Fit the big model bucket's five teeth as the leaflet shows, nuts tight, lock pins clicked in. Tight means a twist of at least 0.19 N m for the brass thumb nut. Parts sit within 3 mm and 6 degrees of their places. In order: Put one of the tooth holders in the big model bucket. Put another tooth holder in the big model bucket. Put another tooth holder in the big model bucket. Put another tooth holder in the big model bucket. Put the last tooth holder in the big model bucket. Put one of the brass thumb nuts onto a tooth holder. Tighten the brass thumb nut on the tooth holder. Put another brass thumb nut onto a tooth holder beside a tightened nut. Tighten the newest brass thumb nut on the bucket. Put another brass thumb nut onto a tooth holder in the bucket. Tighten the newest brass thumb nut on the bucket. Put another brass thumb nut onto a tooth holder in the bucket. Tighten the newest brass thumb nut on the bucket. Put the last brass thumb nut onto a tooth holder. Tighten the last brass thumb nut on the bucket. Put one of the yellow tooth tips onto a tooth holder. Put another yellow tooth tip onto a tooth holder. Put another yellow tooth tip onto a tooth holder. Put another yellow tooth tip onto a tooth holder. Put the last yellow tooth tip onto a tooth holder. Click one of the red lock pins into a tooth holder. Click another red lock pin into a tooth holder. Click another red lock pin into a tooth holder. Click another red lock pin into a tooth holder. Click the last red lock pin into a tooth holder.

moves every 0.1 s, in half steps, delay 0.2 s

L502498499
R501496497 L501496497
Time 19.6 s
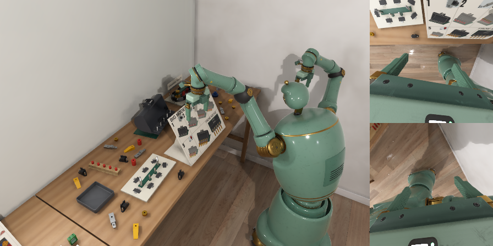C537 R680714614501600500583499555110e739697632 L513690513500600500572500569110e570674534

R503490497e504490494 L501490497e501492497
R503482497e507480489 L503484495e503484495
R503476495e510470486 L503474495e505476490
R501470497503500501500e510464484 L503468497e506470485
R501462497e511456482 L501462497503500501500e507464483
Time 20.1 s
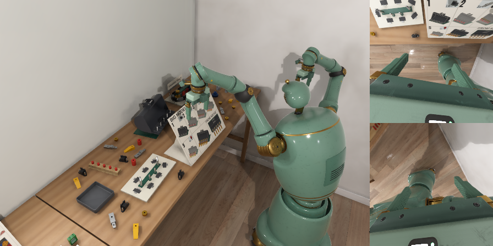C537 R680712613501600500583499555110e740695631 L513688512500600500572500569110e571672533

R501454497e510448478 L503454497e508458479
R503446497e512442471 L503448495e507452470
R501444497e514436466 L501446497e507450464
R501450497e516436465 L499450498e506452467
R501452497e515438468 L500450500e505454471
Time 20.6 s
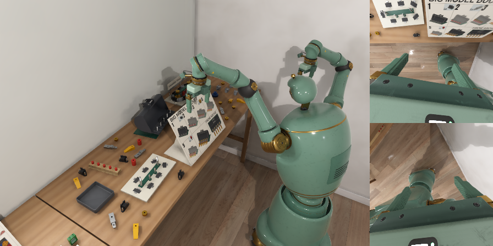C537 R681700613500600501583499555110e742682625 L514676512500600501572500569110e573662528

R501456497e512442473 L501454497e503456478
R503450495503500501500e510444474 L502452499e504454473
R506446492e513446475 L500452500e503456472
R510444486503500503500e515446474 L499452498e502456474
R513440481506500504500e517448474 L499452498e500456475
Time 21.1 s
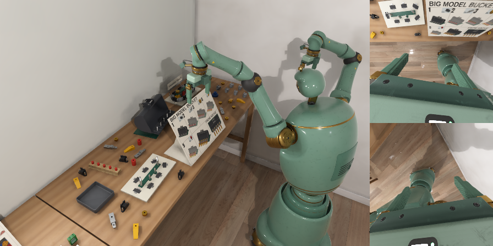C537 R681687612500600502583499555110e746666617 L514664512500600500572500569110e574649520

R516438478506500504500e517448475 L502452499e501456472
R516438478506500504500e517448474 L502452499e501456470
R515442481505500503500e515448476 L500454500e500458475
R513442481505500503500e515448476 L500454500e498458473
R512440479505500503500e513448477 L500452500e498458469
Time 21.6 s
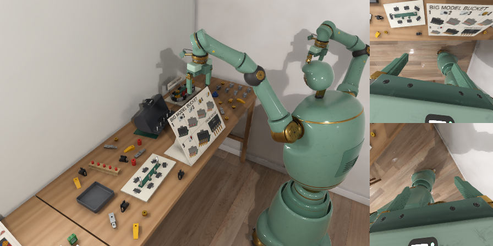C537 R684672607496600506584500555110e750652611 L514651512500600500572500569110e574638513

R514436479505500503500e515448476 L500450500e495458466
R514438479505500503500e515448476 L501450497e496458468
R513444481505500503500e514450479 L501452496e499458477
R512444484505500503500e514450479 L504448492503500501500e505456482
R513440483505500503500e514450479 L508438487e509450476
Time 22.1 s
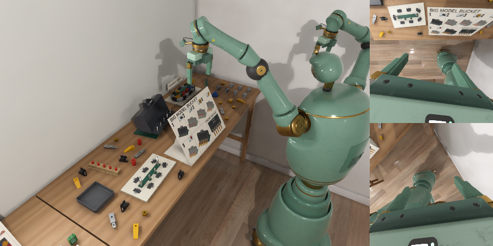C537 R688656602494599511584499555110e754638604 L514639512499600500572500569110e574626505

R513438481503500503500e514448479 L513434481505500503500e513448475
R513442481503498503500e512450479 L512436479e514448479
R511442482505498503500e513450481 L511438482504500501500e513448481
R512442484e511450482 L512436484503500501500e515448481
R512442484503500501500e511450482 L512436484503500501500e515448482
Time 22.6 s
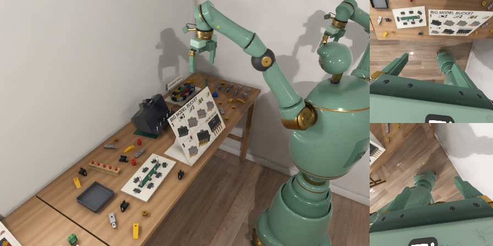C537 R691641597491599514583500555110e758625599 L517624508497600503572500569110e576613499

R512444486503500501500e511450482 L511440482504500501500e514448485
R510446486503500501500e510452484 L511442482504500501500e512450486
R508444487503500501500e510452484 L510440484e512450486
R509446489504500501500e510452484 L508442487503500501500e510450486
R509448489504500501500e510452484 L508444487e511450488
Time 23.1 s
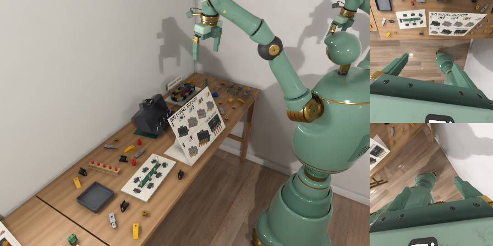C537 R693626593489598517584500555110e761611594 L520608503495600507572499569110e579599494

R507454489503500501500e510456491 L508450487502500499500e510452499
R506460492e509462495 L507458489503500501500e513454506
R504470494501500502500e507472496 L504468492e509466503
R503478497e505480496 L503478497e504478499
R501486496e501488497 L503486497e501488497
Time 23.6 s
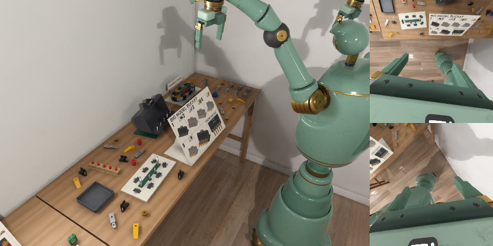C537 R695614591488597519584499555110e763599591 L521596500494599509572499569110e582586492

L501494497
hold
hold
R502498499
hold
E497505
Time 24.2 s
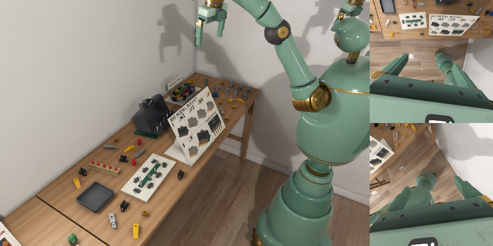C537 R695612591488597520584500555110e764596591 L522594500493599509572499570110e582583492

E488525
E476552
E467570
E469567
E479545
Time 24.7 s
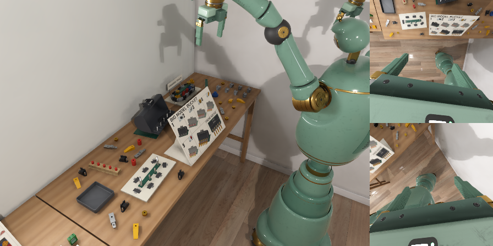C537 R695612590488597520584500555110e764596591 L522594500493599509572499569110e582583492

hold
hold
hold
hold
hold
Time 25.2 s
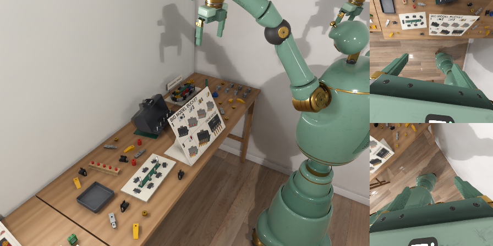C537 R695612590488597520584500555110e764596591 L522594500493599509572499569110e582583492

hold
E496502
E477512
E446528
E412545
E388558
E381562
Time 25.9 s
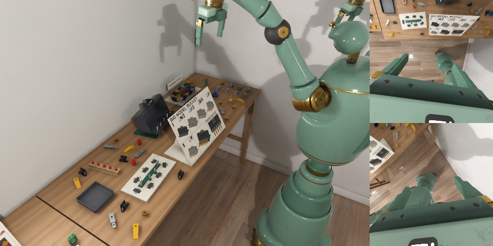C537 R695612590488597520584500555110e764596591 L522594500493599509572499569110e582583492

E392556
E422541
hold
hold
hold
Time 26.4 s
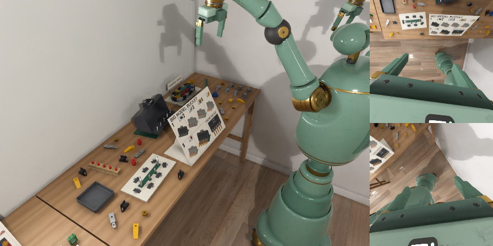C537 R695612590488597520584500555110e764596591 L522594500493599509572499569110e582583492

hold
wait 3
E492491
E473468
E448439
E430417
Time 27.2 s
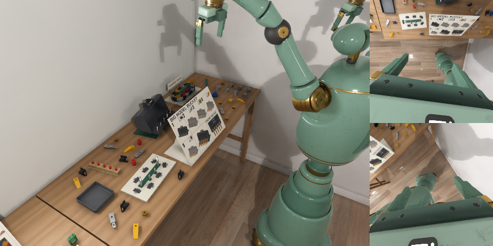C537 R695612590488597520584500555110e764596591 L522594500493599509572499569110e582583492

E429415
E447436
hold
hold
hold
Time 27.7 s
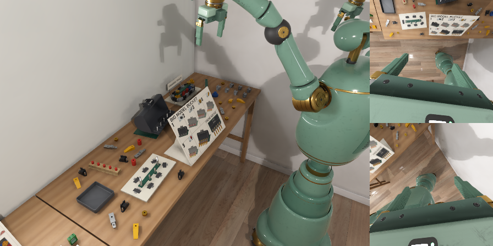C537 R695612590488597520584500555110e764596591 L522594500493599509572499569110e582583492

hold
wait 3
B501501502
B504503507
B507507513
B511510519
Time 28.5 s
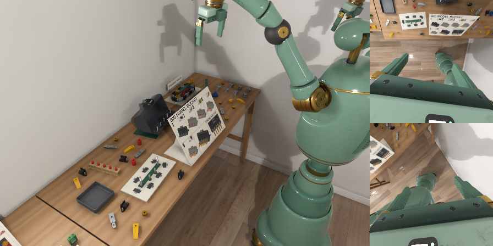C537 R695612590487597520584500555110e763596591 L522593500493599509572499570110e582583492

B515514525
B518517531
B520520535
B523522541
B525524545
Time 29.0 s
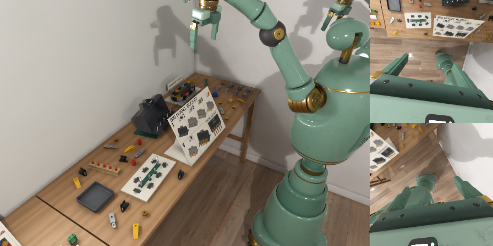C537 R680612593486597519579500561110e748596599 L514593490493599508566499575110e575583486

B528527549
B530529552
B531530555
B532532557
B532532557
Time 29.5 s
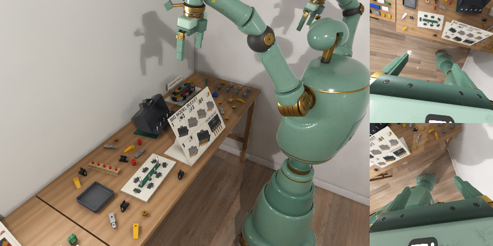C537 R647612595483597516568500573110e713596612 L500593466491599507553499585110e561583472

B532533558
B532533558
B532532557
B531530556
B530529553
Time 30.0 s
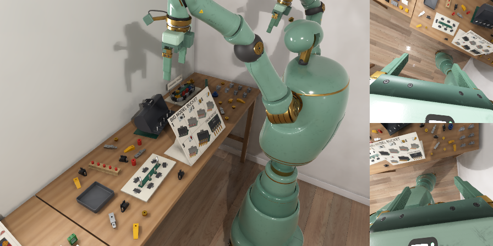C537 R605612590480597512551500586110e667596620 L489593432490599505534499594110e547583451

B528527549
B526525546
B524524543
B521521537
B518517531
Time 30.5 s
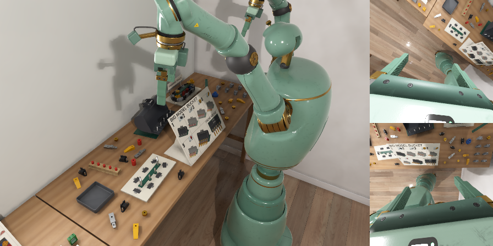C537 R569612577478597508534500594110e624596619 L485594401489599503516499599110e538583431

B515514526
B512511521
B509508515
B505505509
hold
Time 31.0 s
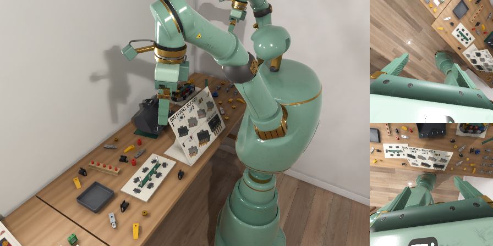C537 R550612567478597506524500597110e600596614 L485594382489599502505498600110e535583418

hold
hold
hold
hold
hold
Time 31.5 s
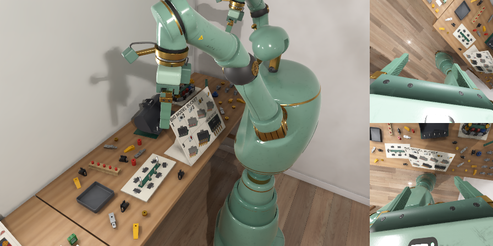C537 R548612566477597505522500598110e596596613 L486593380489599502503499600110e535583416

hold
hold
hold
hold
hold
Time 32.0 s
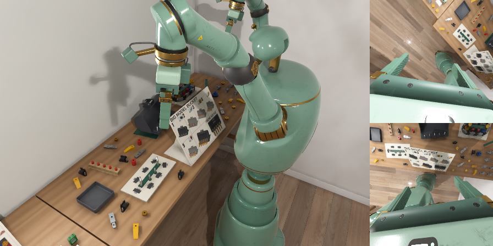C537 R548612566477597505522500598110e597596613 L486593380489599502503499600110e535583416

B503498500
B509496501
B516493503
B522490503
B526487504
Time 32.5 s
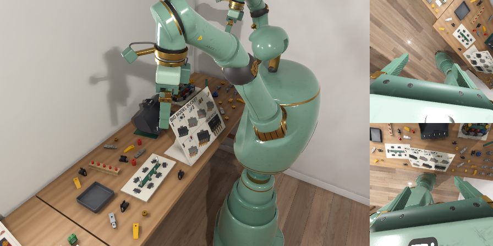C537 R547612566477597506522500598110e595596614 L485593380489599502503498600110e534583417

B528487504
B528487504
B525488503
B522489503
B516492503
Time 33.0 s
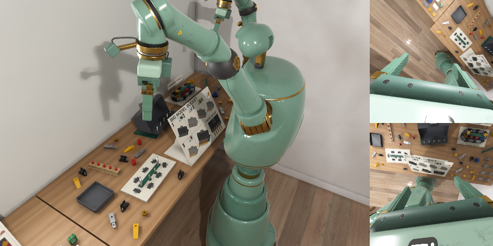C537 R533612575477597505521500598110e582596623 L474593388489599502502499600110e523583425

B509495502
hold
hold
hold
hold
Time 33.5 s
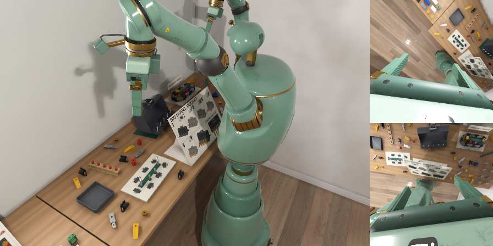C537 R526612579477597505520500598110e575596628 L469594392489599501501499600110e518583429

hold
hold
hold
hold
hold
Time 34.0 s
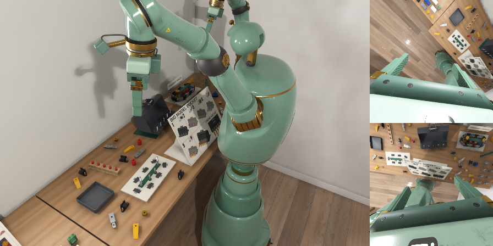C537 R527612579477597505520500598110e575596628 L469594392489599501501499600110e518583429

hold
hold
R500502500
R496508501496498498500
R487516503489496496500
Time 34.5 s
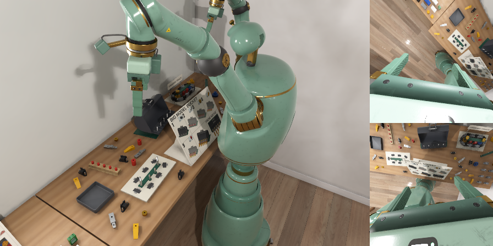C537 R527612579477597505520500598110e575596628 L469594392489599502501499600110e518583429

R480526504480492496500e490530525
R474538504473492494500e489540530
R472546501468492494500e488550535
R468552496459494493500e489564539
R467556489451496492500e494574542
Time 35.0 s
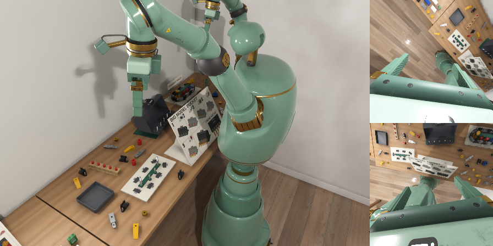C537 R523618580481598492516511598110e573602633 L469593392489599502501499600110e518583430

R467556486441502490500e501582541
R470552484434508488500
R470546484426518488500
R467538486420528485500
R464528495415538481500
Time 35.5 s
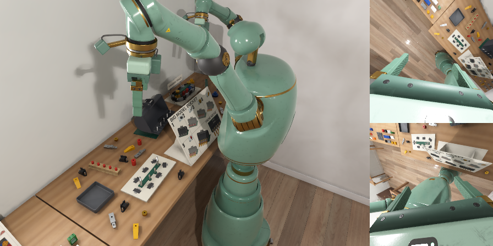C537 R514632577489585448518553583110e572621643 L469593392489599502501499600110e518583430

R458522513414548477500
R452520536414560472500
R448524562414570466500
R449534587417576463500e599558483
R456550613425582459500e605536472 Le499504496
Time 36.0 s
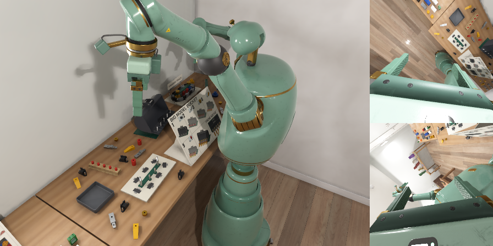C537 R504640578471533410550585515110e586645647 L469594392489599502501499600110e518583430

R468570637431586454500e609516463
R490586647438588453500e604502457
R513600651445588452500e597486453
R538610650451586453500e587474451
R561612640459580453500e576462450 Le500504494
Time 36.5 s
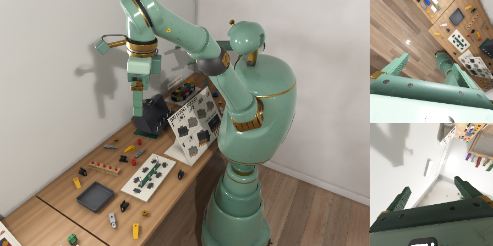C537 R494655608418501443552544426110e612653640 L469593392489599502501499600110e518583430

R578608626466574455500e564456452
R589594605473566460500
R592580587480558465500
R588564567485550468500
R577550552489540475500e522466473
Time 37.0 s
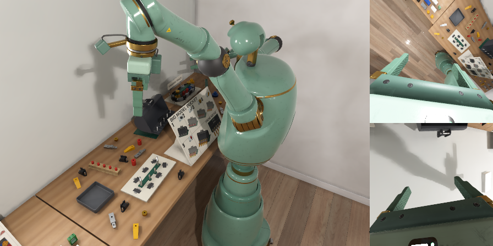C537 R510682642404528503497500400110e631645628 L469594392489599502501499600110e518583429

R557534535493528482500e516480478
R537522521495518488500e508486488
R518510508e502490496
R504500502500502497500e500496500
hold
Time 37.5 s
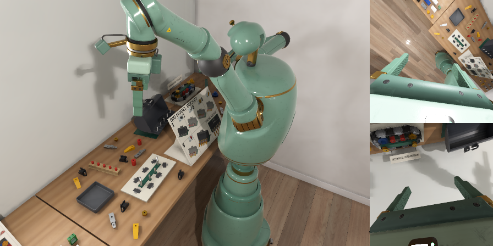C537 R528694655417547528465494407110e636637621 L469594392489599502501499600110e518584429

R500500500
hold
R501502502499502498500
R504508507495506497500
R510518515488514495500
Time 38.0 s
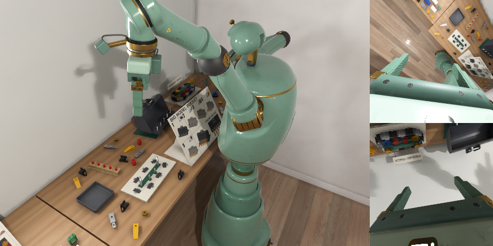C537 R528695655418549529464495407110e636637621 L469594392489599502501499600110e518583429

R517532522478524490500e486492512
R527546524471532485500e482490516
R537558524466538479500e476486521
R546568519461544473500e470484523
R556576509457548469500e467484526
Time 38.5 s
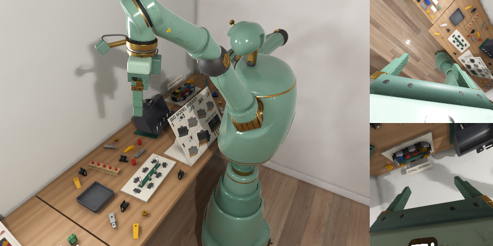C537 R533703660429561535446483418110e634635623 L469594392489599502501499600110e518583429

R564578494454548466500e464484526
R569574479454548463500e464486526
R570568465455546460500e463490527
R567556455457540460500e464494523
R560544450460534463500e467496520 Le497502500
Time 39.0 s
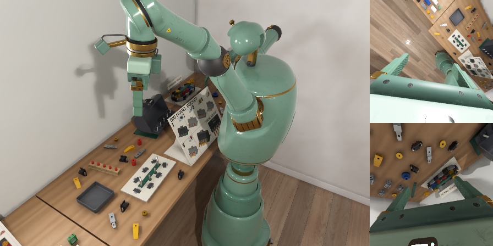C537 R548722659465590527412479457110e625631630 L469593392489599502501499600110e518583429

R550532451465528469500e473498518
R540520457472522474500e478498514
R528512468481514482500
R514504483489508491500
hold
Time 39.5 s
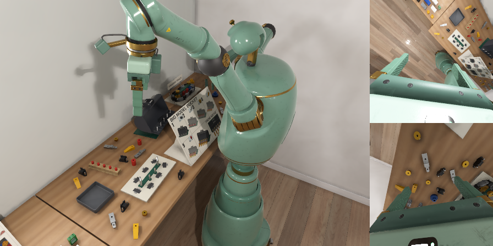C537 R562731647496600503401497486110e618630634 L469593392489599501501499600110e518583429

R502500499499500498500
hold
R500500500
R500506500500500500488
R503526497
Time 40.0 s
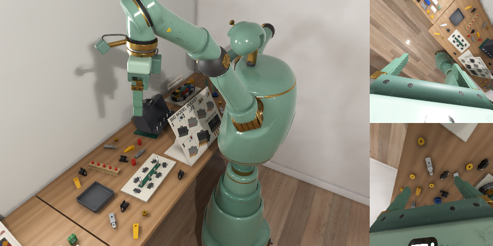C537 R563732646499600500401499488110e617630635 L469593392489599501501499600110e518583429

R505548496500500500477
R505572496
R505588496500500500478
R506594495500502500500
R507586496501502502493
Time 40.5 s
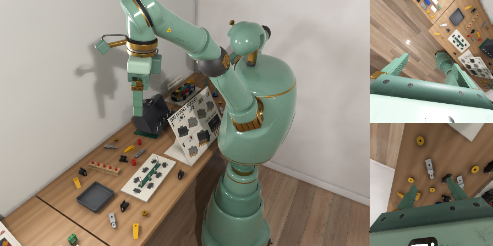C537 R564744645500600499401499488061e613634638 L469593392489599502501499600110e518583429

R507564496
R506540498
hold
R500504500
hold
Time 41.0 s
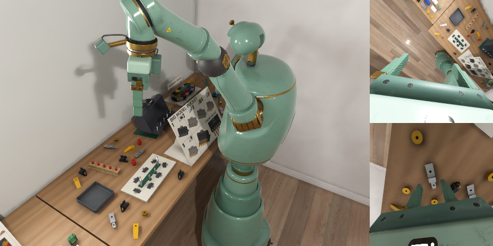C537 R565761644499600500401499489046e602644644 L469593392489599502501499600110e518583429

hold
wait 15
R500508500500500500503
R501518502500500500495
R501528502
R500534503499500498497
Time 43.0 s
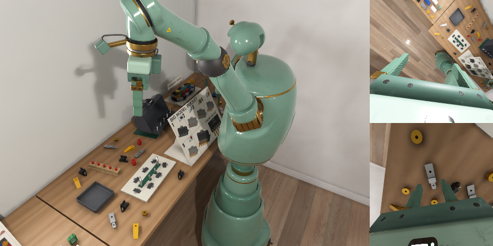C537 R565762644499600500401499489049e602644644 L469593392489599502501499600110e518583429

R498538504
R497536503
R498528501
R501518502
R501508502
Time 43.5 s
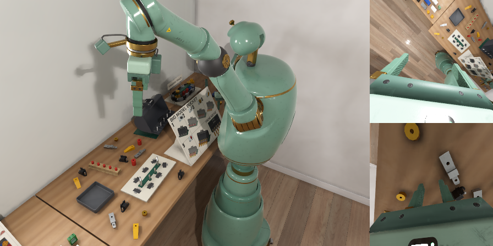C537 R565771645500600499401500489037e595650646 L469593392489599502501499600110e518583429

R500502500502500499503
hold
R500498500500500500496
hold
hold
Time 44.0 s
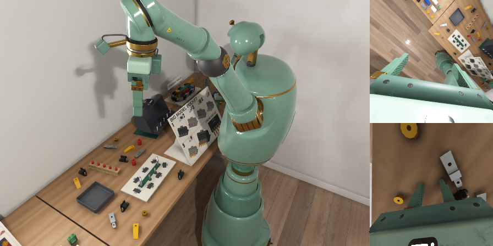C537 R565773645500600500401500489040e594652646 L469593392489599502501499600110e518583429

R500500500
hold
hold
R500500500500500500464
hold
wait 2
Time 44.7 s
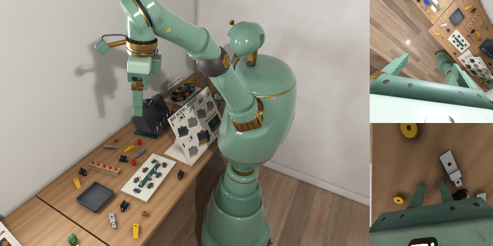C537 R565773645500600499401500489025e594652646 L469593392489599502501499600110e518583429

hold
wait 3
R502484499500500500514
R500470497501500502517
R495458497501498502500
R488454495500492500510e530478492
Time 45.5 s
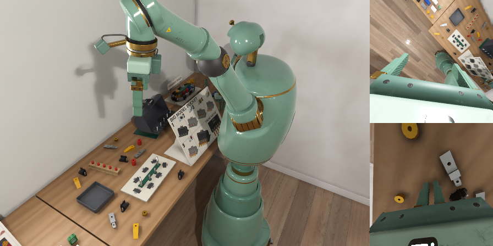C537 R565771645500600500401500490017e594651646 L469593392489599501501499600110e518583429

R475466490500482500500
R464484483498472501510
R459496477500466500500
R456500477500468500503
R464500483500474500500
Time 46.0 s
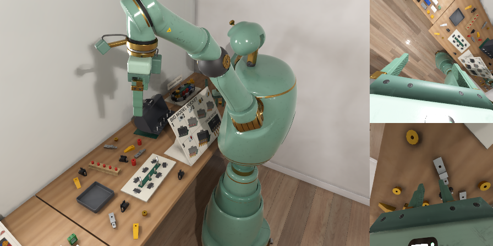C537 R559763643499600500403499475037e599648645 L469593392489599501501499600110e518583429

R478500490500484500500
R490500495500492500500
hold
hold
hold
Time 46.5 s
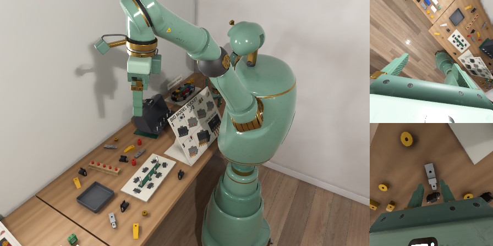C537 R552763639500600500409500458040e595650646 L469593392489599502501499600110e518583429

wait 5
R500506500
R498514501
R500522500
R500526500
R497526500
R497524500
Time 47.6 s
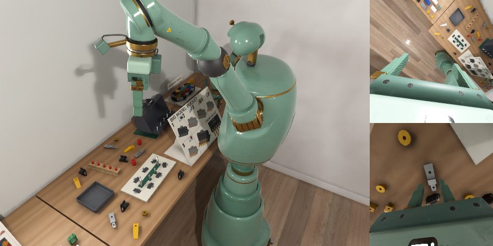C537 R552766639500600500409499459040e593652646 L469593392489599502501499600110e518583429

R500520500
R500514500
R500506500
hold
hold
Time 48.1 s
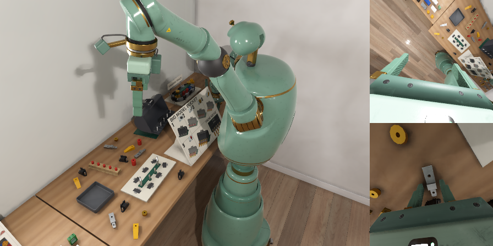C537 R552772639500600500409499459040e589656647 L469593392489599502501499600110e518583429

hold
R500500500500500503460
hold
R502500499500500500500
hold
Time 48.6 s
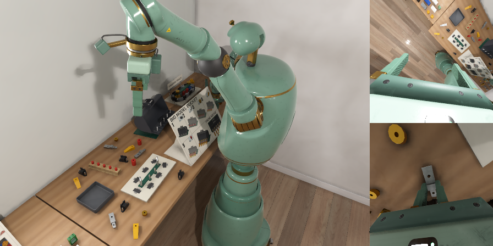C537 R552772639498600500409498459021e589656647 L469593392489599502501499600110e518583429

hold
hold
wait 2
R500476500
R498450501
R490426506
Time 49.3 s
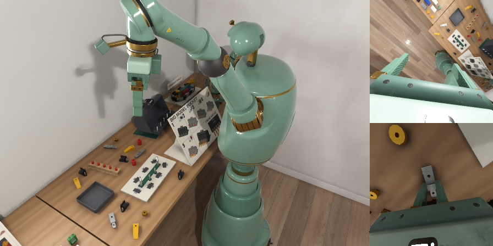C537 R552772639499600500409499459022e589656647 L469593392489599502501499600110e518583429

R479416510500502500500
R474434512500514500500
R474462512499528498500
R471478515499536498500
R469482516500538500500
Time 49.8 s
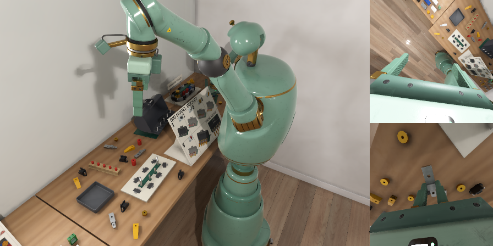C537 R548755641499600500406499465022e597647645 L469593392489599502501499600110e518583429

R468482515500538500500
R465482515500538500500
R459482517500536500500
R459484520500536500500
R459486520500536500500
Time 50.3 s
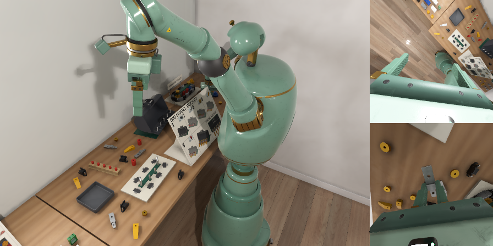C537 R539750645499600500400499498022e595649646 L469593392489599502501499600110e518583429

R458484518500538500500
R459484517500538500500
R459482517501538502500
R460486511501536502500
R460488509500536500500
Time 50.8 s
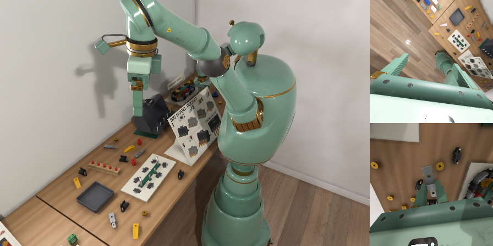C537 R528746650499600500405499532022e589652647 L469593392489599502501499600110e518583429

R460488506500536500500
R460488503500538500500
R459490499500538500500e466506501
R458492494500536500500
R457492490500536500500
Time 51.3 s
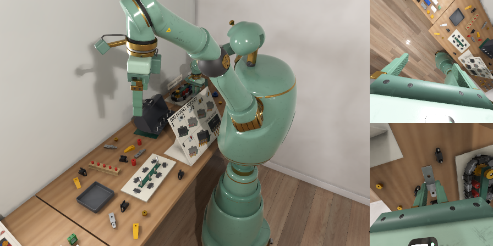C537 R517743652499600500421499562022e582655647 L469594392489599502501499600110e518583429

R459496483500536500500
R458494476500538500500
R458494470500538500500
R458496467500536500500
R458496467500536500500
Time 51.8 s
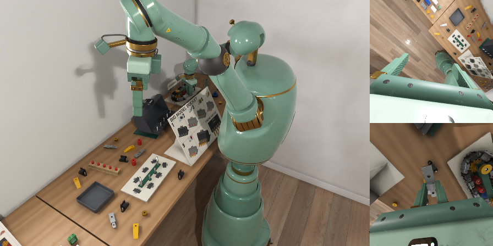C537 R506742648500600500447500584022e573657647 L469594392489599501501499600110e518583430

R460496466500538500500
R461496465500538500500
R461498465501538502500
R463500466501536502500e461500492
R465500466500536500500
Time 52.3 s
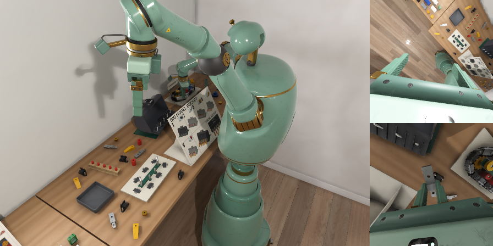C537 R495741639500600501478499598022e563660645 L469593392489599501501499600110e518583430

R464498465500536500500
R459502456500536500500
R450506446498536501500
R445510437498538501500
R445512434500536500500
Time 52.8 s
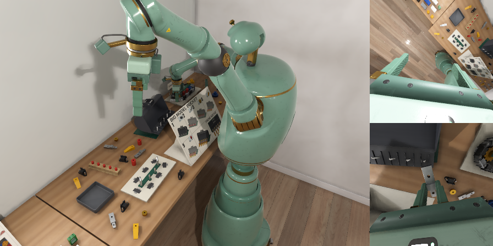C537 R485742629500600501511499599022e553661642 L469593392489599502501499600110e518583429

R458512446500526500500
R474508464501516502500
R490504482500508503500
hold
hold
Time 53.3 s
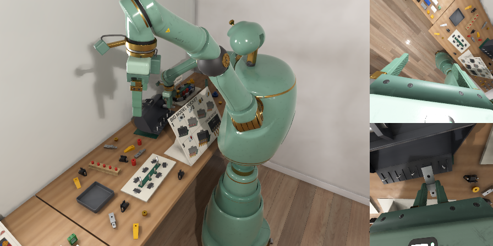C537 R474745616500600501535499594022e539664635 L469594392489599502501499600110e518583429

R501498502500500500500
hold
R500498500
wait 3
R502508499
R505520496500502500500
R506534495
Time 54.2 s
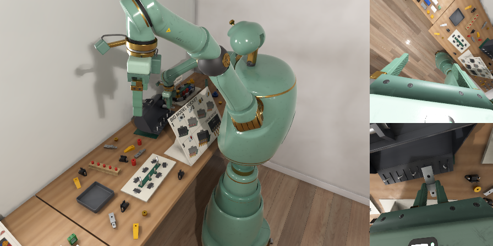C537 R474745615500600501535499594022e539664635 L469594392489599502501499600110e518583429

R506538495
R505532496
R503520497500502500500
R503510497
hold
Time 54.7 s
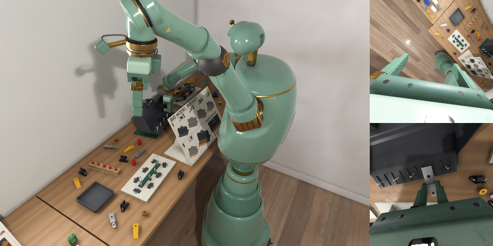C537 R475753614500600501536499593022e538668634 L469594392489599502501499600110e518583429

hold
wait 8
R500502500
R499504498
R499506498
R499508498
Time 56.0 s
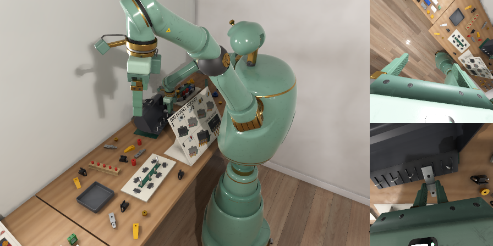C537 R475754614500600501537499593022e538669633 L469594392489599502501499600110e518583429

R500510500
R502510499
R502510499
R502510499
R502508499500498500500
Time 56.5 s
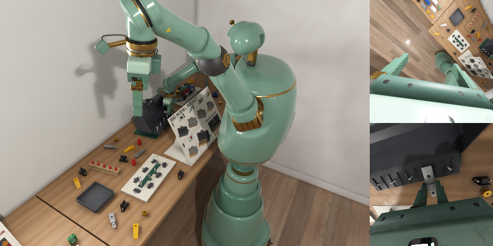C537 R474757614500600501537499593022e537670632 L469594392489599502501499600110e518583429

R499508498
R499508498
R500510500
R502510499
R502510499
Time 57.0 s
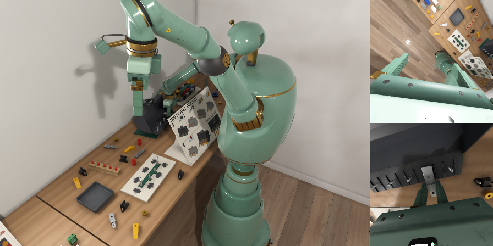C537 R475759614500600501536499593022e537671632 L469593392489599502501499600110e518583429

R502508499
R500508500
R500510500
R500510500
R502506499
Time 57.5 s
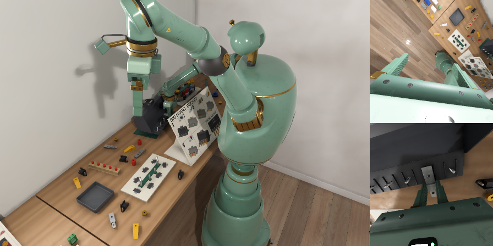C537 R475762614500600501536499593022e536673631 L469593392489599502501499600110e518583429

R502504499
hold
hold
hold
R500500500500500500500
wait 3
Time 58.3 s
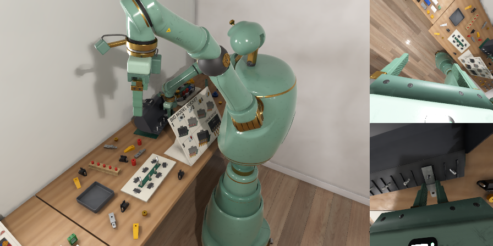C537 R475763614500600501536499593022e536674630 L469594392489599502501499600110e518583429

hold
hold
hold
hold
R500500500500500500514
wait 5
R502476499
R502452499
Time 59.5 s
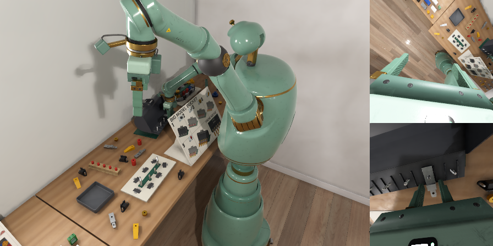C537 R474764614500600501536499593036e536674630 L469593392489599502501499600110e518583429

R503426500
R508414503499498498500
R516428512499488498500
R524456524499476498504
R529478533500468500500
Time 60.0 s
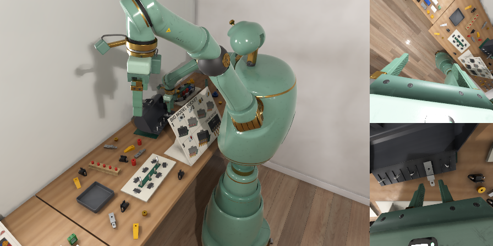C537 R476748614500600501535499594036e539667635 L469594392489599502501499600110e518583429

R532490536500466500500
R536496538499464498500
R537496539499464498500
R537496542500464500500
R536496541500464500503
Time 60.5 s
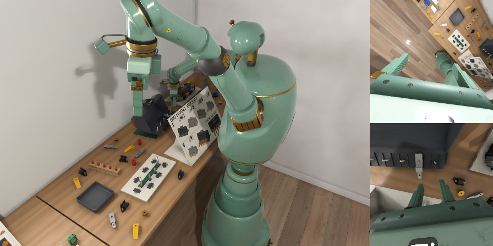C537 R484744623500600500506500600040e548663640 L469594392489599502501499600110e518583429

R537498539500464500500
R537498539500464500500
R537498539500464500496
R536500541500464500497
R534500539500464500500
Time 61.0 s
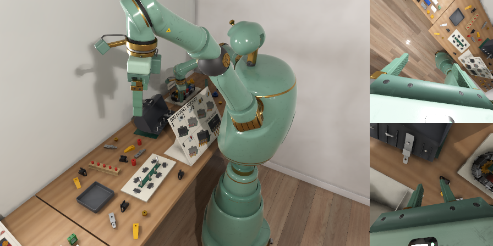C537 R493743634500600500473500596043e559661644 L469594392489599502501499600110e518583429

R534500539500464500500
R536502538500464500500
R537504537502464499500
R535506534500464500500
R532508528500464500500
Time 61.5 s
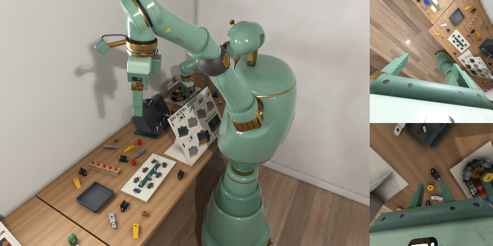C537 R502743644500600500443500582040e568660646 L469594392489599502501499600110e518583429

R531508526500464500500
R531506523500464500500
R534506524500464500500
R534508521501464502500
R534510521500464500500
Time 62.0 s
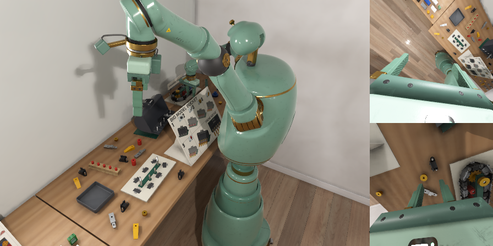C537 R510745651500600500420500559040e574658647 L469594392489599502501499600110e518583429

R531510521500464500500
R531510521500464500500
R533512522500464500500
R533510522500464500500
R533510519500464500500
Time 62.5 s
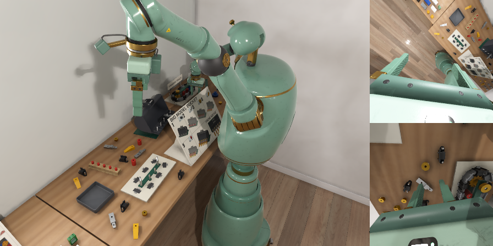C537 R519748657499600500405500530040e580656647 L469594392489599502501499600110e518583429

R530510519500464500500
R527512516500464500500
R523512514500464500500
R523518514500464500500
R522536516501468502500
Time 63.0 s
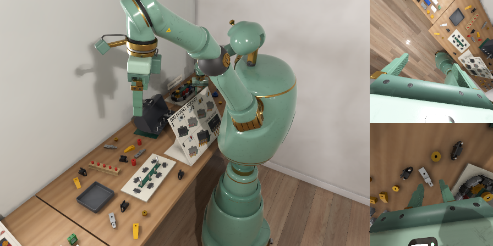C537 R527751662500600499400500497040e584655647 L469593392489599502501499600110e518583429

R520554514501474502500
R515554508500482500500
R508540503500488500500
R501520502
hold
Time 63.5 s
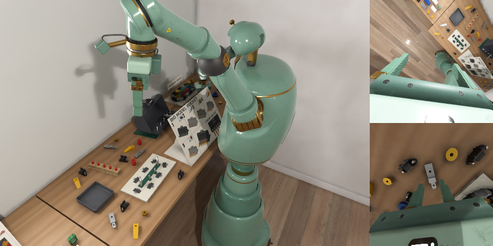C537 R531762665500600499403500474040e582658647 L469593392489599502501499600110e518583429

hold
hold
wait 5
R500510500
R498522501
R497534500e476516497
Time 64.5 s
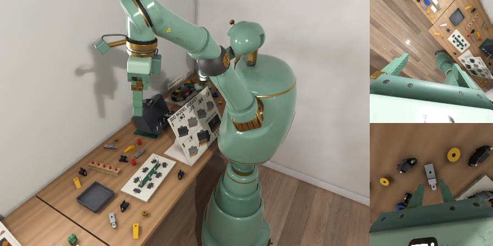C537 R531764665499600500404499473040e581659647 L469593392489599502501499600110e518583429

R496538501
R496530501
R501520502
R501508502
hold
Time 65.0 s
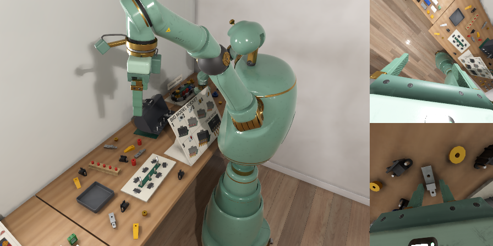C537 R531772666500600499404499473040e576664646 L469593392489599501501499600110e518582430

hold
hold
R500500500500500500461
hold
hold
hold
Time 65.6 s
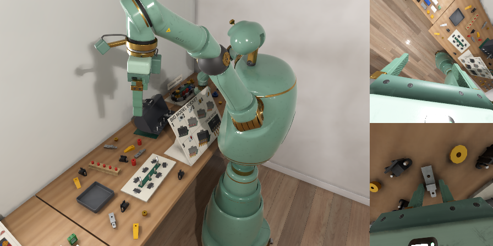C537 R531773666500600499404499473023e575665646 L469593392489599502501499600110e518582430

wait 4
R502476499
R500450497
R496422495
R489410494500502500500
R485426492500514500500
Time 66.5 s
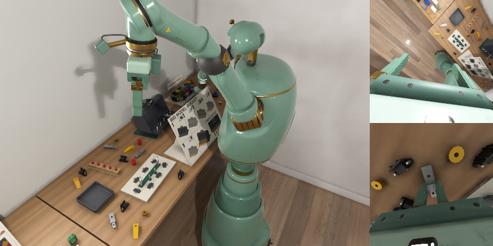C537 R531768666499600500404499473022e578662647 L469593392489599501501499600110e518582430

R482454489499524498500
R480474486499532498500
R477482483500536500500
R476486481500538500500
R474488480500536500500
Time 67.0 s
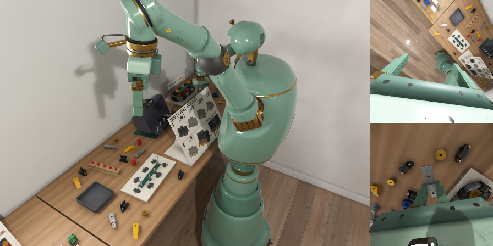C537 R527752663500600500401500487022e583655647 L469593392489599501501499600110e518582430

R472490480500536500500
R470492478500536500500
R470492478498536501500
R472492480498536501500
R472492480500538500500
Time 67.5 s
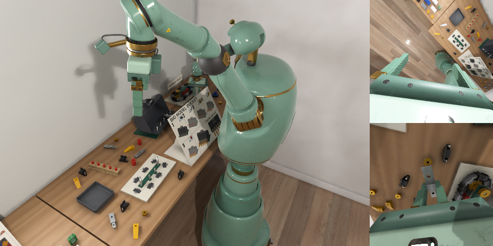C537 R520750658500600500402500521022e580656647 L469593392489599501501499600110e518582430

R472492480500538500500
R472492480500536500500
R473492478500536500500
R472492477500536500500
R470492478500536500500
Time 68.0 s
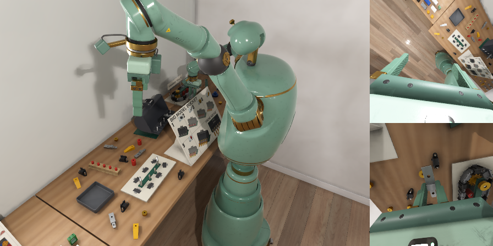C537 R512748652499600500415499552022e575658647 L469593392489599501501499600110e518582430

R470492478500536500500e475500498
R472492480500538500500
R470494478500536500500
R470496478500536500500
R472494477500536500500
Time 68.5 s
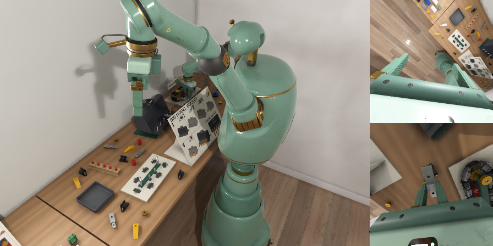C537 R504746647499600501437499577022e569659646 L469594392489599501501499600110e518583430

R470494475500538500500
R472498474500538500500
R472500474500536500500
R470500475498536501500
R469500474498536501500
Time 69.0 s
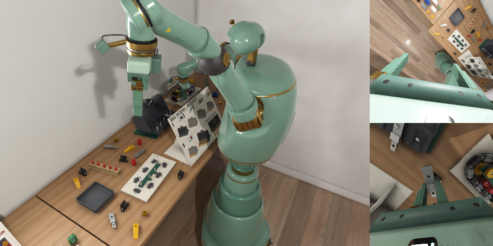C537 R496745640500600501466499594022e562661645 L469593392489599501501499600110e518583430

R469502474501536502500
R471502473501536502500
R471500473500538500500
R473500476500538500500
R476502479500536500500
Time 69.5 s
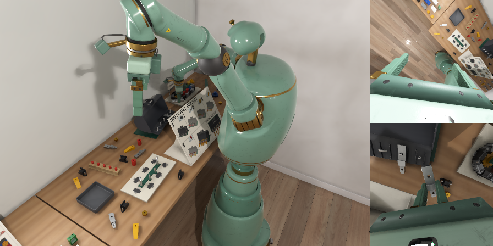C537 R488746634499600501499499600022e555663643 L469593392489599501501499600110e518583430

R477506480500534500500e472500490
R476516479500530500500
R476526479498524501500
R486532483498514501500
R495530491
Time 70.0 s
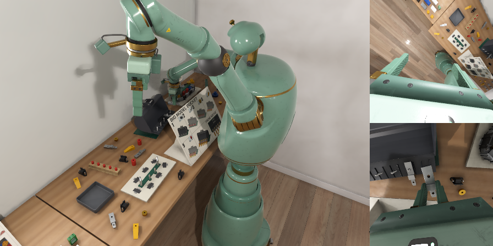C537 R482748628500600501530499595022e547664640 L469594392489599502501499600110e518583429

R500520497
R502506499501500502500
hold
hold
hold
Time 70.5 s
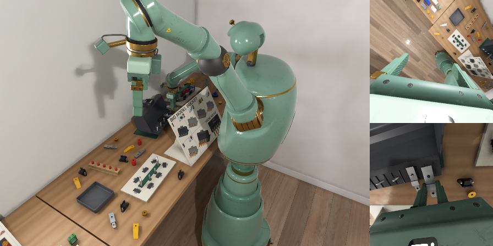C537 R479754625500600501536500593022e544667637 L469593392489599502501499600110e518583429

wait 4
R500500500
R500502503
R500504503
R500506503
R500508503500500497500
R500510503
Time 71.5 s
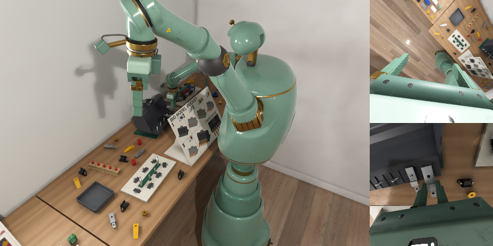C537 R479754626500600501536499593022e544668637 L469593392489599502501499600110e518583429

R501512502
R500510500
R502510499
R502510499
R501512502
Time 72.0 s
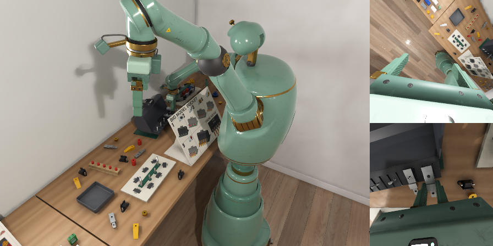C537 R479757626501600501536499593022e543669636 L469593392489599502501499600110e518583429

R501510502
R500510500
R500510500
R501510502
R501510502
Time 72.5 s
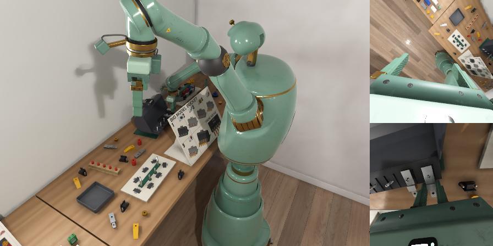C537 R479761626501600501536499593022e542671635 L469594392489599502501499600110e518583429

R501512502
R503512500
R502510499
R501508502
hold
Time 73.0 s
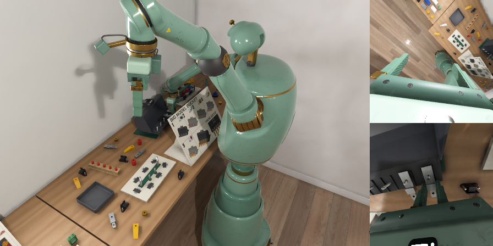C537 R480764626501600501536499593022e542672634 L469594392489599502501499600110e518583429

R501504502
hold
R500500500500500500500
R501500502
hold
hold
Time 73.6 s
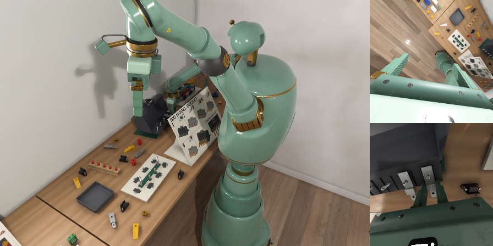C537 R479764626500600501536499593022e542673634 L469594392489599502501499600110e518583429

hold
hold
R501500502500502500515
R501500502500502500514
hold
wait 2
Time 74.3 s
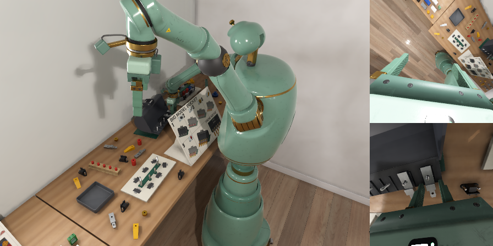C537 R480764627500600501537499593036e542673634 L469594392489599502501499600110e518583429

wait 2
R500496500
R499478498
R498454501500498500500
R501430504
R510418515500498500504
R528424532
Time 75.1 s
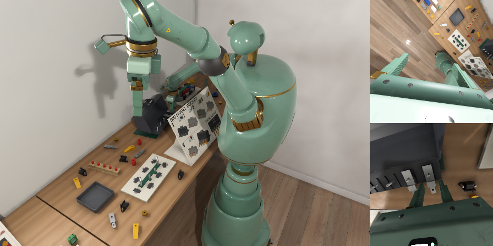C537 R479758627500600501536499593036e543671636 L469594392489599502501499600110e518583429

R546442550
R560460562
R566472570
R569480570
R570486569
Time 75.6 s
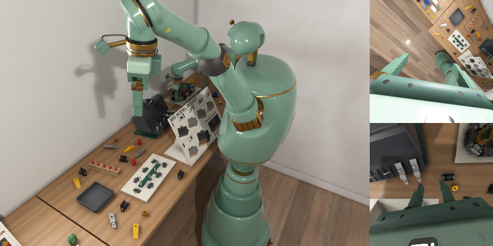C537 R489742638500600501536499593040e555662643 L469594392489599502501499600110e518583429

R574486563500498500505
R577484560500498500503
R582484551
R588486540
R594488529
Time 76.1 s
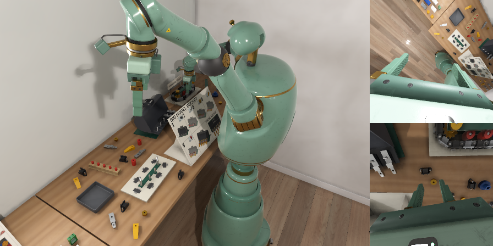C537 R508738655500600501535500594040e573656647 L469593392489599502501499600110e518583429

R597490519
R599492509
R598492502e578472483
R598492500e578474477
R598490497e575472474
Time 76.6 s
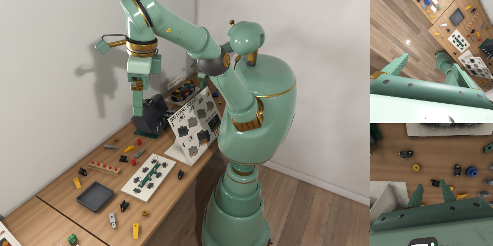C537 R533735661500600501535499594043e594648646 L469593392489599501501499600110e518583429

R598490497e572470469
R598490497e570470465
R599490498e569472461
R596490501e564476458
R574492499e548484466
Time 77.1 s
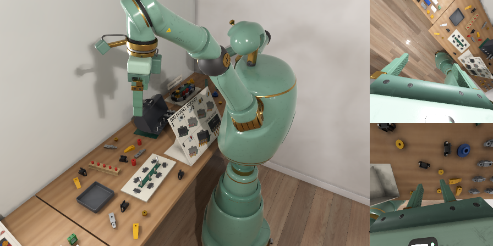C537 R558733660500600501535499594043e614640639 L469593392489599502501499600110e518583429

R546496497
R520498499
hold
hold
hold
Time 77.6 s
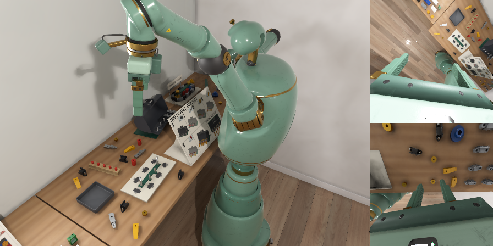C537 R572732660500600501535499594043e625636631 L469593392489599501501499600110e518582430

hold
L503502497499500498500
L503506492497500497500
L507514483495498491500
L513522473492498485500
L519528464490496479500e480516499
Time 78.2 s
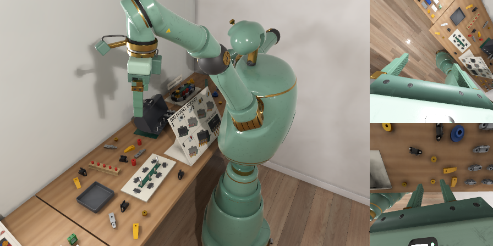C537 R572732660500600501535499594043e625636631 L470594391490600501501499600110e518582430

L527530458486496475500e476518503
L536532453484496469500e474518507
L546530449483494465500e473516508
R503500500 L559526446483494459500e470520508
L569520445482494452500e465524509
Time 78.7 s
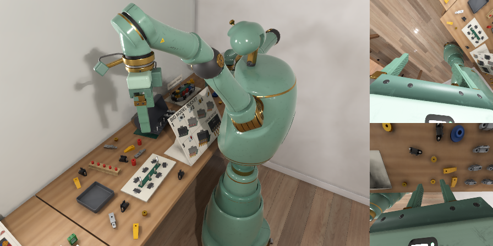C537 R572732660500600501535499594043e625637631 L475601382510599491499509600110e513586430

L580508449481492448500e462528512
L591494455483490444500e461532513
L598476470484488439500e458534513
L603456484489486435500e457538514
L600436503489480433500e454544514
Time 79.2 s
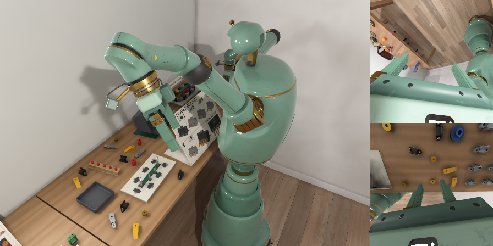C537 R572732660500600501535499594043e625637631 L494605369550584478500525597110e504592432

L595420523489474433500e452550512
L585412548489466435500e454558508
L570410571483454441500e455566497
L551414591473442444500e457574482
L525428605457434447500e464582465
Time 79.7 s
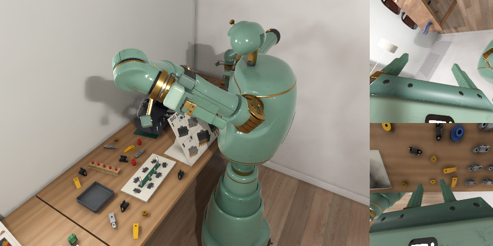C537 R572732660500600501535499594043e625637631 L519588372590541487498534594110e493603436

L502448615437428449500e474590446
L478460623422422444500e488592428
L452466637417412432500e503582412
L425468651424396425500e525570398
L386478658442378434500
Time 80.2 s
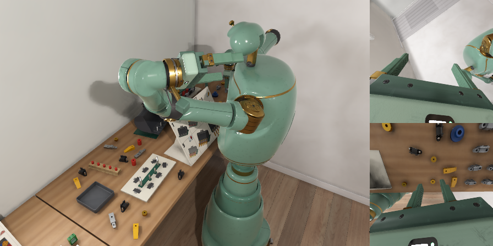C537 R572732660500600501535499594043e625637631 L523572400593502537475577559110e485624426

L350496644461368462500
L331526616466376498500
L330560588460398524500e550514435
L342592566451424538500e543514446
L359620549441450541500e535516458
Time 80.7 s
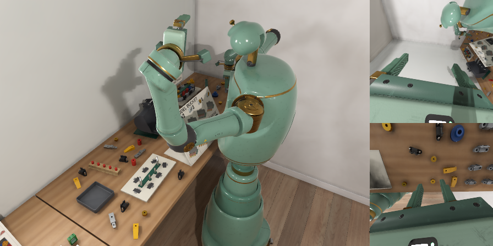C537 R572732660500600501535499594043e625637631 L492569436515506599489599496110e495635403

L374642533432468538500e531516465
Re497494503 L390660517430482532500e532516467
Re497498500 L408670501427494526500e533516468
L425680484426504522500e533516471
L442678471429512517500e532516472
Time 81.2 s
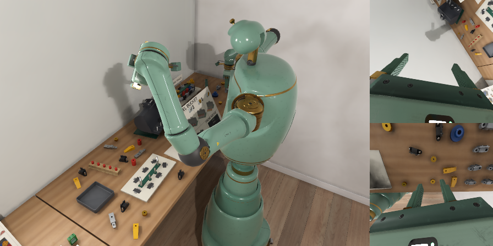C537 R572732660500600501535499594043e625636631 L457601448466551579470574440110e504639393

Re502504499 L463680461434520510500e534516473
L482678452439526506500e534516475
L498670449443530502500e533516477
L513662448449534497500e531512478
L529652448455536491500e531514481
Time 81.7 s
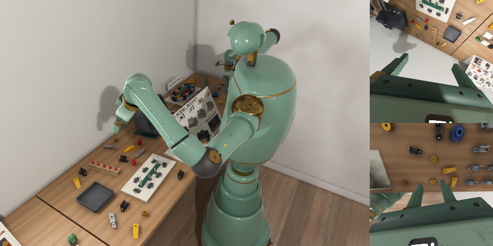C537 R572732660500600501535499594043e625636631 L443648441465584542452523415110e512644386

L537640449461536489500e530514482
L544626453467536486500e528510483
L551614458473534487500e528510486
L554600461478532487500e526510488
L555586465483530486500e525508489
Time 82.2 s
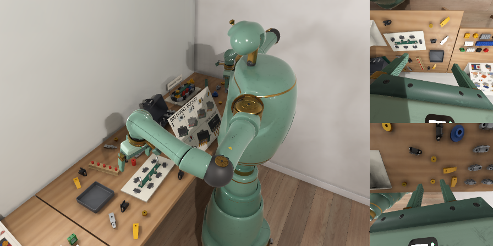C537 R572732660500600501535499594043e625636631 L450687429481597516427497432110e520647381

L552574471485526486500
L547562478489524488500
L542550482491520489500
L535538485495514491500
L526526490496510493500
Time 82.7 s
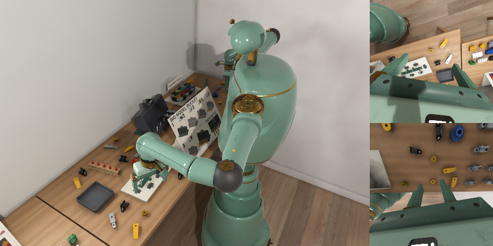C537 R572732660500600501535499594043e625636631 L464710421495600503411497455110e527649378

L516516494497506497500
L509506498499504498500
L503502500
hold
hold
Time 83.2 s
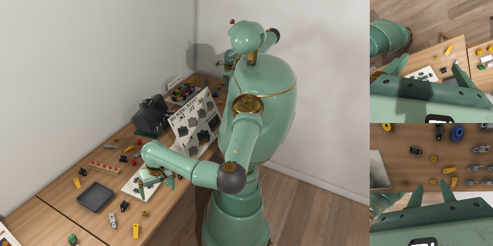C537 R572732660500600501535499594043e625636631 L470716418500600500407500463110e529650377

hold
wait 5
B500500498
B500501492
B500503483
B499504473
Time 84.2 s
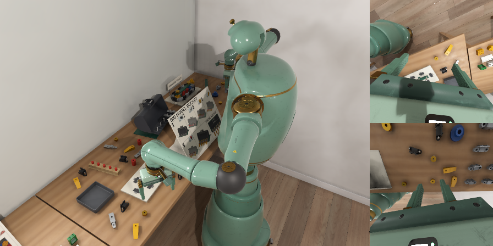C537 R573732660500600501535499594043e625636631 L469716419500600500407500463110e529650377

B499505463
B499507455
B500508447
B500509440
L498500499 B499510433
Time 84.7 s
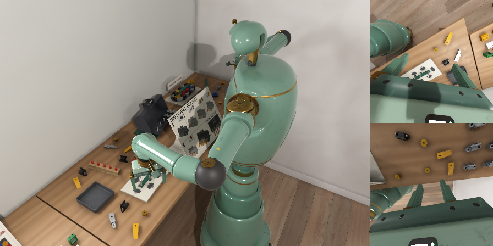C537 R591732657500600501546499589043e638636623 L459716430500600500403500475110e515650381

B499511427
B499512423
B499513420
B499513417
B499513415
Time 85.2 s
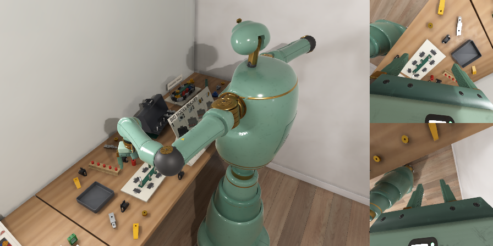C537 R628732643500600501567500574043e663636600 L442716457500600500400500501110e484650395

B499513414
B500512417
B500512418
B499512421
B499512425
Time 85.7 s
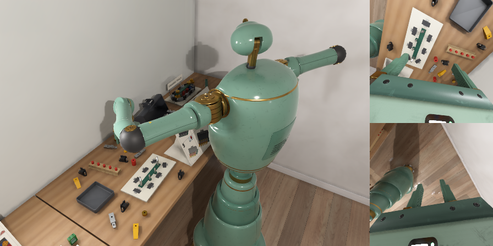C537 R665732615500600501587499550043e685636563 L431716494500600500405500531110e453650422

B499511431
B499509437
B499508443
B500507452
B500506459
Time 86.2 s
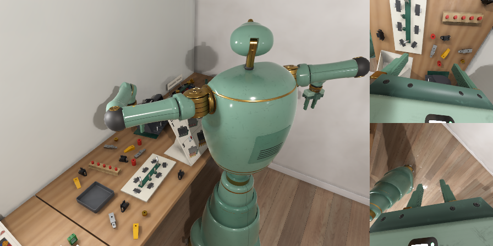C537 R688732583500600500596499526043e695636527 L431716526500600500416500554110e434650452

B500505469
B499504478
B499502487
hold
hold
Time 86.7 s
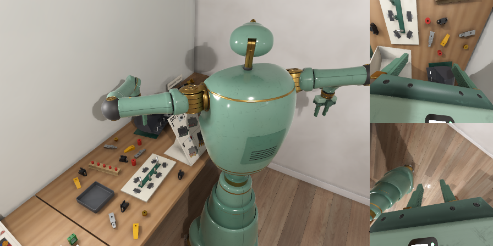C537 R696732567501600500599499515043e696636508 L434716541500600500423500564110e427650469

hold
hold
hold
hold
hold
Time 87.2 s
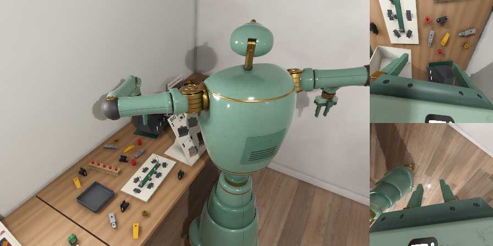C537 R696732566501600500599499514043e696636506 L435716541500600500423500564110e427650470

R500504500e499488513 L500504500
R500516500e494468538 L500516500e500520500
R500532498e488464558 L500534500e498540500
R500546500e484480565 L500548500e498550502
R498552500e483498561 L500554500e498550502
R500552500500500500500e484510555 L500552500500500500500e498548502
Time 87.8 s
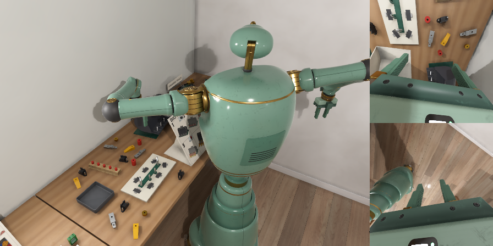C537 R696735566501600500599499514043e695631513 L435720541500600500423500564110e427654470

R500546500e483514545 L500546500e498546500
R500532500e482512529 L500530500e500540498
Re486500518 Le499522496
L500500498
R502498498
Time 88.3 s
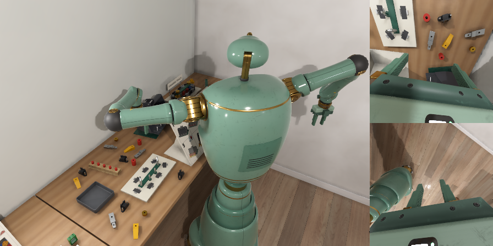C537 R696748566501600500599499514043e690633526 L435732541500600500423500564110e426666470

hold
hold
E501500
E515500
E542500
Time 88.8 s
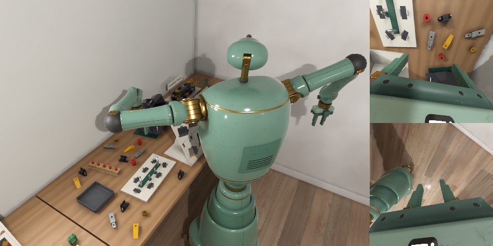C537 R696748566501600500599499514043e689632527 L435732541500600500423500564110e426667470

E576500
E609500
E633500
E649500
E651500
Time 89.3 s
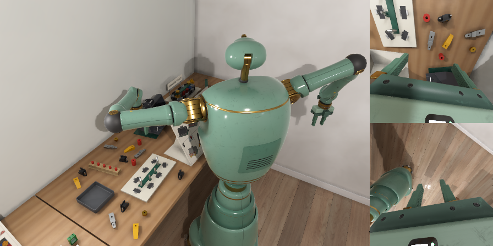C537 R696748566501600500599499514043e689632527 L435732541500600500423500564110e426667470

E641500
E620500
E588500
E552500
hold
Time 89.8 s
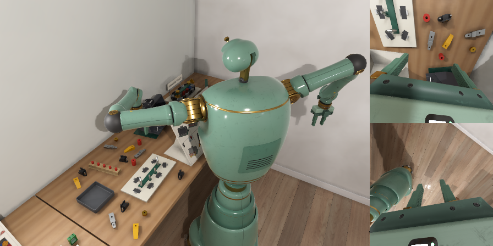C537 R696748566501600500599499514043e689632527 L435732541500600500423500564110e426667470

hold
hold
hold
hold
hold
L500522497500500500487
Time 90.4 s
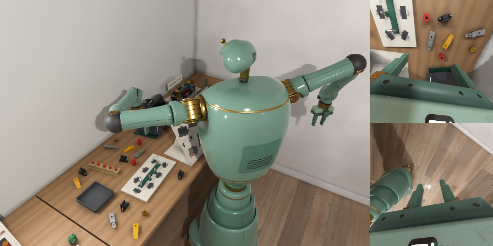C537 R696748566501600500599499514043e689632527 L435732541500600500423500564110e426667470

L500548493500500500463
L499576488
L501592484503498500476
L502602482
L499596484502498499492
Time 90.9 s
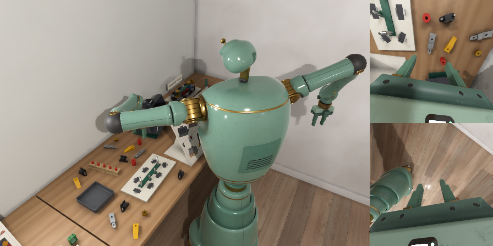C537 R696748566501600500599499514043e689632527 L435744540500600500423501564058e426668470

L499574488
L500546493
L500522497501500502500
hold
hold
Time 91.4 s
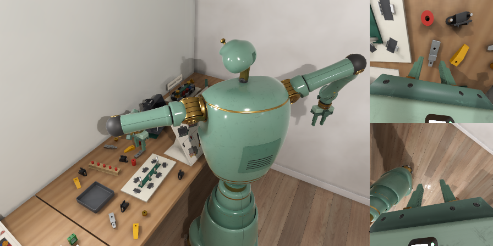C537 R696748566501600500599499514043e689632527 L435764537501600500422501563040e426674473

hold
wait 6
L500508500
L497520500
L497532500
L496538501
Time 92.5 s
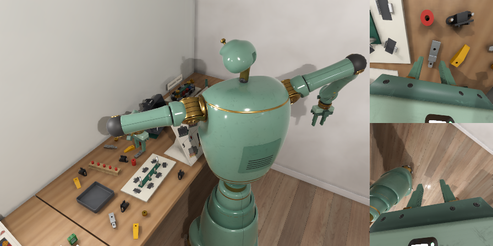C537 R696748566501600500599499514043e689632527 L435765537500600501422500563040e426675473

L498530501498500501500
L498518501
L500508500
hold
hold
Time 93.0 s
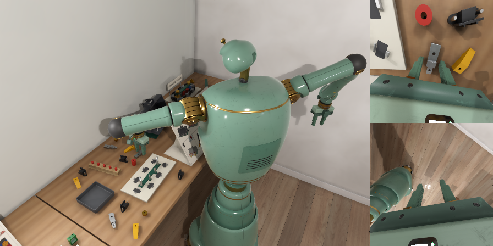C537 R696748566501600500599499514043e689632527 L434772537500600500422500563040e427679475

hold
L500500500500500500460
hold
hold
hold
hold
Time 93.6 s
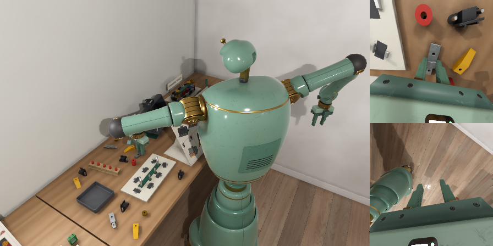C537 R696748566501600500599499514043e689632527 L434772537500600500422500563021e427679475

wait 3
L500476500
L500448503
L502420503
L508408504500502500500
L513418515500510500500
L519440528499518498500
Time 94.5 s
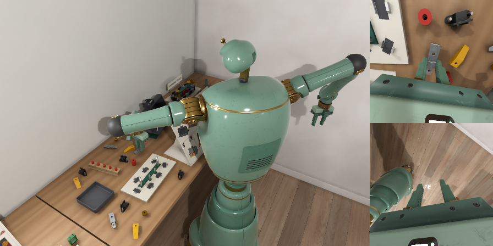C537 R696748566501600500599499514043e689632527 L434763537500600500422500563021e426675473

L523462537499526498500
L527476542500534500500
L531486544500536500500
L532490546500536500500
L532492546500536500500
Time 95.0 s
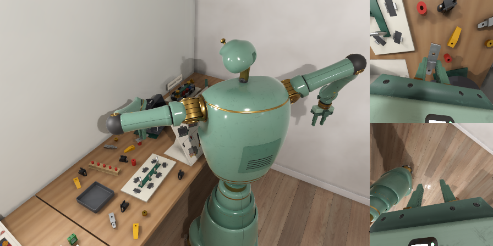C537 R696748566501600500599499514043e689632527 L439748545500600500435500576021e426674476

L532492546500538500500
L535492546502538499500
L535490546502536499500
L533490548500536500500
L533492550500536500500
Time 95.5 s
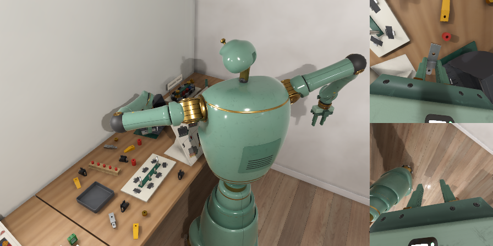C537 R696748566501600500599499514043e689632527 L448746557501600500464500593021e426681488

L534492559501536502500e513506564
L535492568503536500500
L537494581502536499500
L538498590500534500500
L537498596501534502500
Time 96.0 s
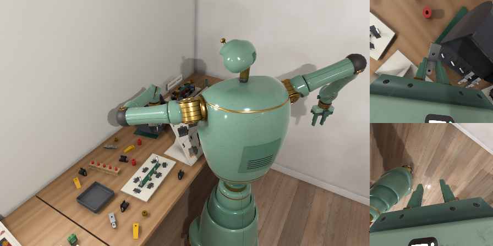C537 R696748566501600500599499514043e690632527 L456744571500600500496500600021e429683504

L535498595501534502500
L531500586503534500500
L525504575502532499500
L515516550502520499500
L507522527
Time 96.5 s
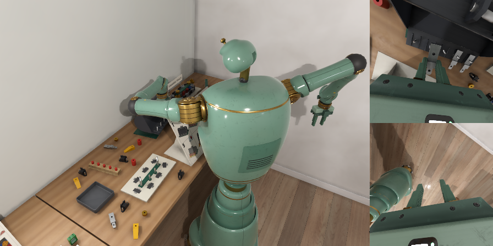C537 R696748566501600500599499514043e689632527 L466744595500600500528500596021e440684527

L502518506
hold
hold
hold
L500500500
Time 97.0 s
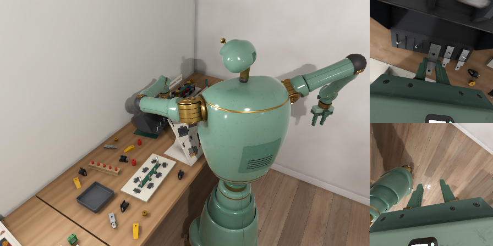C537 R696748566501600500599499514043e690632527 L468748602501600500536499593021e445685533

hold
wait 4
Le498488504
Le495472506
Le494462509
Le497458509
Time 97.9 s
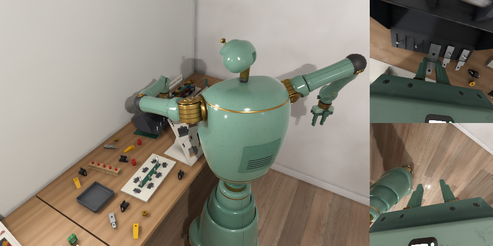C537 R696748566501600500599499514043e690632527 L468748602501600500536500593021e445685533

Le498458511
Le500462510
hold
hold
hold
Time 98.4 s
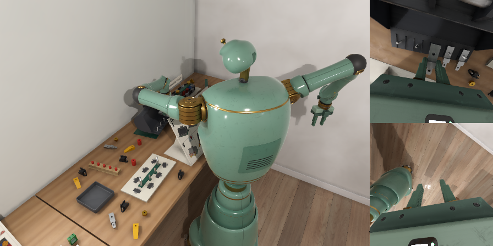C537 R696748566501600500599499514043e689632527 L468748602501600500536500593021e444675536

L502506499
L504514499
L508524501498500501500
L511528502
L508524501
L504514499
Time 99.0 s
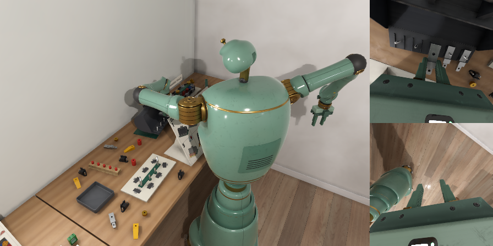C537 R696748566501600500599499514043e689632527 L469751602501600500536500593021e445676537

L503506498
hold
hold
hold
hold
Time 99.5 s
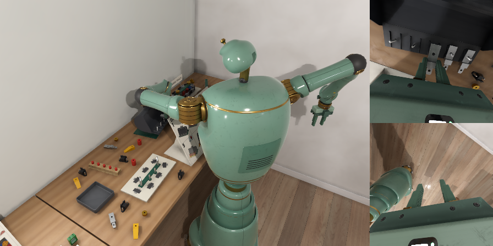C537 R696748566501600500599499514043e689632527 L470755602501600499536500593021e446678537

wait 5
L497502500501498502500
L497506500
L499510498
L502510499
L500510500
L499510498
L499512498
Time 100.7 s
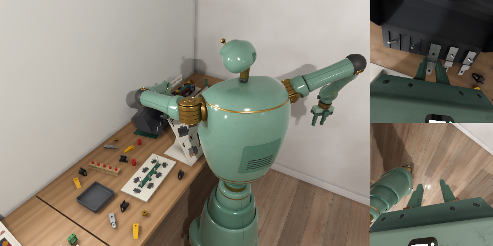C537 R696748566501600500599499514043e689632527 L470757602500600500535500594021e447679537

L499512498
L500510500
L500510500
L500510500
L500512500
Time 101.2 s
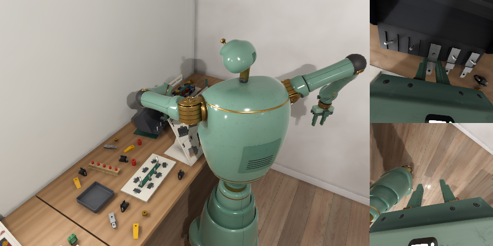C537 R696748566501600500599499514043e689632527 L470760602500600500535500594021e447680538

L500512500
L499510498
L499508498
L499508498
L500508500
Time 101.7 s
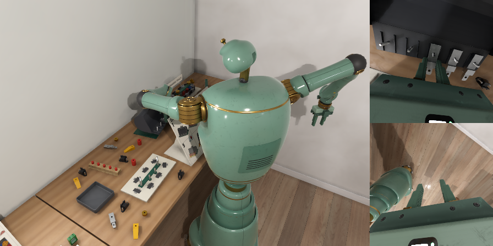C537 R696748566501600500599499514043e689632527 L470763602500600500535500594021e448682538

hold
L500500500
hold
hold
hold
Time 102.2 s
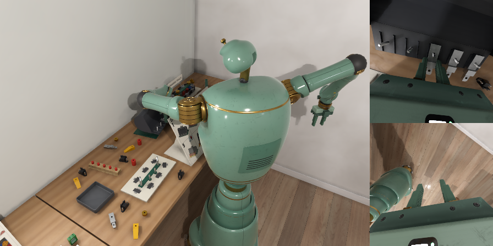C537 R696748566501600500599499514043e689632527 L470763602500600500535500594021e448682538

hold
hold
L500500500500500500514
hold
hold
hold
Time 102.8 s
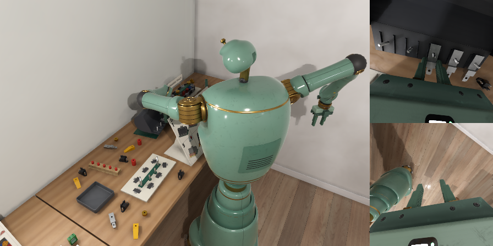C537 R696748566501600500599499514043e689632527 L470763602500600500535500594036e448682538

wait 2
L499476498
L498450497
L494426495
L487418485
L470430460
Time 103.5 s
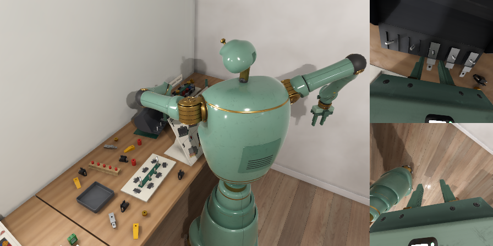C537 R696748566501600500599499514043e689632527 L470757602500600500535500594035e447680537

L451454437499498498505
L440480420
L437494417499498498497
L436498415
L437500417498496501500
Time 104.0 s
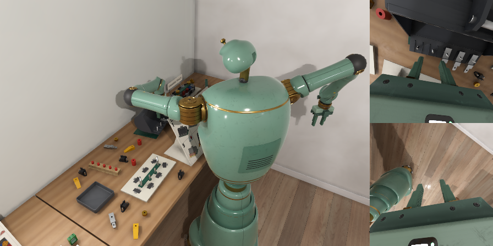C537 R696748566501600500599499514043e689632527 L459744588500600500534500594040e436670525

L438502414
L438504414
L437502417499498498500
L435502421499496498505
L428506428
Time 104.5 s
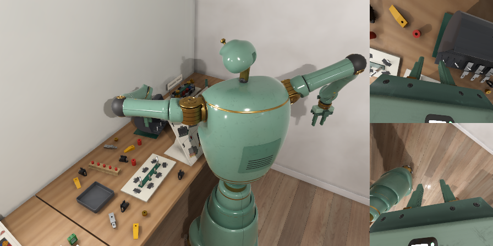C537 R696748566501600500599499514043e689632527 L443744567500600500532500595037e426669501

L419510439498498501497
L407514457498496501500
L400516475500494500500
L397520489
L397524496498496501500
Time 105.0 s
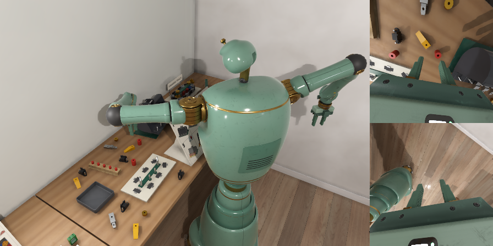C537 R696748566501600500599499514043e689632527 L422747551501600500529500596040e425668483

L401524501500496503500
L403528501501496502500
L413538502501496502500
L427550500
L457550501
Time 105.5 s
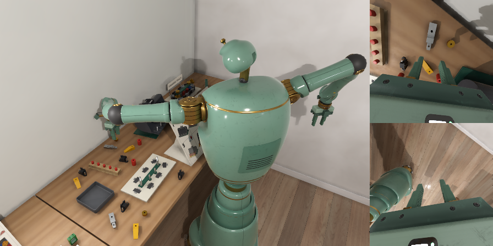C537 R696748566501600500599499514043e689632527 L396753550501600500526500597040e425671489

L484540501
L500522503
hold
L501500502
hold
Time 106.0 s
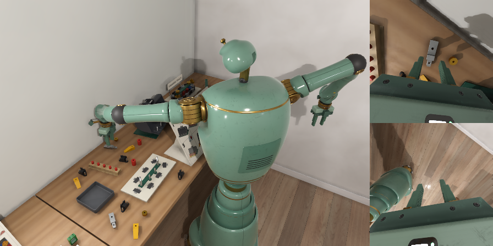C537 R696748566501600500599499514043e689632527 L389763550501600500525500597040e427677497

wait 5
L500506500
L500514497
L500522497500498500500
L498526497
L499528498
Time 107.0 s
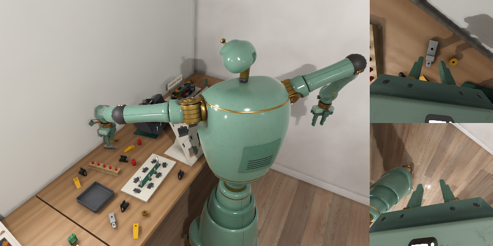C537 R696748566501600500599499514043e689632527 L389765550500600500525500597040e427678498

L499530496
L499522498
L499514498
L500506500
hold
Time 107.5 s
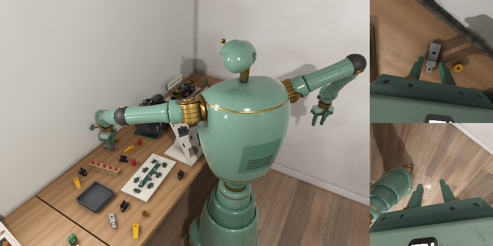C537 R696748566501600500599499514043e689632527 L388772550500600500524500597040e428682501

hold
L500500500500500500460
hold
hold
hold
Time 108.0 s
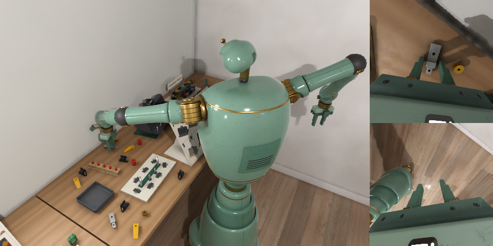C537 R696748566501600500599499514043e689632527 L388773550500600500524500597022e428682501

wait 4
L500476497
L503452498
L515430497
L533424499
L559436498499502498500
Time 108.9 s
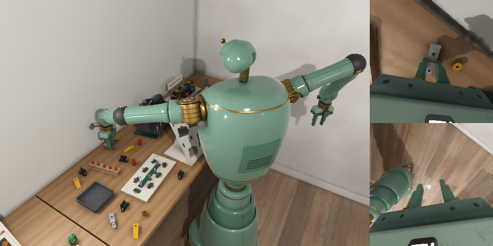C537 R696748566501600500599499514043e689632527 L388768549500600500524500597021e427679498

L580454500499504498500
L594468503499506498500
L597472506499506498500
L598472505e499484481
L597472503499504498500
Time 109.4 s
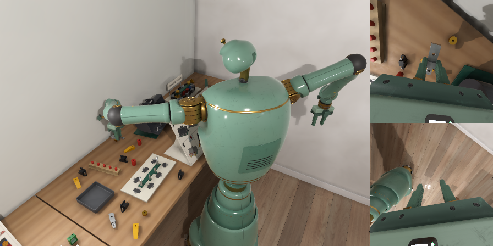C537 R696748566501600500599499514043e689632527 L404754549500600500527500596021e425671486

L599474506499506498500
L600480514
L592486534500504500500
L583490552500504500500
L574496568
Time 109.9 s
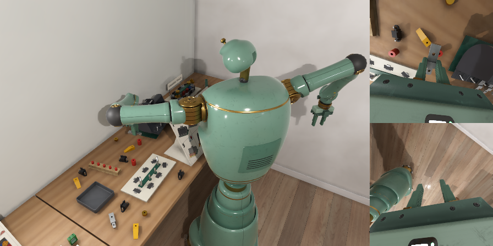C537 R696748566501600500599499514043e690632527 L430747552500600499530501595021e425668484

L565498576500502497500e512502587
L562502579502502499500
L560502580
L562502579500504500500
L563502576
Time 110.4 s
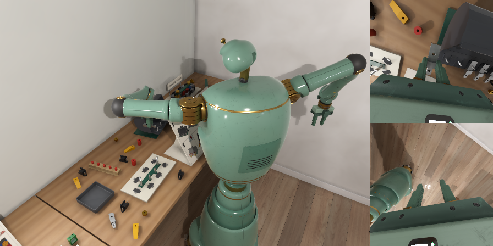C537 R696748566501600500599499514043e689632527 L449746569500600499533501595021e427669503

L558514569
L551528559503502500500
L530536535
L511534512
L499520498
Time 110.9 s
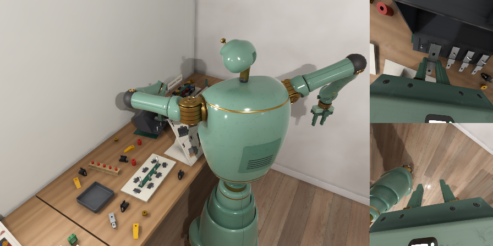C537 R696748566501600500599499514043e689632527 L464749588500600499535501594021e436673525

L498506497
hold
hold
hold
hold
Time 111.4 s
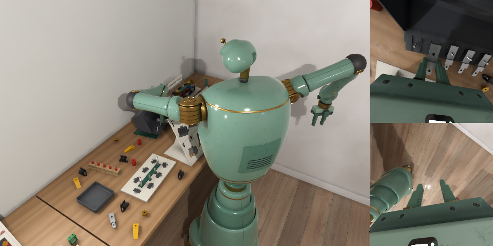C537 R696748566501600500599499514043e689632527 L465754589500600500535500594021e438676527

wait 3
L500500500
L501502502
L501504502
L501508504
L501510504
L501510502
L500510500
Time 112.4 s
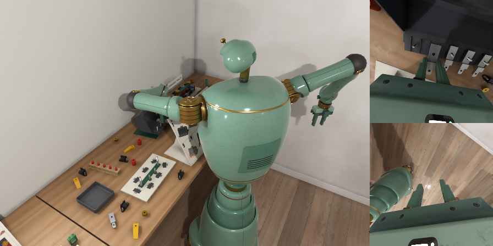C537 R696748566501600500599499514043e689632527 L465755590500600499535500594021e438676527

L500510500
L499512498
L499512498
L500510500
L500510500
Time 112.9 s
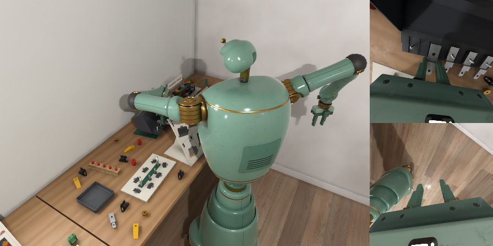C537 R696748566501600500599499514043e690632527 L465758590500600499535501594021e439678528

L500510500
L499510498
L499510498
L500510500
L501510502
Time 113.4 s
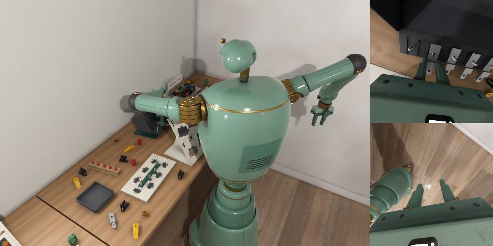C537 R696748566501600500599499514043e689632527 L465761590500600499535501594021e439680528

L500510500
L500510500
L500508500
L500500500
hold
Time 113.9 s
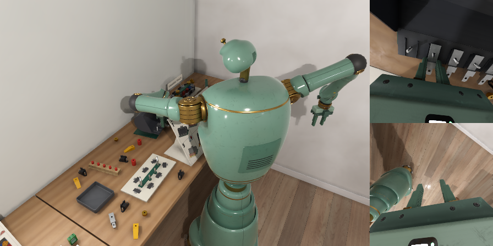C537 R696748566501600500599499514043e689632527 L465764590500600500535500594021e440681528

hold
hold
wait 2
L500500500500500500515
L500500500500500500514
hold
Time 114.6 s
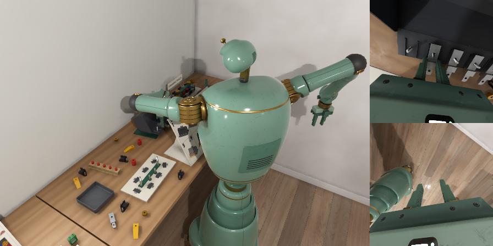C537 R696748566501600500599499514043e689632527 L465764590500600499535501594021e440681528

hold
hold
hold
L500476500
L500450497
L497424492502500499500
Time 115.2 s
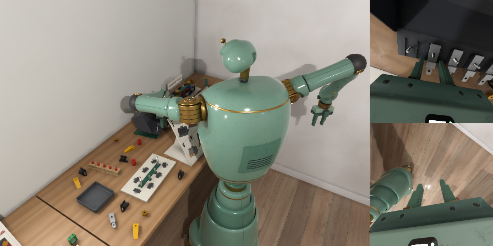C537 R696748566501600500599499514043e689632527 L466763590500600499535501594035e440681528

L492414481
L475422461
L461442440499498498504
L450462425
L447474417
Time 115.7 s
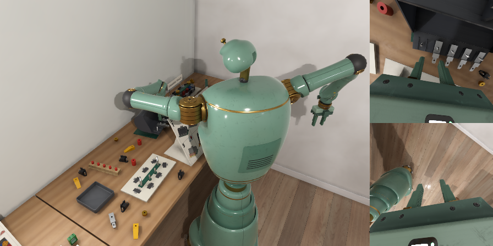C537 R696748566501600500599499514043e689632527 L462745585500600501535499594035e434671522

L451482415498496501500
L451484415
L448486414497496500500
L445488414
L445490414500498500500
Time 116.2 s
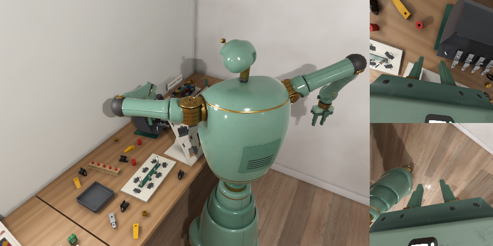C537 R696748566501600500599499514043e690632527 L450738564501600501533499595039e426667499

L443488415500496500500
L445488414
L447488413498496501500
L450488411498496501500
L456488409497494500500
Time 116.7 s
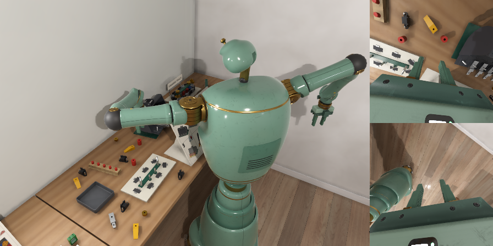C537 R696748566501600500599499514043e690632527 L435735541501600501530499595039e426666473

L460488408497492500500
L464488406498490501500e539504412
L466486406500490500500
L471486406500490500500
L471486406498490501500
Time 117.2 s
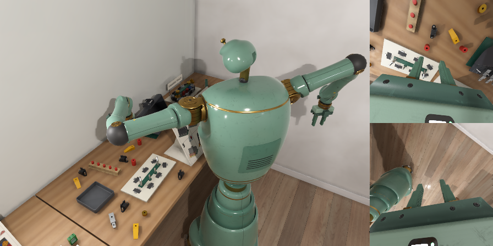C537 R696748566501600500599499514043e689632527 L425732518501600500523499597039e433666449

L469484407498490501500e552494435
L466486406497490500500e550496443
L468488412499490498500e546492454
L475492432e535490466
L485494457498496501500e521494481
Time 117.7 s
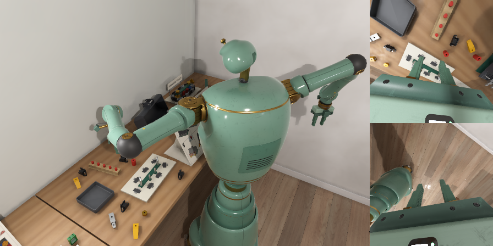C537 R696748566501600500599499514043e689632527 L417728493501600500515500599039e447665430

L493498480
hold
hold
hold
hold
hold
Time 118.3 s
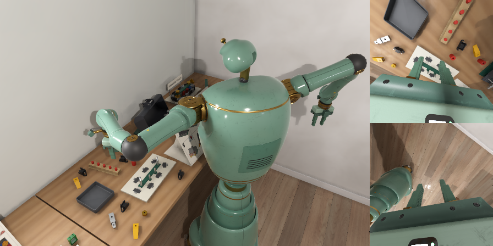C537 R696748566501600500599499514043e690632527 L414727485501600500512500599039e452663425

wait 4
L500500500502500499500
L504500502503498498500
L509502506505498497500
L514506510507496493500e502494499
L517508515510496490500e500490500
L521508517514494488500e502492499
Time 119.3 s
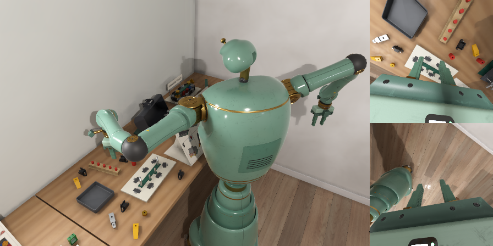C537 R696748566501600500599499514043e690632527 L415728486502600502511498599039e453664425

L525508522517490486500e503496498
L529510524517488483500e505494497
L531506530521484481500e505494497
L533504533524480478500e507492495
L530500535526476477500e507490495
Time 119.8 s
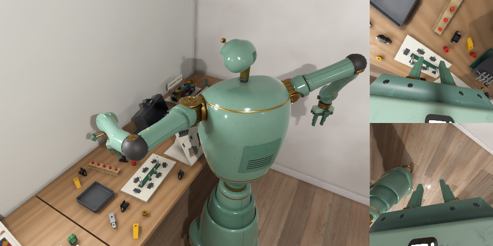C537 R696748566501600500599499514043e690632527 L420730491513598514503485599039e453662424

L528498537526472475500e507490495
L521492541528466473500e508490494
L514488541529458472500e510488493
L503486539529452472500e510486493
L491484536528446471500e510486493
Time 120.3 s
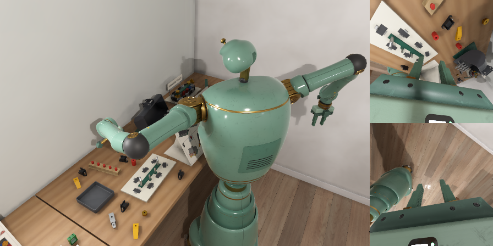C537 R696748566501600500599499514043e689632527 L428730501526588540476466591039e454659423

L477482530527438469500e510486493
L462484522524432468500e513484494
L447488508520426469500e513484494
L434496492517420469500e513484494
L421504474513414469500e513482494
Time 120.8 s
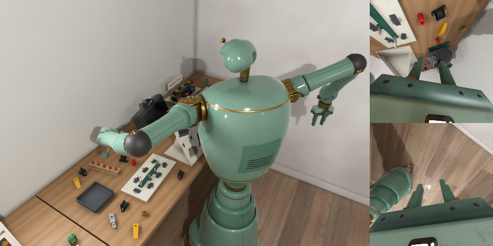C537 R696748566501600500599499514043e690632527 L424726509518568571427461556039e457655422

L415516452509410467500e511482495
L415526430504406468500e512480496
L418536406499402467500e512478496
L429544384496400466500e512480496
L442544367496400463500
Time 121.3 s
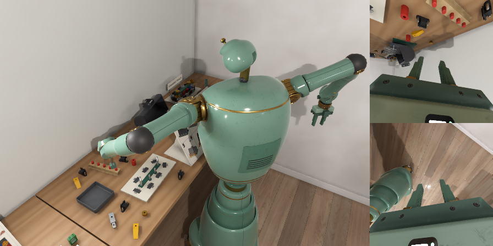C537 R696748566501600500599499514043e690632527 L404728501477560576403485483039e459650421

L461544359495402462500
L475542356498400462500
L491536360501398463500e510482500
L503528368505400465500e510484500
L517520381510402466500e507482503
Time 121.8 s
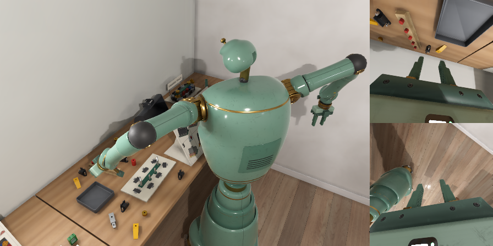C537 R696748566501600500599499514043e690632527 L391740468447576538451510413039e461645421

L523514394513402469500e504482502
L529510409514406471500e502484503
L536506422516408474500e502486503
L538502435517412476500e503486505
L540500445517414479500e502486506
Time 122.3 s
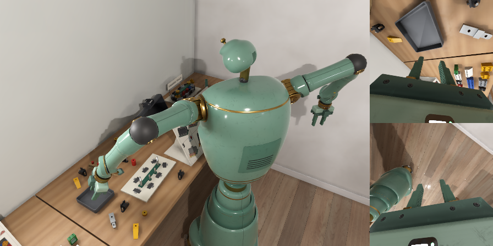C537 R696748566501600500599499514043e690632527 L395745438455589502540521411039e463640422

L541498457515420480500e499486506
L539496468513426481500e499486506
L536494475515432483500e499488506
L533494484514438485500e501490504
L530492491512444486500e501490504
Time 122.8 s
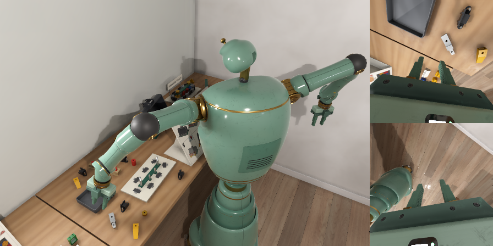C537 R696748566501600500599499514043e690632527 L406745425477597490592518466039e464637422

L525492494512450486500e501492504
L523492498511456488500
L518492502510462490500
L514492502509468492500
L511494502507474493500
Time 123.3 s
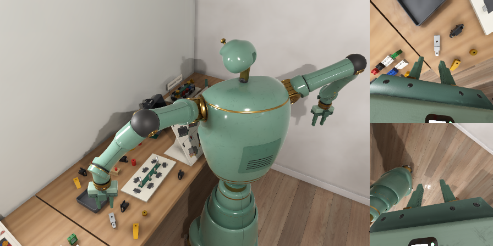C537 R696748566501600500599499514043e689632527 L413743422493600494598508516039e464634424

L509496503505480494500
L505498504503486498500
L501498502502492499500
hold
hold
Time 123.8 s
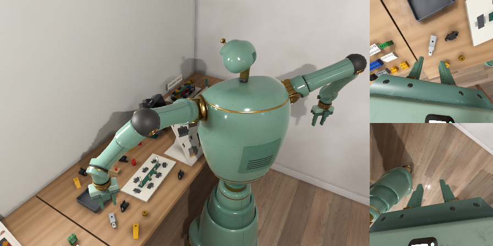C537 R696748566501600500599499514043e689632527 L416742423499600499592501538039e465633424

hold
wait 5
L501512502
L501528502
L500542500
L500552500
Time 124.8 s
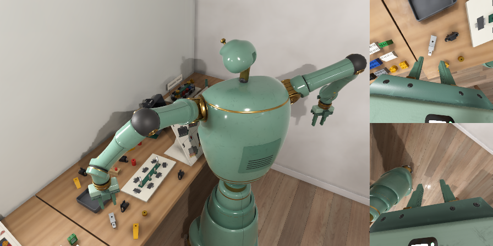C537 R696748566501600500599499514043e689632527 L416743423500600499592500539039e464634424

L500558500
L500558500500500500500
L498560501
L498560501
L498558501
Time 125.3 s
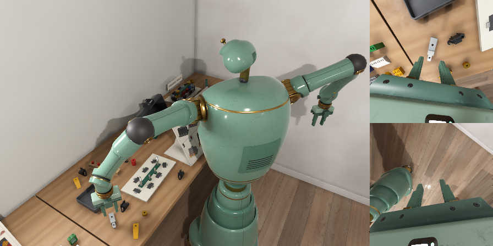C537 R696748566501600500599499514043e689632527 L416756423500600500592500539039e459643423

L498554501e475540510
L498542501
L497526500
L499512498
hold
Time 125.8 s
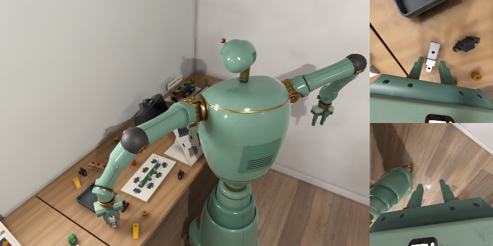C537 R696748566501600500599499514043e690632527 L416771424500600500592500539039e453655425

hold
hold
L500500500500500500461
hold
hold
hold
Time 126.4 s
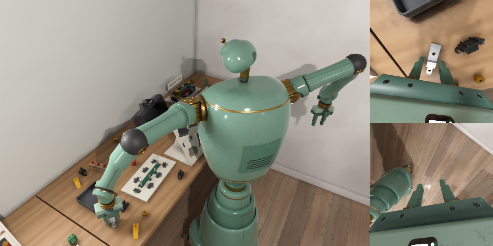C537 R696748566501600500599499514043e690632527 L416773424500600500592500539025e453656425

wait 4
L500478500
L501454502
L496430512
L488422528502498499500
L476434553502492499500
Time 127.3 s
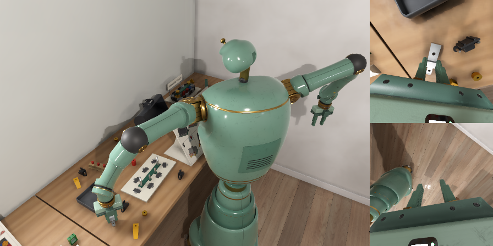C537 R696748566501600500599499514043e690632527 L416768424500600499592500539021e454652425

L465456573500484500500
L459476585500482500500
L458486590502482499500
L458490590502482499500
L458490590500482500500
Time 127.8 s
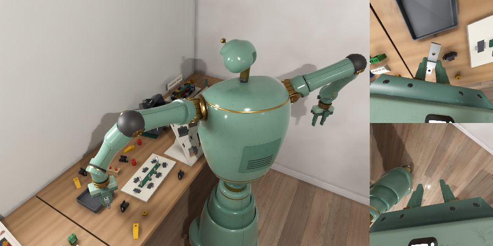C537 R696748566501600500599499514043e690632527 L409754438500600499588501548021e450640432

L456492591500484500500
L456492591501484502500
L455490590501482502500
L457490589500482500500
L461492591500484500500
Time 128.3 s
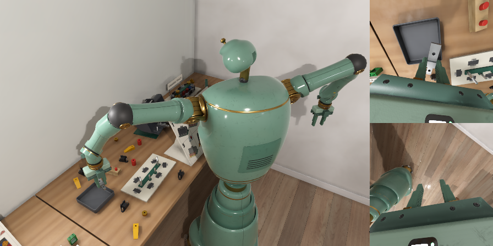C537 R696748566501600500599499514043e690632527 L398752462500600500579500561021e440641445

L467494596501484502500
L479494600501482502500
L494492599500482500500
L511492597500486500500
L526492597501488502500
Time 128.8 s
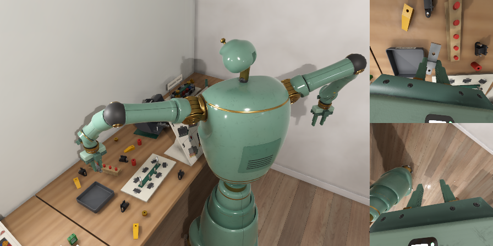C537 R696748566501600500599499514043e690632527 L389750486500600500569500573021e433647455

L541494591501488502500
L551494587500488500500
L554494582500488500500
L555494583502490499500
L557494582502490499500
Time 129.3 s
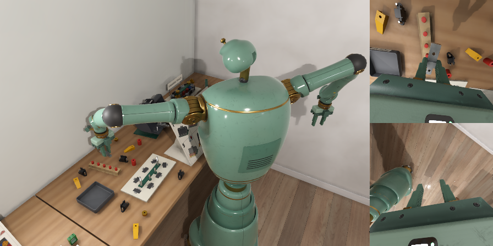C537 R696748566501600500599499514043e690632527 L396748511500600499560501580021e429653461

L557494582502488499500
L559494581500488500500
L556492578500490500500
L542494561500492500500
L526496538
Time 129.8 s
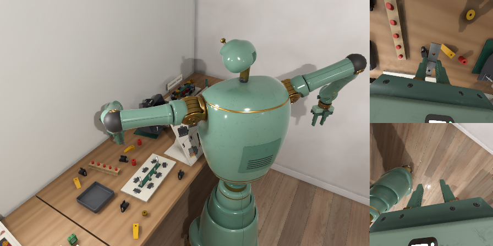C537 R696748566501600500599499514043e690632527 L411746532500600500551500586021e427665467

L511498516
hold
L500498500
hold
hold
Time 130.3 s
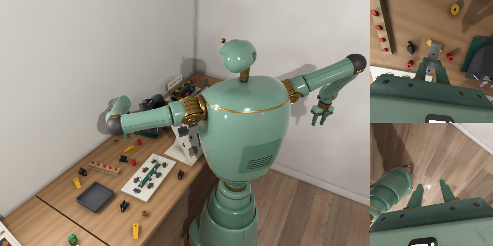C537 R696748566501600500599499514043e690632527 L417745542500600500548500588021e426673472

hold
Le498488501
hold
L500498500e498484501
Le498486504
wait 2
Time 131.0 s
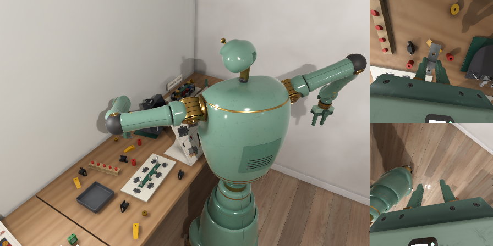C537 R696748566501600500599499514043e690632527 L417746542500600500548500588021e426671473

Le498492501
hold
hold
Le498496501
Le497492502
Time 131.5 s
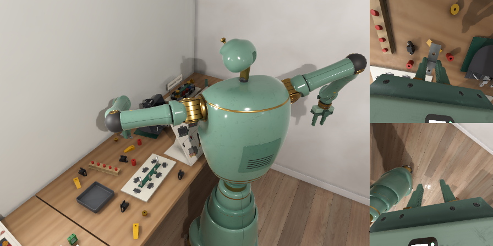C537 R696748566501600500599499514043e690632528 L417745542500600500548500588021e426669473

Le497490502
Le497490502
hold
hold
hold
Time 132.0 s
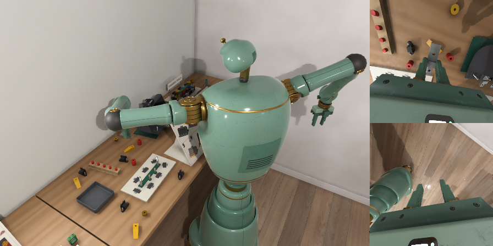C537 R696748566501600500599499514043e690632527 L417746542500600500548500588021e425667474

hold
L518498512500496500500
L538496527
L560496544500494500500
L572496555500492500500
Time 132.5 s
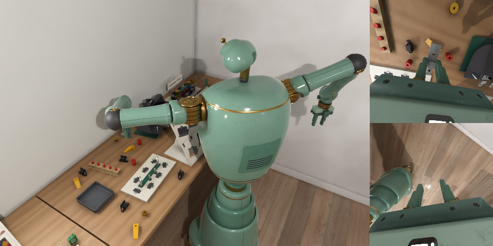C537 R696748566501600500599499514043e690632528 L419745543500600500546500589021e425667475

L578498560500492500500
L581498563502492499500
L582500562502492499500
L581504561500494500500
L575508562500494500500e514504583
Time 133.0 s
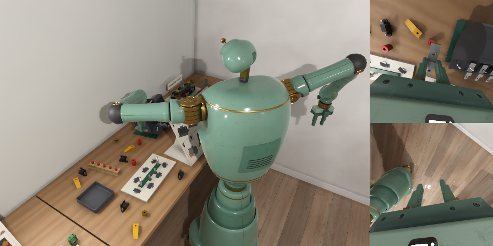C537 R696748566501600500599499514043e690632528 L439745558500600500540500592021e425669488

L573512566e521504586
L567520565502496499500e526510582
L560528555502496499500
L538534534
L514532512
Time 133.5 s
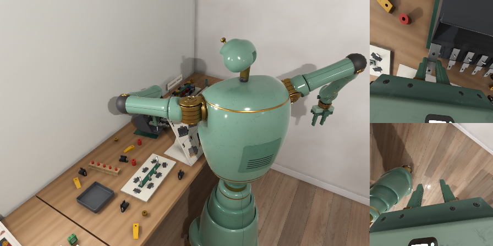C537 R696748566501600500599499514043e690632528 L458749575501600499536501593021e429671510

L500520500
hold
hold
hold
L500500500
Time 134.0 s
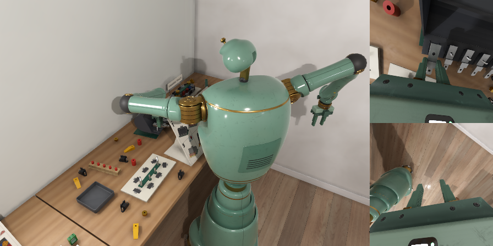C537 R696748566501600500599499514043e690632528 L461754578501600500535500594021e432674516

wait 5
L499500498
L500502497
L500506497
L502508499500500503500
L501510502
L501510502
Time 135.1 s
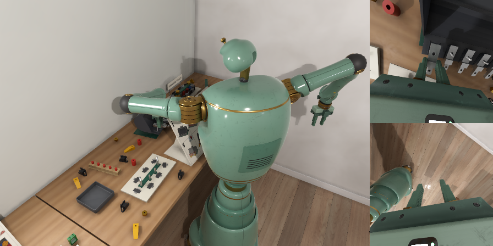C537 R696748566501600500599499514043e690632528 L461755578501600500535500594021e432675516

L500510500
L500510500
L500510500
L500508500
L500510500
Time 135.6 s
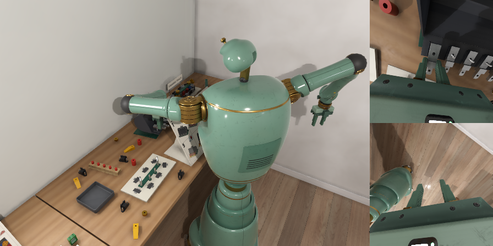C537 R696748566501600500599499514043e690632528 L461758578500600500535501594021e433676517

L499510498
L500510497
L502510499
L500510500
L500510500
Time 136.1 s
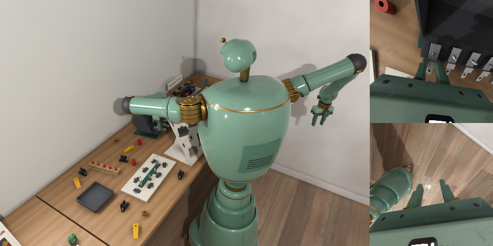C537 R696748566501600500599499514043e690632528 L461761578500600500535500594021e433677517

L499510498
L500508500
L500506500
L502504499
hold
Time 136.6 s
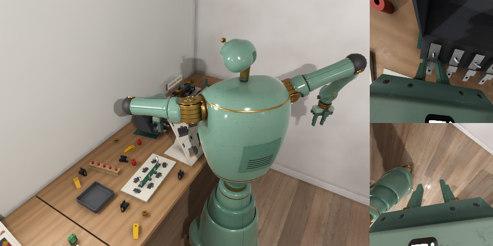C537 R696748566501600500599499514043e690632528 L461764578500600500535501594021e434679518

hold
L500500500500500500500
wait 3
L500500500500500500514
hold
hold
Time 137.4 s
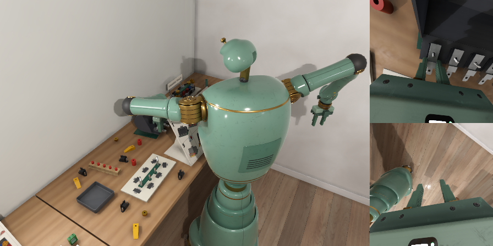C537 R696748566501600500599499514043e690632528 L461764578499600500535500594021e434679518

hold
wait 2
L499478498499500498500
L498452497
L492428491
L482420481499502498505
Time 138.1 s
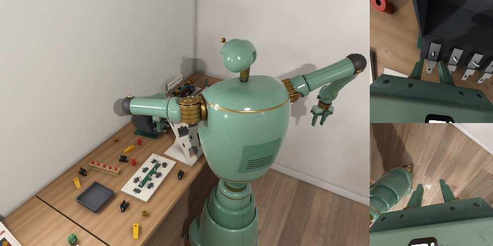C537 R696748566501600500599499514043e690632528 L461761578500600500535500594035e433678518

L458438461499504498500
L434468444499506498500
L417490433500506500500
L413500434500506500500
L411504438500506500500
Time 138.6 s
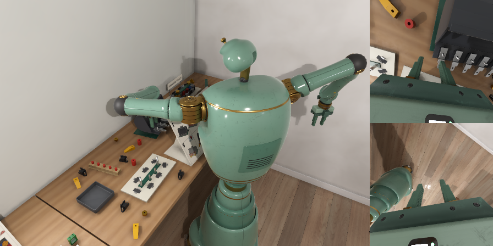C537 R696748566501600500599499514043e690632528 L451747569501600500538500592040e428671506

L407506447498506501500
L403512465498506501500
L399516485500506500500
L401520508500506500500
L401522525
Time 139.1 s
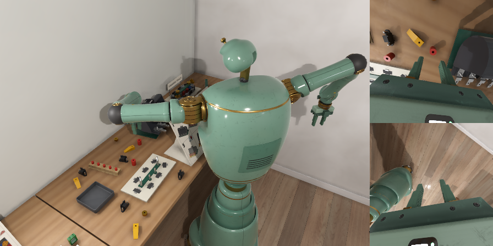C537 R696748566501600500599499514043e690632528 L427749556501600500544500590040e425670488

L404522537498504501500
L408522540501504502500e513518571
L414532541501504502500
L422542535501504502500
L453546520
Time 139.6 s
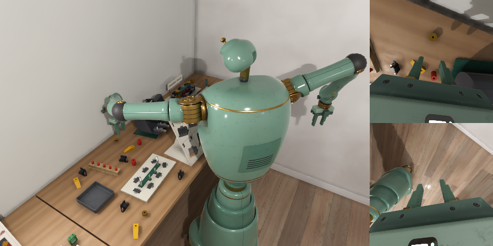C537 R696748566501600500599499514043e690632528 L401754563502600499547500588040e427674499

L484538509
L498522501
L501508502
hold
hold
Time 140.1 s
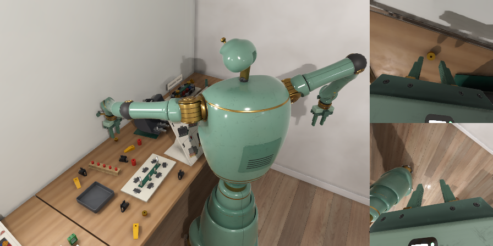C537 R696748566501600500599499514043e690632528 L393763566502600499549500587040e432682513

hold
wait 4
L499510498
L499522498
L498532497501500502500
L497536495
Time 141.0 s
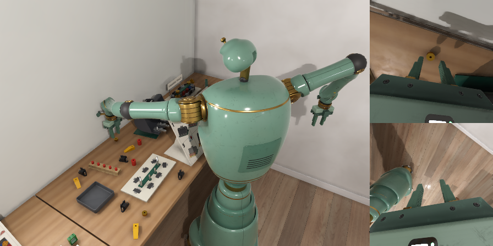C537 R696748566501600500599499514043e690632528 L393764566501600499549500587040e433682514

L498530497500500503500
L499520498
L500510500
hold
hold
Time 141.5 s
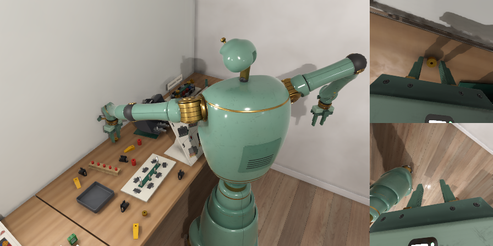C537 R696748566501600500599499514043e690632528 L392772566500600499549501587040e436687517

hold
L500498500500500500460
hold
hold
hold
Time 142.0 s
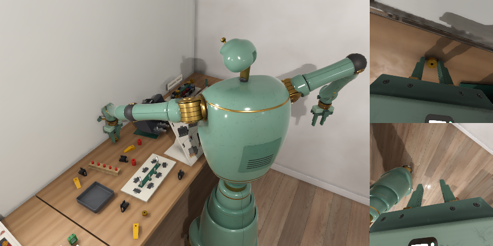C537 R696748566501600500599499514043e690632528 L392772566500600499549501587023e436688517

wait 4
L500478500
L502454499
L517434493500496500500
L540428487502490499500
L562440481500484497500e467444428
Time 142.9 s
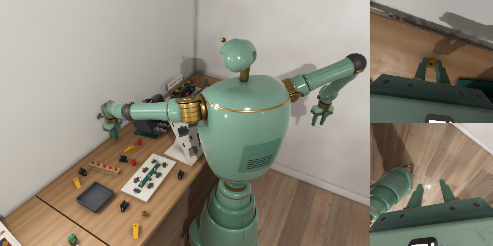C537 R696748566501600500599499514043e690632528 L393766566499600499549501587022e434684514

L579454474500480497500
L588466473498478497500
L591468473499478498500
L591470476499478498500
L591472480500478497500
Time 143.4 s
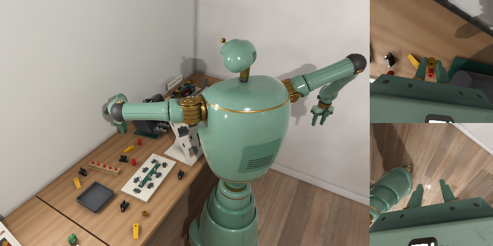C537 R696748566501600500599499514043e690632528 L411753561500600500534500594022e426672496

L590476500500474497500
L585482521499470498500
L581490543499468498500
L576498557499468498500
L575502565499468498500
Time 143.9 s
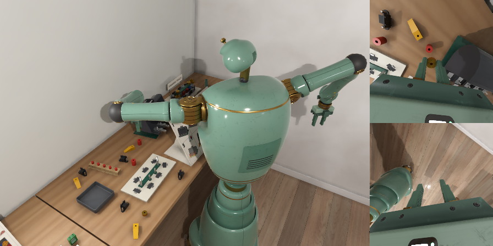C537 R696748566501600500599499514043e690632528 L434747561500600500511500599022e425669491

L574504568502470499500e521500583
L569510561502472499500
L559516549500476500500
L535526526500486500500
L511528509
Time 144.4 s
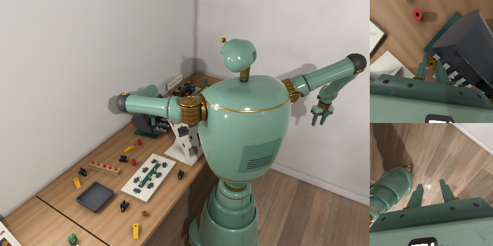C537 R696748566501600500599499514043e690632528 L452749577501600500484501599022e429670511

L499518498
hold
hold
hold
hold
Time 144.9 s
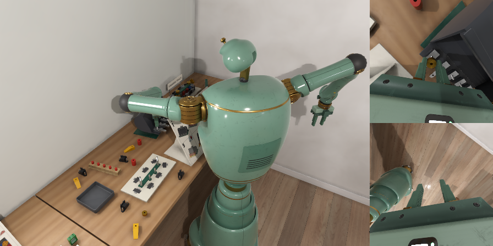C537 R696748566501600500599499514043e690632528 L455754580501600500480500598022e432672516

hold
hold
hold
hold
L499498498
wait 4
L502500499
L503502500
L503504500
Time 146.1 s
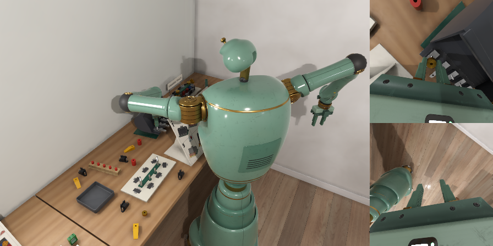C537 R696748566501600500599499514043e690632528 L455753580501600500480500598022e432672516

L500504500
L500504500
L501504502
L501504502
L500504500
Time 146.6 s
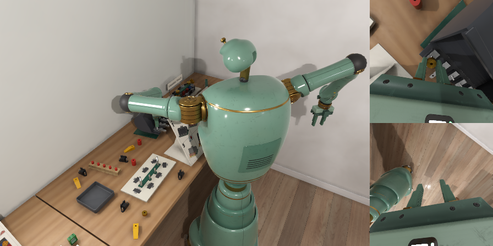C537 R696748566501600500599499514043e690632528 L455755580501600500480500598022e432673516

L502504499
L502504499
L502504499
L500504500
L500506500
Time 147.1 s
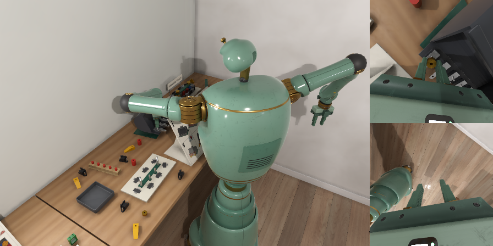C537 R696748566501600500599499514043e690632528 L455756580501600500480500598022e432674517

L500506500
L502506499
L500504500
L499504498
L499504498
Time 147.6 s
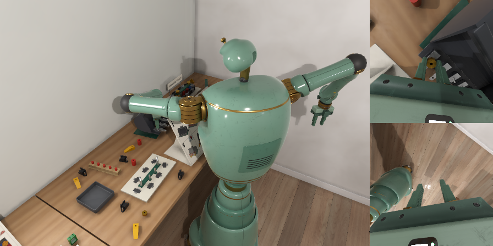C537 R696748566501600500599499514043e690632528 L456758580501600500480500598022e433674517

L499504498
L499504498
L499504498
hold
hold
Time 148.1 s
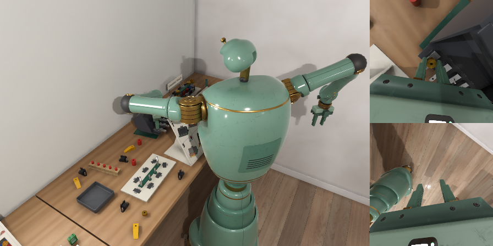C537 R696748566501600500599499514043e690632528 L456759580501600500480500598022e433675517

L499500498
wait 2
L499500498
hold
L499502498
hold
L499502498
L499498498
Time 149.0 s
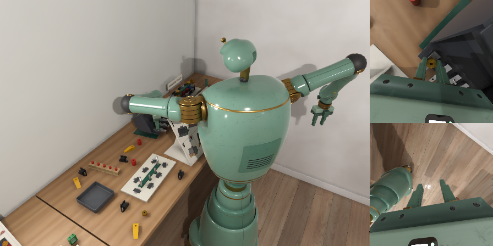C537 R696748566501600500599499514043e690632528 L456759580501600500480500598022e433675517

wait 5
L498498497
hold
hold
hold
hold
L498498497501500502506
hold
hold
hold
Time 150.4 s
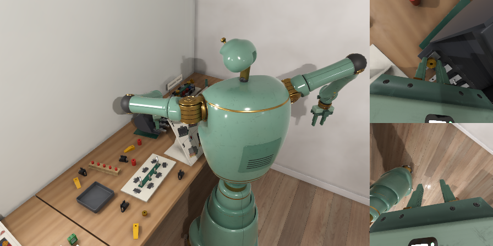C537 R696748567501600500599499514043e690632528 L456759580501600500480500598022e433675517

hold
L498498497498500501500
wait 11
L498498497500504500500
L498498497500516500500
L498498497498526501500
L498498497498532501500
L498500497498532501500
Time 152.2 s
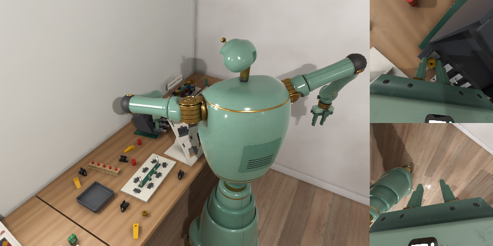C537 R696748566501600500599499514043e690632528 L456759580501600500487500599022e433676517

L498500497500532500500
L498498497500532500500
L498498497498534501500
L498498497498534501500
L498498497498532501500
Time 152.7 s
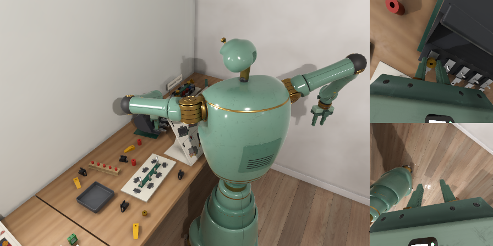C537 R696748567501600500599499514043e690632528 L456759580501600500516500599022e433676517

L498498497501532502500
L498498497501534502500
L498498497498534501500
L499498498498532501500
L499498498498532501500
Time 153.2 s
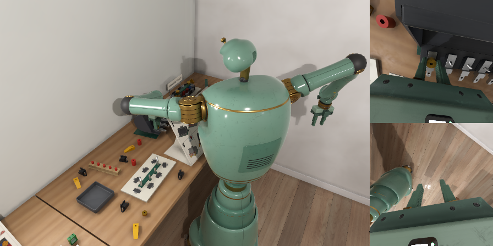C537 R696748566501600500599499514043e690632528 L456759580500600500544499590023e433677516

L499498498500532500500
L498498497500532500500
L498498497500532500500
L498498497498530501500
hold
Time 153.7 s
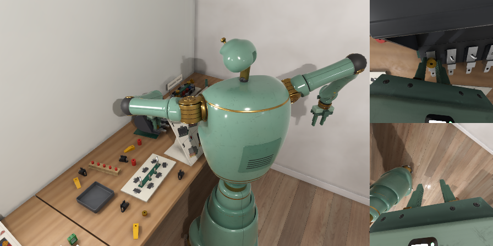C537 R696748566501600500599499514043e690632528 L456759580500600500567500574022e433678516

L499498498500506500500
hold
hold
L498498497500510500500
L498498497500538500500
L498498497500562500500
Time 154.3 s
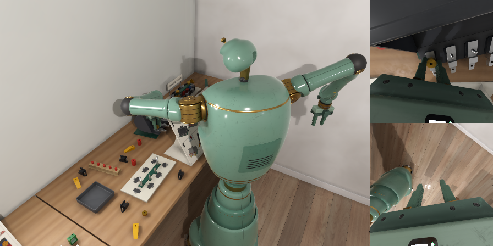C537 R696748566501600500599499514043e690632528 L456759580500600500575500566022e433678516

L499498498500574500500
L499498498501578502500
L499498498501578502500
L499498498498578501500
L499498498498578501500
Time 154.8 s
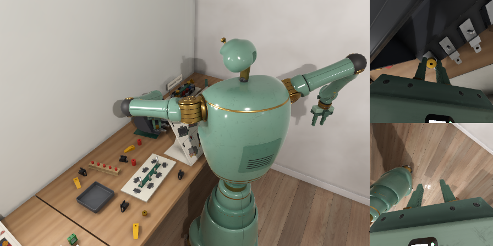C537 R696748566501600500599499514043e690632528 L455759579500600500598500520022e433679515

L499498498500578500500
L499498498500576500500
L499498498501576502500
L499498498501576502500
L499498498500578500500
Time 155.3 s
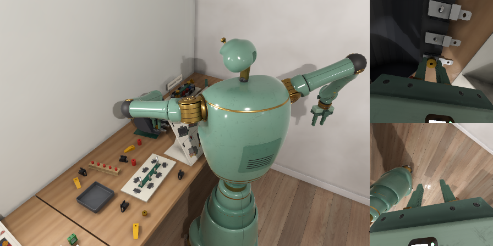C537 R696748566501600500599499514043e690632528 L455759579500600500588500452022e433681515

L499498498500576500500
L499498498501576502500
L499498498501576502500
L499498498500578500500
L499498498498578501500
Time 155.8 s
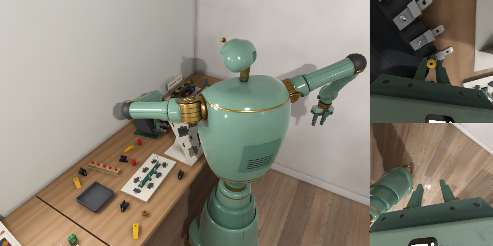C537 R696748566501600500599499514043e690632528 L454759580500600501537501407022e433682514

L499498498501576502500
L499498498501576502500
L499498498500576500500
L499498498500576500500
L499498498500576500500
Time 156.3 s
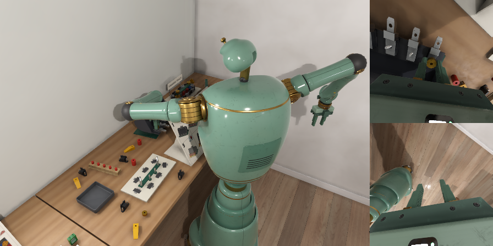C537 R696748566501600500599499514043e690632528 L454759580500600501468501405022e433684514

L499498498500578500500
L499498498501578502500
L499498498501576502500
L499498498500576500500
L499498498498578501500
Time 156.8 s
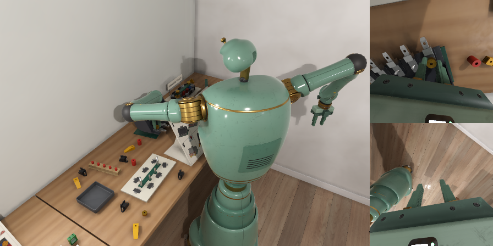C537 R696748566501600500599499514043e690632528 L455759581500600501415501448022e433685513

L499498498500576503500
L499498498500576500500
L499498498500568500500
L499498498500540500500
L499498498500514500500
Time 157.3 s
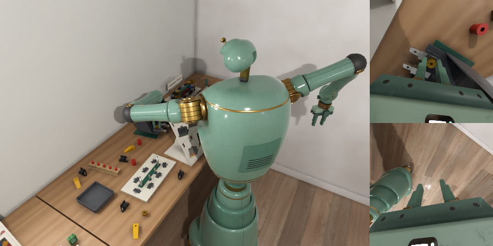C537 R696748566501600500599499514043e690632528 L455759581501600500401500514023e434687513

hold
hold
L500500500500500500514
L500500500500500500513
hold
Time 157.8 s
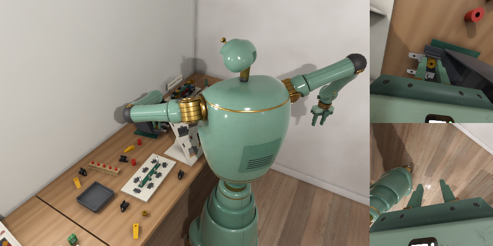C537 R696748566501600500599499514043e690632528 L455759581501600500405501532022e434687513

hold
L502498499
hold
hold
hold
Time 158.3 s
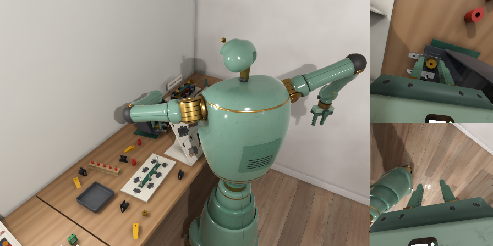C537 R696748566501600500599499514043e690632528 L455759581501600500405501532035e434687513

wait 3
L500500500500492500500
L500500500500470500500
L500498500500448500500
L499498498500438500500
L499500498500436500500
L499500498500436500500
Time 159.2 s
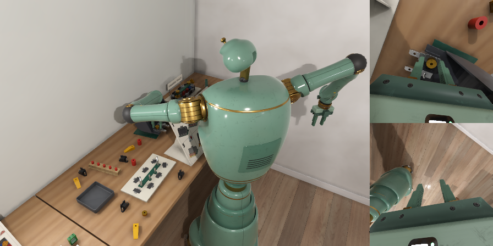C537 R696748566501600500599499514043e690632528 L455759581501600501401501513035e434687513

L500498500500436500500
L500498500500436500500
L502500499500436500500
L502500499500436500500
L500500500500436500500
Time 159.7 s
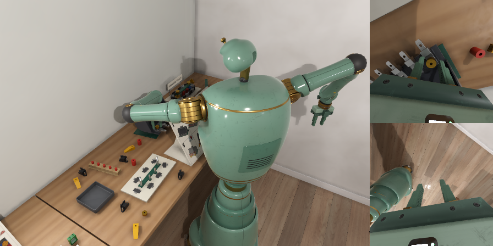C537 R696748566501600500599499514043e690632528 L455759580500600501410501456035e434686513

L500500500500436500500
L500500500500436500500
L500498500500436500500
L499498498500436500500
L499498498500436500500
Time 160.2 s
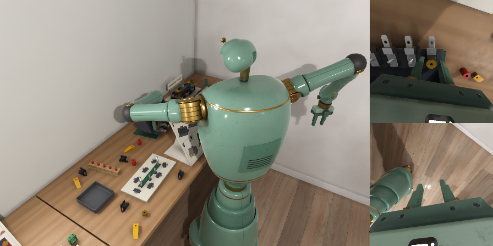C537 R696748566501600500599499514043e690632528 L455760580500600501450501414035e434686513

L500500500500438500500
L500500500500436500500
L500500500500436500500
L500498500500436500500
L500498500500436500500
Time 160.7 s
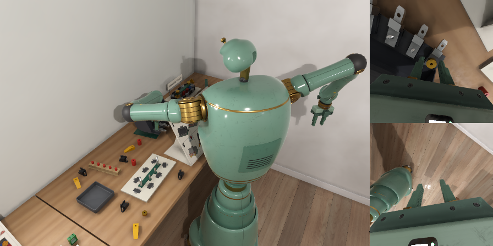C537 R696748566501600500599499514043e690632528 L454760580499600501505501400035e433685513

L500500500500436500500
L500500500500436500500
L499500498500436500500
L500498497500438500500
L502498499500438500500
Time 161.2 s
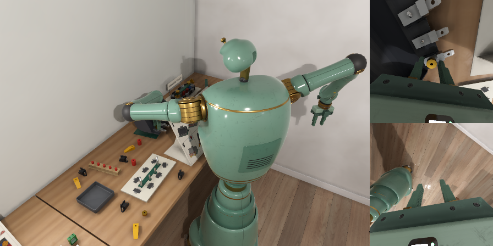C537 R696748566501600500599499514043e690632528 L455760580499600500560501420035e433685514

L500498500500436500500
L500500500500444500500
L500500500500468500500
hold
hold
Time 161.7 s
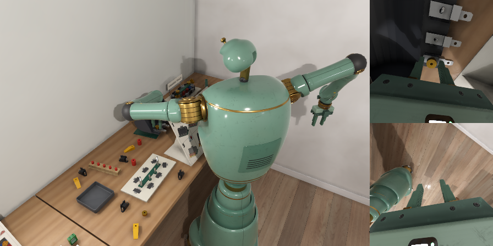C537 R696748566501600500599499514043e690632528 L455759580499600500593501464035e433684514

L502500499500500500500
hold
hold
L499498498
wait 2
L500500500
L500500500500500500496
hold
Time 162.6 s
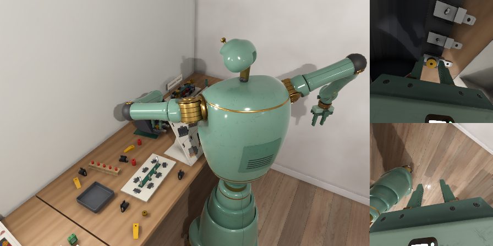C537 R696748566501600500599499514043e690632528 L455759579499600500595501468035e433684514

L500500500500500500496
hold
L500500500500500500496
hold
L500498497500500500496
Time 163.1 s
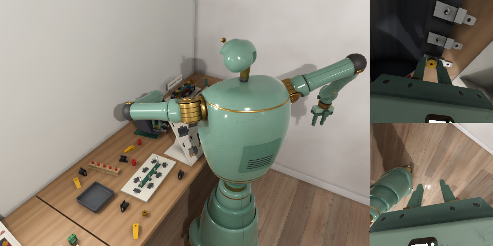C537 R696748566501600500599499514043e690632528 L455760580499600500595501468023e433684514

hold
L499498498500500500496
hold
hold
hold
L500498500
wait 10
L500498500500508500500
L500498500500530500500
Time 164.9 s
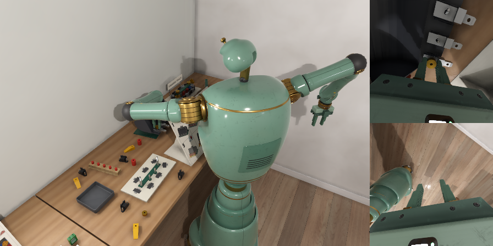C537 R696748566501600500599499514043e690632528 L455760580499600500595501468023e433684514

L500498500500552500500
L499498498500562500500
L499498498500564500500
L499498498500564500500
L500498500500564500500
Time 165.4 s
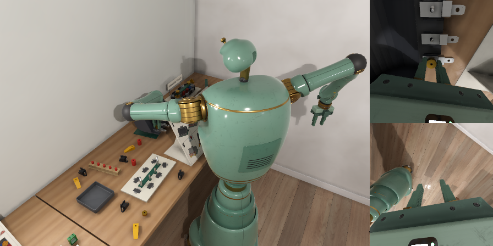C537 R696748566501600500599499514043e690632528 L455760580499600500580501440023e434685514

L500498500500564500500
L500498500500564500500
L500498500500558500500
L500498500500534500500
hold
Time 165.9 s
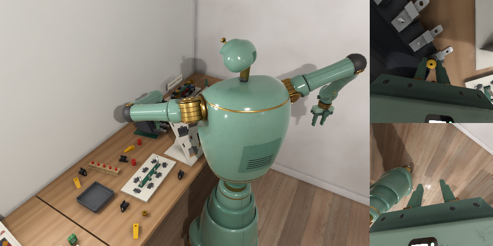C537 R696748566501600500599499514043e690632528 L455760580499600501534501406023e434686513

hold
L500498500500500500515e502508496
L500498500500500500513
hold
L500500497
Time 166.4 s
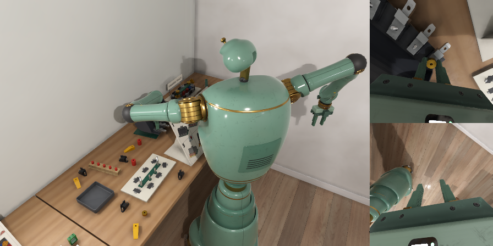C537 R696748566501600500599499514043e690632528 L455760580499600501519501402027e434687513

hold
hold
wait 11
L498500501500492500500
L498500501500454500500
L500498500500414500500
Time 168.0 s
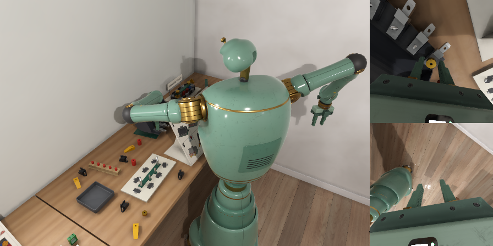C537 R696748566501600500599499514043e690632528 L455759580499600501520501402036e434687513

L502498499502392499500
L500498497502388499500
L499500498500386500500
L500500500499386498500
L500500500500388497500
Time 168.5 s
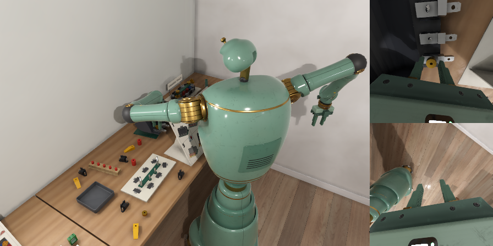C537 R696748566501600500599499514043e690632528 L455759579499600501585501448036e434687513

L502500499502388499500
L500498497500386500500
L500498500500388500500
L498498501500388500500
L500500500502388499500
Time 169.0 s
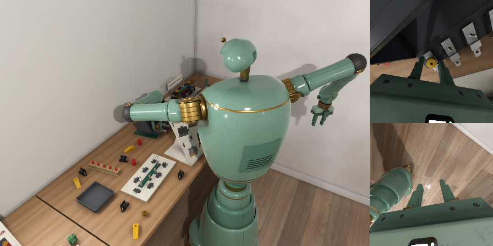C537 R696748566501600500599499514043e690632528 L455759579500600500589500546036e434686513

L500500500502388499500e498488504
L500500500500388497500
L500498500499386498500
L500500497500394500500
L502498499500434500500
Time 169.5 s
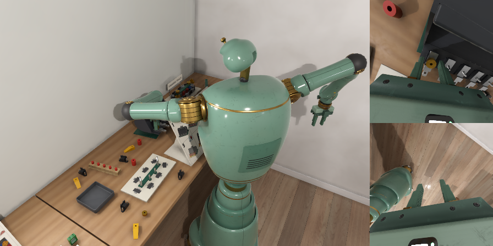C537 R696748566501600500599499514043e690632528 L455760580500600500508500600036e433683514

L500498500502474499500
L500500500
hold
hold
hold
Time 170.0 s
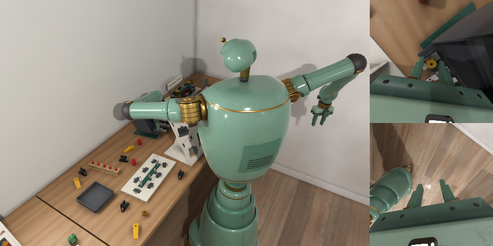C537 R696748566501600500599499514043e690632528 L456760580500600501468499595036e433683514

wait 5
L500498500500500500496
hold
hold
L499500498500500500496
hold
L500500500500500500496
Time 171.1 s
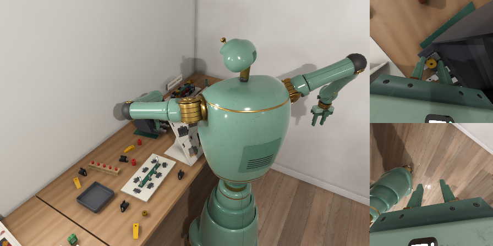C537 R696748566501600500599499514043e690632528 L456759580500600501468499595032e433683514

hold
L502498499500500500496
hold
hold
hold
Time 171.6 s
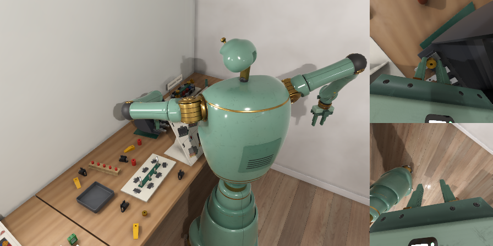C537 R696748566501600500599499514043e690632528 L455760580500600501468499595023e433683514

hold
hold
L500498500
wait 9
L500498500500506500500
L500498500500518500500
L500500500500528500500
L500500500500530500506
L500500500501532502500
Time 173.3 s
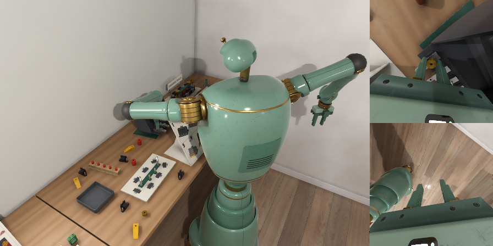C537 R696748566501600500599499514043e690632528 L455760580500600501474500597023e433683514

L500500500501532502500
L500500500500532500500
L500500500500532500500
L500500500500532500500
L499500498500532500500
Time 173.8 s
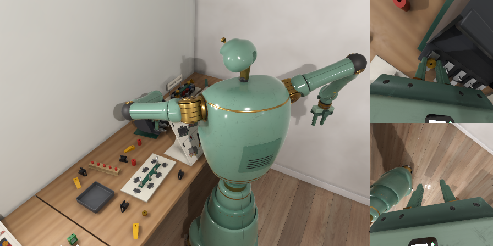C537 R696748566501600500599499514043e690632528 L456760580500600501502499600023e433684514

L499500498500532500500
L499500498500532500500
L500500500500532500500
L500500500498532501500
L500500500500530500500
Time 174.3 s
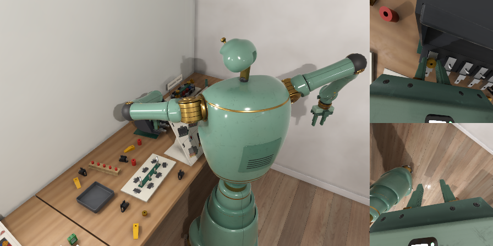C537 R696748566501600500599499514043e690632528 L456760580500600501531499595023e433684514

L499500498500530500500
L499500498501532502500
L499500498501532502500
L500500500500526500500
L502498499500514500500
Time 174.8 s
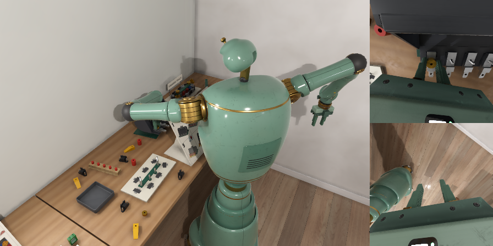C537 R696748566501600500599499514043e690632528 L455760580500600500557500582023e433685513

hold
hold
hold
L499498498500512500500
L500500497500540500500
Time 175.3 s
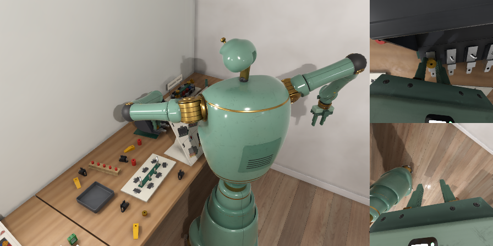C537 R696748566501600500599499514043e690632528 L455760580500600501566500575023e433685513

L500500500498560501500
L500500500498568501500
L500500500500570500500
L500500500500572500500
L500500500500572500500
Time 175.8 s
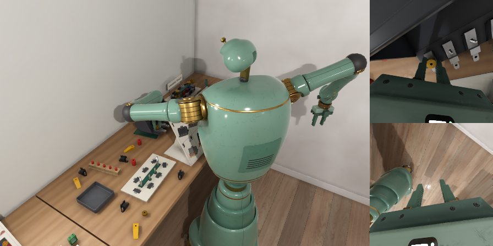C537 R696748566501600500599499514043e690632528 L455760580500600500592500540023e434686513

L500500500500570500500
L500500500501570502500
L500500500501570502500
L500500500498570501500
L500500500498570501500
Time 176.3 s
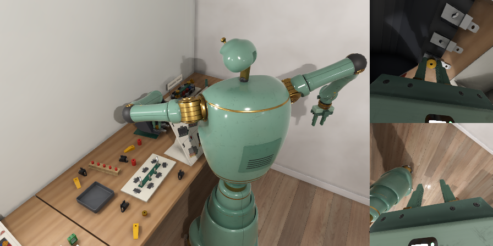C537 R696748566501600500599499514043e690632528 L455760579500600501597501477023e434687513

L500500500501570502500
L500498500501570502500
L500498500500570500500
L500498500500558500500
L500498500501532502500
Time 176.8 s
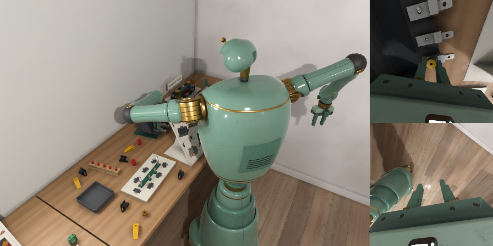C537 R696748566501600500599499514043e690632528 L455760580499600500564501424023e434688512

hold
L500498500500500500500
hold
hold
L500498500500500500515e504524492
L500498500500500500514
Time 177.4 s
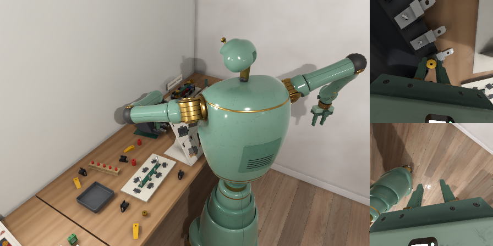C537 R696748566501600500599499514043e690632528 L455760580499600501548501412023e434688512

L500502497
hold
hold
hold
hold
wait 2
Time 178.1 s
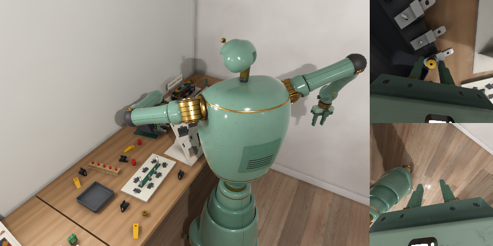C537 R696748566501600500599499514043e690632528 L455760580499600501548501412037e435691512

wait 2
L500498500500458500500
L500498500500414500500
L499500498500396500500
L499500498500396500500
L500500500502394499500
L500498500502394499500
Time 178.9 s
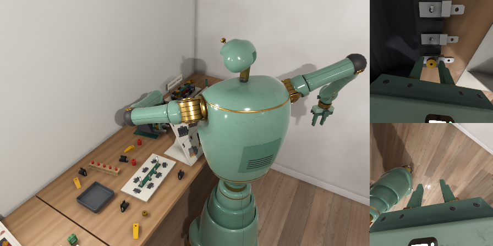C537 R696748566501600500599499514043e690632528 L455760579499600500588501452037e435691512

L500498500502394499500
L500498500499394498500
L500500500499394498500
L500500500500396500500
L502500499502396499500
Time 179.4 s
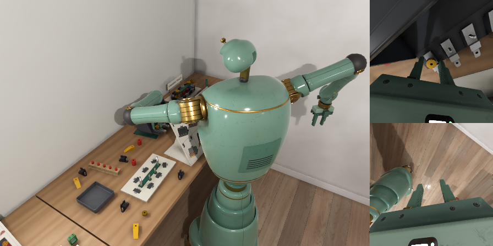C537 R696748566501600500599499514043e690632528 L455759580500600500589500545037e434690512

L502500499502396499500
L499498498500394500500
L500498500500394500500
L500498500502394499500
L502500499502402499500
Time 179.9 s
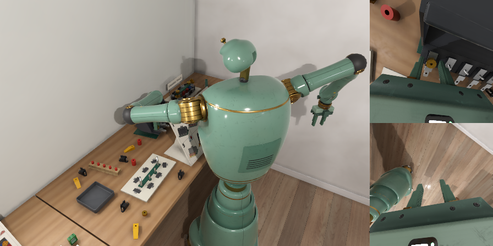C537 R696748566501600500599499514043e690632528 L455759580500600500515500599037e434688512

L500500497500438500500
L499500498500476500500
hold
L500498500
L500498500500502500496
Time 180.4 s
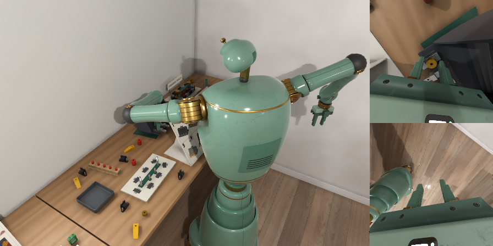C537 R696748566501600500599499514043e690632528 L455760580500600501460499591037e434688513

hold
L500500500500500500496
hold
L500500500500500500496
hold
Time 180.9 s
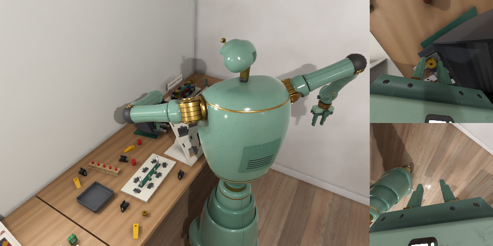C537 R696748566501600500599499514043e690632528 L455760580500600501460499592028e434688513

L500500500500500500496
hold
L500498500500500500496
hold
hold
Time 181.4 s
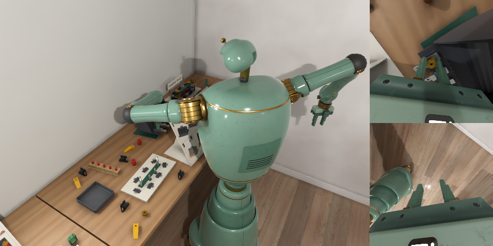C537 R696748566501600500599499514043e690632528 L455760580500600500460500592023e434688513

hold
L500498500500500500506
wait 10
L500498500500506500500
L500498500500520500500
L500498500500530500500
L500498500500532500500
L500498500500532500500
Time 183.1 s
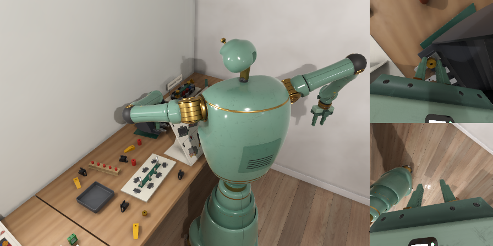C537 R696748566501600500599499514043e690632528 L455760580500600500469500595023e434688513

L500498500500532500500
L500498500500532500500
L500498500500532500500
L500498500500532500500
L500498500500532500500
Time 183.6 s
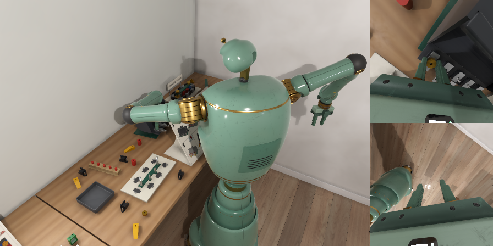C537 R696748566501600500599499514043e690632528 L456760580500600500497500600023e434688513

L500498500500532500500
L500498500500532500500
L500498500500532500500
L500498500500530500500
L500498500500530500500
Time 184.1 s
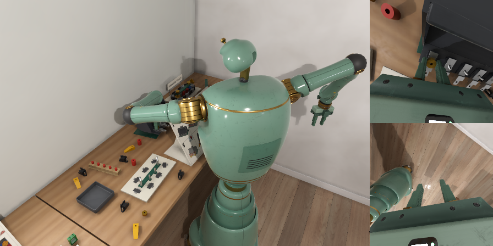C537 R696748566501600500599499514043e690632528 L456760580500600500526500596023e434689512

L500498500501532502500
L500498500501532502500
L500498500500532500500
L500500500500524500500
L500498500500512500500
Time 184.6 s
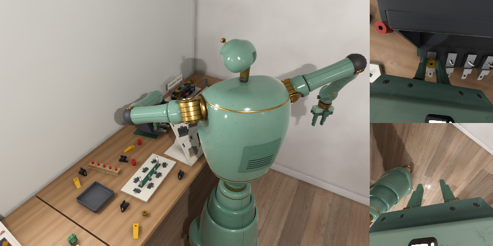C537 R696748566501600500599499514043e690632528 L456760580500600500552500585023e434689512

hold
hold
L500498500500506500500
L500500500500532500500
L500500500500562500500
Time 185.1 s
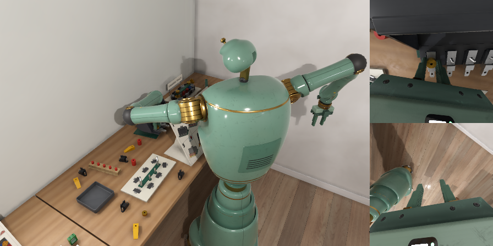C537 R696748566501600500599499514043e690632528 L455760580500600500560500580023e434689512

L500500500500576500500
L500500500500580500500
L500500500501580502500
L500500500501580502500
L500500500498580501500
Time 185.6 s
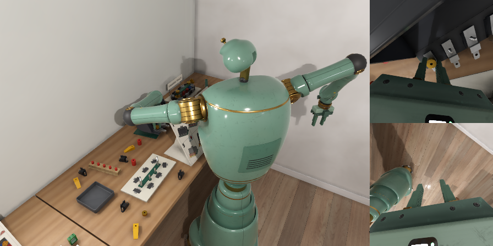C537 R696748566501600500599499514043e690632528 L455760580500600500594500534023e434690512

L500500500498580501500
L500500500501580502500
L500498500501580502500
L499498498500580500500
L500498500500580500500
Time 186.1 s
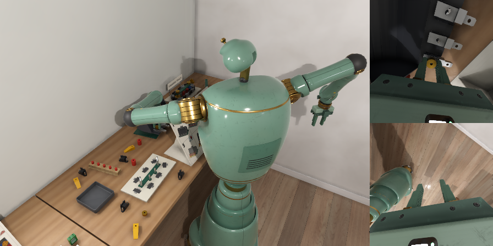C537 R696748566501600500599499514043e690632528 L455760579500600501593501463023e435691511

L500498500501580502500
L500498500500580503500
L500498500500580503500
L500500500500580500500
L500500500500580500500
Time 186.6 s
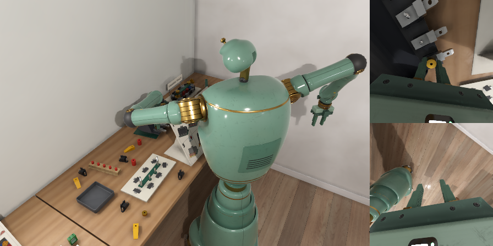C537 R696748566501600500599499514043e690632528 L455760580499600500545501411023e435692511

L499500498500580500500
L499500498500580500500
L499500498501580502500
L500500500501580502500
L500500500500580500500
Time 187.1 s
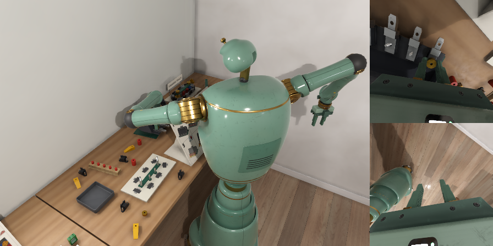C537 R696748566501600500599499514043e690632528 L455760580500600501474501403023e435693511

L500500500498580501500
L500500500498580501500
L500498500500580500500
L500498500500580500500
L500498500500580500500
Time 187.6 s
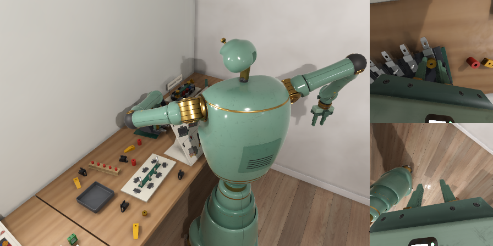C537 R696748566501600500599499514043e690632528 L455760580500600501416500445023e436694511

L500498500500580500500
L499498498501580502500
L499498498501574502500
L500498500500548500500
L500498500500520500500
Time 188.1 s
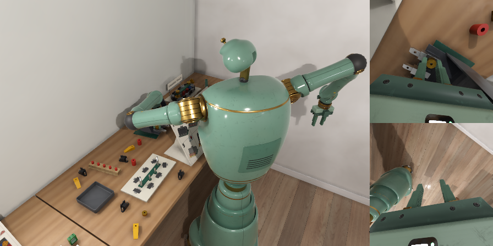C537 R696748566501600500599499514043e690632528 L455760581500600501401500514023e436695510

hold
hold
L500500500500500500514
L500500500500500500513
hold
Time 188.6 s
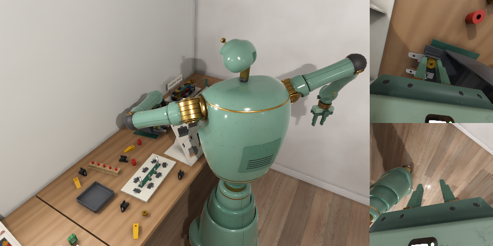C537 R696748566501600500599499514043e690632528 L455760581500600501404500529023e436696510

hold
hold
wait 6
L500498500500486500500
L500498500500462500500
L499498498500442500500
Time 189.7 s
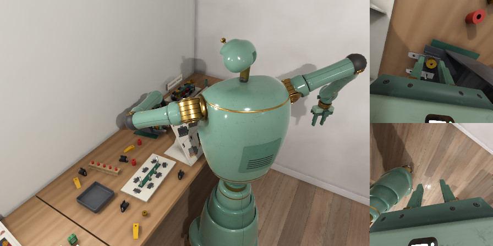C537 R696748566501600500599499514043e690632528 L455760581500600501404500528036e436696510

L500500497500436500500
L502500499500436500500
L500500500502436499500
L500498500502438499500
L500498500500436500500
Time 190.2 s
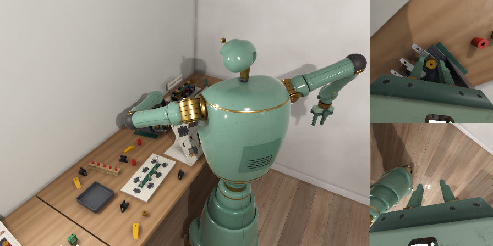C537 R696748566501600500599499514043e690632528 L455760580500600501403500476036e436695510

L500498500500436500500
L500500500500436500500
L500500500500436500500
L500500500500436500500
L500500500500436500500
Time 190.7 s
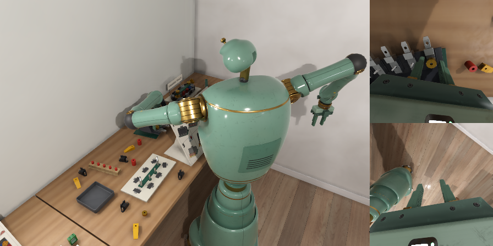C537 R696748566501600500599499514043e690632528 L455760580499600501432500427036e436694510

L500498500500436500500
L499498498502436499500
L499500498502436499500
L499500498499438498500
L500500500499436498500
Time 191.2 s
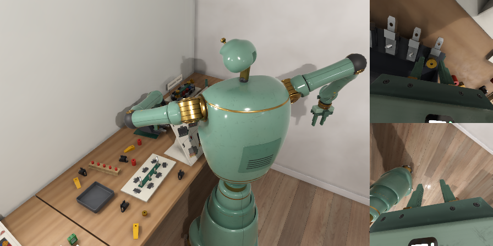C537 R696748566501600500599499514043e690632528 L454760580499600502483501401036e435694511

L500500500500436500500
L502500499500436500500
L502498499500436500500
L500498500500436500500
L500498500500438500500
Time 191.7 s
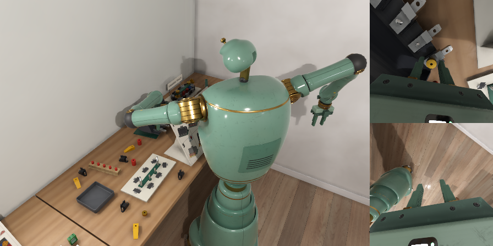C537 R696748566501600500599499514043e690632528 L455760580499600501540501408036e435693511

L500500500500436500500
L499500498502436499500
L499498498502436499500
L499498498500436500500
L500500500500450500500
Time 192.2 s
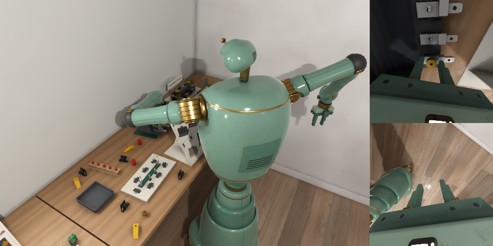C537 R696748566501600500599499514043e690632528 L455760579499600501584501445036e435693511

L500500500500476500500
hold
hold
hold
hold
hold
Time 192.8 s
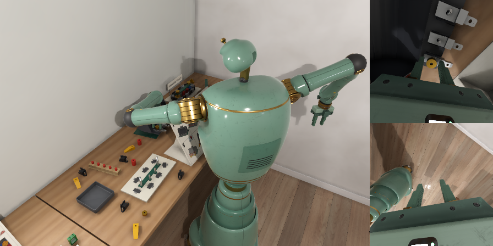C537 R696748566501600500599499514043e690632528 L455760579499600500596501471036e435692511

hold
L502500499500500500496
hold
L500500500500500500496
hold
L500498500500500500496
hold
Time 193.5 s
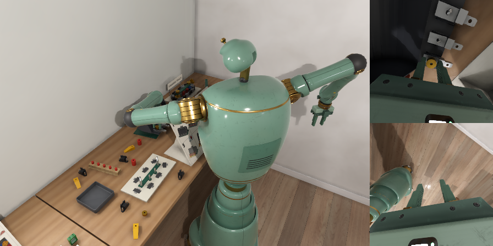C537 R696748566501600500599499514043e690632528 L455760579499600500596501471028e435692511

L500500500500500500496
L499500498
L499500498500500500496
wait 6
L500500500
hold
hold
hold
hold
hold
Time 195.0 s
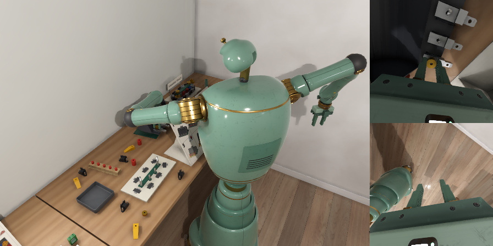C537 R696748566501600500599499514043e690632528 L455760580499600500596501471023e435692511

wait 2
L500500500500518500500
L500500500500550500500
L500500500500572500500
L500500500500580500500
L500500500500582500500
L500500500498584501500
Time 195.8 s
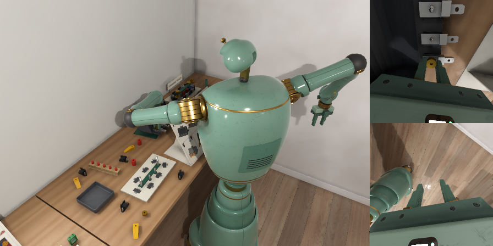C537 R696748566501600500599499514043e690632528 L455760580499600501579501438023e435692511

L500500500498582501500
L500500500500582500500
L500500500500582500500
L500500500500582500500
L500500500501582502500
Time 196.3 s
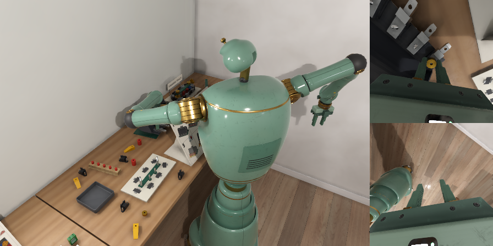C537 R696748566501600500599499514043e690632528 L455760580499600501515501401023e435694511

L500500500501582502500
L500500500500584500500
L500500500500582500500
L500500500500582500500
L500500500500582500500
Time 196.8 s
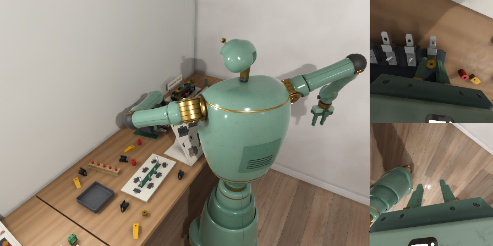C537 R696748566501600500599499514043e690632528 L455760580500600501444501417023e436695511

L500500500501582502500
L500500500501582502500
L500500500500582500500
L500500500498582501500
L500500500498584501500
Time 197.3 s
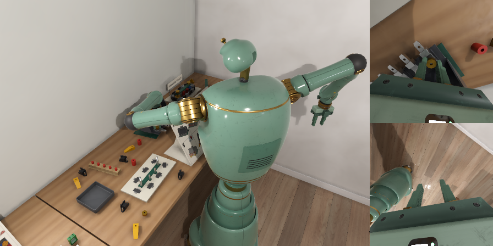C537 R696748566501600500599499514043e690632528 L455760580500600501403500477023e436696510

L500500500500566500500
L500500500500532500500
hold
hold
L500500500500500500515
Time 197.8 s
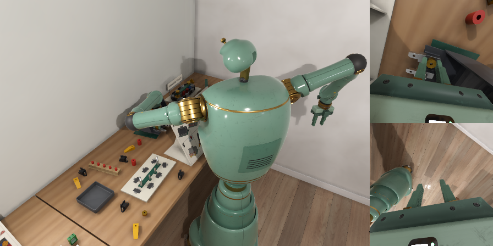C537 R696748566501600500599499514043e690632528 L455760580500600501404500529023e437696510

L500500500500500500513
hold
hold
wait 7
L500498500500486500500
L500498500500462500500
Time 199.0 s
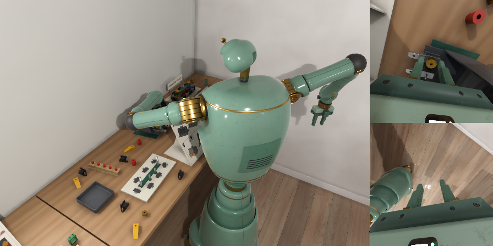C537 R696748566501600500599499514043e690632528 L455760581500600501404500529036e437696510

L499500498500444500500
L499500498500436500500
L502500499500436500500
L502498499502436499500
L500498500502436499500
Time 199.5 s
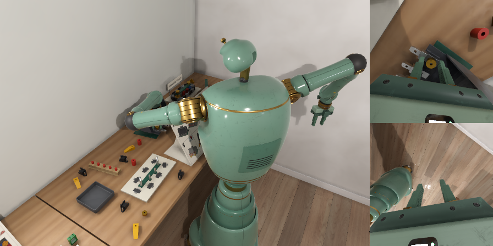C537 R696748566501600500599499514043e690632528 L455760580500600501400500494036e436696510

L500500500500436500500
L500500500500436500500
L501498502500436500500
L500498500500436500500
L500500500500436500500
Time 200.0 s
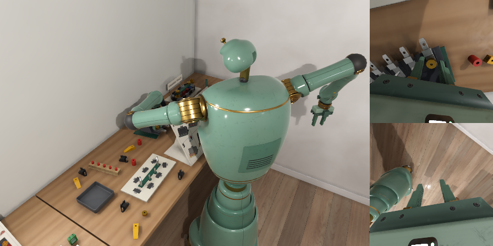C537 R696748566501600500599499514043e690632528 L455760580500600501420501440036e436695510

L499500498500436500500
L500500500500436500500
L500500500502436499500
L500500500502436499500
L500498497499438498500
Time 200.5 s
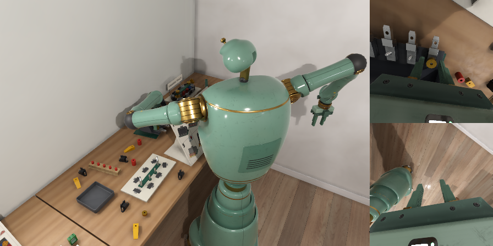C537 R696748566501600500599499514043e690632528 L454760580499600501466501406036e436694511

L500498497499438498500
L499498498500436500500
L500500500500436500500
L500500500500436500500
L500500500500436500500
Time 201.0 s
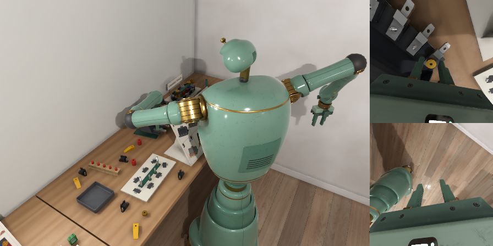C537 R696748566501600500599499514043e690632528 L455760580500600501524501403036e435694511

L498498501500436500500
L499498498500436500500
L499500498502436499500
L500500500502436499500
L500500500500436500500
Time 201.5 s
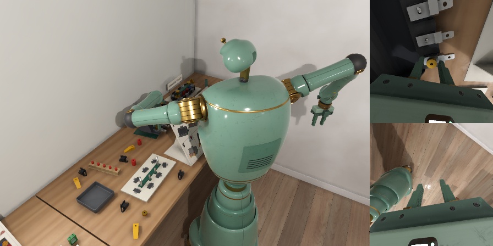C537 R696748566501600500599499514043e690632528 L455760580499600501573501432036e435693511

L500498500500452500500
L500498500500476500500
hold
L500500497
hold
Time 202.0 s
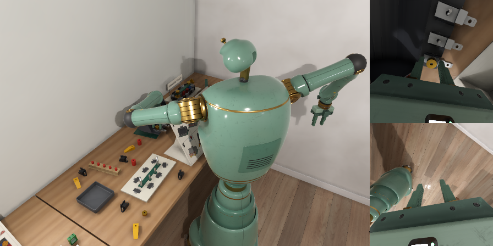C537 R696748566501600500599499514043e690632528 L455760580499600501596501471036e435693511

hold
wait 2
L500500500500500500496
hold
L500500500500500500496
L500498500500500500496
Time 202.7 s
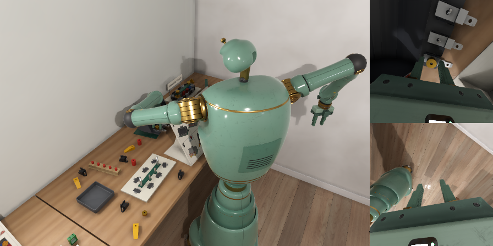C537 R696748566501600500599499514043e690632528 L455760579499600501596501471034e435693511

L500498500500500500496
L500498500500500500496
L500500500500500500496
L500500500500500500496
hold
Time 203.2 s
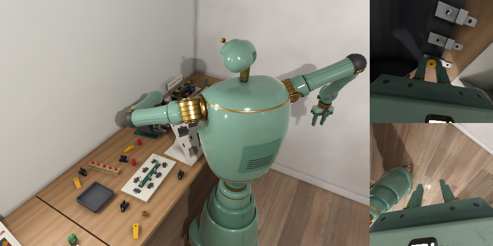C537 R696748566501600500599499514043e690632528 L455760579499600501596501471024e435693511

L499500498500500500496
hold
hold
hold
hold
hold
L500500500
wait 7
L500500500500518500500
L500500500500548500500
L500500500500572500500
L500500500500582500500
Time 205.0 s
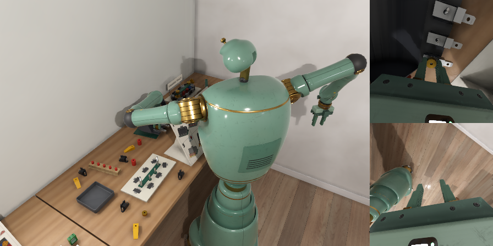C537 R696748566501600500599499514043e690632528 L455760579499600501593501463023e435693511

L500500500500584500500
L500500500500582500500
L500500500500582500500
L500500500498582501500
L499500498500582503500
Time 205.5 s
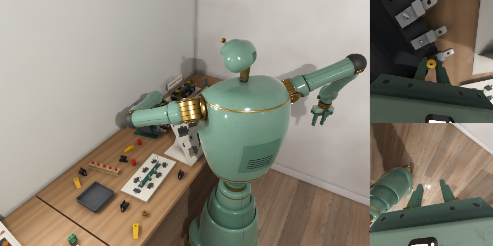C537 R696748566501600500599499514043e690632528 L455760580500600501544501410023e435694511

L500500500501582502500
L500500500500582500500
L500500500500582500500
L500500500500582500500
L500500500500582500500
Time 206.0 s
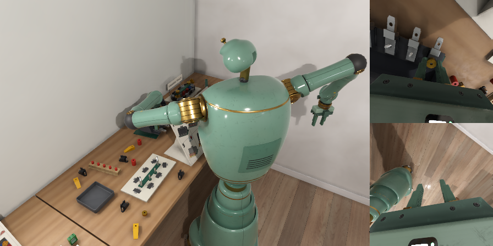C537 R696748566501600500599499514043e690632528 L454760580500600501471501404023e436695511

L500500500500582500500
L499500498501584502500
L499500498501582502500
L500500500500582500500
L500500500498582501500
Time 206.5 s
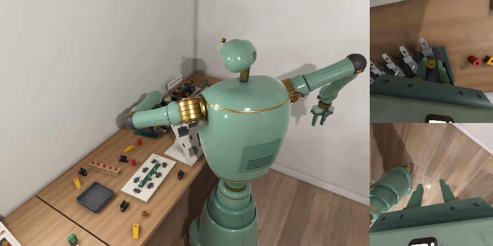C537 R696748566501600500599499514043e690632528 L455760580500600501413501450023e436696510

L500500500498582501500
L500500500500584500500
L500500500500564500500
L499500498500532500500
hold
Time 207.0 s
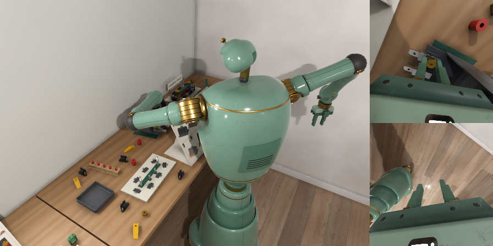C537 R696748566501600500599499514043e690632528 L455760581500600500402500521023e437697510

hold
L500500500500500500514
L500500500500500500513
hold
hold
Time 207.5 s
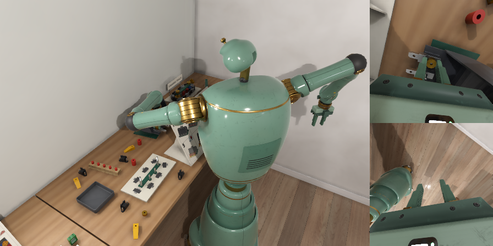C537 R696748566501600500599499514043e690632528 L455760581500600500404500529035e437697510

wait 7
L500498500500486500500
L500498500500462500500
L499500498500442500500
L500500497500436500500
L502500499500436500500
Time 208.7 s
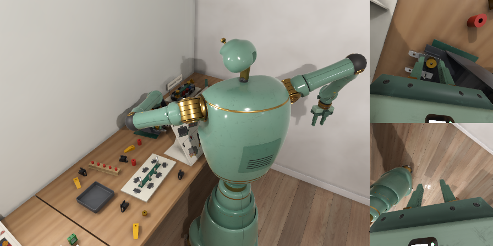C537 R696748566501600500599499514043e690632528 L455760581500600500401500517036e437697511

L502498499502436499500
L500498500502436499500
L500500500500436500500
L500500500500438500500
L500500500500438500500
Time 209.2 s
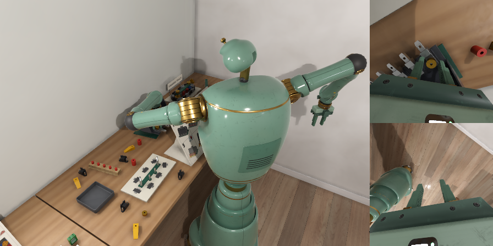C537 R696748566501600500599499514043e690632528 L455760580501600501408501460036e436696510

L500498500500436500500
L500498500500436500500
L500498500500436500500
L500500500502436499500
L500500500502436499500
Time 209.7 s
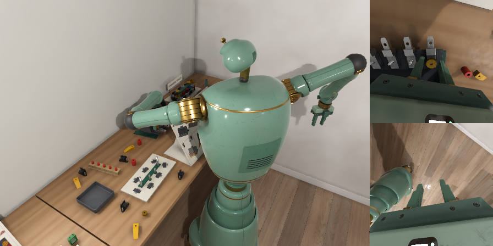C537 R696748566501600500599499514043e690632528 L455760580500600501445501416036e436695510

L499500498499436498500
L499500498499436498500
L500500500500436500500
L500498500500438500500
L500498500500438500500
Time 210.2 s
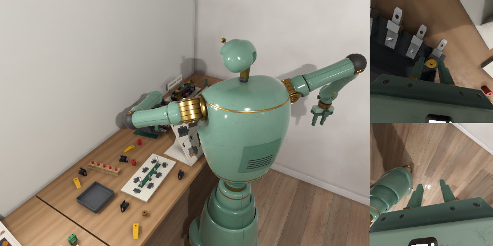C537 R696748566501600500599499514043e690632528 L454760580500600501501501400036e436695510

L499500498500436500500
L500500500500436500500
L500498500500436500500
L500498500502436499500
L500500500502436499500
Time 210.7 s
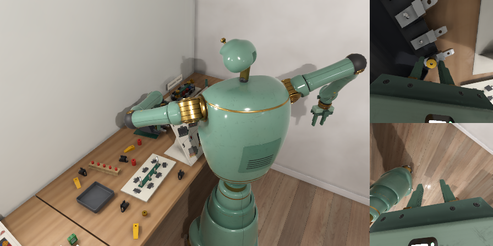C537 R696748566501600500599499514043e690632528 L455760580499600501555502417036e435694511

L502500499500436500500
L502500499499436498500
L500498500499450498500
L499500498500474500500
hold
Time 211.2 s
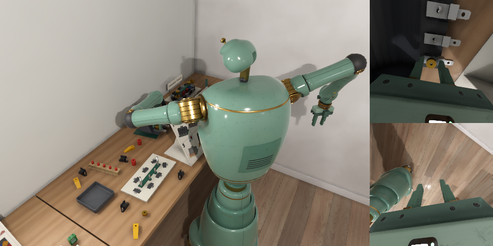C537 R696748566501600500599499514043e690632528 L455760580499600501592501461036e435693511

L499500498
hold
hold
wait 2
L500498500500500500496
hold
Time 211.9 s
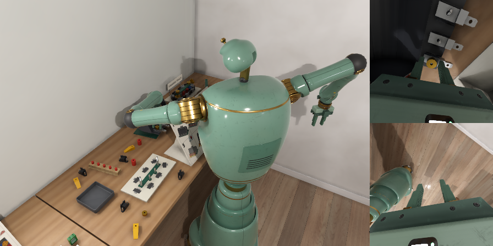C537 R696748566501600500599499514043e690632528 L455760580499600501596501471036e435693511

L500500500500500500496
hold
L502500499500500500496
hold
L500500500500500500496
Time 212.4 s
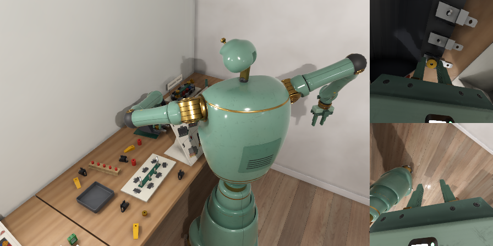C537 R696748566501600500599499514043e690632528 L455760580499600501596501471028e435693511

hold
L500500500500500500496
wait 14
L500500500500518500500
L500500500500550500500
L500500500500574500500
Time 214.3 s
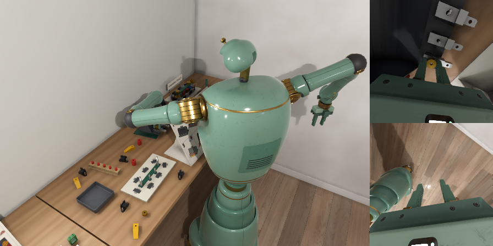C537 R696748566501600500599499514043e690632528 L455760580499600501596501472023e435693511

L500500500500582500500
L500500500500582500500
L500500500500582500500
L499500498500582500500
L499500498500582500500
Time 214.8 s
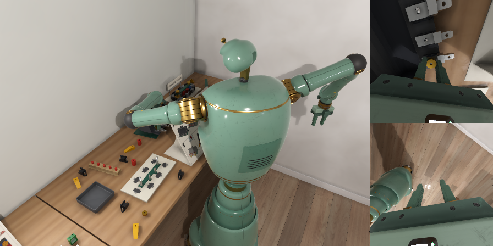C537 R696748566501600500599499514043e690632528 L455760580499600501563501422023e435694511

L499500498501582502500
L500500500501584502500
L500500500501582502500
L500500500500582500500
L499500498498582501500
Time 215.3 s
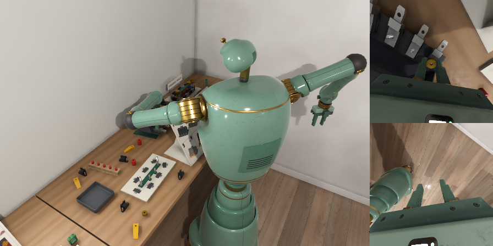C537 R696748566501600500599499514043e690632528 L455760580500600501493501400023e436695510

L499498498500584503500
L499498498501584502500
L500498500500582500500
L500498500500582500500
L500498500500582500500
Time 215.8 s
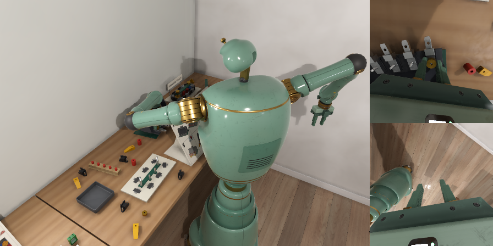C537 R696748566501600500599499514043e690632528 L455760580500600501427501432023e436696510

L500498500500582500500
L500498500501582502500
L500498500501582502500
L500498500500564500500
L500498500500534500500
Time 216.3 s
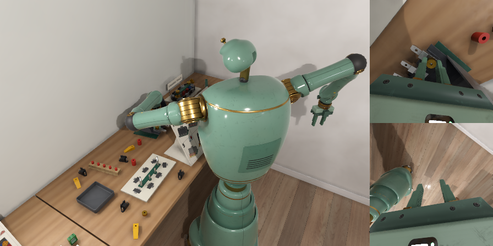C537 R696748566501600500599499514043e690632528 L455760580501600501400501500023e437697510

hold
hold
L500500500500500500515
L500500500500500500513
hold
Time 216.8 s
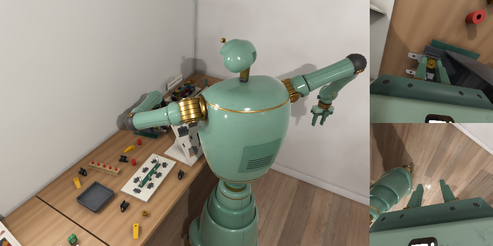C537 R696748566501600500599499514043e690632528 L455760580501600500404500529023e437697510

hold
hold
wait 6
L500498500500486500500
L500498500500462500500
L500498500500444500500
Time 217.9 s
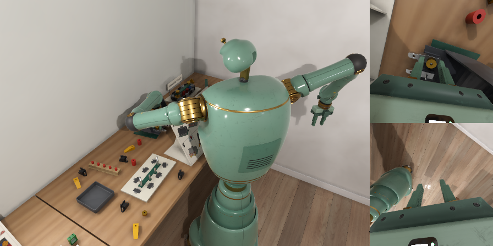C537 R696748566501600500599499514043e690632528 L455760581501600500404500528036e437697510

L500500497500436500500
L500500497500436500500
L500500500500436500500
L500498500502436499500
L502500499502436499500
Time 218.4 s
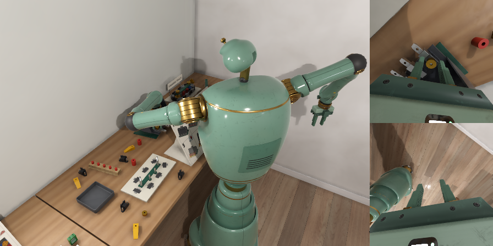C537 R696748566501600500599499514043e690632528 L455760580500600501403500477036e437697510

L502500499500436500500
L500500500500438500500
L500498500500436500500
L499500498500436500500
L500500500500436500500
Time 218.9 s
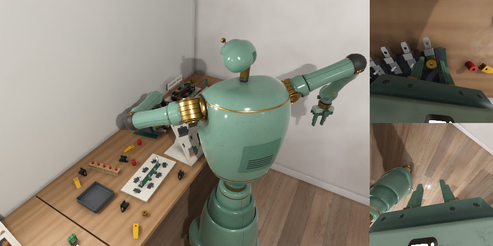C537 R696748566501600500599499514043e690632528 L455760580500600502431501427036e436696510

L498500501500436500500
L500498500502438499500
L500498500502438499500
L500498500499436498500
L498498501499436498500
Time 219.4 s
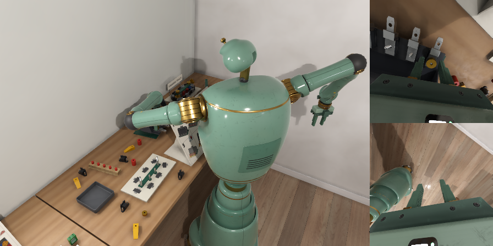C537 R696748566501600500599499514043e690632528 L455760580500600502482502402036e436695510

L500500500500436500500
L500500500500436500500
L502500499500436500500
L500500500500436500500
L499500498500436500500
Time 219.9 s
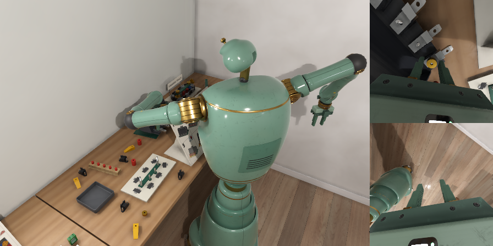C537 R696748566501600500599499514043e690632528 L454760580499600501540502408036e436695510

L499498498500436500500
L500498500502436499500
L500498500502438499500
L500500500500436500500
L502500499500450500500
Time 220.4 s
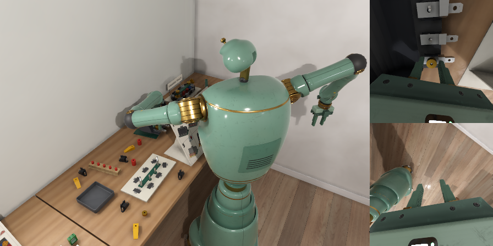C537 R696748566501600500599499514043e690632528 L455760580499600501584502445036e436694511

L502500499500474500500
hold
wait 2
L499498498
hold
hold
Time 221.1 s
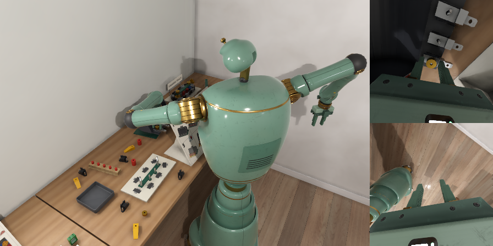C537 R696748566501600500599499514043e690632528 L455760580498600501596502471036e435694511

L500500500
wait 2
L500500500500500500496
hold
L500500500500500500496
hold
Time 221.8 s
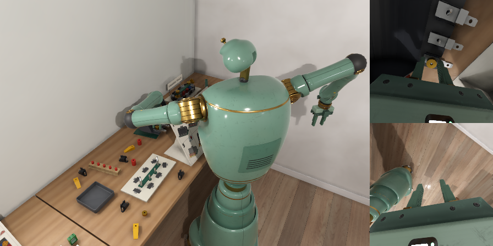C537 R696748566501600500599499514043e690632528 L455760580498600501596502471032e435694511

L500498497500500500496
hold
L500500500500500500496
L500500500
L500500500500500500496
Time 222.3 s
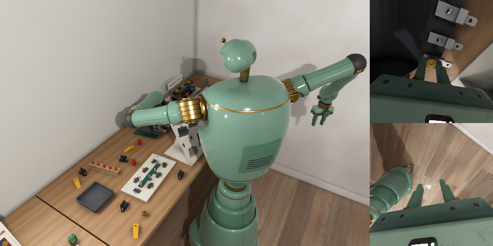C537 R696748566501600500599499514043e690632528 L455760579498600501596502471023e435693511

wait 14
L500500500500518500500
L500500500500550500500
L500500500500574500500
L500500500500582500500
L498500501500582500500
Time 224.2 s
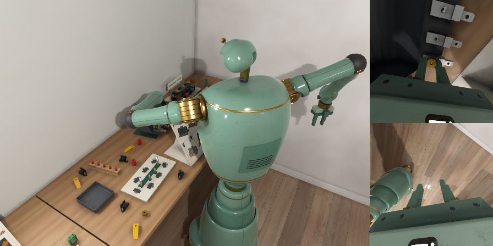C537 R696748566501600500599499514043e690632528 L455760579499600501590502456023e435694511

L498500501500582500500
L500500500500582500500
L500500500500582500500
L500500500500584503500
L500500500500582503500
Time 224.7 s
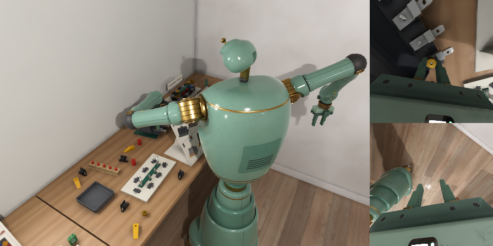C537 R696748566501600500599499514043e690632528 L454760580500600501537501407023e436695510

L500498500500582500500
L500498500500584500500
L500498500500574500500
L502500499500552500496
L502500499500534500500
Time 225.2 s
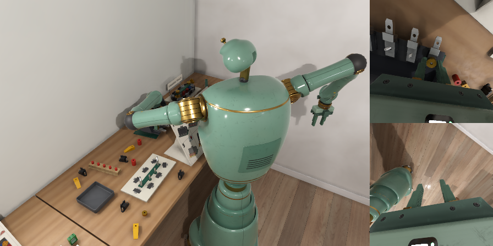C537 R696748566501600500599499514043e690632528 L454760580500600501464501407025e436695510

L500500500500528500500
L499500498500528500500
L500500500500528500500
L500500500501526502506
L500500500500526500500
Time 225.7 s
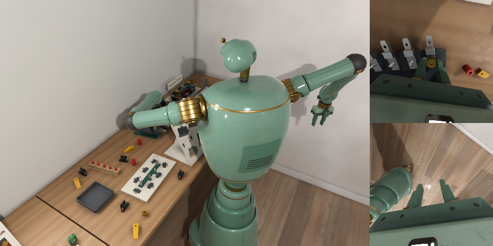C537 R696748566501600500599499514043e690632528 L454760580500600501434501425024e436696510

L500500500500526500506
L500500500500540500500
L502500499500562500500
L502500499500578500500
L500500500500570500506
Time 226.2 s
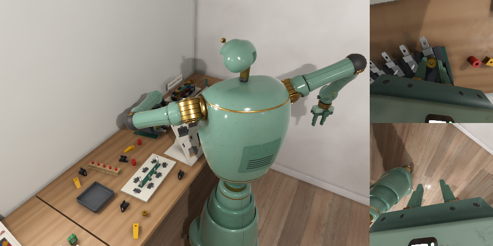C537 R696748566501600500599499514043e690632528 L454760581500600501416501445024e437696510

L500498500500550500500
L499498498500534500500
L499498498500528500500
L500500500500528500506
L500500500500528500500
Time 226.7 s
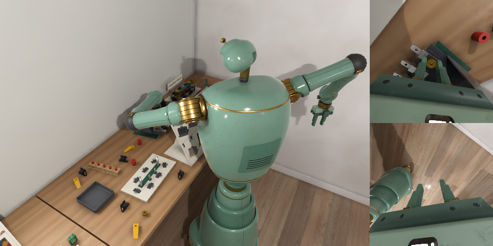C537 R696748566501600500599499514043e690632528 L455760581500600500400501495024e437697510

L500500500500526500506
L500500500500528500500
L500500500500528500500
L499500498500522500500
hold
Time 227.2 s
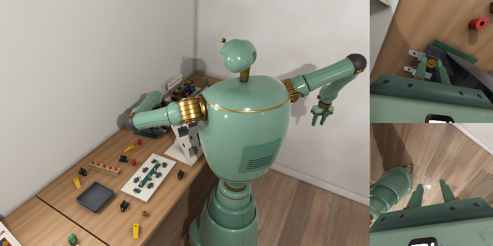C537 R696748566501600500599499514043e690632528 L455760581501600500402500519024e437697511

L499498498500504500500
hold
hold
L500500500500500500514
L500500500500500500512
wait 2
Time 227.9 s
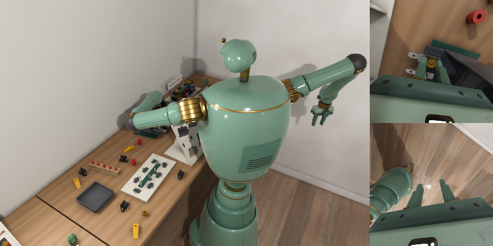C537 R696748566501600500599499514043e690632528 L455760581501600500404501529024e437697510

hold
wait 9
L499498498500486500500
L499498498500462500500
L502498499500442500500
L502500499500436500500
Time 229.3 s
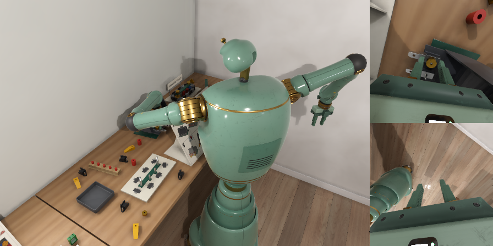C537 R696748566501600500599499514043e690632528 L455760581501600500403501526036e437697510

L500500500500436500500
L499500498500436500500
L499498498502436499500
L500498500502436499500
L500500500500436500500
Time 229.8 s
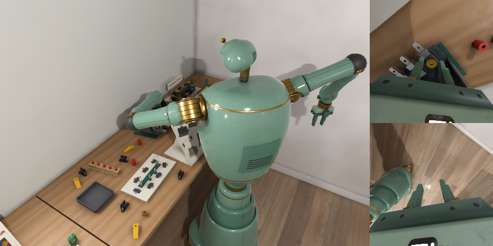C537 R696748566501600500599499514043e690632528 L455760581501600501404501471036e437697510

L500500500500436500500
L500500500500438500500
L500500500500438500500
L502500499500436500500
L502498499500436500500
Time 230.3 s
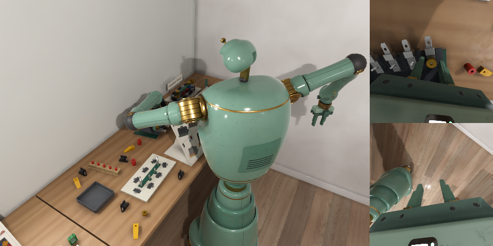C537 R696748566501600500599499514043e690632528 L454760580500600502436501423036e436696510

L500498500500436500500
L500500500500436497500
L500500500502436499500
L499500498500436500500
L499498498500436500500
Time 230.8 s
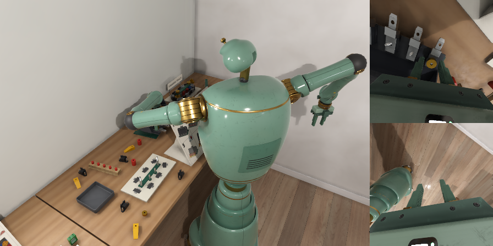C537 R696748566501600500599499514043e690632528 L455760580500600502489502401036e436695510

L499498498500436500500
L500500500500436500500
L500500500500438500500
L500500500499436498500
L499498498499436498500
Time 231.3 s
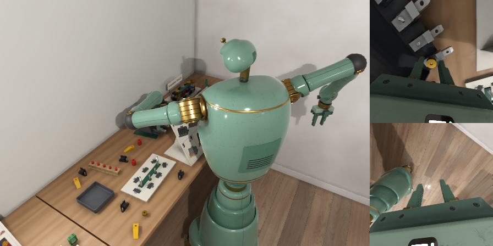C537 R696748566501600500599499514043e690632528 L455760580499600502545502411036e436695510

L499498498502436499500
L500498500502438499500
L500500500500436500500
L500500500500450500500
L500500500500474500500
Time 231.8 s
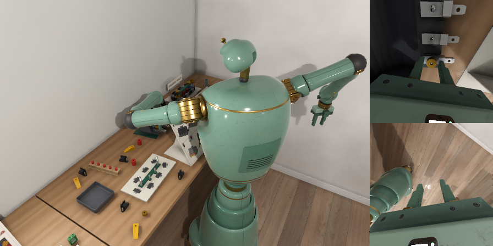C537 R696748566501600500599499514043e690632528 L455760579499600502587502450036e435694510

hold
hold
hold
hold
hold
hold
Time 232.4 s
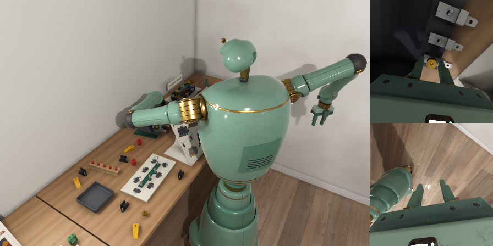C537 R696748566501600500599499514043e690632528 L455760580499600501596502472036e435694511

L500500500500500500496
hold
L502498499500500500496
hold
L499498498500500500496
hold
L499500498500500500496
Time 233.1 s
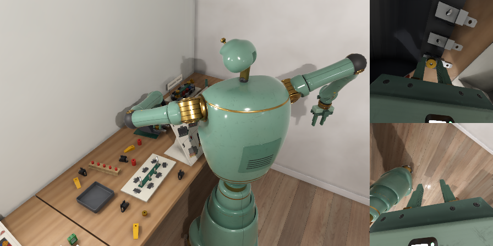C537 R696748566501600500599499514043e690632528 L455760580499600501596502472027e435694511

hold
hold
hold
hold
L500500500
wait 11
L500500500500518500500
L500500500500550500500
L499500498500574500500
L499500498501584502500
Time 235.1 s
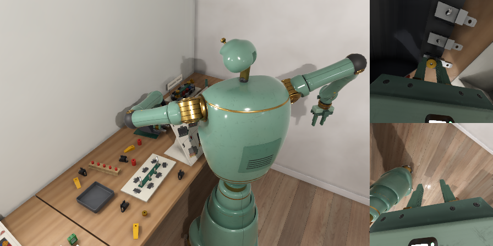C537 R696748566501600500599499514043e690632528 L455760580499600501595501468024e435694511

L500500500501584502500
L500500500501582502500
L500500500500582503506
L500500500500584503500
L500500500500584500506
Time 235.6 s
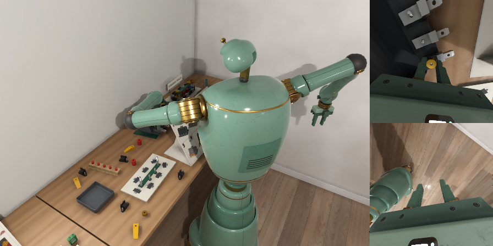C537 R696748566501600500599499514043e690632528 L455760580500600502551502414024e436695510

L500500500500582500500
L500500500500582500500
L500498500501584502506
L500498500501584502500
L500498500500582500506
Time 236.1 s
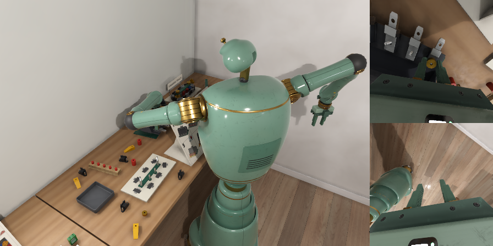C537 R696748566501600500599499514043e690632528 L454760580500600501479501402024e436695510

L500500500500582500500
L500500500500582500500
L502500499502582499506
L502500499502584499500
L500500500500584500506
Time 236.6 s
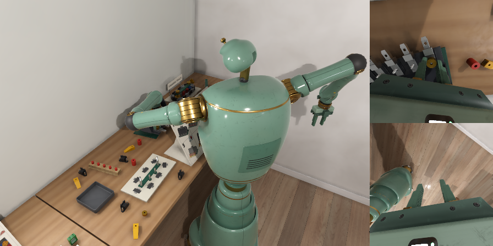C537 R696748566501600500599499514043e690632528 L455760581500600501418500443024e437696510

L500500500500584500500
L500500500500582500500
L499498498500564500506
L499498498500534500500
hold
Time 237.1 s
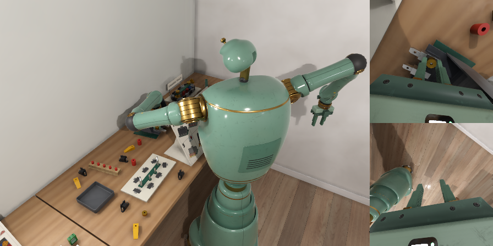C537 R696748566501600500599499514043e690632528 L455760581501600500401501514023e437697510

hold
hold
hold
L500500500500500500514
L500500500500500500512
hold
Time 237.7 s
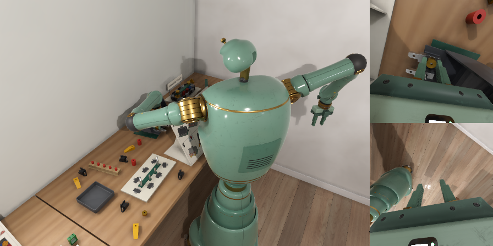C537 R696748566501600500599499514043e690632528 L455760581501600500404501529024e437698510

hold
hold
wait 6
L499498498500486500500
L500498500500462500500
L500498500500442500500
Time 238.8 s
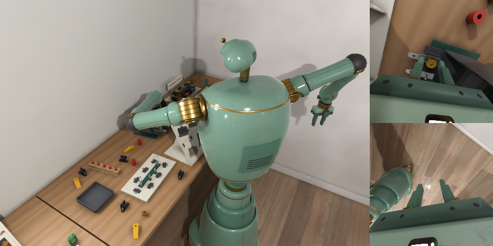C537 R696748566501600500599499514043e690632528 L455760581501600500404501529036e437698510

L500500500500436500500
L500500500500436500500
L500500500500436500500
L500498500502436499500
L499498498502436499500
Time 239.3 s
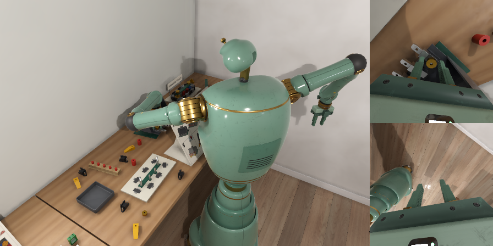C537 R696748566501600500599499514043e690632528 L455760581501600500402501482036e437697510

L500500497500436500500
L502500499500438500500
L501500502500438500500
L500498500500436500500
L500498500500436500500
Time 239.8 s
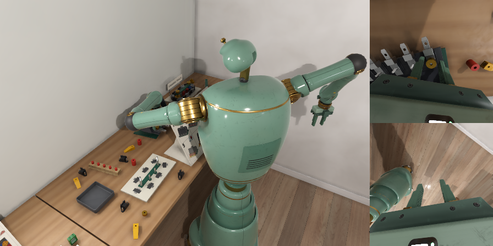C537 R696748566501600500599499514043e690632528 L455760580501600502427501431036e436696510

L500500500500436500500
L500500500500436500500
L500500500502436499500
L500498500502436499500
L499500498499436498500
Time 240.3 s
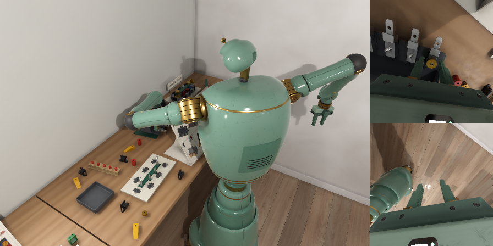C537 R696748566501600500599499514043e690632528 L455760580500600502477502403036e436696510

L498498501499436498500
L498498501500436500500
L500500500500436500500
L500500497500436500500
L502500499500436500500
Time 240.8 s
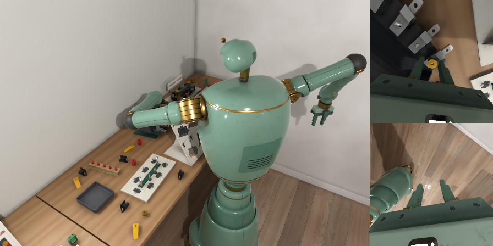C537 R696748566501600500599499514043e690632528 L454760580499600502534502406036e436695510

L500500500500436500500
L500500500500436500500
L499498498502436499500
L500498497502436499500
L500498500500452500500
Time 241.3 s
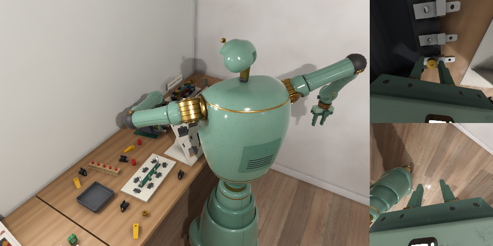C537 R696748566501600500599499514043e690632528 L455760580498600501581502441036e436694511

L500500500500476500500
L500500500
hold
hold
hold
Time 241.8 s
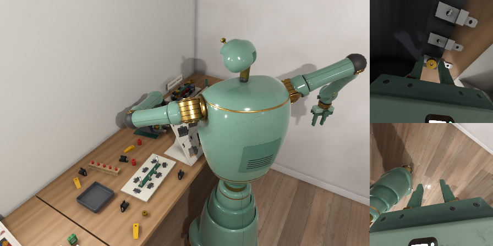C537 R696748566501600500599499514043e690632528 L455760580498600501596502471036e436694511

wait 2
L500500500500500500496
hold
L500498500500500500496
hold
L500498500500500500496
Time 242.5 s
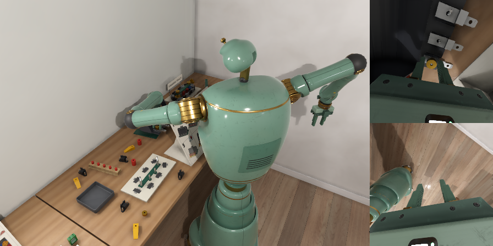C537 R696748566501600500599499514043e690632528 L455760580498600501596502471028e436694511

hold
L500500500500500500496
hold
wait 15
L500500500500518500500
L500500500500550500500
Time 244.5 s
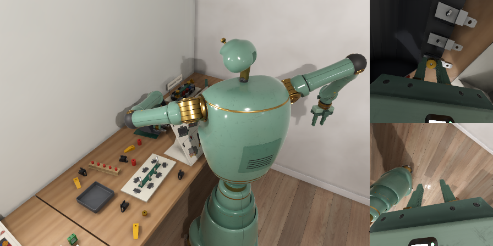C537 R696748566501600500599499514043e690632528 L455760580499600501596502471024e436694511

L499500498500574500500
L499500498500582503500
L499500498500582503500
L500500500501582502500
L500500500500582500496
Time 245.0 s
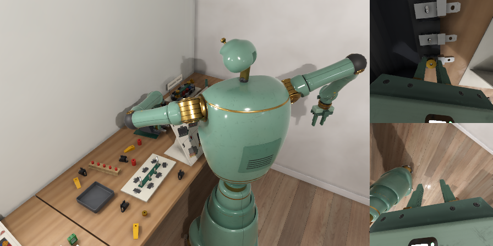C537 R696748566501600500599499514043e690632528 L455760580499600501574502432024e436694510

L497500500500584500500
L500500500501584502506
L500498500501570502500
L502498499501548502500
L500498500500534500506
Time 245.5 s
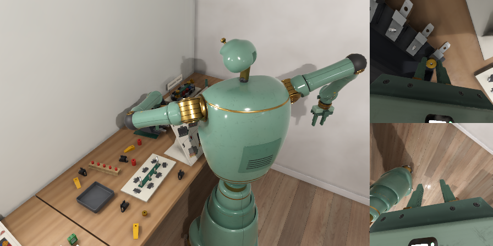C537 R696748566501600500599499514043e690632528 L454760580500600501508501400024e436695510

L500500500500528500500
L500500500500528500500
L502500499502528499500
L502500499500528500500
L500500500500528500500
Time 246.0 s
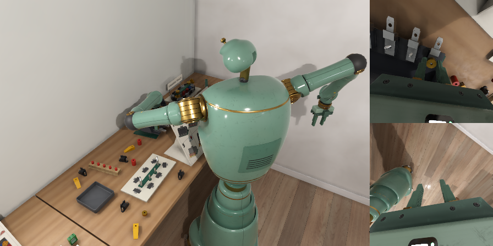C537 R696748566501600500599499514043e690632528 L454760580500600501474501403024e436696510

L500500500500528500500
L500500500500528500506
L500500500500528500500
L499500498500528500500
L500500500500528500500
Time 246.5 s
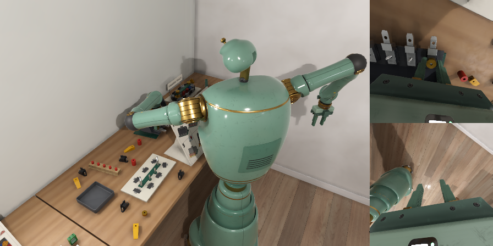C537 R696748566501600500599499514043e690632528 L455760580500600501451501413024e436696510

L499498498501528502500
L500498500500528500500
L500498500500528500500
L500500500500526500506
L499500498502526499500
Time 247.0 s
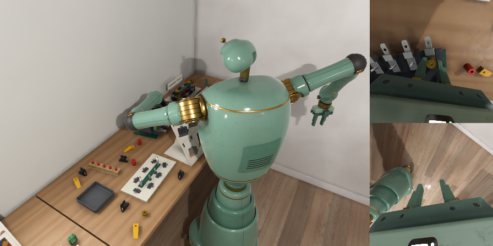C537 R696748566501600500599499514043e690632528 L455760580500600501430501428024e436696510

L500500497500538500506
L500500497500562500500
L499500498500578500500
L498500501500572500506
L500498500501550502500
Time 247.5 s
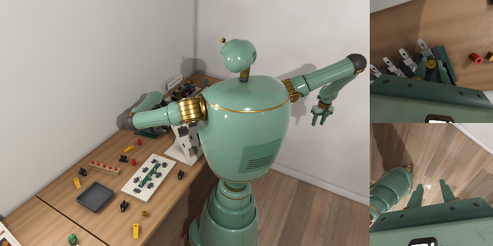C537 R696748566501600500599499514043e690632528 L455760580501600501410501456024e437697510

L500498500500534500500
L500498500500528500500
L500498500500526500500
L500500500500526500506
L499500498500526500500
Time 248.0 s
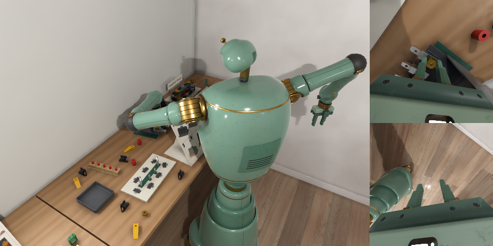C537 R696748566501600500599499514043e690632528 L455760580501600500400501500023e437697510

L499500498500528500500
L499500498500528500500
L499500498500522500500
L500500500500512500500
hold
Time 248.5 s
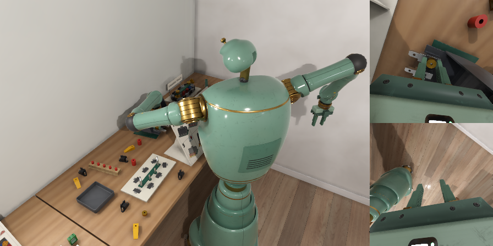C537 R696748566501600500599499514043e690632528 L455760580501600500403501524024e437698510

hold
L500500500500500500515
L500500500500500500512
hold
hold
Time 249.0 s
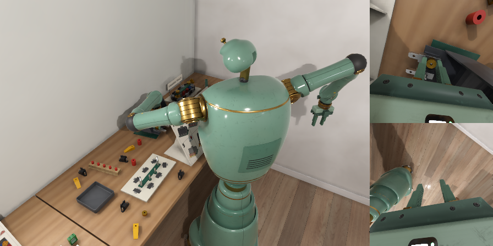C537 R696748566501600500599499514043e690632528 L455760580501600500404501528035e437698510

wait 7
L500498500500486500500
L500498500500462500500
L500500500500442500500
L500500500500436500500
L499498498500436500500
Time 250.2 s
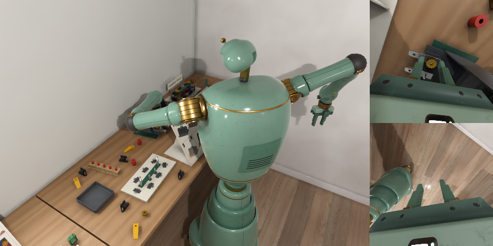C537 R696748566501600500599499514043e690632528 L455760581501600500401501516036e437697510

L499498498502436499500
L500500500502450499500
L500500500500476500500
hold
L503498500
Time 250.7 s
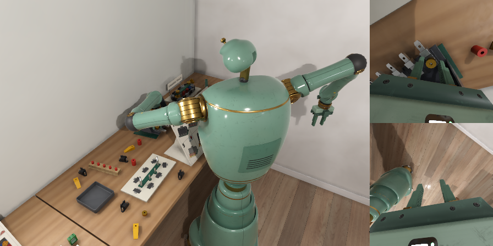C537 R696748566501600500599499514043e690632528 L455760580501600501407502463036e437697510

hold
hold
L500500500
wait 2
L500500500500500500464
hold
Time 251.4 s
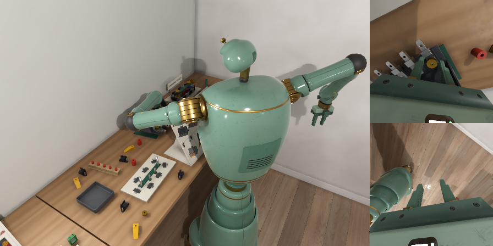C537 R696748566501600500599499514043e690632528 L455760581501600501408501460036e437697510

hold
hold
L502498499
hold
hold
hold
hold
hold
L500498500
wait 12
L500498500500504500500
L500498500500512500500
L500498500500520500500
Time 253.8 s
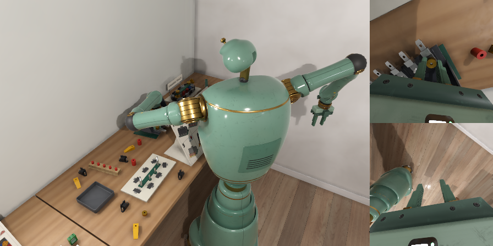C537 R696748566501600500599499514043e690632528 L455760581501600501408501460024e437697510

L500498500500520500500
L502498499500516500500
L502498499500512500500
L502498499500510500500
L500498500502508499500
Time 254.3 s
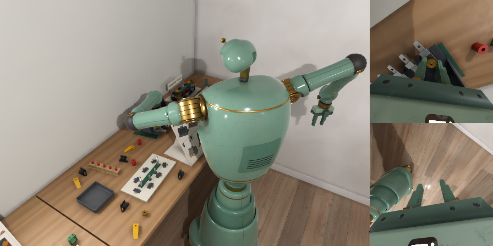C537 R696748566501600500599499514043e690632528 L455760581501600500404501471024e437697511

L500498500502508499500
L500498500500508500500
L500498500500508500500
L500498500500508500500
L502498499500510500500
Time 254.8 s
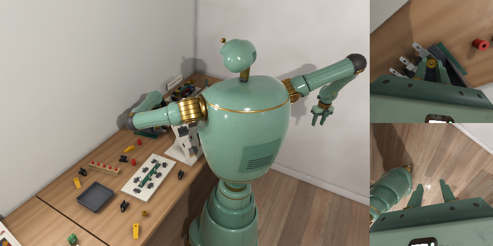C537 R696748566501600500599499514043e690632528 L455760581501600501402501479024e437697510

L502498499500516500500
L502498499500520500500
L500498500500522500500
L500500500500522500500
L500500500500522500500
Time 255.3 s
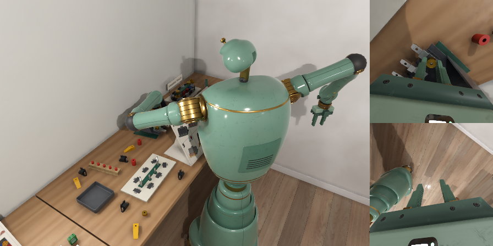C537 R696748566501600500599499514043e690632528 L455760581501600500401501490023e437697510

L500500497500520500500
L502500499500520500500
L500500500500522500500
L500500500500524500500
L500500500500524500500
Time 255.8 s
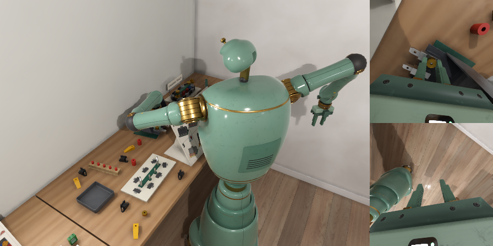C537 R696748566501600500599499514043e690632528 L455760581500600500400500509022e437697510

L500500500500524500500
L500500500500494500500
hold
hold
hold
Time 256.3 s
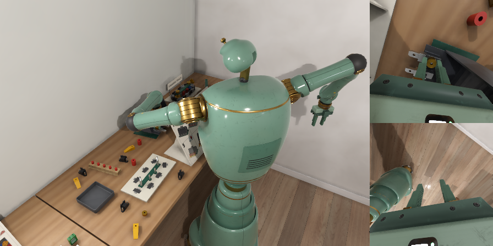C537 R696748566501600500599499514043e690632528 L455760581500600500402500522022e437698511

hold
L500500500500498500514
hold
hold
hold
hold
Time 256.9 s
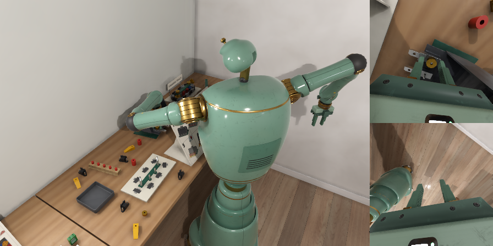C537 R696748566501600500599499514043e690632528 L455760581500600500402500518036e437698511

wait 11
L499498498500500500464
hold
hold
hold
hold
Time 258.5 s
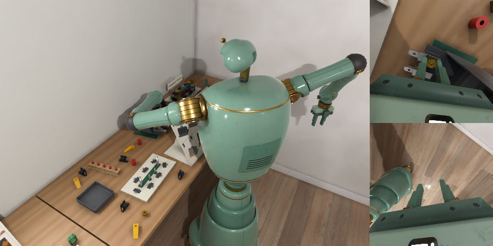C537 R696748566501600500599499514043e690632528 L455760581500600500402500518022e437698511

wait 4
L500500500500502500500
hold
L499500498500504500500
hold
hold
L500500497500502500500
hold
hold
L502500499500502500500
hold
hold
L500500500500502500500
hold
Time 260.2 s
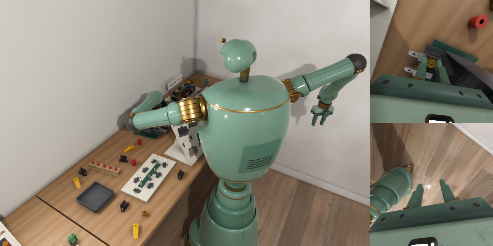C537 R696748566501600500599499514043e690632528 L455760581500600500402500520022e437698511

hold
L502500499500504500500
hold
hold
L500500500500500500500
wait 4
L500500500500500500516
hold
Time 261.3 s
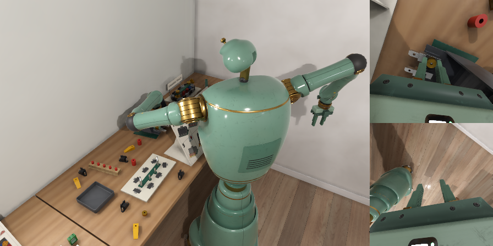C537 R696748566501600500599499514043e690632528 L455760581500600500402500521022e437698511

hold
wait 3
L499476498
L498450497
L493422493
L487412485500498500500
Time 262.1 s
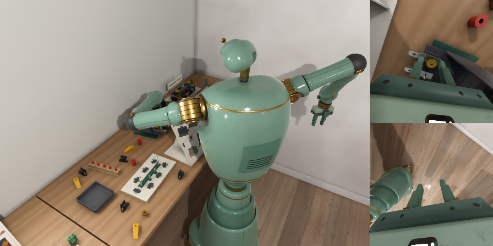C537 R696748566501600500599499514043e690632528 L455759581500600500402500521038e437697511

L478430476500488500500
L474458467500476500500
L473480465499468498500
L472488463499464498504
L471494459500462500500
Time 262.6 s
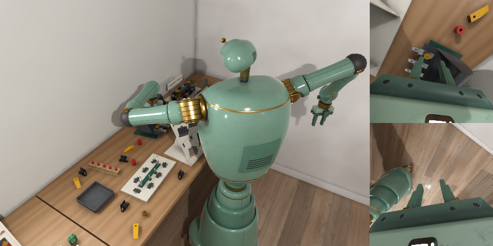C537 R696748566501600500599499514043e690632528 L451742576500600501401500513038e431688506

L471496455500464500497
L466498451500464500500
L466500451499462498500
L463500450499462498500
L462498453498464501500
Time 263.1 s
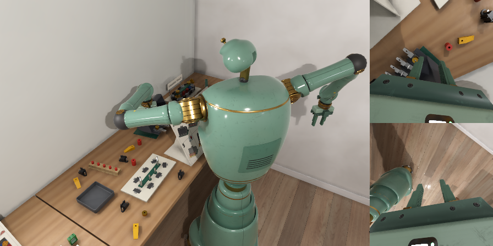C537 R696748566501600500599499514043e690632528 L443740565500600501402500480039e427682494

L462496453498464501500
L465496454500462500505
L464496452500462500500
L466498451500464500497
L470500450500464500500
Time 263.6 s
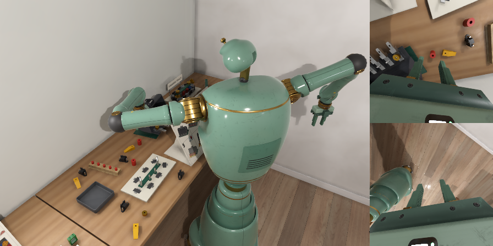C537 R696748566501600500599499514043e690632528 L434739553500600501415500448044e426675481

L471500447500462500500
L471500445500462500500
L473502441499464498500
L473502433499464498500
L474502428500464500500
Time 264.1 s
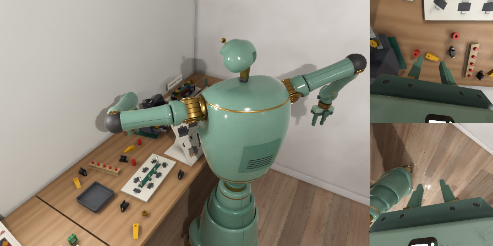C537 R696748566501600500599499514043e690632528 L425739539499600501437500422041e426666469

L477500426500464500500
L483500424500462500500
L483500424500462500500
L481500420500462500500e526458457
L484502421499464498500e527464459
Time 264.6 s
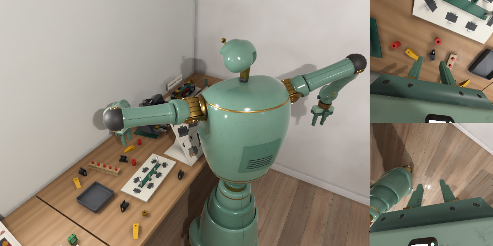C537 R696748566501600500599499514043e690632528 L419740521500600501466501406041e431653456

L486504420499464498500
L486504420500464500500
L484502418500464500500
L486504420500464500500
L485504423498462501500
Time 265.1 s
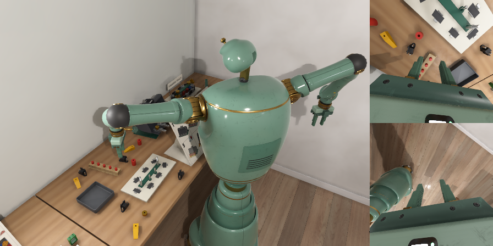C537 R696748566501600500599499514043e690632528 L415741500500600501500501400041e438643446

L489504425498462501500
L495502426499464498500
L503502427499464498500e528486473
L510502430500464500500
L519506436500462500500
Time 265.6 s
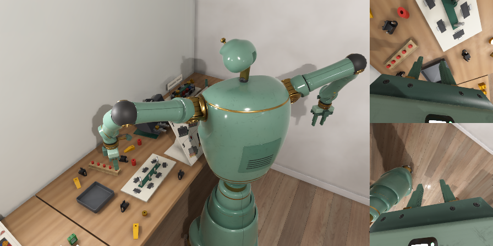C537 R696748566501600500599499514043e690632528 L412742479500600500533501406041e445636440

L525510441500462500500
L533512446500464500500
L539512448500464500500
L545512449500462500500
L552514452499462498500
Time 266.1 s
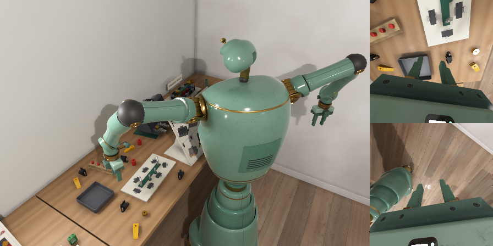C537 R696748566501600500599499514043e690632528 L418744463499600501562501422041e452632434

L553514453499464498500
L554514455500464500500
L554512455500464500500e517488493
L556512454499464498500e507486503
L550512456499462498500e493488517
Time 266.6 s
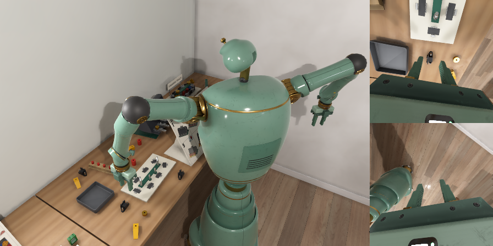C537 R696748566501600500599499514043e690632528 L431748450499600500585501447041e457627433

L546514458500462500500e490494514
L539516465500464500500
L536520468500466500500
L536538468499476498500
L533554470500486500500
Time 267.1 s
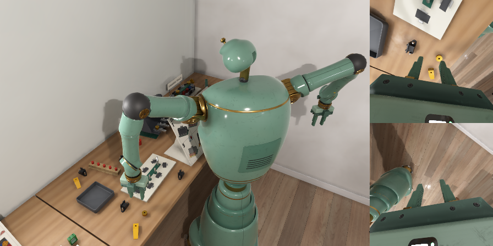C537 R696748566501600500599499514043e690632528 L444751439499600500598501478041e457625434

L521554481
L507540493
L500520500
L498506501
hold
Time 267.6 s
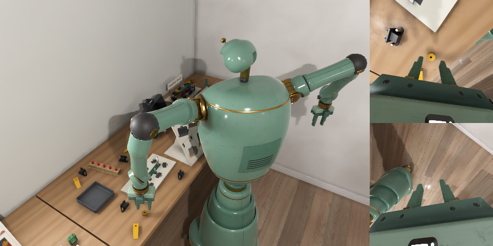C537 R696748566501600500599499514043e690632528 L450763433499600501600501491041e464638422

hold
L500500500
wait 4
L500508500
L500520500499500498500
L500530500
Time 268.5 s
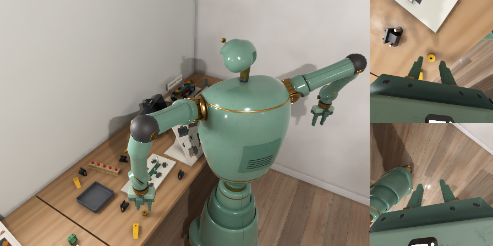C537 R696748566501600500599499514043e690632528 L450764433499600500600501490041e464639422

L497534500e502538486
L499530498
L500520497
hold
hold
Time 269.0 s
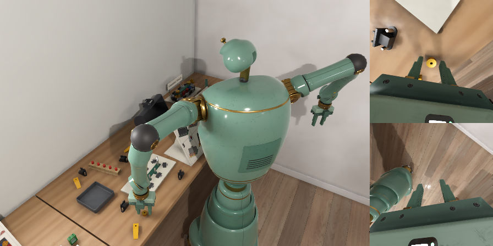C537 R696748566501600500599499514043e690632528 L450771433500600500600500491041e463646419

hold
L500502497
L499504496e510508493
hold
hold
hold
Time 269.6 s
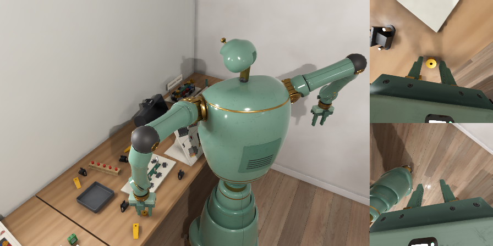C537 R696748566501600500599499514043e690632528 L450772433500600500600500490041e464648419

L500500500500500500460
L502500499500500500460
L502500499500500500467
hold
hold
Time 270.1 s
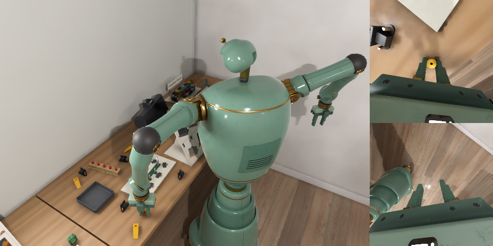C537 R696748566501600500599499514043e690632528 L450773432500600500600500490022e465648418

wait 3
L500478500e489474512
L498452501e481444528
L493428505
L483418514500498500500
L462428526500490500500e449422581
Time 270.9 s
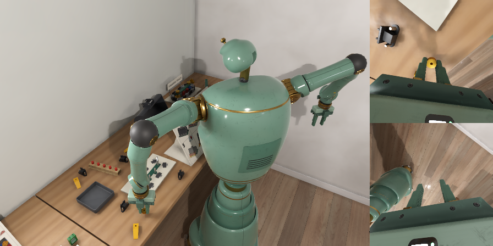C537 R696748566501600500599499514043e690632528 L450766432500600499600500490022e463643421

L443452537500482500500e450450576
L427474546500474500500e470482541
L418484550503472500500e485502513
L416490551503472500500e482512510
L417494553501474502500e474518518
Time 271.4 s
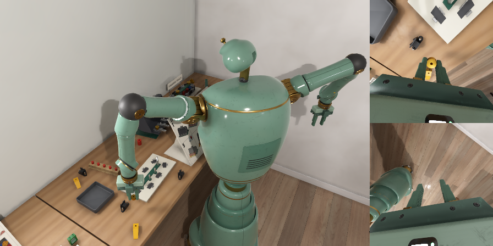C537 R696748567501600500599499514043e690632528 L437752441500600499600500505022e453627437

L416496554500472500500
L413496553500472500500
L413494553501474502500
L413494553500474503500
L414494555500474503500
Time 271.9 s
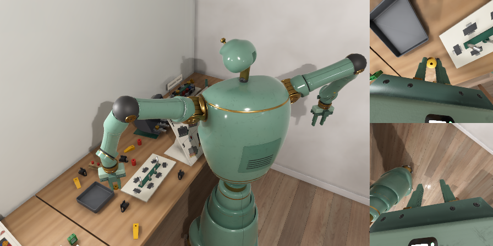C537 R696748566501600500599499514043e690632528 L415751455501600500596499530022e447632441

L417494555500474500500
L423496561500472500500
L430498568501470502500
L449496577500468503500
L469494585500466503500
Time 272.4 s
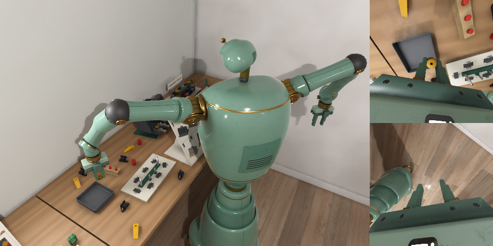C537 R696748566501600500599499514043e690632528 L393750470501600500585499552022e437640449

L495492591501466502500
L515492592500468500500
L533494589500470500500
L546496587500472500500
L552496588502474499500
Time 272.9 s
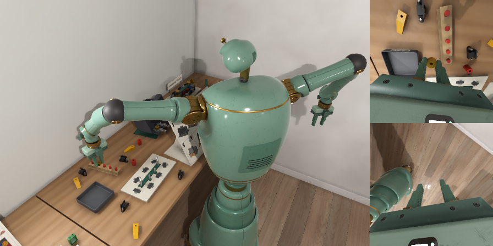C537 R696748566501600500599499514043e690632528 L390748493500600499566501575022e432646458

L553494587502474499500
L552492585500472500500
L551492584500472500500
L549492585502472499500
L549494588502474499500
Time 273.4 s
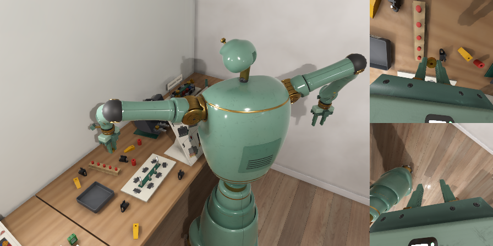C537 R696748566501600500599499514043e690632528 L403747516500600499546501589022e429649463

L549496588500474500500
L545498583501474502500
L535498564501478502500
L524498542500486500500
L513498518
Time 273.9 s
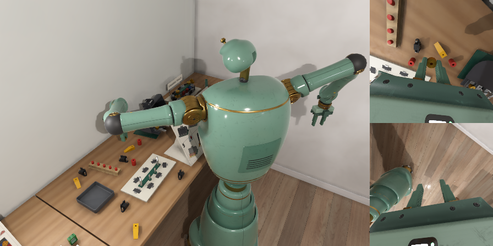C537 R696748566501600500599499514043e690632528 L415746538500600500524500597022e427669468

hold
hold
L500500500
hold
hold
Le498490501
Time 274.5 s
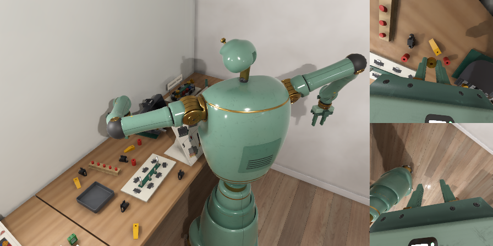C537 R696748566501600500599499514043e690632528 L417746542500600499520500598022e427676471

hold
Le497480502
hold
Le497480502
hold
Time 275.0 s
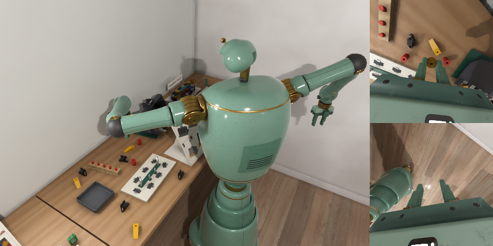C537 R696748566501600500599499514043e690632528 L418746542500600499520501598022e426674472

Le498484501
hold
hold
L502500499500500500500e498490501
Le498486504
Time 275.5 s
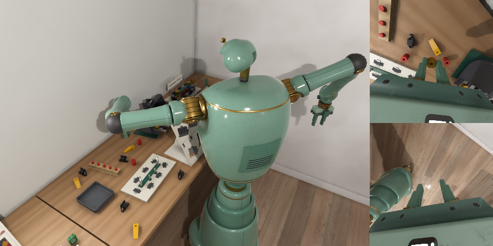C537 R696748566501600500599499514043e690632528 L417745542500600500520500598022e426671473

hold
hold
hold
L515498514500496500500
L533498533500492500500
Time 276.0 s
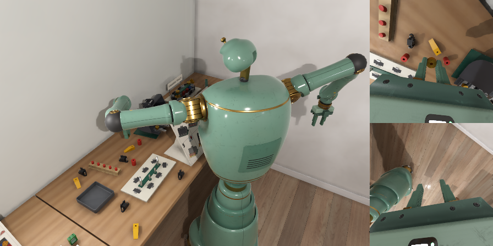C537 R696748566501600500599499514043e690632528 L418746542500600500520500598022e426669473

L554498553500488500500
L566498566500484500500e497518558
L571496570500482500500
L571492570500484500500
L570494568502484499500
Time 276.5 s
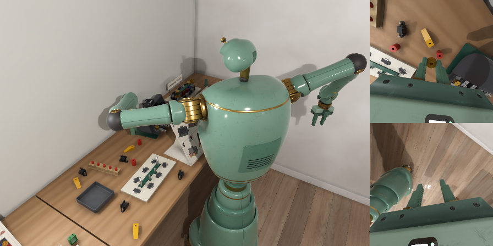C537 R696748566501600500599499514043e690632528 L427746551500600500512500599022e425672481

L568498570502482499500
L563500573500482500500
L560502575501484502500
L558506579501484502500
L555512579502484499500
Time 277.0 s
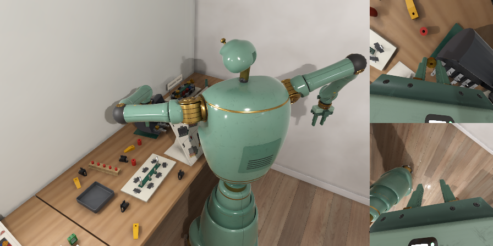C537 R696748566501600500599499514043e690632527 L445745570501600499496501600022e427677501

L552522578502484499500
L545532571503486500500
L528536544501490502500
L509532513
L499520498
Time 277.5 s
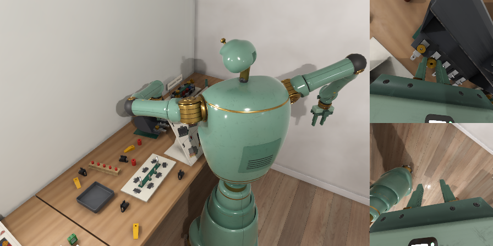C537 R696748566501600500599499514043e690632527 L459749591501600499482501598022e437682522

hold
hold
hold
hold
hold
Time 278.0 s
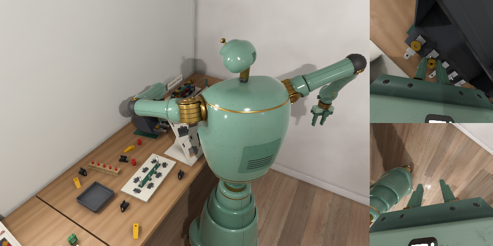C537 R696748566501600500599499514043e690632527 L460754592500600500480500598022e439685524

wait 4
L502500499
L504502499
hold
L502504499
L502504499
L502506499
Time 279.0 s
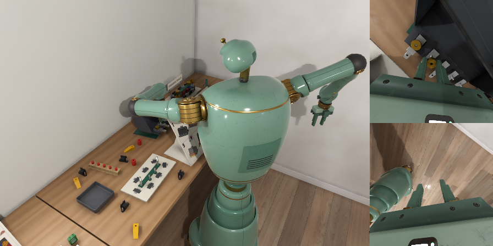C537 R696748566501600500599499514043e690632527 L460754592500600500480500598022e439685524

L502506499
L502506499
L502504499
L500506500
L500506500
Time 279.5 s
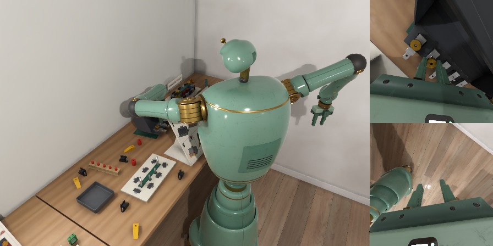C537 R696748566501600500599499514043e690632527 L461756592500600500480500598022e439686525

L500504500
L502504499
L502504499
L500504500
L500504500
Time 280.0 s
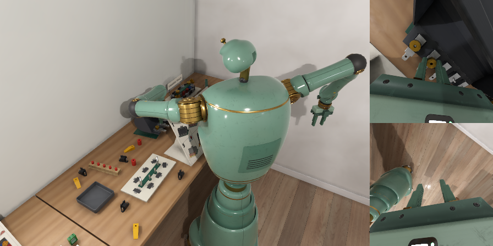C537 R696748566501600500599499514043e690632527 L461758592500600500480500598022e439687525

L502506499
L502506499
L502504499
L502504499
L502504499
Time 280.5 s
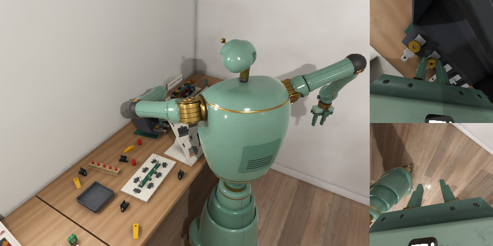C537 R696748566501600500599499514043e690632527 L461759592500600500480500598022e440687525

L502498499
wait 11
L500498500
hold
L500500500
hold
L500502500
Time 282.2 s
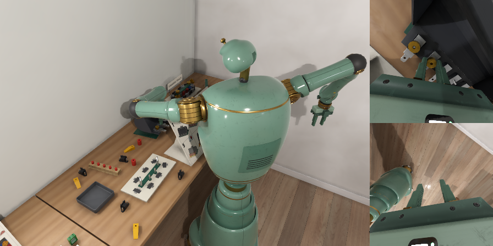C537 R696748566501600500599499514043e690632527 L460760592500600500480500598022e440688525

hold
L500504500
hold
L500500500
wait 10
L500500500502544499507
L500500500500588500500
L500500500500608500500
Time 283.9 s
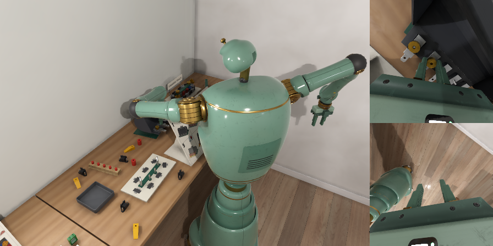C537 R696748566501600500599499514043e690632527 L460760592500600500480500598022e440688525

L501500502500610500500
L500500503500612500500
L500500503500610500500
L500500503500610500500
L502500503500610500500
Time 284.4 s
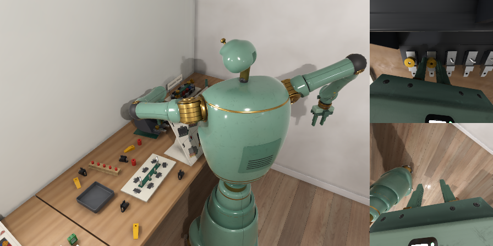C537 R696748566501600500599499514043e690632527 L460760592500600500565500576023e440690524

L502500503500610500500
L502500503502610499500
L502500503502610499500
L502500503502610499500
L502500503502610499500
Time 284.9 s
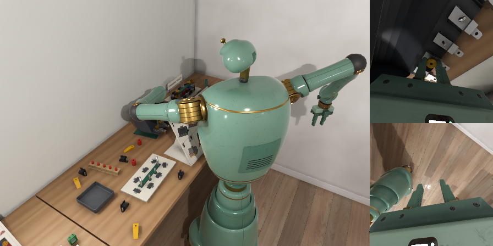C537 R696748566501600500599499514043e689632527 L460760591500600499599500487023e441692523

L505500504502602499500
L505500504500566500500
hold
L505500504502504499500
hold
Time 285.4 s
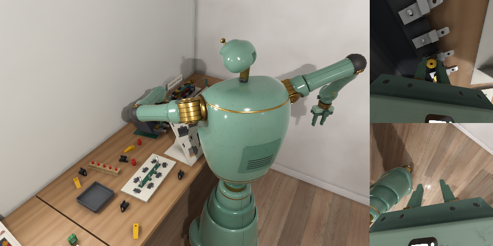C537 R696748566501600500599499514043e690632527 L459760592499600500554500416023e441693523

hold
L500500500500500500500
hold
hold
hold
L500500500500500500500
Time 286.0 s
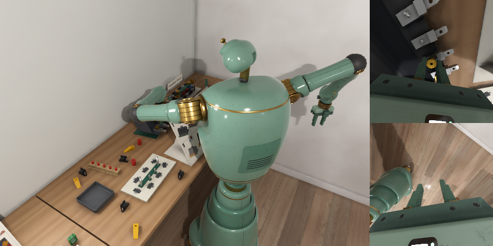C537 R696748566501600500599499514043e690632527 L459760592499600500551500414023e441693523

hold
hold
hold
L500500500500500500514
L500500500500500500509
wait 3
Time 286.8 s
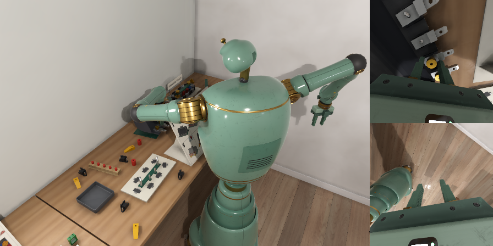C537 R696748566501600500599499514043e690632527 L459760592499600500551500414032e441693523

L502498499502468499500
L503500500502424499500
L503500500500394500500
L503498500500386500500
L501498502500384500500
L500498500500384500500
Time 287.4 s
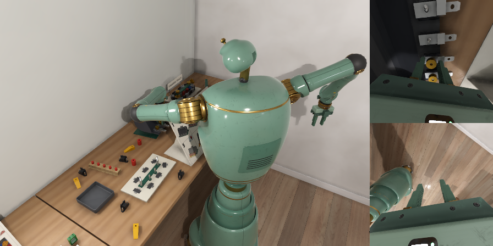C537 R696748566501600500599499514043e690632527 L460760592500600500584500445032e441693523

L499498498500384500500
L499498498502384499500
L499500498502384499500
L500500497499384498500
L500498497499384498500
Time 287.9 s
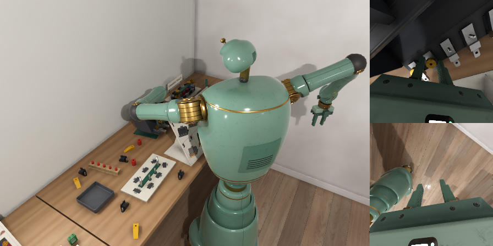C537 R696748566501600500599499514043e690632527 L460759592500600500589500545032e440691524

L500498500500384500500
L500498500500384500500
L500498500500386500500
L500500500500412500500
L500500500500458500500
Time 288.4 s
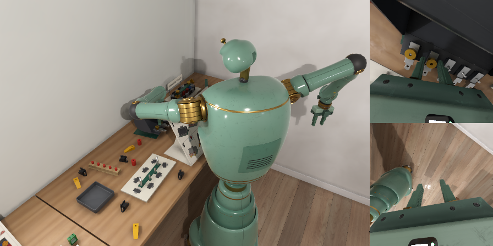C537 R696748566501600500599499514043e690632527 L460759592500600500505500600032e440689524

hold
L500498500500500500488
hold
hold
L500498497500530500500
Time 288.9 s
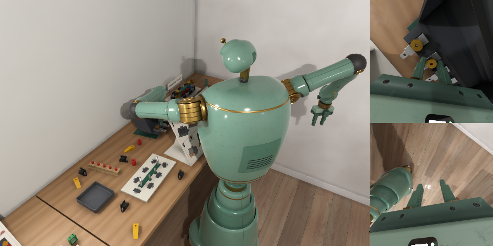C537 R696748566501600500599499514043e690632527 L460759592501600500466500594024e440689524

L500498497500574500500
L500498497500604500500
L500498497500614500500
L500498497500616500500
L502500499500616500500
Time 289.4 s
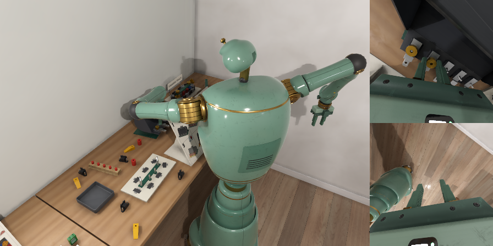C537 R696748566501600500599499514043e690632527 L460759592500600500510500600024e440690524

L502500499500616500500
L500500500500616500500
L502500499500616500500
L502500499500616500500e499500498
L502500499500616500500
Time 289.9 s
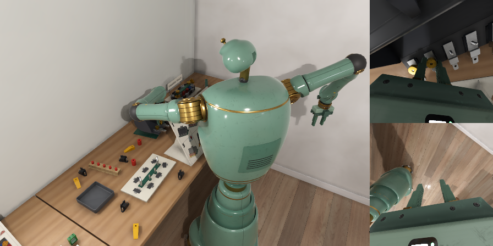C537 R696748566501600500599499514043e690632527 L460759592500600500591500541024e441692523

L502500499500616500500
L502500499500616500500
L502500499500614500514
L502500499500586500508
L502500499500544500500
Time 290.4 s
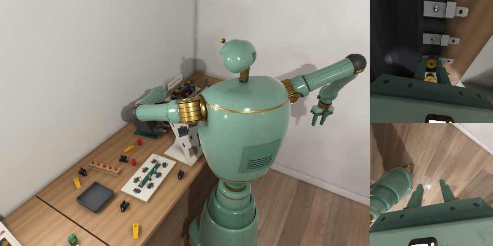C537 R696748566501600500599499514043e689632527 L459760592500600500581500441024e441693523

hold
hold
L500498500500470500500
L500498500500424500500
L500500500500394500500
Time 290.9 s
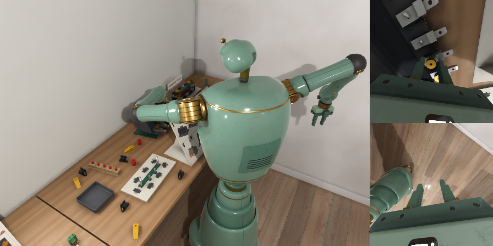C537 R696748566501600500599499514043e689632527 L460760592500600500552500414032e441694523

L500500500500384500500
L499500498500384500500
L499498498500384500500
L499500498500384500500
L500498500500384500500
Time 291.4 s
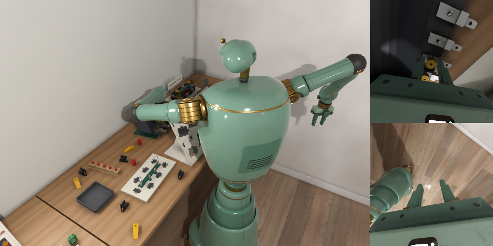C537 R696748566501600500599499514043e689632527 L460760592500600500599500485032e441692523

L500498500502384499500
L502498499502384499500
L502500499499384498500
L500500500499384498500
L500500500500384500500
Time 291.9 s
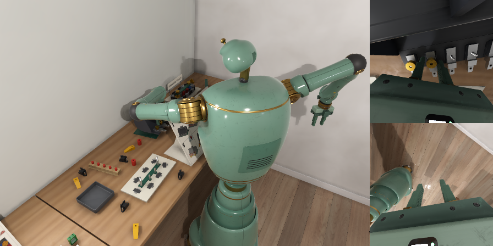C537 R696748566501600500599499514043e689632527 L460760592500600500563500578032e440691523

L500498500500386500500
L500498500500414500500
L499500498500458500500
hold
L500498500500500500488
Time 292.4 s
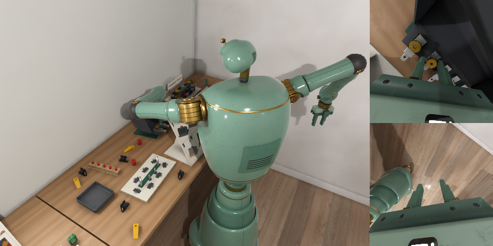C537 R696748566501600500599499514043e689632527 L460760592501600500471500596032e440689524

L500498500
hold
L502498499500530500500
L502498499500574500500
L502498499500606500500
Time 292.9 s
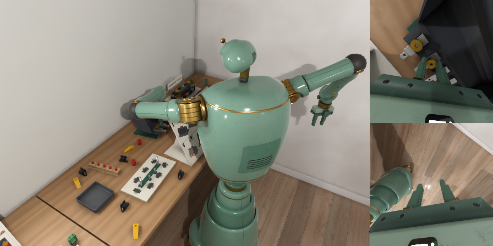C537 R696748566501600500599499514043e689632527 L460760592500600500466500594023e440689524

L502498499500616500500
L502498499500616500500
L502498499500616500500
L502498499500614500500e500500500
L502498499500616500500
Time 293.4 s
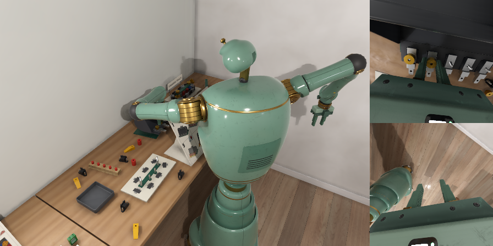C537 R696748566501600500599499514043e689632527 L460760592500600500550500586023e440691524

L503498500500616500500
L503500500500616500500
L503500500500616500500
L502500499500614500500
L502500499500614500500
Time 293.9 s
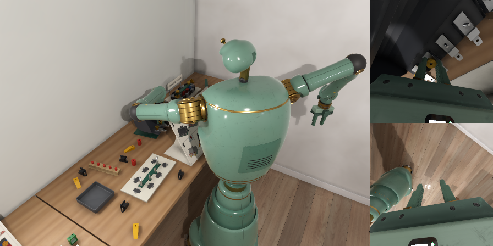C537 R696748566501600500599499514043e689632527 L460760592500600500600500500023e441692523

L502500499500616500500
L503500500500586500500
L503500500500540500500
L503500500500510500500
hold
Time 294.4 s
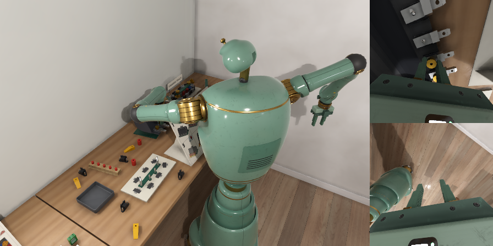C537 R696748566501600500599499514043e689632527 L459760592500600500556500417023e441694523

L500500500500500500500
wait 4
L500500500500500500500
hold
hold
hold
L500500500500500500509
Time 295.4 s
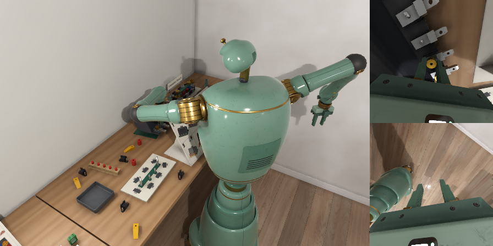C537 R696748566501600500599499514043e689632527 L459760592499600500552500414023e441694523

hold
hold
hold
L500498500500484500500
L502498499502442499500
L502498499502404499500
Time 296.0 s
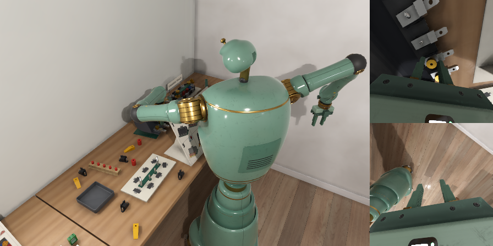C537 R696748566501600500599499514043e689632527 L459760592499600500552500414032e441694523

L502498499500388500500
L500498500500386500500
L500500500500384500500
L500500500499384498500
L500498500499384498500
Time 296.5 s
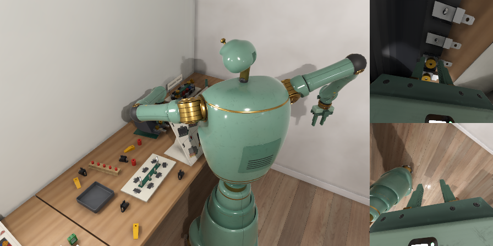C537 R696748566501600500599499514043e689632527 L460760592499600500597501476032e441693523

L500498500500384500500
L500498500500386500500
L499500498500384500500
L499500498500384500500
L502498499500384500500
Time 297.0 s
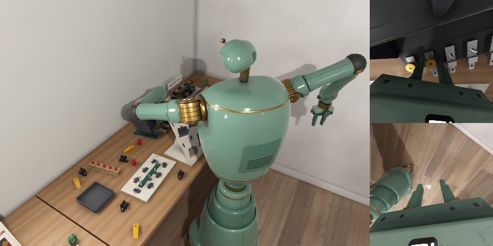C537 R696748566501600500599499514043e689632527 L460759592500600500569500572032e441691524

L502498499500386500500
L499498498502398499500
L499500498502438499500
hold
hold
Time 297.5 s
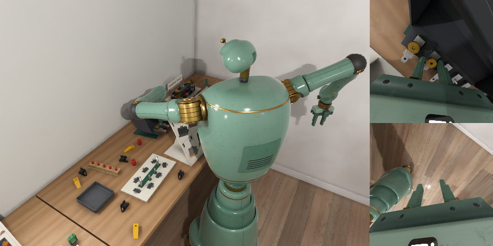C537 R696748566501600500599499514043e689632527 L460759592501600500475500597032e440689524

L500498500500500500488
hold
hold
hold
L500498500500516500500
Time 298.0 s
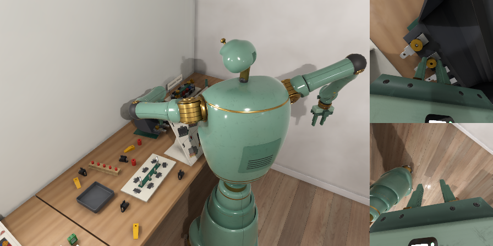C537 R696748566501600500599499514043e689632527 L460759592501600500466500594024e440689524

L500500500500556500500
L500500500500594500500
L500500500501614502500
L500500500501616502500
L500500500500616500500
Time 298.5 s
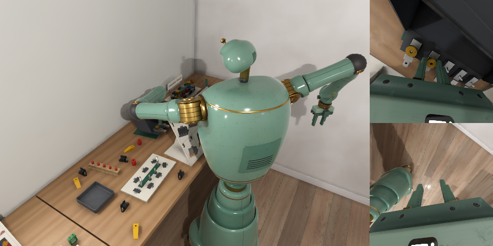C537 R696748566501600500599499514043e689632527 L460759592501600500512500599024e440690524

L500500500500616500500
L500500500500616500500
L500500500500614500500
L500500500500614500500
L500500500501616502500
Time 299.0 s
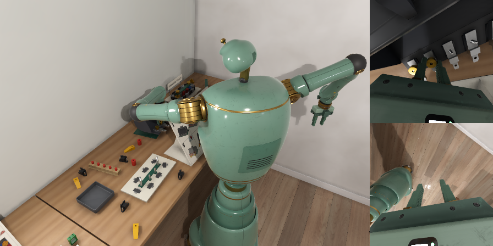C537 R696748566501600500599499514043e689632527 L460759592500600500592500539024e441692523

L500498500501616502500
L500498500500616500500
L500498500500616500500
L502498499500602500514
L502498499500560500508
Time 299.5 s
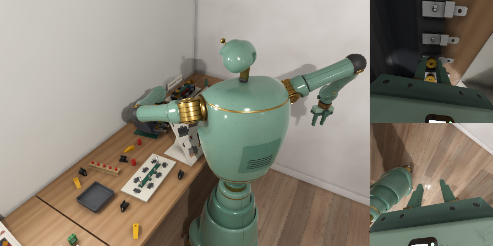C537 R696748566501600500599499514043e689632527 L459760592500600500580500440024e441694523

L500498500500520500500
hold
L500500500500486500500
L500500500500444500500e497490502
L500500500500406500500
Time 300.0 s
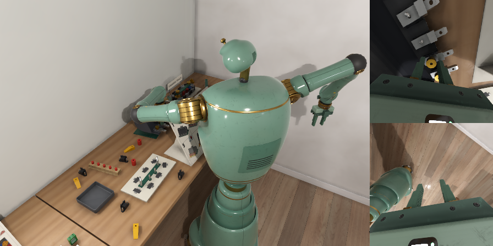C537 R696748566501600500599499514043e689632527 L459759592500600500553500415032e442695523

L500500500500388500500
L502500499500384500500
L502498499500382500500
L499498498500384500500
L499500498500384500500
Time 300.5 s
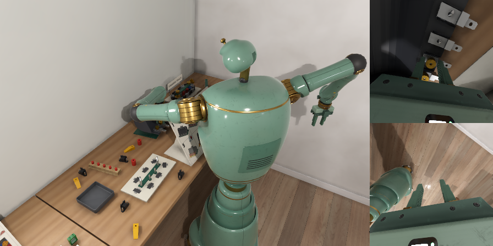C537 R696748566501600500599499514043e689632527 L460760592500600500599500486032e441693523

L500500500500384500500
L500500500500384500500
L500500500500384500500
L502500499500384500500
L502498499502384499500
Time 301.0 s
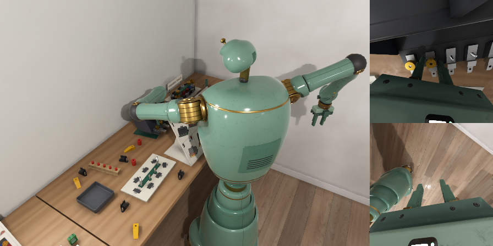C537 R696748566501600500599499514043e689632527 L460760592500600500561500579032e440691524

L502498499502384499500
L499498498500398500500
L500498500500440500500
L500500500500478500500
hold
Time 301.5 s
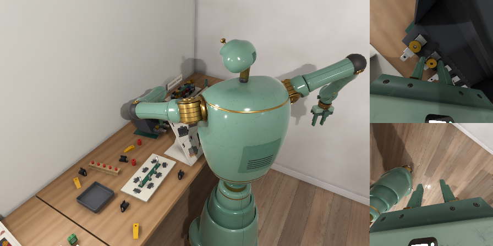C537 R696748566501600500599499514043e689632527 L460759592500600500470500595032e440689524

L500500497500502500488
L500500497500502500500
hold
hold
L502500499500514500500
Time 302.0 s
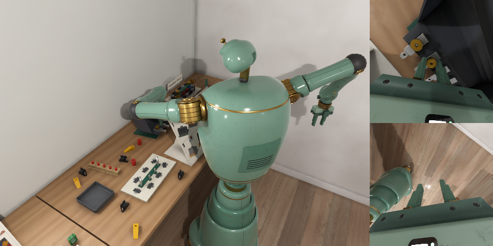C537 R696748566501600500599499514043e689632527 L460760592500600500466500594024e440689524

L502500499500556500500
L500500500500596500500
L500500500500612500500
L500500500500614500500
L500500500500616500500
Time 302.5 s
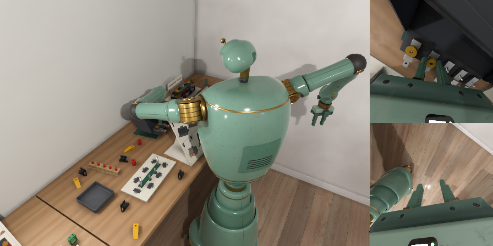C537 R696748566501600500599499514043e689632527 L460760592500600500513500599024e440690524

L500500500500616500500
L500500500500616500500
L500500500500616500500
L500500500500616500500
L500500500500616500500
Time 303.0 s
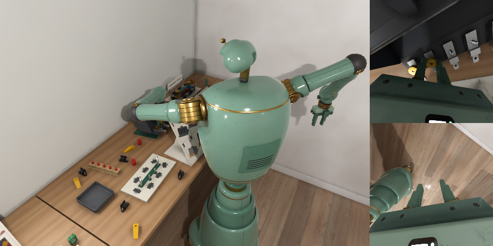C537 R696748566501600500599499514043e689632527 L460760591500600500592500539024e441692523

L500500500500616500500
L501500502501616502500
L501500502501616502500
L503500500500602500500
L500500497500560500500
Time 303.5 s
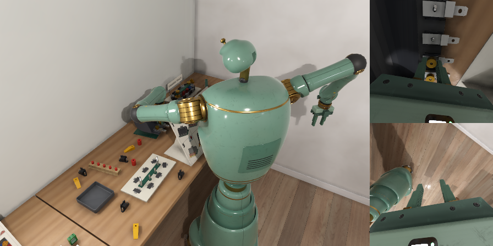C537 R696748566501600500599499514043e689632527 L459760592499600500580501440024e441694523

hold
hold
L499498498500500500514
L500498500500500500509
L500498500
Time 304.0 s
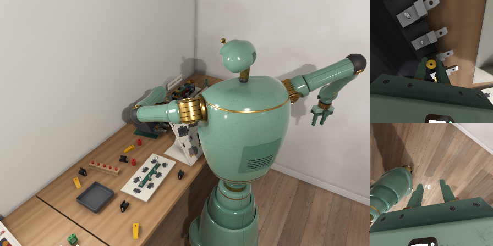C537 R696748566501600500599499514043e689632527 L459760592500600500552501415027e441695523

hold
L499500498500498500500
L499500498500466500500
L500498500500422500500e497488502
L500498500500394500500
L500500497499386498500
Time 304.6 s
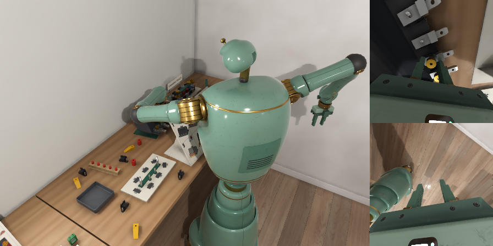C537 R696748566501600500599499514043e689632527 L459760592499600500560501420032e441695523

L500500497499384498500
L500498500500384500500
L498498501500384500500
L500498500500384500500
L500498500500384500500
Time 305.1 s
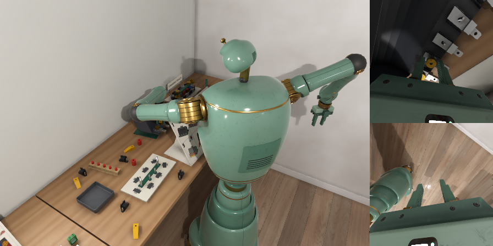C537 R696748566501600500599499514043e690632527 L460760592500600500600500507032e441692523

L500498500500384500500
L500500500500384500500
L500500500500384500500
L500500500502384499500
L500500500502386499500
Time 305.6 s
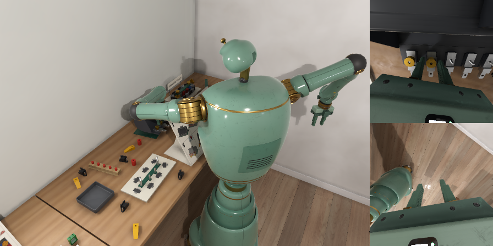C537 R696748566501600500599499514043e690632527 L460759592500600500544500590032e440690524

L500498500500416500500
L500498497500462500500
L500500497500492500500
L499500498500500500488
hold
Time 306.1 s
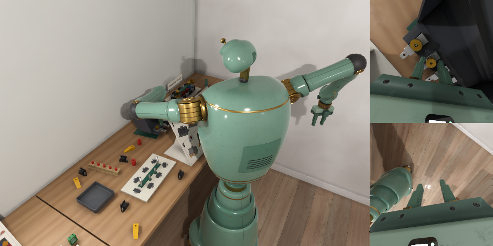C537 R696748566501600500599499514043e690632527 L460759593500600500466500594032e440689524

hold
hold
L500500500500502500500
L500500500500534500500
L502500499500578500500
L502500499500606500500
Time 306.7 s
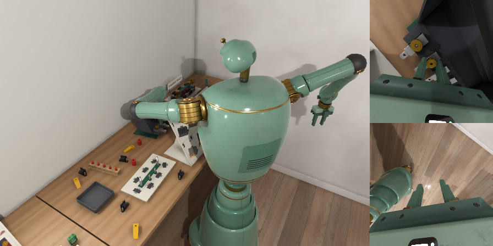C537 R696748566501600500599499514043e690632527 L460759592500600500469500595024e440689524

L502500499500614500500
L502500499500616500500
L502500499500616500500
L502500499500616500500
L502500499500616500500
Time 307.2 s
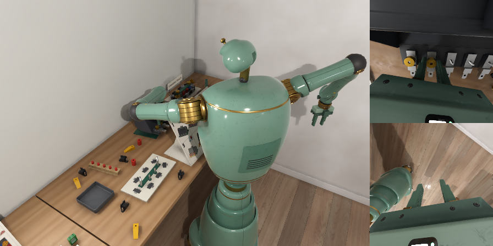C537 R696748566501600500599499514043e690632527 L460760592500600500560500580024e440691523

L502500499500616500500
L502500499500616500500
L502500499500616500500
L502500499500616500500
L502500499500616500500
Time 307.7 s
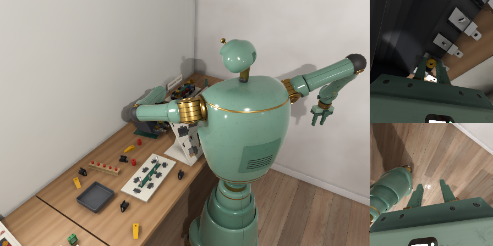C537 R696748566501600500599499514043e690632527 L460760592500600500599500488024e441693523

L500500500501616502515
L500500500501582502508
L500500500500536500500
L500498500500476500500e497490502
L500498500500422500500
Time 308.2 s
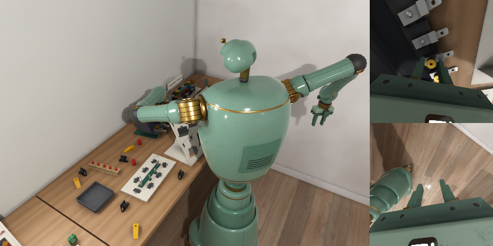C537 R696748566501600500599499514043e690632527 L459760592500600500553500415032e442695523

L499498498500392500500
L499498498500384500500
L500498500500384500500
L500500500500384500500
L500500500500384500500
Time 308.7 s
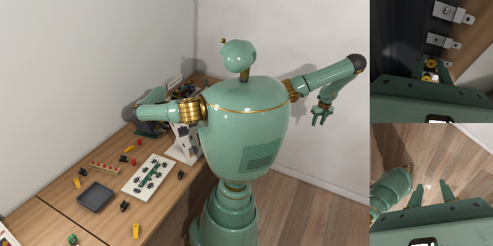C537 R696748566501600500599499514043e690632527 L460759592499600500597501476032e441693523

L499500498500384500500
L500498500502384499500
L500498500502384499500
L500500500499384498500
L500500500499386498500
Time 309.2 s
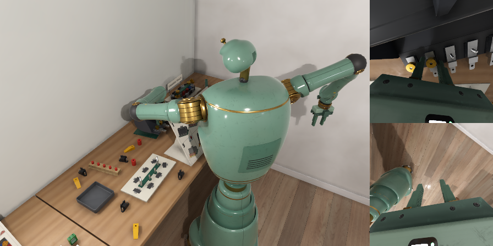C537 R696748566501600500599499514043e690632527 L460760592500600500569500572032e440691524

L502500499500384500500
L502498499500386500500
L500498500500418500500
L500500500500462500500
hold
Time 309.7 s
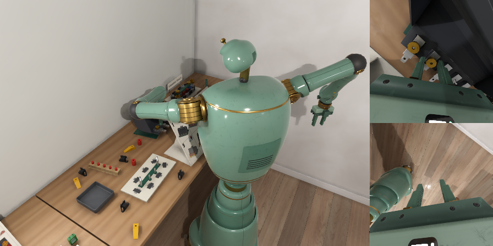C537 R696748566501600500599499514043e690632527 L460759593501600500474500597032e440689524

L499500498500500500488
hold
L499498498500502500500
L500498500500534500500
L500498500501578502500
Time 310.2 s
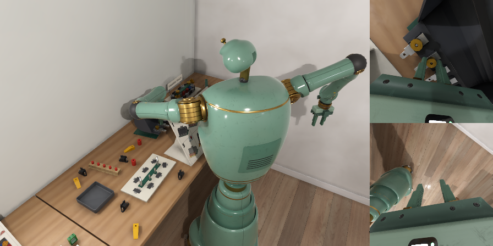C537 R696748566501600500599499514043e690632527 L460760592501600500466500594023e440689524

L500498500501606502500
L500500500500614500500
L500500500500616500500
L500500500500616500500
L500500500500616500500
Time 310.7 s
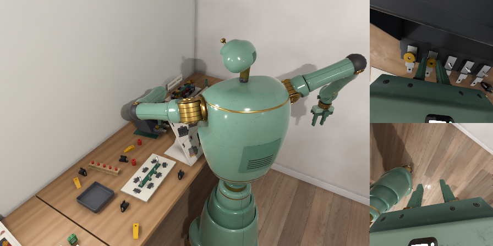C537 R696748566501600500599499514043e690632527 L460760592500600500542500591023e440691524

L500500500500616500500
L500500503500614500500
L500500503500616500500
L500500503500614500500
L501500502500616500500
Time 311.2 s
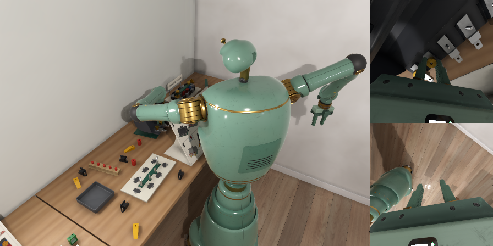C537 R696748566501600500599499514043e690632527 L460760591500600500600500509023e441693523

L501500502500616500500
L501500502500616500500
L503498500502584499500
L503498500502538499500
hold
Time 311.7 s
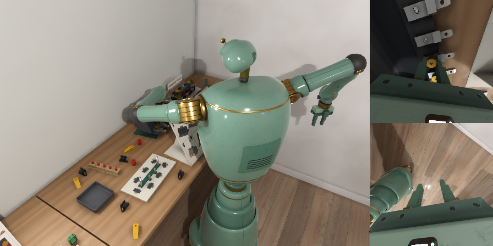C537 R696748566501600500599499514043e690632527 L459760592499600500559500419023e442694523

hold
L503498500500498500509
hold
hold
L500500500500466500500
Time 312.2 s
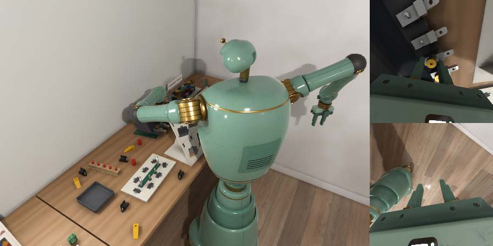C537 R696748566501600500599499514043e690632527 L459760592500600500552500415032e442695523

L500500500500422500500e497490502
L500500500500392500500e495488503
L499500498500384500500
L499500498500384500500
L500498500500384500500
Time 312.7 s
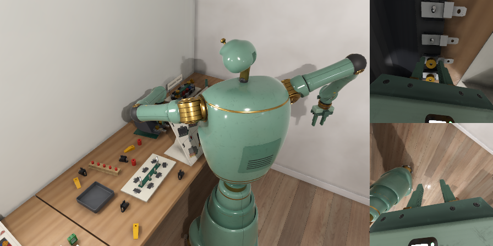C537 R696748566501600500599499514043e689632527 L460760592500600500590500456032e441693523

L500500500500384500500
L500500500500384500500
L500498500502384499500
L500498500502384499500
L500500497500386500500
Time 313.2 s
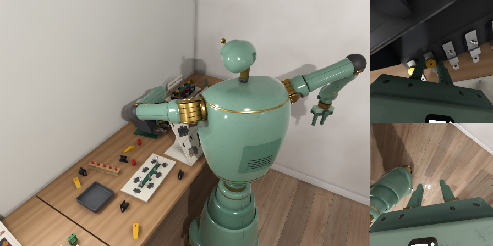C537 R696748566501600500599499514043e689632527 L460760592500600500582500557032e441692524

L502500499500384500500
L502498499500384500500
L500498500500386500500
L500498500502418499500
L500500500502464499500
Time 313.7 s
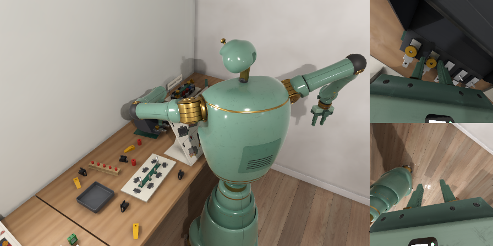C537 R696748566501600500599499514043e689632527 L460760592500600500492500600032e440690524

L499500498500492500500
L502500499500500500488
hold
hold
hold
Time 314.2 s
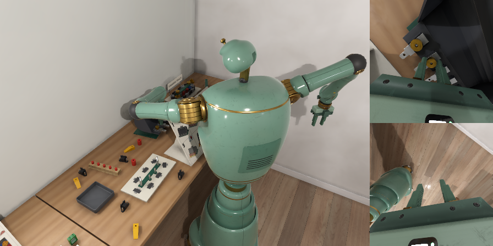C537 R696748566501600500599499514043e689632527 L460760592500600500466500594024e440689524

hold
L500500500500546500500
L500500500500594500500
L499500498500614500500
L499500498500614500500
L500500500500616500500
L500500500500616500500
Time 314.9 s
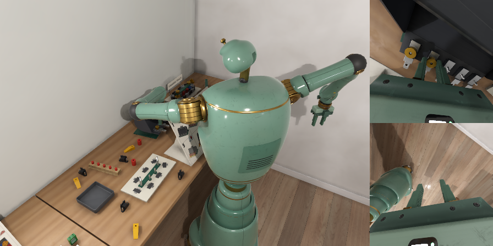C537 R696748566501600500599499514043e689632527 L460760592500600500519500598024e440690524

L500500500500616500500
L500500500500616500500
L500500500501616502500
L501500502501616502500
L501500502500616500500
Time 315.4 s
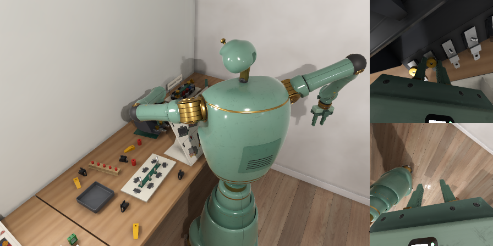C537 R696748566501600500599499514043e689632527 L460760591500600500594500533024e441692523

L501500502500616500500
L503500500500616500500
L503500500500608500500
L503500500500570500500
L503500500500528500500
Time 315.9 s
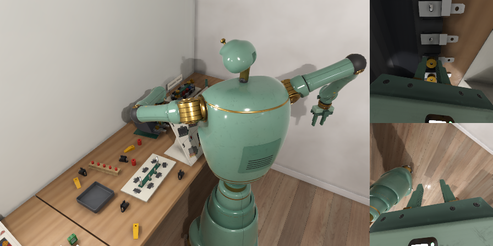C537 R696748566501600500599499514043e689632527 L459760592500600500576500435024e441694523

hold
hold
L503500500502500499515
L503500500502500499508
L500498500500498500500
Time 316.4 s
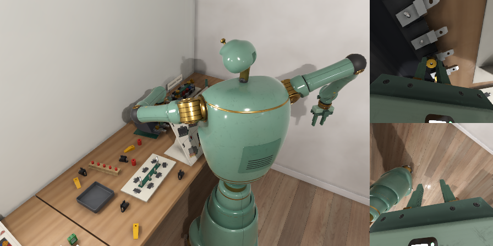C537 R696748566501600500599499514043e689632527 L459760592499600500552500415024e442695523

hold
L499500498500492500500
L500500500500454500500e497490502
L500500500500410500500
L499500498500388500500
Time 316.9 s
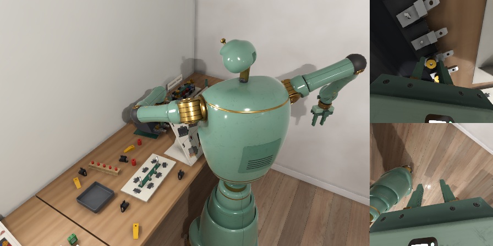C537 R696748566501600500599499514043e689632527 L460760592499600500554500416032e442695523

L500500497500384500500
L500498500500384500500
L500498500500384500500
L500500500502386499500
L499498498502384499500
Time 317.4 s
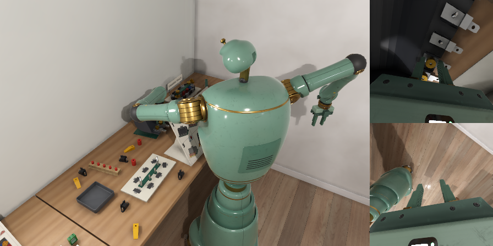C537 R696748566501600500599499514043e689632527 L460760592499600500600501493032e441692523

L499498498500384500500
L500498500499384498500
L500500500499386498500
L500500500500384500500
L500500500500384500500
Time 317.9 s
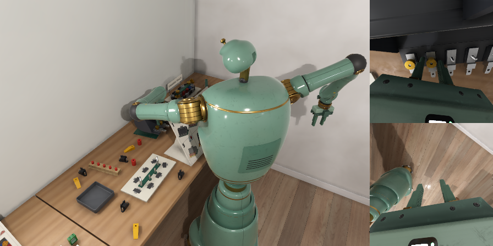C537 R696748566501600500599499514043e689632527 L460760592500600500556500583032e440691524

L502498499502392499500
L502500499500430500500
L499500498500474500500
hold
L500498500500500500488
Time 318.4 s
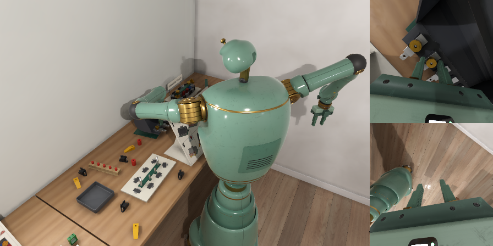C537 R696748566501600500599499514043e689632527 L460760592501600500468500595032e440689524

hold
L500500500
hold
hold
hold
hold
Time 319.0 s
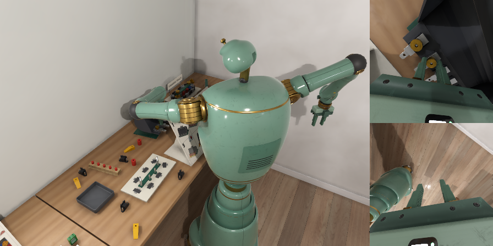C537 R696748566501600500599499514043e689632527 L460760592501600500466500594024e440689524

L500500500500548500500
L500500500500594500500
L500500500500614500500
L500500500500614500500
L500500500500616500500
L500500500500616500500
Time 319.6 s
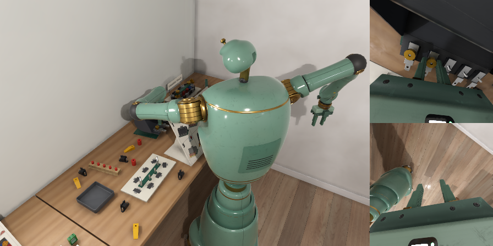C537 R696748566501600500599499514043e689632527 L460760592500600500529500596024e440690524

L500500500500616500500
L500500500500616500500
L500500500502616499500
L500500500502616499500
L501500502500614500500
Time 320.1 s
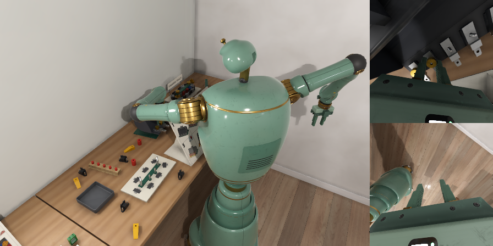C537 R696748566501600500599499514043e689632527 L460760591500600499597500523024e441692523

L501500502500616500500
L501500502500618500500e500500500
L501500502501608502500e500498500
L501498502500568500500
L501498502502528499500
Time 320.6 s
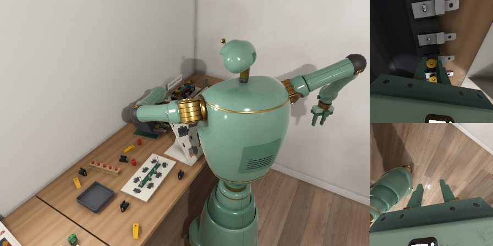C537 R696748566501600500599499514043e689632527 L459760592500600500569500428024e441694523

hold
L500498500
L500498500500498500515
L500498500500498500508
L500500500500492500500
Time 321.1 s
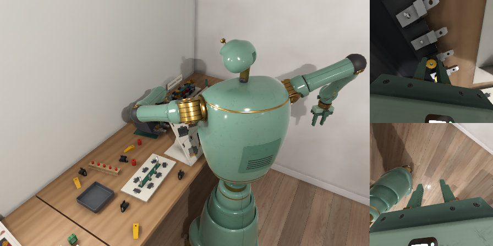C537 R696748566501600500599499514043e689632527 L459760592500600500552500415026e441694523

L499502498500454500500
L499500498500412500500
L499498498500390500500
L502498499500386500500
L502500499500384500500
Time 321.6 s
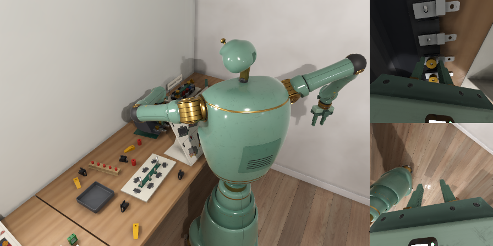C537 R696748566501600500599499514043e689632527 L459760592500600500583500444032e441693523

L500500500500384500500
L500500500500384500500
L500498500500384500500
L502498499500384500500
L502498499500384500500
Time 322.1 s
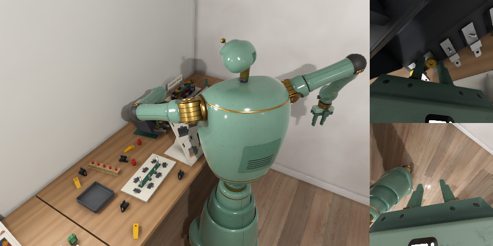C537 R696748566501600500599499514043e689632527 L460760592500600500590500544032e441692524

L502500499502384499500
L499500498502384499500
L499500498499384498500
L500498500499392498500
L501498502500430500500
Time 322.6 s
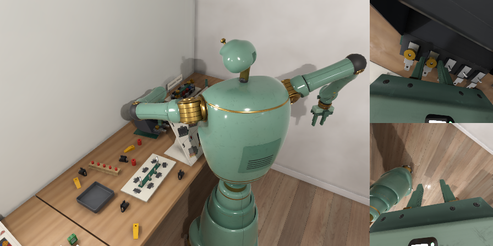C537 R696748566501600500599499514043e689632527 L460760592500600500507500600032e440690524

hold
hold
L502500499500500500488
hold
hold
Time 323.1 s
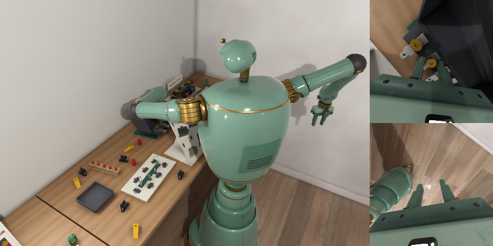C537 R696748566501600500599499514043e689632527 L460760593500600500466500594032e440689524

L499500498
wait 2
L499500498500546500500
L499500498500594500500
L499498498500616500500
L500498500500612500500
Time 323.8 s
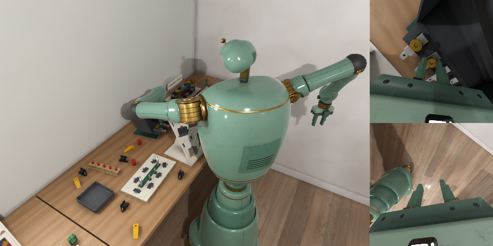C537 R696748566501600500599499514043e689632527 L460760592500600500477500597023e440690524

L500500500500462500500
hold
hold
hold
hold
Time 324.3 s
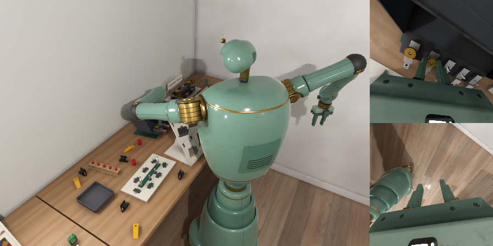C537 R696748566501600500599499514043e689632527 L460760592500600500505500600023e440690524

L500500500500500500490
L500500500500500500490
L500500500500500500490
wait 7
L500500500500502500500
L502500499500504500500
L502500499500506500500
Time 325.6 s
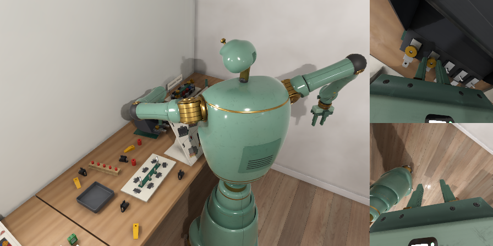C537 R696748566501600500599499514043e689632527 L460760592500600500502500600022e440690524

L502500499500506500500
L500500500500506500500
hold
hold
hold
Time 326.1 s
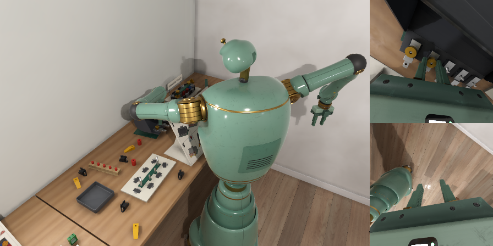C537 R696748566501600500599499514043e689632527 L460760592500600500505500600022e440690524

L502500499500504500500
hold
L502500499500504500500
L502500499500506500500
hold
L501500502500504500500
hold
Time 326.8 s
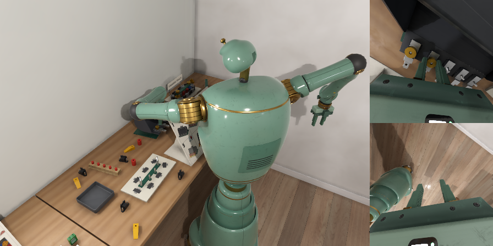C537 R696748566501600500599499514043e689632527 L460760592500600500507500600022e440690524

L501500502500504500500
hold
L500500500502504499500
hold
L501500502500504500500
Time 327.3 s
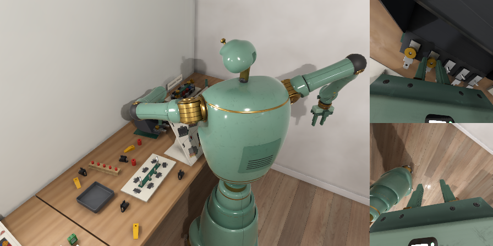C537 R696748566501600500599499514043e689632527 L460760592500600500509500600022e441690524

hold
hold
L501500502500504500500
hold
L501500502500504500500
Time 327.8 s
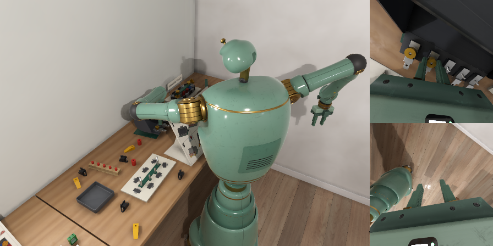C537 R696748566501600500599499514043e689632527 L460760592500600500511500599022e441690524

L501500502500506500500
hold
hold
L500500500500500500500
hold
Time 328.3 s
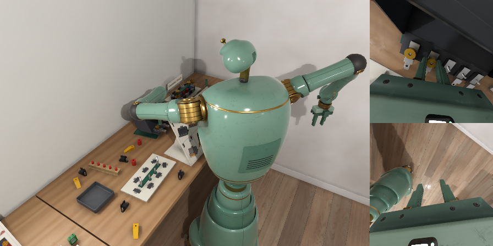C537 R696748566501600500599499514043e689632527 L460760592500600499513501599022e441691524

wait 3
L500500500500500500515
L500500500500500500512
hold
hold
L500488500500500500503
L498466501
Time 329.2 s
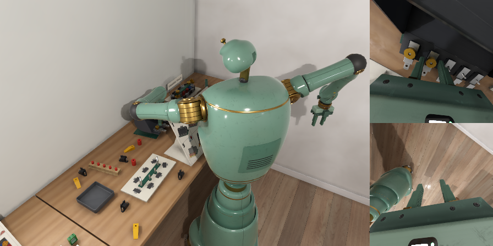C537 R696748566501600500599499514043e689632527 L461760592500600499513501599034e441691524

L496446498500502500505
L492432489500504500500
L486436483500514500500
L485460481500526500500
L484484480500534500500
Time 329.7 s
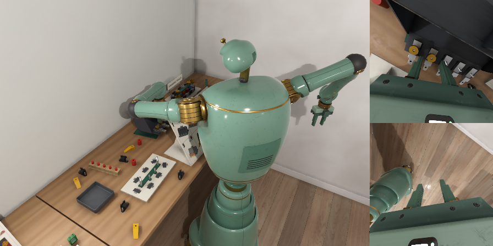C537 R696748566501600500599499514043e689632527 L460750591500600500515500599042e438686523

L483496475497536500500
L481500472497536500500
L478502472500536500500
L476502473500538500500
L476500473500538500500
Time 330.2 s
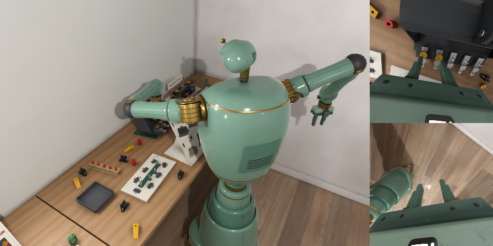C537 R696748566501600500599499514043e689632527 L455745586500600499542501591042e434683517

L478500472500536500500
L481498472500536500500
L479498473500536500500
L479500473500536500500
L478500476500536500500
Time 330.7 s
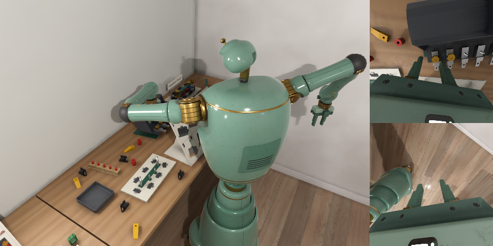C537 R696748566501600500599499514043e689632527 L449745578500600500570500572042e431683509

L478500476498538501500
L477500474497538500500
L476500473499536498500
L478500472500536500500
L479500473500536500500
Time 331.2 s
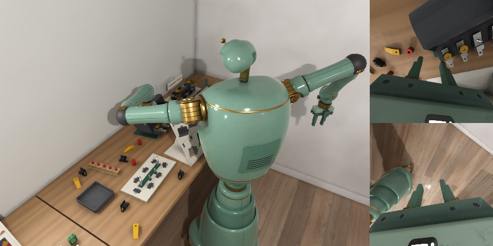C537 R696748566501600500599499514043e689632527 L444745572499600499590501544042e429682502

L480498475500536500500
L480500475500536500500
L479502473500538500500
L478500472500538500500
L479500473500536500500
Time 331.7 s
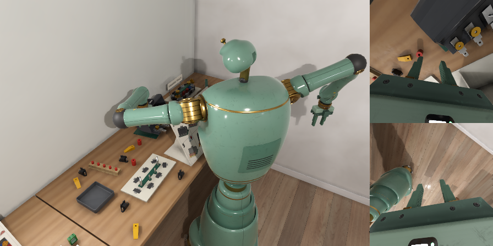C537 R696748566501600500599499514043e689632527 L438745565500600500599500512042e427681494

L479500473500536500500
L477498474500536500500
L479498473500536500500
L479500473500536500500
L478500472498538501500
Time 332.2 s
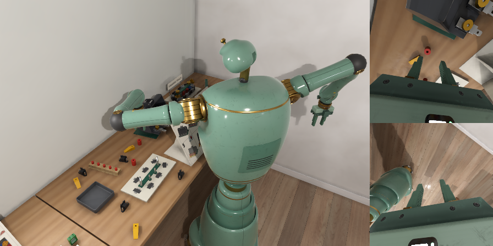C537 R696748566501600500599499514043e689632527 L432746558500600500598500478042e426678487

L478500472500538500500
L479500473500536500500
L478500472500536500500
L479500473500536500500
L481500477500532500500
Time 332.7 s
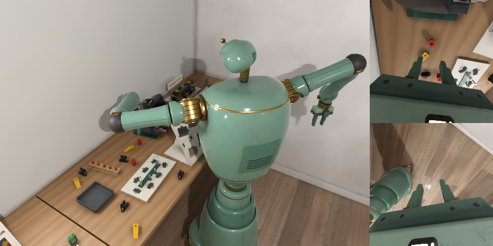C537 R696748566501600500599499514043e689632527 L426746551500600500585500447042e426675480

L486500483500524500500
L492500489500514500500
hold
hold
hold
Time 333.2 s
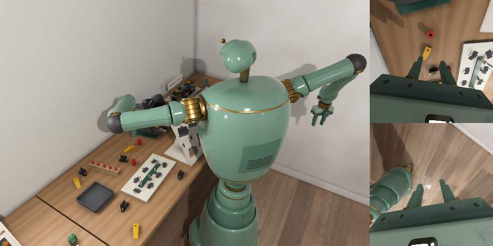C537 R696748566501600500599499514043e689632527 L422746545500600500569500428042e426673476

R500496500 L498494501
R500482500e499480506 L498480501e502490499
R500466500e499460508 L497462500e503476498
R502452499e498448504 L499450498e504468495
R500450497e499450498 L502450499e504468495
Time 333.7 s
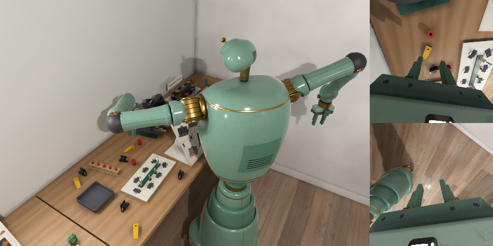C537 R696745567501600500599499514043e689631528 L422743546500600500569500428042e426672475

R500450500e500452497 L500452500e503470498
R500456500e501456502 L498458501e504470499
R500468500e505464507 L500470500e504474499
Re503480508
hold
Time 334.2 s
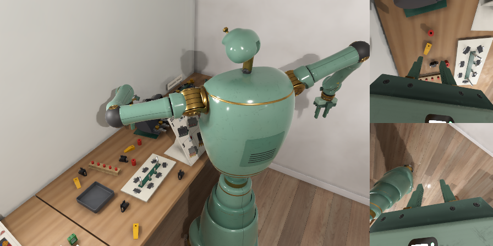C537 R696733566501600500599499514043e689618528 L421731545500600500569500428042e427664475

hold
hold
hold
R500498500
B500499505
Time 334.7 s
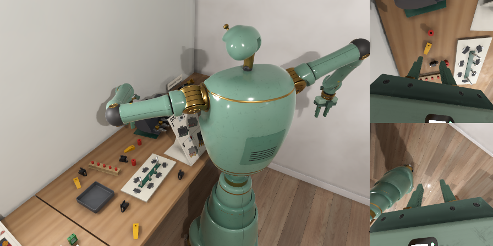C537 R696732566501600500599499514043e689616529 L421730545500600500569500428042e427662475

B500498513
B501497523
B501495532
B501493542
B502492550
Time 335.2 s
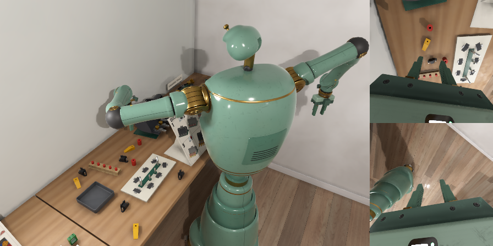C537 R693732573501600500598499519043e689616534 L420730539500600500573500431042e428662470

B502491558
B502490565
B503489570
B503488575
B503488580
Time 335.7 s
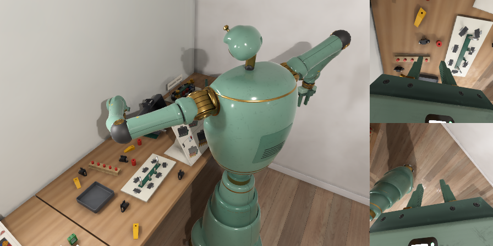C537 R677732600501600500592499538043e682616559 L417730511500600500585500447042e438662447

B503488583
B504487585
B504487585
B503487584
B503487582
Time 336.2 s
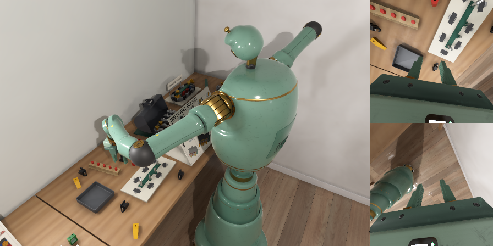C537 R646732632501600500577499564043e662616593 L422730471500600500597500474042e461662417

B503488580
B503488576
B503489569
B503490563
B502492556
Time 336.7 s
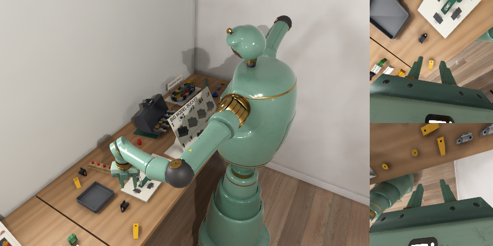C537 R607732653501600500556499583043e633616621 L439730435500600500600500503042e492662393

B501493549
B501494540
B501495531
B501496521
B500498512
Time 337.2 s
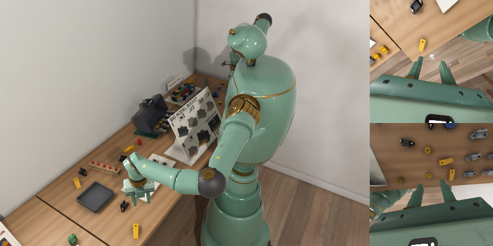C537 R580732660500600501540499592043e610616634 L454730415500600500598500521042e516662383

hold
hold
hold
hold
E499500
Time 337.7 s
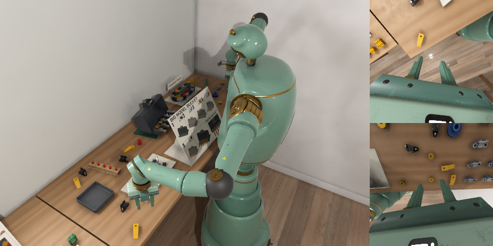C537 R576732661500600501537499593043e605616636 L457730412500600500597500524042e521662382

E485500
E458500
E424500
E392500
E366500
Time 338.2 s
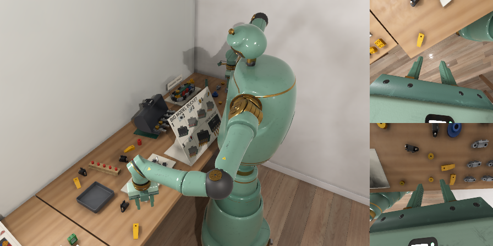C537 R576732661500600501537499593043e605616636 L457730412500600500597500524042e521662382

E351500
E349500
E359500
E380500
E411500
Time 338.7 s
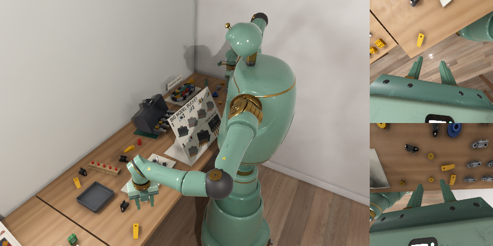C537 R576732661500600501537499593043e605616636 L457730412500600500597500524042e521662382

E447500
hold
hold
hold
hold
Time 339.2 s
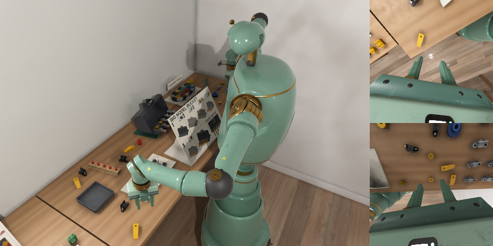C537 R576732661500600501537499593043e605616636 L457730412500600500597500524042e521662382

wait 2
R499506501500492500500
R497514503500482500500
R493522504500472500500
R491528505500466500500
R491530505500464500500
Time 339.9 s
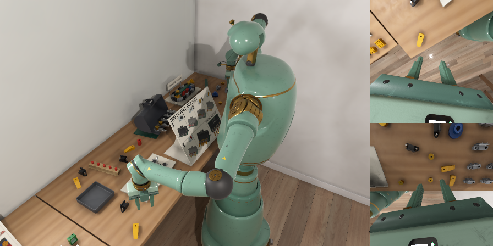C537 R576734661500600501531499595043e605617637 L457730412500600500597500524042e521662382

R490530507500464500500
R487530507500462500500
R488528508500462500500
R490528507501462501500
R490530507501464501500
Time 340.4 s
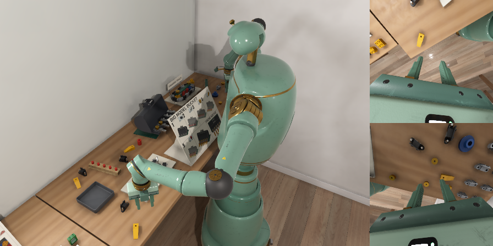C537 R573741662500600500499500600043e604625641 L457730412500600500597500524042e521662382

R491530505500464500500
R491530505500462500500
R491530505501462501500
R490530507501462501500
R490528507501464499500
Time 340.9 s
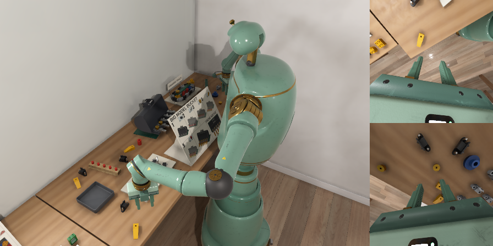C537 R570749664500600500466500594043e602633643 L457730412500600500597500524042e521662382

R490530507501464499500
R490530507500462500500
R490530507500462500500
R488528505500464500500
R488528505501466501500
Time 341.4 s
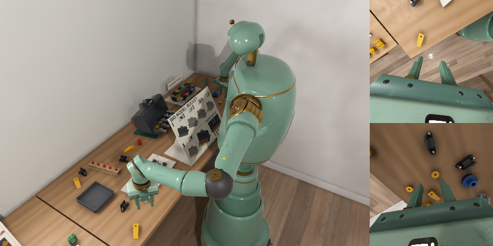C537 R567757666500600500436500577043e600641645 L457730412500600500597500524042e521662382

R491520505501474501500
R496512504500482500500
hold
hold
hold
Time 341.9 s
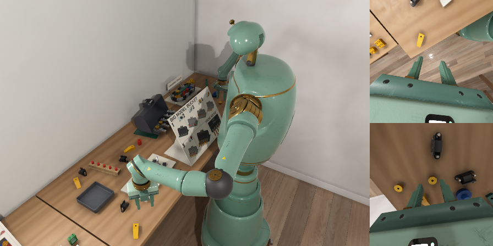C537 R565764667499600500418499557043e597647646 L457730412500600500597500524042e521662382

hold
R500500500
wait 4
R501508501
R501520504
R500534503503498500500
R501540501
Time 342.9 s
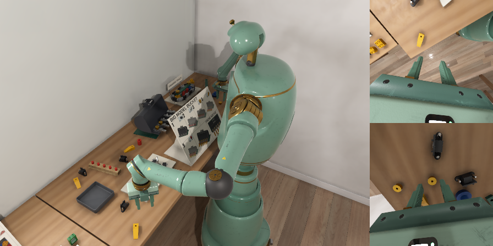C537 R565765667499600500418499557043e597648647 L457730412500600500597500524042e521662382

R501532501
R501520501
hold
hold
hold
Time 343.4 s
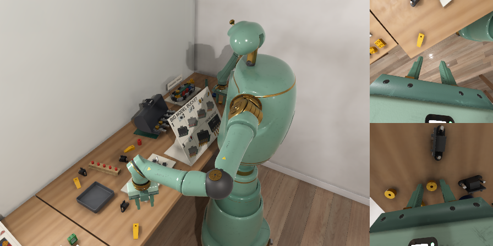C537 R565773668499600501417499556043e594654647 L457730412500600500597500524042e521662382

hold
R500500500500500500460
R500500500500500500460
R500500500500500500463
hold
hold
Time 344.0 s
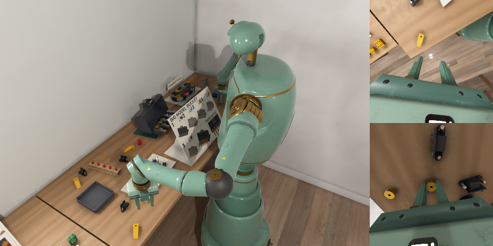C537 R565773668499600501417499556023e594654647 L457730412500600500597500524042e521662382

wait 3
R501478501
R500456500
R487434495
R472426488
R447440481
R425464474
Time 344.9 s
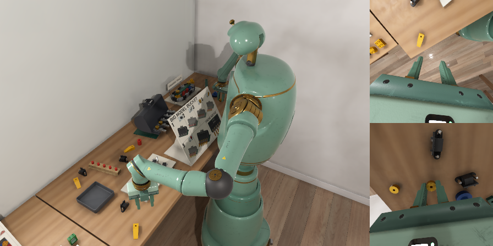C537 R564765668499600501417499556023e596648647 L457730412500600500597500524042e521662382

R412480472497500500500
R409486472
R408488471
R406488469
R408488468
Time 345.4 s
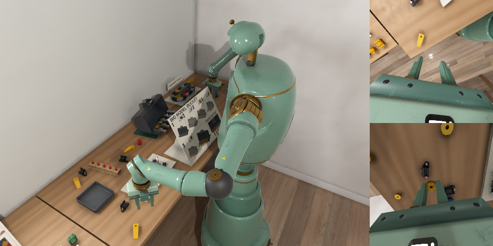C537 R546755661500600500417499556023e594649647 L457730412500600500597500524042e521662382

R409488467
R412488467
R409488467
R409488467e437540493
R411490468500498500500e433534489
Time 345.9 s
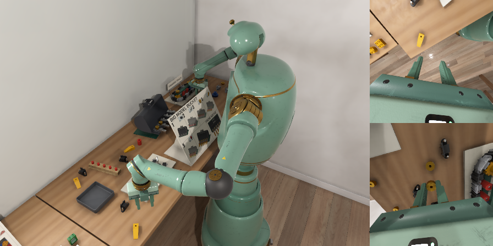C537 R522752653500600500417500556023e584661647 L457730412500600500597500524042e521662382

R411490468
R416492468
R436492475
R458492484
R482494495
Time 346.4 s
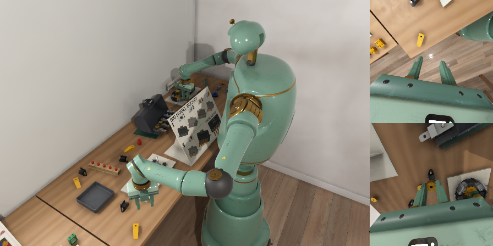C537 R498750644500600500417500555023e566671644 L457730412500600500597500524042e521662382

R496496498
hold
hold
hold
R500500500e496486504
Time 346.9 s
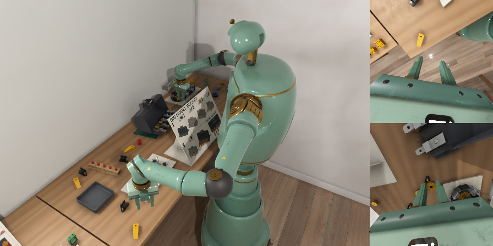C537 R493749642500600500417500555023e562672642 L457730412500600500597500524042e521662382

Re491474508
R500498500e490470507
Re490470504
Re489470502
Re487470504
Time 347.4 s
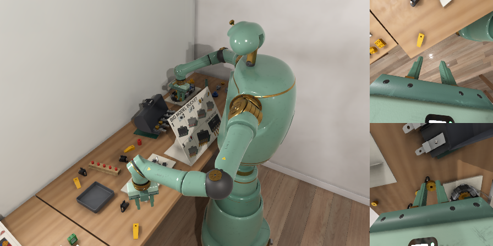C537 R493749642500600500417500555023e560668643 L457730412500600500597500524042e521662382

Re487470504
Re487470501
hold
Re494486500
hold
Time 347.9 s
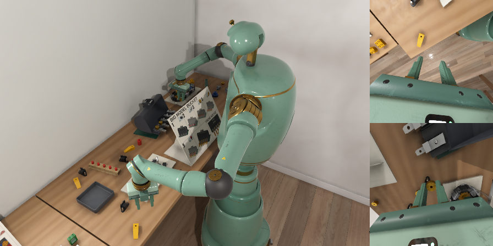C537 R493749642500600500417500555023e557661644 L457730412500600500597500524042e521662382

hold
hold
hold
R488498481
R473500462
R456500443
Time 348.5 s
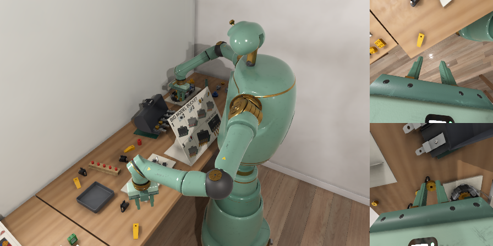C537 R493749642500600500417500555023e556659644 L457730412500600500597500524042e521662382

R443500430
R438500424
R438500424
R439500423
R441502421e434504455
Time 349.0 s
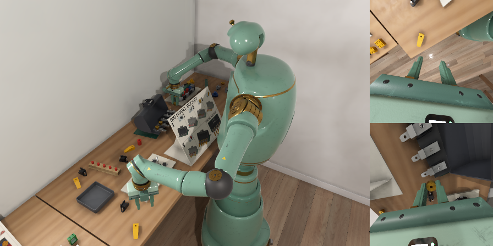C537 R481749628500600500417500555023e544661639 L457730412500600500597500524042e521662382

R440504420
R442506423
R461516446
R481522474
R495516494500500503500
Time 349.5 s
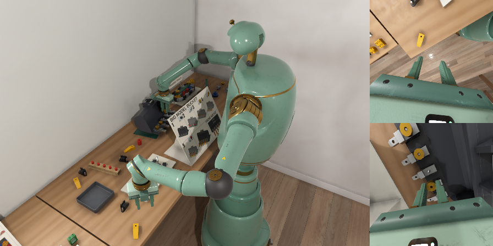C537 R465750607500600500417500555023e527663626 L457730412500600500597500524042e521662382

hold
hold
hold
hold
hold
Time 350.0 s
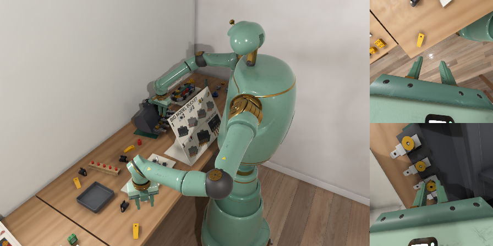C537 R463753604499600500417499555023e525666623 L457730412500600500597500524042e521662382

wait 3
R503502500
R506506500
R507508502
R508510503
R507508502
R506506500
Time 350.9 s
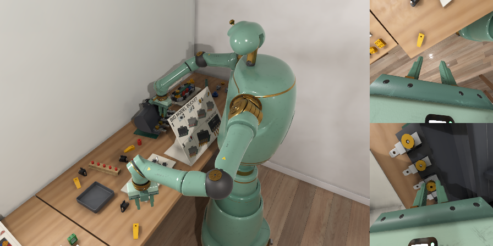C537 R464755604499600500417499555023e525666623 L457730412500600500597500524042e521662382

hold
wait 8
R501502499
R501504499
R500504500
R500504500
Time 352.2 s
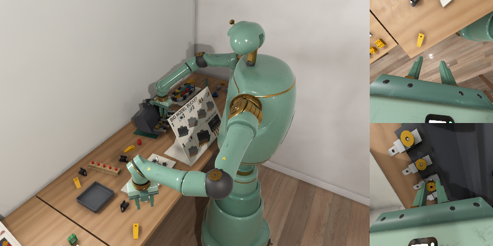C537 R464756604499600500417499555023e526667624 L457730412500600500597500524042e521662382

R500504500
R500504500
R500504500
hold
R500502500
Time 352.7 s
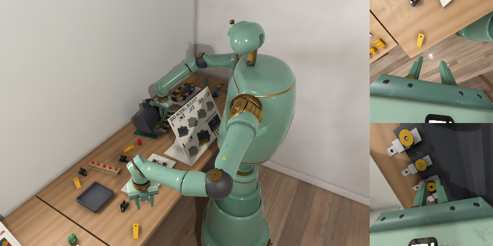C537 R464758604499600500417499555023e525668623 L457730412500600500597500524042e521662382

R500504500
R501504501
R501504501
R501504501
R501504499
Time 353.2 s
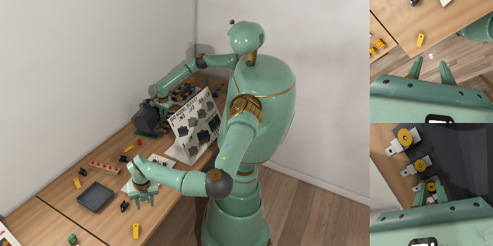C537 R464759604499600500417499555023e525669623 L457730412500600500597500524042e521662382

R501504499
R500504500
R500504500
R500500500
hold
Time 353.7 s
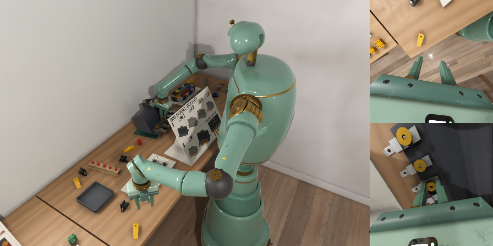C537 R465760604499600500417499555023e525669622 L457730412500600500597500524042e521662382

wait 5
R499500499
hold
hold
hold
R500500500
hold
hold
hold
hold
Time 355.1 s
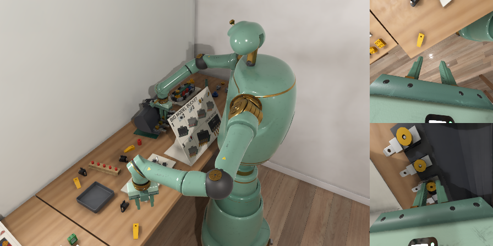C537 R465760604499600500417499555023e525669622 L457730412500600500597500524042e521662382

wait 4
R500500500500544500507
R500500500500588500500
R499500499500608500500
R499500499500610500500e492488497
R499498499500610500500e492486497
R500498500500610500500e494488497
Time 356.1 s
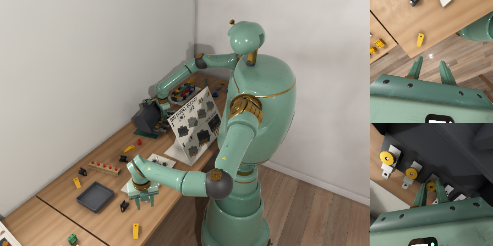C537 R464760604500600501462499593023e525669622 L457730412500600500597500524042e521662382

R500498500499610501500e494488497
R500498500499610501500e494488497
R500498500500610500500e493488498
R500498500500612500500e493488498
R500498500500610500500e494488497
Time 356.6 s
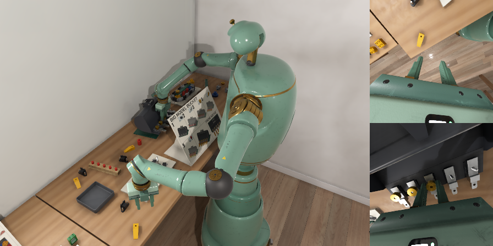C537 R464760604500600501557499582023e523666621 L457730412500600500597500524042e521662382

R500500500500610500500e493488495
R501500501500610500500e492488494
R501500501500604500500
R501498501500566500500
R501498501500526500500
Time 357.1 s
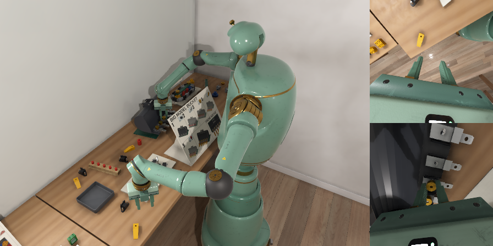C537 R464760604501600500600499496023e521663620 L457730412500600500597500524042e521662382

hold
hold
R501500501500498500515
R501500501500498500509
R501498501500500500500
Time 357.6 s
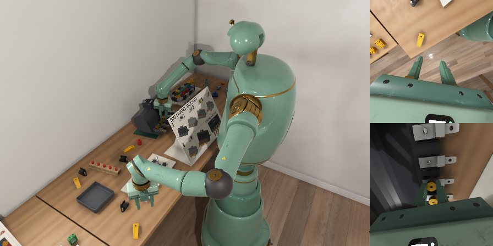C537 R464760604501600500597499476023e521662620 L457730412500600500597500524042e521662382

R500498500
R500498500500492500500
R501500499500454500500
R501500499500412500500
R501500499500388500500
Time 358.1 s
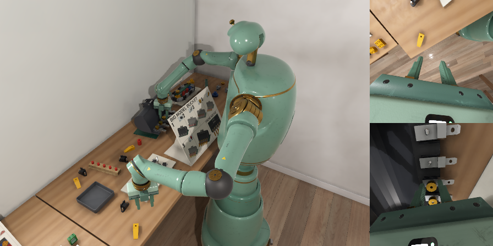C537 R464760605501600500598499482032e521662620 L457730412500600500597500524042e521662382

R500500500500384500500e506510503
R500500500500384500500e504508502
R500498500500384500500e506510503
R501498501500384500500e507512505
R500498500500384500500e507510505
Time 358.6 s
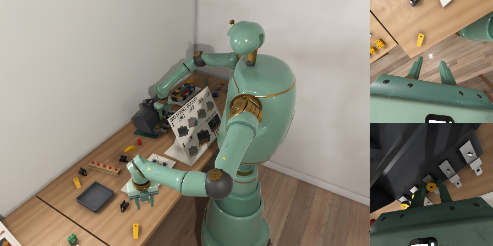C537 R464760604500600500568499573032e522665621 L457730412500600500597500524042e521662382

R501500499500386500500e506510503
R501500499500386500500e507510502
R500498500500384500500e507510502
R500498500500384500500e506510503
R500500500500384500500e506508503
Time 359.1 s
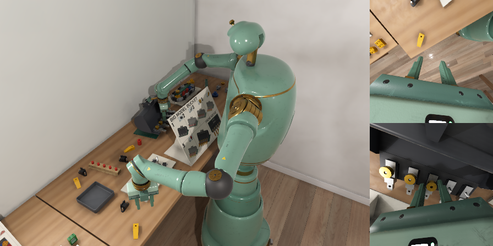C537 R464759604500600500471500596032e524668622 L457730412500600500597500524042e521662382

R500498500500392500500e506506503
R501498501500432500500e504504502
Re503502500
R501500501500496500500
R501500499500500500488
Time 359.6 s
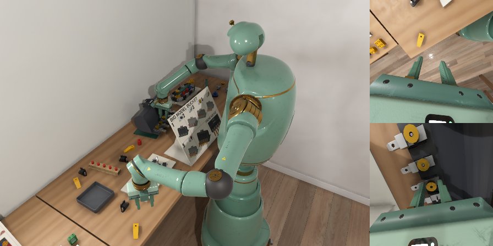C537 R464759604500600500410500543032e525670622 L457730412500600500597500524042e521662382

hold
hold
hold
R501498499500508500500
R501498499500546500500
R500498497500588500500
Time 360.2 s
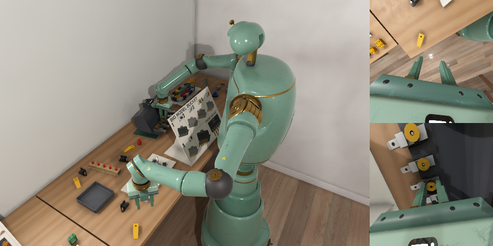C537 R465760604500600500410500543024e525670622 L457730412500600500597500524042e521662382

R501498499500610500500
R501498499500616500500e494486497
R500498500500618500500e492484497
R499498499500616500500
R500498500500616500500
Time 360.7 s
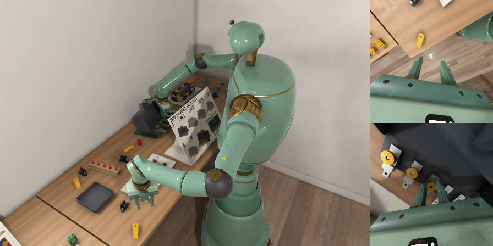C537 R464760604500600500462500593024e525668622 L457730412500600500597500524042e521662382

R500498500500616500500
R500498500500614500500
R500498500500616500500e492484494
R500498500500616500500e489482494
R500498500500616500500e490484495
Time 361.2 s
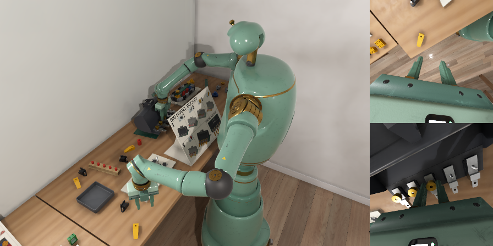C537 R464760604501600500561499579024e523666621 L457730412500600500597500524042e521662382

R500498500500616500500e493486495
R500500500500608500514e492488494
R501500501500570500508
hold
R501498501500504500500
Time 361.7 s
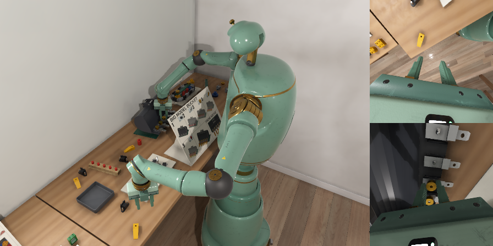C537 R464760604501600499599499488038e521662620 L457730412500600500597500524042e521662382

R501498499501492499500
R501500499501452499500
R500500500500410500500
R501500501499390501500
R500498500499384501500
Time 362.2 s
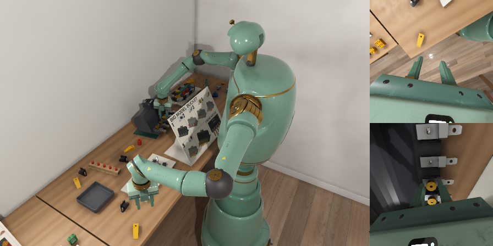C537 R464760604501600500599499490032e521662620 L457730412500600500597500524042e521662382

R500498500500384500500e506508503
R500500500501386501500e504506502
R501500499500384500500e506508503
R503500500500384500500e507510505
R501500501500386500500e507512505
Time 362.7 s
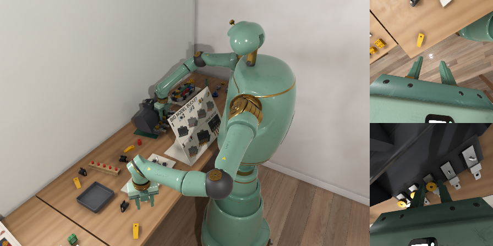C537 R464760604500600500561500580032e523665621 L457730412500600500597500524042e521662382

R501498501500386500500e507510502
R500498500500384500500e506510500
R500498500501384501500e506510500
R501502499501384501500e506510503
R500500500500392500500e504508502
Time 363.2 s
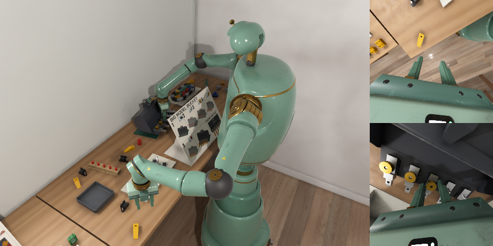C537 R464759604500600500461500592032e525668622 L457730412500600500597500524042e521662382

R501500501500430500500
R501498501500474500500
hold
R499498499500500500488
hold
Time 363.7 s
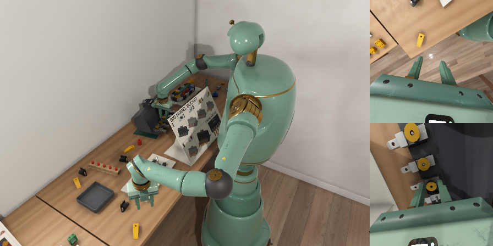C537 R465760604499600500410499543032e526670622 L457730412500600500597500524042e521662382

R501498499
hold
R501498499500508500500
R501498499500548500500
R500498500500590500500
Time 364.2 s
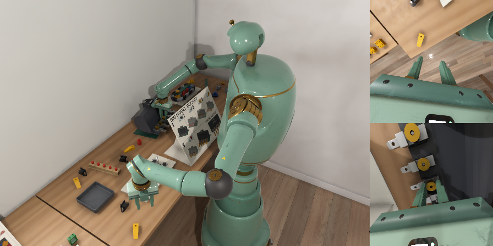C537 R465760604499600500410499543024e525670622 L457730412500600500597500524042e521662382

R500500500500610500500
R500500500500614500500e493488498
R500500500500616500500e492486497
R500500500500616500500e494488497
R500500500500616500500e494490497
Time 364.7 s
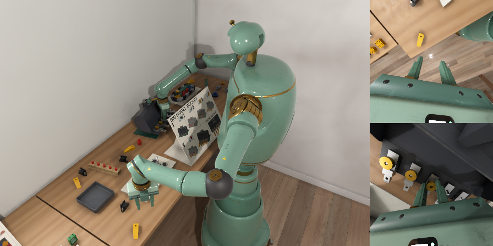C537 R464760604500600501472499596023e524669622 L457730412500600500597500524042e521662382

R500500500500616500500e494488497
R500500500500616500500e494488497
R500500500500614500500e493488495
R500500500500614500500e493488495
R500500500500616500500e493488495
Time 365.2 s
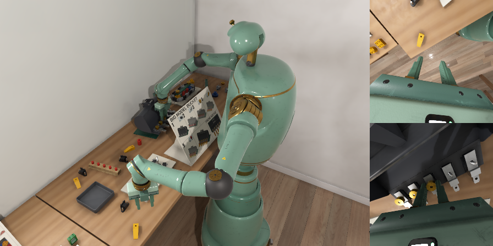C537 R464760604501600501569499572023e523665621 L457730412500600500597500524042e521662382

R500500500500618500500e493486495
R500500500500610500500e493486495
R500500500500568500500e497492497
R500500500500526500500
hold
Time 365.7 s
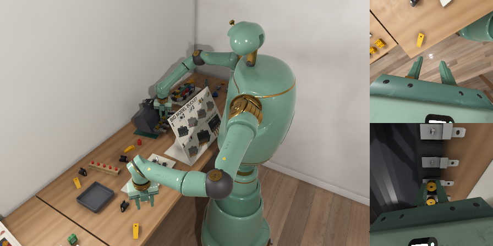C537 R464760604501600500598499481023e521662620 L457730412500600500597500524042e521662382

hold
R500500500500500500509
hold
hold
hold
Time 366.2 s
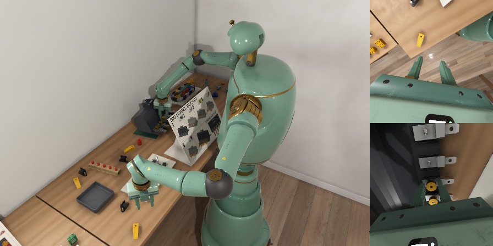C537 R464760604501600500597499476032e521662620 L457730412500600500597500524042e521662382

R503498500500492500500
R503498500500452500500
R500500500500410500500
R500500500500390500500
R500500500500386500500e507510505
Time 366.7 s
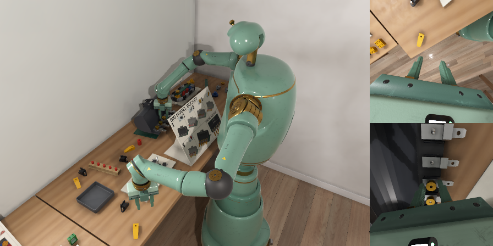C537 R464760604501600500600499499032e521662620 L457730412500600500597500524042e521662382

R500498500500384500500e506506503
R500498500500384500500e507508505
R501500501500384500500e508512503
R501500501500384500500e508512503
R500498500499384501500e507510502
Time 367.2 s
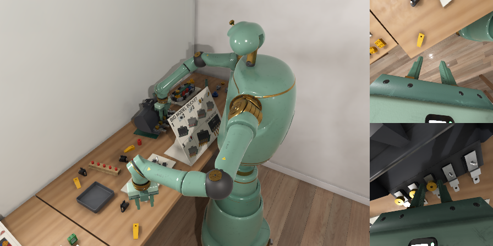C537 R464760604501600501552499585032e523665621 L457730412500600500597500524042e521662382

R500500497500384500500e504510502
R500498500500384500500e504510502
R501500499500384500500e506510503
R501498501500384500500e507508502
R503500500500392500500e506508500
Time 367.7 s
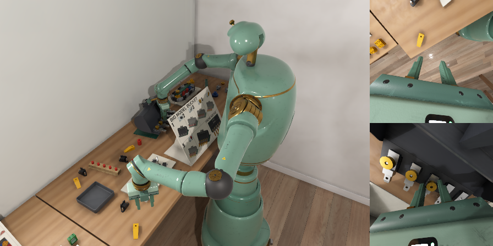C537 R464759604500600500452500588032e524668622 L457730412500600500597500524042e521662382

R500498500500430500500
R500500500
hold
R500500500501500501488
hold
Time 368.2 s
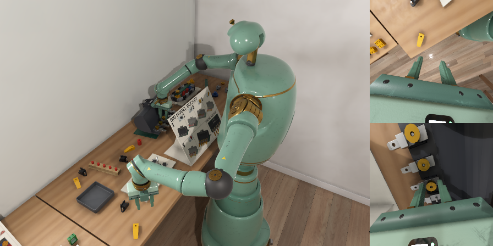C537 R464759604500600500410500543032e525670622 L457730412500600500597500524042e521662382

hold
hold
R501498501499508501500
R501498501499548501500
R501500501500590500500
R501500501501612499500
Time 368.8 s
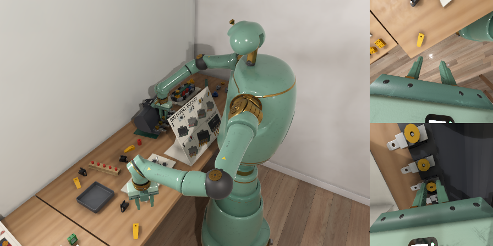C537 R464760604499600500410499544024e525670622 L457730412500600500597500524042e521662382

R501500501500614500500e492488497
R501500501500616500500e493486498
R503500500500616500500e493488498
R503500500499616499500e493490498
R503500500499616499500e494488497
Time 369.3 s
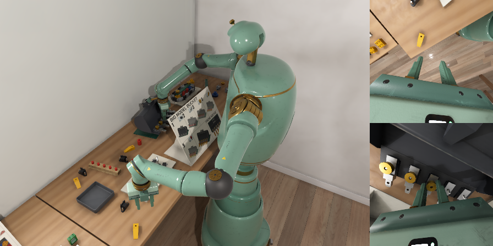C537 R464760604499600501482499598024e524668622 L457730412500600500597500524042e521662382

R503500500500614500500
R503500500500614500500
R501500499500616500500
R501500499500616500500
R501500499500616500500e490484493
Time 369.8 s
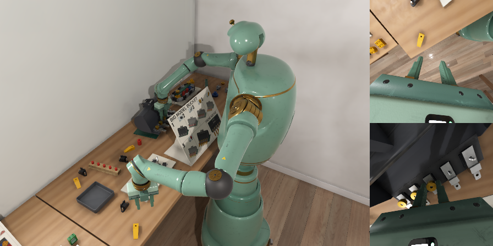C537 R464760604500600501576499565024e523665621 L457730412500600500597500524042e521662382

R501500499500608500515e489482491
R501500499500570500508
R500498500500520500500
R500498500500458500500
R500498500500410500500
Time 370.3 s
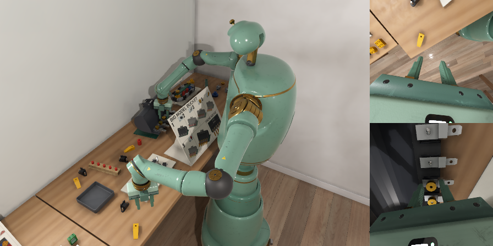C537 R464760604501600500598499478039e521662620 L457730412500600500597500524042e521662382

R501500501500388500500
R500500500500384500500
R500500500500384500500e504510504
R501498501500384500500e504506504
R501498501500384500500e507508505
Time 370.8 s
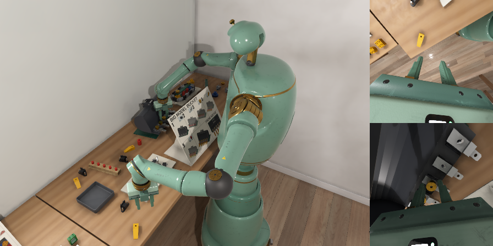C537 R464760604501600501588499548032e523665621 L457730412500600500597500524042e521662382

R500498500500386500500e507510502
R501502499500384500500e506512500
R500500500500384500500e506510503
R501500501500384500500e506510503
R503500500500384500500
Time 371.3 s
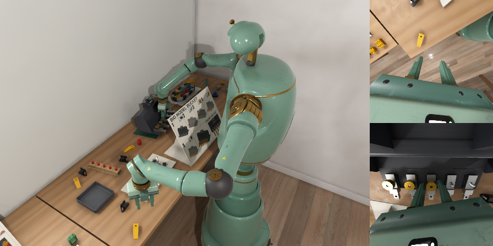C537 R464760604500600501502499600032e524667622 L457730412500600500597500524042e521662382

R501498499500386500500
R501500499500392500500
R500500500500430500500
hold
hold
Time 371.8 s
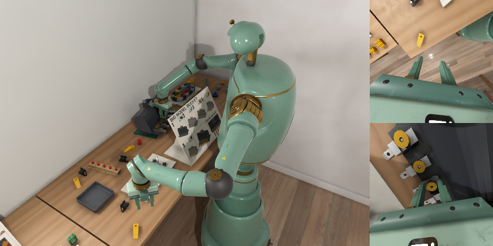C537 R465760604500600500415500553032e526670622 L457730412500600500597500524042e521662382

R500498500500500500488
hold
hold
hold
R501498499500508500500
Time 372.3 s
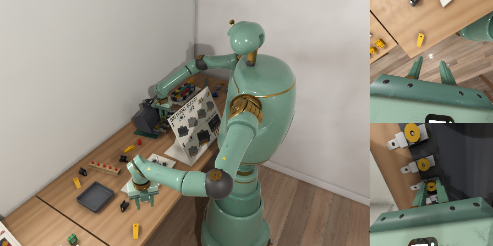C537 R464760604500600500410500543024e526671622 L457730412500600500597500524042e521662382

R501498499500548500500
R500498500500590500500e494488500
R501498501500610500500e493484498
R501498501500614500500
R501498501500616500500
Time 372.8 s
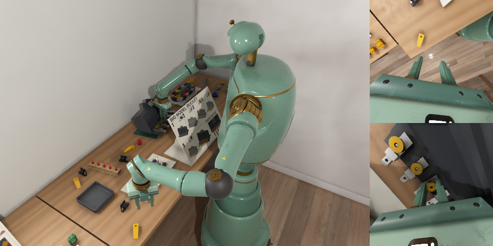C537 R464760604500600500436500577023e525670622 L457730412500600500597500524042e521662382

R503498500500616500500
R503500500500616500500
R503500500500616500500e492486497
R501500499500614500500e490484495
R501500499500616500500e490486495
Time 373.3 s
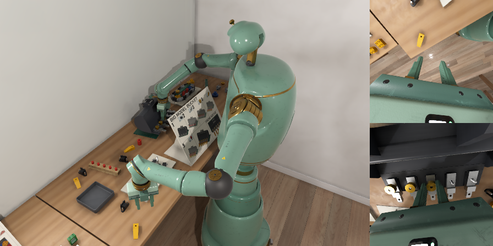C537 R464760604500600501534500594023e524667622 L457730412500600500597500524042e521662382

R501500499499616499500e493488495
R501500499499616499500e492488494
R501500499500614500500
R501500499500608500500
R501500499500570500500
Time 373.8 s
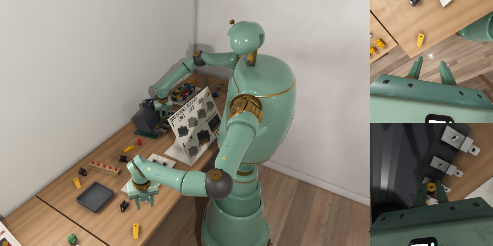C537 R464760604501600500598499518023e522664621 L457730412500600500597500524042e521662382

R501500499500526500500
hold
hold
R500500500500500500515
R500500500500500500509
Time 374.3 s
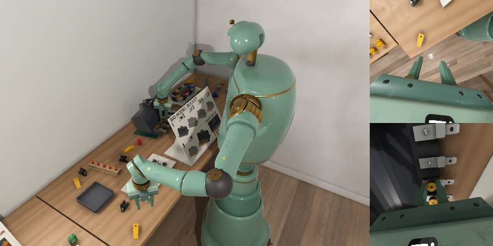C537 R464760605501600500597499476023e521662620 L457730412500600500597500524042e521662382

hold
hold
R500498500500492500500
R501498499500452500500
R503498500500410500500
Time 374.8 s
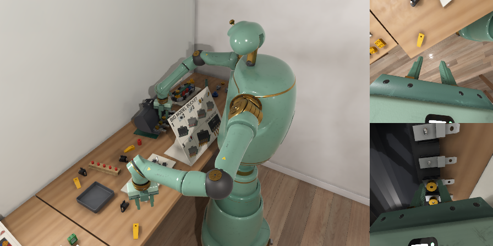C537 R464760604501600500597499477032e521663620 L457730412500600500597500524042e521662382

R501500501500390500500e507510505
R500500500500386500500e504508502
R500500500500384500500e506510503
R500498500500384500500e507512505
R501498501500384500500e507512505
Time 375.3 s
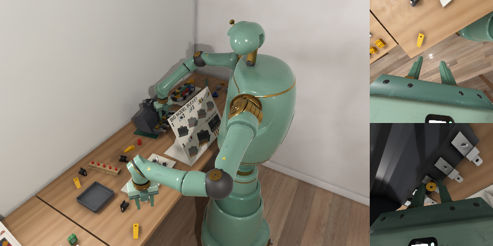C537 R464760604501600500582499557032e522665621 L457730412500600500597500524042e521662382

R500498500500384500500e507510502
R500500500500386500500e506510500
R500500500500386500500e506510503
R503500500500384500500e506510503
R501500499500384500500e507510502
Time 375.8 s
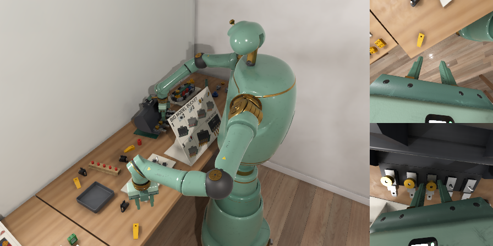C537 R464760604500600500492500600032e524667622 L457730412500600500597500524042e521662382

R500498500499384501500e506508500
R503502500500392500500
R500500500501432501500
hold
R500500500500496500500
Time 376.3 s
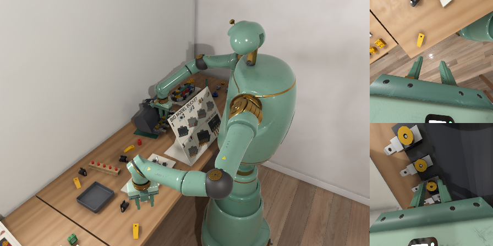C537 R465760604500600500412500547032e525670622 L457730412500600500597500524042e521662382

R501500501500500500488
hold
hold
hold
R501498499500508500500
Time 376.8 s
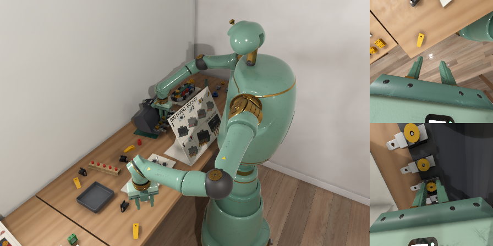C537 R464760604499600500410499543024e526670622 L457730412500600500597500524042e521662382

R503498500500546500500
R503500500500588500500
R503498500500610500500
R501498501500616500500e493486498
R501498501499618499500e490484498
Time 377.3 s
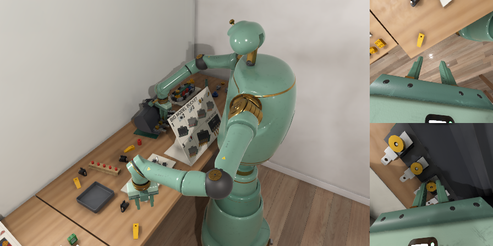C537 R464760604499600500435499576024e526670622 L457730412500600500597500524042e521662382

R503498500499616499500
R503498500500616500500
R503498500500616500500
R503498500500616500500
R503498500500616500500e492484494
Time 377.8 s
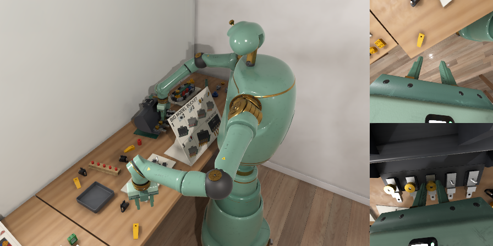C537 R464760604500600501534500594024e524667622 L457730412500600500597500524042e521662382

R501498499500616500500e489482494
R501498499499616499500e489484494
R501498499499616499500
R501498501500610500515
R501498501500568500508
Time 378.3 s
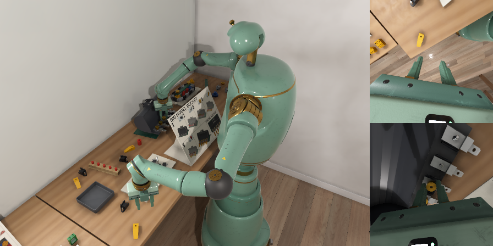C537 R464760604501600500598499518024e522664621 L457730412500600500597500524042e521662382

R500498500500526500500
hold
R500498500500492500500
R501498499500452500500
R501500499500410500500
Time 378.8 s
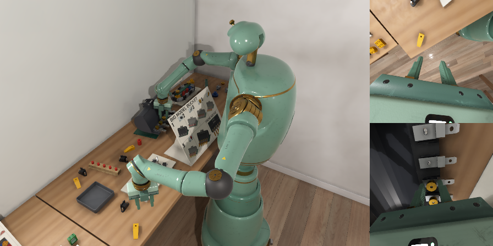C537 R464760604501600500597499477032e521663620 L457730412500600500597500524042e521662382

R500500500500390500500
R501500501500386500500e506508503
R501500501500384500500e504506502
R500500500500384500500
R500500500500384500500
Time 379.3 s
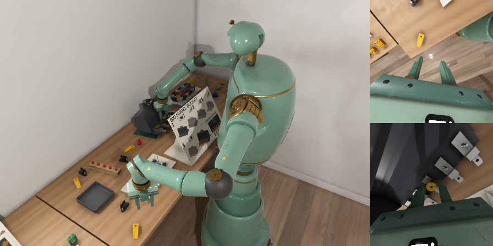C537 R464760604501600500582499557032e522665621 L457730412500600500597500524042e521662382

R500500500500384500500
R500498500500384500500
R501498499500384500500e506506503
R501500499499384501500e504504502
R500500500499384501500
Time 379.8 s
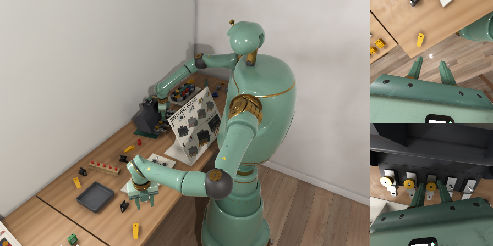C537 R464760604500600501492499600032e524669622 L457730412500600500597500524042e521662382

R500498503501384501500
R501498501501392501500
R500498500500430500500
hold
hold
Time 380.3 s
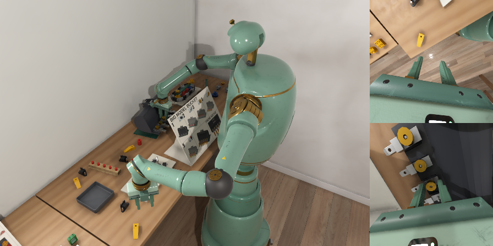C537 R464760604499600500412499547032e526671622 L457730412500600500597500524042e521662382

R501500499500500500488
hold
hold
hold
R500500500500508500500
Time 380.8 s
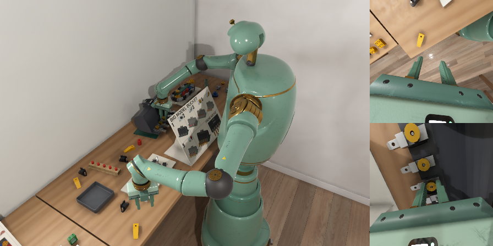C537 R464760604500600500410500543024e526671622 L457730412500600500597500524042e521662382

R500498500500548500500
R500498500500590500500e494488500
R500500500500610500500e493486498
R500500500500614500500e493488498
R501500501500616500500e496490498
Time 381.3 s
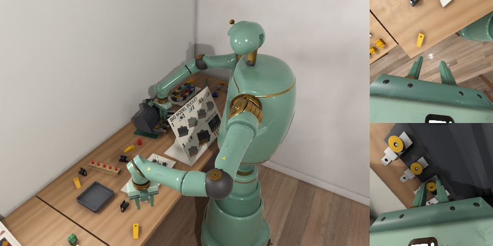C537 R464760604500600500436500577024e525670622 L457730412500600500597500524042e521662382

R501500501500616500500e496490498
R500500500500614500500e494490497
R500500500500616500500e493490498
R500500500500616500500e493490498
R500500500500616500500e494488497
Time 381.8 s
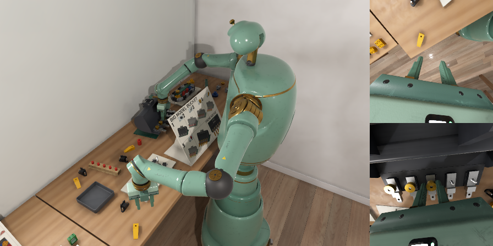C537 R464760604500600501534500594024e524667621 L457730412500600500597500524042e521662382

R500498500500616500500e493488495
R500498500500616500500e493488495
R500498500500616500500e493486495
R500498500500608500500e493486495
R500498500500568500500
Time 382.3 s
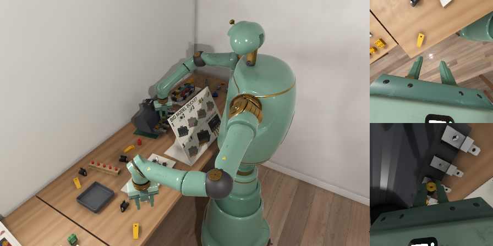C537 R464760604501600500598499517023e522664621 L457730412500600500597500524042e521662382

R500498500500528500500
hold
hold
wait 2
R500498500500498500509
hold
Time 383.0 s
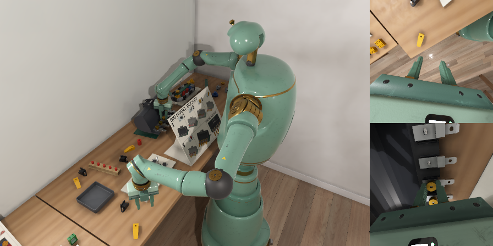C537 R464760604501600500597499476023e521663620 L457730412500600500597500524042e521662382

R501498499500500500500
hold
R501500501500476500500
R501500501500430500500
R500500500500396500500
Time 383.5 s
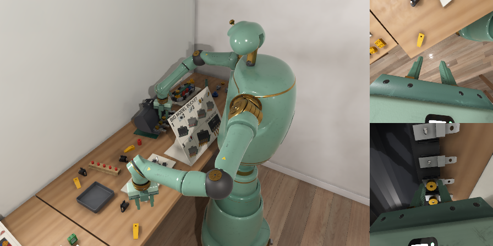C537 R464760604501600500597499477032e521662620 L457730412500600500597500524042e521662382

R500500500500384500500
R501498501500384500500e506508503
R503498500500386500500e506506503
R501498499500386500500e506508503
R501500499500384500500e506512503
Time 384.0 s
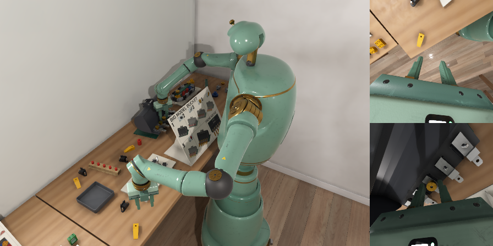C537 R464760604501600500582499557032e523666621 L457730412500600500597500524042e521662382

R500500500500384500500e506512503
R500500500500384500500e506510503
R501500501500386500500e506510500
R501500501500386500500e506510500
R500500500499384501500e506510500
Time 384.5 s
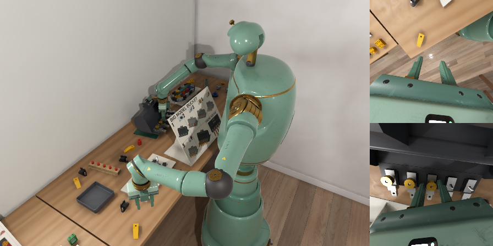C537 R464760604500600501491499600032e524668622 L457730412500600500597500524042e521662382

R501500499500384500500e506510503
R500498500501410501500e504506502
R500498500501454501500
R501498501500486500500
hold
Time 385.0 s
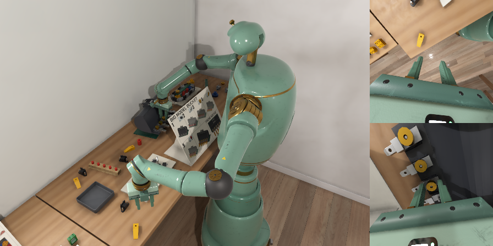C537 R464760604499600500412499548032e526671622 L457730412500600500597500524042e521662382

R500500500500502500488
hold
hold
hold
hold
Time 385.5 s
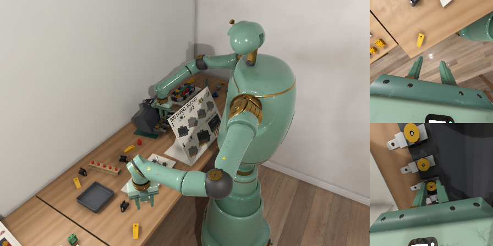C537 R464760604499600500410499543024e526671622 L457730412500600500597500524042e521662382

hold
R500500500500546500500
R500500500500592500500
R500500500500614500500
R500500500500616500500e493488498
R500500500500616500500e493486498
R500500500500616500500e493488498
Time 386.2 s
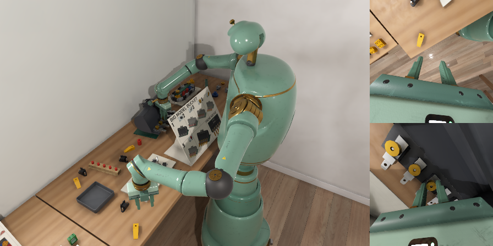C537 R464760604500600500444499583024e525670622 L457730412500600500597500524042e521662382

R500500500500616500500e493488498
R500500500500616500500
R500500500500616500500
R500500500500616500500
R500500500500616500500
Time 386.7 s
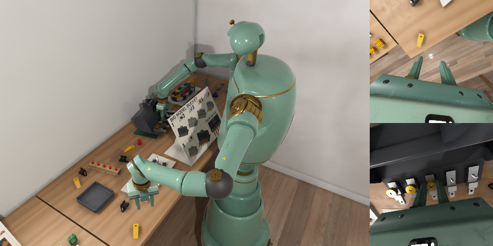C537 R464760604500600500543499590024e523667621 L457730412500600500597500524042e521662382

R500500500500616500500e490484493
R500500500500614500500e489482491
R500500500500608500500e492486494
R500500500500570500500
hold
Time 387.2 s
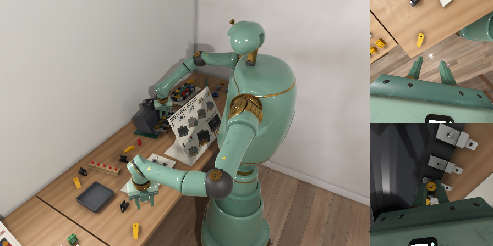C537 R464760604501600500600499507024e522664620 L457730412500600500597500524042e521662382

hold
hold
R500500500500500500515
R500500500500500500508
hold
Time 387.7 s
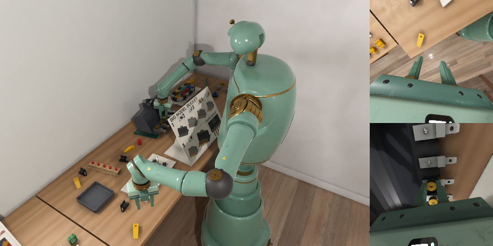C537 R464760604501600500597499477024e521663620 L457730412500600500597500524042e521662382

hold
R503498500500492500500
R501498499500454500500
R500500500500412500500
R500500500500388500500
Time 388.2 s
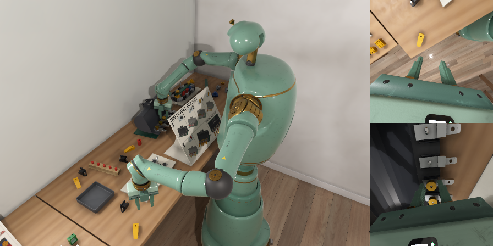C537 R464760604501600500598499482032e521663620 L457730412500600500597500524042e521662382

R501498501500384500500
R501498501500386500500e504506504
R501500501500384500500e503506503
R500500500500384500500e506508503
R500498500500386500500e507510502
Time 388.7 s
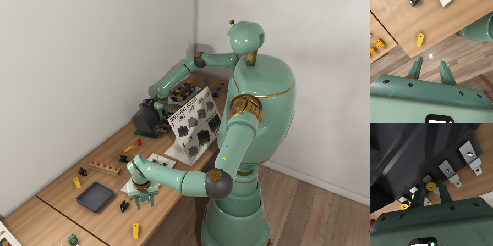C537 R464760604501600500568499573032e523666621 L457730412500600500597500524042e521662382

R500500500500384500500e507510502
R500500500500384500500e506510500
R501500499500384500500e507510502
R500498500499386501500e506508503
R501500501500386500500
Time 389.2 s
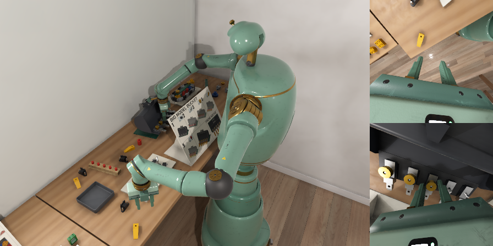C537 R464760604500600501471499596032e524669622 L457730412500600500597500524042e521662382

R501500501501392501500
R500498500501432501500
R500498500500472500500
hold
R501500499500500500488
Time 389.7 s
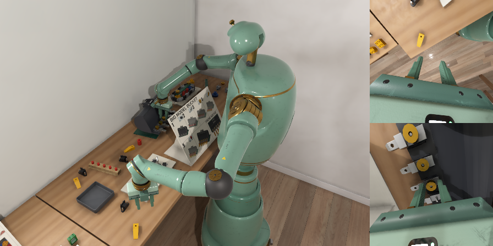C537 R464760604499600500410499544032e526671622 L457730412500600500597500524042e521662382

hold
hold
hold
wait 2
R500500500500548500500
R500500500500594500500
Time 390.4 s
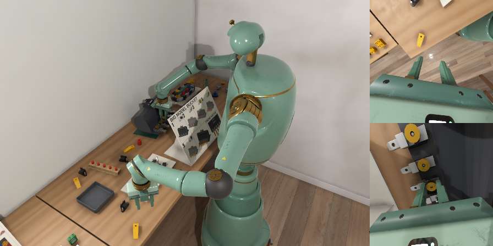C537 R464760604499600500410499543025e526671622 L457730412500600500597500524042e521662382

R501500501500614500500e493488498
R501500501500616500500e493486498
R503500500500616500500e494488497
R501500499500614500500e494490497
R501500499500616500500e493490498
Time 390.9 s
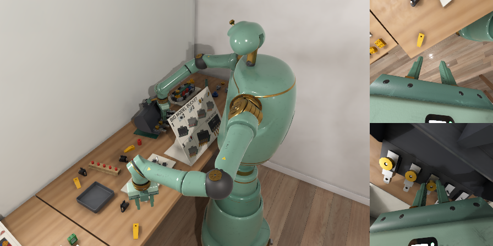C537 R464760604500600501472499596025e525669622 L457730412500600500597500524042e521662382

R501500499500616500500e493490498
R501500499500616500500e494490497
R501500499499614499500e493490495
R501500499499614499500e493488495
R501500499500614500500
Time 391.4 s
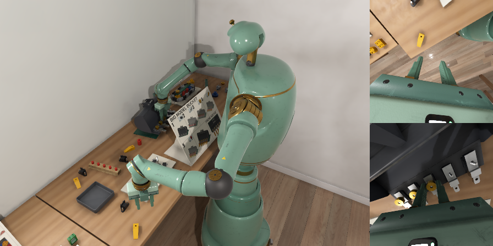C537 R464760604500600501569499572025e523666621 L457730412500600500597500524042e521662382

R501500499500616500500
R501500499500610500500
R500500497500570500500
R500500497500526500500
R500500500
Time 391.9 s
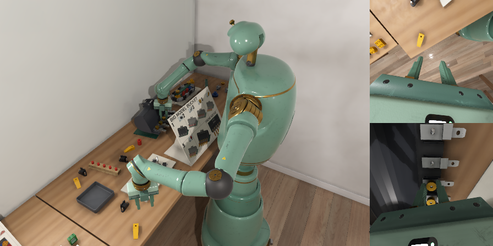C537 R464760604501600500598499482025e522664620 L457730412500600500597500524042e521662382

hold
R500500500500500500515
R500500500500500500508
R500498500500492500500
R501498501500454500500
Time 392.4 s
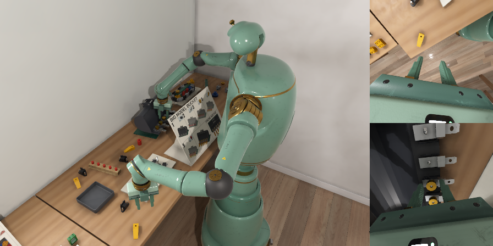C537 R464760604501600500597499477035e521663620 L457730412500600500597500524042e521662382

R501500501500412500500e506506503
R500500500499390501500e506508503
R500498500499384501500
R501500501500384500500
R501500501500384500500
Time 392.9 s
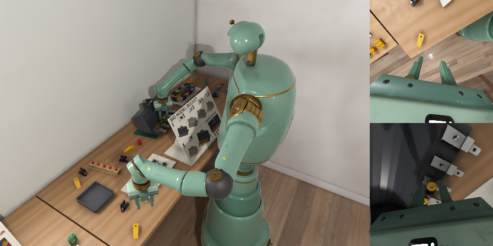C537 R464760604501600500592500538032e522665621 L457730412500600500597500524042e521662382

R500500500500384500500
R503498500501384501500e506506503
R503500500501384501500e504504502
R500500500500384500500e504508502
R501500499500384500500e504512502
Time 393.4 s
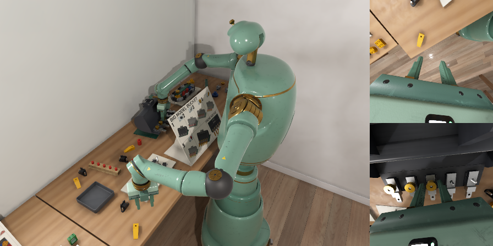C537 R464760604500600501513499599032e524668622 L457730412500600500597500524042e521662382

R500498500500384500500e506510503
R501498501500384500500e504508502
R503502500500392500500e503508500
R500500500500432500500
R500500500500474500500
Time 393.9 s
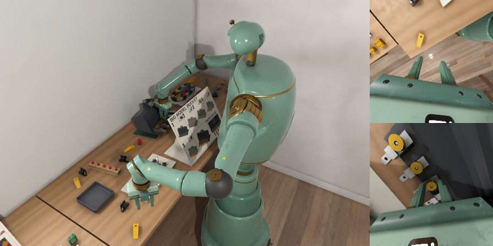C537 R465760604500600500421500561032e525670622 L457730412500600500597500524042e521662382

hold
R501498499501500501488
hold
R501500501500500500500
hold
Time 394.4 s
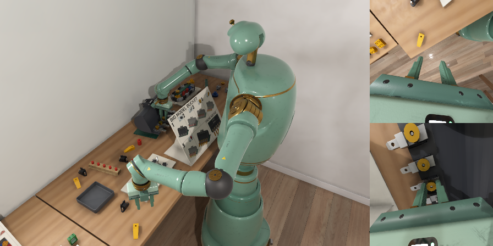C537 R464760604499600500410499543023e526671622 L457730412500600500597500524042e521662382

hold
hold
R500500500500546500500
R500500500500594500500
R500500500500614500500
R500500500500500500500
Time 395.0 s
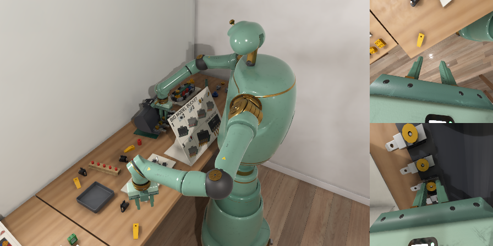C537 R464760604499600500415499553023e526671622 L457730412500600500597500524042e521662382

hold
hold
hold
hold
R501498501500500500490
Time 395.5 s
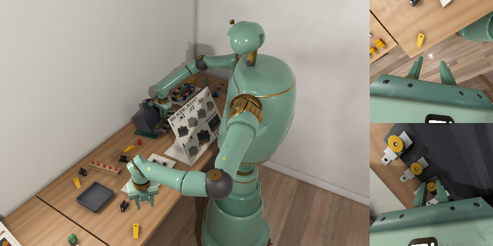C537 R464760604499600500428500569023e526671622 L457730412500600500597500524042e521662382

R501498501500500500490
R501498501500500500490
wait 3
R500498500500502500500
R500498500500504500500
R500498500500504500500
R500498500500506500500
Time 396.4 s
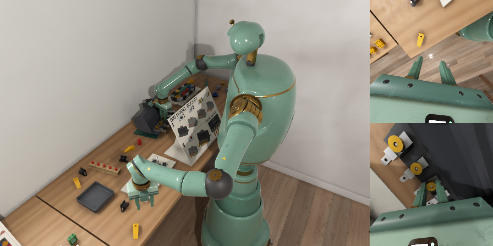C537 R464760604500600500428500570023e526671622 L457730412500600500597500524042e521662382

hold
hold
R500498500500504500500
hold
hold
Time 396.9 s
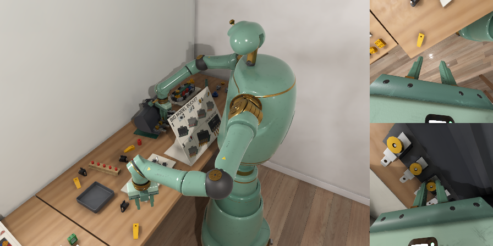C537 R464760604500600500430500571023e526671622 L457730412500600500597500524042e521662382

hold
R500498500500504500500
hold
hold
hold
R500498500500504500500
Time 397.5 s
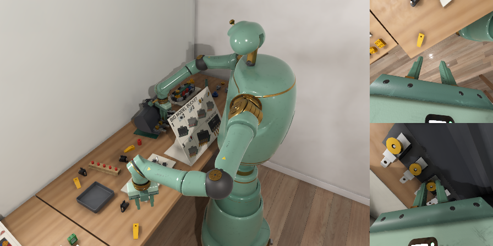C537 R464760604500600500431500573023e526671622 L457730412500600500597500524042e521662382

hold
R500498500500504500500
R501498501500506500500
hold
hold
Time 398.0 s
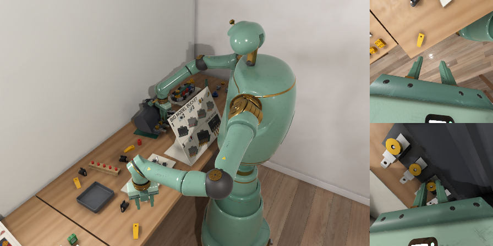C537 R464760604500600500433500574023e526671622 L457730412500600500597500524042e521662382

R501498501500504500500
hold
hold
hold
R501498501500504500500
hold
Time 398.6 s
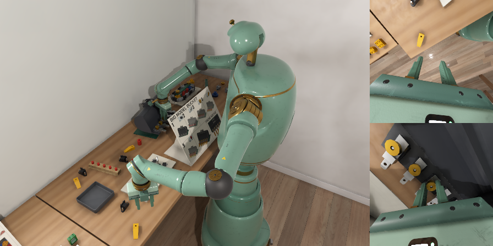C537 R464760604500600500434500575023e526671622 L457730412500600500597500524042e521662382

hold
R501498501500504500500
hold
hold
R500500500500500500500
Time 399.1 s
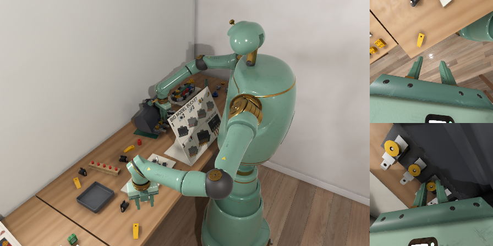C537 R464760604500600500436500577023e526671622 L457730412500600500597500524042e521662382

hold
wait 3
R501500501500500500514
R501500501500500500512
hold
R501498499
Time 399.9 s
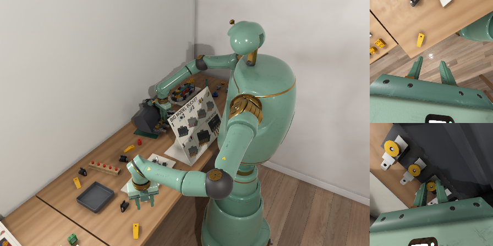C537 R464760604500600500436500577031e526671622 L457730412500600500597500524042e521662382

R501492499500500500504
R501474499
R506454503500498500507
R519442521500496500500
R537444543500492500500
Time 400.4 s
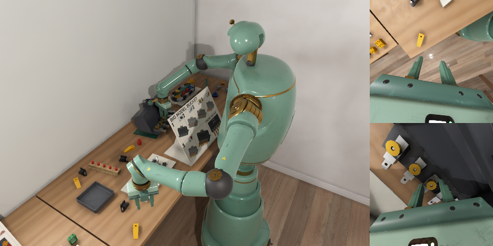C537 R465758604500600500436500577039e526670623 L457730412500600500597500524042e521662382

R551464561500490500500
R559486573500486500500
R565498579499486499500
R569500578499486499500
R572500575500486500500
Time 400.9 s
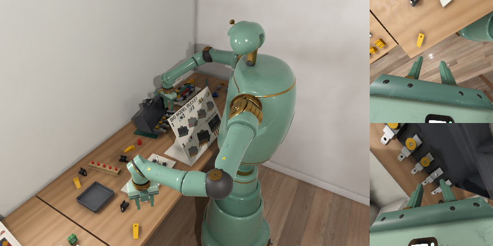C537 R474748616499600501430499571043e538663635 L457730412500600500597500524042e521662382

R572500575500486500500
R569500575501486499500
R568498571501486499500e563484521
R574500565500486500500e567482520
R581500556500488500500
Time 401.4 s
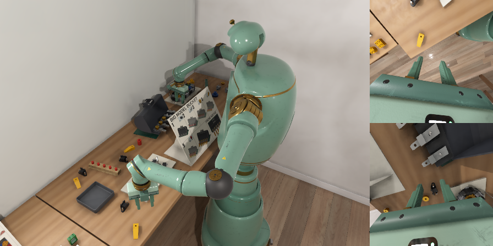C537 R492748636499600500421499562043e557661644 L457730412500600500597500524042e521662382

R590504539
R594506522
R597508514
R599510510
R600510508
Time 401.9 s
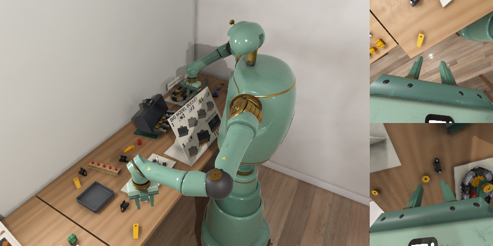C537 R514749648499600500417499555043e577657648 L457730412500600500597500524042e521662382

R602510507
R602510504
R602512501
R602512501
R602510501e563476480
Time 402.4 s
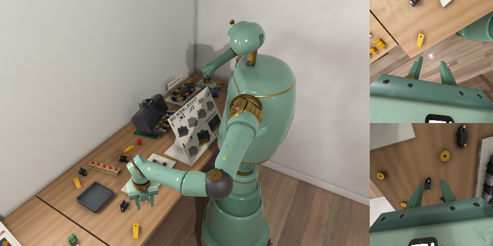C537 R540751651499600501417499555043e597651647 L457730412500600500597500524042e521662382

R602510504
R603510506
R603512506
R599512504e545480475
R592522505e532492481
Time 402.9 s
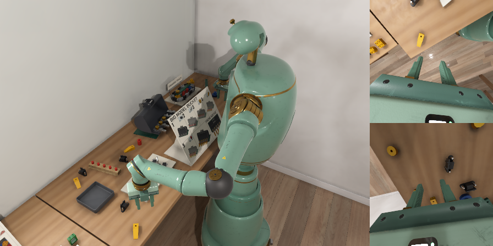C537 R567754651499600500417499555043e612644641 L457730412500600500597500524042e521662382

R578532507e516502491
R545538505e491510505
R515534502e475512515
R501520501
hold
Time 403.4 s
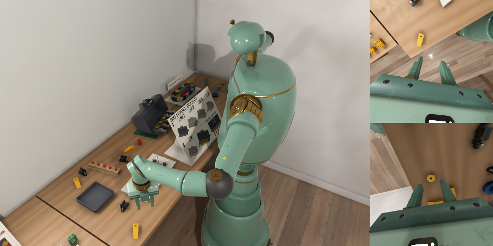C537 R587761653499600500417499555043e618642638 L457730412500600500597500524042e521662382

hold
hold
hold
hold
hold
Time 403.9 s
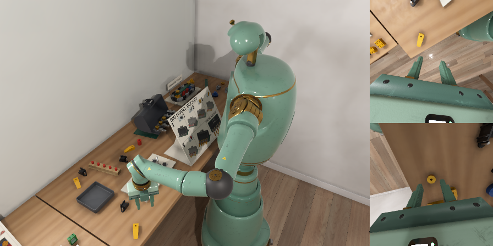C537 R588764653499600500417499555043e616643639 L457730412500600500597500524042e521662382

hold
hold
R499506499500498500500
R499512499500494500500e481504509
R499520499500492500500e468506516
R499526496500492500500e462512518
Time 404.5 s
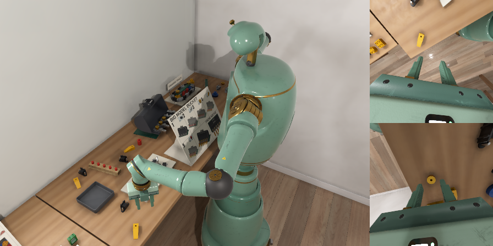C537 R587764653499600500416499555043e615643640 L457730412500600500597500524042e521662382

R500530497500492500500
R500530497500492500500
R499522499500494500500
R500514500
R500506500500498500500
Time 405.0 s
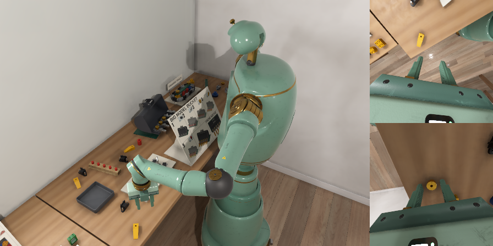C537 R587772652499600500412499548043e607647644 L457730412500600500597500524042e521662382

hold
hold
hold
R501500499500500500460
R501500499500500500460
R500498500500500500468
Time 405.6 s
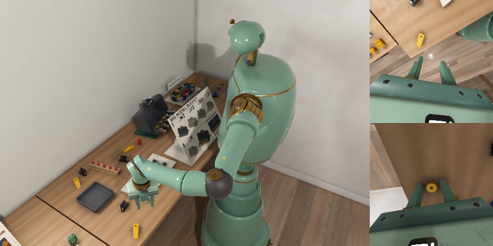C537 R587773652499600500412499547043e605648644 L457730412500600500597500524042e521662382

hold
hold
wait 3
R500478500
R497454500e532466487
R486432499e538454482
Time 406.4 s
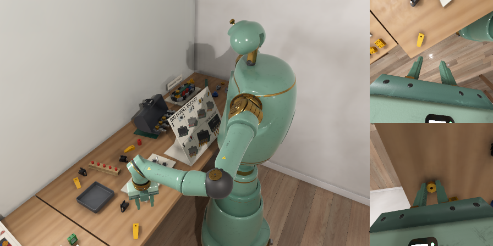C537 R587773652499600500412499547023e605648644 L457730412500600500597500524042e521662382

R468428497e535458482
R438444498e514482492
R414466498500502500500e488506505
R401482496
R400486495500502500500
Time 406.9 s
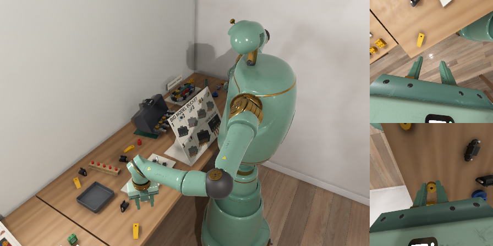C537 R578757652499600500412499547023e613639641 L457730412500600500597500524042e521661382

R400486495
R400488495
R400486495500502500500
R401486496
R402486498
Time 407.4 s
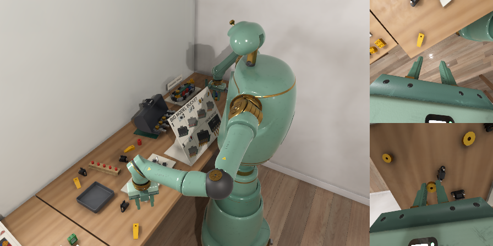C537 R552754650500600500413500549023e603646645 L457730412500600500597500524042e521662382

R403488495
R401490493501502501500
R398490493
R398488493e422526501
R401488490500502500500
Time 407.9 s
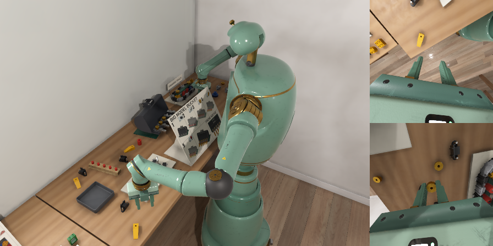C537 R526751649500600500413500550023e588655648 L457730412500600500597500524042e521662382

R403490481
R408496468
R413498453
R419502439
R423504432
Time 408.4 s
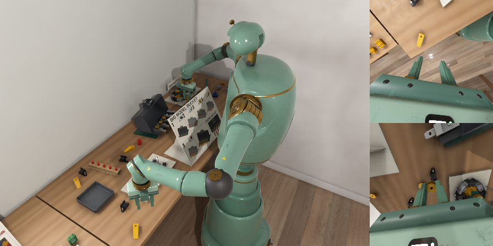C537 R500749644500600500414500551023e567662646 L457730412500600500597500524042e521662382

R422504433
R422506433
R423508432
R425510433
R433514442
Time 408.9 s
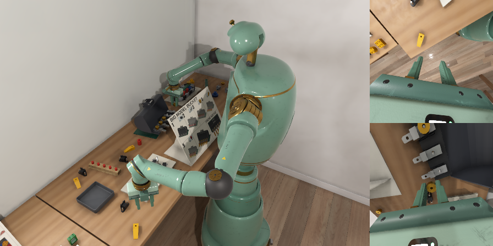C537 R480750626500600500414500551023e547667639 L457730412500600500597500524042e521662382

R456522464
R485526487
R500520500
hold
hold
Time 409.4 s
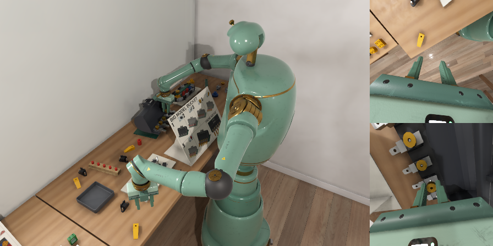C537 R468756616500600500414500551023e534672629 L457730412500600500597500524042e521662382

hold
hold
hold
R501498501
hold
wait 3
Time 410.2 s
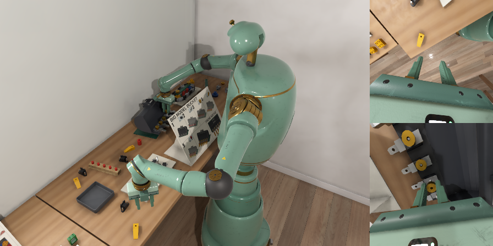C537 R468756616500600500414500551023e534673629 L457730412500600500597500524042e521662382

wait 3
R503498500
R503498497
R506498495
R504500496
R503502497
R501504499
R501504499
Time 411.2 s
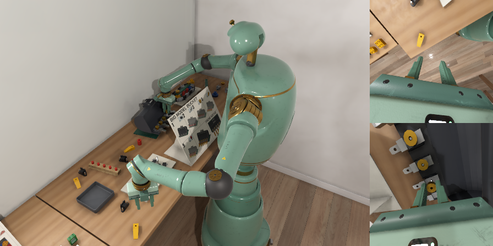C537 R469756616500600500414499551023e534673629 L457730412500600500597500524042e521662382

R501504499
hold
R501502499
R500504500
hold
R500500500
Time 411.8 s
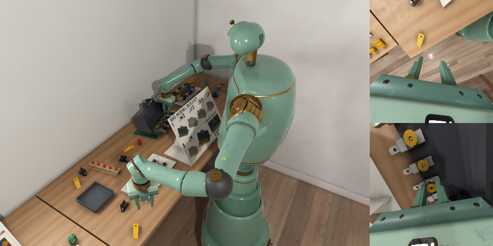C537 R469757615500600500414499551023e534673629 L457730412500600500597500524042e521662382

hold
hold
hold
hold
hold
hold
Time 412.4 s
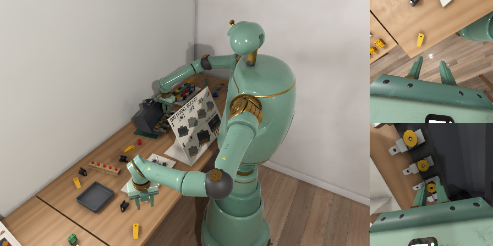C537 R469757615500600500414499551023e534673629 L457730412500600500597500524042e521662382

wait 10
R501498501
R500498503
hold
R500500500
hold
hold
R500502500
R500504500
R501506499
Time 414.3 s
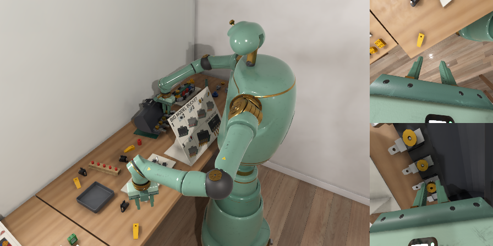C537 R469757616500600500414500551023e534673629 L457730412500600500597500524042e521662382

R503504500
R501504501
R501504501
R500504500
R501504499
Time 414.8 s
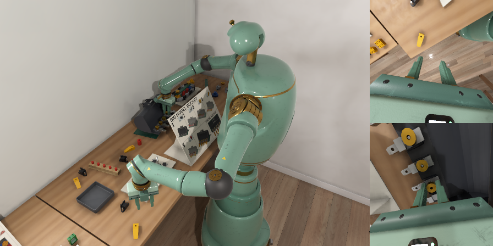C537 R469759616500600500414499551023e534674628 L457730412500600500597500524042e521662382

hold
R501502501
R501504501
R503506500
R500498500
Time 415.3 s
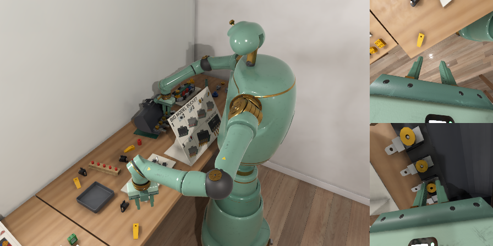C537 R469760616500600500414499551023e534675628 L457730412500600500597500524042e521662382

R503498500
hold
hold
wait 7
R504498502501508499507
R501500501501546499500
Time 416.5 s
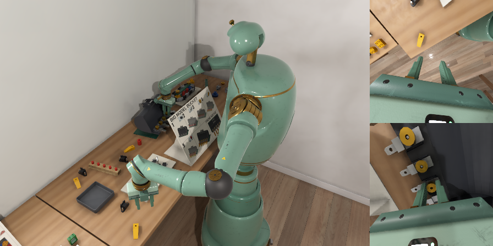C537 R469760616499600500414499551023e534675628 L457730412500600500597500524042e521662382

R501500501500586500500
R501500501500608500500
R501500501500612500500
R501500501500612500500
R501500501500612500500e494488500
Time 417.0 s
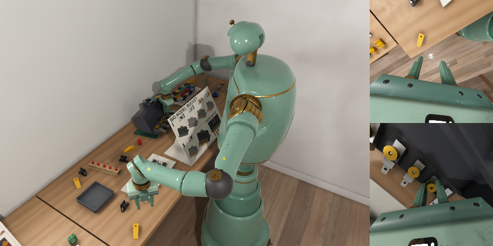C537 R469760616500600501450499587023e534675628 L457730412500600500597500524042e521662382

R503498500500612500500
R503498500500612500500
R503498500500612500500
R503500500500612500500
R503500500500614500500
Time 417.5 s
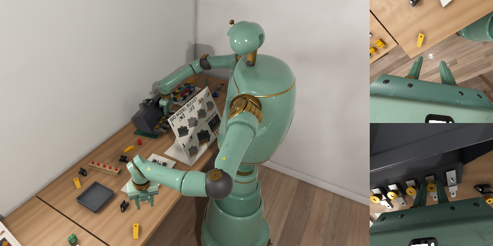C537 R468760616500600501547499588023e533673628 L457730412500600500597500524042e521662382

R503500500500614500500e494490500
R503500500500612500500e494488500
R503500500500604500500e494490500
R503500500500568500500
hold
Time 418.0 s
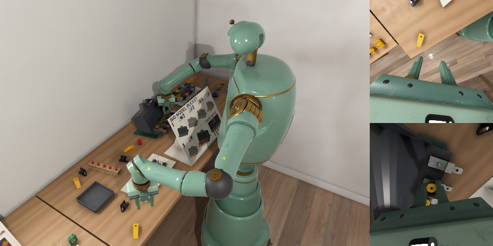C537 R469760617501600500600499506023e532671628 L457730412500600500597500524042e521662382

hold
hold
R501500499500500500514
R501500499500500500509
R500498500
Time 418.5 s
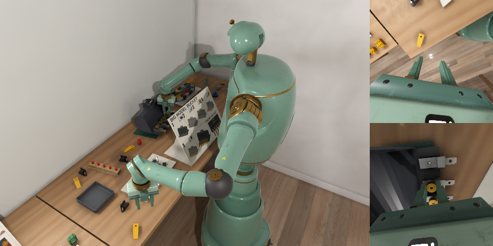C537 R469760617501600500597499477023e532670628 L457730412500600500597500524042e521662382

hold
R500498500500476500500
R500498500500430500500
R500498500500398500500
R500498500500386500500
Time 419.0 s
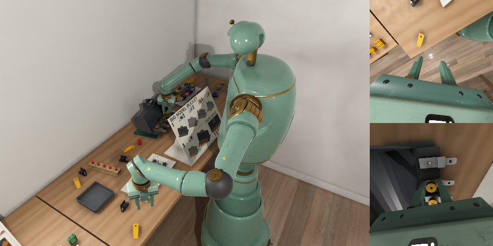C537 R469760617501600500598499482032e532670628 L457730412500600500597500524042e521662382

R503500500500384500500
R501500499500384500500
R501498499500384500500e500502500
R500498500500384500500
R500496500500384500500
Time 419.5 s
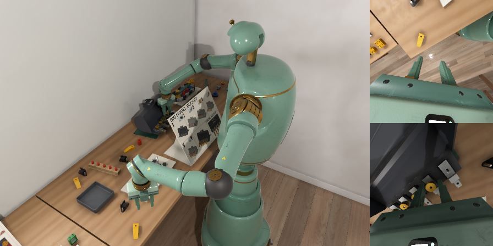C537 R469760617500600501569499573032e533673628 L457730412500600500597500524042e521662382

R501500499500386500500
R501498499500384500500
R501500501500384500500
R500498500500384500500
R500498500500384500500e499500499
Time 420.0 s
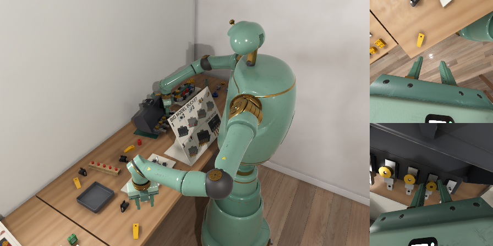C537 R469760616500600501471499596032e534674628 L457730412500600500597500524042e521662382

R500498497500410500500e497498500
R500500500500454500500
hold
hold
R501498499500500500488
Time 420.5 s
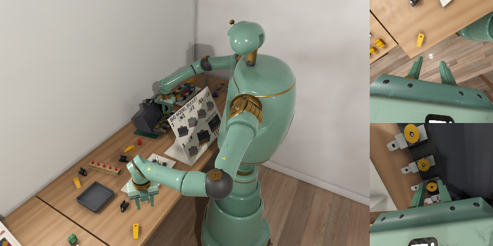C537 R469760616500600500410500544032e534675628 L457730412500600500597500524042e521662382

hold
hold
hold
R501498499500526500500
R501500499500570500500
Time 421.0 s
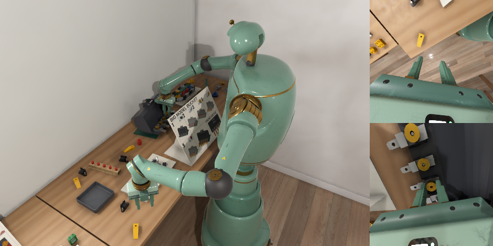C537 R469760616500600500410500543024e534675628 L457730412500600500597500524042e521662382

R501500499500602500500
R503500500500614500500
R503500500500616500500
R503500500501614499500e494490500
R503500500501616499500e492488500
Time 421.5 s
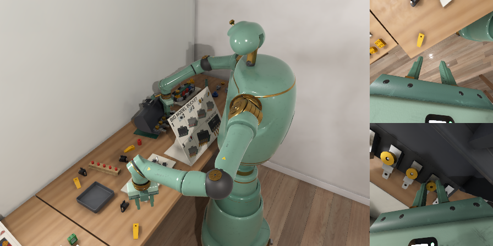C537 R469760616500600500462499593024e534675628 L457730412500600500597500524042e521662382

R500500500500616500500e494490500
R500500500500616500500
R500500500500616500500
R500500500500618500500
R500500500500616500500
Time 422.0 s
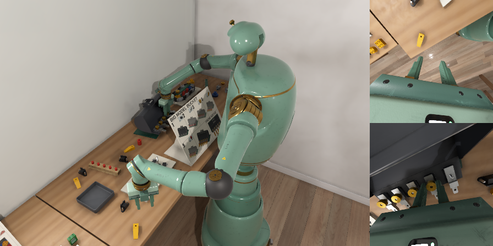C537 R469760616501600501561499579024e533672628 L457730412500600500597500524042e521662382

R500500500501616501500
R501500499501614501500e494488500
R503500500500590500515
R501500499500546500508
hold
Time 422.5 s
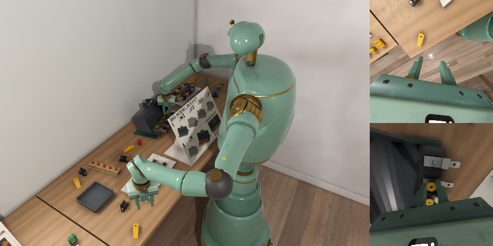C537 R469760616501600500599499488024e532671628 L457730412500600500597500524042e521662382

R500498500
R501498501500474500500
R501498501500430500500
R500500500500398500500
R500500500500386500500
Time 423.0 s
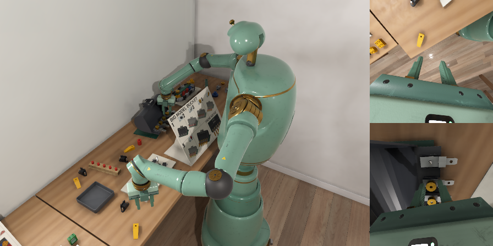C537 R469760616501600500599499489032e532670628 L457730412500600500597500524042e521662382

R500500500499384499500
R500498500499384499500
R500500500500384500500e500502500
R500500500500384500500
R500498500500384500500
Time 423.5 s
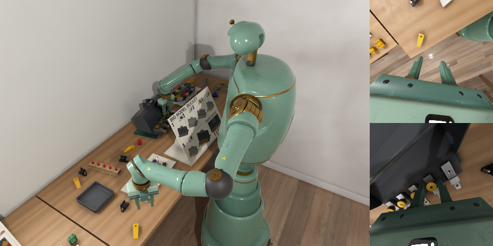C537 R469760616501600501561499580032e533673628 L457730412500600500597500524042e521662382

R501498499500384500500
R501498501500386500500
R500500500500384500500
R501500499500384500500e500502500
R501498499500384500500
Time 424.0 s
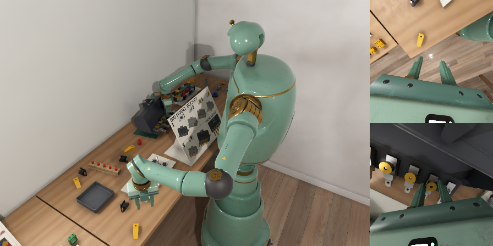C537 R469760616500600501462499592032e534674628 L457730412500600500597500524042e521662382

R500498500500410500500
R500500500500454500500
hold
hold
R500500500500502500488
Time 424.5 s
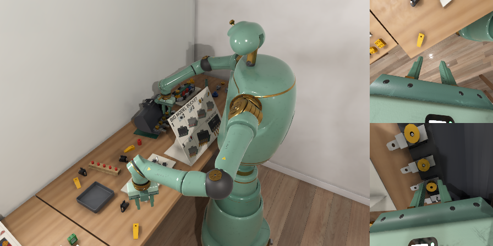C537 R469760616499600501410499543032e534675628 L457730412500600500597500524042e521662382

hold
hold
hold
R501500501500524500500
R501500501500568500500
R501498501500602500500
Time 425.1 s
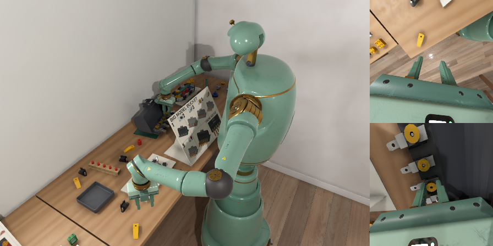C537 R469760616500600501410499543024e534675628 L457730412500600500597500524042e521662382

R500498500500614500500
R501498499500616500500e494488500
R501498499500616500500
R501498499500616500500
R503500497500616500500
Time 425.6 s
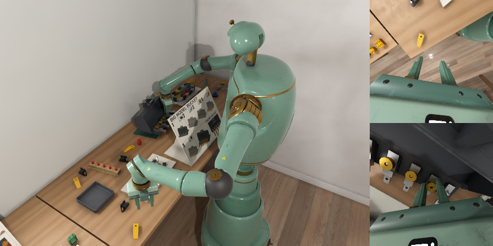C537 R469760616500600501472499596024e533674628 L457730412500600500597500524042e521662382

R503500497500616500500
R503500497500616500500
R503498497500616500500e493488501
R503498497500614500500
R503498497500616500500
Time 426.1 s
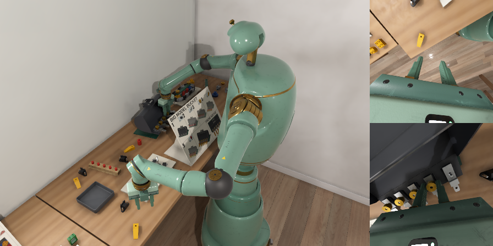C537 R469760616501600501570499572024e533673628 L457730413500600500597500524042e521662382

R500498497500616500500
R500498497500590500500
R500498497500546500500
hold
hold
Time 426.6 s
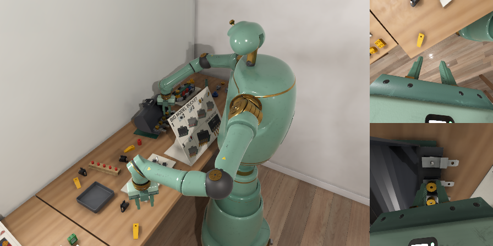C537 R469760617501600500598499482024e532671628 L457730412500600500597500524042e521662382

R500498497499500501514
R500498497499500501508
hold
hold
R501500501500492500500
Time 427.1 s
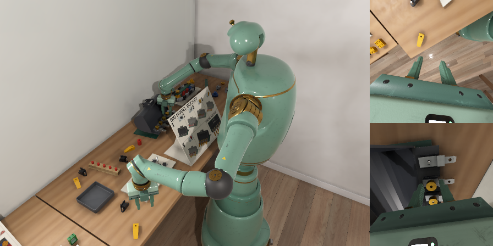C537 R469760616501600500597499476032e532671628 L457730412500600500597500524042e521662382

R501500501500454500500
R501498499500410500500
R501500499500388500500e500502500
R500500500500384500500
R500500500500384500500
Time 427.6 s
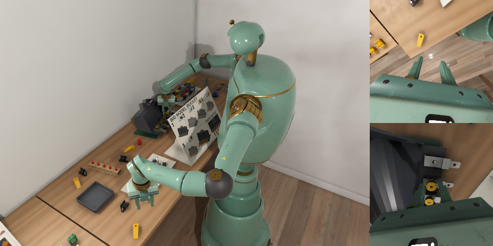C537 R469760616501600500600499508032e532671628 L457730412500600500597500524042e521662382

R501500501500384500500
R501500501500384500500
R501500501500384500500
R501498501500386500500
R501498501500386500500e500500500
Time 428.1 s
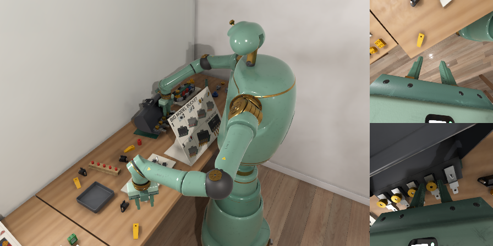C537 R469760616500600501542499591032e533673628 L457730412500600500597500524042e521662382

R503500500500384500500
R500498500500384500500
R501500499500384500500
R500498500500392500500
R501498501500430500500
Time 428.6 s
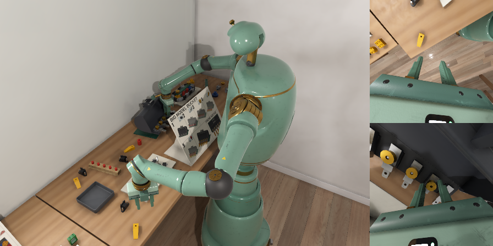C537 R469760616500600500443500582032e534674628 L457730412500600500597500524042e521662382

R500498500500472500500
R501500499
R501500499500502500488
R501500501500502500500
hold
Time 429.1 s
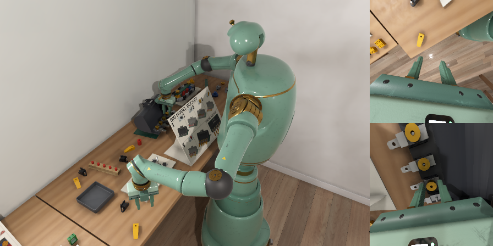C537 R469760616500600500410500543032e534676628 L457730412500600500597500524042e521662382

hold
R503500500500508500500
R503500500500546500500
R503500500500588500500e496490501
R501500499501610499500
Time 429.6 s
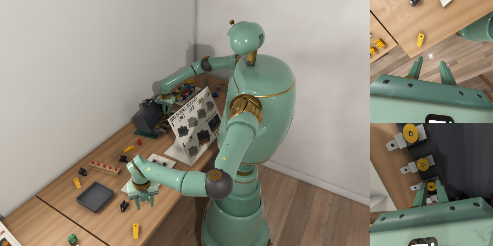C537 R469760616499600500412499548024e534676628 L457730412500600500597500524042e521662382

R501500499501616499500
R500500500500616500500
R500500500500616500500
R500500500500616500500
R500500500500614500500
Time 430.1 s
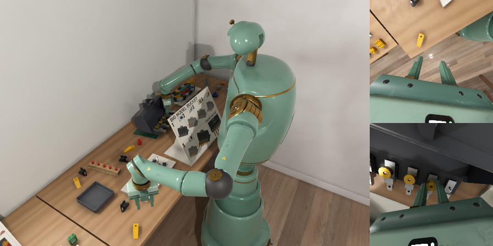C537 R469760616500600501493499600023e534674628 L457730412500600500597500524042e521662382

R500500500501616501500e496488501
R500500500501616501500e493486501
R500500500500616500500
R501498501500614500500
R501498501500616500500
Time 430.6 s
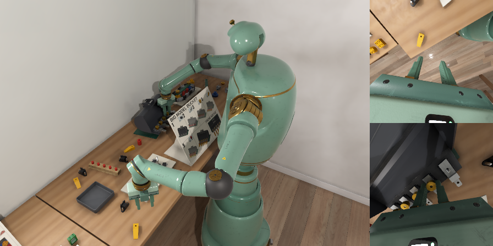C537 R469760616501600501583499556023e532672628 L457730412500600500597500524042e521662382

R501498501500608500509
R501498501500570500500
hold
R500500500501504501500
R500500500501492501500
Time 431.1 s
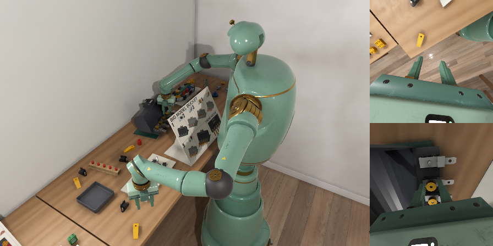C537 R469760617501600500597499477032e532671628 L457730412500600500597500524042e521662382

R500498500500454500500
R501498499500410500500
R501500499500388500500e500502500
R500500500500384500500
R500500500500384500500
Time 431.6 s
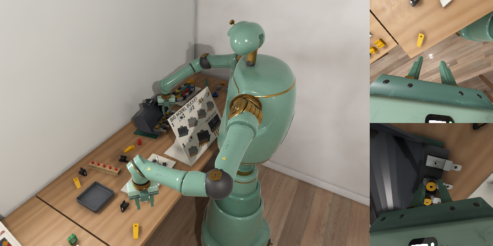C537 R469760616501600500598499518032e532671628 L457730412500600500597500524042e521662382

R503500500499386499500
R501500501500384500500
R500500500500384500500
R500500500500384500500
R500498500500386500500e499502499
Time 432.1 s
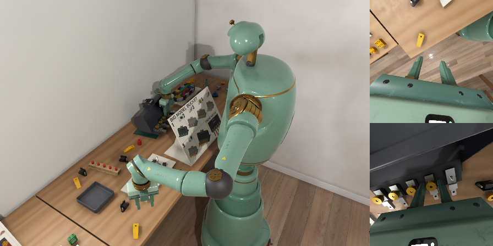C537 R469760616500600501533499594032e533673628 L457730412500600500597500524042e521662382

R501500499500384500500
R500498500500384500500
R503500500500384500500
R500500500500392500500
R500500500500430500500
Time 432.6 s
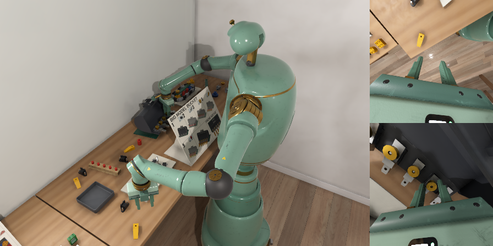C537 R469760616500600500435500576032e534675628 L457730412500600500597500524042e521662382

hold
R500498500500496500500
R501498499500500500488
hold
hold
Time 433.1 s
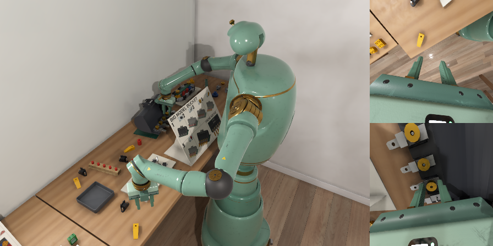C537 R469760616500600500410500543032e534676628 L457730412500600500597500524042e521662382

R503500500
R503500500500508500500
R503500500500548500500e496492501
R503500500500590500500
R503500500500612500500
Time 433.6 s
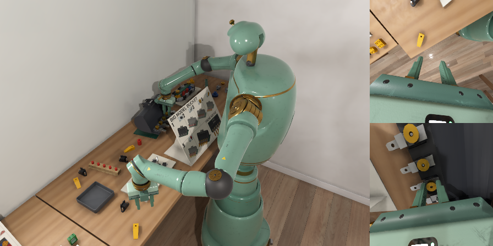C537 R469760616500600500412499548025e534676628 L457730412500600500597500524042e521662382

R503500500500616500500
R503500500500616500500
R503500500500616500500
R503500500501616499500e494490500
R503500500501616499500e492488500
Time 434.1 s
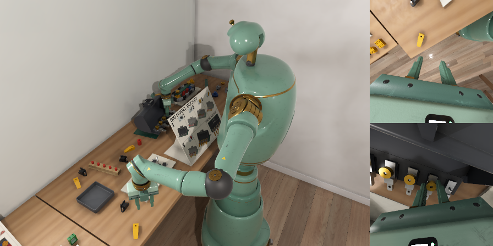C537 R469760616500600501492499600025e534674628 L457730412500600500597500524042e521662382

R501500499500616500500e494490500
R500500500500616500500
R501500499500616500500
R503500500500616500500
R503500500500616500500
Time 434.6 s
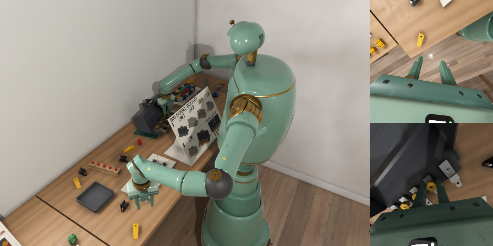C537 R469760616501600501583499556025e532672628 L457730412500600500597500524042e521662382

R501500499500608500500
R501500499500570500500
hold
R501500499500504500500
hold
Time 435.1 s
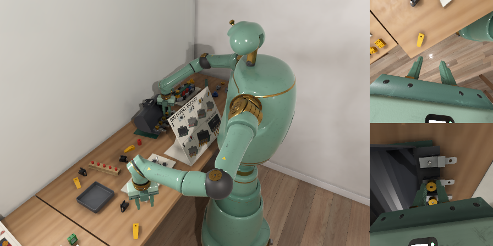C537 R469760617501600500597499477025e532671628 L457730412500600500597500524042e521662382

R501500499500500500515
R501500499500500500508
hold
hold
R501498501500492500500
R500498500500454500500e497496500
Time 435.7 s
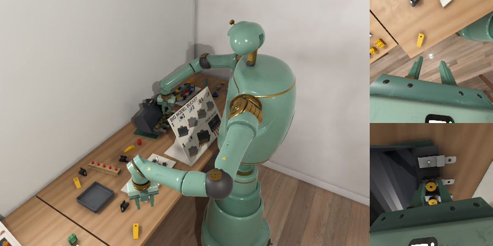C537 R469760616501600500597499476033e532671628 L457730412500600500597500524042e521662382

R500500500500410500500
R500498500500388500500
R500498500500386500500
R500498500500386500500
R500500500500384500500
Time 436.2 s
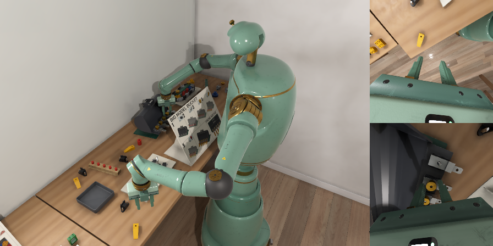C537 R469760616501600501596499529033e532672628 L457730412500600500597500524042e521662382

R500500500499384499500e501504499
R500500500499382499500e500502500
R500498500500384500500e503502500
R501498501500384500500e506506500
R501500501500384500500e504506499
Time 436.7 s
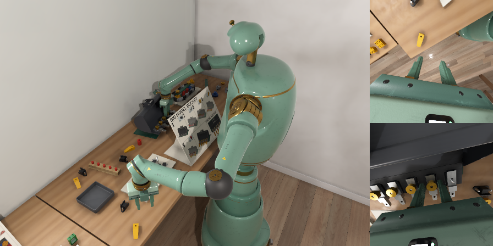C537 R469760616501600501523499597033e533673628 L457730412500600500597500524042e521662382

R500502500500386500500e503506500
R500500500500386500500e503506500
R501498501500392500500e503504500
R501498501500430500500
hold
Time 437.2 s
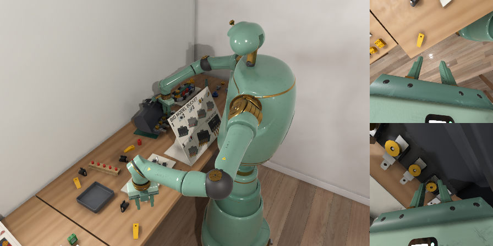C537 R469760616500600501427499569033e534675628 L457730412500600500597500524042e521662382

R501500499500496500500
R500498500500500500488
hold
hold
hold
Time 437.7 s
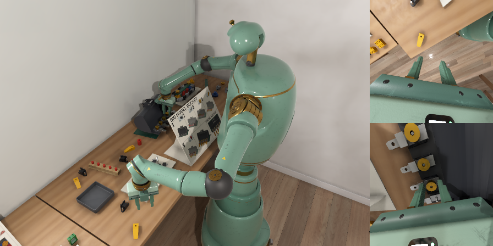C537 R469760616500600501410500543028e534675628 L457730412500600500597500524042e521662382

R500500500500508500500
R500500500500548500500
R500500500500590500500
R500498500500610500500
R500498500500614500500
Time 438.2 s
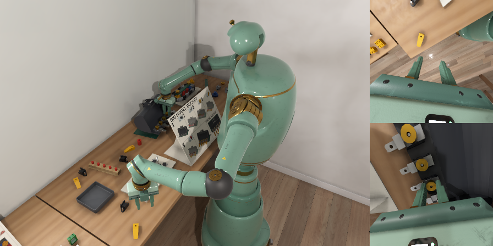C537 R469760616500600501416500555024e534675628 L457730412500600500597500524042e521662382

R500498500501616501500
R500498500501618501500e496490501
R500498500500616500500e494488500
R500498500500614500500e494490500
R500498500500616500500e496492501
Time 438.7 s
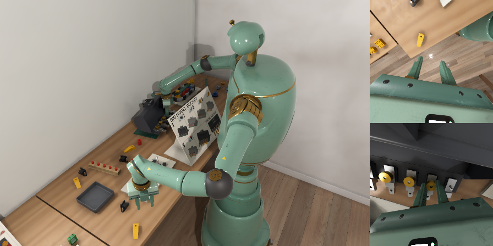C537 R469760616500600501504499600023e533674628 L457730412500600500597500524042e521662382

R500498500500616500500e496492501
R500498500501616501500
R500498500501614501500
R500498500500616500500
R500498500500610500509
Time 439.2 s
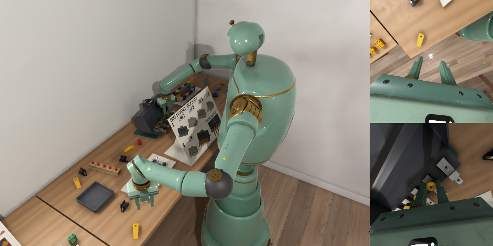C537 R469760616501600501588499547023e532672628 L457730412500600500597500524042e521662382

R500498500500570500500
R503500500500518500500
R503500500500458500500
R501500501500410500500
R501500501500388500500e503502500
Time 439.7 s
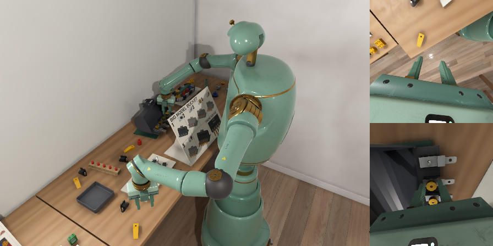C537 R469760616501600500598499478032e532671628 L457730412500600500597500524042e521662382

R501500501500384500500e501502501
R500498500500384500500e503504500
R501500499500384500500e503508500
R500498500500384500500e503506500
R501500499499384499500e503508500
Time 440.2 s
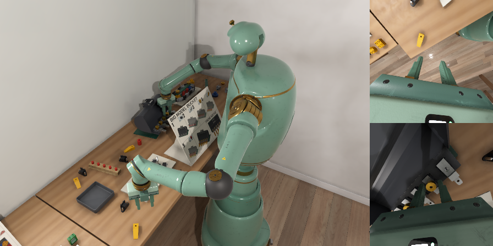C537 R469760616501600501576499565032e533672628 L457730412500600500597500524042e521662382

R500500500499384499500e503506500
R500500500500384500500e504506499
R500498500500384500500e504506499
R501498499500384500500e504506499
R503502500500384500500e503506500
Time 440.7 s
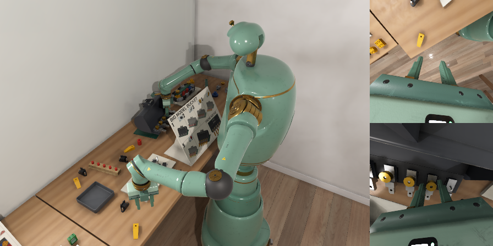C537 R469760616500600501482499598032e533674628 L457730412500600500597500524042e521662382

R500500500500392500500
R500500500500432500500
R500498500500474500500
hold
R501498501500500500488
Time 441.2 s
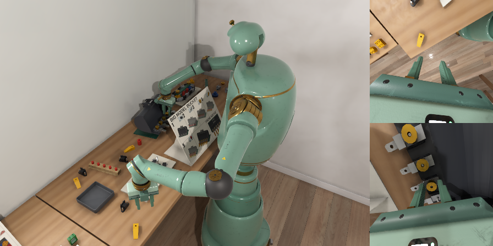C537 R469760616500600500411500545032e534675628 L457730412500600500597500524042e521662382

hold
hold
R501500499
R501500499500508500500
R501500499500548500500
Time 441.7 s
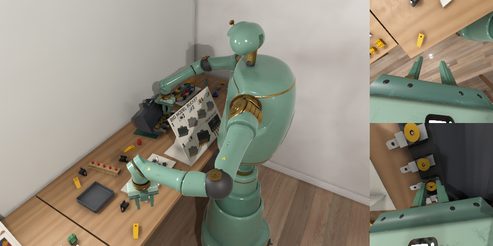C537 R469760616500600500410500543025e534675628 L457730412500600500597500524042e521662382

R501500499500590500500
R500500500500610500500
R500500500500614500500
R500500500501616501500e496490501
R500500500501616501500e496488501
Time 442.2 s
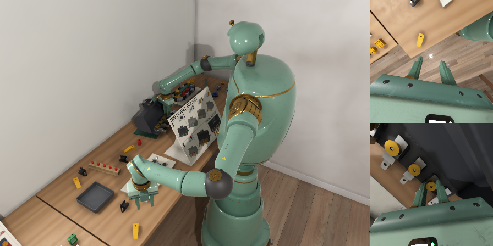C537 R469760616500600501444500583025e534675628 L457730412500600500597500524042e521662382

R500500500500616500500e497490500
R501500501500616500500
R501500501500616500500
R501500501500616500500
R501500501500616500500
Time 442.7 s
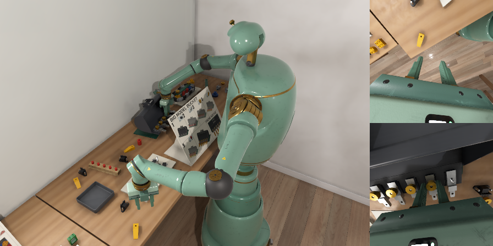C537 R469760616501600501544499590025e533673628 L457730412500600500597500524042e521662382

R501500501501614501500
R501500501501616501500e494488500
R501500501500608500500e493486498
R501498501500570500500e494492500
R501498501501526499500
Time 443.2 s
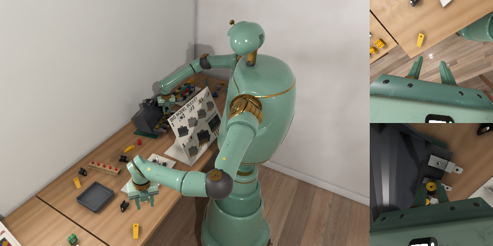C537 R469760616501600500600499508025e532671628 L457730412500600500597500524042e521662382

hold
R501498501500500500500
hold
hold
R501498501500500500515
R501498501500500500508
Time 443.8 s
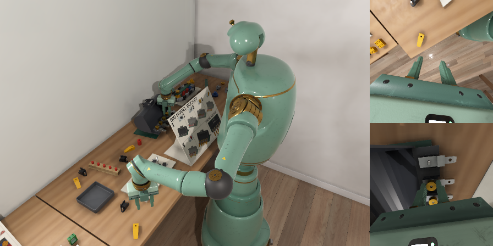C537 R469760616501600500597499476024e532670628 L457730412500600500597500524042e521662382

hold
hold
R500500500500492500500
R500500500500452500500
R501500499500410500500
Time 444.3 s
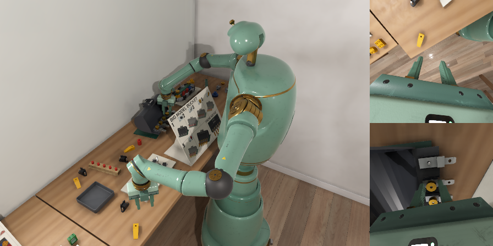C537 R469760617501600500597499476032e532670628 L457730412500600500597500524042e521662382

R501498499500390500500
R500498500500386500500
R500498500500384500500
R500500500500384500500e501504501
R503500500500384500500e500502500
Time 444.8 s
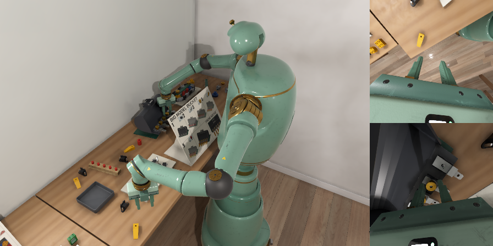C537 R469760616501600501588499548032e533672628 L457730412500600500597500524042e521662382

R500498500500386500500e501504499
R501500499500384500500e501506499
R501502499500384500500
R500500500500384500500
R500498500500384500500
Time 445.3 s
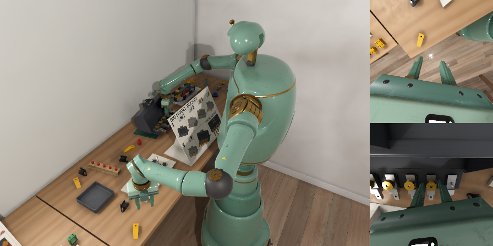C537 R469760616500600501502499600032e533674628 L457730412500600500597500524042e521662382

R501498501500386500500
R501498501500392500500
R500500500500430500500
hold
R500500500500496500500
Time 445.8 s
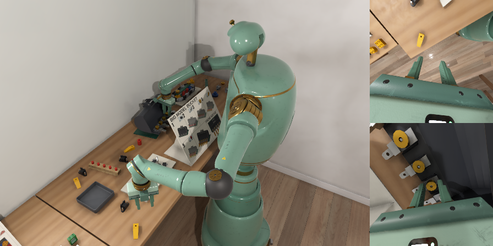C537 R469760616499600500415499553032e534676628 L457730412500600500597500524042e521662382

R500498500500500500488
hold
hold
hold
hold
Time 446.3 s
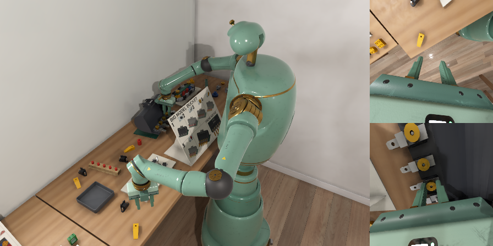C537 R469760616500600500410499543024e534676628 L457730412500600500597500524042e521662382

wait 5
R499498499500546500500
R499498499500594500500e494490500
R500498500500614500500e493488501
R501498499500616500500e496490501
R501498499500616500500e499492501
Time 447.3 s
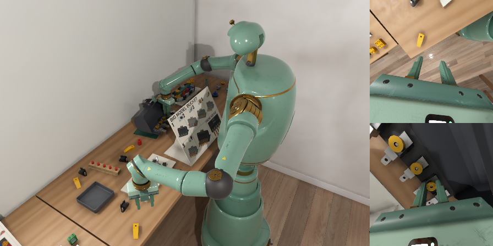C537 R469760616500600501436500576023e534675628 L457730412500600500597500524042e521662382

R500498500500616500500
R500498500500616500500
R500500500501616501500
R499500499501616501500
R499500499500616500500
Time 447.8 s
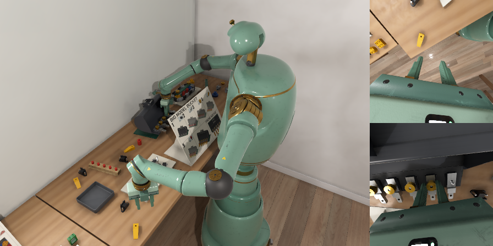C537 R469760616501600501534499594023e533673628 L457730412500600500597500524042e521662382

R499500499500616500500e493490498
R499500499500614500500e492488500
R499500499500616500500e494490500
R501500499500608500500e497492500
R500500497500570500500
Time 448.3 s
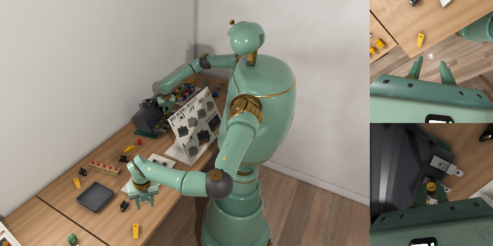C537 R469760616501600500598499518023e532672628 L457730412500600500597500524042e521662382

hold
hold
hold
R499500499500498500509
hold
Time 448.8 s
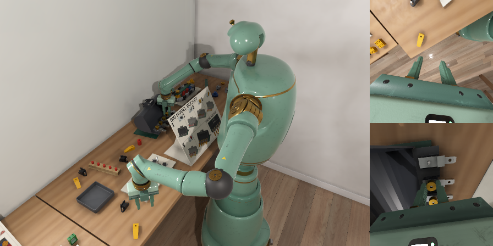C537 R469760617502600500597498476023e531670628 L457730412500600500597500524042e521662382

hold
R503498500
R503498500499476501500
R501498501499430501500
R501500501500398500500
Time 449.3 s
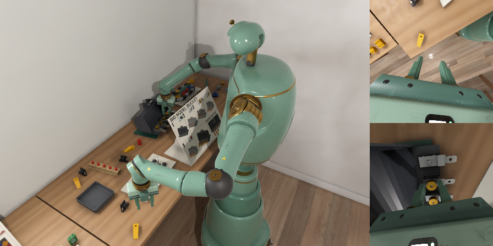C537 R469760616502600500598498478032e531671627 L457730412500600500597500524042e521662382

R501500499500386500500
R500500500500384500500
R501500501500384500500
R501500501500386500500e501502501
R500498500500384500500
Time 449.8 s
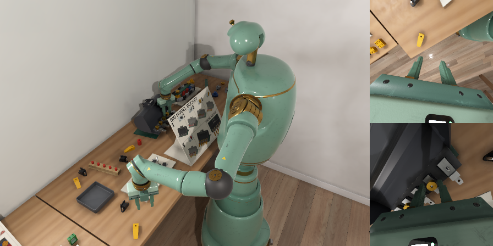C537 R469760616501600501576499565032e533673628 L457730412500600500597500524042e521662382

R500498500500384500500
R503500500500384500500
R501500501500384500500
R500500500500386500500
R499498499500386500500e499502499
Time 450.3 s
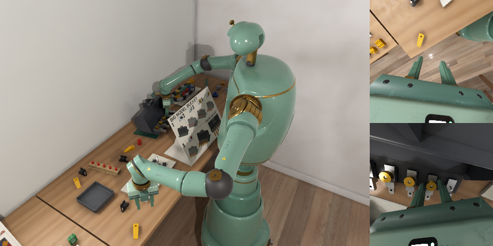C537 R469760616500600501481499598032e534674628 L457730412500600500597500524042e521662382

R501500499500384500500e499500499
R501500499500408500500
R501500499500454500500
R501500499500488500500
hold
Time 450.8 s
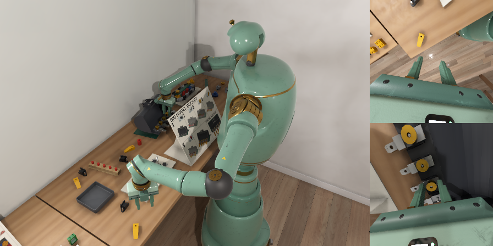C537 R469760616499600500410499544032e534675628 L457730412500600500597500524042e521662382

R501498501500500500488
hold
R500498500
hold
hold
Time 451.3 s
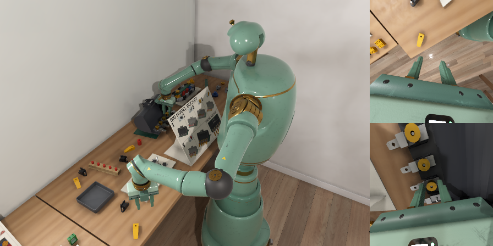C537 R469760616500600500410499543032e534675628 L457730412500600500597500524042e521662382

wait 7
R501500499
hold
hold
R503500500500548500500
R503500500500594500500
R503500500500614500500
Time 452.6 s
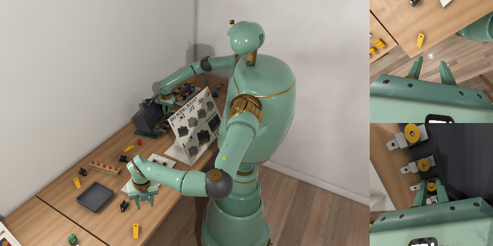C537 R469760616499600501411499545024e534675628 L457730412500600500597500524042e521662382

R503500500500616500500
R501500499500618500500e494492500
R501500499500618500500e493490501
R501500499500616500500e494492500
R501500499500616500500e497494500
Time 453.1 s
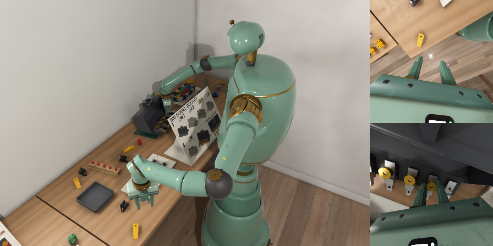C537 R469760616500600501493499600024e534674628 L457730412500600500597500524042e521662382

R501500499500616500500e496494498
R501500499500616500500e497494500
R501500499500616500500e497492500
R501500499500616500500e497492500
R500500497500616500500e497492500
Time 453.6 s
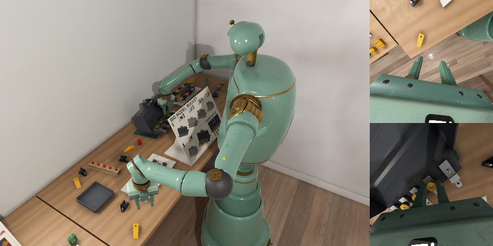C537 R469760616501600501583498556024e532672628 L457730412500600500597500524042e521662382

R500500497500610500500e497492500
R500500497500570500500
hold
R501500501500486500500
hold
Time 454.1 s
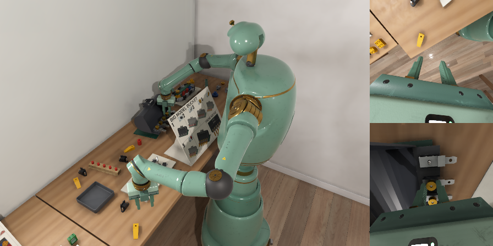C537 R469760616502600500597498477025e531671628 L457730412500600500597500524042e521662382

hold
hold
hold
R500500500500498500490
hold
R500500500500500500500
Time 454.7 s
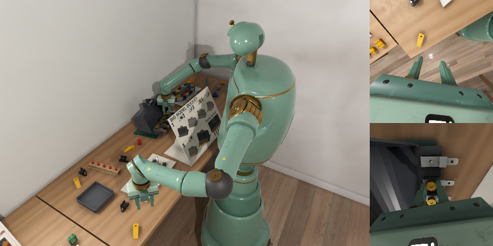C537 R469760616501600500599499485024e531671628 L457730412500600500597500524042e521662382

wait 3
R500498500500502500500
R500498500500504500500
R500498500500506500500
R500498500500506500500
hold
R500498500500504500500
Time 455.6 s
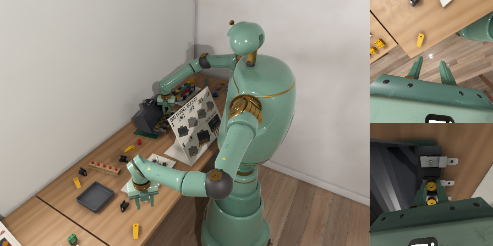C537 R469760616501600500599499483024e531671628 L457730412500600500597500524042e521662382

hold
hold
R501498501500502500500
R501500501500504500500
hold
hold
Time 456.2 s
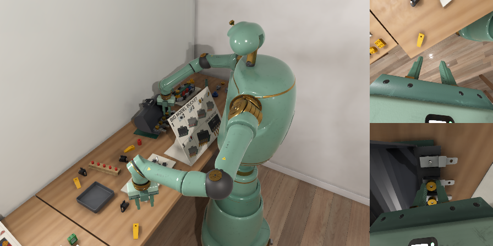C537 R469760616501600500598499481024e531671628 L457730412500600500597500524042e521662382

R500498500500502500500
hold
R500498500500504500500
hold
hold
hold
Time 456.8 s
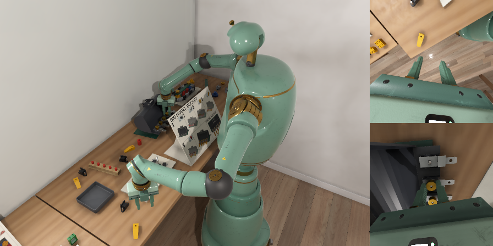C537 R469760616501600500598499479024e531671628 L457730412500600500597500524042e521662382

R500498500500504500500
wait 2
R500498500500502500500
hold
R500498500500504500500
hold
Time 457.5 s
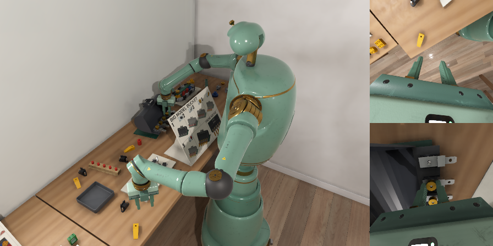C537 R469760616501600500597499477024e531671628 L457730412500600500597500524042e521662382

hold
R501498501500504500500
hold
R500498500500504500500
R500498500500506500500
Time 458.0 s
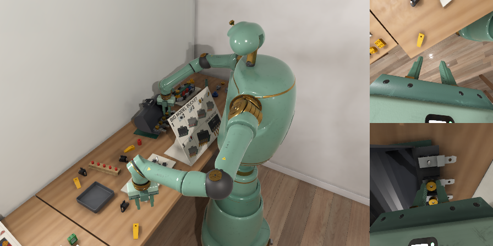C537 R469760616501600500597499476024e531671628 L457730412500600500597500524042e521662382

hold
hold
hold
R500498500500504500500
hold
hold
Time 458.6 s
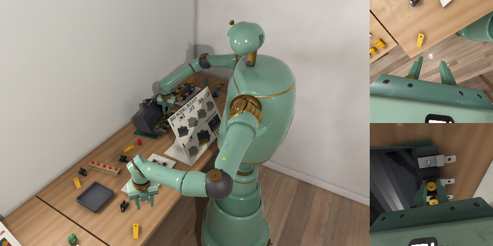C537 R469760616501600500596499473024e531671628 L457730412500600500597500524042e521662382

R500500500500504500500
R500500500500506500500
R500500500500508500500
hold
R500500500500506500500
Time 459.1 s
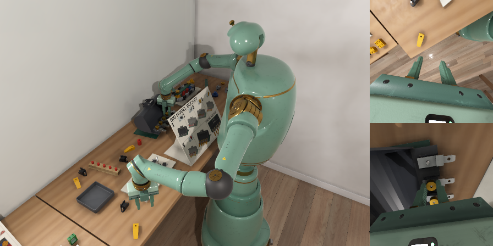C537 R469760616501600500596499471024e531671628 L457730412500600500597500524042e521662382

hold
hold
R500500500500500500500
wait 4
R500500500500500500514
R500500500500500500510
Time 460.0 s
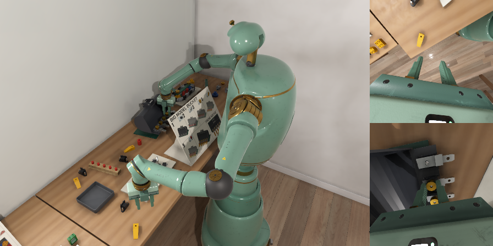C537 R469760616502600500595499468024e531671628 L457730412500600500597500524042e521662382

hold
hold
R503490500500496500505
R503468500500488500500
R504452504500480503505
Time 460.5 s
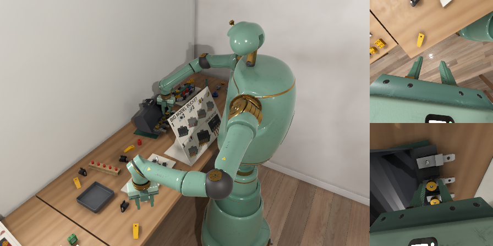C537 R469760616502600500595498469034e531671628 L457730412500600500597500524042e521662382

R512450516499472501500
R518460522500466500500
R518476522500462500500
R513488518500462500500
R514494515500462500500
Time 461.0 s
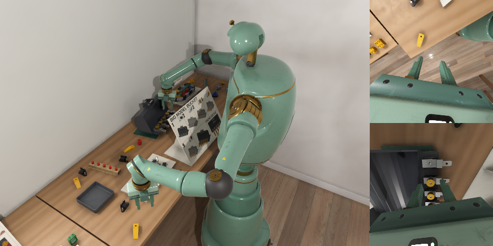C537 R471750619501600500599499488043e536666633 L457730412500600500597500524042e521662382

R514496515500462500500
R516496518500462500500
R518496519500462500500
R519498518500462500500
R519498518501462499500
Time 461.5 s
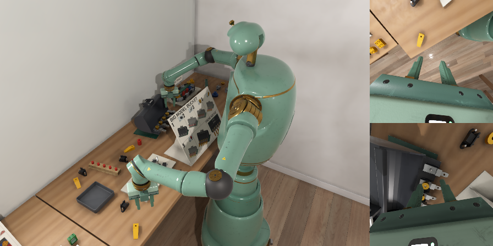C537 R474748623500600500597500523043e541665636 L457730412500600500597500524042e521662382

R518498519501462499500
R518498522500462500500
R518498522500464500500
R520498522500464500500
R522498521500462500500
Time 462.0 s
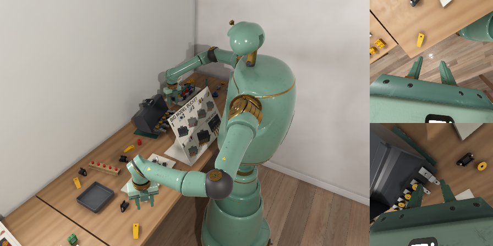C537 R479748628500600501584499555043e545665639 L457730412500600500597500524042e521662382

R522498521500462500500
R519498521500462500500
R519498521500462500500
R520498519500462500500
R525498521501462499500
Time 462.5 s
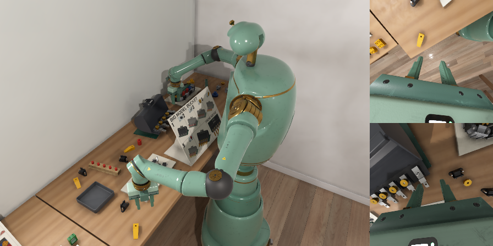C537 R484748634500600501560500580043e551665641 L457730412500600500597500524042e521662382

R529498522501462499500
R532498525500462500500
R533500524500464500500
R536500521499464499500e528488510
R536500521500462500500
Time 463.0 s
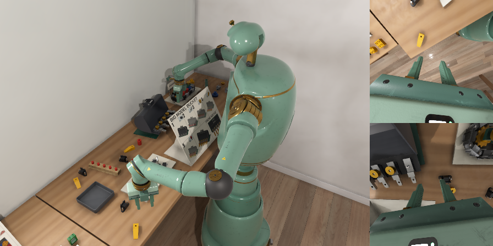C537 R491747640500600501529499596043e558664644 L457730412500600500597500524042e521662382

R534500523500462500500
R536500521500462500500
R536498521500464500500
R535498520500462500500
R535500520500462500500
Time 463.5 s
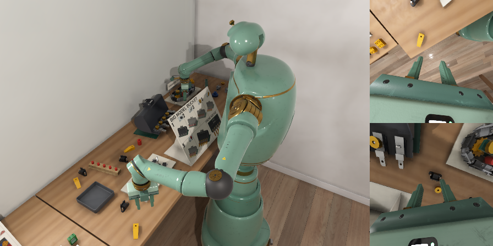C537 R500747645499600501495499600043e566662646 L457730412500600500597500524042e521662382

R536500518500462500500
R537500520500462500500
R536500521500462500500
R536500521500462500500
R536500521500462500500
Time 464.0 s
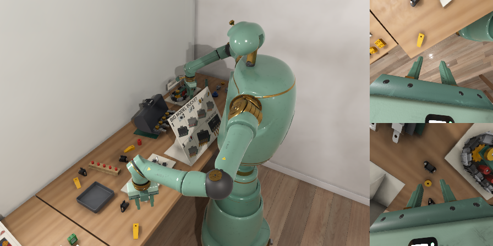C537 R509747650499600501462499592043e574660647 L457730412500600500597500524042e521662382

R537500520501462499500
R538500517501464499500
R535500514500462500500
R534498510500462500500
R541500503500466500500
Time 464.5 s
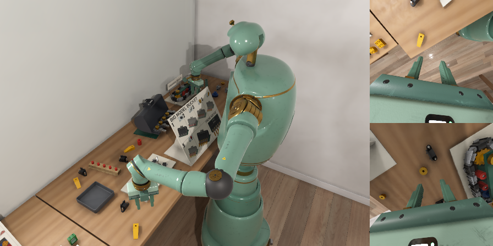C537 R518748656499600501432499574043e581657648 L457730412500600500597500524042e521662382

R555502495500474500500
R571504486500482500500
R585508468
R590508453
R591508446
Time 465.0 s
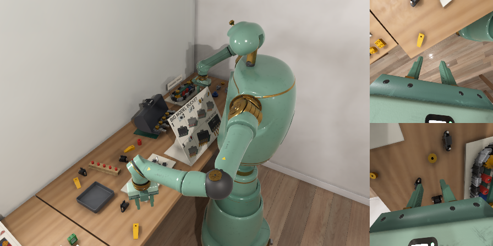C537 R531748656499600501415499553043e591653647 L457730412500600500597500524042e521662382

R589510443499500499500e556472484
R589512440
R585514438
R581522431
R567534425
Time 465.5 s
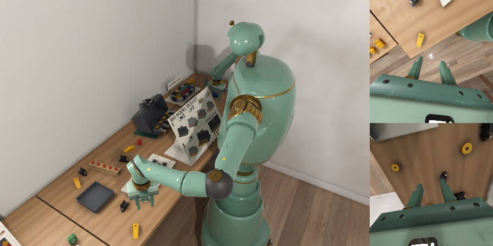C537 R554751642499600501415499552043e606645644 L457730412500600500597500524042e521662382

R544548421
R524552426
R511542447
R506524468
R503510486
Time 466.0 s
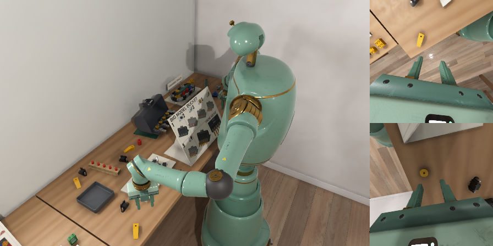C537 R569761623499600500415499552043e605646644 L457730412500600500597500524042e521662382

R502502496
hold
R500500500
hold
hold
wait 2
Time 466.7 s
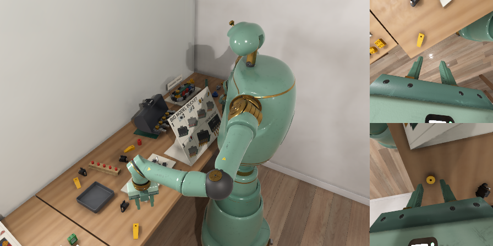C537 R570764619499600500415499552043e602650645 L457730412500600500597500524042e521662382

hold
R501510499
R500520497
R500532497500498500500
R497536497
R499530499500498500500
R499518499
R499508499
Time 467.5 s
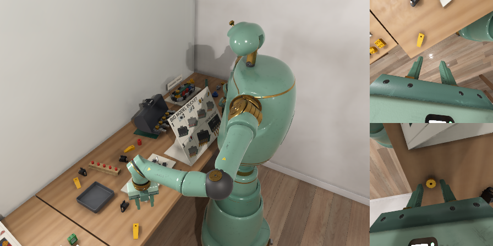C537 R570770618499600500414499551043e597654646 L457730412500600500597500524042e521662382

R500502500
hold
hold
R500500500500500500460
R500500500500500500460
R500500500500500500460
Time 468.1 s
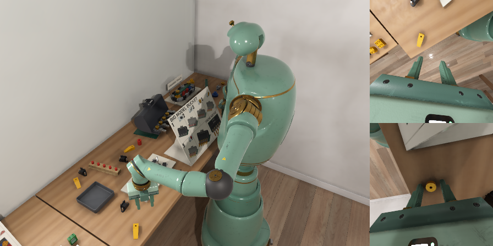C537 R570773618499600500414499551043e595656647 L457730412500600500597500524042e521662382

R500500500500500500490
R500498500500500500490
R500498500500500500490
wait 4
R507480510
R511458520
R503438538
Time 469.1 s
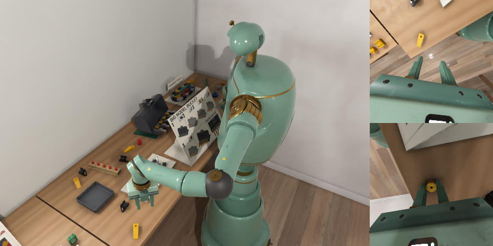C537 R569773618500600500414500551024e595656647 L457730412500600500597500524042e521662382

R487430550
R464440561
R442454567
R429464571
R426466571
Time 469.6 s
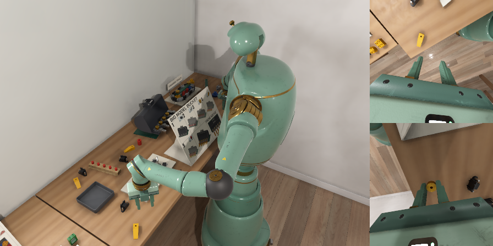C537 R567758629499600500414499551024e606644644 L457730412500600500597500524042e521662382

R421472562
R414478552501500501500
R405486536
R399490523
R395494513
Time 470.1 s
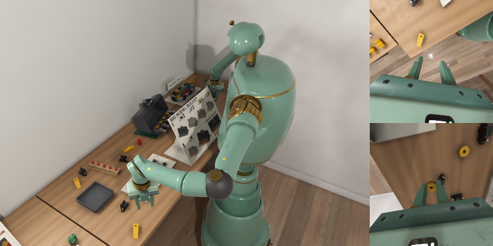C537 R547750645499600500414500551024e601647646 L457730412500600500597500524042e521662382

R395496510
R395496510e421536502
R398496507e418530500
R398496493
R402498473
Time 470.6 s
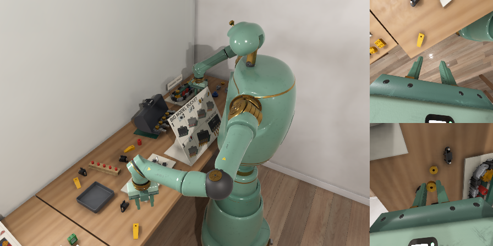C537 R520749649500600500414500551024e583658648 L457730412500600500597500524042e521662382

R404496455
R412500446
R416502441501498501500
R416502441
R416508441
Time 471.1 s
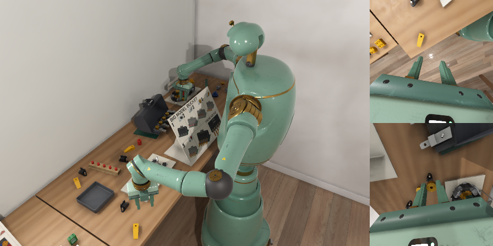C537 R495749642500600500414500551024e561665645 L457730412500600500597500524042e521662382

R422514444
R448524464
R478528485
R497522497
hold
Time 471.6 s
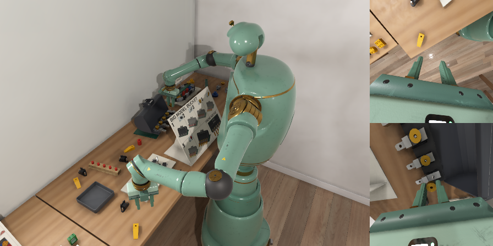C537 R475752628500600501413499550024e542671635 L457730412500600500597500524042e521662382

hold
hold
hold
hold
hold
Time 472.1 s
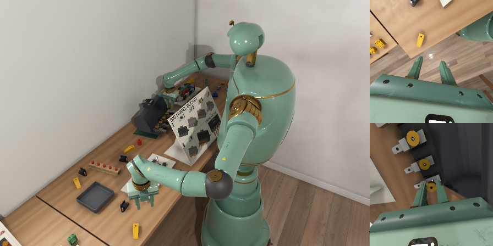C537 R474755627499600501414499550024e541672634 L457730412500600500597500524042e521662382

hold
hold
R498504504
R497508506
R498508504
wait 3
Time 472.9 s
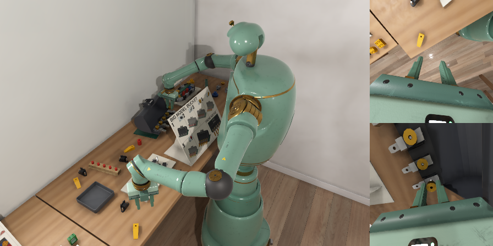C537 R474756628499600501414499550024e541673634 L457730412500600500597500524042e521662382

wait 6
R500500500
R500502500
R499504499
R500504500
R500504500
R500504500
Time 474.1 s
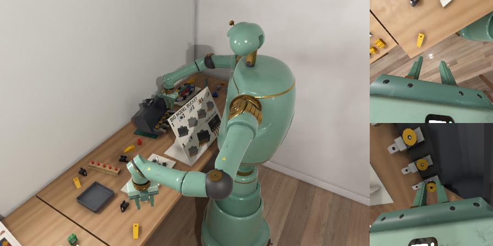C537 R474757628499600501413499550024e540674633 L457730412500600500597500524042e521662382

R500504500
R500504500
R500504500
R500504500
R500504500
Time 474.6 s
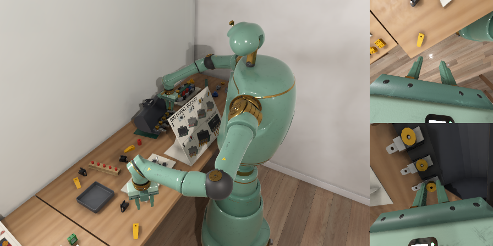C537 R474758628499600501413499550024e540674633 L457730412500600500597500524042e521662382

hold
R500502500
R500504500
R500504500
R499504501
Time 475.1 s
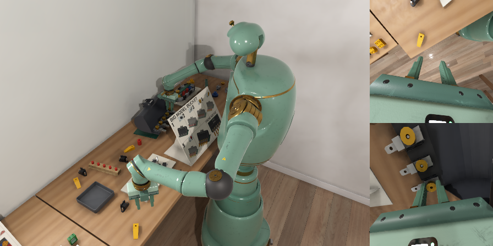C537 R474759628499600501413499550024e540675632 L457730412500600500597500524042e521662382

R500500500
hold
hold
hold
hold
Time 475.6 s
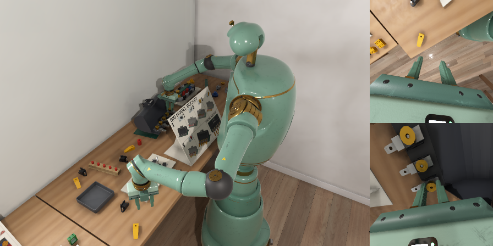C537 R474760628499600501414499550024e540675632 L457730412500600500597500524042e521662382

hold
R497500500
hold
hold
hold
hold
R500500500500500500500
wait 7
R500500500500546500506
R500500500500590500500
R500500500500612500500
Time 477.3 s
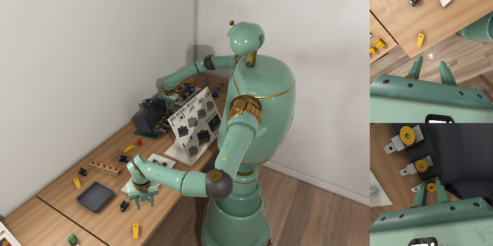C537 R474760628499600501415499552024e540675632 L457730412500600500597500524042e521662382

R500500500500612500500
R500500500500612500500
R500500500500612503500e497490503
R500500500500612503500
R503500500500612500500
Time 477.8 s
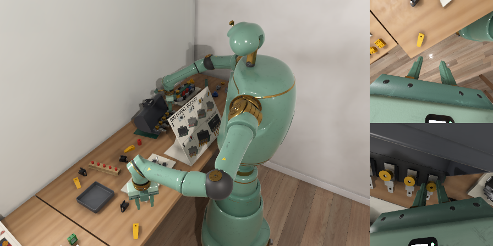C537 R473760628500600501498499600024e539675632 L457730412500600500597500524042e521662382

R501498499500612500500
R501498499499612501500
R501498499499612501500
R500500497499612501500e494490500
R500500497500612500500
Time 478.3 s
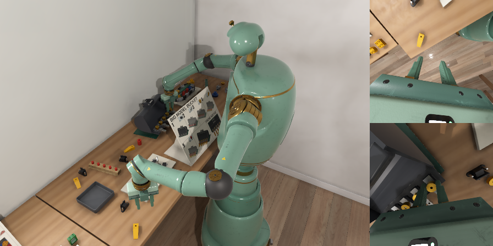C537 R473760629500600501584499555023e539673633 L457730413500600500597500524042e521662382

R500500497500604500500
R500500497499568501500
R500500497499526501500
hold
hold
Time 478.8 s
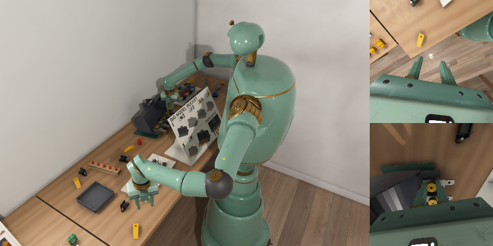C537 R474760629501600500597499478023e538671632 L457730412500600500597500524042e521662382

R499500496500500500514
R499500496500500500509
hold
hold
R501498501500492500500
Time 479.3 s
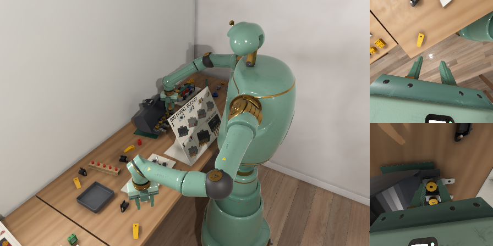C537 R473760628501600501597499477032e537671632 L457730412500600500597500524042e521662382

R501498501500452500500
R501498501500410500500
R500498500500388500500
R503498500500384500500
R500500500500384500500e501502501
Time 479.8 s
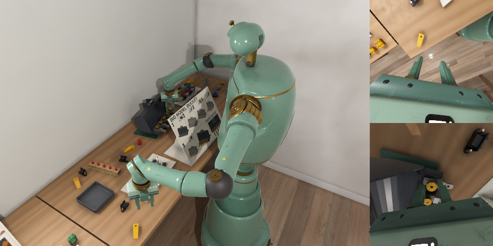C537 R473760628501600501598499519032e538672632 L457730412500600500597500524042e521662382

R500500500500384500500e500502500
R500500500500384500500e501504499
R501498501500384500500e503504500
R503500500501386499500
R500498500501384499500
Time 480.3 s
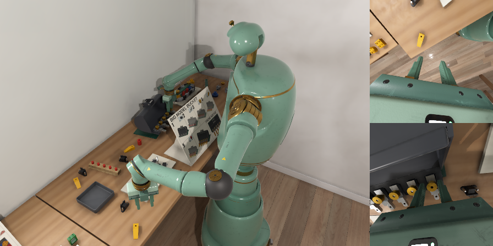C537 R473760628500600501533499595032e539673633 L457730412500600500597500524042e521662382

R500498500500384500500
R500500500500384500500
R503500500501384499500
R500498500501394499500
R500498500500432500500
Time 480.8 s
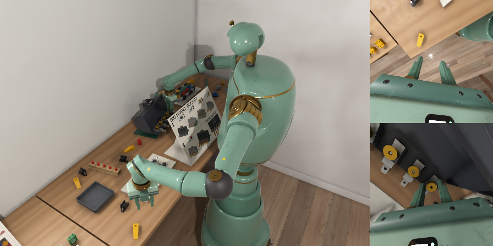C537 R474760628499600501434499575032e540675632 L457730412500600500597500524042e521662382

R500500500500472500500
hold
R500498500500500500488
hold
hold
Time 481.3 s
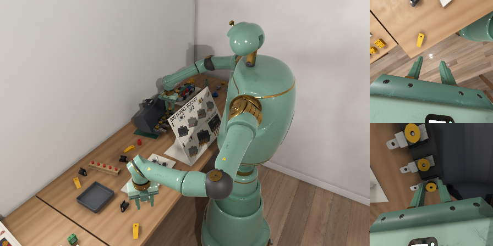C537 R474760628499600501409499542031e540676632 L457730412500600500597500524042e521662382

hold
R500498500500508500500
R501498501500548500500e497492503
R501498501500590500500e497490503
R501498501500612500500e499490501
R501498501501614501500e499492501
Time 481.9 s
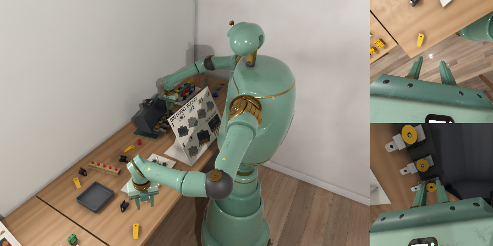C537 R474760628499600501416499554024e540676632 L457730412500600500597500524042e521662382

R500498500501616501500e497494500
R500498500500616500500e497494500
R500498500499616501500e497494500
R501498499499616501500e499494501
R501498499500616500500e499494501
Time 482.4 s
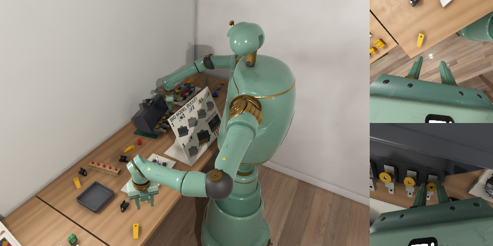C537 R473760628500600501503499600024e539674632 L457730412500600500597500524042e521662382

R501498499500616500500e496494501
R501498499500616500500e497492500
R501498499501616501500e497492500
R501498499501616501500e497492500
R499498499499608501514e499494501
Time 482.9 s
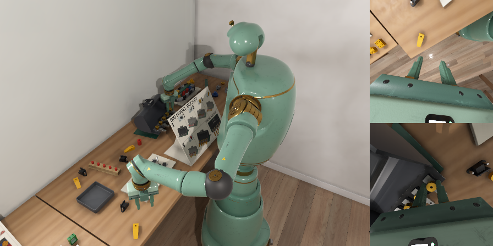C537 R473760629501600501588499548024e538672633 L457730412500600500597500524042e521662382

R499498499499570501508
hold
R501498501500504500500
R503500500500492500500
R501500499500454500500
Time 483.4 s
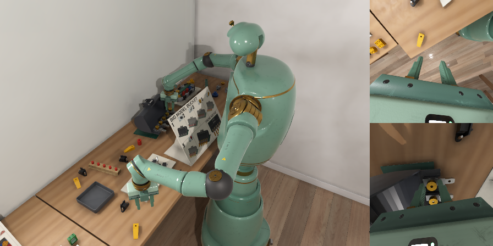C537 R473760628501600500597499477032e538671633 L457730412500600500597500524042e521662382

R500500500500410500500
R500500500500388500500
R503500500500384500500
R503498500500386500500
R501498501500384500500e500500500
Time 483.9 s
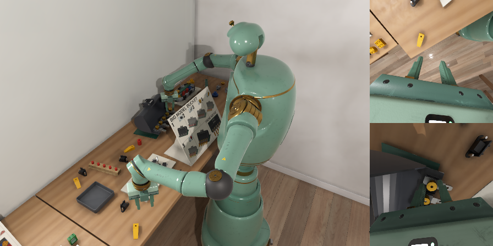C537 R473760628501600501595499530032e538672633 L457730412500600500597500524042e521662382

R501500501501384499500
R499500501501384499500
R500502500500384500500
R500500500500384500500
R501500499500384500500
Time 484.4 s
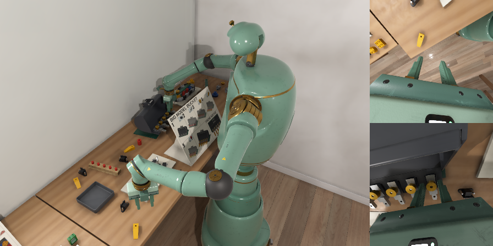C537 R474760628500600501522499597032e539674632 L457730412500600500597500524042e521662382

R501498499500384500500
R500498500500384500500e500500500
R501500501501392499500
R500500500500432500500
R500498500500474500500
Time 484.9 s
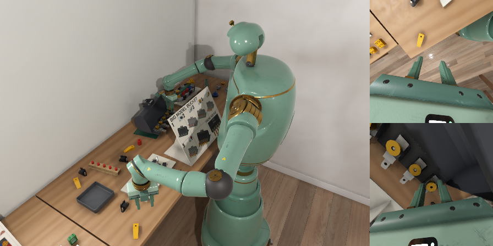C537 R474760628499600500427499568032e540675632 L457730412500600500597500524042e521662382

R500498500
R500498500500500500488
R501500499
hold
hold
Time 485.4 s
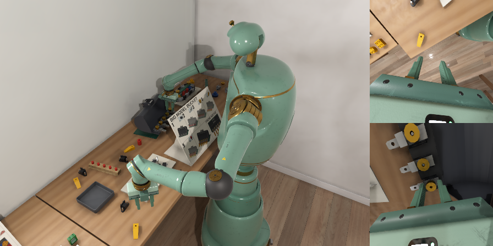C537 R474760628500600500409499542024e540675632 L457730412500600500597500524042e521662382

R500500500500508500500
R500500500501546501500
R500500500501588501500
R500500500500612500500
R501500501499616501500
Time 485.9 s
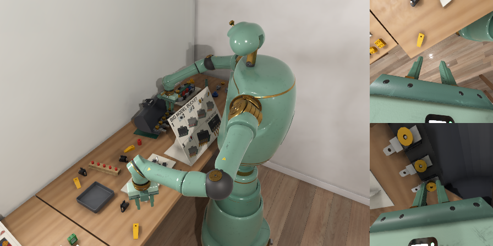C537 R474760628499600501421499561024e540675632 L457730412500600500597500524042e521662382

R501500501499616501500e497490503
R501500501500616500500
R500500500500616500500
R500500500500616500500
R500500500500616500500
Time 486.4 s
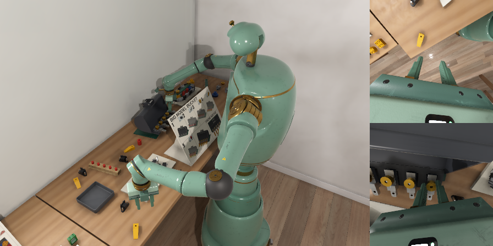C537 R474760628500600501513499599023e539674633 L457730412500600500597500524042e521662382

R500500500501616501500
R500500500501616501500e496490501
R500500500500614500500e494488500
R500500500499616501500e494490500
R500498500500608500500
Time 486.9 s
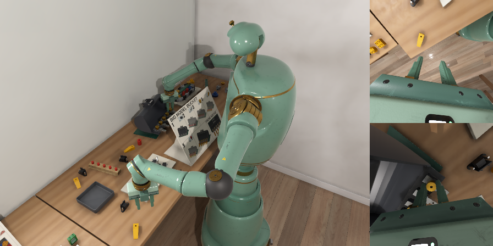C537 R473760628501600501592499538023e538673633 L457730412500600500597500524042e521662382

R500498500500568500500
R500498500501528501500
hold
hold
R500498500500498500514
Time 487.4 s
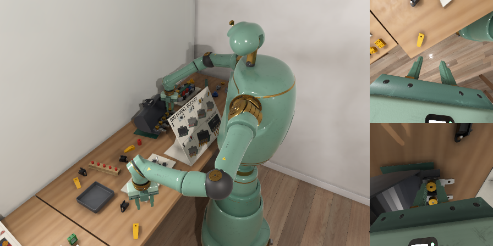C537 R473760629501600501597499477023e538671632 L457730412500600500597500524042e521662382

R500498500500500500509
hold
hold
R500500500500492500500
R500500500500452500500
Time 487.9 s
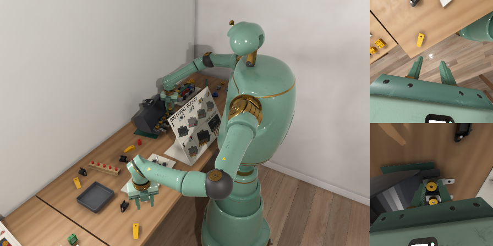C537 R473760629501600501597499477032e537671632 L457730412500600500597500524042e521662382

R501500499500410500500
R501498499500390500500
R503498500500384500500
R501498501500384500500
R500500500500384500500
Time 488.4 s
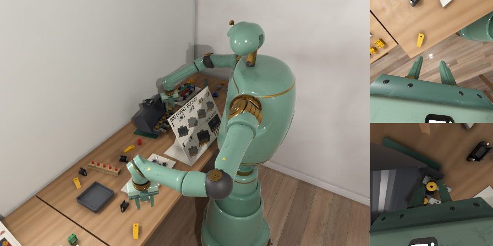C537 R473760628500600501592499539032e538672632 L457730412500600500597500524042e521662382

R500500500501384499500e497502500
R500498500501384499500e497500500
R500498500500384500500e500502500
R501500501499386499500
R503500500501384499500
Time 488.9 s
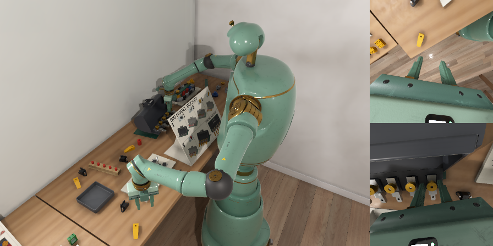C537 R473759628500600501512499599032e539673633 L457730412500600500597500524042e521662382

R501500499500384500500
R500500500500384500500
R499498501500392500500
R500498500500432500500
R501500499500472500500
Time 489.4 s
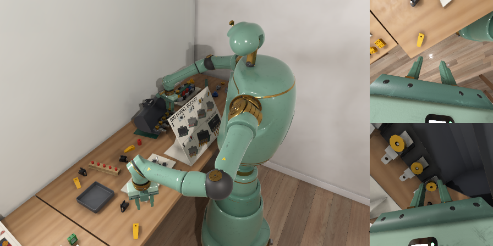C537 R474760628499600500420499560032e540675632 L457730412500600500597500524042e521662382

hold
R500498500500502500488
R500498500
hold
hold
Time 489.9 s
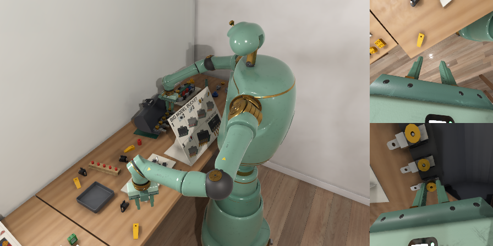C537 R474760628499600500410499543024e540676632 L457730412500600500597500524042e521662382

R500498500501508501500
R500498500501546501500
R499500501500588500500e494490500
R499500501500610500500
R499498501500614500500
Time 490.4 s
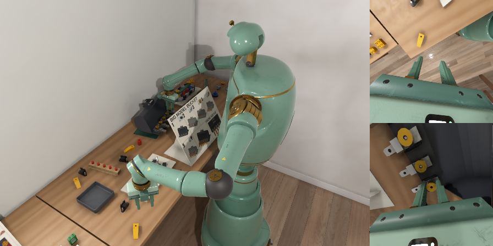C537 R474760628499600501421499562024e540676632 L457730412500600500597500524042e521662382

R500498500500616500500
R500498500501618501500
R500500500500616503500
R500500500499616501500e496490501
R500500500499616501500
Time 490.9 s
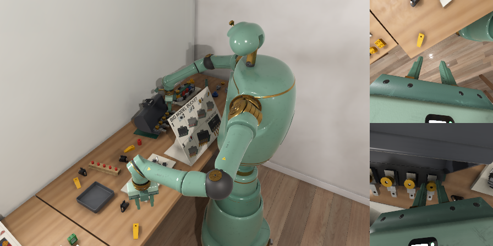C537 R473760628500600502513498599024e539674632 L457730412500600500597500524042e521662382

R500500500500614500500
R500500500500616500500
R500500497500616500500
R500500497501614501500
R500500497500608503515
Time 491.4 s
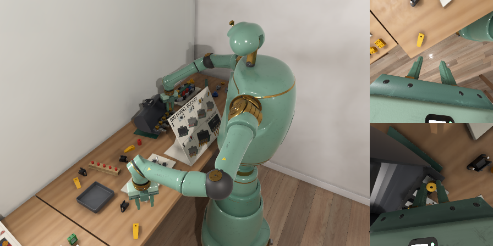C537 R473760629501600501592499538024e538673632 L457730412500600500597500524042e521662382

R500500497499570501508
hold
hold
R501500501500492500500e497494500
R501500501500454500500
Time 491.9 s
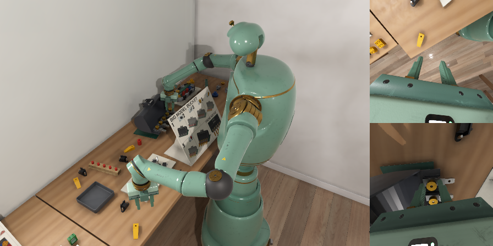C537 R473760628501600500597499477032e538672632 L457730412500600500597500524042e521662382

R500498500500410500500
R500498500500388500500
R501500499500386500500
R500500500500384500500
R500498500500384500500
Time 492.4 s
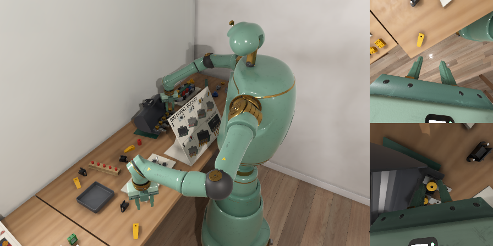C537 R473760628501600501592499539032e538672632 L457730412500600500597500524042e521662382

R501500501500384500500e500500500
R501500499500384500500
R500498500501384499500
R501498499501384499500
R500500500500384500500
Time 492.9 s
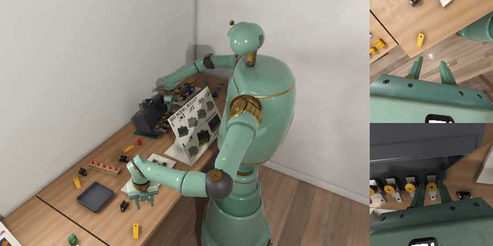C537 R473760628500600501512499599032e539674632 L457730412500600500597500524042e521662382

R503500500500384500500
R501498501500384500500
R501500501500394500500e500500500
R500500500500432500500
R500500500500472500500
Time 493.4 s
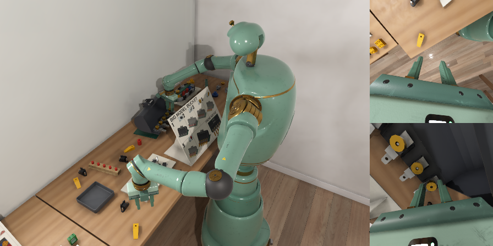C537 R474760628499600501420499561032e540676632 L457730412500600500597500524042e521662382

hold
R500500500500500500488
R500498500
hold
hold
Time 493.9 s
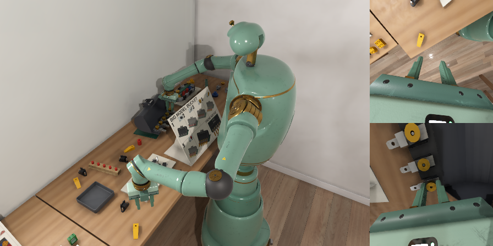C537 R474760628499600500409499542024e540675632 L457730412500600500597500524042e521662382

R500498500500508500500
R500498500501548501500
R500498500501590501500
R500498500500612500500
R500498500499616501500
R500498500499614501500
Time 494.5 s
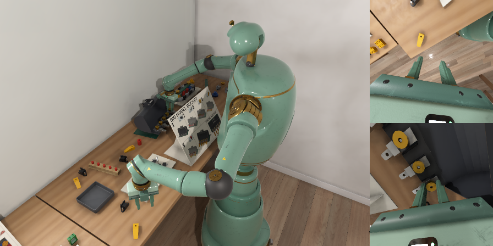C537 R474760628499600501428499569024e540675632 L457730412500600500597500524042e521662382

R500498500500616500500e494490503
R500498500500616500500e493488501
R499498499500616500500e494490500
R497498500501616501500
R497498500501616501500
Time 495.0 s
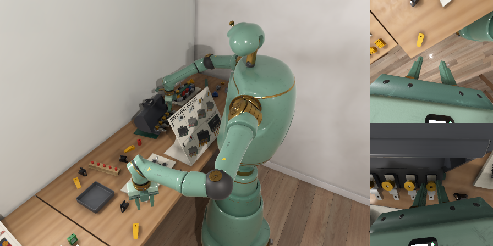C537 R474760628500600501523499597024e539674633 L457730412500600500597500524042e521662382

R500498500499616501500
R502498496499614501500
R502500496499616501500
R500500494499610501500e494490500
R499500496499570501500
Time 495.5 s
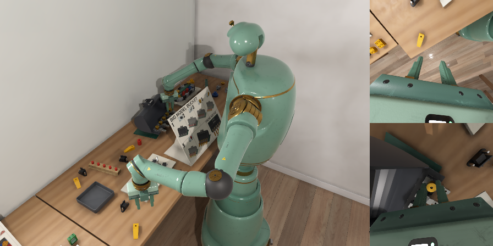C537 R473760629501600501596499529023e538673632 L457730413500600500597500524042e521662382

R499500496500526500500
hold
hold
R500500500500500500500
hold
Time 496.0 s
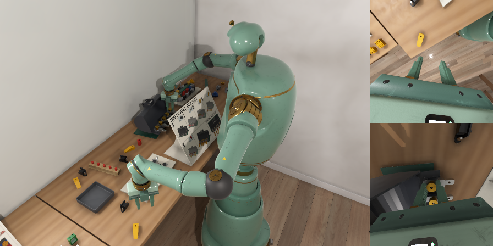C537 R474760629501600501597499476023e537671632 L457730412500600500597500524042e521662382

hold
hold
R500500500500500500500
hold
hold
hold
R500500500500500500514
R500500500500500500509
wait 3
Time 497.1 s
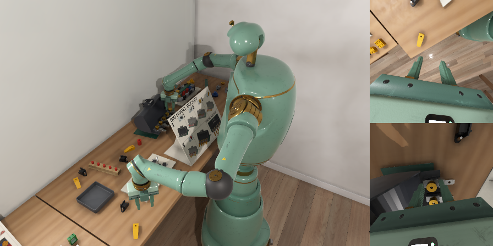C537 R473760629501600501597499476033e537671632 L457730412500600500597500524042e521662382

R501498499499468501500
R499498496499424501500
R499498496500394500500
R500500497500384500500
R501500499500384500500
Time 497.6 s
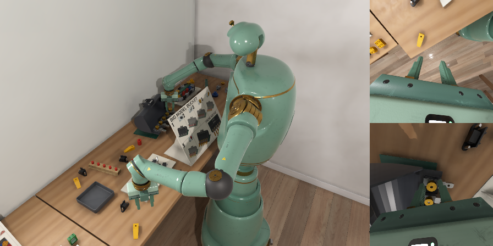C537 R473760629500600500599499511032e538672633 L457730412500600500597500524042e521662382

R501500501500386500500
R501500501501384499500e500500500
R501498501501384499500
R501496499500384500500
R501498501500384500500
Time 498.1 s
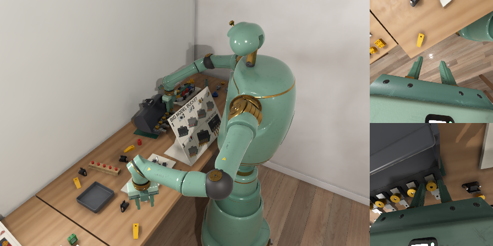C537 R473760628500600501540499591032e539674633 L457730412500600500597500524042e521662382

R501498501500384500500
R500500500500384500500
R500500500501384499500
R500500500501386499500e497500497
R501500499500414500500
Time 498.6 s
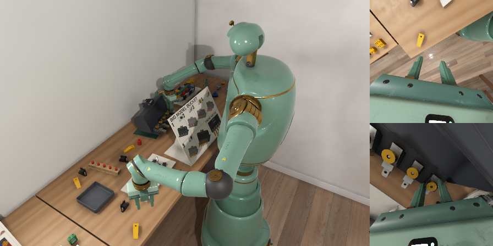C537 R474760628499600501441499580032e540675633 L457730412500600500597500524042e521662382

R501498499500460500500
R500500500500490500500
R500500500500500500488
R500500500
hold
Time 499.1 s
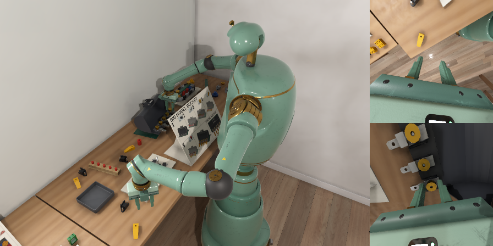C537 R474760628499600501409499542032e540675632 L457730412500600500597500524042e521662382

R500498500500528500500
R500498500500574500500
R500498500501606501500
R500498500501616501500
R500498500499616501500
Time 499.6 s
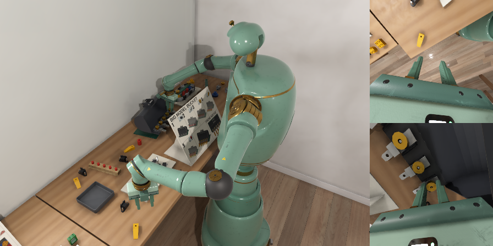C537 R474760628500600501429499570024e540675632 L457730412500600500597500524042e521662382

R500498500499616501500e496490501
R500498500500616500500e496488501
R500498500500616500500e496490501
R500498500500616500500e499492501
R501498499500614500500e499492501
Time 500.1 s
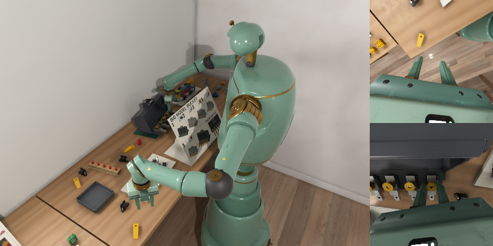C537 R473760628500600501526499597024e539674632 L457730412500600500597500524042e521662382

R501498499501616501500e499492501
R501498499501616501500
R501498499499616501500
R500498500499614501515
R500498500499586501508
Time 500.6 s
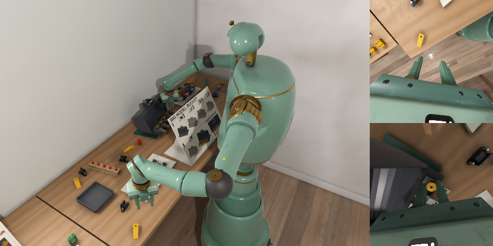C537 R473760629501600501597499526024e538672633 L457730412500600500597500524042e521662382

R500498500500542500500
R501500499500482500500
R500500500500426500500
R501500501500394500500e503502500
R501500501500386500500e501500499
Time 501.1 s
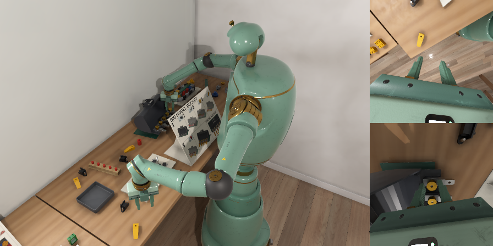C537 R473760628501600500600499491032e538672633 L457730412500600500597500524042e521662382

R500498500500384500500
R501500499500384500500
R501500499500384500500
R501500499500384500500
R500498500501384499500
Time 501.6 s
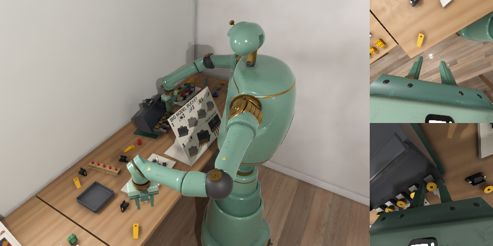C537 R473760628500600501559499581032e539673632 L457730412500600500597500524042e521662382

R501500501501382499500
R500500500500384500500e501502501
R500500500500386500500e501500501
R500498500500384500500e501502501
R503498500500384500500e503504500
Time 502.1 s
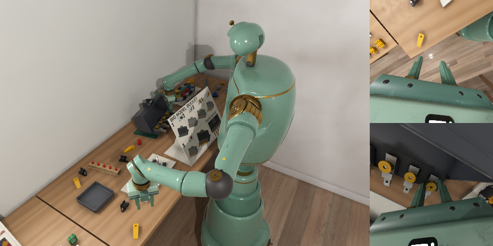C537 R474760628500600501459499591032e539675632 L457730412500600500597500524042e521662382

R503498500500414500500
R501498501500458500500
R500500500
R500500500500500500488
hold
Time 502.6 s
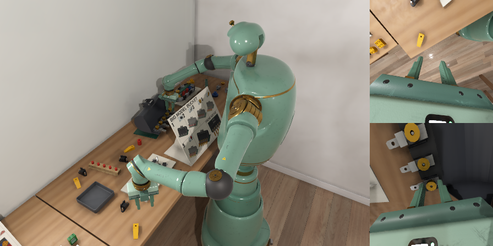C537 R474760629499600500409499542032e540675632 L457730412500600500597500524042e521662382

hold
R500500500500530500500
R500500500500574500500
R500500500501604501500
R500500500501614501500
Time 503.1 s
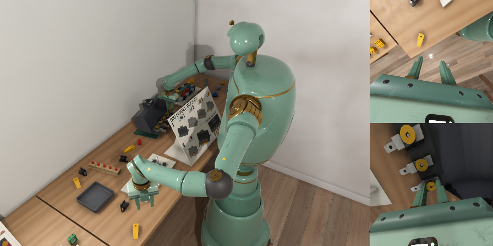C537 R474760628500600500417499556023e540675632 L457730412500600500597500524042e521662382

R500500500500616500500
R500500500500616500500e494490500
R499500499500616500500e493490501
R497500500500616503500e496492501
R497500500500616503500e497494500
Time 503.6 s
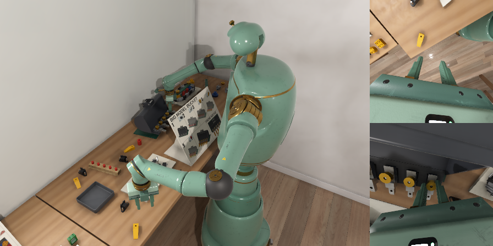C537 R474760628500600501505499600023e539674632 L457730412500600500597500524042e521662382

R497502500499616501500
R500500500500616500500
R500500500501616501500
R500500500501616501500
R499500501500616503500
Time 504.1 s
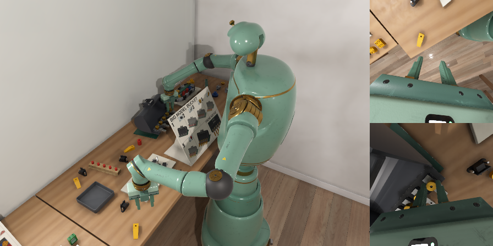C537 R474760628501600501589499546023e538673632 L457730412500600500597500524042e521662382

R499500501499586501500
R499500501500540500500
R499500501500510500500
hold
R500500500501500501514
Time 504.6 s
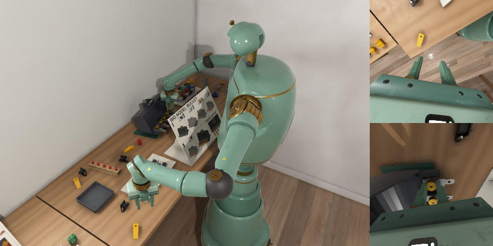C537 R473760629501600500597499477023e538672632 L457730412500600500597500524042e521662382

R500500500501500501509
hold
hold
R500498500500498500500
R500498500500470500500e497496500
R500500500500426500500e499498501
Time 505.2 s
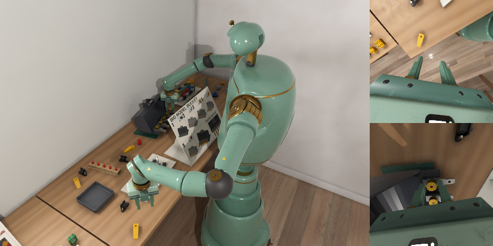C537 R473760629501600501597500477032e538672632 L457730412500600500597500524042e521662382

R500500500500394500500e501504501
R501500501499384499500e503506500
R501498501499384499500
R503498500500386500500
R501500499500384500500
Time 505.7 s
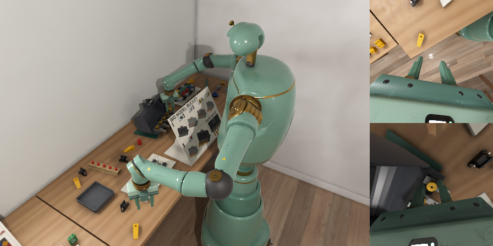C537 R473760629501600500586499550032e538672633 L457730412500600500597500524042e521662382

R501500499501384499500
R500500500501384499500
R500500500500384500500
R500500500500386500500e501500499
R501500501500384500500
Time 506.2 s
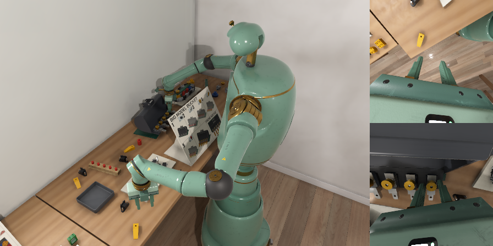C537 R473760628500600501500499600032e539675632 L457730412500600500597500524042e521662382

R500498500500384500500
R500500500500386500500
R500500500500414500500
R500500500500458500500
hold
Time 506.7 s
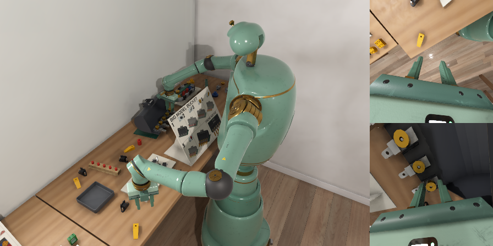C537 R474760628499600500414499552032e540676632 L457730412500600500597500524042e521662382

R500498500500500500488
hold
hold
hold
R499498501501546501500
R500498500501594501500
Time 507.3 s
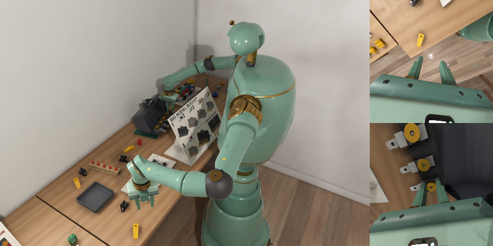C537 R474760628500600500410500543024e540676632 L457730412500600500597500524042e521662382

R500498500501616501500e497488503
R500498500500616500500
R500498500499614501500
R500498500499616501500
R500498500500616500500
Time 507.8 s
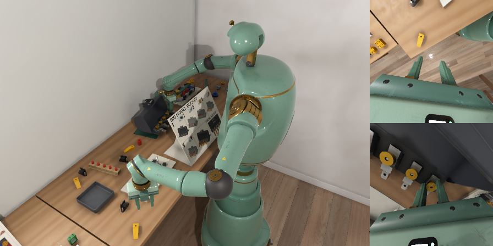C537 R474760628500600501462499592024e539675632 L457730412500600500597500524042e521662382

R500498500500616500500
R500498500501616501500e497488503
R500498500501616501500e497488503
R500498500499616501500e497490503
R500498500499616501500
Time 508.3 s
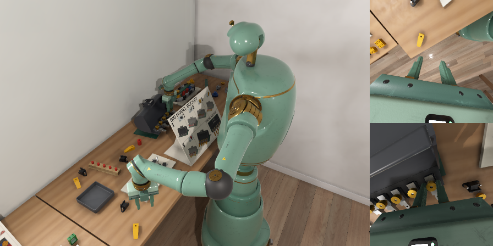C537 R473760628501600501561499579024e539674632 L457730412500600500597500524042e521662382

R501498499500616500500
R501498499501608501500
R500498500501570501500
hold
hold
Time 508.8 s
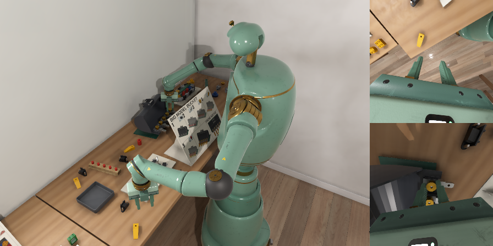C537 R473760629501600501599499489024e538672633 L457730412500600500597500524042e521662382

hold
hold
R500498500500500500514
R500498500500500500508
R501500499500492500500
R501500499500454500500
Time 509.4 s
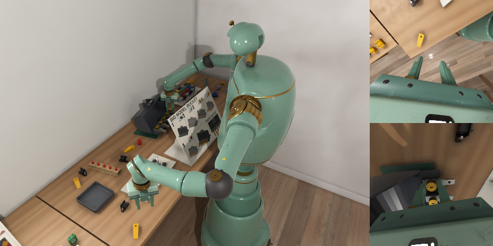C537 R473760629501600501597499477038e538672633 L457730412500600500597500524042e521662382

R501500501500412500500
R501500501499388499500
R501500499499384499500e501502499
R501498499500384500500
R501498499500384500500
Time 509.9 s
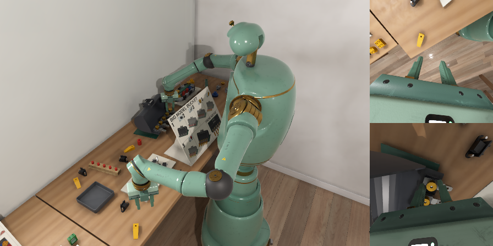C537 R473760629501600501596499529032e538673632 L457730412500600500597500524042e521662382

R500500500500384500500
R500500500500384500500
R500498500500386500500
R500500500501384499500e500500500
R500500500501384499500e499500499
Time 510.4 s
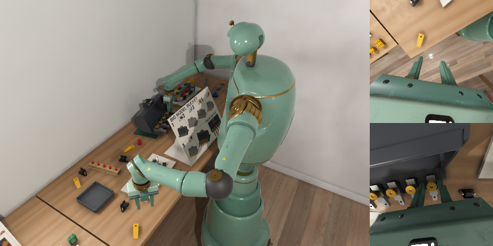C537 R473760628500600501522499597032e539674632 L457730412500600500597500524042e521662382

R500498500500384500500e501502499
R501500501500384500500
R501500501500394500500
R501500499500432500500
R499498499500472500500
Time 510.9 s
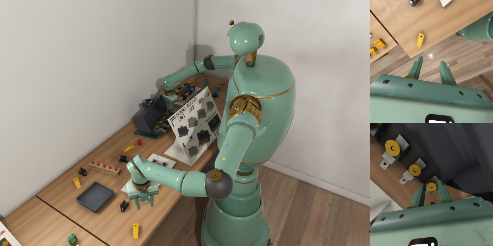C537 R474760628499600501427499568032e540675632 L457730412500600500597500524042e521662382

R500498500
R500498500500502500488
R501500501500502500500
R500500500
hold
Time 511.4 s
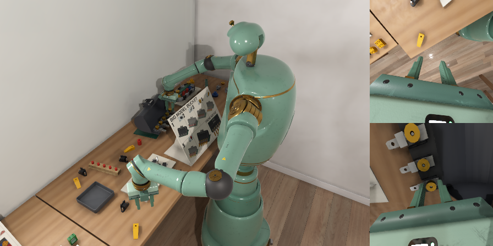C537 R474760628499600500409499542027e540676632 L457730412500600500597500524042e521662382

R500500500
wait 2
R500500500501546501500
R500500500501594501500
R500500500500616500500
R500500500499616501500e496490501
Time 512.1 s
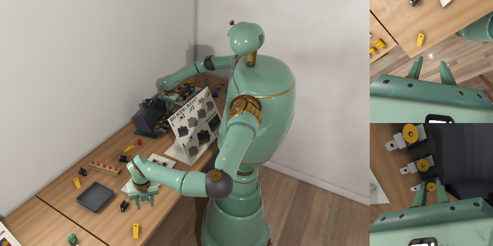C537 R474760628499600501415499553025e540676632 L457730412500600500597500524042e521662382

R500500500499614501500
R500500500500614500500
R500500500500616500500
R500500500500616500500
R500500500499616501500
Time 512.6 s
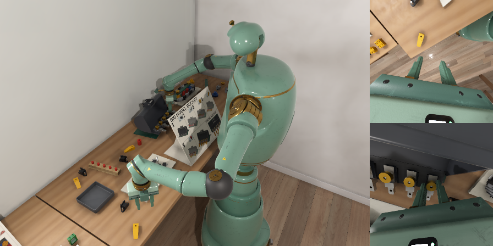C537 R473760628500600501502499600025e539674632 L457730412500600500597500524042e521662382

R500500500500616503500e497490503
R500500500501616501500
R500500500500614500500
R500500500499614501500
R500500500499608501500
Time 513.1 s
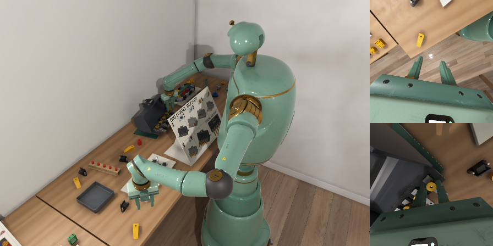C537 R473760629500600501588499547025e538673632 L457730412500600500597500524042e521662382

R499500499500570500500
R499500499500528500500
hold
hold
R499500499500500500515
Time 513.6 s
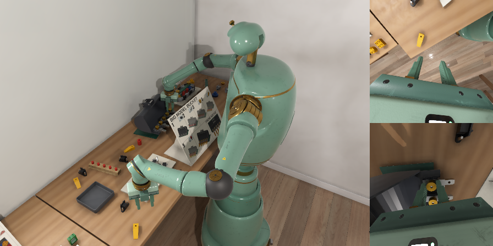C537 R474760629501600500597499477025e538672632 L457730412500600500597500524042e521662382

R499500499500500500508
R500500500500492500500
R501498501500452500500
R503498503500410500500e503500503
R501500501500388500500e503500503
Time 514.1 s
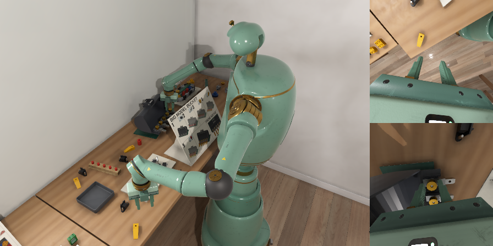C537 R473760628501600500598499478032e537672632 L457730412500600500597500524042e521662382

R500500500500384500500e503504500
R501500499500384500500e504506499
R501500499500384500500
R501500499500384500500
R500500500500384500500
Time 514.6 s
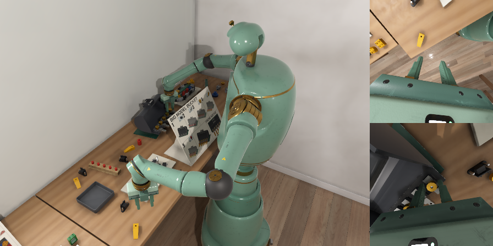C537 R473760629500600501575499566033e538673632 L457730412500600500597500524042e521662382

R500498500500384500500
R503500500501384499500
R503500500501384499500
R500498500500384500500e500500500
R500498500500384500500e499500501
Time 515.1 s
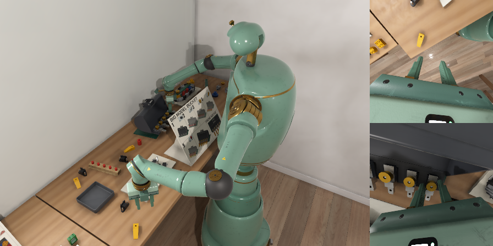C537 R474760628500600501481499598033e540675632 L457730412500600500597500524042e521662382

R500498500500394500500e500502500
R501500499500432500500
R500500500500472500500
hold
R500498500500502500488
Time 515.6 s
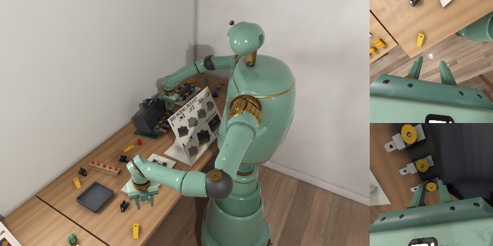C537 R474760628499600500410499544033e540676632 L457730412500600500597500524042e521662382

hold
hold
hold
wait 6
R500496500500546500500
R500496500500592500500
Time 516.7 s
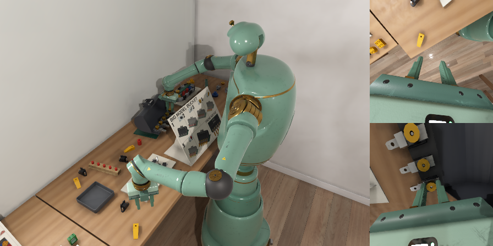C537 R474760628499600500410499543024e540676632 L457730412500600500597500524042e521662382

R499498501501614501500
R499498501501616501500
R500498500500618500500e496490501
R501500499500456500500
R501500499
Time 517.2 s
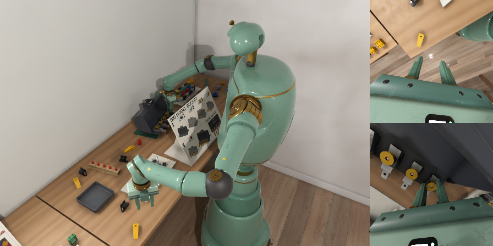C537 R473760628499600501461499592025e539675632 L457730412500600500597500524042e521662382

hold
hold
hold
R500500500500502500490
R501500501500502500490
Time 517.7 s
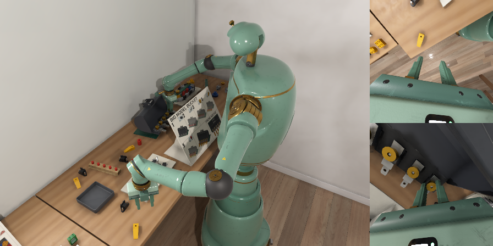C537 R473760628499600501444499583023e540675632 L457730412500600500597500524042e521662382

R501500501500500500490
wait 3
R500500500500502500500
R501500499500504500500
R501500499500506500500
R500500500500506500500
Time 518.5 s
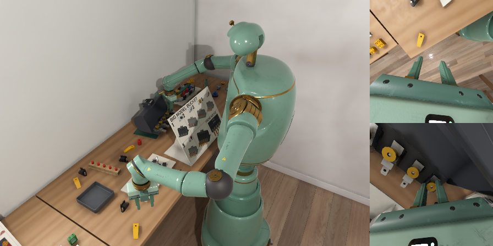C537 R473760628499600501445499583023e540675632 L457730412500600500597500524042e521662382

hold
R500500500500504500500
hold
R500500500500504500500
hold
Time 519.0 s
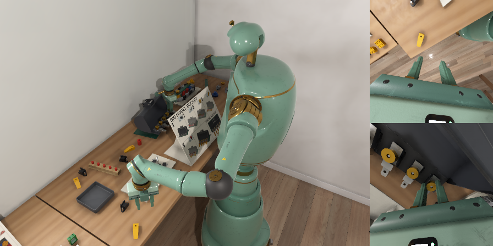C537 R473760628499600501447499585023e539675632 L457730412500600500597500524042e521662382

hold
R500500500500504500500
hold
hold
R501500501
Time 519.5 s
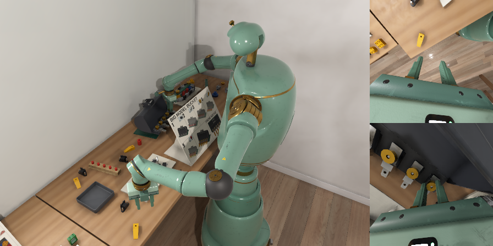C537 R473760628499600501449499586023e539675632 L457730412500600500597500524042e521662382

R501500501500504500500
hold
R501500501500504500500
R501500501500506500500
hold
R501500501500504500500
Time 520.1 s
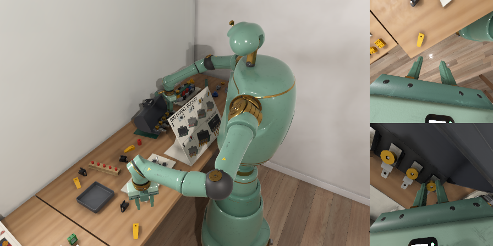C537 R473760628499600501450499587023e539675632 L457730412500600500597500524042e521662382

R500500500500500500500
hold
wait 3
R501500501500498500514
R501500501500498500512
hold
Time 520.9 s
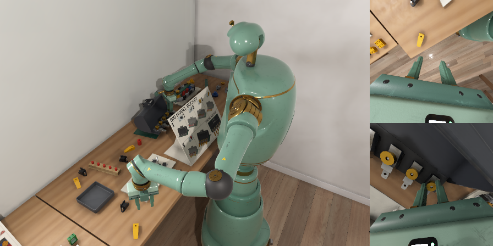C537 R473760628499600501451499587023e539675632 L457730412500600500597500524042e521662382

hold
R501486499500500500504
R501464499
R511448509500496500504
R532446525500488500500
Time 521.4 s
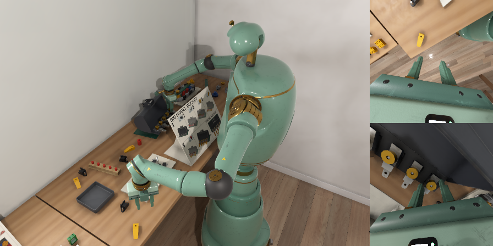C537 R474758628500600501451499587039e540675632 L457730412500600500597500524042e521662382

R553456543500482500500
R569476557500476500500
R575492561499472499500
R575498564499472499500
R578498564499472499500
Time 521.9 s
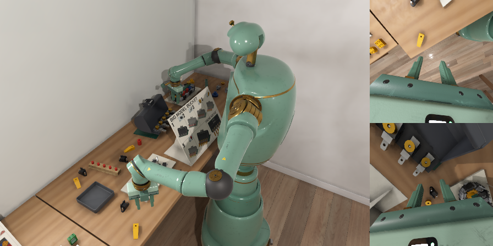C537 R485748638499600501439498579043e551668641 L457730412500600500597500524042e521662382

R583500560500474500500
R587502550500480500500
R592504540500486500500
R594506531499490499500
R599512528499492499500
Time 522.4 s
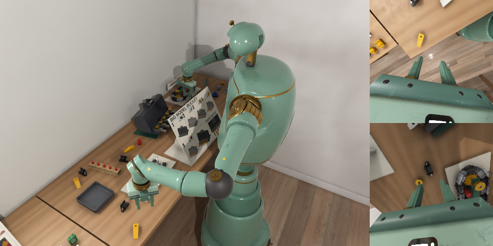C537 R507748653499600501423499563043e570663647 L457730412500600500597500524042e521662382

R601514527500492500500
R601512527500492500500
R598510524500492500500
R600508522500492500500
R601508524500492500500
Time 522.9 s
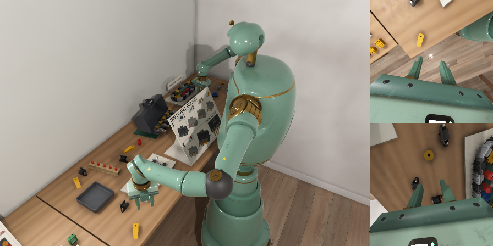C537 R532751660499600500418499557043e588655648 L457730412500600500597500524042e521662382

R599510525499492499500
R598510524499492499500e541474489
R598508524500492500500e540476487
R598506524500492500500e539476486
R601506524501492499500
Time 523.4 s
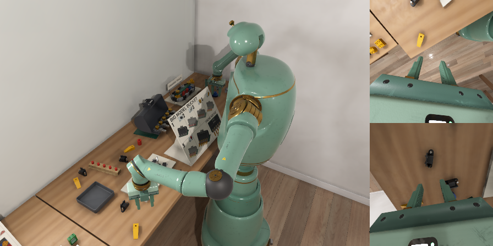C537 R558754667499600500414499551043e601646645 L457730412500600500597500524042e521662382

R594514522500492500500
R587530523500492500500
R562540519
R531540513
R507530505
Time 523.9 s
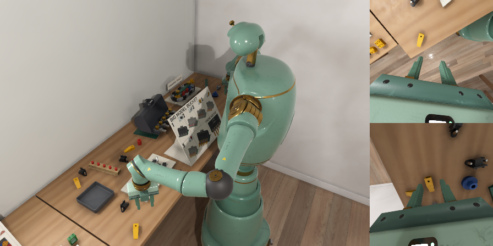C537 R582759673499600500410499545043e608643643 L457730412500600500597500524042e521662382

hold
R501502499
hold
hold
hold
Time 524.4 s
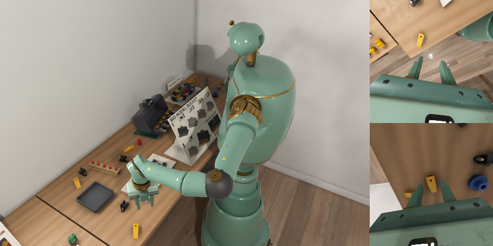C537 R584764674499600500410499544043e605646644 L457730412500600500597500524042e521662382

hold
R500500500
hold
hold
R500500500
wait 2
R500500500
hold
R500504500
R500510500500498500500
R500520500
R500528500
R503532500
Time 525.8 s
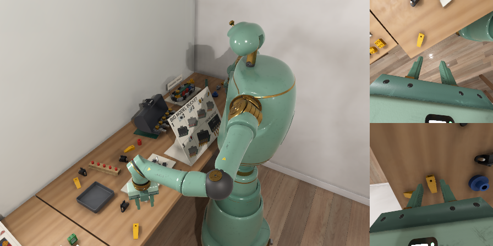C537 R584765674499600500410499544043e604647644 L457730412500600500597500524042e521662382

R503530500
R501526499
R500518500
R501510501
R500504500
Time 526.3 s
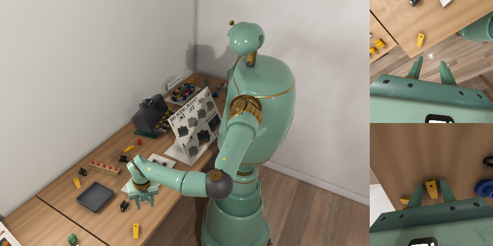C537 R584773674499600500410499544043e599653646 L457730412500600500597500524042e521662382

hold
hold
R501500499499500499460
R501500499499500499460
R500500500500500500466
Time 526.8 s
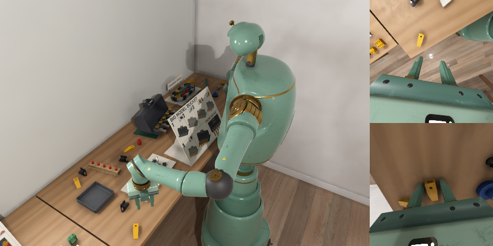C537 R584774674499600500410499544043e598654646 L457730412500600500597500524042e521662382

hold
hold
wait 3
R500476500
R497452500
R482432495500504500500
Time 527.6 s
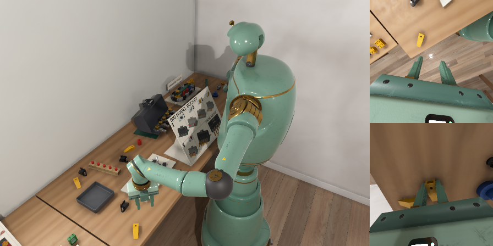C537 R584774674500600500410500543022e597654646 L457730412500600500597500524042e521662382

R464428490500512500500
R437444482500522500500
R412468472499528501500
R398486469499532501500
R396492470500534500500
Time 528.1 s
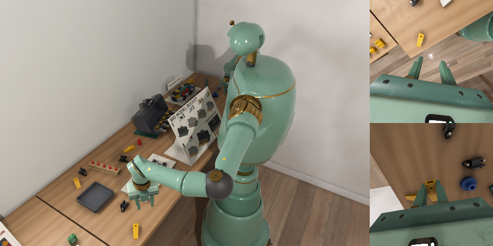C537 R574759671499600501415499553022e606644644 L457730412500600500597500524042e521662382

R399490470500534500500
R399490470500534500500
R399490470500532500500
R399488471500532500500
R399486471500534500500
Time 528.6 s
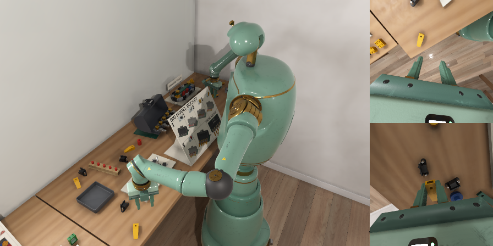C537 R548756663500600501435499576022e597649646 L457730412500600500597500524042e521662382

R401486469500534500500
R401484469501532501500
R402484468501532501500e435526500
R405486462499534501500
R411490454500536500500
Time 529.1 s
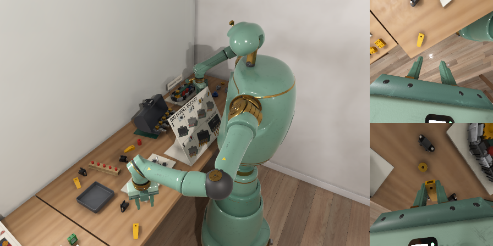C537 R521752655500600501460499591022e584658648 L457730412500600500597500524042e521662382

R432496438500536500500
R448498426501538501500
R458502416501538501500
R460506415500538500500
R461506414497538500500
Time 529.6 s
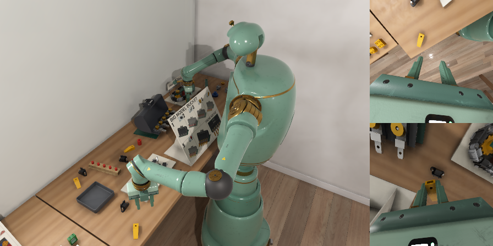C537 R503751640500600501492499600022e569664646 L457730412500600500597500524042e521662382

R462506412497538500500
R461504411500538500500
R462502412500536500500e440512476
R472502434500528500500
R480500458499518501500
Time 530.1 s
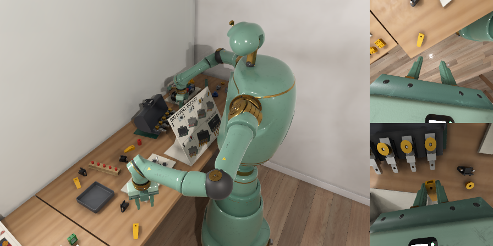C537 R492753617500600501526499597022e556669642 L457730412500600500597500524042e521662382

R492500480499508501500
hold
hold
hold
Re494492500
Re487478501
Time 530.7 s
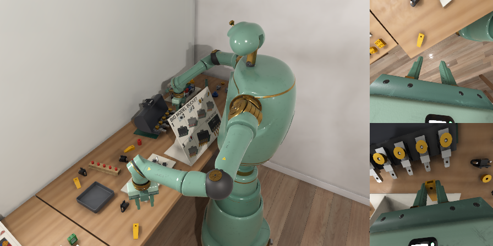C537 R489753609500600500536500593022e549670639 L457730412500600500597500524042e521662382

Re482470501
Re480466499
Re479464498
Re479466495
hold
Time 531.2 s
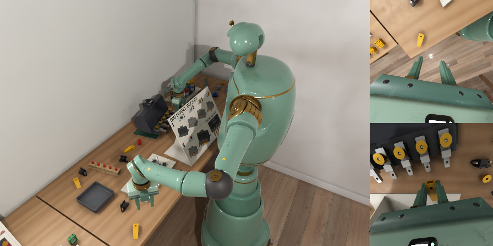C537 R489753609500600500536500593022e546665639 L457730412500600500597500524042e521662382

hold
hold
hold
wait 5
R500508500
R500520500500502500500
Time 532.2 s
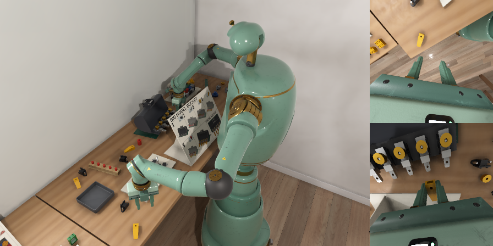C537 R489753609500600500536500593022e544660639 L457730412500600500597500524042e521662382

R500530500
R499536499
R499540499e482516487
R497538497500500500500e482516487
R497528500
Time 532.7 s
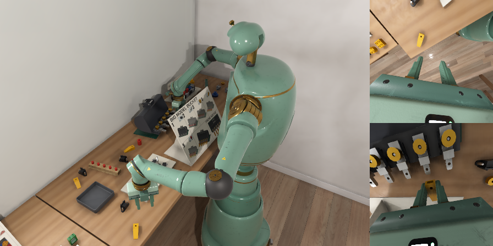C537 R488760609500600500537500593022e542663637 L457730412500600500597500524042e521662382

R500518500
R500508500500500500500
hold
hold
hold
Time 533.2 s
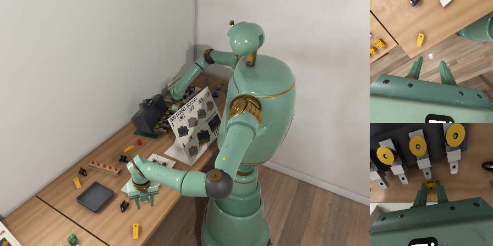C537 R488766609501600500537499593022e539667635 L457730412500600500597500524042e521662382

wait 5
R499498501
R496496501
R494496503
R494498503
R494500503
R493500501
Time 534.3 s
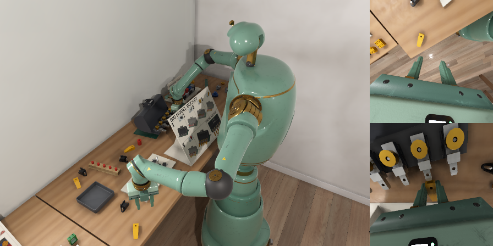C537 R487765609501600501537499593022e539667635 L457730412500600500597500524042e521662382

R493498501
R494498503
R494498503
R494500503
R493500504
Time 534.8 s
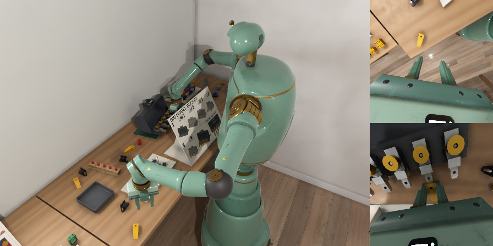C537 R485765610501600500537499593022e538667634 L457730412500600500597500524042e521662382

R493498504
R494498503
R496498501
R496500501
R494500503
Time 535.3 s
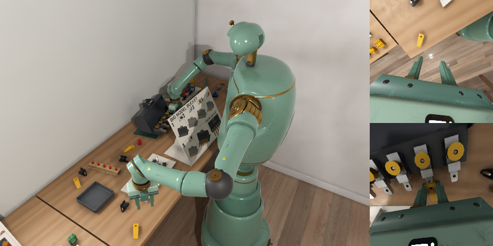C537 R483765611501600500537499593022e537667633 L457730412500600500597500524042e521662382

R494498503
R494498503
R493498504
R494498503
R494500503
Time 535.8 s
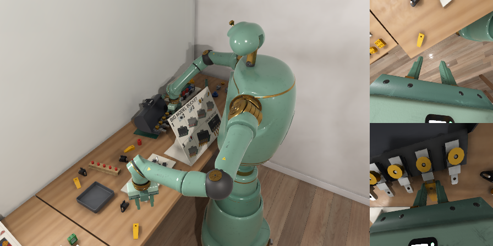C537 R482765611501600500537499593022e536667633 L457730412500600500597500524042e521662382

R494500503
R494500503
hold
R497498503
R497498503
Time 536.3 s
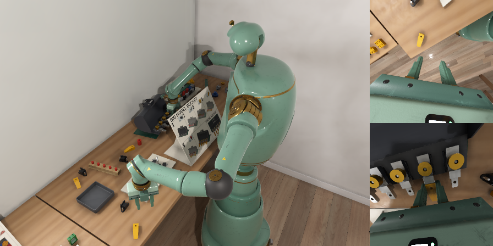C537 R480765612501600500537499593022e535668632 L457730412500600500597500524042e521662382

R496498501
hold
hold
hold
hold
hold
hold
hold
R500500500500500500500
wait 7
R500500500500500500514
hold
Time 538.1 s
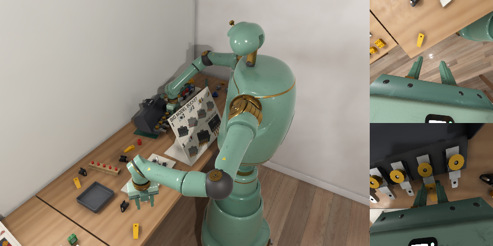C537 R480765612501600500537499593022e535668632 L457730412500600500597500524042e521662382

hold
hold
R503496500500500500503
R499478501
R497454506500500500503
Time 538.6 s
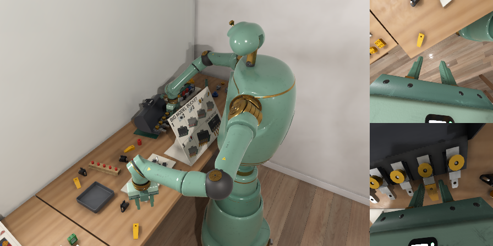C537 R480766612501600500537499593039e535668632 L457730412500600500597500524042e521662382

R505434520
R522430539500502500500
R540452561
R551480578500502500500
R556496587500502500500
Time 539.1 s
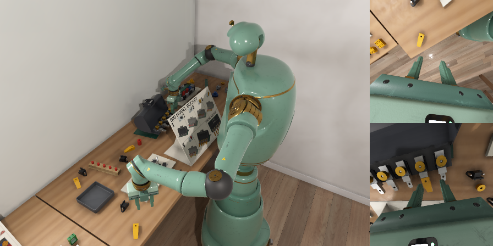C537 R482752618501600501537499593042e540661636 L457730412500600500597500524042e521662382

R553496587500502500500
R556494587
R557494586500502500500
R565498582
R568500576500504500500
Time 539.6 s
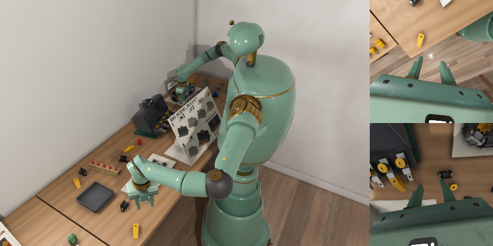C537 R496750640500600500539500592042e557659644 L457730412500600500597500524042e521662382

R578502558
R590502542501504501500
R599502531501504501500
R601504529500504500500
R602506528500504497500
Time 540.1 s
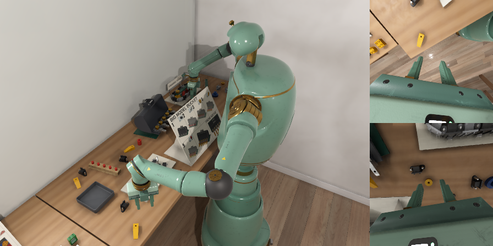C537 R516751656499600501542500591042e575657648 L457730412500600500597500524042e521662382

R601508527500504497500
R599506525500504500500
R599506525500504500500e570486484 Le500498500
R599506525500504500500
R598508527500504500500
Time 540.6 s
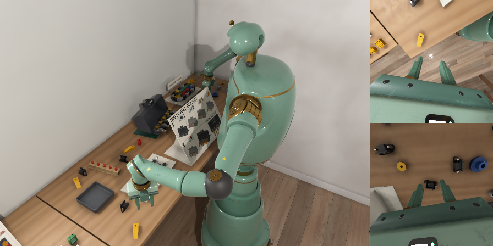C537 R543752663500600501545499589042e595652647 L457730412500600500597500524042e521662382

R601510527500504500500
R601510527499504499500
R598508527500504500500e546492479
R599510525500504500500e543496479
R601510524500504500500e540500479
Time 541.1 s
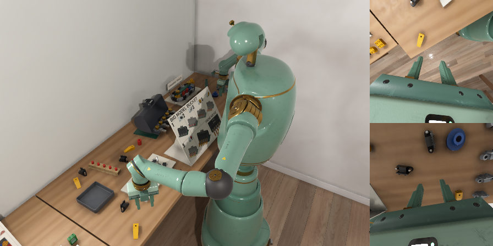C537 R568754670500600500548500588042e610649642 L457730412500600500597500524042e521662382

R601510527500504500500e538500479
R594520525500504500500e529512484
R584532523e516522491
R555538515501502499500
R521534508
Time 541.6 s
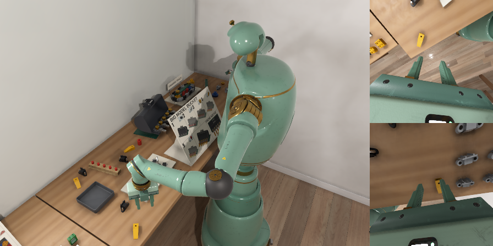C537 R594759677499600500551500586042e621649637 L457730412500600500597500524042e521662382

R503520503
hold
hold
hold
hold
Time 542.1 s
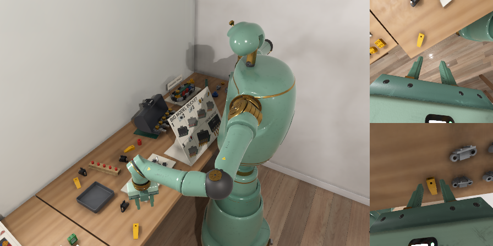C537 R599765678500600501551499586042e620654637 L457730412500600500597500524042e521662382

hold
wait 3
R501506499
R503514497
R502520496e471498519
R502524496499500501500e431482537
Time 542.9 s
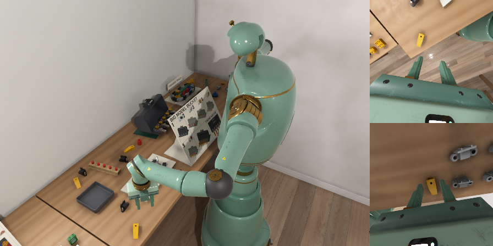C537 R599766678500600501551499586042e619654637 L457730412500600500597500524042e521662382

R503528494e416486539
R507530496e430502527
R506524497501500499500
R504514499
R503506500
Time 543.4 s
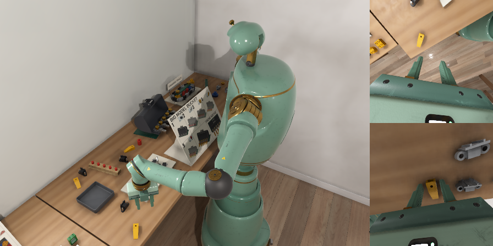C537 R600772677500600500551500586042e605653644 L457730413500600500597500524042e521662382

hold
hold
hold
R501498499500500500460
R500498500500500500460
R500500500500500500466
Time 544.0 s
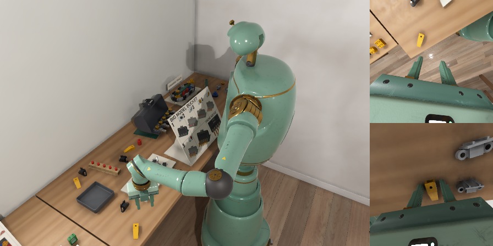C537 R600774677500600501551499586042e601654645 L457730412500600500597500524042e521662382

hold
hold
hold
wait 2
R500476497
R497452497
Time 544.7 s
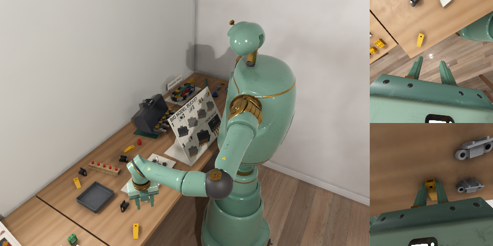C537 R600774677500600501551499586022e601654645 L457730412500600500597500524042e521662382

R483430494
R458424490
R428442484499496499500
R406470478
R395488475499496501500
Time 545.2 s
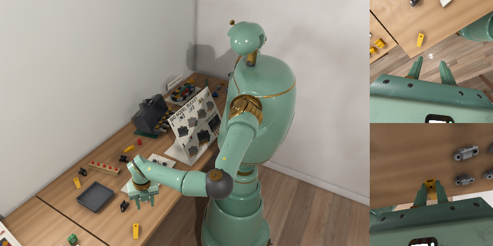C537 R595759676500600501551499586022e609643642 L457730412500600500597500524042e521662382

R395492475499496501500
R399494473499496501500
R401496472500496500500
R401494475500496500500
R398492475500496500500
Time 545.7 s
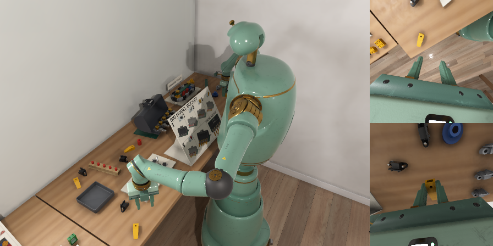C537 R569756669501600500548500588022e603642644 L457730412500600500597500524042e521662382

R398490475501496501500
R398490475501496501500
R401492475500496500500
R399494476499496501500
R399494476499496501500
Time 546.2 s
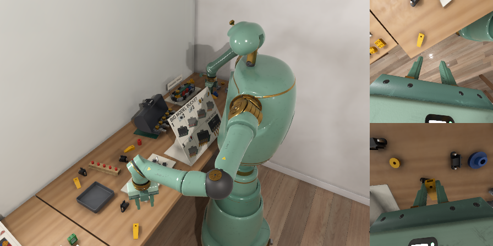C537 R542754662500600501544499590022e595650647 L457730412500600500597500524042e521662382

R398494475500496500500
R399494470503496500500
R404492464501496501500e432534494
R417494443500496500500e439526493
R432498424500496500500e447522492
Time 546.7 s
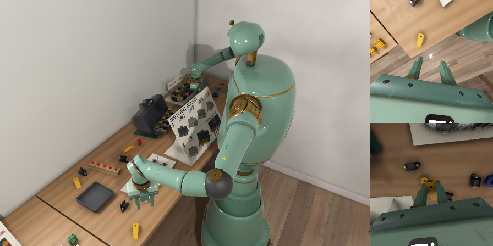C537 R515753655500600501541499591022e580662647 L457730412500600500597500524042e521662382

R448504412
R454504406500498500500
R459504402499496501500
R460502404499496501500
R470500427
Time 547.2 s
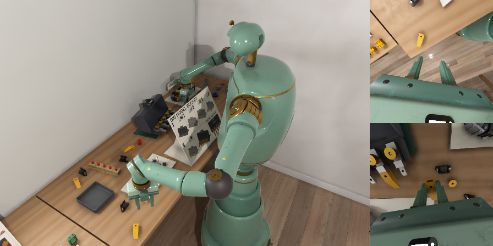C537 R500753634501600501538499592022e566668645 L457730412500600500597500524042e521662382

R482502454500498500500
R494502479
R499500493
hold
hold
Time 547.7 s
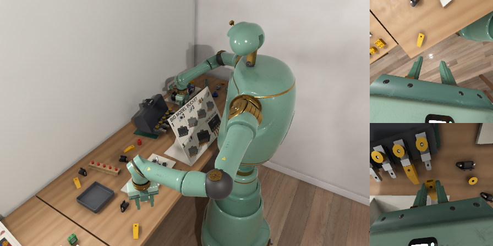C537 R494754620500600501536499593022e558672642 L457730412500600500597500524042e521662382

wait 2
Re491484502
Re486472502
R500498500e484468504
Re483470502
Re483470502
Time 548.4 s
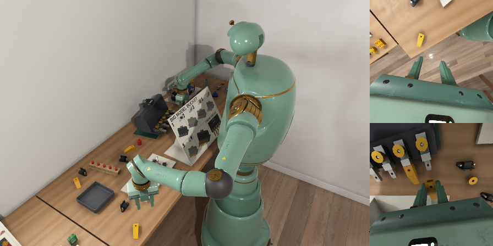C537 R494754620500600500537500593022e557670642 L457730412500600500597500524042e521662382

Re482470501
Re486476499
hold
hold
hold
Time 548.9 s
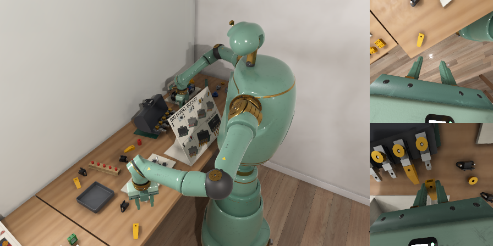C537 R494754620500600500537500593022e553662643 L457730412500600500597500524042e521662382

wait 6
R500506503
R498516504
R497526503
R497532503
R496534501
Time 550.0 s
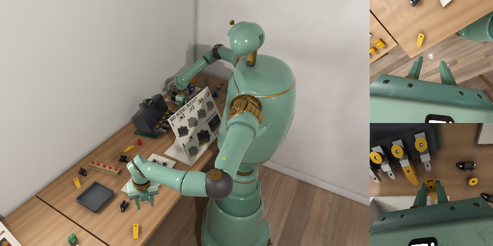C537 R494755621500600500537500593022e552663642 L457730412500600500597500524042e521662382

R496532501
R499524501500500500500
R500514500
R500506500
hold
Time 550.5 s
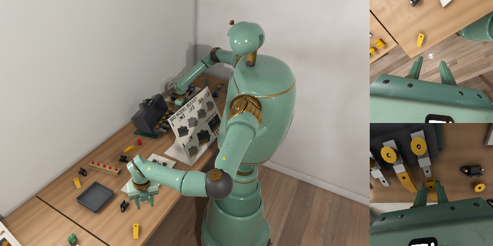C537 R493764621500600500537500593022e549667640 L457730412500600500597500524042e521662382

hold
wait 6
R499500501
R497500503
R494500503
R494498503
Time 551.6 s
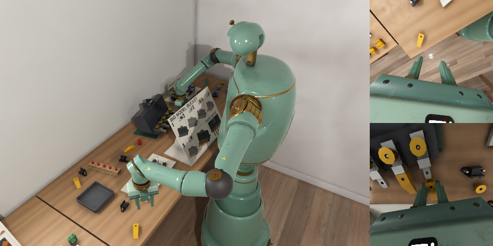C537 R492765621500600500537500593022e549667640 L457730412500600500597500524042e521662382

R494498503
R494498503
R494498503
R494498503
R494498503
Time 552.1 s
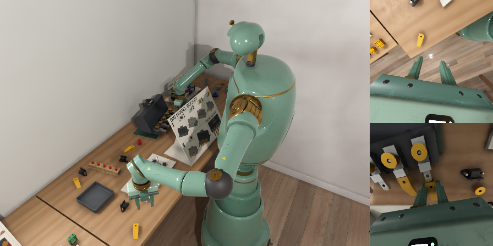C537 R491765622500600500537500593022e548668639 L457730412500600500597500524042e521662382

R493500501
R493500501
R494500503
R494500503
R494500503
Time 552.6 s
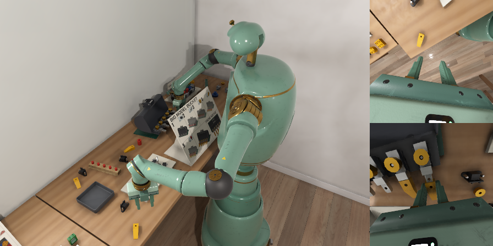C537 R489765623500600500537500593022e547668638 L457730412500600500597500524042e521662382

R494498503
R494498503
R493498504
R493498504
R496498504
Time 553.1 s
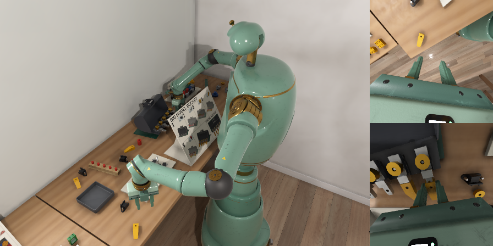C537 R487765623500600500537500593022e546668638 L457730412500600500597500524042e521662382

R496498504
R496498504
R496498504
R494498503
R493500504
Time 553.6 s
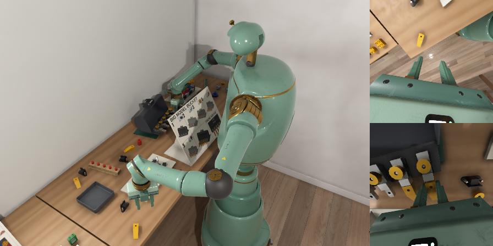C537 R486765624500600500536500593022e544669637 L457730412500600500597500524042e521662382

R493500504
R496498504
R493498504
hold
R500500500500500500500
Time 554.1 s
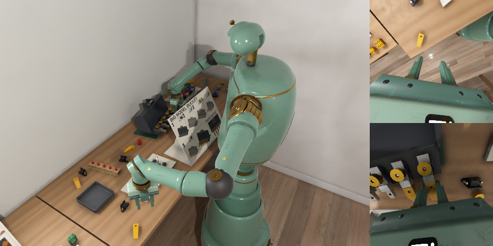C537 R485765624501600500536500593022e543669636 L457730412500600500597500524042e521662382

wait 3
R499498501
hold
R499498501501500501500
hold
hold
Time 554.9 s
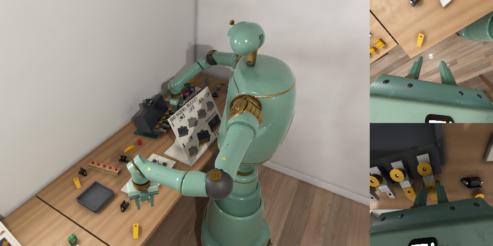C537 R485765624501600500536500593022e543669636 L457730412500600500597500524042e521662382

hold
hold
R499498501500500500515
R499498501500500500514
hold
hold
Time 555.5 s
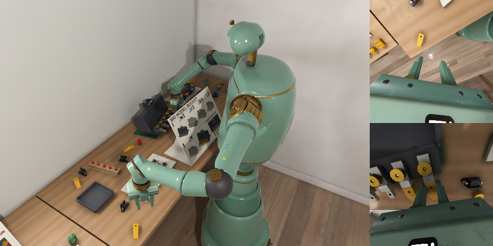C537 R485765624501600500536499593037e543669636 L457730412500600500597500524042e521662382

R503498500500500500503
R501480499
R503456500500500500503
R511434512
R523426528
R540440550
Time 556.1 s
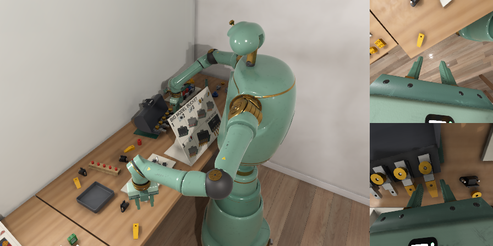C537 R485760624501600500536499593042e545667638 L457730412500600500597500524042e521662382

R555460569
R562474579
R562474582
R562476582
R563478578
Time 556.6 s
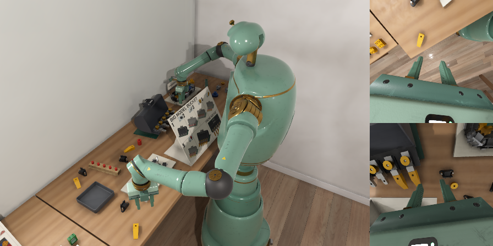C537 R495747638501600500536500593042e560659645 L457730412500600500597500524042e521662382

R574482562
R586480543
R594482525
R597484511
R599486504500500500500
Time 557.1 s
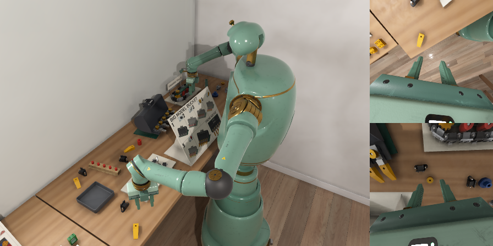C537 R514741656501600500536500593042e579655648 L457730412500600500597500524042e521662382

R599484501
R600484503e591480478
R600484503e590484471
R599484504e588486465
R600484505500498500500
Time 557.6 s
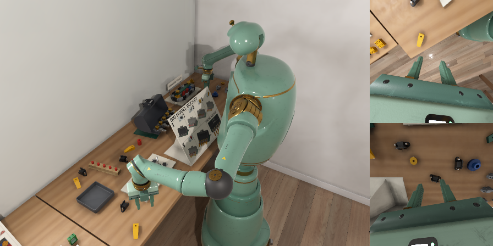C537 R540737658500600501536499593042e603649645 L457730412500600500597500524042e521662382

R599486504
R595486502
R573488503
R549492503e535496473
R525498501
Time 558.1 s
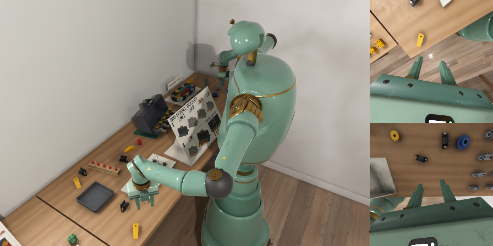C537 R565733659500600501535499594042e625644634 L457730412500600500597500524042e521662382

hold
hold
hold
R500498500 B500501498
B499502492
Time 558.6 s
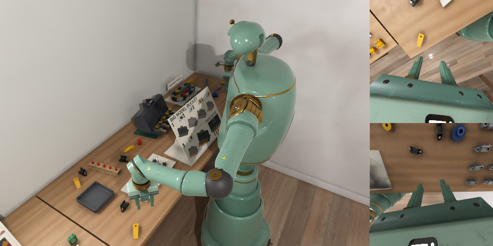C537 R572732659500600501535499594042e629644630 L457730412500600500597500524042e521662382

B499505483
B499508473
B499512463
B498514454
B498517445
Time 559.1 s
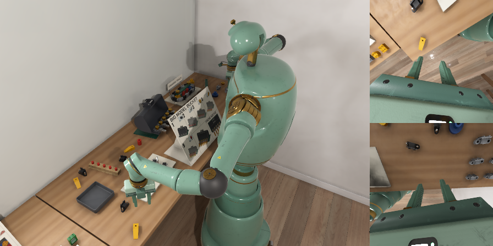C537 R579732657500600501539499592042e635643626 L453730416500600500598500520042e515662383

B498519438
B498521431
B497523426
B497525422
B497525418
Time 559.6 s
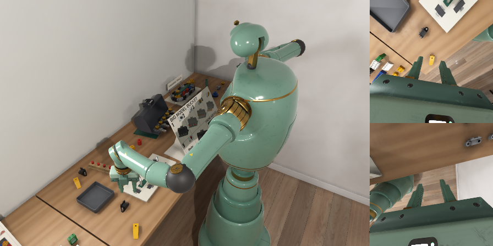C537 R607732645500600501557499582042e656643603 L435730434500600500600500499042e489662389

B498526417
B498526416
B498526415
B497525418
B497525421
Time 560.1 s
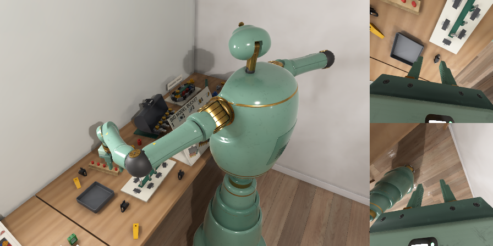C537 R643732617500600501579499562042e678643562 L417730466500600500595500470042e456662407

B497523425
B498521430
B498520437
B498518443
B498515452
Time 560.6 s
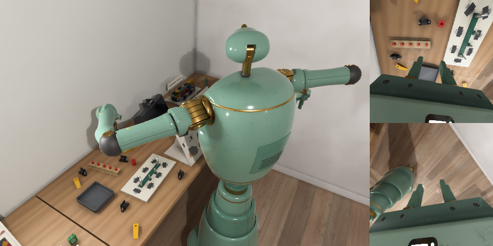C537 R669732582501600501593499537042e686643520 L409730500500600500583500445042e430662432

B498512461
B499509470
B499506480
B500503490
hold
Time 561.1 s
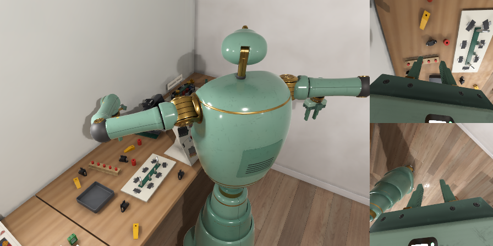C537 R678732558501600501598499521042e686643495 L409730520500600500573500432042e418662450

hold
hold
hold
hold
R500506500e499472518 L500506500e500508500
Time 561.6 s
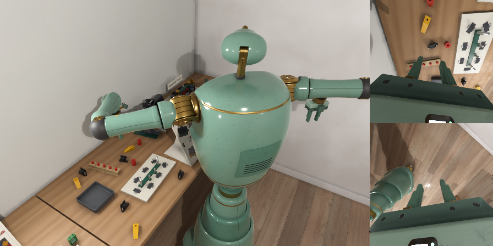C537 R679732556501600500598499520042e685643492 L409730523500600500572500430042e417662453

R500520500e493446548 L500522500e500524500
R500538500e486446566 L500540500e498540502
R498550500e481468569 L500552500e498548502
R500554500500500500500e480486565 L500554500e498548502
R502548498e480498557 L500548500500500500500e496542503
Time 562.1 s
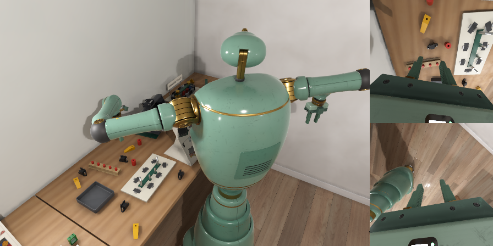C537 R679737556501600500598499520042e684636500 L409735523500600500572500430042e417666453

R502538498e480500545 L500536500e496536501
R500522500e478496533 L500520500e496528499
R500508500e484492521
Re494492511
hold
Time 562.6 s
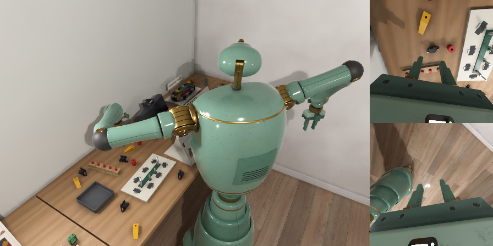C537 R679748556501600500598499520042e679634514 L409746523500600500572500430042e416677453

hold
hold
E506500
E525500
E555500
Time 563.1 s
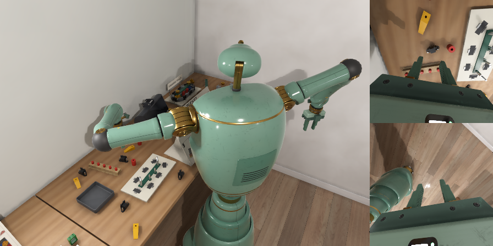C537 R679748556501600500598499520042e678633516 L409746523500600500572500430042e416677453

E589500
E620500
E641500
E651500
E648500
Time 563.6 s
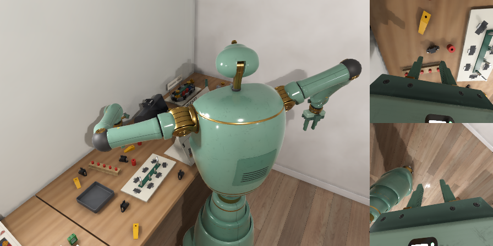C537 R679748556501600500598499520042e678633516 L409746523500600500572500430042e416677453

E634500
E609500
E574500
hold
hold
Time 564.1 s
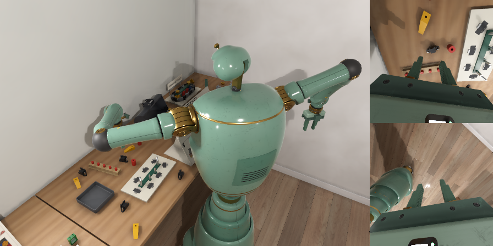C537 R679748556501600500598499520042e678633516 L409746523500600500572500430042e416677453

hold
hold
hold
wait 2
L490500492500492500500
L478502484500482500500
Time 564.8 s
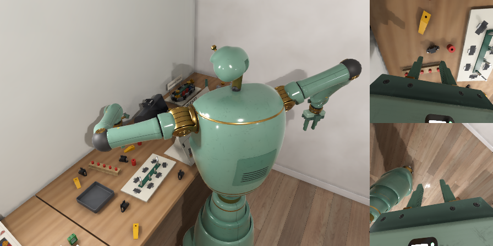C537 R679748556501600500598499520042e678633516 L409746523500600500572500430042e416677453

L467506474500472500500
L459510467500468500500
L454512465500464500500
L449510466500464500500
L451508468501462502500
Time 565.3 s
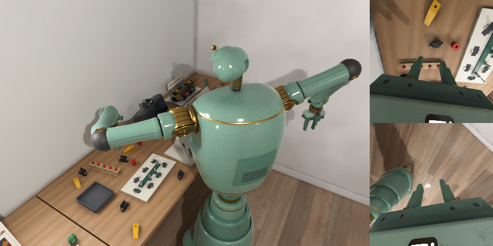C537 R679748556501600500598499520042e678633516 L403747518500600500583500444042e416673450

L452506467501464502500
L452508467500464500500
L451508468500464500503
L451508468500462500500
L452508467500462500496
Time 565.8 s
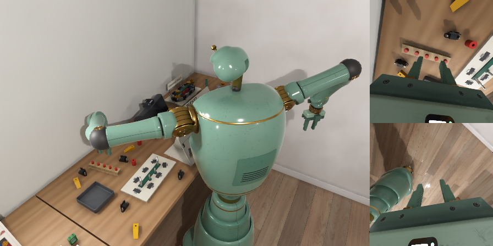C537 R679748556501600500598499520042e678633516 L391749509500600500597500474042e417670447

L453508468500464500500
L455508467500464500500
L455508467498464501500
L454508465498462501500
L454508465501464502500
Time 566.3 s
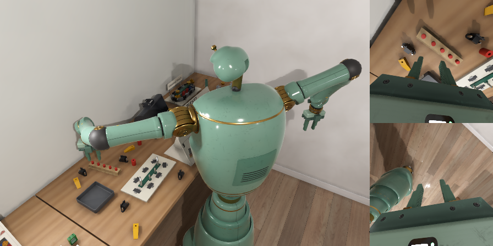C537 R679748556501600500598499520042e678633516 L378752501500600500600500508041e417670447

L454510465501464502503
L455512467500464500500
L456516469500466500496
L451530468498474501500
L448542467498484501500
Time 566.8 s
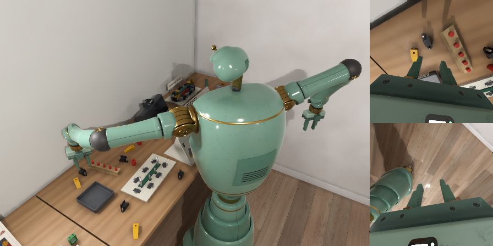C537 R679748556501600500598499520042e678633516 L366754492500600500592500540044e417673448

L458542475
L472530482
L487516491
L496504498
hold
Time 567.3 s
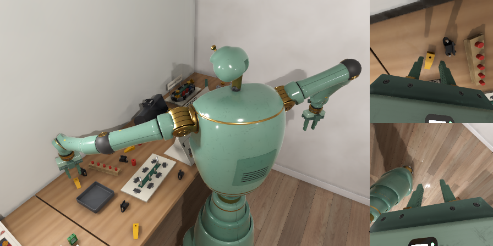C537 R679748556501600500598499520042e678633516 L356763485501600500585499552040e418685457

hold
hold
hold
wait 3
L500506500
L502514499
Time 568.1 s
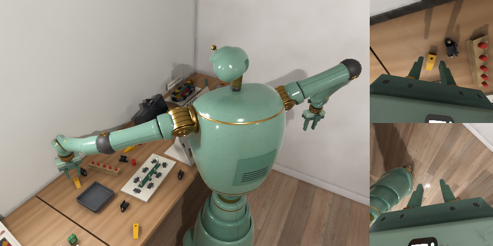C537 R679748556501600500598499520042e678633516 L355764485500600500585500552040e418685458

L502524499
L502530499500498500500
L503532501
L502530499
L502522499
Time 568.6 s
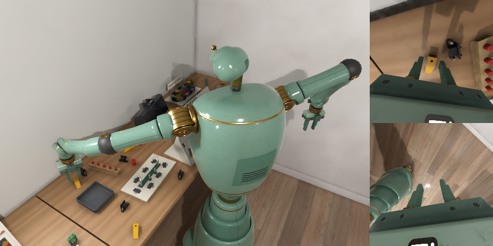C537 R679748556501600500598499520042e678633516 L355769485500600500585500553040e418688461

L503514501
hold
L500502500
hold
hold
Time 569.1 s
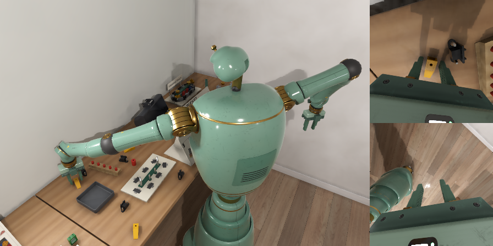C537 R679748556501600500598499520042e678633516 L356774484500600500585500553040e419692464

L499500498500500500460
hold
hold
hold
hold
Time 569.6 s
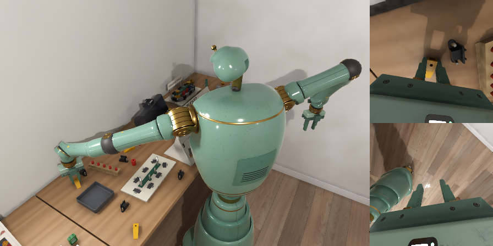C537 R679748556501600500598499520042e678633516 L356774484500600500585500553022e420692465

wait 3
L503476501
L508452505
L520430513500498500500
L539426527500494500500
L561442544502486499500
L579468556501480497500
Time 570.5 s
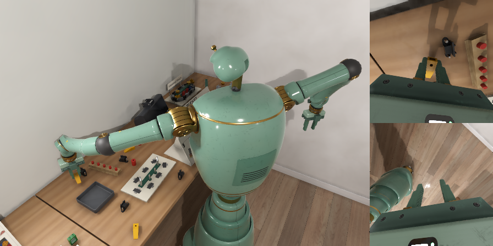C537 R679748556501600500598499520042e678633516 L358763486499600499584501554022e418685456

L585482562501478497500
L586484563501480497500
L586486563501480497500
L584488565502478499500
L583488566502478499500
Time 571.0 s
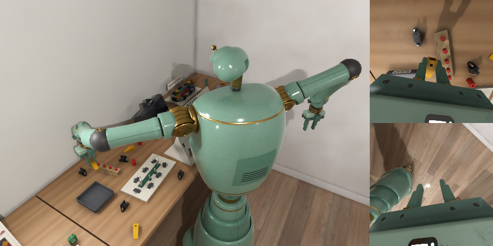C537 R679748556501600500598499520042e678633516 L378756501499600499574501567022e417673448

L581488567500478500500
L579488568499480498500
L578488566499480498500
L580490565502478499500
L577492560500480500500e502530539
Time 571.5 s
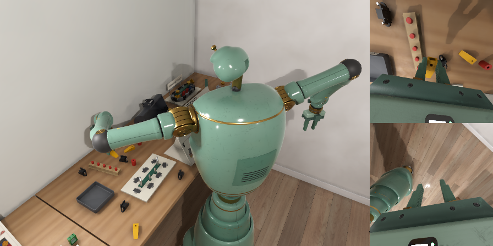C537 R679748556501600500598499520042e678633516 L399753519500600499560501580022e417677451

L558492546500484500500
L538494530500490500500
L518498512
hold
L500498500
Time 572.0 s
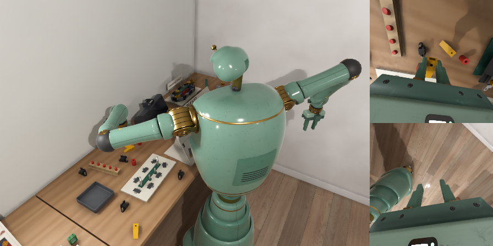C537 R679748556501600500598499520042e678633516 L415751531500600499548501588022e417684459

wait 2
Le496486500
Le493474504
Le493470504
Le493474504
Le495476503
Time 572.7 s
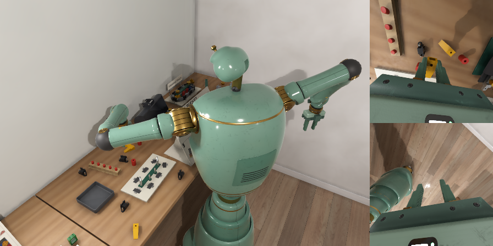C537 R679748556501600500598499520042e678633515 L415751531499600499548501588022e416682460

Le496476505
Le497476507
Le497478507
Le497478507
Le497478507
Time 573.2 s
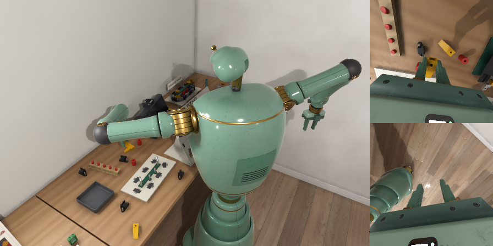C537 R679748556501600500598499520042e678633516 L415751531500600499548501588022e415675462

Le497480507
hold
hold
hold
L503500501
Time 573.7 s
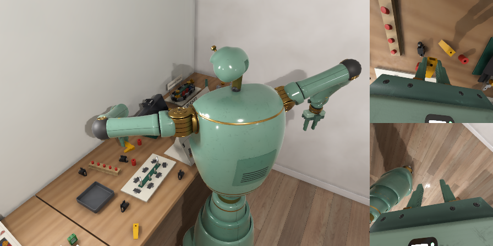C537 R679748556501600500598499520042e678633515 L415751531500600499548501588022e415671464

L518500512500498500500
L537502528500496500500
L561504546500494500500
L576506558502492499500
L581506562502492499500
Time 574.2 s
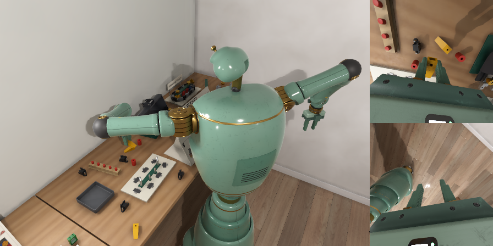C537 R679748556501600500598499520042e678633515 L420752535500600499546501589022e415671467

L581504562502492499500e514504577
L581504562500492500500
L578504562500494500500
L580508561502494499500
L577510560502492499500
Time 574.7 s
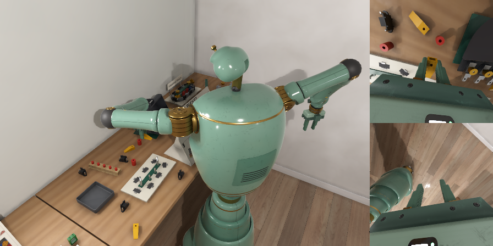C537 R679748556501600500598499520042e678633515 L441753551500600499539501592022e417673485

L574510564
L571508569
L570506572
L570506572
L568506573502498499500
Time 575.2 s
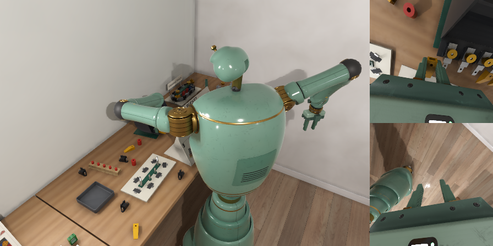C537 R679748556501600500598499520042e678633516 L460756568500600499536501593022e427676506

L564506570
L551504553
L532502532
L514500515
hold
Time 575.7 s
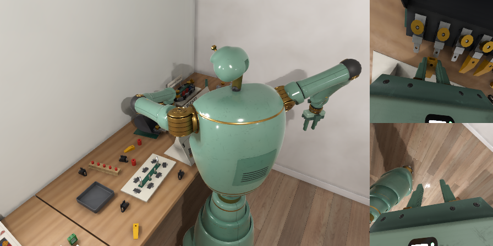C537 R679748556501600500598499520042e678633516 L476758585501600499535501594022e443680523

hold
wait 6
L502502499
L503506498
L506512494
L506514494
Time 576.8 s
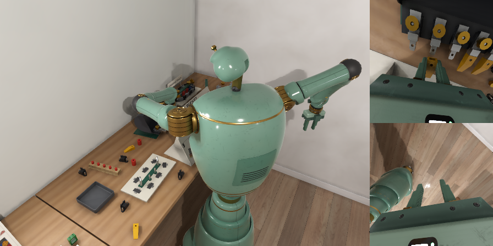C537 R679748556501600500598499520042e678633515 L477758586501600500535500594022e445680525

L504516495
L503516498
L502518499
L500518500
L499514498
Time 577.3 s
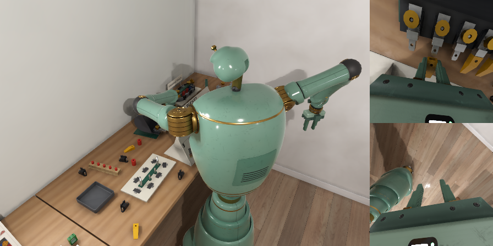C537 R679748556501600500598499520042e678633515 L478762585501600500535500594022e445683525

hold
L499502498
hold
hold
hold
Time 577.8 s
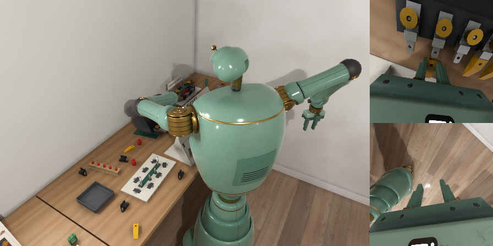C537 R679748556501600500598499520042e678633515 L478765585501600500535500594022e446684525

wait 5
L500498500
L497498502
L495496503
L495498503
L494498502
L494500502
L494500502
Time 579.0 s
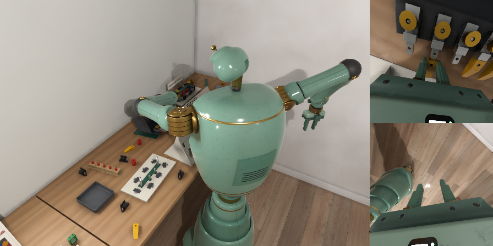C537 R679748556501600500598499520042e678633515 L477765586501600500535500594022e446684525

L494500502
L494498502
L492498503
L492498503
L494498502
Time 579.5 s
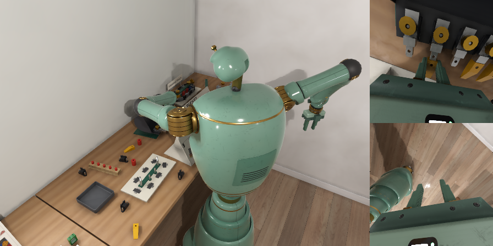C537 R679748556501600500598499520042e678633515 L475765586501600500535500594022e446684525

L493498500
L493500500
L494500502
L494500502
L494498502
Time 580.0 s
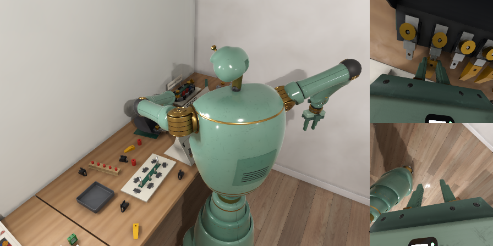C537 R679748556501600500598499520042e678633515 L474765587501600500535500594022e446685525

L494500502
L492500503
L494498502
L494500502
L494500502
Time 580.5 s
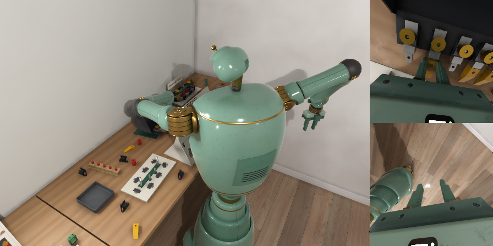C537 R679748556501600500598499520042e678633515 L472765588501600500535500594022e446685525

L494500502
L492500503
L492500503
L492500503501500502500
hold
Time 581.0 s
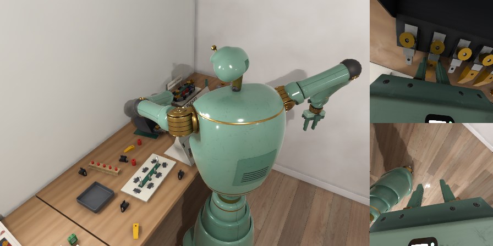C537 R679748556501600500598499520042e678633515 L471765588501600500535500594022e446685525

hold
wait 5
L498500501500500500500
hold
hold
hold
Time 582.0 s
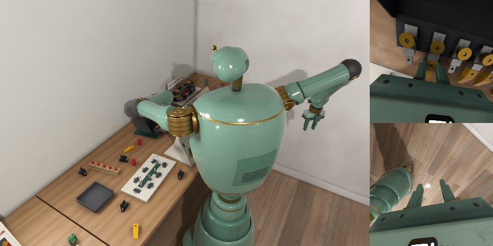C537 R679748556501600500598499520042e678633515 L471765588501600500535500593022e446685525

L500500500
hold
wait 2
L500500500500500500515
L500500500500500500513
hold
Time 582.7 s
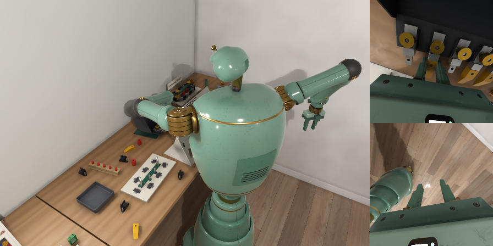C537 R679748556501600500598499520042e678633516 L471765588501600500535500594022e446685525

hold
L499496498500500500503
L497476499
L494454499501500502500
L478448476501502502500
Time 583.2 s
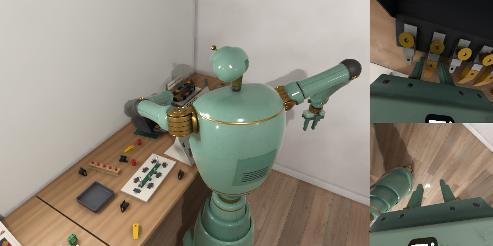C537 R679748556501600500598499520042e678633515 L471765588501600500535500594038e446685525

L455454448500506500500
L437470429500508500500
L435484421499508498505
L433492415497510499500
L433492415498510501500
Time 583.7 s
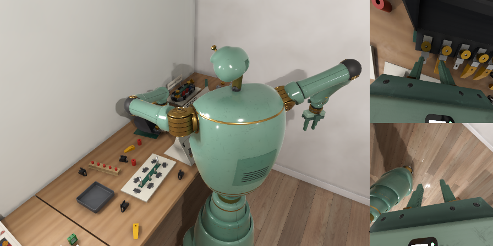C537 R679748556501600500598499520042e678633515 L463754580500600501539499592038e434678516

L430492414498510501497
L431492416497508499500
L432494417497508499500
L432496417498510501500
L434496416498510501500
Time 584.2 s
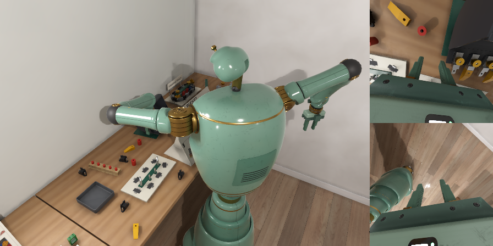C537 R679748556501600500598499520042e678633515 L446752558500600500546500589040e420675493

L438496411498510501500
L448496408500514500500
L454498403500520500500
L458500398497522499500
L461498399497522499500
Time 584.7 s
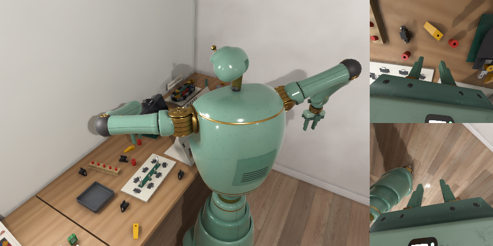C537 R679748556501600500598499520042e678633515 L430750536499600501555500584040e415672468

L462496401498522501500
L465496401500522500500
L465496399500522500500
L465496399497522499500e532480413
L465498399497522499500e538484416
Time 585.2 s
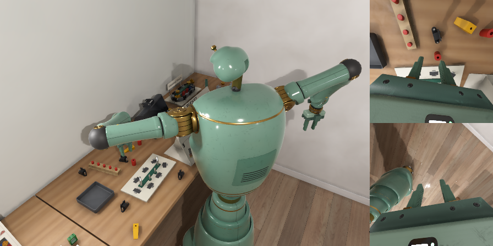C537 R679748556501600500598499520042e678633515 L419750509499600500571500571040e418667442

L467500400500522500500
L471502400500522500500
L478502400498522501500
L494504399498522501500e552486433
L514504400500522500500e561490432
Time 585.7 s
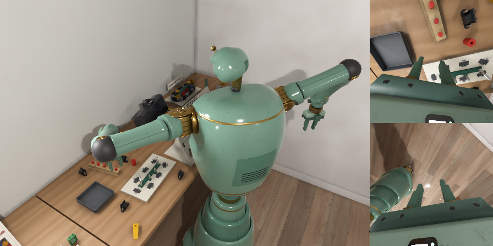C537 R679748556501600500598499520042e677633515 L411750483500600500583500555040e428661421

L535508403500522500500e566486433
L551510405498522501500e572484439
L556510409498520501500e577484443
L557510411499520498500e575474454
L557512411499520498500e561452470
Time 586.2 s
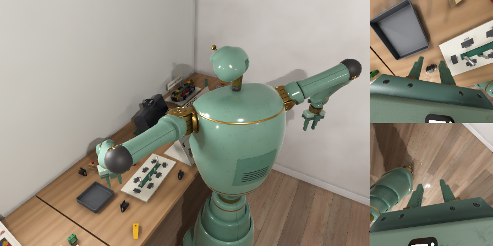C537 R679748556501600500598499520042e678633516 L416751457499600500593501537040e445657404

L556514409499520498500e545436488
L557514411500520500500e533430500
L557512411500518500500e522434508
L553522416500518500500e504452514
L547536425499516498500e486476516
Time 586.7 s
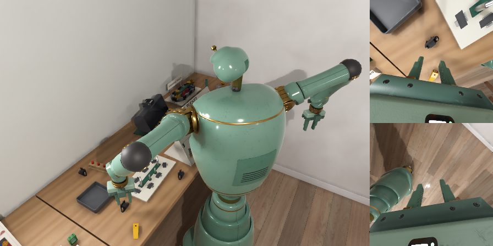C537 R679748556501600500598499520042e678633515 L431755434499600500598501520040e460645397

L529540453499510498500e475502513
L511534481e474516507
L502522499e481516503
L499508503500500500500e491508501
Le498500501
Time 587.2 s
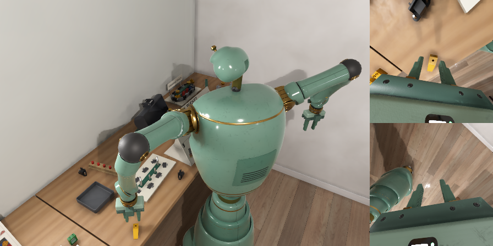C537 R679748556501600500598499520042e678633515 L440763418499600500600501509040e457640400

hold
L500500500
hold
hold
hold
hold
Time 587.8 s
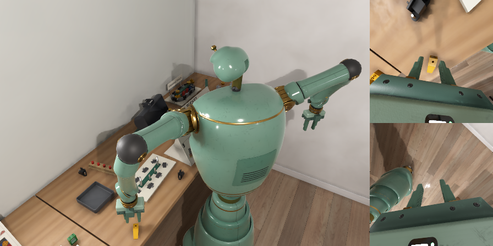C537 R679748556501600500598499520042e678633515 L440764419499600500600501509040e456641400

L503506498e496504500
L504514495e491510501
L505522492e488518500
L505528490e493524497
L506530491
L507528493
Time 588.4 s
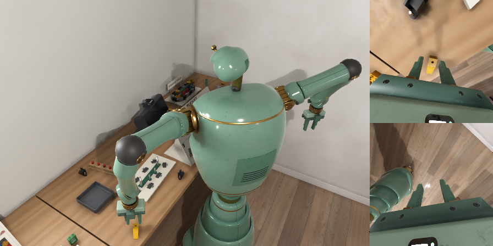C537 R679748556501600500598499520042e678633516 L441767418499600500600501509040e454643400

L506520494
L504512495
hold
hold
L500500500
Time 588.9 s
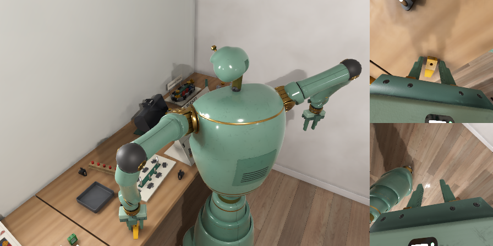C537 R679748556501600500598499520042e678633515 L442773416499600500600501509040e455649398

hold
L500500500499500498460
hold
hold
hold
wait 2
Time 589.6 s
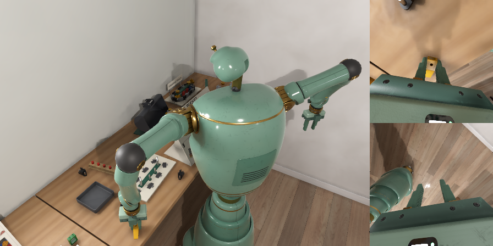C537 R679748556501600500598499520042e678633515 L443773416500600499600500509022e454649399

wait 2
L496478505
L492456510
L485434521
L476424532501498502500
L462434551501490502500e465434556
L450454566500482500500e456458557
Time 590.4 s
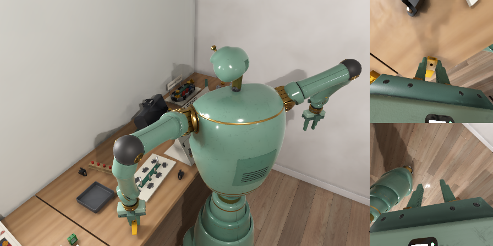C537 R679748556501600500598499520042e678633515 L441765418500600499600500509022e453641402

L443474575500478500500e457484547
L438482578502478499500e463500536
L439488580501478502500
L441490578501478502500
L438488578501478502500
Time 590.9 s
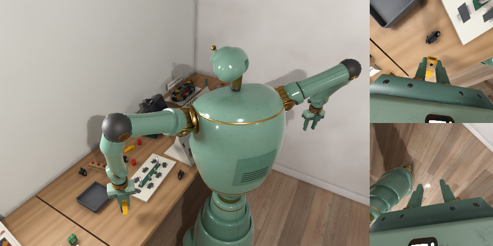C537 R679748556501600500598499520042e678633516 L428754435500600499597500524022e443631415

L439488575500478500500
L437488576500478500500e469526522
L438488578501478502500e469530522
L444490583501478502500e467532526
L455494586501476502500
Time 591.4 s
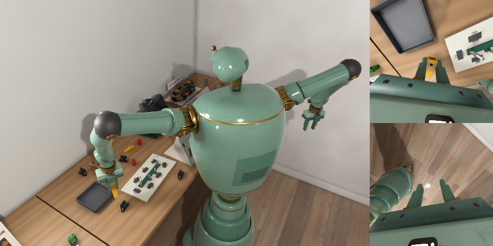C537 R679748556501600500598499520042e678633515 L412751455500600499590500543022e434636422

L471496592501472502500
L486496597500470500500
L500498600500470500500
L512502599501470502500
L517504596501470502500
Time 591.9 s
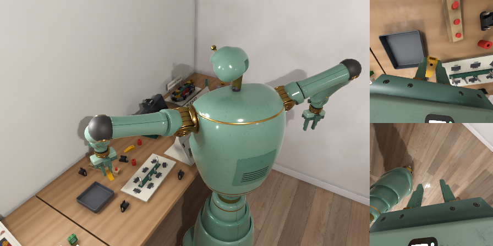C537 R679748556501600500598499520042e678633516 L402749478500600499578501563022e425645431

L518506598502470499500
L518504598502468499500
L517502593501470502500
L512498571501478502500
L508498545500486500500
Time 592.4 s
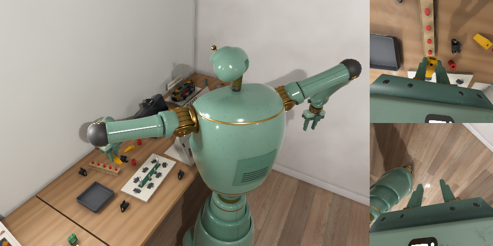C537 R679748556501600500598499520042e678633516 L406751504500600499558500582022e418661442

L504498521
L503500505500498500500
hold
hold
L500500500
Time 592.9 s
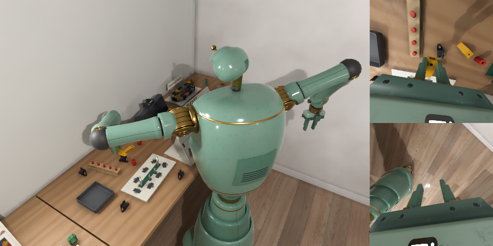C537 R679748556501600500598499520042e678633516 L408750515500600499548500588022e417670448

hold
hold
hold
Le498492501
hold
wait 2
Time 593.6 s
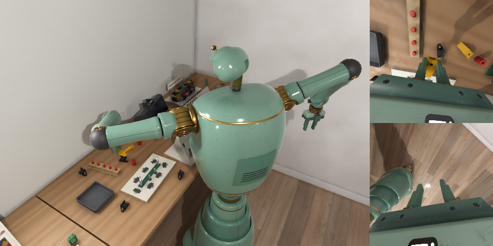C537 R679748556501600500598499520042e678633516 L408751515500600499548501588022e417670448

Le497498499
Le498494501
hold
Le497496499
Le497498499
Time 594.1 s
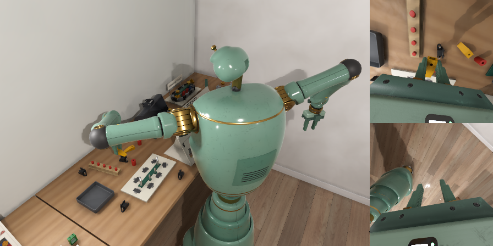C537 R679748556501600500598499520042e678633516 L408751515500600500548500588022e416669448

Le497496499
R500498500 Le500494500
Le500496500
Le500498500
Le500500500
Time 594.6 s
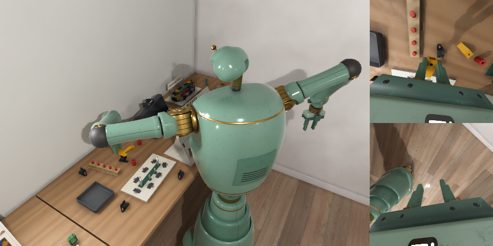C537 R679748556501600500598499520042e678633516 L408750515500600500548500588022e416668449

Le499500498
Le499500498
Le500498500
Le500498500
Le499500498
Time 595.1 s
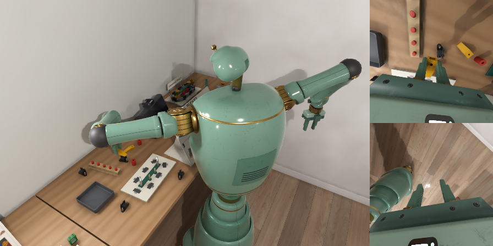C537 R679748556501600500598499520042e678633516 L408751515500600499548500588022e416668449

Le501498497
Le497498499
hold
hold
hold
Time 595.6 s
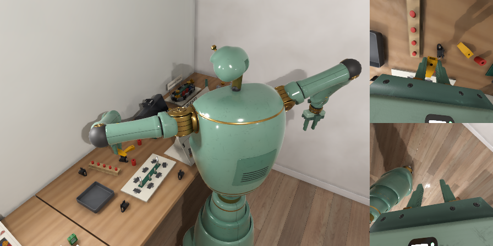C537 R679748556501600500598499520042e678633516 L408751515500600500548500588022e416668449

B503496500
B510488500
B518478499
B523470498
B525468498
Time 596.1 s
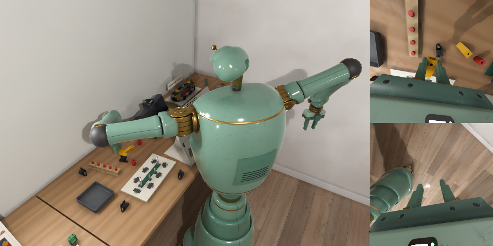C537 R680747558501600501598499520042e679633518 L409751516500600500548500588022e418668451

B524471499
B518477499
B510487500
hold
hold
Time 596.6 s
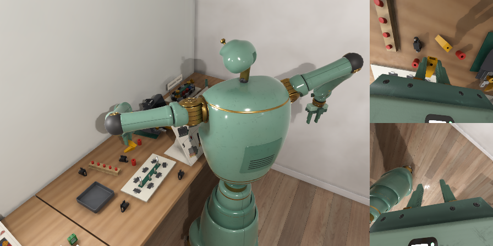C537 R691748574501600500598499519042e689633533 L420750534500600499548501588022e427668468

hold
hold
hold
hold
hold
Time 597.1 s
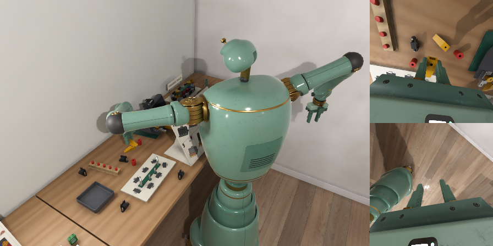C537 R692748575501600500598499519042e690633534 L420751535500600499548500588022e428668469

L519502514500498500500
L541506530500494500500
L566510546500492500500
L578512554500490500500
L585512561502490499500
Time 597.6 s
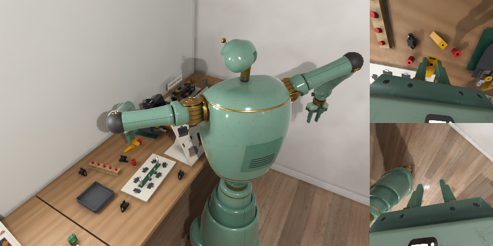C537 R692748575501600500598499519042e690633534 L424751538500600499546501589022e428669471

L585512561502490499500
L586512559502490499500
L585512557500492500500
L584512560e512514585
L585512564502498499500e518512591
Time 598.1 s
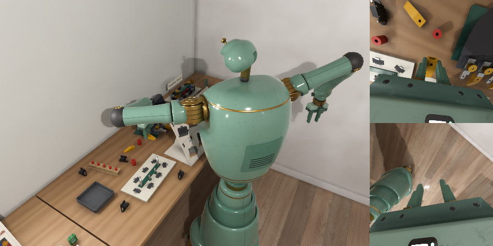C537 R692748575501600500598499519042e690633534 L446755553500600500538500593022e427673488

L585508564
L580506560
L560504544
L540504529
L519502511
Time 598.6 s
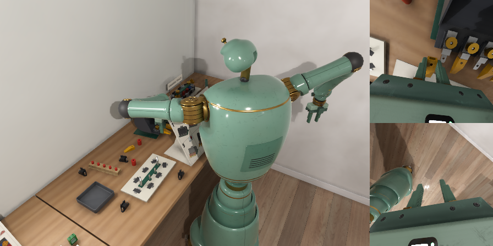C537 R692748575501600500598499519042e690633534 L467758569500600500536500593022e432677511

L507500503
hold
hold
hold
hold
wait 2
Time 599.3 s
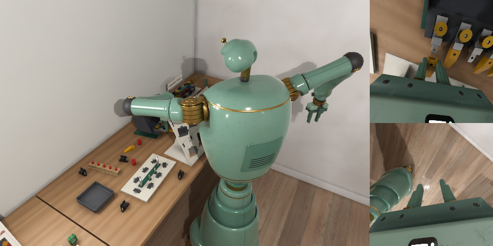C537 R692748575501600500598499519042e690633534 L473758573500600500536500593022e435678516

hold
L502502499
L504508499
L506514498
L503518498
L501522497
L499522498
L499514498
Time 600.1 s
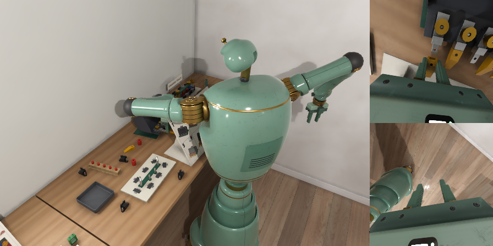C537 R692748575501600500598499519042e690633534 L474762573500600500536500593022e435680517

L500508500
hold
hold
hold
hold
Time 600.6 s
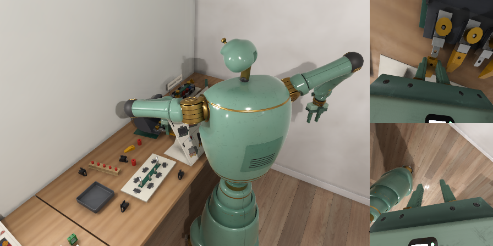C537 R692748575501600500598499519042e690633534 L474765573500600500536500593022e436682517

hold
L499500498
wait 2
L500498500
L498498501
L495496503
L493498504
L492498503
L494498502
L494498502
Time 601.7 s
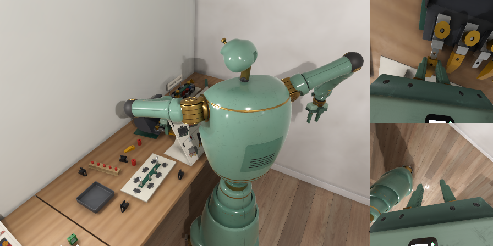C537 R692748575501600500598499519042e690633534 L472765573500600500536500593022e436682517

L494500502
L494500502
L492500503
L492498503
L494498502
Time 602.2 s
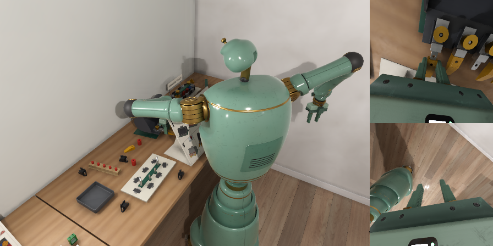C537 R692748575501600500598499519042e690633534 L471764574501600500536500593022e436682517

L494498502
L494500502
L494500502
L494500502
L494498502
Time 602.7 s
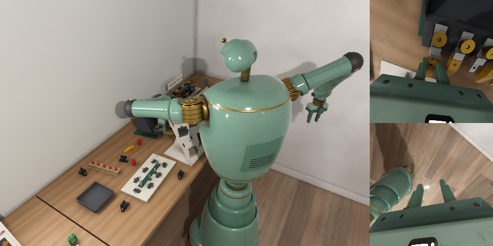C537 R692748575501600500598499519042e690633534 L469764575500600500536500593022e435681517

L494500502
L492500503
L494500502
L494498502
L494498502
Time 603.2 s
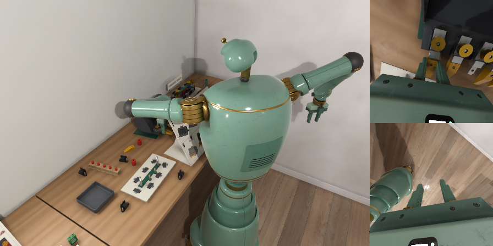C537 R692748575501600500598499519042e690633534 L467765575500600500536500593022e435681516

L494498502
L494500502
L494500502
hold
hold
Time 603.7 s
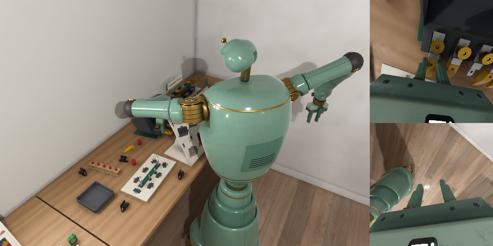C537 R692748575501600500598499519042e690633534 L466764576501600500536500593022e435681516

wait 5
L500500500500500500500
hold
hold
hold
L497498499500500500514
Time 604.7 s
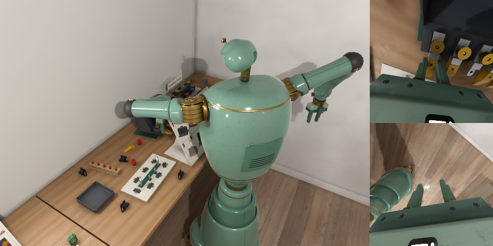C537 R692748575501600500598499519042e690633534 L466764576501600500536500593022e435681516

L497500499500500500513
hold
L502500499
L502498499500500500503
L498484501
L491462504499500503500
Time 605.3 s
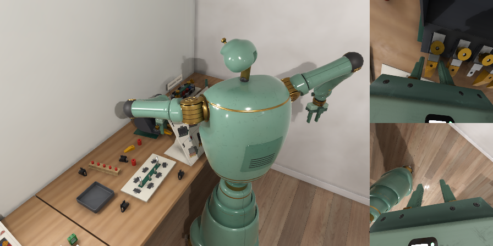C537 R692748575501600500598499519042e690633534 L466765576501600500536500593035e435681516

L483452499499506503500
L475456488500516500500
L472468480500526500500
L471482478500532500505
L471492478498536501500
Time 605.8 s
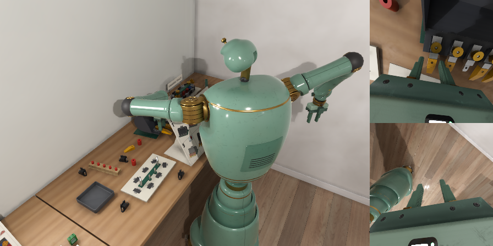C537 R692748575501600500598499519042e690633534 L463756575500600500541500591038e433677513

L469498475498536501497
L468498473500536500500
L467498471500536500500
L466496474500536500500
L468498473498536501500
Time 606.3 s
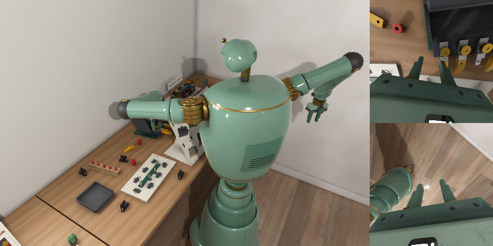C537 R692748575501600500598499519042e690633534 L455754569500600500567500574040e430676505

L467498471498536501500
L467498471500536500500
L468498473500536500500
L469500477500538500500
L471502481498538501500
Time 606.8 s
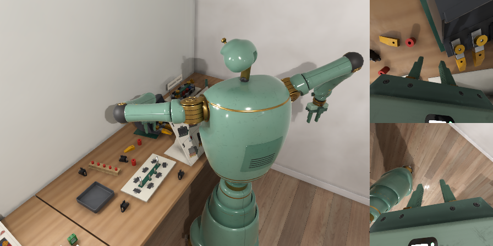C537 R692748575501600500598499519042e690633534 L446753562499600500587501548040e428675496

L476504485498536501500
L477502486500536500500
L477502486500536500500
L475502488500536500500
L476504489500536500500
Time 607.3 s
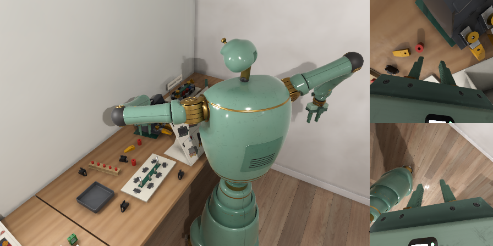C537 R692748575501600500598499519042e690633534 L439754557499600500599501517040e427674490

L478504488500536500500
L476504489500536500500
L476502489500536500500
L477504491500536500500
L477504491500538500500
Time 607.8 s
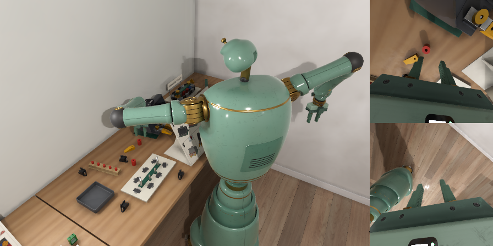C537 R692748575501600500598499519042e690633534 L433755554499600500599501483040e427674487

L479504490498536501500
L479502490498536501500
L478502488500536500500
L478502488500536500500
L479504490501538502500
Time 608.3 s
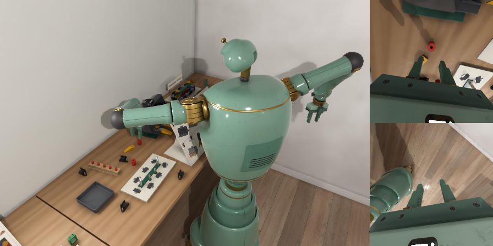C537 R692748575501600500598499519042e690633534 L427756551499600499588500452040e427674485

L480506491501538502500
L481506493500536500500
L480510491500534500500
L476516489500530500500
L479524490500520500500e499500503
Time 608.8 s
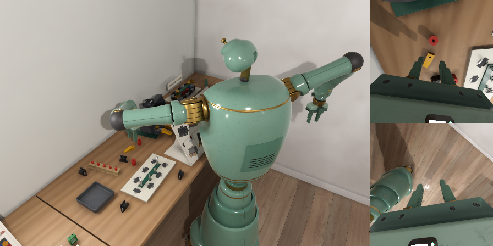C537 R692748575501600500598499519042e690633534 L421757549499600500567501426040e427674483

L488530493
L496524498500502500500
hold
hold
hold
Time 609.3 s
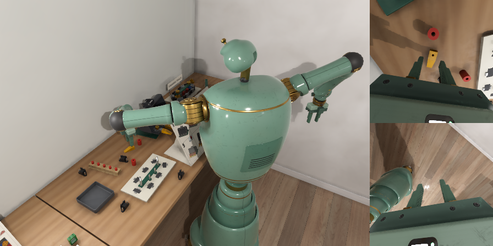C537 R692748575501600500598499519042e690633534 L417763547499600500555500416040e427675484

hold
L500500500
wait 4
L503506501
L504516499
L504524499
L506530501
L506532501
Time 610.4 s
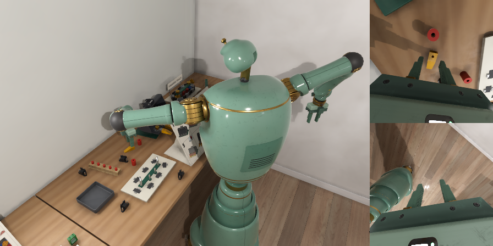C537 R692748575501600500598499519042e690633534 L417765547499600500555500416040e427676484

L507530500
L504522499
L504514499
L502508499
hold
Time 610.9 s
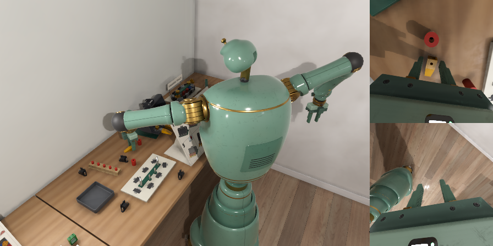C537 R692748575501600500598499519042e690633534 L419773547499600500555500416040e428679487

hold
hold
L500498500500498500460
hold
hold
hold
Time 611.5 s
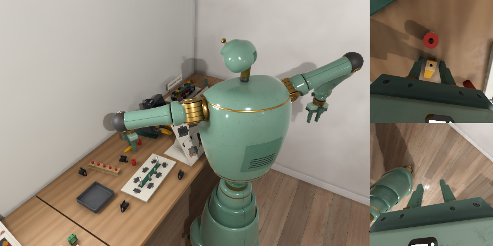C537 R692748575501600500598499519042e690633534 L419774547499600500555500417038e428680487

hold
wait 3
L500476500502496499500
L501452502502492499500
L509436503500486500500
L516436506499478498500
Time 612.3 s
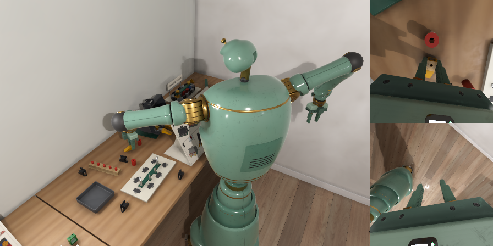C537 R692748575501600500598499519042e690633534 L419770547499600501557501418022e428679487

L516456506499470498500
L512480504499466498500
L512492504500466500500
L513492506500464500500
L515492505500464500500
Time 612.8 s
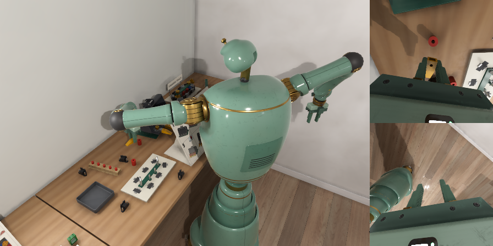C537 R692748575501600500598499519042e690633534 L422760549500600500575500434022e427675483

L515492505500464500500
L514494503500464500500
L515494505500464500500
L518494505499464498500
L519494507499464498500
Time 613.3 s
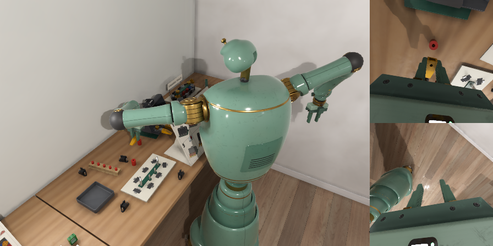C537 R692748575501600500598499519042e690633534 L426758550500600500592500462022e427674483

L519496507500466500500
L517496508500466500500e500494507
L516494506500464500500e500492507
L516494506500464500500
L518496505500464500500
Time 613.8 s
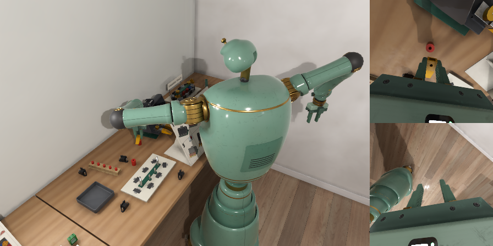C537 R692748575501600500598499519042e690633534 L431757552500600500600500493022e427674485

L519496507500464500500
L519494507500464500500
L517492508500464500500
L516494506500464500500
L516494506499464498500
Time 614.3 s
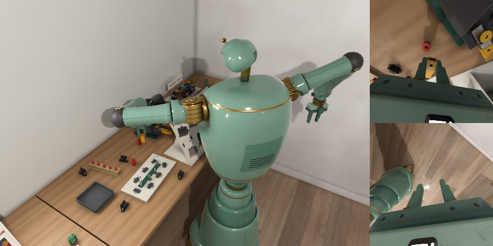C537 R692748575501600500598499519042e690633534 L436755554500600500597500526022e427674487

L517494508499464498500
L517494508500464500500
L517496508500464500500
L517496508500464500500
L519496511500464500500
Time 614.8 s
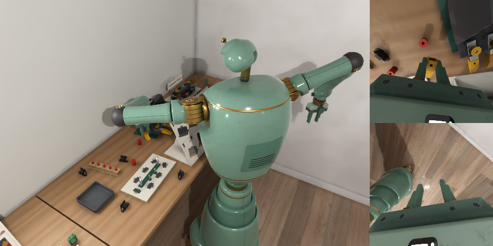C537 R692748575501600500598499519042e690633534 L440754556500600500583500556022e427674489

L524498515500466500500
L543500529502466499500
L561502546502464499500
L570504557500464500500e515506574
L570506560500464500500
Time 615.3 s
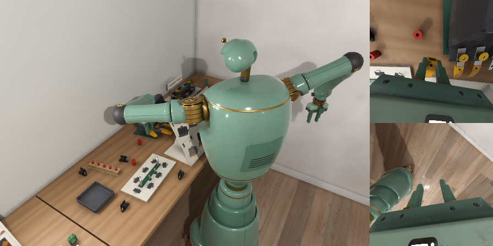C537 R692748575501600500598499519042e690633534 L448754561501600500561500580022e428675494

L571506561500470500500
L572506563500476500500
L567506571
L562506577502496499500
L560508581
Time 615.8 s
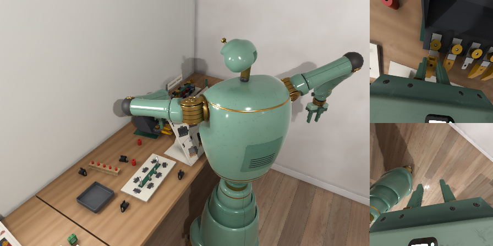C537 R692748575501600500598499519042e690633534 L467756578500600499537501593022e434677515

L560508578
L548506559
L530502538
L511500517
hold
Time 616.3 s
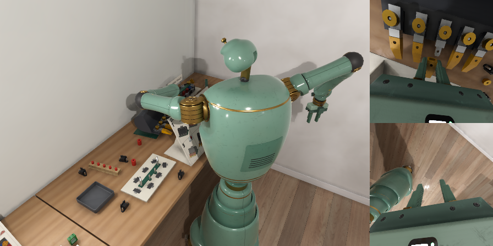C537 R692748575501600500598499519042e690633534 L481758596501600499536500593022e447681534

L500500500
hold
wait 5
L503502498500498500500
L506506498500496500500
L506514498
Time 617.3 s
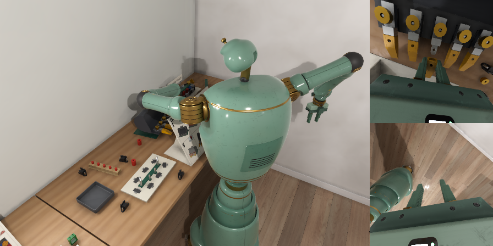C537 R692748575501600500598499519042e690633534 L482758597501600500537500593022e449682536

L503518498500498500500
L503520498
L502518499
L500514500
L498510501
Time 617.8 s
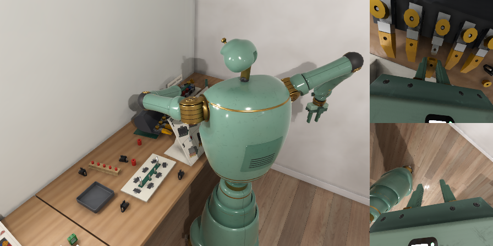C537 R692748575501600500598499519042e690633534 L483762597501600500535500594022e450684537

hold
hold
hold
hold
hold
hold
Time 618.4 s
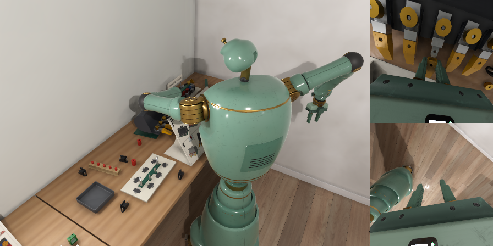C537 R692748575501600500598499519042e690633534 L483764597501600500535500594022e450685537

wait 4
L497500499
L496502501
L494500502
L494500502
L492498503
L494500502
L494498502
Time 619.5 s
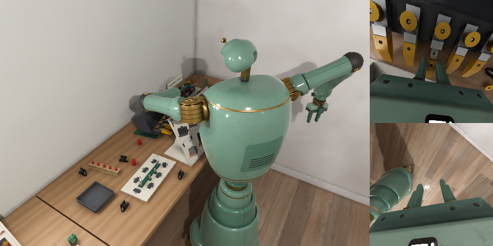C537 R692748575501600500598499519042e690633534 L482765598501600500535500594022e450685537

L494500502
L492498503
L492500503
L491498501
L494498502
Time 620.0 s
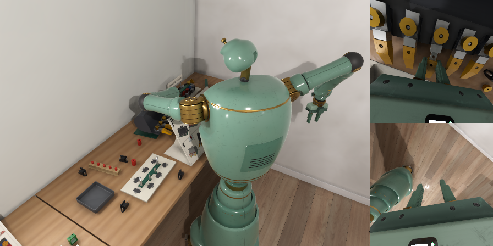C537 R692748575501600500598499519042e690633534 L480765598501600500535500594022e450685537

L494498502
L492498503
L492498503
L492498503
L494498502
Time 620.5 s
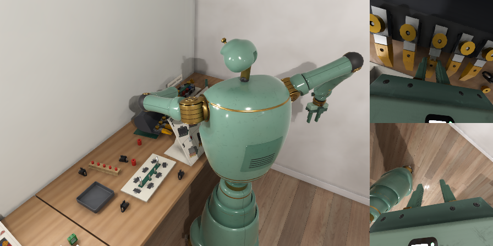C537 R692748575501600500598499519042e690633534 L478765599501600500535500594022e450685536

L493498500
L493498500
L492498503
L492498503
L494498502
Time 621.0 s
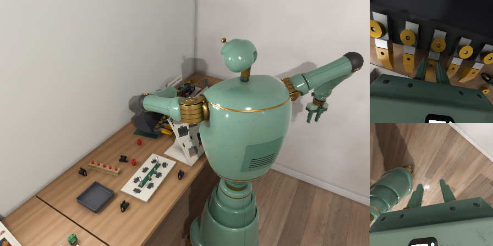C537 R692748575501600500598499519042e690633534 L476765600501600500535500594022e450685536

L494498502
L494498502
hold
hold
hold
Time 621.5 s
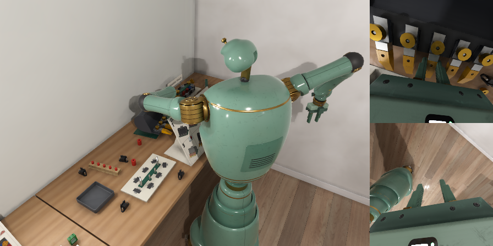C537 R692748575501600500598499519042e690633534 L475765600501600500535500594022e450685536

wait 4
L500500500500500500500
hold
hold
hold
L497498499500500500514
L497498499500500500512
hold
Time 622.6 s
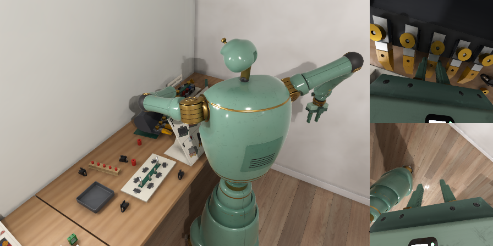C537 R692748575501600500598499519042e690633534 L475765600501600500535500594022e450686536

L500486500
L496462501501498502500
L481448486
L467450457501500502503
L454464432
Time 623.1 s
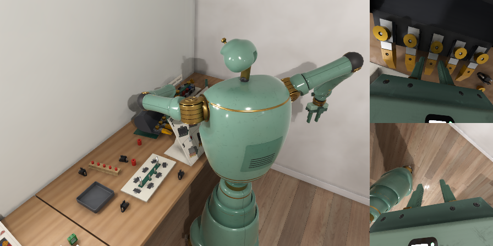C537 R692748575501600500598499519042e690633534 L474760600501600500534500594034e449684536

L445482419
L442496414497502499495
L442502414497502499494
L440500412
L441498410
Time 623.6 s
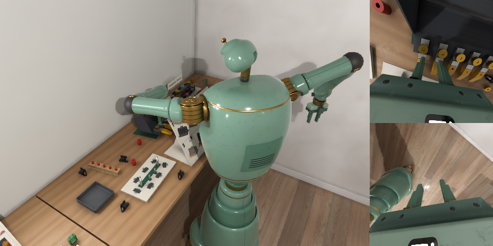C537 R692748575501600500598499519042e690633534 L461753582500600501535499594031e436678519

L442498411498500501500
L443500413
L442500414
L438500416
L438502416
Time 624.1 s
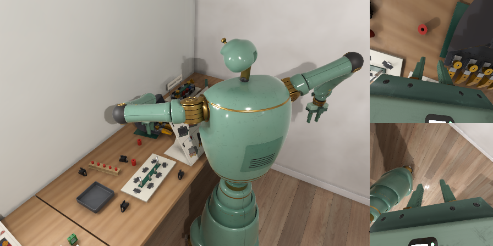C537 R692748575501600500598499519042e690633534 L446753559500600500535500594031e428675495

L439504413
L440504412
L440504412
L438504416
L437504414
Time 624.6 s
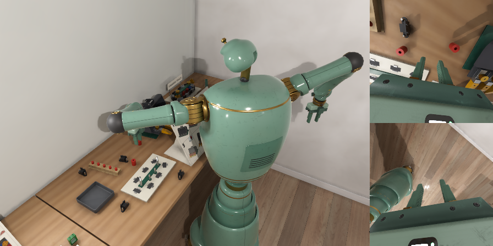C537 R692748575501600500598499519042e690633534 L430754537500600500535500594031e428670472

L438504416
L441504417
L443508416e519486449
L449516414e518490457
L459518429e514494470
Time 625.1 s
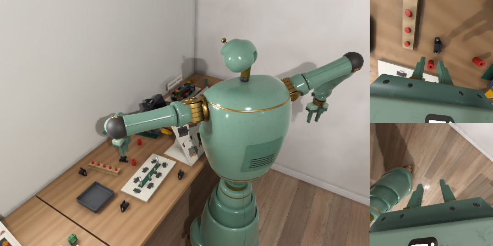C537 R692748575501600500598499519042e690633534 L414755515500600500535500594031e432664456

L473514451
L485508474
L495502489
hold
L500500500
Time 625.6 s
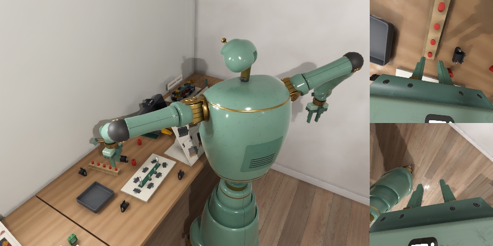C537 R692748575501600500598499519042e690633534 L407759501500600500535500594031e435662449

hold
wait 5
L500506500
L499512498
L498520497
L499524498500502500500
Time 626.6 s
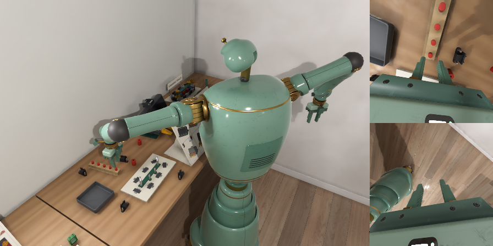C537 R692748575501600500598499519042e690633534 L407760501500600500535500594031e435662449

L499528498
L499526498
L501520497
L501512497
L501504497502500499500
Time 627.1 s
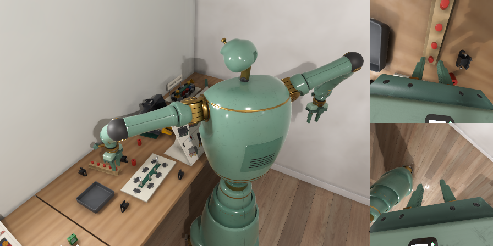C537 R692748575501600500598499519042e690633534 L406766500500600500536500593031e433664453

L500500500
L500500500500500500500
hold
hold
L500498500
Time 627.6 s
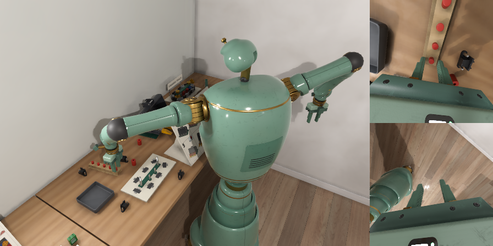C537 R692748575501600500598499519042e690633534 L406767500500600500536500593031e433664453

hold
hold
hold
hold
L500500500500500500469
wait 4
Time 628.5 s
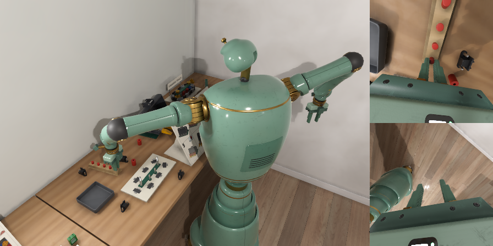C537 R692748575501600500598499519042e690633534 L406767500500600500536500593012e433664453

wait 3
L500498500
L500494500
L500490500
L500488500
L499488498
L501488497
L501486497
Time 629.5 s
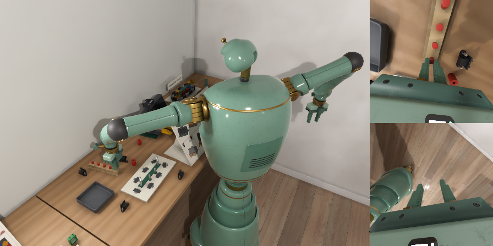C537 R692748575501600500598499519042e690633534 L406766500500600500536500593011e433664453

L500486500
L500488500
L500488500
L500488500
L500488500
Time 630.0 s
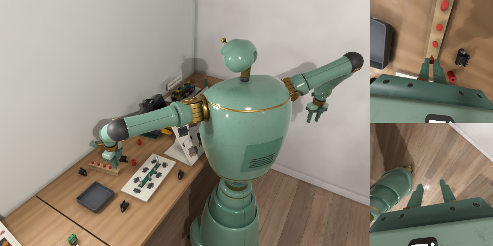C537 R692748575501600500598499519042e690633534 L406762500500600500536500593011e434663451

L500486500
L500486500
L500488500
L500490500
L500492500
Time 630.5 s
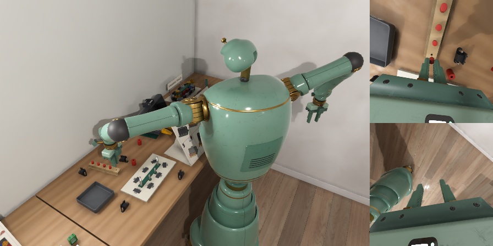C537 R692748575501600500598499519042e690633534 L406759500500600500536500593011e435662449

hold
hold
hold
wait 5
L510494520
L525488541
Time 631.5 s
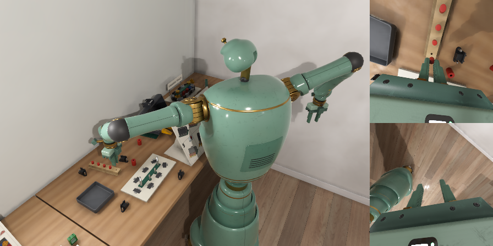C537 R692748575501600500598499519042e690633534 L406757500500600500536500593011e435661449

L537482564
L545478580
L550480587
L552484588
L556488585
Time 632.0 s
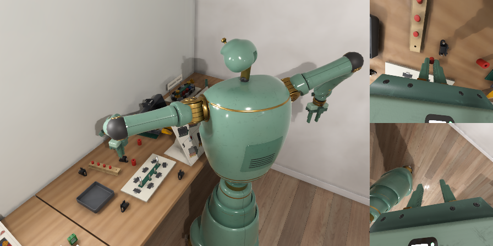C537 R692748575501600500598499519042e690633534 L414754515500600500536500593011e433663453

L560492580
L563498578
L565500577
L563502578
L562502581e493516581
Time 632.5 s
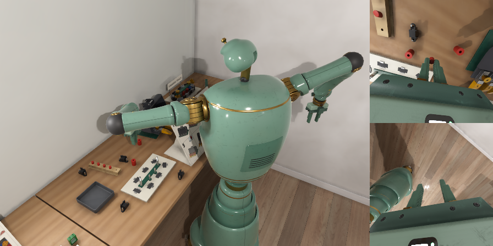C537 R692748575501600500598499519042e690633534 L429752536500600500536500593011e428668468

L560500581
L561496579
L563498578
L562498581
L559498583
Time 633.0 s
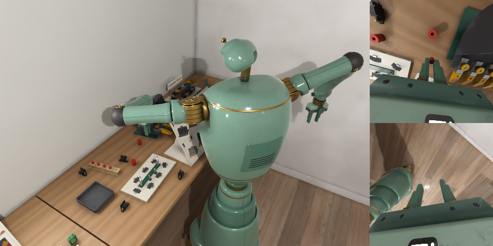C537 R692748575501600500598499519042e690633534 L446752557500600500536500593011e427673489

L556498583
L555498584502500499500
L551500586
L549498590
L551498593
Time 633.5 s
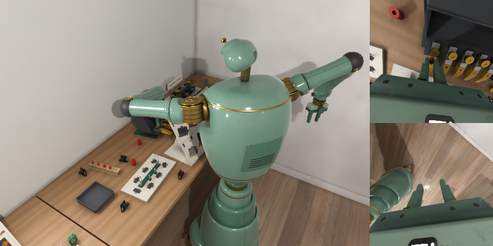C537 R692748575501600500598499519042e690633534 L460752579501600499536500593011e433677512

L550498591
L550500592
L547498591
L545498590
L545498590
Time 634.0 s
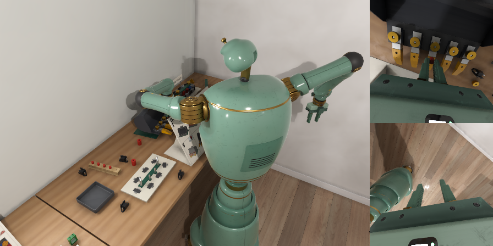C537 R692748575501600500598499519042e690633534 L473752603501600499536500593011e447680535

L544498586
L534502564
L520508537
L505508516
hold
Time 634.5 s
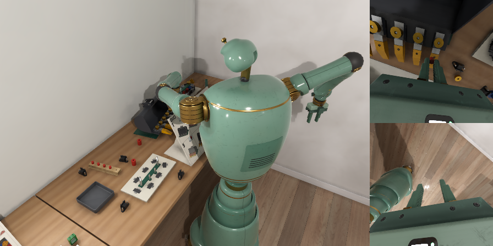C537 R692748575501600500598499519042e690633534 L484752623501600499536500593011e471682553

hold
hold
Le503490505
L498498501e504482507
Le503478508
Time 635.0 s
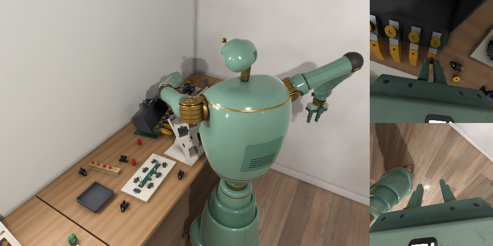C537 R692748575501600500598499519042e690633534 L484753625501600500536500593011e474682554

Le503478508
Le504476507
hold
hold
hold
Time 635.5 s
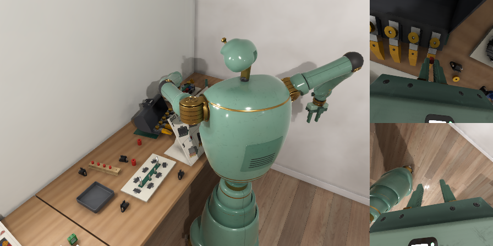C537 R692748575501600500598499519042e690633534 L484753625500600500536500593011e475677556

L499500498
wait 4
L502504499
L502508499
L502510496
L504512495
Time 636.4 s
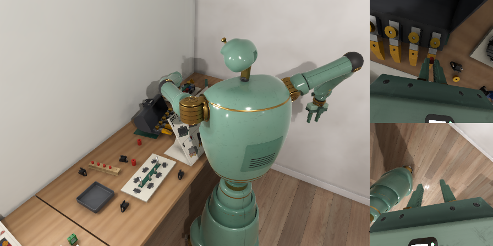C537 R692748575501600500598499519042e690633534 L484753625501600500536500593011e475677556

L502512496
L502508499
hold
hold
hold
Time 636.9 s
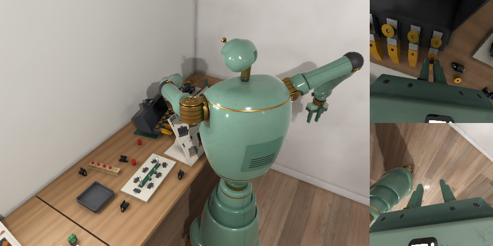C537 R692748575501600500598499519042e690633534 L485755624500600500536500593011e476678556

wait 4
L502500499
L502496499
L504494499
L504494499
L504498499
hold
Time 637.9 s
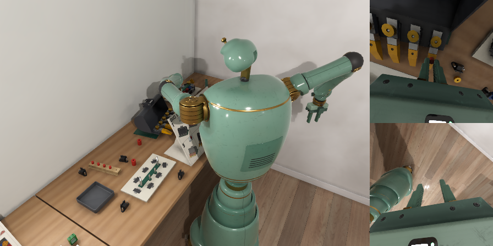C537 R692748575501600500598499519042e690633534 L485755624500600500536500593011e475678556

hold
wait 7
L499500498
L496500498
hold
L499502498
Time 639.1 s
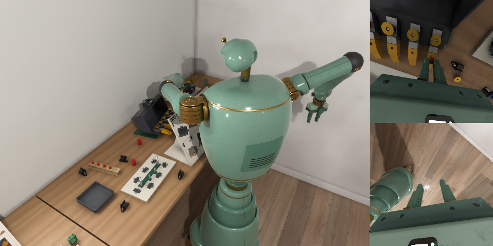C537 R692748575501600500598499519042e690633534 L486755624500600500536500593011e475678556

L502504499
hold
L500502500
L499504498
hold
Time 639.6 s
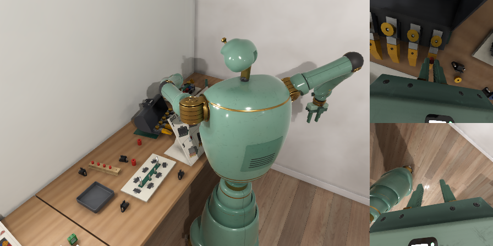C537 R692748575501600500598499519042e690633534 L486755624500600500536500593011e475678556

L502504499
L502504499
L502506499
hold
L502506499
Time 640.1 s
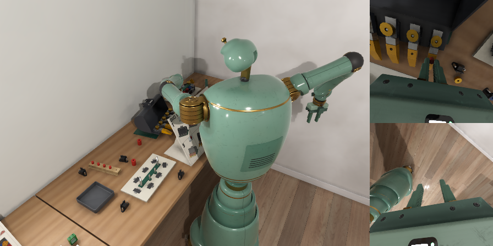C537 R692748575501600500598499519042e690633534 L486756624500600500536500593011e476679556

L501504497e502496503
L501504497e502496503
L501506497e504502502
L500500500
hold
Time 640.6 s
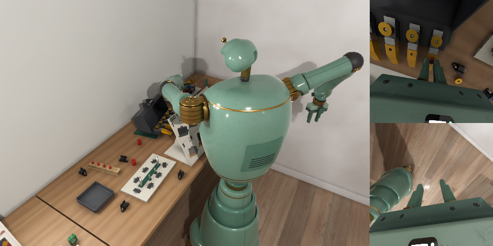C537 R692748575501600500598499519042e690633534 L486757624500600500536499593011e476678556

hold
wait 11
L502500499
L502502499
hold
L500504500
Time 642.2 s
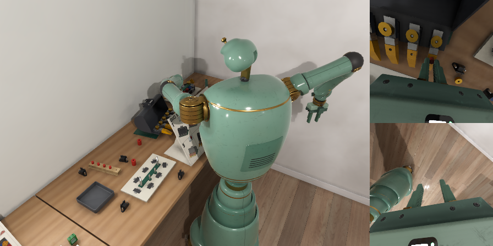C537 R692748575501600500598499519042e690633534 L486757624500600500536500593011e477678556

L501506502
hold
L500508500
hold
L500508500
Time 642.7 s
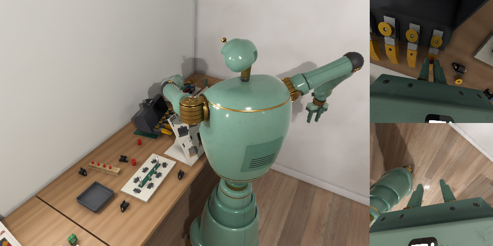C537 R692748575501600500598499519042e690633534 L486757624500600500536500593011e478679556

L502510499
hold
L502510499
hold
L500508500
L500508500
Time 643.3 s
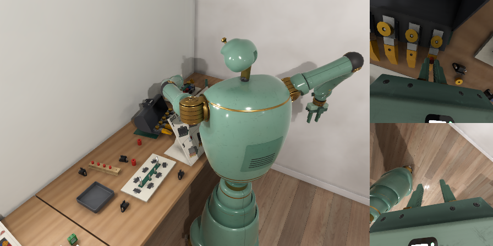C537 R692748575501600500598499519042e690633534 L486758624500600500536500593011e477679556

L500510500
hold
hold
L500510500
hold
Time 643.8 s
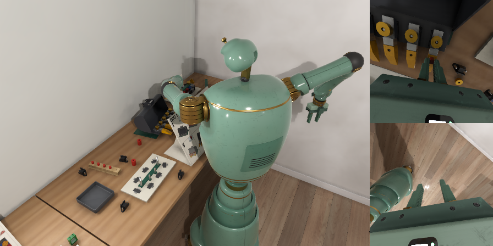C537 R692748575501600500598499519042e690633534 L486759624500600500536500593011e478680556

hold
L502512499
L502514499
hold
hold
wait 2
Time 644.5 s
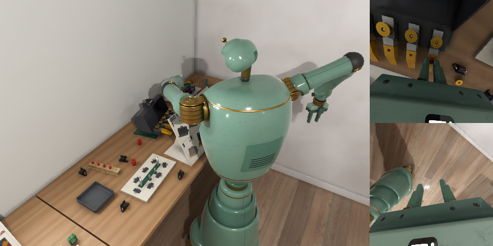C537 R692748574501600500598499519042e690633534 L486759624500600500536500593011e478680556

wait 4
L500510500
L500508500
L502506499
L501504497
L501502497
hold
L502500499
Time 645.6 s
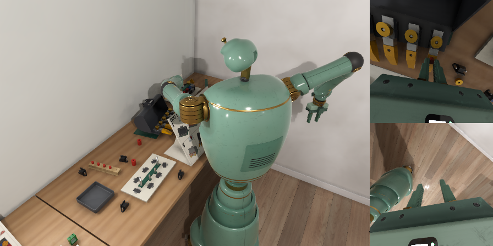C537 R692748575501600500598499519042e690633534 L486759624500600500536500593011e477679556

hold
hold
L500500500
L500498500
hold
hold
L500496500
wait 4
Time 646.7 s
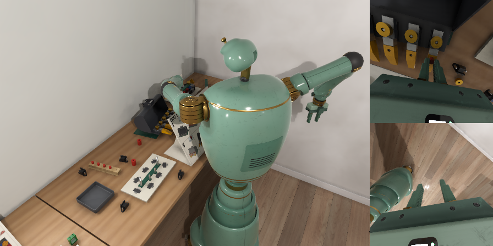C537 R692748575501600500598499519042e690633534 L486759624501600500536500593011e477679556

hold
hold
hold
hold
L500498500
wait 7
L500500500500500500519
hold
hold
hold
L499498498
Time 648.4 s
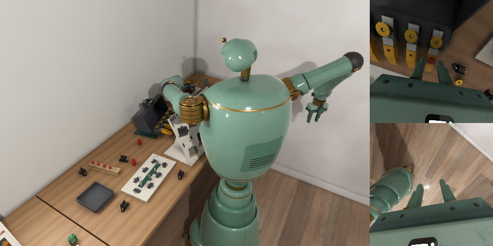C537 R692748575501600500598499519042e690633534 L486759624501600500536500593030e478680556

L497484495
L493462490
L479462468
L463478440
L452492419
L449496411
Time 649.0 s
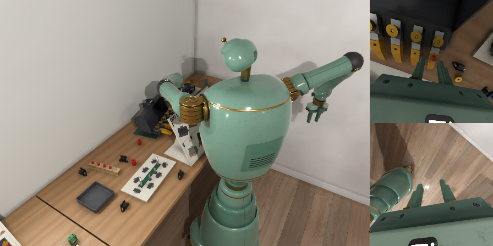C537 R692748575501600500598499519042e690633534 L484753622500600500536500593030e470675554

L449500411
L449500414e431478435
L449500414
L447500411
L445500409
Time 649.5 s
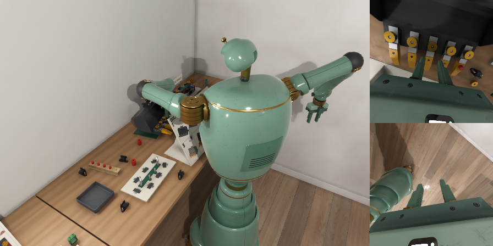C537 R692748575501600500598499519042e690633534 L471752600500600501536499593030e448668538

L445498412
L446498413
L448498412
L448500410
L448502410
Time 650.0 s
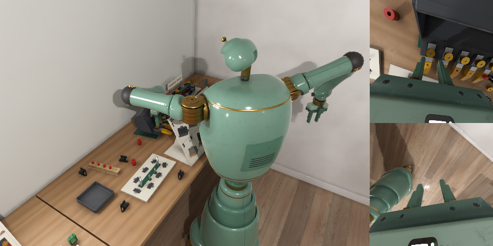C537 R692748575501600500598499519042e690633535 L457752578500600501536499593030e433665517

L446502413498500501500
L443500416
L439502421
L435504426
L431506430
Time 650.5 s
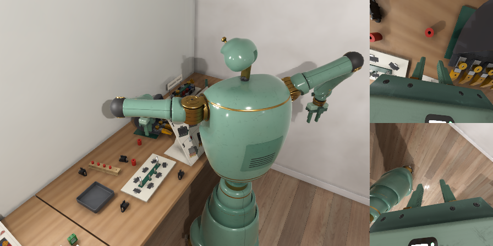C537 R692748575501600500598499519042e690633535 L443752555500600500536500593030e427665492

L429506432
L428508430
L427510428
L426508431
L426506434
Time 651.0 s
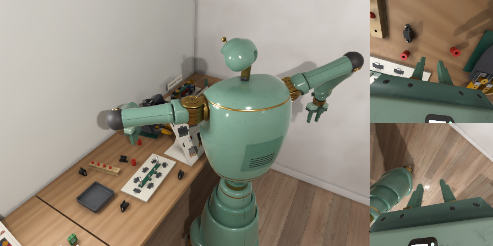C537 R692748575501600500598499519042e690633535 L426753536500600500536500593030e428666471

L427504435e512508459
L429504434e512510464
L434510428e511508466
L441520424e512504471
L458524432
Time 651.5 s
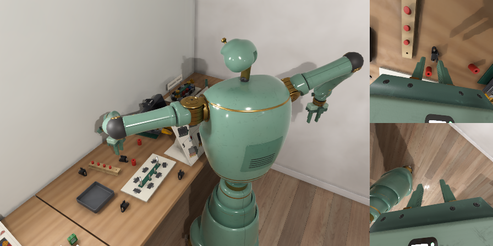C537 R692748575501600500598499519042e690633534 L407755518500600500536500593030e431667459

L477520453
L491512475
hold
L499500498
hold
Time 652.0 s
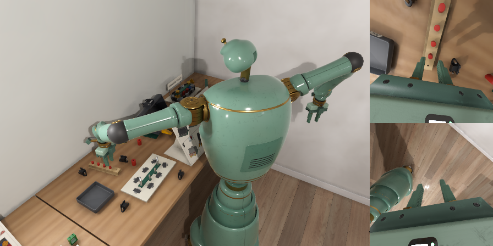C537 R692748575501600500598499519042e690633534 L397760504500600500536500593030e433668454

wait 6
L500504500
L502512499
L502520499
L501524497
L499526498
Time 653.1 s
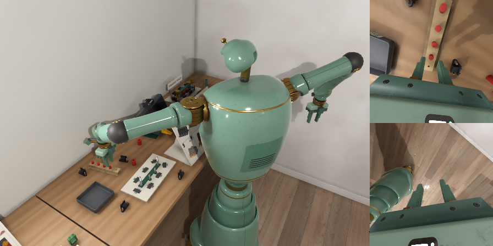C537 R692748575501600500598499519042e690633534 L397761504500600500536500593030e433668454

L499526498
L500520500e493496519
L502512499
hold
L500502500
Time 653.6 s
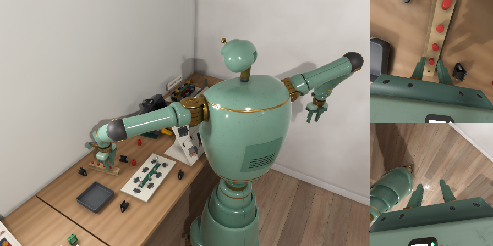C537 R691748575501600500598499519042e690633534 L397768504500600500536500593030e431668458

hold
hold
hold
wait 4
L500498500499500498470
hold
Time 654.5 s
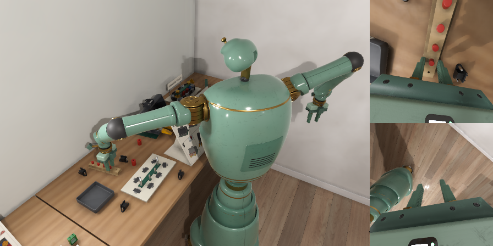C537 R692748575501600500598499519042e690633534 L397769504500600500536500593030e431668459

L500500500500500500500
hold
hold
hold
hold
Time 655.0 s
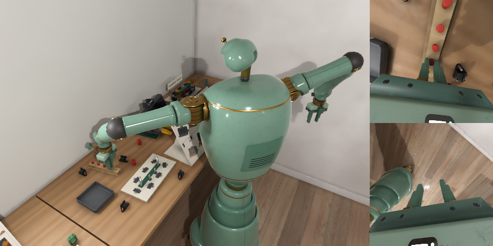C537 R692748575501600500598499519042e690633534 L397769504501600500536500593012e431668460

hold
L502476499
L504452502
L520436516
L538438533
L554454553
L565472570
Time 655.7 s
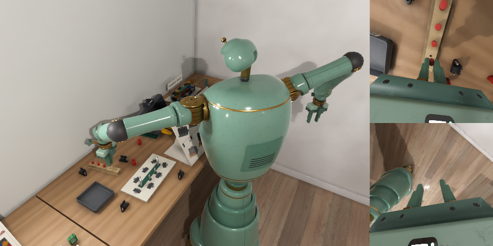C537 R692748575501600500598499519042e690633534 L399760505500600500536500593012e433667454

L571484576
L574486573
L576488572
L574490573
L572492575
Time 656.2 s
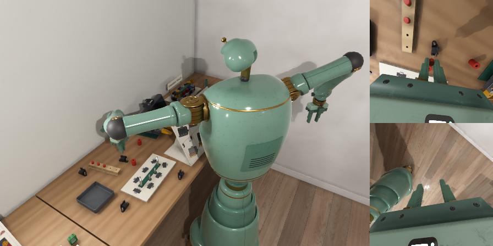C537 R692748575501600500598499519042e690633534 L415753521500600499536501593012e431666459

L568496575
L566498576
L566498576
L568498575e495500584
L570498574
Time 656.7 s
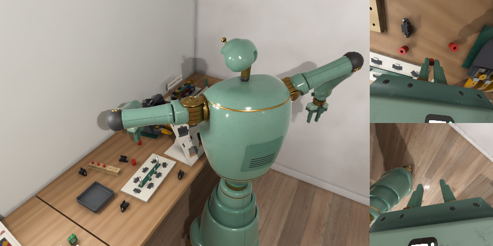C537 R692748575501600500598499519042e690633534 L433751541500600499536501593012e427668475

L572498577
L573500579
L565500582
L558500586
L552500590
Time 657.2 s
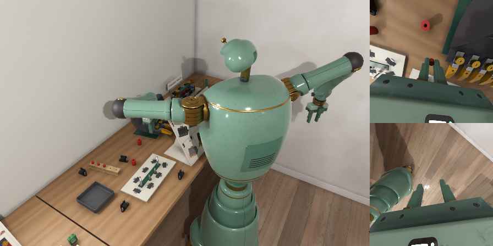C537 R692748575501600500598499519042e690633534 L452751561500600499536501593012e428668499

L550500592
L547498591
L546498589
L548498588
L550500587
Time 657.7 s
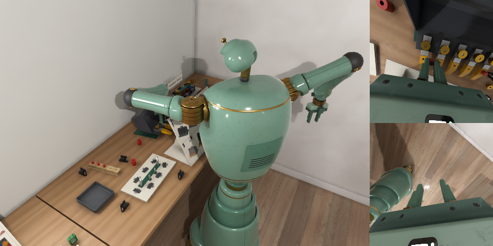C537 R692748575501600500598499519042e690633534 L466751585501600499536501593012e437670524

L548500588
L544500586
L530508561
L515516533
L502512513
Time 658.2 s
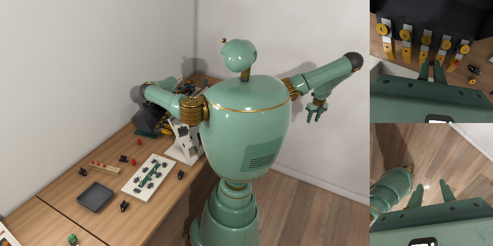C537 R692748575501600500598499519042e690633534 L478751608501600499536501593012e454673544

hold
hold
hold
hold
hold
hold
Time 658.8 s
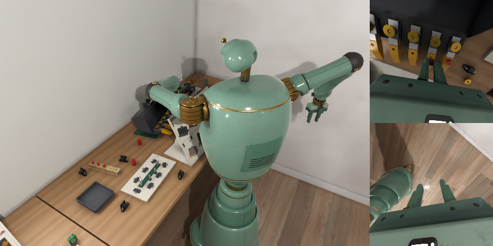C537 R692748575501600500598499519042e690633534 L480754612501600499536500593012e459676547

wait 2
L501502497
L501504497
L501506497
L502508499
L503506498
hold
L501500497
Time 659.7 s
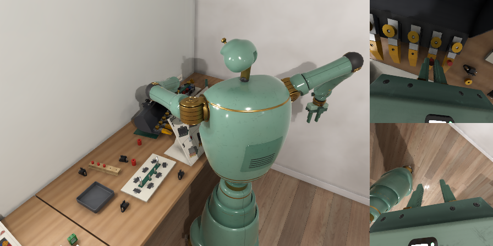C537 R692748575501600500598499519042e690633534 L480755612501600499536500593012e459677547

hold
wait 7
L500500500
L498500501
L498500501
L498502501
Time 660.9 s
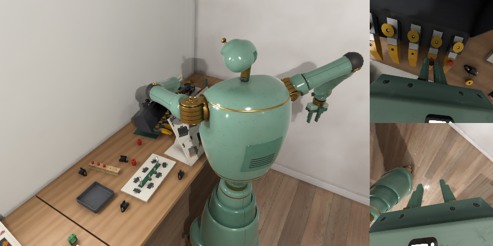C537 R692748575501600500598499519042e690633534 L481756612500600499536500593012e459677547

L500504500
L502504499
L502504499
hold
L499504498
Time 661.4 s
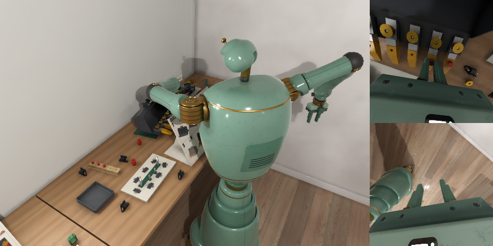C537 R692748575501600500598499519042e690633534 L480757612500600499536500593012e459677547

L499504498
L500504500
L500504500
L500504500
L500506500
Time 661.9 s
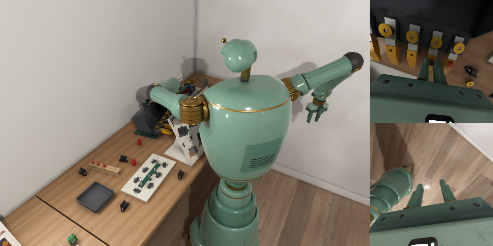C537 R692748575501600500598499519042e690633534 L481757612501600499536500593012e460678547

L499506498
L499506498
L498504501
L498506501
L500500500
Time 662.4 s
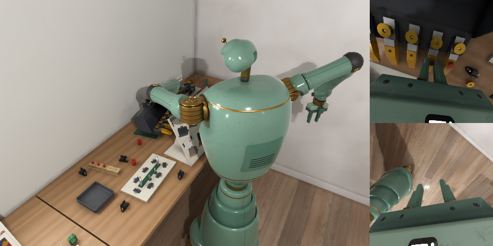C537 R692748575501600500598499519042e690633534 L481758612501600500536500593012e460678547

hold
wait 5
L497500499
hold
L497502499
hold
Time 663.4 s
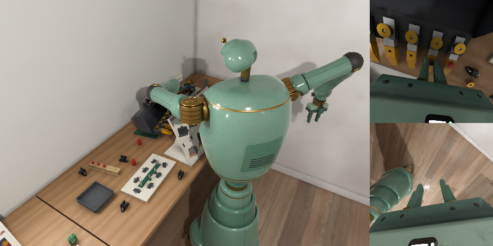C537 R692748575501600500598499519042e690633534 L480759612501600499536500593012e460679547

L497504499
hold
L497506499
L499508498
L500510500
hold
L500510500
hold
L499510498
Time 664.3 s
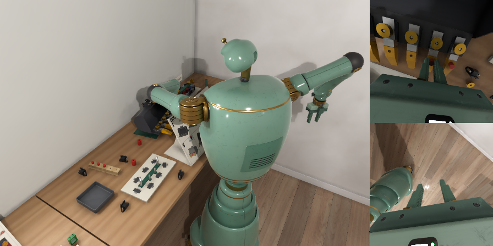C537 R692748575501600500598499519042e690633534 L481759612501600499536500593012e460679547

L499510498
hold
hold
L497510499
hold
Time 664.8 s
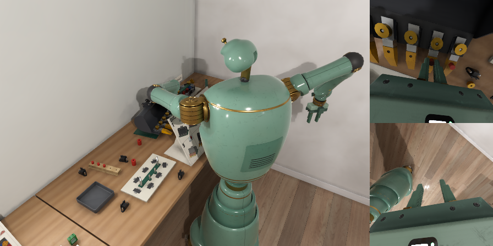C537 R692748575501600500598499519042e690633534 L481760612501600500536500593012e460679547

L497510499
L497512499
hold
L497514499
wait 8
L497512499
L497508499
L497506499
L497504499
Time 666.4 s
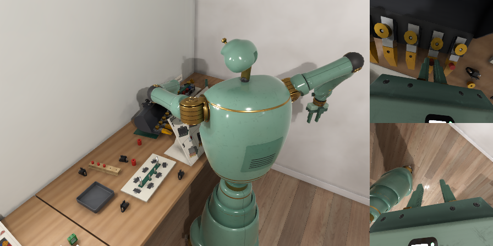C537 R692748574501600500598499519042e690633534 L481760612501600500536500593012e460680547

L497502499
hold
hold
L497500499
hold
L498498501
hold
hold
L497498499
hold
L497496499
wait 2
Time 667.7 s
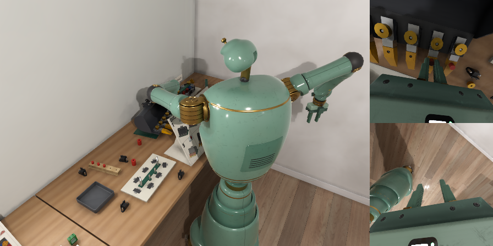C537 R692748575501600500598499519042e690633534 L481760612501600499536500593012e460680547

hold
hold
hold
hold
hold
L499498498500500500500
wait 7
L500498500500500500518
hold
hold
hold
hold
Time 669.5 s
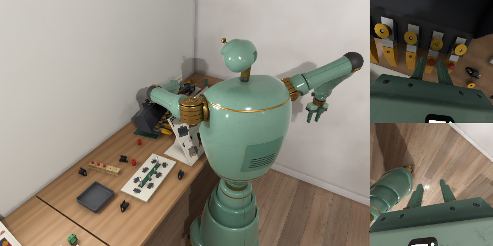C537 R692748575501600500598499519042e690633534 L480760612501600499536500593030e460680547

L498486497
L496462493501500502500
L481456474
L461472444
L446488421
L443494413
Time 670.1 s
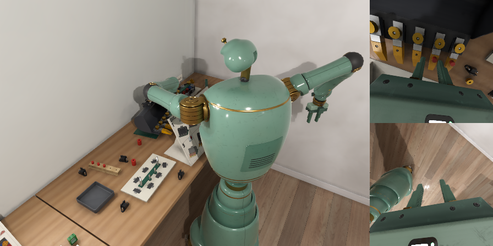C537 R692748575501600500598499519042e690633534 L478753608500600500536500593030e456676545

L445498412
L447502411
L447504411
L445502412
L445498412498500501500
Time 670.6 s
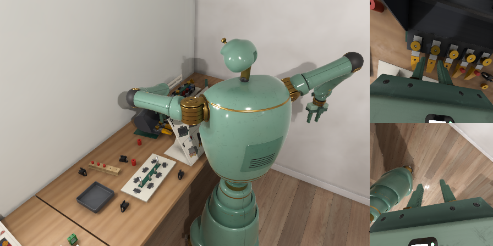C537 R692748575501600500598499519042e690633534 L464752586500600501536499593030e438672525

L446496413
L444498415
L442500411
L440502415
L436504420
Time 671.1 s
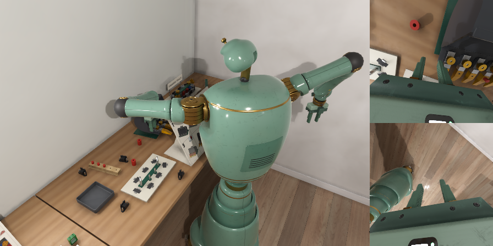C537 R692748575501600500598499519042e690633534 L450752564500600501536500593030e429670502

L429506427
L421506434
L418506436
L417506439
L417506439
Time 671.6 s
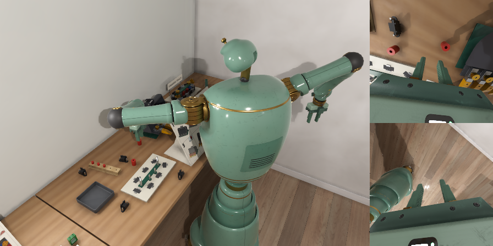C537 R692748575501600500598499519042e690633534 L431753544500600500536500593030e427669480

L417504442
L417502442
L417504442
L417506439
L419506441
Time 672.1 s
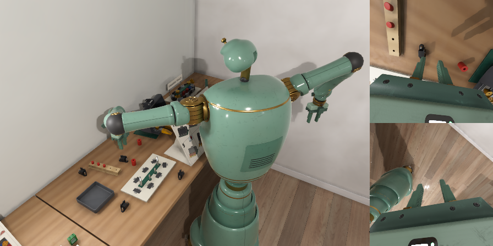C537 R692748575501600500598499519042e690633534 L410755529500600500536500593030e428668467

L425512437
L434520428
L452522433
L470518450
L487512473
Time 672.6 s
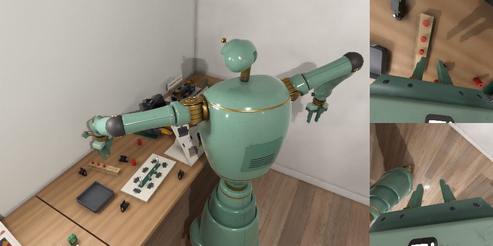C537 R692748575501600500598499519042e690633534 L390758512500600500536500593030e429667463

hold
hold
hold
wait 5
L500506500
L500512500
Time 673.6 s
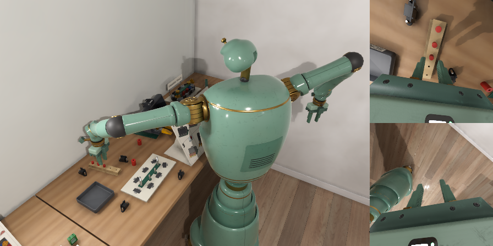C537 R692748575501600500598499519042e690633534 L388760507500600500536500593030e430667462

L500518500
L502522499500498500500
L503524501
L503524501
L500518500
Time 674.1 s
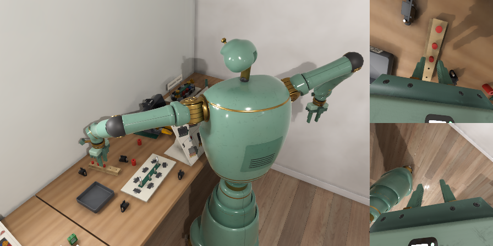C537 R692748575501600500598499519042e690633534 L388764507500600500536500593030e429668464

L499512498
L500506500
hold
hold
hold
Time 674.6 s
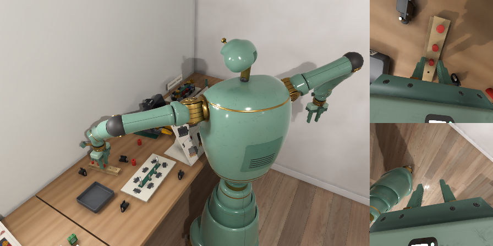C537 R692748575501600500598499519042e690633534 L388768507500600500535500594030e429670466

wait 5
L500500500500500500470
hold
hold
hold
hold
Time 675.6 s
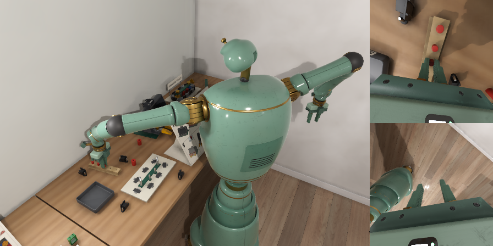C537 R692748575501600500598499519042e690633534 L388768507500600500535500594012e429670466

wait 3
L502474499
L504450502
L523434514
L545436528
L566456543499500498500
L580478553
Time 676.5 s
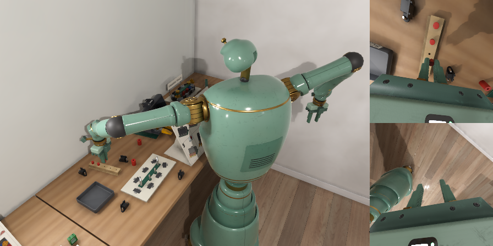C537 R692748575501600500598499519042e690633534 L391758509499600500535500594012e430667461

L587488556
L591490555
L591490555
L590492558
L582494564
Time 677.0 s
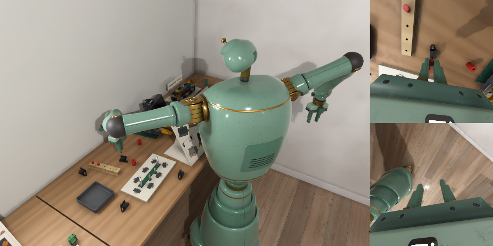C537 R692748575501600500598499519042e690633534 L412753523500600500535501594012e430666460

L576498570
L572500575
L572500577e490514576
L570498578
L569496577
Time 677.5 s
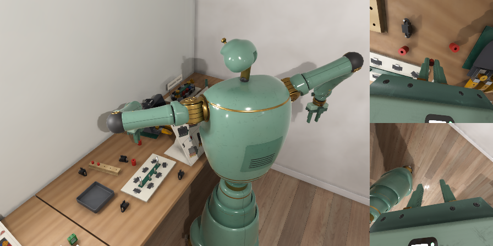C537 R692748575501600500598499519042e690633534 L433752540500600499535501594012e428669472

L571498576
L570498578
L568498582
L563496586
L558496589e527504597
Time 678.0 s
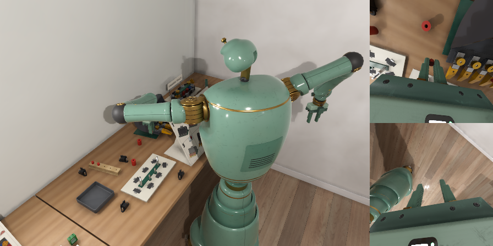C537 R692748575501600500598499519042e690633534 L451752561500600499535501594012e428673494

L556498590502502499500
L553498589
L552498588
L552498588
L551500582
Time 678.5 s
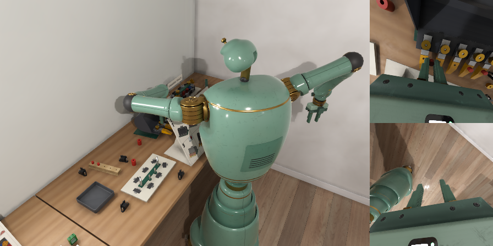C537 R692748575501600500598499519042e690633534 L466751584501600499536501593012e435675519

L537508560
L518516531
L504514509
hold
hold
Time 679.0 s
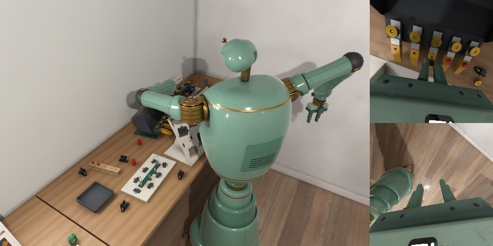C537 R692748575501600500598499519042e690633534 L475753600501600499536500593012e447678536

hold
L500500500
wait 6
L498500501
L498502501
L500504500
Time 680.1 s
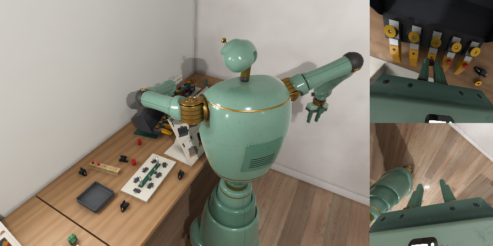C537 R692748575501600500598499519042e690633534 L475754600501600500536500593012e447679536

L502504499
hold
L500502500
L500504500
L500504500
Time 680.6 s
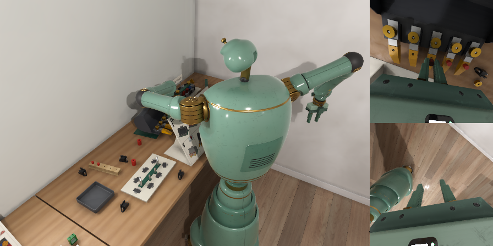C537 R692748575501600500598499519042e690633534 L475755600501600500536500593012e448679536

L500504500
L500504500
L500504500
L501504497
L501504497
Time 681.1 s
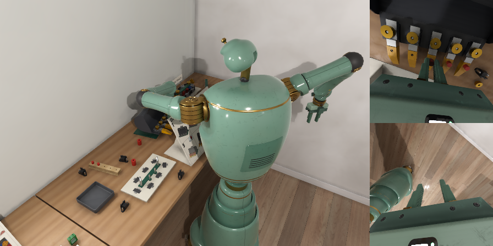C537 R692748575501600500598499519042e690633534 L475756600501600500536500593012e448680536

hold
L500502500
L500504500
L500504500
L500504500
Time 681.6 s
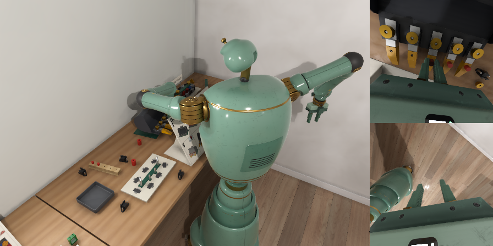C537 R692748575501600500598499519042e690633534 L475757600501600500536500593012e448680536

L500504500
L500504500
L500506500
hold
L500506500
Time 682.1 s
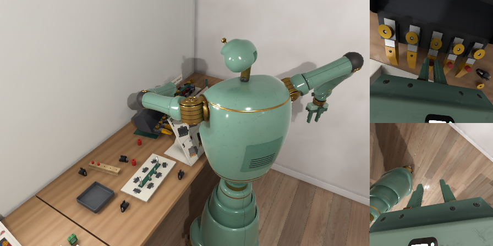C537 R692748575501600500598499519042e690633534 L475758600501600500536500593012e448681536

L500506500
L498506501
L500498500
hold
L500498500
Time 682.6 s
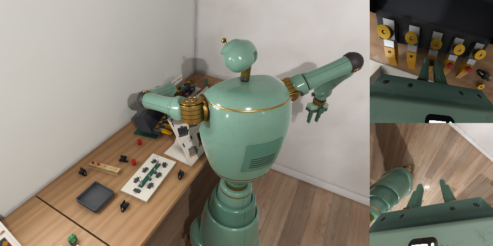C537 R692748575501600500598499519042e690633534 L475759600501600500536500593012e449682536

hold
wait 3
L498500501
hold
L498502501
hold
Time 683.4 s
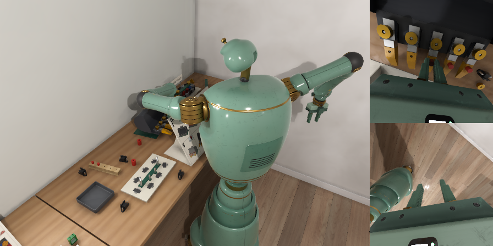C537 R692748575501600500598499519042e690633534 L475759600501600500536500593012e449681536

L498504501
L498506501
hold
L500508500
hold
L500510500
hold
L498510501
L498512501
hold
L498510501
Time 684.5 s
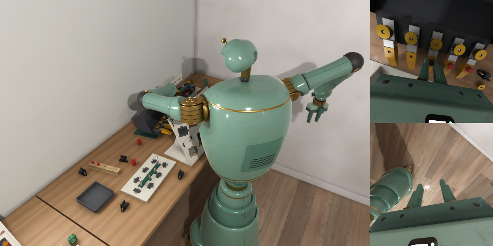C537 R692748574501600500598499519042e690633534 L475759600501600500536500593012e449682537

hold
L498510501
hold
L500510500
hold
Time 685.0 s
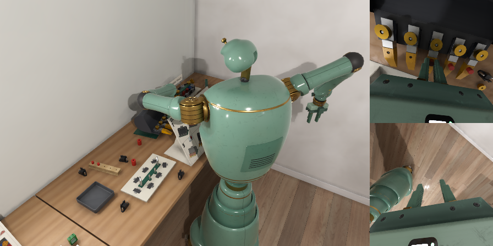C537 R692748574501600500598499519042e690633534 L475760600501600500536500593012e449682537

L500512500
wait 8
L500510500
L500508500
L500506500
L500504500
hold
hold
L500502500
hold
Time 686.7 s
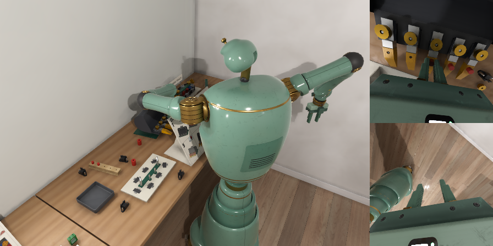C537 R692748575501600500598499519042e690633534 L475760600501600500536500593012e449682537

hold
hold
L500500500
hold
hold
hold
L500498500
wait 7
L500498500500500500518
hold
hold
hold
L499494498
L498476497
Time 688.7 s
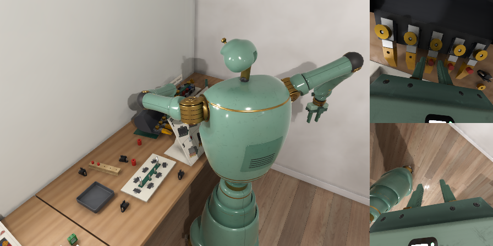C537 R692748575501600500598499519042e690633534 L475760600501600500536500593030e449682537

L491460487
L473464458
L450480427
L442492414
L439498411
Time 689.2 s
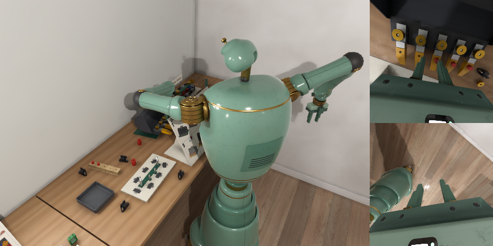C537 R692748575501600500598499519042e690633534 L472753594500600500536500593030e444678533

L440500412498500501500
L440500412
L442500411
L442500411
L442498414
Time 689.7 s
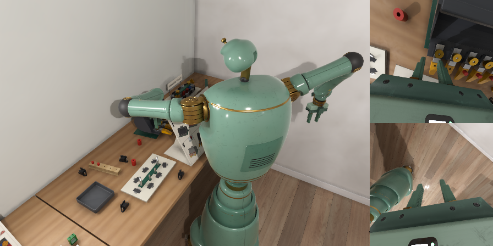C537 R692748575501600500598499519042e690633534 L456752572500600500536500593030e432676510

L437496417
L430498426
L421502434
L413504444
L408504447
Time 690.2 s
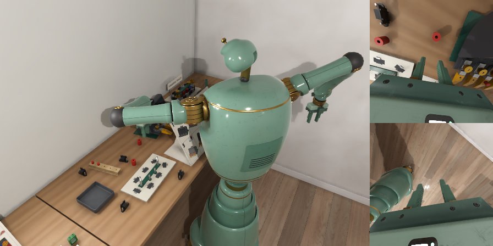C537 R692748575501600500598499519042e690633534 L440752551500600500536500593030e427672486

L408506447
L408506447
L410508446
L407508446
L406506447
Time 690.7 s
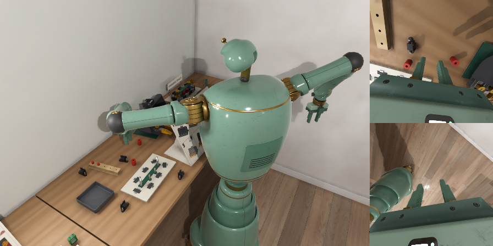C537 R692748575501600500598499519042e690633534 L416754537500600500536500593030e428670473

L404506444
L405506445
L409506445
L421514437
L437522433
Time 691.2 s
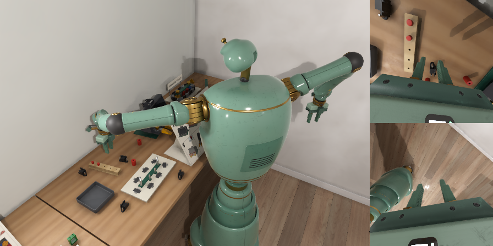C537 R692748575501600500598499519042e690633534 L391756522501600500536500593030e428669469

L460522445
L480516465
L494508483
hold
hold
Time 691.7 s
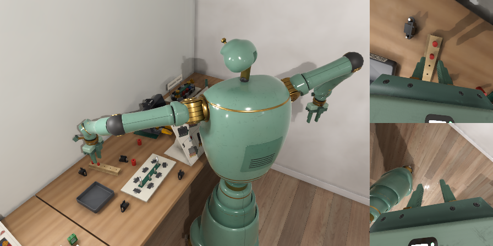C537 R692748575501600500598499519042e690633534 L380760509500600500536500593030e428671469

L500500500
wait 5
L501504502
L501512504
L501518504500498500500
L502522503
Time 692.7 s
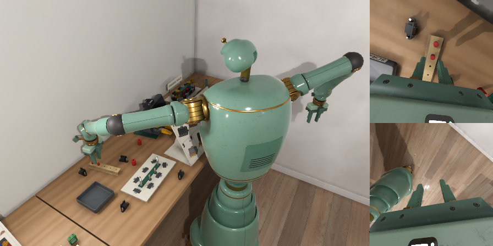C537 R692748575501600500598499519042e690633534 L380761509500600500536500593030e428671469

L503526505
L501526504
L499520503
L499512503
hold
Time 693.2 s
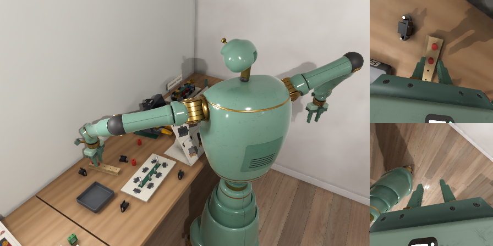C537 R692748575501600500598499519042e690633534 L380767511500600499535500594030e428674473

hold
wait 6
L500500500500500500470
hold
hold
hold
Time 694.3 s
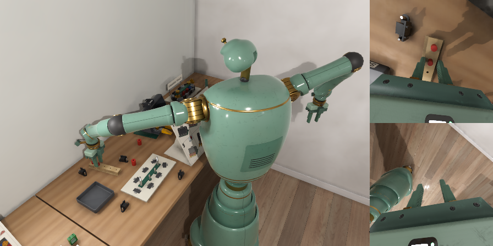C537 R692748575501600500598499519042e690633534 L380768511500600500535500594025e428675474

hold
hold
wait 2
L502476499
L504452499
L520436506
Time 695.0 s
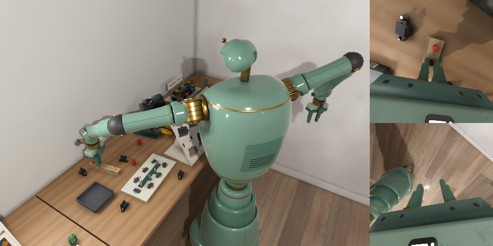C537 R692748575501600500598499519042e690633534 L380768511500600499535501594012e428675474

L542440513
L566458521
L583478529501502497500
L594490534
L595492536
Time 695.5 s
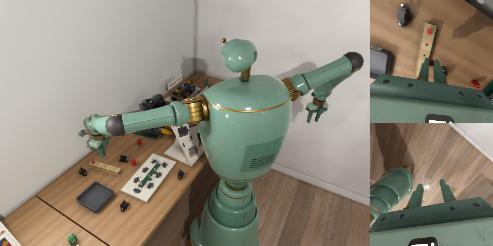C537 R692748575501600500598499519042e690633534 L390755514499600500535501594012e429667464

L595492536
L593492537
L592492543
L590492551
L581496559
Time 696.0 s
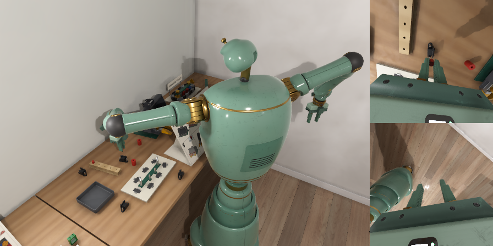C537 R692748575501600500598499519042e690633534 L414752524500600500536500593012e430665461

L575500568
L569502572
L566500576e492524572
L566498576e495520577
L564496573e498520578
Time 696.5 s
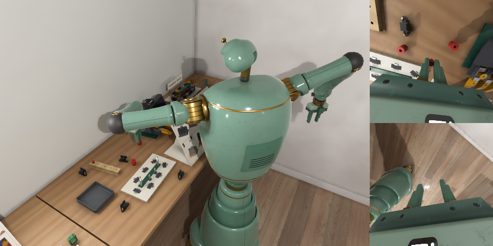C537 R692748575501600500598499519042e690633534 L434752541501600500536500593012e428671472

L566498572
L566498576
L565498577
L567498578
L561496579
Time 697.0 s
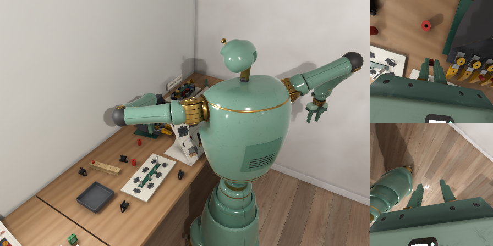C537 R692748575501600500598499519042e690633534 L451752561501600500536500593012e428676493

L557496580
L557500580
L555504577
L539510556
L520516527
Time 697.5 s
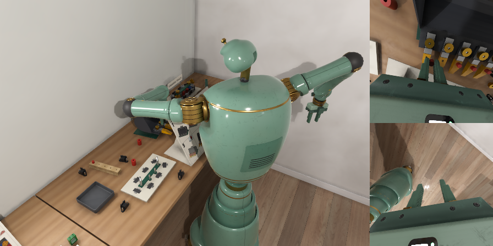C537 R692748575501600500598499519042e690633534 L467752582501600499536501593012e435680516

L507512507
L501504502
L500500500
hold
hold
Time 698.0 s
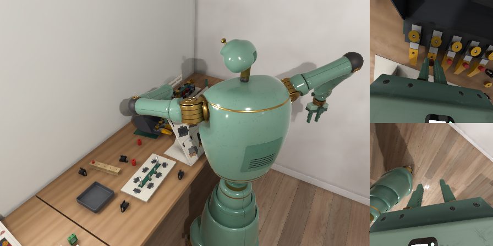C537 R692748575501600500598499519042e690633534 L471754588501600500536500593012e440683524

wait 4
L500500500
L498502501
L498506501
L500508500
hold
L499502498
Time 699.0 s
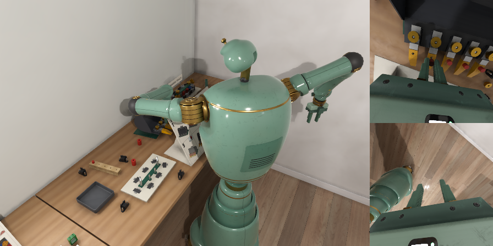C537 R692748575501600500598499519042e690633534 L471755588501600500536500593012e440683524

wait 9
L500500500
hold
L500502500
L500504500
hold
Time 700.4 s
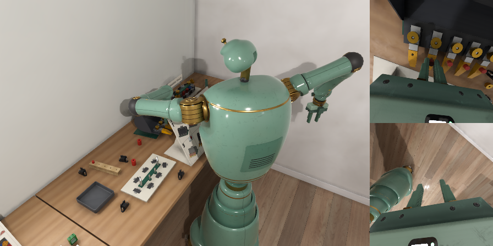C537 R692748575501600500598499519042e690633534 L471756588501600500536500593012e440684524

L500502500
L500504500
L500504500
L500504500
hold
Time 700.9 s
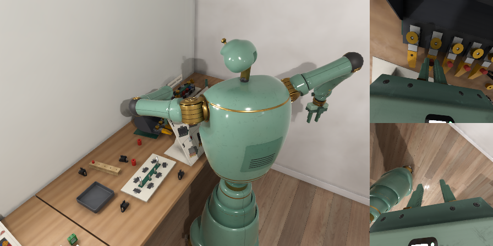C537 R692748575501600500598499519042e690633534 L471757588501600500536500593012e440684524

L499504498
L499504498
L499504498
L500504500
L500506500
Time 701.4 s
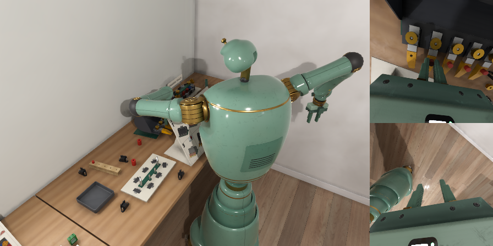C537 R692748575501600500598499519042e690633534 L471758588501600500536500593012e440685524

L500506500
L500506500
L500506500
L500500500
hold
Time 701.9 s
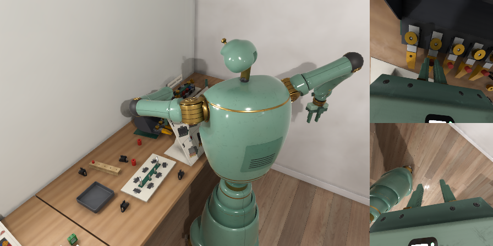C537 R692748575501600500598499519042e690633534 L471758588501600500536500593012e441685525

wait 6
L500500500
L499502498
hold
L499504498
hold
L499506498
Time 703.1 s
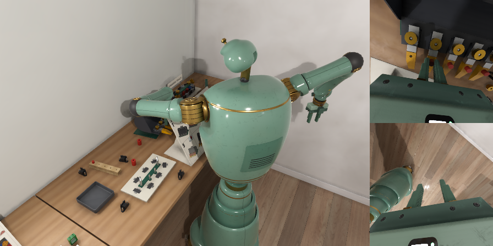C537 R692748575501600500598499519042e690633534 L471759588501600500536500593012e441685525

hold
L499508498
hold
L499510498
hold
L499510498
L499512498
hold
L499510498
L499510498
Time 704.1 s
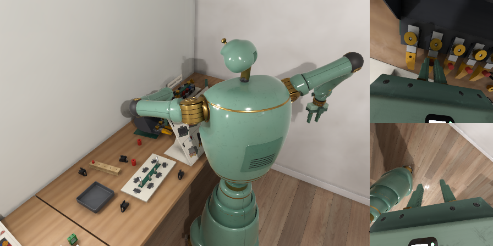C537 R692748575501600500598499519042e690633534 L471759588501600500536500593012e441686525

L499510498
L499510498
hold
L499512498
L499514498
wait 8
L499510498
L499508498
L499504498
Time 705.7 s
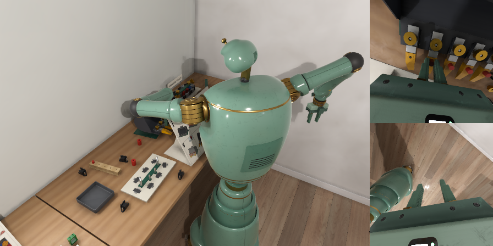C537 R692748574501600500598499519042e690633534 L471760588500600500536500593012e441686525

hold
L499502498
hold
hold
L499500498
hold
hold
L500498500
hold
hold
hold
L499496498
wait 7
L500498500
hold
hold
hold
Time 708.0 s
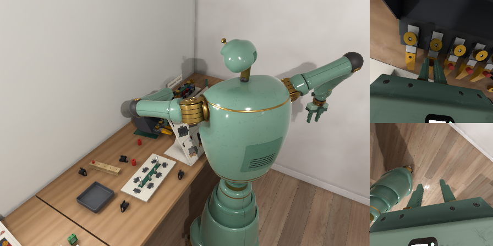C537 R692748575501600500598499519042e690633534 L471760588501600500536500593012e441686525

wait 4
L500500500500500500518
hold
hold
hold
L501498497
L498482497
L496460493
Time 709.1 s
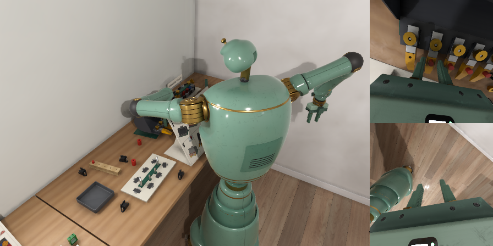C537 R692748575501600500598499519042e690633534 L471760588501600500536500593030e441686525

L478456474
L456468447
L440484427
L438496423
L438502423
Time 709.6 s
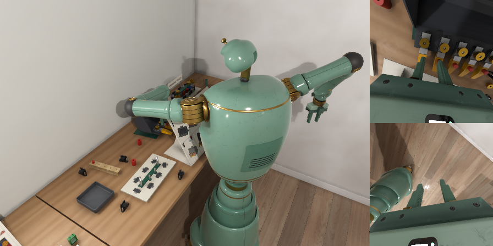C537 R692748575501600500598499519042e690633534 L465752581500600500536500593030e436681518

L440502422498500501500
L439500421
L437500422
L430500429
L420500440
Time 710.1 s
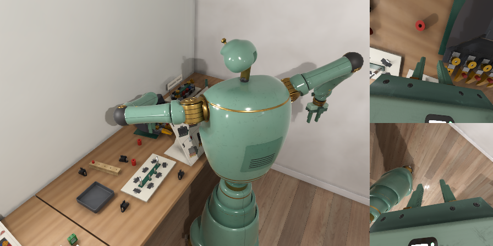C537 R692748575501600500598499519042e690633534 L448752560500600500536500593030e428678496

L411502448
L408504455
L407504456
L407504460
L407504460
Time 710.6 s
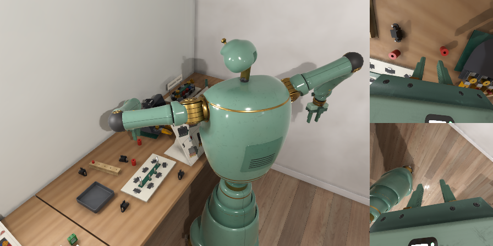C537 R692748575501600500598499519042e690633534 L427753546500600500536500593030e427673479

L407504460
L407502460
L408502462
L412504460
L413506459
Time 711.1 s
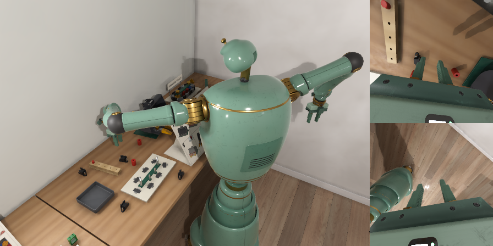C537 R692748575501600500598499519042e690633534 L402754535501600500536500593030e427671474

L413506459
L411504458
L417510449
L430522440
L452524445
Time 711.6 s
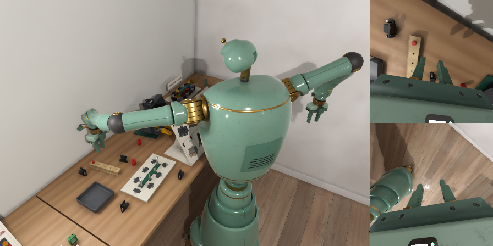C537 R692748575501600500598499519042e690633534 L379755524501600500536500593030e427674477

L471518459
L489510479
L496504491
hold
L500500500
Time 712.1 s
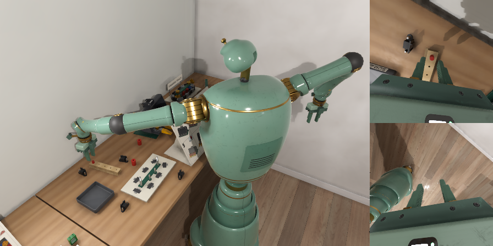C537 R692748575501600500598499519042e690633534 L370760514500600500536500593030e428678480

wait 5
L500500500
L500506500
L503514501
L503520501e500504512
L504524502
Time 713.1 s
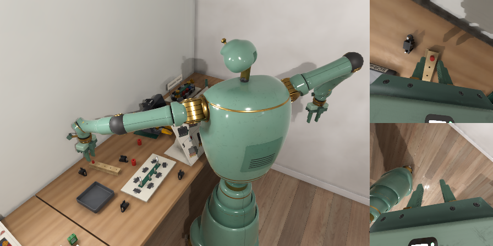C537 R692748575501600500598499519042e690633534 L370761514500600500536500593030e428678480

L504526502
L504528499
L503520501
L502512503
hold
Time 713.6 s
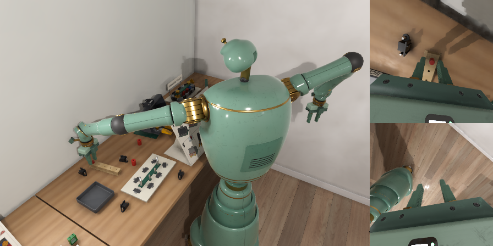C537 R692748575501600500598499519042e690633534 L371767514500600500536500593030e428681483

hold
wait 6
L500500500500500500470
hold
hold
hold
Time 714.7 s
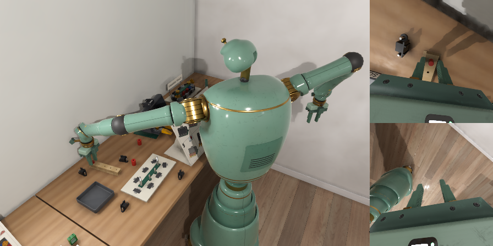C537 R692748575501600500598499519042e690633534 L371768514500600500536500593028e428682484

hold
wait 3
L500476500
L503452501
L520438506
L545440511
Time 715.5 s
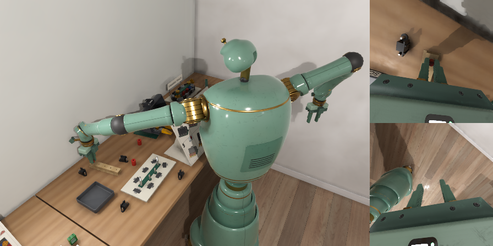C537 R691748575501600500598499519042e690633534 L371765515500600499536501593012e428681483

L571456518
L590476520
L599490524
L603494526
L604494528
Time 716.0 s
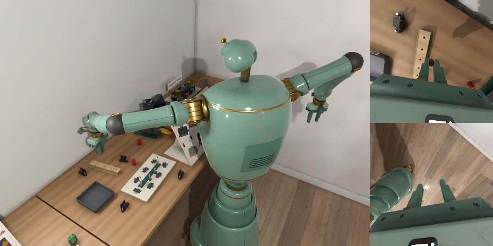C537 R692748575501600500598499519042e690633534 L387755519499600500536501593012e428670469

L604492528
L603492526
L602492529
L595494543
L588498557
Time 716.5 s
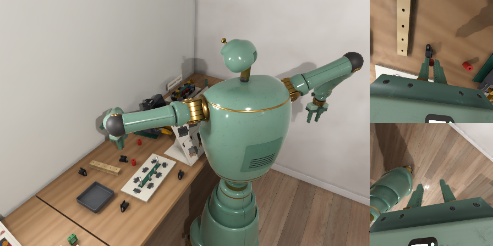C537 R692748575501600500598499519042e690633534 L413753526499600500536501593012e430666463

L580500567
L574500573
L572500577e492528572
L572500577502500499500
L569498577
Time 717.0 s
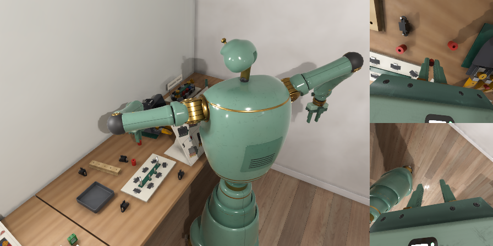C537 R692748575501600500598499519042e690633534 L435752542500600499536501593012e428672472

L569500577
L568500575
L571500576
L572500575
L569502572
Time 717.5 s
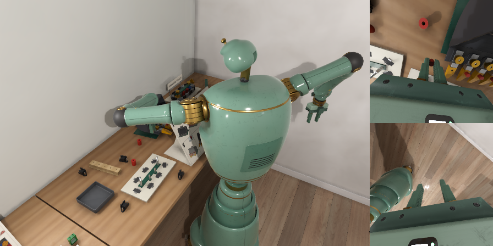C537 R692748575501600500598499519042e690633534 L453752562500600500536500593012e428679494

L550506551
L527512527
L511510510
L503504501
hold
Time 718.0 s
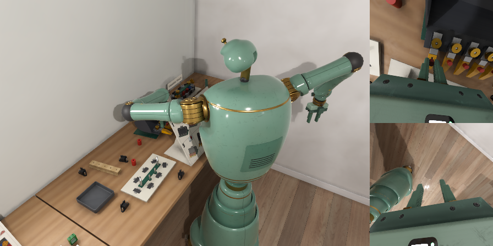C537 R692748575501600500598499519042e690633534 L466754576500600500536500593012e434683512

hold
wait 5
L500504500
L501510502
hold
hold
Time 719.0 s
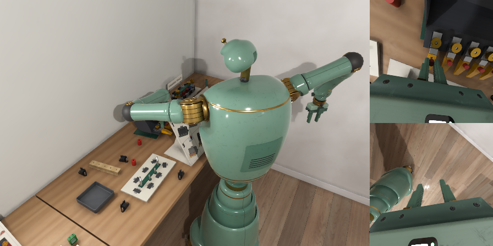C537 R692748575501600500598499519042e690633534 L466755576500600500536500593012e434684512

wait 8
L502500499
hold
hold
L502502499
L502504499
hold
L500502500
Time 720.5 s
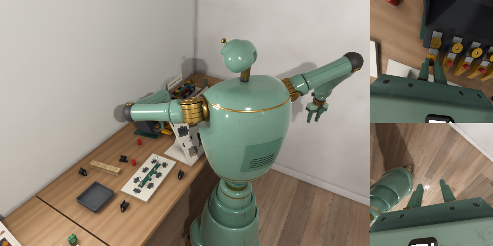C537 R692748575501600500598499519042e690633534 L466756576500600500536500593012e434685512

L500504500
hold
L502502499
L501502497
L501504497
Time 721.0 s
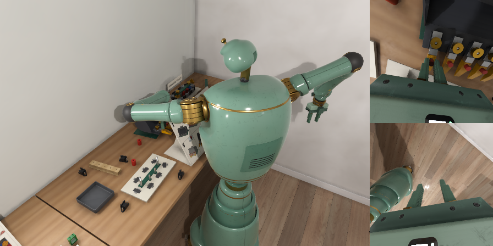C537 R692748575501600500598499519042e690633534 L466757576501600500536500593012e434685513

L501504497
L501504497
L501506497
L499506498
L500506500
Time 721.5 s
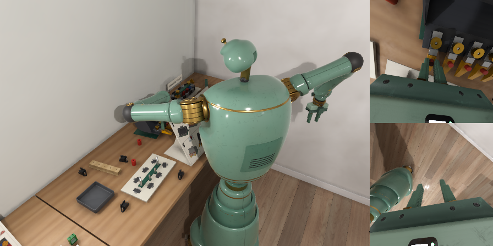C537 R692748575501600500598499519042e690633534 L466757576500600501536499593012e434685512

L500506500
L500506500
L501506497
L500498500
hold
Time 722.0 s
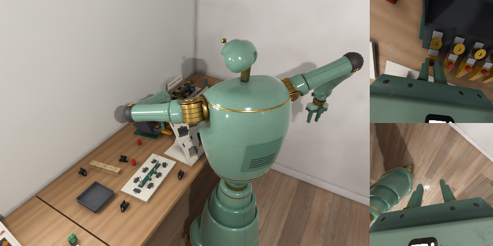C537 R692748575501600500598499519042e690633534 L466759576500600500536500593012e435686513

L500498500
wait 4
L502500499
L502502499
hold
L502504499
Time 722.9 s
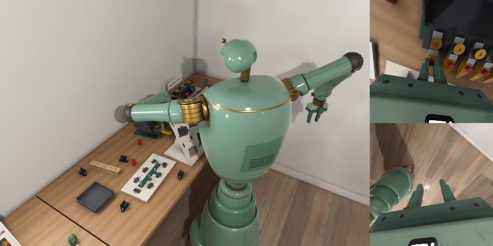C537 R692748575501600500598499519042e690633534 L466759576500600500536500593012e435686513

hold
L502506499
hold
L502508499
hold
L502508499
L502510499
hold
L502510499
hold
L502510499
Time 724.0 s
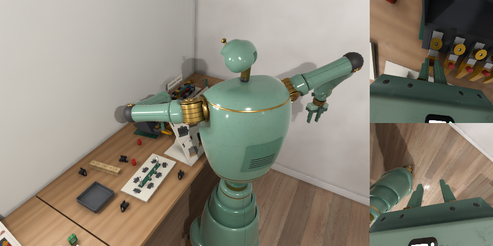C537 R692748575501600500598499519042e690633534 L466759576500600500536500593012e435686513

hold
L502510499
L502510499
L502512499
hold
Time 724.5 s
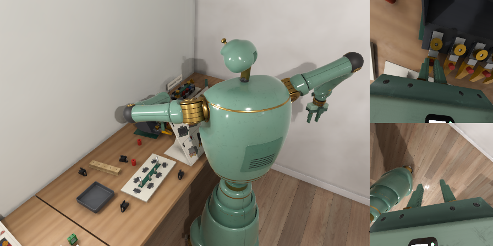C537 R692748575501600500598499519042e690633534 L466760576500600500536500593012e435687513

L502514499
hold
L502516499
hold
hold
L500500500
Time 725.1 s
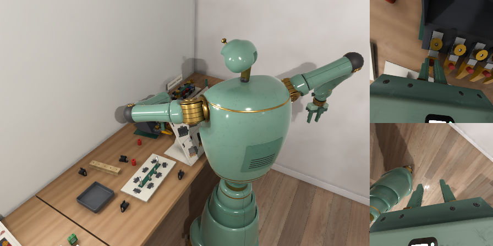C537 R692748574501600500598499519042e690633534 L466760576500600500536500593012e435687513

hold
hold
hold
hold
hold
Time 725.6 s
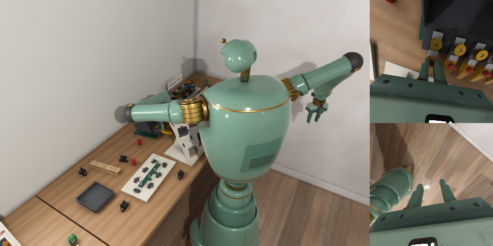C537 R692748575501600500598499519042e690633534 L466760576500600500536500593012e435687513

L502500499
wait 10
L502498499
hold
hold
hold
L501496497
hold
L502498499
hold
hold
hold
hold
hold
hold
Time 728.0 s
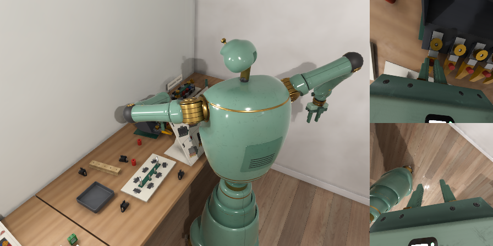C537 R692748575501600500598499519042e690633534 L466760576500600500536500593012e435687513

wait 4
L501498497500500500518
hold
hold
L500500500
L498496501500500500520
L492470503
L488442503
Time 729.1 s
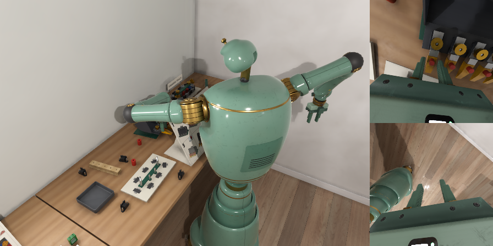C537 R692748575501600500598499519042e690633534 L466760576500600500536500593030e435687513

L489450502
hold
hold
hold
hold
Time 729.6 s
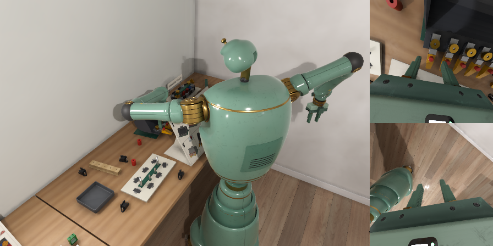C537 R692748575501600500598499519042e690633534 L465751576500600500536500593050e433682512

hold
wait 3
L484498487
L467494471
L447490456
L433488445
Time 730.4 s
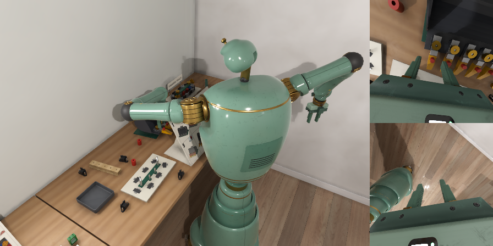C537 R692748575501600500598499519042e690633534 L462751575500600500536500593050e433682511

L426488438
L429488434
L436486432
L443484427
L447482422
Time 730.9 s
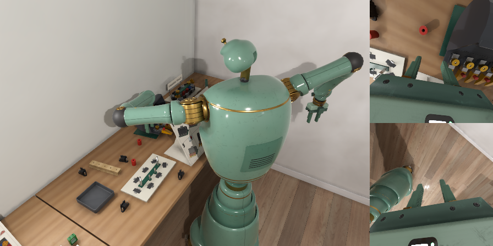C537 R692748575501600500598499519042e690633534 L445748560500600501536499593050e428677493

L449480421
L450480423
L453480424
L451480422
L454480425
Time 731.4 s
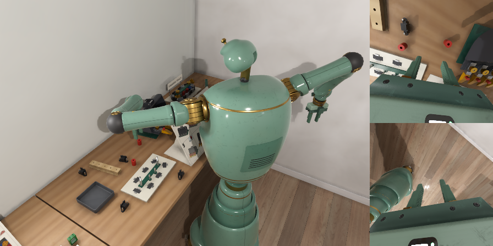C537 R692748575501600500598499519042e690633534 L432743540500600501536499593050e428669472

L463484443
L475488461
L488494482
hold
hold
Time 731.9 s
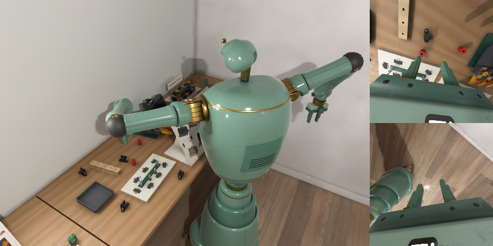C537 R692748575501600500598499519042e690633534 L422739525500600501536499593050e432662457

hold
hold
hold
hold
hold
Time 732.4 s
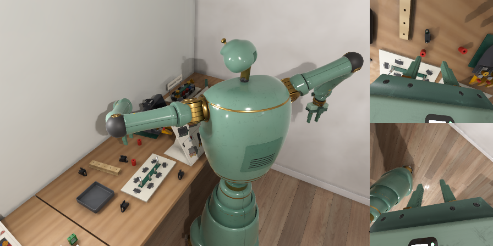C537 R692748575501600500598499519042e690633534 L422739525500600500536500593050e432662456

hold
hold
hold
hold
hold
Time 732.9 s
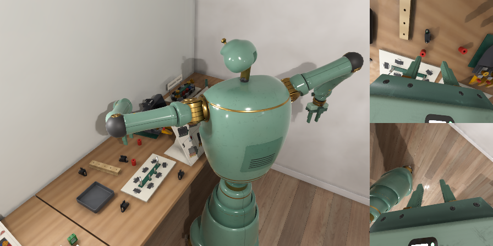C537 R692748575501600500598499519042e690633534 L422739525500600500536500593050e432662456

done
